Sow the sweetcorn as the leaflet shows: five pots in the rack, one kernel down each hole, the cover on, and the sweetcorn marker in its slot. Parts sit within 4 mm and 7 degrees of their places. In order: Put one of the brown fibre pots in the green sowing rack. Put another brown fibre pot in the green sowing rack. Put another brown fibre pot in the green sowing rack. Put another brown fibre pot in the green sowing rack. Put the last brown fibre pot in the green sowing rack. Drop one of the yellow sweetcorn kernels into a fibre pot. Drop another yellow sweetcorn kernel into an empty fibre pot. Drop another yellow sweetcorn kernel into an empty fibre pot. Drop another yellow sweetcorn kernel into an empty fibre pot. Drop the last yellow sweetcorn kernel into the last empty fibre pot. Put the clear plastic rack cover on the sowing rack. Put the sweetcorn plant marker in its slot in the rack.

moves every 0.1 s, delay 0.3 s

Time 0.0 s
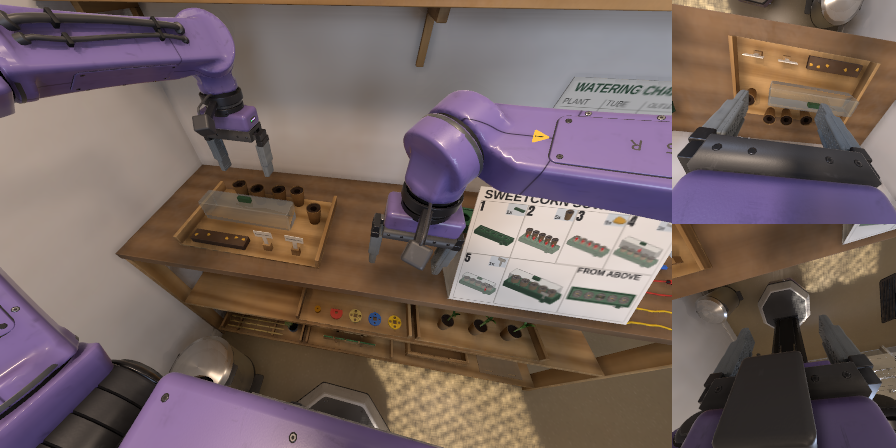C549 R529585302499600500597501478094e600525256 L450576357500600501402500521094e416516280

hold
L500500498500502500500
L499500496500504500497
L498500492500507500500
L497499489500510500500
L496499485500513500500
L496499483500516500495
L495500480500519500500
L495500479500520500497e475509490
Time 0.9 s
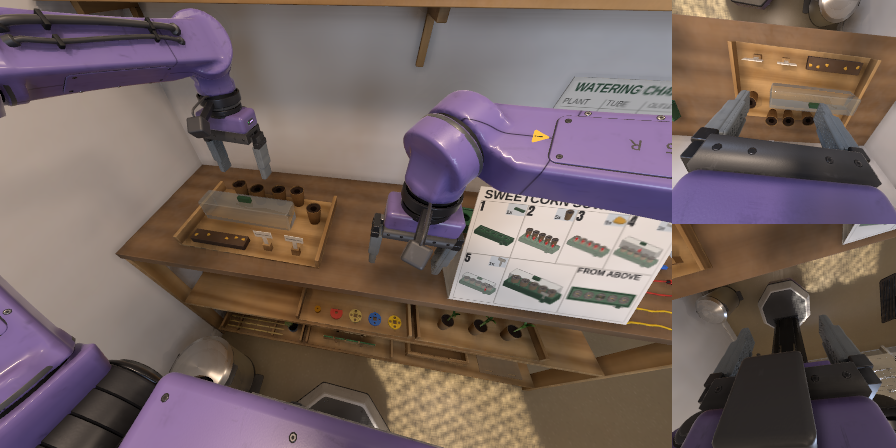C549 R529585302499600500597501478094e600525256 L449576355500600501404500528091e414516278

L494500478499521500500e467518494
L494500478499521500500e462525498
L493500478500521500500e462529500
L493500478500521500495e465529500
L494500478500521500500e469529500
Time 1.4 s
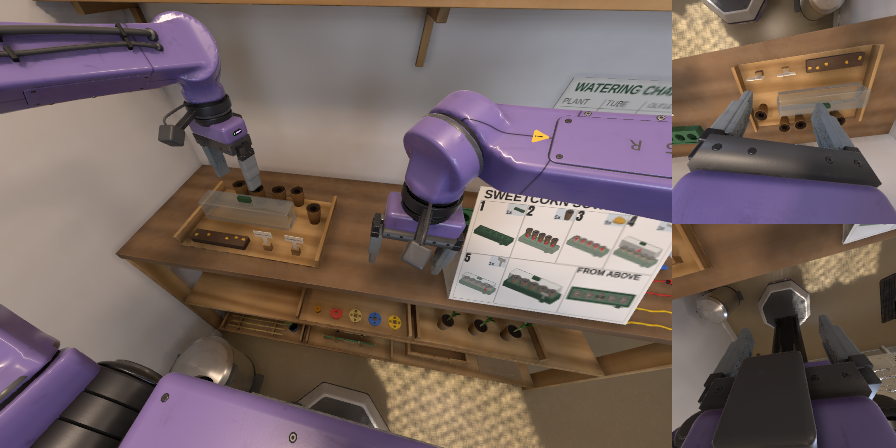C548 R529585302499600500597501478094e600525256 L448576347500600501414500552083e405519274

L494499478500521501500e473528500
L494500478500521501500e477527500
L494500479499520501496e480525499
L495500480499519500500
L496500482499517500500e486521500
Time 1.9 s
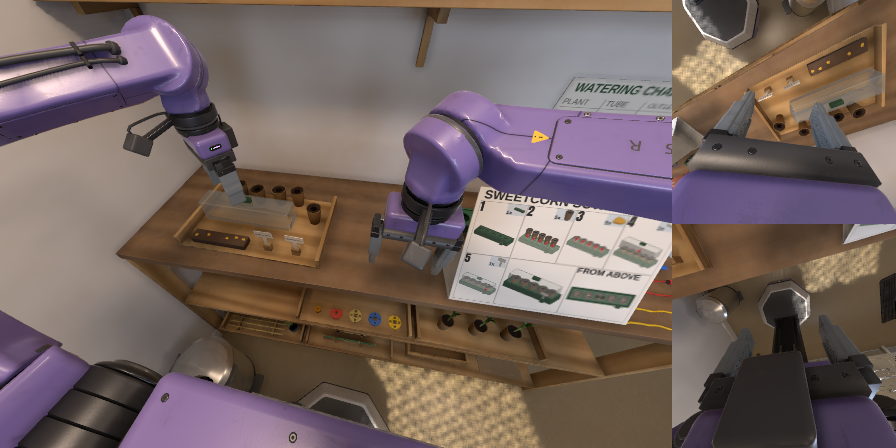C549 R529585302499600500597501478094e600525256 L445576337501600501434500575078e390531274

L496500483499515500500
L496501485499513500497e489519501
L497501487499512500500
L498500490500510500500e493514501
L498500492500508500500
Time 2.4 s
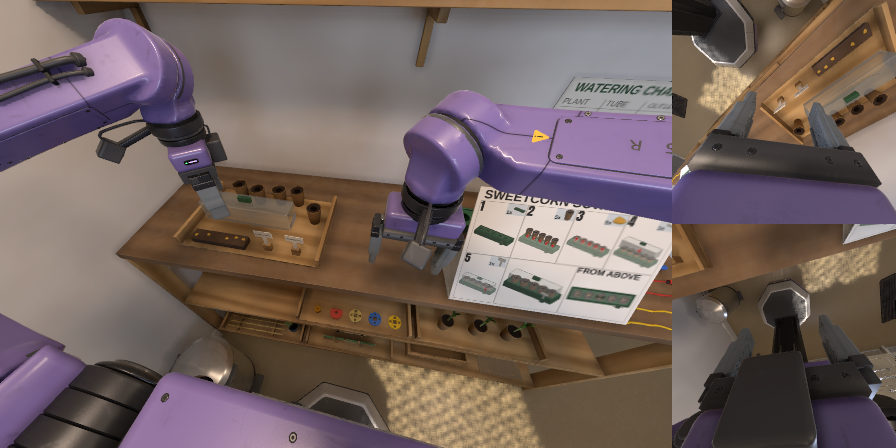C549 R529585302499600500597501478094e600525256 L443576329500600501456499590074e383540273

L498500494500506500500e496510502
L499500496
hold
L500500499
hold
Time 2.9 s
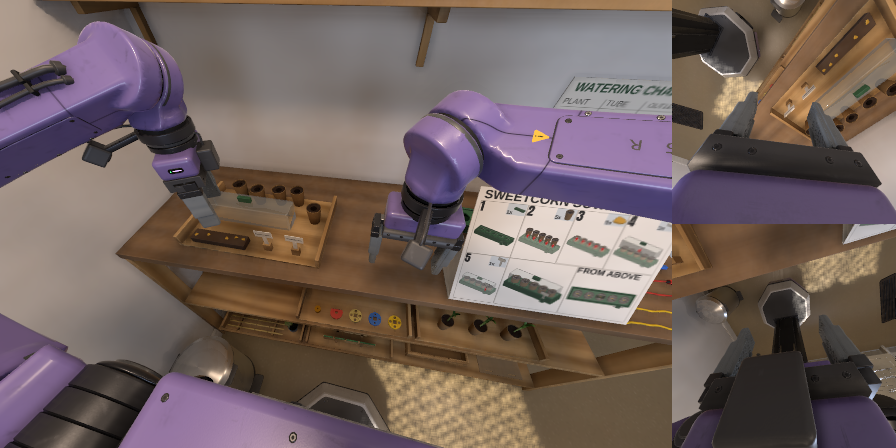C549 R529585302499600500597501478094e600525256 L442576325501600501469500595071e380546273

hold
R500499500 L500499500
R500494500e500494500 L500494500e500495501
R500485500e500486500 L500485500e500486501
R500477500e500478500 L500477500e500478501
R500474499e500474500 L500474499500501500500e500474500
R500477499e500476500 L500477499e500476500
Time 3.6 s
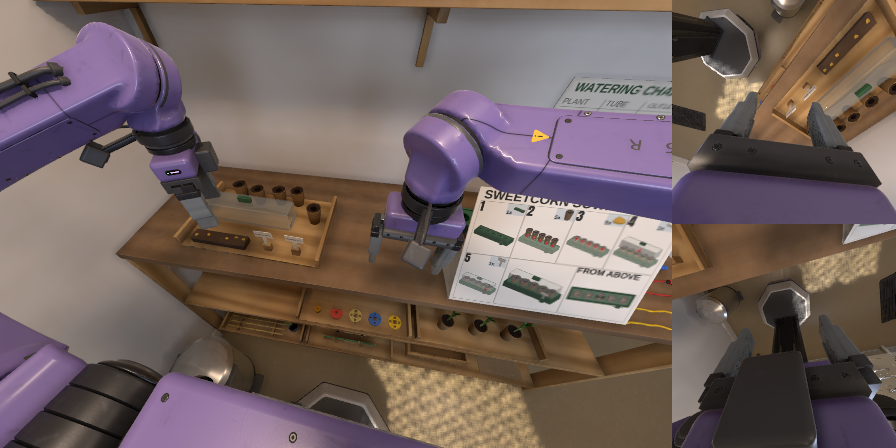C549 R529585302499600500597501478094e600525256 L442576325501600500471500596071e380547273

R500485499 L500485499
L500493500
hold
hold
B500500499
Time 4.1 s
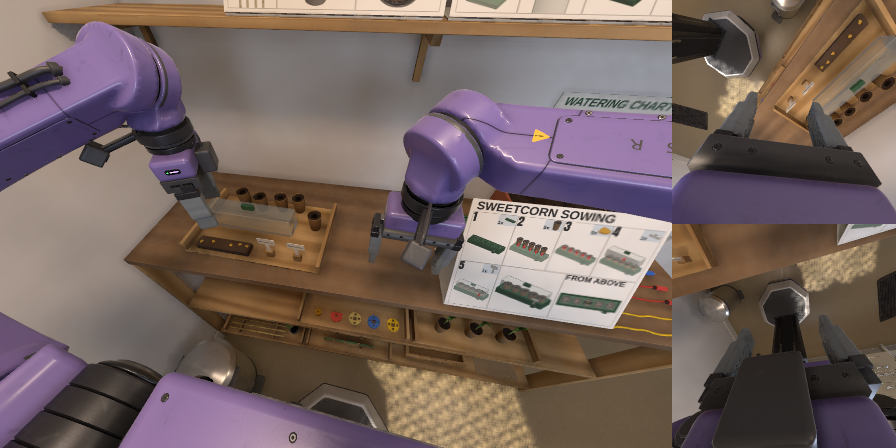C548 R529585302499600500597501478094e600525256 L442576325501600500471500596071e380547274

B500500493
B500500485
B500500474
R502500500 B500500465
L502499500 B500500457
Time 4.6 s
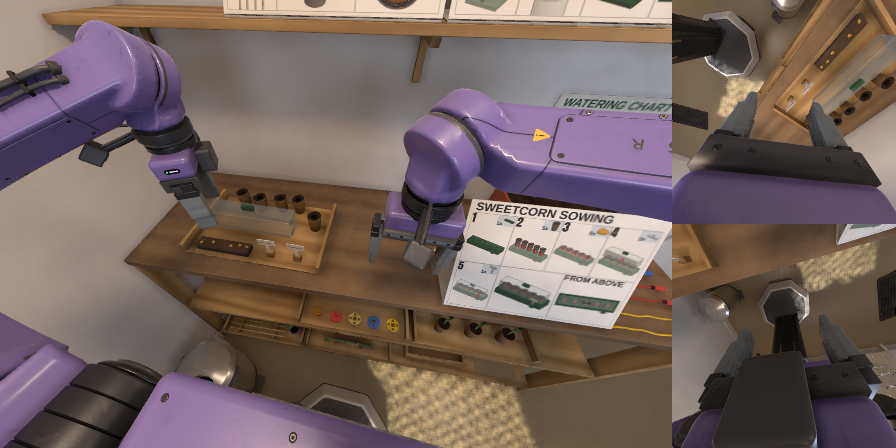C549 R529585302499600500597501478094e600525256 L442576324501600500471500596071e380547273

L502499500 B500500450
B500500442
L501500500 B500500435
B500500429
R501500500 B500500425
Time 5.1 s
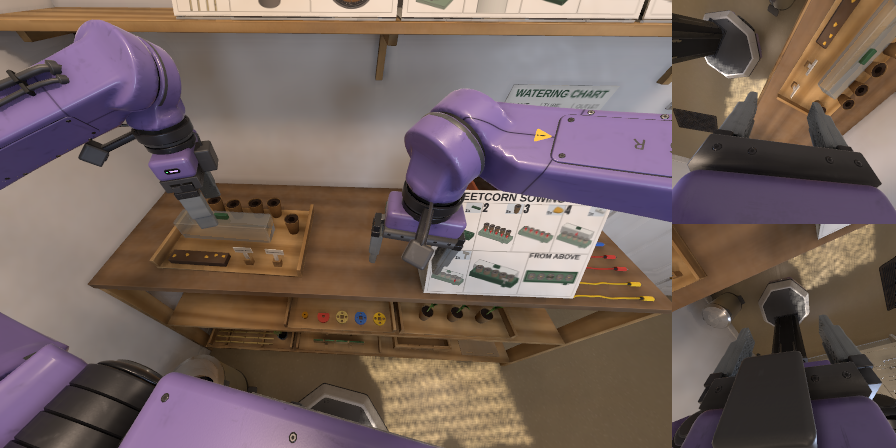C549 R529585302499600500597501478094e600525256 L442576324501600500471500596071e380546273

B500500421
B500500418
B500500416
B500500416
B500500416
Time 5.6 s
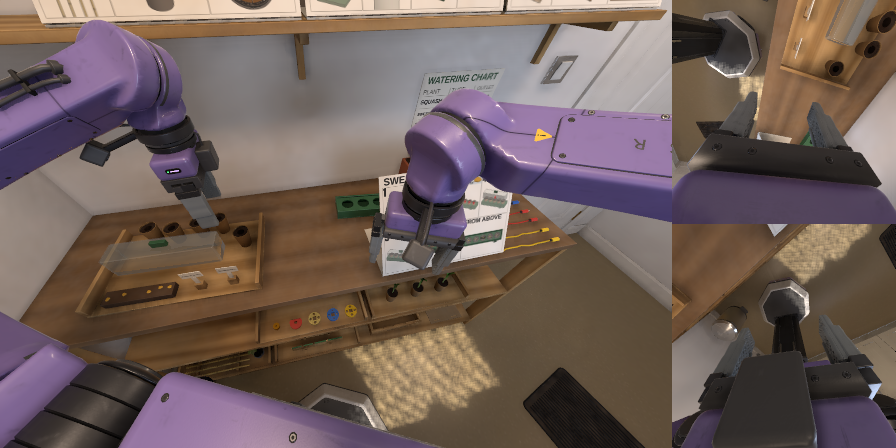C549 R529585302499600500597501478094e600525256 L442576325501600500471500596071e380546273

B500500417
B500500419
B500500423
B500500428
B500500433
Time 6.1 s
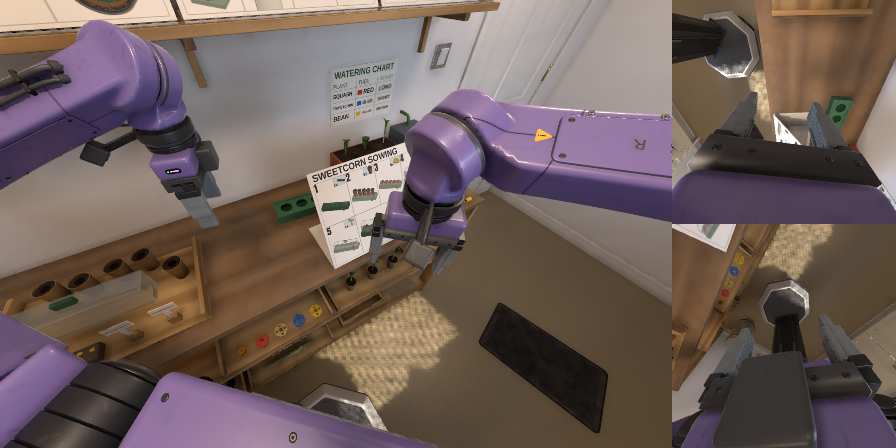C549 R529585302499600500597501478094e600525256 L442576325501600500471500596071e380546273

B500500439
B500500447
B500500455
B500500463
L499500500 B500500471
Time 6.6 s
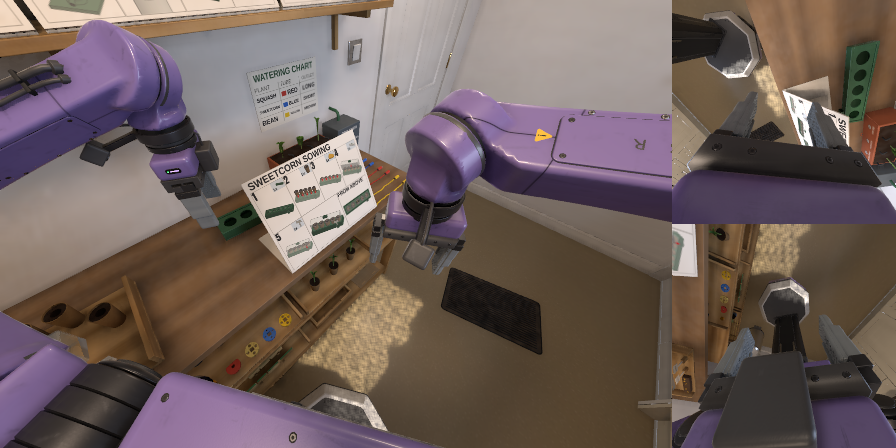C549 R529585302499600500597501478094e600525256 L442576325501600500471500596071e380546273

B500500481
R499500500 B500500490
L498500499 B504500497
B515500500
R499500502 B529500501
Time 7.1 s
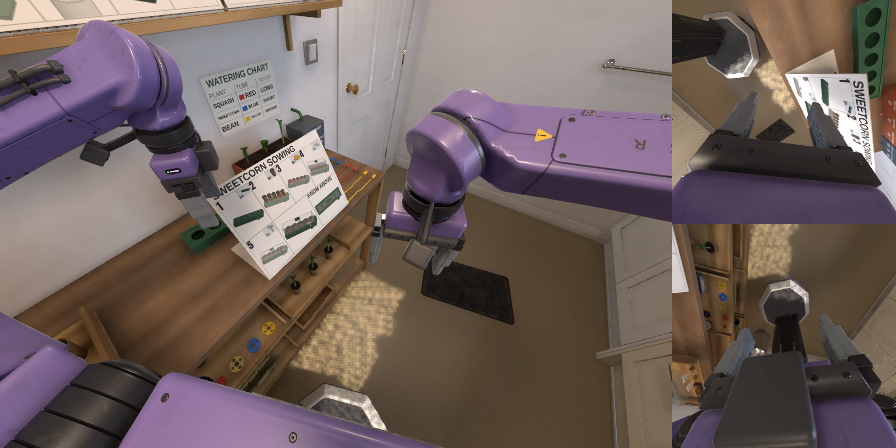C549 R529585302499600500597501478094e600525256 L442576325500600500471500596071e380546273

B542500501
R502502507 B553500500
B560500500
B562500500
B559500500
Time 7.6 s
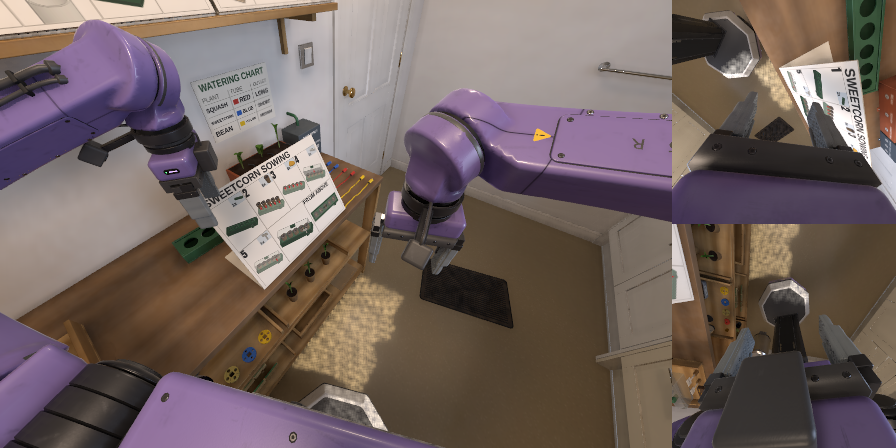C548 R529585302499600501597501478094e600525258 L442575325501600501471499596071e380547275

B553500500
B544500500
B532500500
B517500500
hold
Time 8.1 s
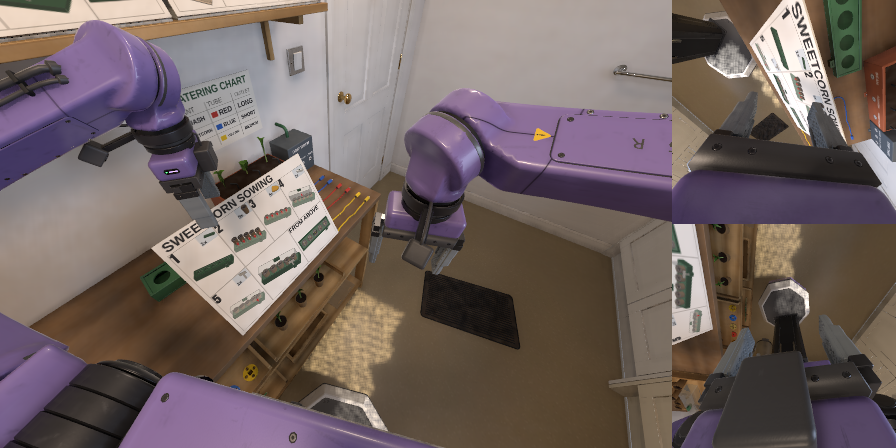C549 R529585302499600500597501478094e600524255 L442576324501600500471500596071e380547273

hold
hold
hold
hold
hold
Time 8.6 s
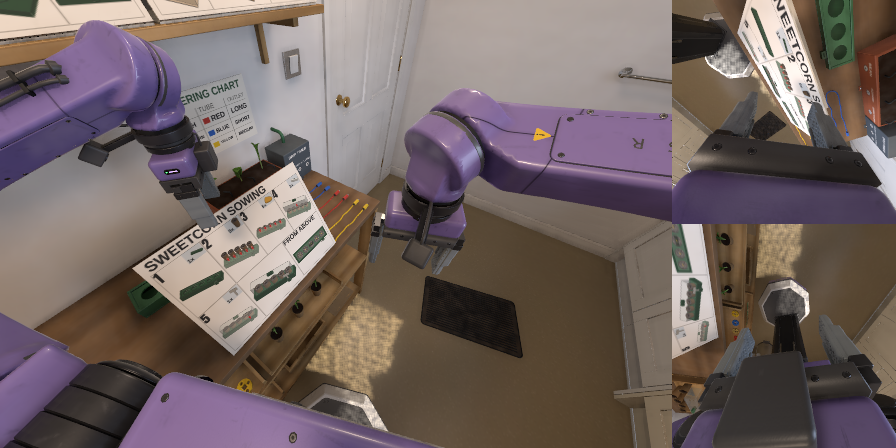C548 R529585302499600500597501478094e600525256 L442576324501600500471500596071e380547273

hold
hold
B500500501
B500500508
B500500521
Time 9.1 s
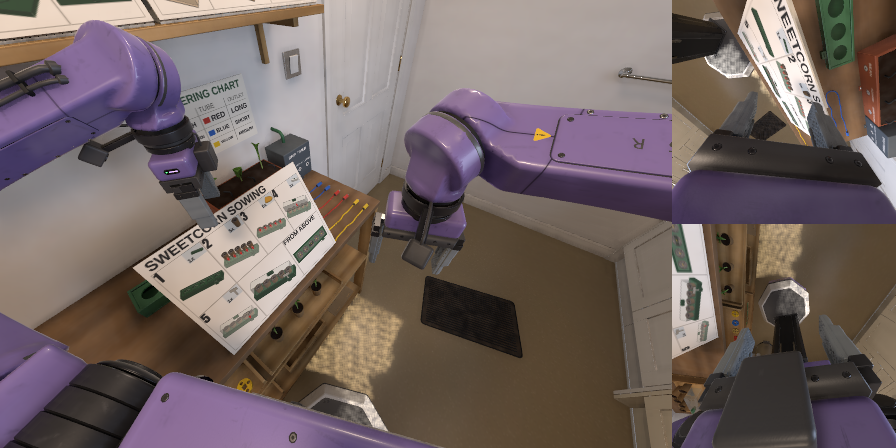C549 R529585302499600500597501478094e600524256 L442576324501600500471500596071e380547273

L499500500 B500500536
B500500549
B500500560
R498500500 L498500499 B500500568
B500500574
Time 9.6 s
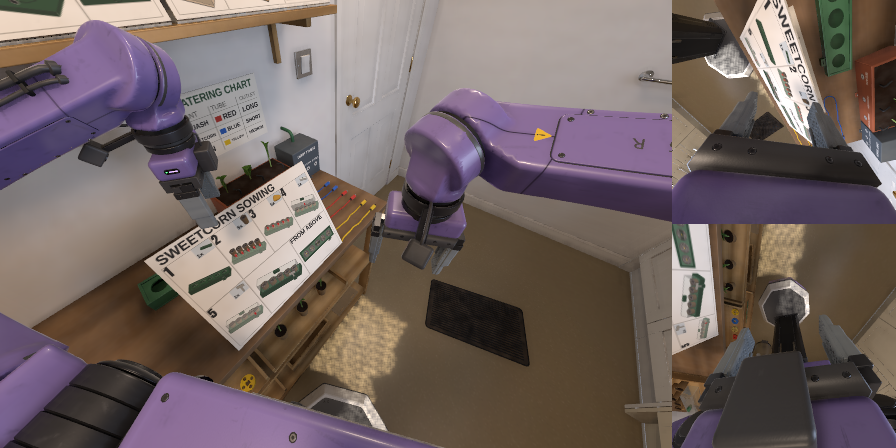C549 R529585302499600500597501478094e599525256 L441576324500600500471500596071e379547273

B500500576
B500500576
B500500573
B500500568
B500500559
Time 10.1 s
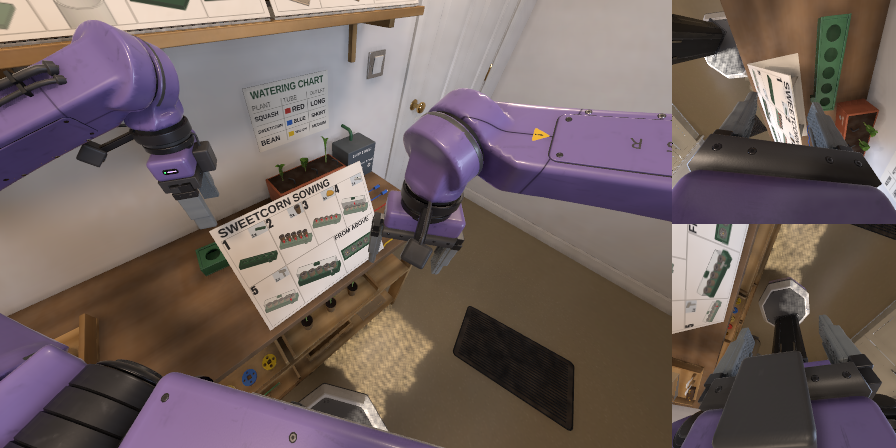C549 R529585302499600500597501478094e599525256 L441576324501600500471500596071e379547273

B500500548
B500500535
L502500500 B500500522
hold
R502500499 L502500501
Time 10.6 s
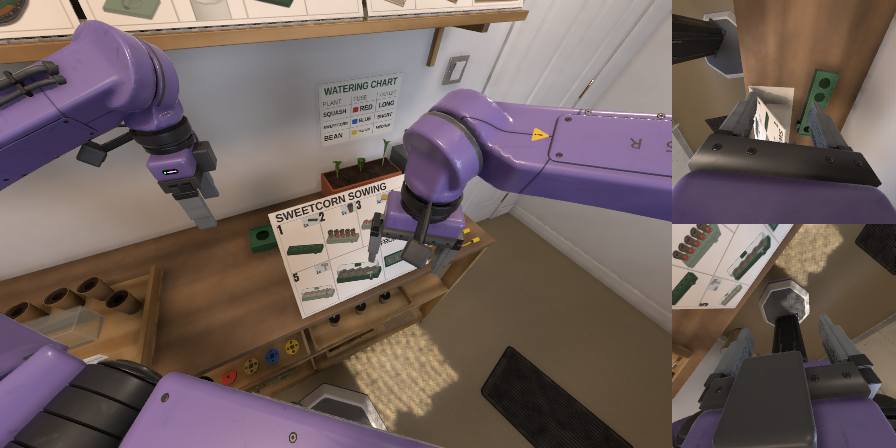C549 R529585302499600500597501478094e600525256 L441576324501600500471500596071e380547273

hold
hold
hold
hold
L494503499
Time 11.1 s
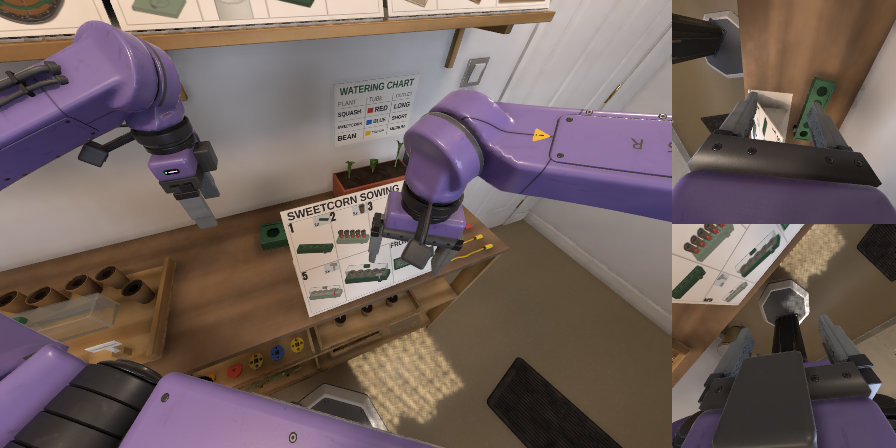C549 R529585302499600500597501478094e600525256 L442576324501600500471500596071e380547273

L488506498e492519500
L479511497e487532499
L473513497e486539499
L478510498e489533500
L487506498
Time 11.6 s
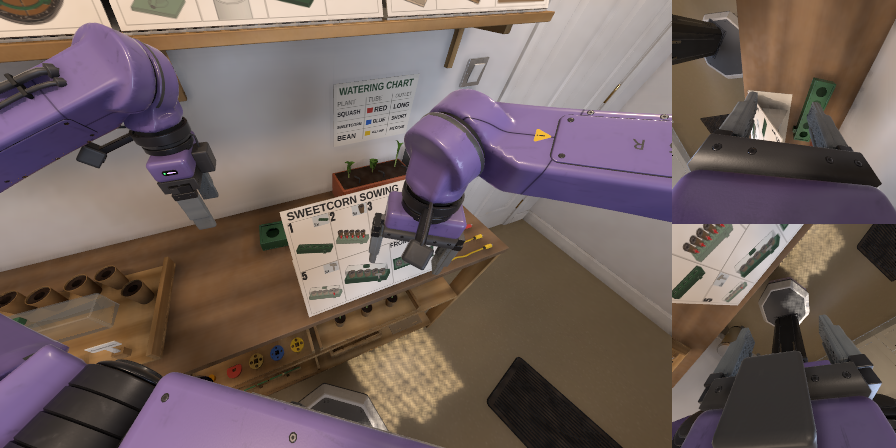C549 R529585302499600500597501478094e600525256 L440576324501600500471500596071e379549273

L496502499e499514505
hold
Le501510507
hold
Le501509507
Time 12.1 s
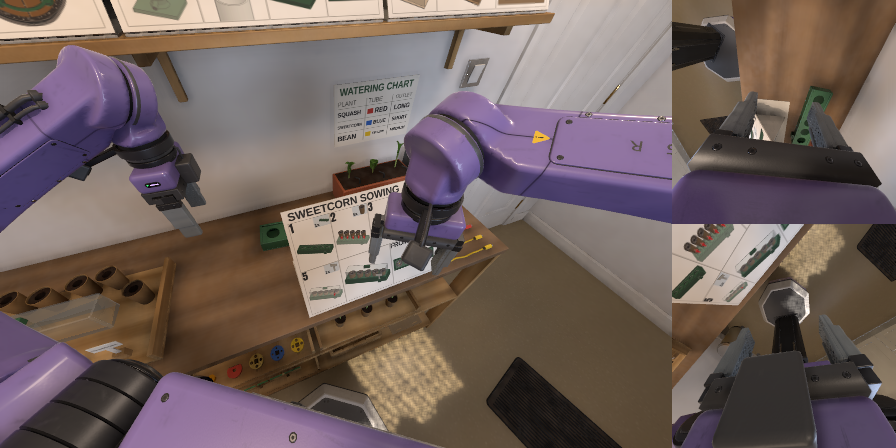C549 R529585302499600500597501478094e600525256 L433580323501600501471500596071e375561273

hold
Le501509506
L495503499500500500503
L480510497
L464517496500500500496
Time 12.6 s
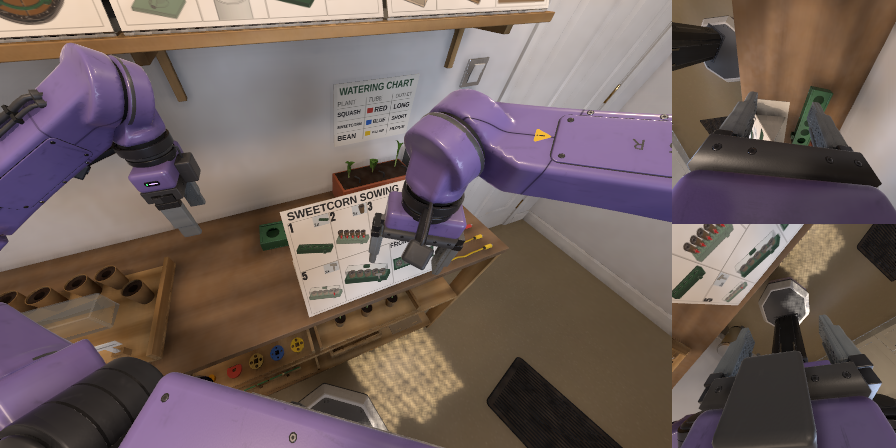C549 R529585302499600500597501478094e600525256 L433580323501600500472500596071e375564276

L453522494
L449525492
L448526492e488521456
L449526492e491515455
L449526492500501501500e494510455
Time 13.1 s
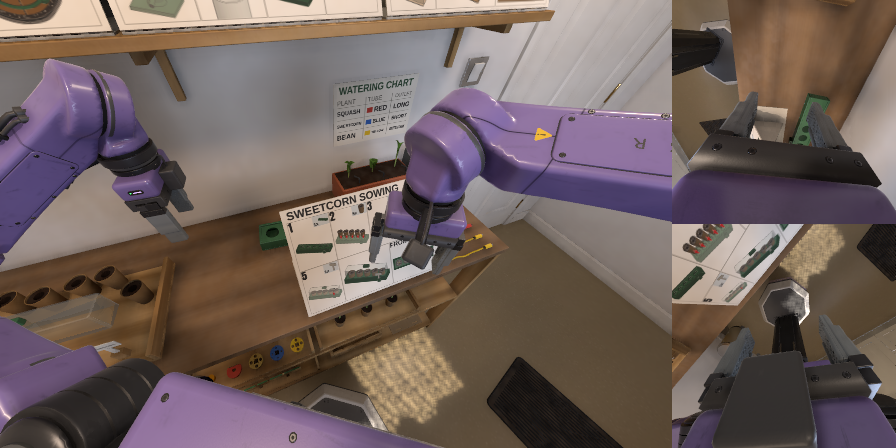C549 R529585302499600500597501478094e600525256 L424584322501600501472500596070e372571270

L449526492500501501503e497508458
L449525493e499508462
L449525493500500501497e500507464
L449525493
L450526492
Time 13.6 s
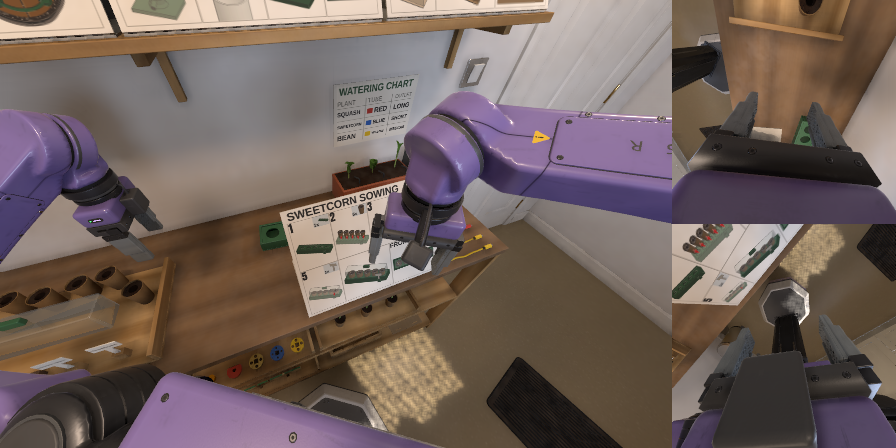C549 R529585302499600500597501478094e600525256 L402596319501600500472500596072e369579252

L453526493
L457528494
L463530496
L469530497500501500503
L477529498
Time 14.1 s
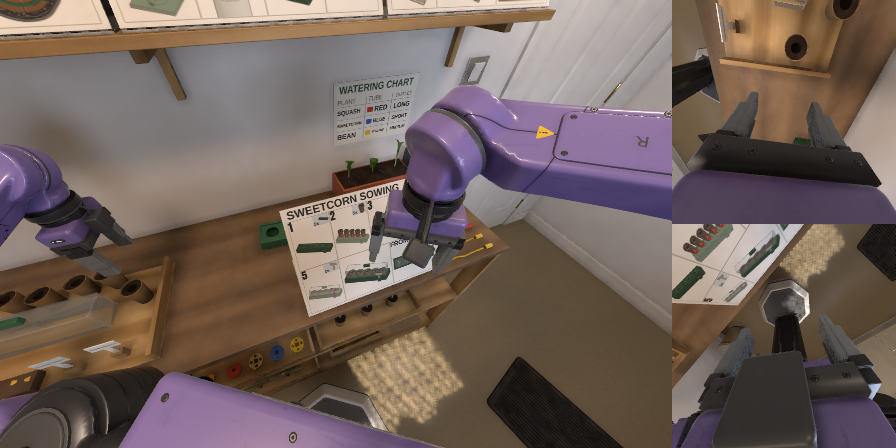C549 R529584302499600500597501478094e600524256 L381605316501600500472500596069e369583239

L482527498501500500496
L487524499
L490520499
L493516500500500501500
L495511500
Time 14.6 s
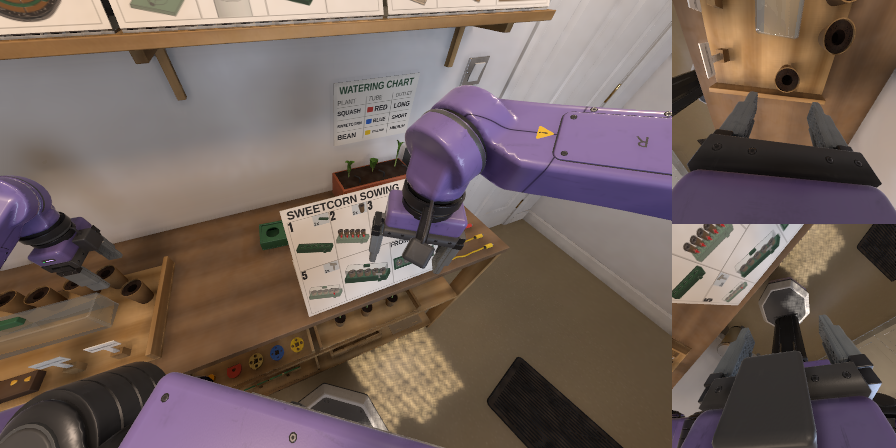C549 R529584302499600500597501478094e600524256 L369618315501600500473500596068e371591235

L498506500
hold
hold
L500500500
hold
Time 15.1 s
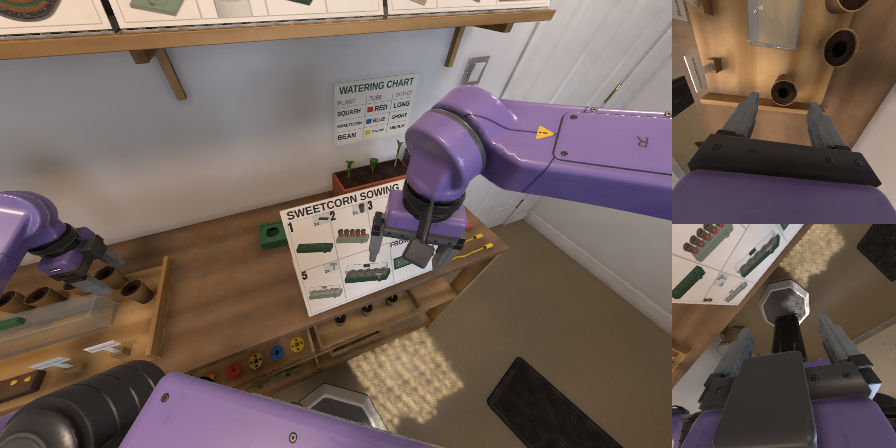C549 R529584302499600500597501478094e600524256 L366624315501600500473500596068e372595234

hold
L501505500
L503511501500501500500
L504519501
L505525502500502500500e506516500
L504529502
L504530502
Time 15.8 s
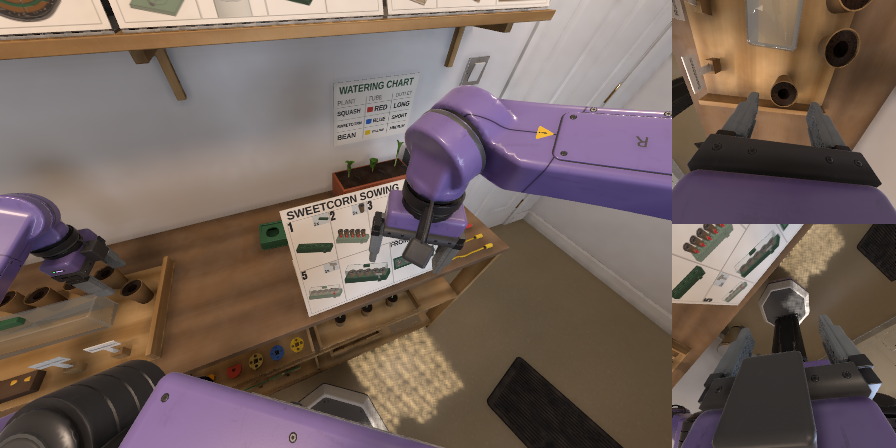C549 R529584302499600500597501478094e600524256 L366626315500600500473500596068e373596234

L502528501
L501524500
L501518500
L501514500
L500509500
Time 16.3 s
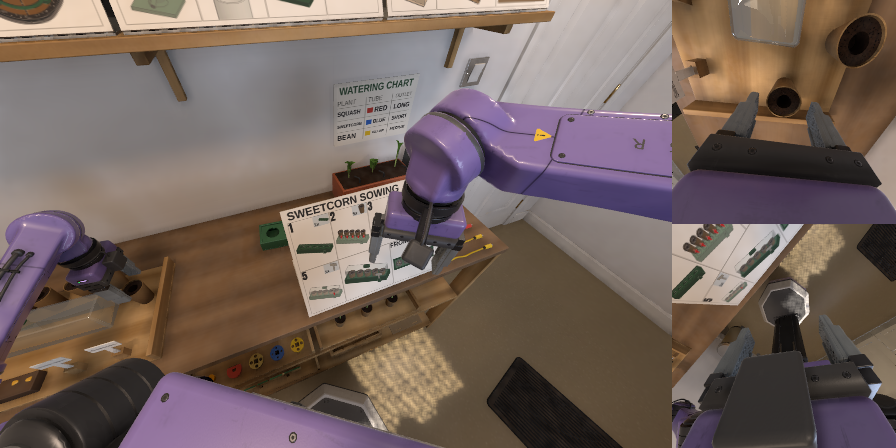C549 R529585302499600500597501478094e600525256 L367638315500600500474500597068e375602234

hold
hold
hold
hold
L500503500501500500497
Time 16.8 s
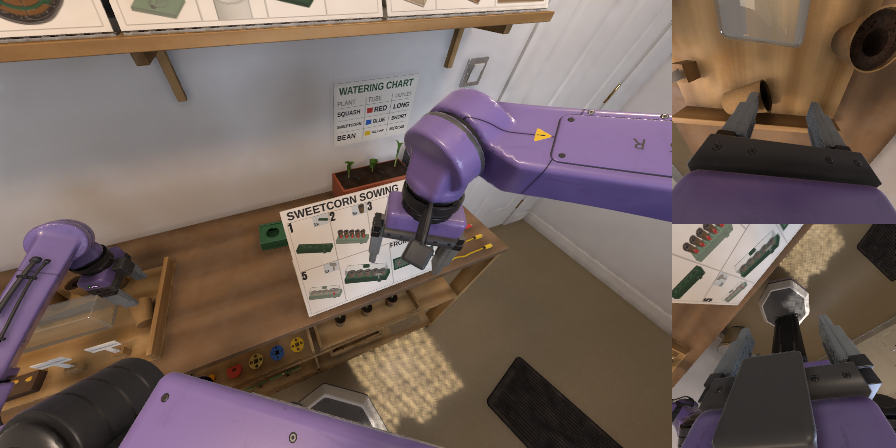C548 R529585302499600500597501478094e600525256 L367643315500600500474500597068e376605234

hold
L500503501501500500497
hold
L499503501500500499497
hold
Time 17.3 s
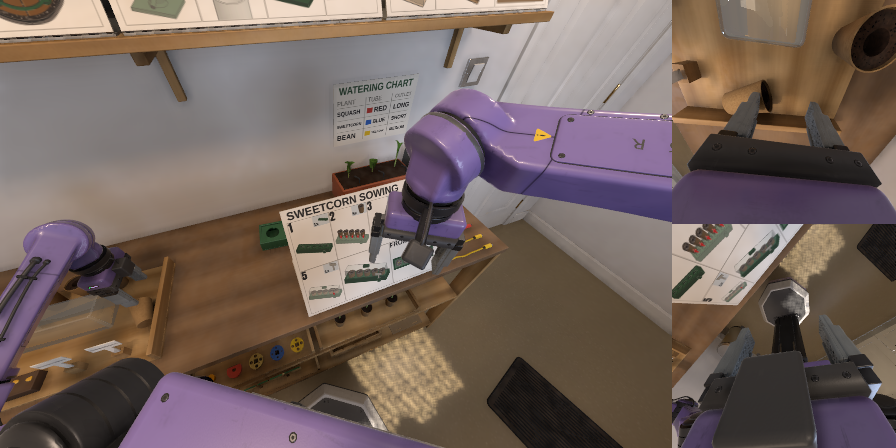C548 R529585302499600500597501478094e599525256 L367643315500600500475500597062e376605234

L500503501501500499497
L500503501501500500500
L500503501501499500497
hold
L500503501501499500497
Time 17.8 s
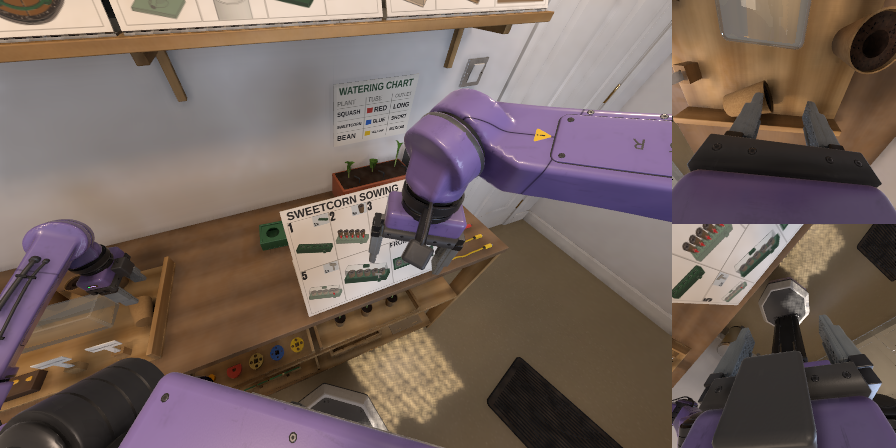C548 R529585302499600500597501478094e600525256 L367643315501600500475501597057e376605234

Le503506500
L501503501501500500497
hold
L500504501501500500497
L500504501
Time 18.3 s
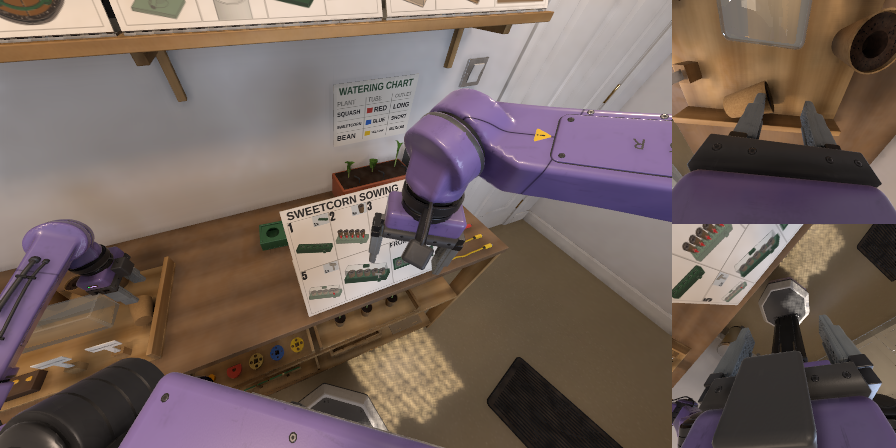C548 R529585302499600500597501478094e600525256 L367643315500600500474500597048e376605234

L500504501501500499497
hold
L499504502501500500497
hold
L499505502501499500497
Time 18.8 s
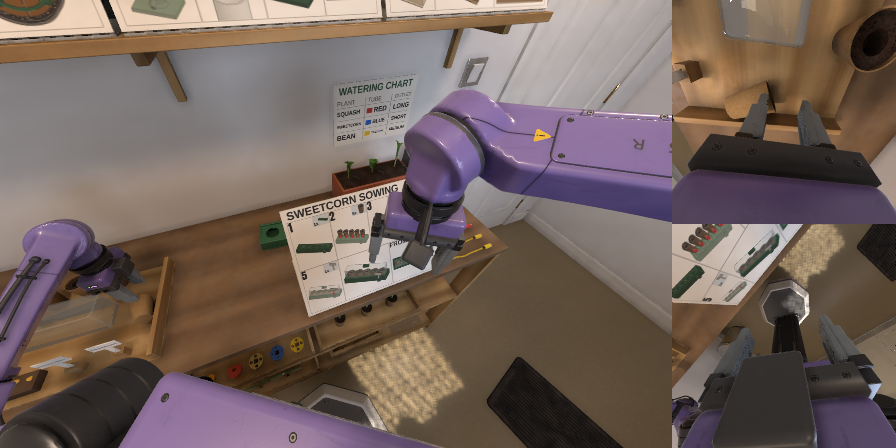C548 R529585302499600500597501478094e599525257 L367642315501600500475500597043e376605234

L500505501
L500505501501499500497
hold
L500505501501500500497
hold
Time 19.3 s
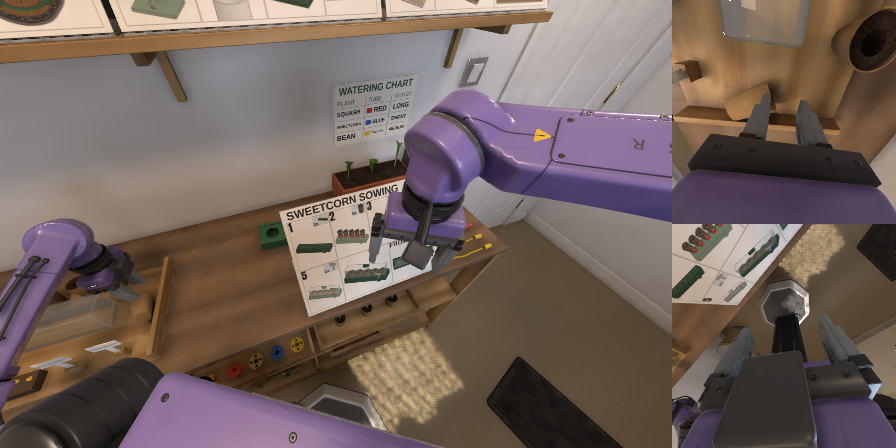C548 R529585302499600500597501478094e599525257 L367642316500600500474500597035e376605234

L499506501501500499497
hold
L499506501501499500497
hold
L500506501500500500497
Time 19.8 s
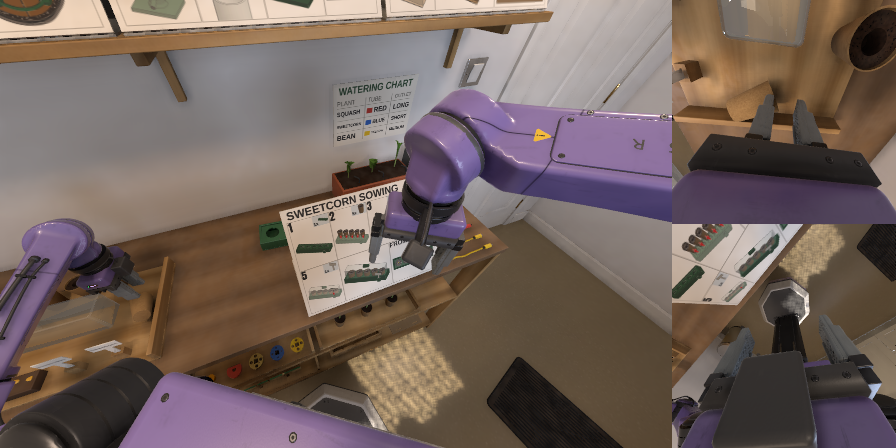C548 R529585302499600500597501478094e599525257 L367642316500600500475500597029e376605234

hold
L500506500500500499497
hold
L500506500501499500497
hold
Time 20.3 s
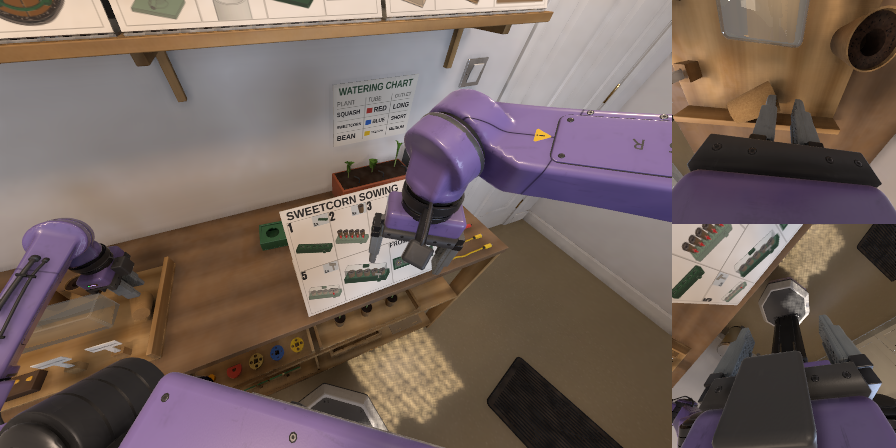C548 R529585302499600500597501478094e599525256 L367642316500600500475500597020e375605234

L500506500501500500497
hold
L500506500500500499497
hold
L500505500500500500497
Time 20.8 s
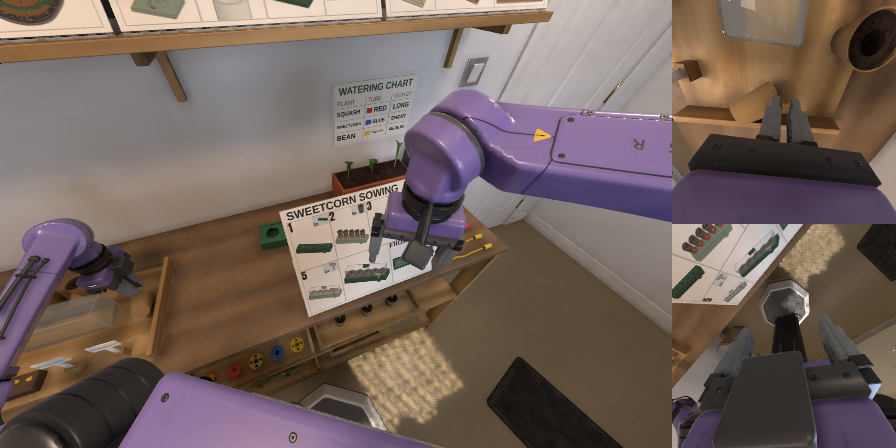C548 R529585302499600500597501478094e599525256 L367642316500600500475500597014e376605234

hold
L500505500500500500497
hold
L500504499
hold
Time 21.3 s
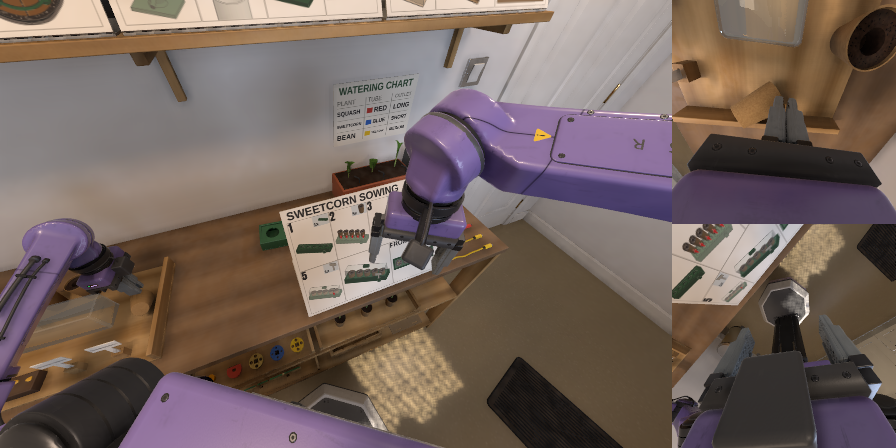C548 R529585302499600500597501478094e600525256 L367642316500600500475500597000e376605234

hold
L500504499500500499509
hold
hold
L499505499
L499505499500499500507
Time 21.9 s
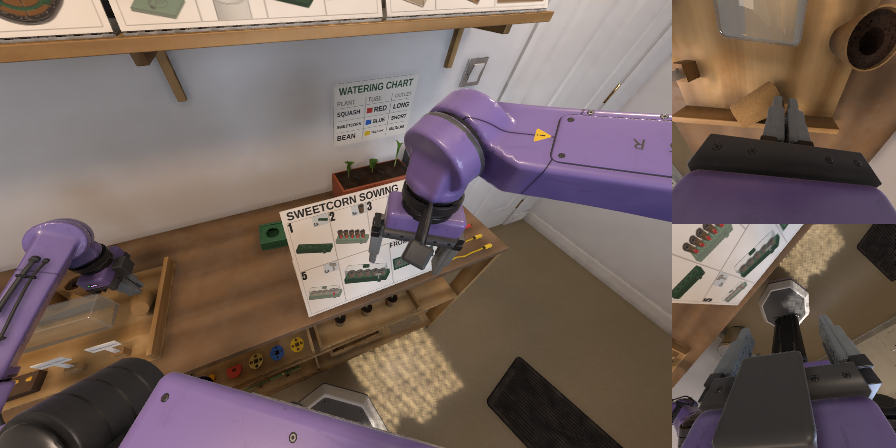C548 R529585302499600500597501478094e599525256 L367642316500600501475500597008e376605234

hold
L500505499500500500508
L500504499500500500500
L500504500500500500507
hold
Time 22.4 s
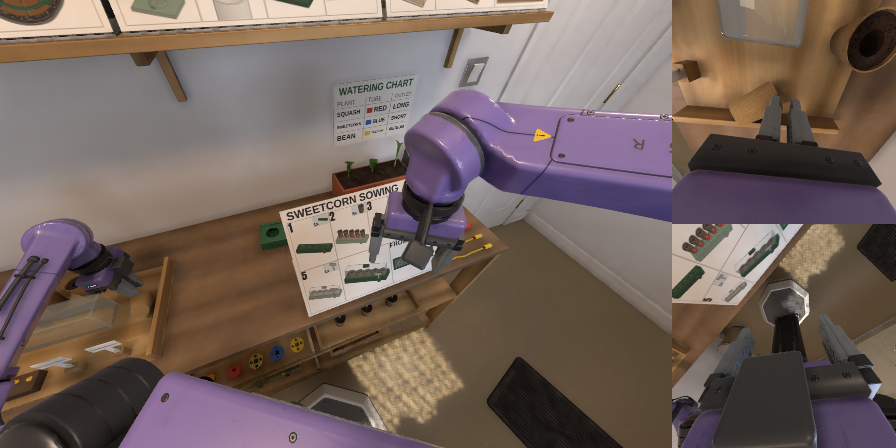C548 R529585302499600500597501478094e599525256 L367642316500600501474500597023e376605234

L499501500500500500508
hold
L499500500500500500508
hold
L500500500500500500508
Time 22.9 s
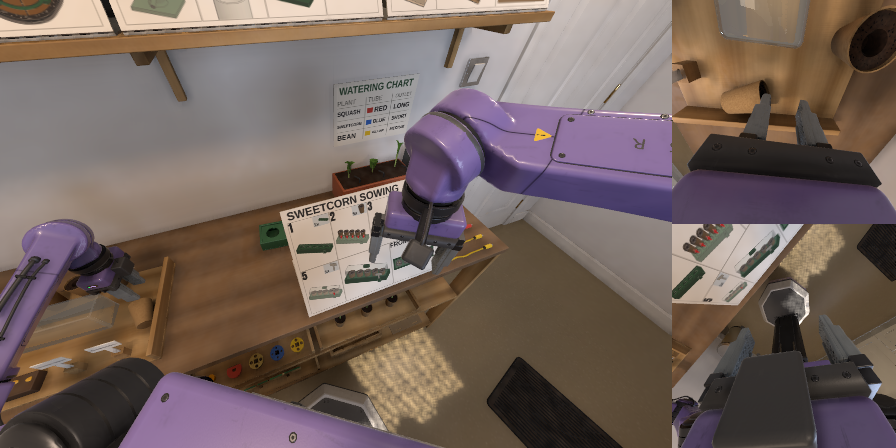C548 R529585302499600500597501478094e600525256 L367643315501600500475500597037e376605233

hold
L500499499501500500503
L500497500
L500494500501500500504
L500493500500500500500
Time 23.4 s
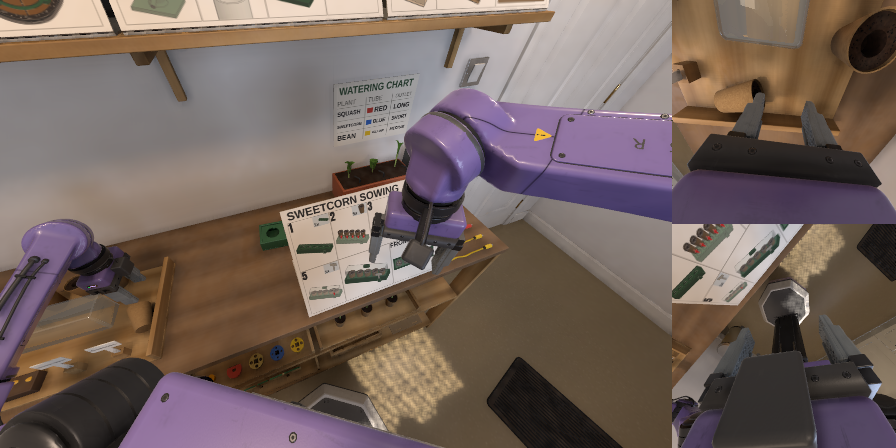C549 R529585302499600500597501478094e600525256 L367643315501600500475500597056e376605233

L500491500500500500504
L500490500
L500488500500500500504
L500487500
L501486500500500500503e497495503
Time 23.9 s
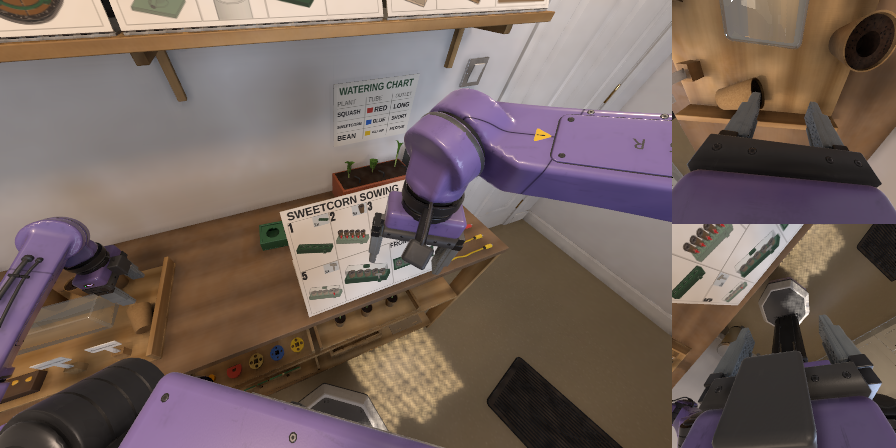C549 R529585302499600500597501478094e600525256 L367640315501600501474500597064e376604233

L500486500
L500486500500500500504
L500486500
L501488500
hold
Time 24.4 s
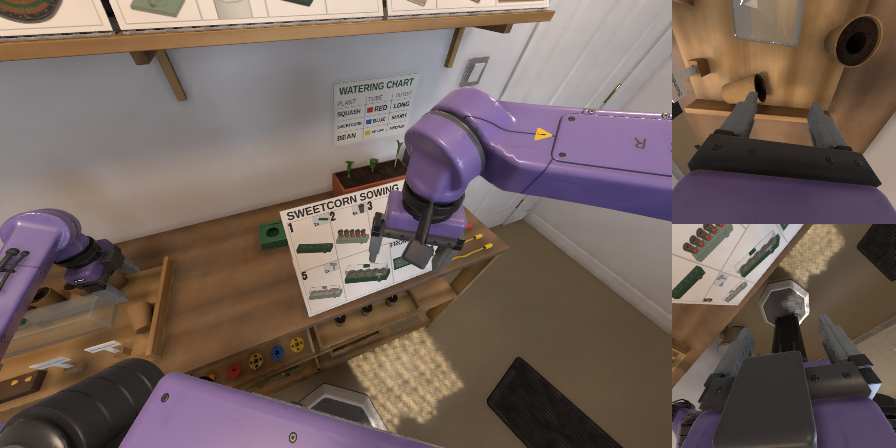C549 R529585302499600500597501478094e600524256 L367634315501600501474499597075e375601234

hold
hold
hold
L495500502
L490500504
L485500506
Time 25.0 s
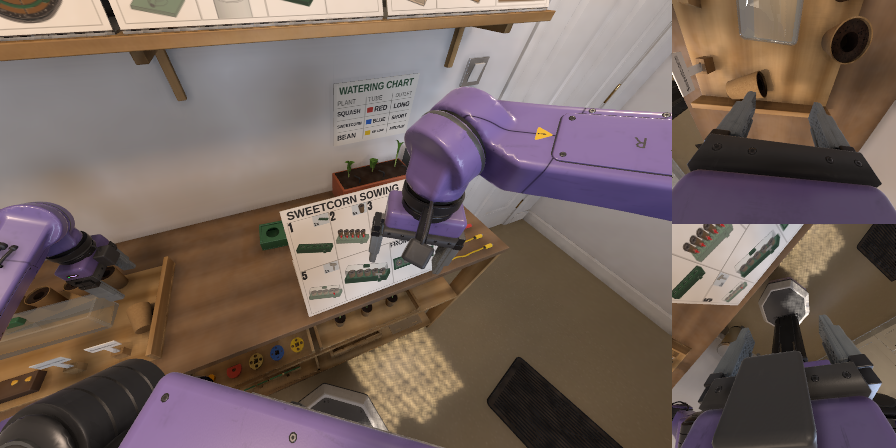C549 R529584302499600500597501478094e600524256 L367631315501600501474499597075e374599234

L482500507
L478499509
L476499510
L474499511e498499516
L473499512
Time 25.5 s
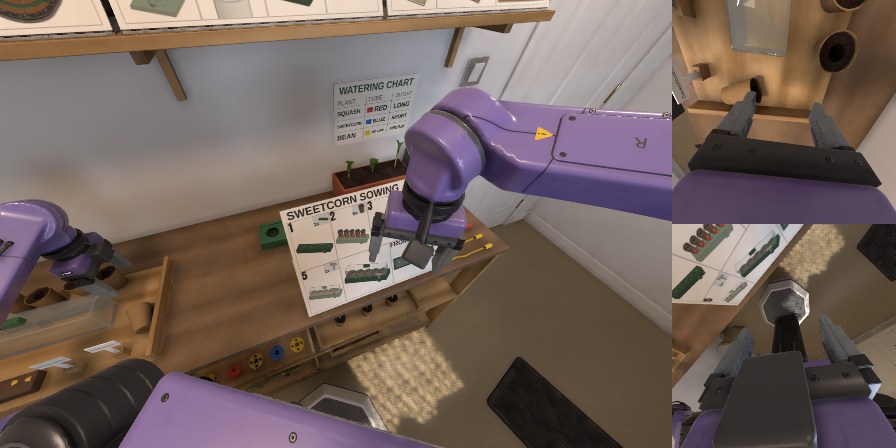C549 R529584302499600500597501478094e600524256 L363631317501600501474500597075e373599236

L473499511
L475500511
L477500510
L480501509
L483503507
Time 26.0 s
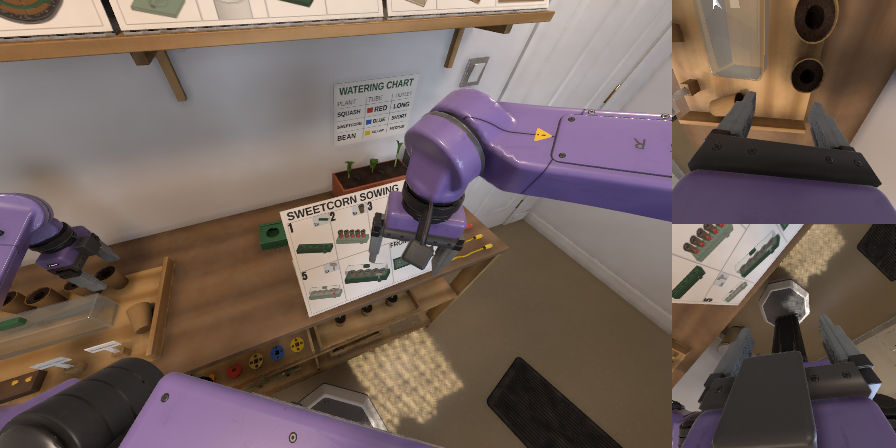C549 R529585302499600500597501478094e600525256 L352631322501600500474500597075e372598242

L486505506
L490507505
L493509503
L496509502e502505503
L498508501
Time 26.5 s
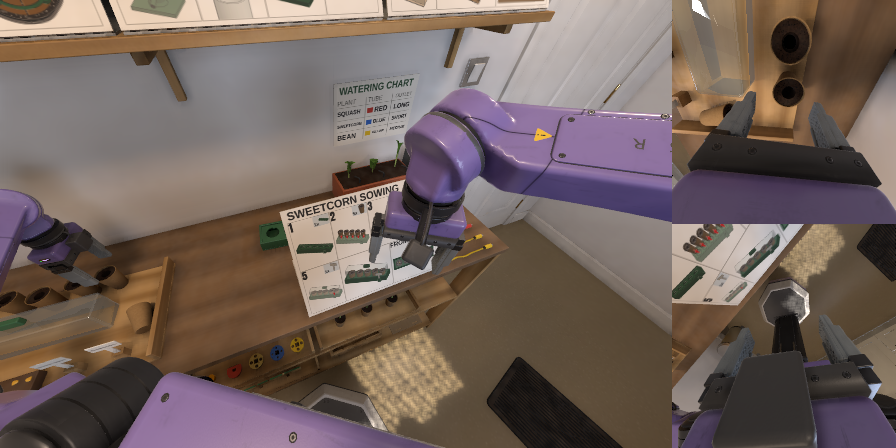C549 R529585302499600500597501478094e600525256 L344632325501600501474500597075e371596247

L499505500
L500503500
hold
hold
hold
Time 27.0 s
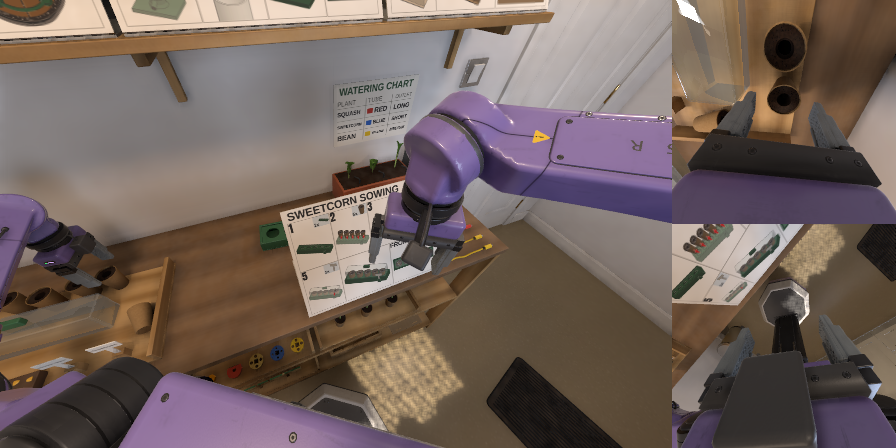C549 R529585302499600500597501478094e600525256 L342636326501600501474500597075e372597249

L500501500
L500502500
L500504500
L500505500
L500506499
L500507500
L500507500
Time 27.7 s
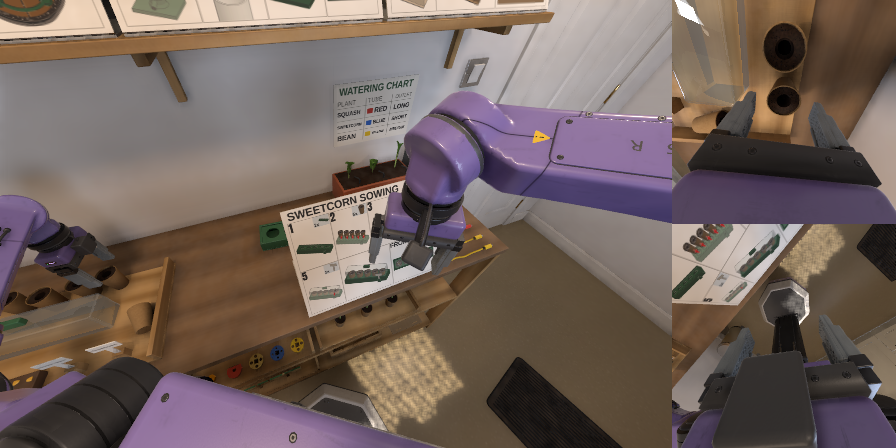C549 R529585302499600500597501478094e600525256 L342636326501600501474499597075e372598249

L501507500
L501507500
L501507500
L500507500
L500506500
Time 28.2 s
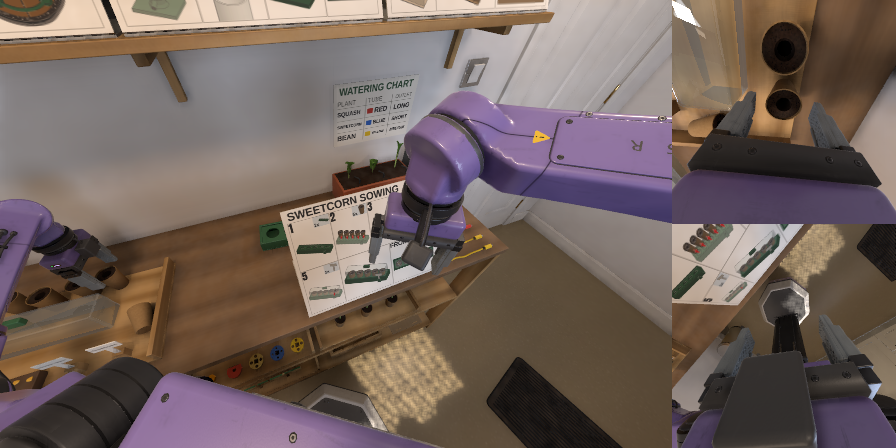C549 R529585302499600500597501478094e600525256 L342639326501600501474500597075e372599248

L500506500
L500506500
L500506500
hold
L500503500
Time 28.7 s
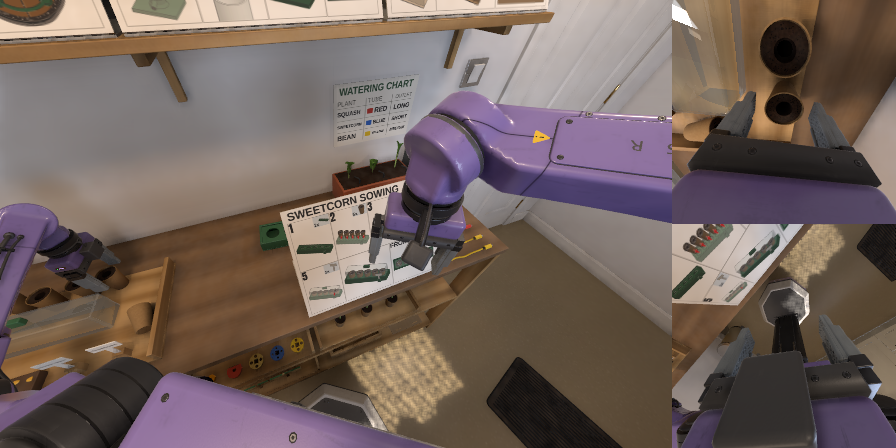C549 R529585302499600500597501478094e600525256 L342642326501600501474500597075e372599248

hold
hold
hold
L501499500499500500497
hold
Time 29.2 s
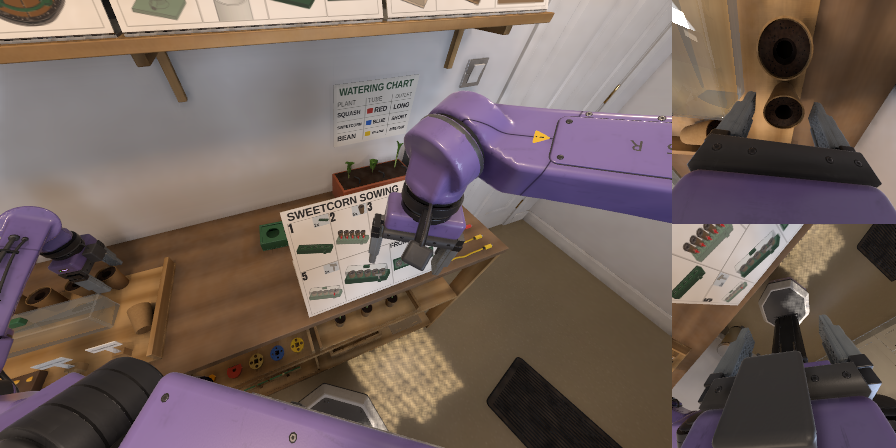C549 R529585302499600500597501478094e600525256 L342644326501600501474499597075e373600248

L500499500500500500497
L500500499
L500500499500500500497
hold
L500500500500500500497
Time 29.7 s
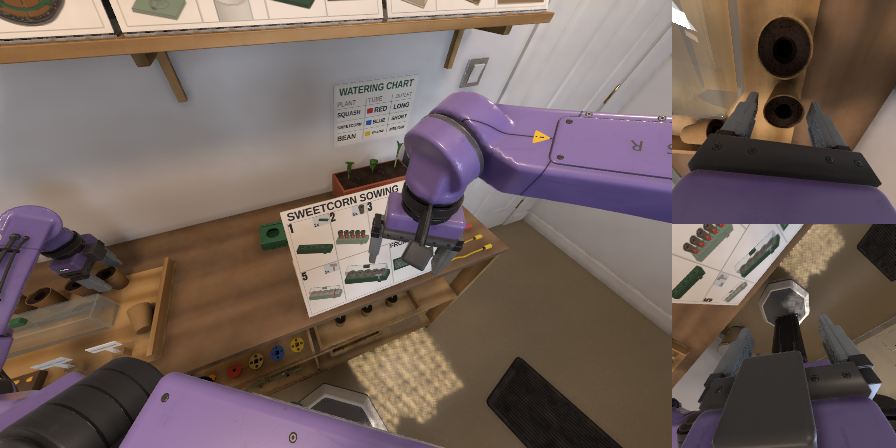C549 R529585302499600500597501478094e600525256 L343644326501600500474500597069e372599248

hold
L500500500500500500497
hold
L500499500500500500497
hold
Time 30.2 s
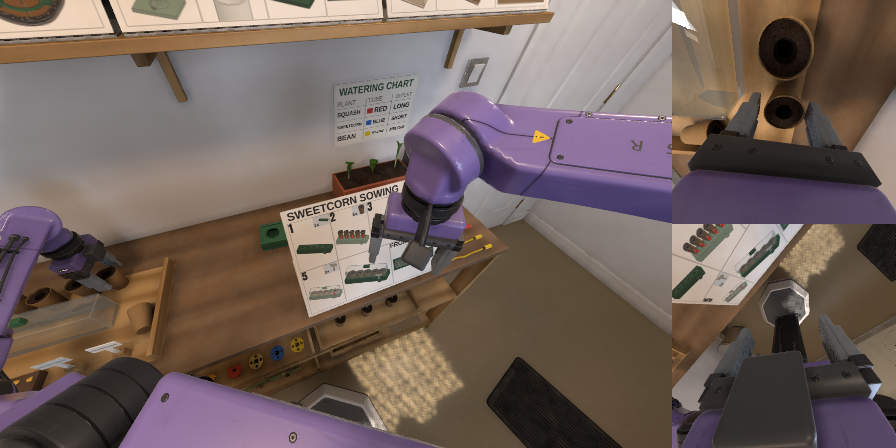C549 R529585302499600500597501478094e600525256 L342644326501600500474500597059e372600248

L500500500500500500497
hold
L500500500500500500497
hold
L501499500500500500497
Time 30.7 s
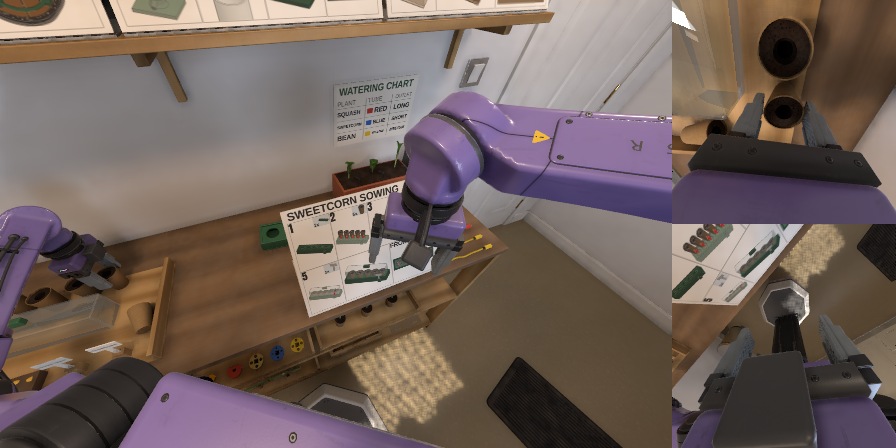C549 R529585302499600500597501478094e600525256 L342644326501600500474500597054e372600248

hold
L501500500500500500497
L500500500
hold
hold
L500496500
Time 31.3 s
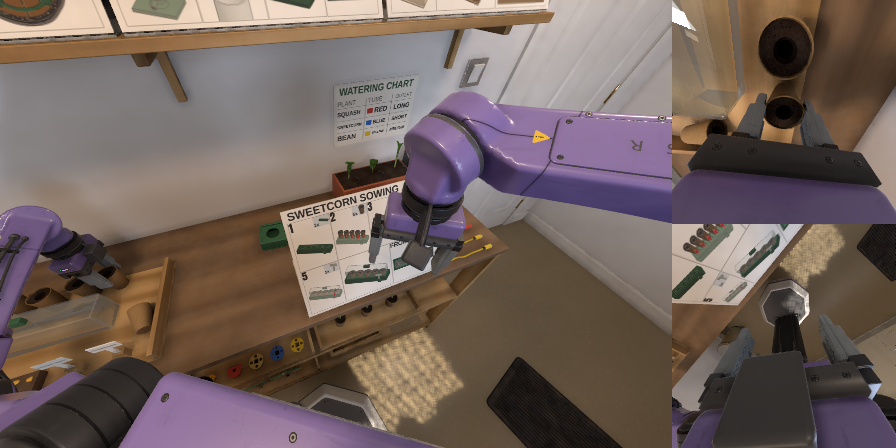C549 R529585302499600500597501478094e600525256 L343644326501600500474500597047e372599248

L500493500
L500487500e499499501
L500484500
L501479500
L502475501
L504471502
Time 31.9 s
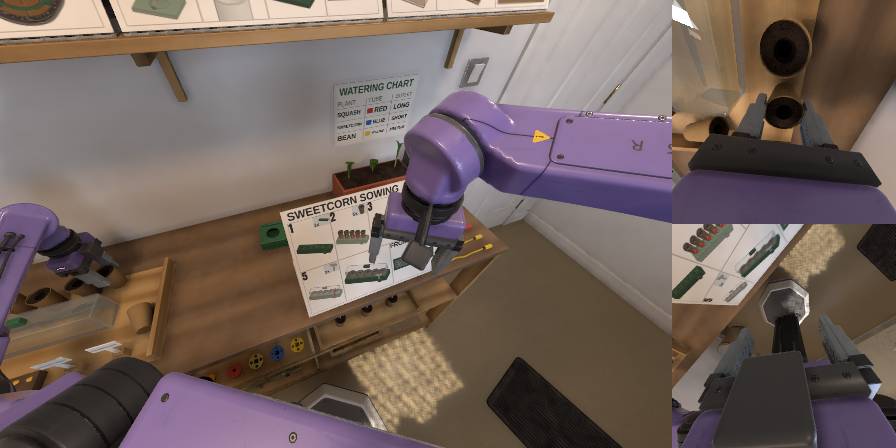C549 R529585302499600500597501478094e600524256 L343641326501600500474500597047e372599248

L509468504
L516469508
L525471512
L534479516
L541486519
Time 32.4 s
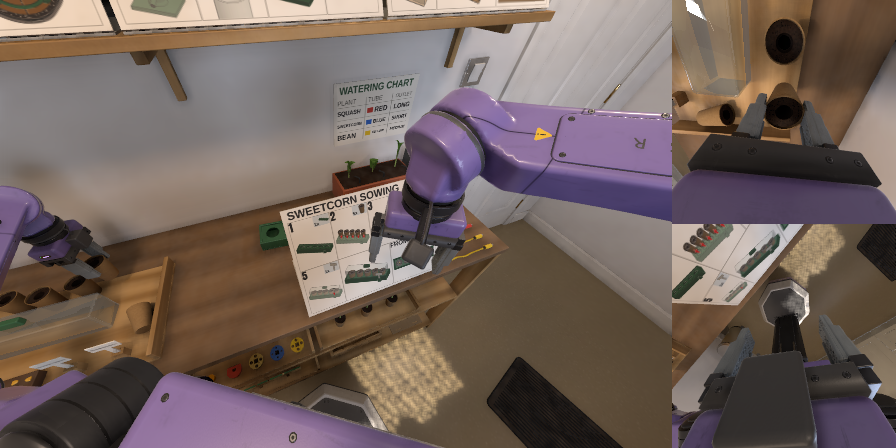C549 R529585302499600500597501478094e600525256 L344630327501600501474500597047e371595249

L545493521
L547497522500500500500
L547499522
L547500522
L547500523
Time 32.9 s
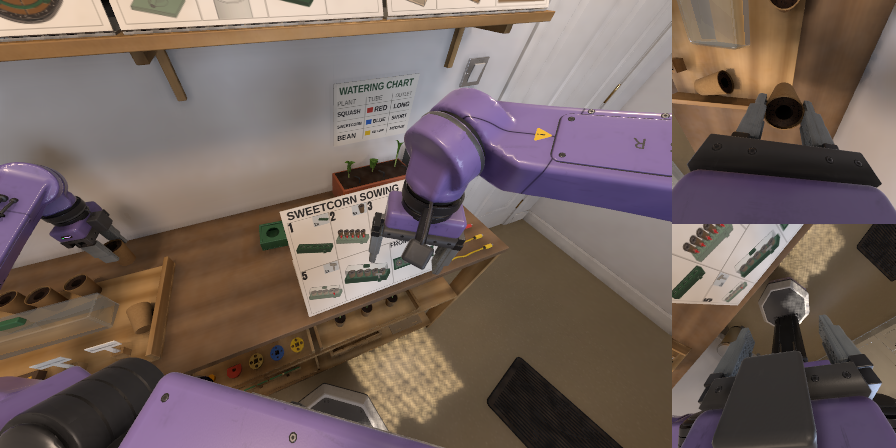C549 R529585302499600500597501478094e600524256 L359623334500600500474500597047e370589253

L547500523
L547500523
L547500522
L547500521
L547500521
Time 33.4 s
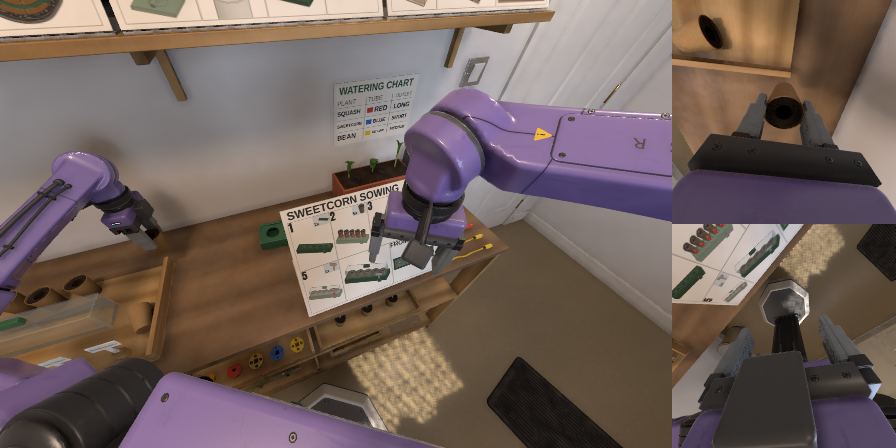C549 R529585302499600500597501478094e600524256 L379623344500600500474500597047e370583260

L547499520
L547499519
L548500519
L548500518
L548501518
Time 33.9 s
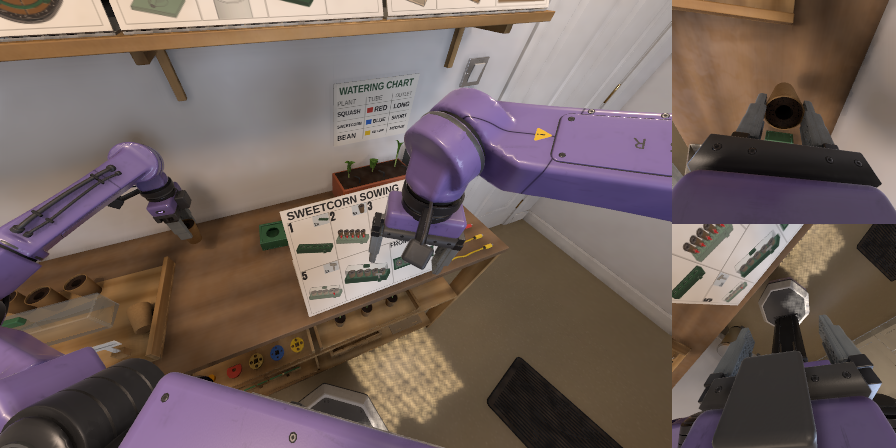C549 R529585302499600500597501478094e600524256 L398623352500600500474500597047e372575271

L548501517
L546501516
L545502515
L542502514
L540502512
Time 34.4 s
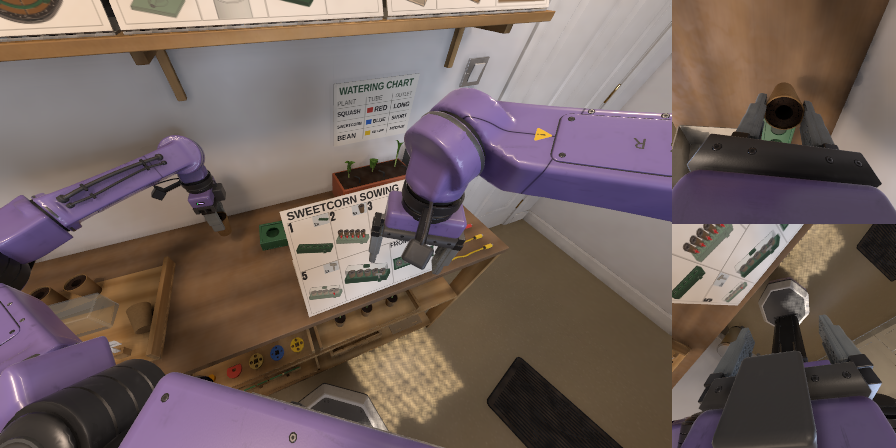C549 R529585302499600500597501478094e600524256 L418623360500600500474500597047e379566284

L537501511
L535501511
L532501510
L529502509
L527501508
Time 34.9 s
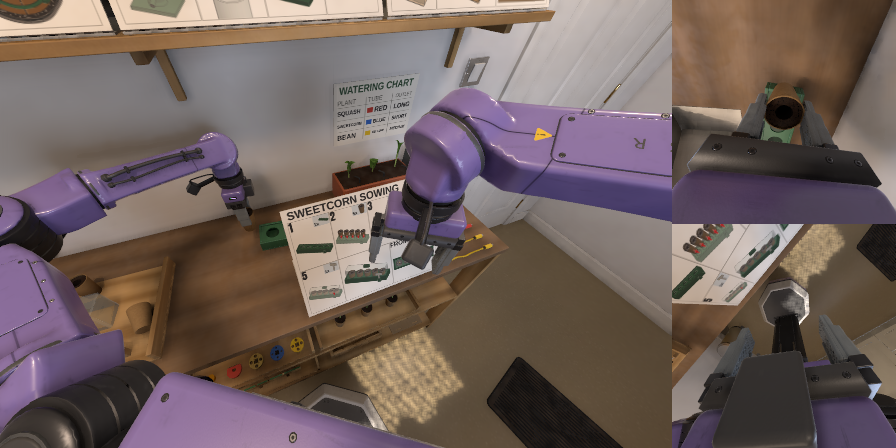C549 R529585302499600500597501478094e600524256 L435624365500600500474500597047e388560295

L525501507
L522501506
L520500506
L517500505
L515500505
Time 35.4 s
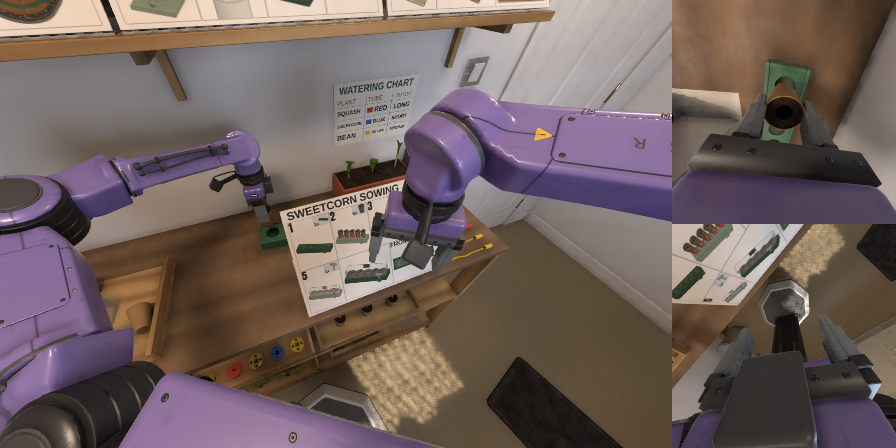C549 R529585302499600500597501478094e600524256 L446625369500600500474500597047e396557302

L512500504
L510500503
hold
hold
hold
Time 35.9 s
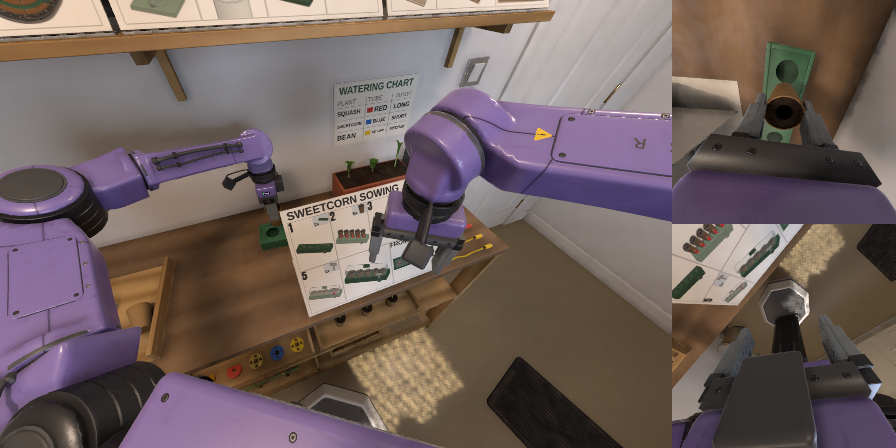C549 R529585302499600500597501478094e600524256 L453625371500600500474500597047e402556305

hold
L503500501
L507500502
L512500503
L515500504
L518499505
L521499505
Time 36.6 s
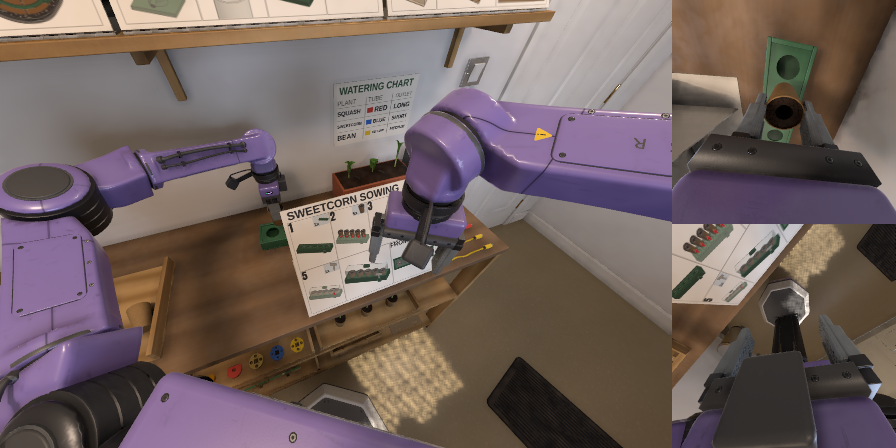C549 R529585302499600500597501478094e600524256 L455625372501600500474500597047e404555307

L525500506
L529500507e523502512
L533500508
L536500509
L539501510
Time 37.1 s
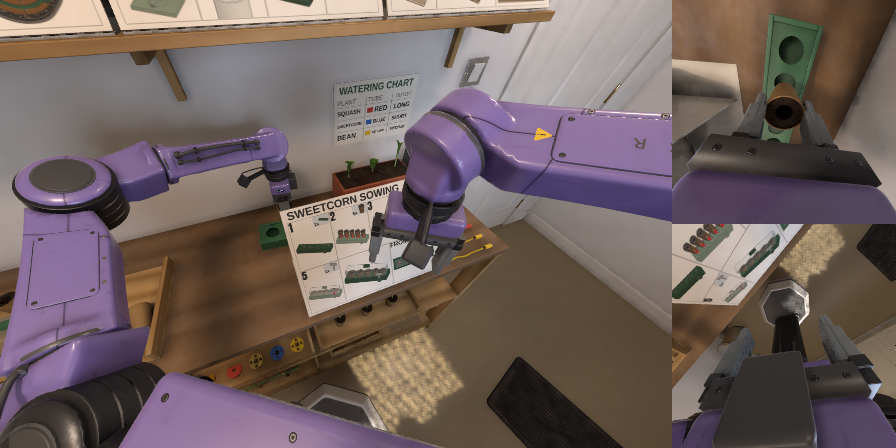C549 R529585302499600500597501478094e600524256 L463625374500600500474500597047e410555310

L540501511
L539501510
L537501510
L535500509
L533500509e533510506
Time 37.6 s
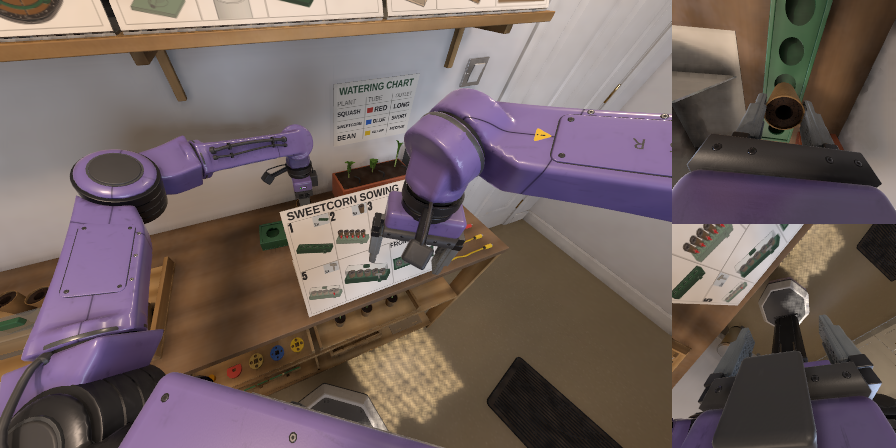C549 R529585302499600500597501478094e600525256 L477626378500600500474500597047e423556315

L531499508
L529500508
L527500507
L525502506
L522504505
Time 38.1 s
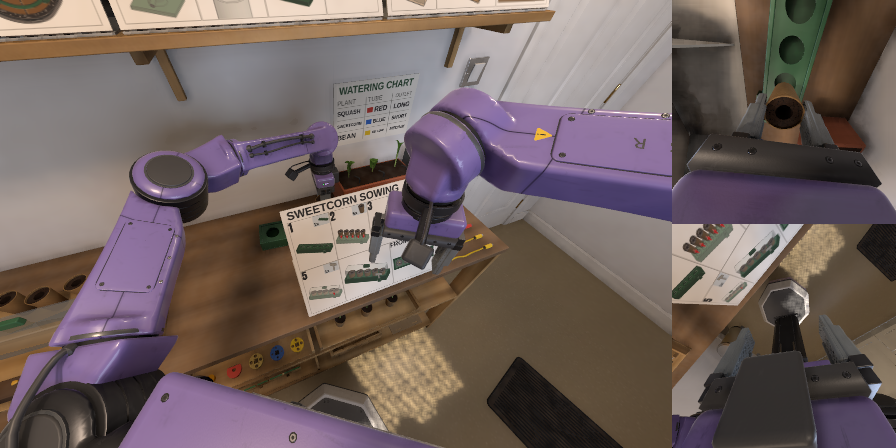C549 R529585302499600500597501478094e600524256 L492626382500600500474500597047e438558318

L518507505
L514510504
L511511503
L507512501
L504511501
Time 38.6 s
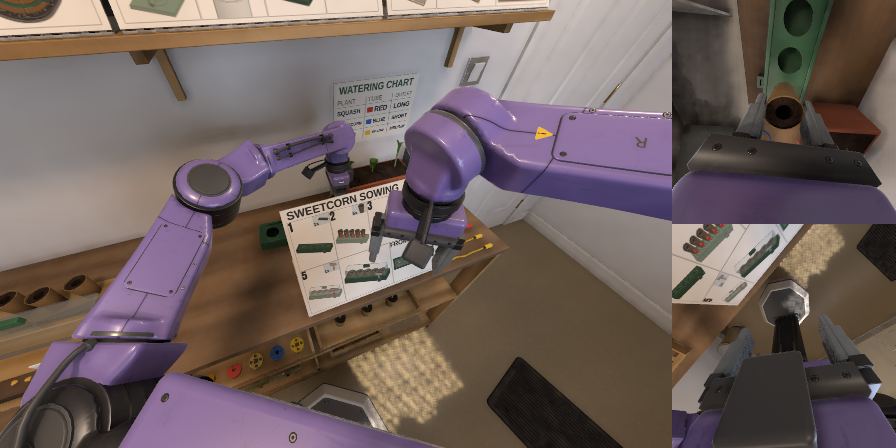C549 R529584302499600500597501478094e600524256 L502627384500600500474500597047e450562319

L502509501
L501507500
L501505500
hold
hold
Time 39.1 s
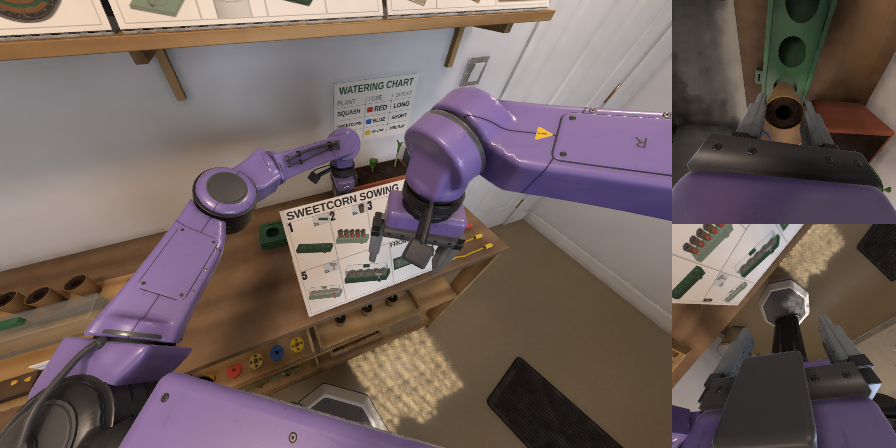C549 R529584302499600500597501478094e600524256 L505632385500600500474500597047e454566319

hold
L500500500
L499502500
L499504500
L499506500
L500506500
L500507500
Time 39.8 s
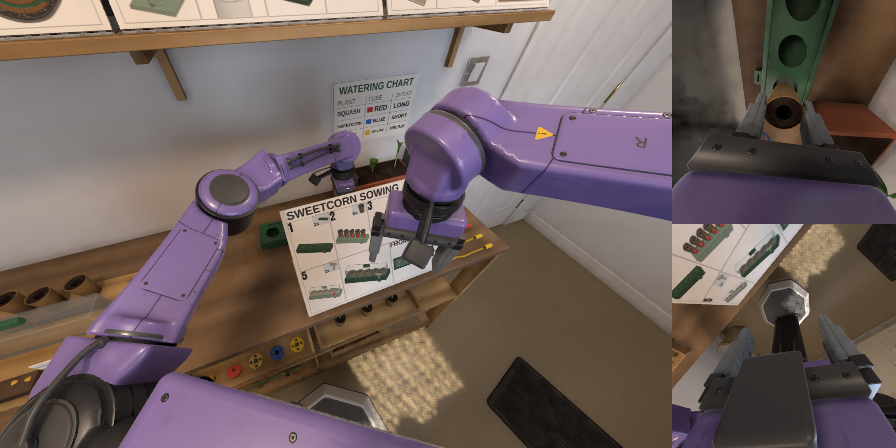C549 R529584302499600500597501478094e600524256 L505633385501600500474500597047e454567319

L500507500
L500507500
L500507501
L500507501
L500507501
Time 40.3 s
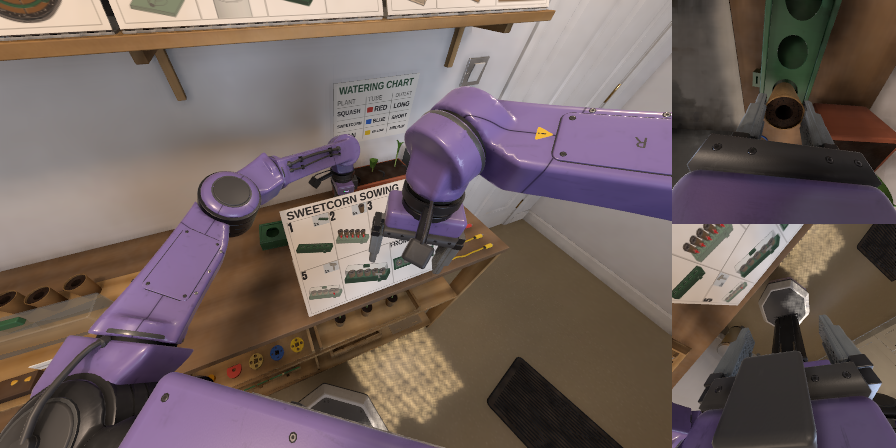C549 R529584302499600500597501478094e600524256 L505636385500600500474500597047e455568319

L500507500
L500507500
L500507500
L500507500
L500507500
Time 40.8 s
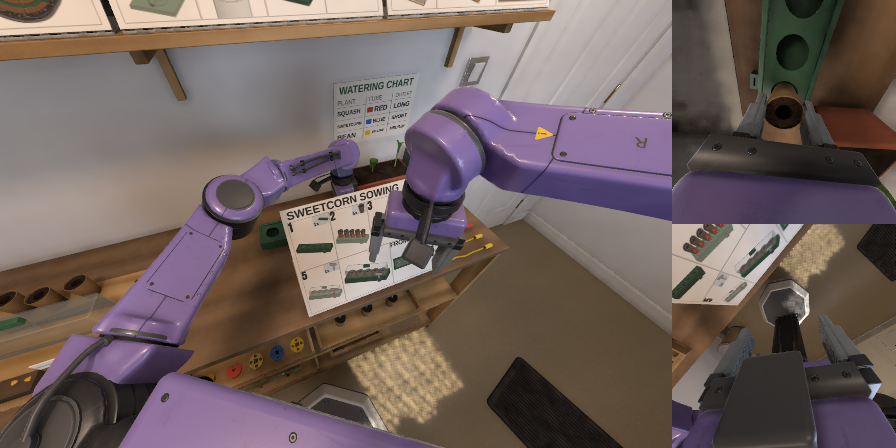C549 R529584302499600500597501478094e600524256 L505639386501600500474500597047e455570319

L500507500
L500506500
L500505500
L500504500
hold
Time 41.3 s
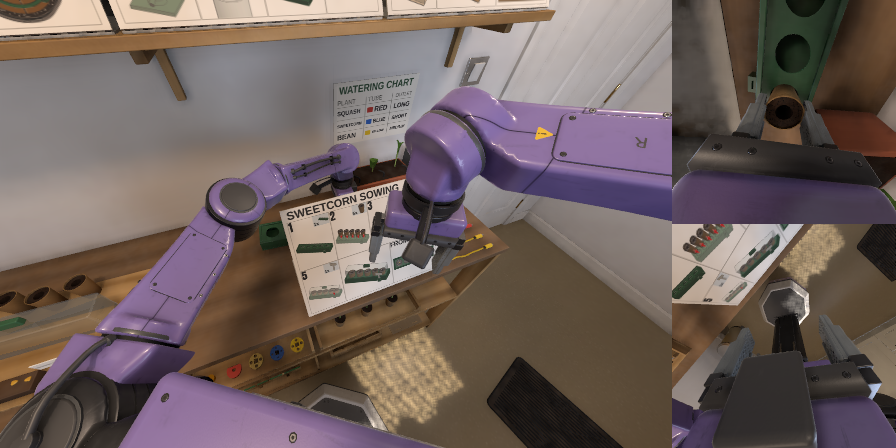C549 R529584302499600500597501478094e600524256 L505642386500600500474500597047e456571319

hold
hold
hold
L500500500500500500520
hold
hold
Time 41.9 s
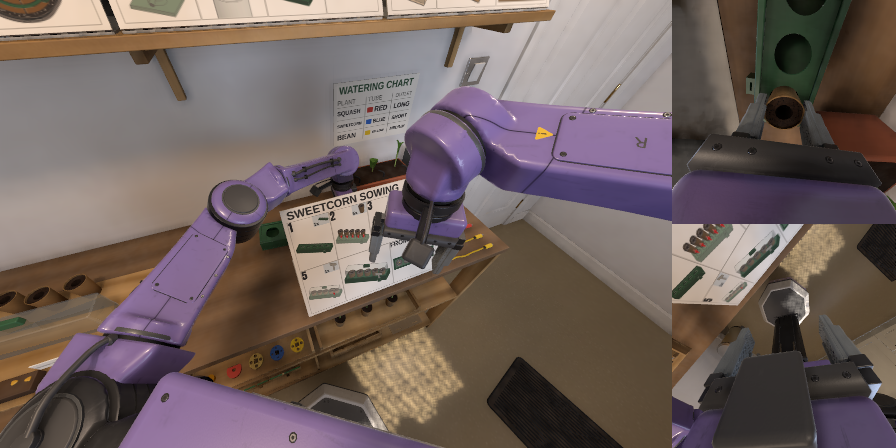C549 R529584302499600500597501478094e600524256 L505644386501600500474500597047e456572319

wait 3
L500496499
L500492499500500500504
L500487500
L500483500
L500477500
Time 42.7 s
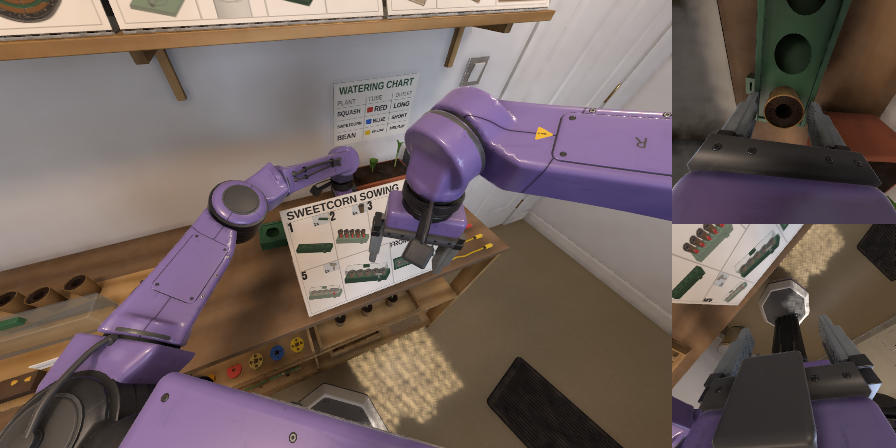C549 R529584302499600500597501478094e600524256 L505644386500600500474500597067e456572319

L499473500e495489500
L496468499
L491466497
L480469494
L469474490
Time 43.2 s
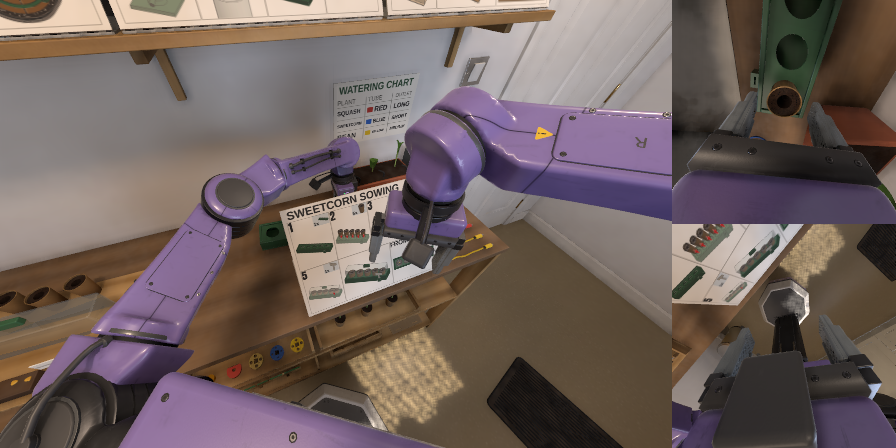C549 R529584302499600500597501478094e600524256 L505636386501600500474500597071e455568319

L456484487
L447491484e439482495
L441497482
L438499480499500500504
L437500479
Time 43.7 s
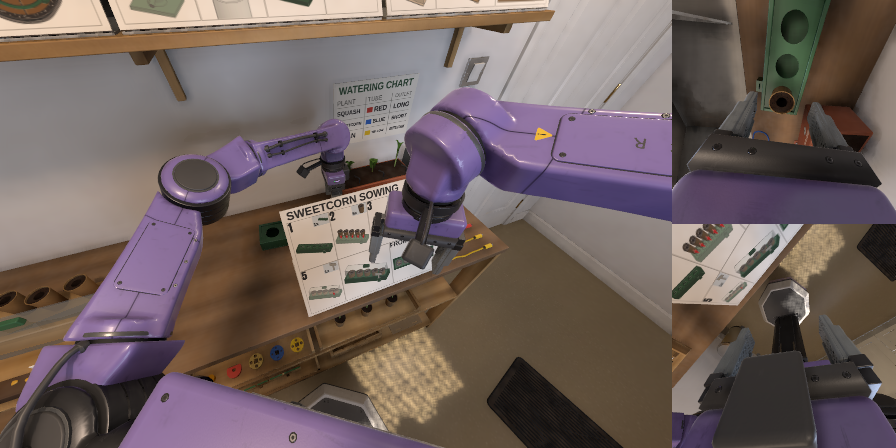C549 R529585302499600500597501478094e600525256 L496624383500600501474499597071e442559318

L437500479e441497479
L438500480
L438501481
L437501481
L437501481e453509470
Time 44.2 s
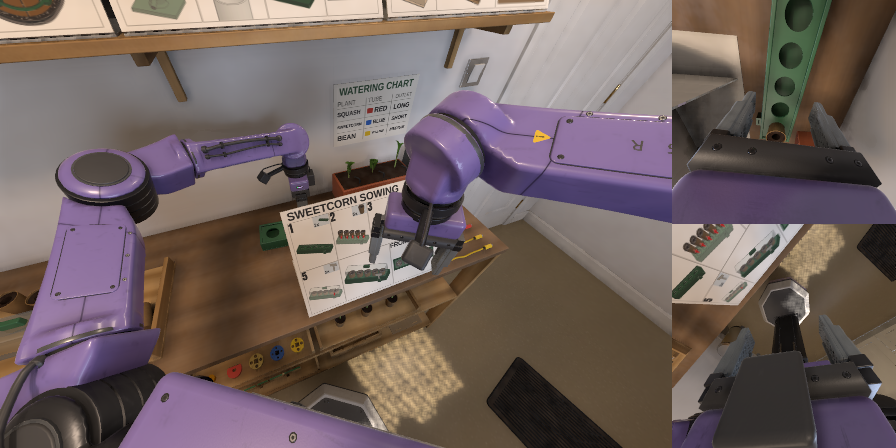C549 R529585302499600500597501478094e600525256 L471624375501600501474499597075e416554312

L437501481499500500503
L437501481
L436501481
L436501480499500501497
L437501479
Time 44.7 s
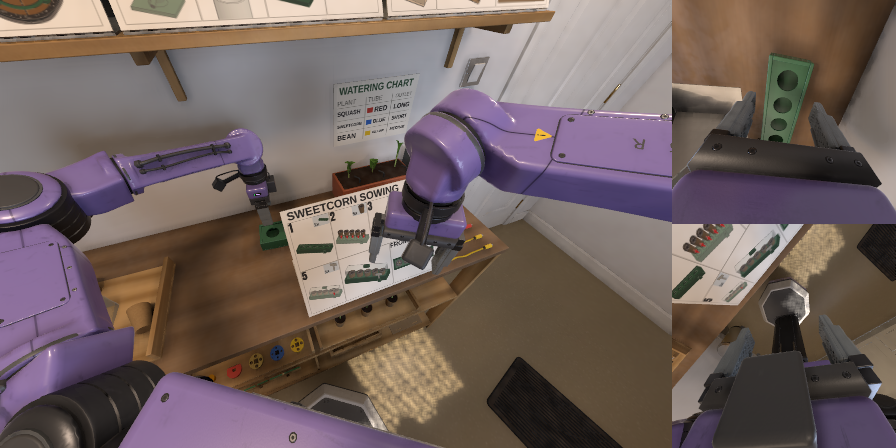C549 R529585302499600500597501478094e600525256 L446624368501600501474499597075e395556301

L438501478
L438501478
L438502477
L438502476
L438502474
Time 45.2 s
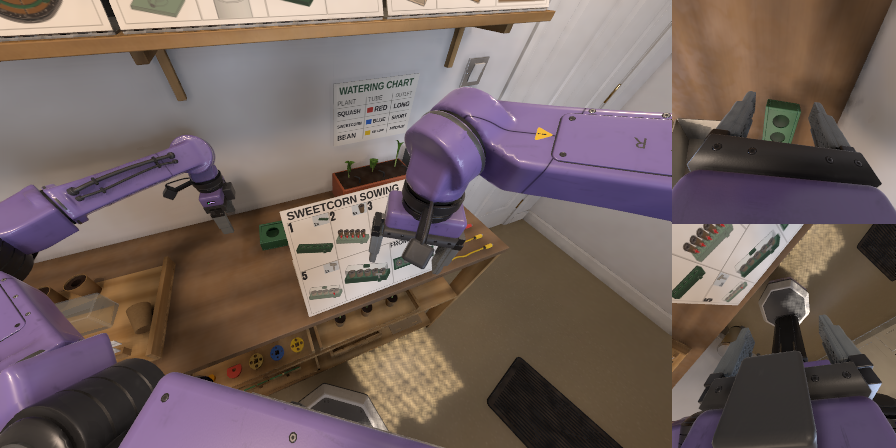C549 R529585302499600500597501478094e600525256 L420623360501600501474500597075e380563285

L439502473
L439503473e491530465
L439503473
L440503472
L441503472
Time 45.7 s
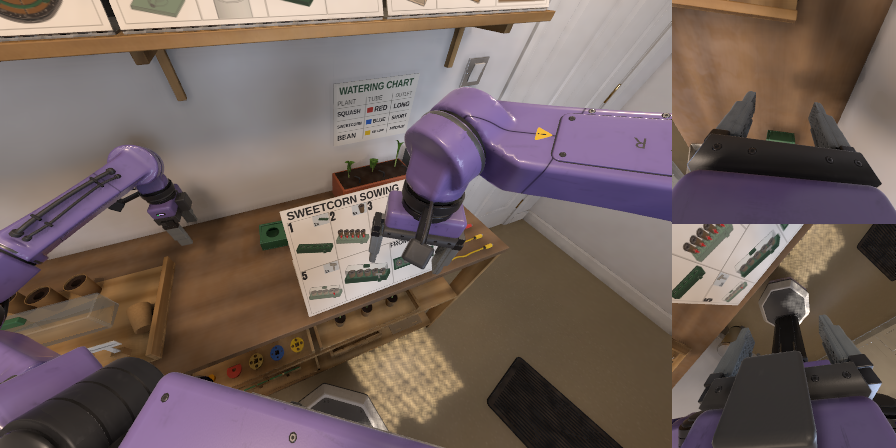C549 R529585302499600500597501478094e600525256 L394624350501600501474500597075e372577269

L443503472
L446502474
L448502475
L451501477
L453501478
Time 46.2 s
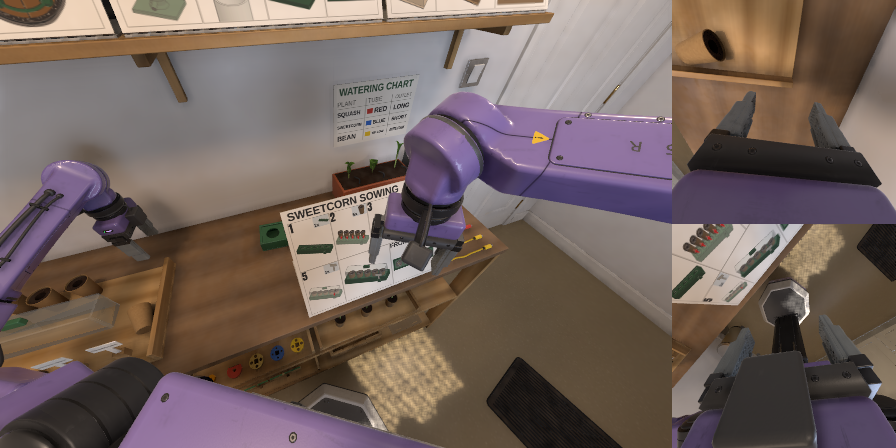C549 R529585302499600500597501478094e600525256 L370625339501600501474500597075e370589256

L456501480
L459502480
L462501482
L465502483
L468501485
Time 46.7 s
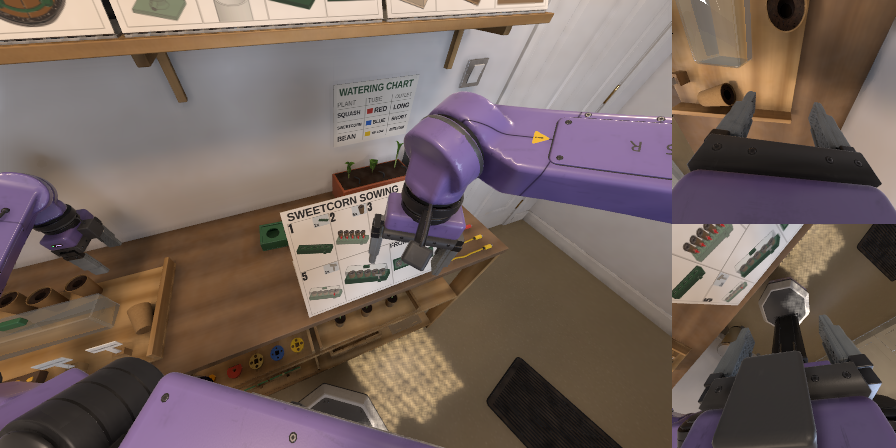C549 R529585302499600500597501478094e600525256 L350626329501600500474500597075e371593251

L471502486
L474505488
L478509489
L483512492
L488514494e502509501
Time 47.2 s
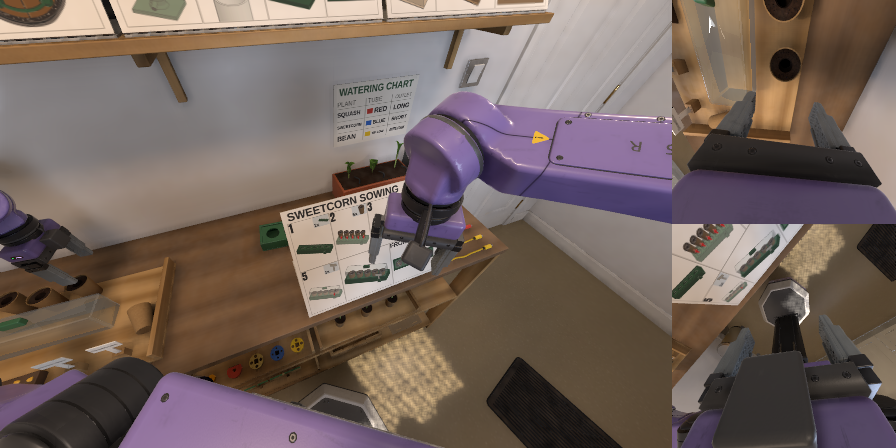C549 R529585302499600500597501478094e600525256 L336627322501600500474500597075e371594250

L492514496
L495514498
L498511499
L500509499
hold
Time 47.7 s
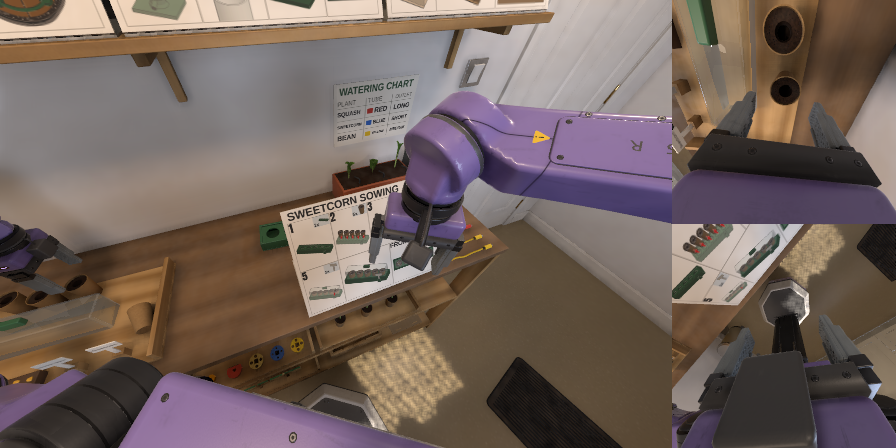C549 R529585302499600500597501478094e600525256 L329631319501600500474500597075e372597250

L500502500
hold
hold
L500501500
L500503500
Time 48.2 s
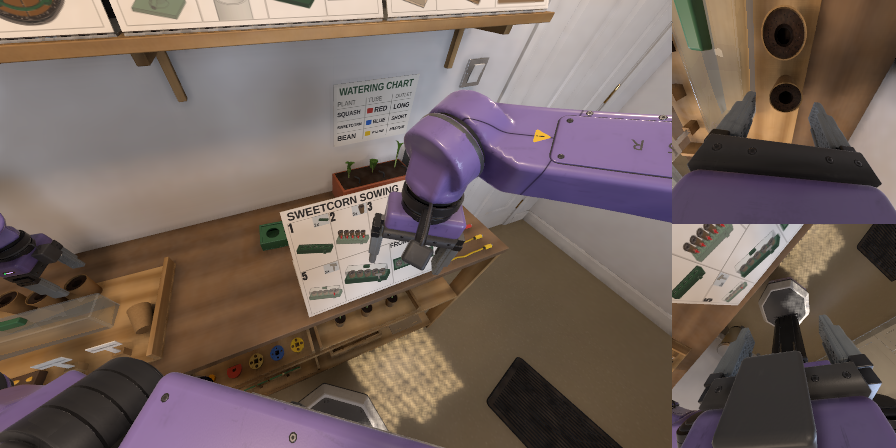C549 R529585302499600500597501478094e600525256 L328635319500600500474500597075e372598249

L500505500
L500506500
L500507500
L500507500
L500507500
L500507500
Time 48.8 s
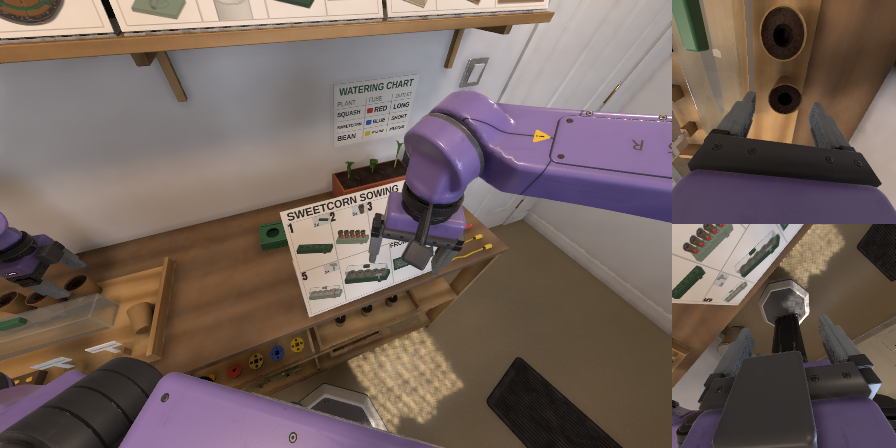C549 R529585302499600500597501478094e600525256 L328636319500600500474500597075e372598250

L500508500
L500508500
L499508500
L499507501
L499507501
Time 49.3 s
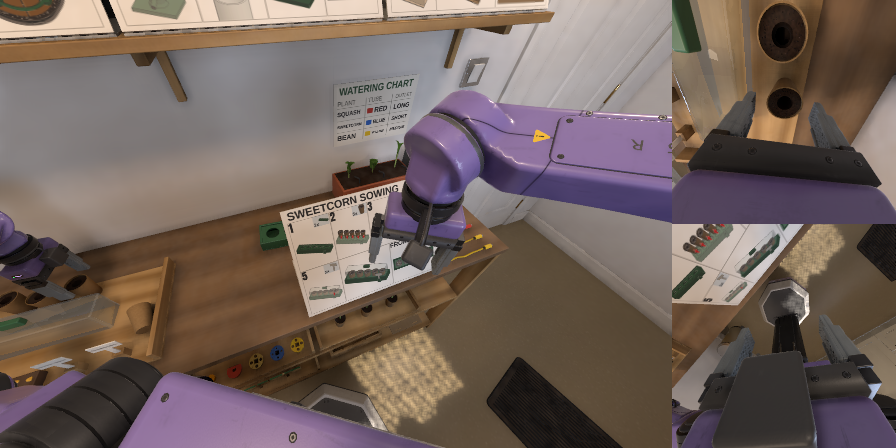C549 R529585302499600500597501478094e600525256 L328639319500600500474500597075e372599249

L500507500
L500506500
L500505500
hold
hold
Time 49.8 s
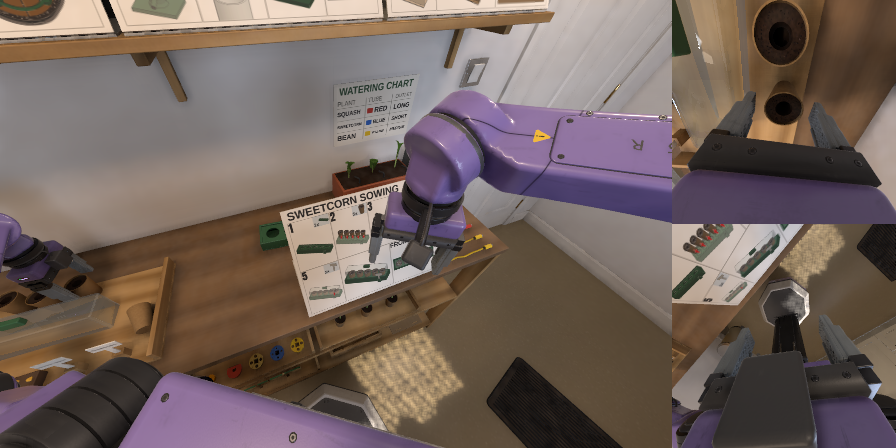C549 R529585302499600500597501478094e600525256 L328642319500600500474500597075e373600249

hold
L500500500500500500497
hold
L500500500500500500497
hold
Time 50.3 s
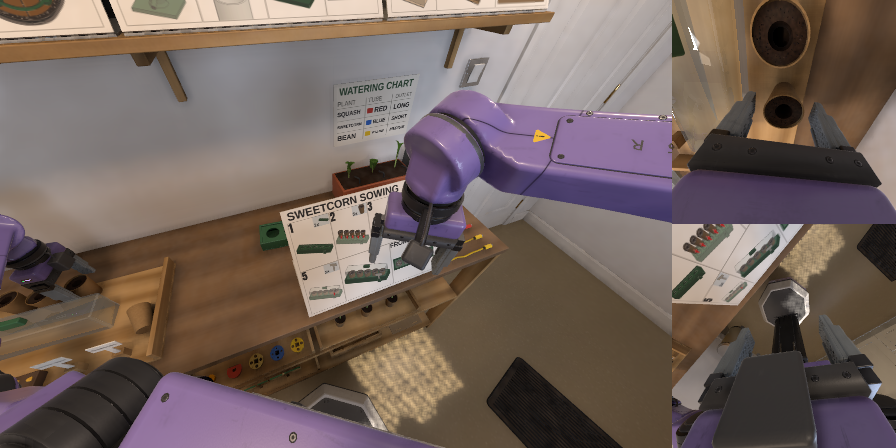C549 R529585302499600500597501478094e600525256 L327644319500600500474500597075e373600249

L500499500500500500497
hold
L500499500500500500497
hold
L500500500500500500497
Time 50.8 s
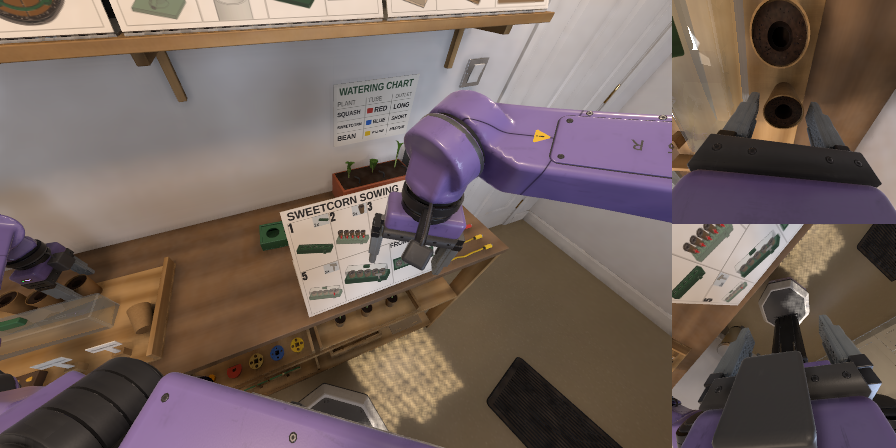C549 R529585302499600500597501478094e600525256 L327644319500600500474500597066e373600249

hold
L501500500500500500497
hold
L501500499500500500497
L500500499
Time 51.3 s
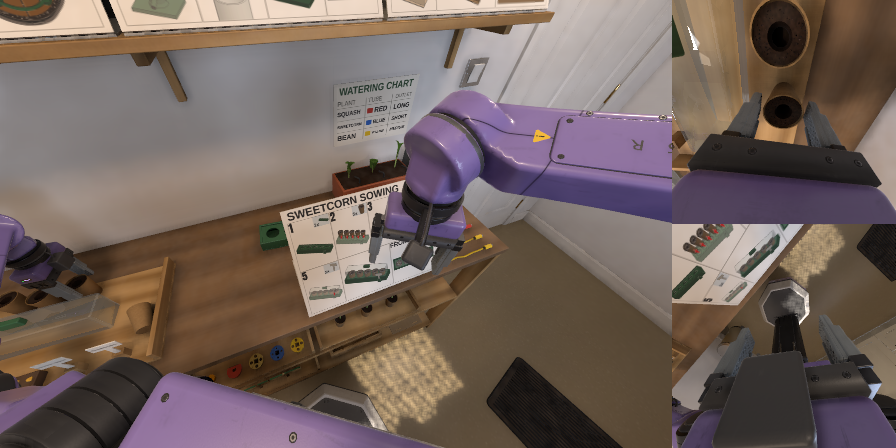C549 R529585302499600500597501478094e600525256 L327643319501600500474500597057e373600249

L500500500500500500497
hold
L500500500500500500497
hold
L500500500500500500497
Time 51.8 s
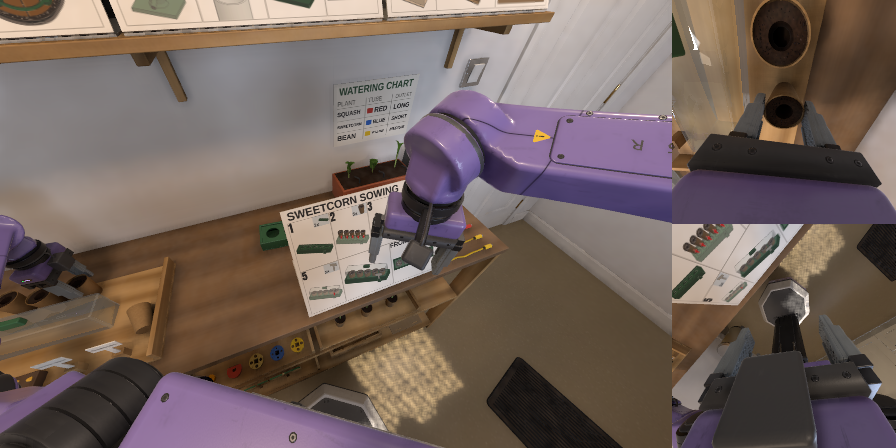C549 R529585302499600500597501478094e600525256 L328644319501600500474500597051e373600249

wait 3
L500496500
L500492500e500502501
L500487500
L501482500
L501477500
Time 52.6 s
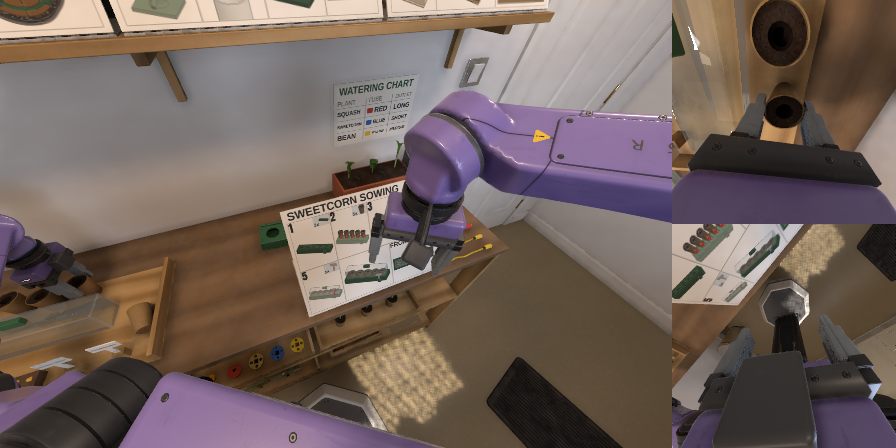C549 R529585302499600500597501478094e600525256 L327643319501600500474500597049e373600249

L502472500
L506469502
L511466505
L521468509
L530472514
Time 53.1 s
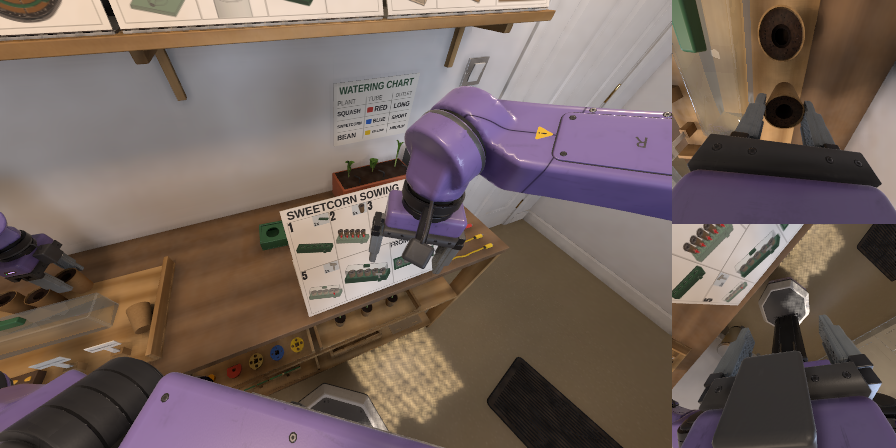C549 R529584302499600500597501478094e600524256 L328634319500600500474500597049e372598250

L540482518
L547490521
L551496523
L553499524
L553500524
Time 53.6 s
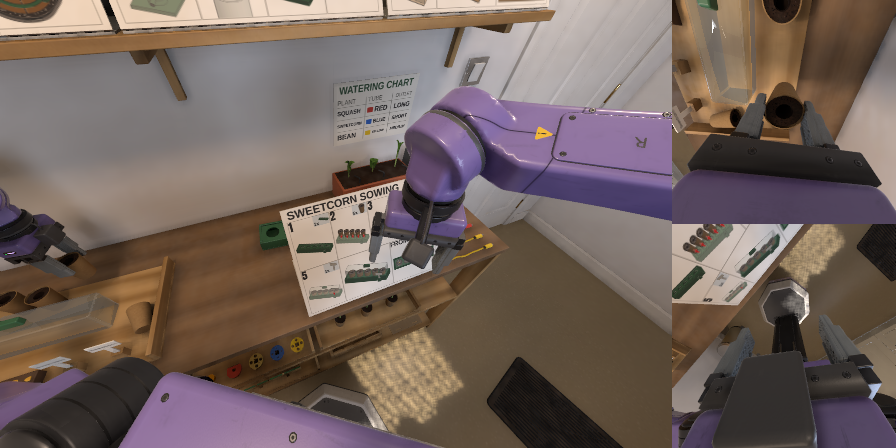C549 R529584302499600500597501478094e600524256 L338623324500600500474500597049e370592250

L553500524
L553500524
L554501525
L554501525
L553501525
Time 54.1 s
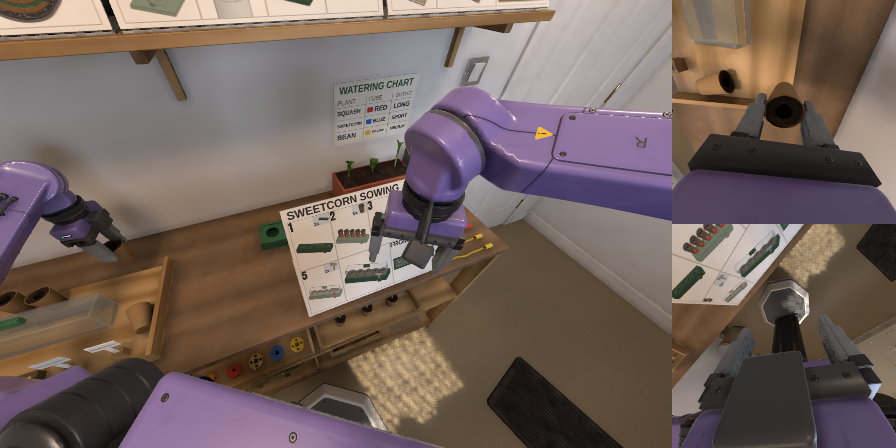C549 R529584302499600500597501478094e600524256 L360622334500600500474500597049e370589253

L553500525
L553500524
L554499523
L555499523
L555499522
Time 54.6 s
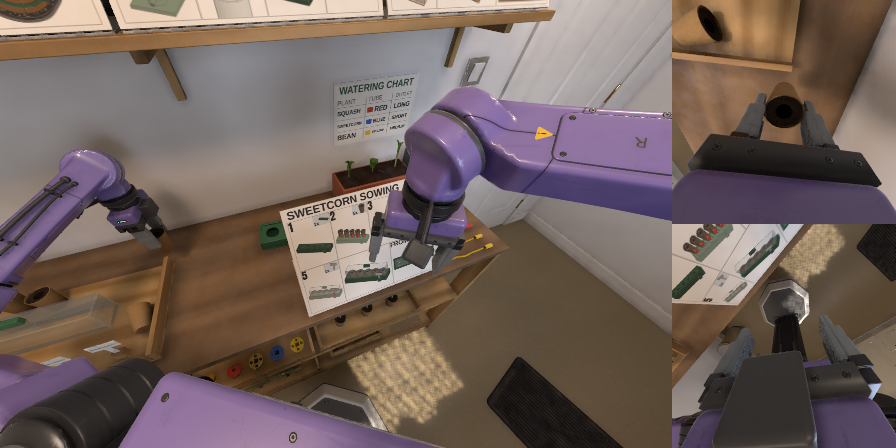C549 R529584302499600500597501478094e600524256 L382622345500600500474500597049e370582261

L555499522e513473532
L555500521
L555500521
L555501520
L555500520
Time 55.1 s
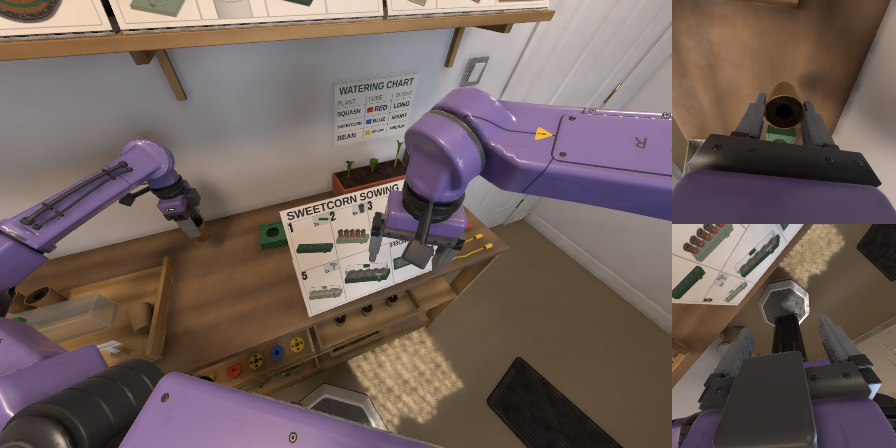C549 R529585302499600500597501478094e600525256 L404622354500600499474501597049e374573274

L555500519
L556500518
L556500518
L556500517
L556500517
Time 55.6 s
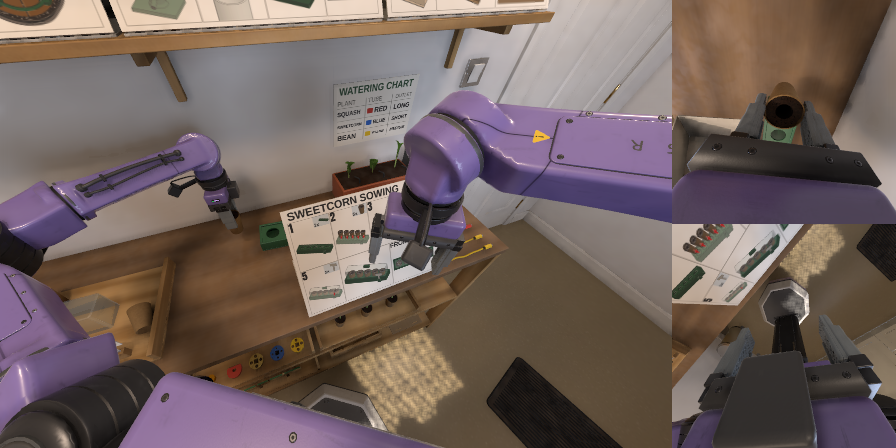C549 R529585302499600500597501478094e600525256 L427623362500600499474501597049e383563289

L556500517
L555500517e539494527
L553500517
L551501517
L549500516
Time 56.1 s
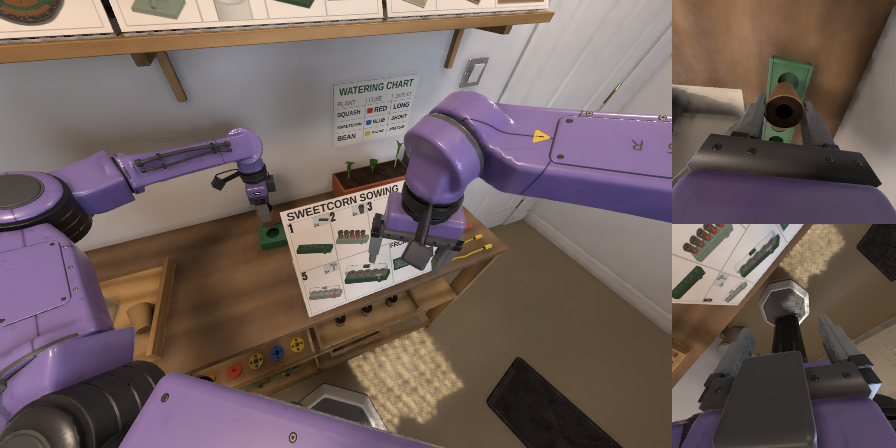C549 R529585302499600500597501478094e600525256 L450623369500600499474501597049e398556302

L546499515
L543500514
L540500513
L537501512e533506511
L534501511
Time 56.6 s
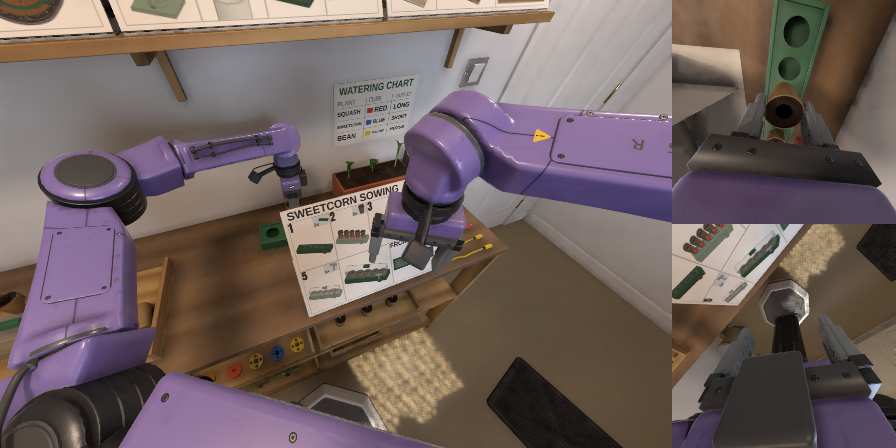C549 R529585302499600500597501478094e600525256 L470623375500600499474501597049e415554312

L530504510
L525508509
L521512507
L516515505
L511516503
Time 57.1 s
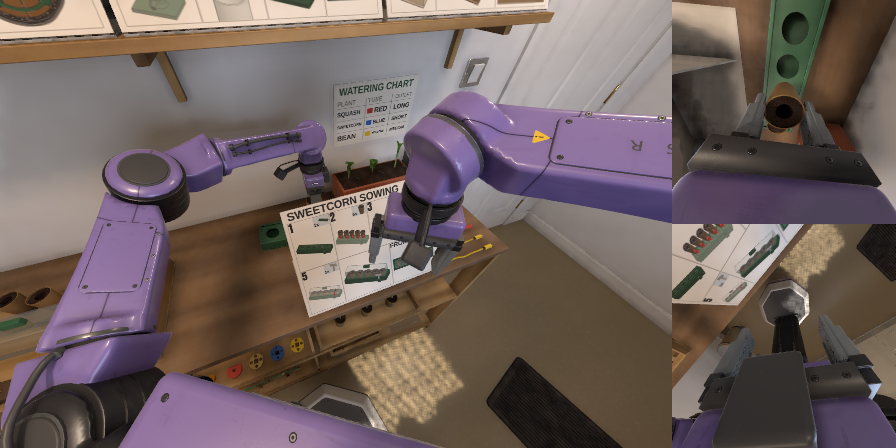C549 R529585302499600500597501478094e600525256 L485625380500600499474501597049e429557317

L506516502
L503514501
L501512500501500500500
L500509500
hold
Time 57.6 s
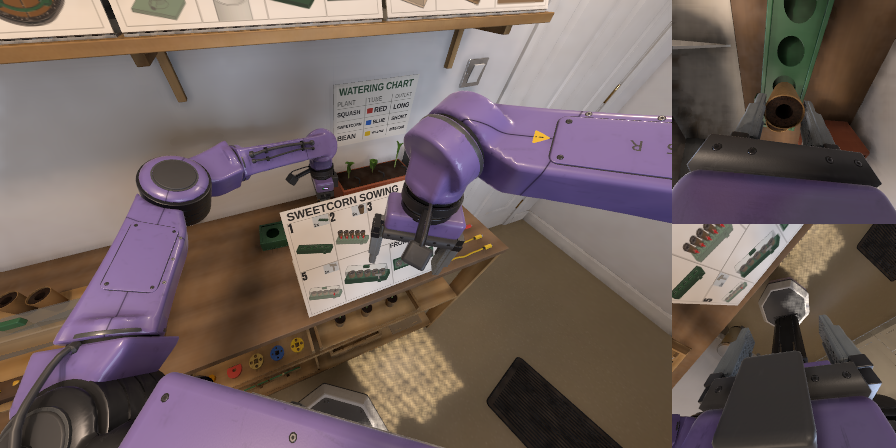C549 R529585302499600500597501478094e600525256 L490631382500600500474501597049e437560319

hold
hold
L500500500
hold
hold
L500501500
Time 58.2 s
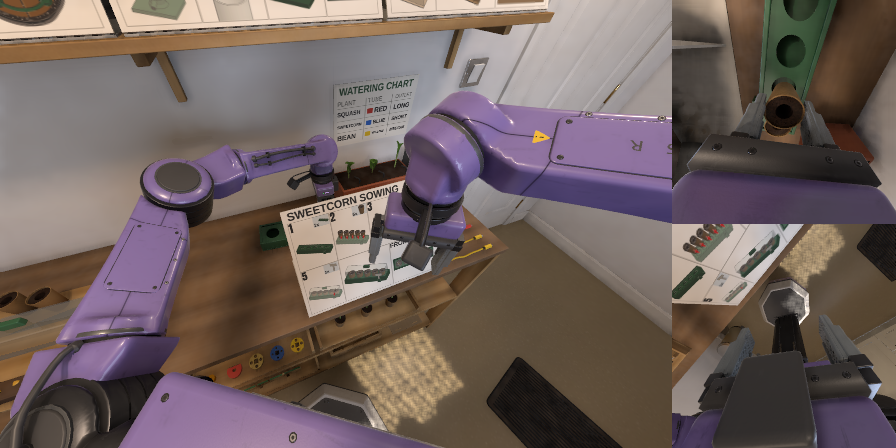C549 R529585302499600500597501478094e600525256 L490634382500600500474500597049e437562319

L500502500
L500504500
L500505500
L501506499
L501506499
L500506499
L500506500
L500507500
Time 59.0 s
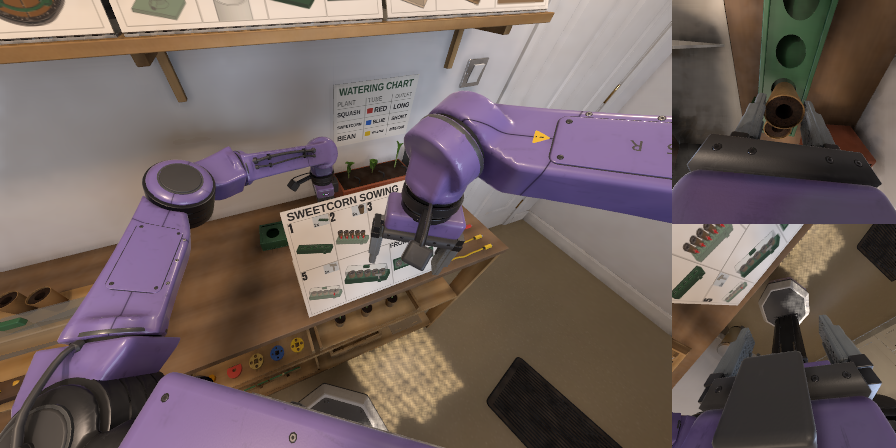C549 R529585302499600500597501478094e600525256 L490636382500600500474500597049e437563319

L500507500e500507501
L501507500
L501507500
L500506500
L500507500
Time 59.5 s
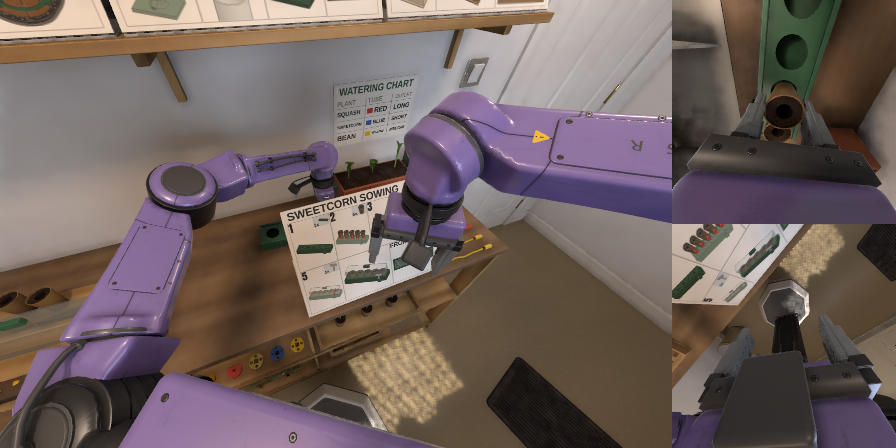C549 R529585302499600500597501478094e600525256 L490638382500600500474500597049e437564319

L500506500
L500506500
L500506500
L500507500
L500506500
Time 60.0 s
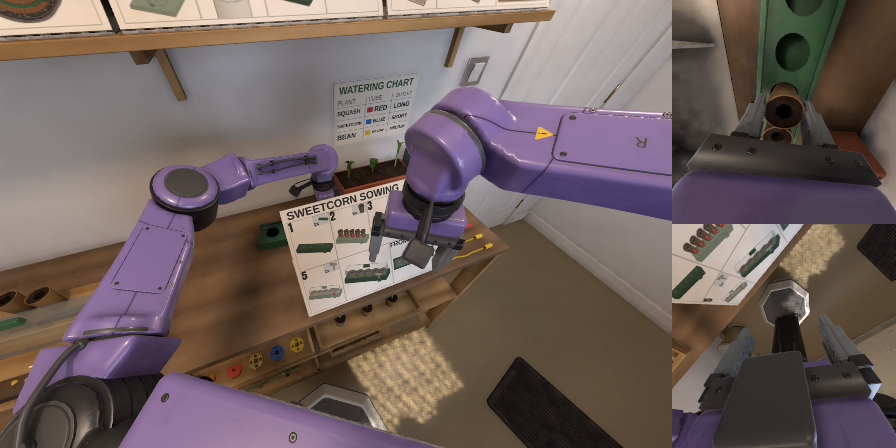C549 R529584302499600500597501478094e600524256 L491641382500600500474500597049e438565320

L500505500
hold
hold
hold
L500500499500499500519
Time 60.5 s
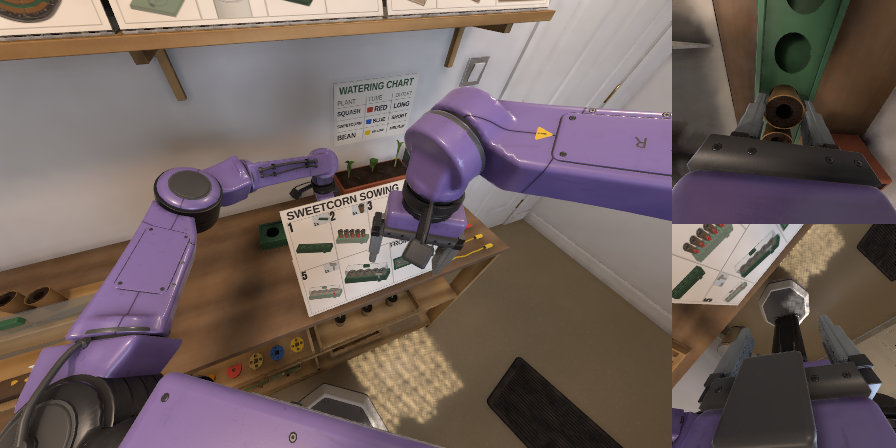C549 R529584302499600500597501478094e600524256 L491643382500600500474500597049e438566320

hold
hold
hold
hold
hold
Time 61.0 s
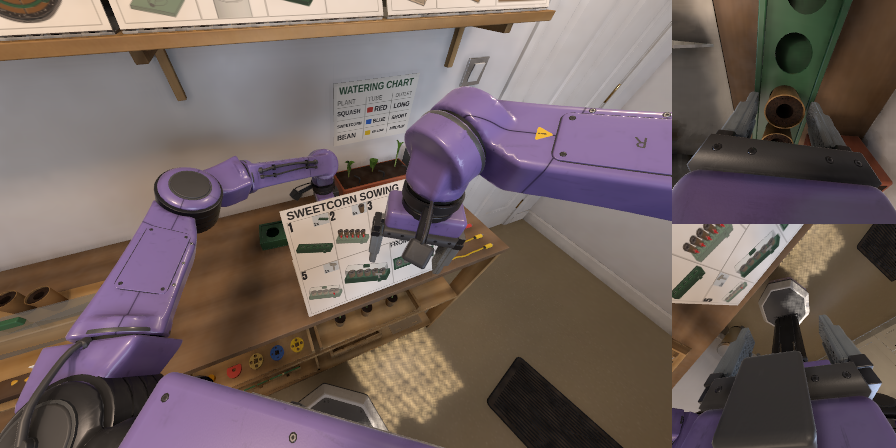C549 R529584302499600500597501478094e600524256 L491644382500600500473500596068e438566320

L500496500
L500492500
L500486500
L500482500
L500476500
L499472500
L495467499e492486497
L490465497
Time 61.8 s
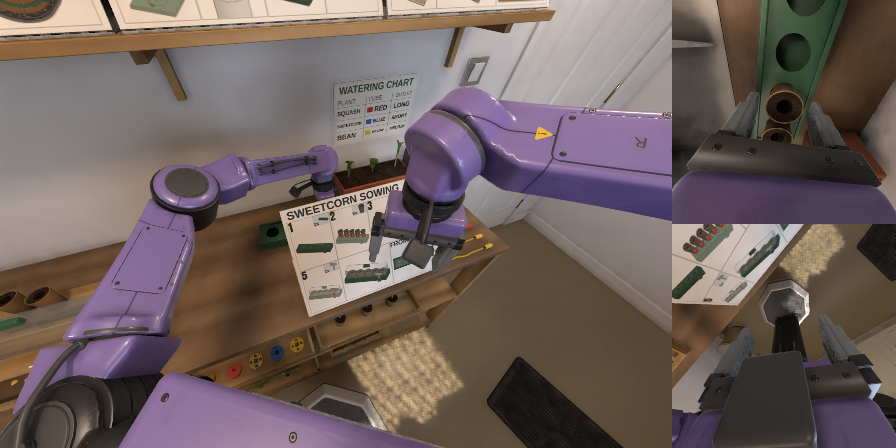C549 R529584302499600500597501478094e600524256 L491640382500600500473500596068e438564319

L478468493
L466475489
L454485486
L447493483e448492485
L441498482
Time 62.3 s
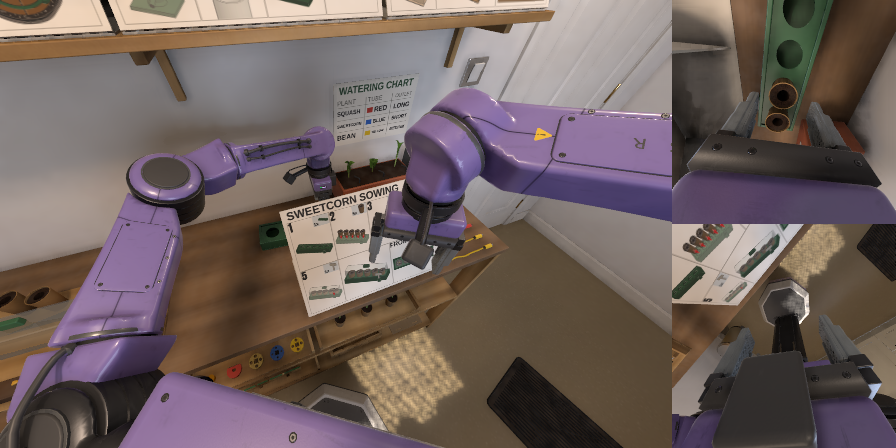C549 R529585302499600500597501478094e600525256 L488627381501600501474500596068e433558318

L438500481499501500504
L436501480
L436501479e447506471
L436501479499500500497
L435501480
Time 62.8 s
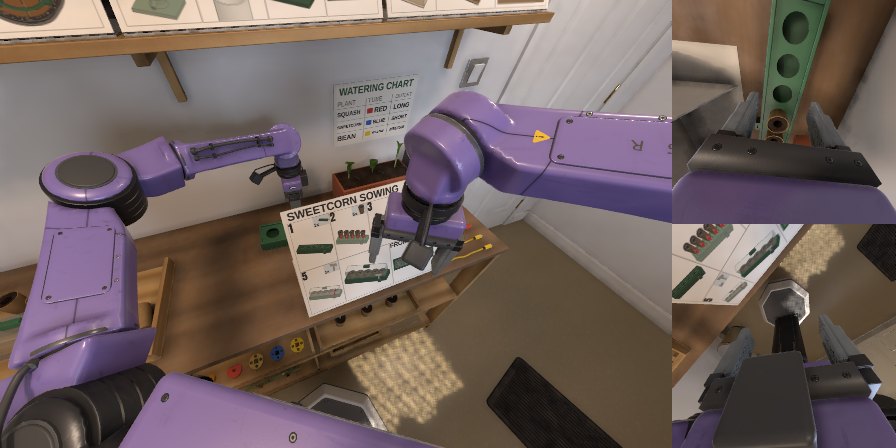C549 R529585302499600500597501478094e600525256 L467624375501600501474499596070e413555311

L435501480
L436501479
L437501479e463521462
L437501478
L436501478
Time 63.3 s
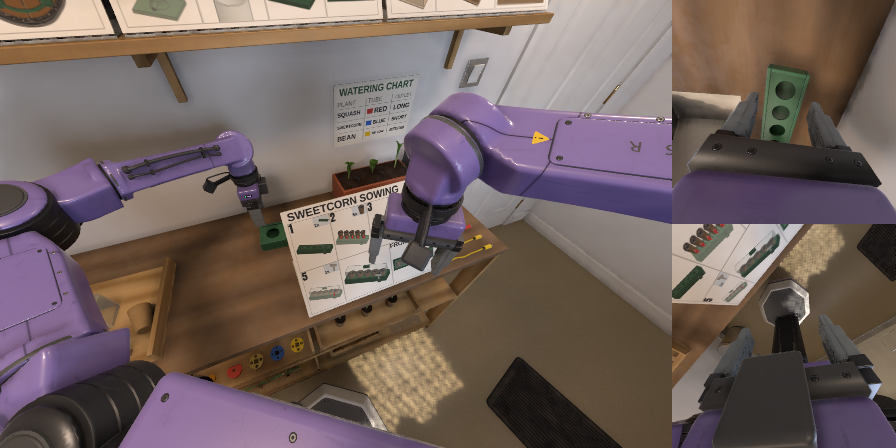C549 R529586302499600500597501478094e600525256 L440624366501600501474500597069e392558298

L435501477500500501504
L436502476
L437502475
L438502474499500501500
L439501473
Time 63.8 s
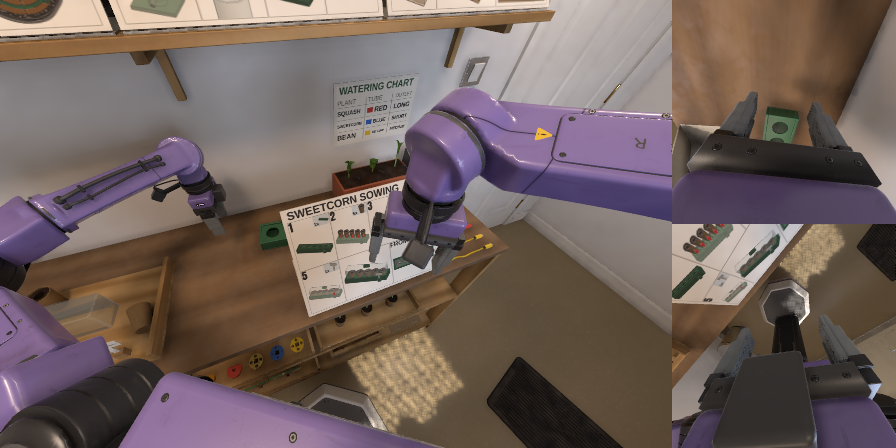C549 R529585302499600500597501478094e600525256 L414623358501600501474500597073e377567281

L439501472
L439501471499500501503
L439501471
L438502471
L438502471499500501497
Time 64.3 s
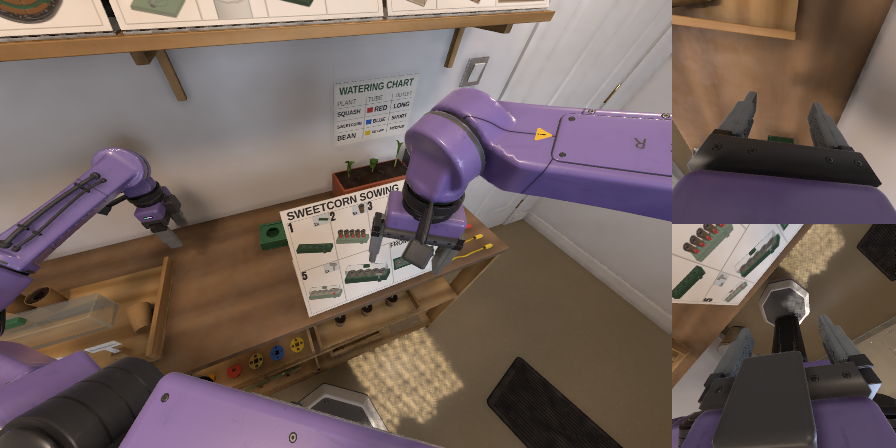C549 R529585302499600500597501478094e600525256 L389624347501600501474499597073e371580265

L438502471
L439501472
L441501473
L444501473
L447501474
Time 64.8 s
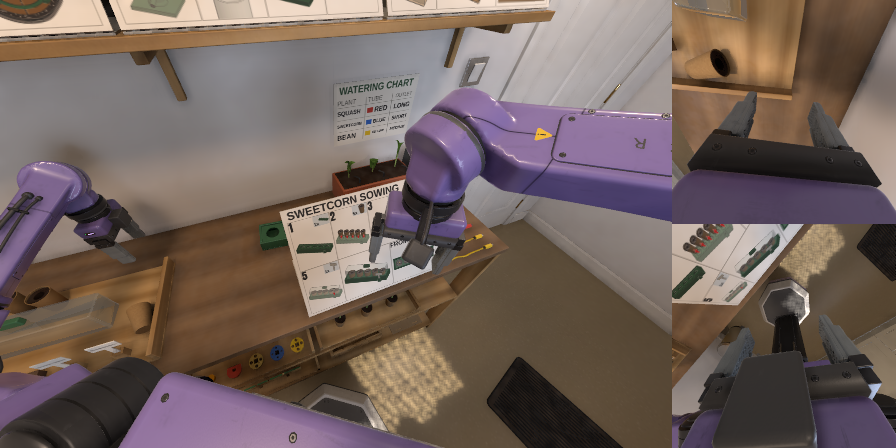C549 R529585302499600500597501478094e600525256 L364624335501600501474500597073e370590254

L450501475
L452501477500499500503
L455501478
L457501479500500501497
L461501481
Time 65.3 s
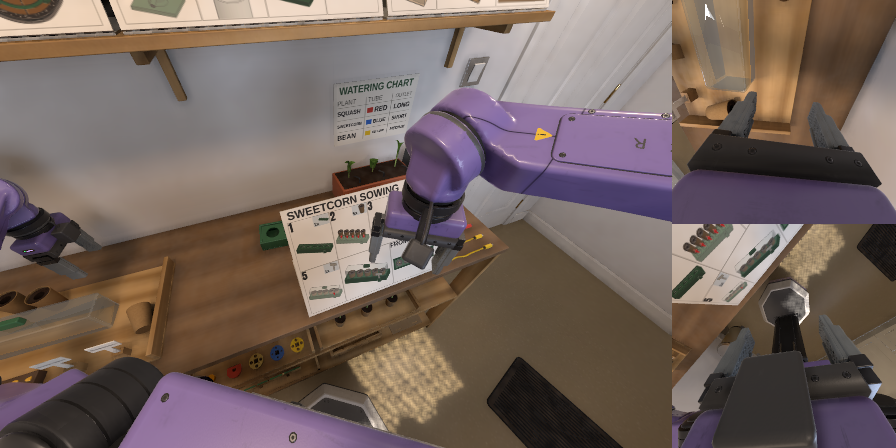C549 R529585302499600500597501478094e600525256 L341624325501600501474500597073e371594250

L463501482
L467501483499500501497
L469502484
L473505486
L476509489
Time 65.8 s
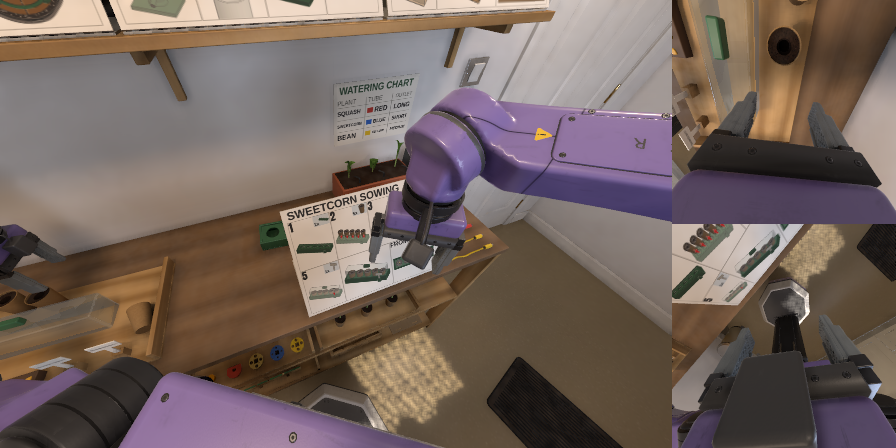C549 R529585302499600500597501478094e600525256 L324625317501600501474500597073e371594251

L482513491
L487515494
L492515496
L495514498e502506501
L497512499
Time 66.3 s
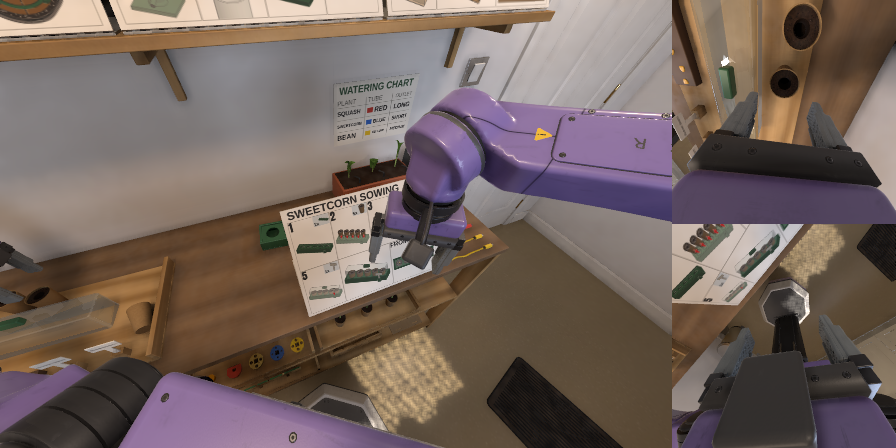C549 R529585302499600500597501478094e600525256 L313627311501600500474500597070e371592254

L499509500
L500506499
hold
hold
hold
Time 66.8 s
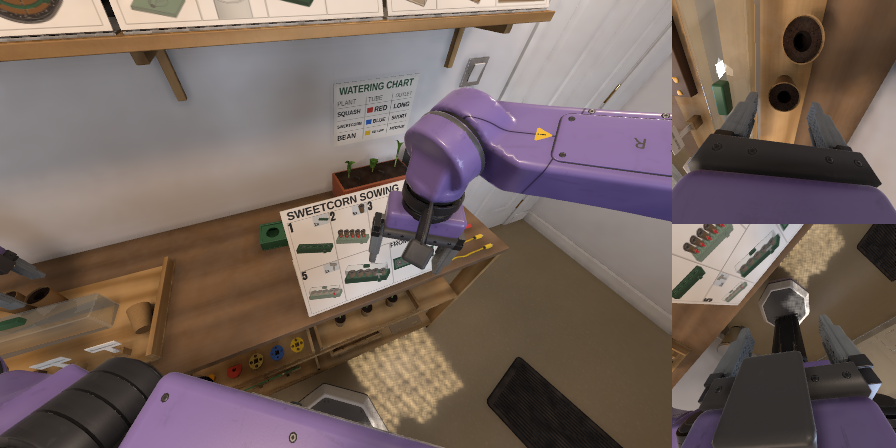C549 R529585302499600500597501478094e600525256 L310633310500600500474500597070e371594254

hold
L500500501501500500497
L500501501
L500503500500500500497
L500505500
L500506500
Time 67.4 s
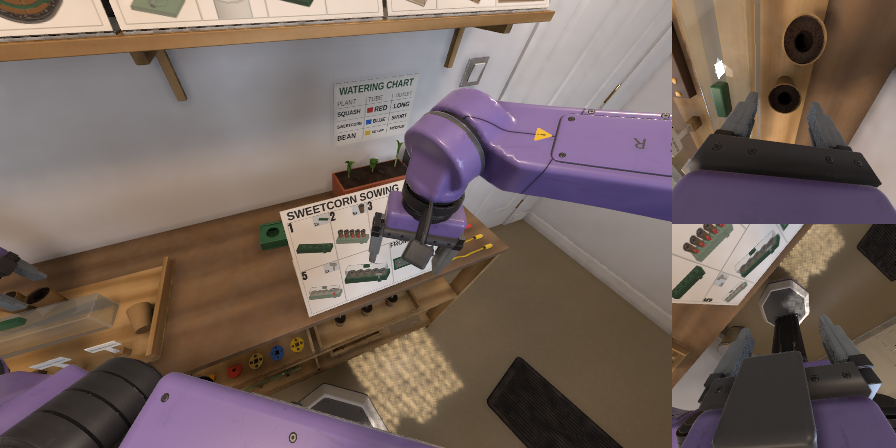C549 R529585302499600500597501478094e600524256 L310634310500600500474500597067e371594254

L500506500
L500506500
L500506500
L500506500
L500506500
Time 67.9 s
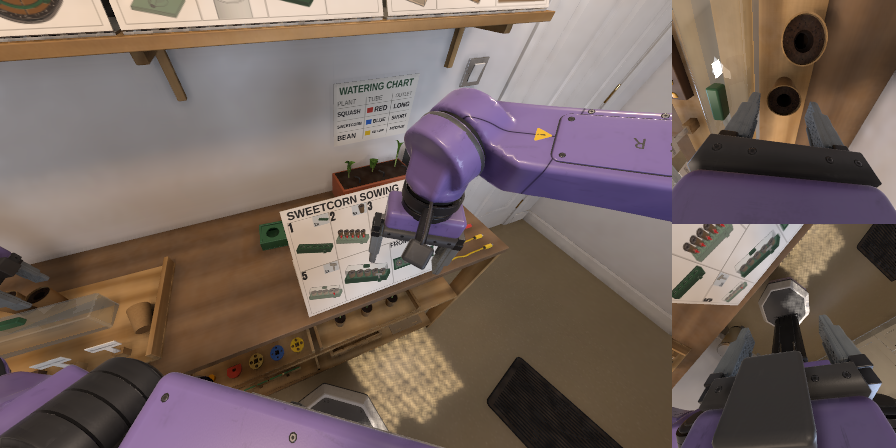C549 R529585302499600500597501478094e600524256 L310636310500600500474500597064e371595254

L500506500
L500506500
L501506500
L501506500
L500506500
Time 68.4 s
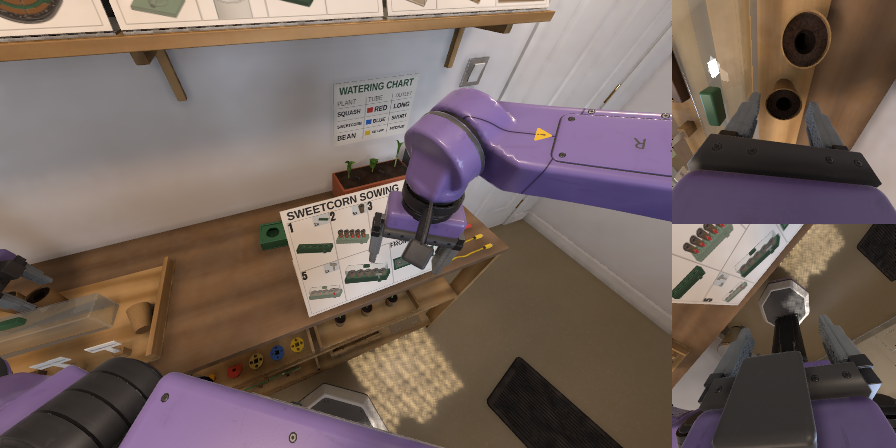C549 R529585302499600500597501478094e600525256 L310638310500600500474500597064e371595254

L500505499
L500505499
L500504500
hold
hold
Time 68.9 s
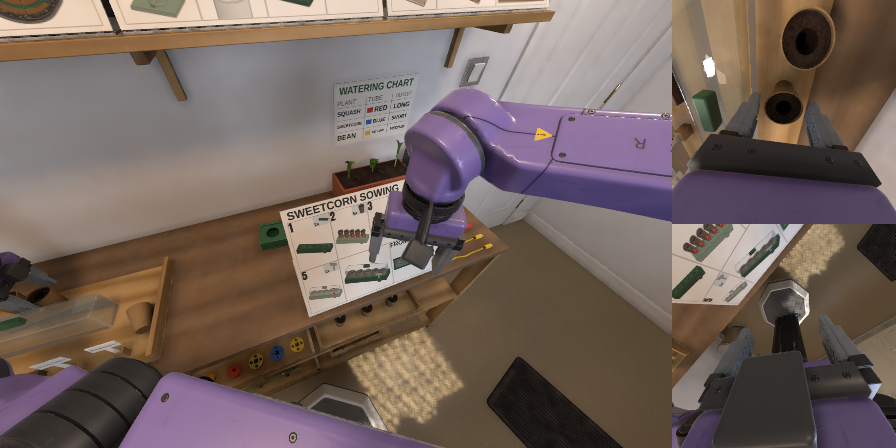C549 R529585302499600500597501478094e600525256 L310641310500600500474500597064e372596254

hold
hold
L500500500500500500497
hold
L500500500500500500497
hold
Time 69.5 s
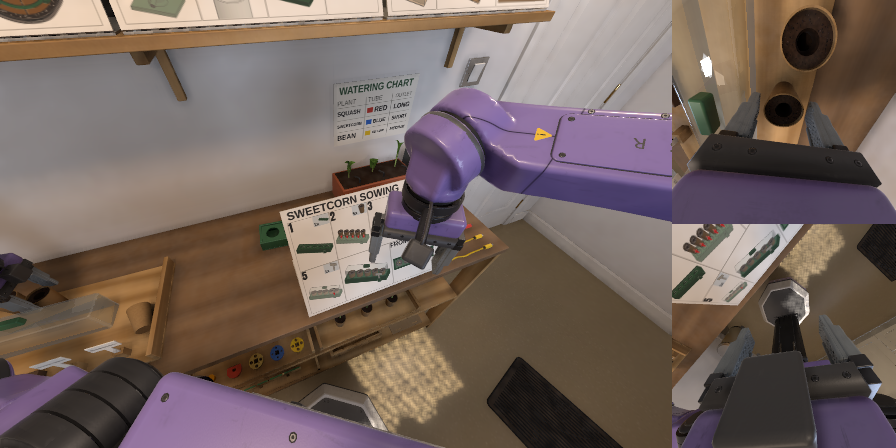C549 R529585302499600500597501478094e600525256 L310642310500600500474500597064e372596253

L500499499500500500497
hold
L501500499500500500497
L501500500
L500500500500500500497
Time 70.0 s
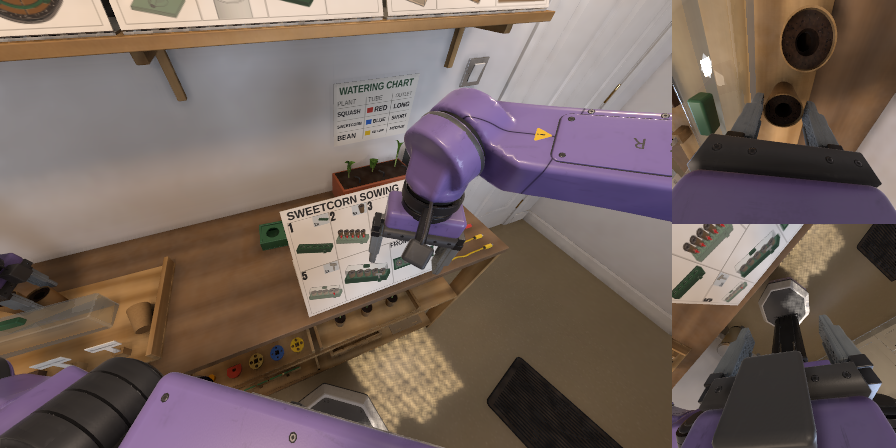C549 R529585302499600500597501478094e600525256 L310642310500600500474500597055e372596254

hold
L500499500500500500497
hold
L501500500500500500497
hold
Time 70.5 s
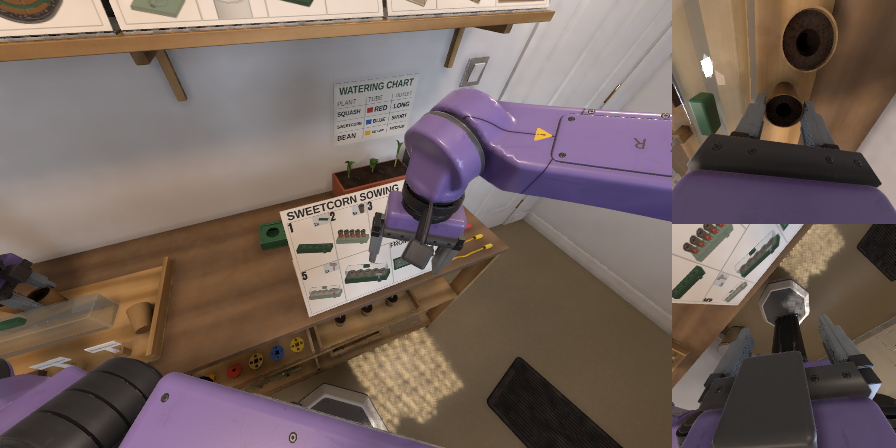C549 R529585302499600500597501478094e600524256 L310642310500600500474500597049e372596253

L500500500
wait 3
L500496500
L500492501
L500486501
L500481502
L500476502e499494505
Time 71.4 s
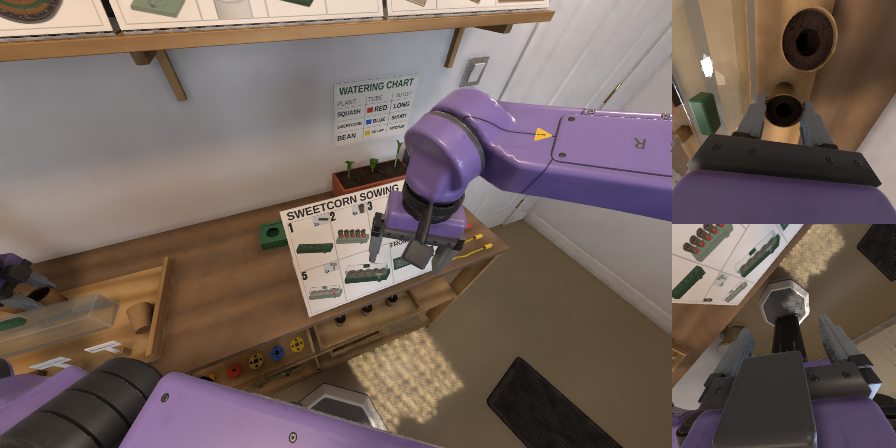C549 R529585302499600500597501478094e600525256 L310642310501600500474500597047e372596253

L501472504
L504468506
L509465508
L519467513500500500500
L530472517
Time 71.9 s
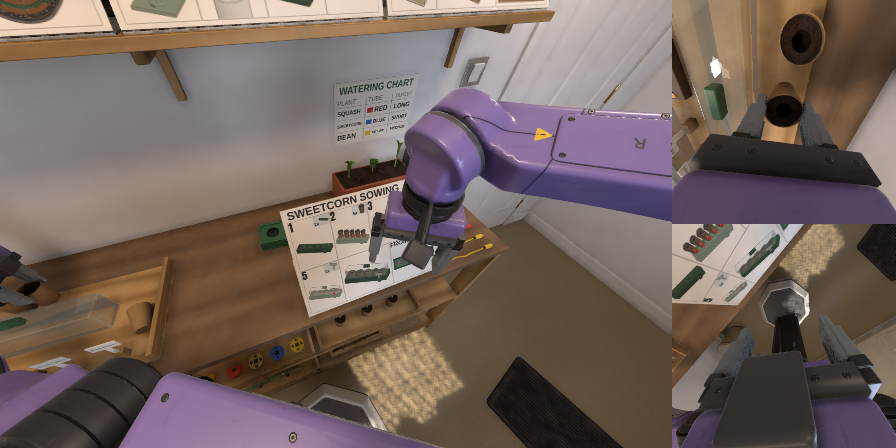C549 R529585302499600500597501478094e600524256 L310634311500600500474500597047e371593255

L541482521
L549491523
L553498524
L554500524
L555501524e501502497
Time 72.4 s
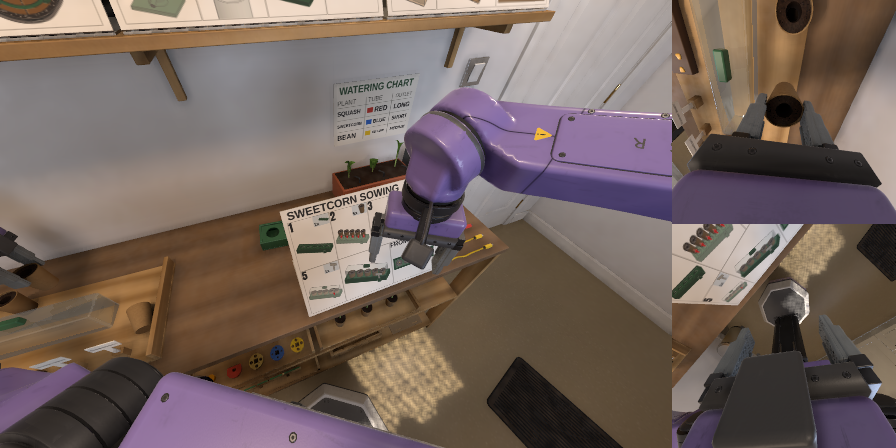C549 R529585302499600500597501478094e600524256 L319622317500600501474499597047e370591255

L555501523
L556501523
L555500523
L555500524
L556500524
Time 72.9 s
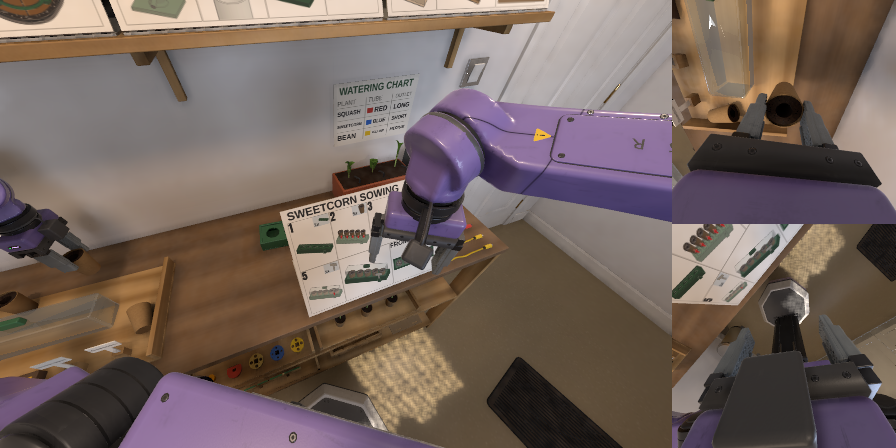C549 R529585302499600500597501478094e600525256 L340622327499600500474500597047e371592252

L556501524
L556501524
L555501524
L555500524
L555500524
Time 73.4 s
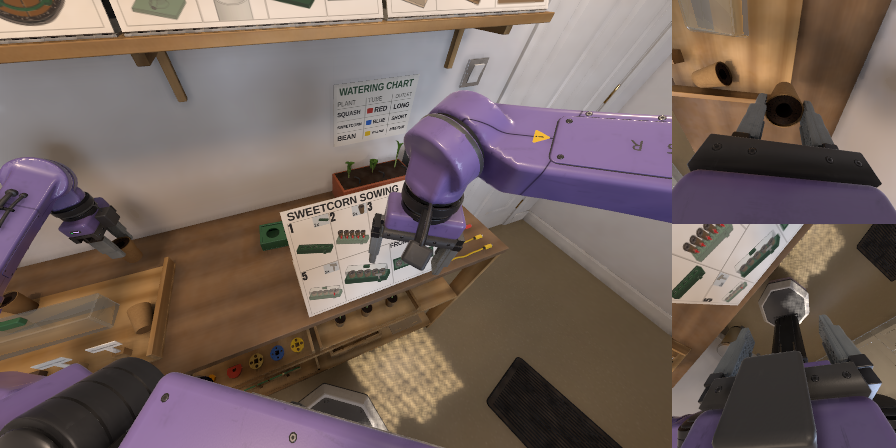C549 R529585302499600500597501478094e600525256 L363622336500600500474500597047e370588255

L555500524
L556500524
L556500523
L556500522
L556500522
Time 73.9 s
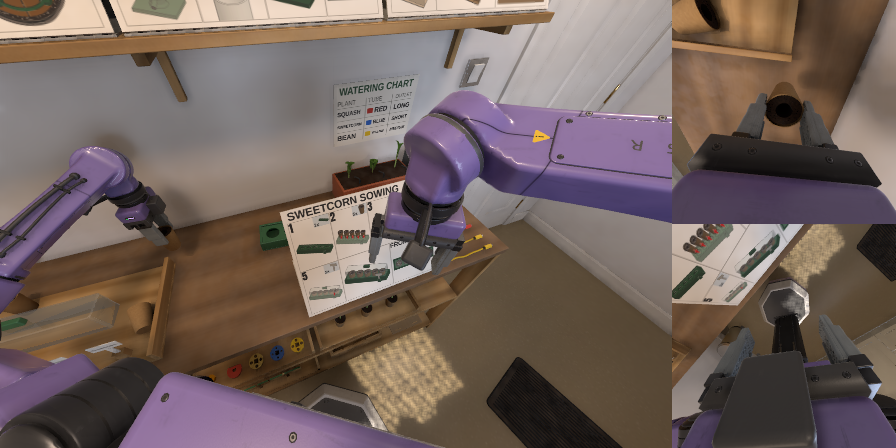C549 R529585302499600500597501478094e600525256 L385622347500600500474500597047e371580265

L556501522
L556501522
L556500521
L556500520
L557501519
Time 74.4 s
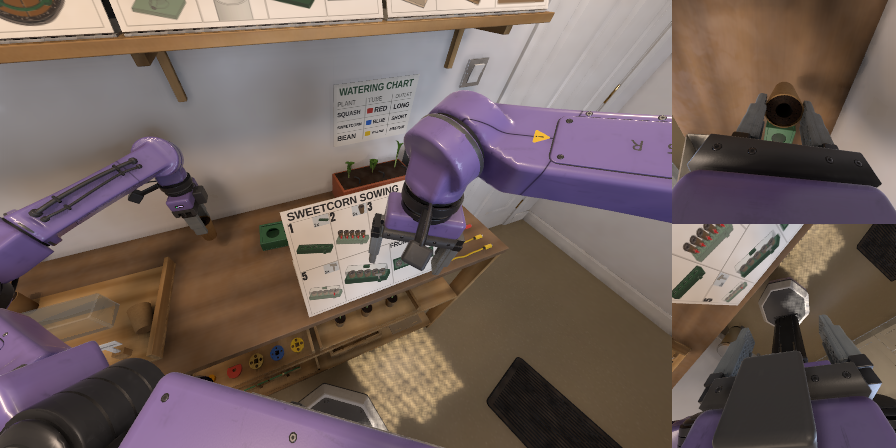C549 R529585302499600500597501478094e600525256 L408622356500600500474500597047e376569278

L557502518
L557501518
L555501518e535489531
L553500517
L551501516
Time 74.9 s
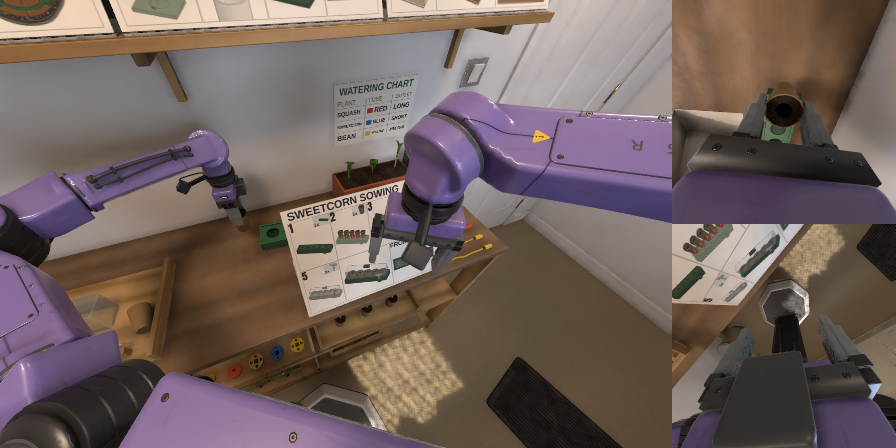C549 R529585302499600500597501478094e600525256 L431622364500600500474500597047e387559293

L548500515
L545500514
L542500513
L539501512e531501516
L535502511
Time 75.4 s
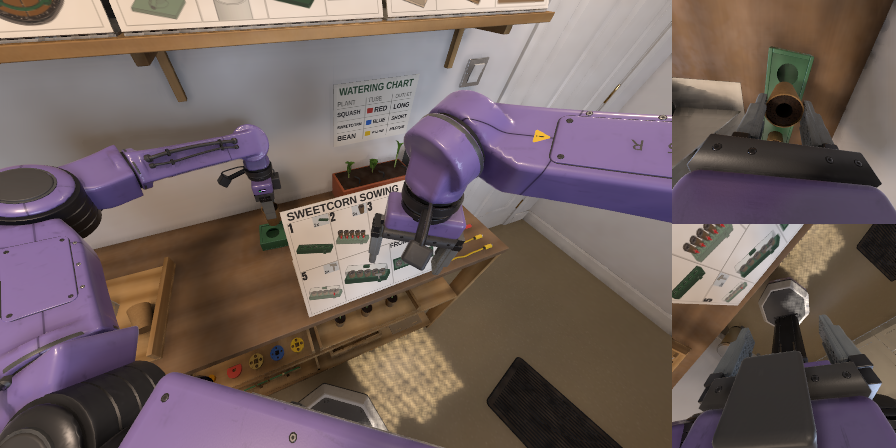C549 R529585302499600500597501478094e600525256 L453623371500600499474500597047e402554305

L532504510
L527507508
L523511507
L517515505
L511517504
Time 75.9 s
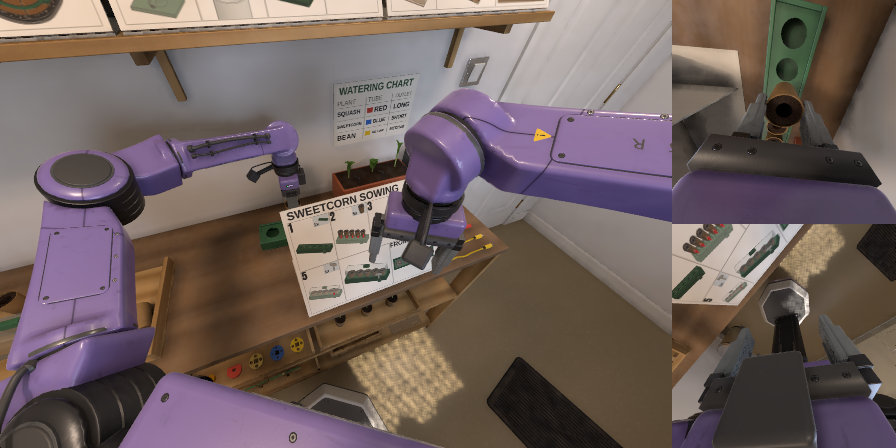C549 R529585302499600500597501478094e600525256 L469623376500600500474500597047e416554312

L506516502
L503515501
L501511500
L501509499
hold
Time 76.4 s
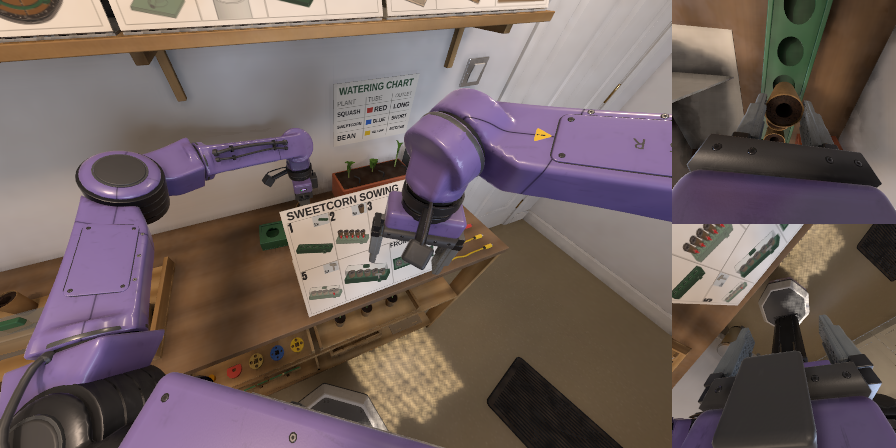C549 R529585302499600500597501478094e600525256 L476629378500600500474500597047e422557315

L500503500
hold
hold
hold
L500500500
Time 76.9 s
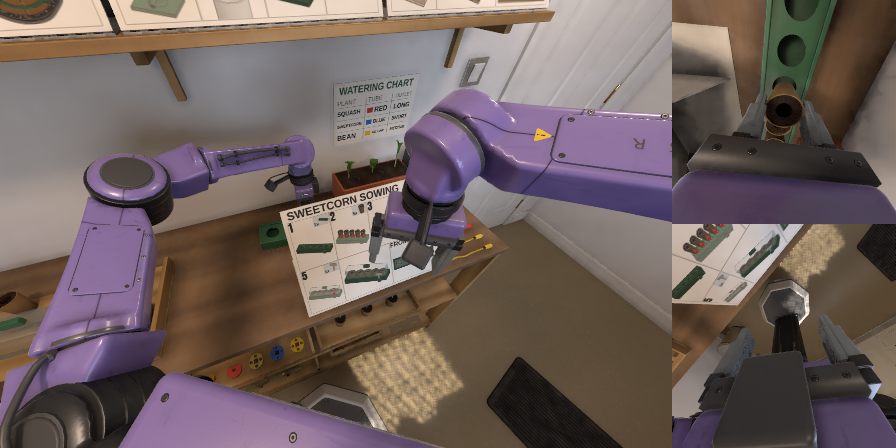C549 R529585302499600500597501478094e600525256 L476632378500600500474500597047e423558316

L500502499
L500504499
L500506500
L500506500
L500507500
L500507500e498506501
L500507500
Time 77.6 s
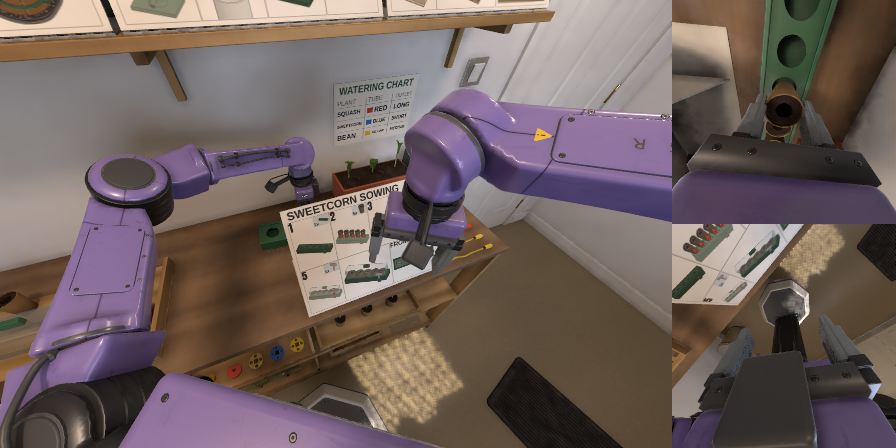C549 R529585302499600500597501478094e600525256 L476634378501600500474500597047e423558316

L499507500
L499507500
L500507499
L500507499
L500507499
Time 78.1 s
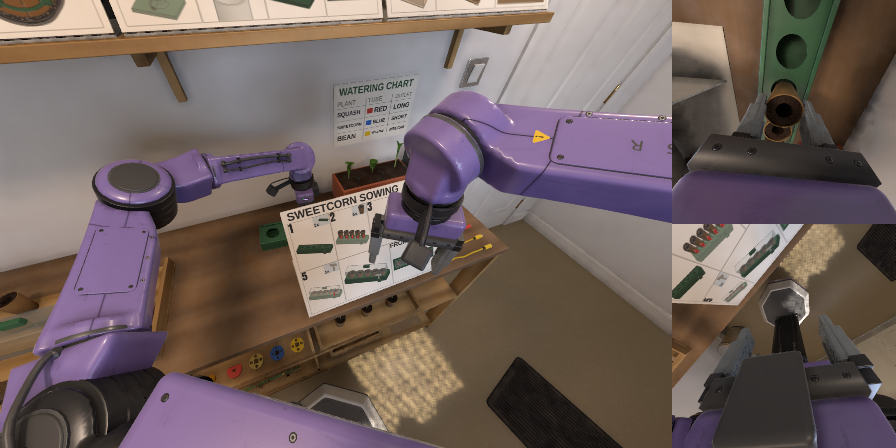C549 R529585302499600500597501478094e600525256 L476637378501600500474500597047e423561316

L500507500
L500507500
L500506500
L500506500
L500506500
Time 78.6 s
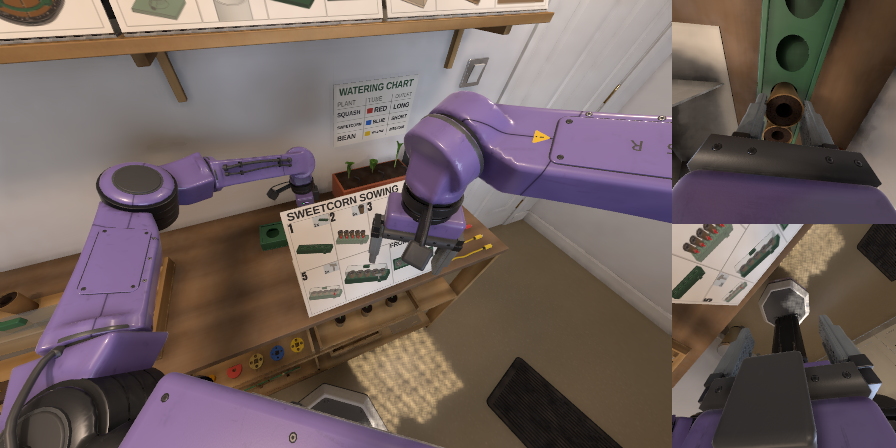C549 R529585302499600500597501478094e600525256 L476640378501600500474500597047e423562317

L500506500
L500505500
hold
hold
hold
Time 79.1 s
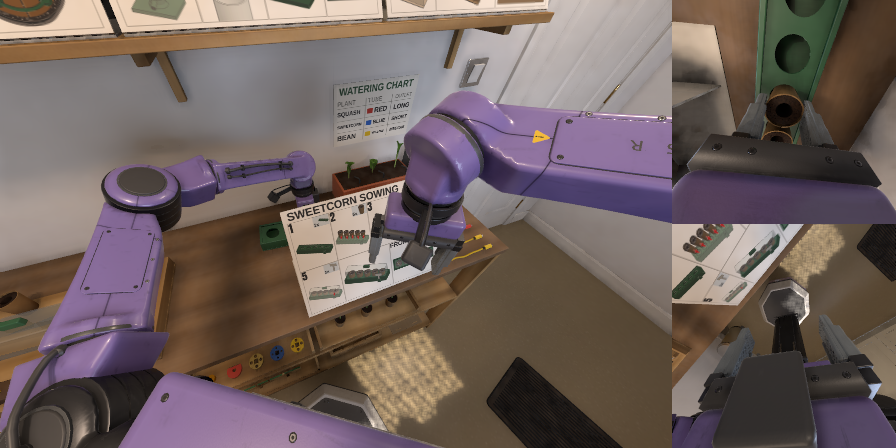C549 R529585302499600500597501478094e600525256 L476643378501600500474500597047e423563317

L500500500500500500521
hold
hold
hold
hold
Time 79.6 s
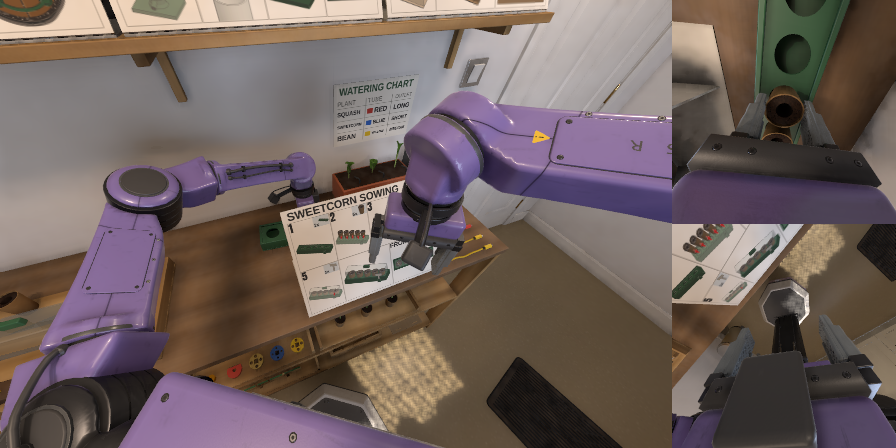C549 R529585302499600500597501478094e600525256 L476644378501600500474500597064e423563317

hold
L500496500
L500492500
L500487499
L501482499
L500476499
L499471500e496490496
L494468498
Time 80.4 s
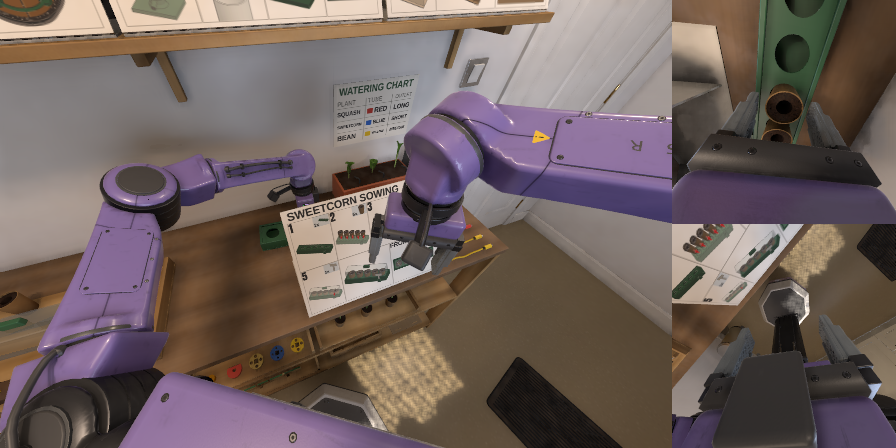C549 R529585302499600500597501478094e600525256 L476641378501600500474500597068e423562317

L488466496
L476470492
L464478489500500500505
L453487485
L446495483e453501477
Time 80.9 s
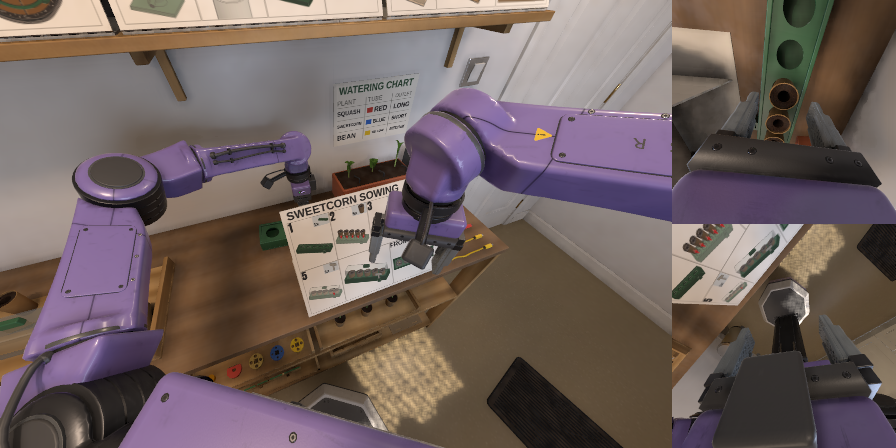C549 R529585302499600500597501478094e600525256 L474628377501600500474500597068e420557315

L441499481
L438501480
L436501480
L436501479
L436500479e459518463
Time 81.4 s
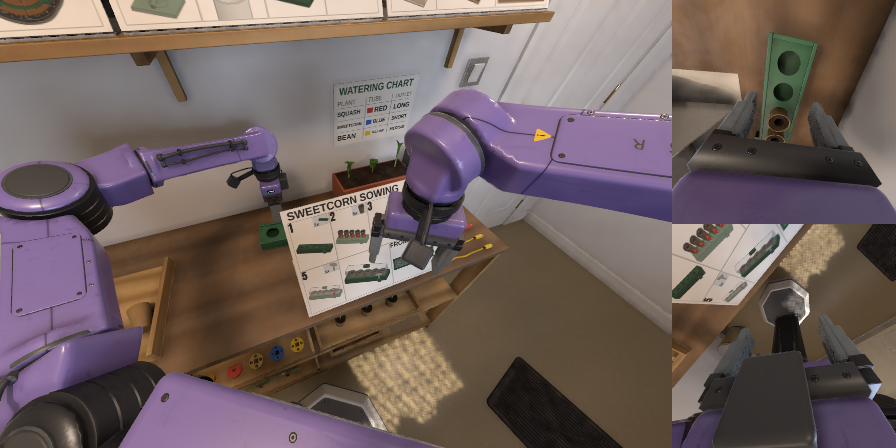C549 R529585302499600500597501478094e600525256 L453624371501600501474499597073e404555306

L436500479499500501504
L436500479
L437500479
L437501478
L437502477
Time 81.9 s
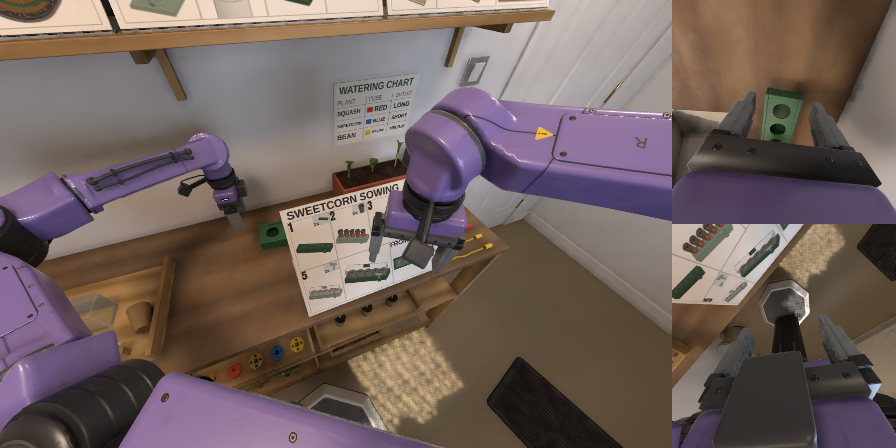C549 R529584302499600500597501478094e600524256 L427623362501600501474499597077e385560291

L437502476499500502500
L436502475499500504500
L436502474498500505503e488529466
L436501473498500505500
L436501473498500505497
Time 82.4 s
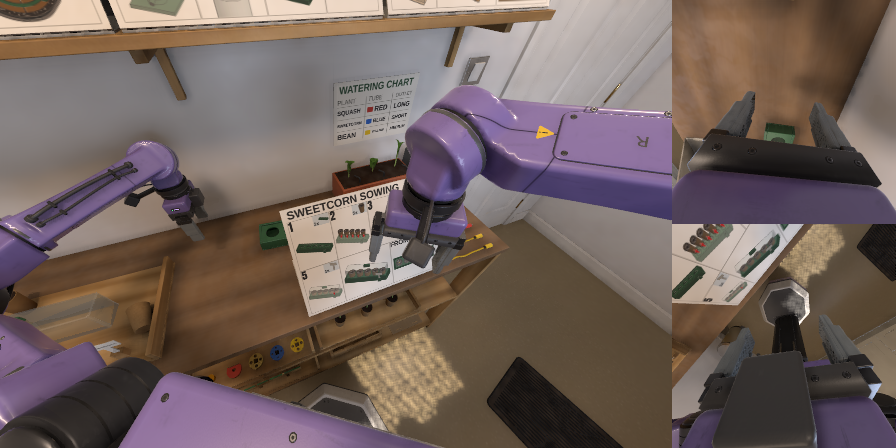C549 R529584302499600500597501478094e600524256 L401623353500600501474499597077e374571275

L435501473498500505500
L435501473498500505500
L436501473498500505500
L436501473499499505500
L436501473499499505500
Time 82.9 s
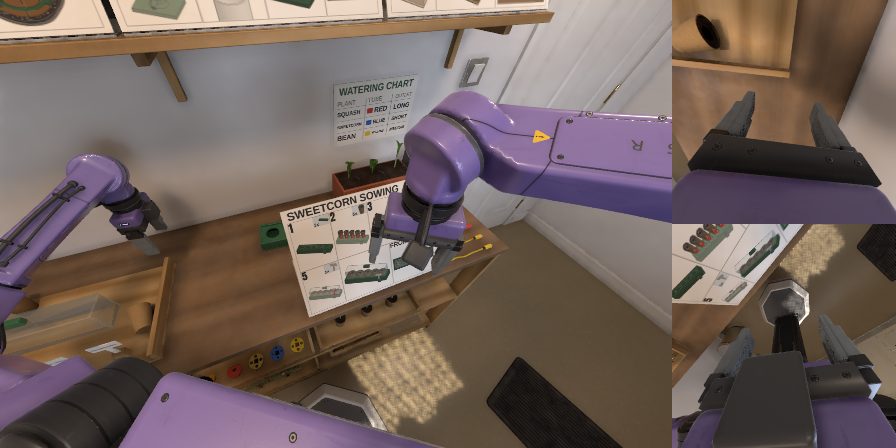C549 R529585302499600500597501478094e600525256 L375625342494600499474500597077e370584262

L436500473499499505503
L437500473498500505500
L438500473498500505497
L439500474498500505500
L441501474
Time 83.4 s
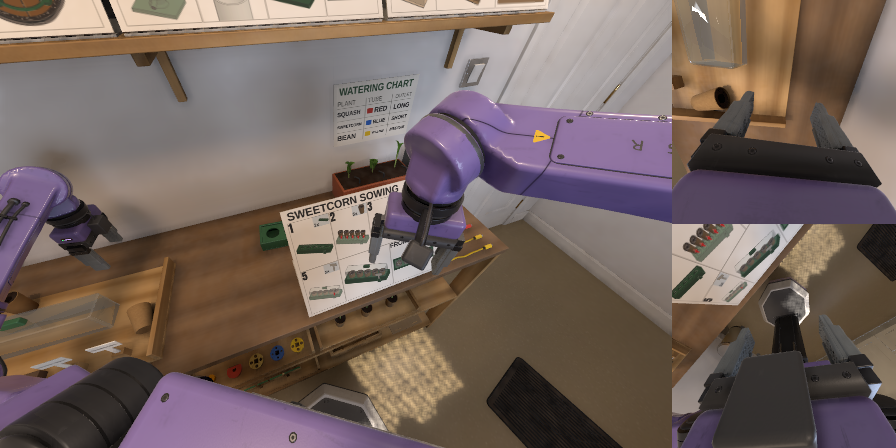C549 R529585302499600500597501478094e600525256 L349625332489599498474499597080e371592254

L444501476499500504500
L447500477499500504500
L450500478499500505500
L453499480499500505503
L455500481
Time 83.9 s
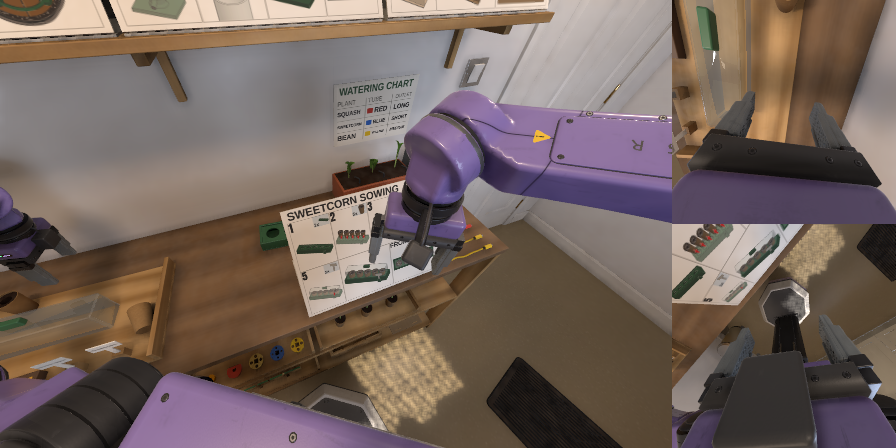C549 R529585302499600500597501478094e600525256 L325625321484599496474500597077e371595252

L458500483499500504497
L461500484
L464499485499500504500
L467500486499500504500
L471503488499500504500
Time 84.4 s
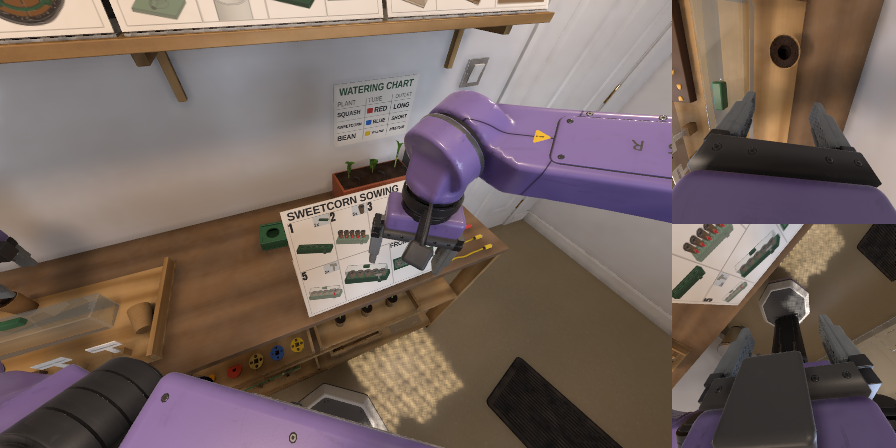C549 R529585302499600500597501478094e600525256 L306626313480598495474500597076e371593254

L475507490
L480511492
L485514494
L490514496
L494513498
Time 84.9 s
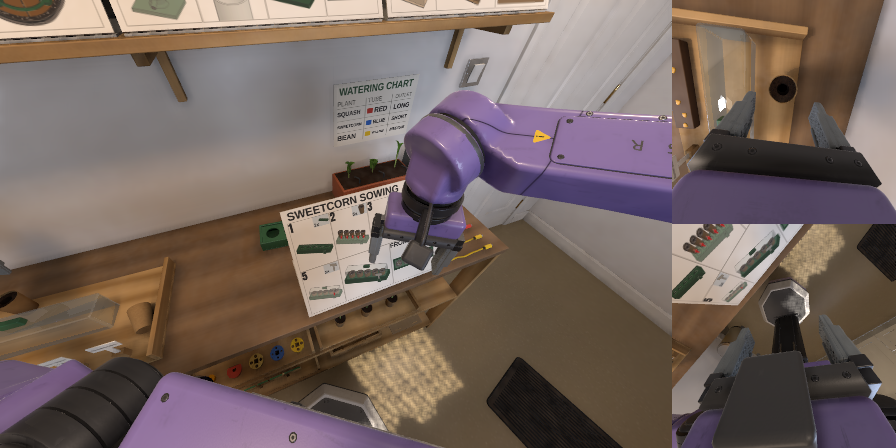C549 R529585302499600500597501478094e600525256 L294627309477597494474500597076e370588258

L497511499
L499509499
L500506500
hold
L500501500
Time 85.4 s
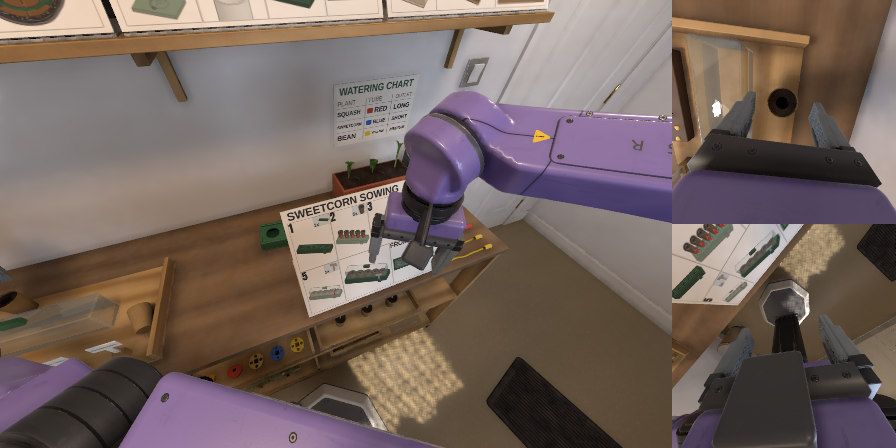C549 R529585302499600500597501478094e600525256 L291633307476597494474500597076e370587259

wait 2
L500501500
L500502500
L501504499e501506499
L501505499
L501507499
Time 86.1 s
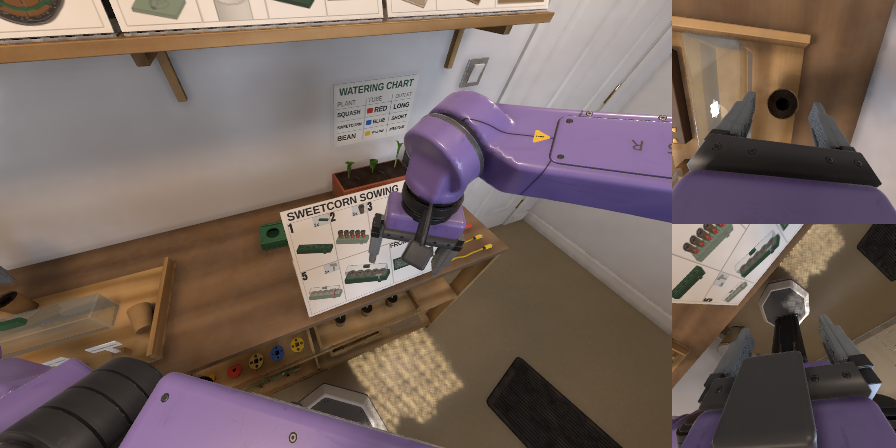C549 R529585302499600500597501478094e600525256 L291634307476597494474500597076e370587259

L500507500
L500507500
L500506500
L500506500
L500507500
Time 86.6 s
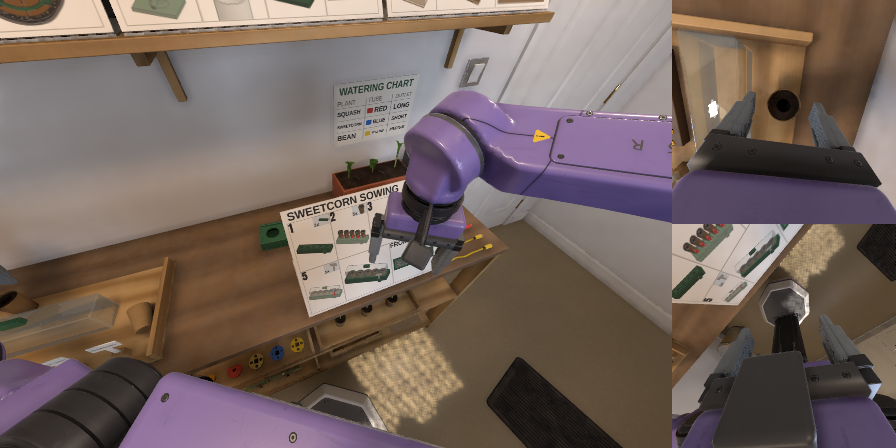C549 R529585302499600500597501478094e600525256 L291636307476597494474500597076e371589259

L500507500
L500506500
L500506500
L501507500
L501507500
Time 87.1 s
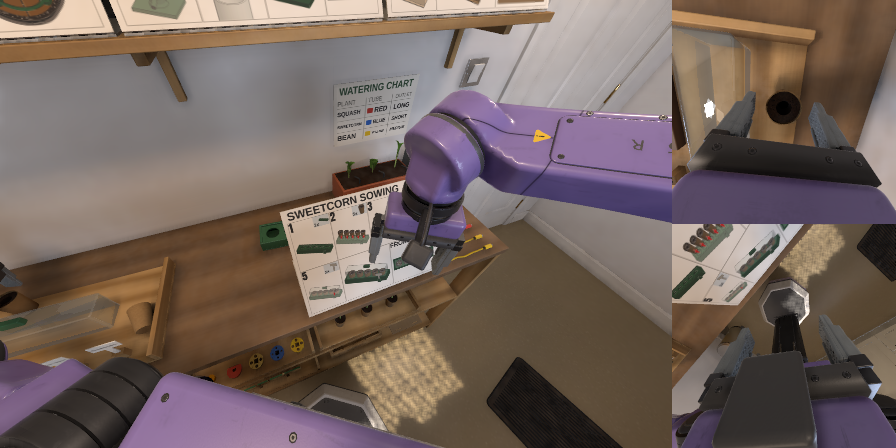C549 R529585302499600500597501478094e600525256 L291639307476597494474500597076e371589259

L500507500
L500506499
L500504500
hold
hold
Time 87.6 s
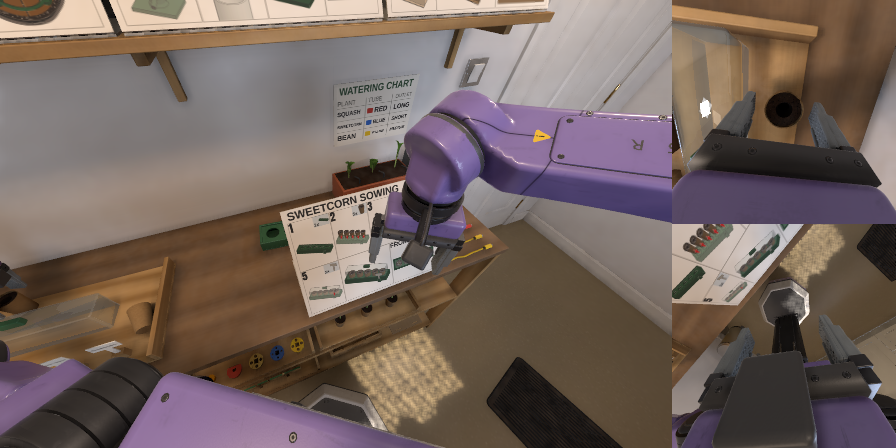C549 R529585302499600500597501478094e600525256 L291642307476597494474500597076e371589259

hold
L500500500500500500497
hold
hold
L500500500500500500497
hold
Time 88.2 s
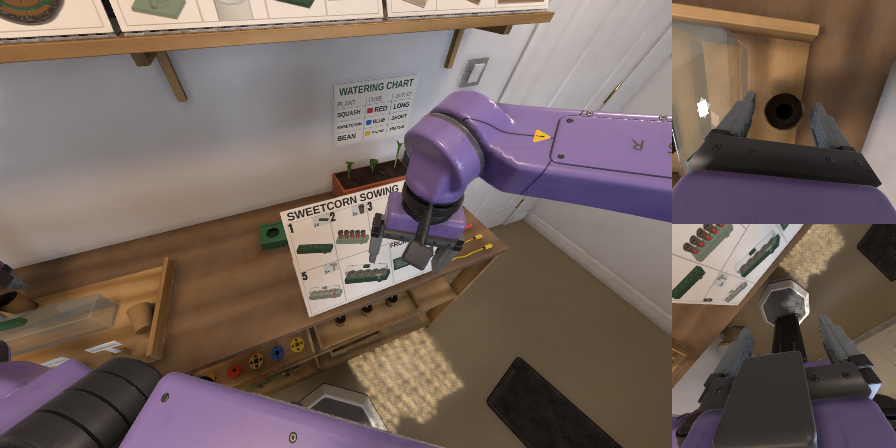C549 R529585302499600500597501478094e600525256 L291643307476597494474500597076e371589259

L500499500500500500497
hold
L500499499500500500497
hold
L501500499500500500497
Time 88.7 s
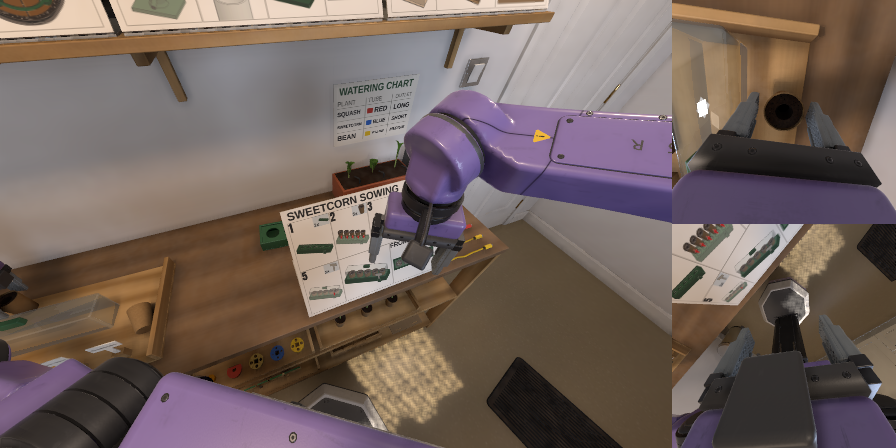C549 R529585302499600500597501478094e600525256 L291643307476597494474500597067e371589259

L501500500
L500500500500500500497
L500500500
L500500500500500500497
hold
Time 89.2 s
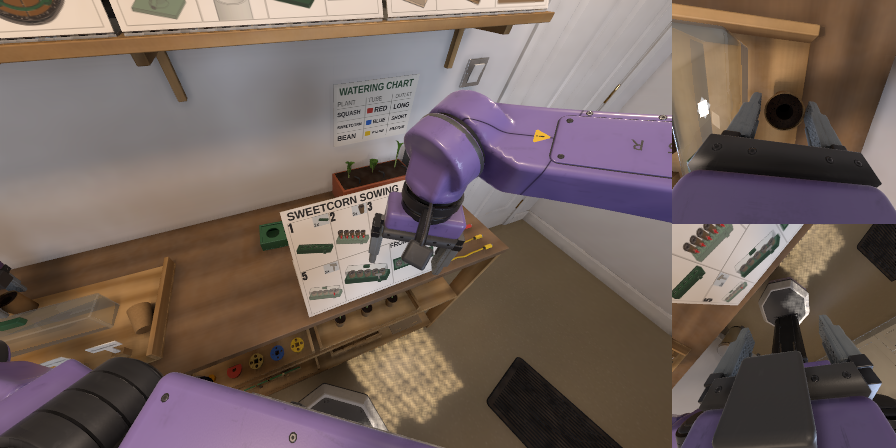C549 R529585302499600500597501478094e600525256 L291643307476597494474500597061e371590259

L500500500500500500497
hold
L500499500500500500497
hold
L501499500500500500497
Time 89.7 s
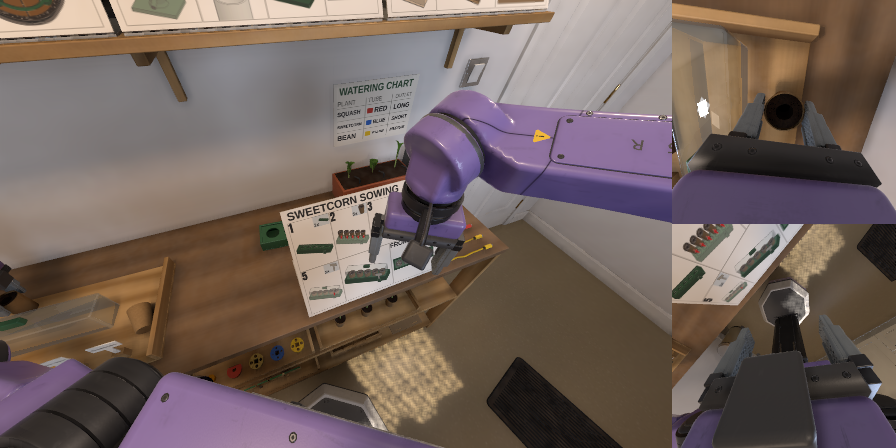C549 R529585302499600500597501478094e600525256 L291643307476597494474500597052e371589259

hold
L500500500500500500497
hold
L500500500
hold
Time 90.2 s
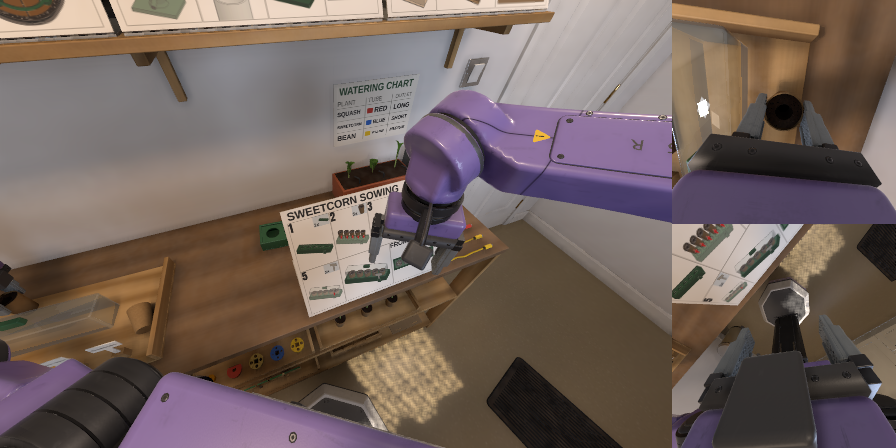C549 R529585302499600500597501478094e600525256 L291643307476597494474500597047e371589259

hold
L500496500
L500492500
L500486500
L500482500
L501476501
L501472502
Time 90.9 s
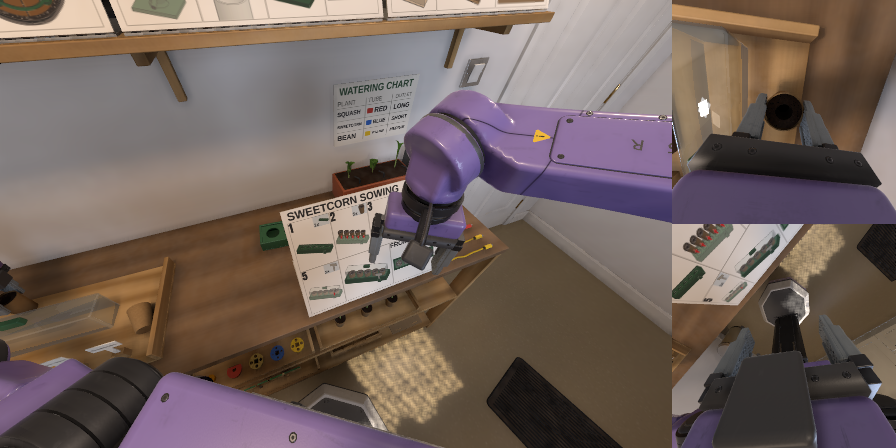C549 R529585302499600500597501478094e600525256 L291642307476597494474500597047e371589259

L505467504
L512465506
L523468511e501509493
L534474514
L544484518
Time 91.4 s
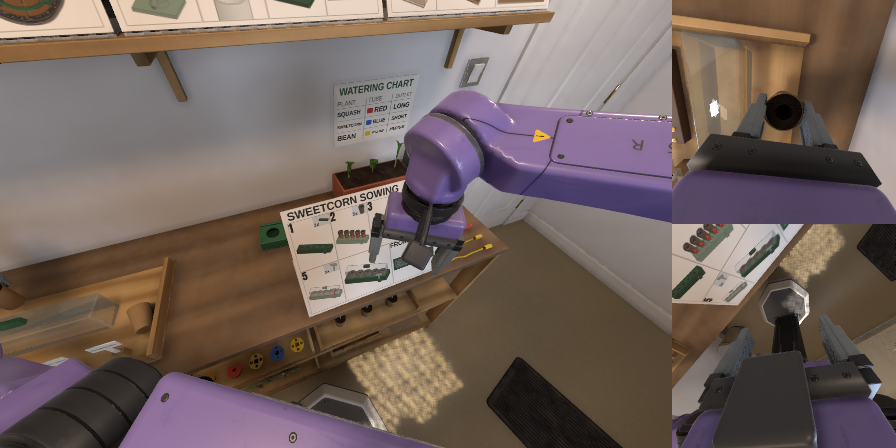C549 R529585302499600500597501478094e600525256 L291633308476597494474500597047e370587259

L551492520
L554498522
L556500522
L556501523
L557501522
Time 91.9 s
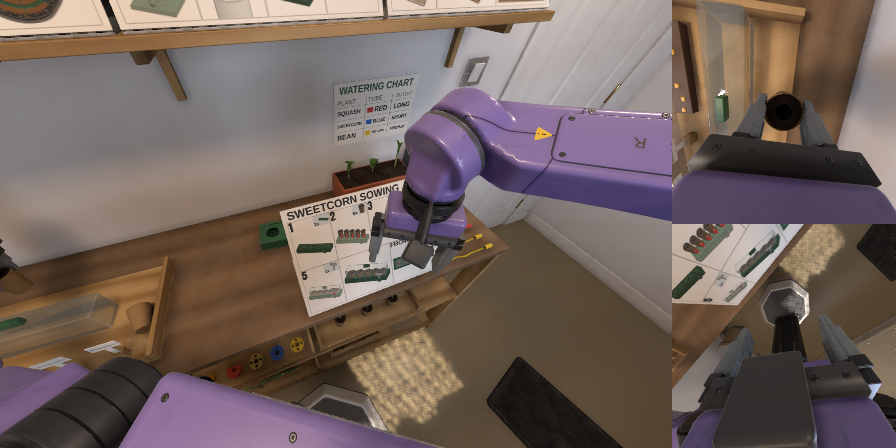C549 R529585302499600500597501478094e600524256 L305622314475597494474499597047e371592255

L557501523
L557501523500500499500
L557501524e499493505
L558501523
L558500523
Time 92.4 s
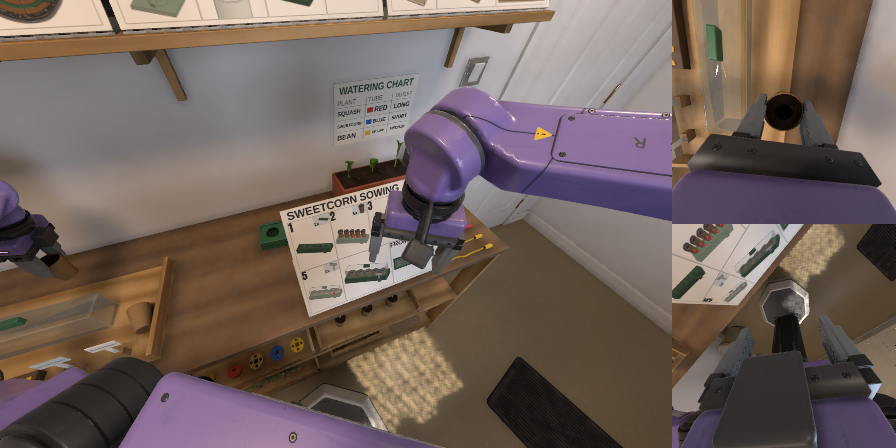C549 R529585302499600500597501478094e600524256 L327622323475597494474499597047e371593251

L557500522
L557500523
L557500523
L557501523
L557501523
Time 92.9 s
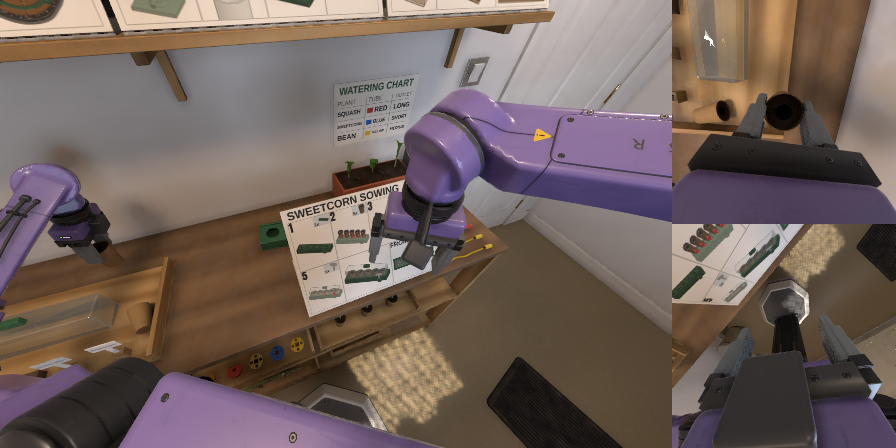C549 R529585302499600500597501478094e600525256 L350622333474596494474499597047e370589254

L556501523
L556500523
L557501522
L558501522
L558501521
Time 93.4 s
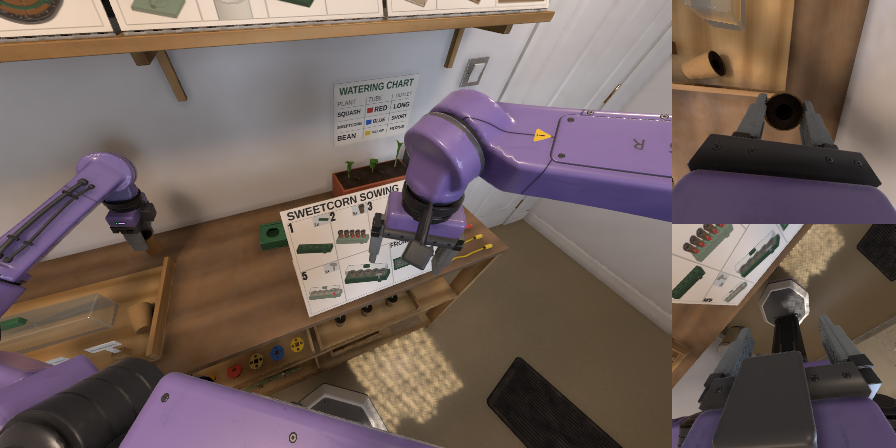C549 R529585302499600500597501478094e600525256 L373622342475597494474499597047e371580264

L557501521
L557500521
L557500520
L558500520
L558500519
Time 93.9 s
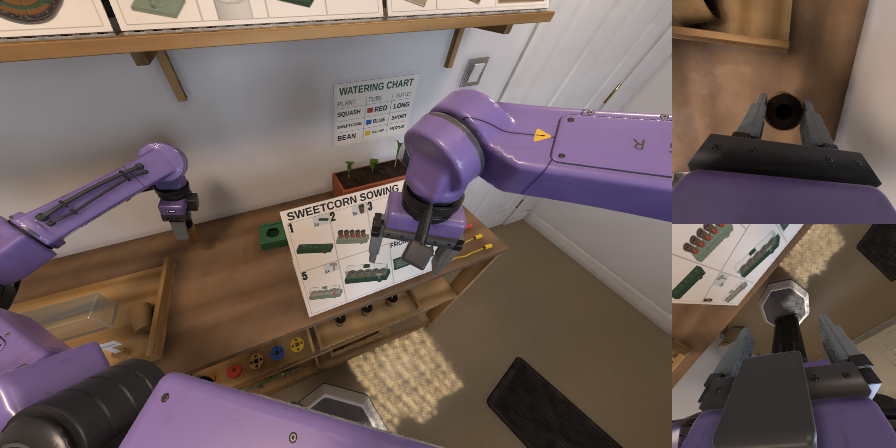C549 R529585302499600500597501478094e600525256 L396622352475597494474500597047e376569278

L557501519
L556501519
L553502518
L551501517e536492529
L548502516
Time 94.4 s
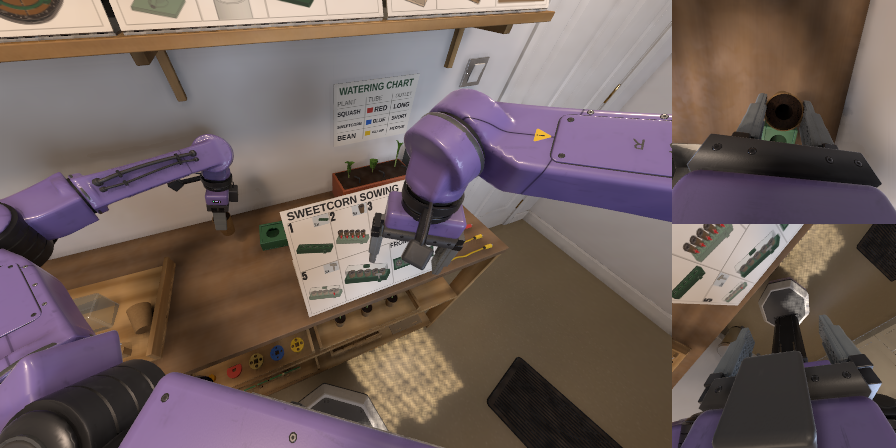C549 R529585302499600500597501478094e600525256 L420622360475597493474500597047e388559294

L545501515
L542501514
L540501513
L536502512
L533503511
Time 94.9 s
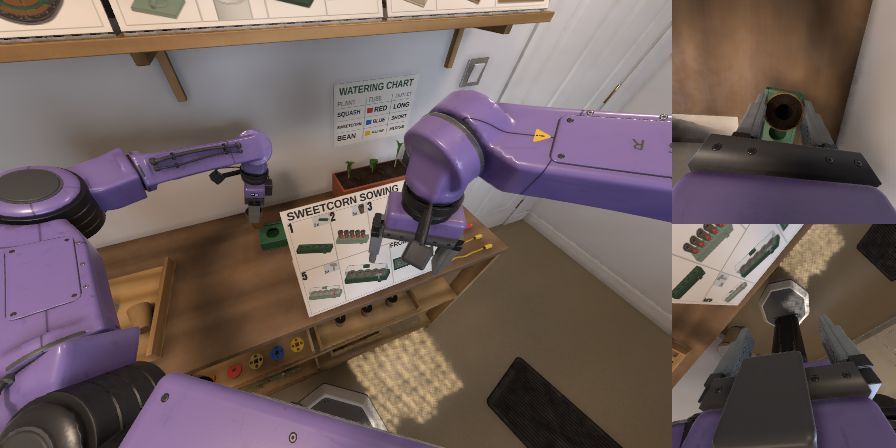C549 R529585302499600500597501478094e600525256 L440623367475597493474500597047e403555306

L528507509e524506512
L523511508
L517515505
L511516504
L506516502
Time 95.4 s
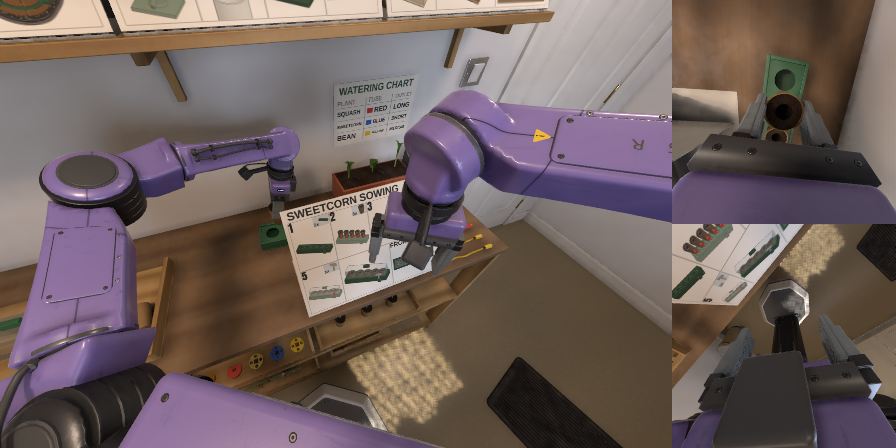C549 R529585302499600500597501478094e600525256 L455624372475597494474500597047e416555312

L503515501
L501512500
L501509500
L500505500
hold
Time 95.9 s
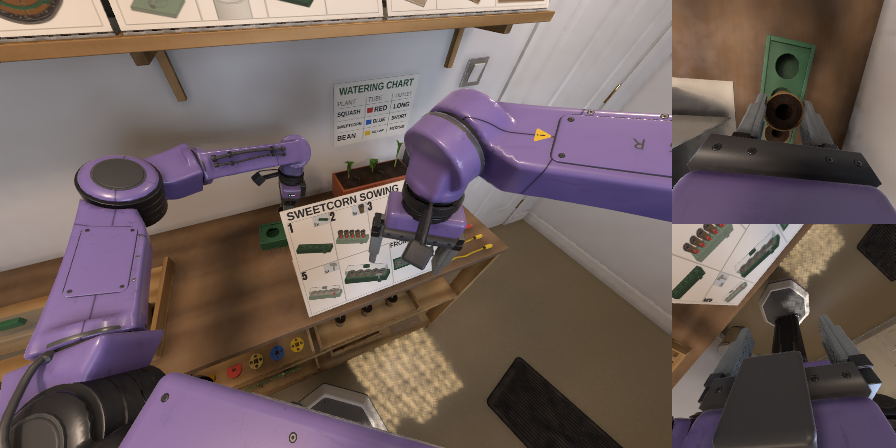C549 R529585302499600500597501478094e600525256 L460631374475597494474500597047e420558315

L500501500
hold
hold
hold
L500501500
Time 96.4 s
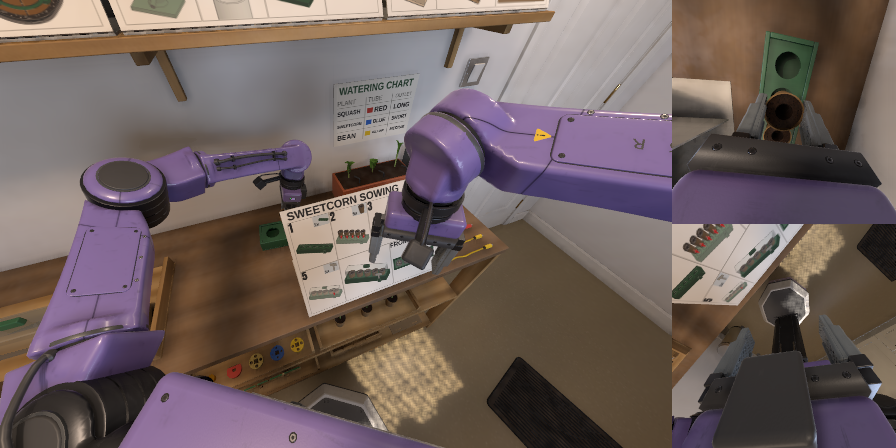C549 R529585302499600500597501478094e600525256 L460633374475597494474500597047e421559315

L500502500
L500504500
L500505500
L500506500
L500507500
L500507500
L500507500
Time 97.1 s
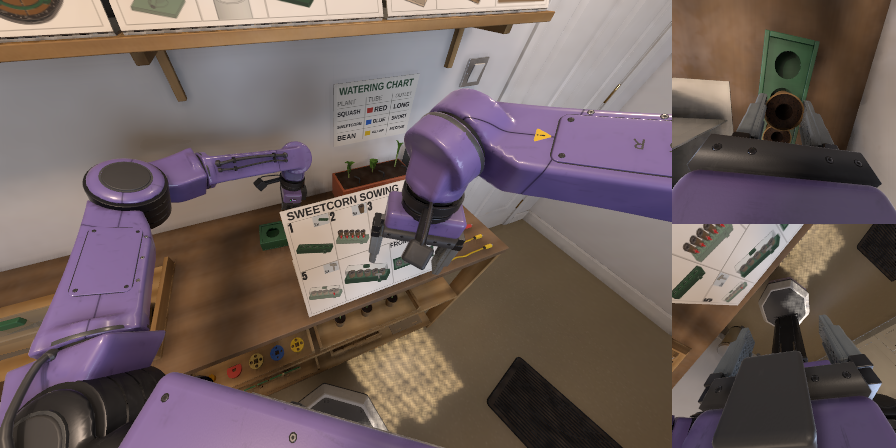C549 R529585302499600500597501478094e600525256 L460635374475597494474500597047e421560316

L500507500
L501507500
L501507500
L500506500
L500506500e499506501
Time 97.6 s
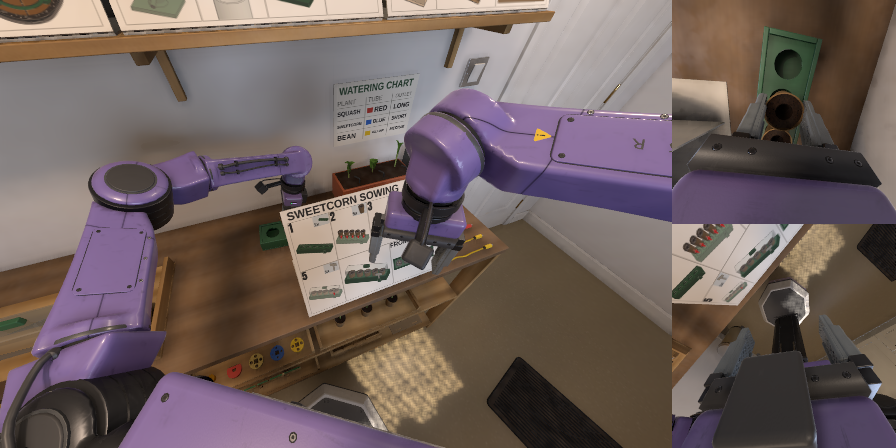C549 R529585302499600500597501478094e600525256 L460638374475597494474500597047e421561316

L500506499
L500507499
L500507500
L500507500
L500506500
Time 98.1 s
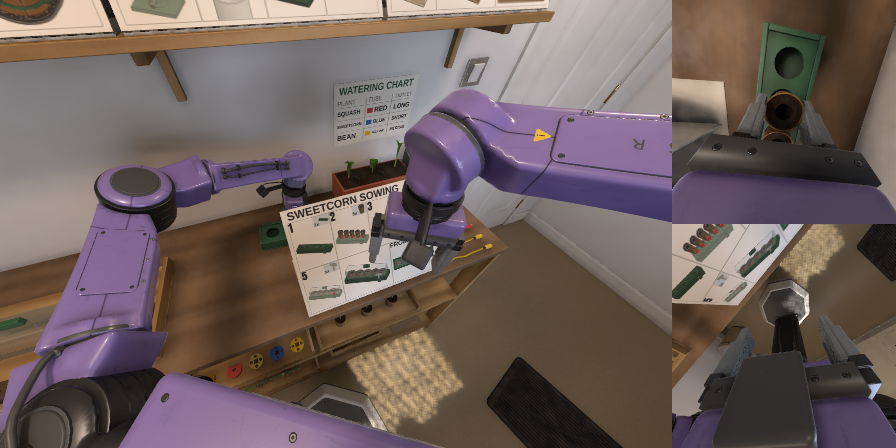C549 R529585302499600500597501478094e600525256 L460640374476597494474500597047e421563316

L500505500
L500504500
hold
hold
hold
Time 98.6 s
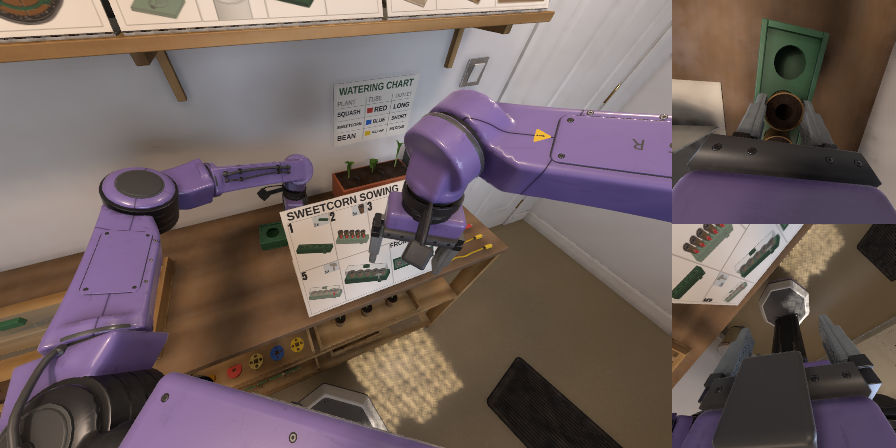C549 R529585302499600500597501478094e600525256 L460643374476597494474500597047e421564317

L500500499500500500521
hold
hold
L500500500
hold
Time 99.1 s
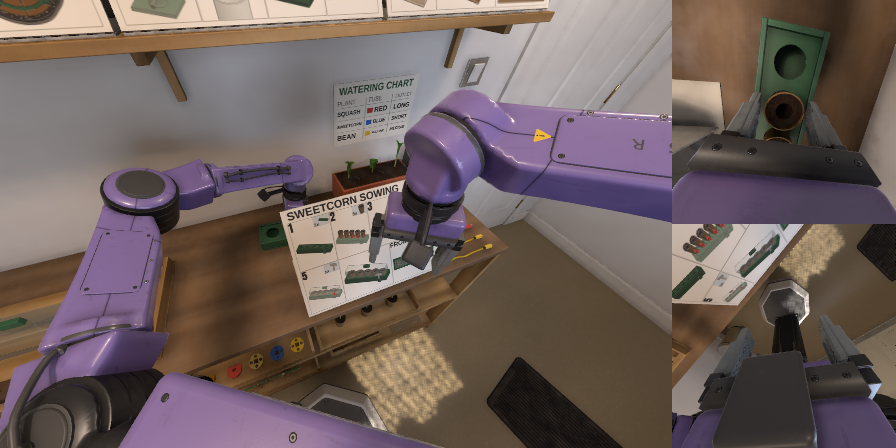C549 R529585302499600500597501478094e600525256 L460644374476597494474500597068e422565317

hold
L500496500
L500493500
L500488500
L500484500
L500479500
L499475500500500500503
L497471499e494489496
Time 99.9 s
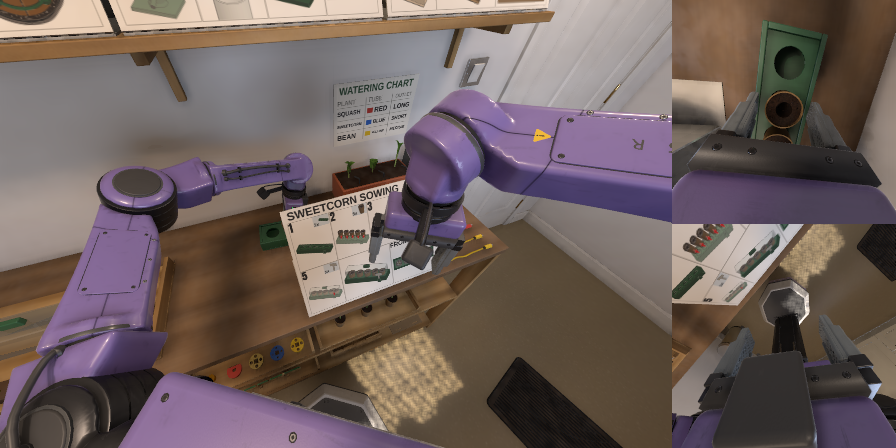C549 R529585302499600500597501478094e600525256 L460641374476597494474500597068e421564317

L494468497500500500497
L487467494500498500500
L480469491500496500497
L473476487499494500500
L469483484499492500500
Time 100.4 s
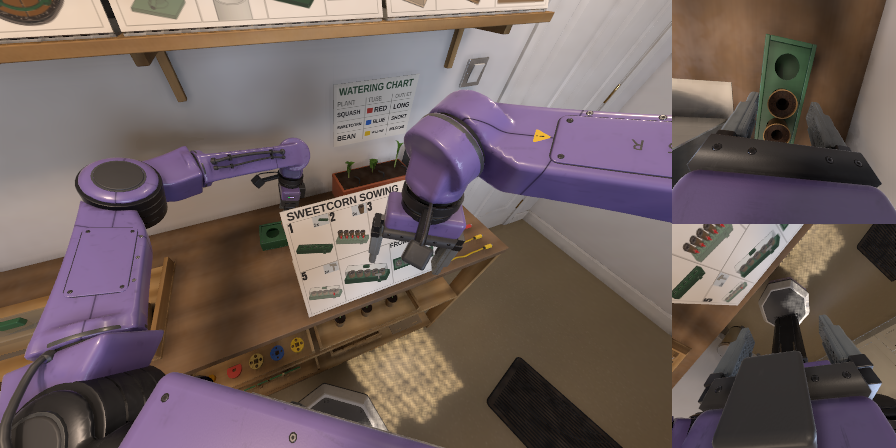C549 R529585302499600500597501478094e600525256 L459630373476597494474499597068e419559315

L467489484499492500500
L467492485500492500500e471499484
L469494486500493500500
L471496487499494501503
L474497488499495501500
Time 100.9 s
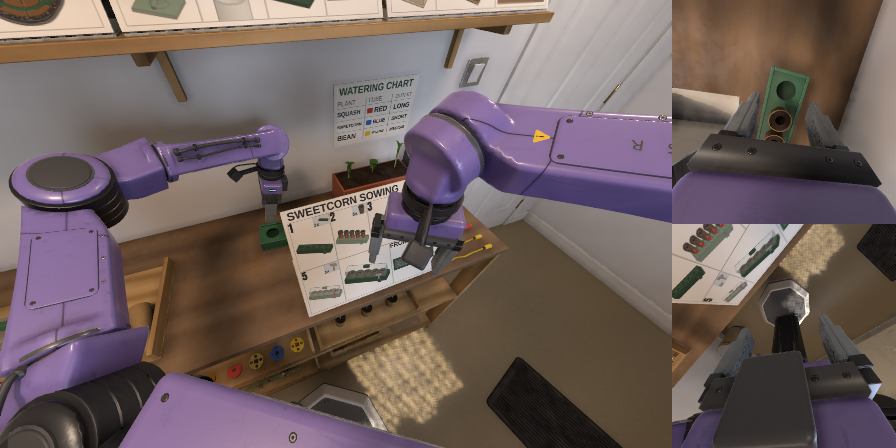C549 R529585302499600500597501478094e600525256 L448622368477597492465500594065e410553309

L477497489499495500497
L480497490500496500500
L482497491500496500500
L484498492500497500500
L487498494500497500500
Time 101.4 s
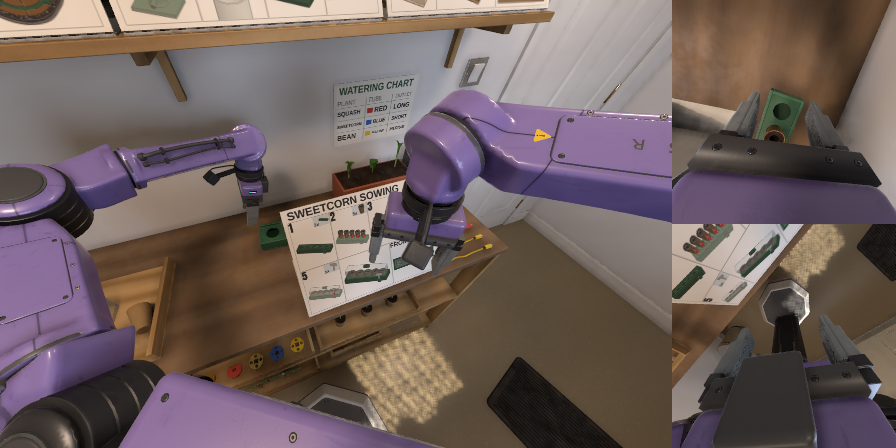C549 R529585302499600500597501478094e600525256 L436620363477597490458500591065e400553303

L489498495
L491498496499498501503
hold
L498499499500499500497
hold
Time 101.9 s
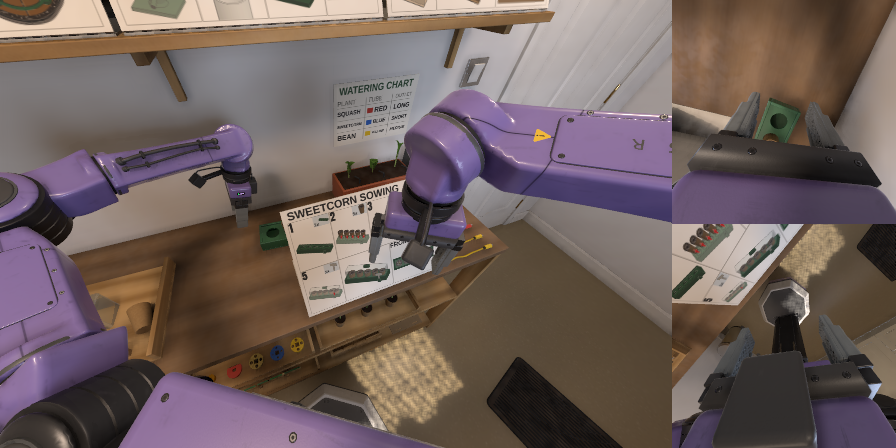C549 R529585302499600500597501478094e600525256 L430619360478597489454499589065e394554299

L500500500500500500497
hold
hold
hold
hold
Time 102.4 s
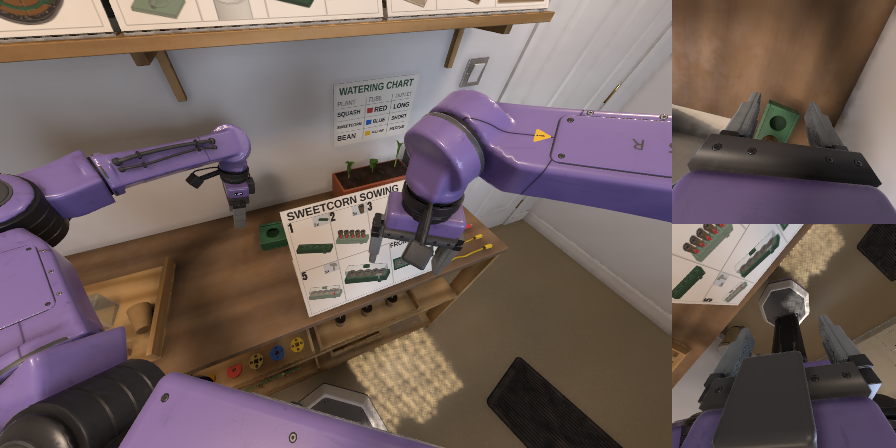C549 R529585302499600500597501478094e600525256 L429619360478597489453500588063e394554298

hold
L501500499500500500503e506485498
Le513472497
L500499500500500500497e519462496
L500499500e524460496
Le528460496
Le533461496
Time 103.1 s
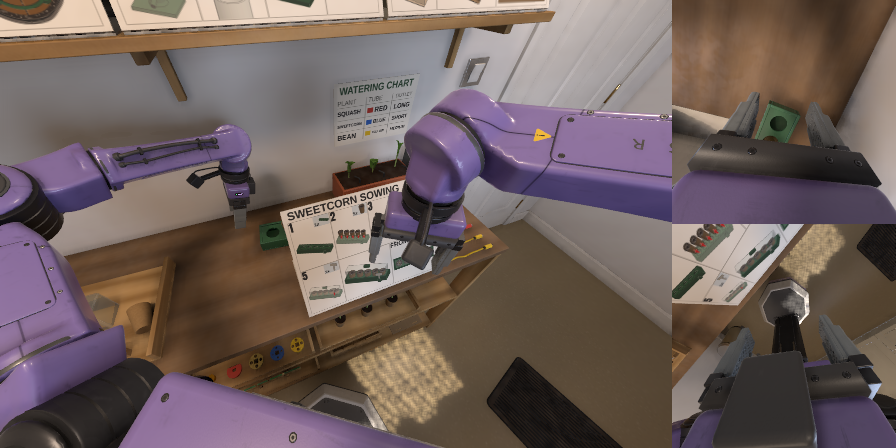C549 R529585302499600500597501478094e600525256 L430619359478597488453500588065e396550298

Le537463496
Le542465496
L499499500500500500503e545469496
Le548472496
L499498500501500500497e546478497
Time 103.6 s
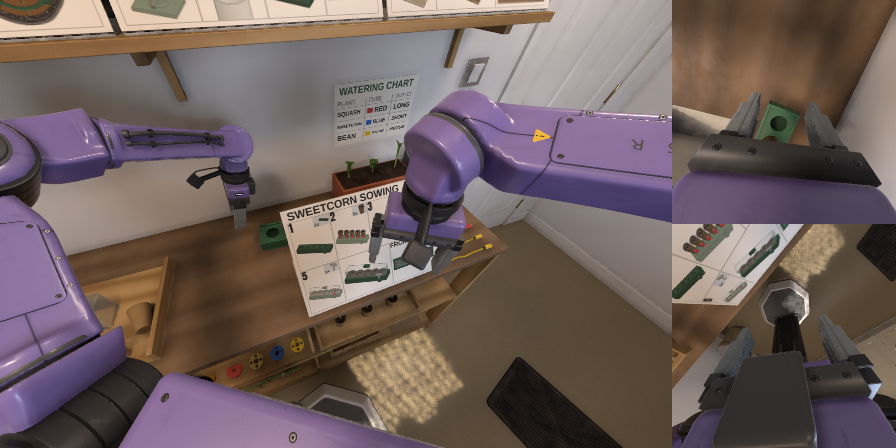C549 R529585302499600500597501478094e600525256 L430619359478597488453500588063e407534297

hold
L500499500
hold
hold
hold
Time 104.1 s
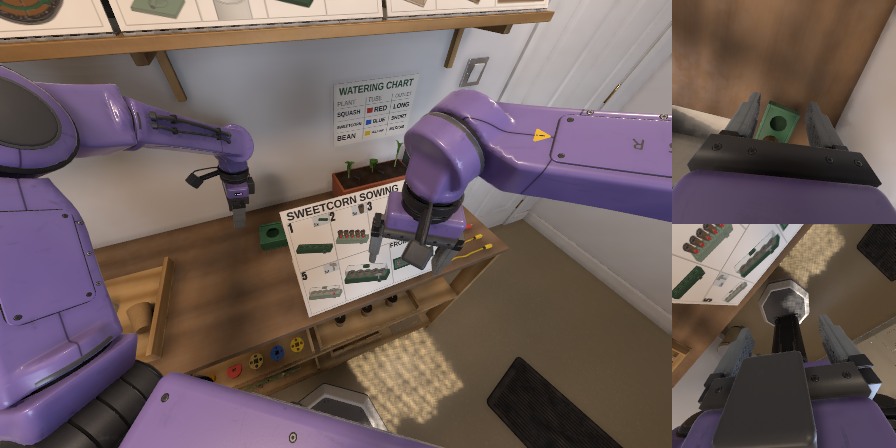C549 R529585302499600500597501478094e600525256 L429619359478597489453500588063e425523295

L500500500500500500503
hold
L500500500500500500497
hold
hold
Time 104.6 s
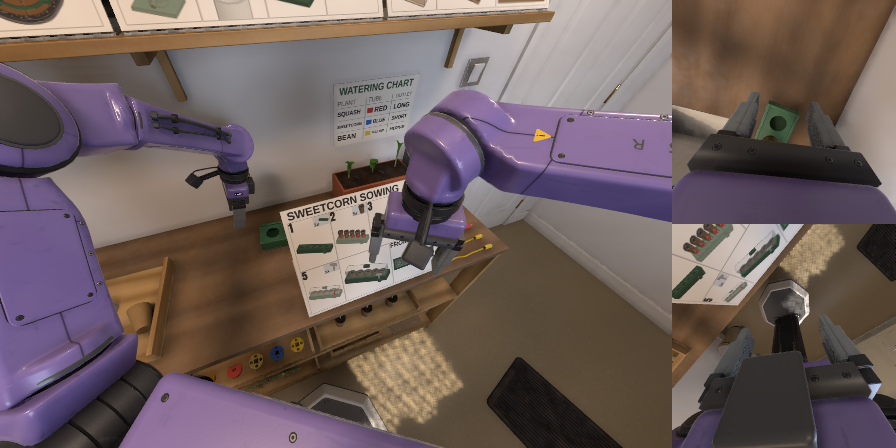C549 R529585302499600500597501478094e600525256 L429619359478597489453500588066e426523295

L498500498499498500500
L496500496499496500500
L493500493499493500500
L490500490499492500503
L487501488499490501500
L485501486499488501497
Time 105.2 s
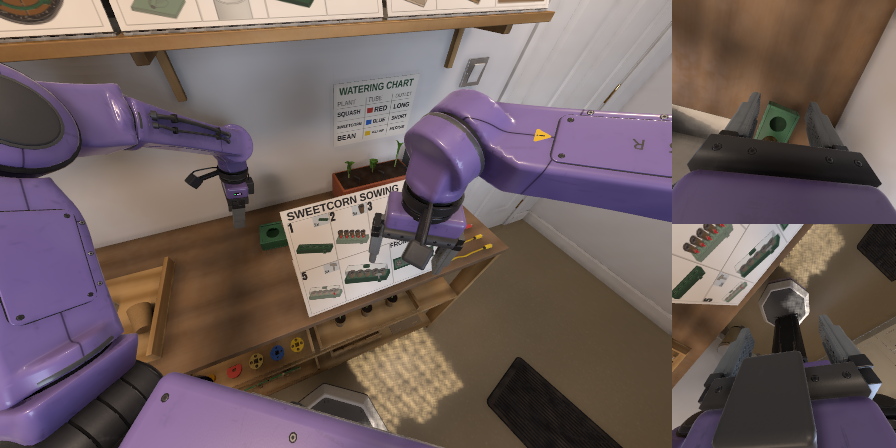C549 R529585302499600500597501478094e600525256 L429619359478597488452500588064e426523295

L483502484498485501500
L480501482498483500500
L478502479498481500500
L476502477498480500500
L475502476497479501500
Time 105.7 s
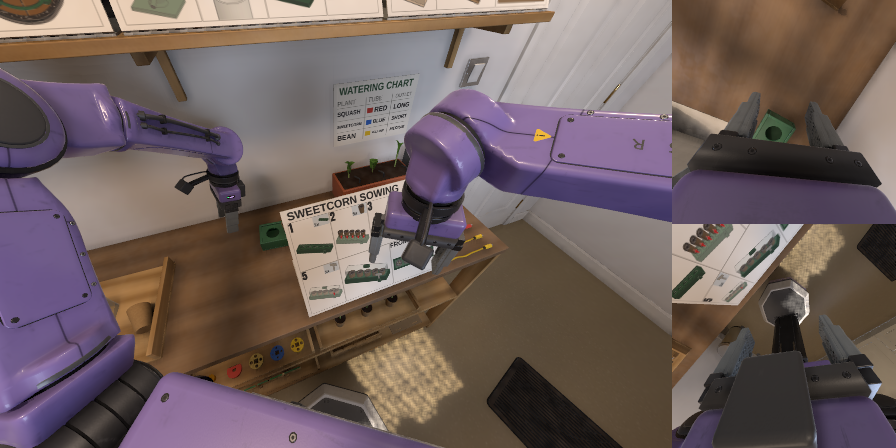C549 R529585302499600500597501478094e600525256 L424619354479596483439501579064e425522293

L475502476497478501503
L475502476497478501500
L475502476497478500500
L475502476497478500497
L475502476497478500500
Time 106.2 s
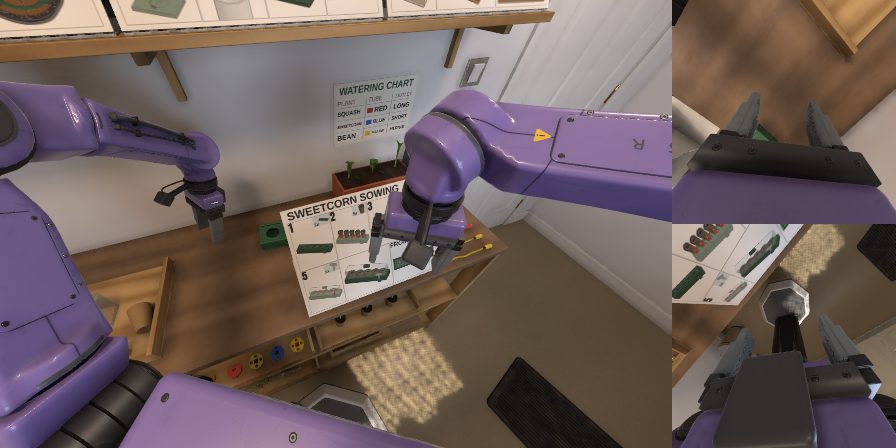C548 R529585302499600500597501478094e600525256 L414620345485596475419503559064e421520290

L475502476497478501500
L475502476497478501500
L475502477497478501500
L475502477497478501500
L475503476497478501503
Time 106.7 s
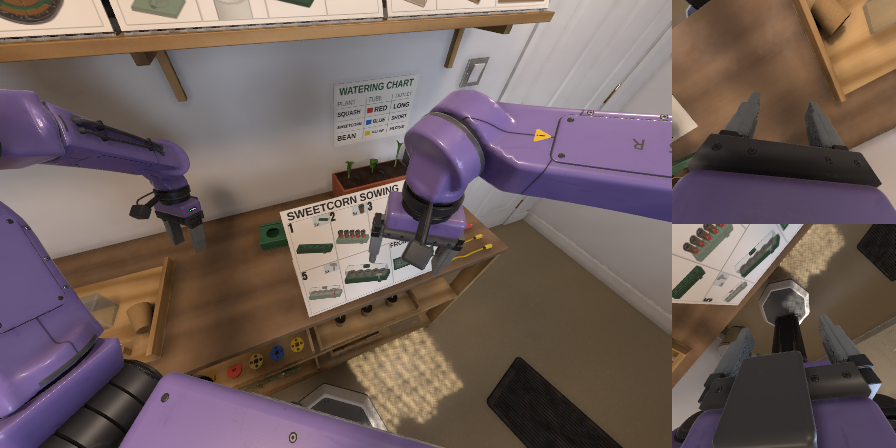C549 R529585302499600500597501478094e600525256 L403621335494595468405504530064e417519286

L475502476497478501500
L476502476498478500497e494500495
L475502477498478501500e499500499
L475502477497478501497e503501504
L475502478497478501500e504502507
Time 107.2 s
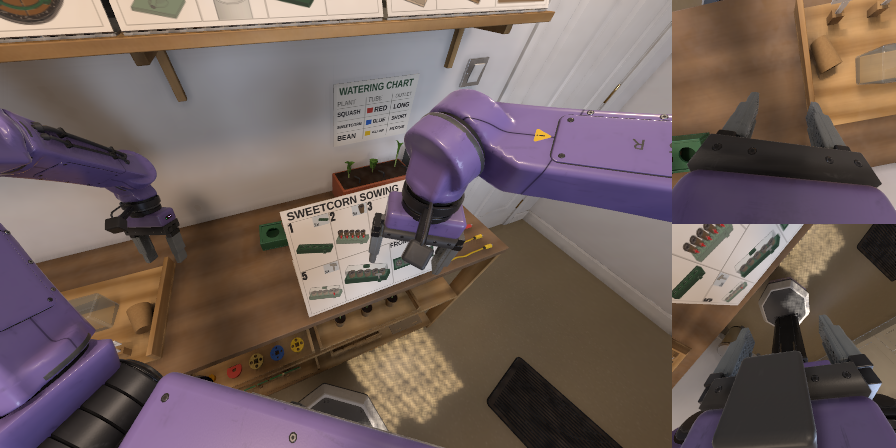C549 R529585302499600500597501478094e600525256 L393622325504593464400504498067e414519284

L476502479497479501500
L478502481498479501500
L482503484498480500500
L487503487498480500500
L490504490498482500500
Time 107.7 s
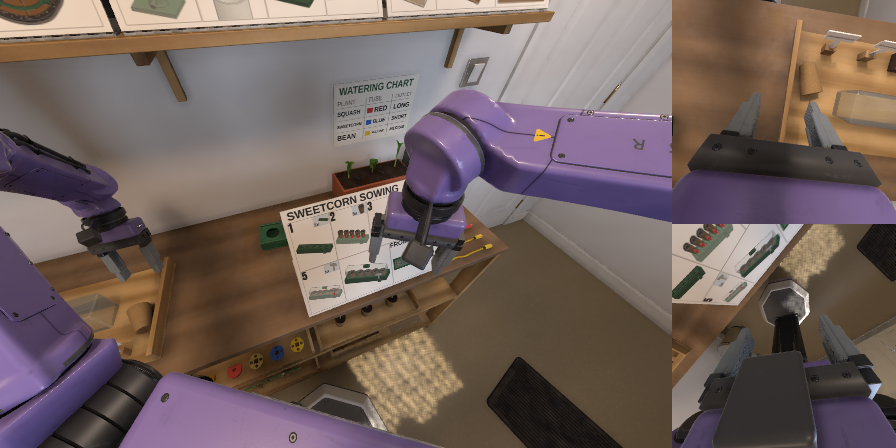C549 R529585302499600500597501478094e600525256 L382623316515592464406502467062e414519284

L491506491498485501500
L489511490498490501500
L487516488
L487520487500498500500
L489521489
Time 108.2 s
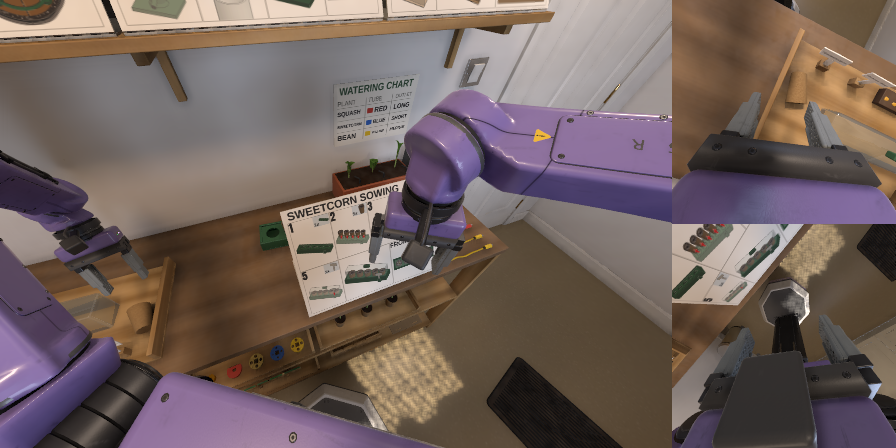C549 R529585302499600500597501478094e600525256 L376625310524591467418501442062e410521284

L493521492
L496520494
L498518496
L499515497
L499511497
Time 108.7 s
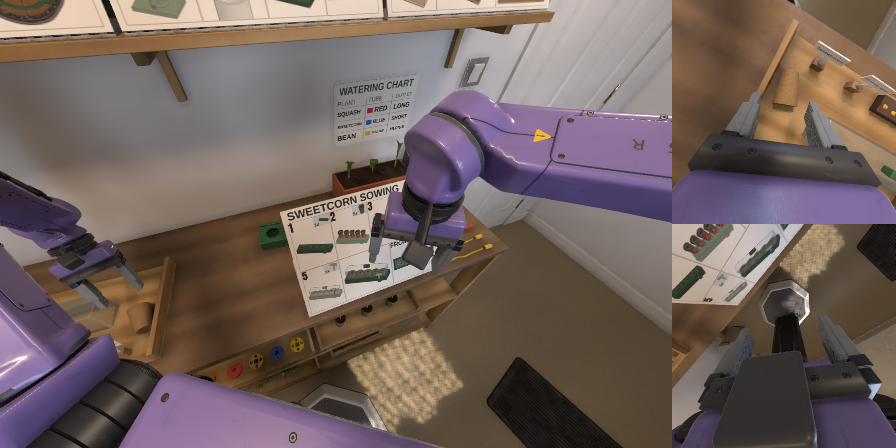C548 R529585302499600500597501478094e600525256 L372632306526591467421500438062e405525285

L499509498
hold
hold
hold
hold
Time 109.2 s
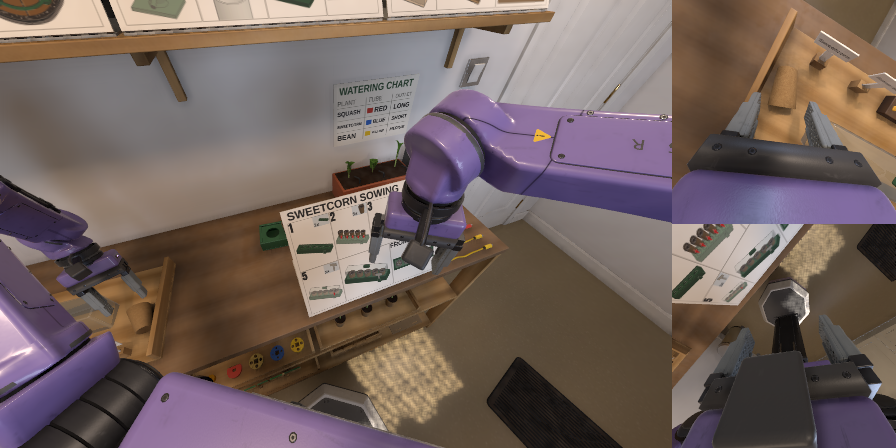C549 R529585302499600500597501478094e600525256 L371638304526591467421500438062e403528287

L500501500500500500503
L500502500
L500503500500500500497
L500505500
L500505500
L500506501
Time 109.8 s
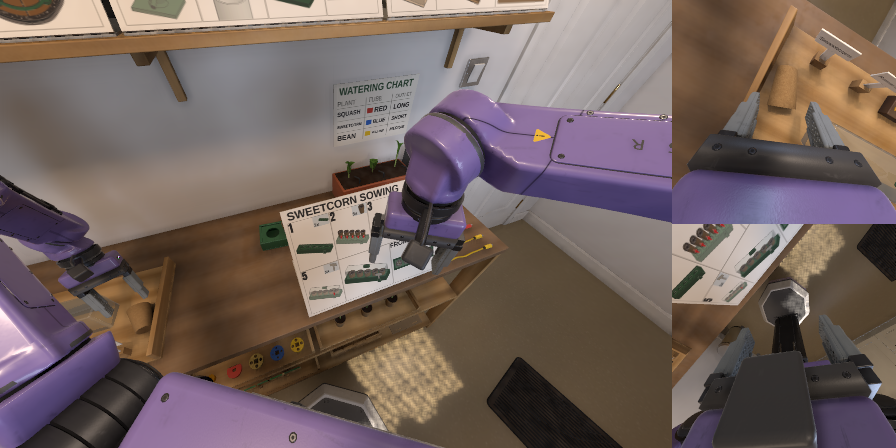C549 R529585302499600500597501478094e600525256 L371639304526591467421500439065e402529287

L500505500
L500506500
L500505500500500500503
L500506500
L500506500500500500497
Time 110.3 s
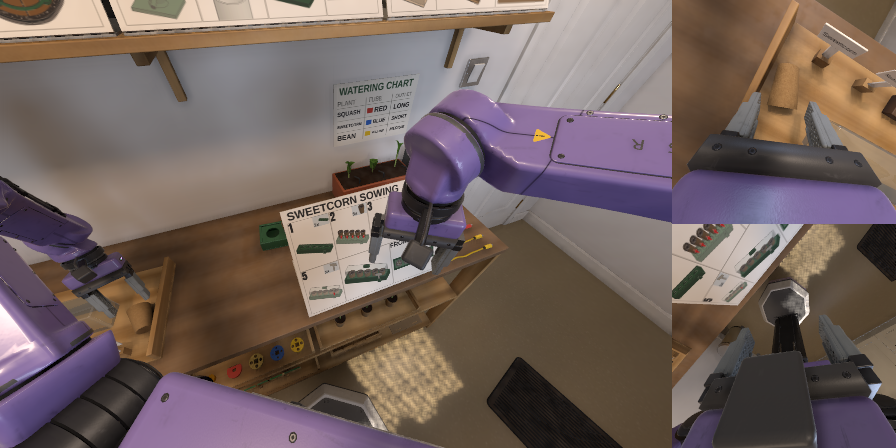C549 R529585302499600500597501478094e600525256 L371641305526591467421500438062e402530288

L500506500
L500506500
L500505500
L500505500
L500505500
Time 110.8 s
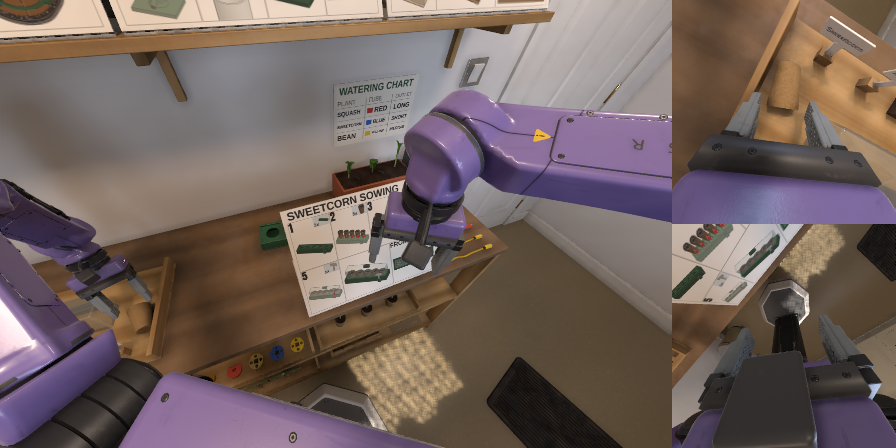C549 R529585302499600500597501478094e600525256 L371644304526591467421500438062e401531289

L500505500500500500503
L500505500
L500506500500500500497
L500506499
L500506499
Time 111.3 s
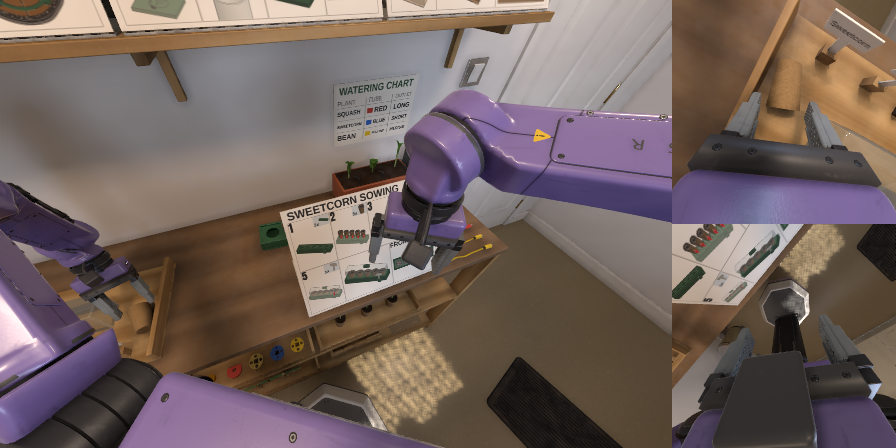C549 R529585302499600500597501478094e600525256 L371646305526591467421500438066e400533289

L500505500
L500505500
L500506500
L501506500500500500503
L501506500
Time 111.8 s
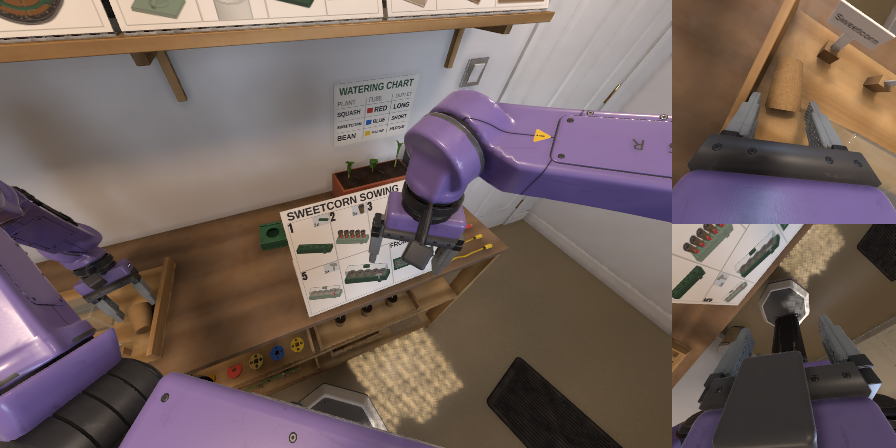C549 R529585302499600500597501478094e600525256 L371649304526591467421500438063e399534290

L500504500500500500497
L500503500
L500502500
hold
hold
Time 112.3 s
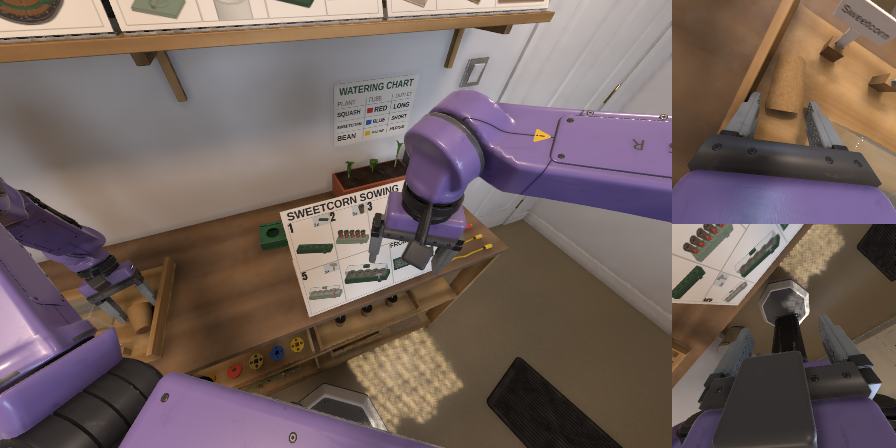C549 R529585302499600500597501478094e600525256 L371651304526591467421500439063e398536291

hold
L500500500500500500503
hold
hold
L500500500500500500497
hold
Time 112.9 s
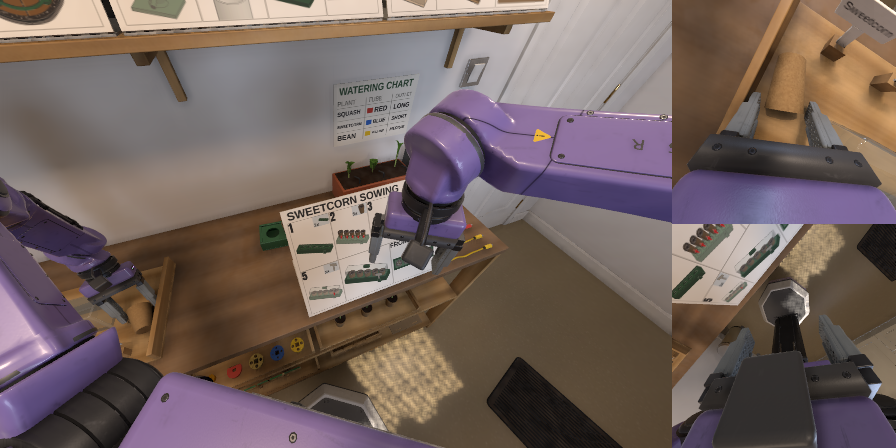C549 R529585302499600500597501478094e600525256 L371652305526591467421500439066e398536291

L500499499500500500497
hold
L500499500500500500496
L500500500
L500500500500500500496
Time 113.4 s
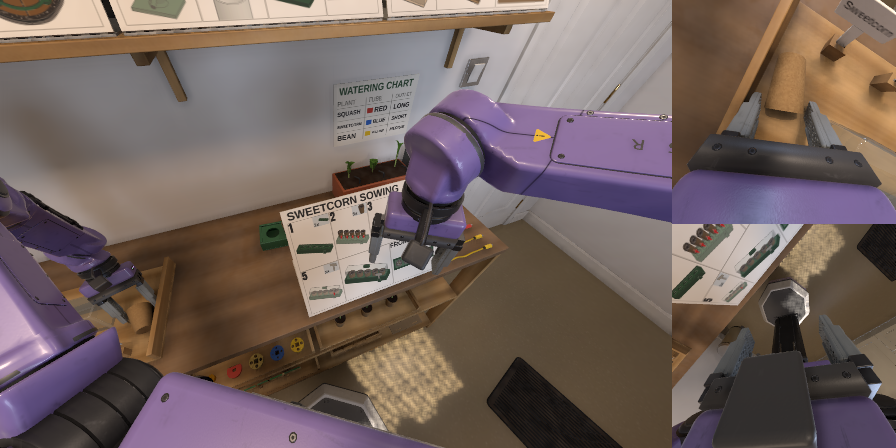C549 R529585302499600500597501478094e600525256 L371652304526591467421500439061e398536291

hold
L500500500500500500496
hold
L500500500500500500496
hold
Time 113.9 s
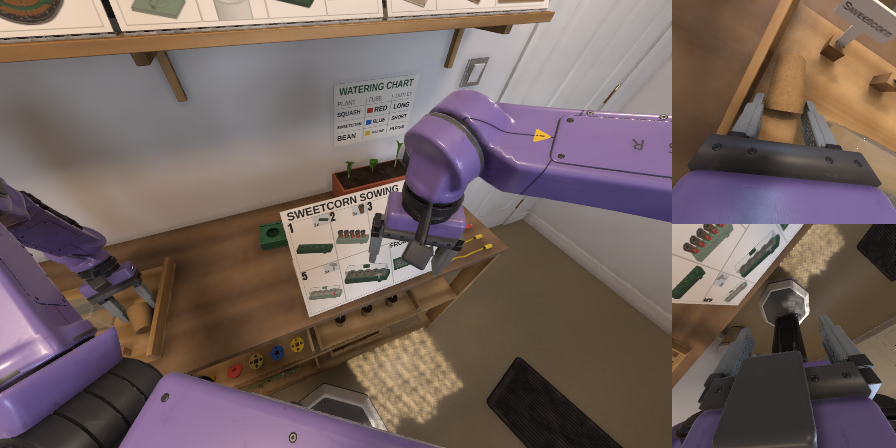C549 R529585302499600500597501478094e600525256 L371651304526591467421500439049e398536291

L500500500500500500496
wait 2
L500497500
L500494500
L499490501
L499487501
L499483502
L500480504
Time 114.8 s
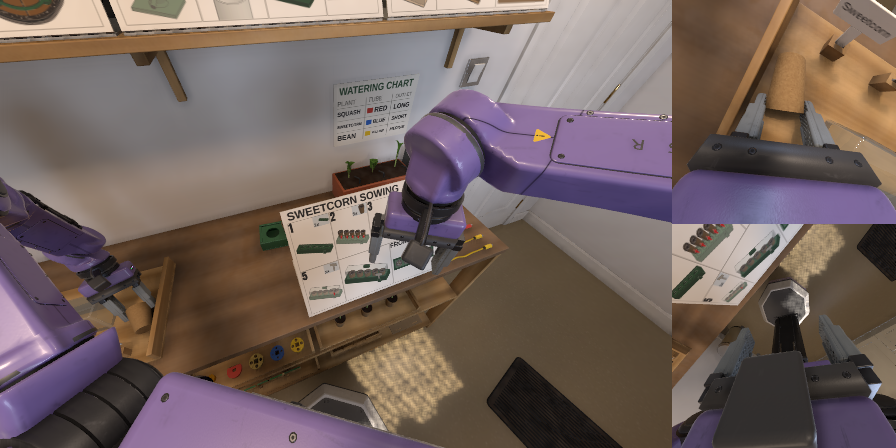C549 R529585302499600500597501478094e600525256 L370651304526591467421500439049e398536290

L502477507
L503475509
L504474511
L504475510
L504477509
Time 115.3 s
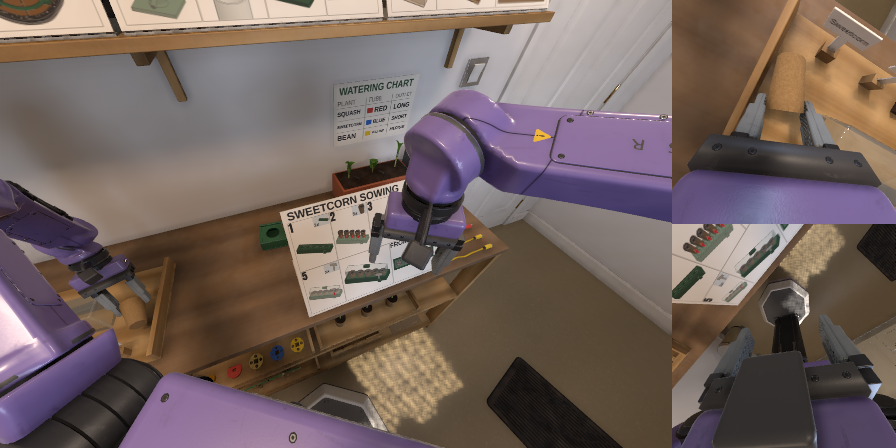C549 R529585302499600500597501478094e600525256 L370644306526591467421500439049e401532289

L504479509500500500500
L504481508
L503483507
L503485506
L502487506
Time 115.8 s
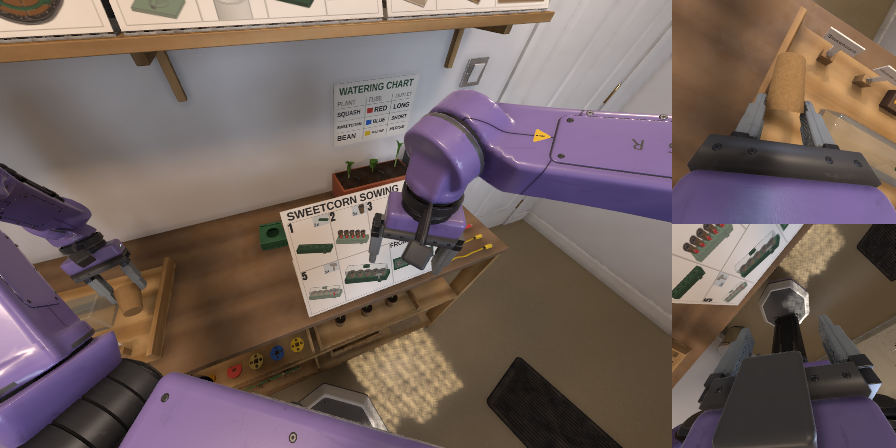C549 R529585302499600500597501478094e600525256 L372634310526591467421500439049e405527288

L502489505
L501491504
hold
hold
hold
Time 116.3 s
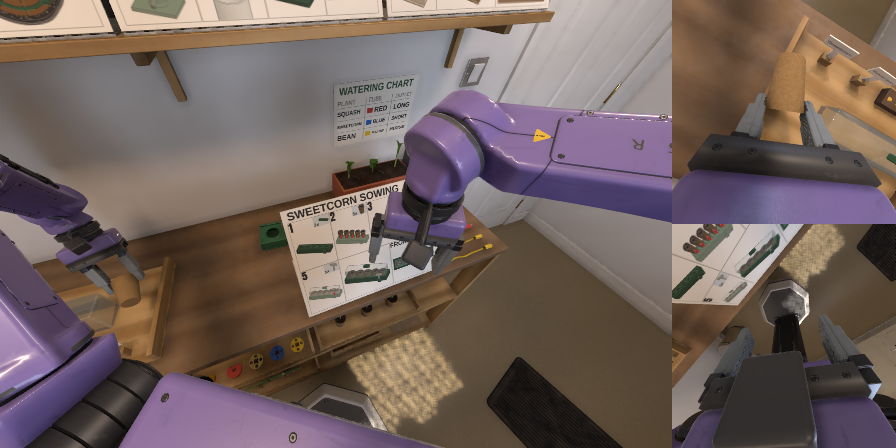C549 R529585302499600500597501478094e600525256 L373628313526591467421500439049e407525287

hold
L501500501501501500500
L502500503502502500500
L504499505503504500500
L505499507504505501500
L506499509505506501500
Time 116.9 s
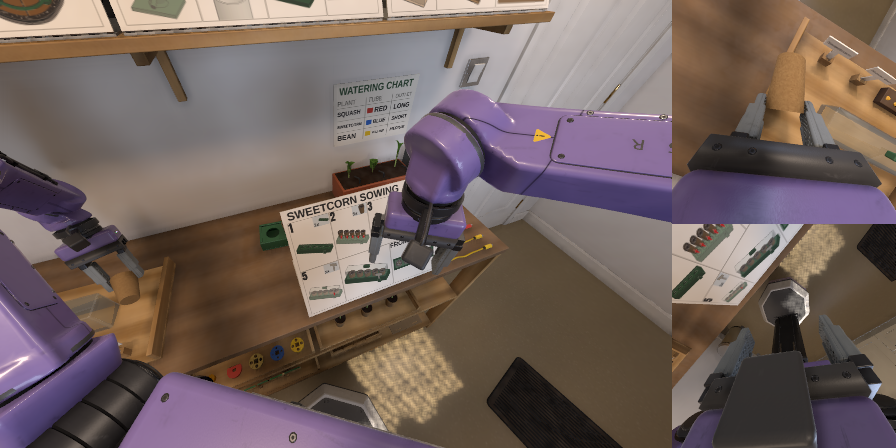C549 R529585302499600500597501478094e600525256 L373627313525591467421500439049e407525287

L507499511506508501500
L508499513507509500500
L509499515508510500500
L510499517510511501500e508494497
L512499519511513501500e513493499
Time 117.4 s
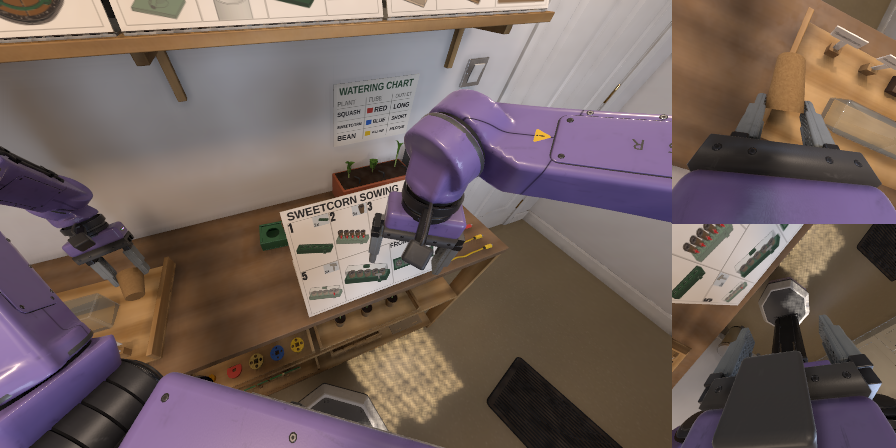C549 R529585302499600500597501478094e600525256 L375626317522593471416503446049e409523286

L513499520512514501500
L514498522512515501500
L514499523513515501500
L514499524513516501500e507493496
L514499523513516501500e510494498
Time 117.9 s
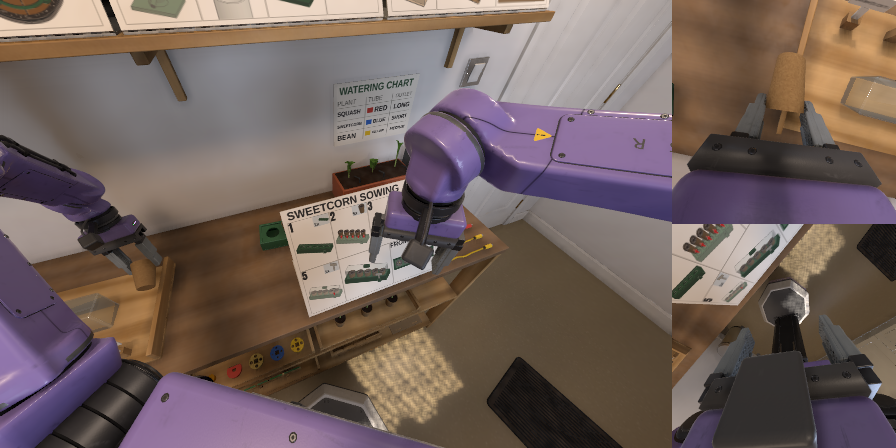C549 R529585302499600500597501478094e600525256 L380626324517597482408509463049e412520284

L515498523513516501500
L515498523513516502500
L515497523513516502500
L515498523513516501500
L515498523513516501500
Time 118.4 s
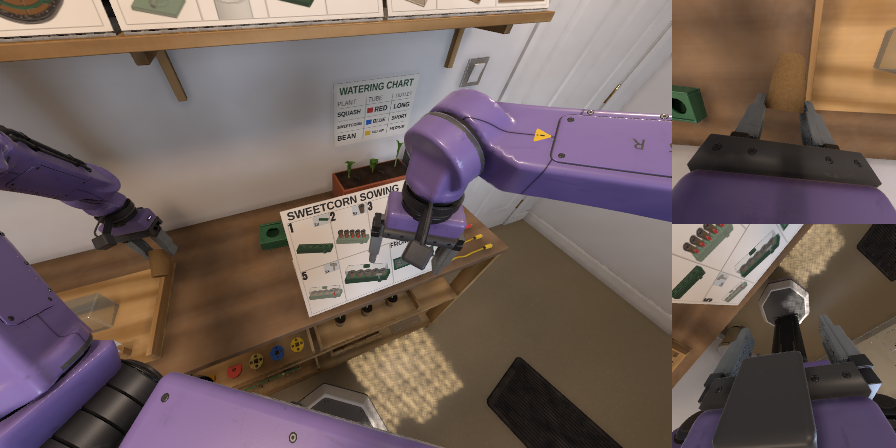C549 R529585302499600500597501478094e600524256 L386626334513599497402512487049e415518283

L516498523513515501500
L516498522513515501500
L517498521513516501500
L518498520513516501500
L518497519513516501500
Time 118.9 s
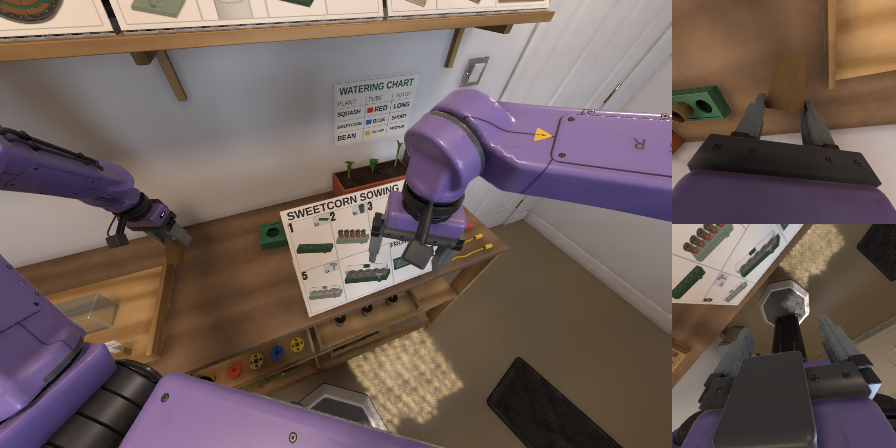C549 R529585302499600500597501478094e600525256 L392625344512599512401510512049e413517279

L518498518513516501500
L519498518513516501500
L520498517513516499500
L523497517512515496500
L525498516510515493500e477513495
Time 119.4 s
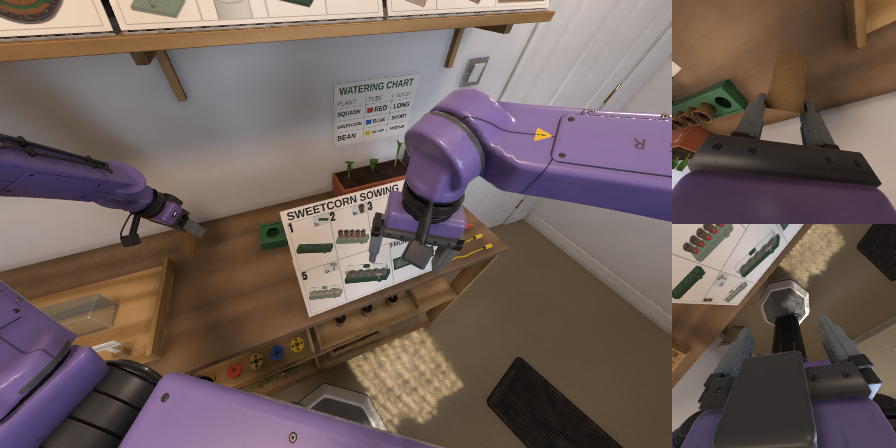C549 R529585302499600500597501478094e600525256 L399624352515595527407504535049e409517276

L527498515509515491500e478515499
L527498515509516490500
L529498514509516489500e477520501
L529498512509516489500
L530498510508515490500
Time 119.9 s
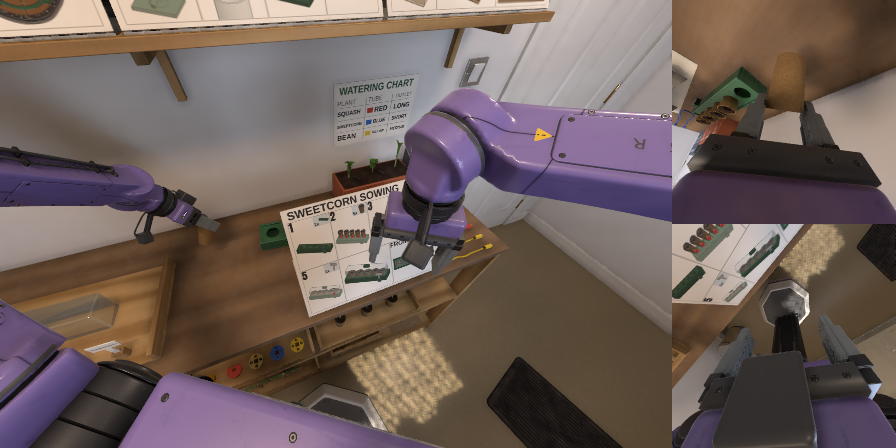C549 R529585302499600500597501478094e600525256 L409624359528589537417504556049e401522274

L529498510508515490500
L530498509508516490500
L530499508508516489500
L530498507509515489500
L529498507508515490500
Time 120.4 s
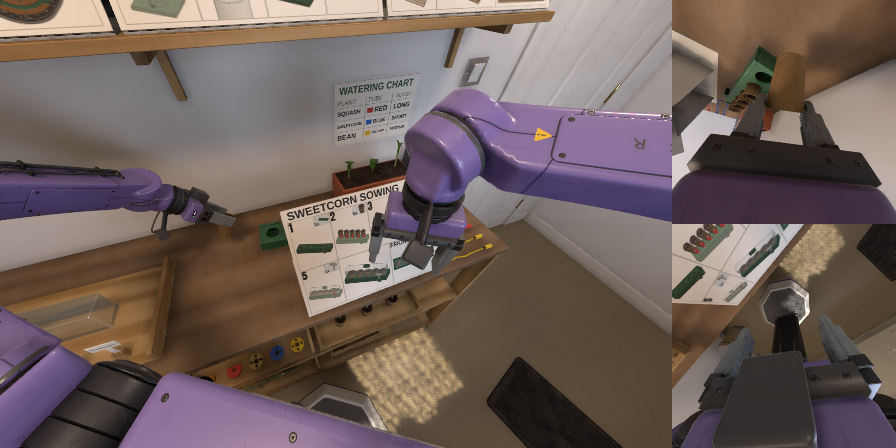C549 R529585302499600500597501478094e600525256 L422623364549578538433507574049e391530274

L527498506508514490500
L525498506507514491500
L522498505507512491500
L520498505507512492500
L516499503506511492500
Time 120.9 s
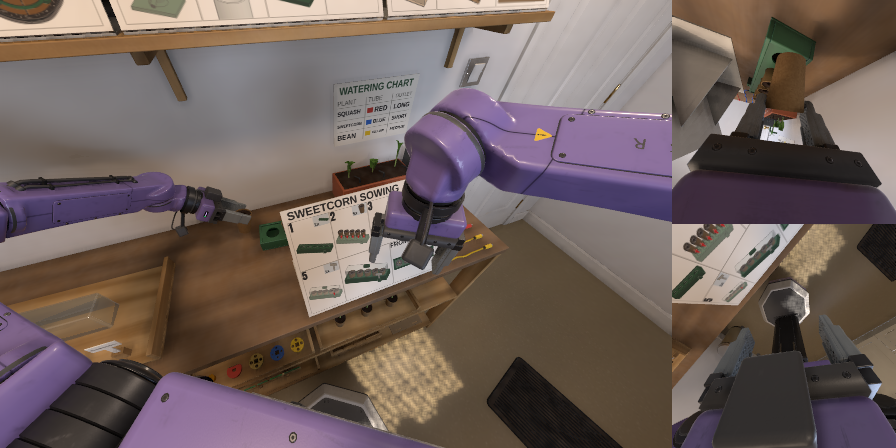C549 R529585302499600500597501478094e600525256 L434622367568566533452506587049e383543277

L513499502506510493500
L510500501505509493500
L509500501505508494500
L511504502504506496500
L513507503
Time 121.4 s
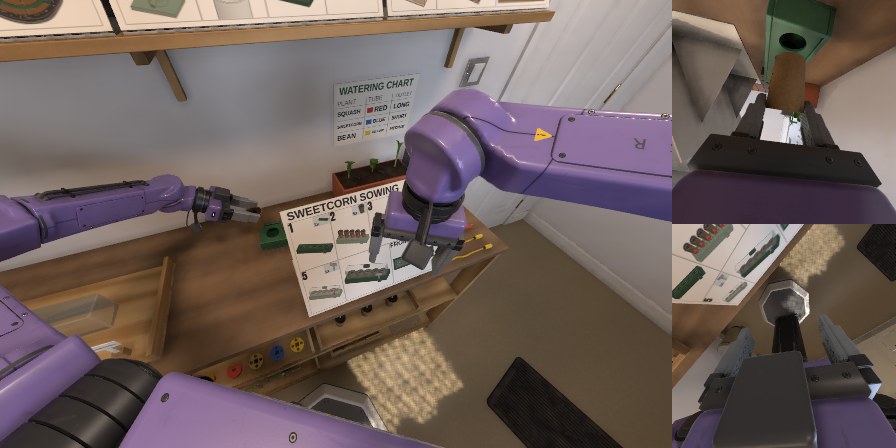C549 R529585302499600500597501478094e600525256 L441622369579555526467503594049e380554281

L513510503501501499500
L512512503
L509512502
L506512502
L504510501
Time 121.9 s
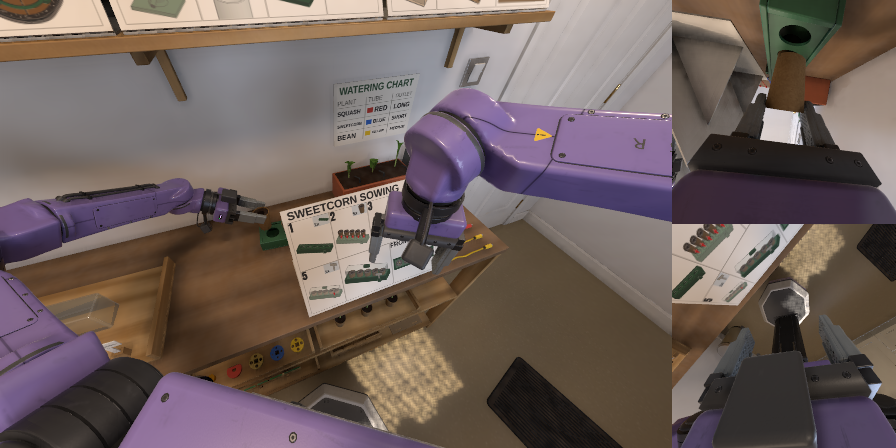C549 R529585302499600500597501478094e600525256 L446624370584550523474500596049e381558284

L503508501
L502504500
hold
hold
L500501500
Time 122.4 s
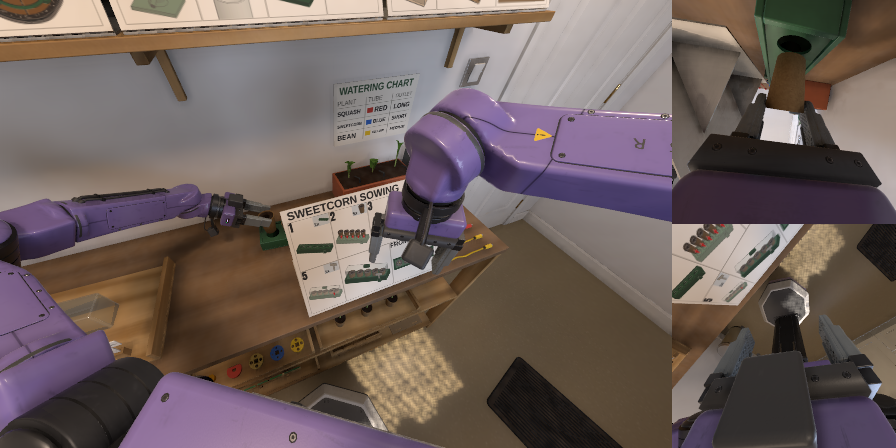C549 R529585302499600500597501478094e600525256 L448629370584550523474500596049e382560287

L501502501
L501503501
L501505501
L501505500
L502506500
L501505500
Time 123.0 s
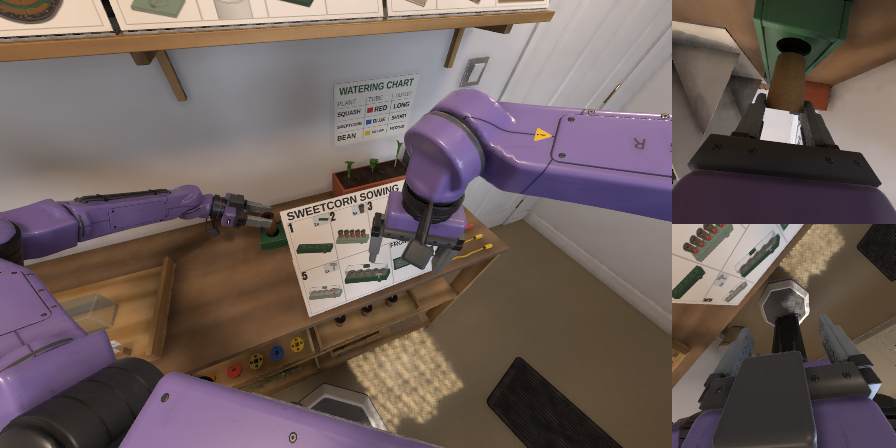C549 R529585302499600500597501478094e600525256 L449630371584550523474500596049e383560288

L501506500
L500506500
L500506500
L500506500
L500505500
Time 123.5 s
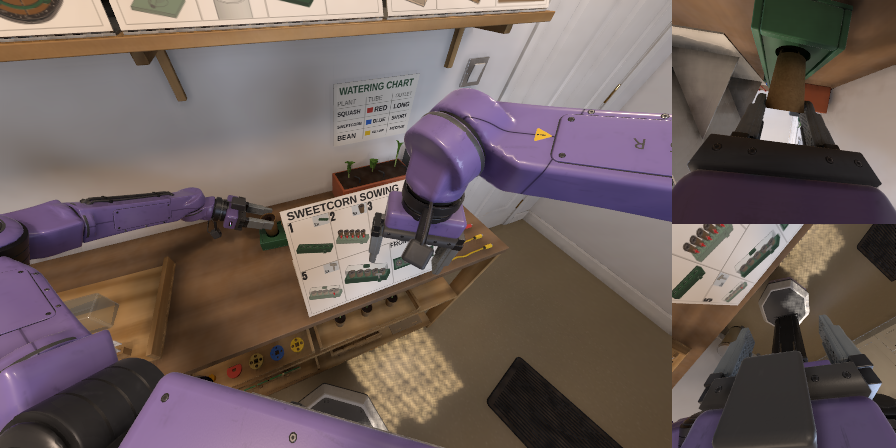C549 R529585302499600500597501478094e600525256 L449632371584550523474500596049e383561289

L500505500
L500505500
L500506499
L500506499
L500506499
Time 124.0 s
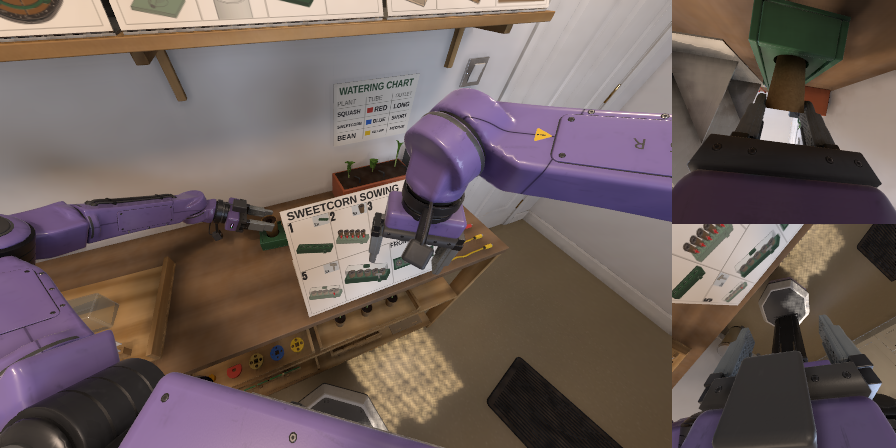C549 R529585302499600500597501478094e600525256 L449634371584550523474500596049e384562290

L500505500
L500505500
L501505500
L501506500
L500506500
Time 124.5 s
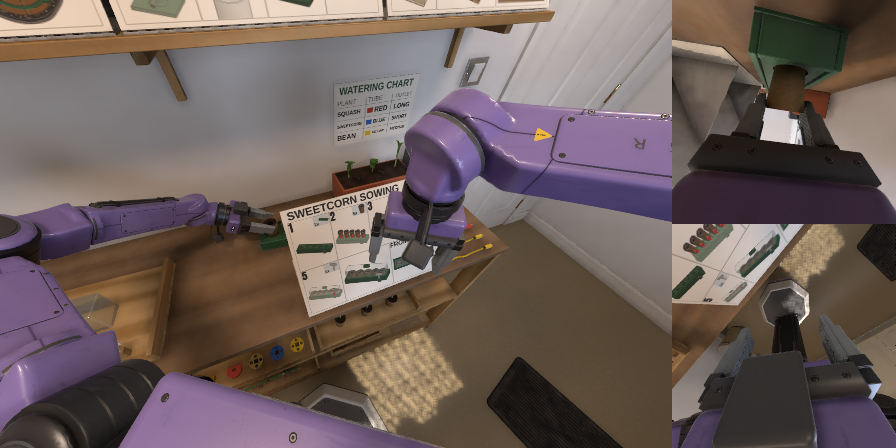C549 R529585302499600500597501478094e600525256 L449637371584550523474500596049e384563291

L500505500
L500504499
L500502499
hold
hold
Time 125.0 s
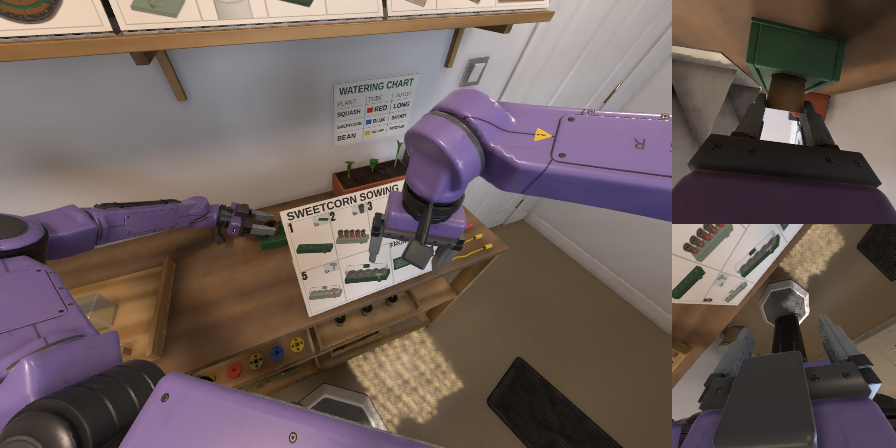C549 R529585302499600500597501478094e600525256 L449639371584550523474500596049e384564292

L500500500500500500517
hold
hold
hold
hold
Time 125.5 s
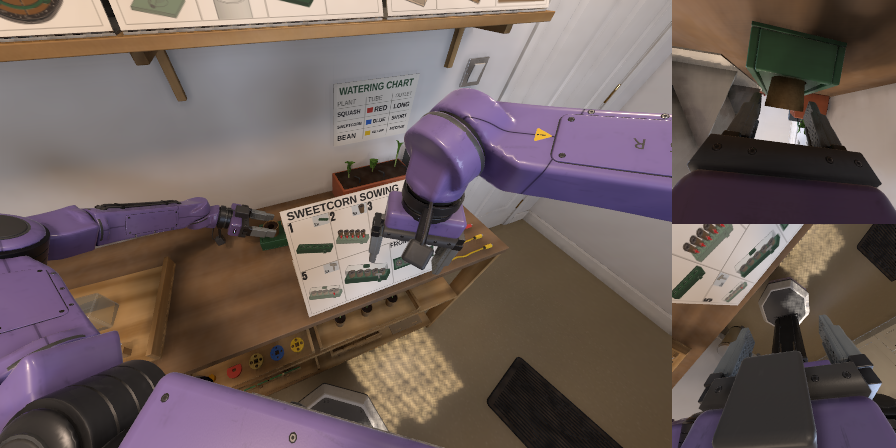C549 R529585302499600500597501478094e600525256 L449640371584550523474500596066e384564292

hold
L499497499
L497493499
L495489498
L493485498
L491481497
L489477497500501500500
L486474495
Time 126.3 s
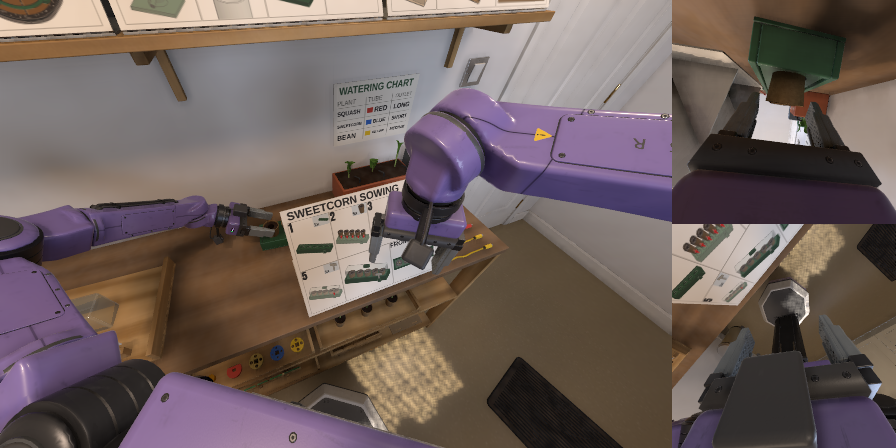C549 R529585302499600500597501478094e600525256 L448638370584550523474500596066e384564290

L483473493499501501503
L477477490498500504500
L472482486498500507496e491486477
L465488480497500511500
L459492475496500514496e499467477
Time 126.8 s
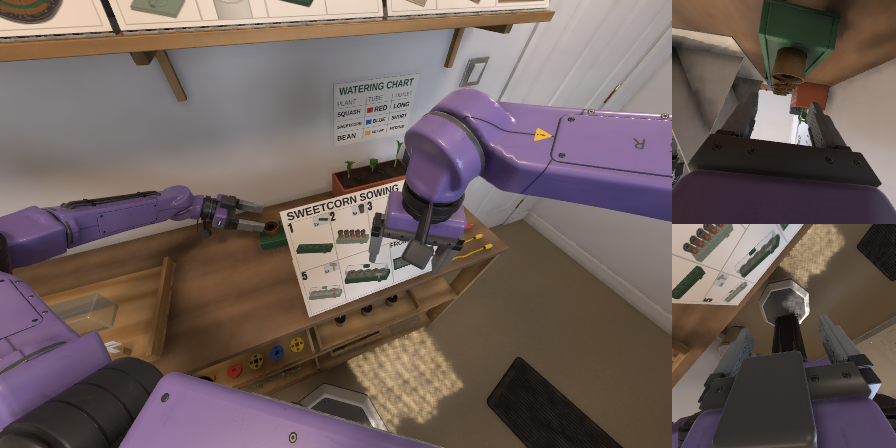C549 R529585302499600500597501478094e600525256 L442628368583550522474500597069e380561284

L452494471495499517500e513447482
L448494468494499518496e529431490
L445493467494499518500e539429496
L444492468494499518496e543438498
L444492469495499519500e541450499
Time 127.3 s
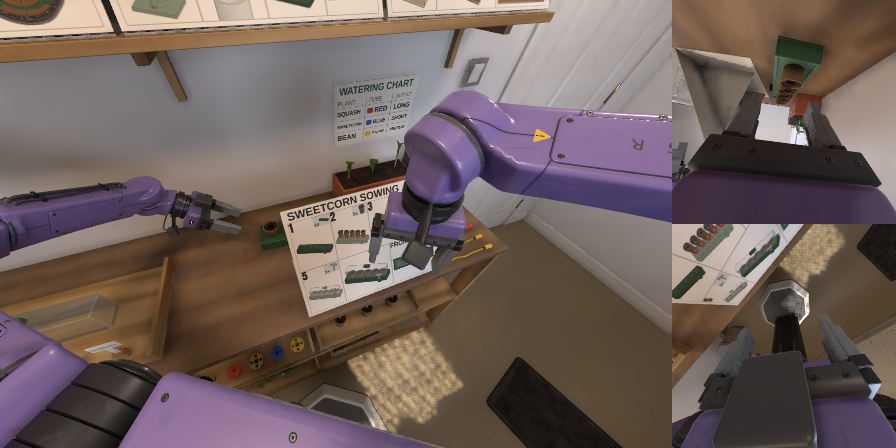C549 R529585302499600500597501478094e600524256 L427624359573565520473500596056e379551275

L444493469495499519496e540458501
L445493468494499519500e542464505
L445494467494499518496e546470512
L446494466494499519500e548476517
L447494465494500519496e549481521
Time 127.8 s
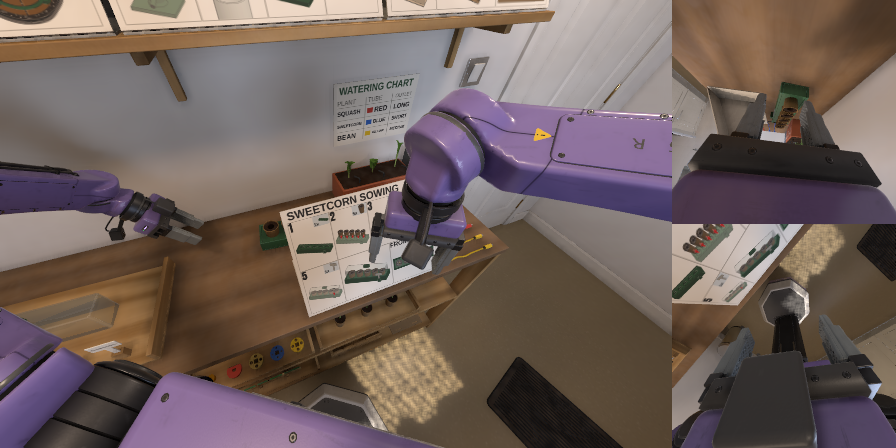C549 R529585302499600500597501478094e600525256 L404621346554583516471500596048e394527273

L448494463494500519500e548487524
L449495461494500519495e544493525
L452496459495500516500e529497516
L455497457497500512500e515499509
L457498455498500508500e502501503
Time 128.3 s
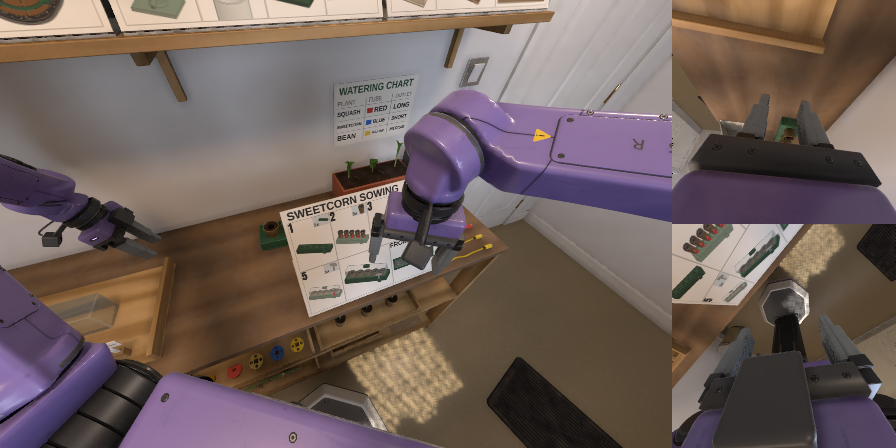C549 R529585302499600500597501478094e600525256 L382619332530595509469500595035e412517279

L458500453498500506497e499504506
L460501452498500505500
L463502452498500505500e491504499
L465503452498500505500
L466503451498500505496
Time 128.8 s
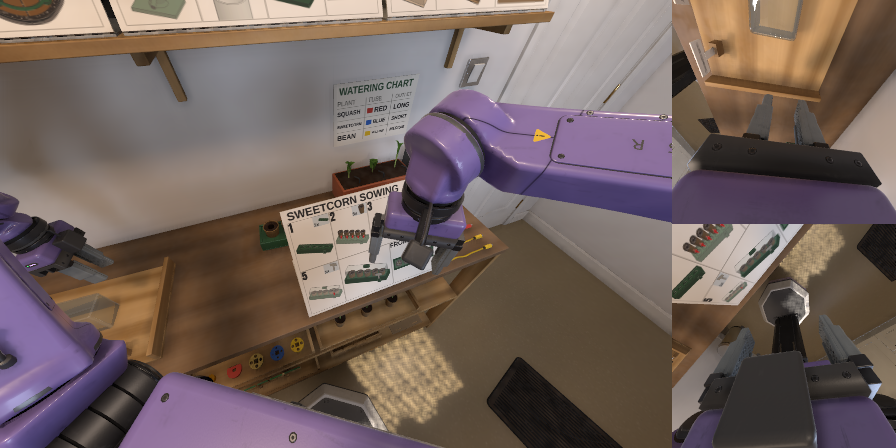C548 R529585302499600500597501478094e600525256 L364618313516598506469500595032e419516283

L467503451498500505500
L468503452498500505500
L470503455498500505500e485503493
L472503457498500505497e487505498
L474503460498500505500
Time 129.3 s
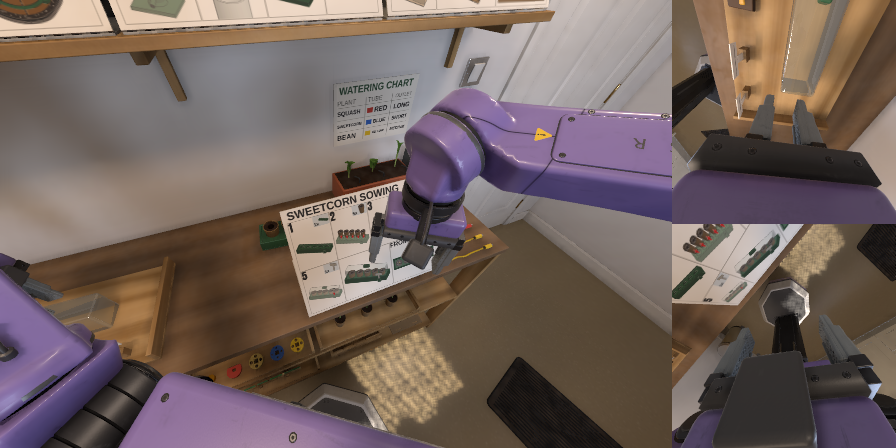C549 R529585302499600500597501478094e600525256 L349619293510599504469500595028e413517280

L475504462498500505500
L478509466498500504500
L480515470499500504500e483509495
L485521476
L489525483499500502503
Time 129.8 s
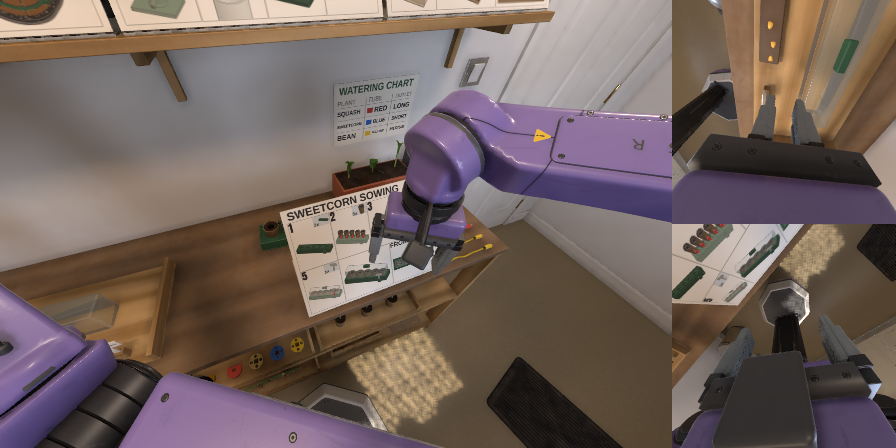C549 R529585302499600500597501478094e600525256 L338620276503600501469500595025e407519277

L494527489
L498527494499500500496
L501525497500500500500
L502523498
L502520498
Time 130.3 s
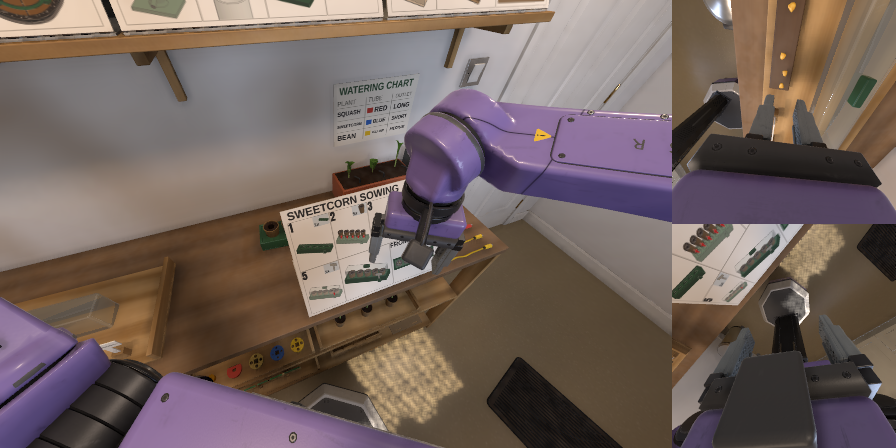C549 R529585302499600500597501478094e600525256 L332630268501600500469500595028e399523275

L501518499
L501515499
L501513500
L501509500
L501507500
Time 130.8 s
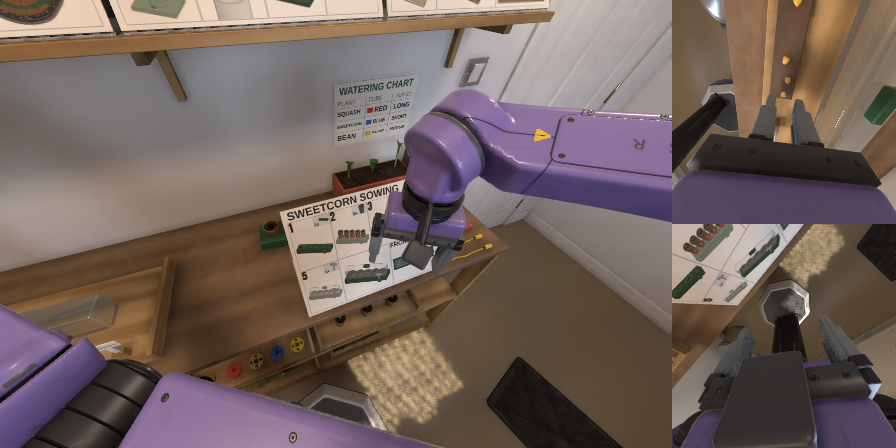C549 R529585302499600500597501478094e600525256 L333639267501600500469500595024e394527275

L500504500
L500502500
hold
hold
L501501500500499500500
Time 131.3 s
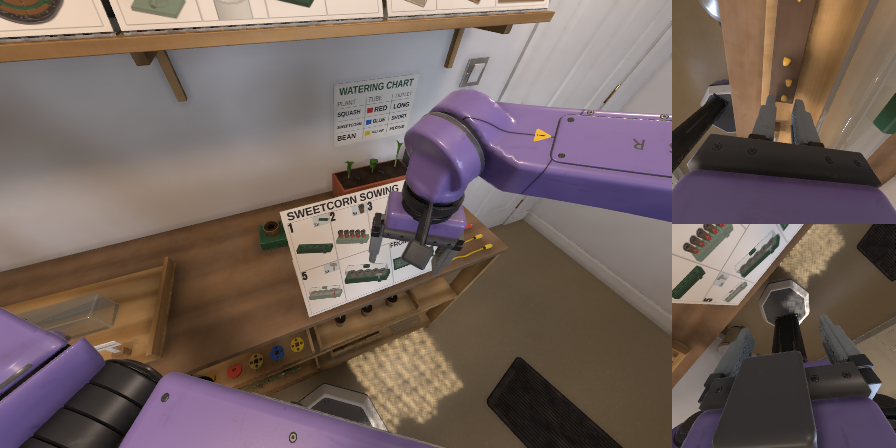C549 R529585302499600500597501478094e600525256 L333642267501600500469500595024e392529274

L501502500500497500500
L501503500500496500500
L501504499500496500500
L501505499500496500500
L501505499500496500500
L501505500
L500505500
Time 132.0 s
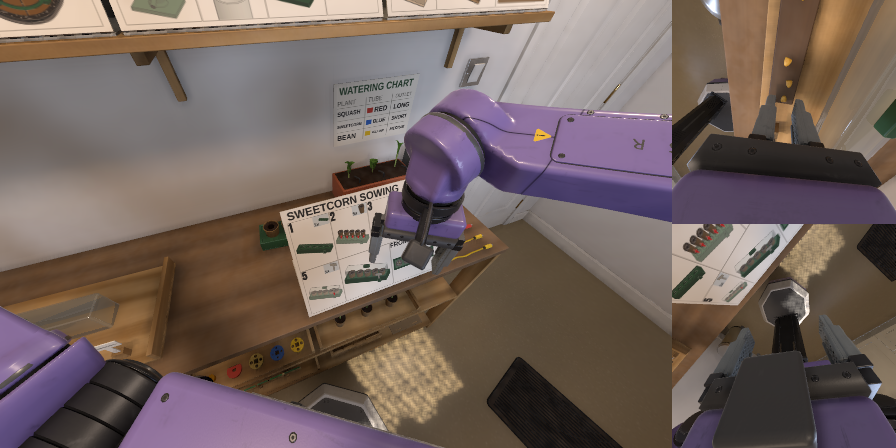C549 R529585302499600500597501478094e600525256 L333643267501600500466500594024e392529275

L500505500
L500505500
L500505500
L500505500e499504503
L500505500
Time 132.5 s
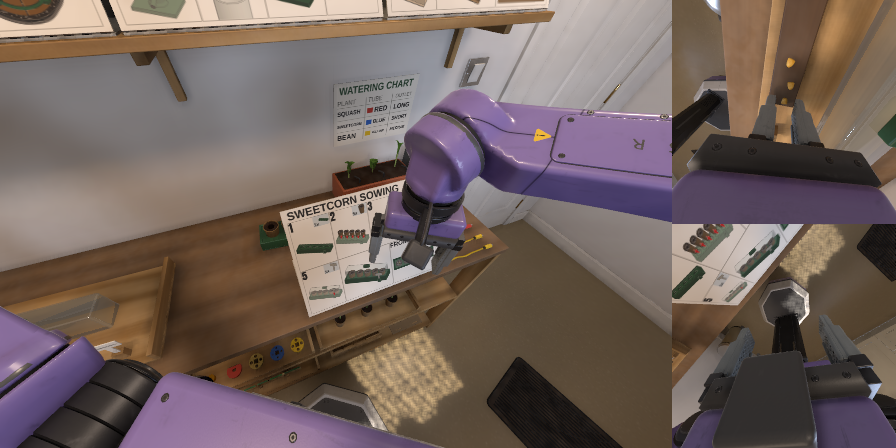C549 R529585302499600500597501478094e600525256 L333645267501600500463500593024e391531275

L500505500
L500505500
L500505500
L500504500
L500503500
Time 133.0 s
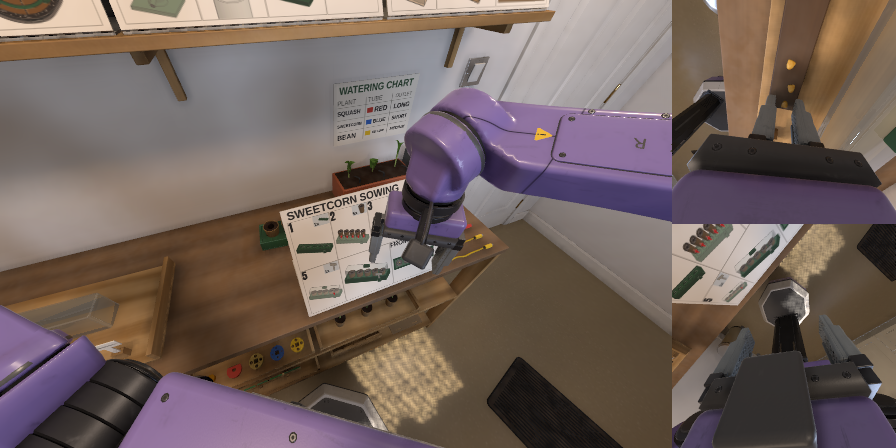C549 R529585302499600500597501478094e600524256 L333647267501600500463500593024e390532275

L500502500
hold
hold
hold
hold
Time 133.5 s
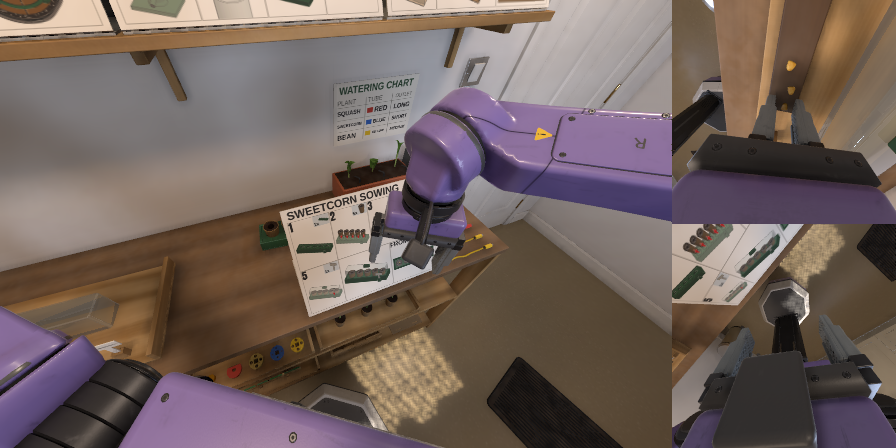C549 R529585302499600500597501478094e600524256 L333649267501600500463500593024e390533275

L500502500
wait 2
L500501500
L500500500500500500497
L500500500500500500508
L500500500500500500497
hold
L501500500500500500497
hold
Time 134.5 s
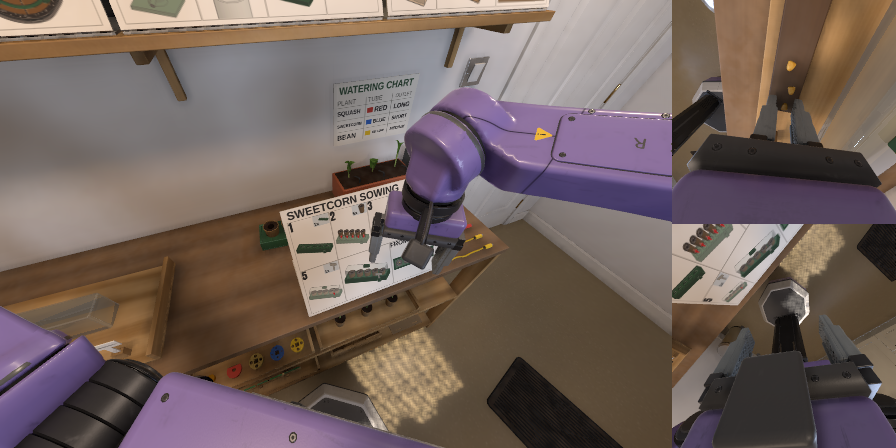C549 R529585302499600500597501478094e600524256 L333649267500600500463500593022e390533275

L500500500500500500497
L500500500
L500500500500500500497
hold
L500500500500500500497
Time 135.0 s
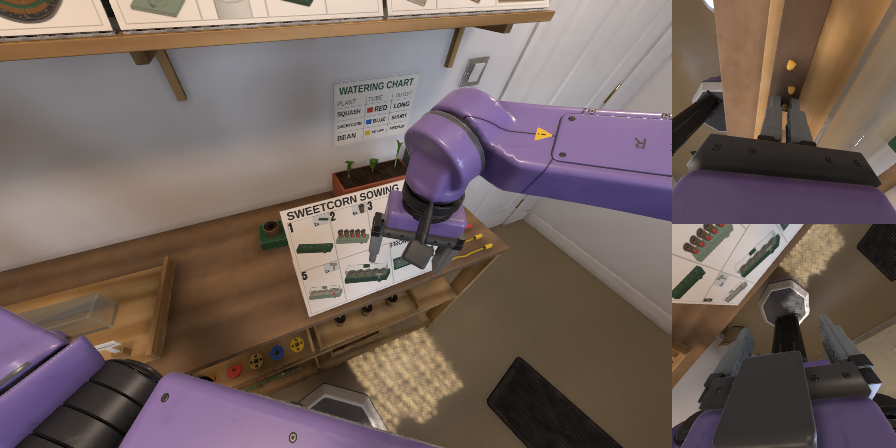C549 R529585302499600500597501478094e600524256 L333649267501600500463500593012e390532275

hold
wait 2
L500497500
L500493500
L500488500
L500483500
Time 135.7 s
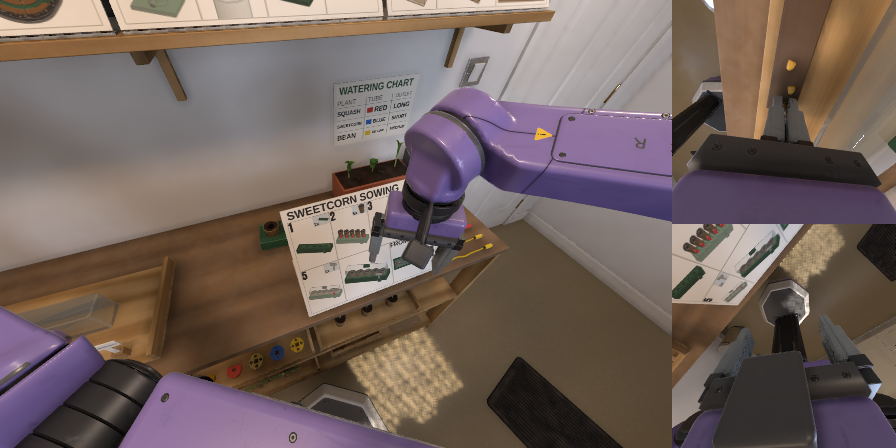C549 R529585302499600500597501478094e600524256 L333649267501600500463500593007e390533275

L500478500
L500474501
L499469500
L499464501e517485503
L500459504
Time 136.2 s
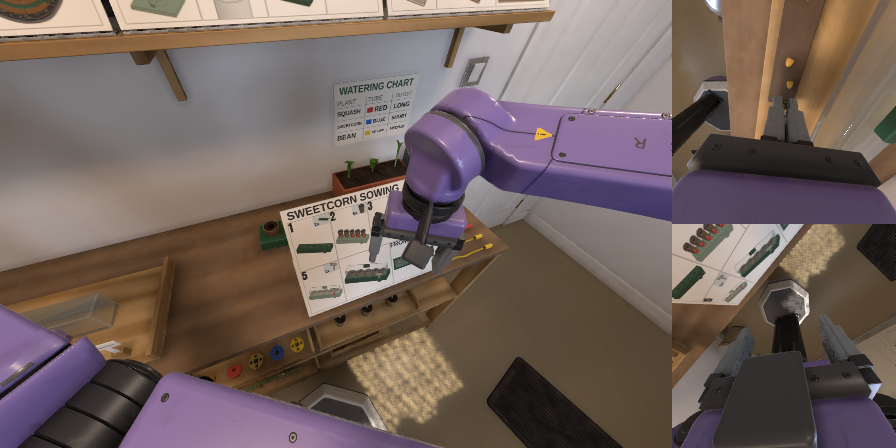C549 R529585302499600500597501478094e600524256 L333643267500600500463500593007e392530275

L504457508
L512461519500501500500
L521469531
L529481541500502500500e533488516
L533491547500502499500
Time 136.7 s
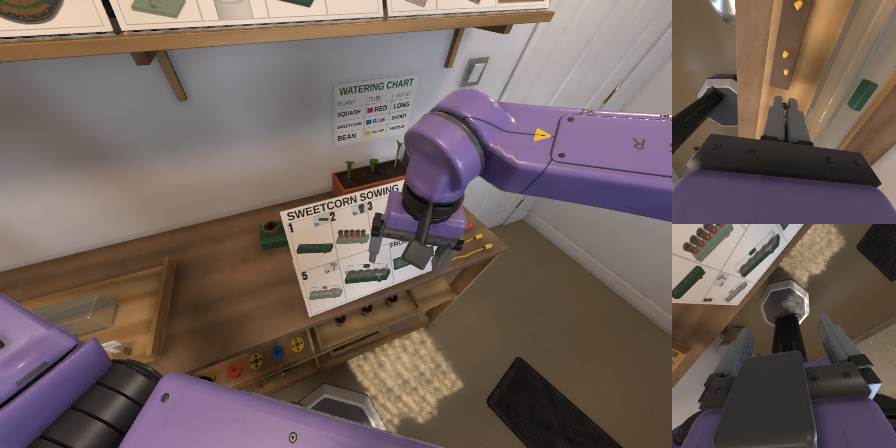C549 R529585302499600500597501478094e600525256 L334627269500600500463500593007e400523276

L535498550500503499500
L535501551
L535501550500503500500e530498518
L536501550
L536500550500503500500
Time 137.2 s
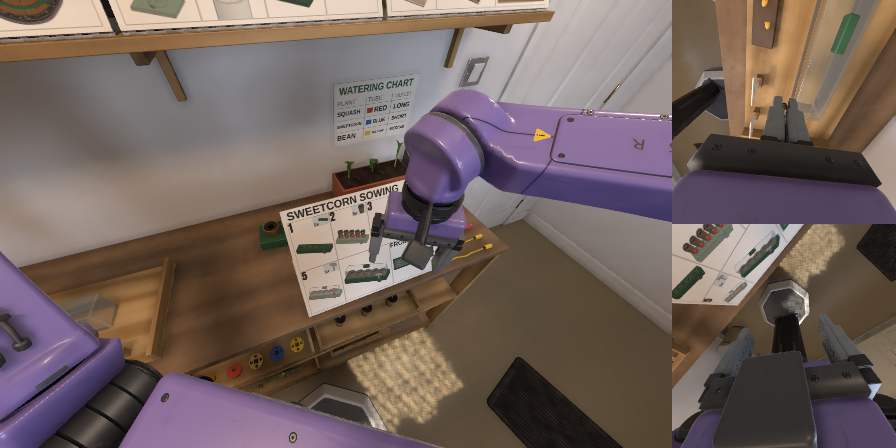C549 R529585302499600500597501478094e600525256 L345621286500600500465500594007e413518281

L537501550e527502514
L536501550500503499500
L537501550e526505514
L538501549501503499500
L540502547
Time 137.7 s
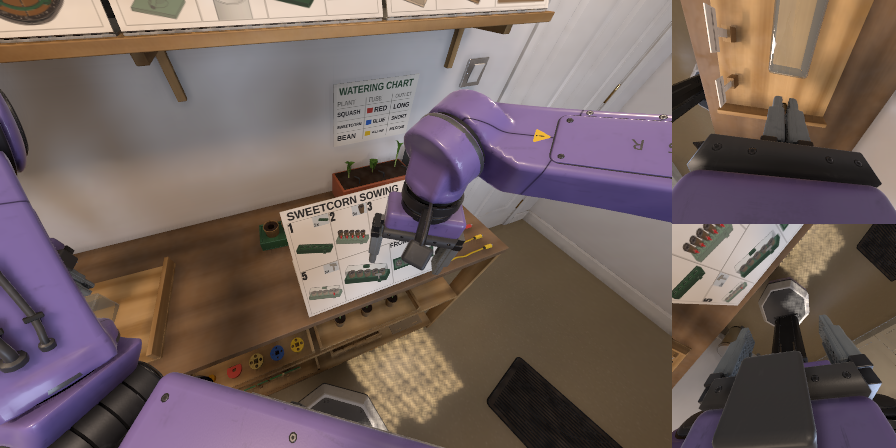C549 R529585302499600500597501478094e600525256 L360621307500600500469500595007e425518288

L542502545501503500500e527505510
L543502543
L545502542500502500500
L546503540500502499500
L548504538e527508506
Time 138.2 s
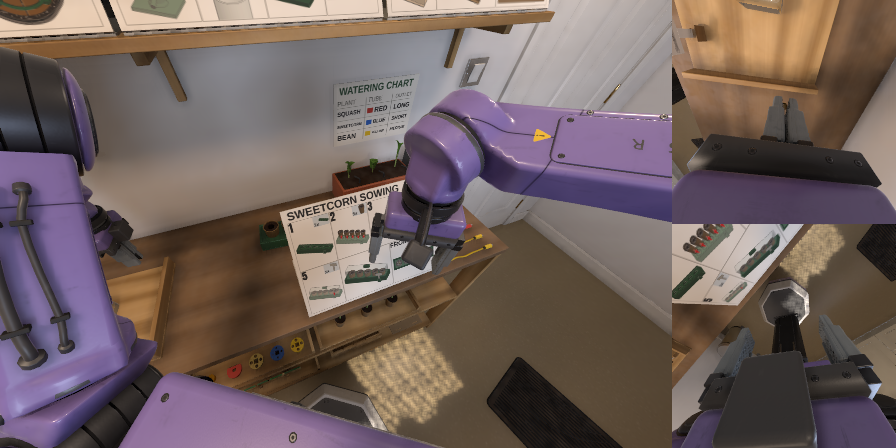C549 R529585302499600500597501478094e600525256 L377622327500600500472500596007e436520293

L549504536
L551504535
L552504532
L552505530e528509503
L551505527
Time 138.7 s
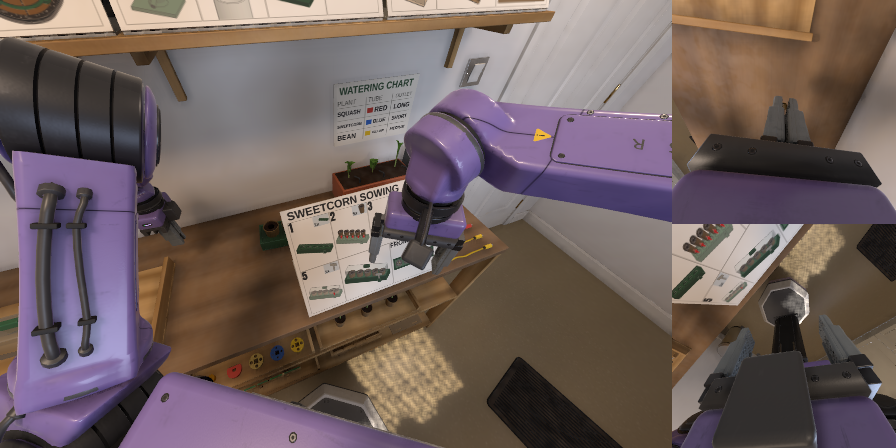C549 R529585302499600500597501478094e600524256 L396623343500600500474500597007e448523297

L550506524
L548506522
L546505520e514504499
L543504519
L540503517e503500499
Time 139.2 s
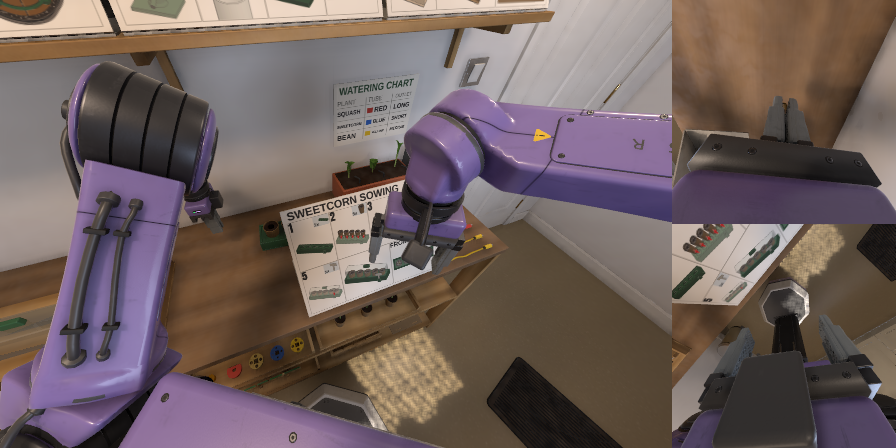C549 R529585302499600500597501478094e600525256 L417626355500600500474500597007e459526298

L537504516
L534503515e498500500
L531504514e498501502
L528503513
L526503512
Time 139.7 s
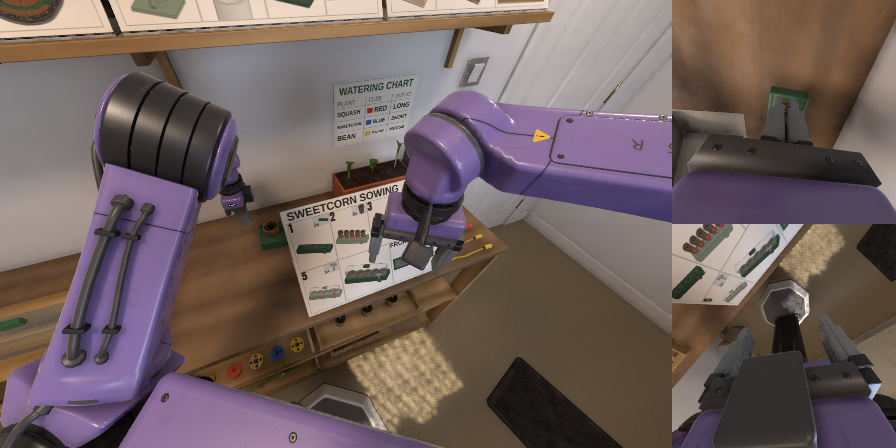C549 R529585302499600500597501478094e600525256 L434627363500600500474500597007e463528298

L523503510e502504502
L521503509e498503502
L518502508
L515502506
L512501505
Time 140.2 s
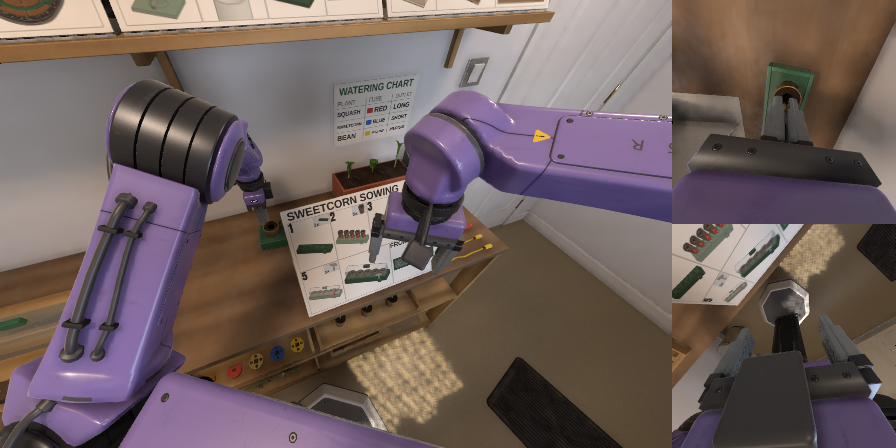C549 R529585302499600500597501478094e600525256 L446629368500600500474500597007e464529299

L509501504
L506500503
hold
hold
hold
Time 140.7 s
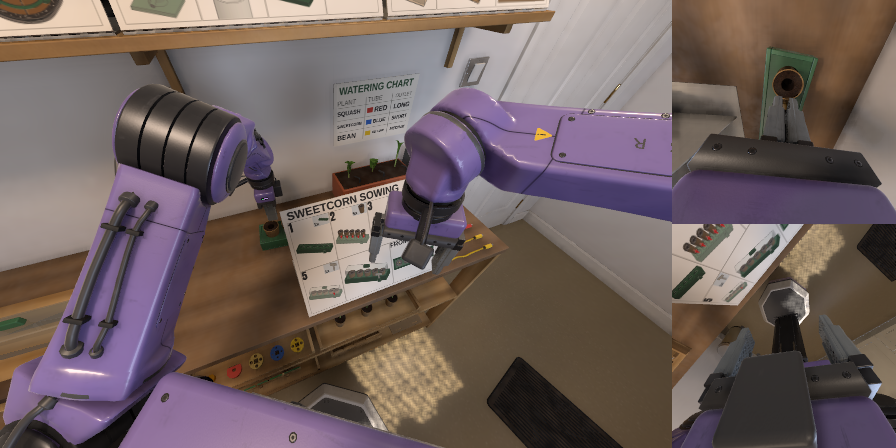C549 R529585302499600500597501478094e600525256 L451629370501600500474500597007e464531300

L503500501
L507500502
L512500503
L515500503e501501501
L519500504e499500501
L522500506
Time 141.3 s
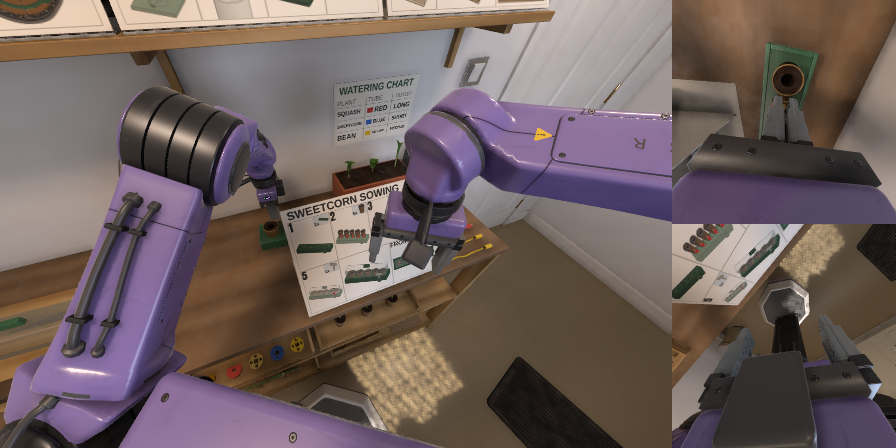C549 R529585302499600500597501478094e600525256 L453629371501600500474500597007e465531300

L526500508e501504503
L530500508e501505504
L534499510
L537499511e504509505
L540500511e505512506
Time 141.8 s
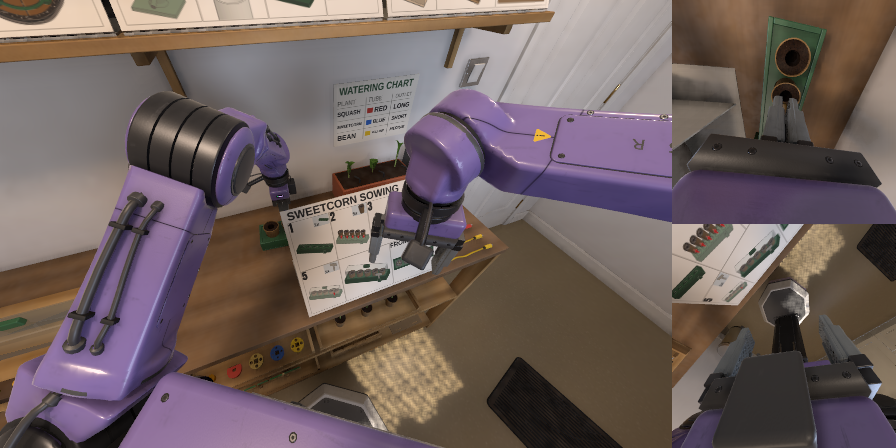C549 R529585302499600500597501478094e600525256 L462629373501600500474500597007e466532301

L541500511
L540499512
L539499512e505516509
L538499511
L535500510
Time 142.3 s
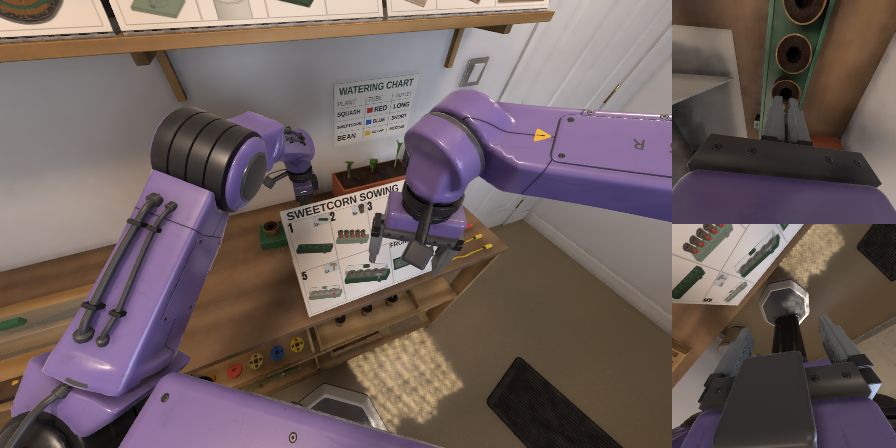C549 R529585302499600500597501478094e600525256 L477629378501600500474500597007e467536303

L532500509
L530500508
L528500507
L525500506
L522502506
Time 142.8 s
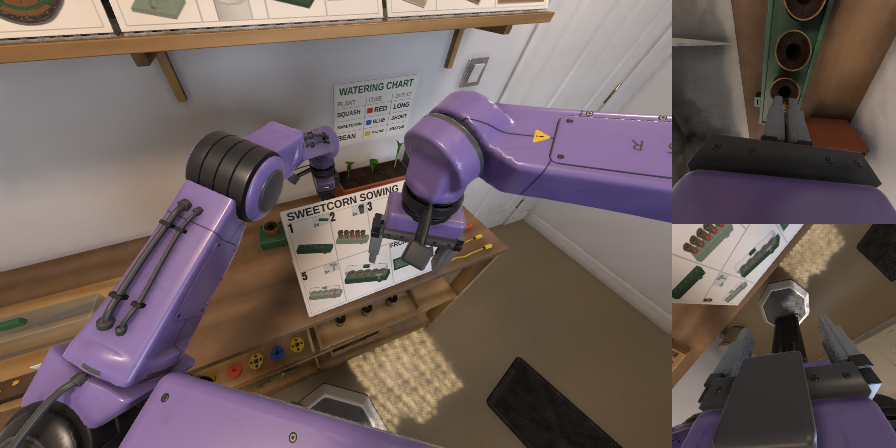C549 R529585302499600500597501478094e600525256 L492629382500600500474500597007e470544306

L519504505
L515507504
L511509503
L507511502
L504511501
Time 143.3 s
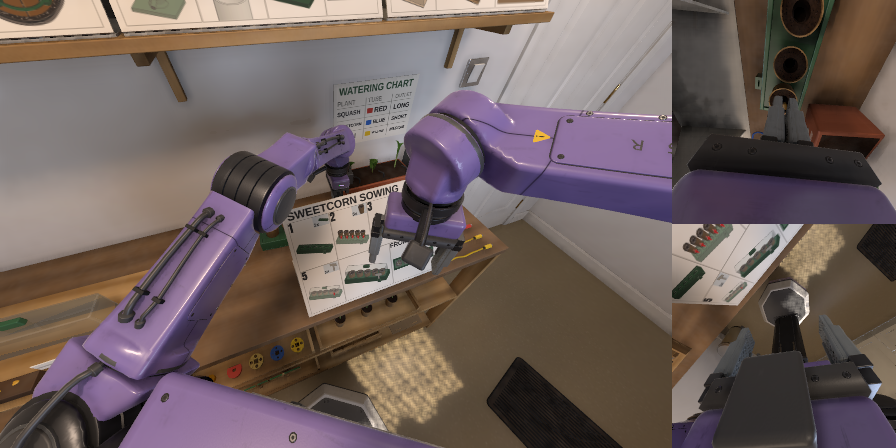C549 R529585302499600500597501478094e600525256 L502630385501600500474500597007e473552309

L502508501
L501506500
L501503500
hold
hold
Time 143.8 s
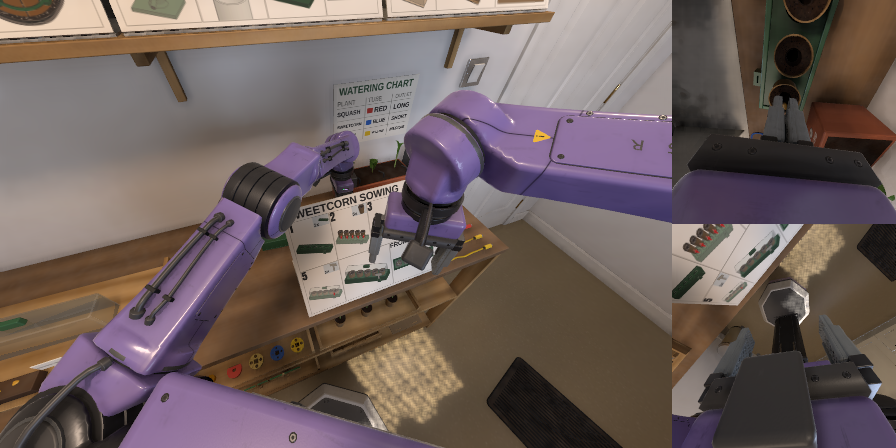C549 R529585302499600500597501478094e600525256 L504634385501600500474500597007e474557310

L500500500
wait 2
L500501500
L500502500
L499504501
L499506501
L499507501
L500507500
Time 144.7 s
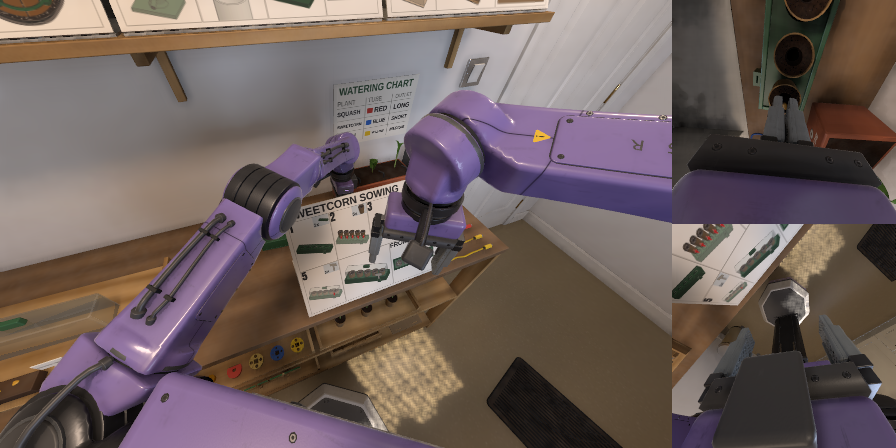C549 R529585302499600500597501478094e600525256 L505635385501600500474500597007e474558310

L500505500
L500504499
hold
hold
hold
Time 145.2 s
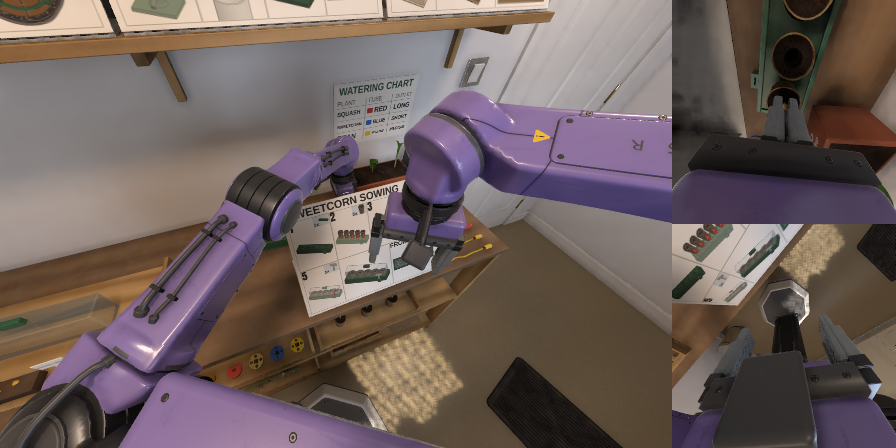C549 R529585302499600500597501478094e600525256 L504638386501600500474500597007e474560311

L500500500501500500504
hold
L500500500500500500506
hold
L500500500500500500503
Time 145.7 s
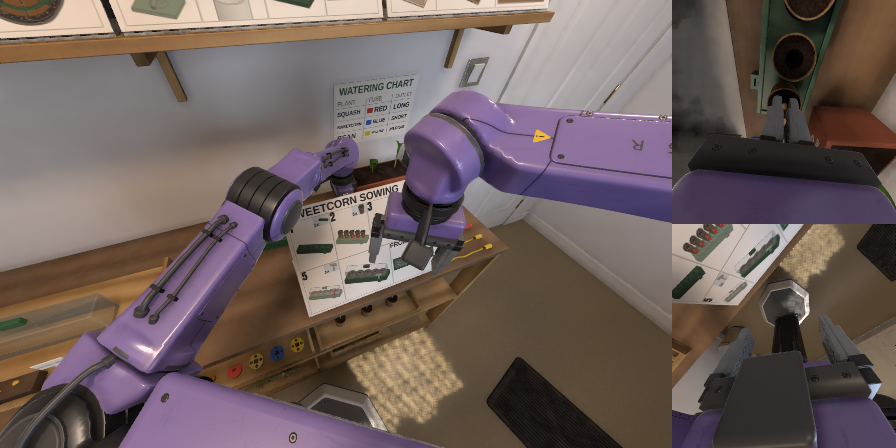C549 R529585302499600500597501478094e600525256 L504638385501600500474500597011e474560310

hold
hold
hold
L500496500
L500492500
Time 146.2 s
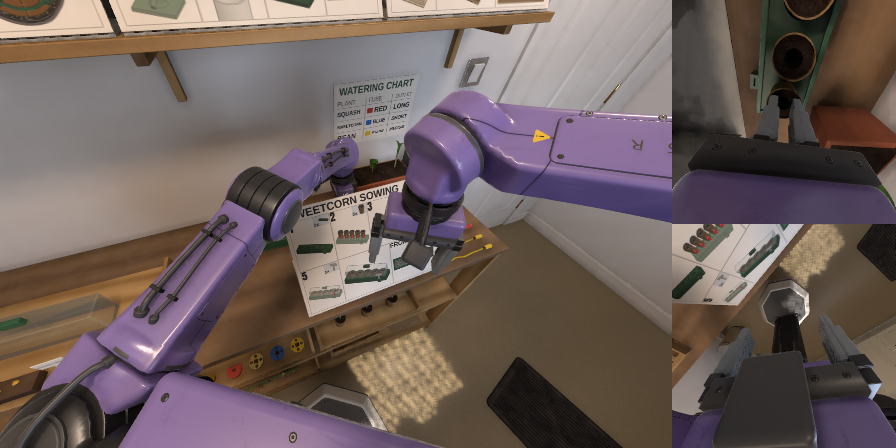C549 R529585302499600500597501478094e600525256 L504638386501600501474500597018e474559310

L500486500
L498482499
L494479497
L488478496
L478482493e488471494
L469488490
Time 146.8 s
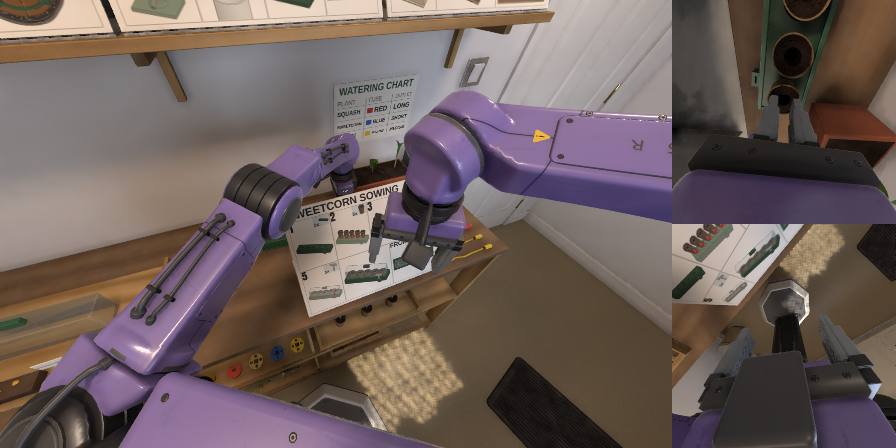C549 R529585302499600500597501478094e600525256 L504635386501600501474499597018e474557310

L460493487
L454496485499500500504
L448497483
L444498482499500501497
L441498481
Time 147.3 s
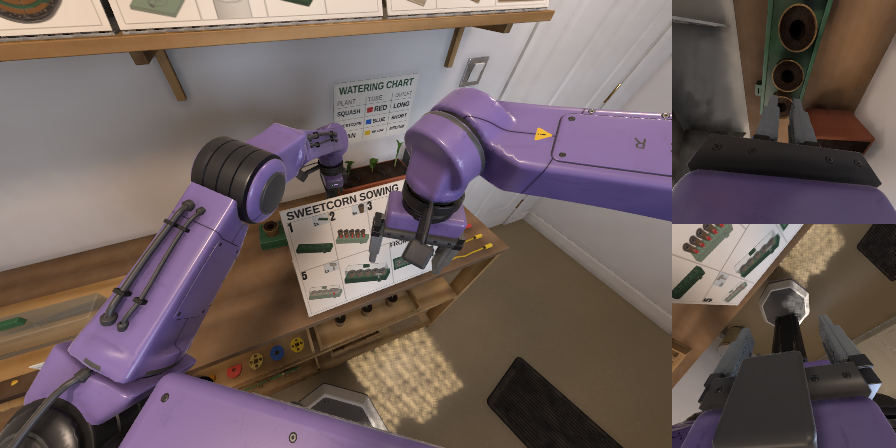C549 R529585302499600500597501478094e600524256 L495627383501600501474499597018e470545307

L439497480
L437497480500500500500
L437497480
L438497480
L439497480e473483490
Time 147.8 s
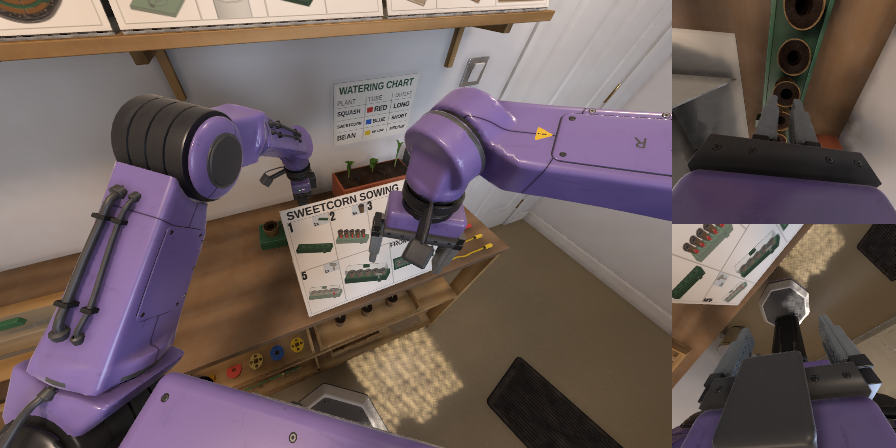C549 R529585302499600500597501478094e600524256 L472626375500600500474500597020e460532302

L439498479
L439498478
L439497476
L439497474
L441497471
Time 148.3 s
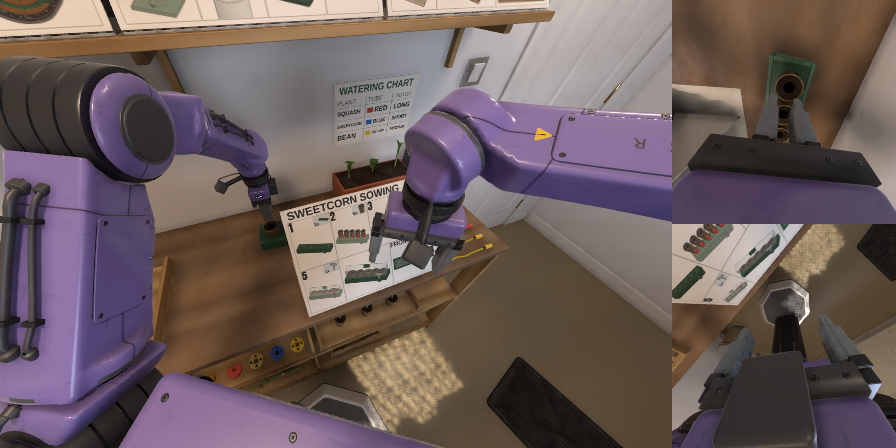C549 R529585302499600500597501478094e600525256 L446626367501600501474499597020e447523297

L442498470
L444497469
L445497467
L446497465499498501500
L447497463499497501500e479492479
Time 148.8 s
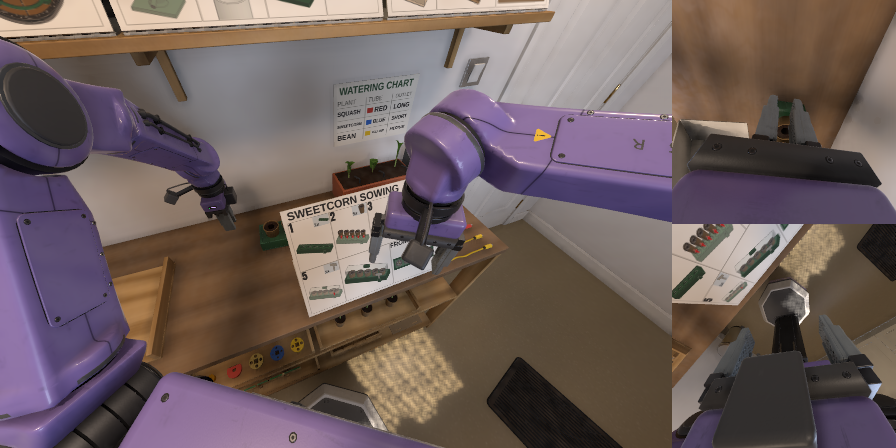C549 R529585302499600500597501478094e600525256 L421625356501600501474499597020e434518291

L448497462500496501500
L450497460500496500500e483493478
L451497458500496500500e490494482
L452497456499496500500e500495489
L453498454499496501500e506496495
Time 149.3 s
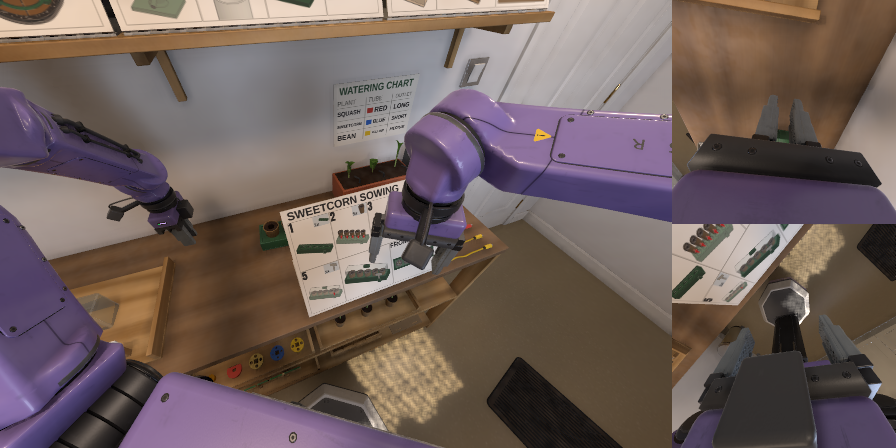C549 R529585302499600500597501478094e600525256 L399623342501600501472499596020e423515282

L455497453499496501500e508497499
L456498452e507499502
L456498452500497500500e504501506
L456498452500496500500e501504509
L455498451500496500500e497506511
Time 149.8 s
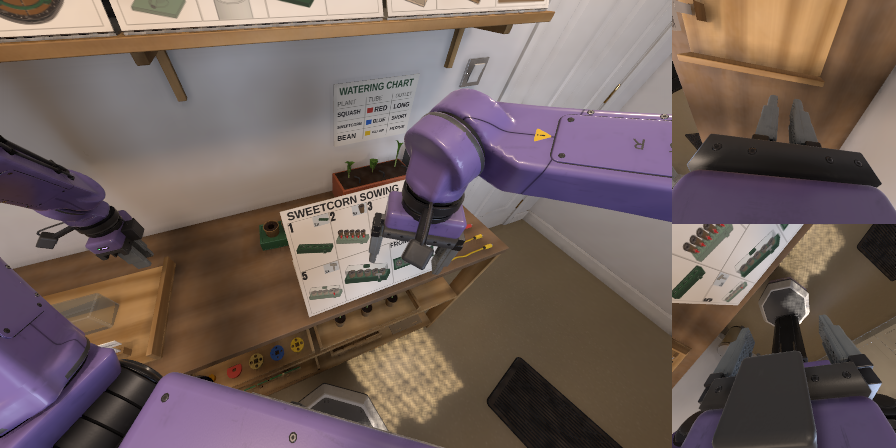C549 R529585302499600500597501478094e600525256 L379623324501600501466500594020e421512277

L455498452500496501500e494509513
L456498452499496501500e490511514
L457497453e483510507
L458497454499497501500
L460498455500497500500e475510498
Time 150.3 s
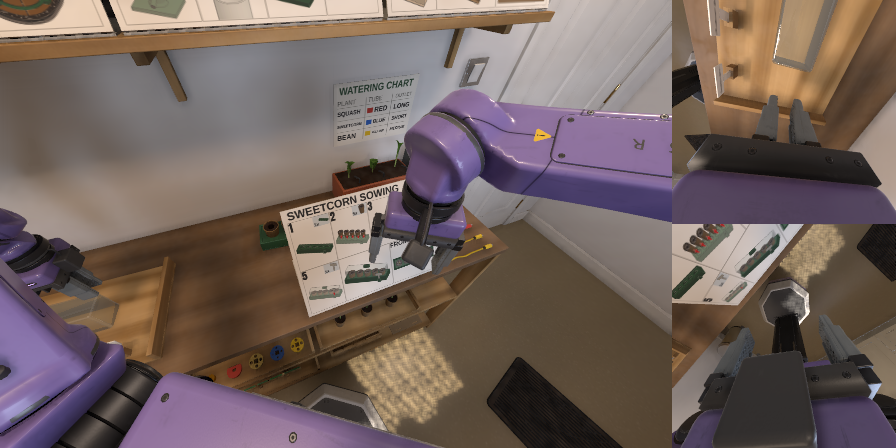C549 R529585302499600500597501478094e600525256 L360622304501600501462500592020e421514280

L462499457500497500500
L464499459500497500500e475511496
L466499462500497501500e476512497
L468502465500497501500e476515500
L471507468499497501500
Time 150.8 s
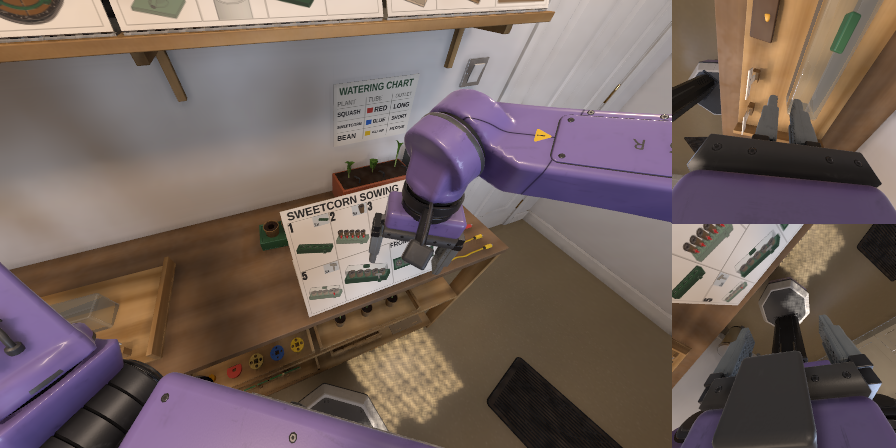C548 R529585302499600500597501478094e600525256 L343621285501600501458500591020e412518281

L476515473
L482522478
L488527485500499500500
L493528490
L497527494
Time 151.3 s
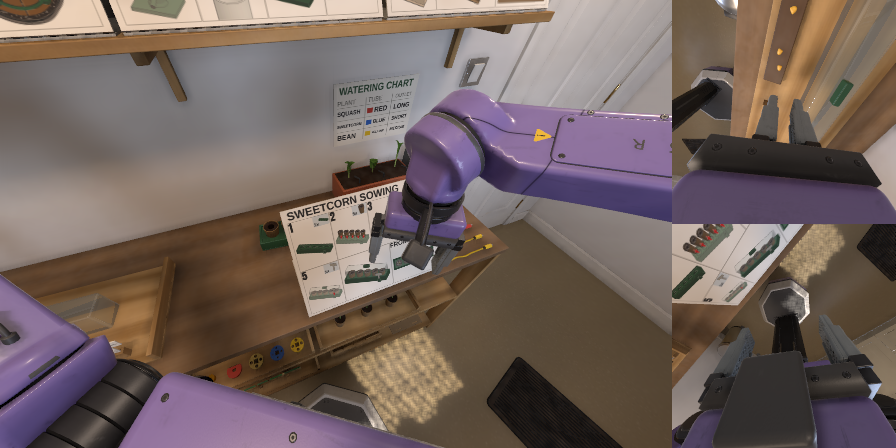C549 R529585302499600500597501478094e600525256 L330623270501600500454500589020e401524279

L499526497500500501500
L500523498e492510502
L501520499
L501516499
L501514499
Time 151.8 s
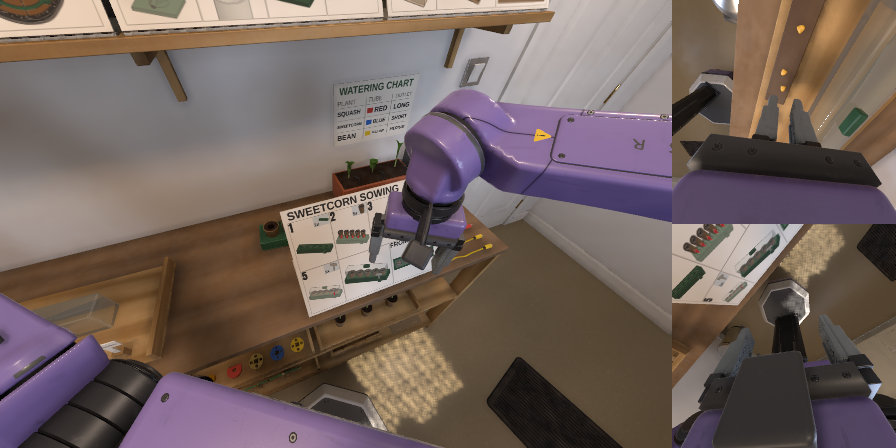C549 R529585302499600500597501478094e600525256 L327634266501600500453500588020e393529277

L500511499
L500508499
hold
hold
hold
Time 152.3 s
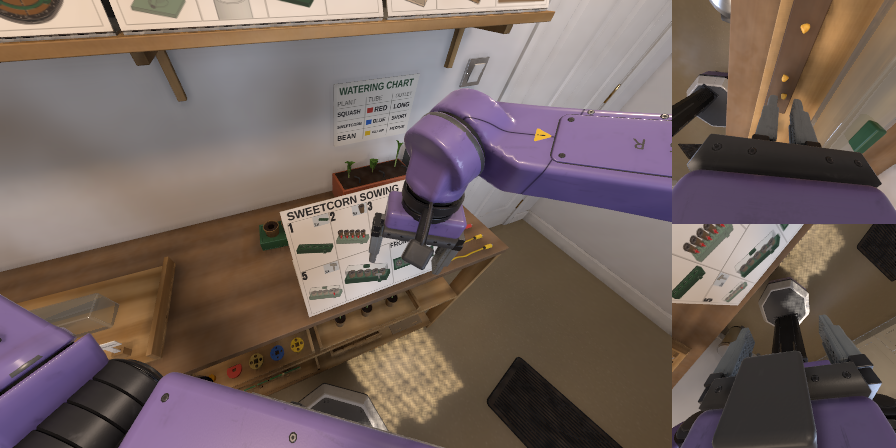C549 R529585302499600500597501478094e600525256 L327641266500600500453500588020e391533277

hold
L500501500
L500502500
L501503500
L501504500
L501505500
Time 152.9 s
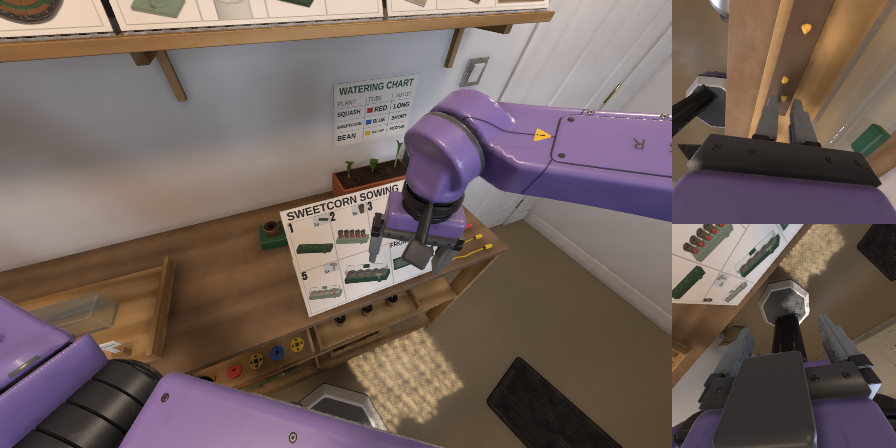C549 R529585302499600500597501478094e600525256 L327642265500600500453500588020e390533277

L501506500
L501506500
L501506500
L500506500
L500506500
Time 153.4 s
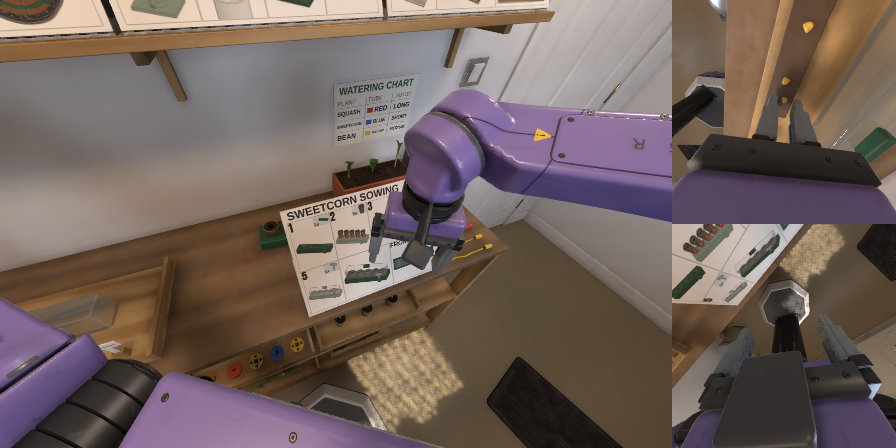C549 R529585302499600500597501478094e600525256 L327644265500600500453500588020e389534277

L500506500
L500506500
L500505500
L500505500
L500504500
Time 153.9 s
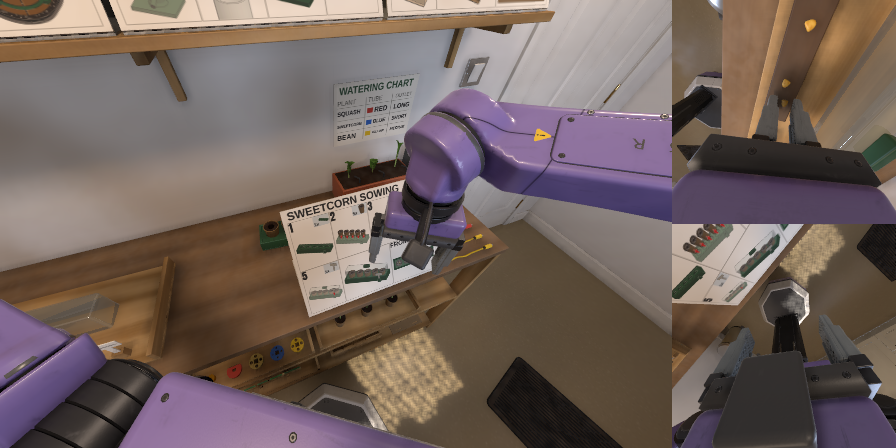C549 R529585302499600500597501478094e600525256 L327647266500600500453500588020e388535277

L500504500
hold
hold
hold
L500500500500500500497
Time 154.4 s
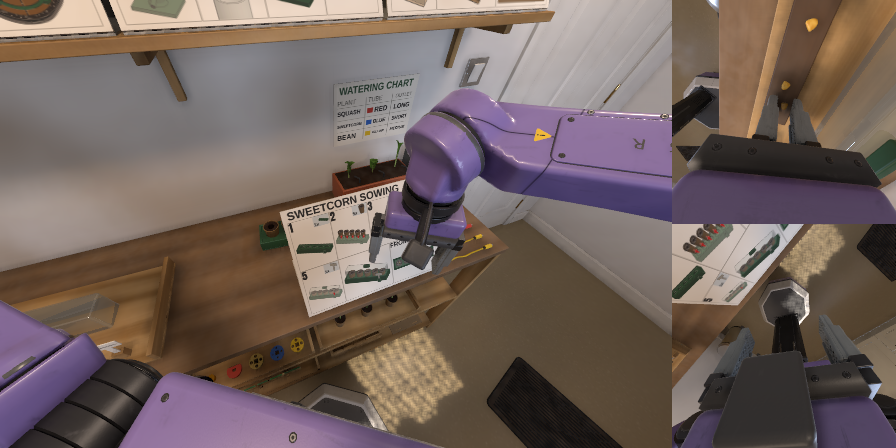C549 R529585302499600500597501478094e600525256 L327649266500600500453500588020e387536276

L500500500500500500496
hold
L500500500500500500497
hold
L500500500500500500497
hold
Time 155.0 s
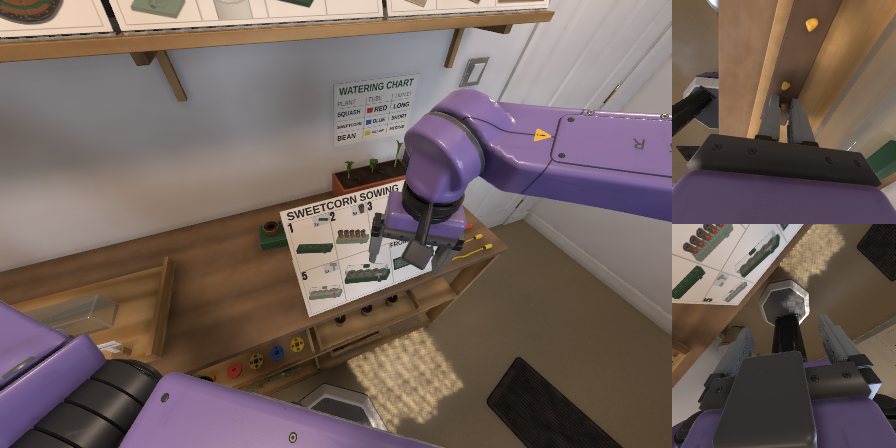C549 R529585302499600500597501478094e600525256 L327649266500600500453500588016e387537276

L500500500500500500497
hold
hold
hold
hold
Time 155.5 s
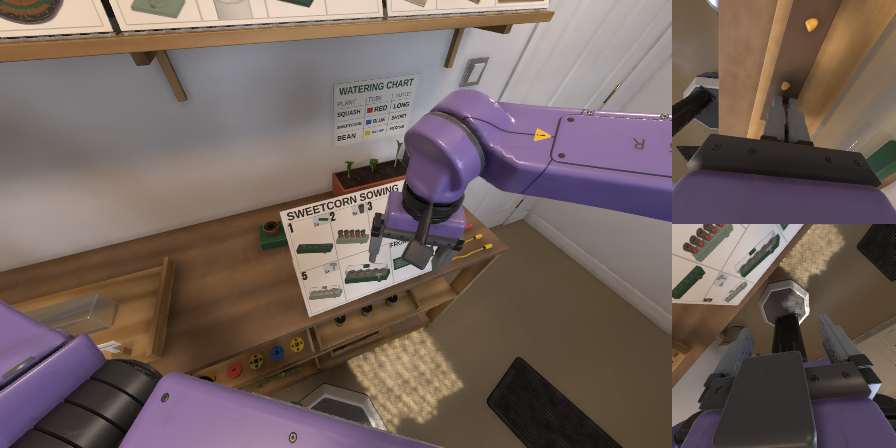C549 R529585302499600500597501478094e600525256 L327649266500600500453500588008e387537276

L500497500
L500493500
L500487500
L500483500
L500477500
L500473501e511488503
L500468501
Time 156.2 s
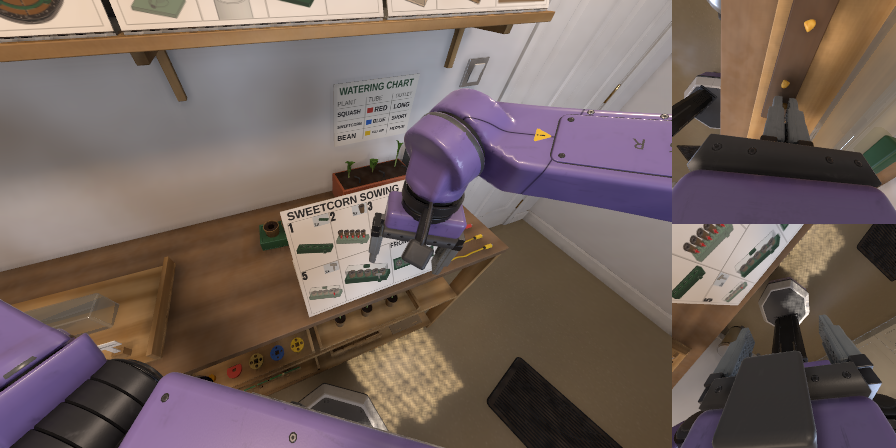C549 R529585302499600500597501478094e600525256 L327646266500600500453500588008e388536276

L500463501
L502458504
L507456510
L517461521500501500500e530481510
L526470532500502500500
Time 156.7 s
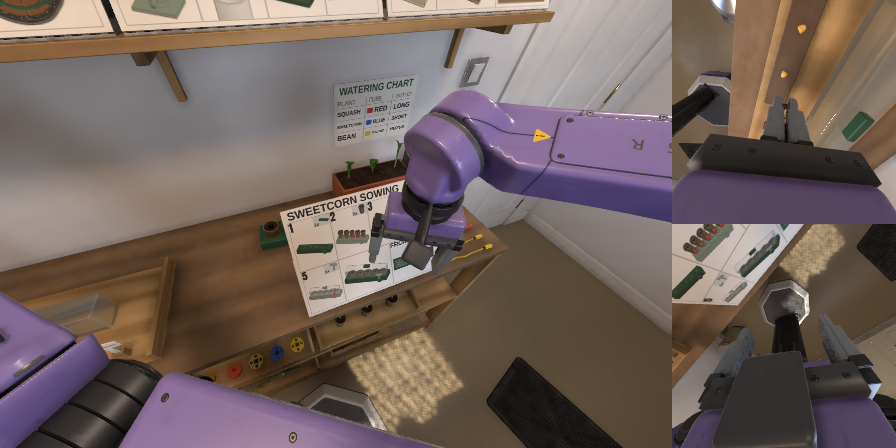C549 R529585302499600500597501478094e600525256 L327634266500600500453500588008e393530277

L535484541500503499500
L540494547500504499500
L542500548500504499500e536491519
L543501549500504499500
L543502549500504500500
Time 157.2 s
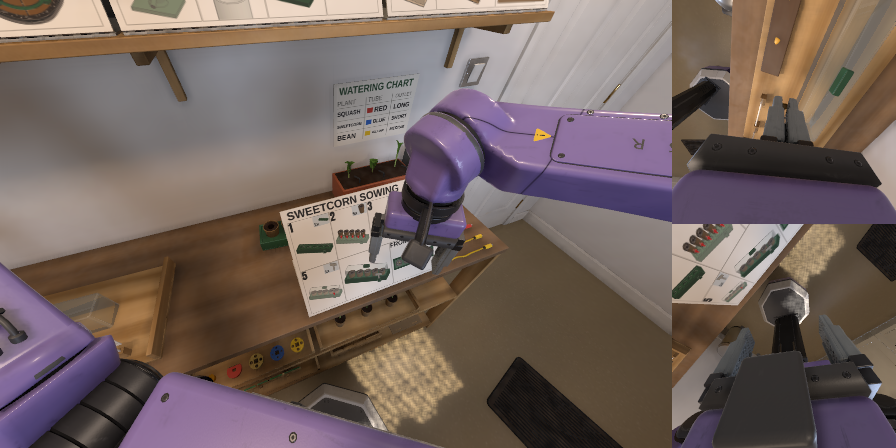C549 R529585302499600500597501478094e600525256 L336621277500600501455499589008e405522281

L544502550500504500500
L545503549500504499500e536498514
L545503550500504499500
L544503550501504499500
L544503550501504499500e532502511
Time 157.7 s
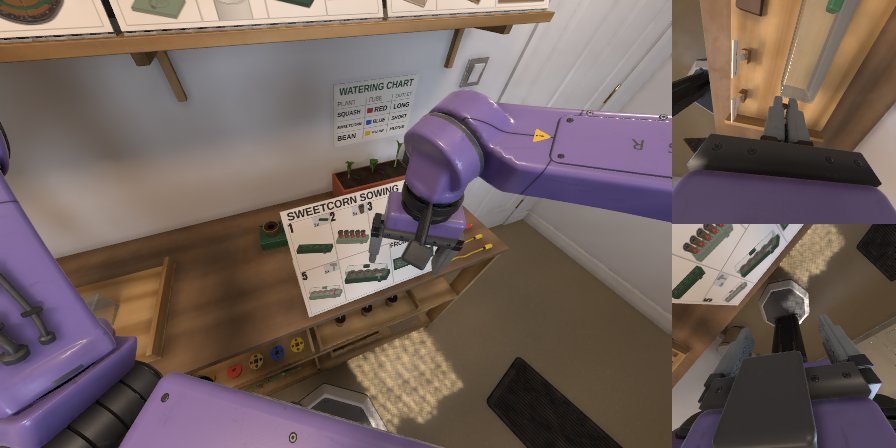C549 R529585302499600500597501478094e600525256 L353622297500600500461500592008e421519288

L543502549501504500500
L544502549500504500500
L544502549500504500500
L545502548500503499500e528508508
L546502546500504499500
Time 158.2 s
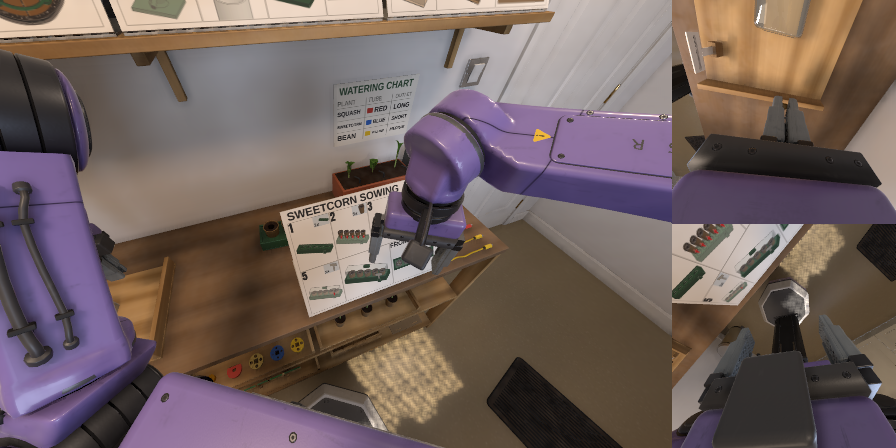C549 R529585302499600500597501478094e600525256 L372623318500600500466500594008e435520293

L547502544501504499500
L549502541501504499500
L551502540501504500500e527508504
L553502537
L555502536500502500500
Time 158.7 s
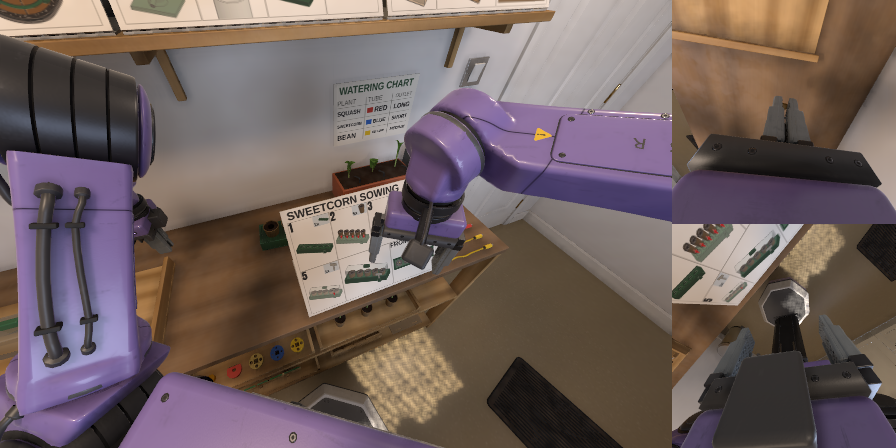C549 R529585302499600500597501478094e600524256 L390623337500600500471500596008e447522296

L556503534e528510502
L557503533
L558503531e519507499
L559503529e511503498
L560502527e503499497
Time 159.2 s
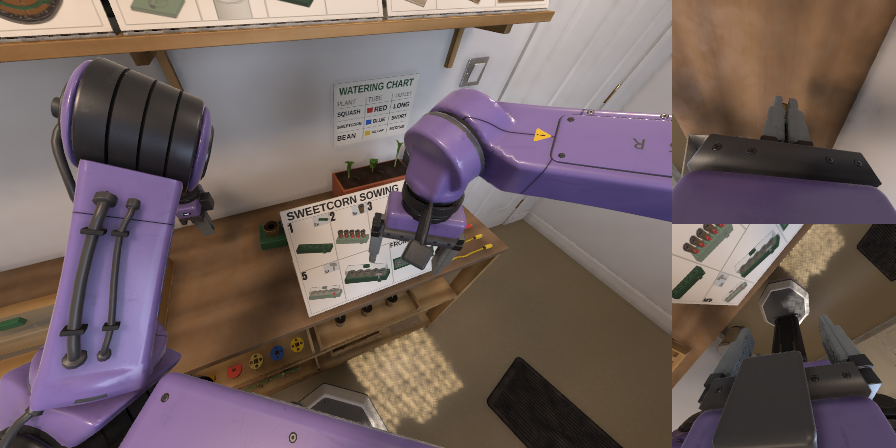C549 R529585302499600500597501478094e600525256 L413624353500600500474500597008e458526298

L560502525e501499499
L560502522e501500500
L559502520e502503502
L557502518
L555502517e504507505
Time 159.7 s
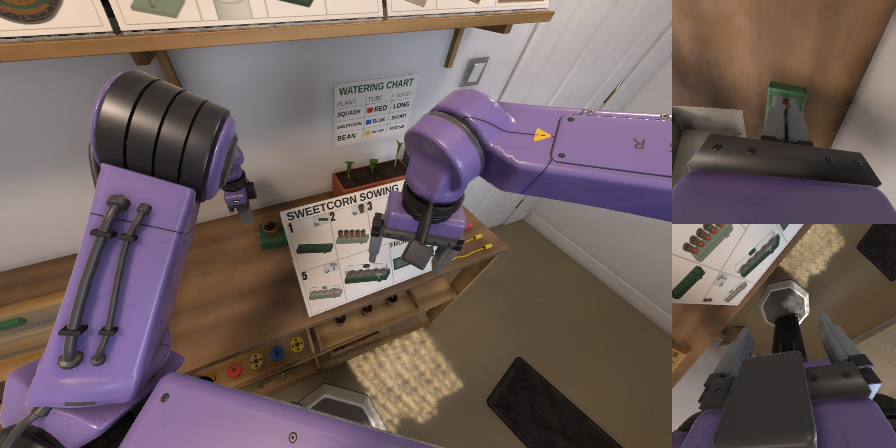C549 R529585302499600500597501478094e600525256 L437626365500600500474500597008e464528297

L552502516
L550502516e501509508
L546502514
L543502514
L540502512e503513508
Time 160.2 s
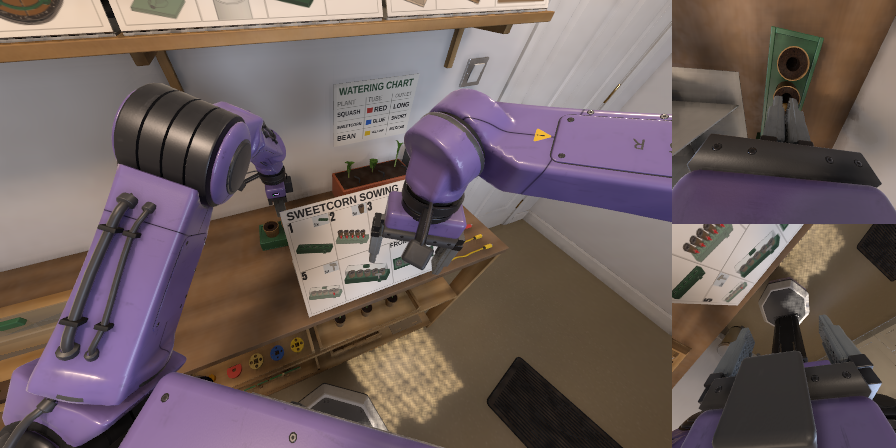C549 R529585302499600500597501478094e600525256 L460627372500600500474500597008e466530299

L538502511
L534501510
L531501510
L528503509
L524506508e502514508
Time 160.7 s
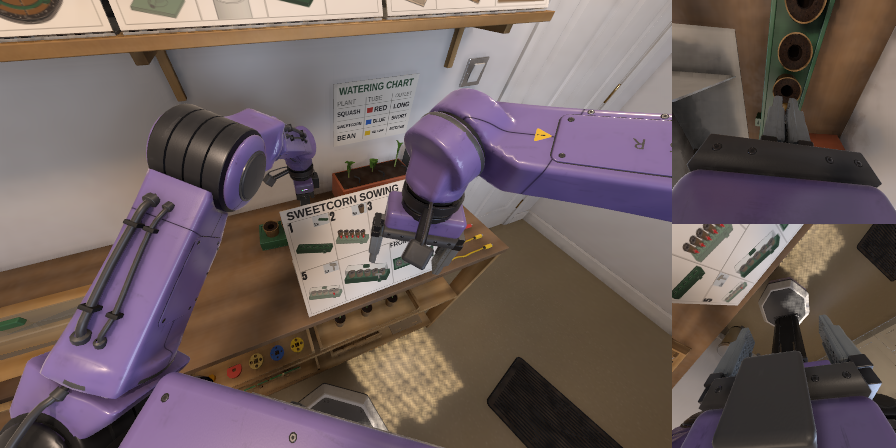C549 R529585302499600500597501478094e600524256 L478627377500600500474500597008e467535302

L519509506
L514513504e497511509
L509513503
L505513502
L503511501
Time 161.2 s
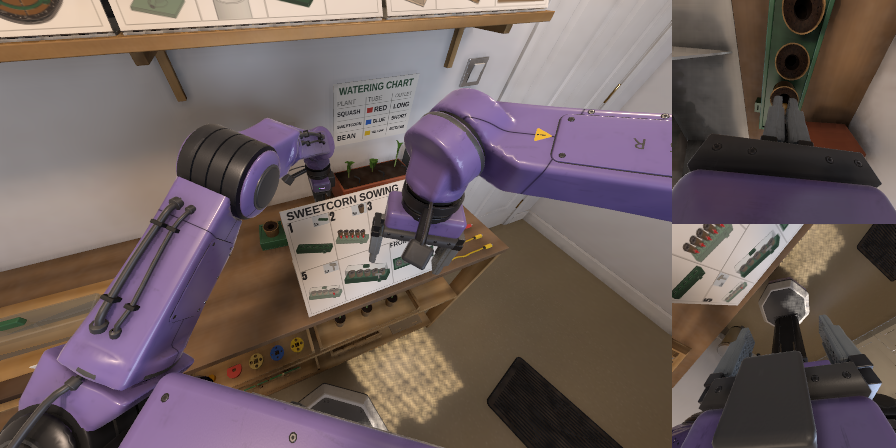C549 R529585302499600500597501478094e600525256 L488629381500600500474500597008e469542305

L501508501
hold
L500502500
hold
hold
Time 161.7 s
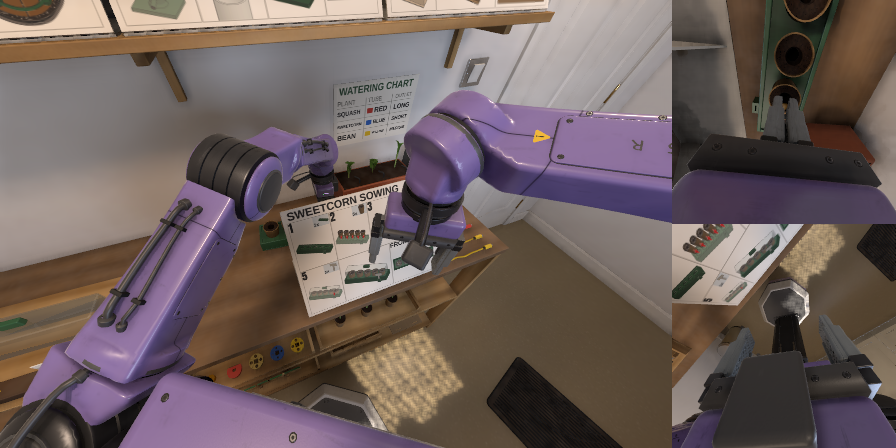C549 R529585302499600500597501478094e600525256 L490634381500600500474500597008e469545307

hold
L500501500
L500502500
L500504500
L500505500
L500506500
L500506500
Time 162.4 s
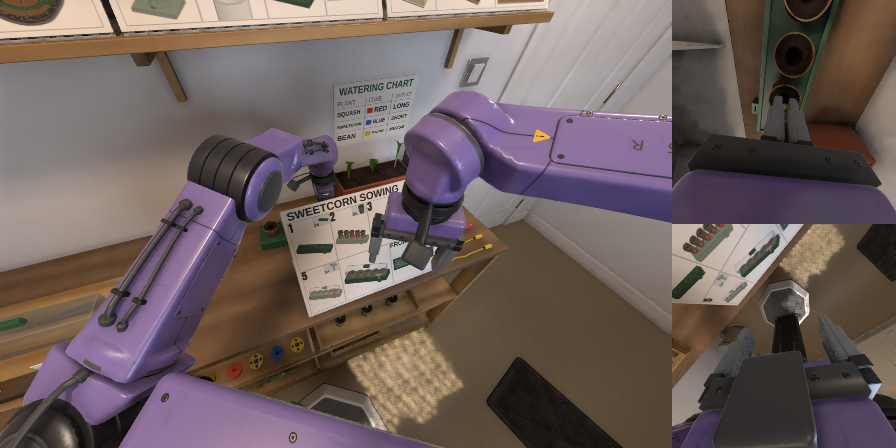C549 R529585302499600500597501478094e600525256 L490635382500600500474500597008e469546308

L500505500
L500504500
hold
hold
hold
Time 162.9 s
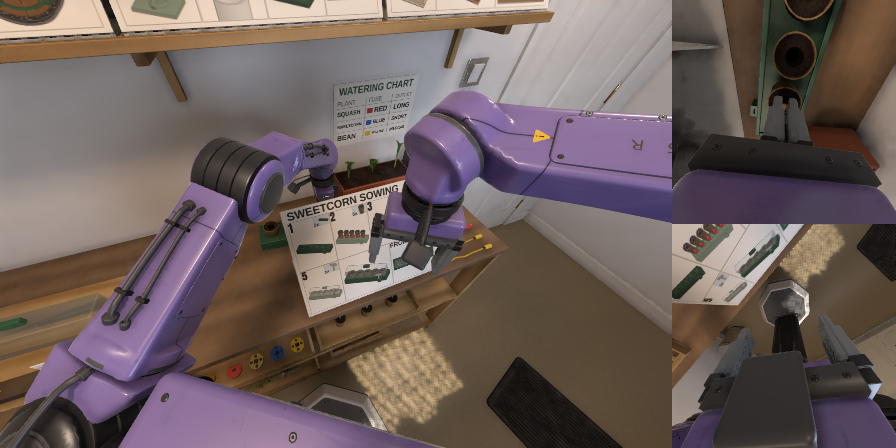C549 R529585302499600500597501478094e600525256 L490637382500600500474500597008e469547308

L500500500500500499504
hold
L500499500500500500503
hold
L500500500500500500504
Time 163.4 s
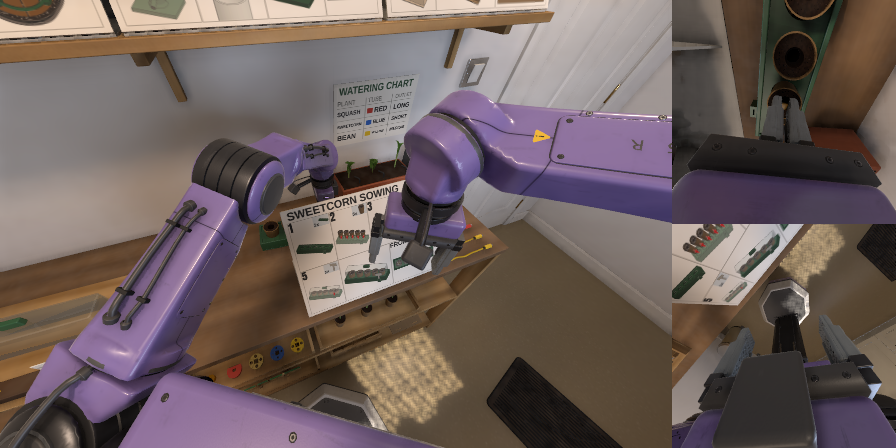C549 R529585302499600500597501478094e600525256 L490638382500600500474500597012e469547308

L500500500
hold
hold
L500496500
L500492500
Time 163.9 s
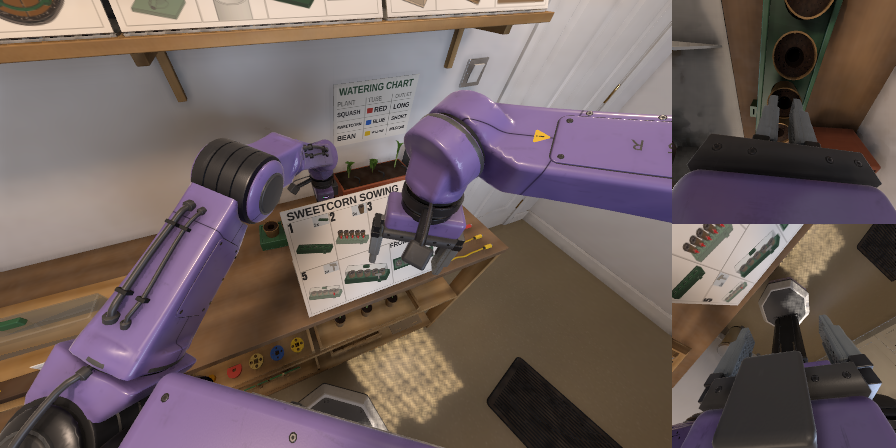C549 R529585302499600500597501478094e600525256 L490638382501600500474500597019e469547308

L500486500
L498482499
L494478498
L487477496
L477481494
L468488490
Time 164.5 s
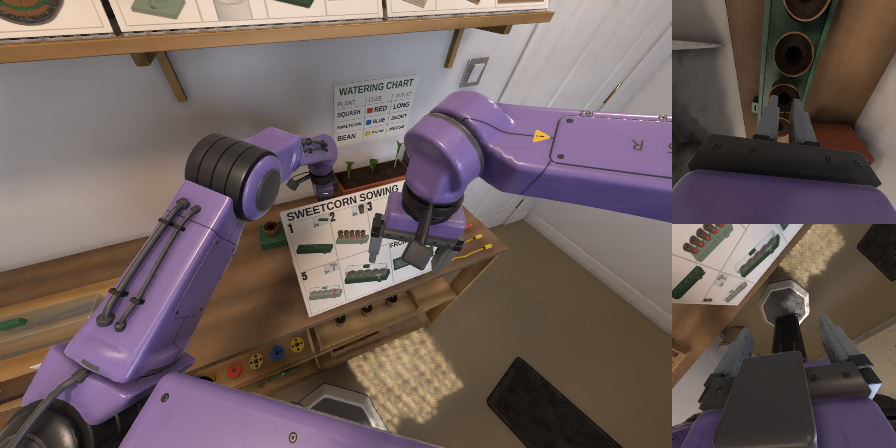C549 R529585302499600500597501478094e600525256 L490634382501600500474500597019e469545308

L459494487
L453496485
L447497483e481477489
L443497481
L440497480
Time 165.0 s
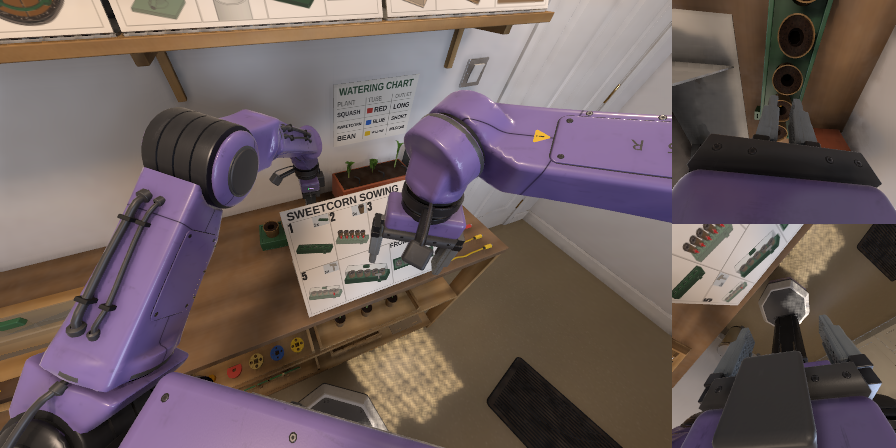C549 R529585302499600500597501478094e600525256 L478628378501600501474500597019e464536304

L438497480500500501504
L437497480
L437497479500500500497
L438497477
L439498476
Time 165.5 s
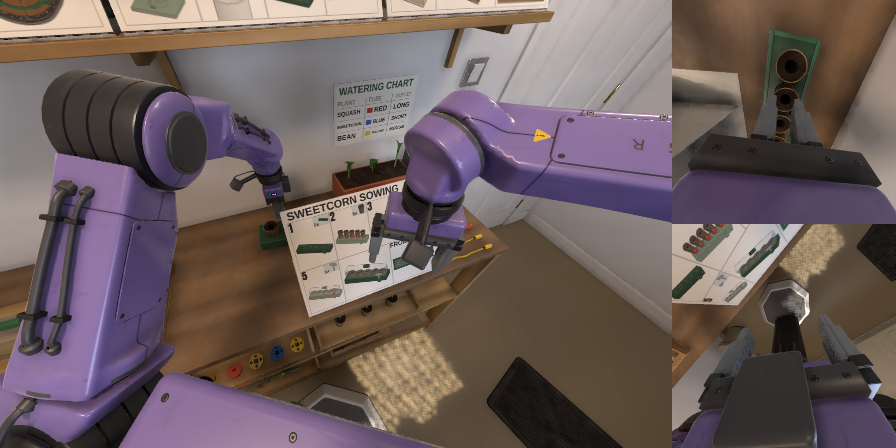C549 R529585302499600500597501478094e600525256 L454626371501600501474499597023e454527300

L440498474e473488487
L441498472499500501500
L442497470
L443497469499500501504
L443497467
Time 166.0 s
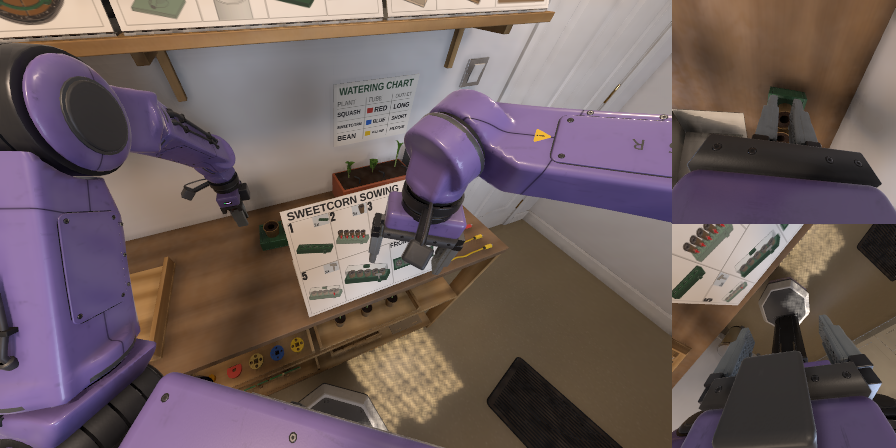C549 R529585302499600500597501478094e600525256 L429625361501600501474499597019e441520295

L444498465
L445498463500500500497
L447499461
L448499459
L449499457e483495481
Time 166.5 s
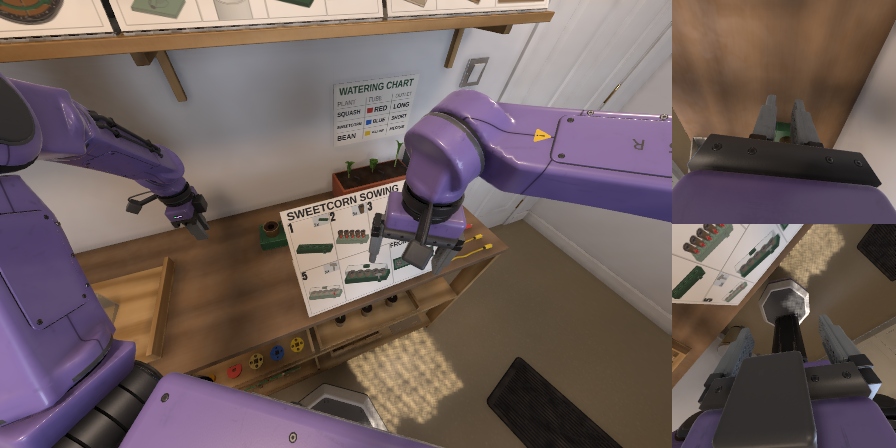C549 R529585302499600500597501478094e600525256 L405624348501600500474500597023e429516287

L451499455e494495487
L453498455499499501500e503496493
L455497454e506497497
L456497453e505499500
L456498451e503501504
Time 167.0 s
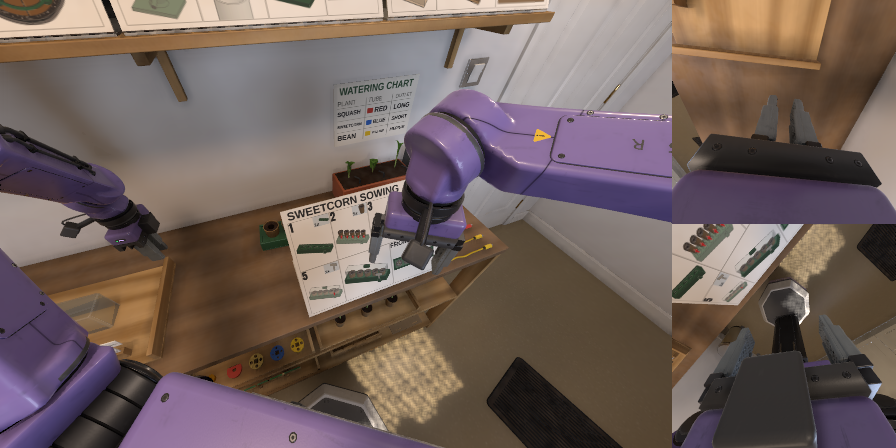C548 R529585302499600500597501478094e600525256 L384624330501600501474500597020e420514279

L455498451e500503507
L455498451e496506510
L455498452e493508512
L456498451e486509508
L456498451
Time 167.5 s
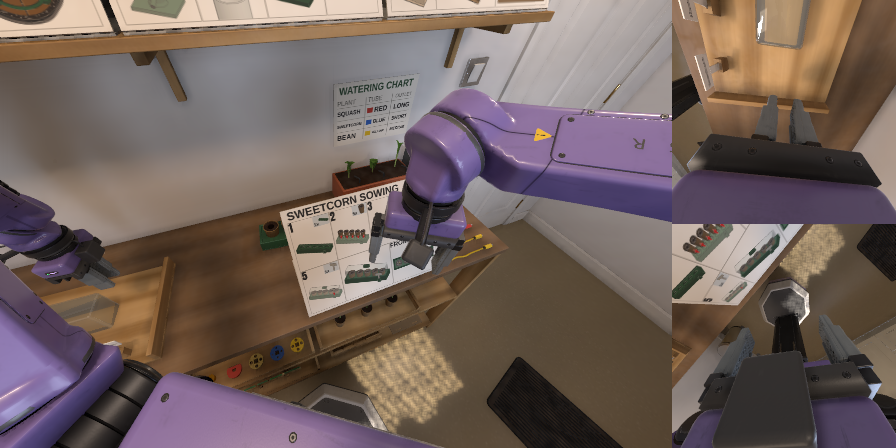C549 R529585302499600500597501478094e600525256 L365623310501600500474500596020e420513278

L456497452e473507490
L457498453500499500500e472509491
L458498455e474512495
L460498457
L462498459e474513492
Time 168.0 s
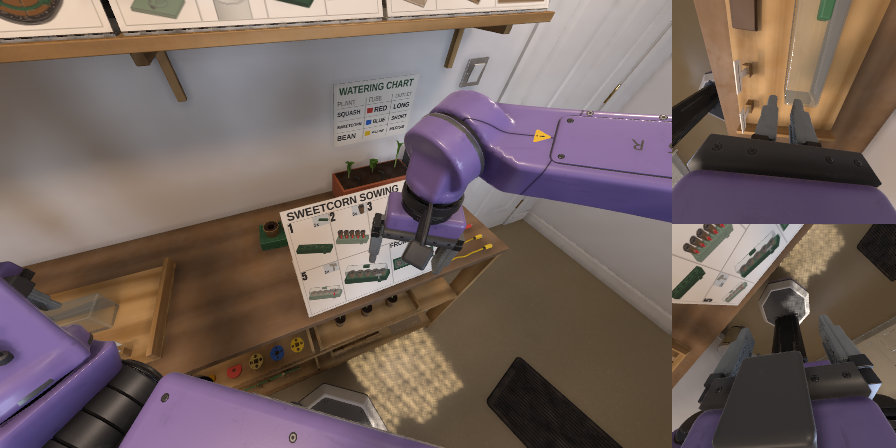C549 R529585302499600500597501478094e600525256 L347622290501600500474500596020e413516279

L465499461e476514495
L467502463
L470506467e477518498
L475513473e478520501
L481521478
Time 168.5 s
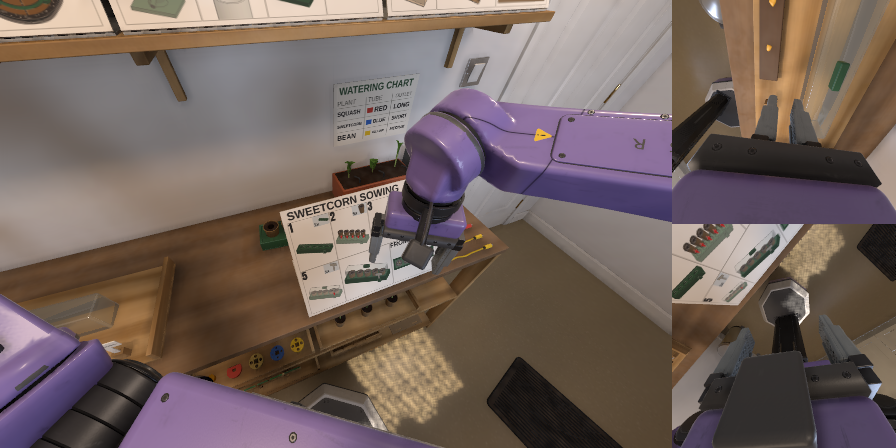C549 R529585302499600500597501478094e600525256 L331621273501600501473500596020e402521276

L488526484
L493529490
L497528494
L499526497
L499523499
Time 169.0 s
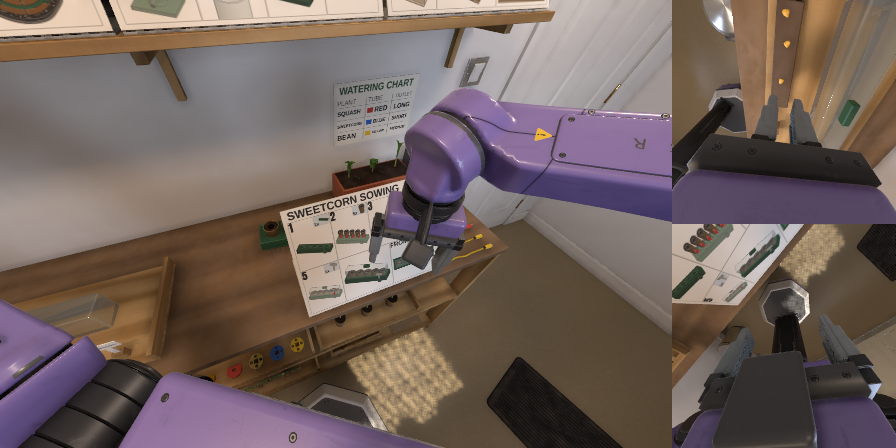C549 R529585302499600500597501478094e600525256 L322628263501600500473500596020e393529275

L500520499
L500517499e494509503
L500514499
L500511499
L500508500
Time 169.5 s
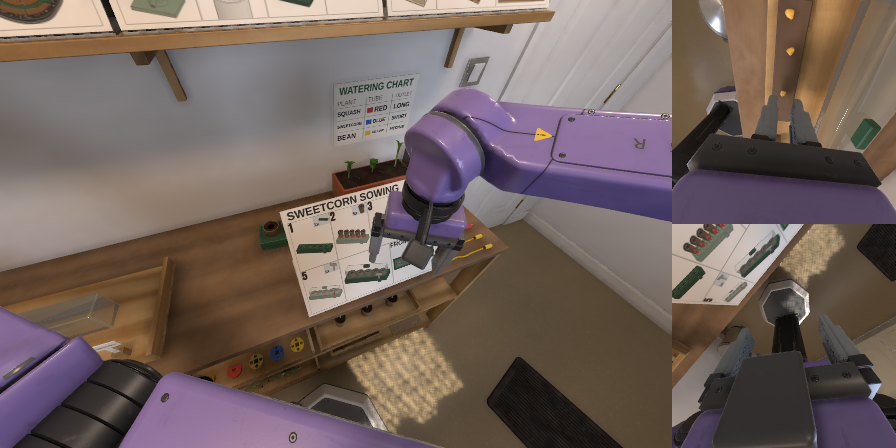C549 R529585302499600500597501478094e600525256 L321638262501600500473500596020e388534274

L500505500
hold
hold
hold
L501500500
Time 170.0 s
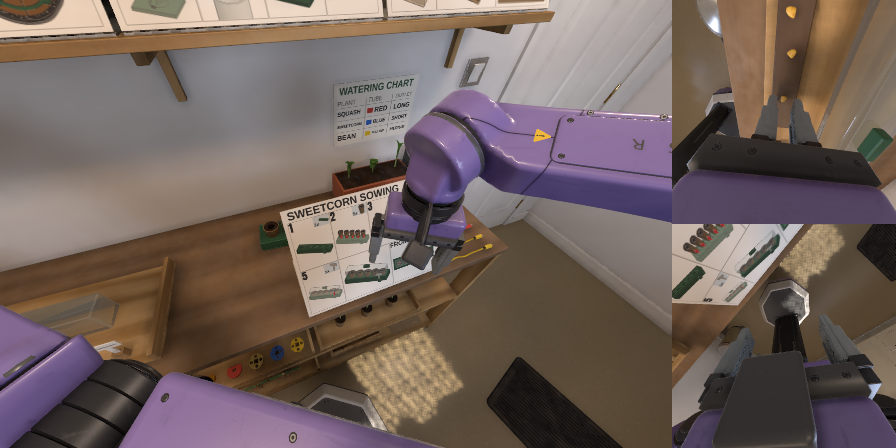C549 R529585302499600500597501478094e600525256 L321643261501600500473500596020e386537274

L501501500
L501503500
L501504500
L501505499
L501505499
L501505499
L501505500
L500505500
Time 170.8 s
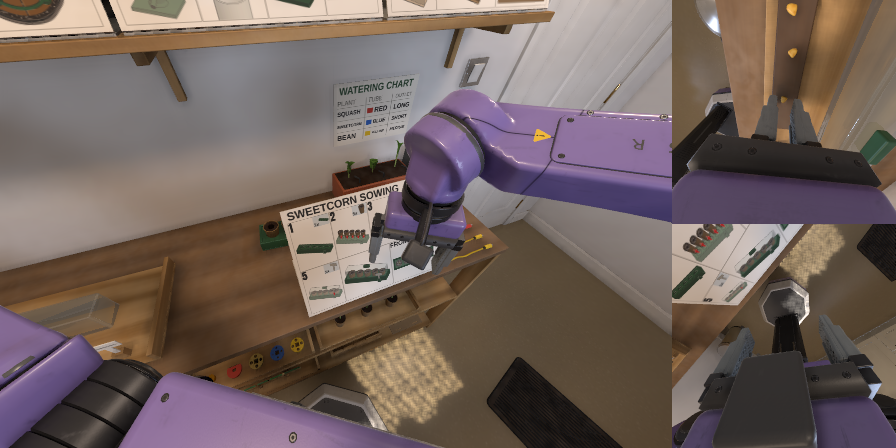C549 R529585302499600500597501478094e600525256 L321644261501600500473500596020e386537274

L500505500
L500505500
L500505500
L500505500
L500505500
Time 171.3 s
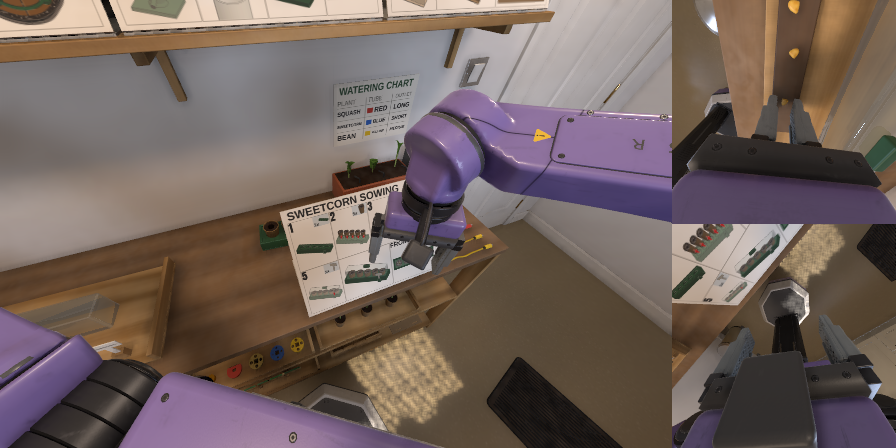C549 R529585302499600500597501478094e600525256 L321646261501600500473500596020e385538274

hold
L501503500
hold
hold
hold
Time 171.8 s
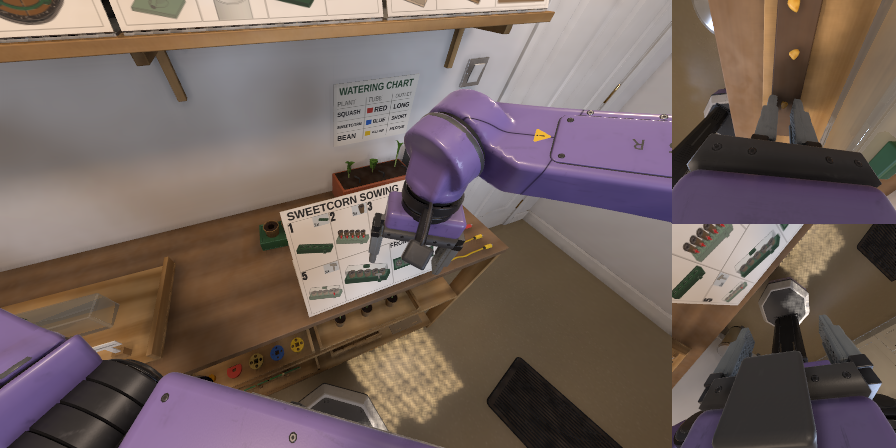C549 R529585302499600500597501478094e600525256 L321648261501600500473500596020e384539274

L500500500500500500497
L500500500500500500496
L500500500500500500497
hold
L500500499500500500497
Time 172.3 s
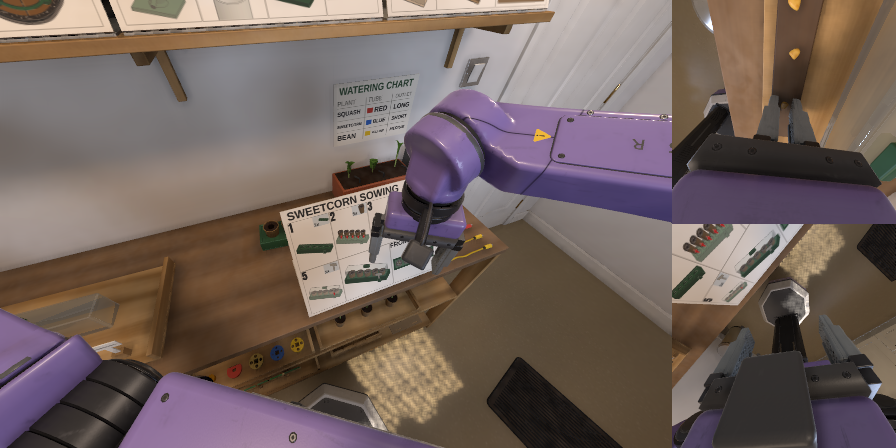C549 R529585302499600500597501478094e600525256 L322649261501600500473500596016e384540274

hold
L500500500500500500497
hold
L500500500500500500497
hold
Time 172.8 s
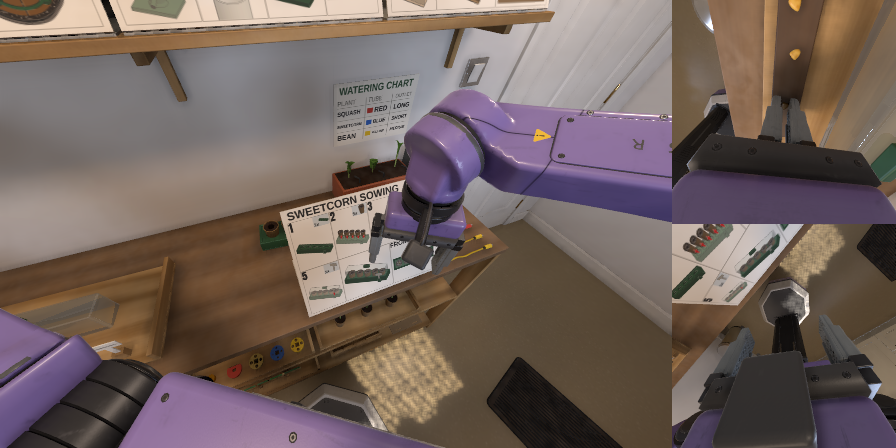C549 R529585302499600500597501478094e600525256 L322649261501600500473500596008e384540274

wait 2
L500496500
L500493500
L500487500
L500484500
L499478500
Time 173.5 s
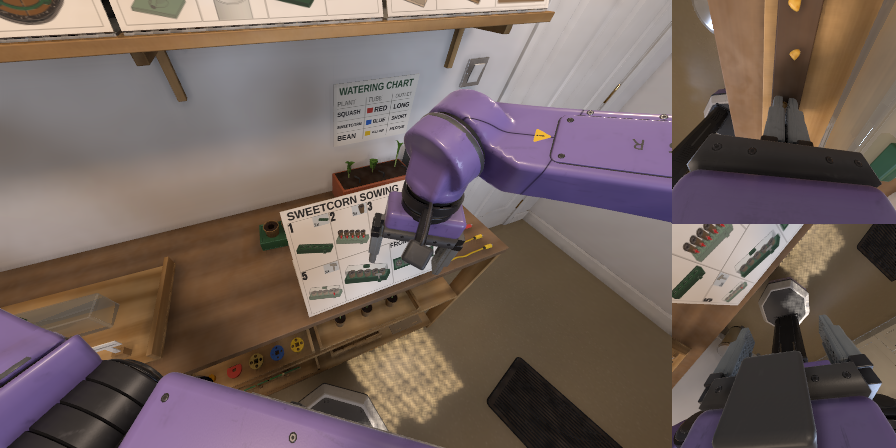C549 R529585302499600500597501478094e600525256 L322648261501600500473500596007e384540274

L499474501
L499469501
L500464502
L502460503e518482504
L506458508
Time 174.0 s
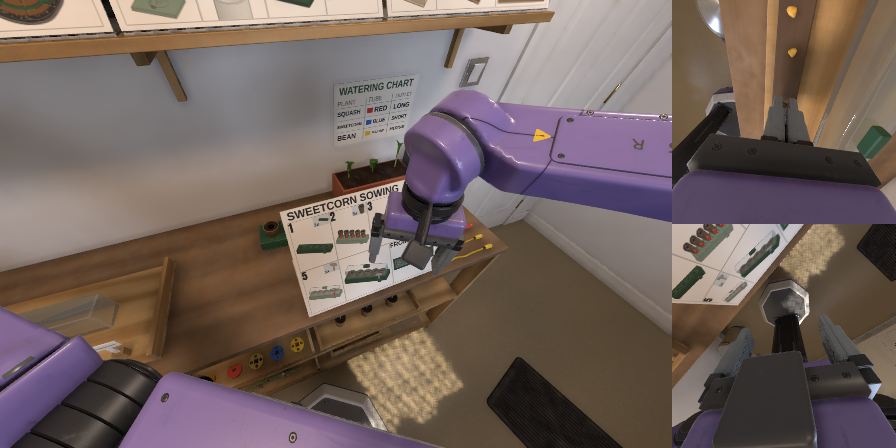C549 R529585302499600500597501478094e600525256 L321640262501600500473500596007e387536274

L515462518500500500500
L524469529
L533481539
L539491544e536485521
L541499547
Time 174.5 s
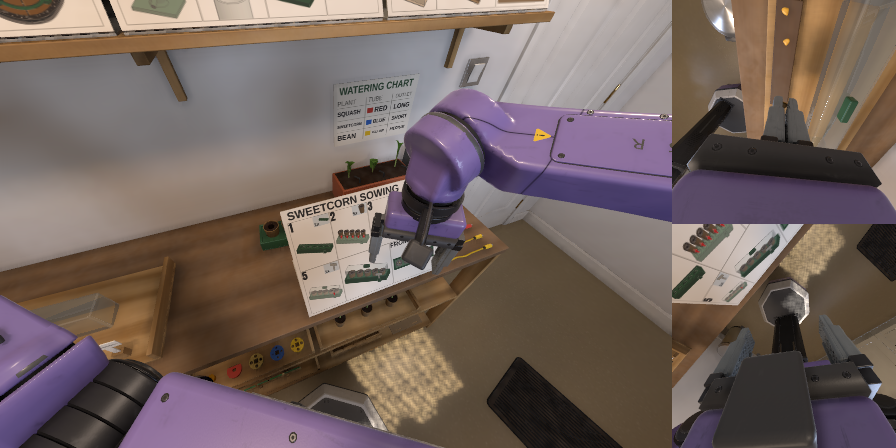C548 R529585302499600500597501478094e600525256 L324624265500600500473500596007e394528276

L542502548
L542503548e535493520
L542503548
L542502548
L543502548e535497515
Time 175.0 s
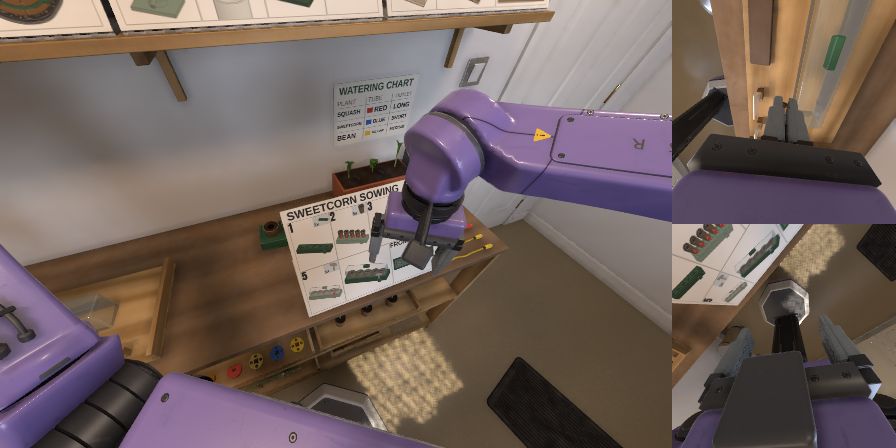C549 R529585302499600500597501478094e600525256 L339621284500600500473500596007e409521283

L543501548
L543501548
L543502548500501500500e534502512
L543502547
L543503547e532505511
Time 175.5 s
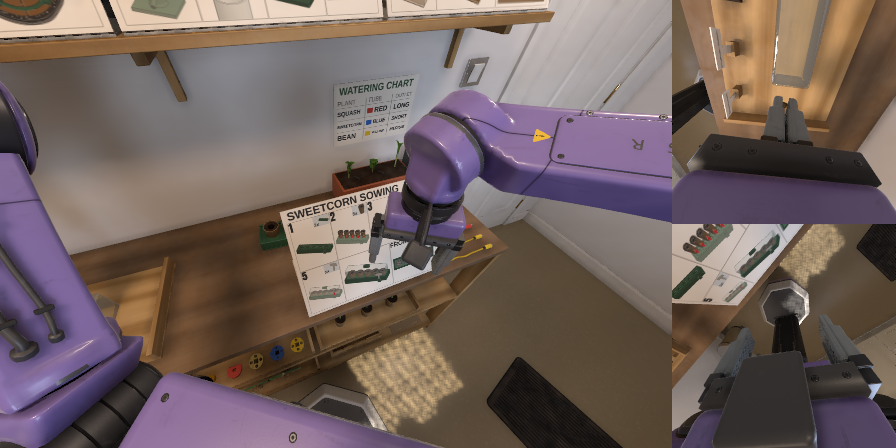C549 R529585302499600500597501478094e600525256 L357622304500600500473500596007e424520291

L543502547
L543502546e529507509
L544502546
L546502544501501499500
L547502543e527508506
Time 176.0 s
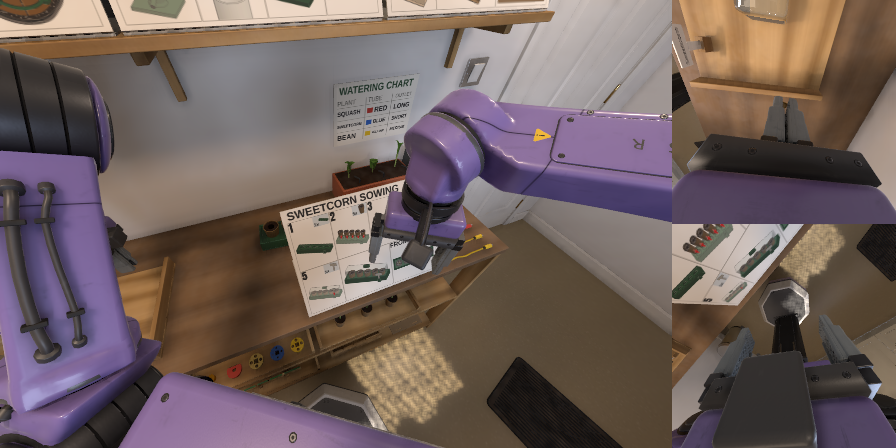C549 R529585302499600500597501478094e600525256 L375623323500600500473500596007e438521295

L548502541
L550502539
L552503538
L553503536e527510503
L554503534
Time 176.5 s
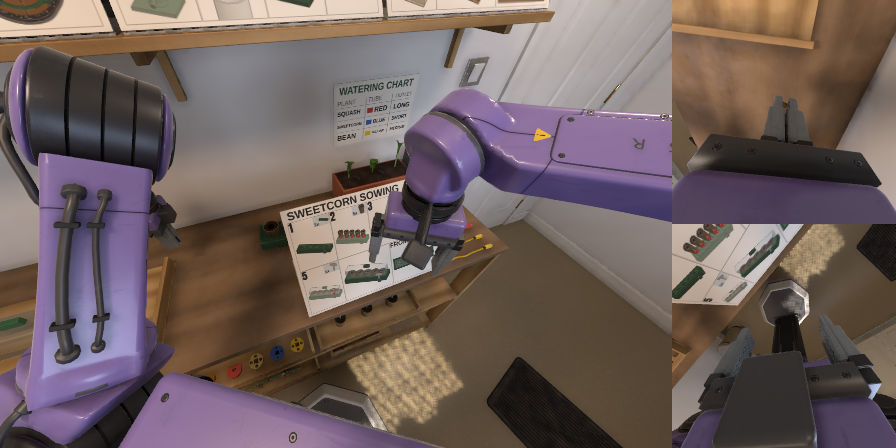C549 R529585302499600500597501478094e600525256 L394624341500600500474500597007e450524298

L555503532
L556503530e516505498
L557503527e508500496
L557503524e503498496
L556502522e502499498
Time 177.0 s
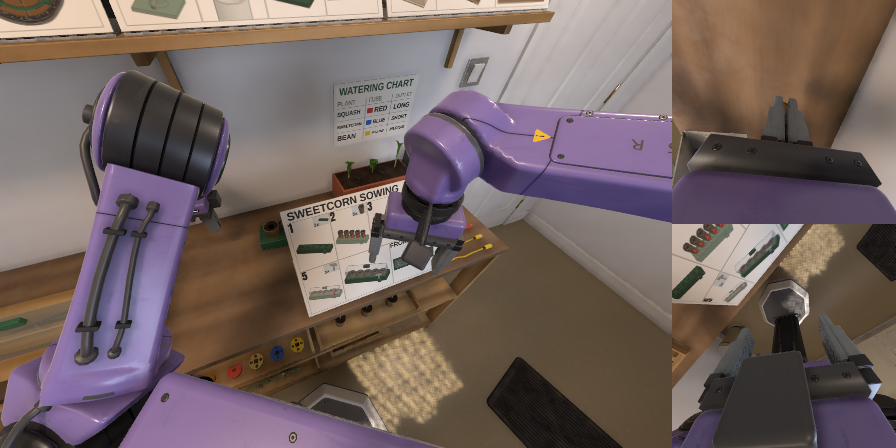C549 R529585302499600500597501478094e600525256 L416625356500600500474500597007e461528299

L554502520e502500499
L552502519
L549502517e502503502
L547502516
L544502515e499504505
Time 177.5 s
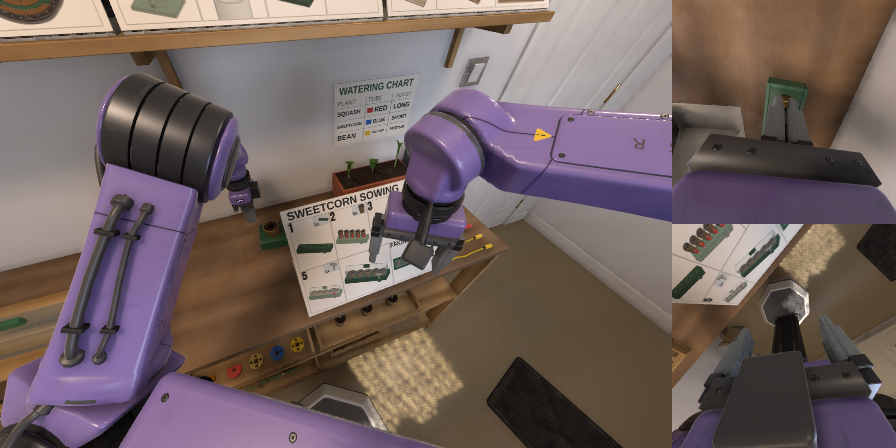C549 R529585302499600500597501478094e600525256 L439626366500600500474500597007e464528298

L541502514
L538502512e499506506
L536501511
L533501510
L530501509
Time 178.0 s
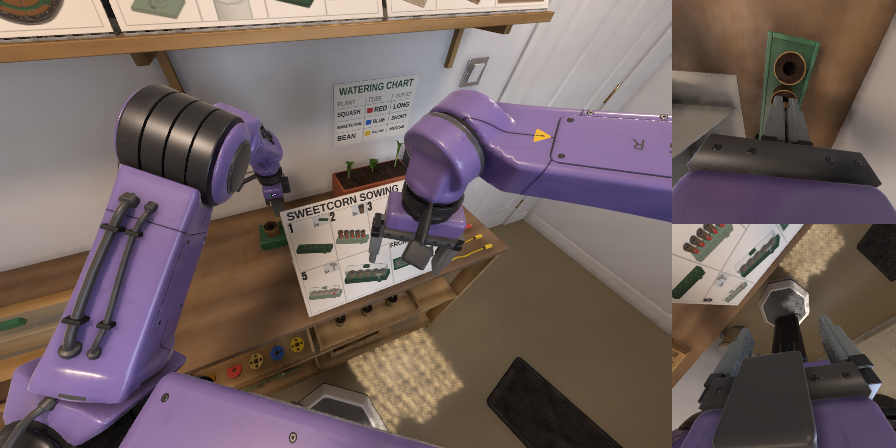C549 R529585302499600500597501478094e600525256 L458627372500600500474500597007e465531299

L526504508
L523507507e500510507
L517511505
L512512505
L507513503e498507507
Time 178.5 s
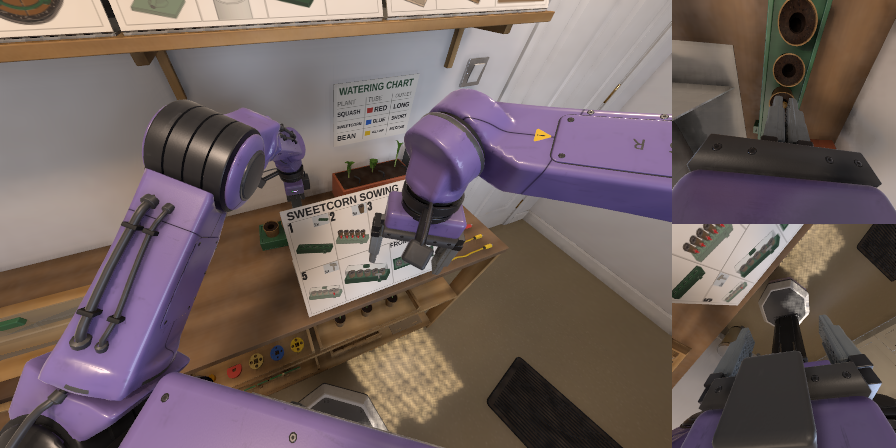C549 R529585302499600500597501478094e600525256 L471628376500600501474500597007e468534301

L505512501
L503510500
L502507500
L501504500
hold
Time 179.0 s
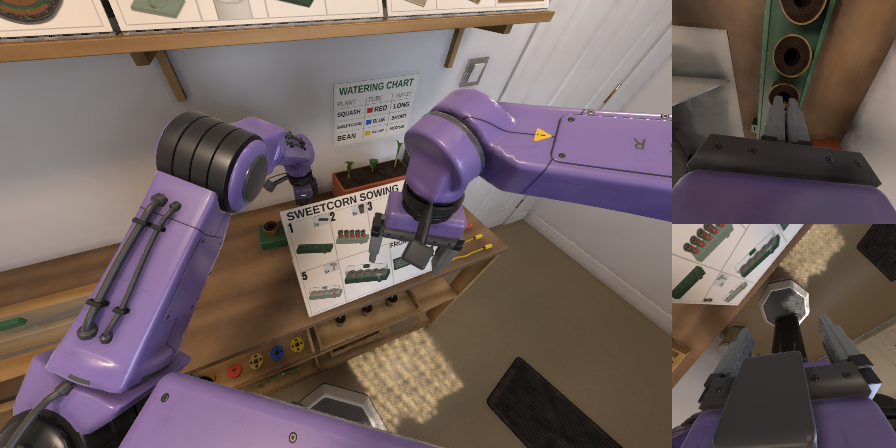C549 R529585302499600500597501478094e600525256 L475633378500600501474500597007e467538304

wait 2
L500501500
L500502501
L500504501
L500505501
L500506500
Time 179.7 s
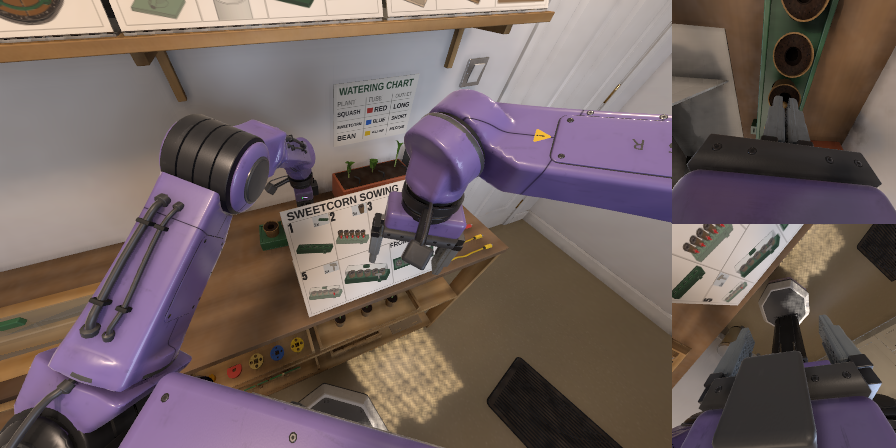C549 R529585302499600500597501478094e600525256 L476635378500600501474499597007e467539305

L500507500
L500506500
L500504500
L500502500
hold
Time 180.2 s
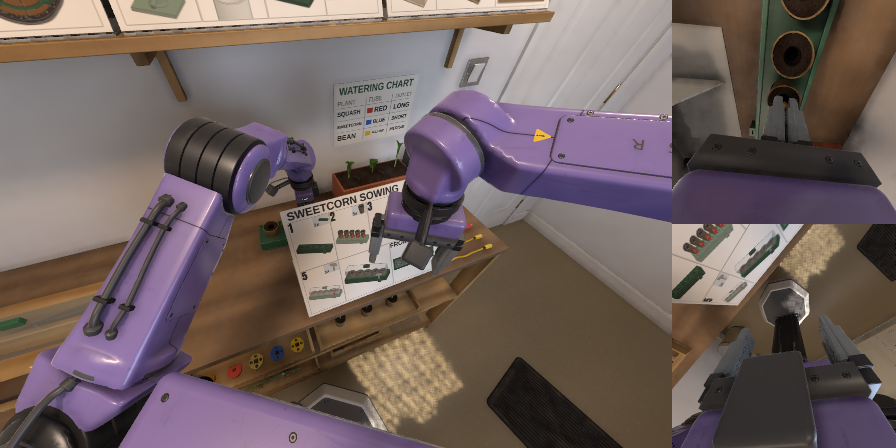C549 R529585302499600500597501478094e600525256 L476637378500600501474499597007e467540305

hold
hold
L500500499500500500504
hold
hold
hold
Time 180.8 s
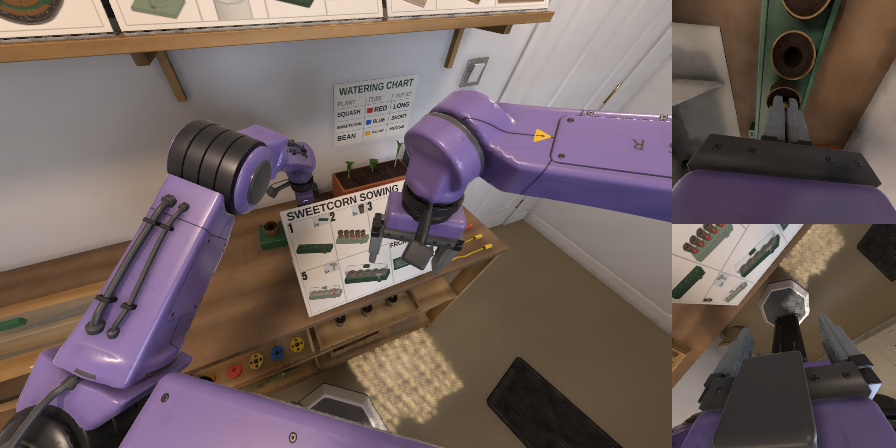C549 R529585302499600500597501478094e600525256 L476638378500600501474499597007e467541306

L500500500500500500504
hold
L500500500500500500504
hold
hold
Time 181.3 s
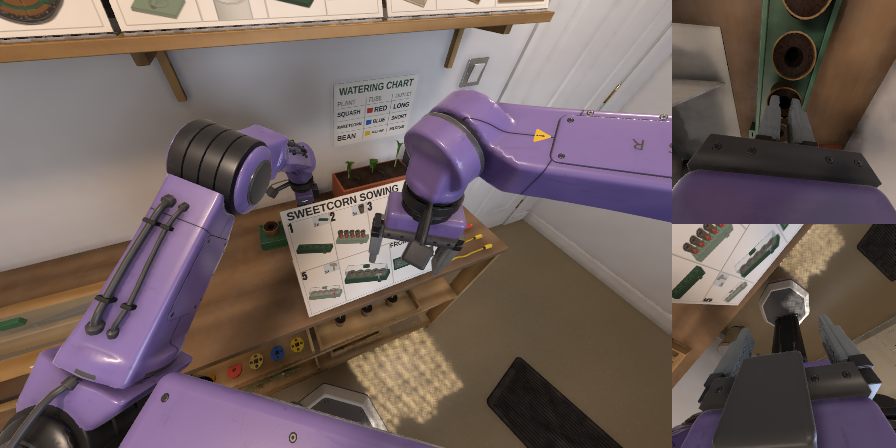C549 R529585302499600500597501478094e600525256 L476638378500600501474499597015e467540306

hold
L500496500
L500492500
L500486500
L499482500
L494478498
L488477496
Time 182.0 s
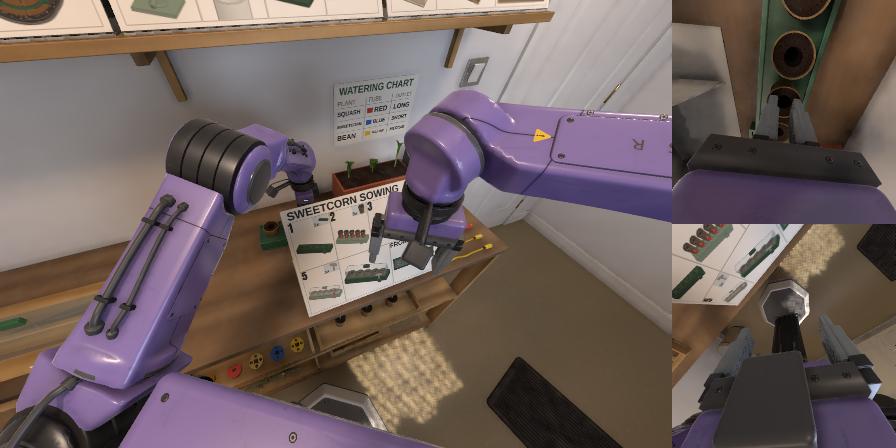C549 R529585302499600500597501478094e600525256 L476637378500600501474499597019e467540305

L480482493499496500500
L473488491499491500500
L464494488500487500500
L456496486500486500500
L448497483500485500500e486484491
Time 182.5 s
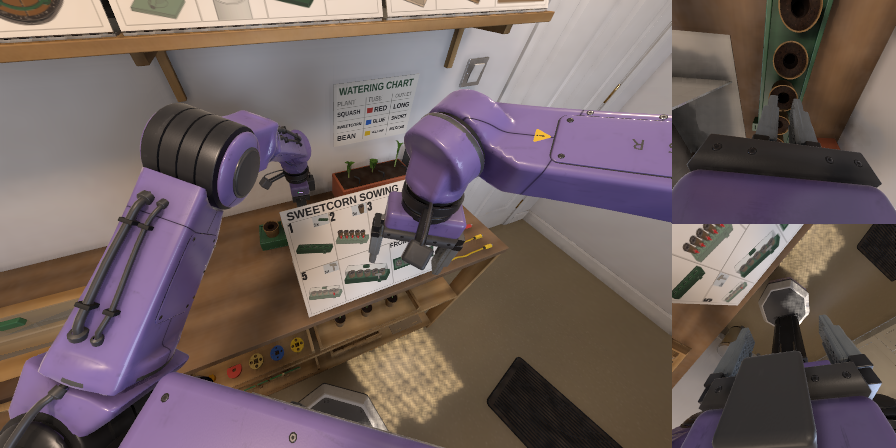C549 R529585302499600500597501478094e600525256 L472629377500600501473499596019e465535303

L443497481500484500500
L440497480500483500500
L439497480500482500500
L438497479499482500500
L438497478499482501500
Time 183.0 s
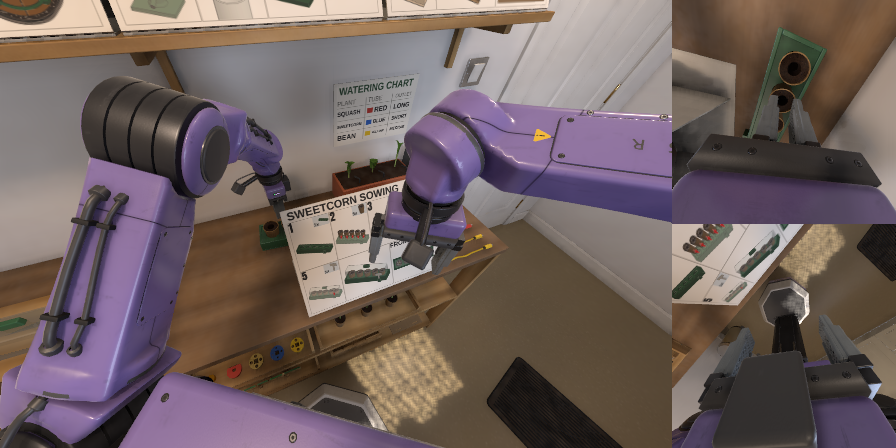C549 R529585302499600500597501478094e600525256 L454627371501600501455500589019e459528299

L439496477499483501500e480491494
L439496475500483501504
L440496472500483500500
L441496470500484500497
L443497468500485500500
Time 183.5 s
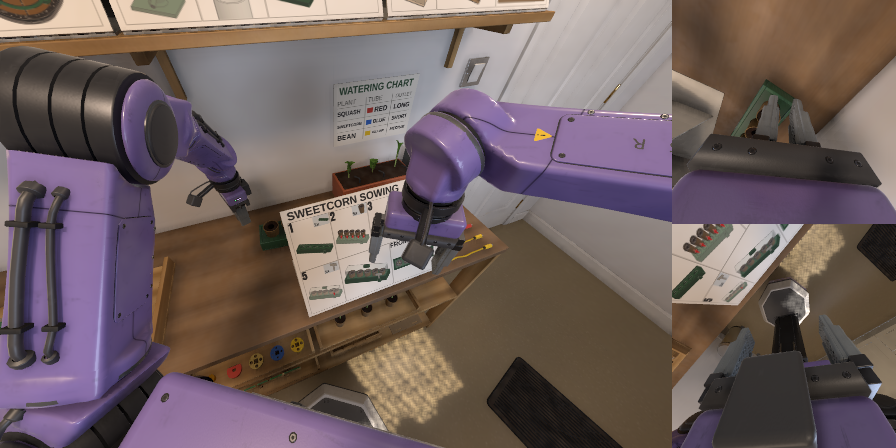C549 R529585302499600500597501478094e600525256 L429626362500600501434500575019e450523296

L444498467499484501500e481494493
L448499466499481501500
L452498467499478501500
L455498467500476500500
L455498465500475500500
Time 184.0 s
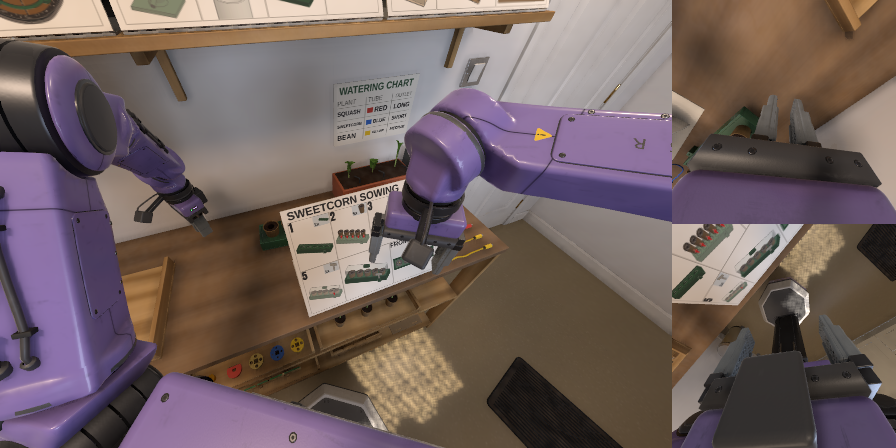C549 R529585302499600500597501478094e600525256 L404624350501600501418500558020e440519293

L454498463500475500500e485498495
L453498460500475500500
L453498457500475501500
L453499456500475501500
L453498454499476501500
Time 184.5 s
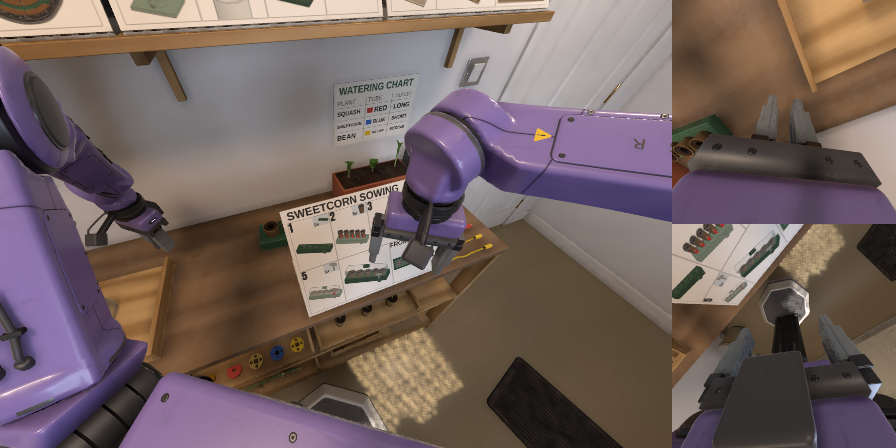C549 R529585302499600500597501478094e600525256 L384623336501600501404500527020e433517290

L453498453499476500500
L454498453499476500500e478503495
L454498453500476500500
L454498453500476501500
L454498452500476501500
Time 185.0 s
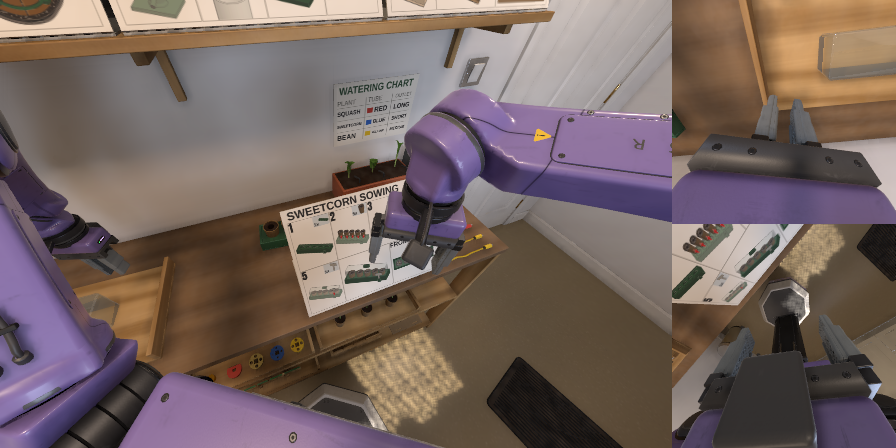C549 R529585302499600500597501478094e600525256 L365623318500600501400500492020e424517287

L454498452499476501500
L453498453499476500500
L453498454500476500500e469514493
L453499454500476500500e470518498
L454498454500477501500e470521500
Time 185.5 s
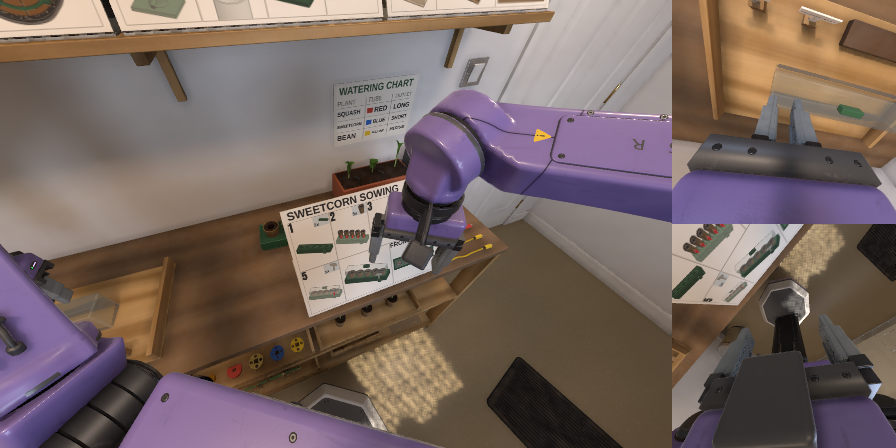C549 R529585302499600500597501478094e600525256 L345622298500600501409500458020e413519283

L455498455499477501500
L457498457499478501500e469524495
L460499459500479501500e470526495
L464500463500480501500
L469501469500481500500
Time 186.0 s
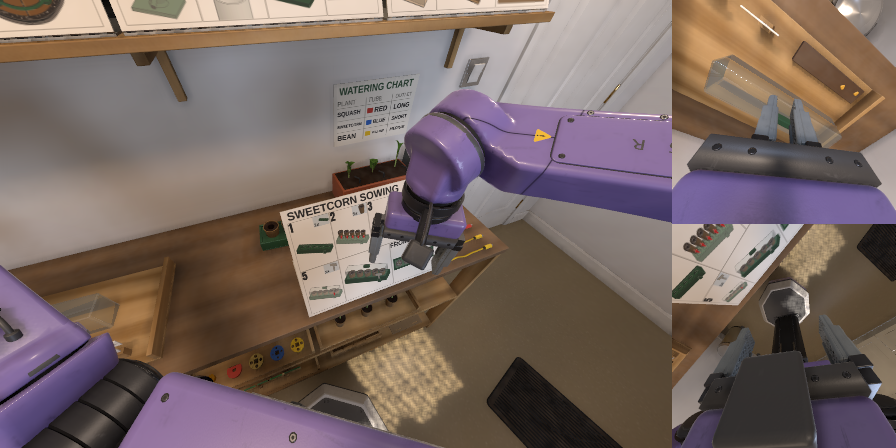C549 R529585302499600500597501478094e600525256 L326621279500600501428500430020e400526281

L475503476500483500500
L480506480500485500500e483519494
L483513482
L485520483499495501500e484523498
L489527486
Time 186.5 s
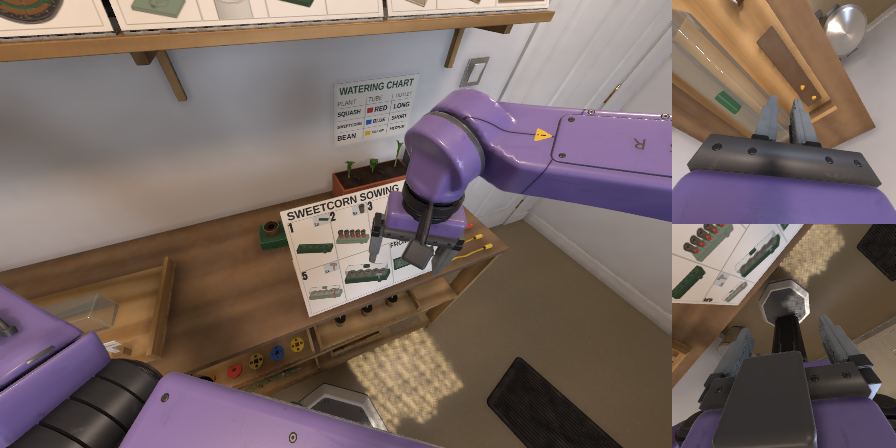C549 R529585302499600500597501478094e600525256 L311621264500600500451500413020e389536278

L493529490
L496528495
L499526497
L500523499
L501520499
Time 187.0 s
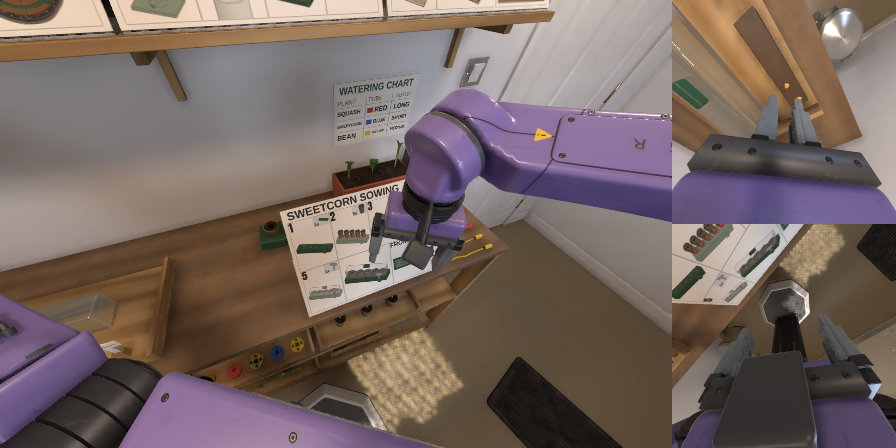C549 R529585302499600500597501478094e600525256 L306629257500600500459500409020e382544276

L500517499
L500514499
L500510499
L500508500
hold
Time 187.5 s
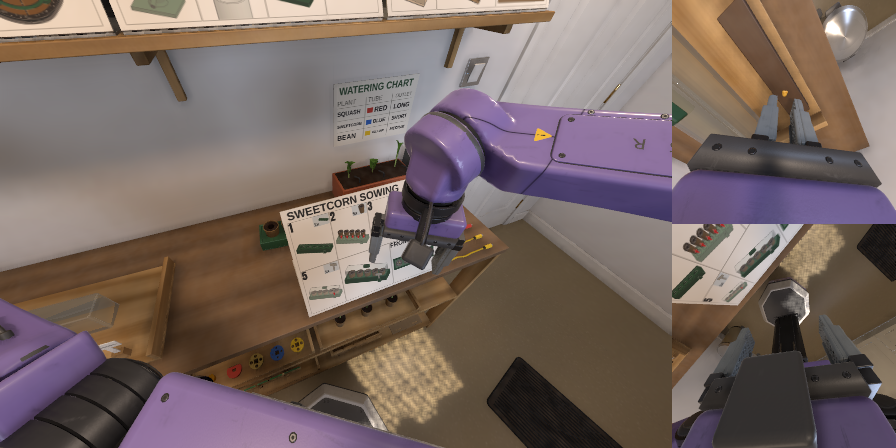C549 R529585302499600500597501478094e600525256 L305639257500600500459499409020e380549275

hold
hold
hold
L501501500
L501502500
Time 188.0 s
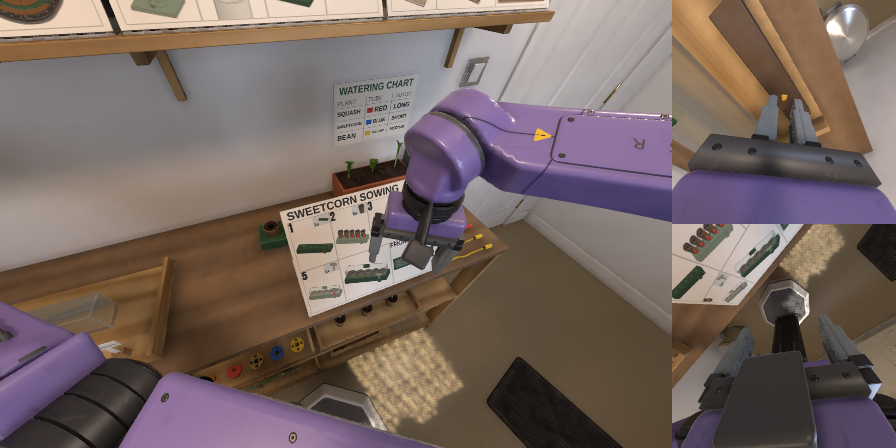C549 R529585302499600500597501478094e600525256 L305642257499600500459499409020e379550275

L501503500
L501504500
L501505499501500500500
L501505499
L501505499
L501505500
L501505500
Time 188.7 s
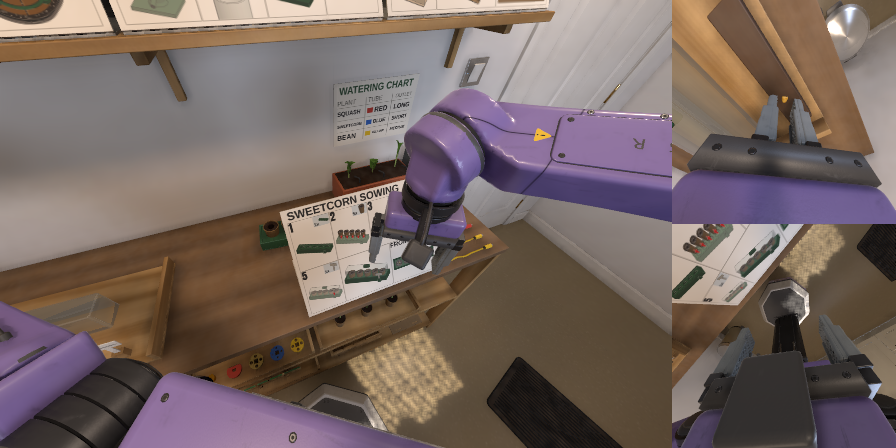C549 R529585302499600500597501478094e600525256 L306644257499600500459499409020e379551275

L500505500
L500505500
L500505500
L500505500
L500505500
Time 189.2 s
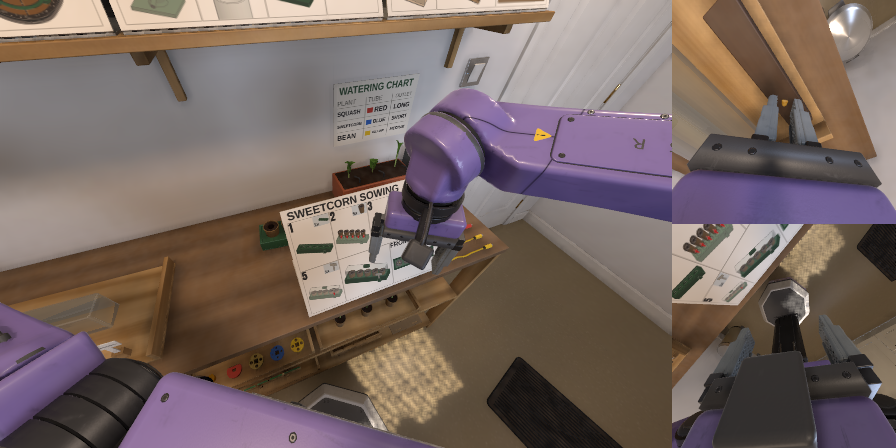C549 R529585302499600500597501478094e600525256 L306646257499600500459500409020e378552274

L500505500
hold
L500502500
hold
hold
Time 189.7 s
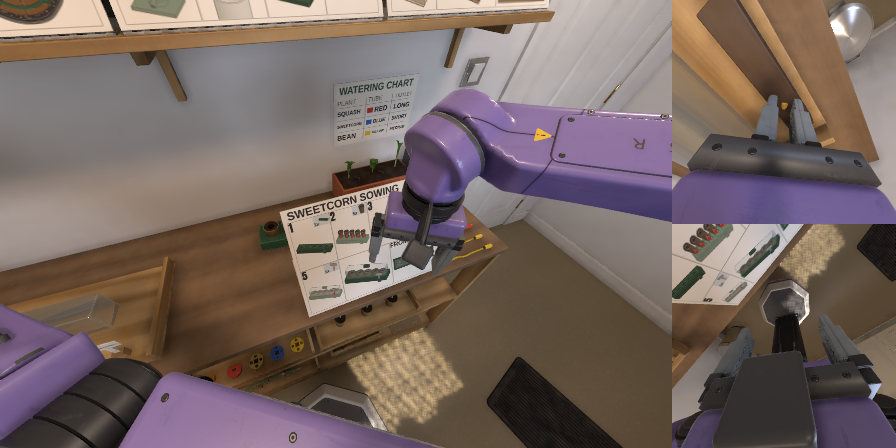C549 R529585302499600500597501478094e600525256 L306648256499600500459500409020e377553274

hold
L500500500500500500497
L500500500500500500496
L500500500500500500497
hold
L501500500500500500497
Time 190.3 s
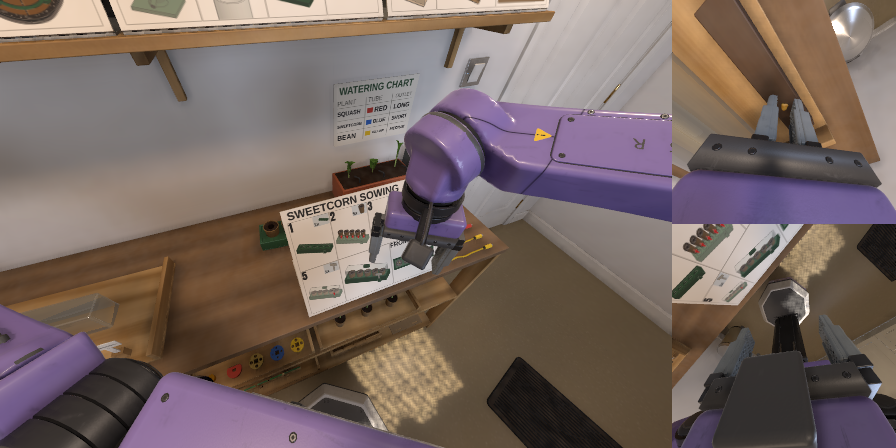C549 R529585302499600500597501478094e600525256 L306649257499600500459500409017e377553274

hold
L500499500500500500497
L500499500
hold
hold
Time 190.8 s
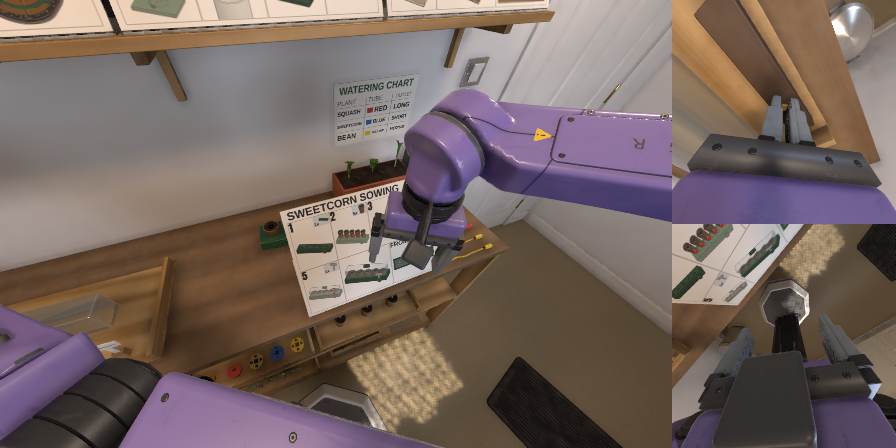C549 R529585302499600500597501478094e600525256 L306649257499600500459500409011e377553274

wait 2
L500497500
L500493500
L500488500
L500483500
L500478500
L499473500
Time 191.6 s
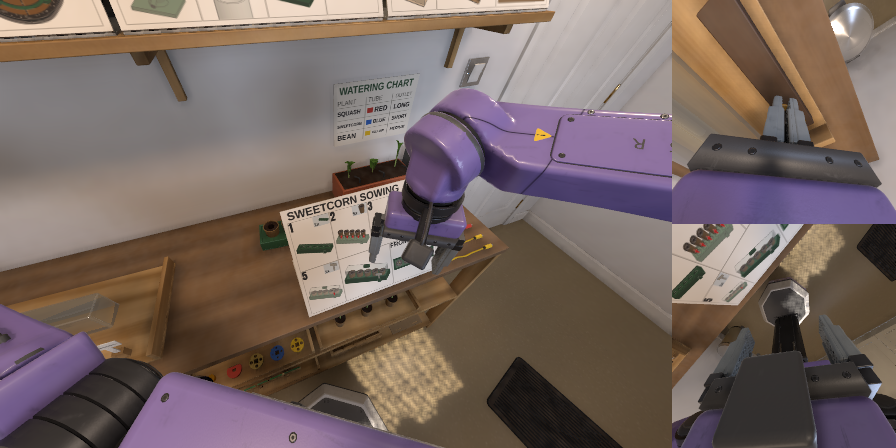C549 R529585302499600500597501478094e600525256 L306647257499600500459500409008e378553274

L499468501
L500463501
L502458504
L506457508e515480509
L512463514500504500500
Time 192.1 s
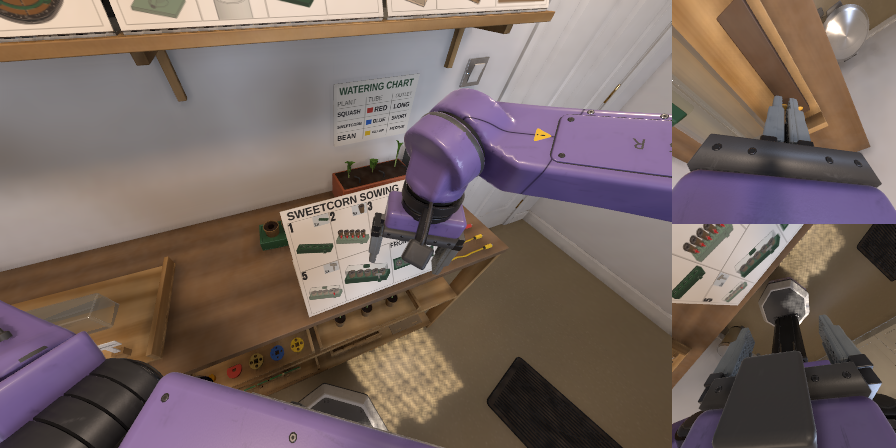C549 R529585302499600500597501478094e600525256 L305637257499600500459500409008e380548275

L519472520500509500500
L526483527500516499500
L531491532500521499500
L536497538500524499500
L540500541499525500500
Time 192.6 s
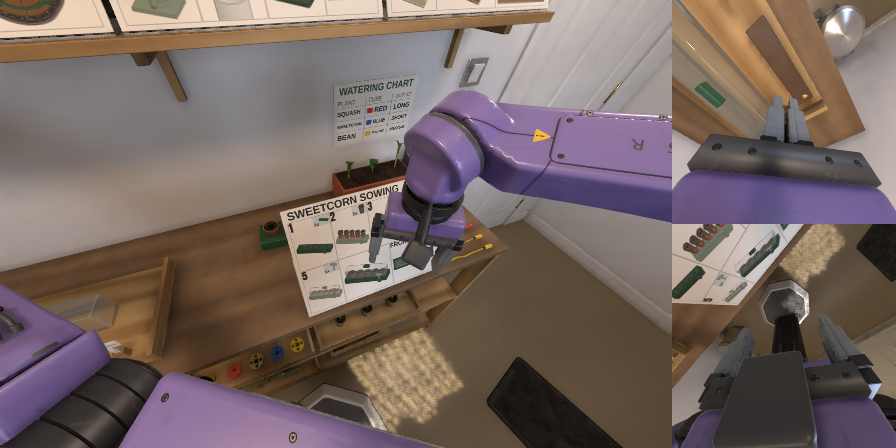C548 R529585302499600500597501478094e600525256 L309622262499600501454500411008e386540278

L543500544500525500500
L545500545500525500500e538483520
L545501546500525499500
L545502546500525499500
L545502546500525499500
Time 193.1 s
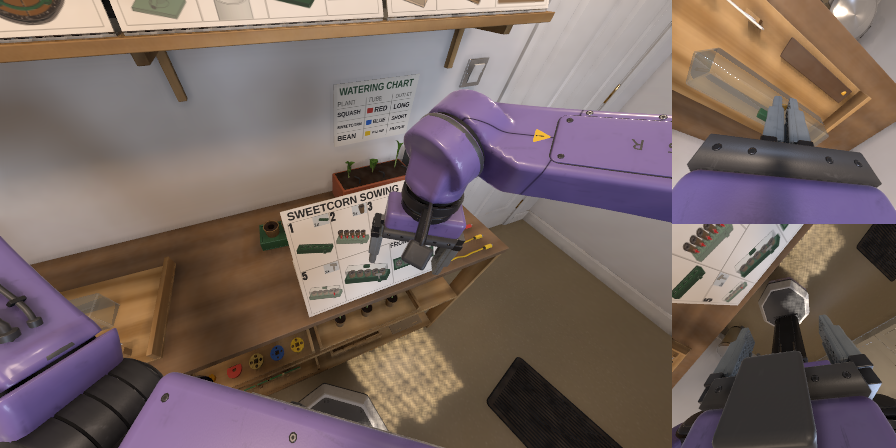C549 R529585302499600500597501478094e600525256 L325621278499600500427499432008e399531286

L546502546500525499500
L546501545500525500500e536491510
L546501545500524500500
L545501545500524500500
L544501545500525499500
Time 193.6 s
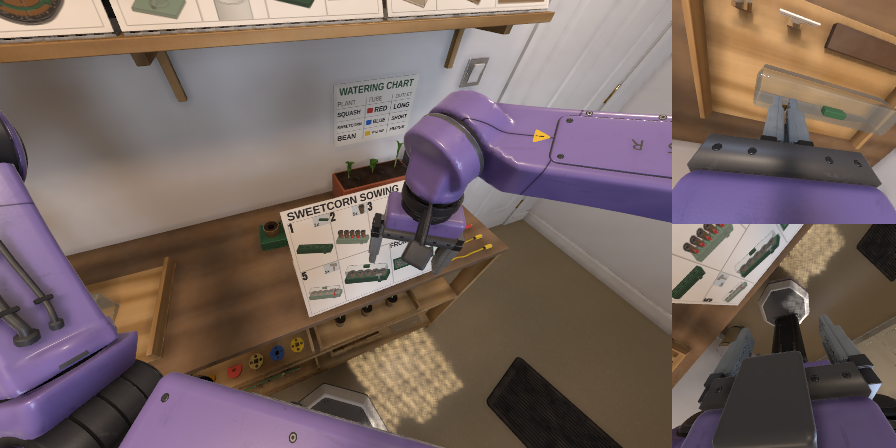C549 R529585302499600500597501478094e600525256 L344622297499600500407500462008e415525292

L544502546500525499500e529497504
L544502546500525499500
L544502546500525500500
L544501546500525500500e525501504
L543501543501525500500
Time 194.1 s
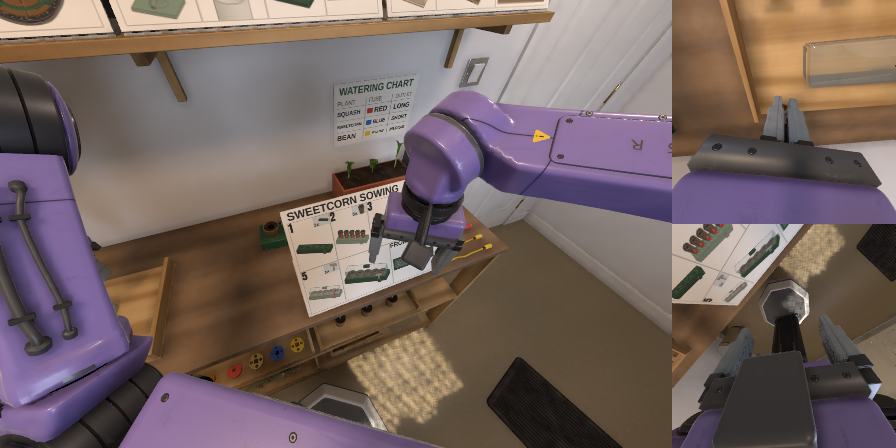C549 R529585302499600500597501478094e600524256 L362623317499600500400499497008e429522295

L542502540501524499500
L541502536501524499500e518502503
L540502534500525499500
L540502531500525500500
L541502530500524500500
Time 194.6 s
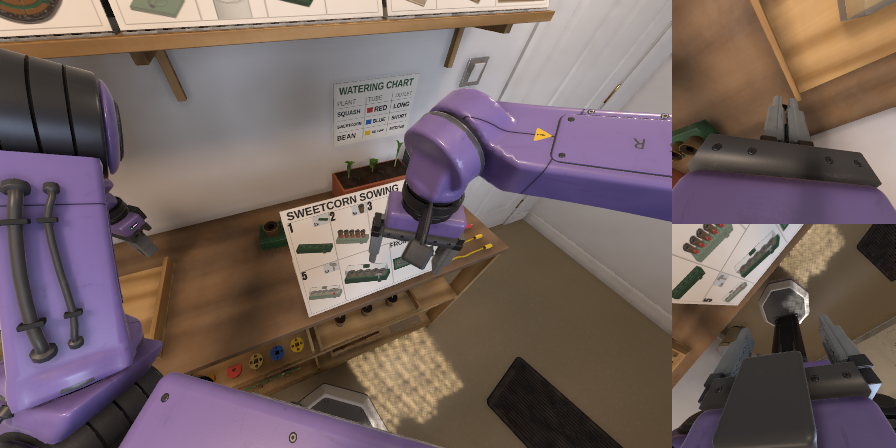C549 R529585302499600500597501478094e600524256 L380623335499600501405499532008e439522296

L545502530500521500500
L550502531500518500500
L554503532500516499500e524506503
L557504531500515499500
L557504529501516499500
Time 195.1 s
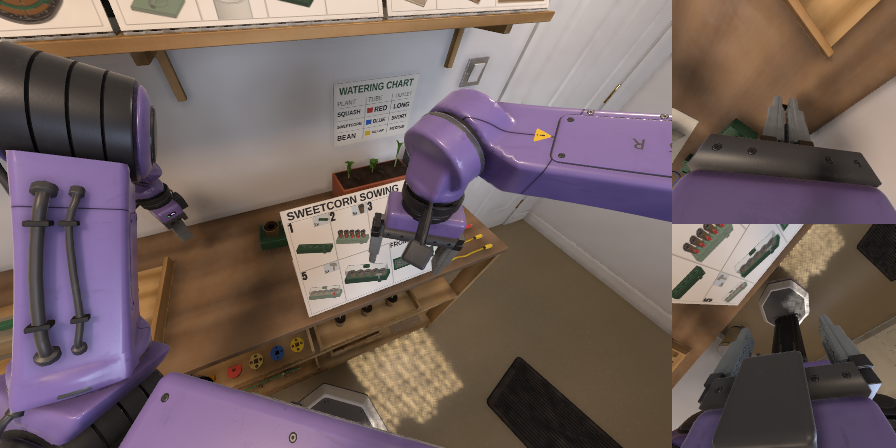C549 R529585302499600500597501478094e600525256 L398624348500600500421500562008e446523297

L557503525500516500500
L555502522500516500500
L554502520500515500500e522507499
L551502518501515499500
L548503517501514499500
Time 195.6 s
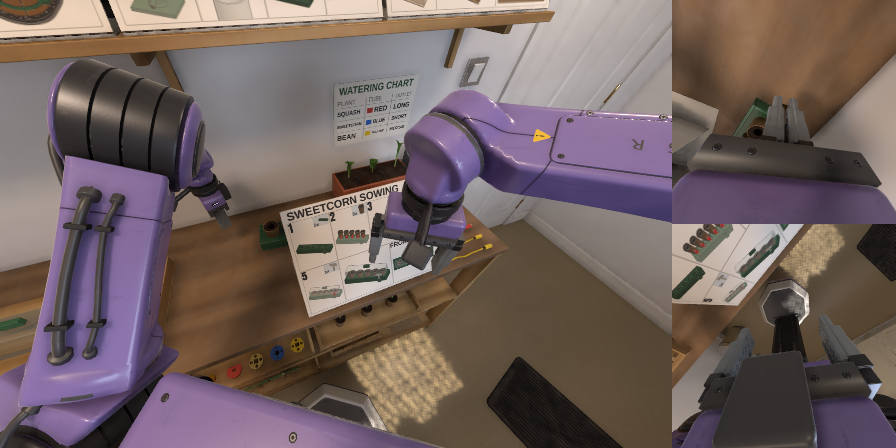C549 R529585302499600500597501478094e600525256 L421626360500600500438500578008e456526298

L545503515500514499500e509505500
L543502514500513500500
L540502513500512500500
L536502512500511500500e502503503
L532503510500510499500
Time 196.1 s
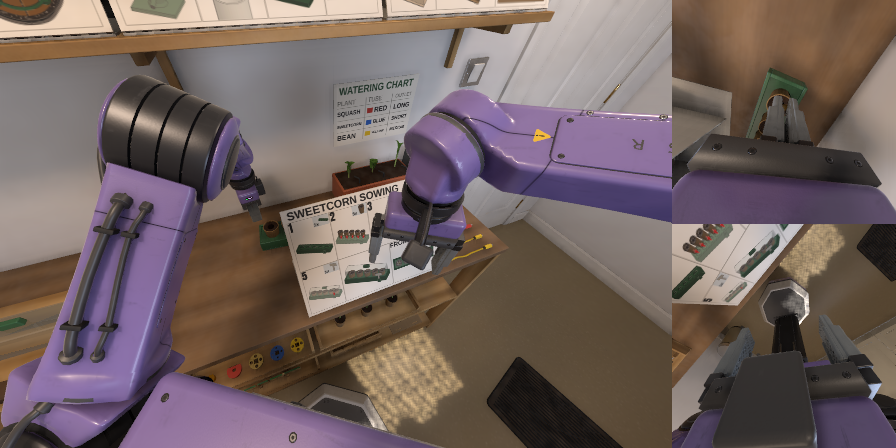C549 R529585302499600500597501478094e600524256 L441627367500600500455500589008e463529298

L527503509500510499500e496502504
L522504508500508499500
L518506506500506500500
L514509505500504500500
L512512504
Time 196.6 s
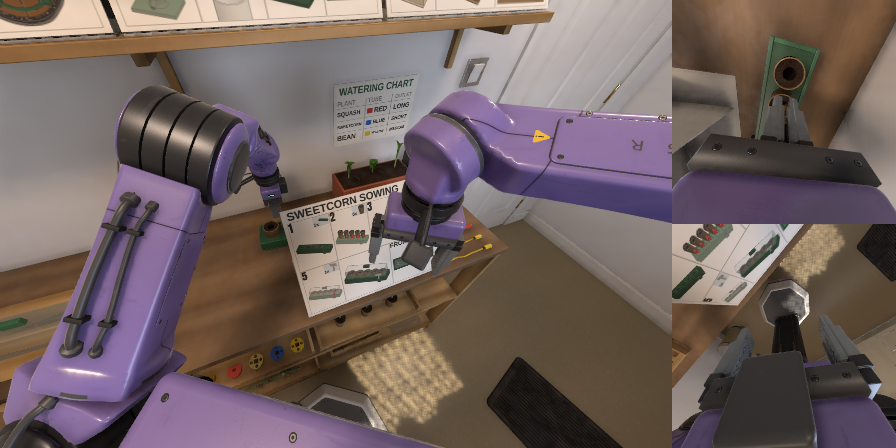C549 R529585302499600500597501478094e600525256 L455628372500600500470500595008e465531300

L508513503
L505512502
L502510501
L501508500501500500500
hold
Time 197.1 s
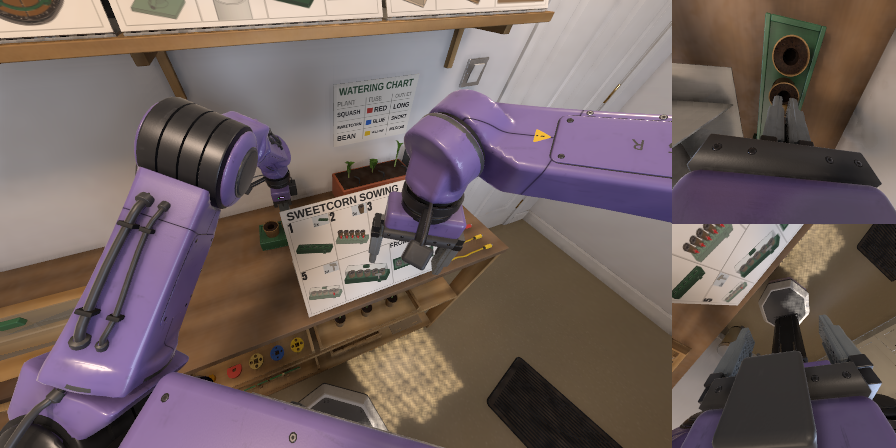C549 R529585302499600500597501478094e600525256 L461632374500600500474500597008e466534302

hold
hold
hold
L499501500
L499502500
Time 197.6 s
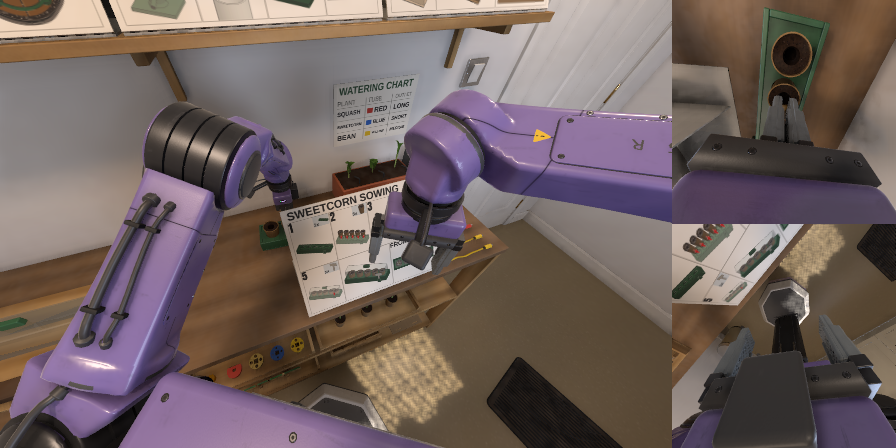C549 R529585302499600500597501478094e600525256 L461635374500600501474499597008e466535303

L499504499
L499505499
L499506499
L499506500
L500505500
L500504500
hold
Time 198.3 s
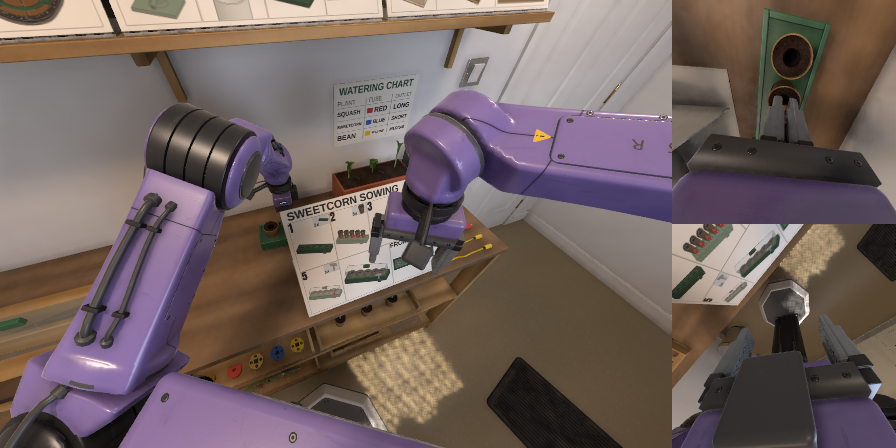C549 R529585302499600500597501478094e600525256 L461636374500600501474499597008e466536303

hold
hold
L500500500500500500503
hold
L500500500500500500504
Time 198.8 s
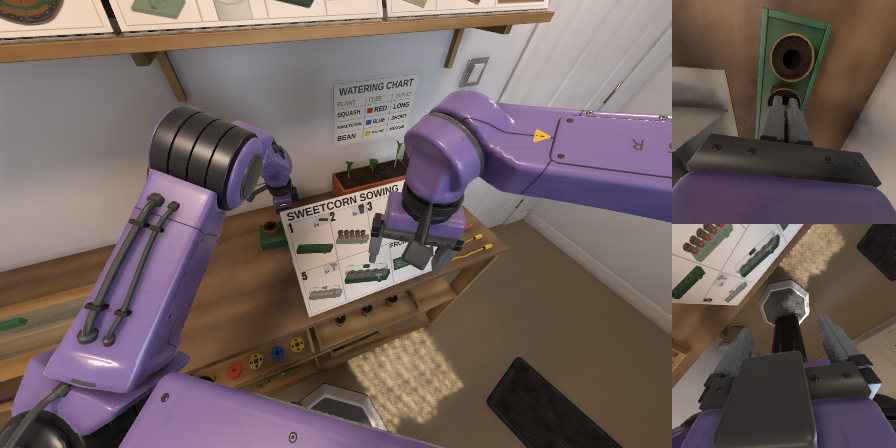C549 R529585302499600500597501478094e600525256 L461638374500600501474499597008e466536304

hold
L500499500500500500503
hold
hold
L500500500
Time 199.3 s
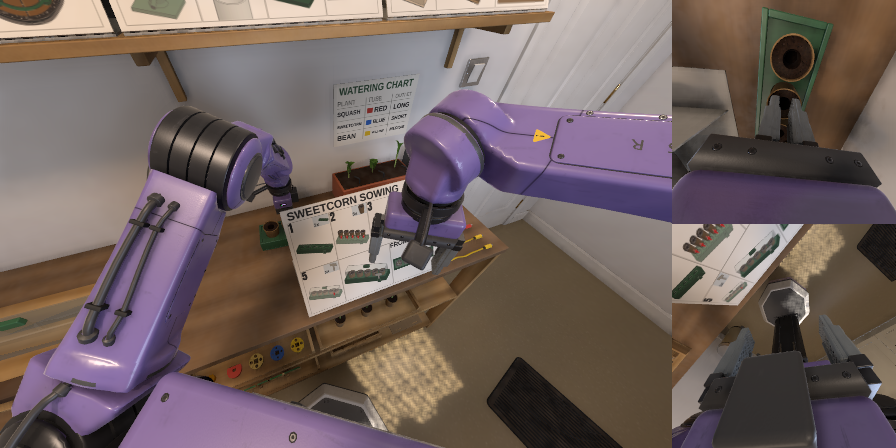C549 R529585302499600500597501478094e600525256 L461638374500600501474499597018e466537304

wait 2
L500496500
L500492500
L500486499
L498482499
L494479498
L488478496
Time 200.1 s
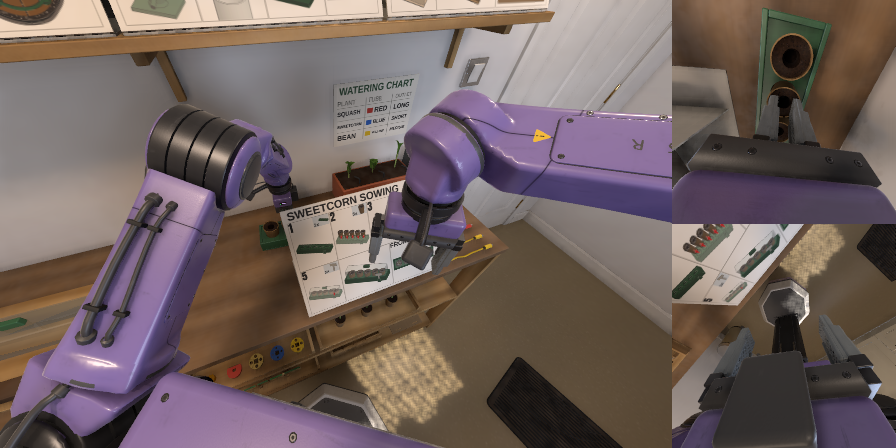C549 R529585302499600500597501478094e600525256 L461636374500600501474499597018e466536303

L480482493499496500500
L472487490499493500500e492489493
L463492487500490500500
L456494485500489500500
L449496483500488500500
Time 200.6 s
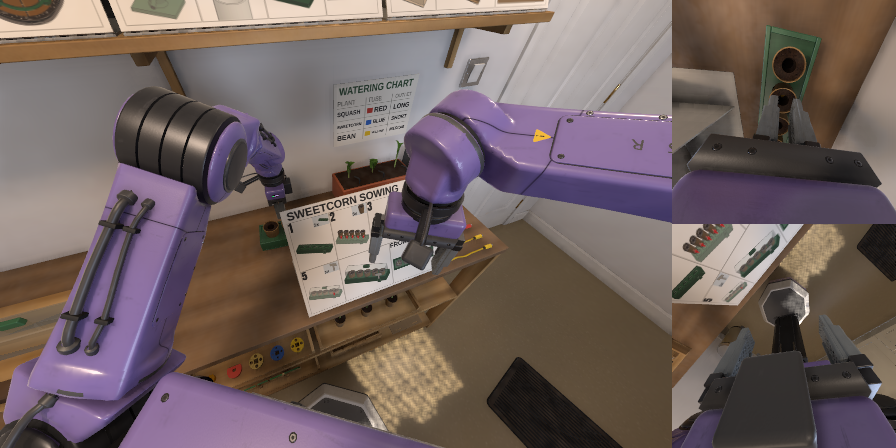C549 R529585302499600500597501478094e600525256 L456628372500600501472500596018e464531300

L445497481500488500504e481489496
L441498479500487500500
L441497478500487500500
L440496476499487500497
L441496474499487500500
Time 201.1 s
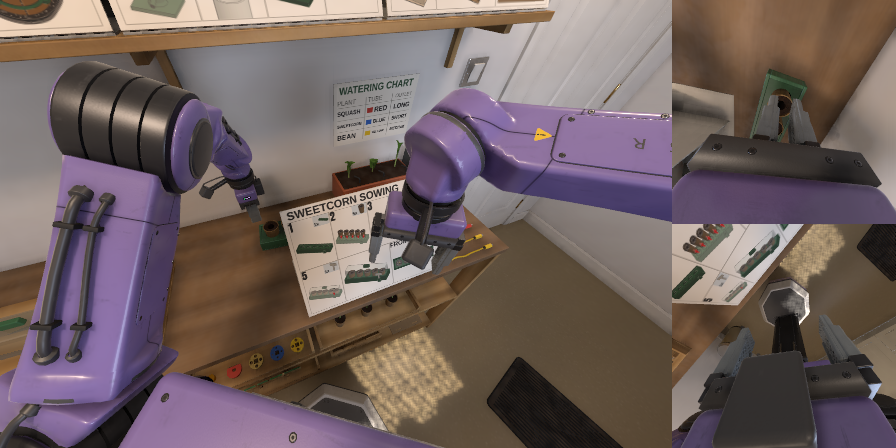C549 R529585302499600500597501478094e600525256 L437626366501600501457500590022e458526298

L441496472500488500500e478492495
L441496470500489501500
L442497467500488501500
L444497466500487501500
L446498464499485500504
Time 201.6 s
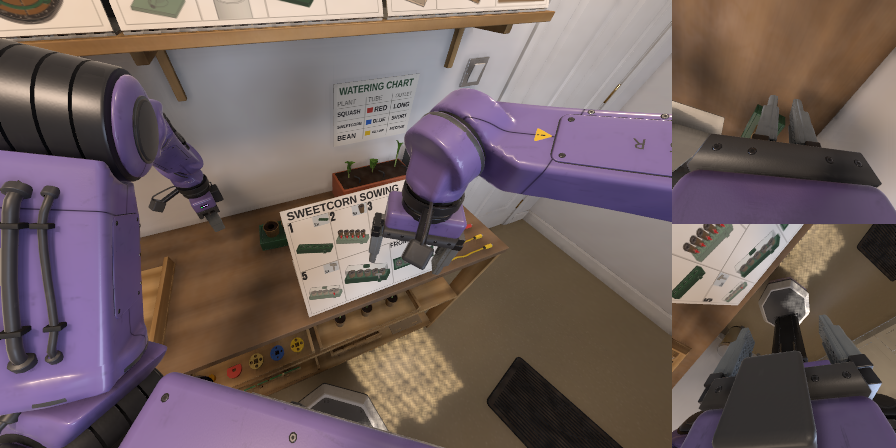C549 R529585302499600500597501478094e600525256 L412625356501600501441500581019e447522296

L448498462499484500500
L449498459499483500497
L451498457500484501500e480496492
L452498456500485501500
L453498455500486501500
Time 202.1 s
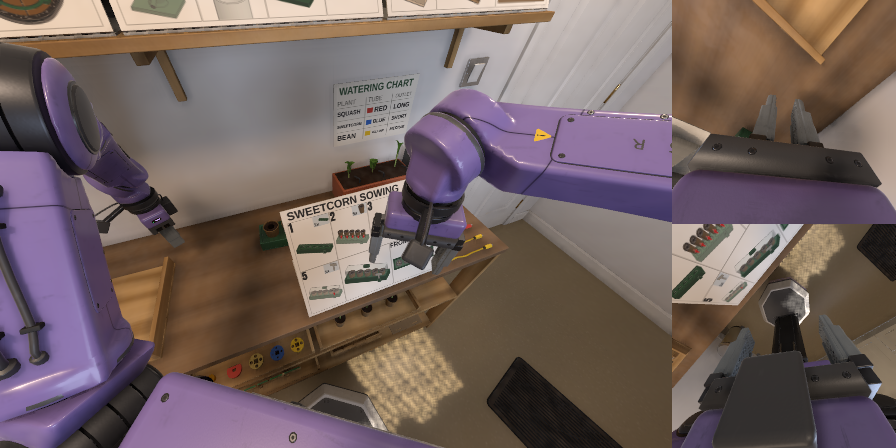C549 R529585302499600500597501478094e600525256 L389623341501600501426500568023e437519293

L453499455500486500500
L453499455500486500500
L453499455499486500500e475502492
L453499455499486501500
L454498455499486501500
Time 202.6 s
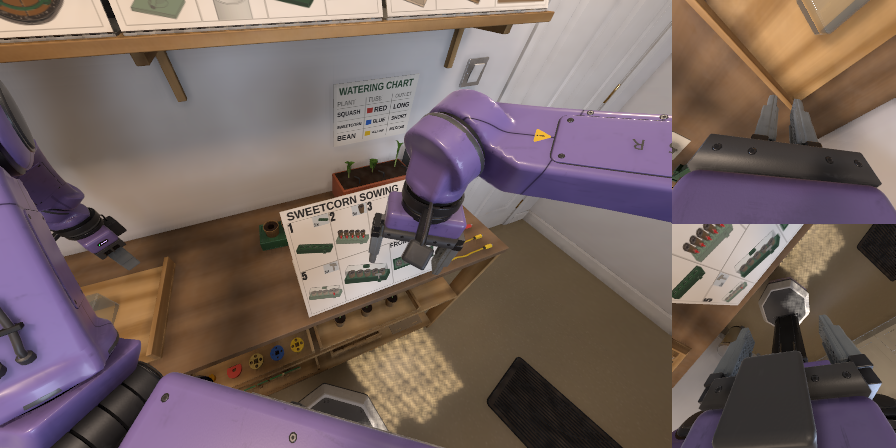C549 R529585302499600500597501478094e600525256 L369623323501600501413500550021e427517288

L454498454500487501500
L454498454500487500500
L453498454500487500500e473511496
L453498454499486500500e474515501
L454498455499486501500
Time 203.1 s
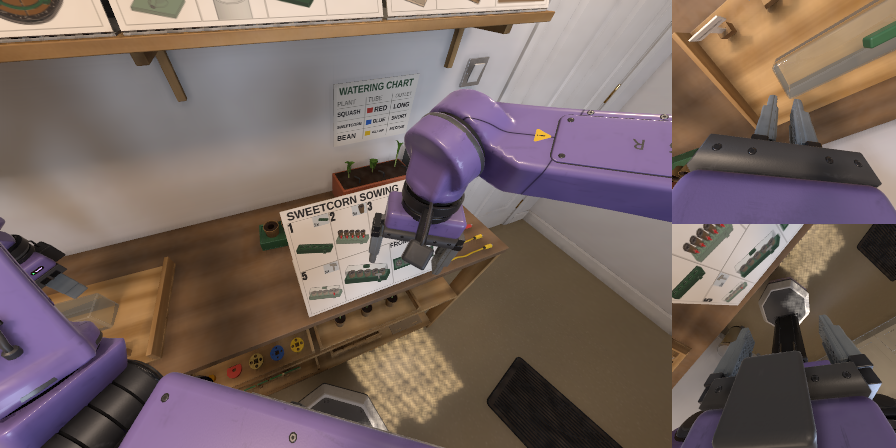C549 R529585302499600500597501478094e600525256 L349622304500600501405500532021e416518284

L454499455500486501500e471518498
L454499455500486501500e469521496
L454499454500487501500
L455498456500487501500e468526494
L457498458500488500500
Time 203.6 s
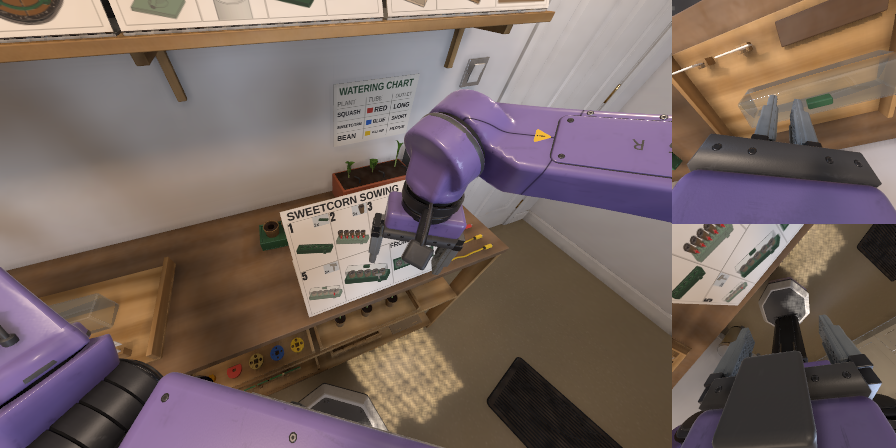C549 R529585302499600500597501478094e600525256 L330622285501600501401500513021e404524282

L459498460499488500500e469530492
L461498462499488501500e470530490
L464500464500488501500e472532490
L468503469500489501500e475531489
L472507473500490501500e477532490
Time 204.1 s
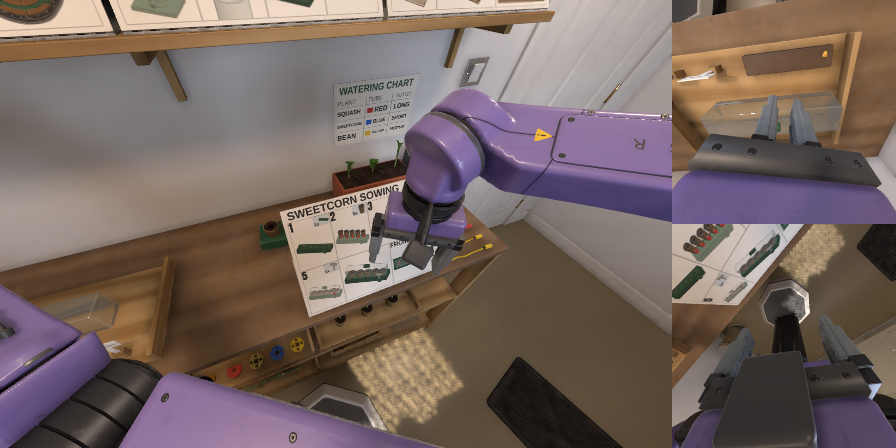C549 R529585302499600500597501478094e600525256 L312621267501600501400501494021e390534278

L477515478500493501500
L482522482e483529491
L488527487
L493528491
L496528495
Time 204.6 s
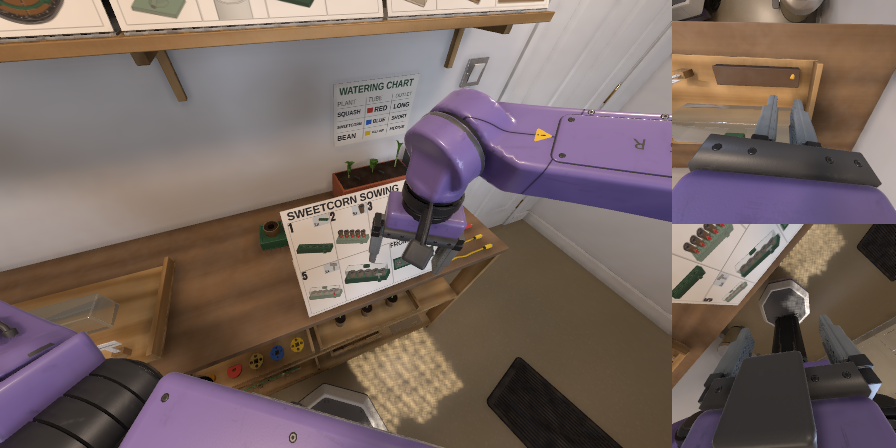C549 R529585302499600500597501478094e600525256 L299624255500600501402500480021e380547274

L499526497
L500523499
L500519500
L500516499
L500514499
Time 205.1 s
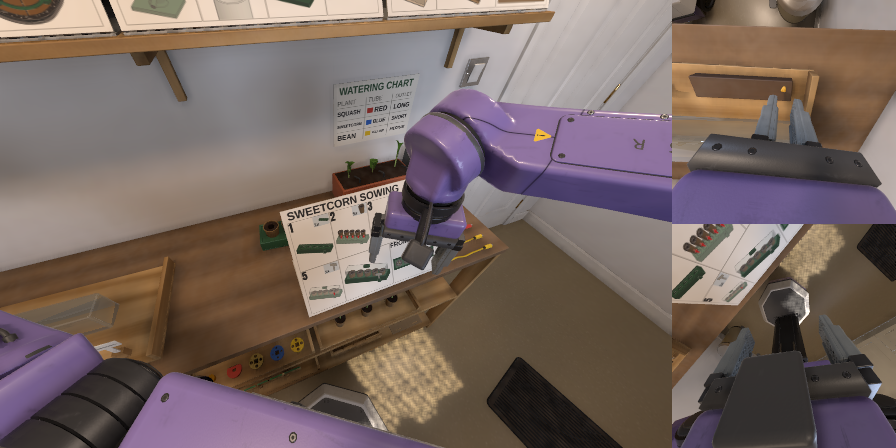C549 R529585302499600500597501478094e600525256 L297635252500600501402500480021e375556271

L500511500
L501508500
hold
hold
hold
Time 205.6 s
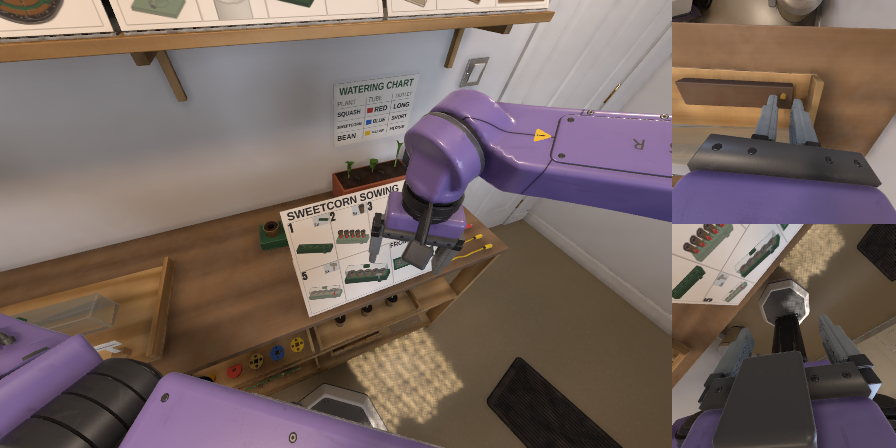C549 R529585302499600500597501478094e600525256 L297641252500600501402500480021e374559270

hold
L500501500
L500502499
L501503499
L501504499
L501505500
L501506500
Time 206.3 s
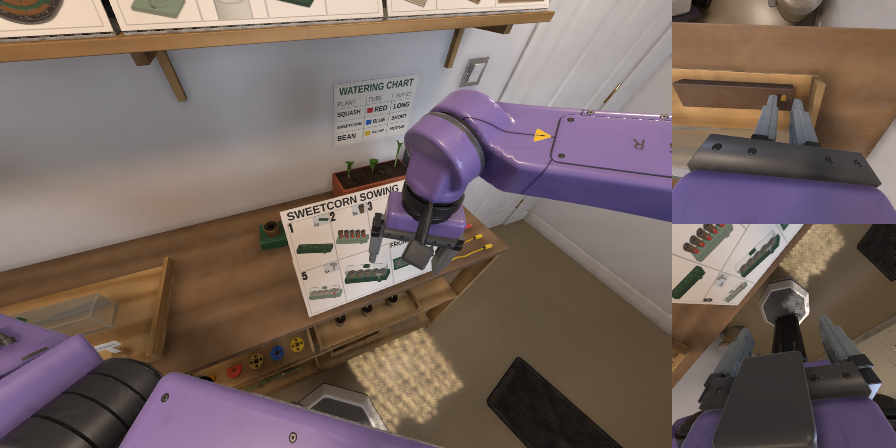C549 R529585302499600500597501478094e600525256 L297643252499600501402500480021e374559270

L501506500
L501505500
L500505500
L500505500
L500505500
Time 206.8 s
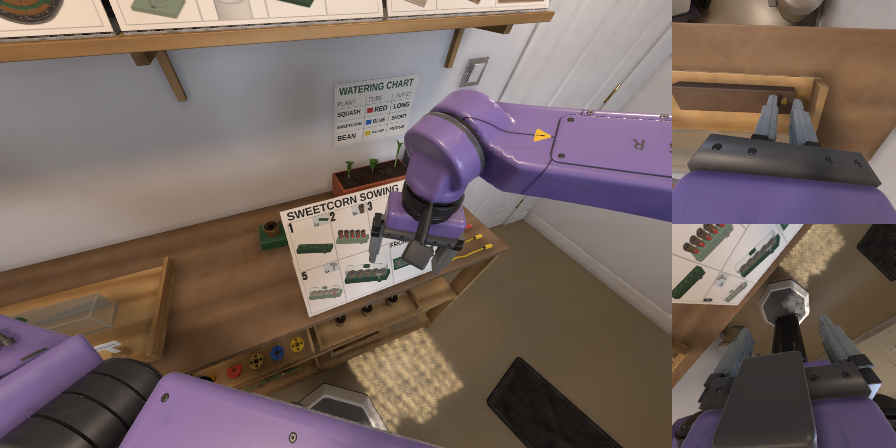C549 R529585302499600500597501478094e600525256 L297645252499600501402500480021e374560270

L500506500
L500506500
L500506500500499500500
L500505500
hold
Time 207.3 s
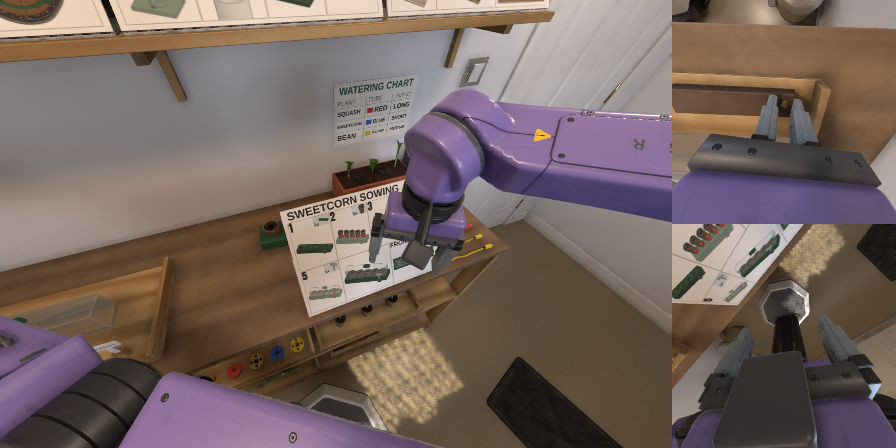C549 R529585302499600500597501478094e600525256 L297647252499600501402500480021e374561270

L500502500
hold
hold
hold
L501500499500500500497
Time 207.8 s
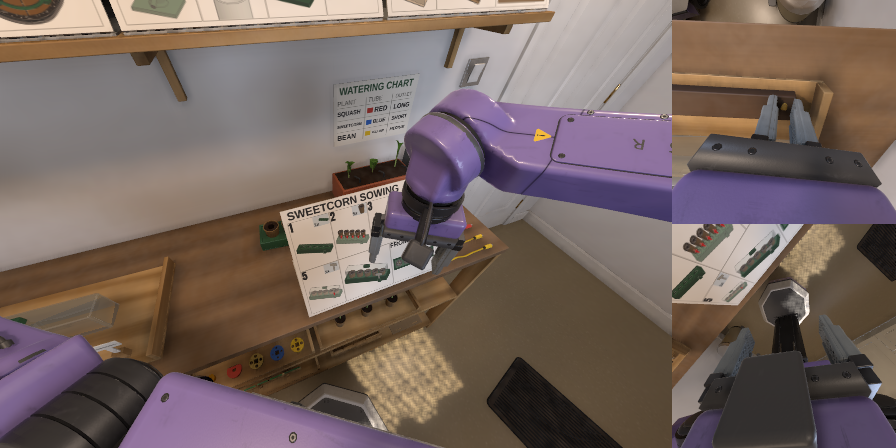C549 R529585302499600500597501478094e600525256 L297649252499600501402500479021e373562269

L501500499500500500508
hold
hold
L500500500
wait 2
L500500500500500500497
hold
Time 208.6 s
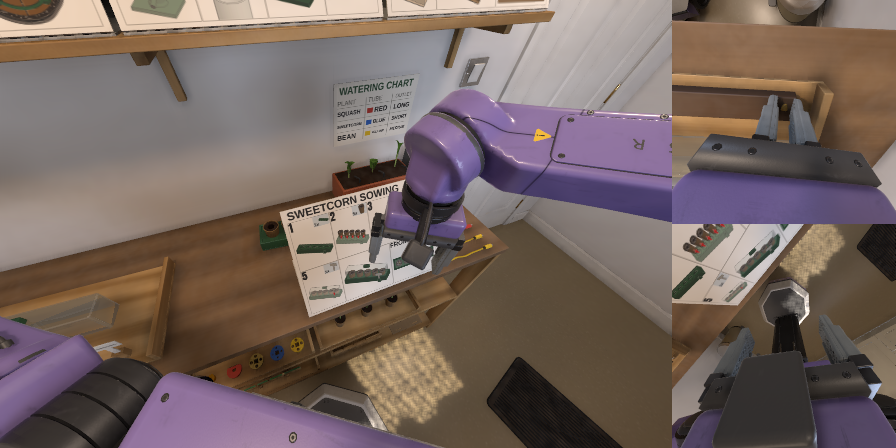C549 R529585302499600500597501478094e600525256 L297649252499600501402500479019e373562269

hold
L500500500500500500497
hold
L500500500500500500497
hold
L500500500500500500497
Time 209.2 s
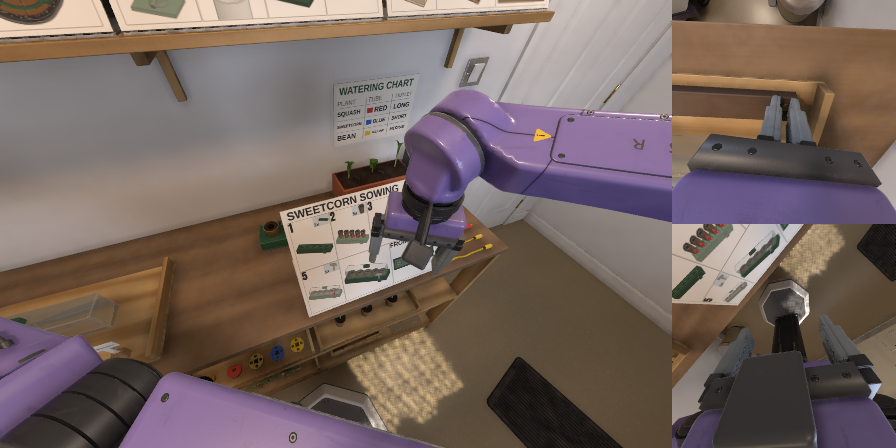C549 R529585302499600500597501478094e600525256 L297649252499600501402500479013e373562269

hold
hold
hold
L500496500
L500493500
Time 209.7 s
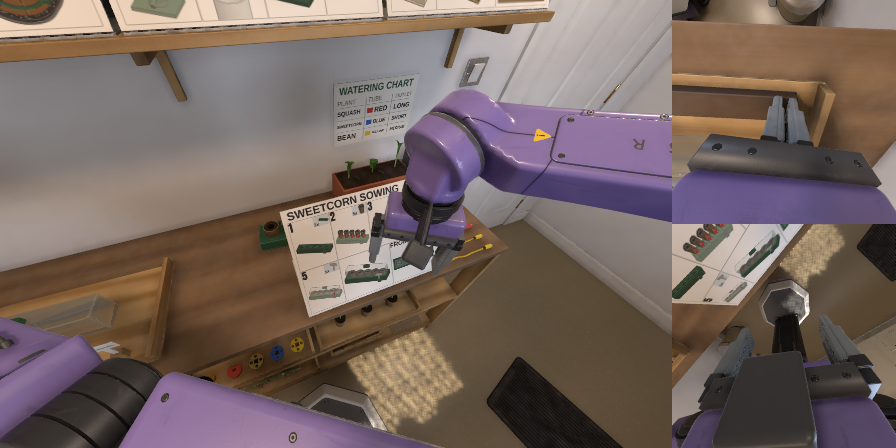C549 R529585302499600500597501478094e600525256 L297649252500600501402500479008e373562269

L499487500
L500483501
L500477501
L500473501
L499467501
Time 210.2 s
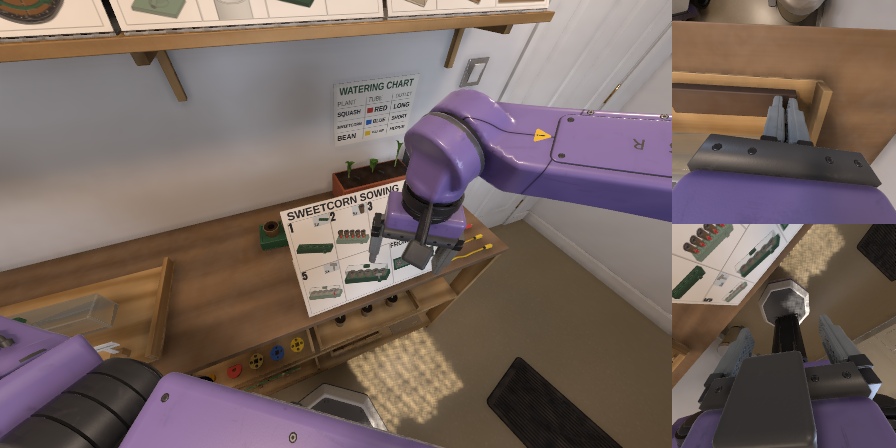C549 R529585302499600500597501478094e600525256 L297646252499600501402500479008e374561270

L499462501
L502457505
L507456509500501499500
L516462518500505499500
L526470526500509500500e525470525
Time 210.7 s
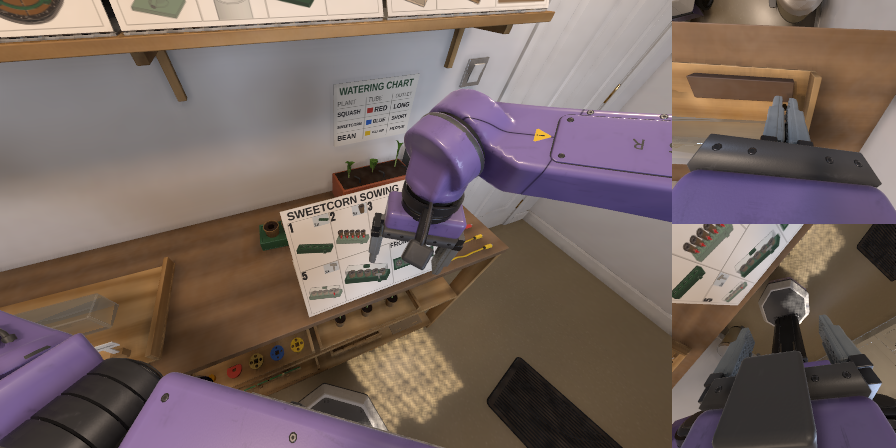C549 R529585302499600500597501478094e600525256 L297634252499600501402500479008e375556271

L536483535500512500500
L543493542500514500500
L546499546500515499500
L547502546500516499500
L547502546500516499500e541482530
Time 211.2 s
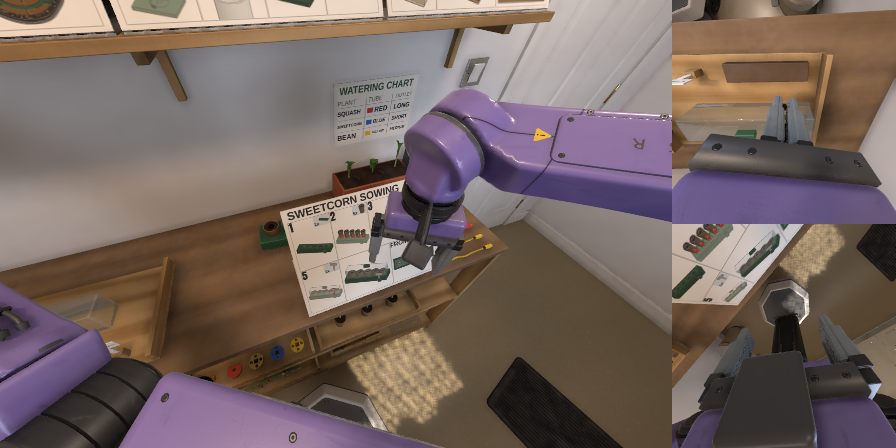C548 R529585302499600500597501478094e600524256 L306621262499600501401499488008e383544278

L547503546500515499500
L548503547500515499500
L548503547500515499500
L549502547500515499500
L549502547500515499500e544491517
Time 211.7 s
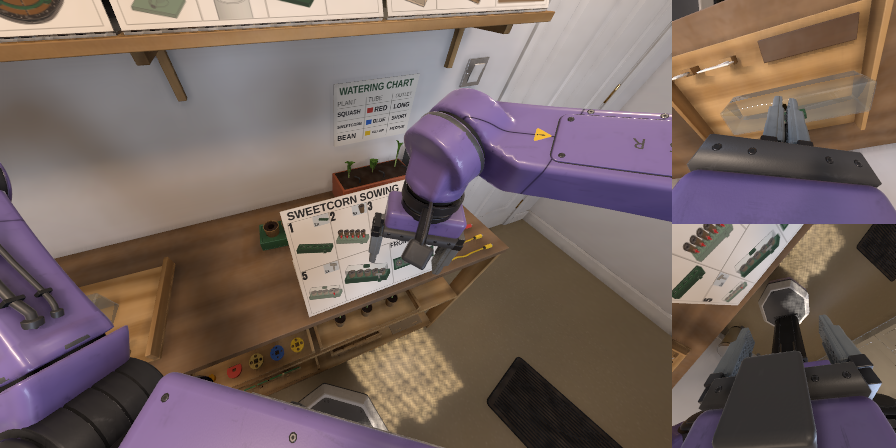C548 R529585302499600500597501478094e600524256 L325621281499600501401499510008e400535291

L548502546500515499500
L548502546500515500500
L547502546500515500500
L546502547500515500500e539497509
L546502546500515499500
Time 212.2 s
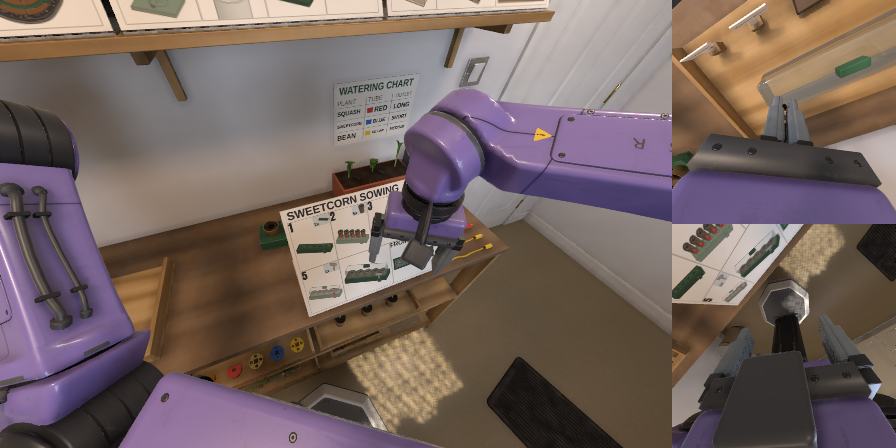C549 R529585302499600500597501478094e600524256 L344622300500600501405500531008e418530299

L547502546500515499500
L547502546500515499500e535500504
L547501547500515499500
L547501547500515499500
L548501547500515500500e530504502
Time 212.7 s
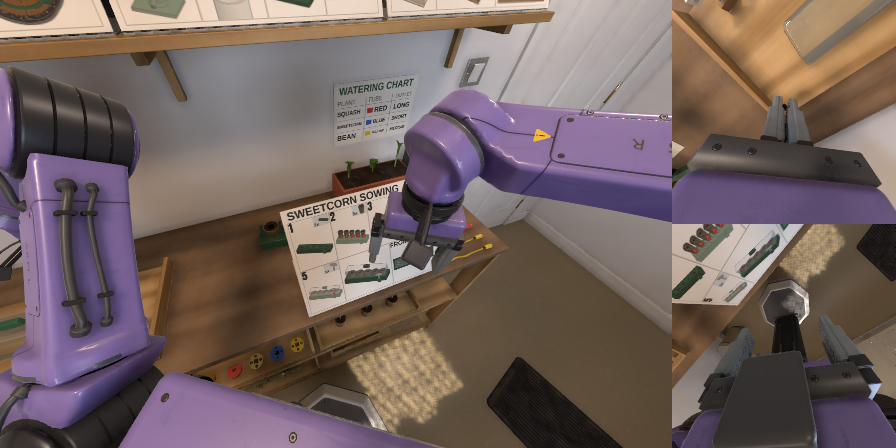C549 R529585302499600500597501478094e600525256 L364623320500600500414500551008e434528302

L549502545500517500500
L550502543501518500500e529506500
L552502540501518499500
L553502538501516499500
L554503534500514499500
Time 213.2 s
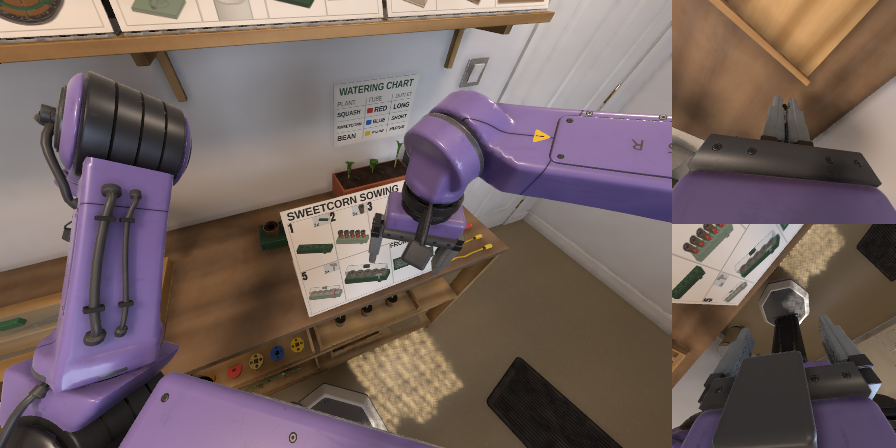C549 R529585302499600500597501478094e600525256 L384624339500600500428500569008e448530303

L554503532500513500500e527507498
L553503528500512500500
L552503525500511500500
L550504521500511499500e511497493
L547504519500511499500e502492492
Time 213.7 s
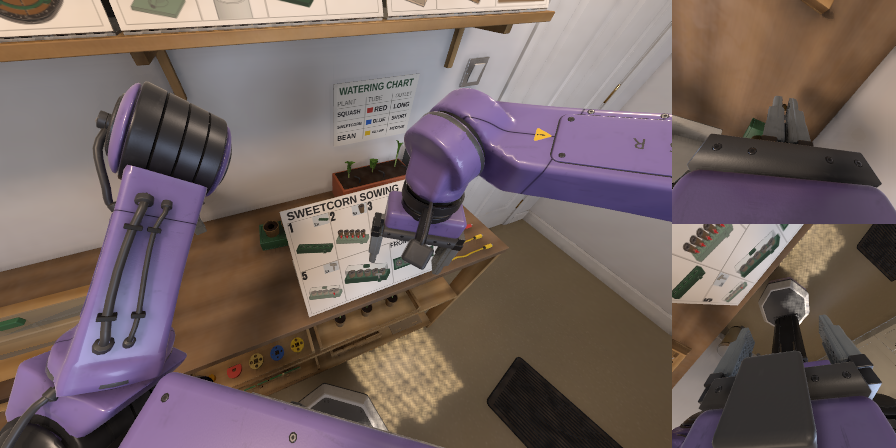C549 R529585302499600500597501478094e600525256 L406625354500600500444500583008e459531302

L544503517501510499500e496489492
L542503515500510500500e495490494
L540502514500509500500
L538502513500509500500e500497498
L535502512501508499500
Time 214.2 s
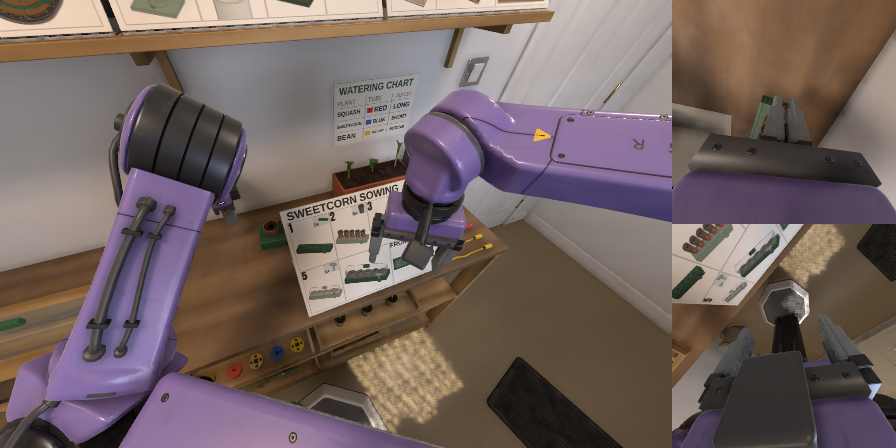C549 R529585302499600500597501478094e600525256 L426626362500600500458500591008e464531300

L531503511501508499500e497499500
L526504509500507499500
L520507508500506500500
L516510506500504500500
L512513504
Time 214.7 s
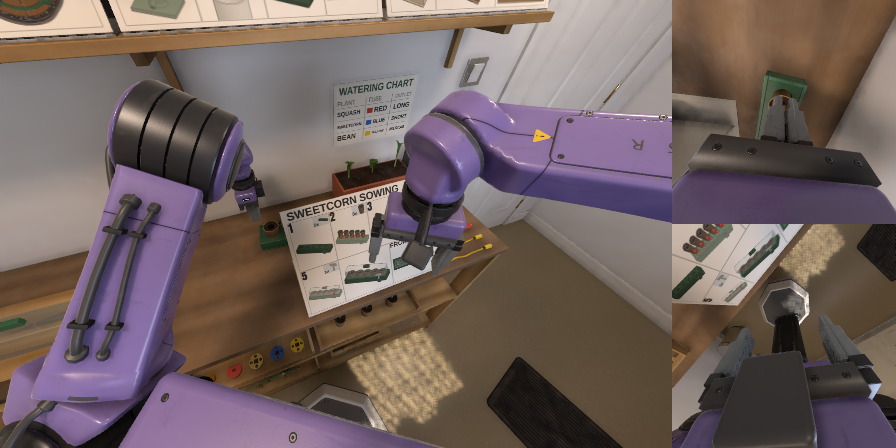C549 R529585302499600500597501478094e600525256 L440627368501600501469500595008e464530299

L509513503
L505512502
L502510501
L501508500
hold
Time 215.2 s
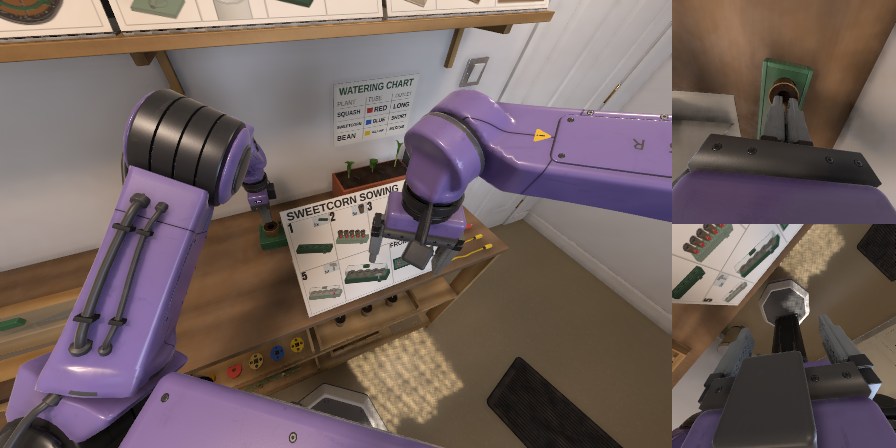C549 R529585302499600500597501478094e600525256 L446632370500600500474500596008e465532301

hold
L500501500
hold
hold
hold
L499501499
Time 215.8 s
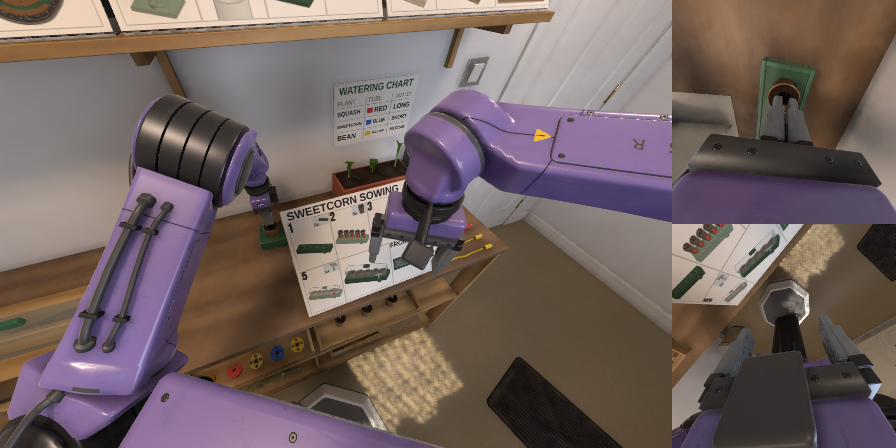C549 R529585302499600500597501478094e600525256 L447634370501600500474500596008e465533302

L499502499500501500500
L499503499
L499505499
L499506499
L500506499
L500505500
L501504500
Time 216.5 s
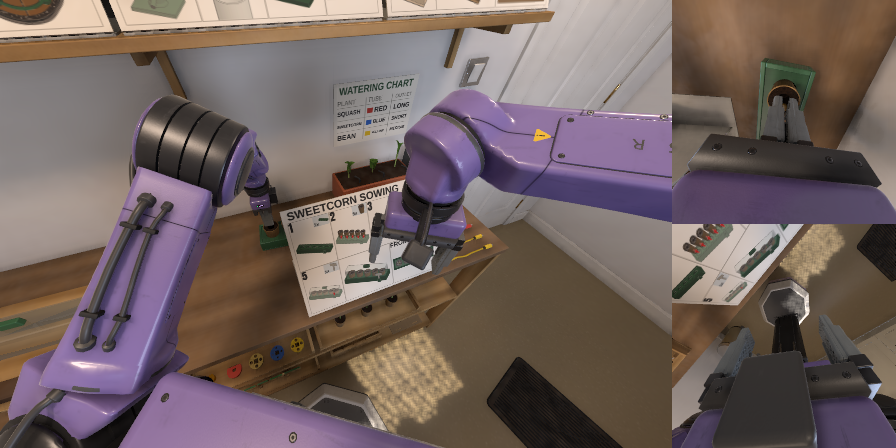C549 R529585302499600500597501478094e600525256 L447635370501600500474500597008e465534302

hold
hold
hold
L500500500500500500504
hold
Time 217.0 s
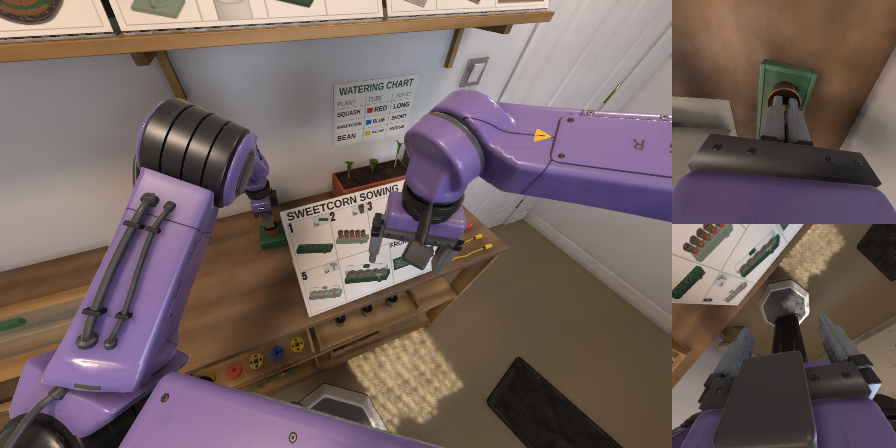C549 R529585302499600500597501478094e600525256 L447638370501600500474500597008e464535303

L499500500500500500504
hold
L500500499500500500503
hold
hold
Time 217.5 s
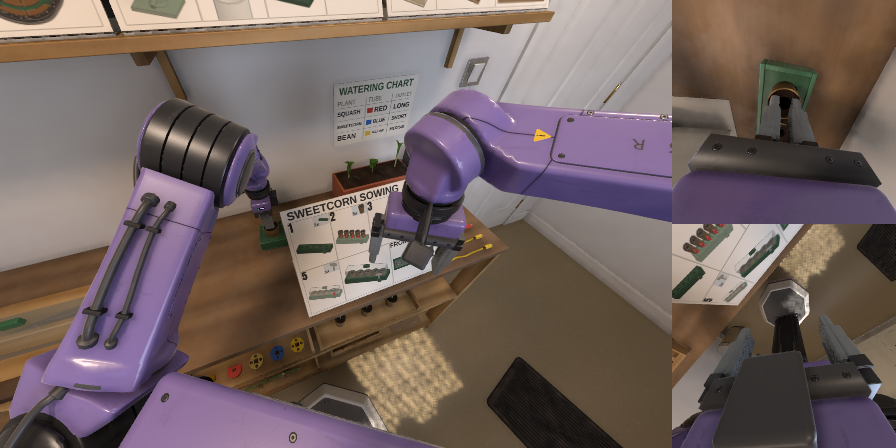C549 R529585302499600500597501478094e600525256 L446638370501600500474500597015e464535303

L500500500
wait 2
L500496500
L500493500500500500504
L500487500
L500483500
L499479499500500500497
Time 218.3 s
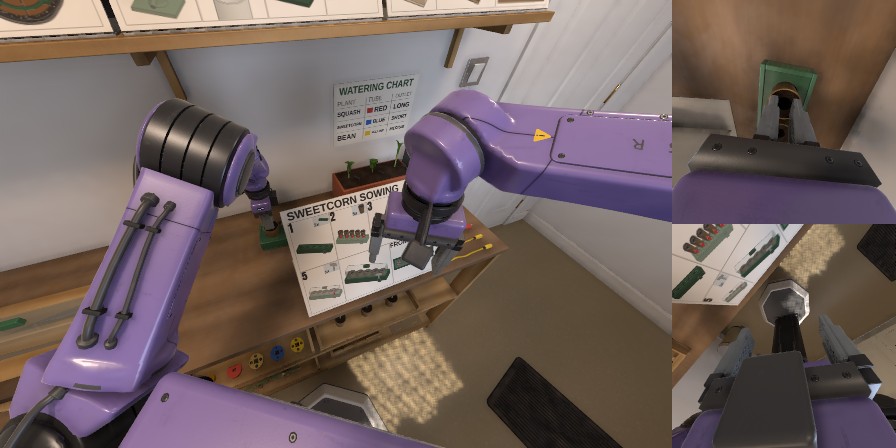C549 R529585302499600500597501478094e600525256 L446638369501600500474500597018e464535303

L496476498
L490474495
L482475492e495486490
L473481488
L465487484500500500504
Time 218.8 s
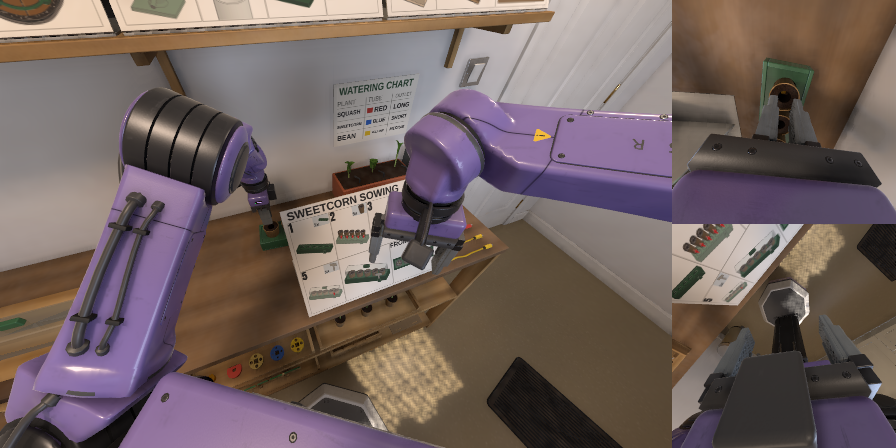C549 R529585302499600500597501478094e600525256 L446631369501600501474500597019e464531300

L458493481
L453495479
L449496478e479490496
L447496477
L446496476
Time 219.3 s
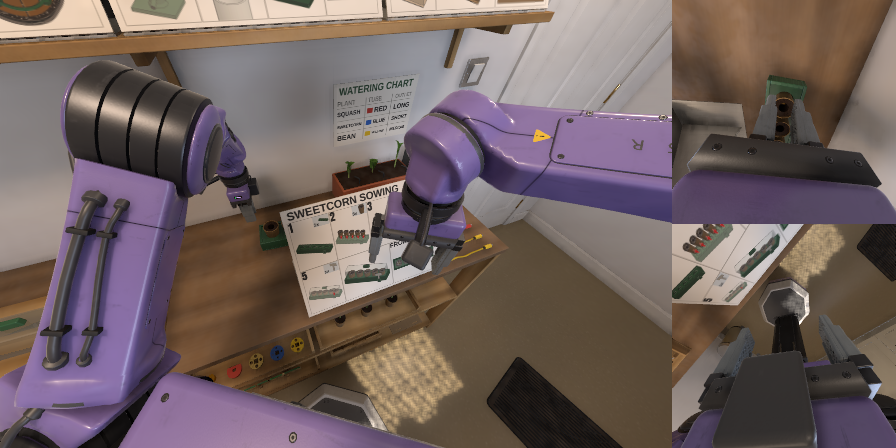C549 R529585302499600500597501478094e600525256 L435623364501600501474499597023e460525296

L446496476499500500503
L447497475
L447497474e475495496
L447497473
L447496473
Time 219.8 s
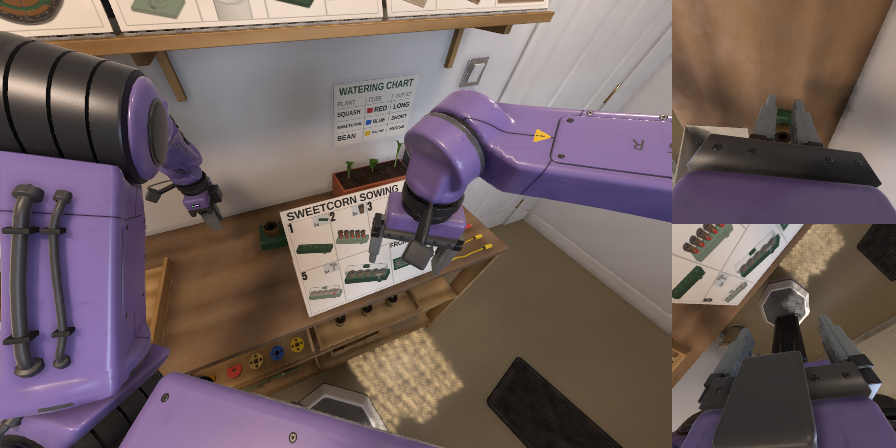C549 R529585302499600500597501478094e600525256 L413621355501600501474500597025e449521294

L447497472
L448498471
L449498470500499501505
L449498469500499501503e474499493
L450497468
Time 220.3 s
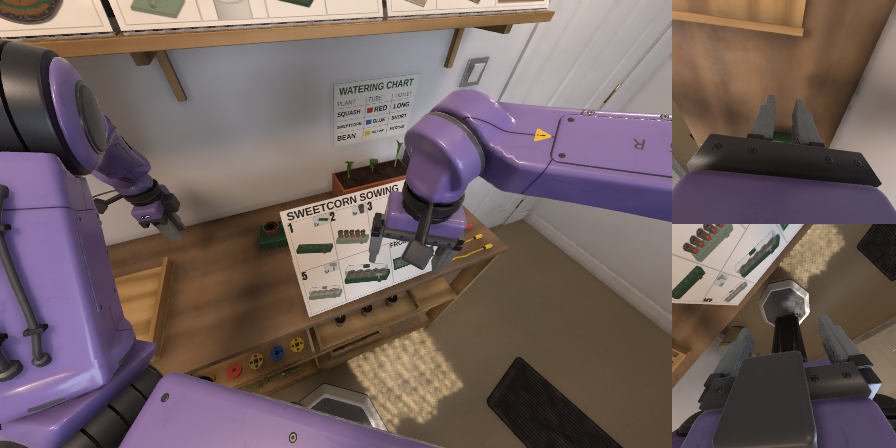C549 R529585302499600500597501478094e600525256 L391620344501600500474500597026e437519292

L451497467500499501500
L451497466500498501500
L451498465
L451498464500498500500e472504491
L452498465500499500504
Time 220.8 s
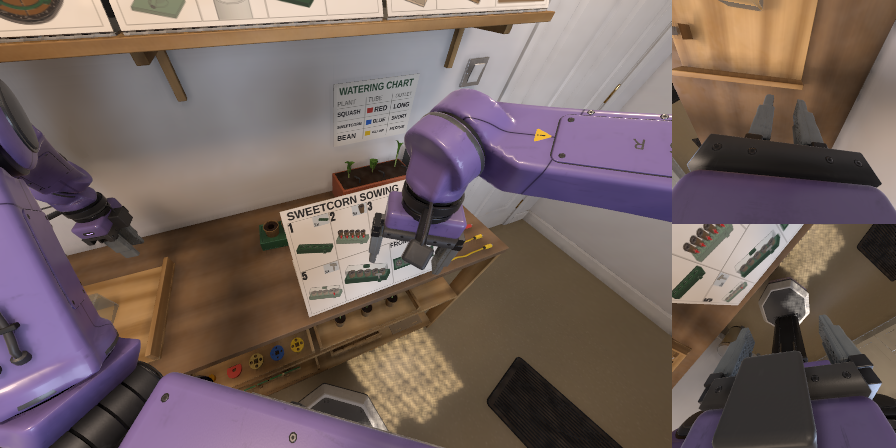C549 R529585302499600500597501478094e600525256 L370619331501600500474500596029e425518289

L454499465500498500500
L456499466500499501497
L459500468500498501500e478510496
L461500470
L463499471e482513502
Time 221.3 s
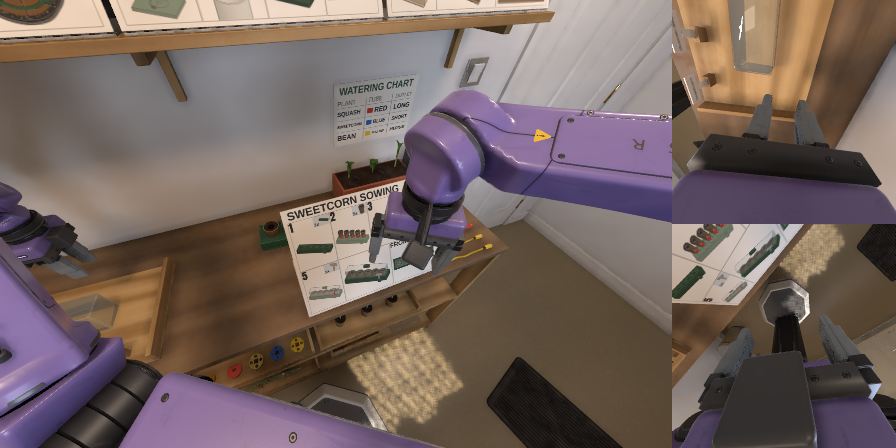C549 R529585302499600500597501478094e600525256 L350618317501600501471500596033e413519284

L465499473499499500500e483514503
L467499474
L469499476500499500504
L472500478500499501500e482511495
L474501479500499501497e485512499
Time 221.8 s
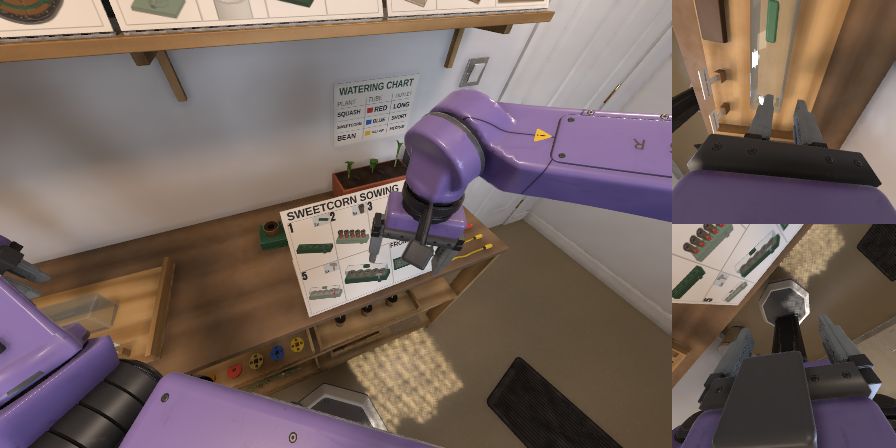C549 R529585302499600500597501478094e600525256 L334618304501600501469500595030e404524283

L477504481e486515503
L479507484500499500500
L483512487
L487515490
L492517493
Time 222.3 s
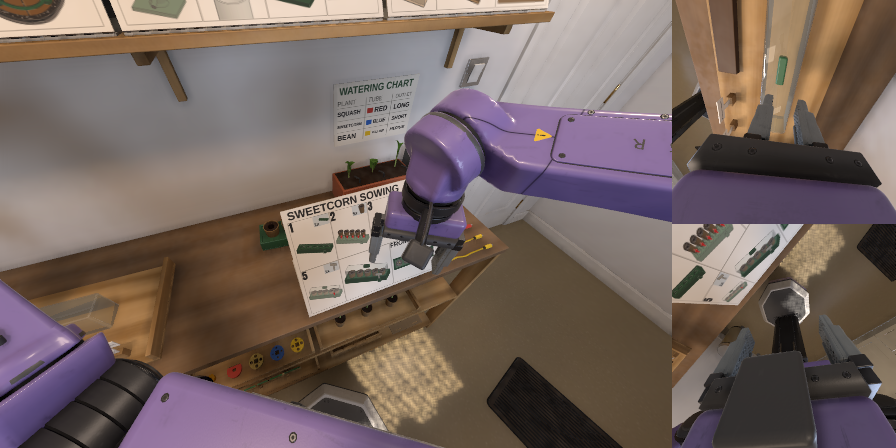C548 R529585302499600500597501478094e600525256 L322618295501600500468500595031e397529282

L495516496
L498514499
L499512500
L500509500
L500507500
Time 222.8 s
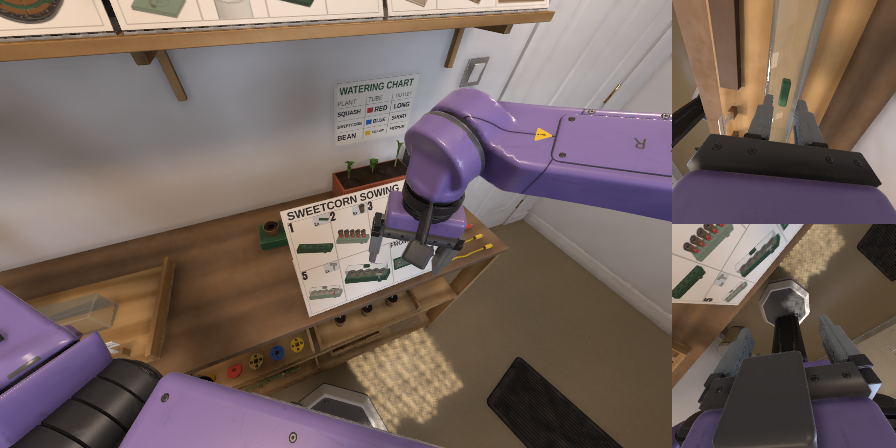C548 R529585302499600500597501478094e600525256 L317624291501600500467500595031e392534281

L500504500
hold
hold
hold
L501501500
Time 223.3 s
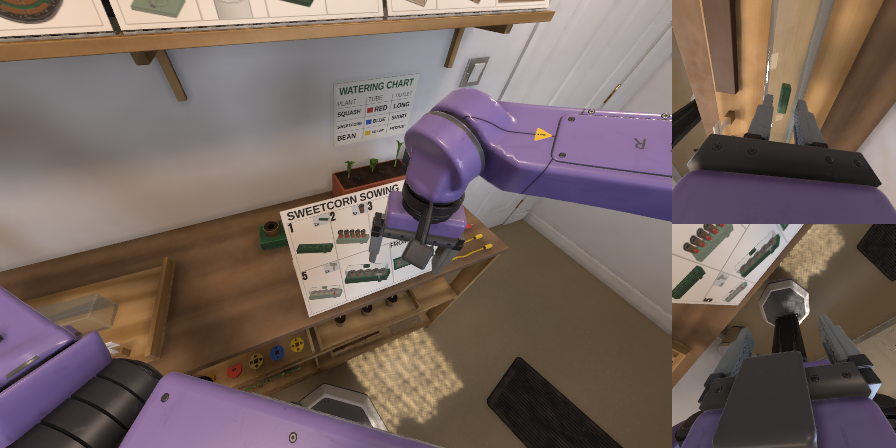C549 R529585302499600500597501478094e600524256 L316628291501600500467500595031e390536281

L501502499
L501504499
L501505499500501501500
L500506500
L500506500
L500506500500500500500
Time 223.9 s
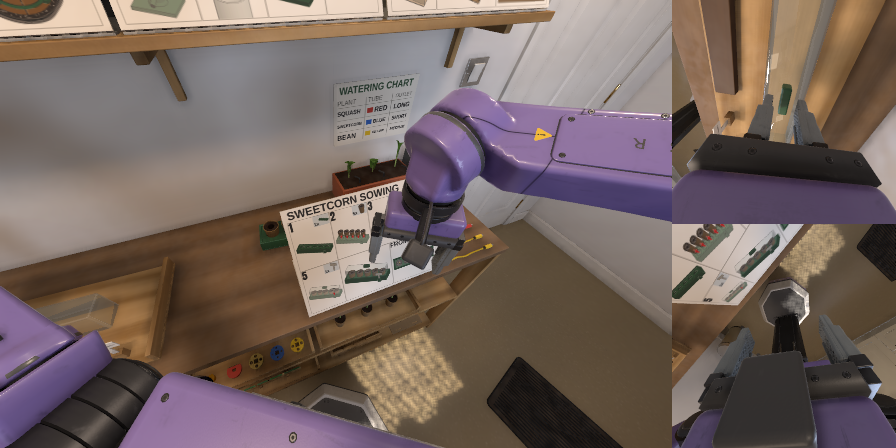C549 R529585302499600500597501478094e600524256 L316629291501600500468500595031e390536281

L500507500
L500507500
L500507500
L500507500e499504504
L501506500
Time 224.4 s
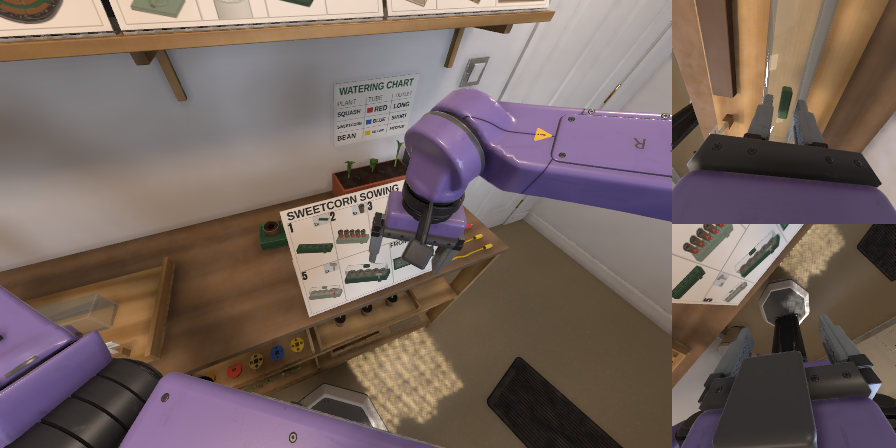C549 R529585302499600500597501478094e600524256 L317632291500600500468500595031e390537281

L501505500
L501504500
hold
L500501499
hold
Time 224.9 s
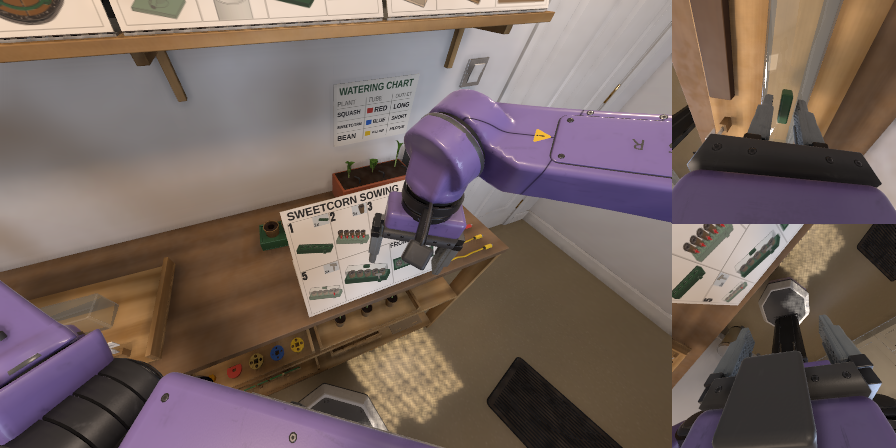C549 R529585302499600500597501478094e600525256 L317635291500600500468500595031e389538282

hold
L500500500
L500500500500500500495
hold
L500500500500500500495
hold
L500500500500500500495
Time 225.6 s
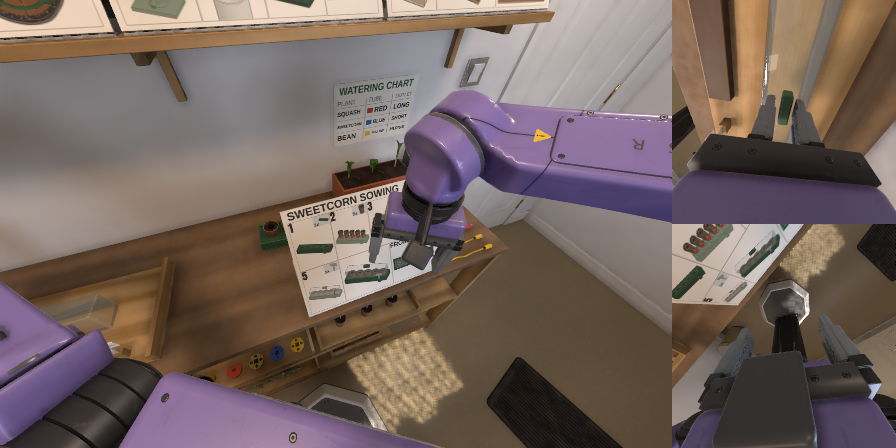C549 R529585302499600500597501478094e600525256 L317635291500600500468500595026e389539282

hold
L500500500500500500495
hold
L501500500500500500496
hold
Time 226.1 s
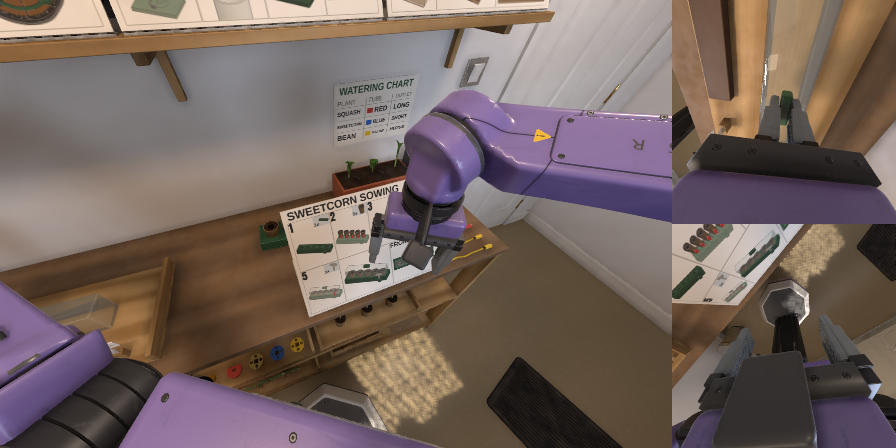C549 R529585302499600500597501478094e600525256 L316635291500600500468500595013e389539282

L500500500500500500496
L500500500500500500505
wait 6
L500497499
L500493499
L500488499
L501484500
L501480501
L501476501
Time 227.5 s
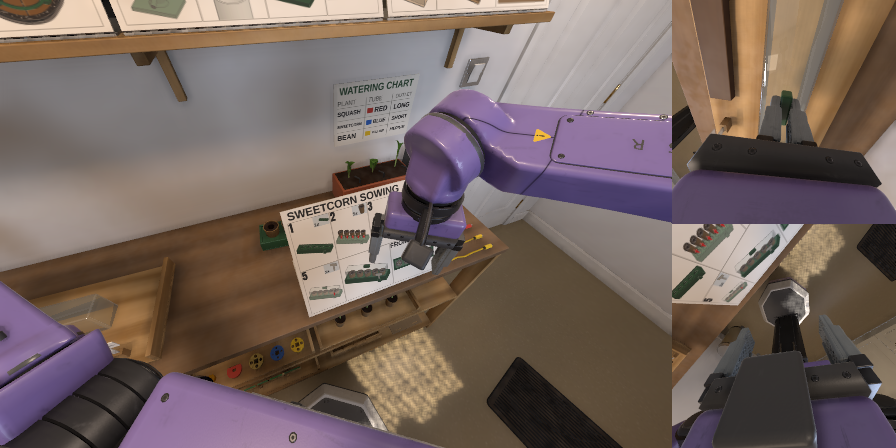C549 R529585302499600500597501478094e600525256 L317634290500600500468500595013e389539282

L501471500
L501467501
L505464503
L510464507
L521471515e523483507
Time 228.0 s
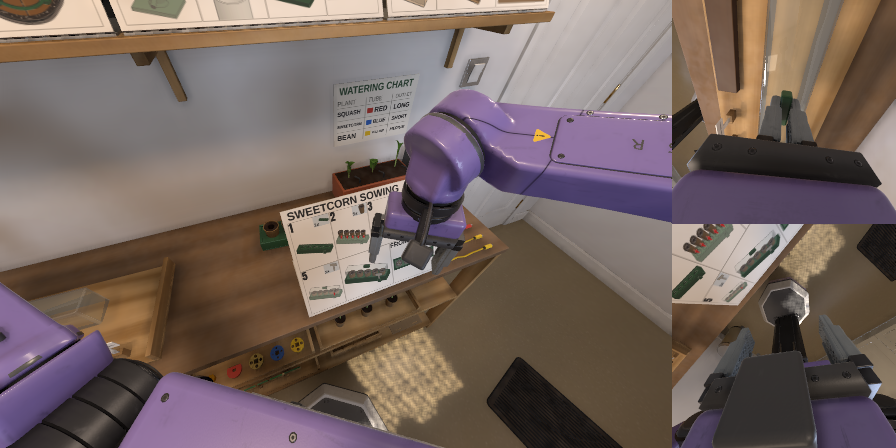C549 R529585302499600500597501478094e600525256 L317625291500600500468500595013e392535281

L531480523500501500500
L539490530
L543495535
L545498536500501499500
L547499535e535489515
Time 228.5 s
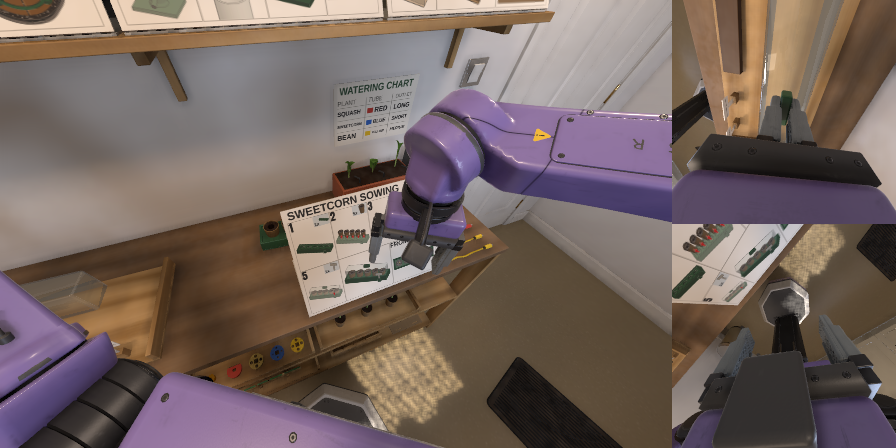C548 R529585302499600500597501478094e600525256 L324613296500600500468500595013e399527282

L547500535500501499500
L548500536
L548500537500501500500
L547499537500501500500
L547499536500502500500e533497509
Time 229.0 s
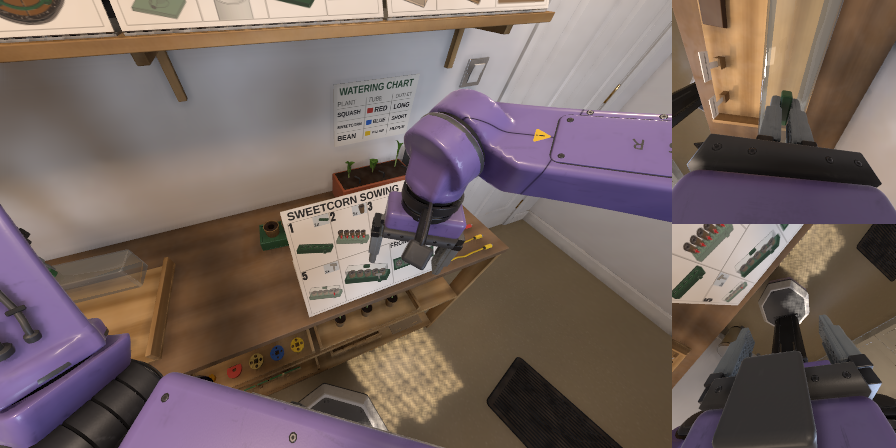C549 R529585302499600500597501478094e600525256 L342613311500600500470500595013e414522288

L546500535
L547500534
L547500534500501499500e530501507
L548499534
L548499533500502499500
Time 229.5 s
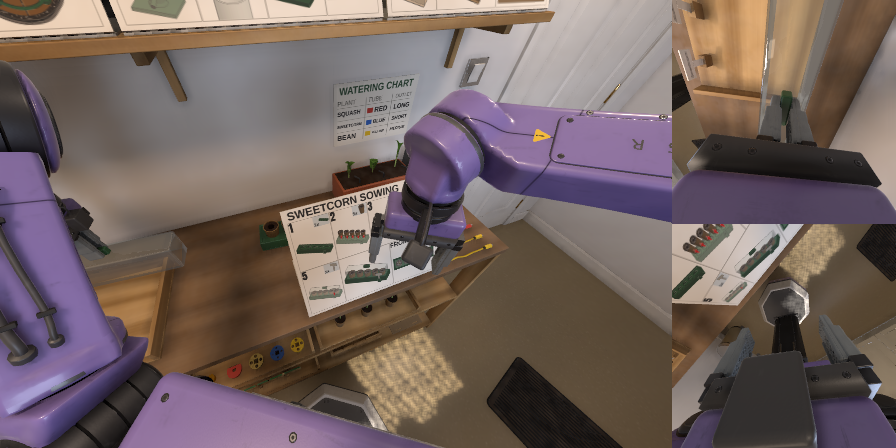C549 R529585302499600500597501478094e600525256 L362613326500600500471500596013e428520292

L549499532
L549500530e530503503
L550500529
L551500529501501500500
L552500528
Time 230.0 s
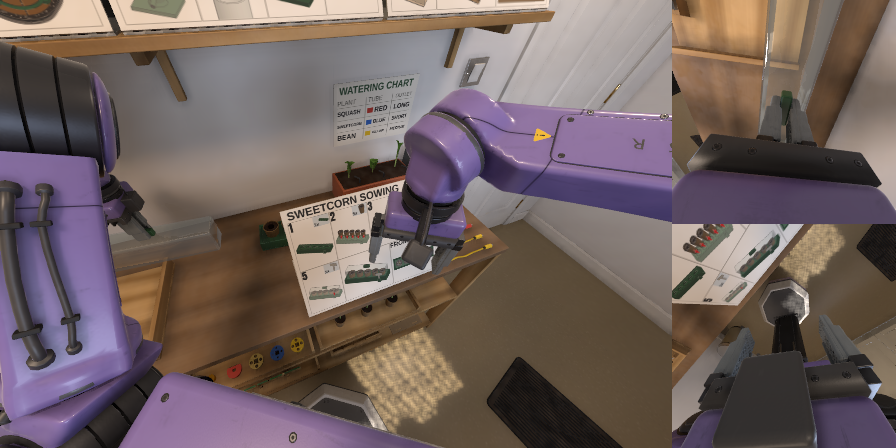C549 R529585302499600500597501478094e600524256 L382612340500600500473500596013e441520294

L552499527e528505500
L553499526
L554499525
L554499523
L554499522
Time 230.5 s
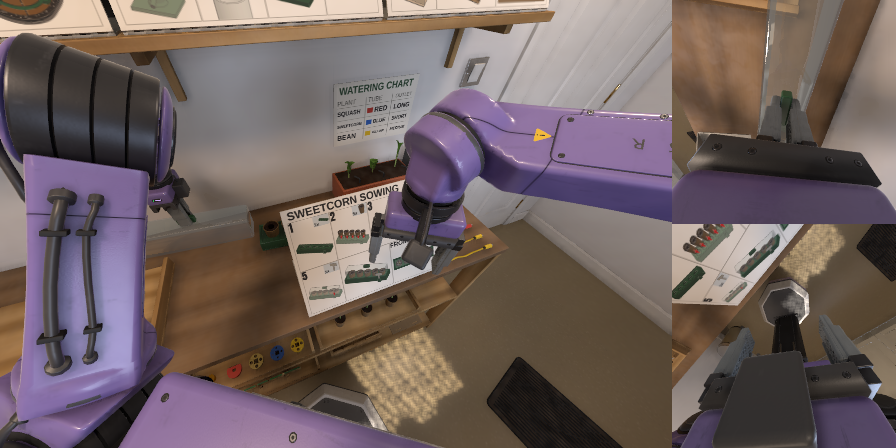C549 R529585302499600500597501478094e600525256 L403613352500600501473499596013e453522295

L554499520e510499495
L554499519e504497495
L552499517e499496495
L551499516500500499500
L549499515e500500500
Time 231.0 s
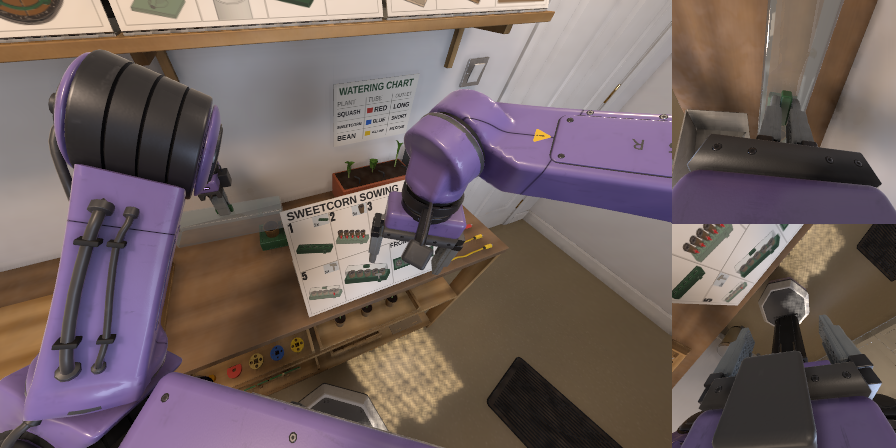C549 R529585302499600500597501478094e600525256 L425613361500600500474500596013e462524294

L547499515
L544499514e498501503
L541500513
L539499512
L536499511e502506505
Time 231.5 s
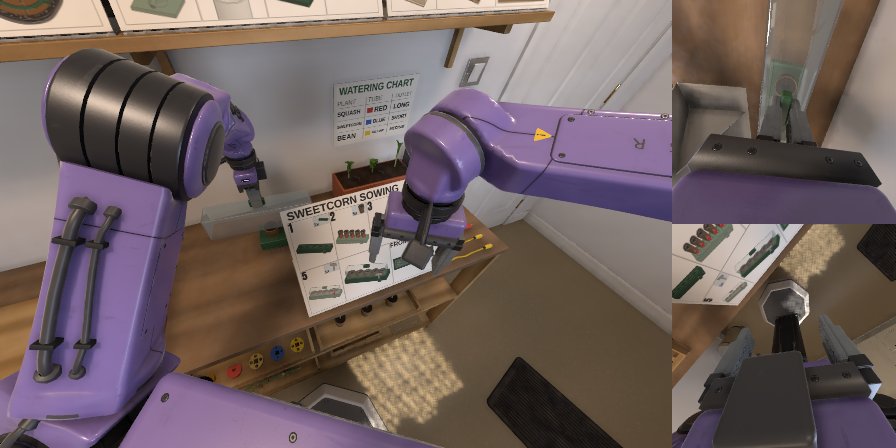C549 R529585302499600500597501478094e600525256 L446612368500600500473500596013e463523293

L534499511e500505506
L532500510
L529500509
L526500508e502507506
L524500507e498506506
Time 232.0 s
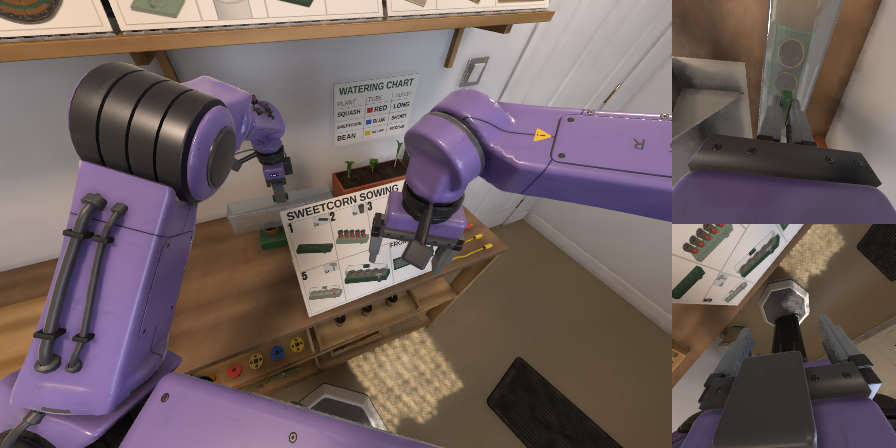C549 R529585302499600500597501478094e600525256 L461612373500600500474500596013e464526295

L521500507
L518502506
L514505504
L511507503
L507508502
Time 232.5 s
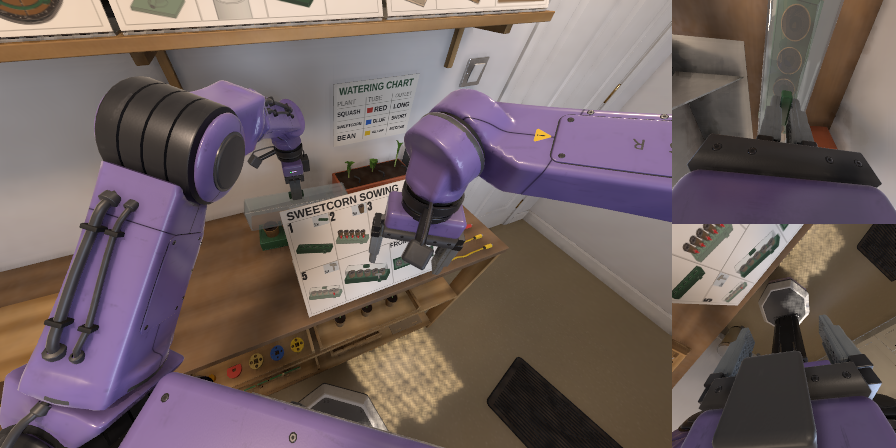C549 R529585302499600500597501478094e600525256 L472612376500600500473500596013e465528297

L504508501
L501507500
hold
hold
hold
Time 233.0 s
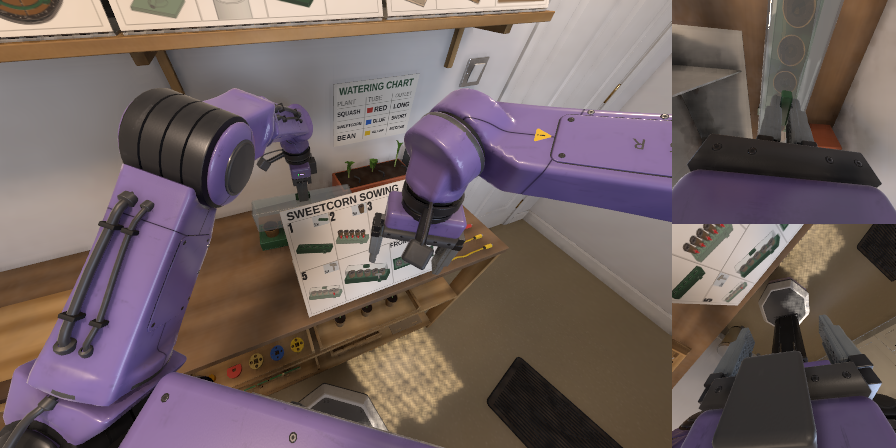C549 R529585302499600500597501478094e600525256 L476616377501600500474500596013e466531299

hold
L500500500
L500502500
L500504500
L500505500
L500506500
L501506500
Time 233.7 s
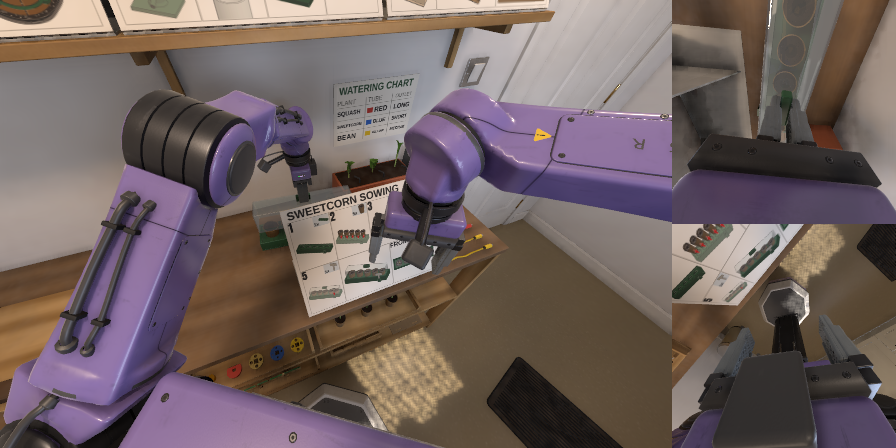C549 R529585302499600500597501478094e600525256 L476617378501600500474500596013e466531299

L500506500
L500506500
L500506500
L500506500
L500506500
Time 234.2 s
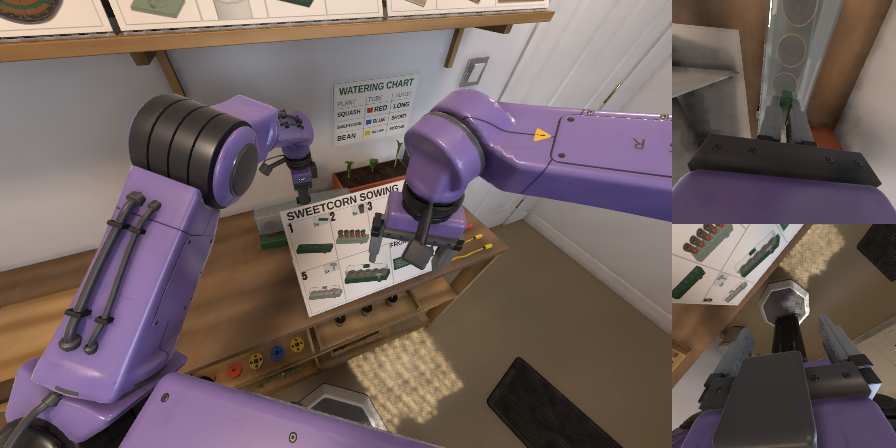C549 R529585302499600500597501478094e600525256 L476619378501600500474500596013e466532300

L500506500
L500506500
L500506500
L500506499
L500506499
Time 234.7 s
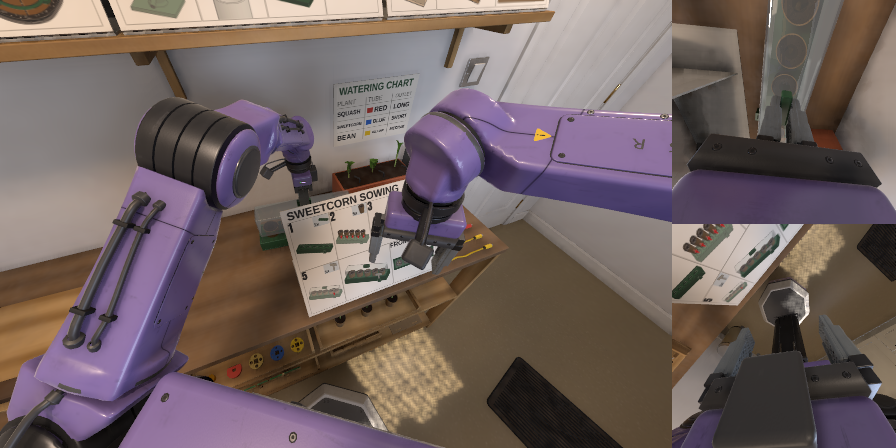C549 R529585302499600500597501478094e600525256 L476622378501600500474500596013e467533301

L500506499
L500505500
L500504500
L500503500
L500502500
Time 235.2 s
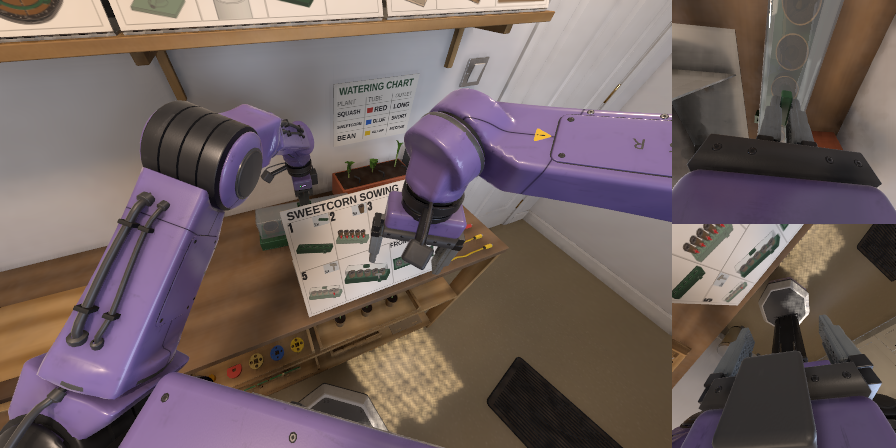C549 R529585302499600500597501478094e600525256 L476625378501600500474500596013e467534302

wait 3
L500500500
hold
L500502500
L500502500
L500503500
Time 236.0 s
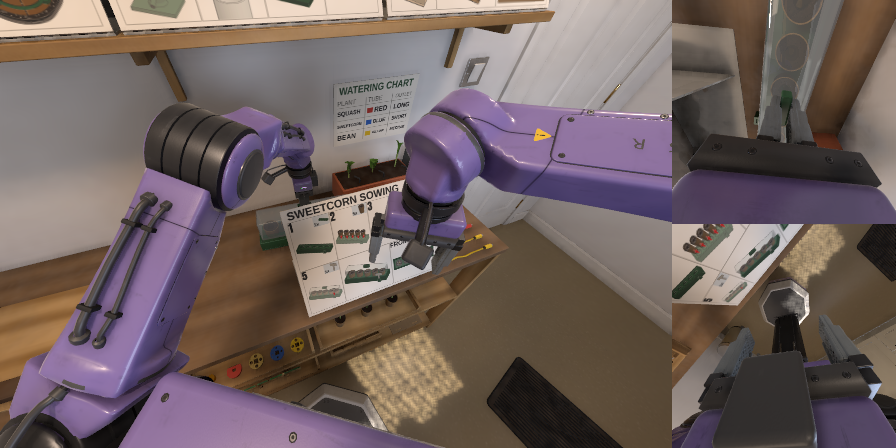C549 R529585302499600500597501478094e600525256 L476626378501600500474500596013e467535302

L500503500
L500503499
L500503499
L501503499
L501503499
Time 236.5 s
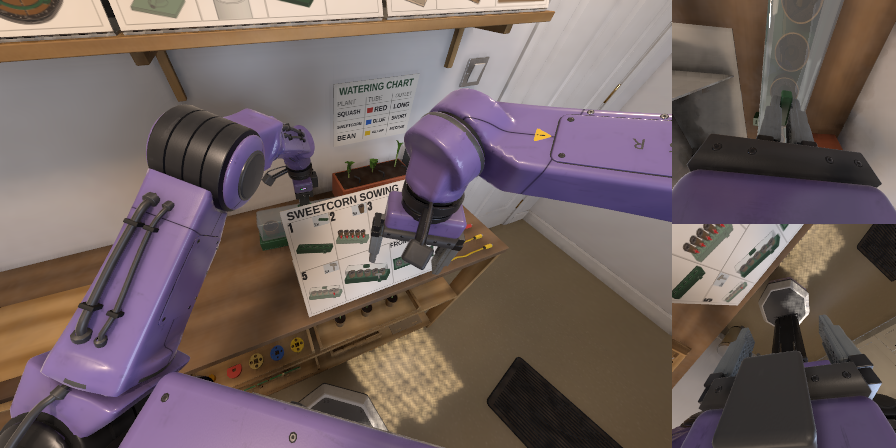C549 R529585302499600500597501478094e600525256 L476627378501600500474500596013e467536303

L501503500
L500502500
hold
hold
L500502500
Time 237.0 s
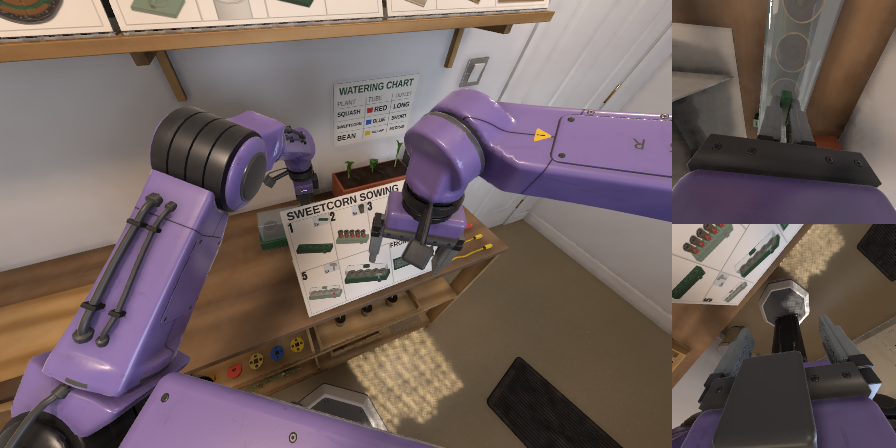C548 R529585302499600500597501478094e600525256 L476629378500600500474500596013e467536303

L500503500
L500504500
hold
hold
L500503500
L500501500500500500515
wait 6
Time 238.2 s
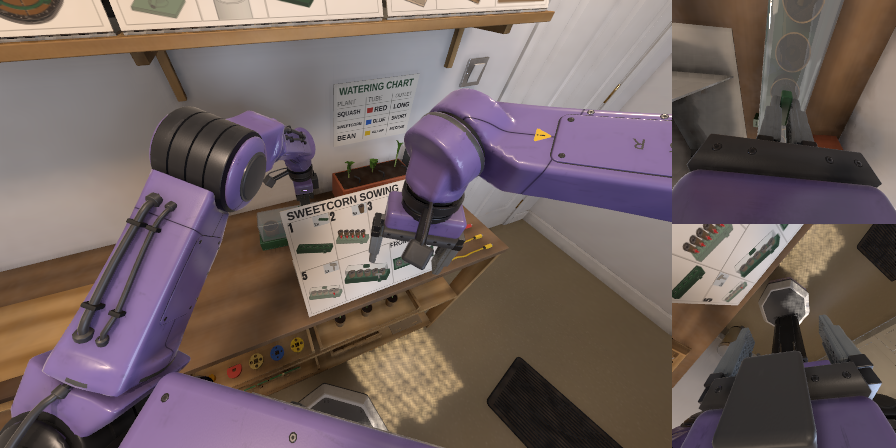C548 R529585302499600500597501478094e600525256 L476629378500600500474500596013e467536303

L500499500
L500498500
L500497500
L500496500
L500495500
L500493500
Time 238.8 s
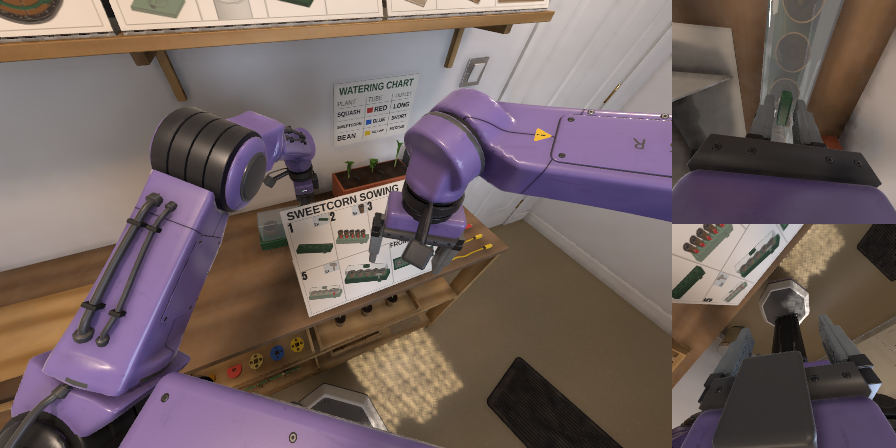C549 R529585302499600500597501478094e600525256 L476629378500600500474500596028e467536303

L500492500
L500490500
L500489500
L500487500
L500486499
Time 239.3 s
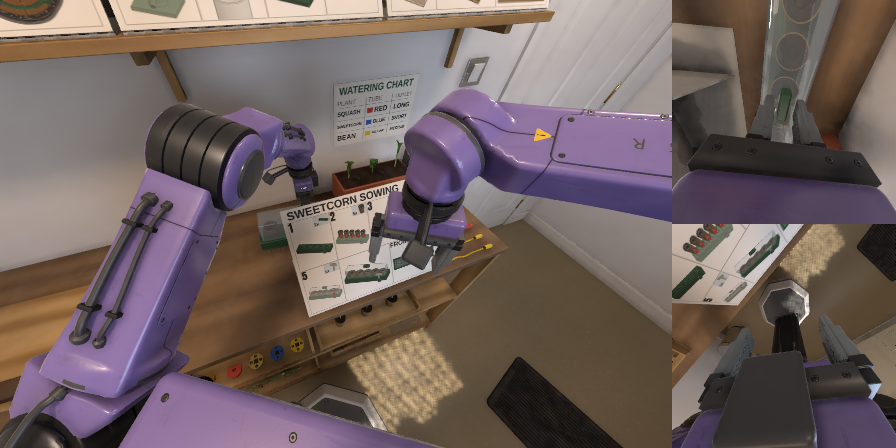C549 R529585302499600500597501478094e600525256 L476626378500600500474500596028e467535302

L500486499
L500486499
L500486500
L500490500
hold
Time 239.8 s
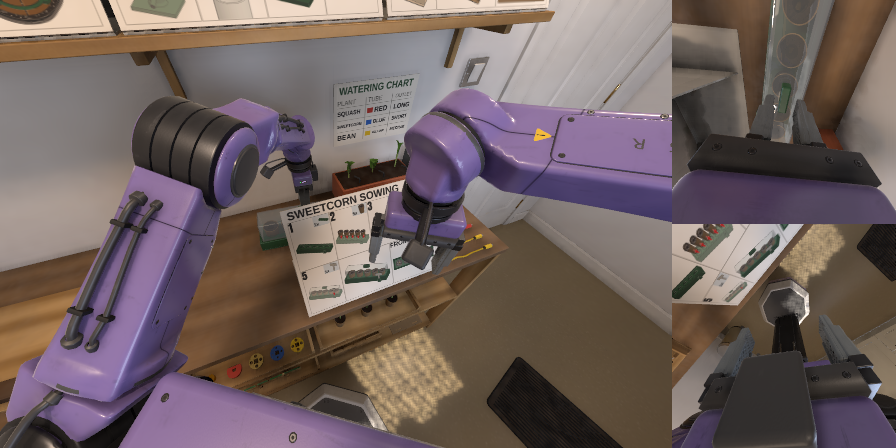C549 R529585302499600500597501478094e600525256 L476621378500600500474500596028e466533301

hold
L500499500
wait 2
L495497497500500500503
L489495494
L483493491
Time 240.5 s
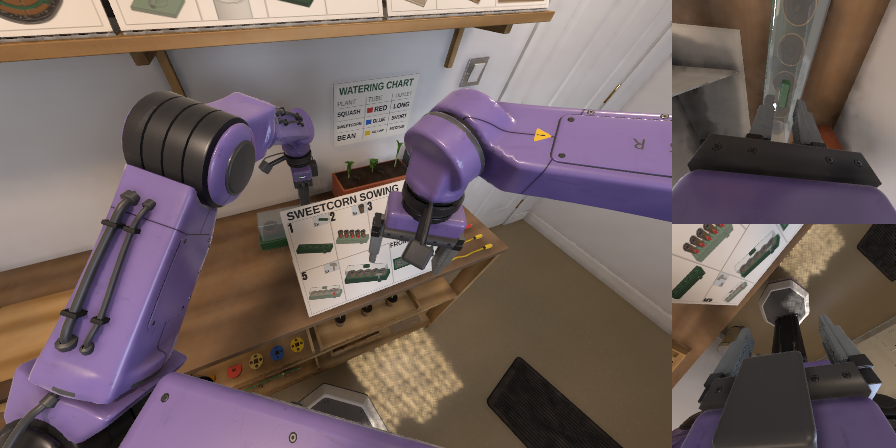C549 R529585302499600500597501478094e600525256 L476618378500600500474500596028e466532300

L479493489500500500494e495487490
L474495487
L469497486
L464498484
L461500482500499500500
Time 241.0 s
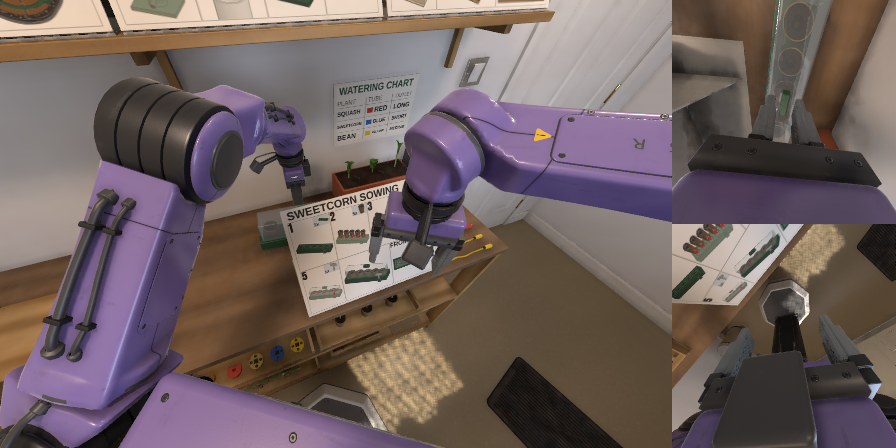C549 R529585302499600500597501478094e600525256 L470615375500600500474500596025e464528298

L456500480
L452500478500499500503e483485488
L449499477
L447500475500499500495
L446500474
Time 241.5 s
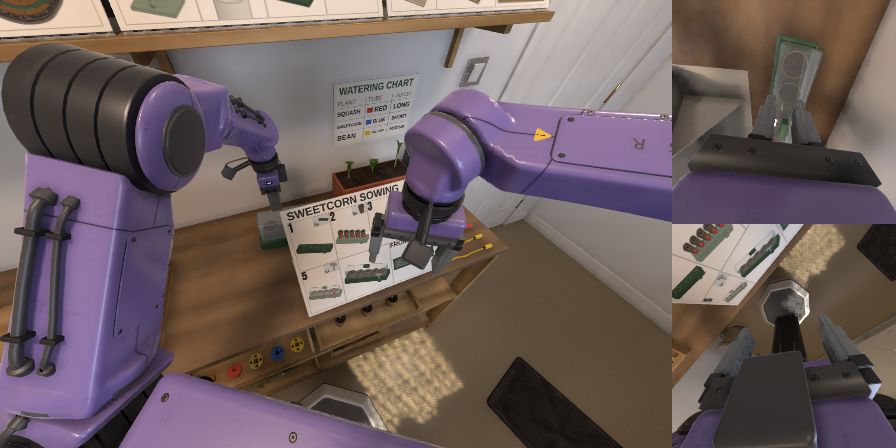C549 R529585302499600500597501478094e600525256 L455615368501600501473499596025e459522293

L447500473499499500500
L448500471
L450500468499499501500e481489486
L451501466500499501500
L453501464500498501500
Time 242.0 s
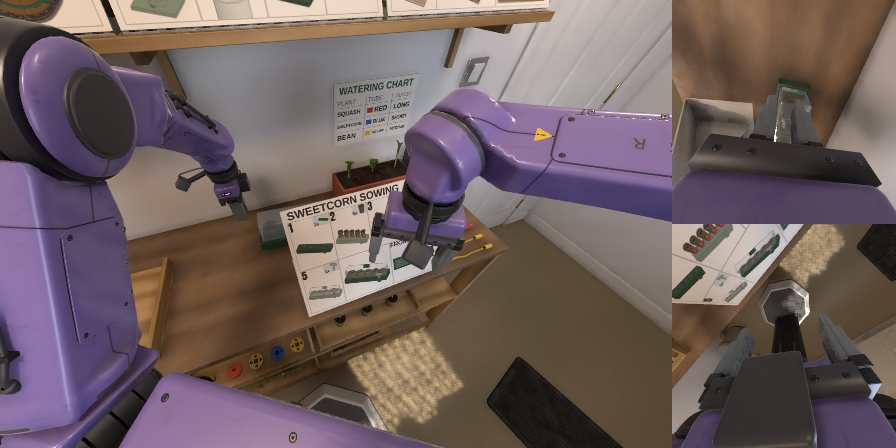C549 R529585302499600500597501478094e600525256 L433615357501600501472500596023e449516288

L454501462
L456500459500499500503
L458500456499499500500e486491479
L461501454499499500495e497493483
L464501453e509495489
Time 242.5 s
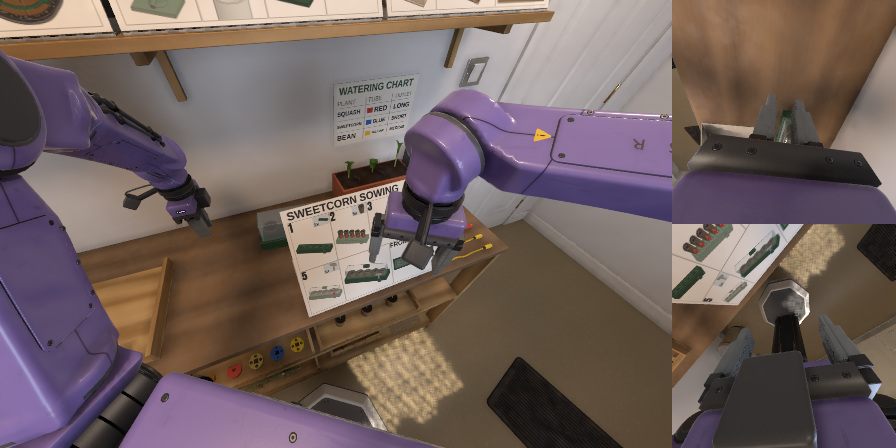C549 R529585302499600500597501478094e600525256 L413615343501600501470499595023e440511281

L466500452e516497494
L469500452500499501500e519498498
L470501452e519500502
L473501452e516501504
L474501453e513503505
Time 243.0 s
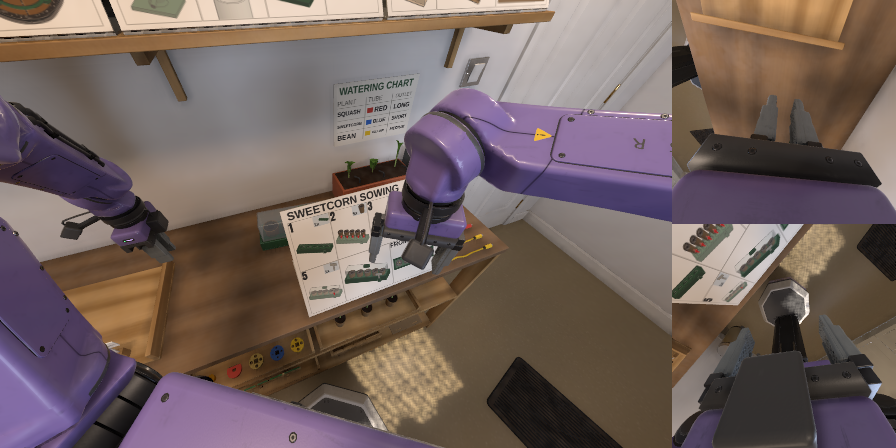C549 R529585302499600500597501478094e600525256 L397616324501600500469500595021e439508274

L476500455499499500500e509504507
L478500458e506505510
L479500461e504506513
L480501463e499504510
L481501466500499501500
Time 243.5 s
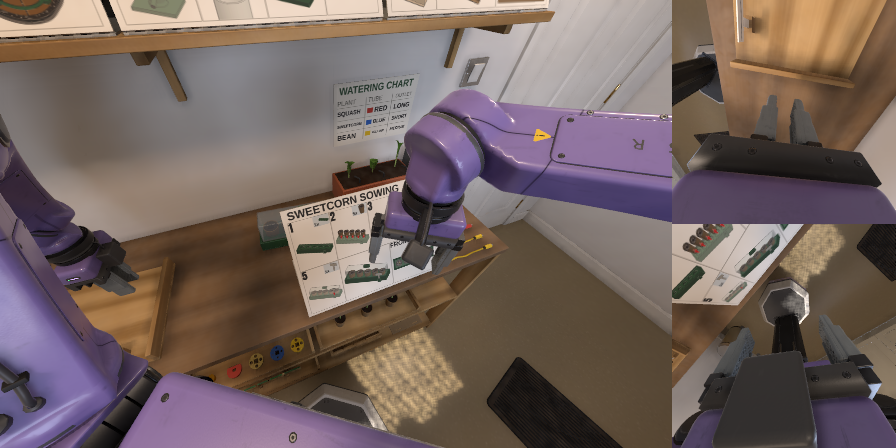C549 R529585302499600500597501478094e600525256 L386616304501600501468500595021e444509275

L483502469
L485504471
L487507474e484499499
L489512478
L491516483
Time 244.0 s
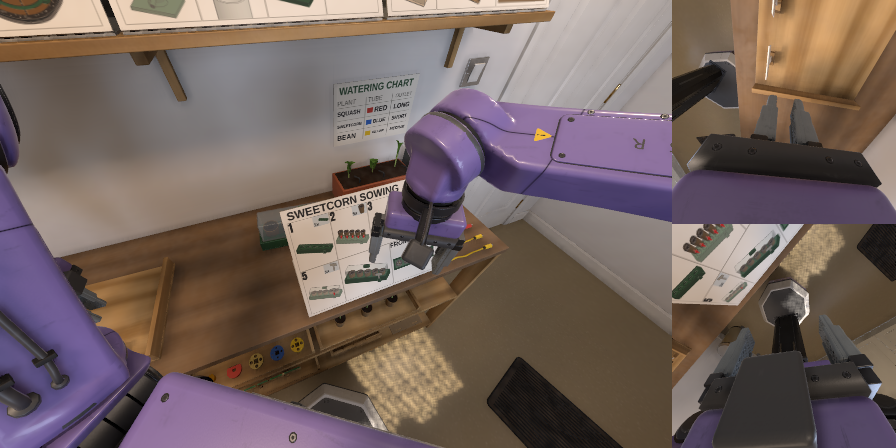C549 R529585302499600500597501478094e600525256 L378617290501600501467499594021e443509277

L494518487
L496518491
L499517494
L500515497
L501512499
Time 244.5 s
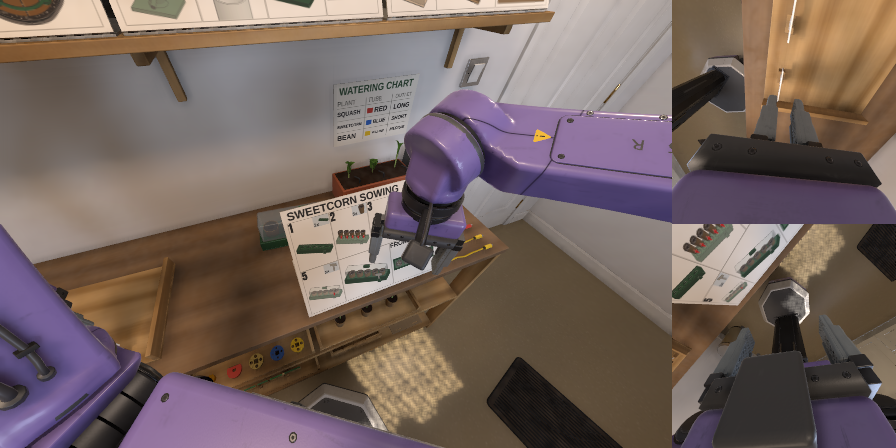C549 R529585302499600500597501478094e600525256 L374622282501600501467500594021e435509277

L500510499
hold
hold
hold
hold
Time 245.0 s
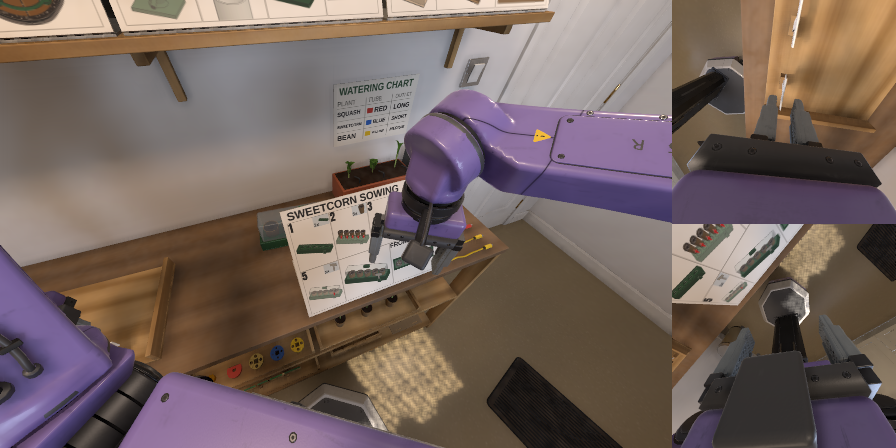C549 R529585302499600500597501478094e600525256 L374628280501600500467500594021e430510277

L500501500500499500495
L500502499
L499504499
L499506498
L499507498
L499507498
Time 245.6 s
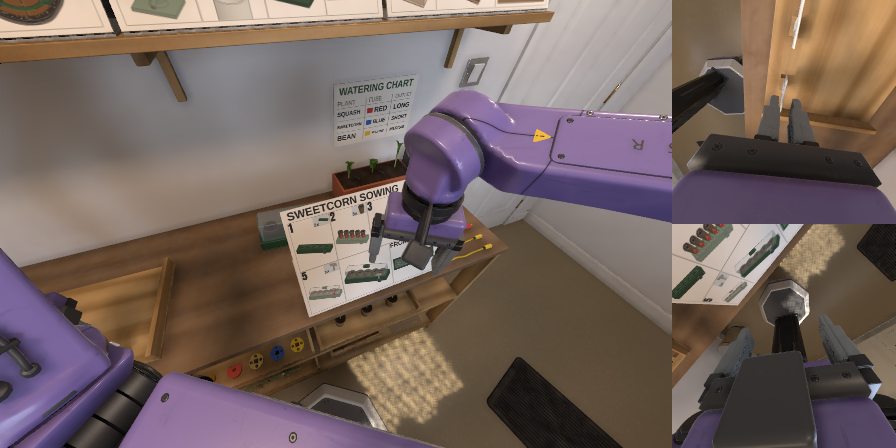C549 R529585302499600500597501478094e600525256 L374629280500600501466500594016e429511277

L500507499500500500503
L500507499
L500507500500500500495e496504504
L500507500500500500494
L500506500
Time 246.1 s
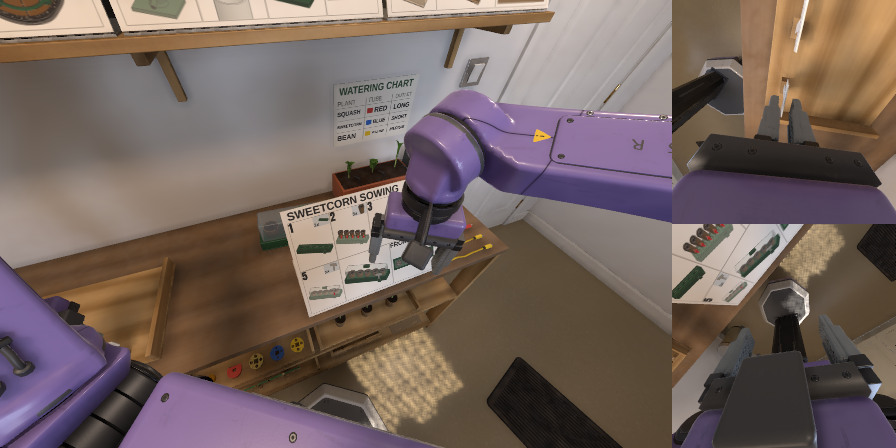C549 R529585302499600500597501478094e600525256 L373631280501600501466500594020e426511277

L500506500
L500505499
L500505499
hold
hold
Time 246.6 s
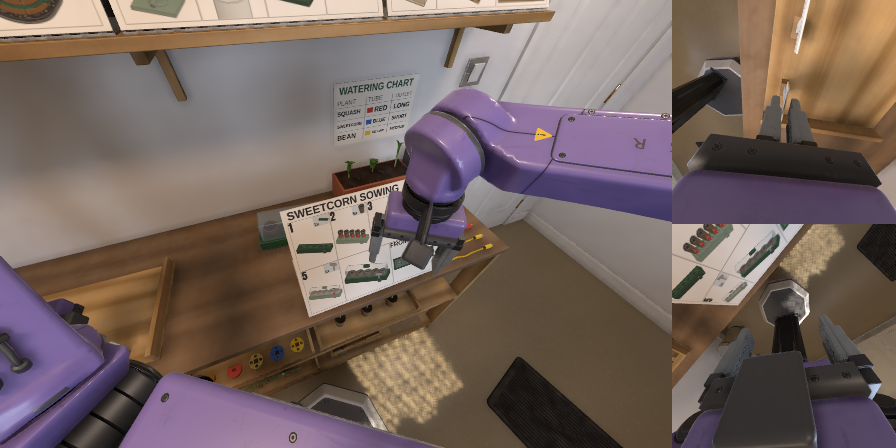C549 R529585302499600500597501478094e600525256 L373634280501600500466500594013e424512278

hold
hold
L500500500500500500494
hold
L500500500500500500497
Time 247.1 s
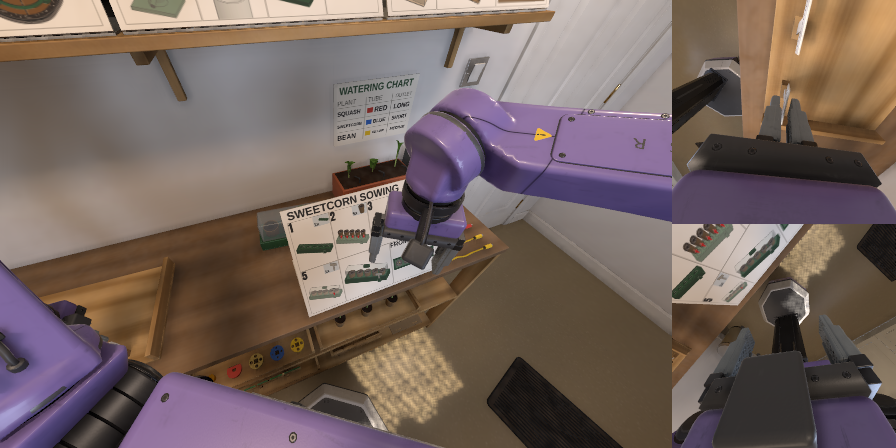C549 R529585302499600500597501478094e600525256 L373635279501600500466500594013e423513278

hold
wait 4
L500498500
L500497500
L500495500
L500493499
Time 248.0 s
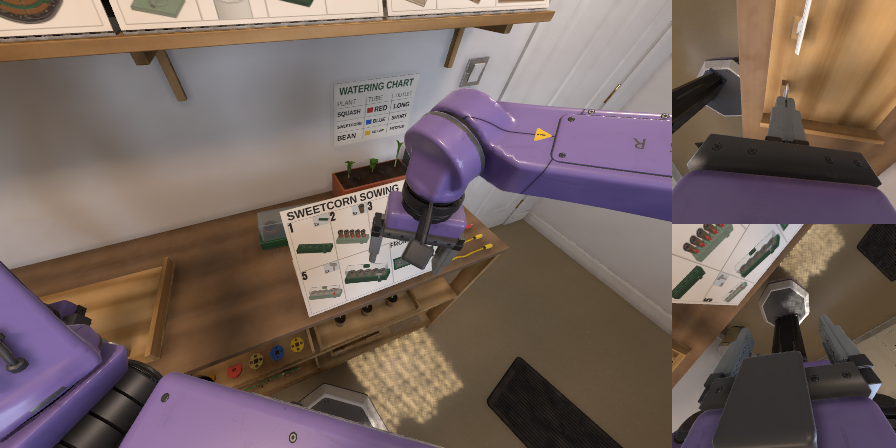C549 R529585302499600500597501478094e600525256 L373635279500600501466500594001e423513278

L500492499
L501492500
L501492500
L500492500
L500492500
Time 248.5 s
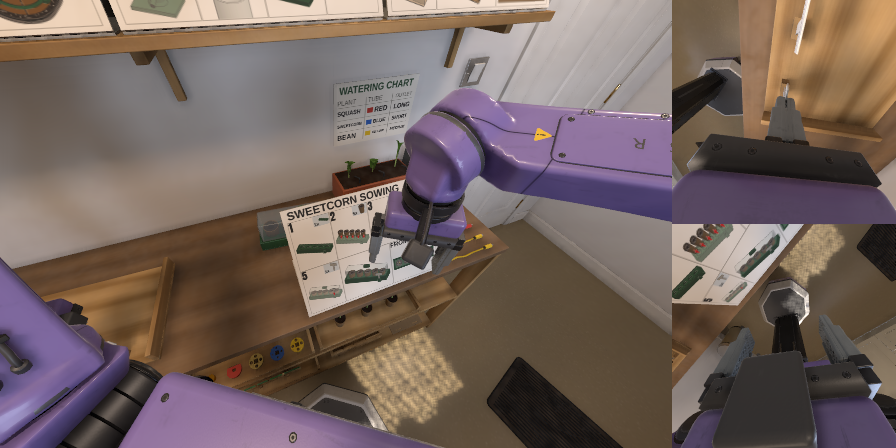C549 R529585302499600500597501478094e600525256 L373633279501600501466500594001e424512278

L500492500
L500492500
L500492500
L500492500
L500492500
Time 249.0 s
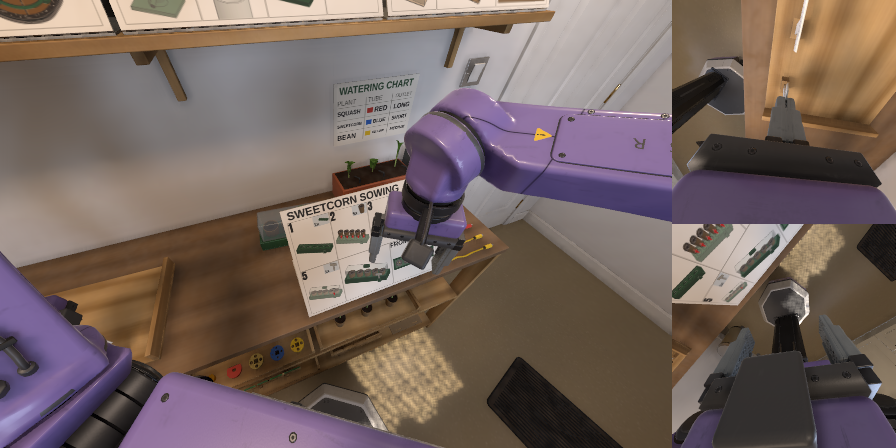C549 R529585302499600500597501478094e600524256 L373630279500600501466500594001e427511277

L500493500
L500495500
hold
hold
hold
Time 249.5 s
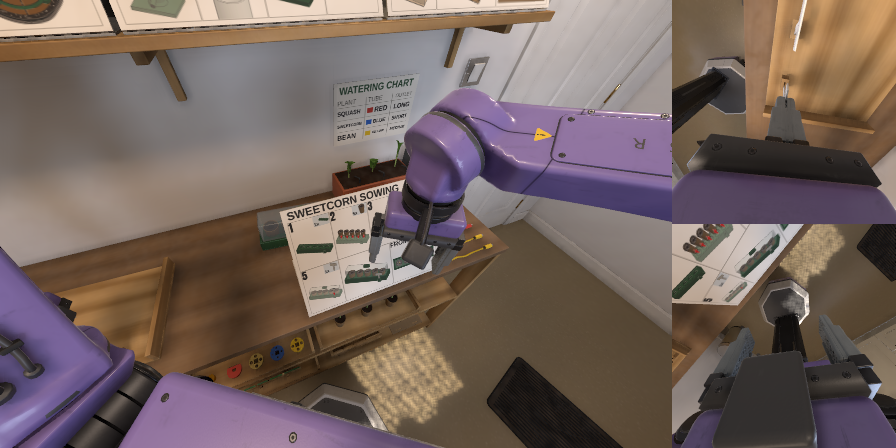C549 R529585302499600500597501478094e600524256 L373626280501600501466500594001e430510277

L500494500
L500489500
L500483502e515498502
L502480506
L504481513
L508484520499501500500
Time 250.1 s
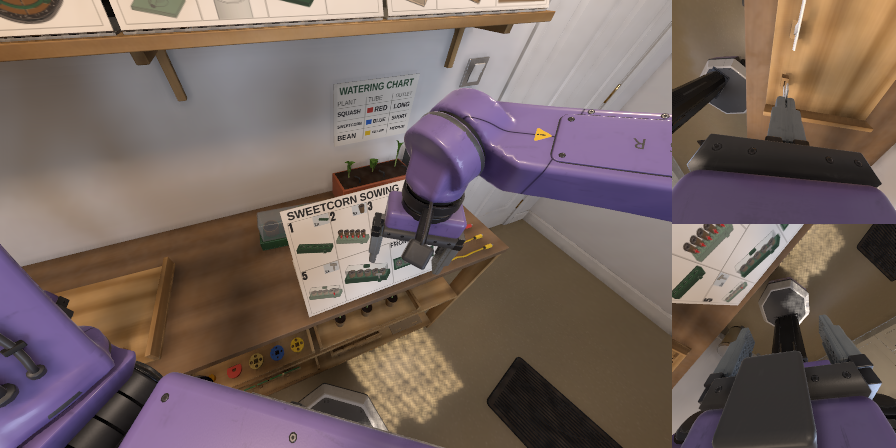C549 R529585302499600500597501478094e600525256 L373625280500600501466500594001e432510276

L511490528
L513494534
L516498539
L517499543501501500500e515506511
L519499547
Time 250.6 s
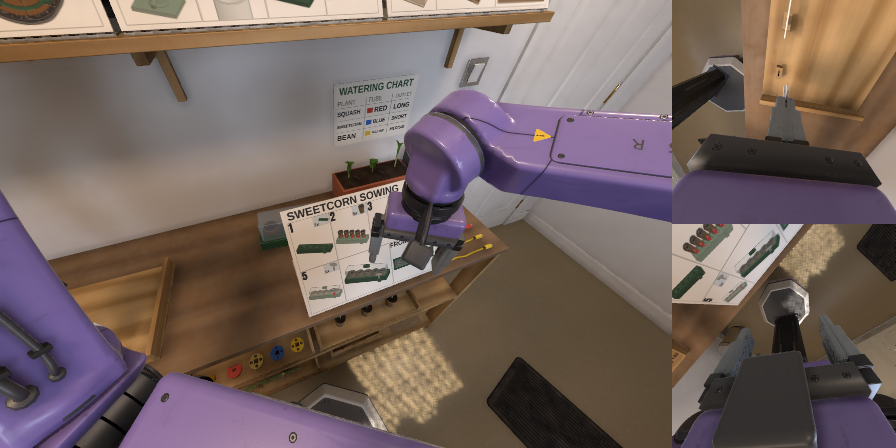C548 R529585302499600500597501478094e600525256 L375618285500600500467500594001e440510278

L520499550
L521499552500501499500
L522499553e513510514
L523499554500502499500
L525499553
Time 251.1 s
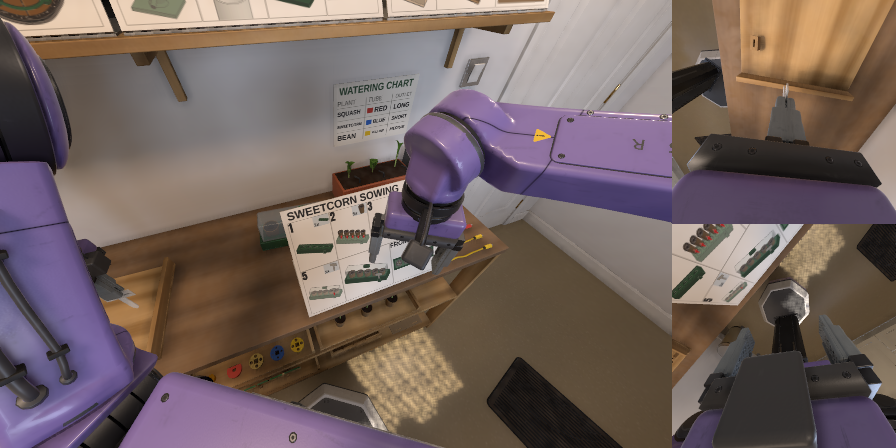C549 R529585302499600500597501478094e600525256 L382617303500600500468500595001e446512282

L529499550501502500500e515510512
L533499547
L538500544
L542500541501501500500
L546501537e523510504
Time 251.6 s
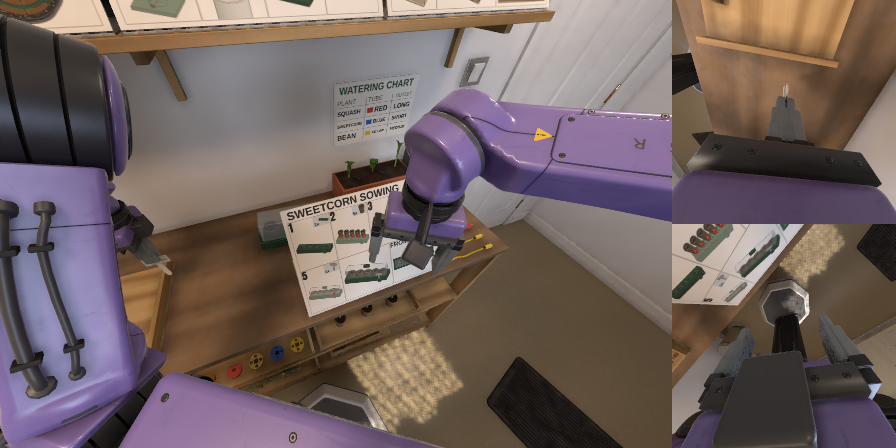C549 R529585302499600500597501478094e600524256 L392617325500600499470501595001e452516288

L548501533e519506500
L551502528500501499500e514502496
L553502524500502499500e505496492
L554501522e501494491
L554501521e499494492
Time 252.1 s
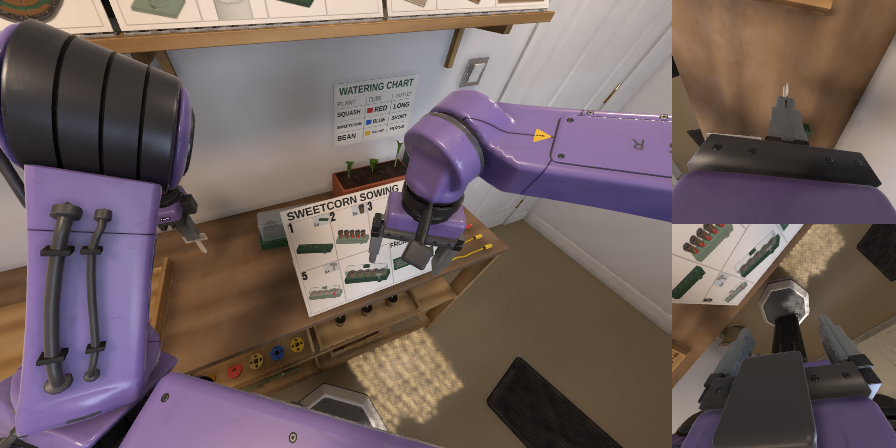C549 R529585302499600500597501478094e600525256 L409617342500600500471500596001e461520290

L555501520e500496495
L555502519500501500500e500498497
L555503518e500500500
L555504517e500502502
L555504515e500503504
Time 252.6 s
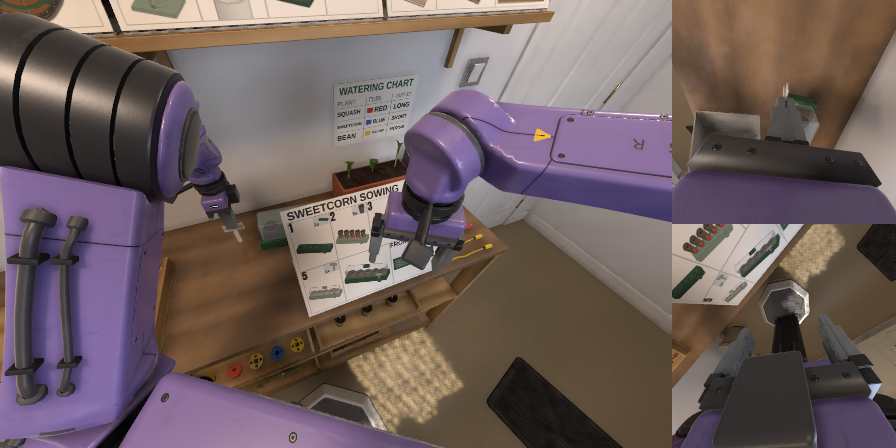C548 R529585302499600500597501478094e600525256 L432618352500600500472500596001e462519287

L554505515
L553505514e504507508
L552505515
L550504514501500499500e502509510
L547504513
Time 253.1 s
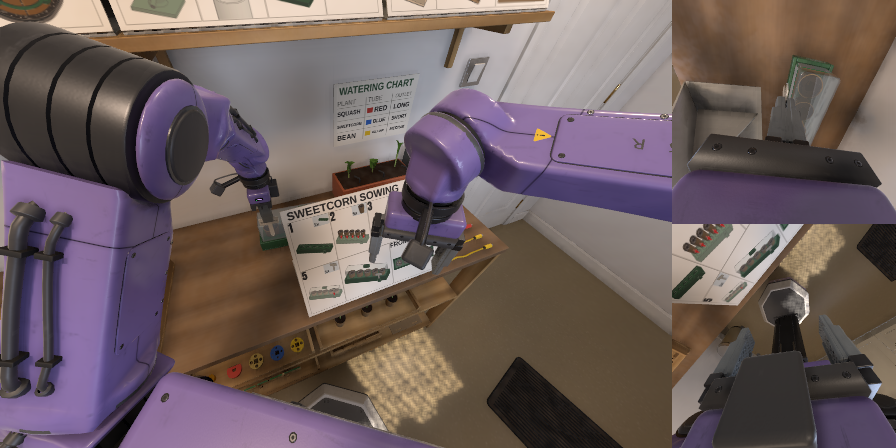C549 R529585302499600500597501478094e600525256 L454619359500600499473500596001e463520288

L544503512e500510512
L542503511
L540503511e501512513
L537503511
L535503510
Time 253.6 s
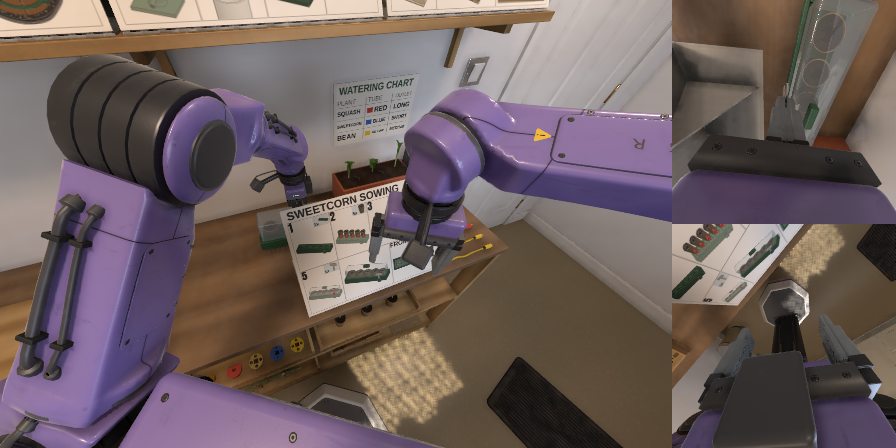C549 R529585302499600500597501478094e600525256 L475621364500600500473500596001e466524292

L532503509e507514510
L529504508
L527505508e501514512
L524506507
L522507507
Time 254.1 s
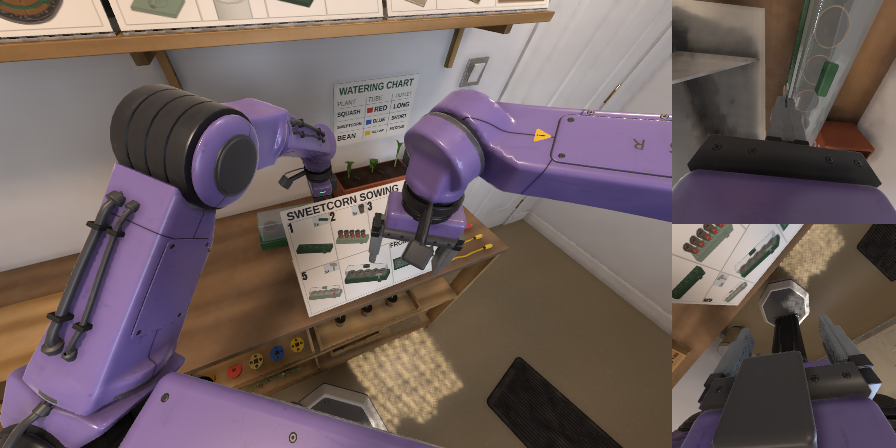C549 R529585302499600500597501478094e600525256 L490622369500600500473500596001e468530297

L518509505
L515509504e503513508
L513509503
L510508503
L508507503
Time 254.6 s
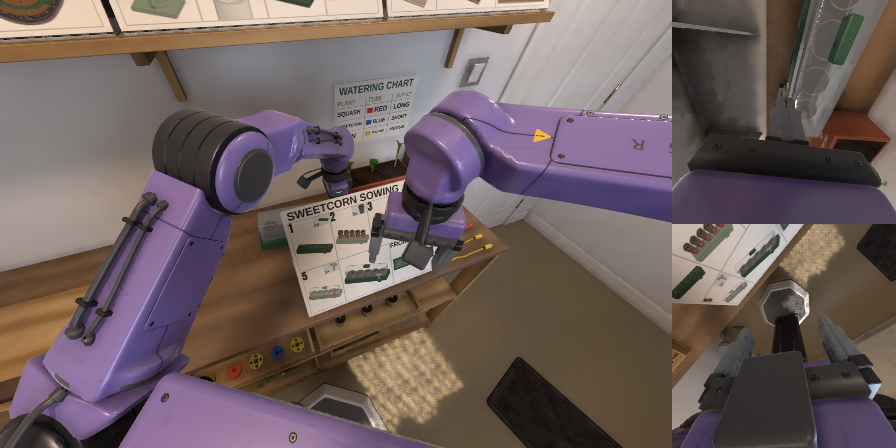C549 R529585302499600500597501478094e600525256 L500625372500600500473500596001e470536301

L506505502
hold
hold
hold
L500500500
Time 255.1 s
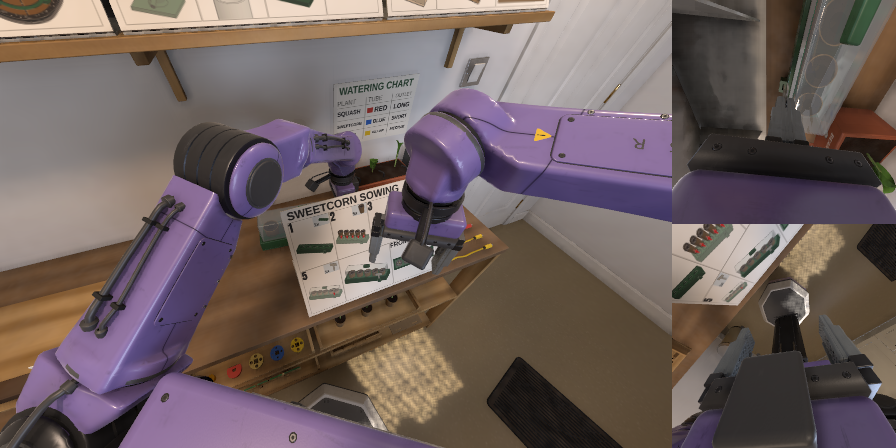C549 R529585302499600500597501478094e600525256 L504628373500600500473500596001e471540303

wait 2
L500501500
L501501500
L501503500
L501504500
L501505500
L501504500
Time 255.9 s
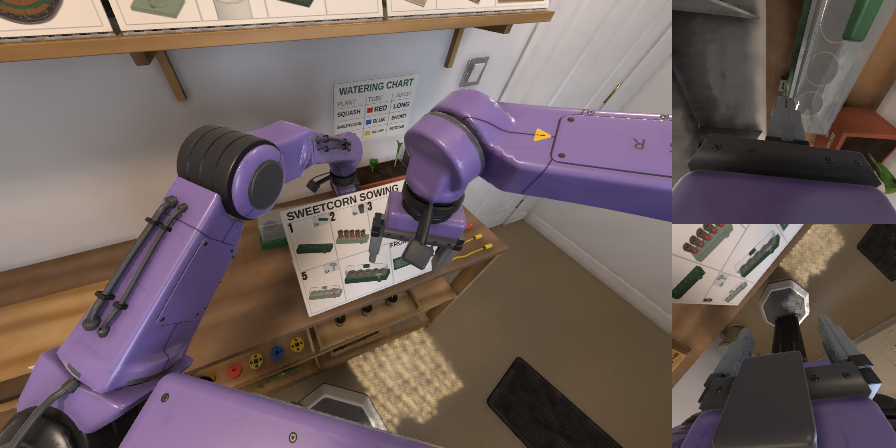C549 R529585302499600500597501478094e600525256 L505629373500600500473500596001e471540304

L501504500
hold
L500502499
hold
hold
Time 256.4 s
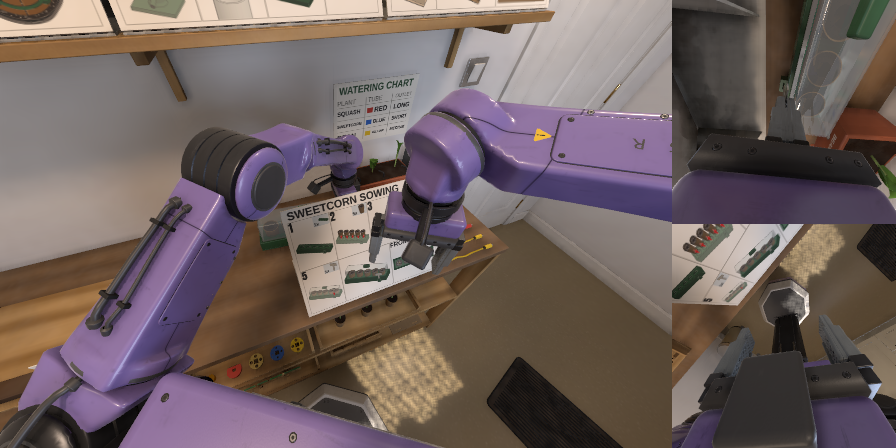C549 R529585302499600500597501478094e600525256 L505630373500600500473500596001e472541304

hold
hold
L500500499
L501501499
hold
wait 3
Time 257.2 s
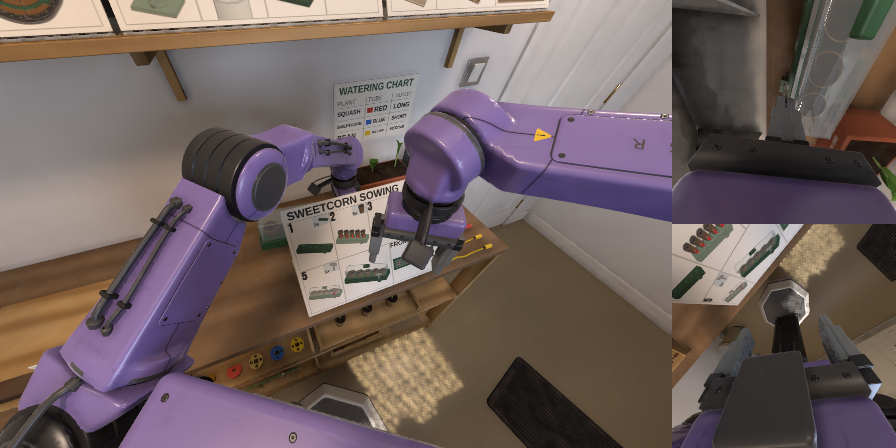C549 R529585302499600500597501478094e600525256 L505631373500600500473500596001e472541304

L499500500
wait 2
L499501500
hold
L499502500
L500502500
L500502500
hold
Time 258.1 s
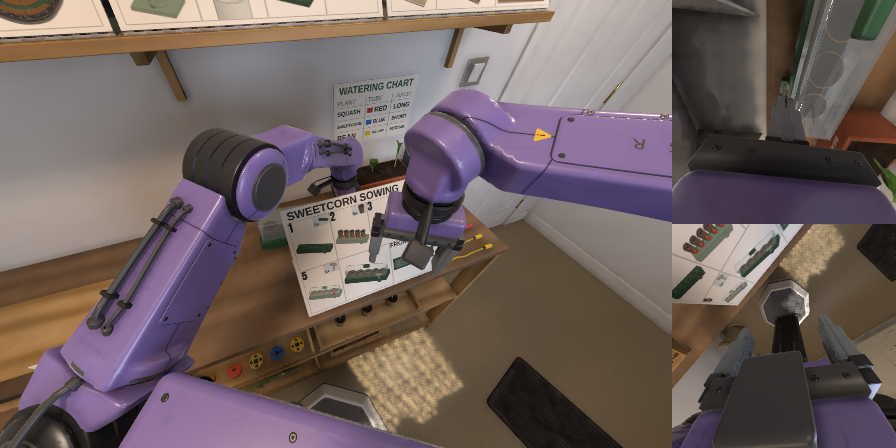C549 R529585302499600500597501478094e600525256 L505632373500600500473500596001e472542304

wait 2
L500501500
L500502500
L500503500
L500503500
L500503500
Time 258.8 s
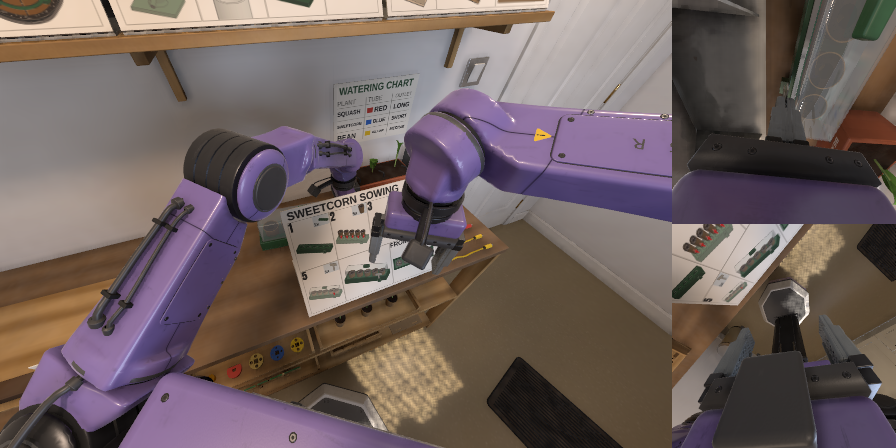C549 R529585302499600500597501478094e600525256 L505632373500600500473500596001e472542304

L500503500
hold
L500502499
hold
L500501499
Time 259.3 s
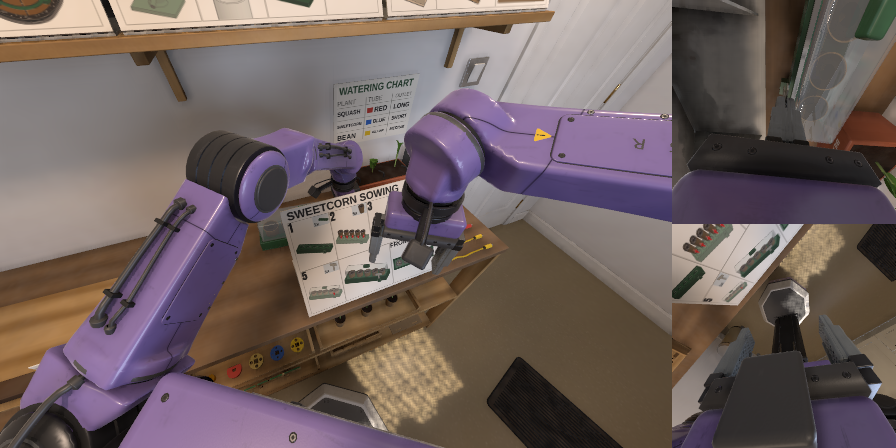C549 R529585302499600500597501478094e600525256 L505634373500600500473500596001e472543305

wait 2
L500502500
L500503500
L500504500
L500504500
L500504500
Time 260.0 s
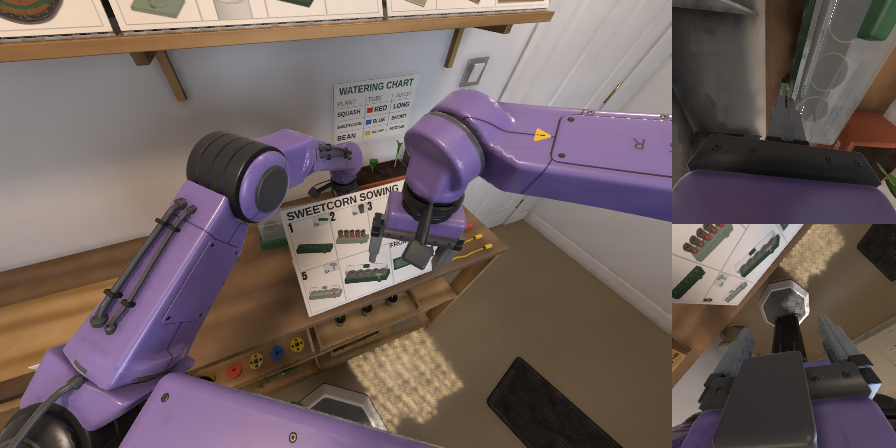C549 R529585302499600500597501478094e600525256 L505634373500600500473500596001e472543305

L500504500
L500504500
L500504500
L500504500
L500503500
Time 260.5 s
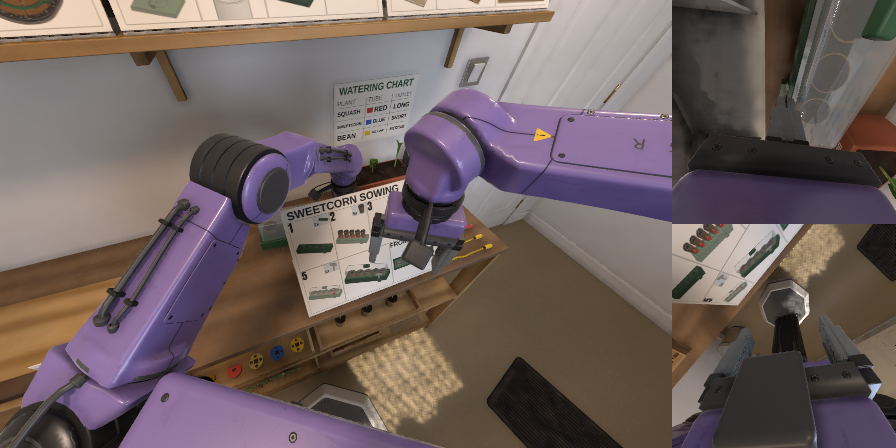C549 R529585302499600500597501478094e600525256 L505636373500600500473500596001e472544305

L500503500
hold
L500503500
hold
hold
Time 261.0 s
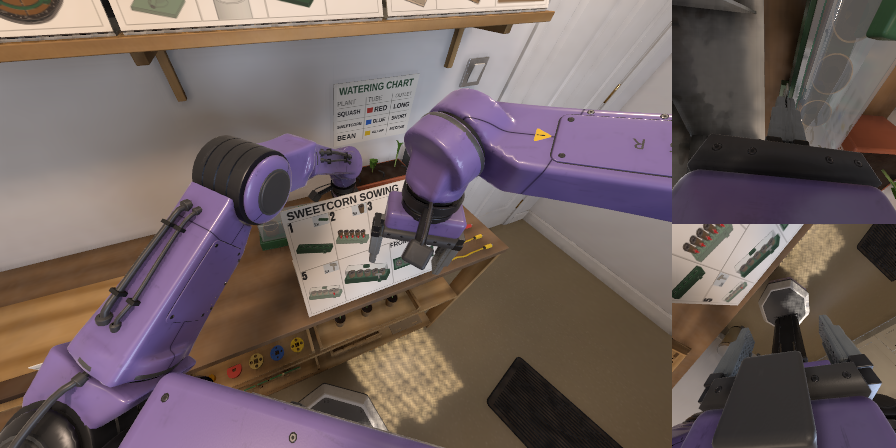C549 R529585302499600500597501478094e600525256 L505637373500600500473500596001e472545305

hold
L500504500
hold
L500505500
hold
hold
L500503500
L500501500499500500506
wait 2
L500500500
hold
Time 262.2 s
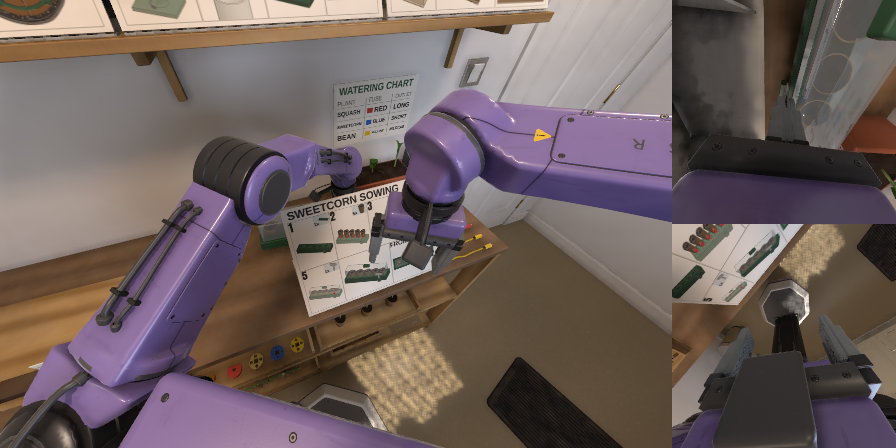C548 R529585302499600500597501478094e600525256 L505637373500600500473500596004e472545306

L500497500
L500497500
L500495500
L500495500
L500494500
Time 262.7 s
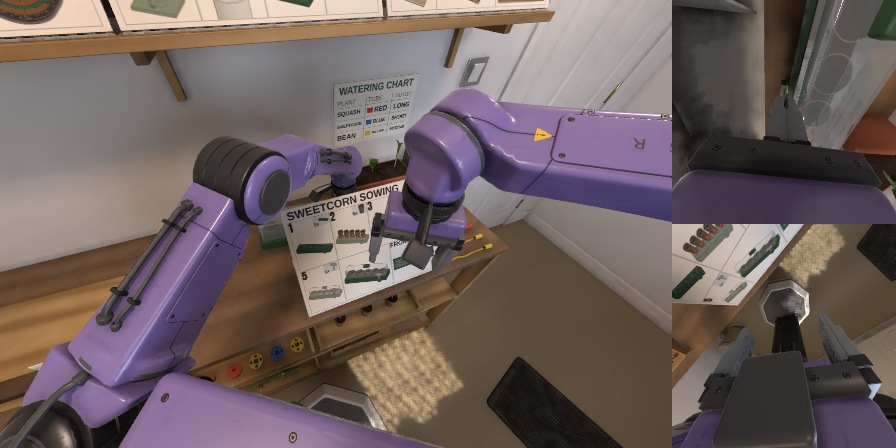C549 R529585302499600500597501478094e600525256 L505637373500600500473500596004e472545306

L500493499
L500491499
L500490500500500500510
L500489500
L500488500500500500514
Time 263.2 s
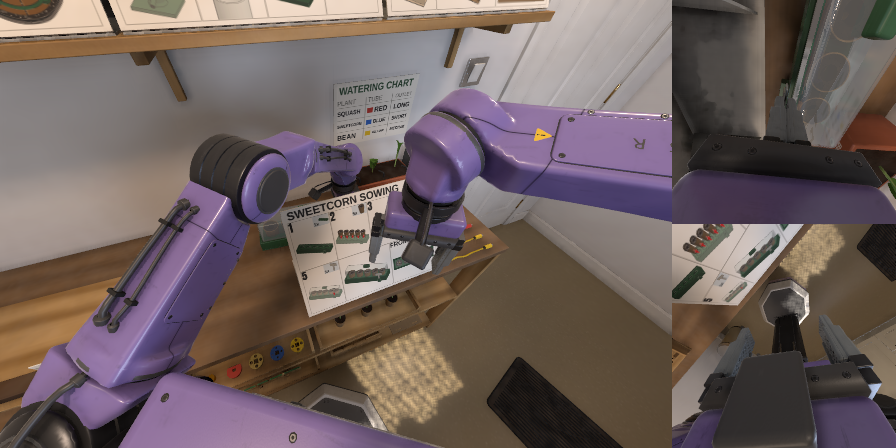C549 R529585302499600500597501478094e600525256 L505635373500600500473500596004e472544305

L500486500
L500486500500500500510
L500486500
L499487500500500500504
L499490500
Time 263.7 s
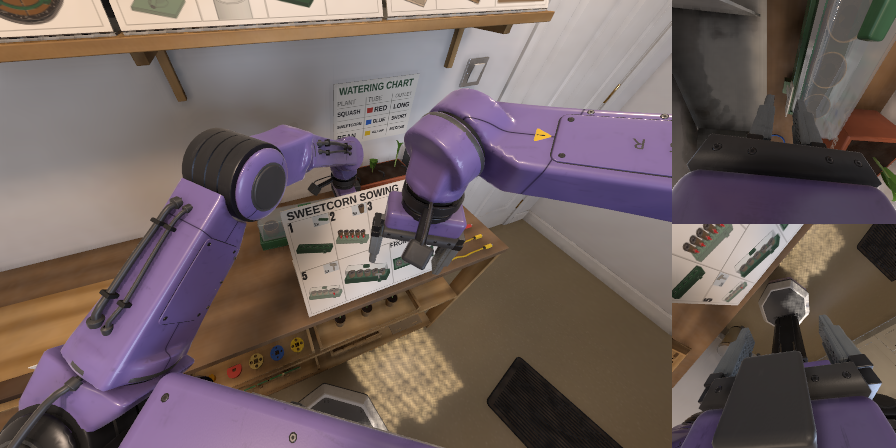C548 R529585302499600500597501478094e600525256 L506631373500600500473500596028e471541304

L500492500
hold
L500497500
hold
hold
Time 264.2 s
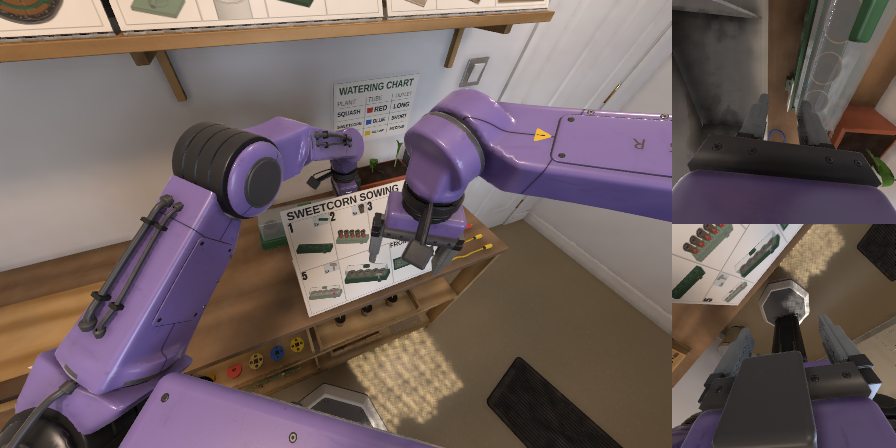C549 R529585302499600500597501478094e600525256 L505626373500600500473500596042e471539303

hold
L498495500
L497490501
L494484501
L492480501
L486478500
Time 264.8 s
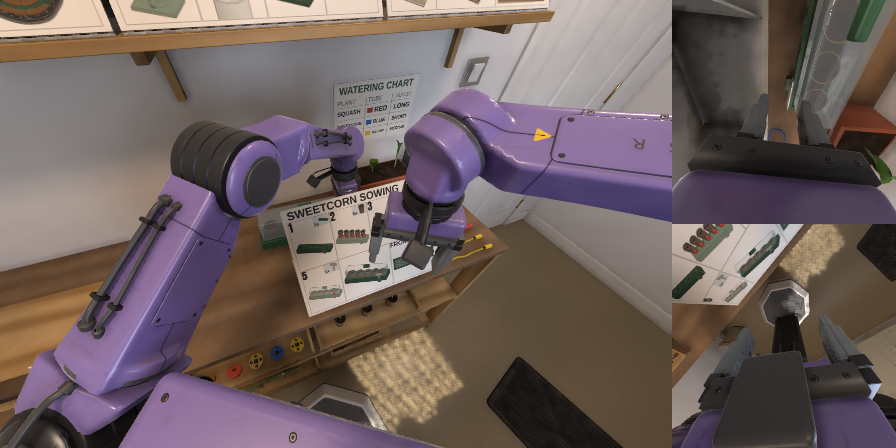C549 R529585302499600500597501478094e600525256 L505625373500600500473500596042e471539303

L480478499
L472483497
L465488494
L458492492
L453494490
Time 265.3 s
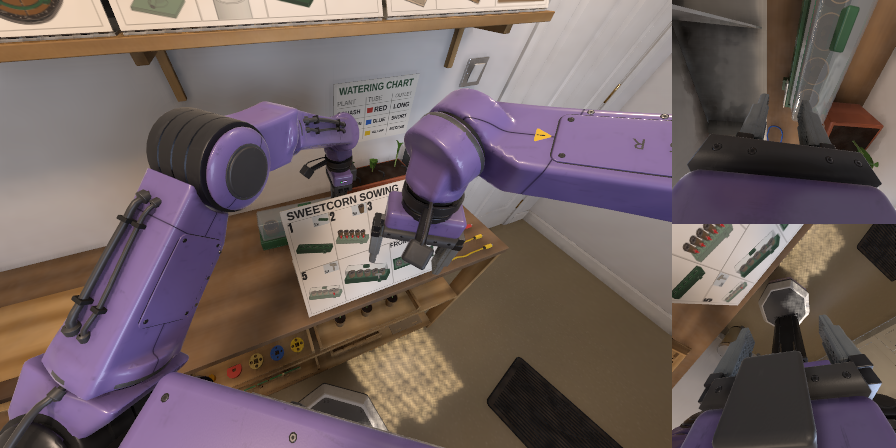C549 R529585302499600500597501478094e600525256 L501617373500600500473500596042e467534301

L449495488500500500500
L446497487500500500508
L444498485
L444499484500500500511
L445499483
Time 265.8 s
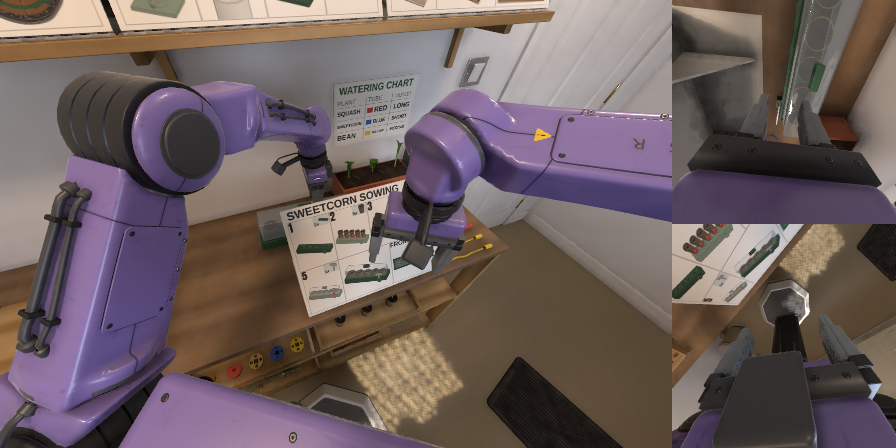C549 R529585302499600500597501478094e600525256 L484613370501600500473500596042e458525297

L448499482500499500507
L450499482
L453499483499499501507
L456499484
L459498485499499501506
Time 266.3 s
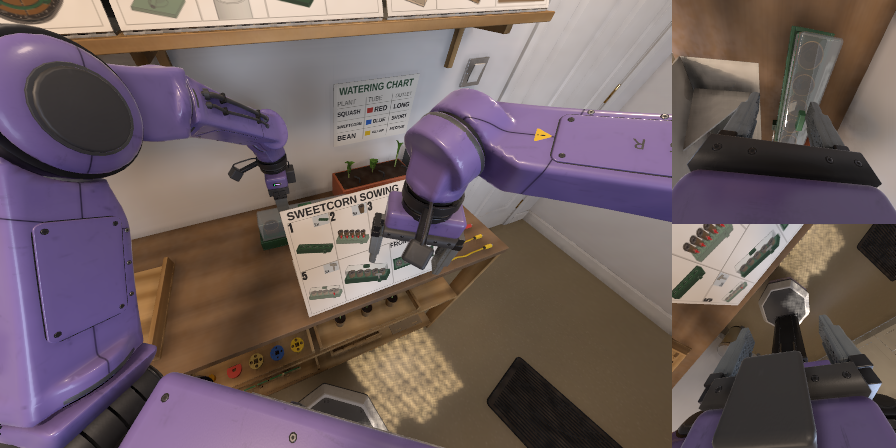C549 R529585302499600500597501478094e600525256 L461613364501600501473500596065e445518291

L461499486
L463498487500499500504
L466499488
L468499488500500500504
L470500489
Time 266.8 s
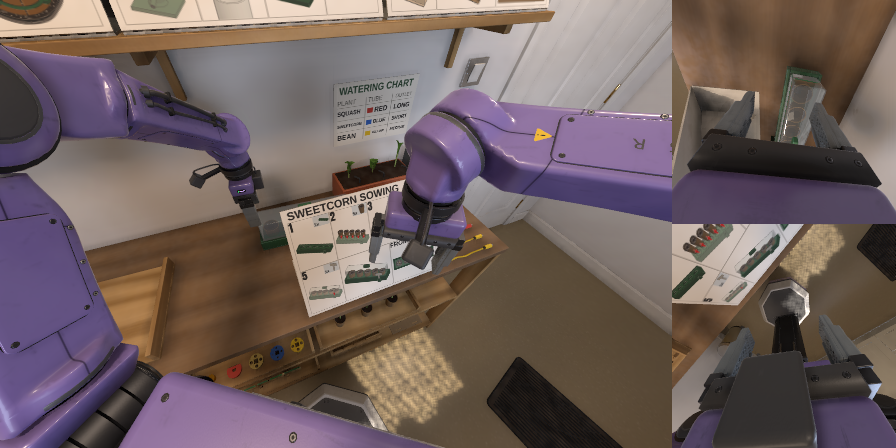C549 R529585302499600500597501478094e600525256 L443612357501600500472500596078e436514285

L473500490500500501504
L476499491
L478499492500499501500
L480499494
L482500494499499500504
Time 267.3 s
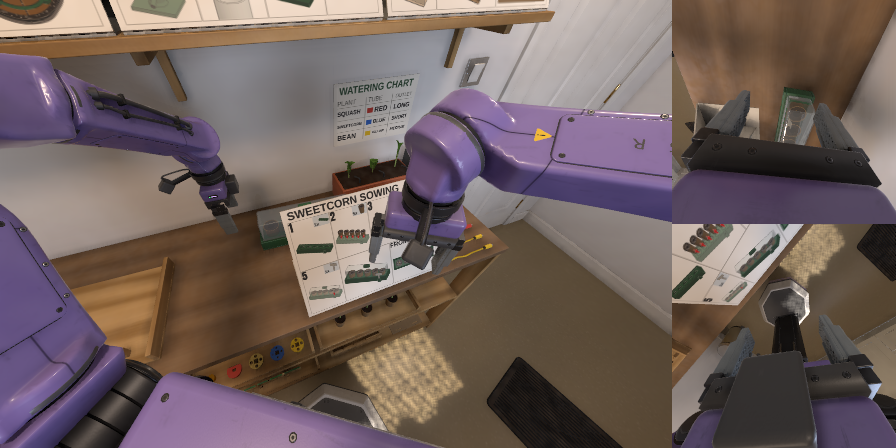C549 R529585302499600500597501478094e600525256 L430612352501600500472500596090e428512281

L485500495
L488499496
L492499497
hold
hold
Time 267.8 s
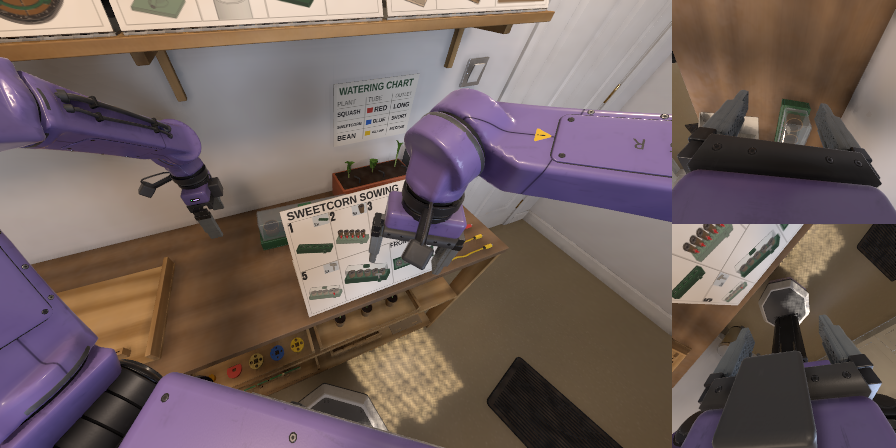C549 R529585302499600500597501478094e600525256 L421612349501600500471500596094e424512278

hold
hold
hold
hold
hold
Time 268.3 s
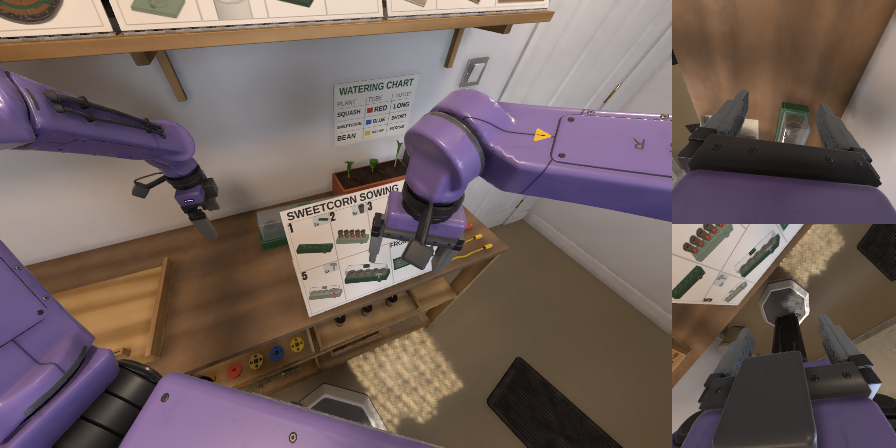C549 R529585302499600500597501478094e600525256 L419611349501600500470500596094e423512278

hold
hold
hold
hold
hold
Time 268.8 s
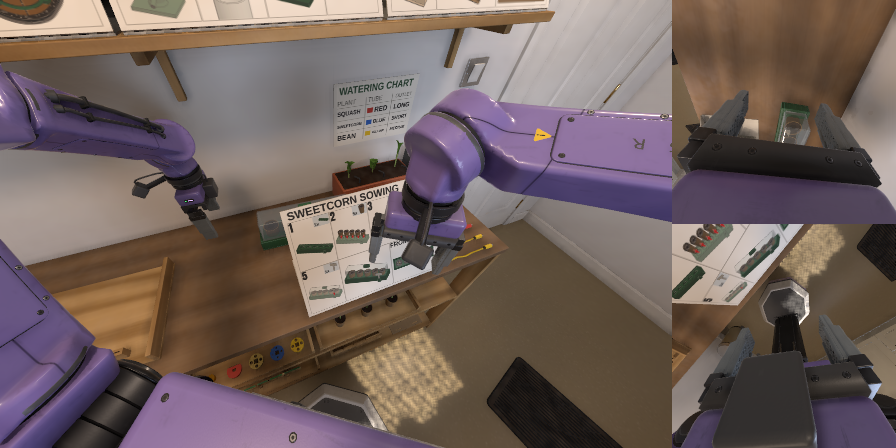C549 R529585302499600500597501478094e600525256 L419611349501600500470500596094e424512278

done
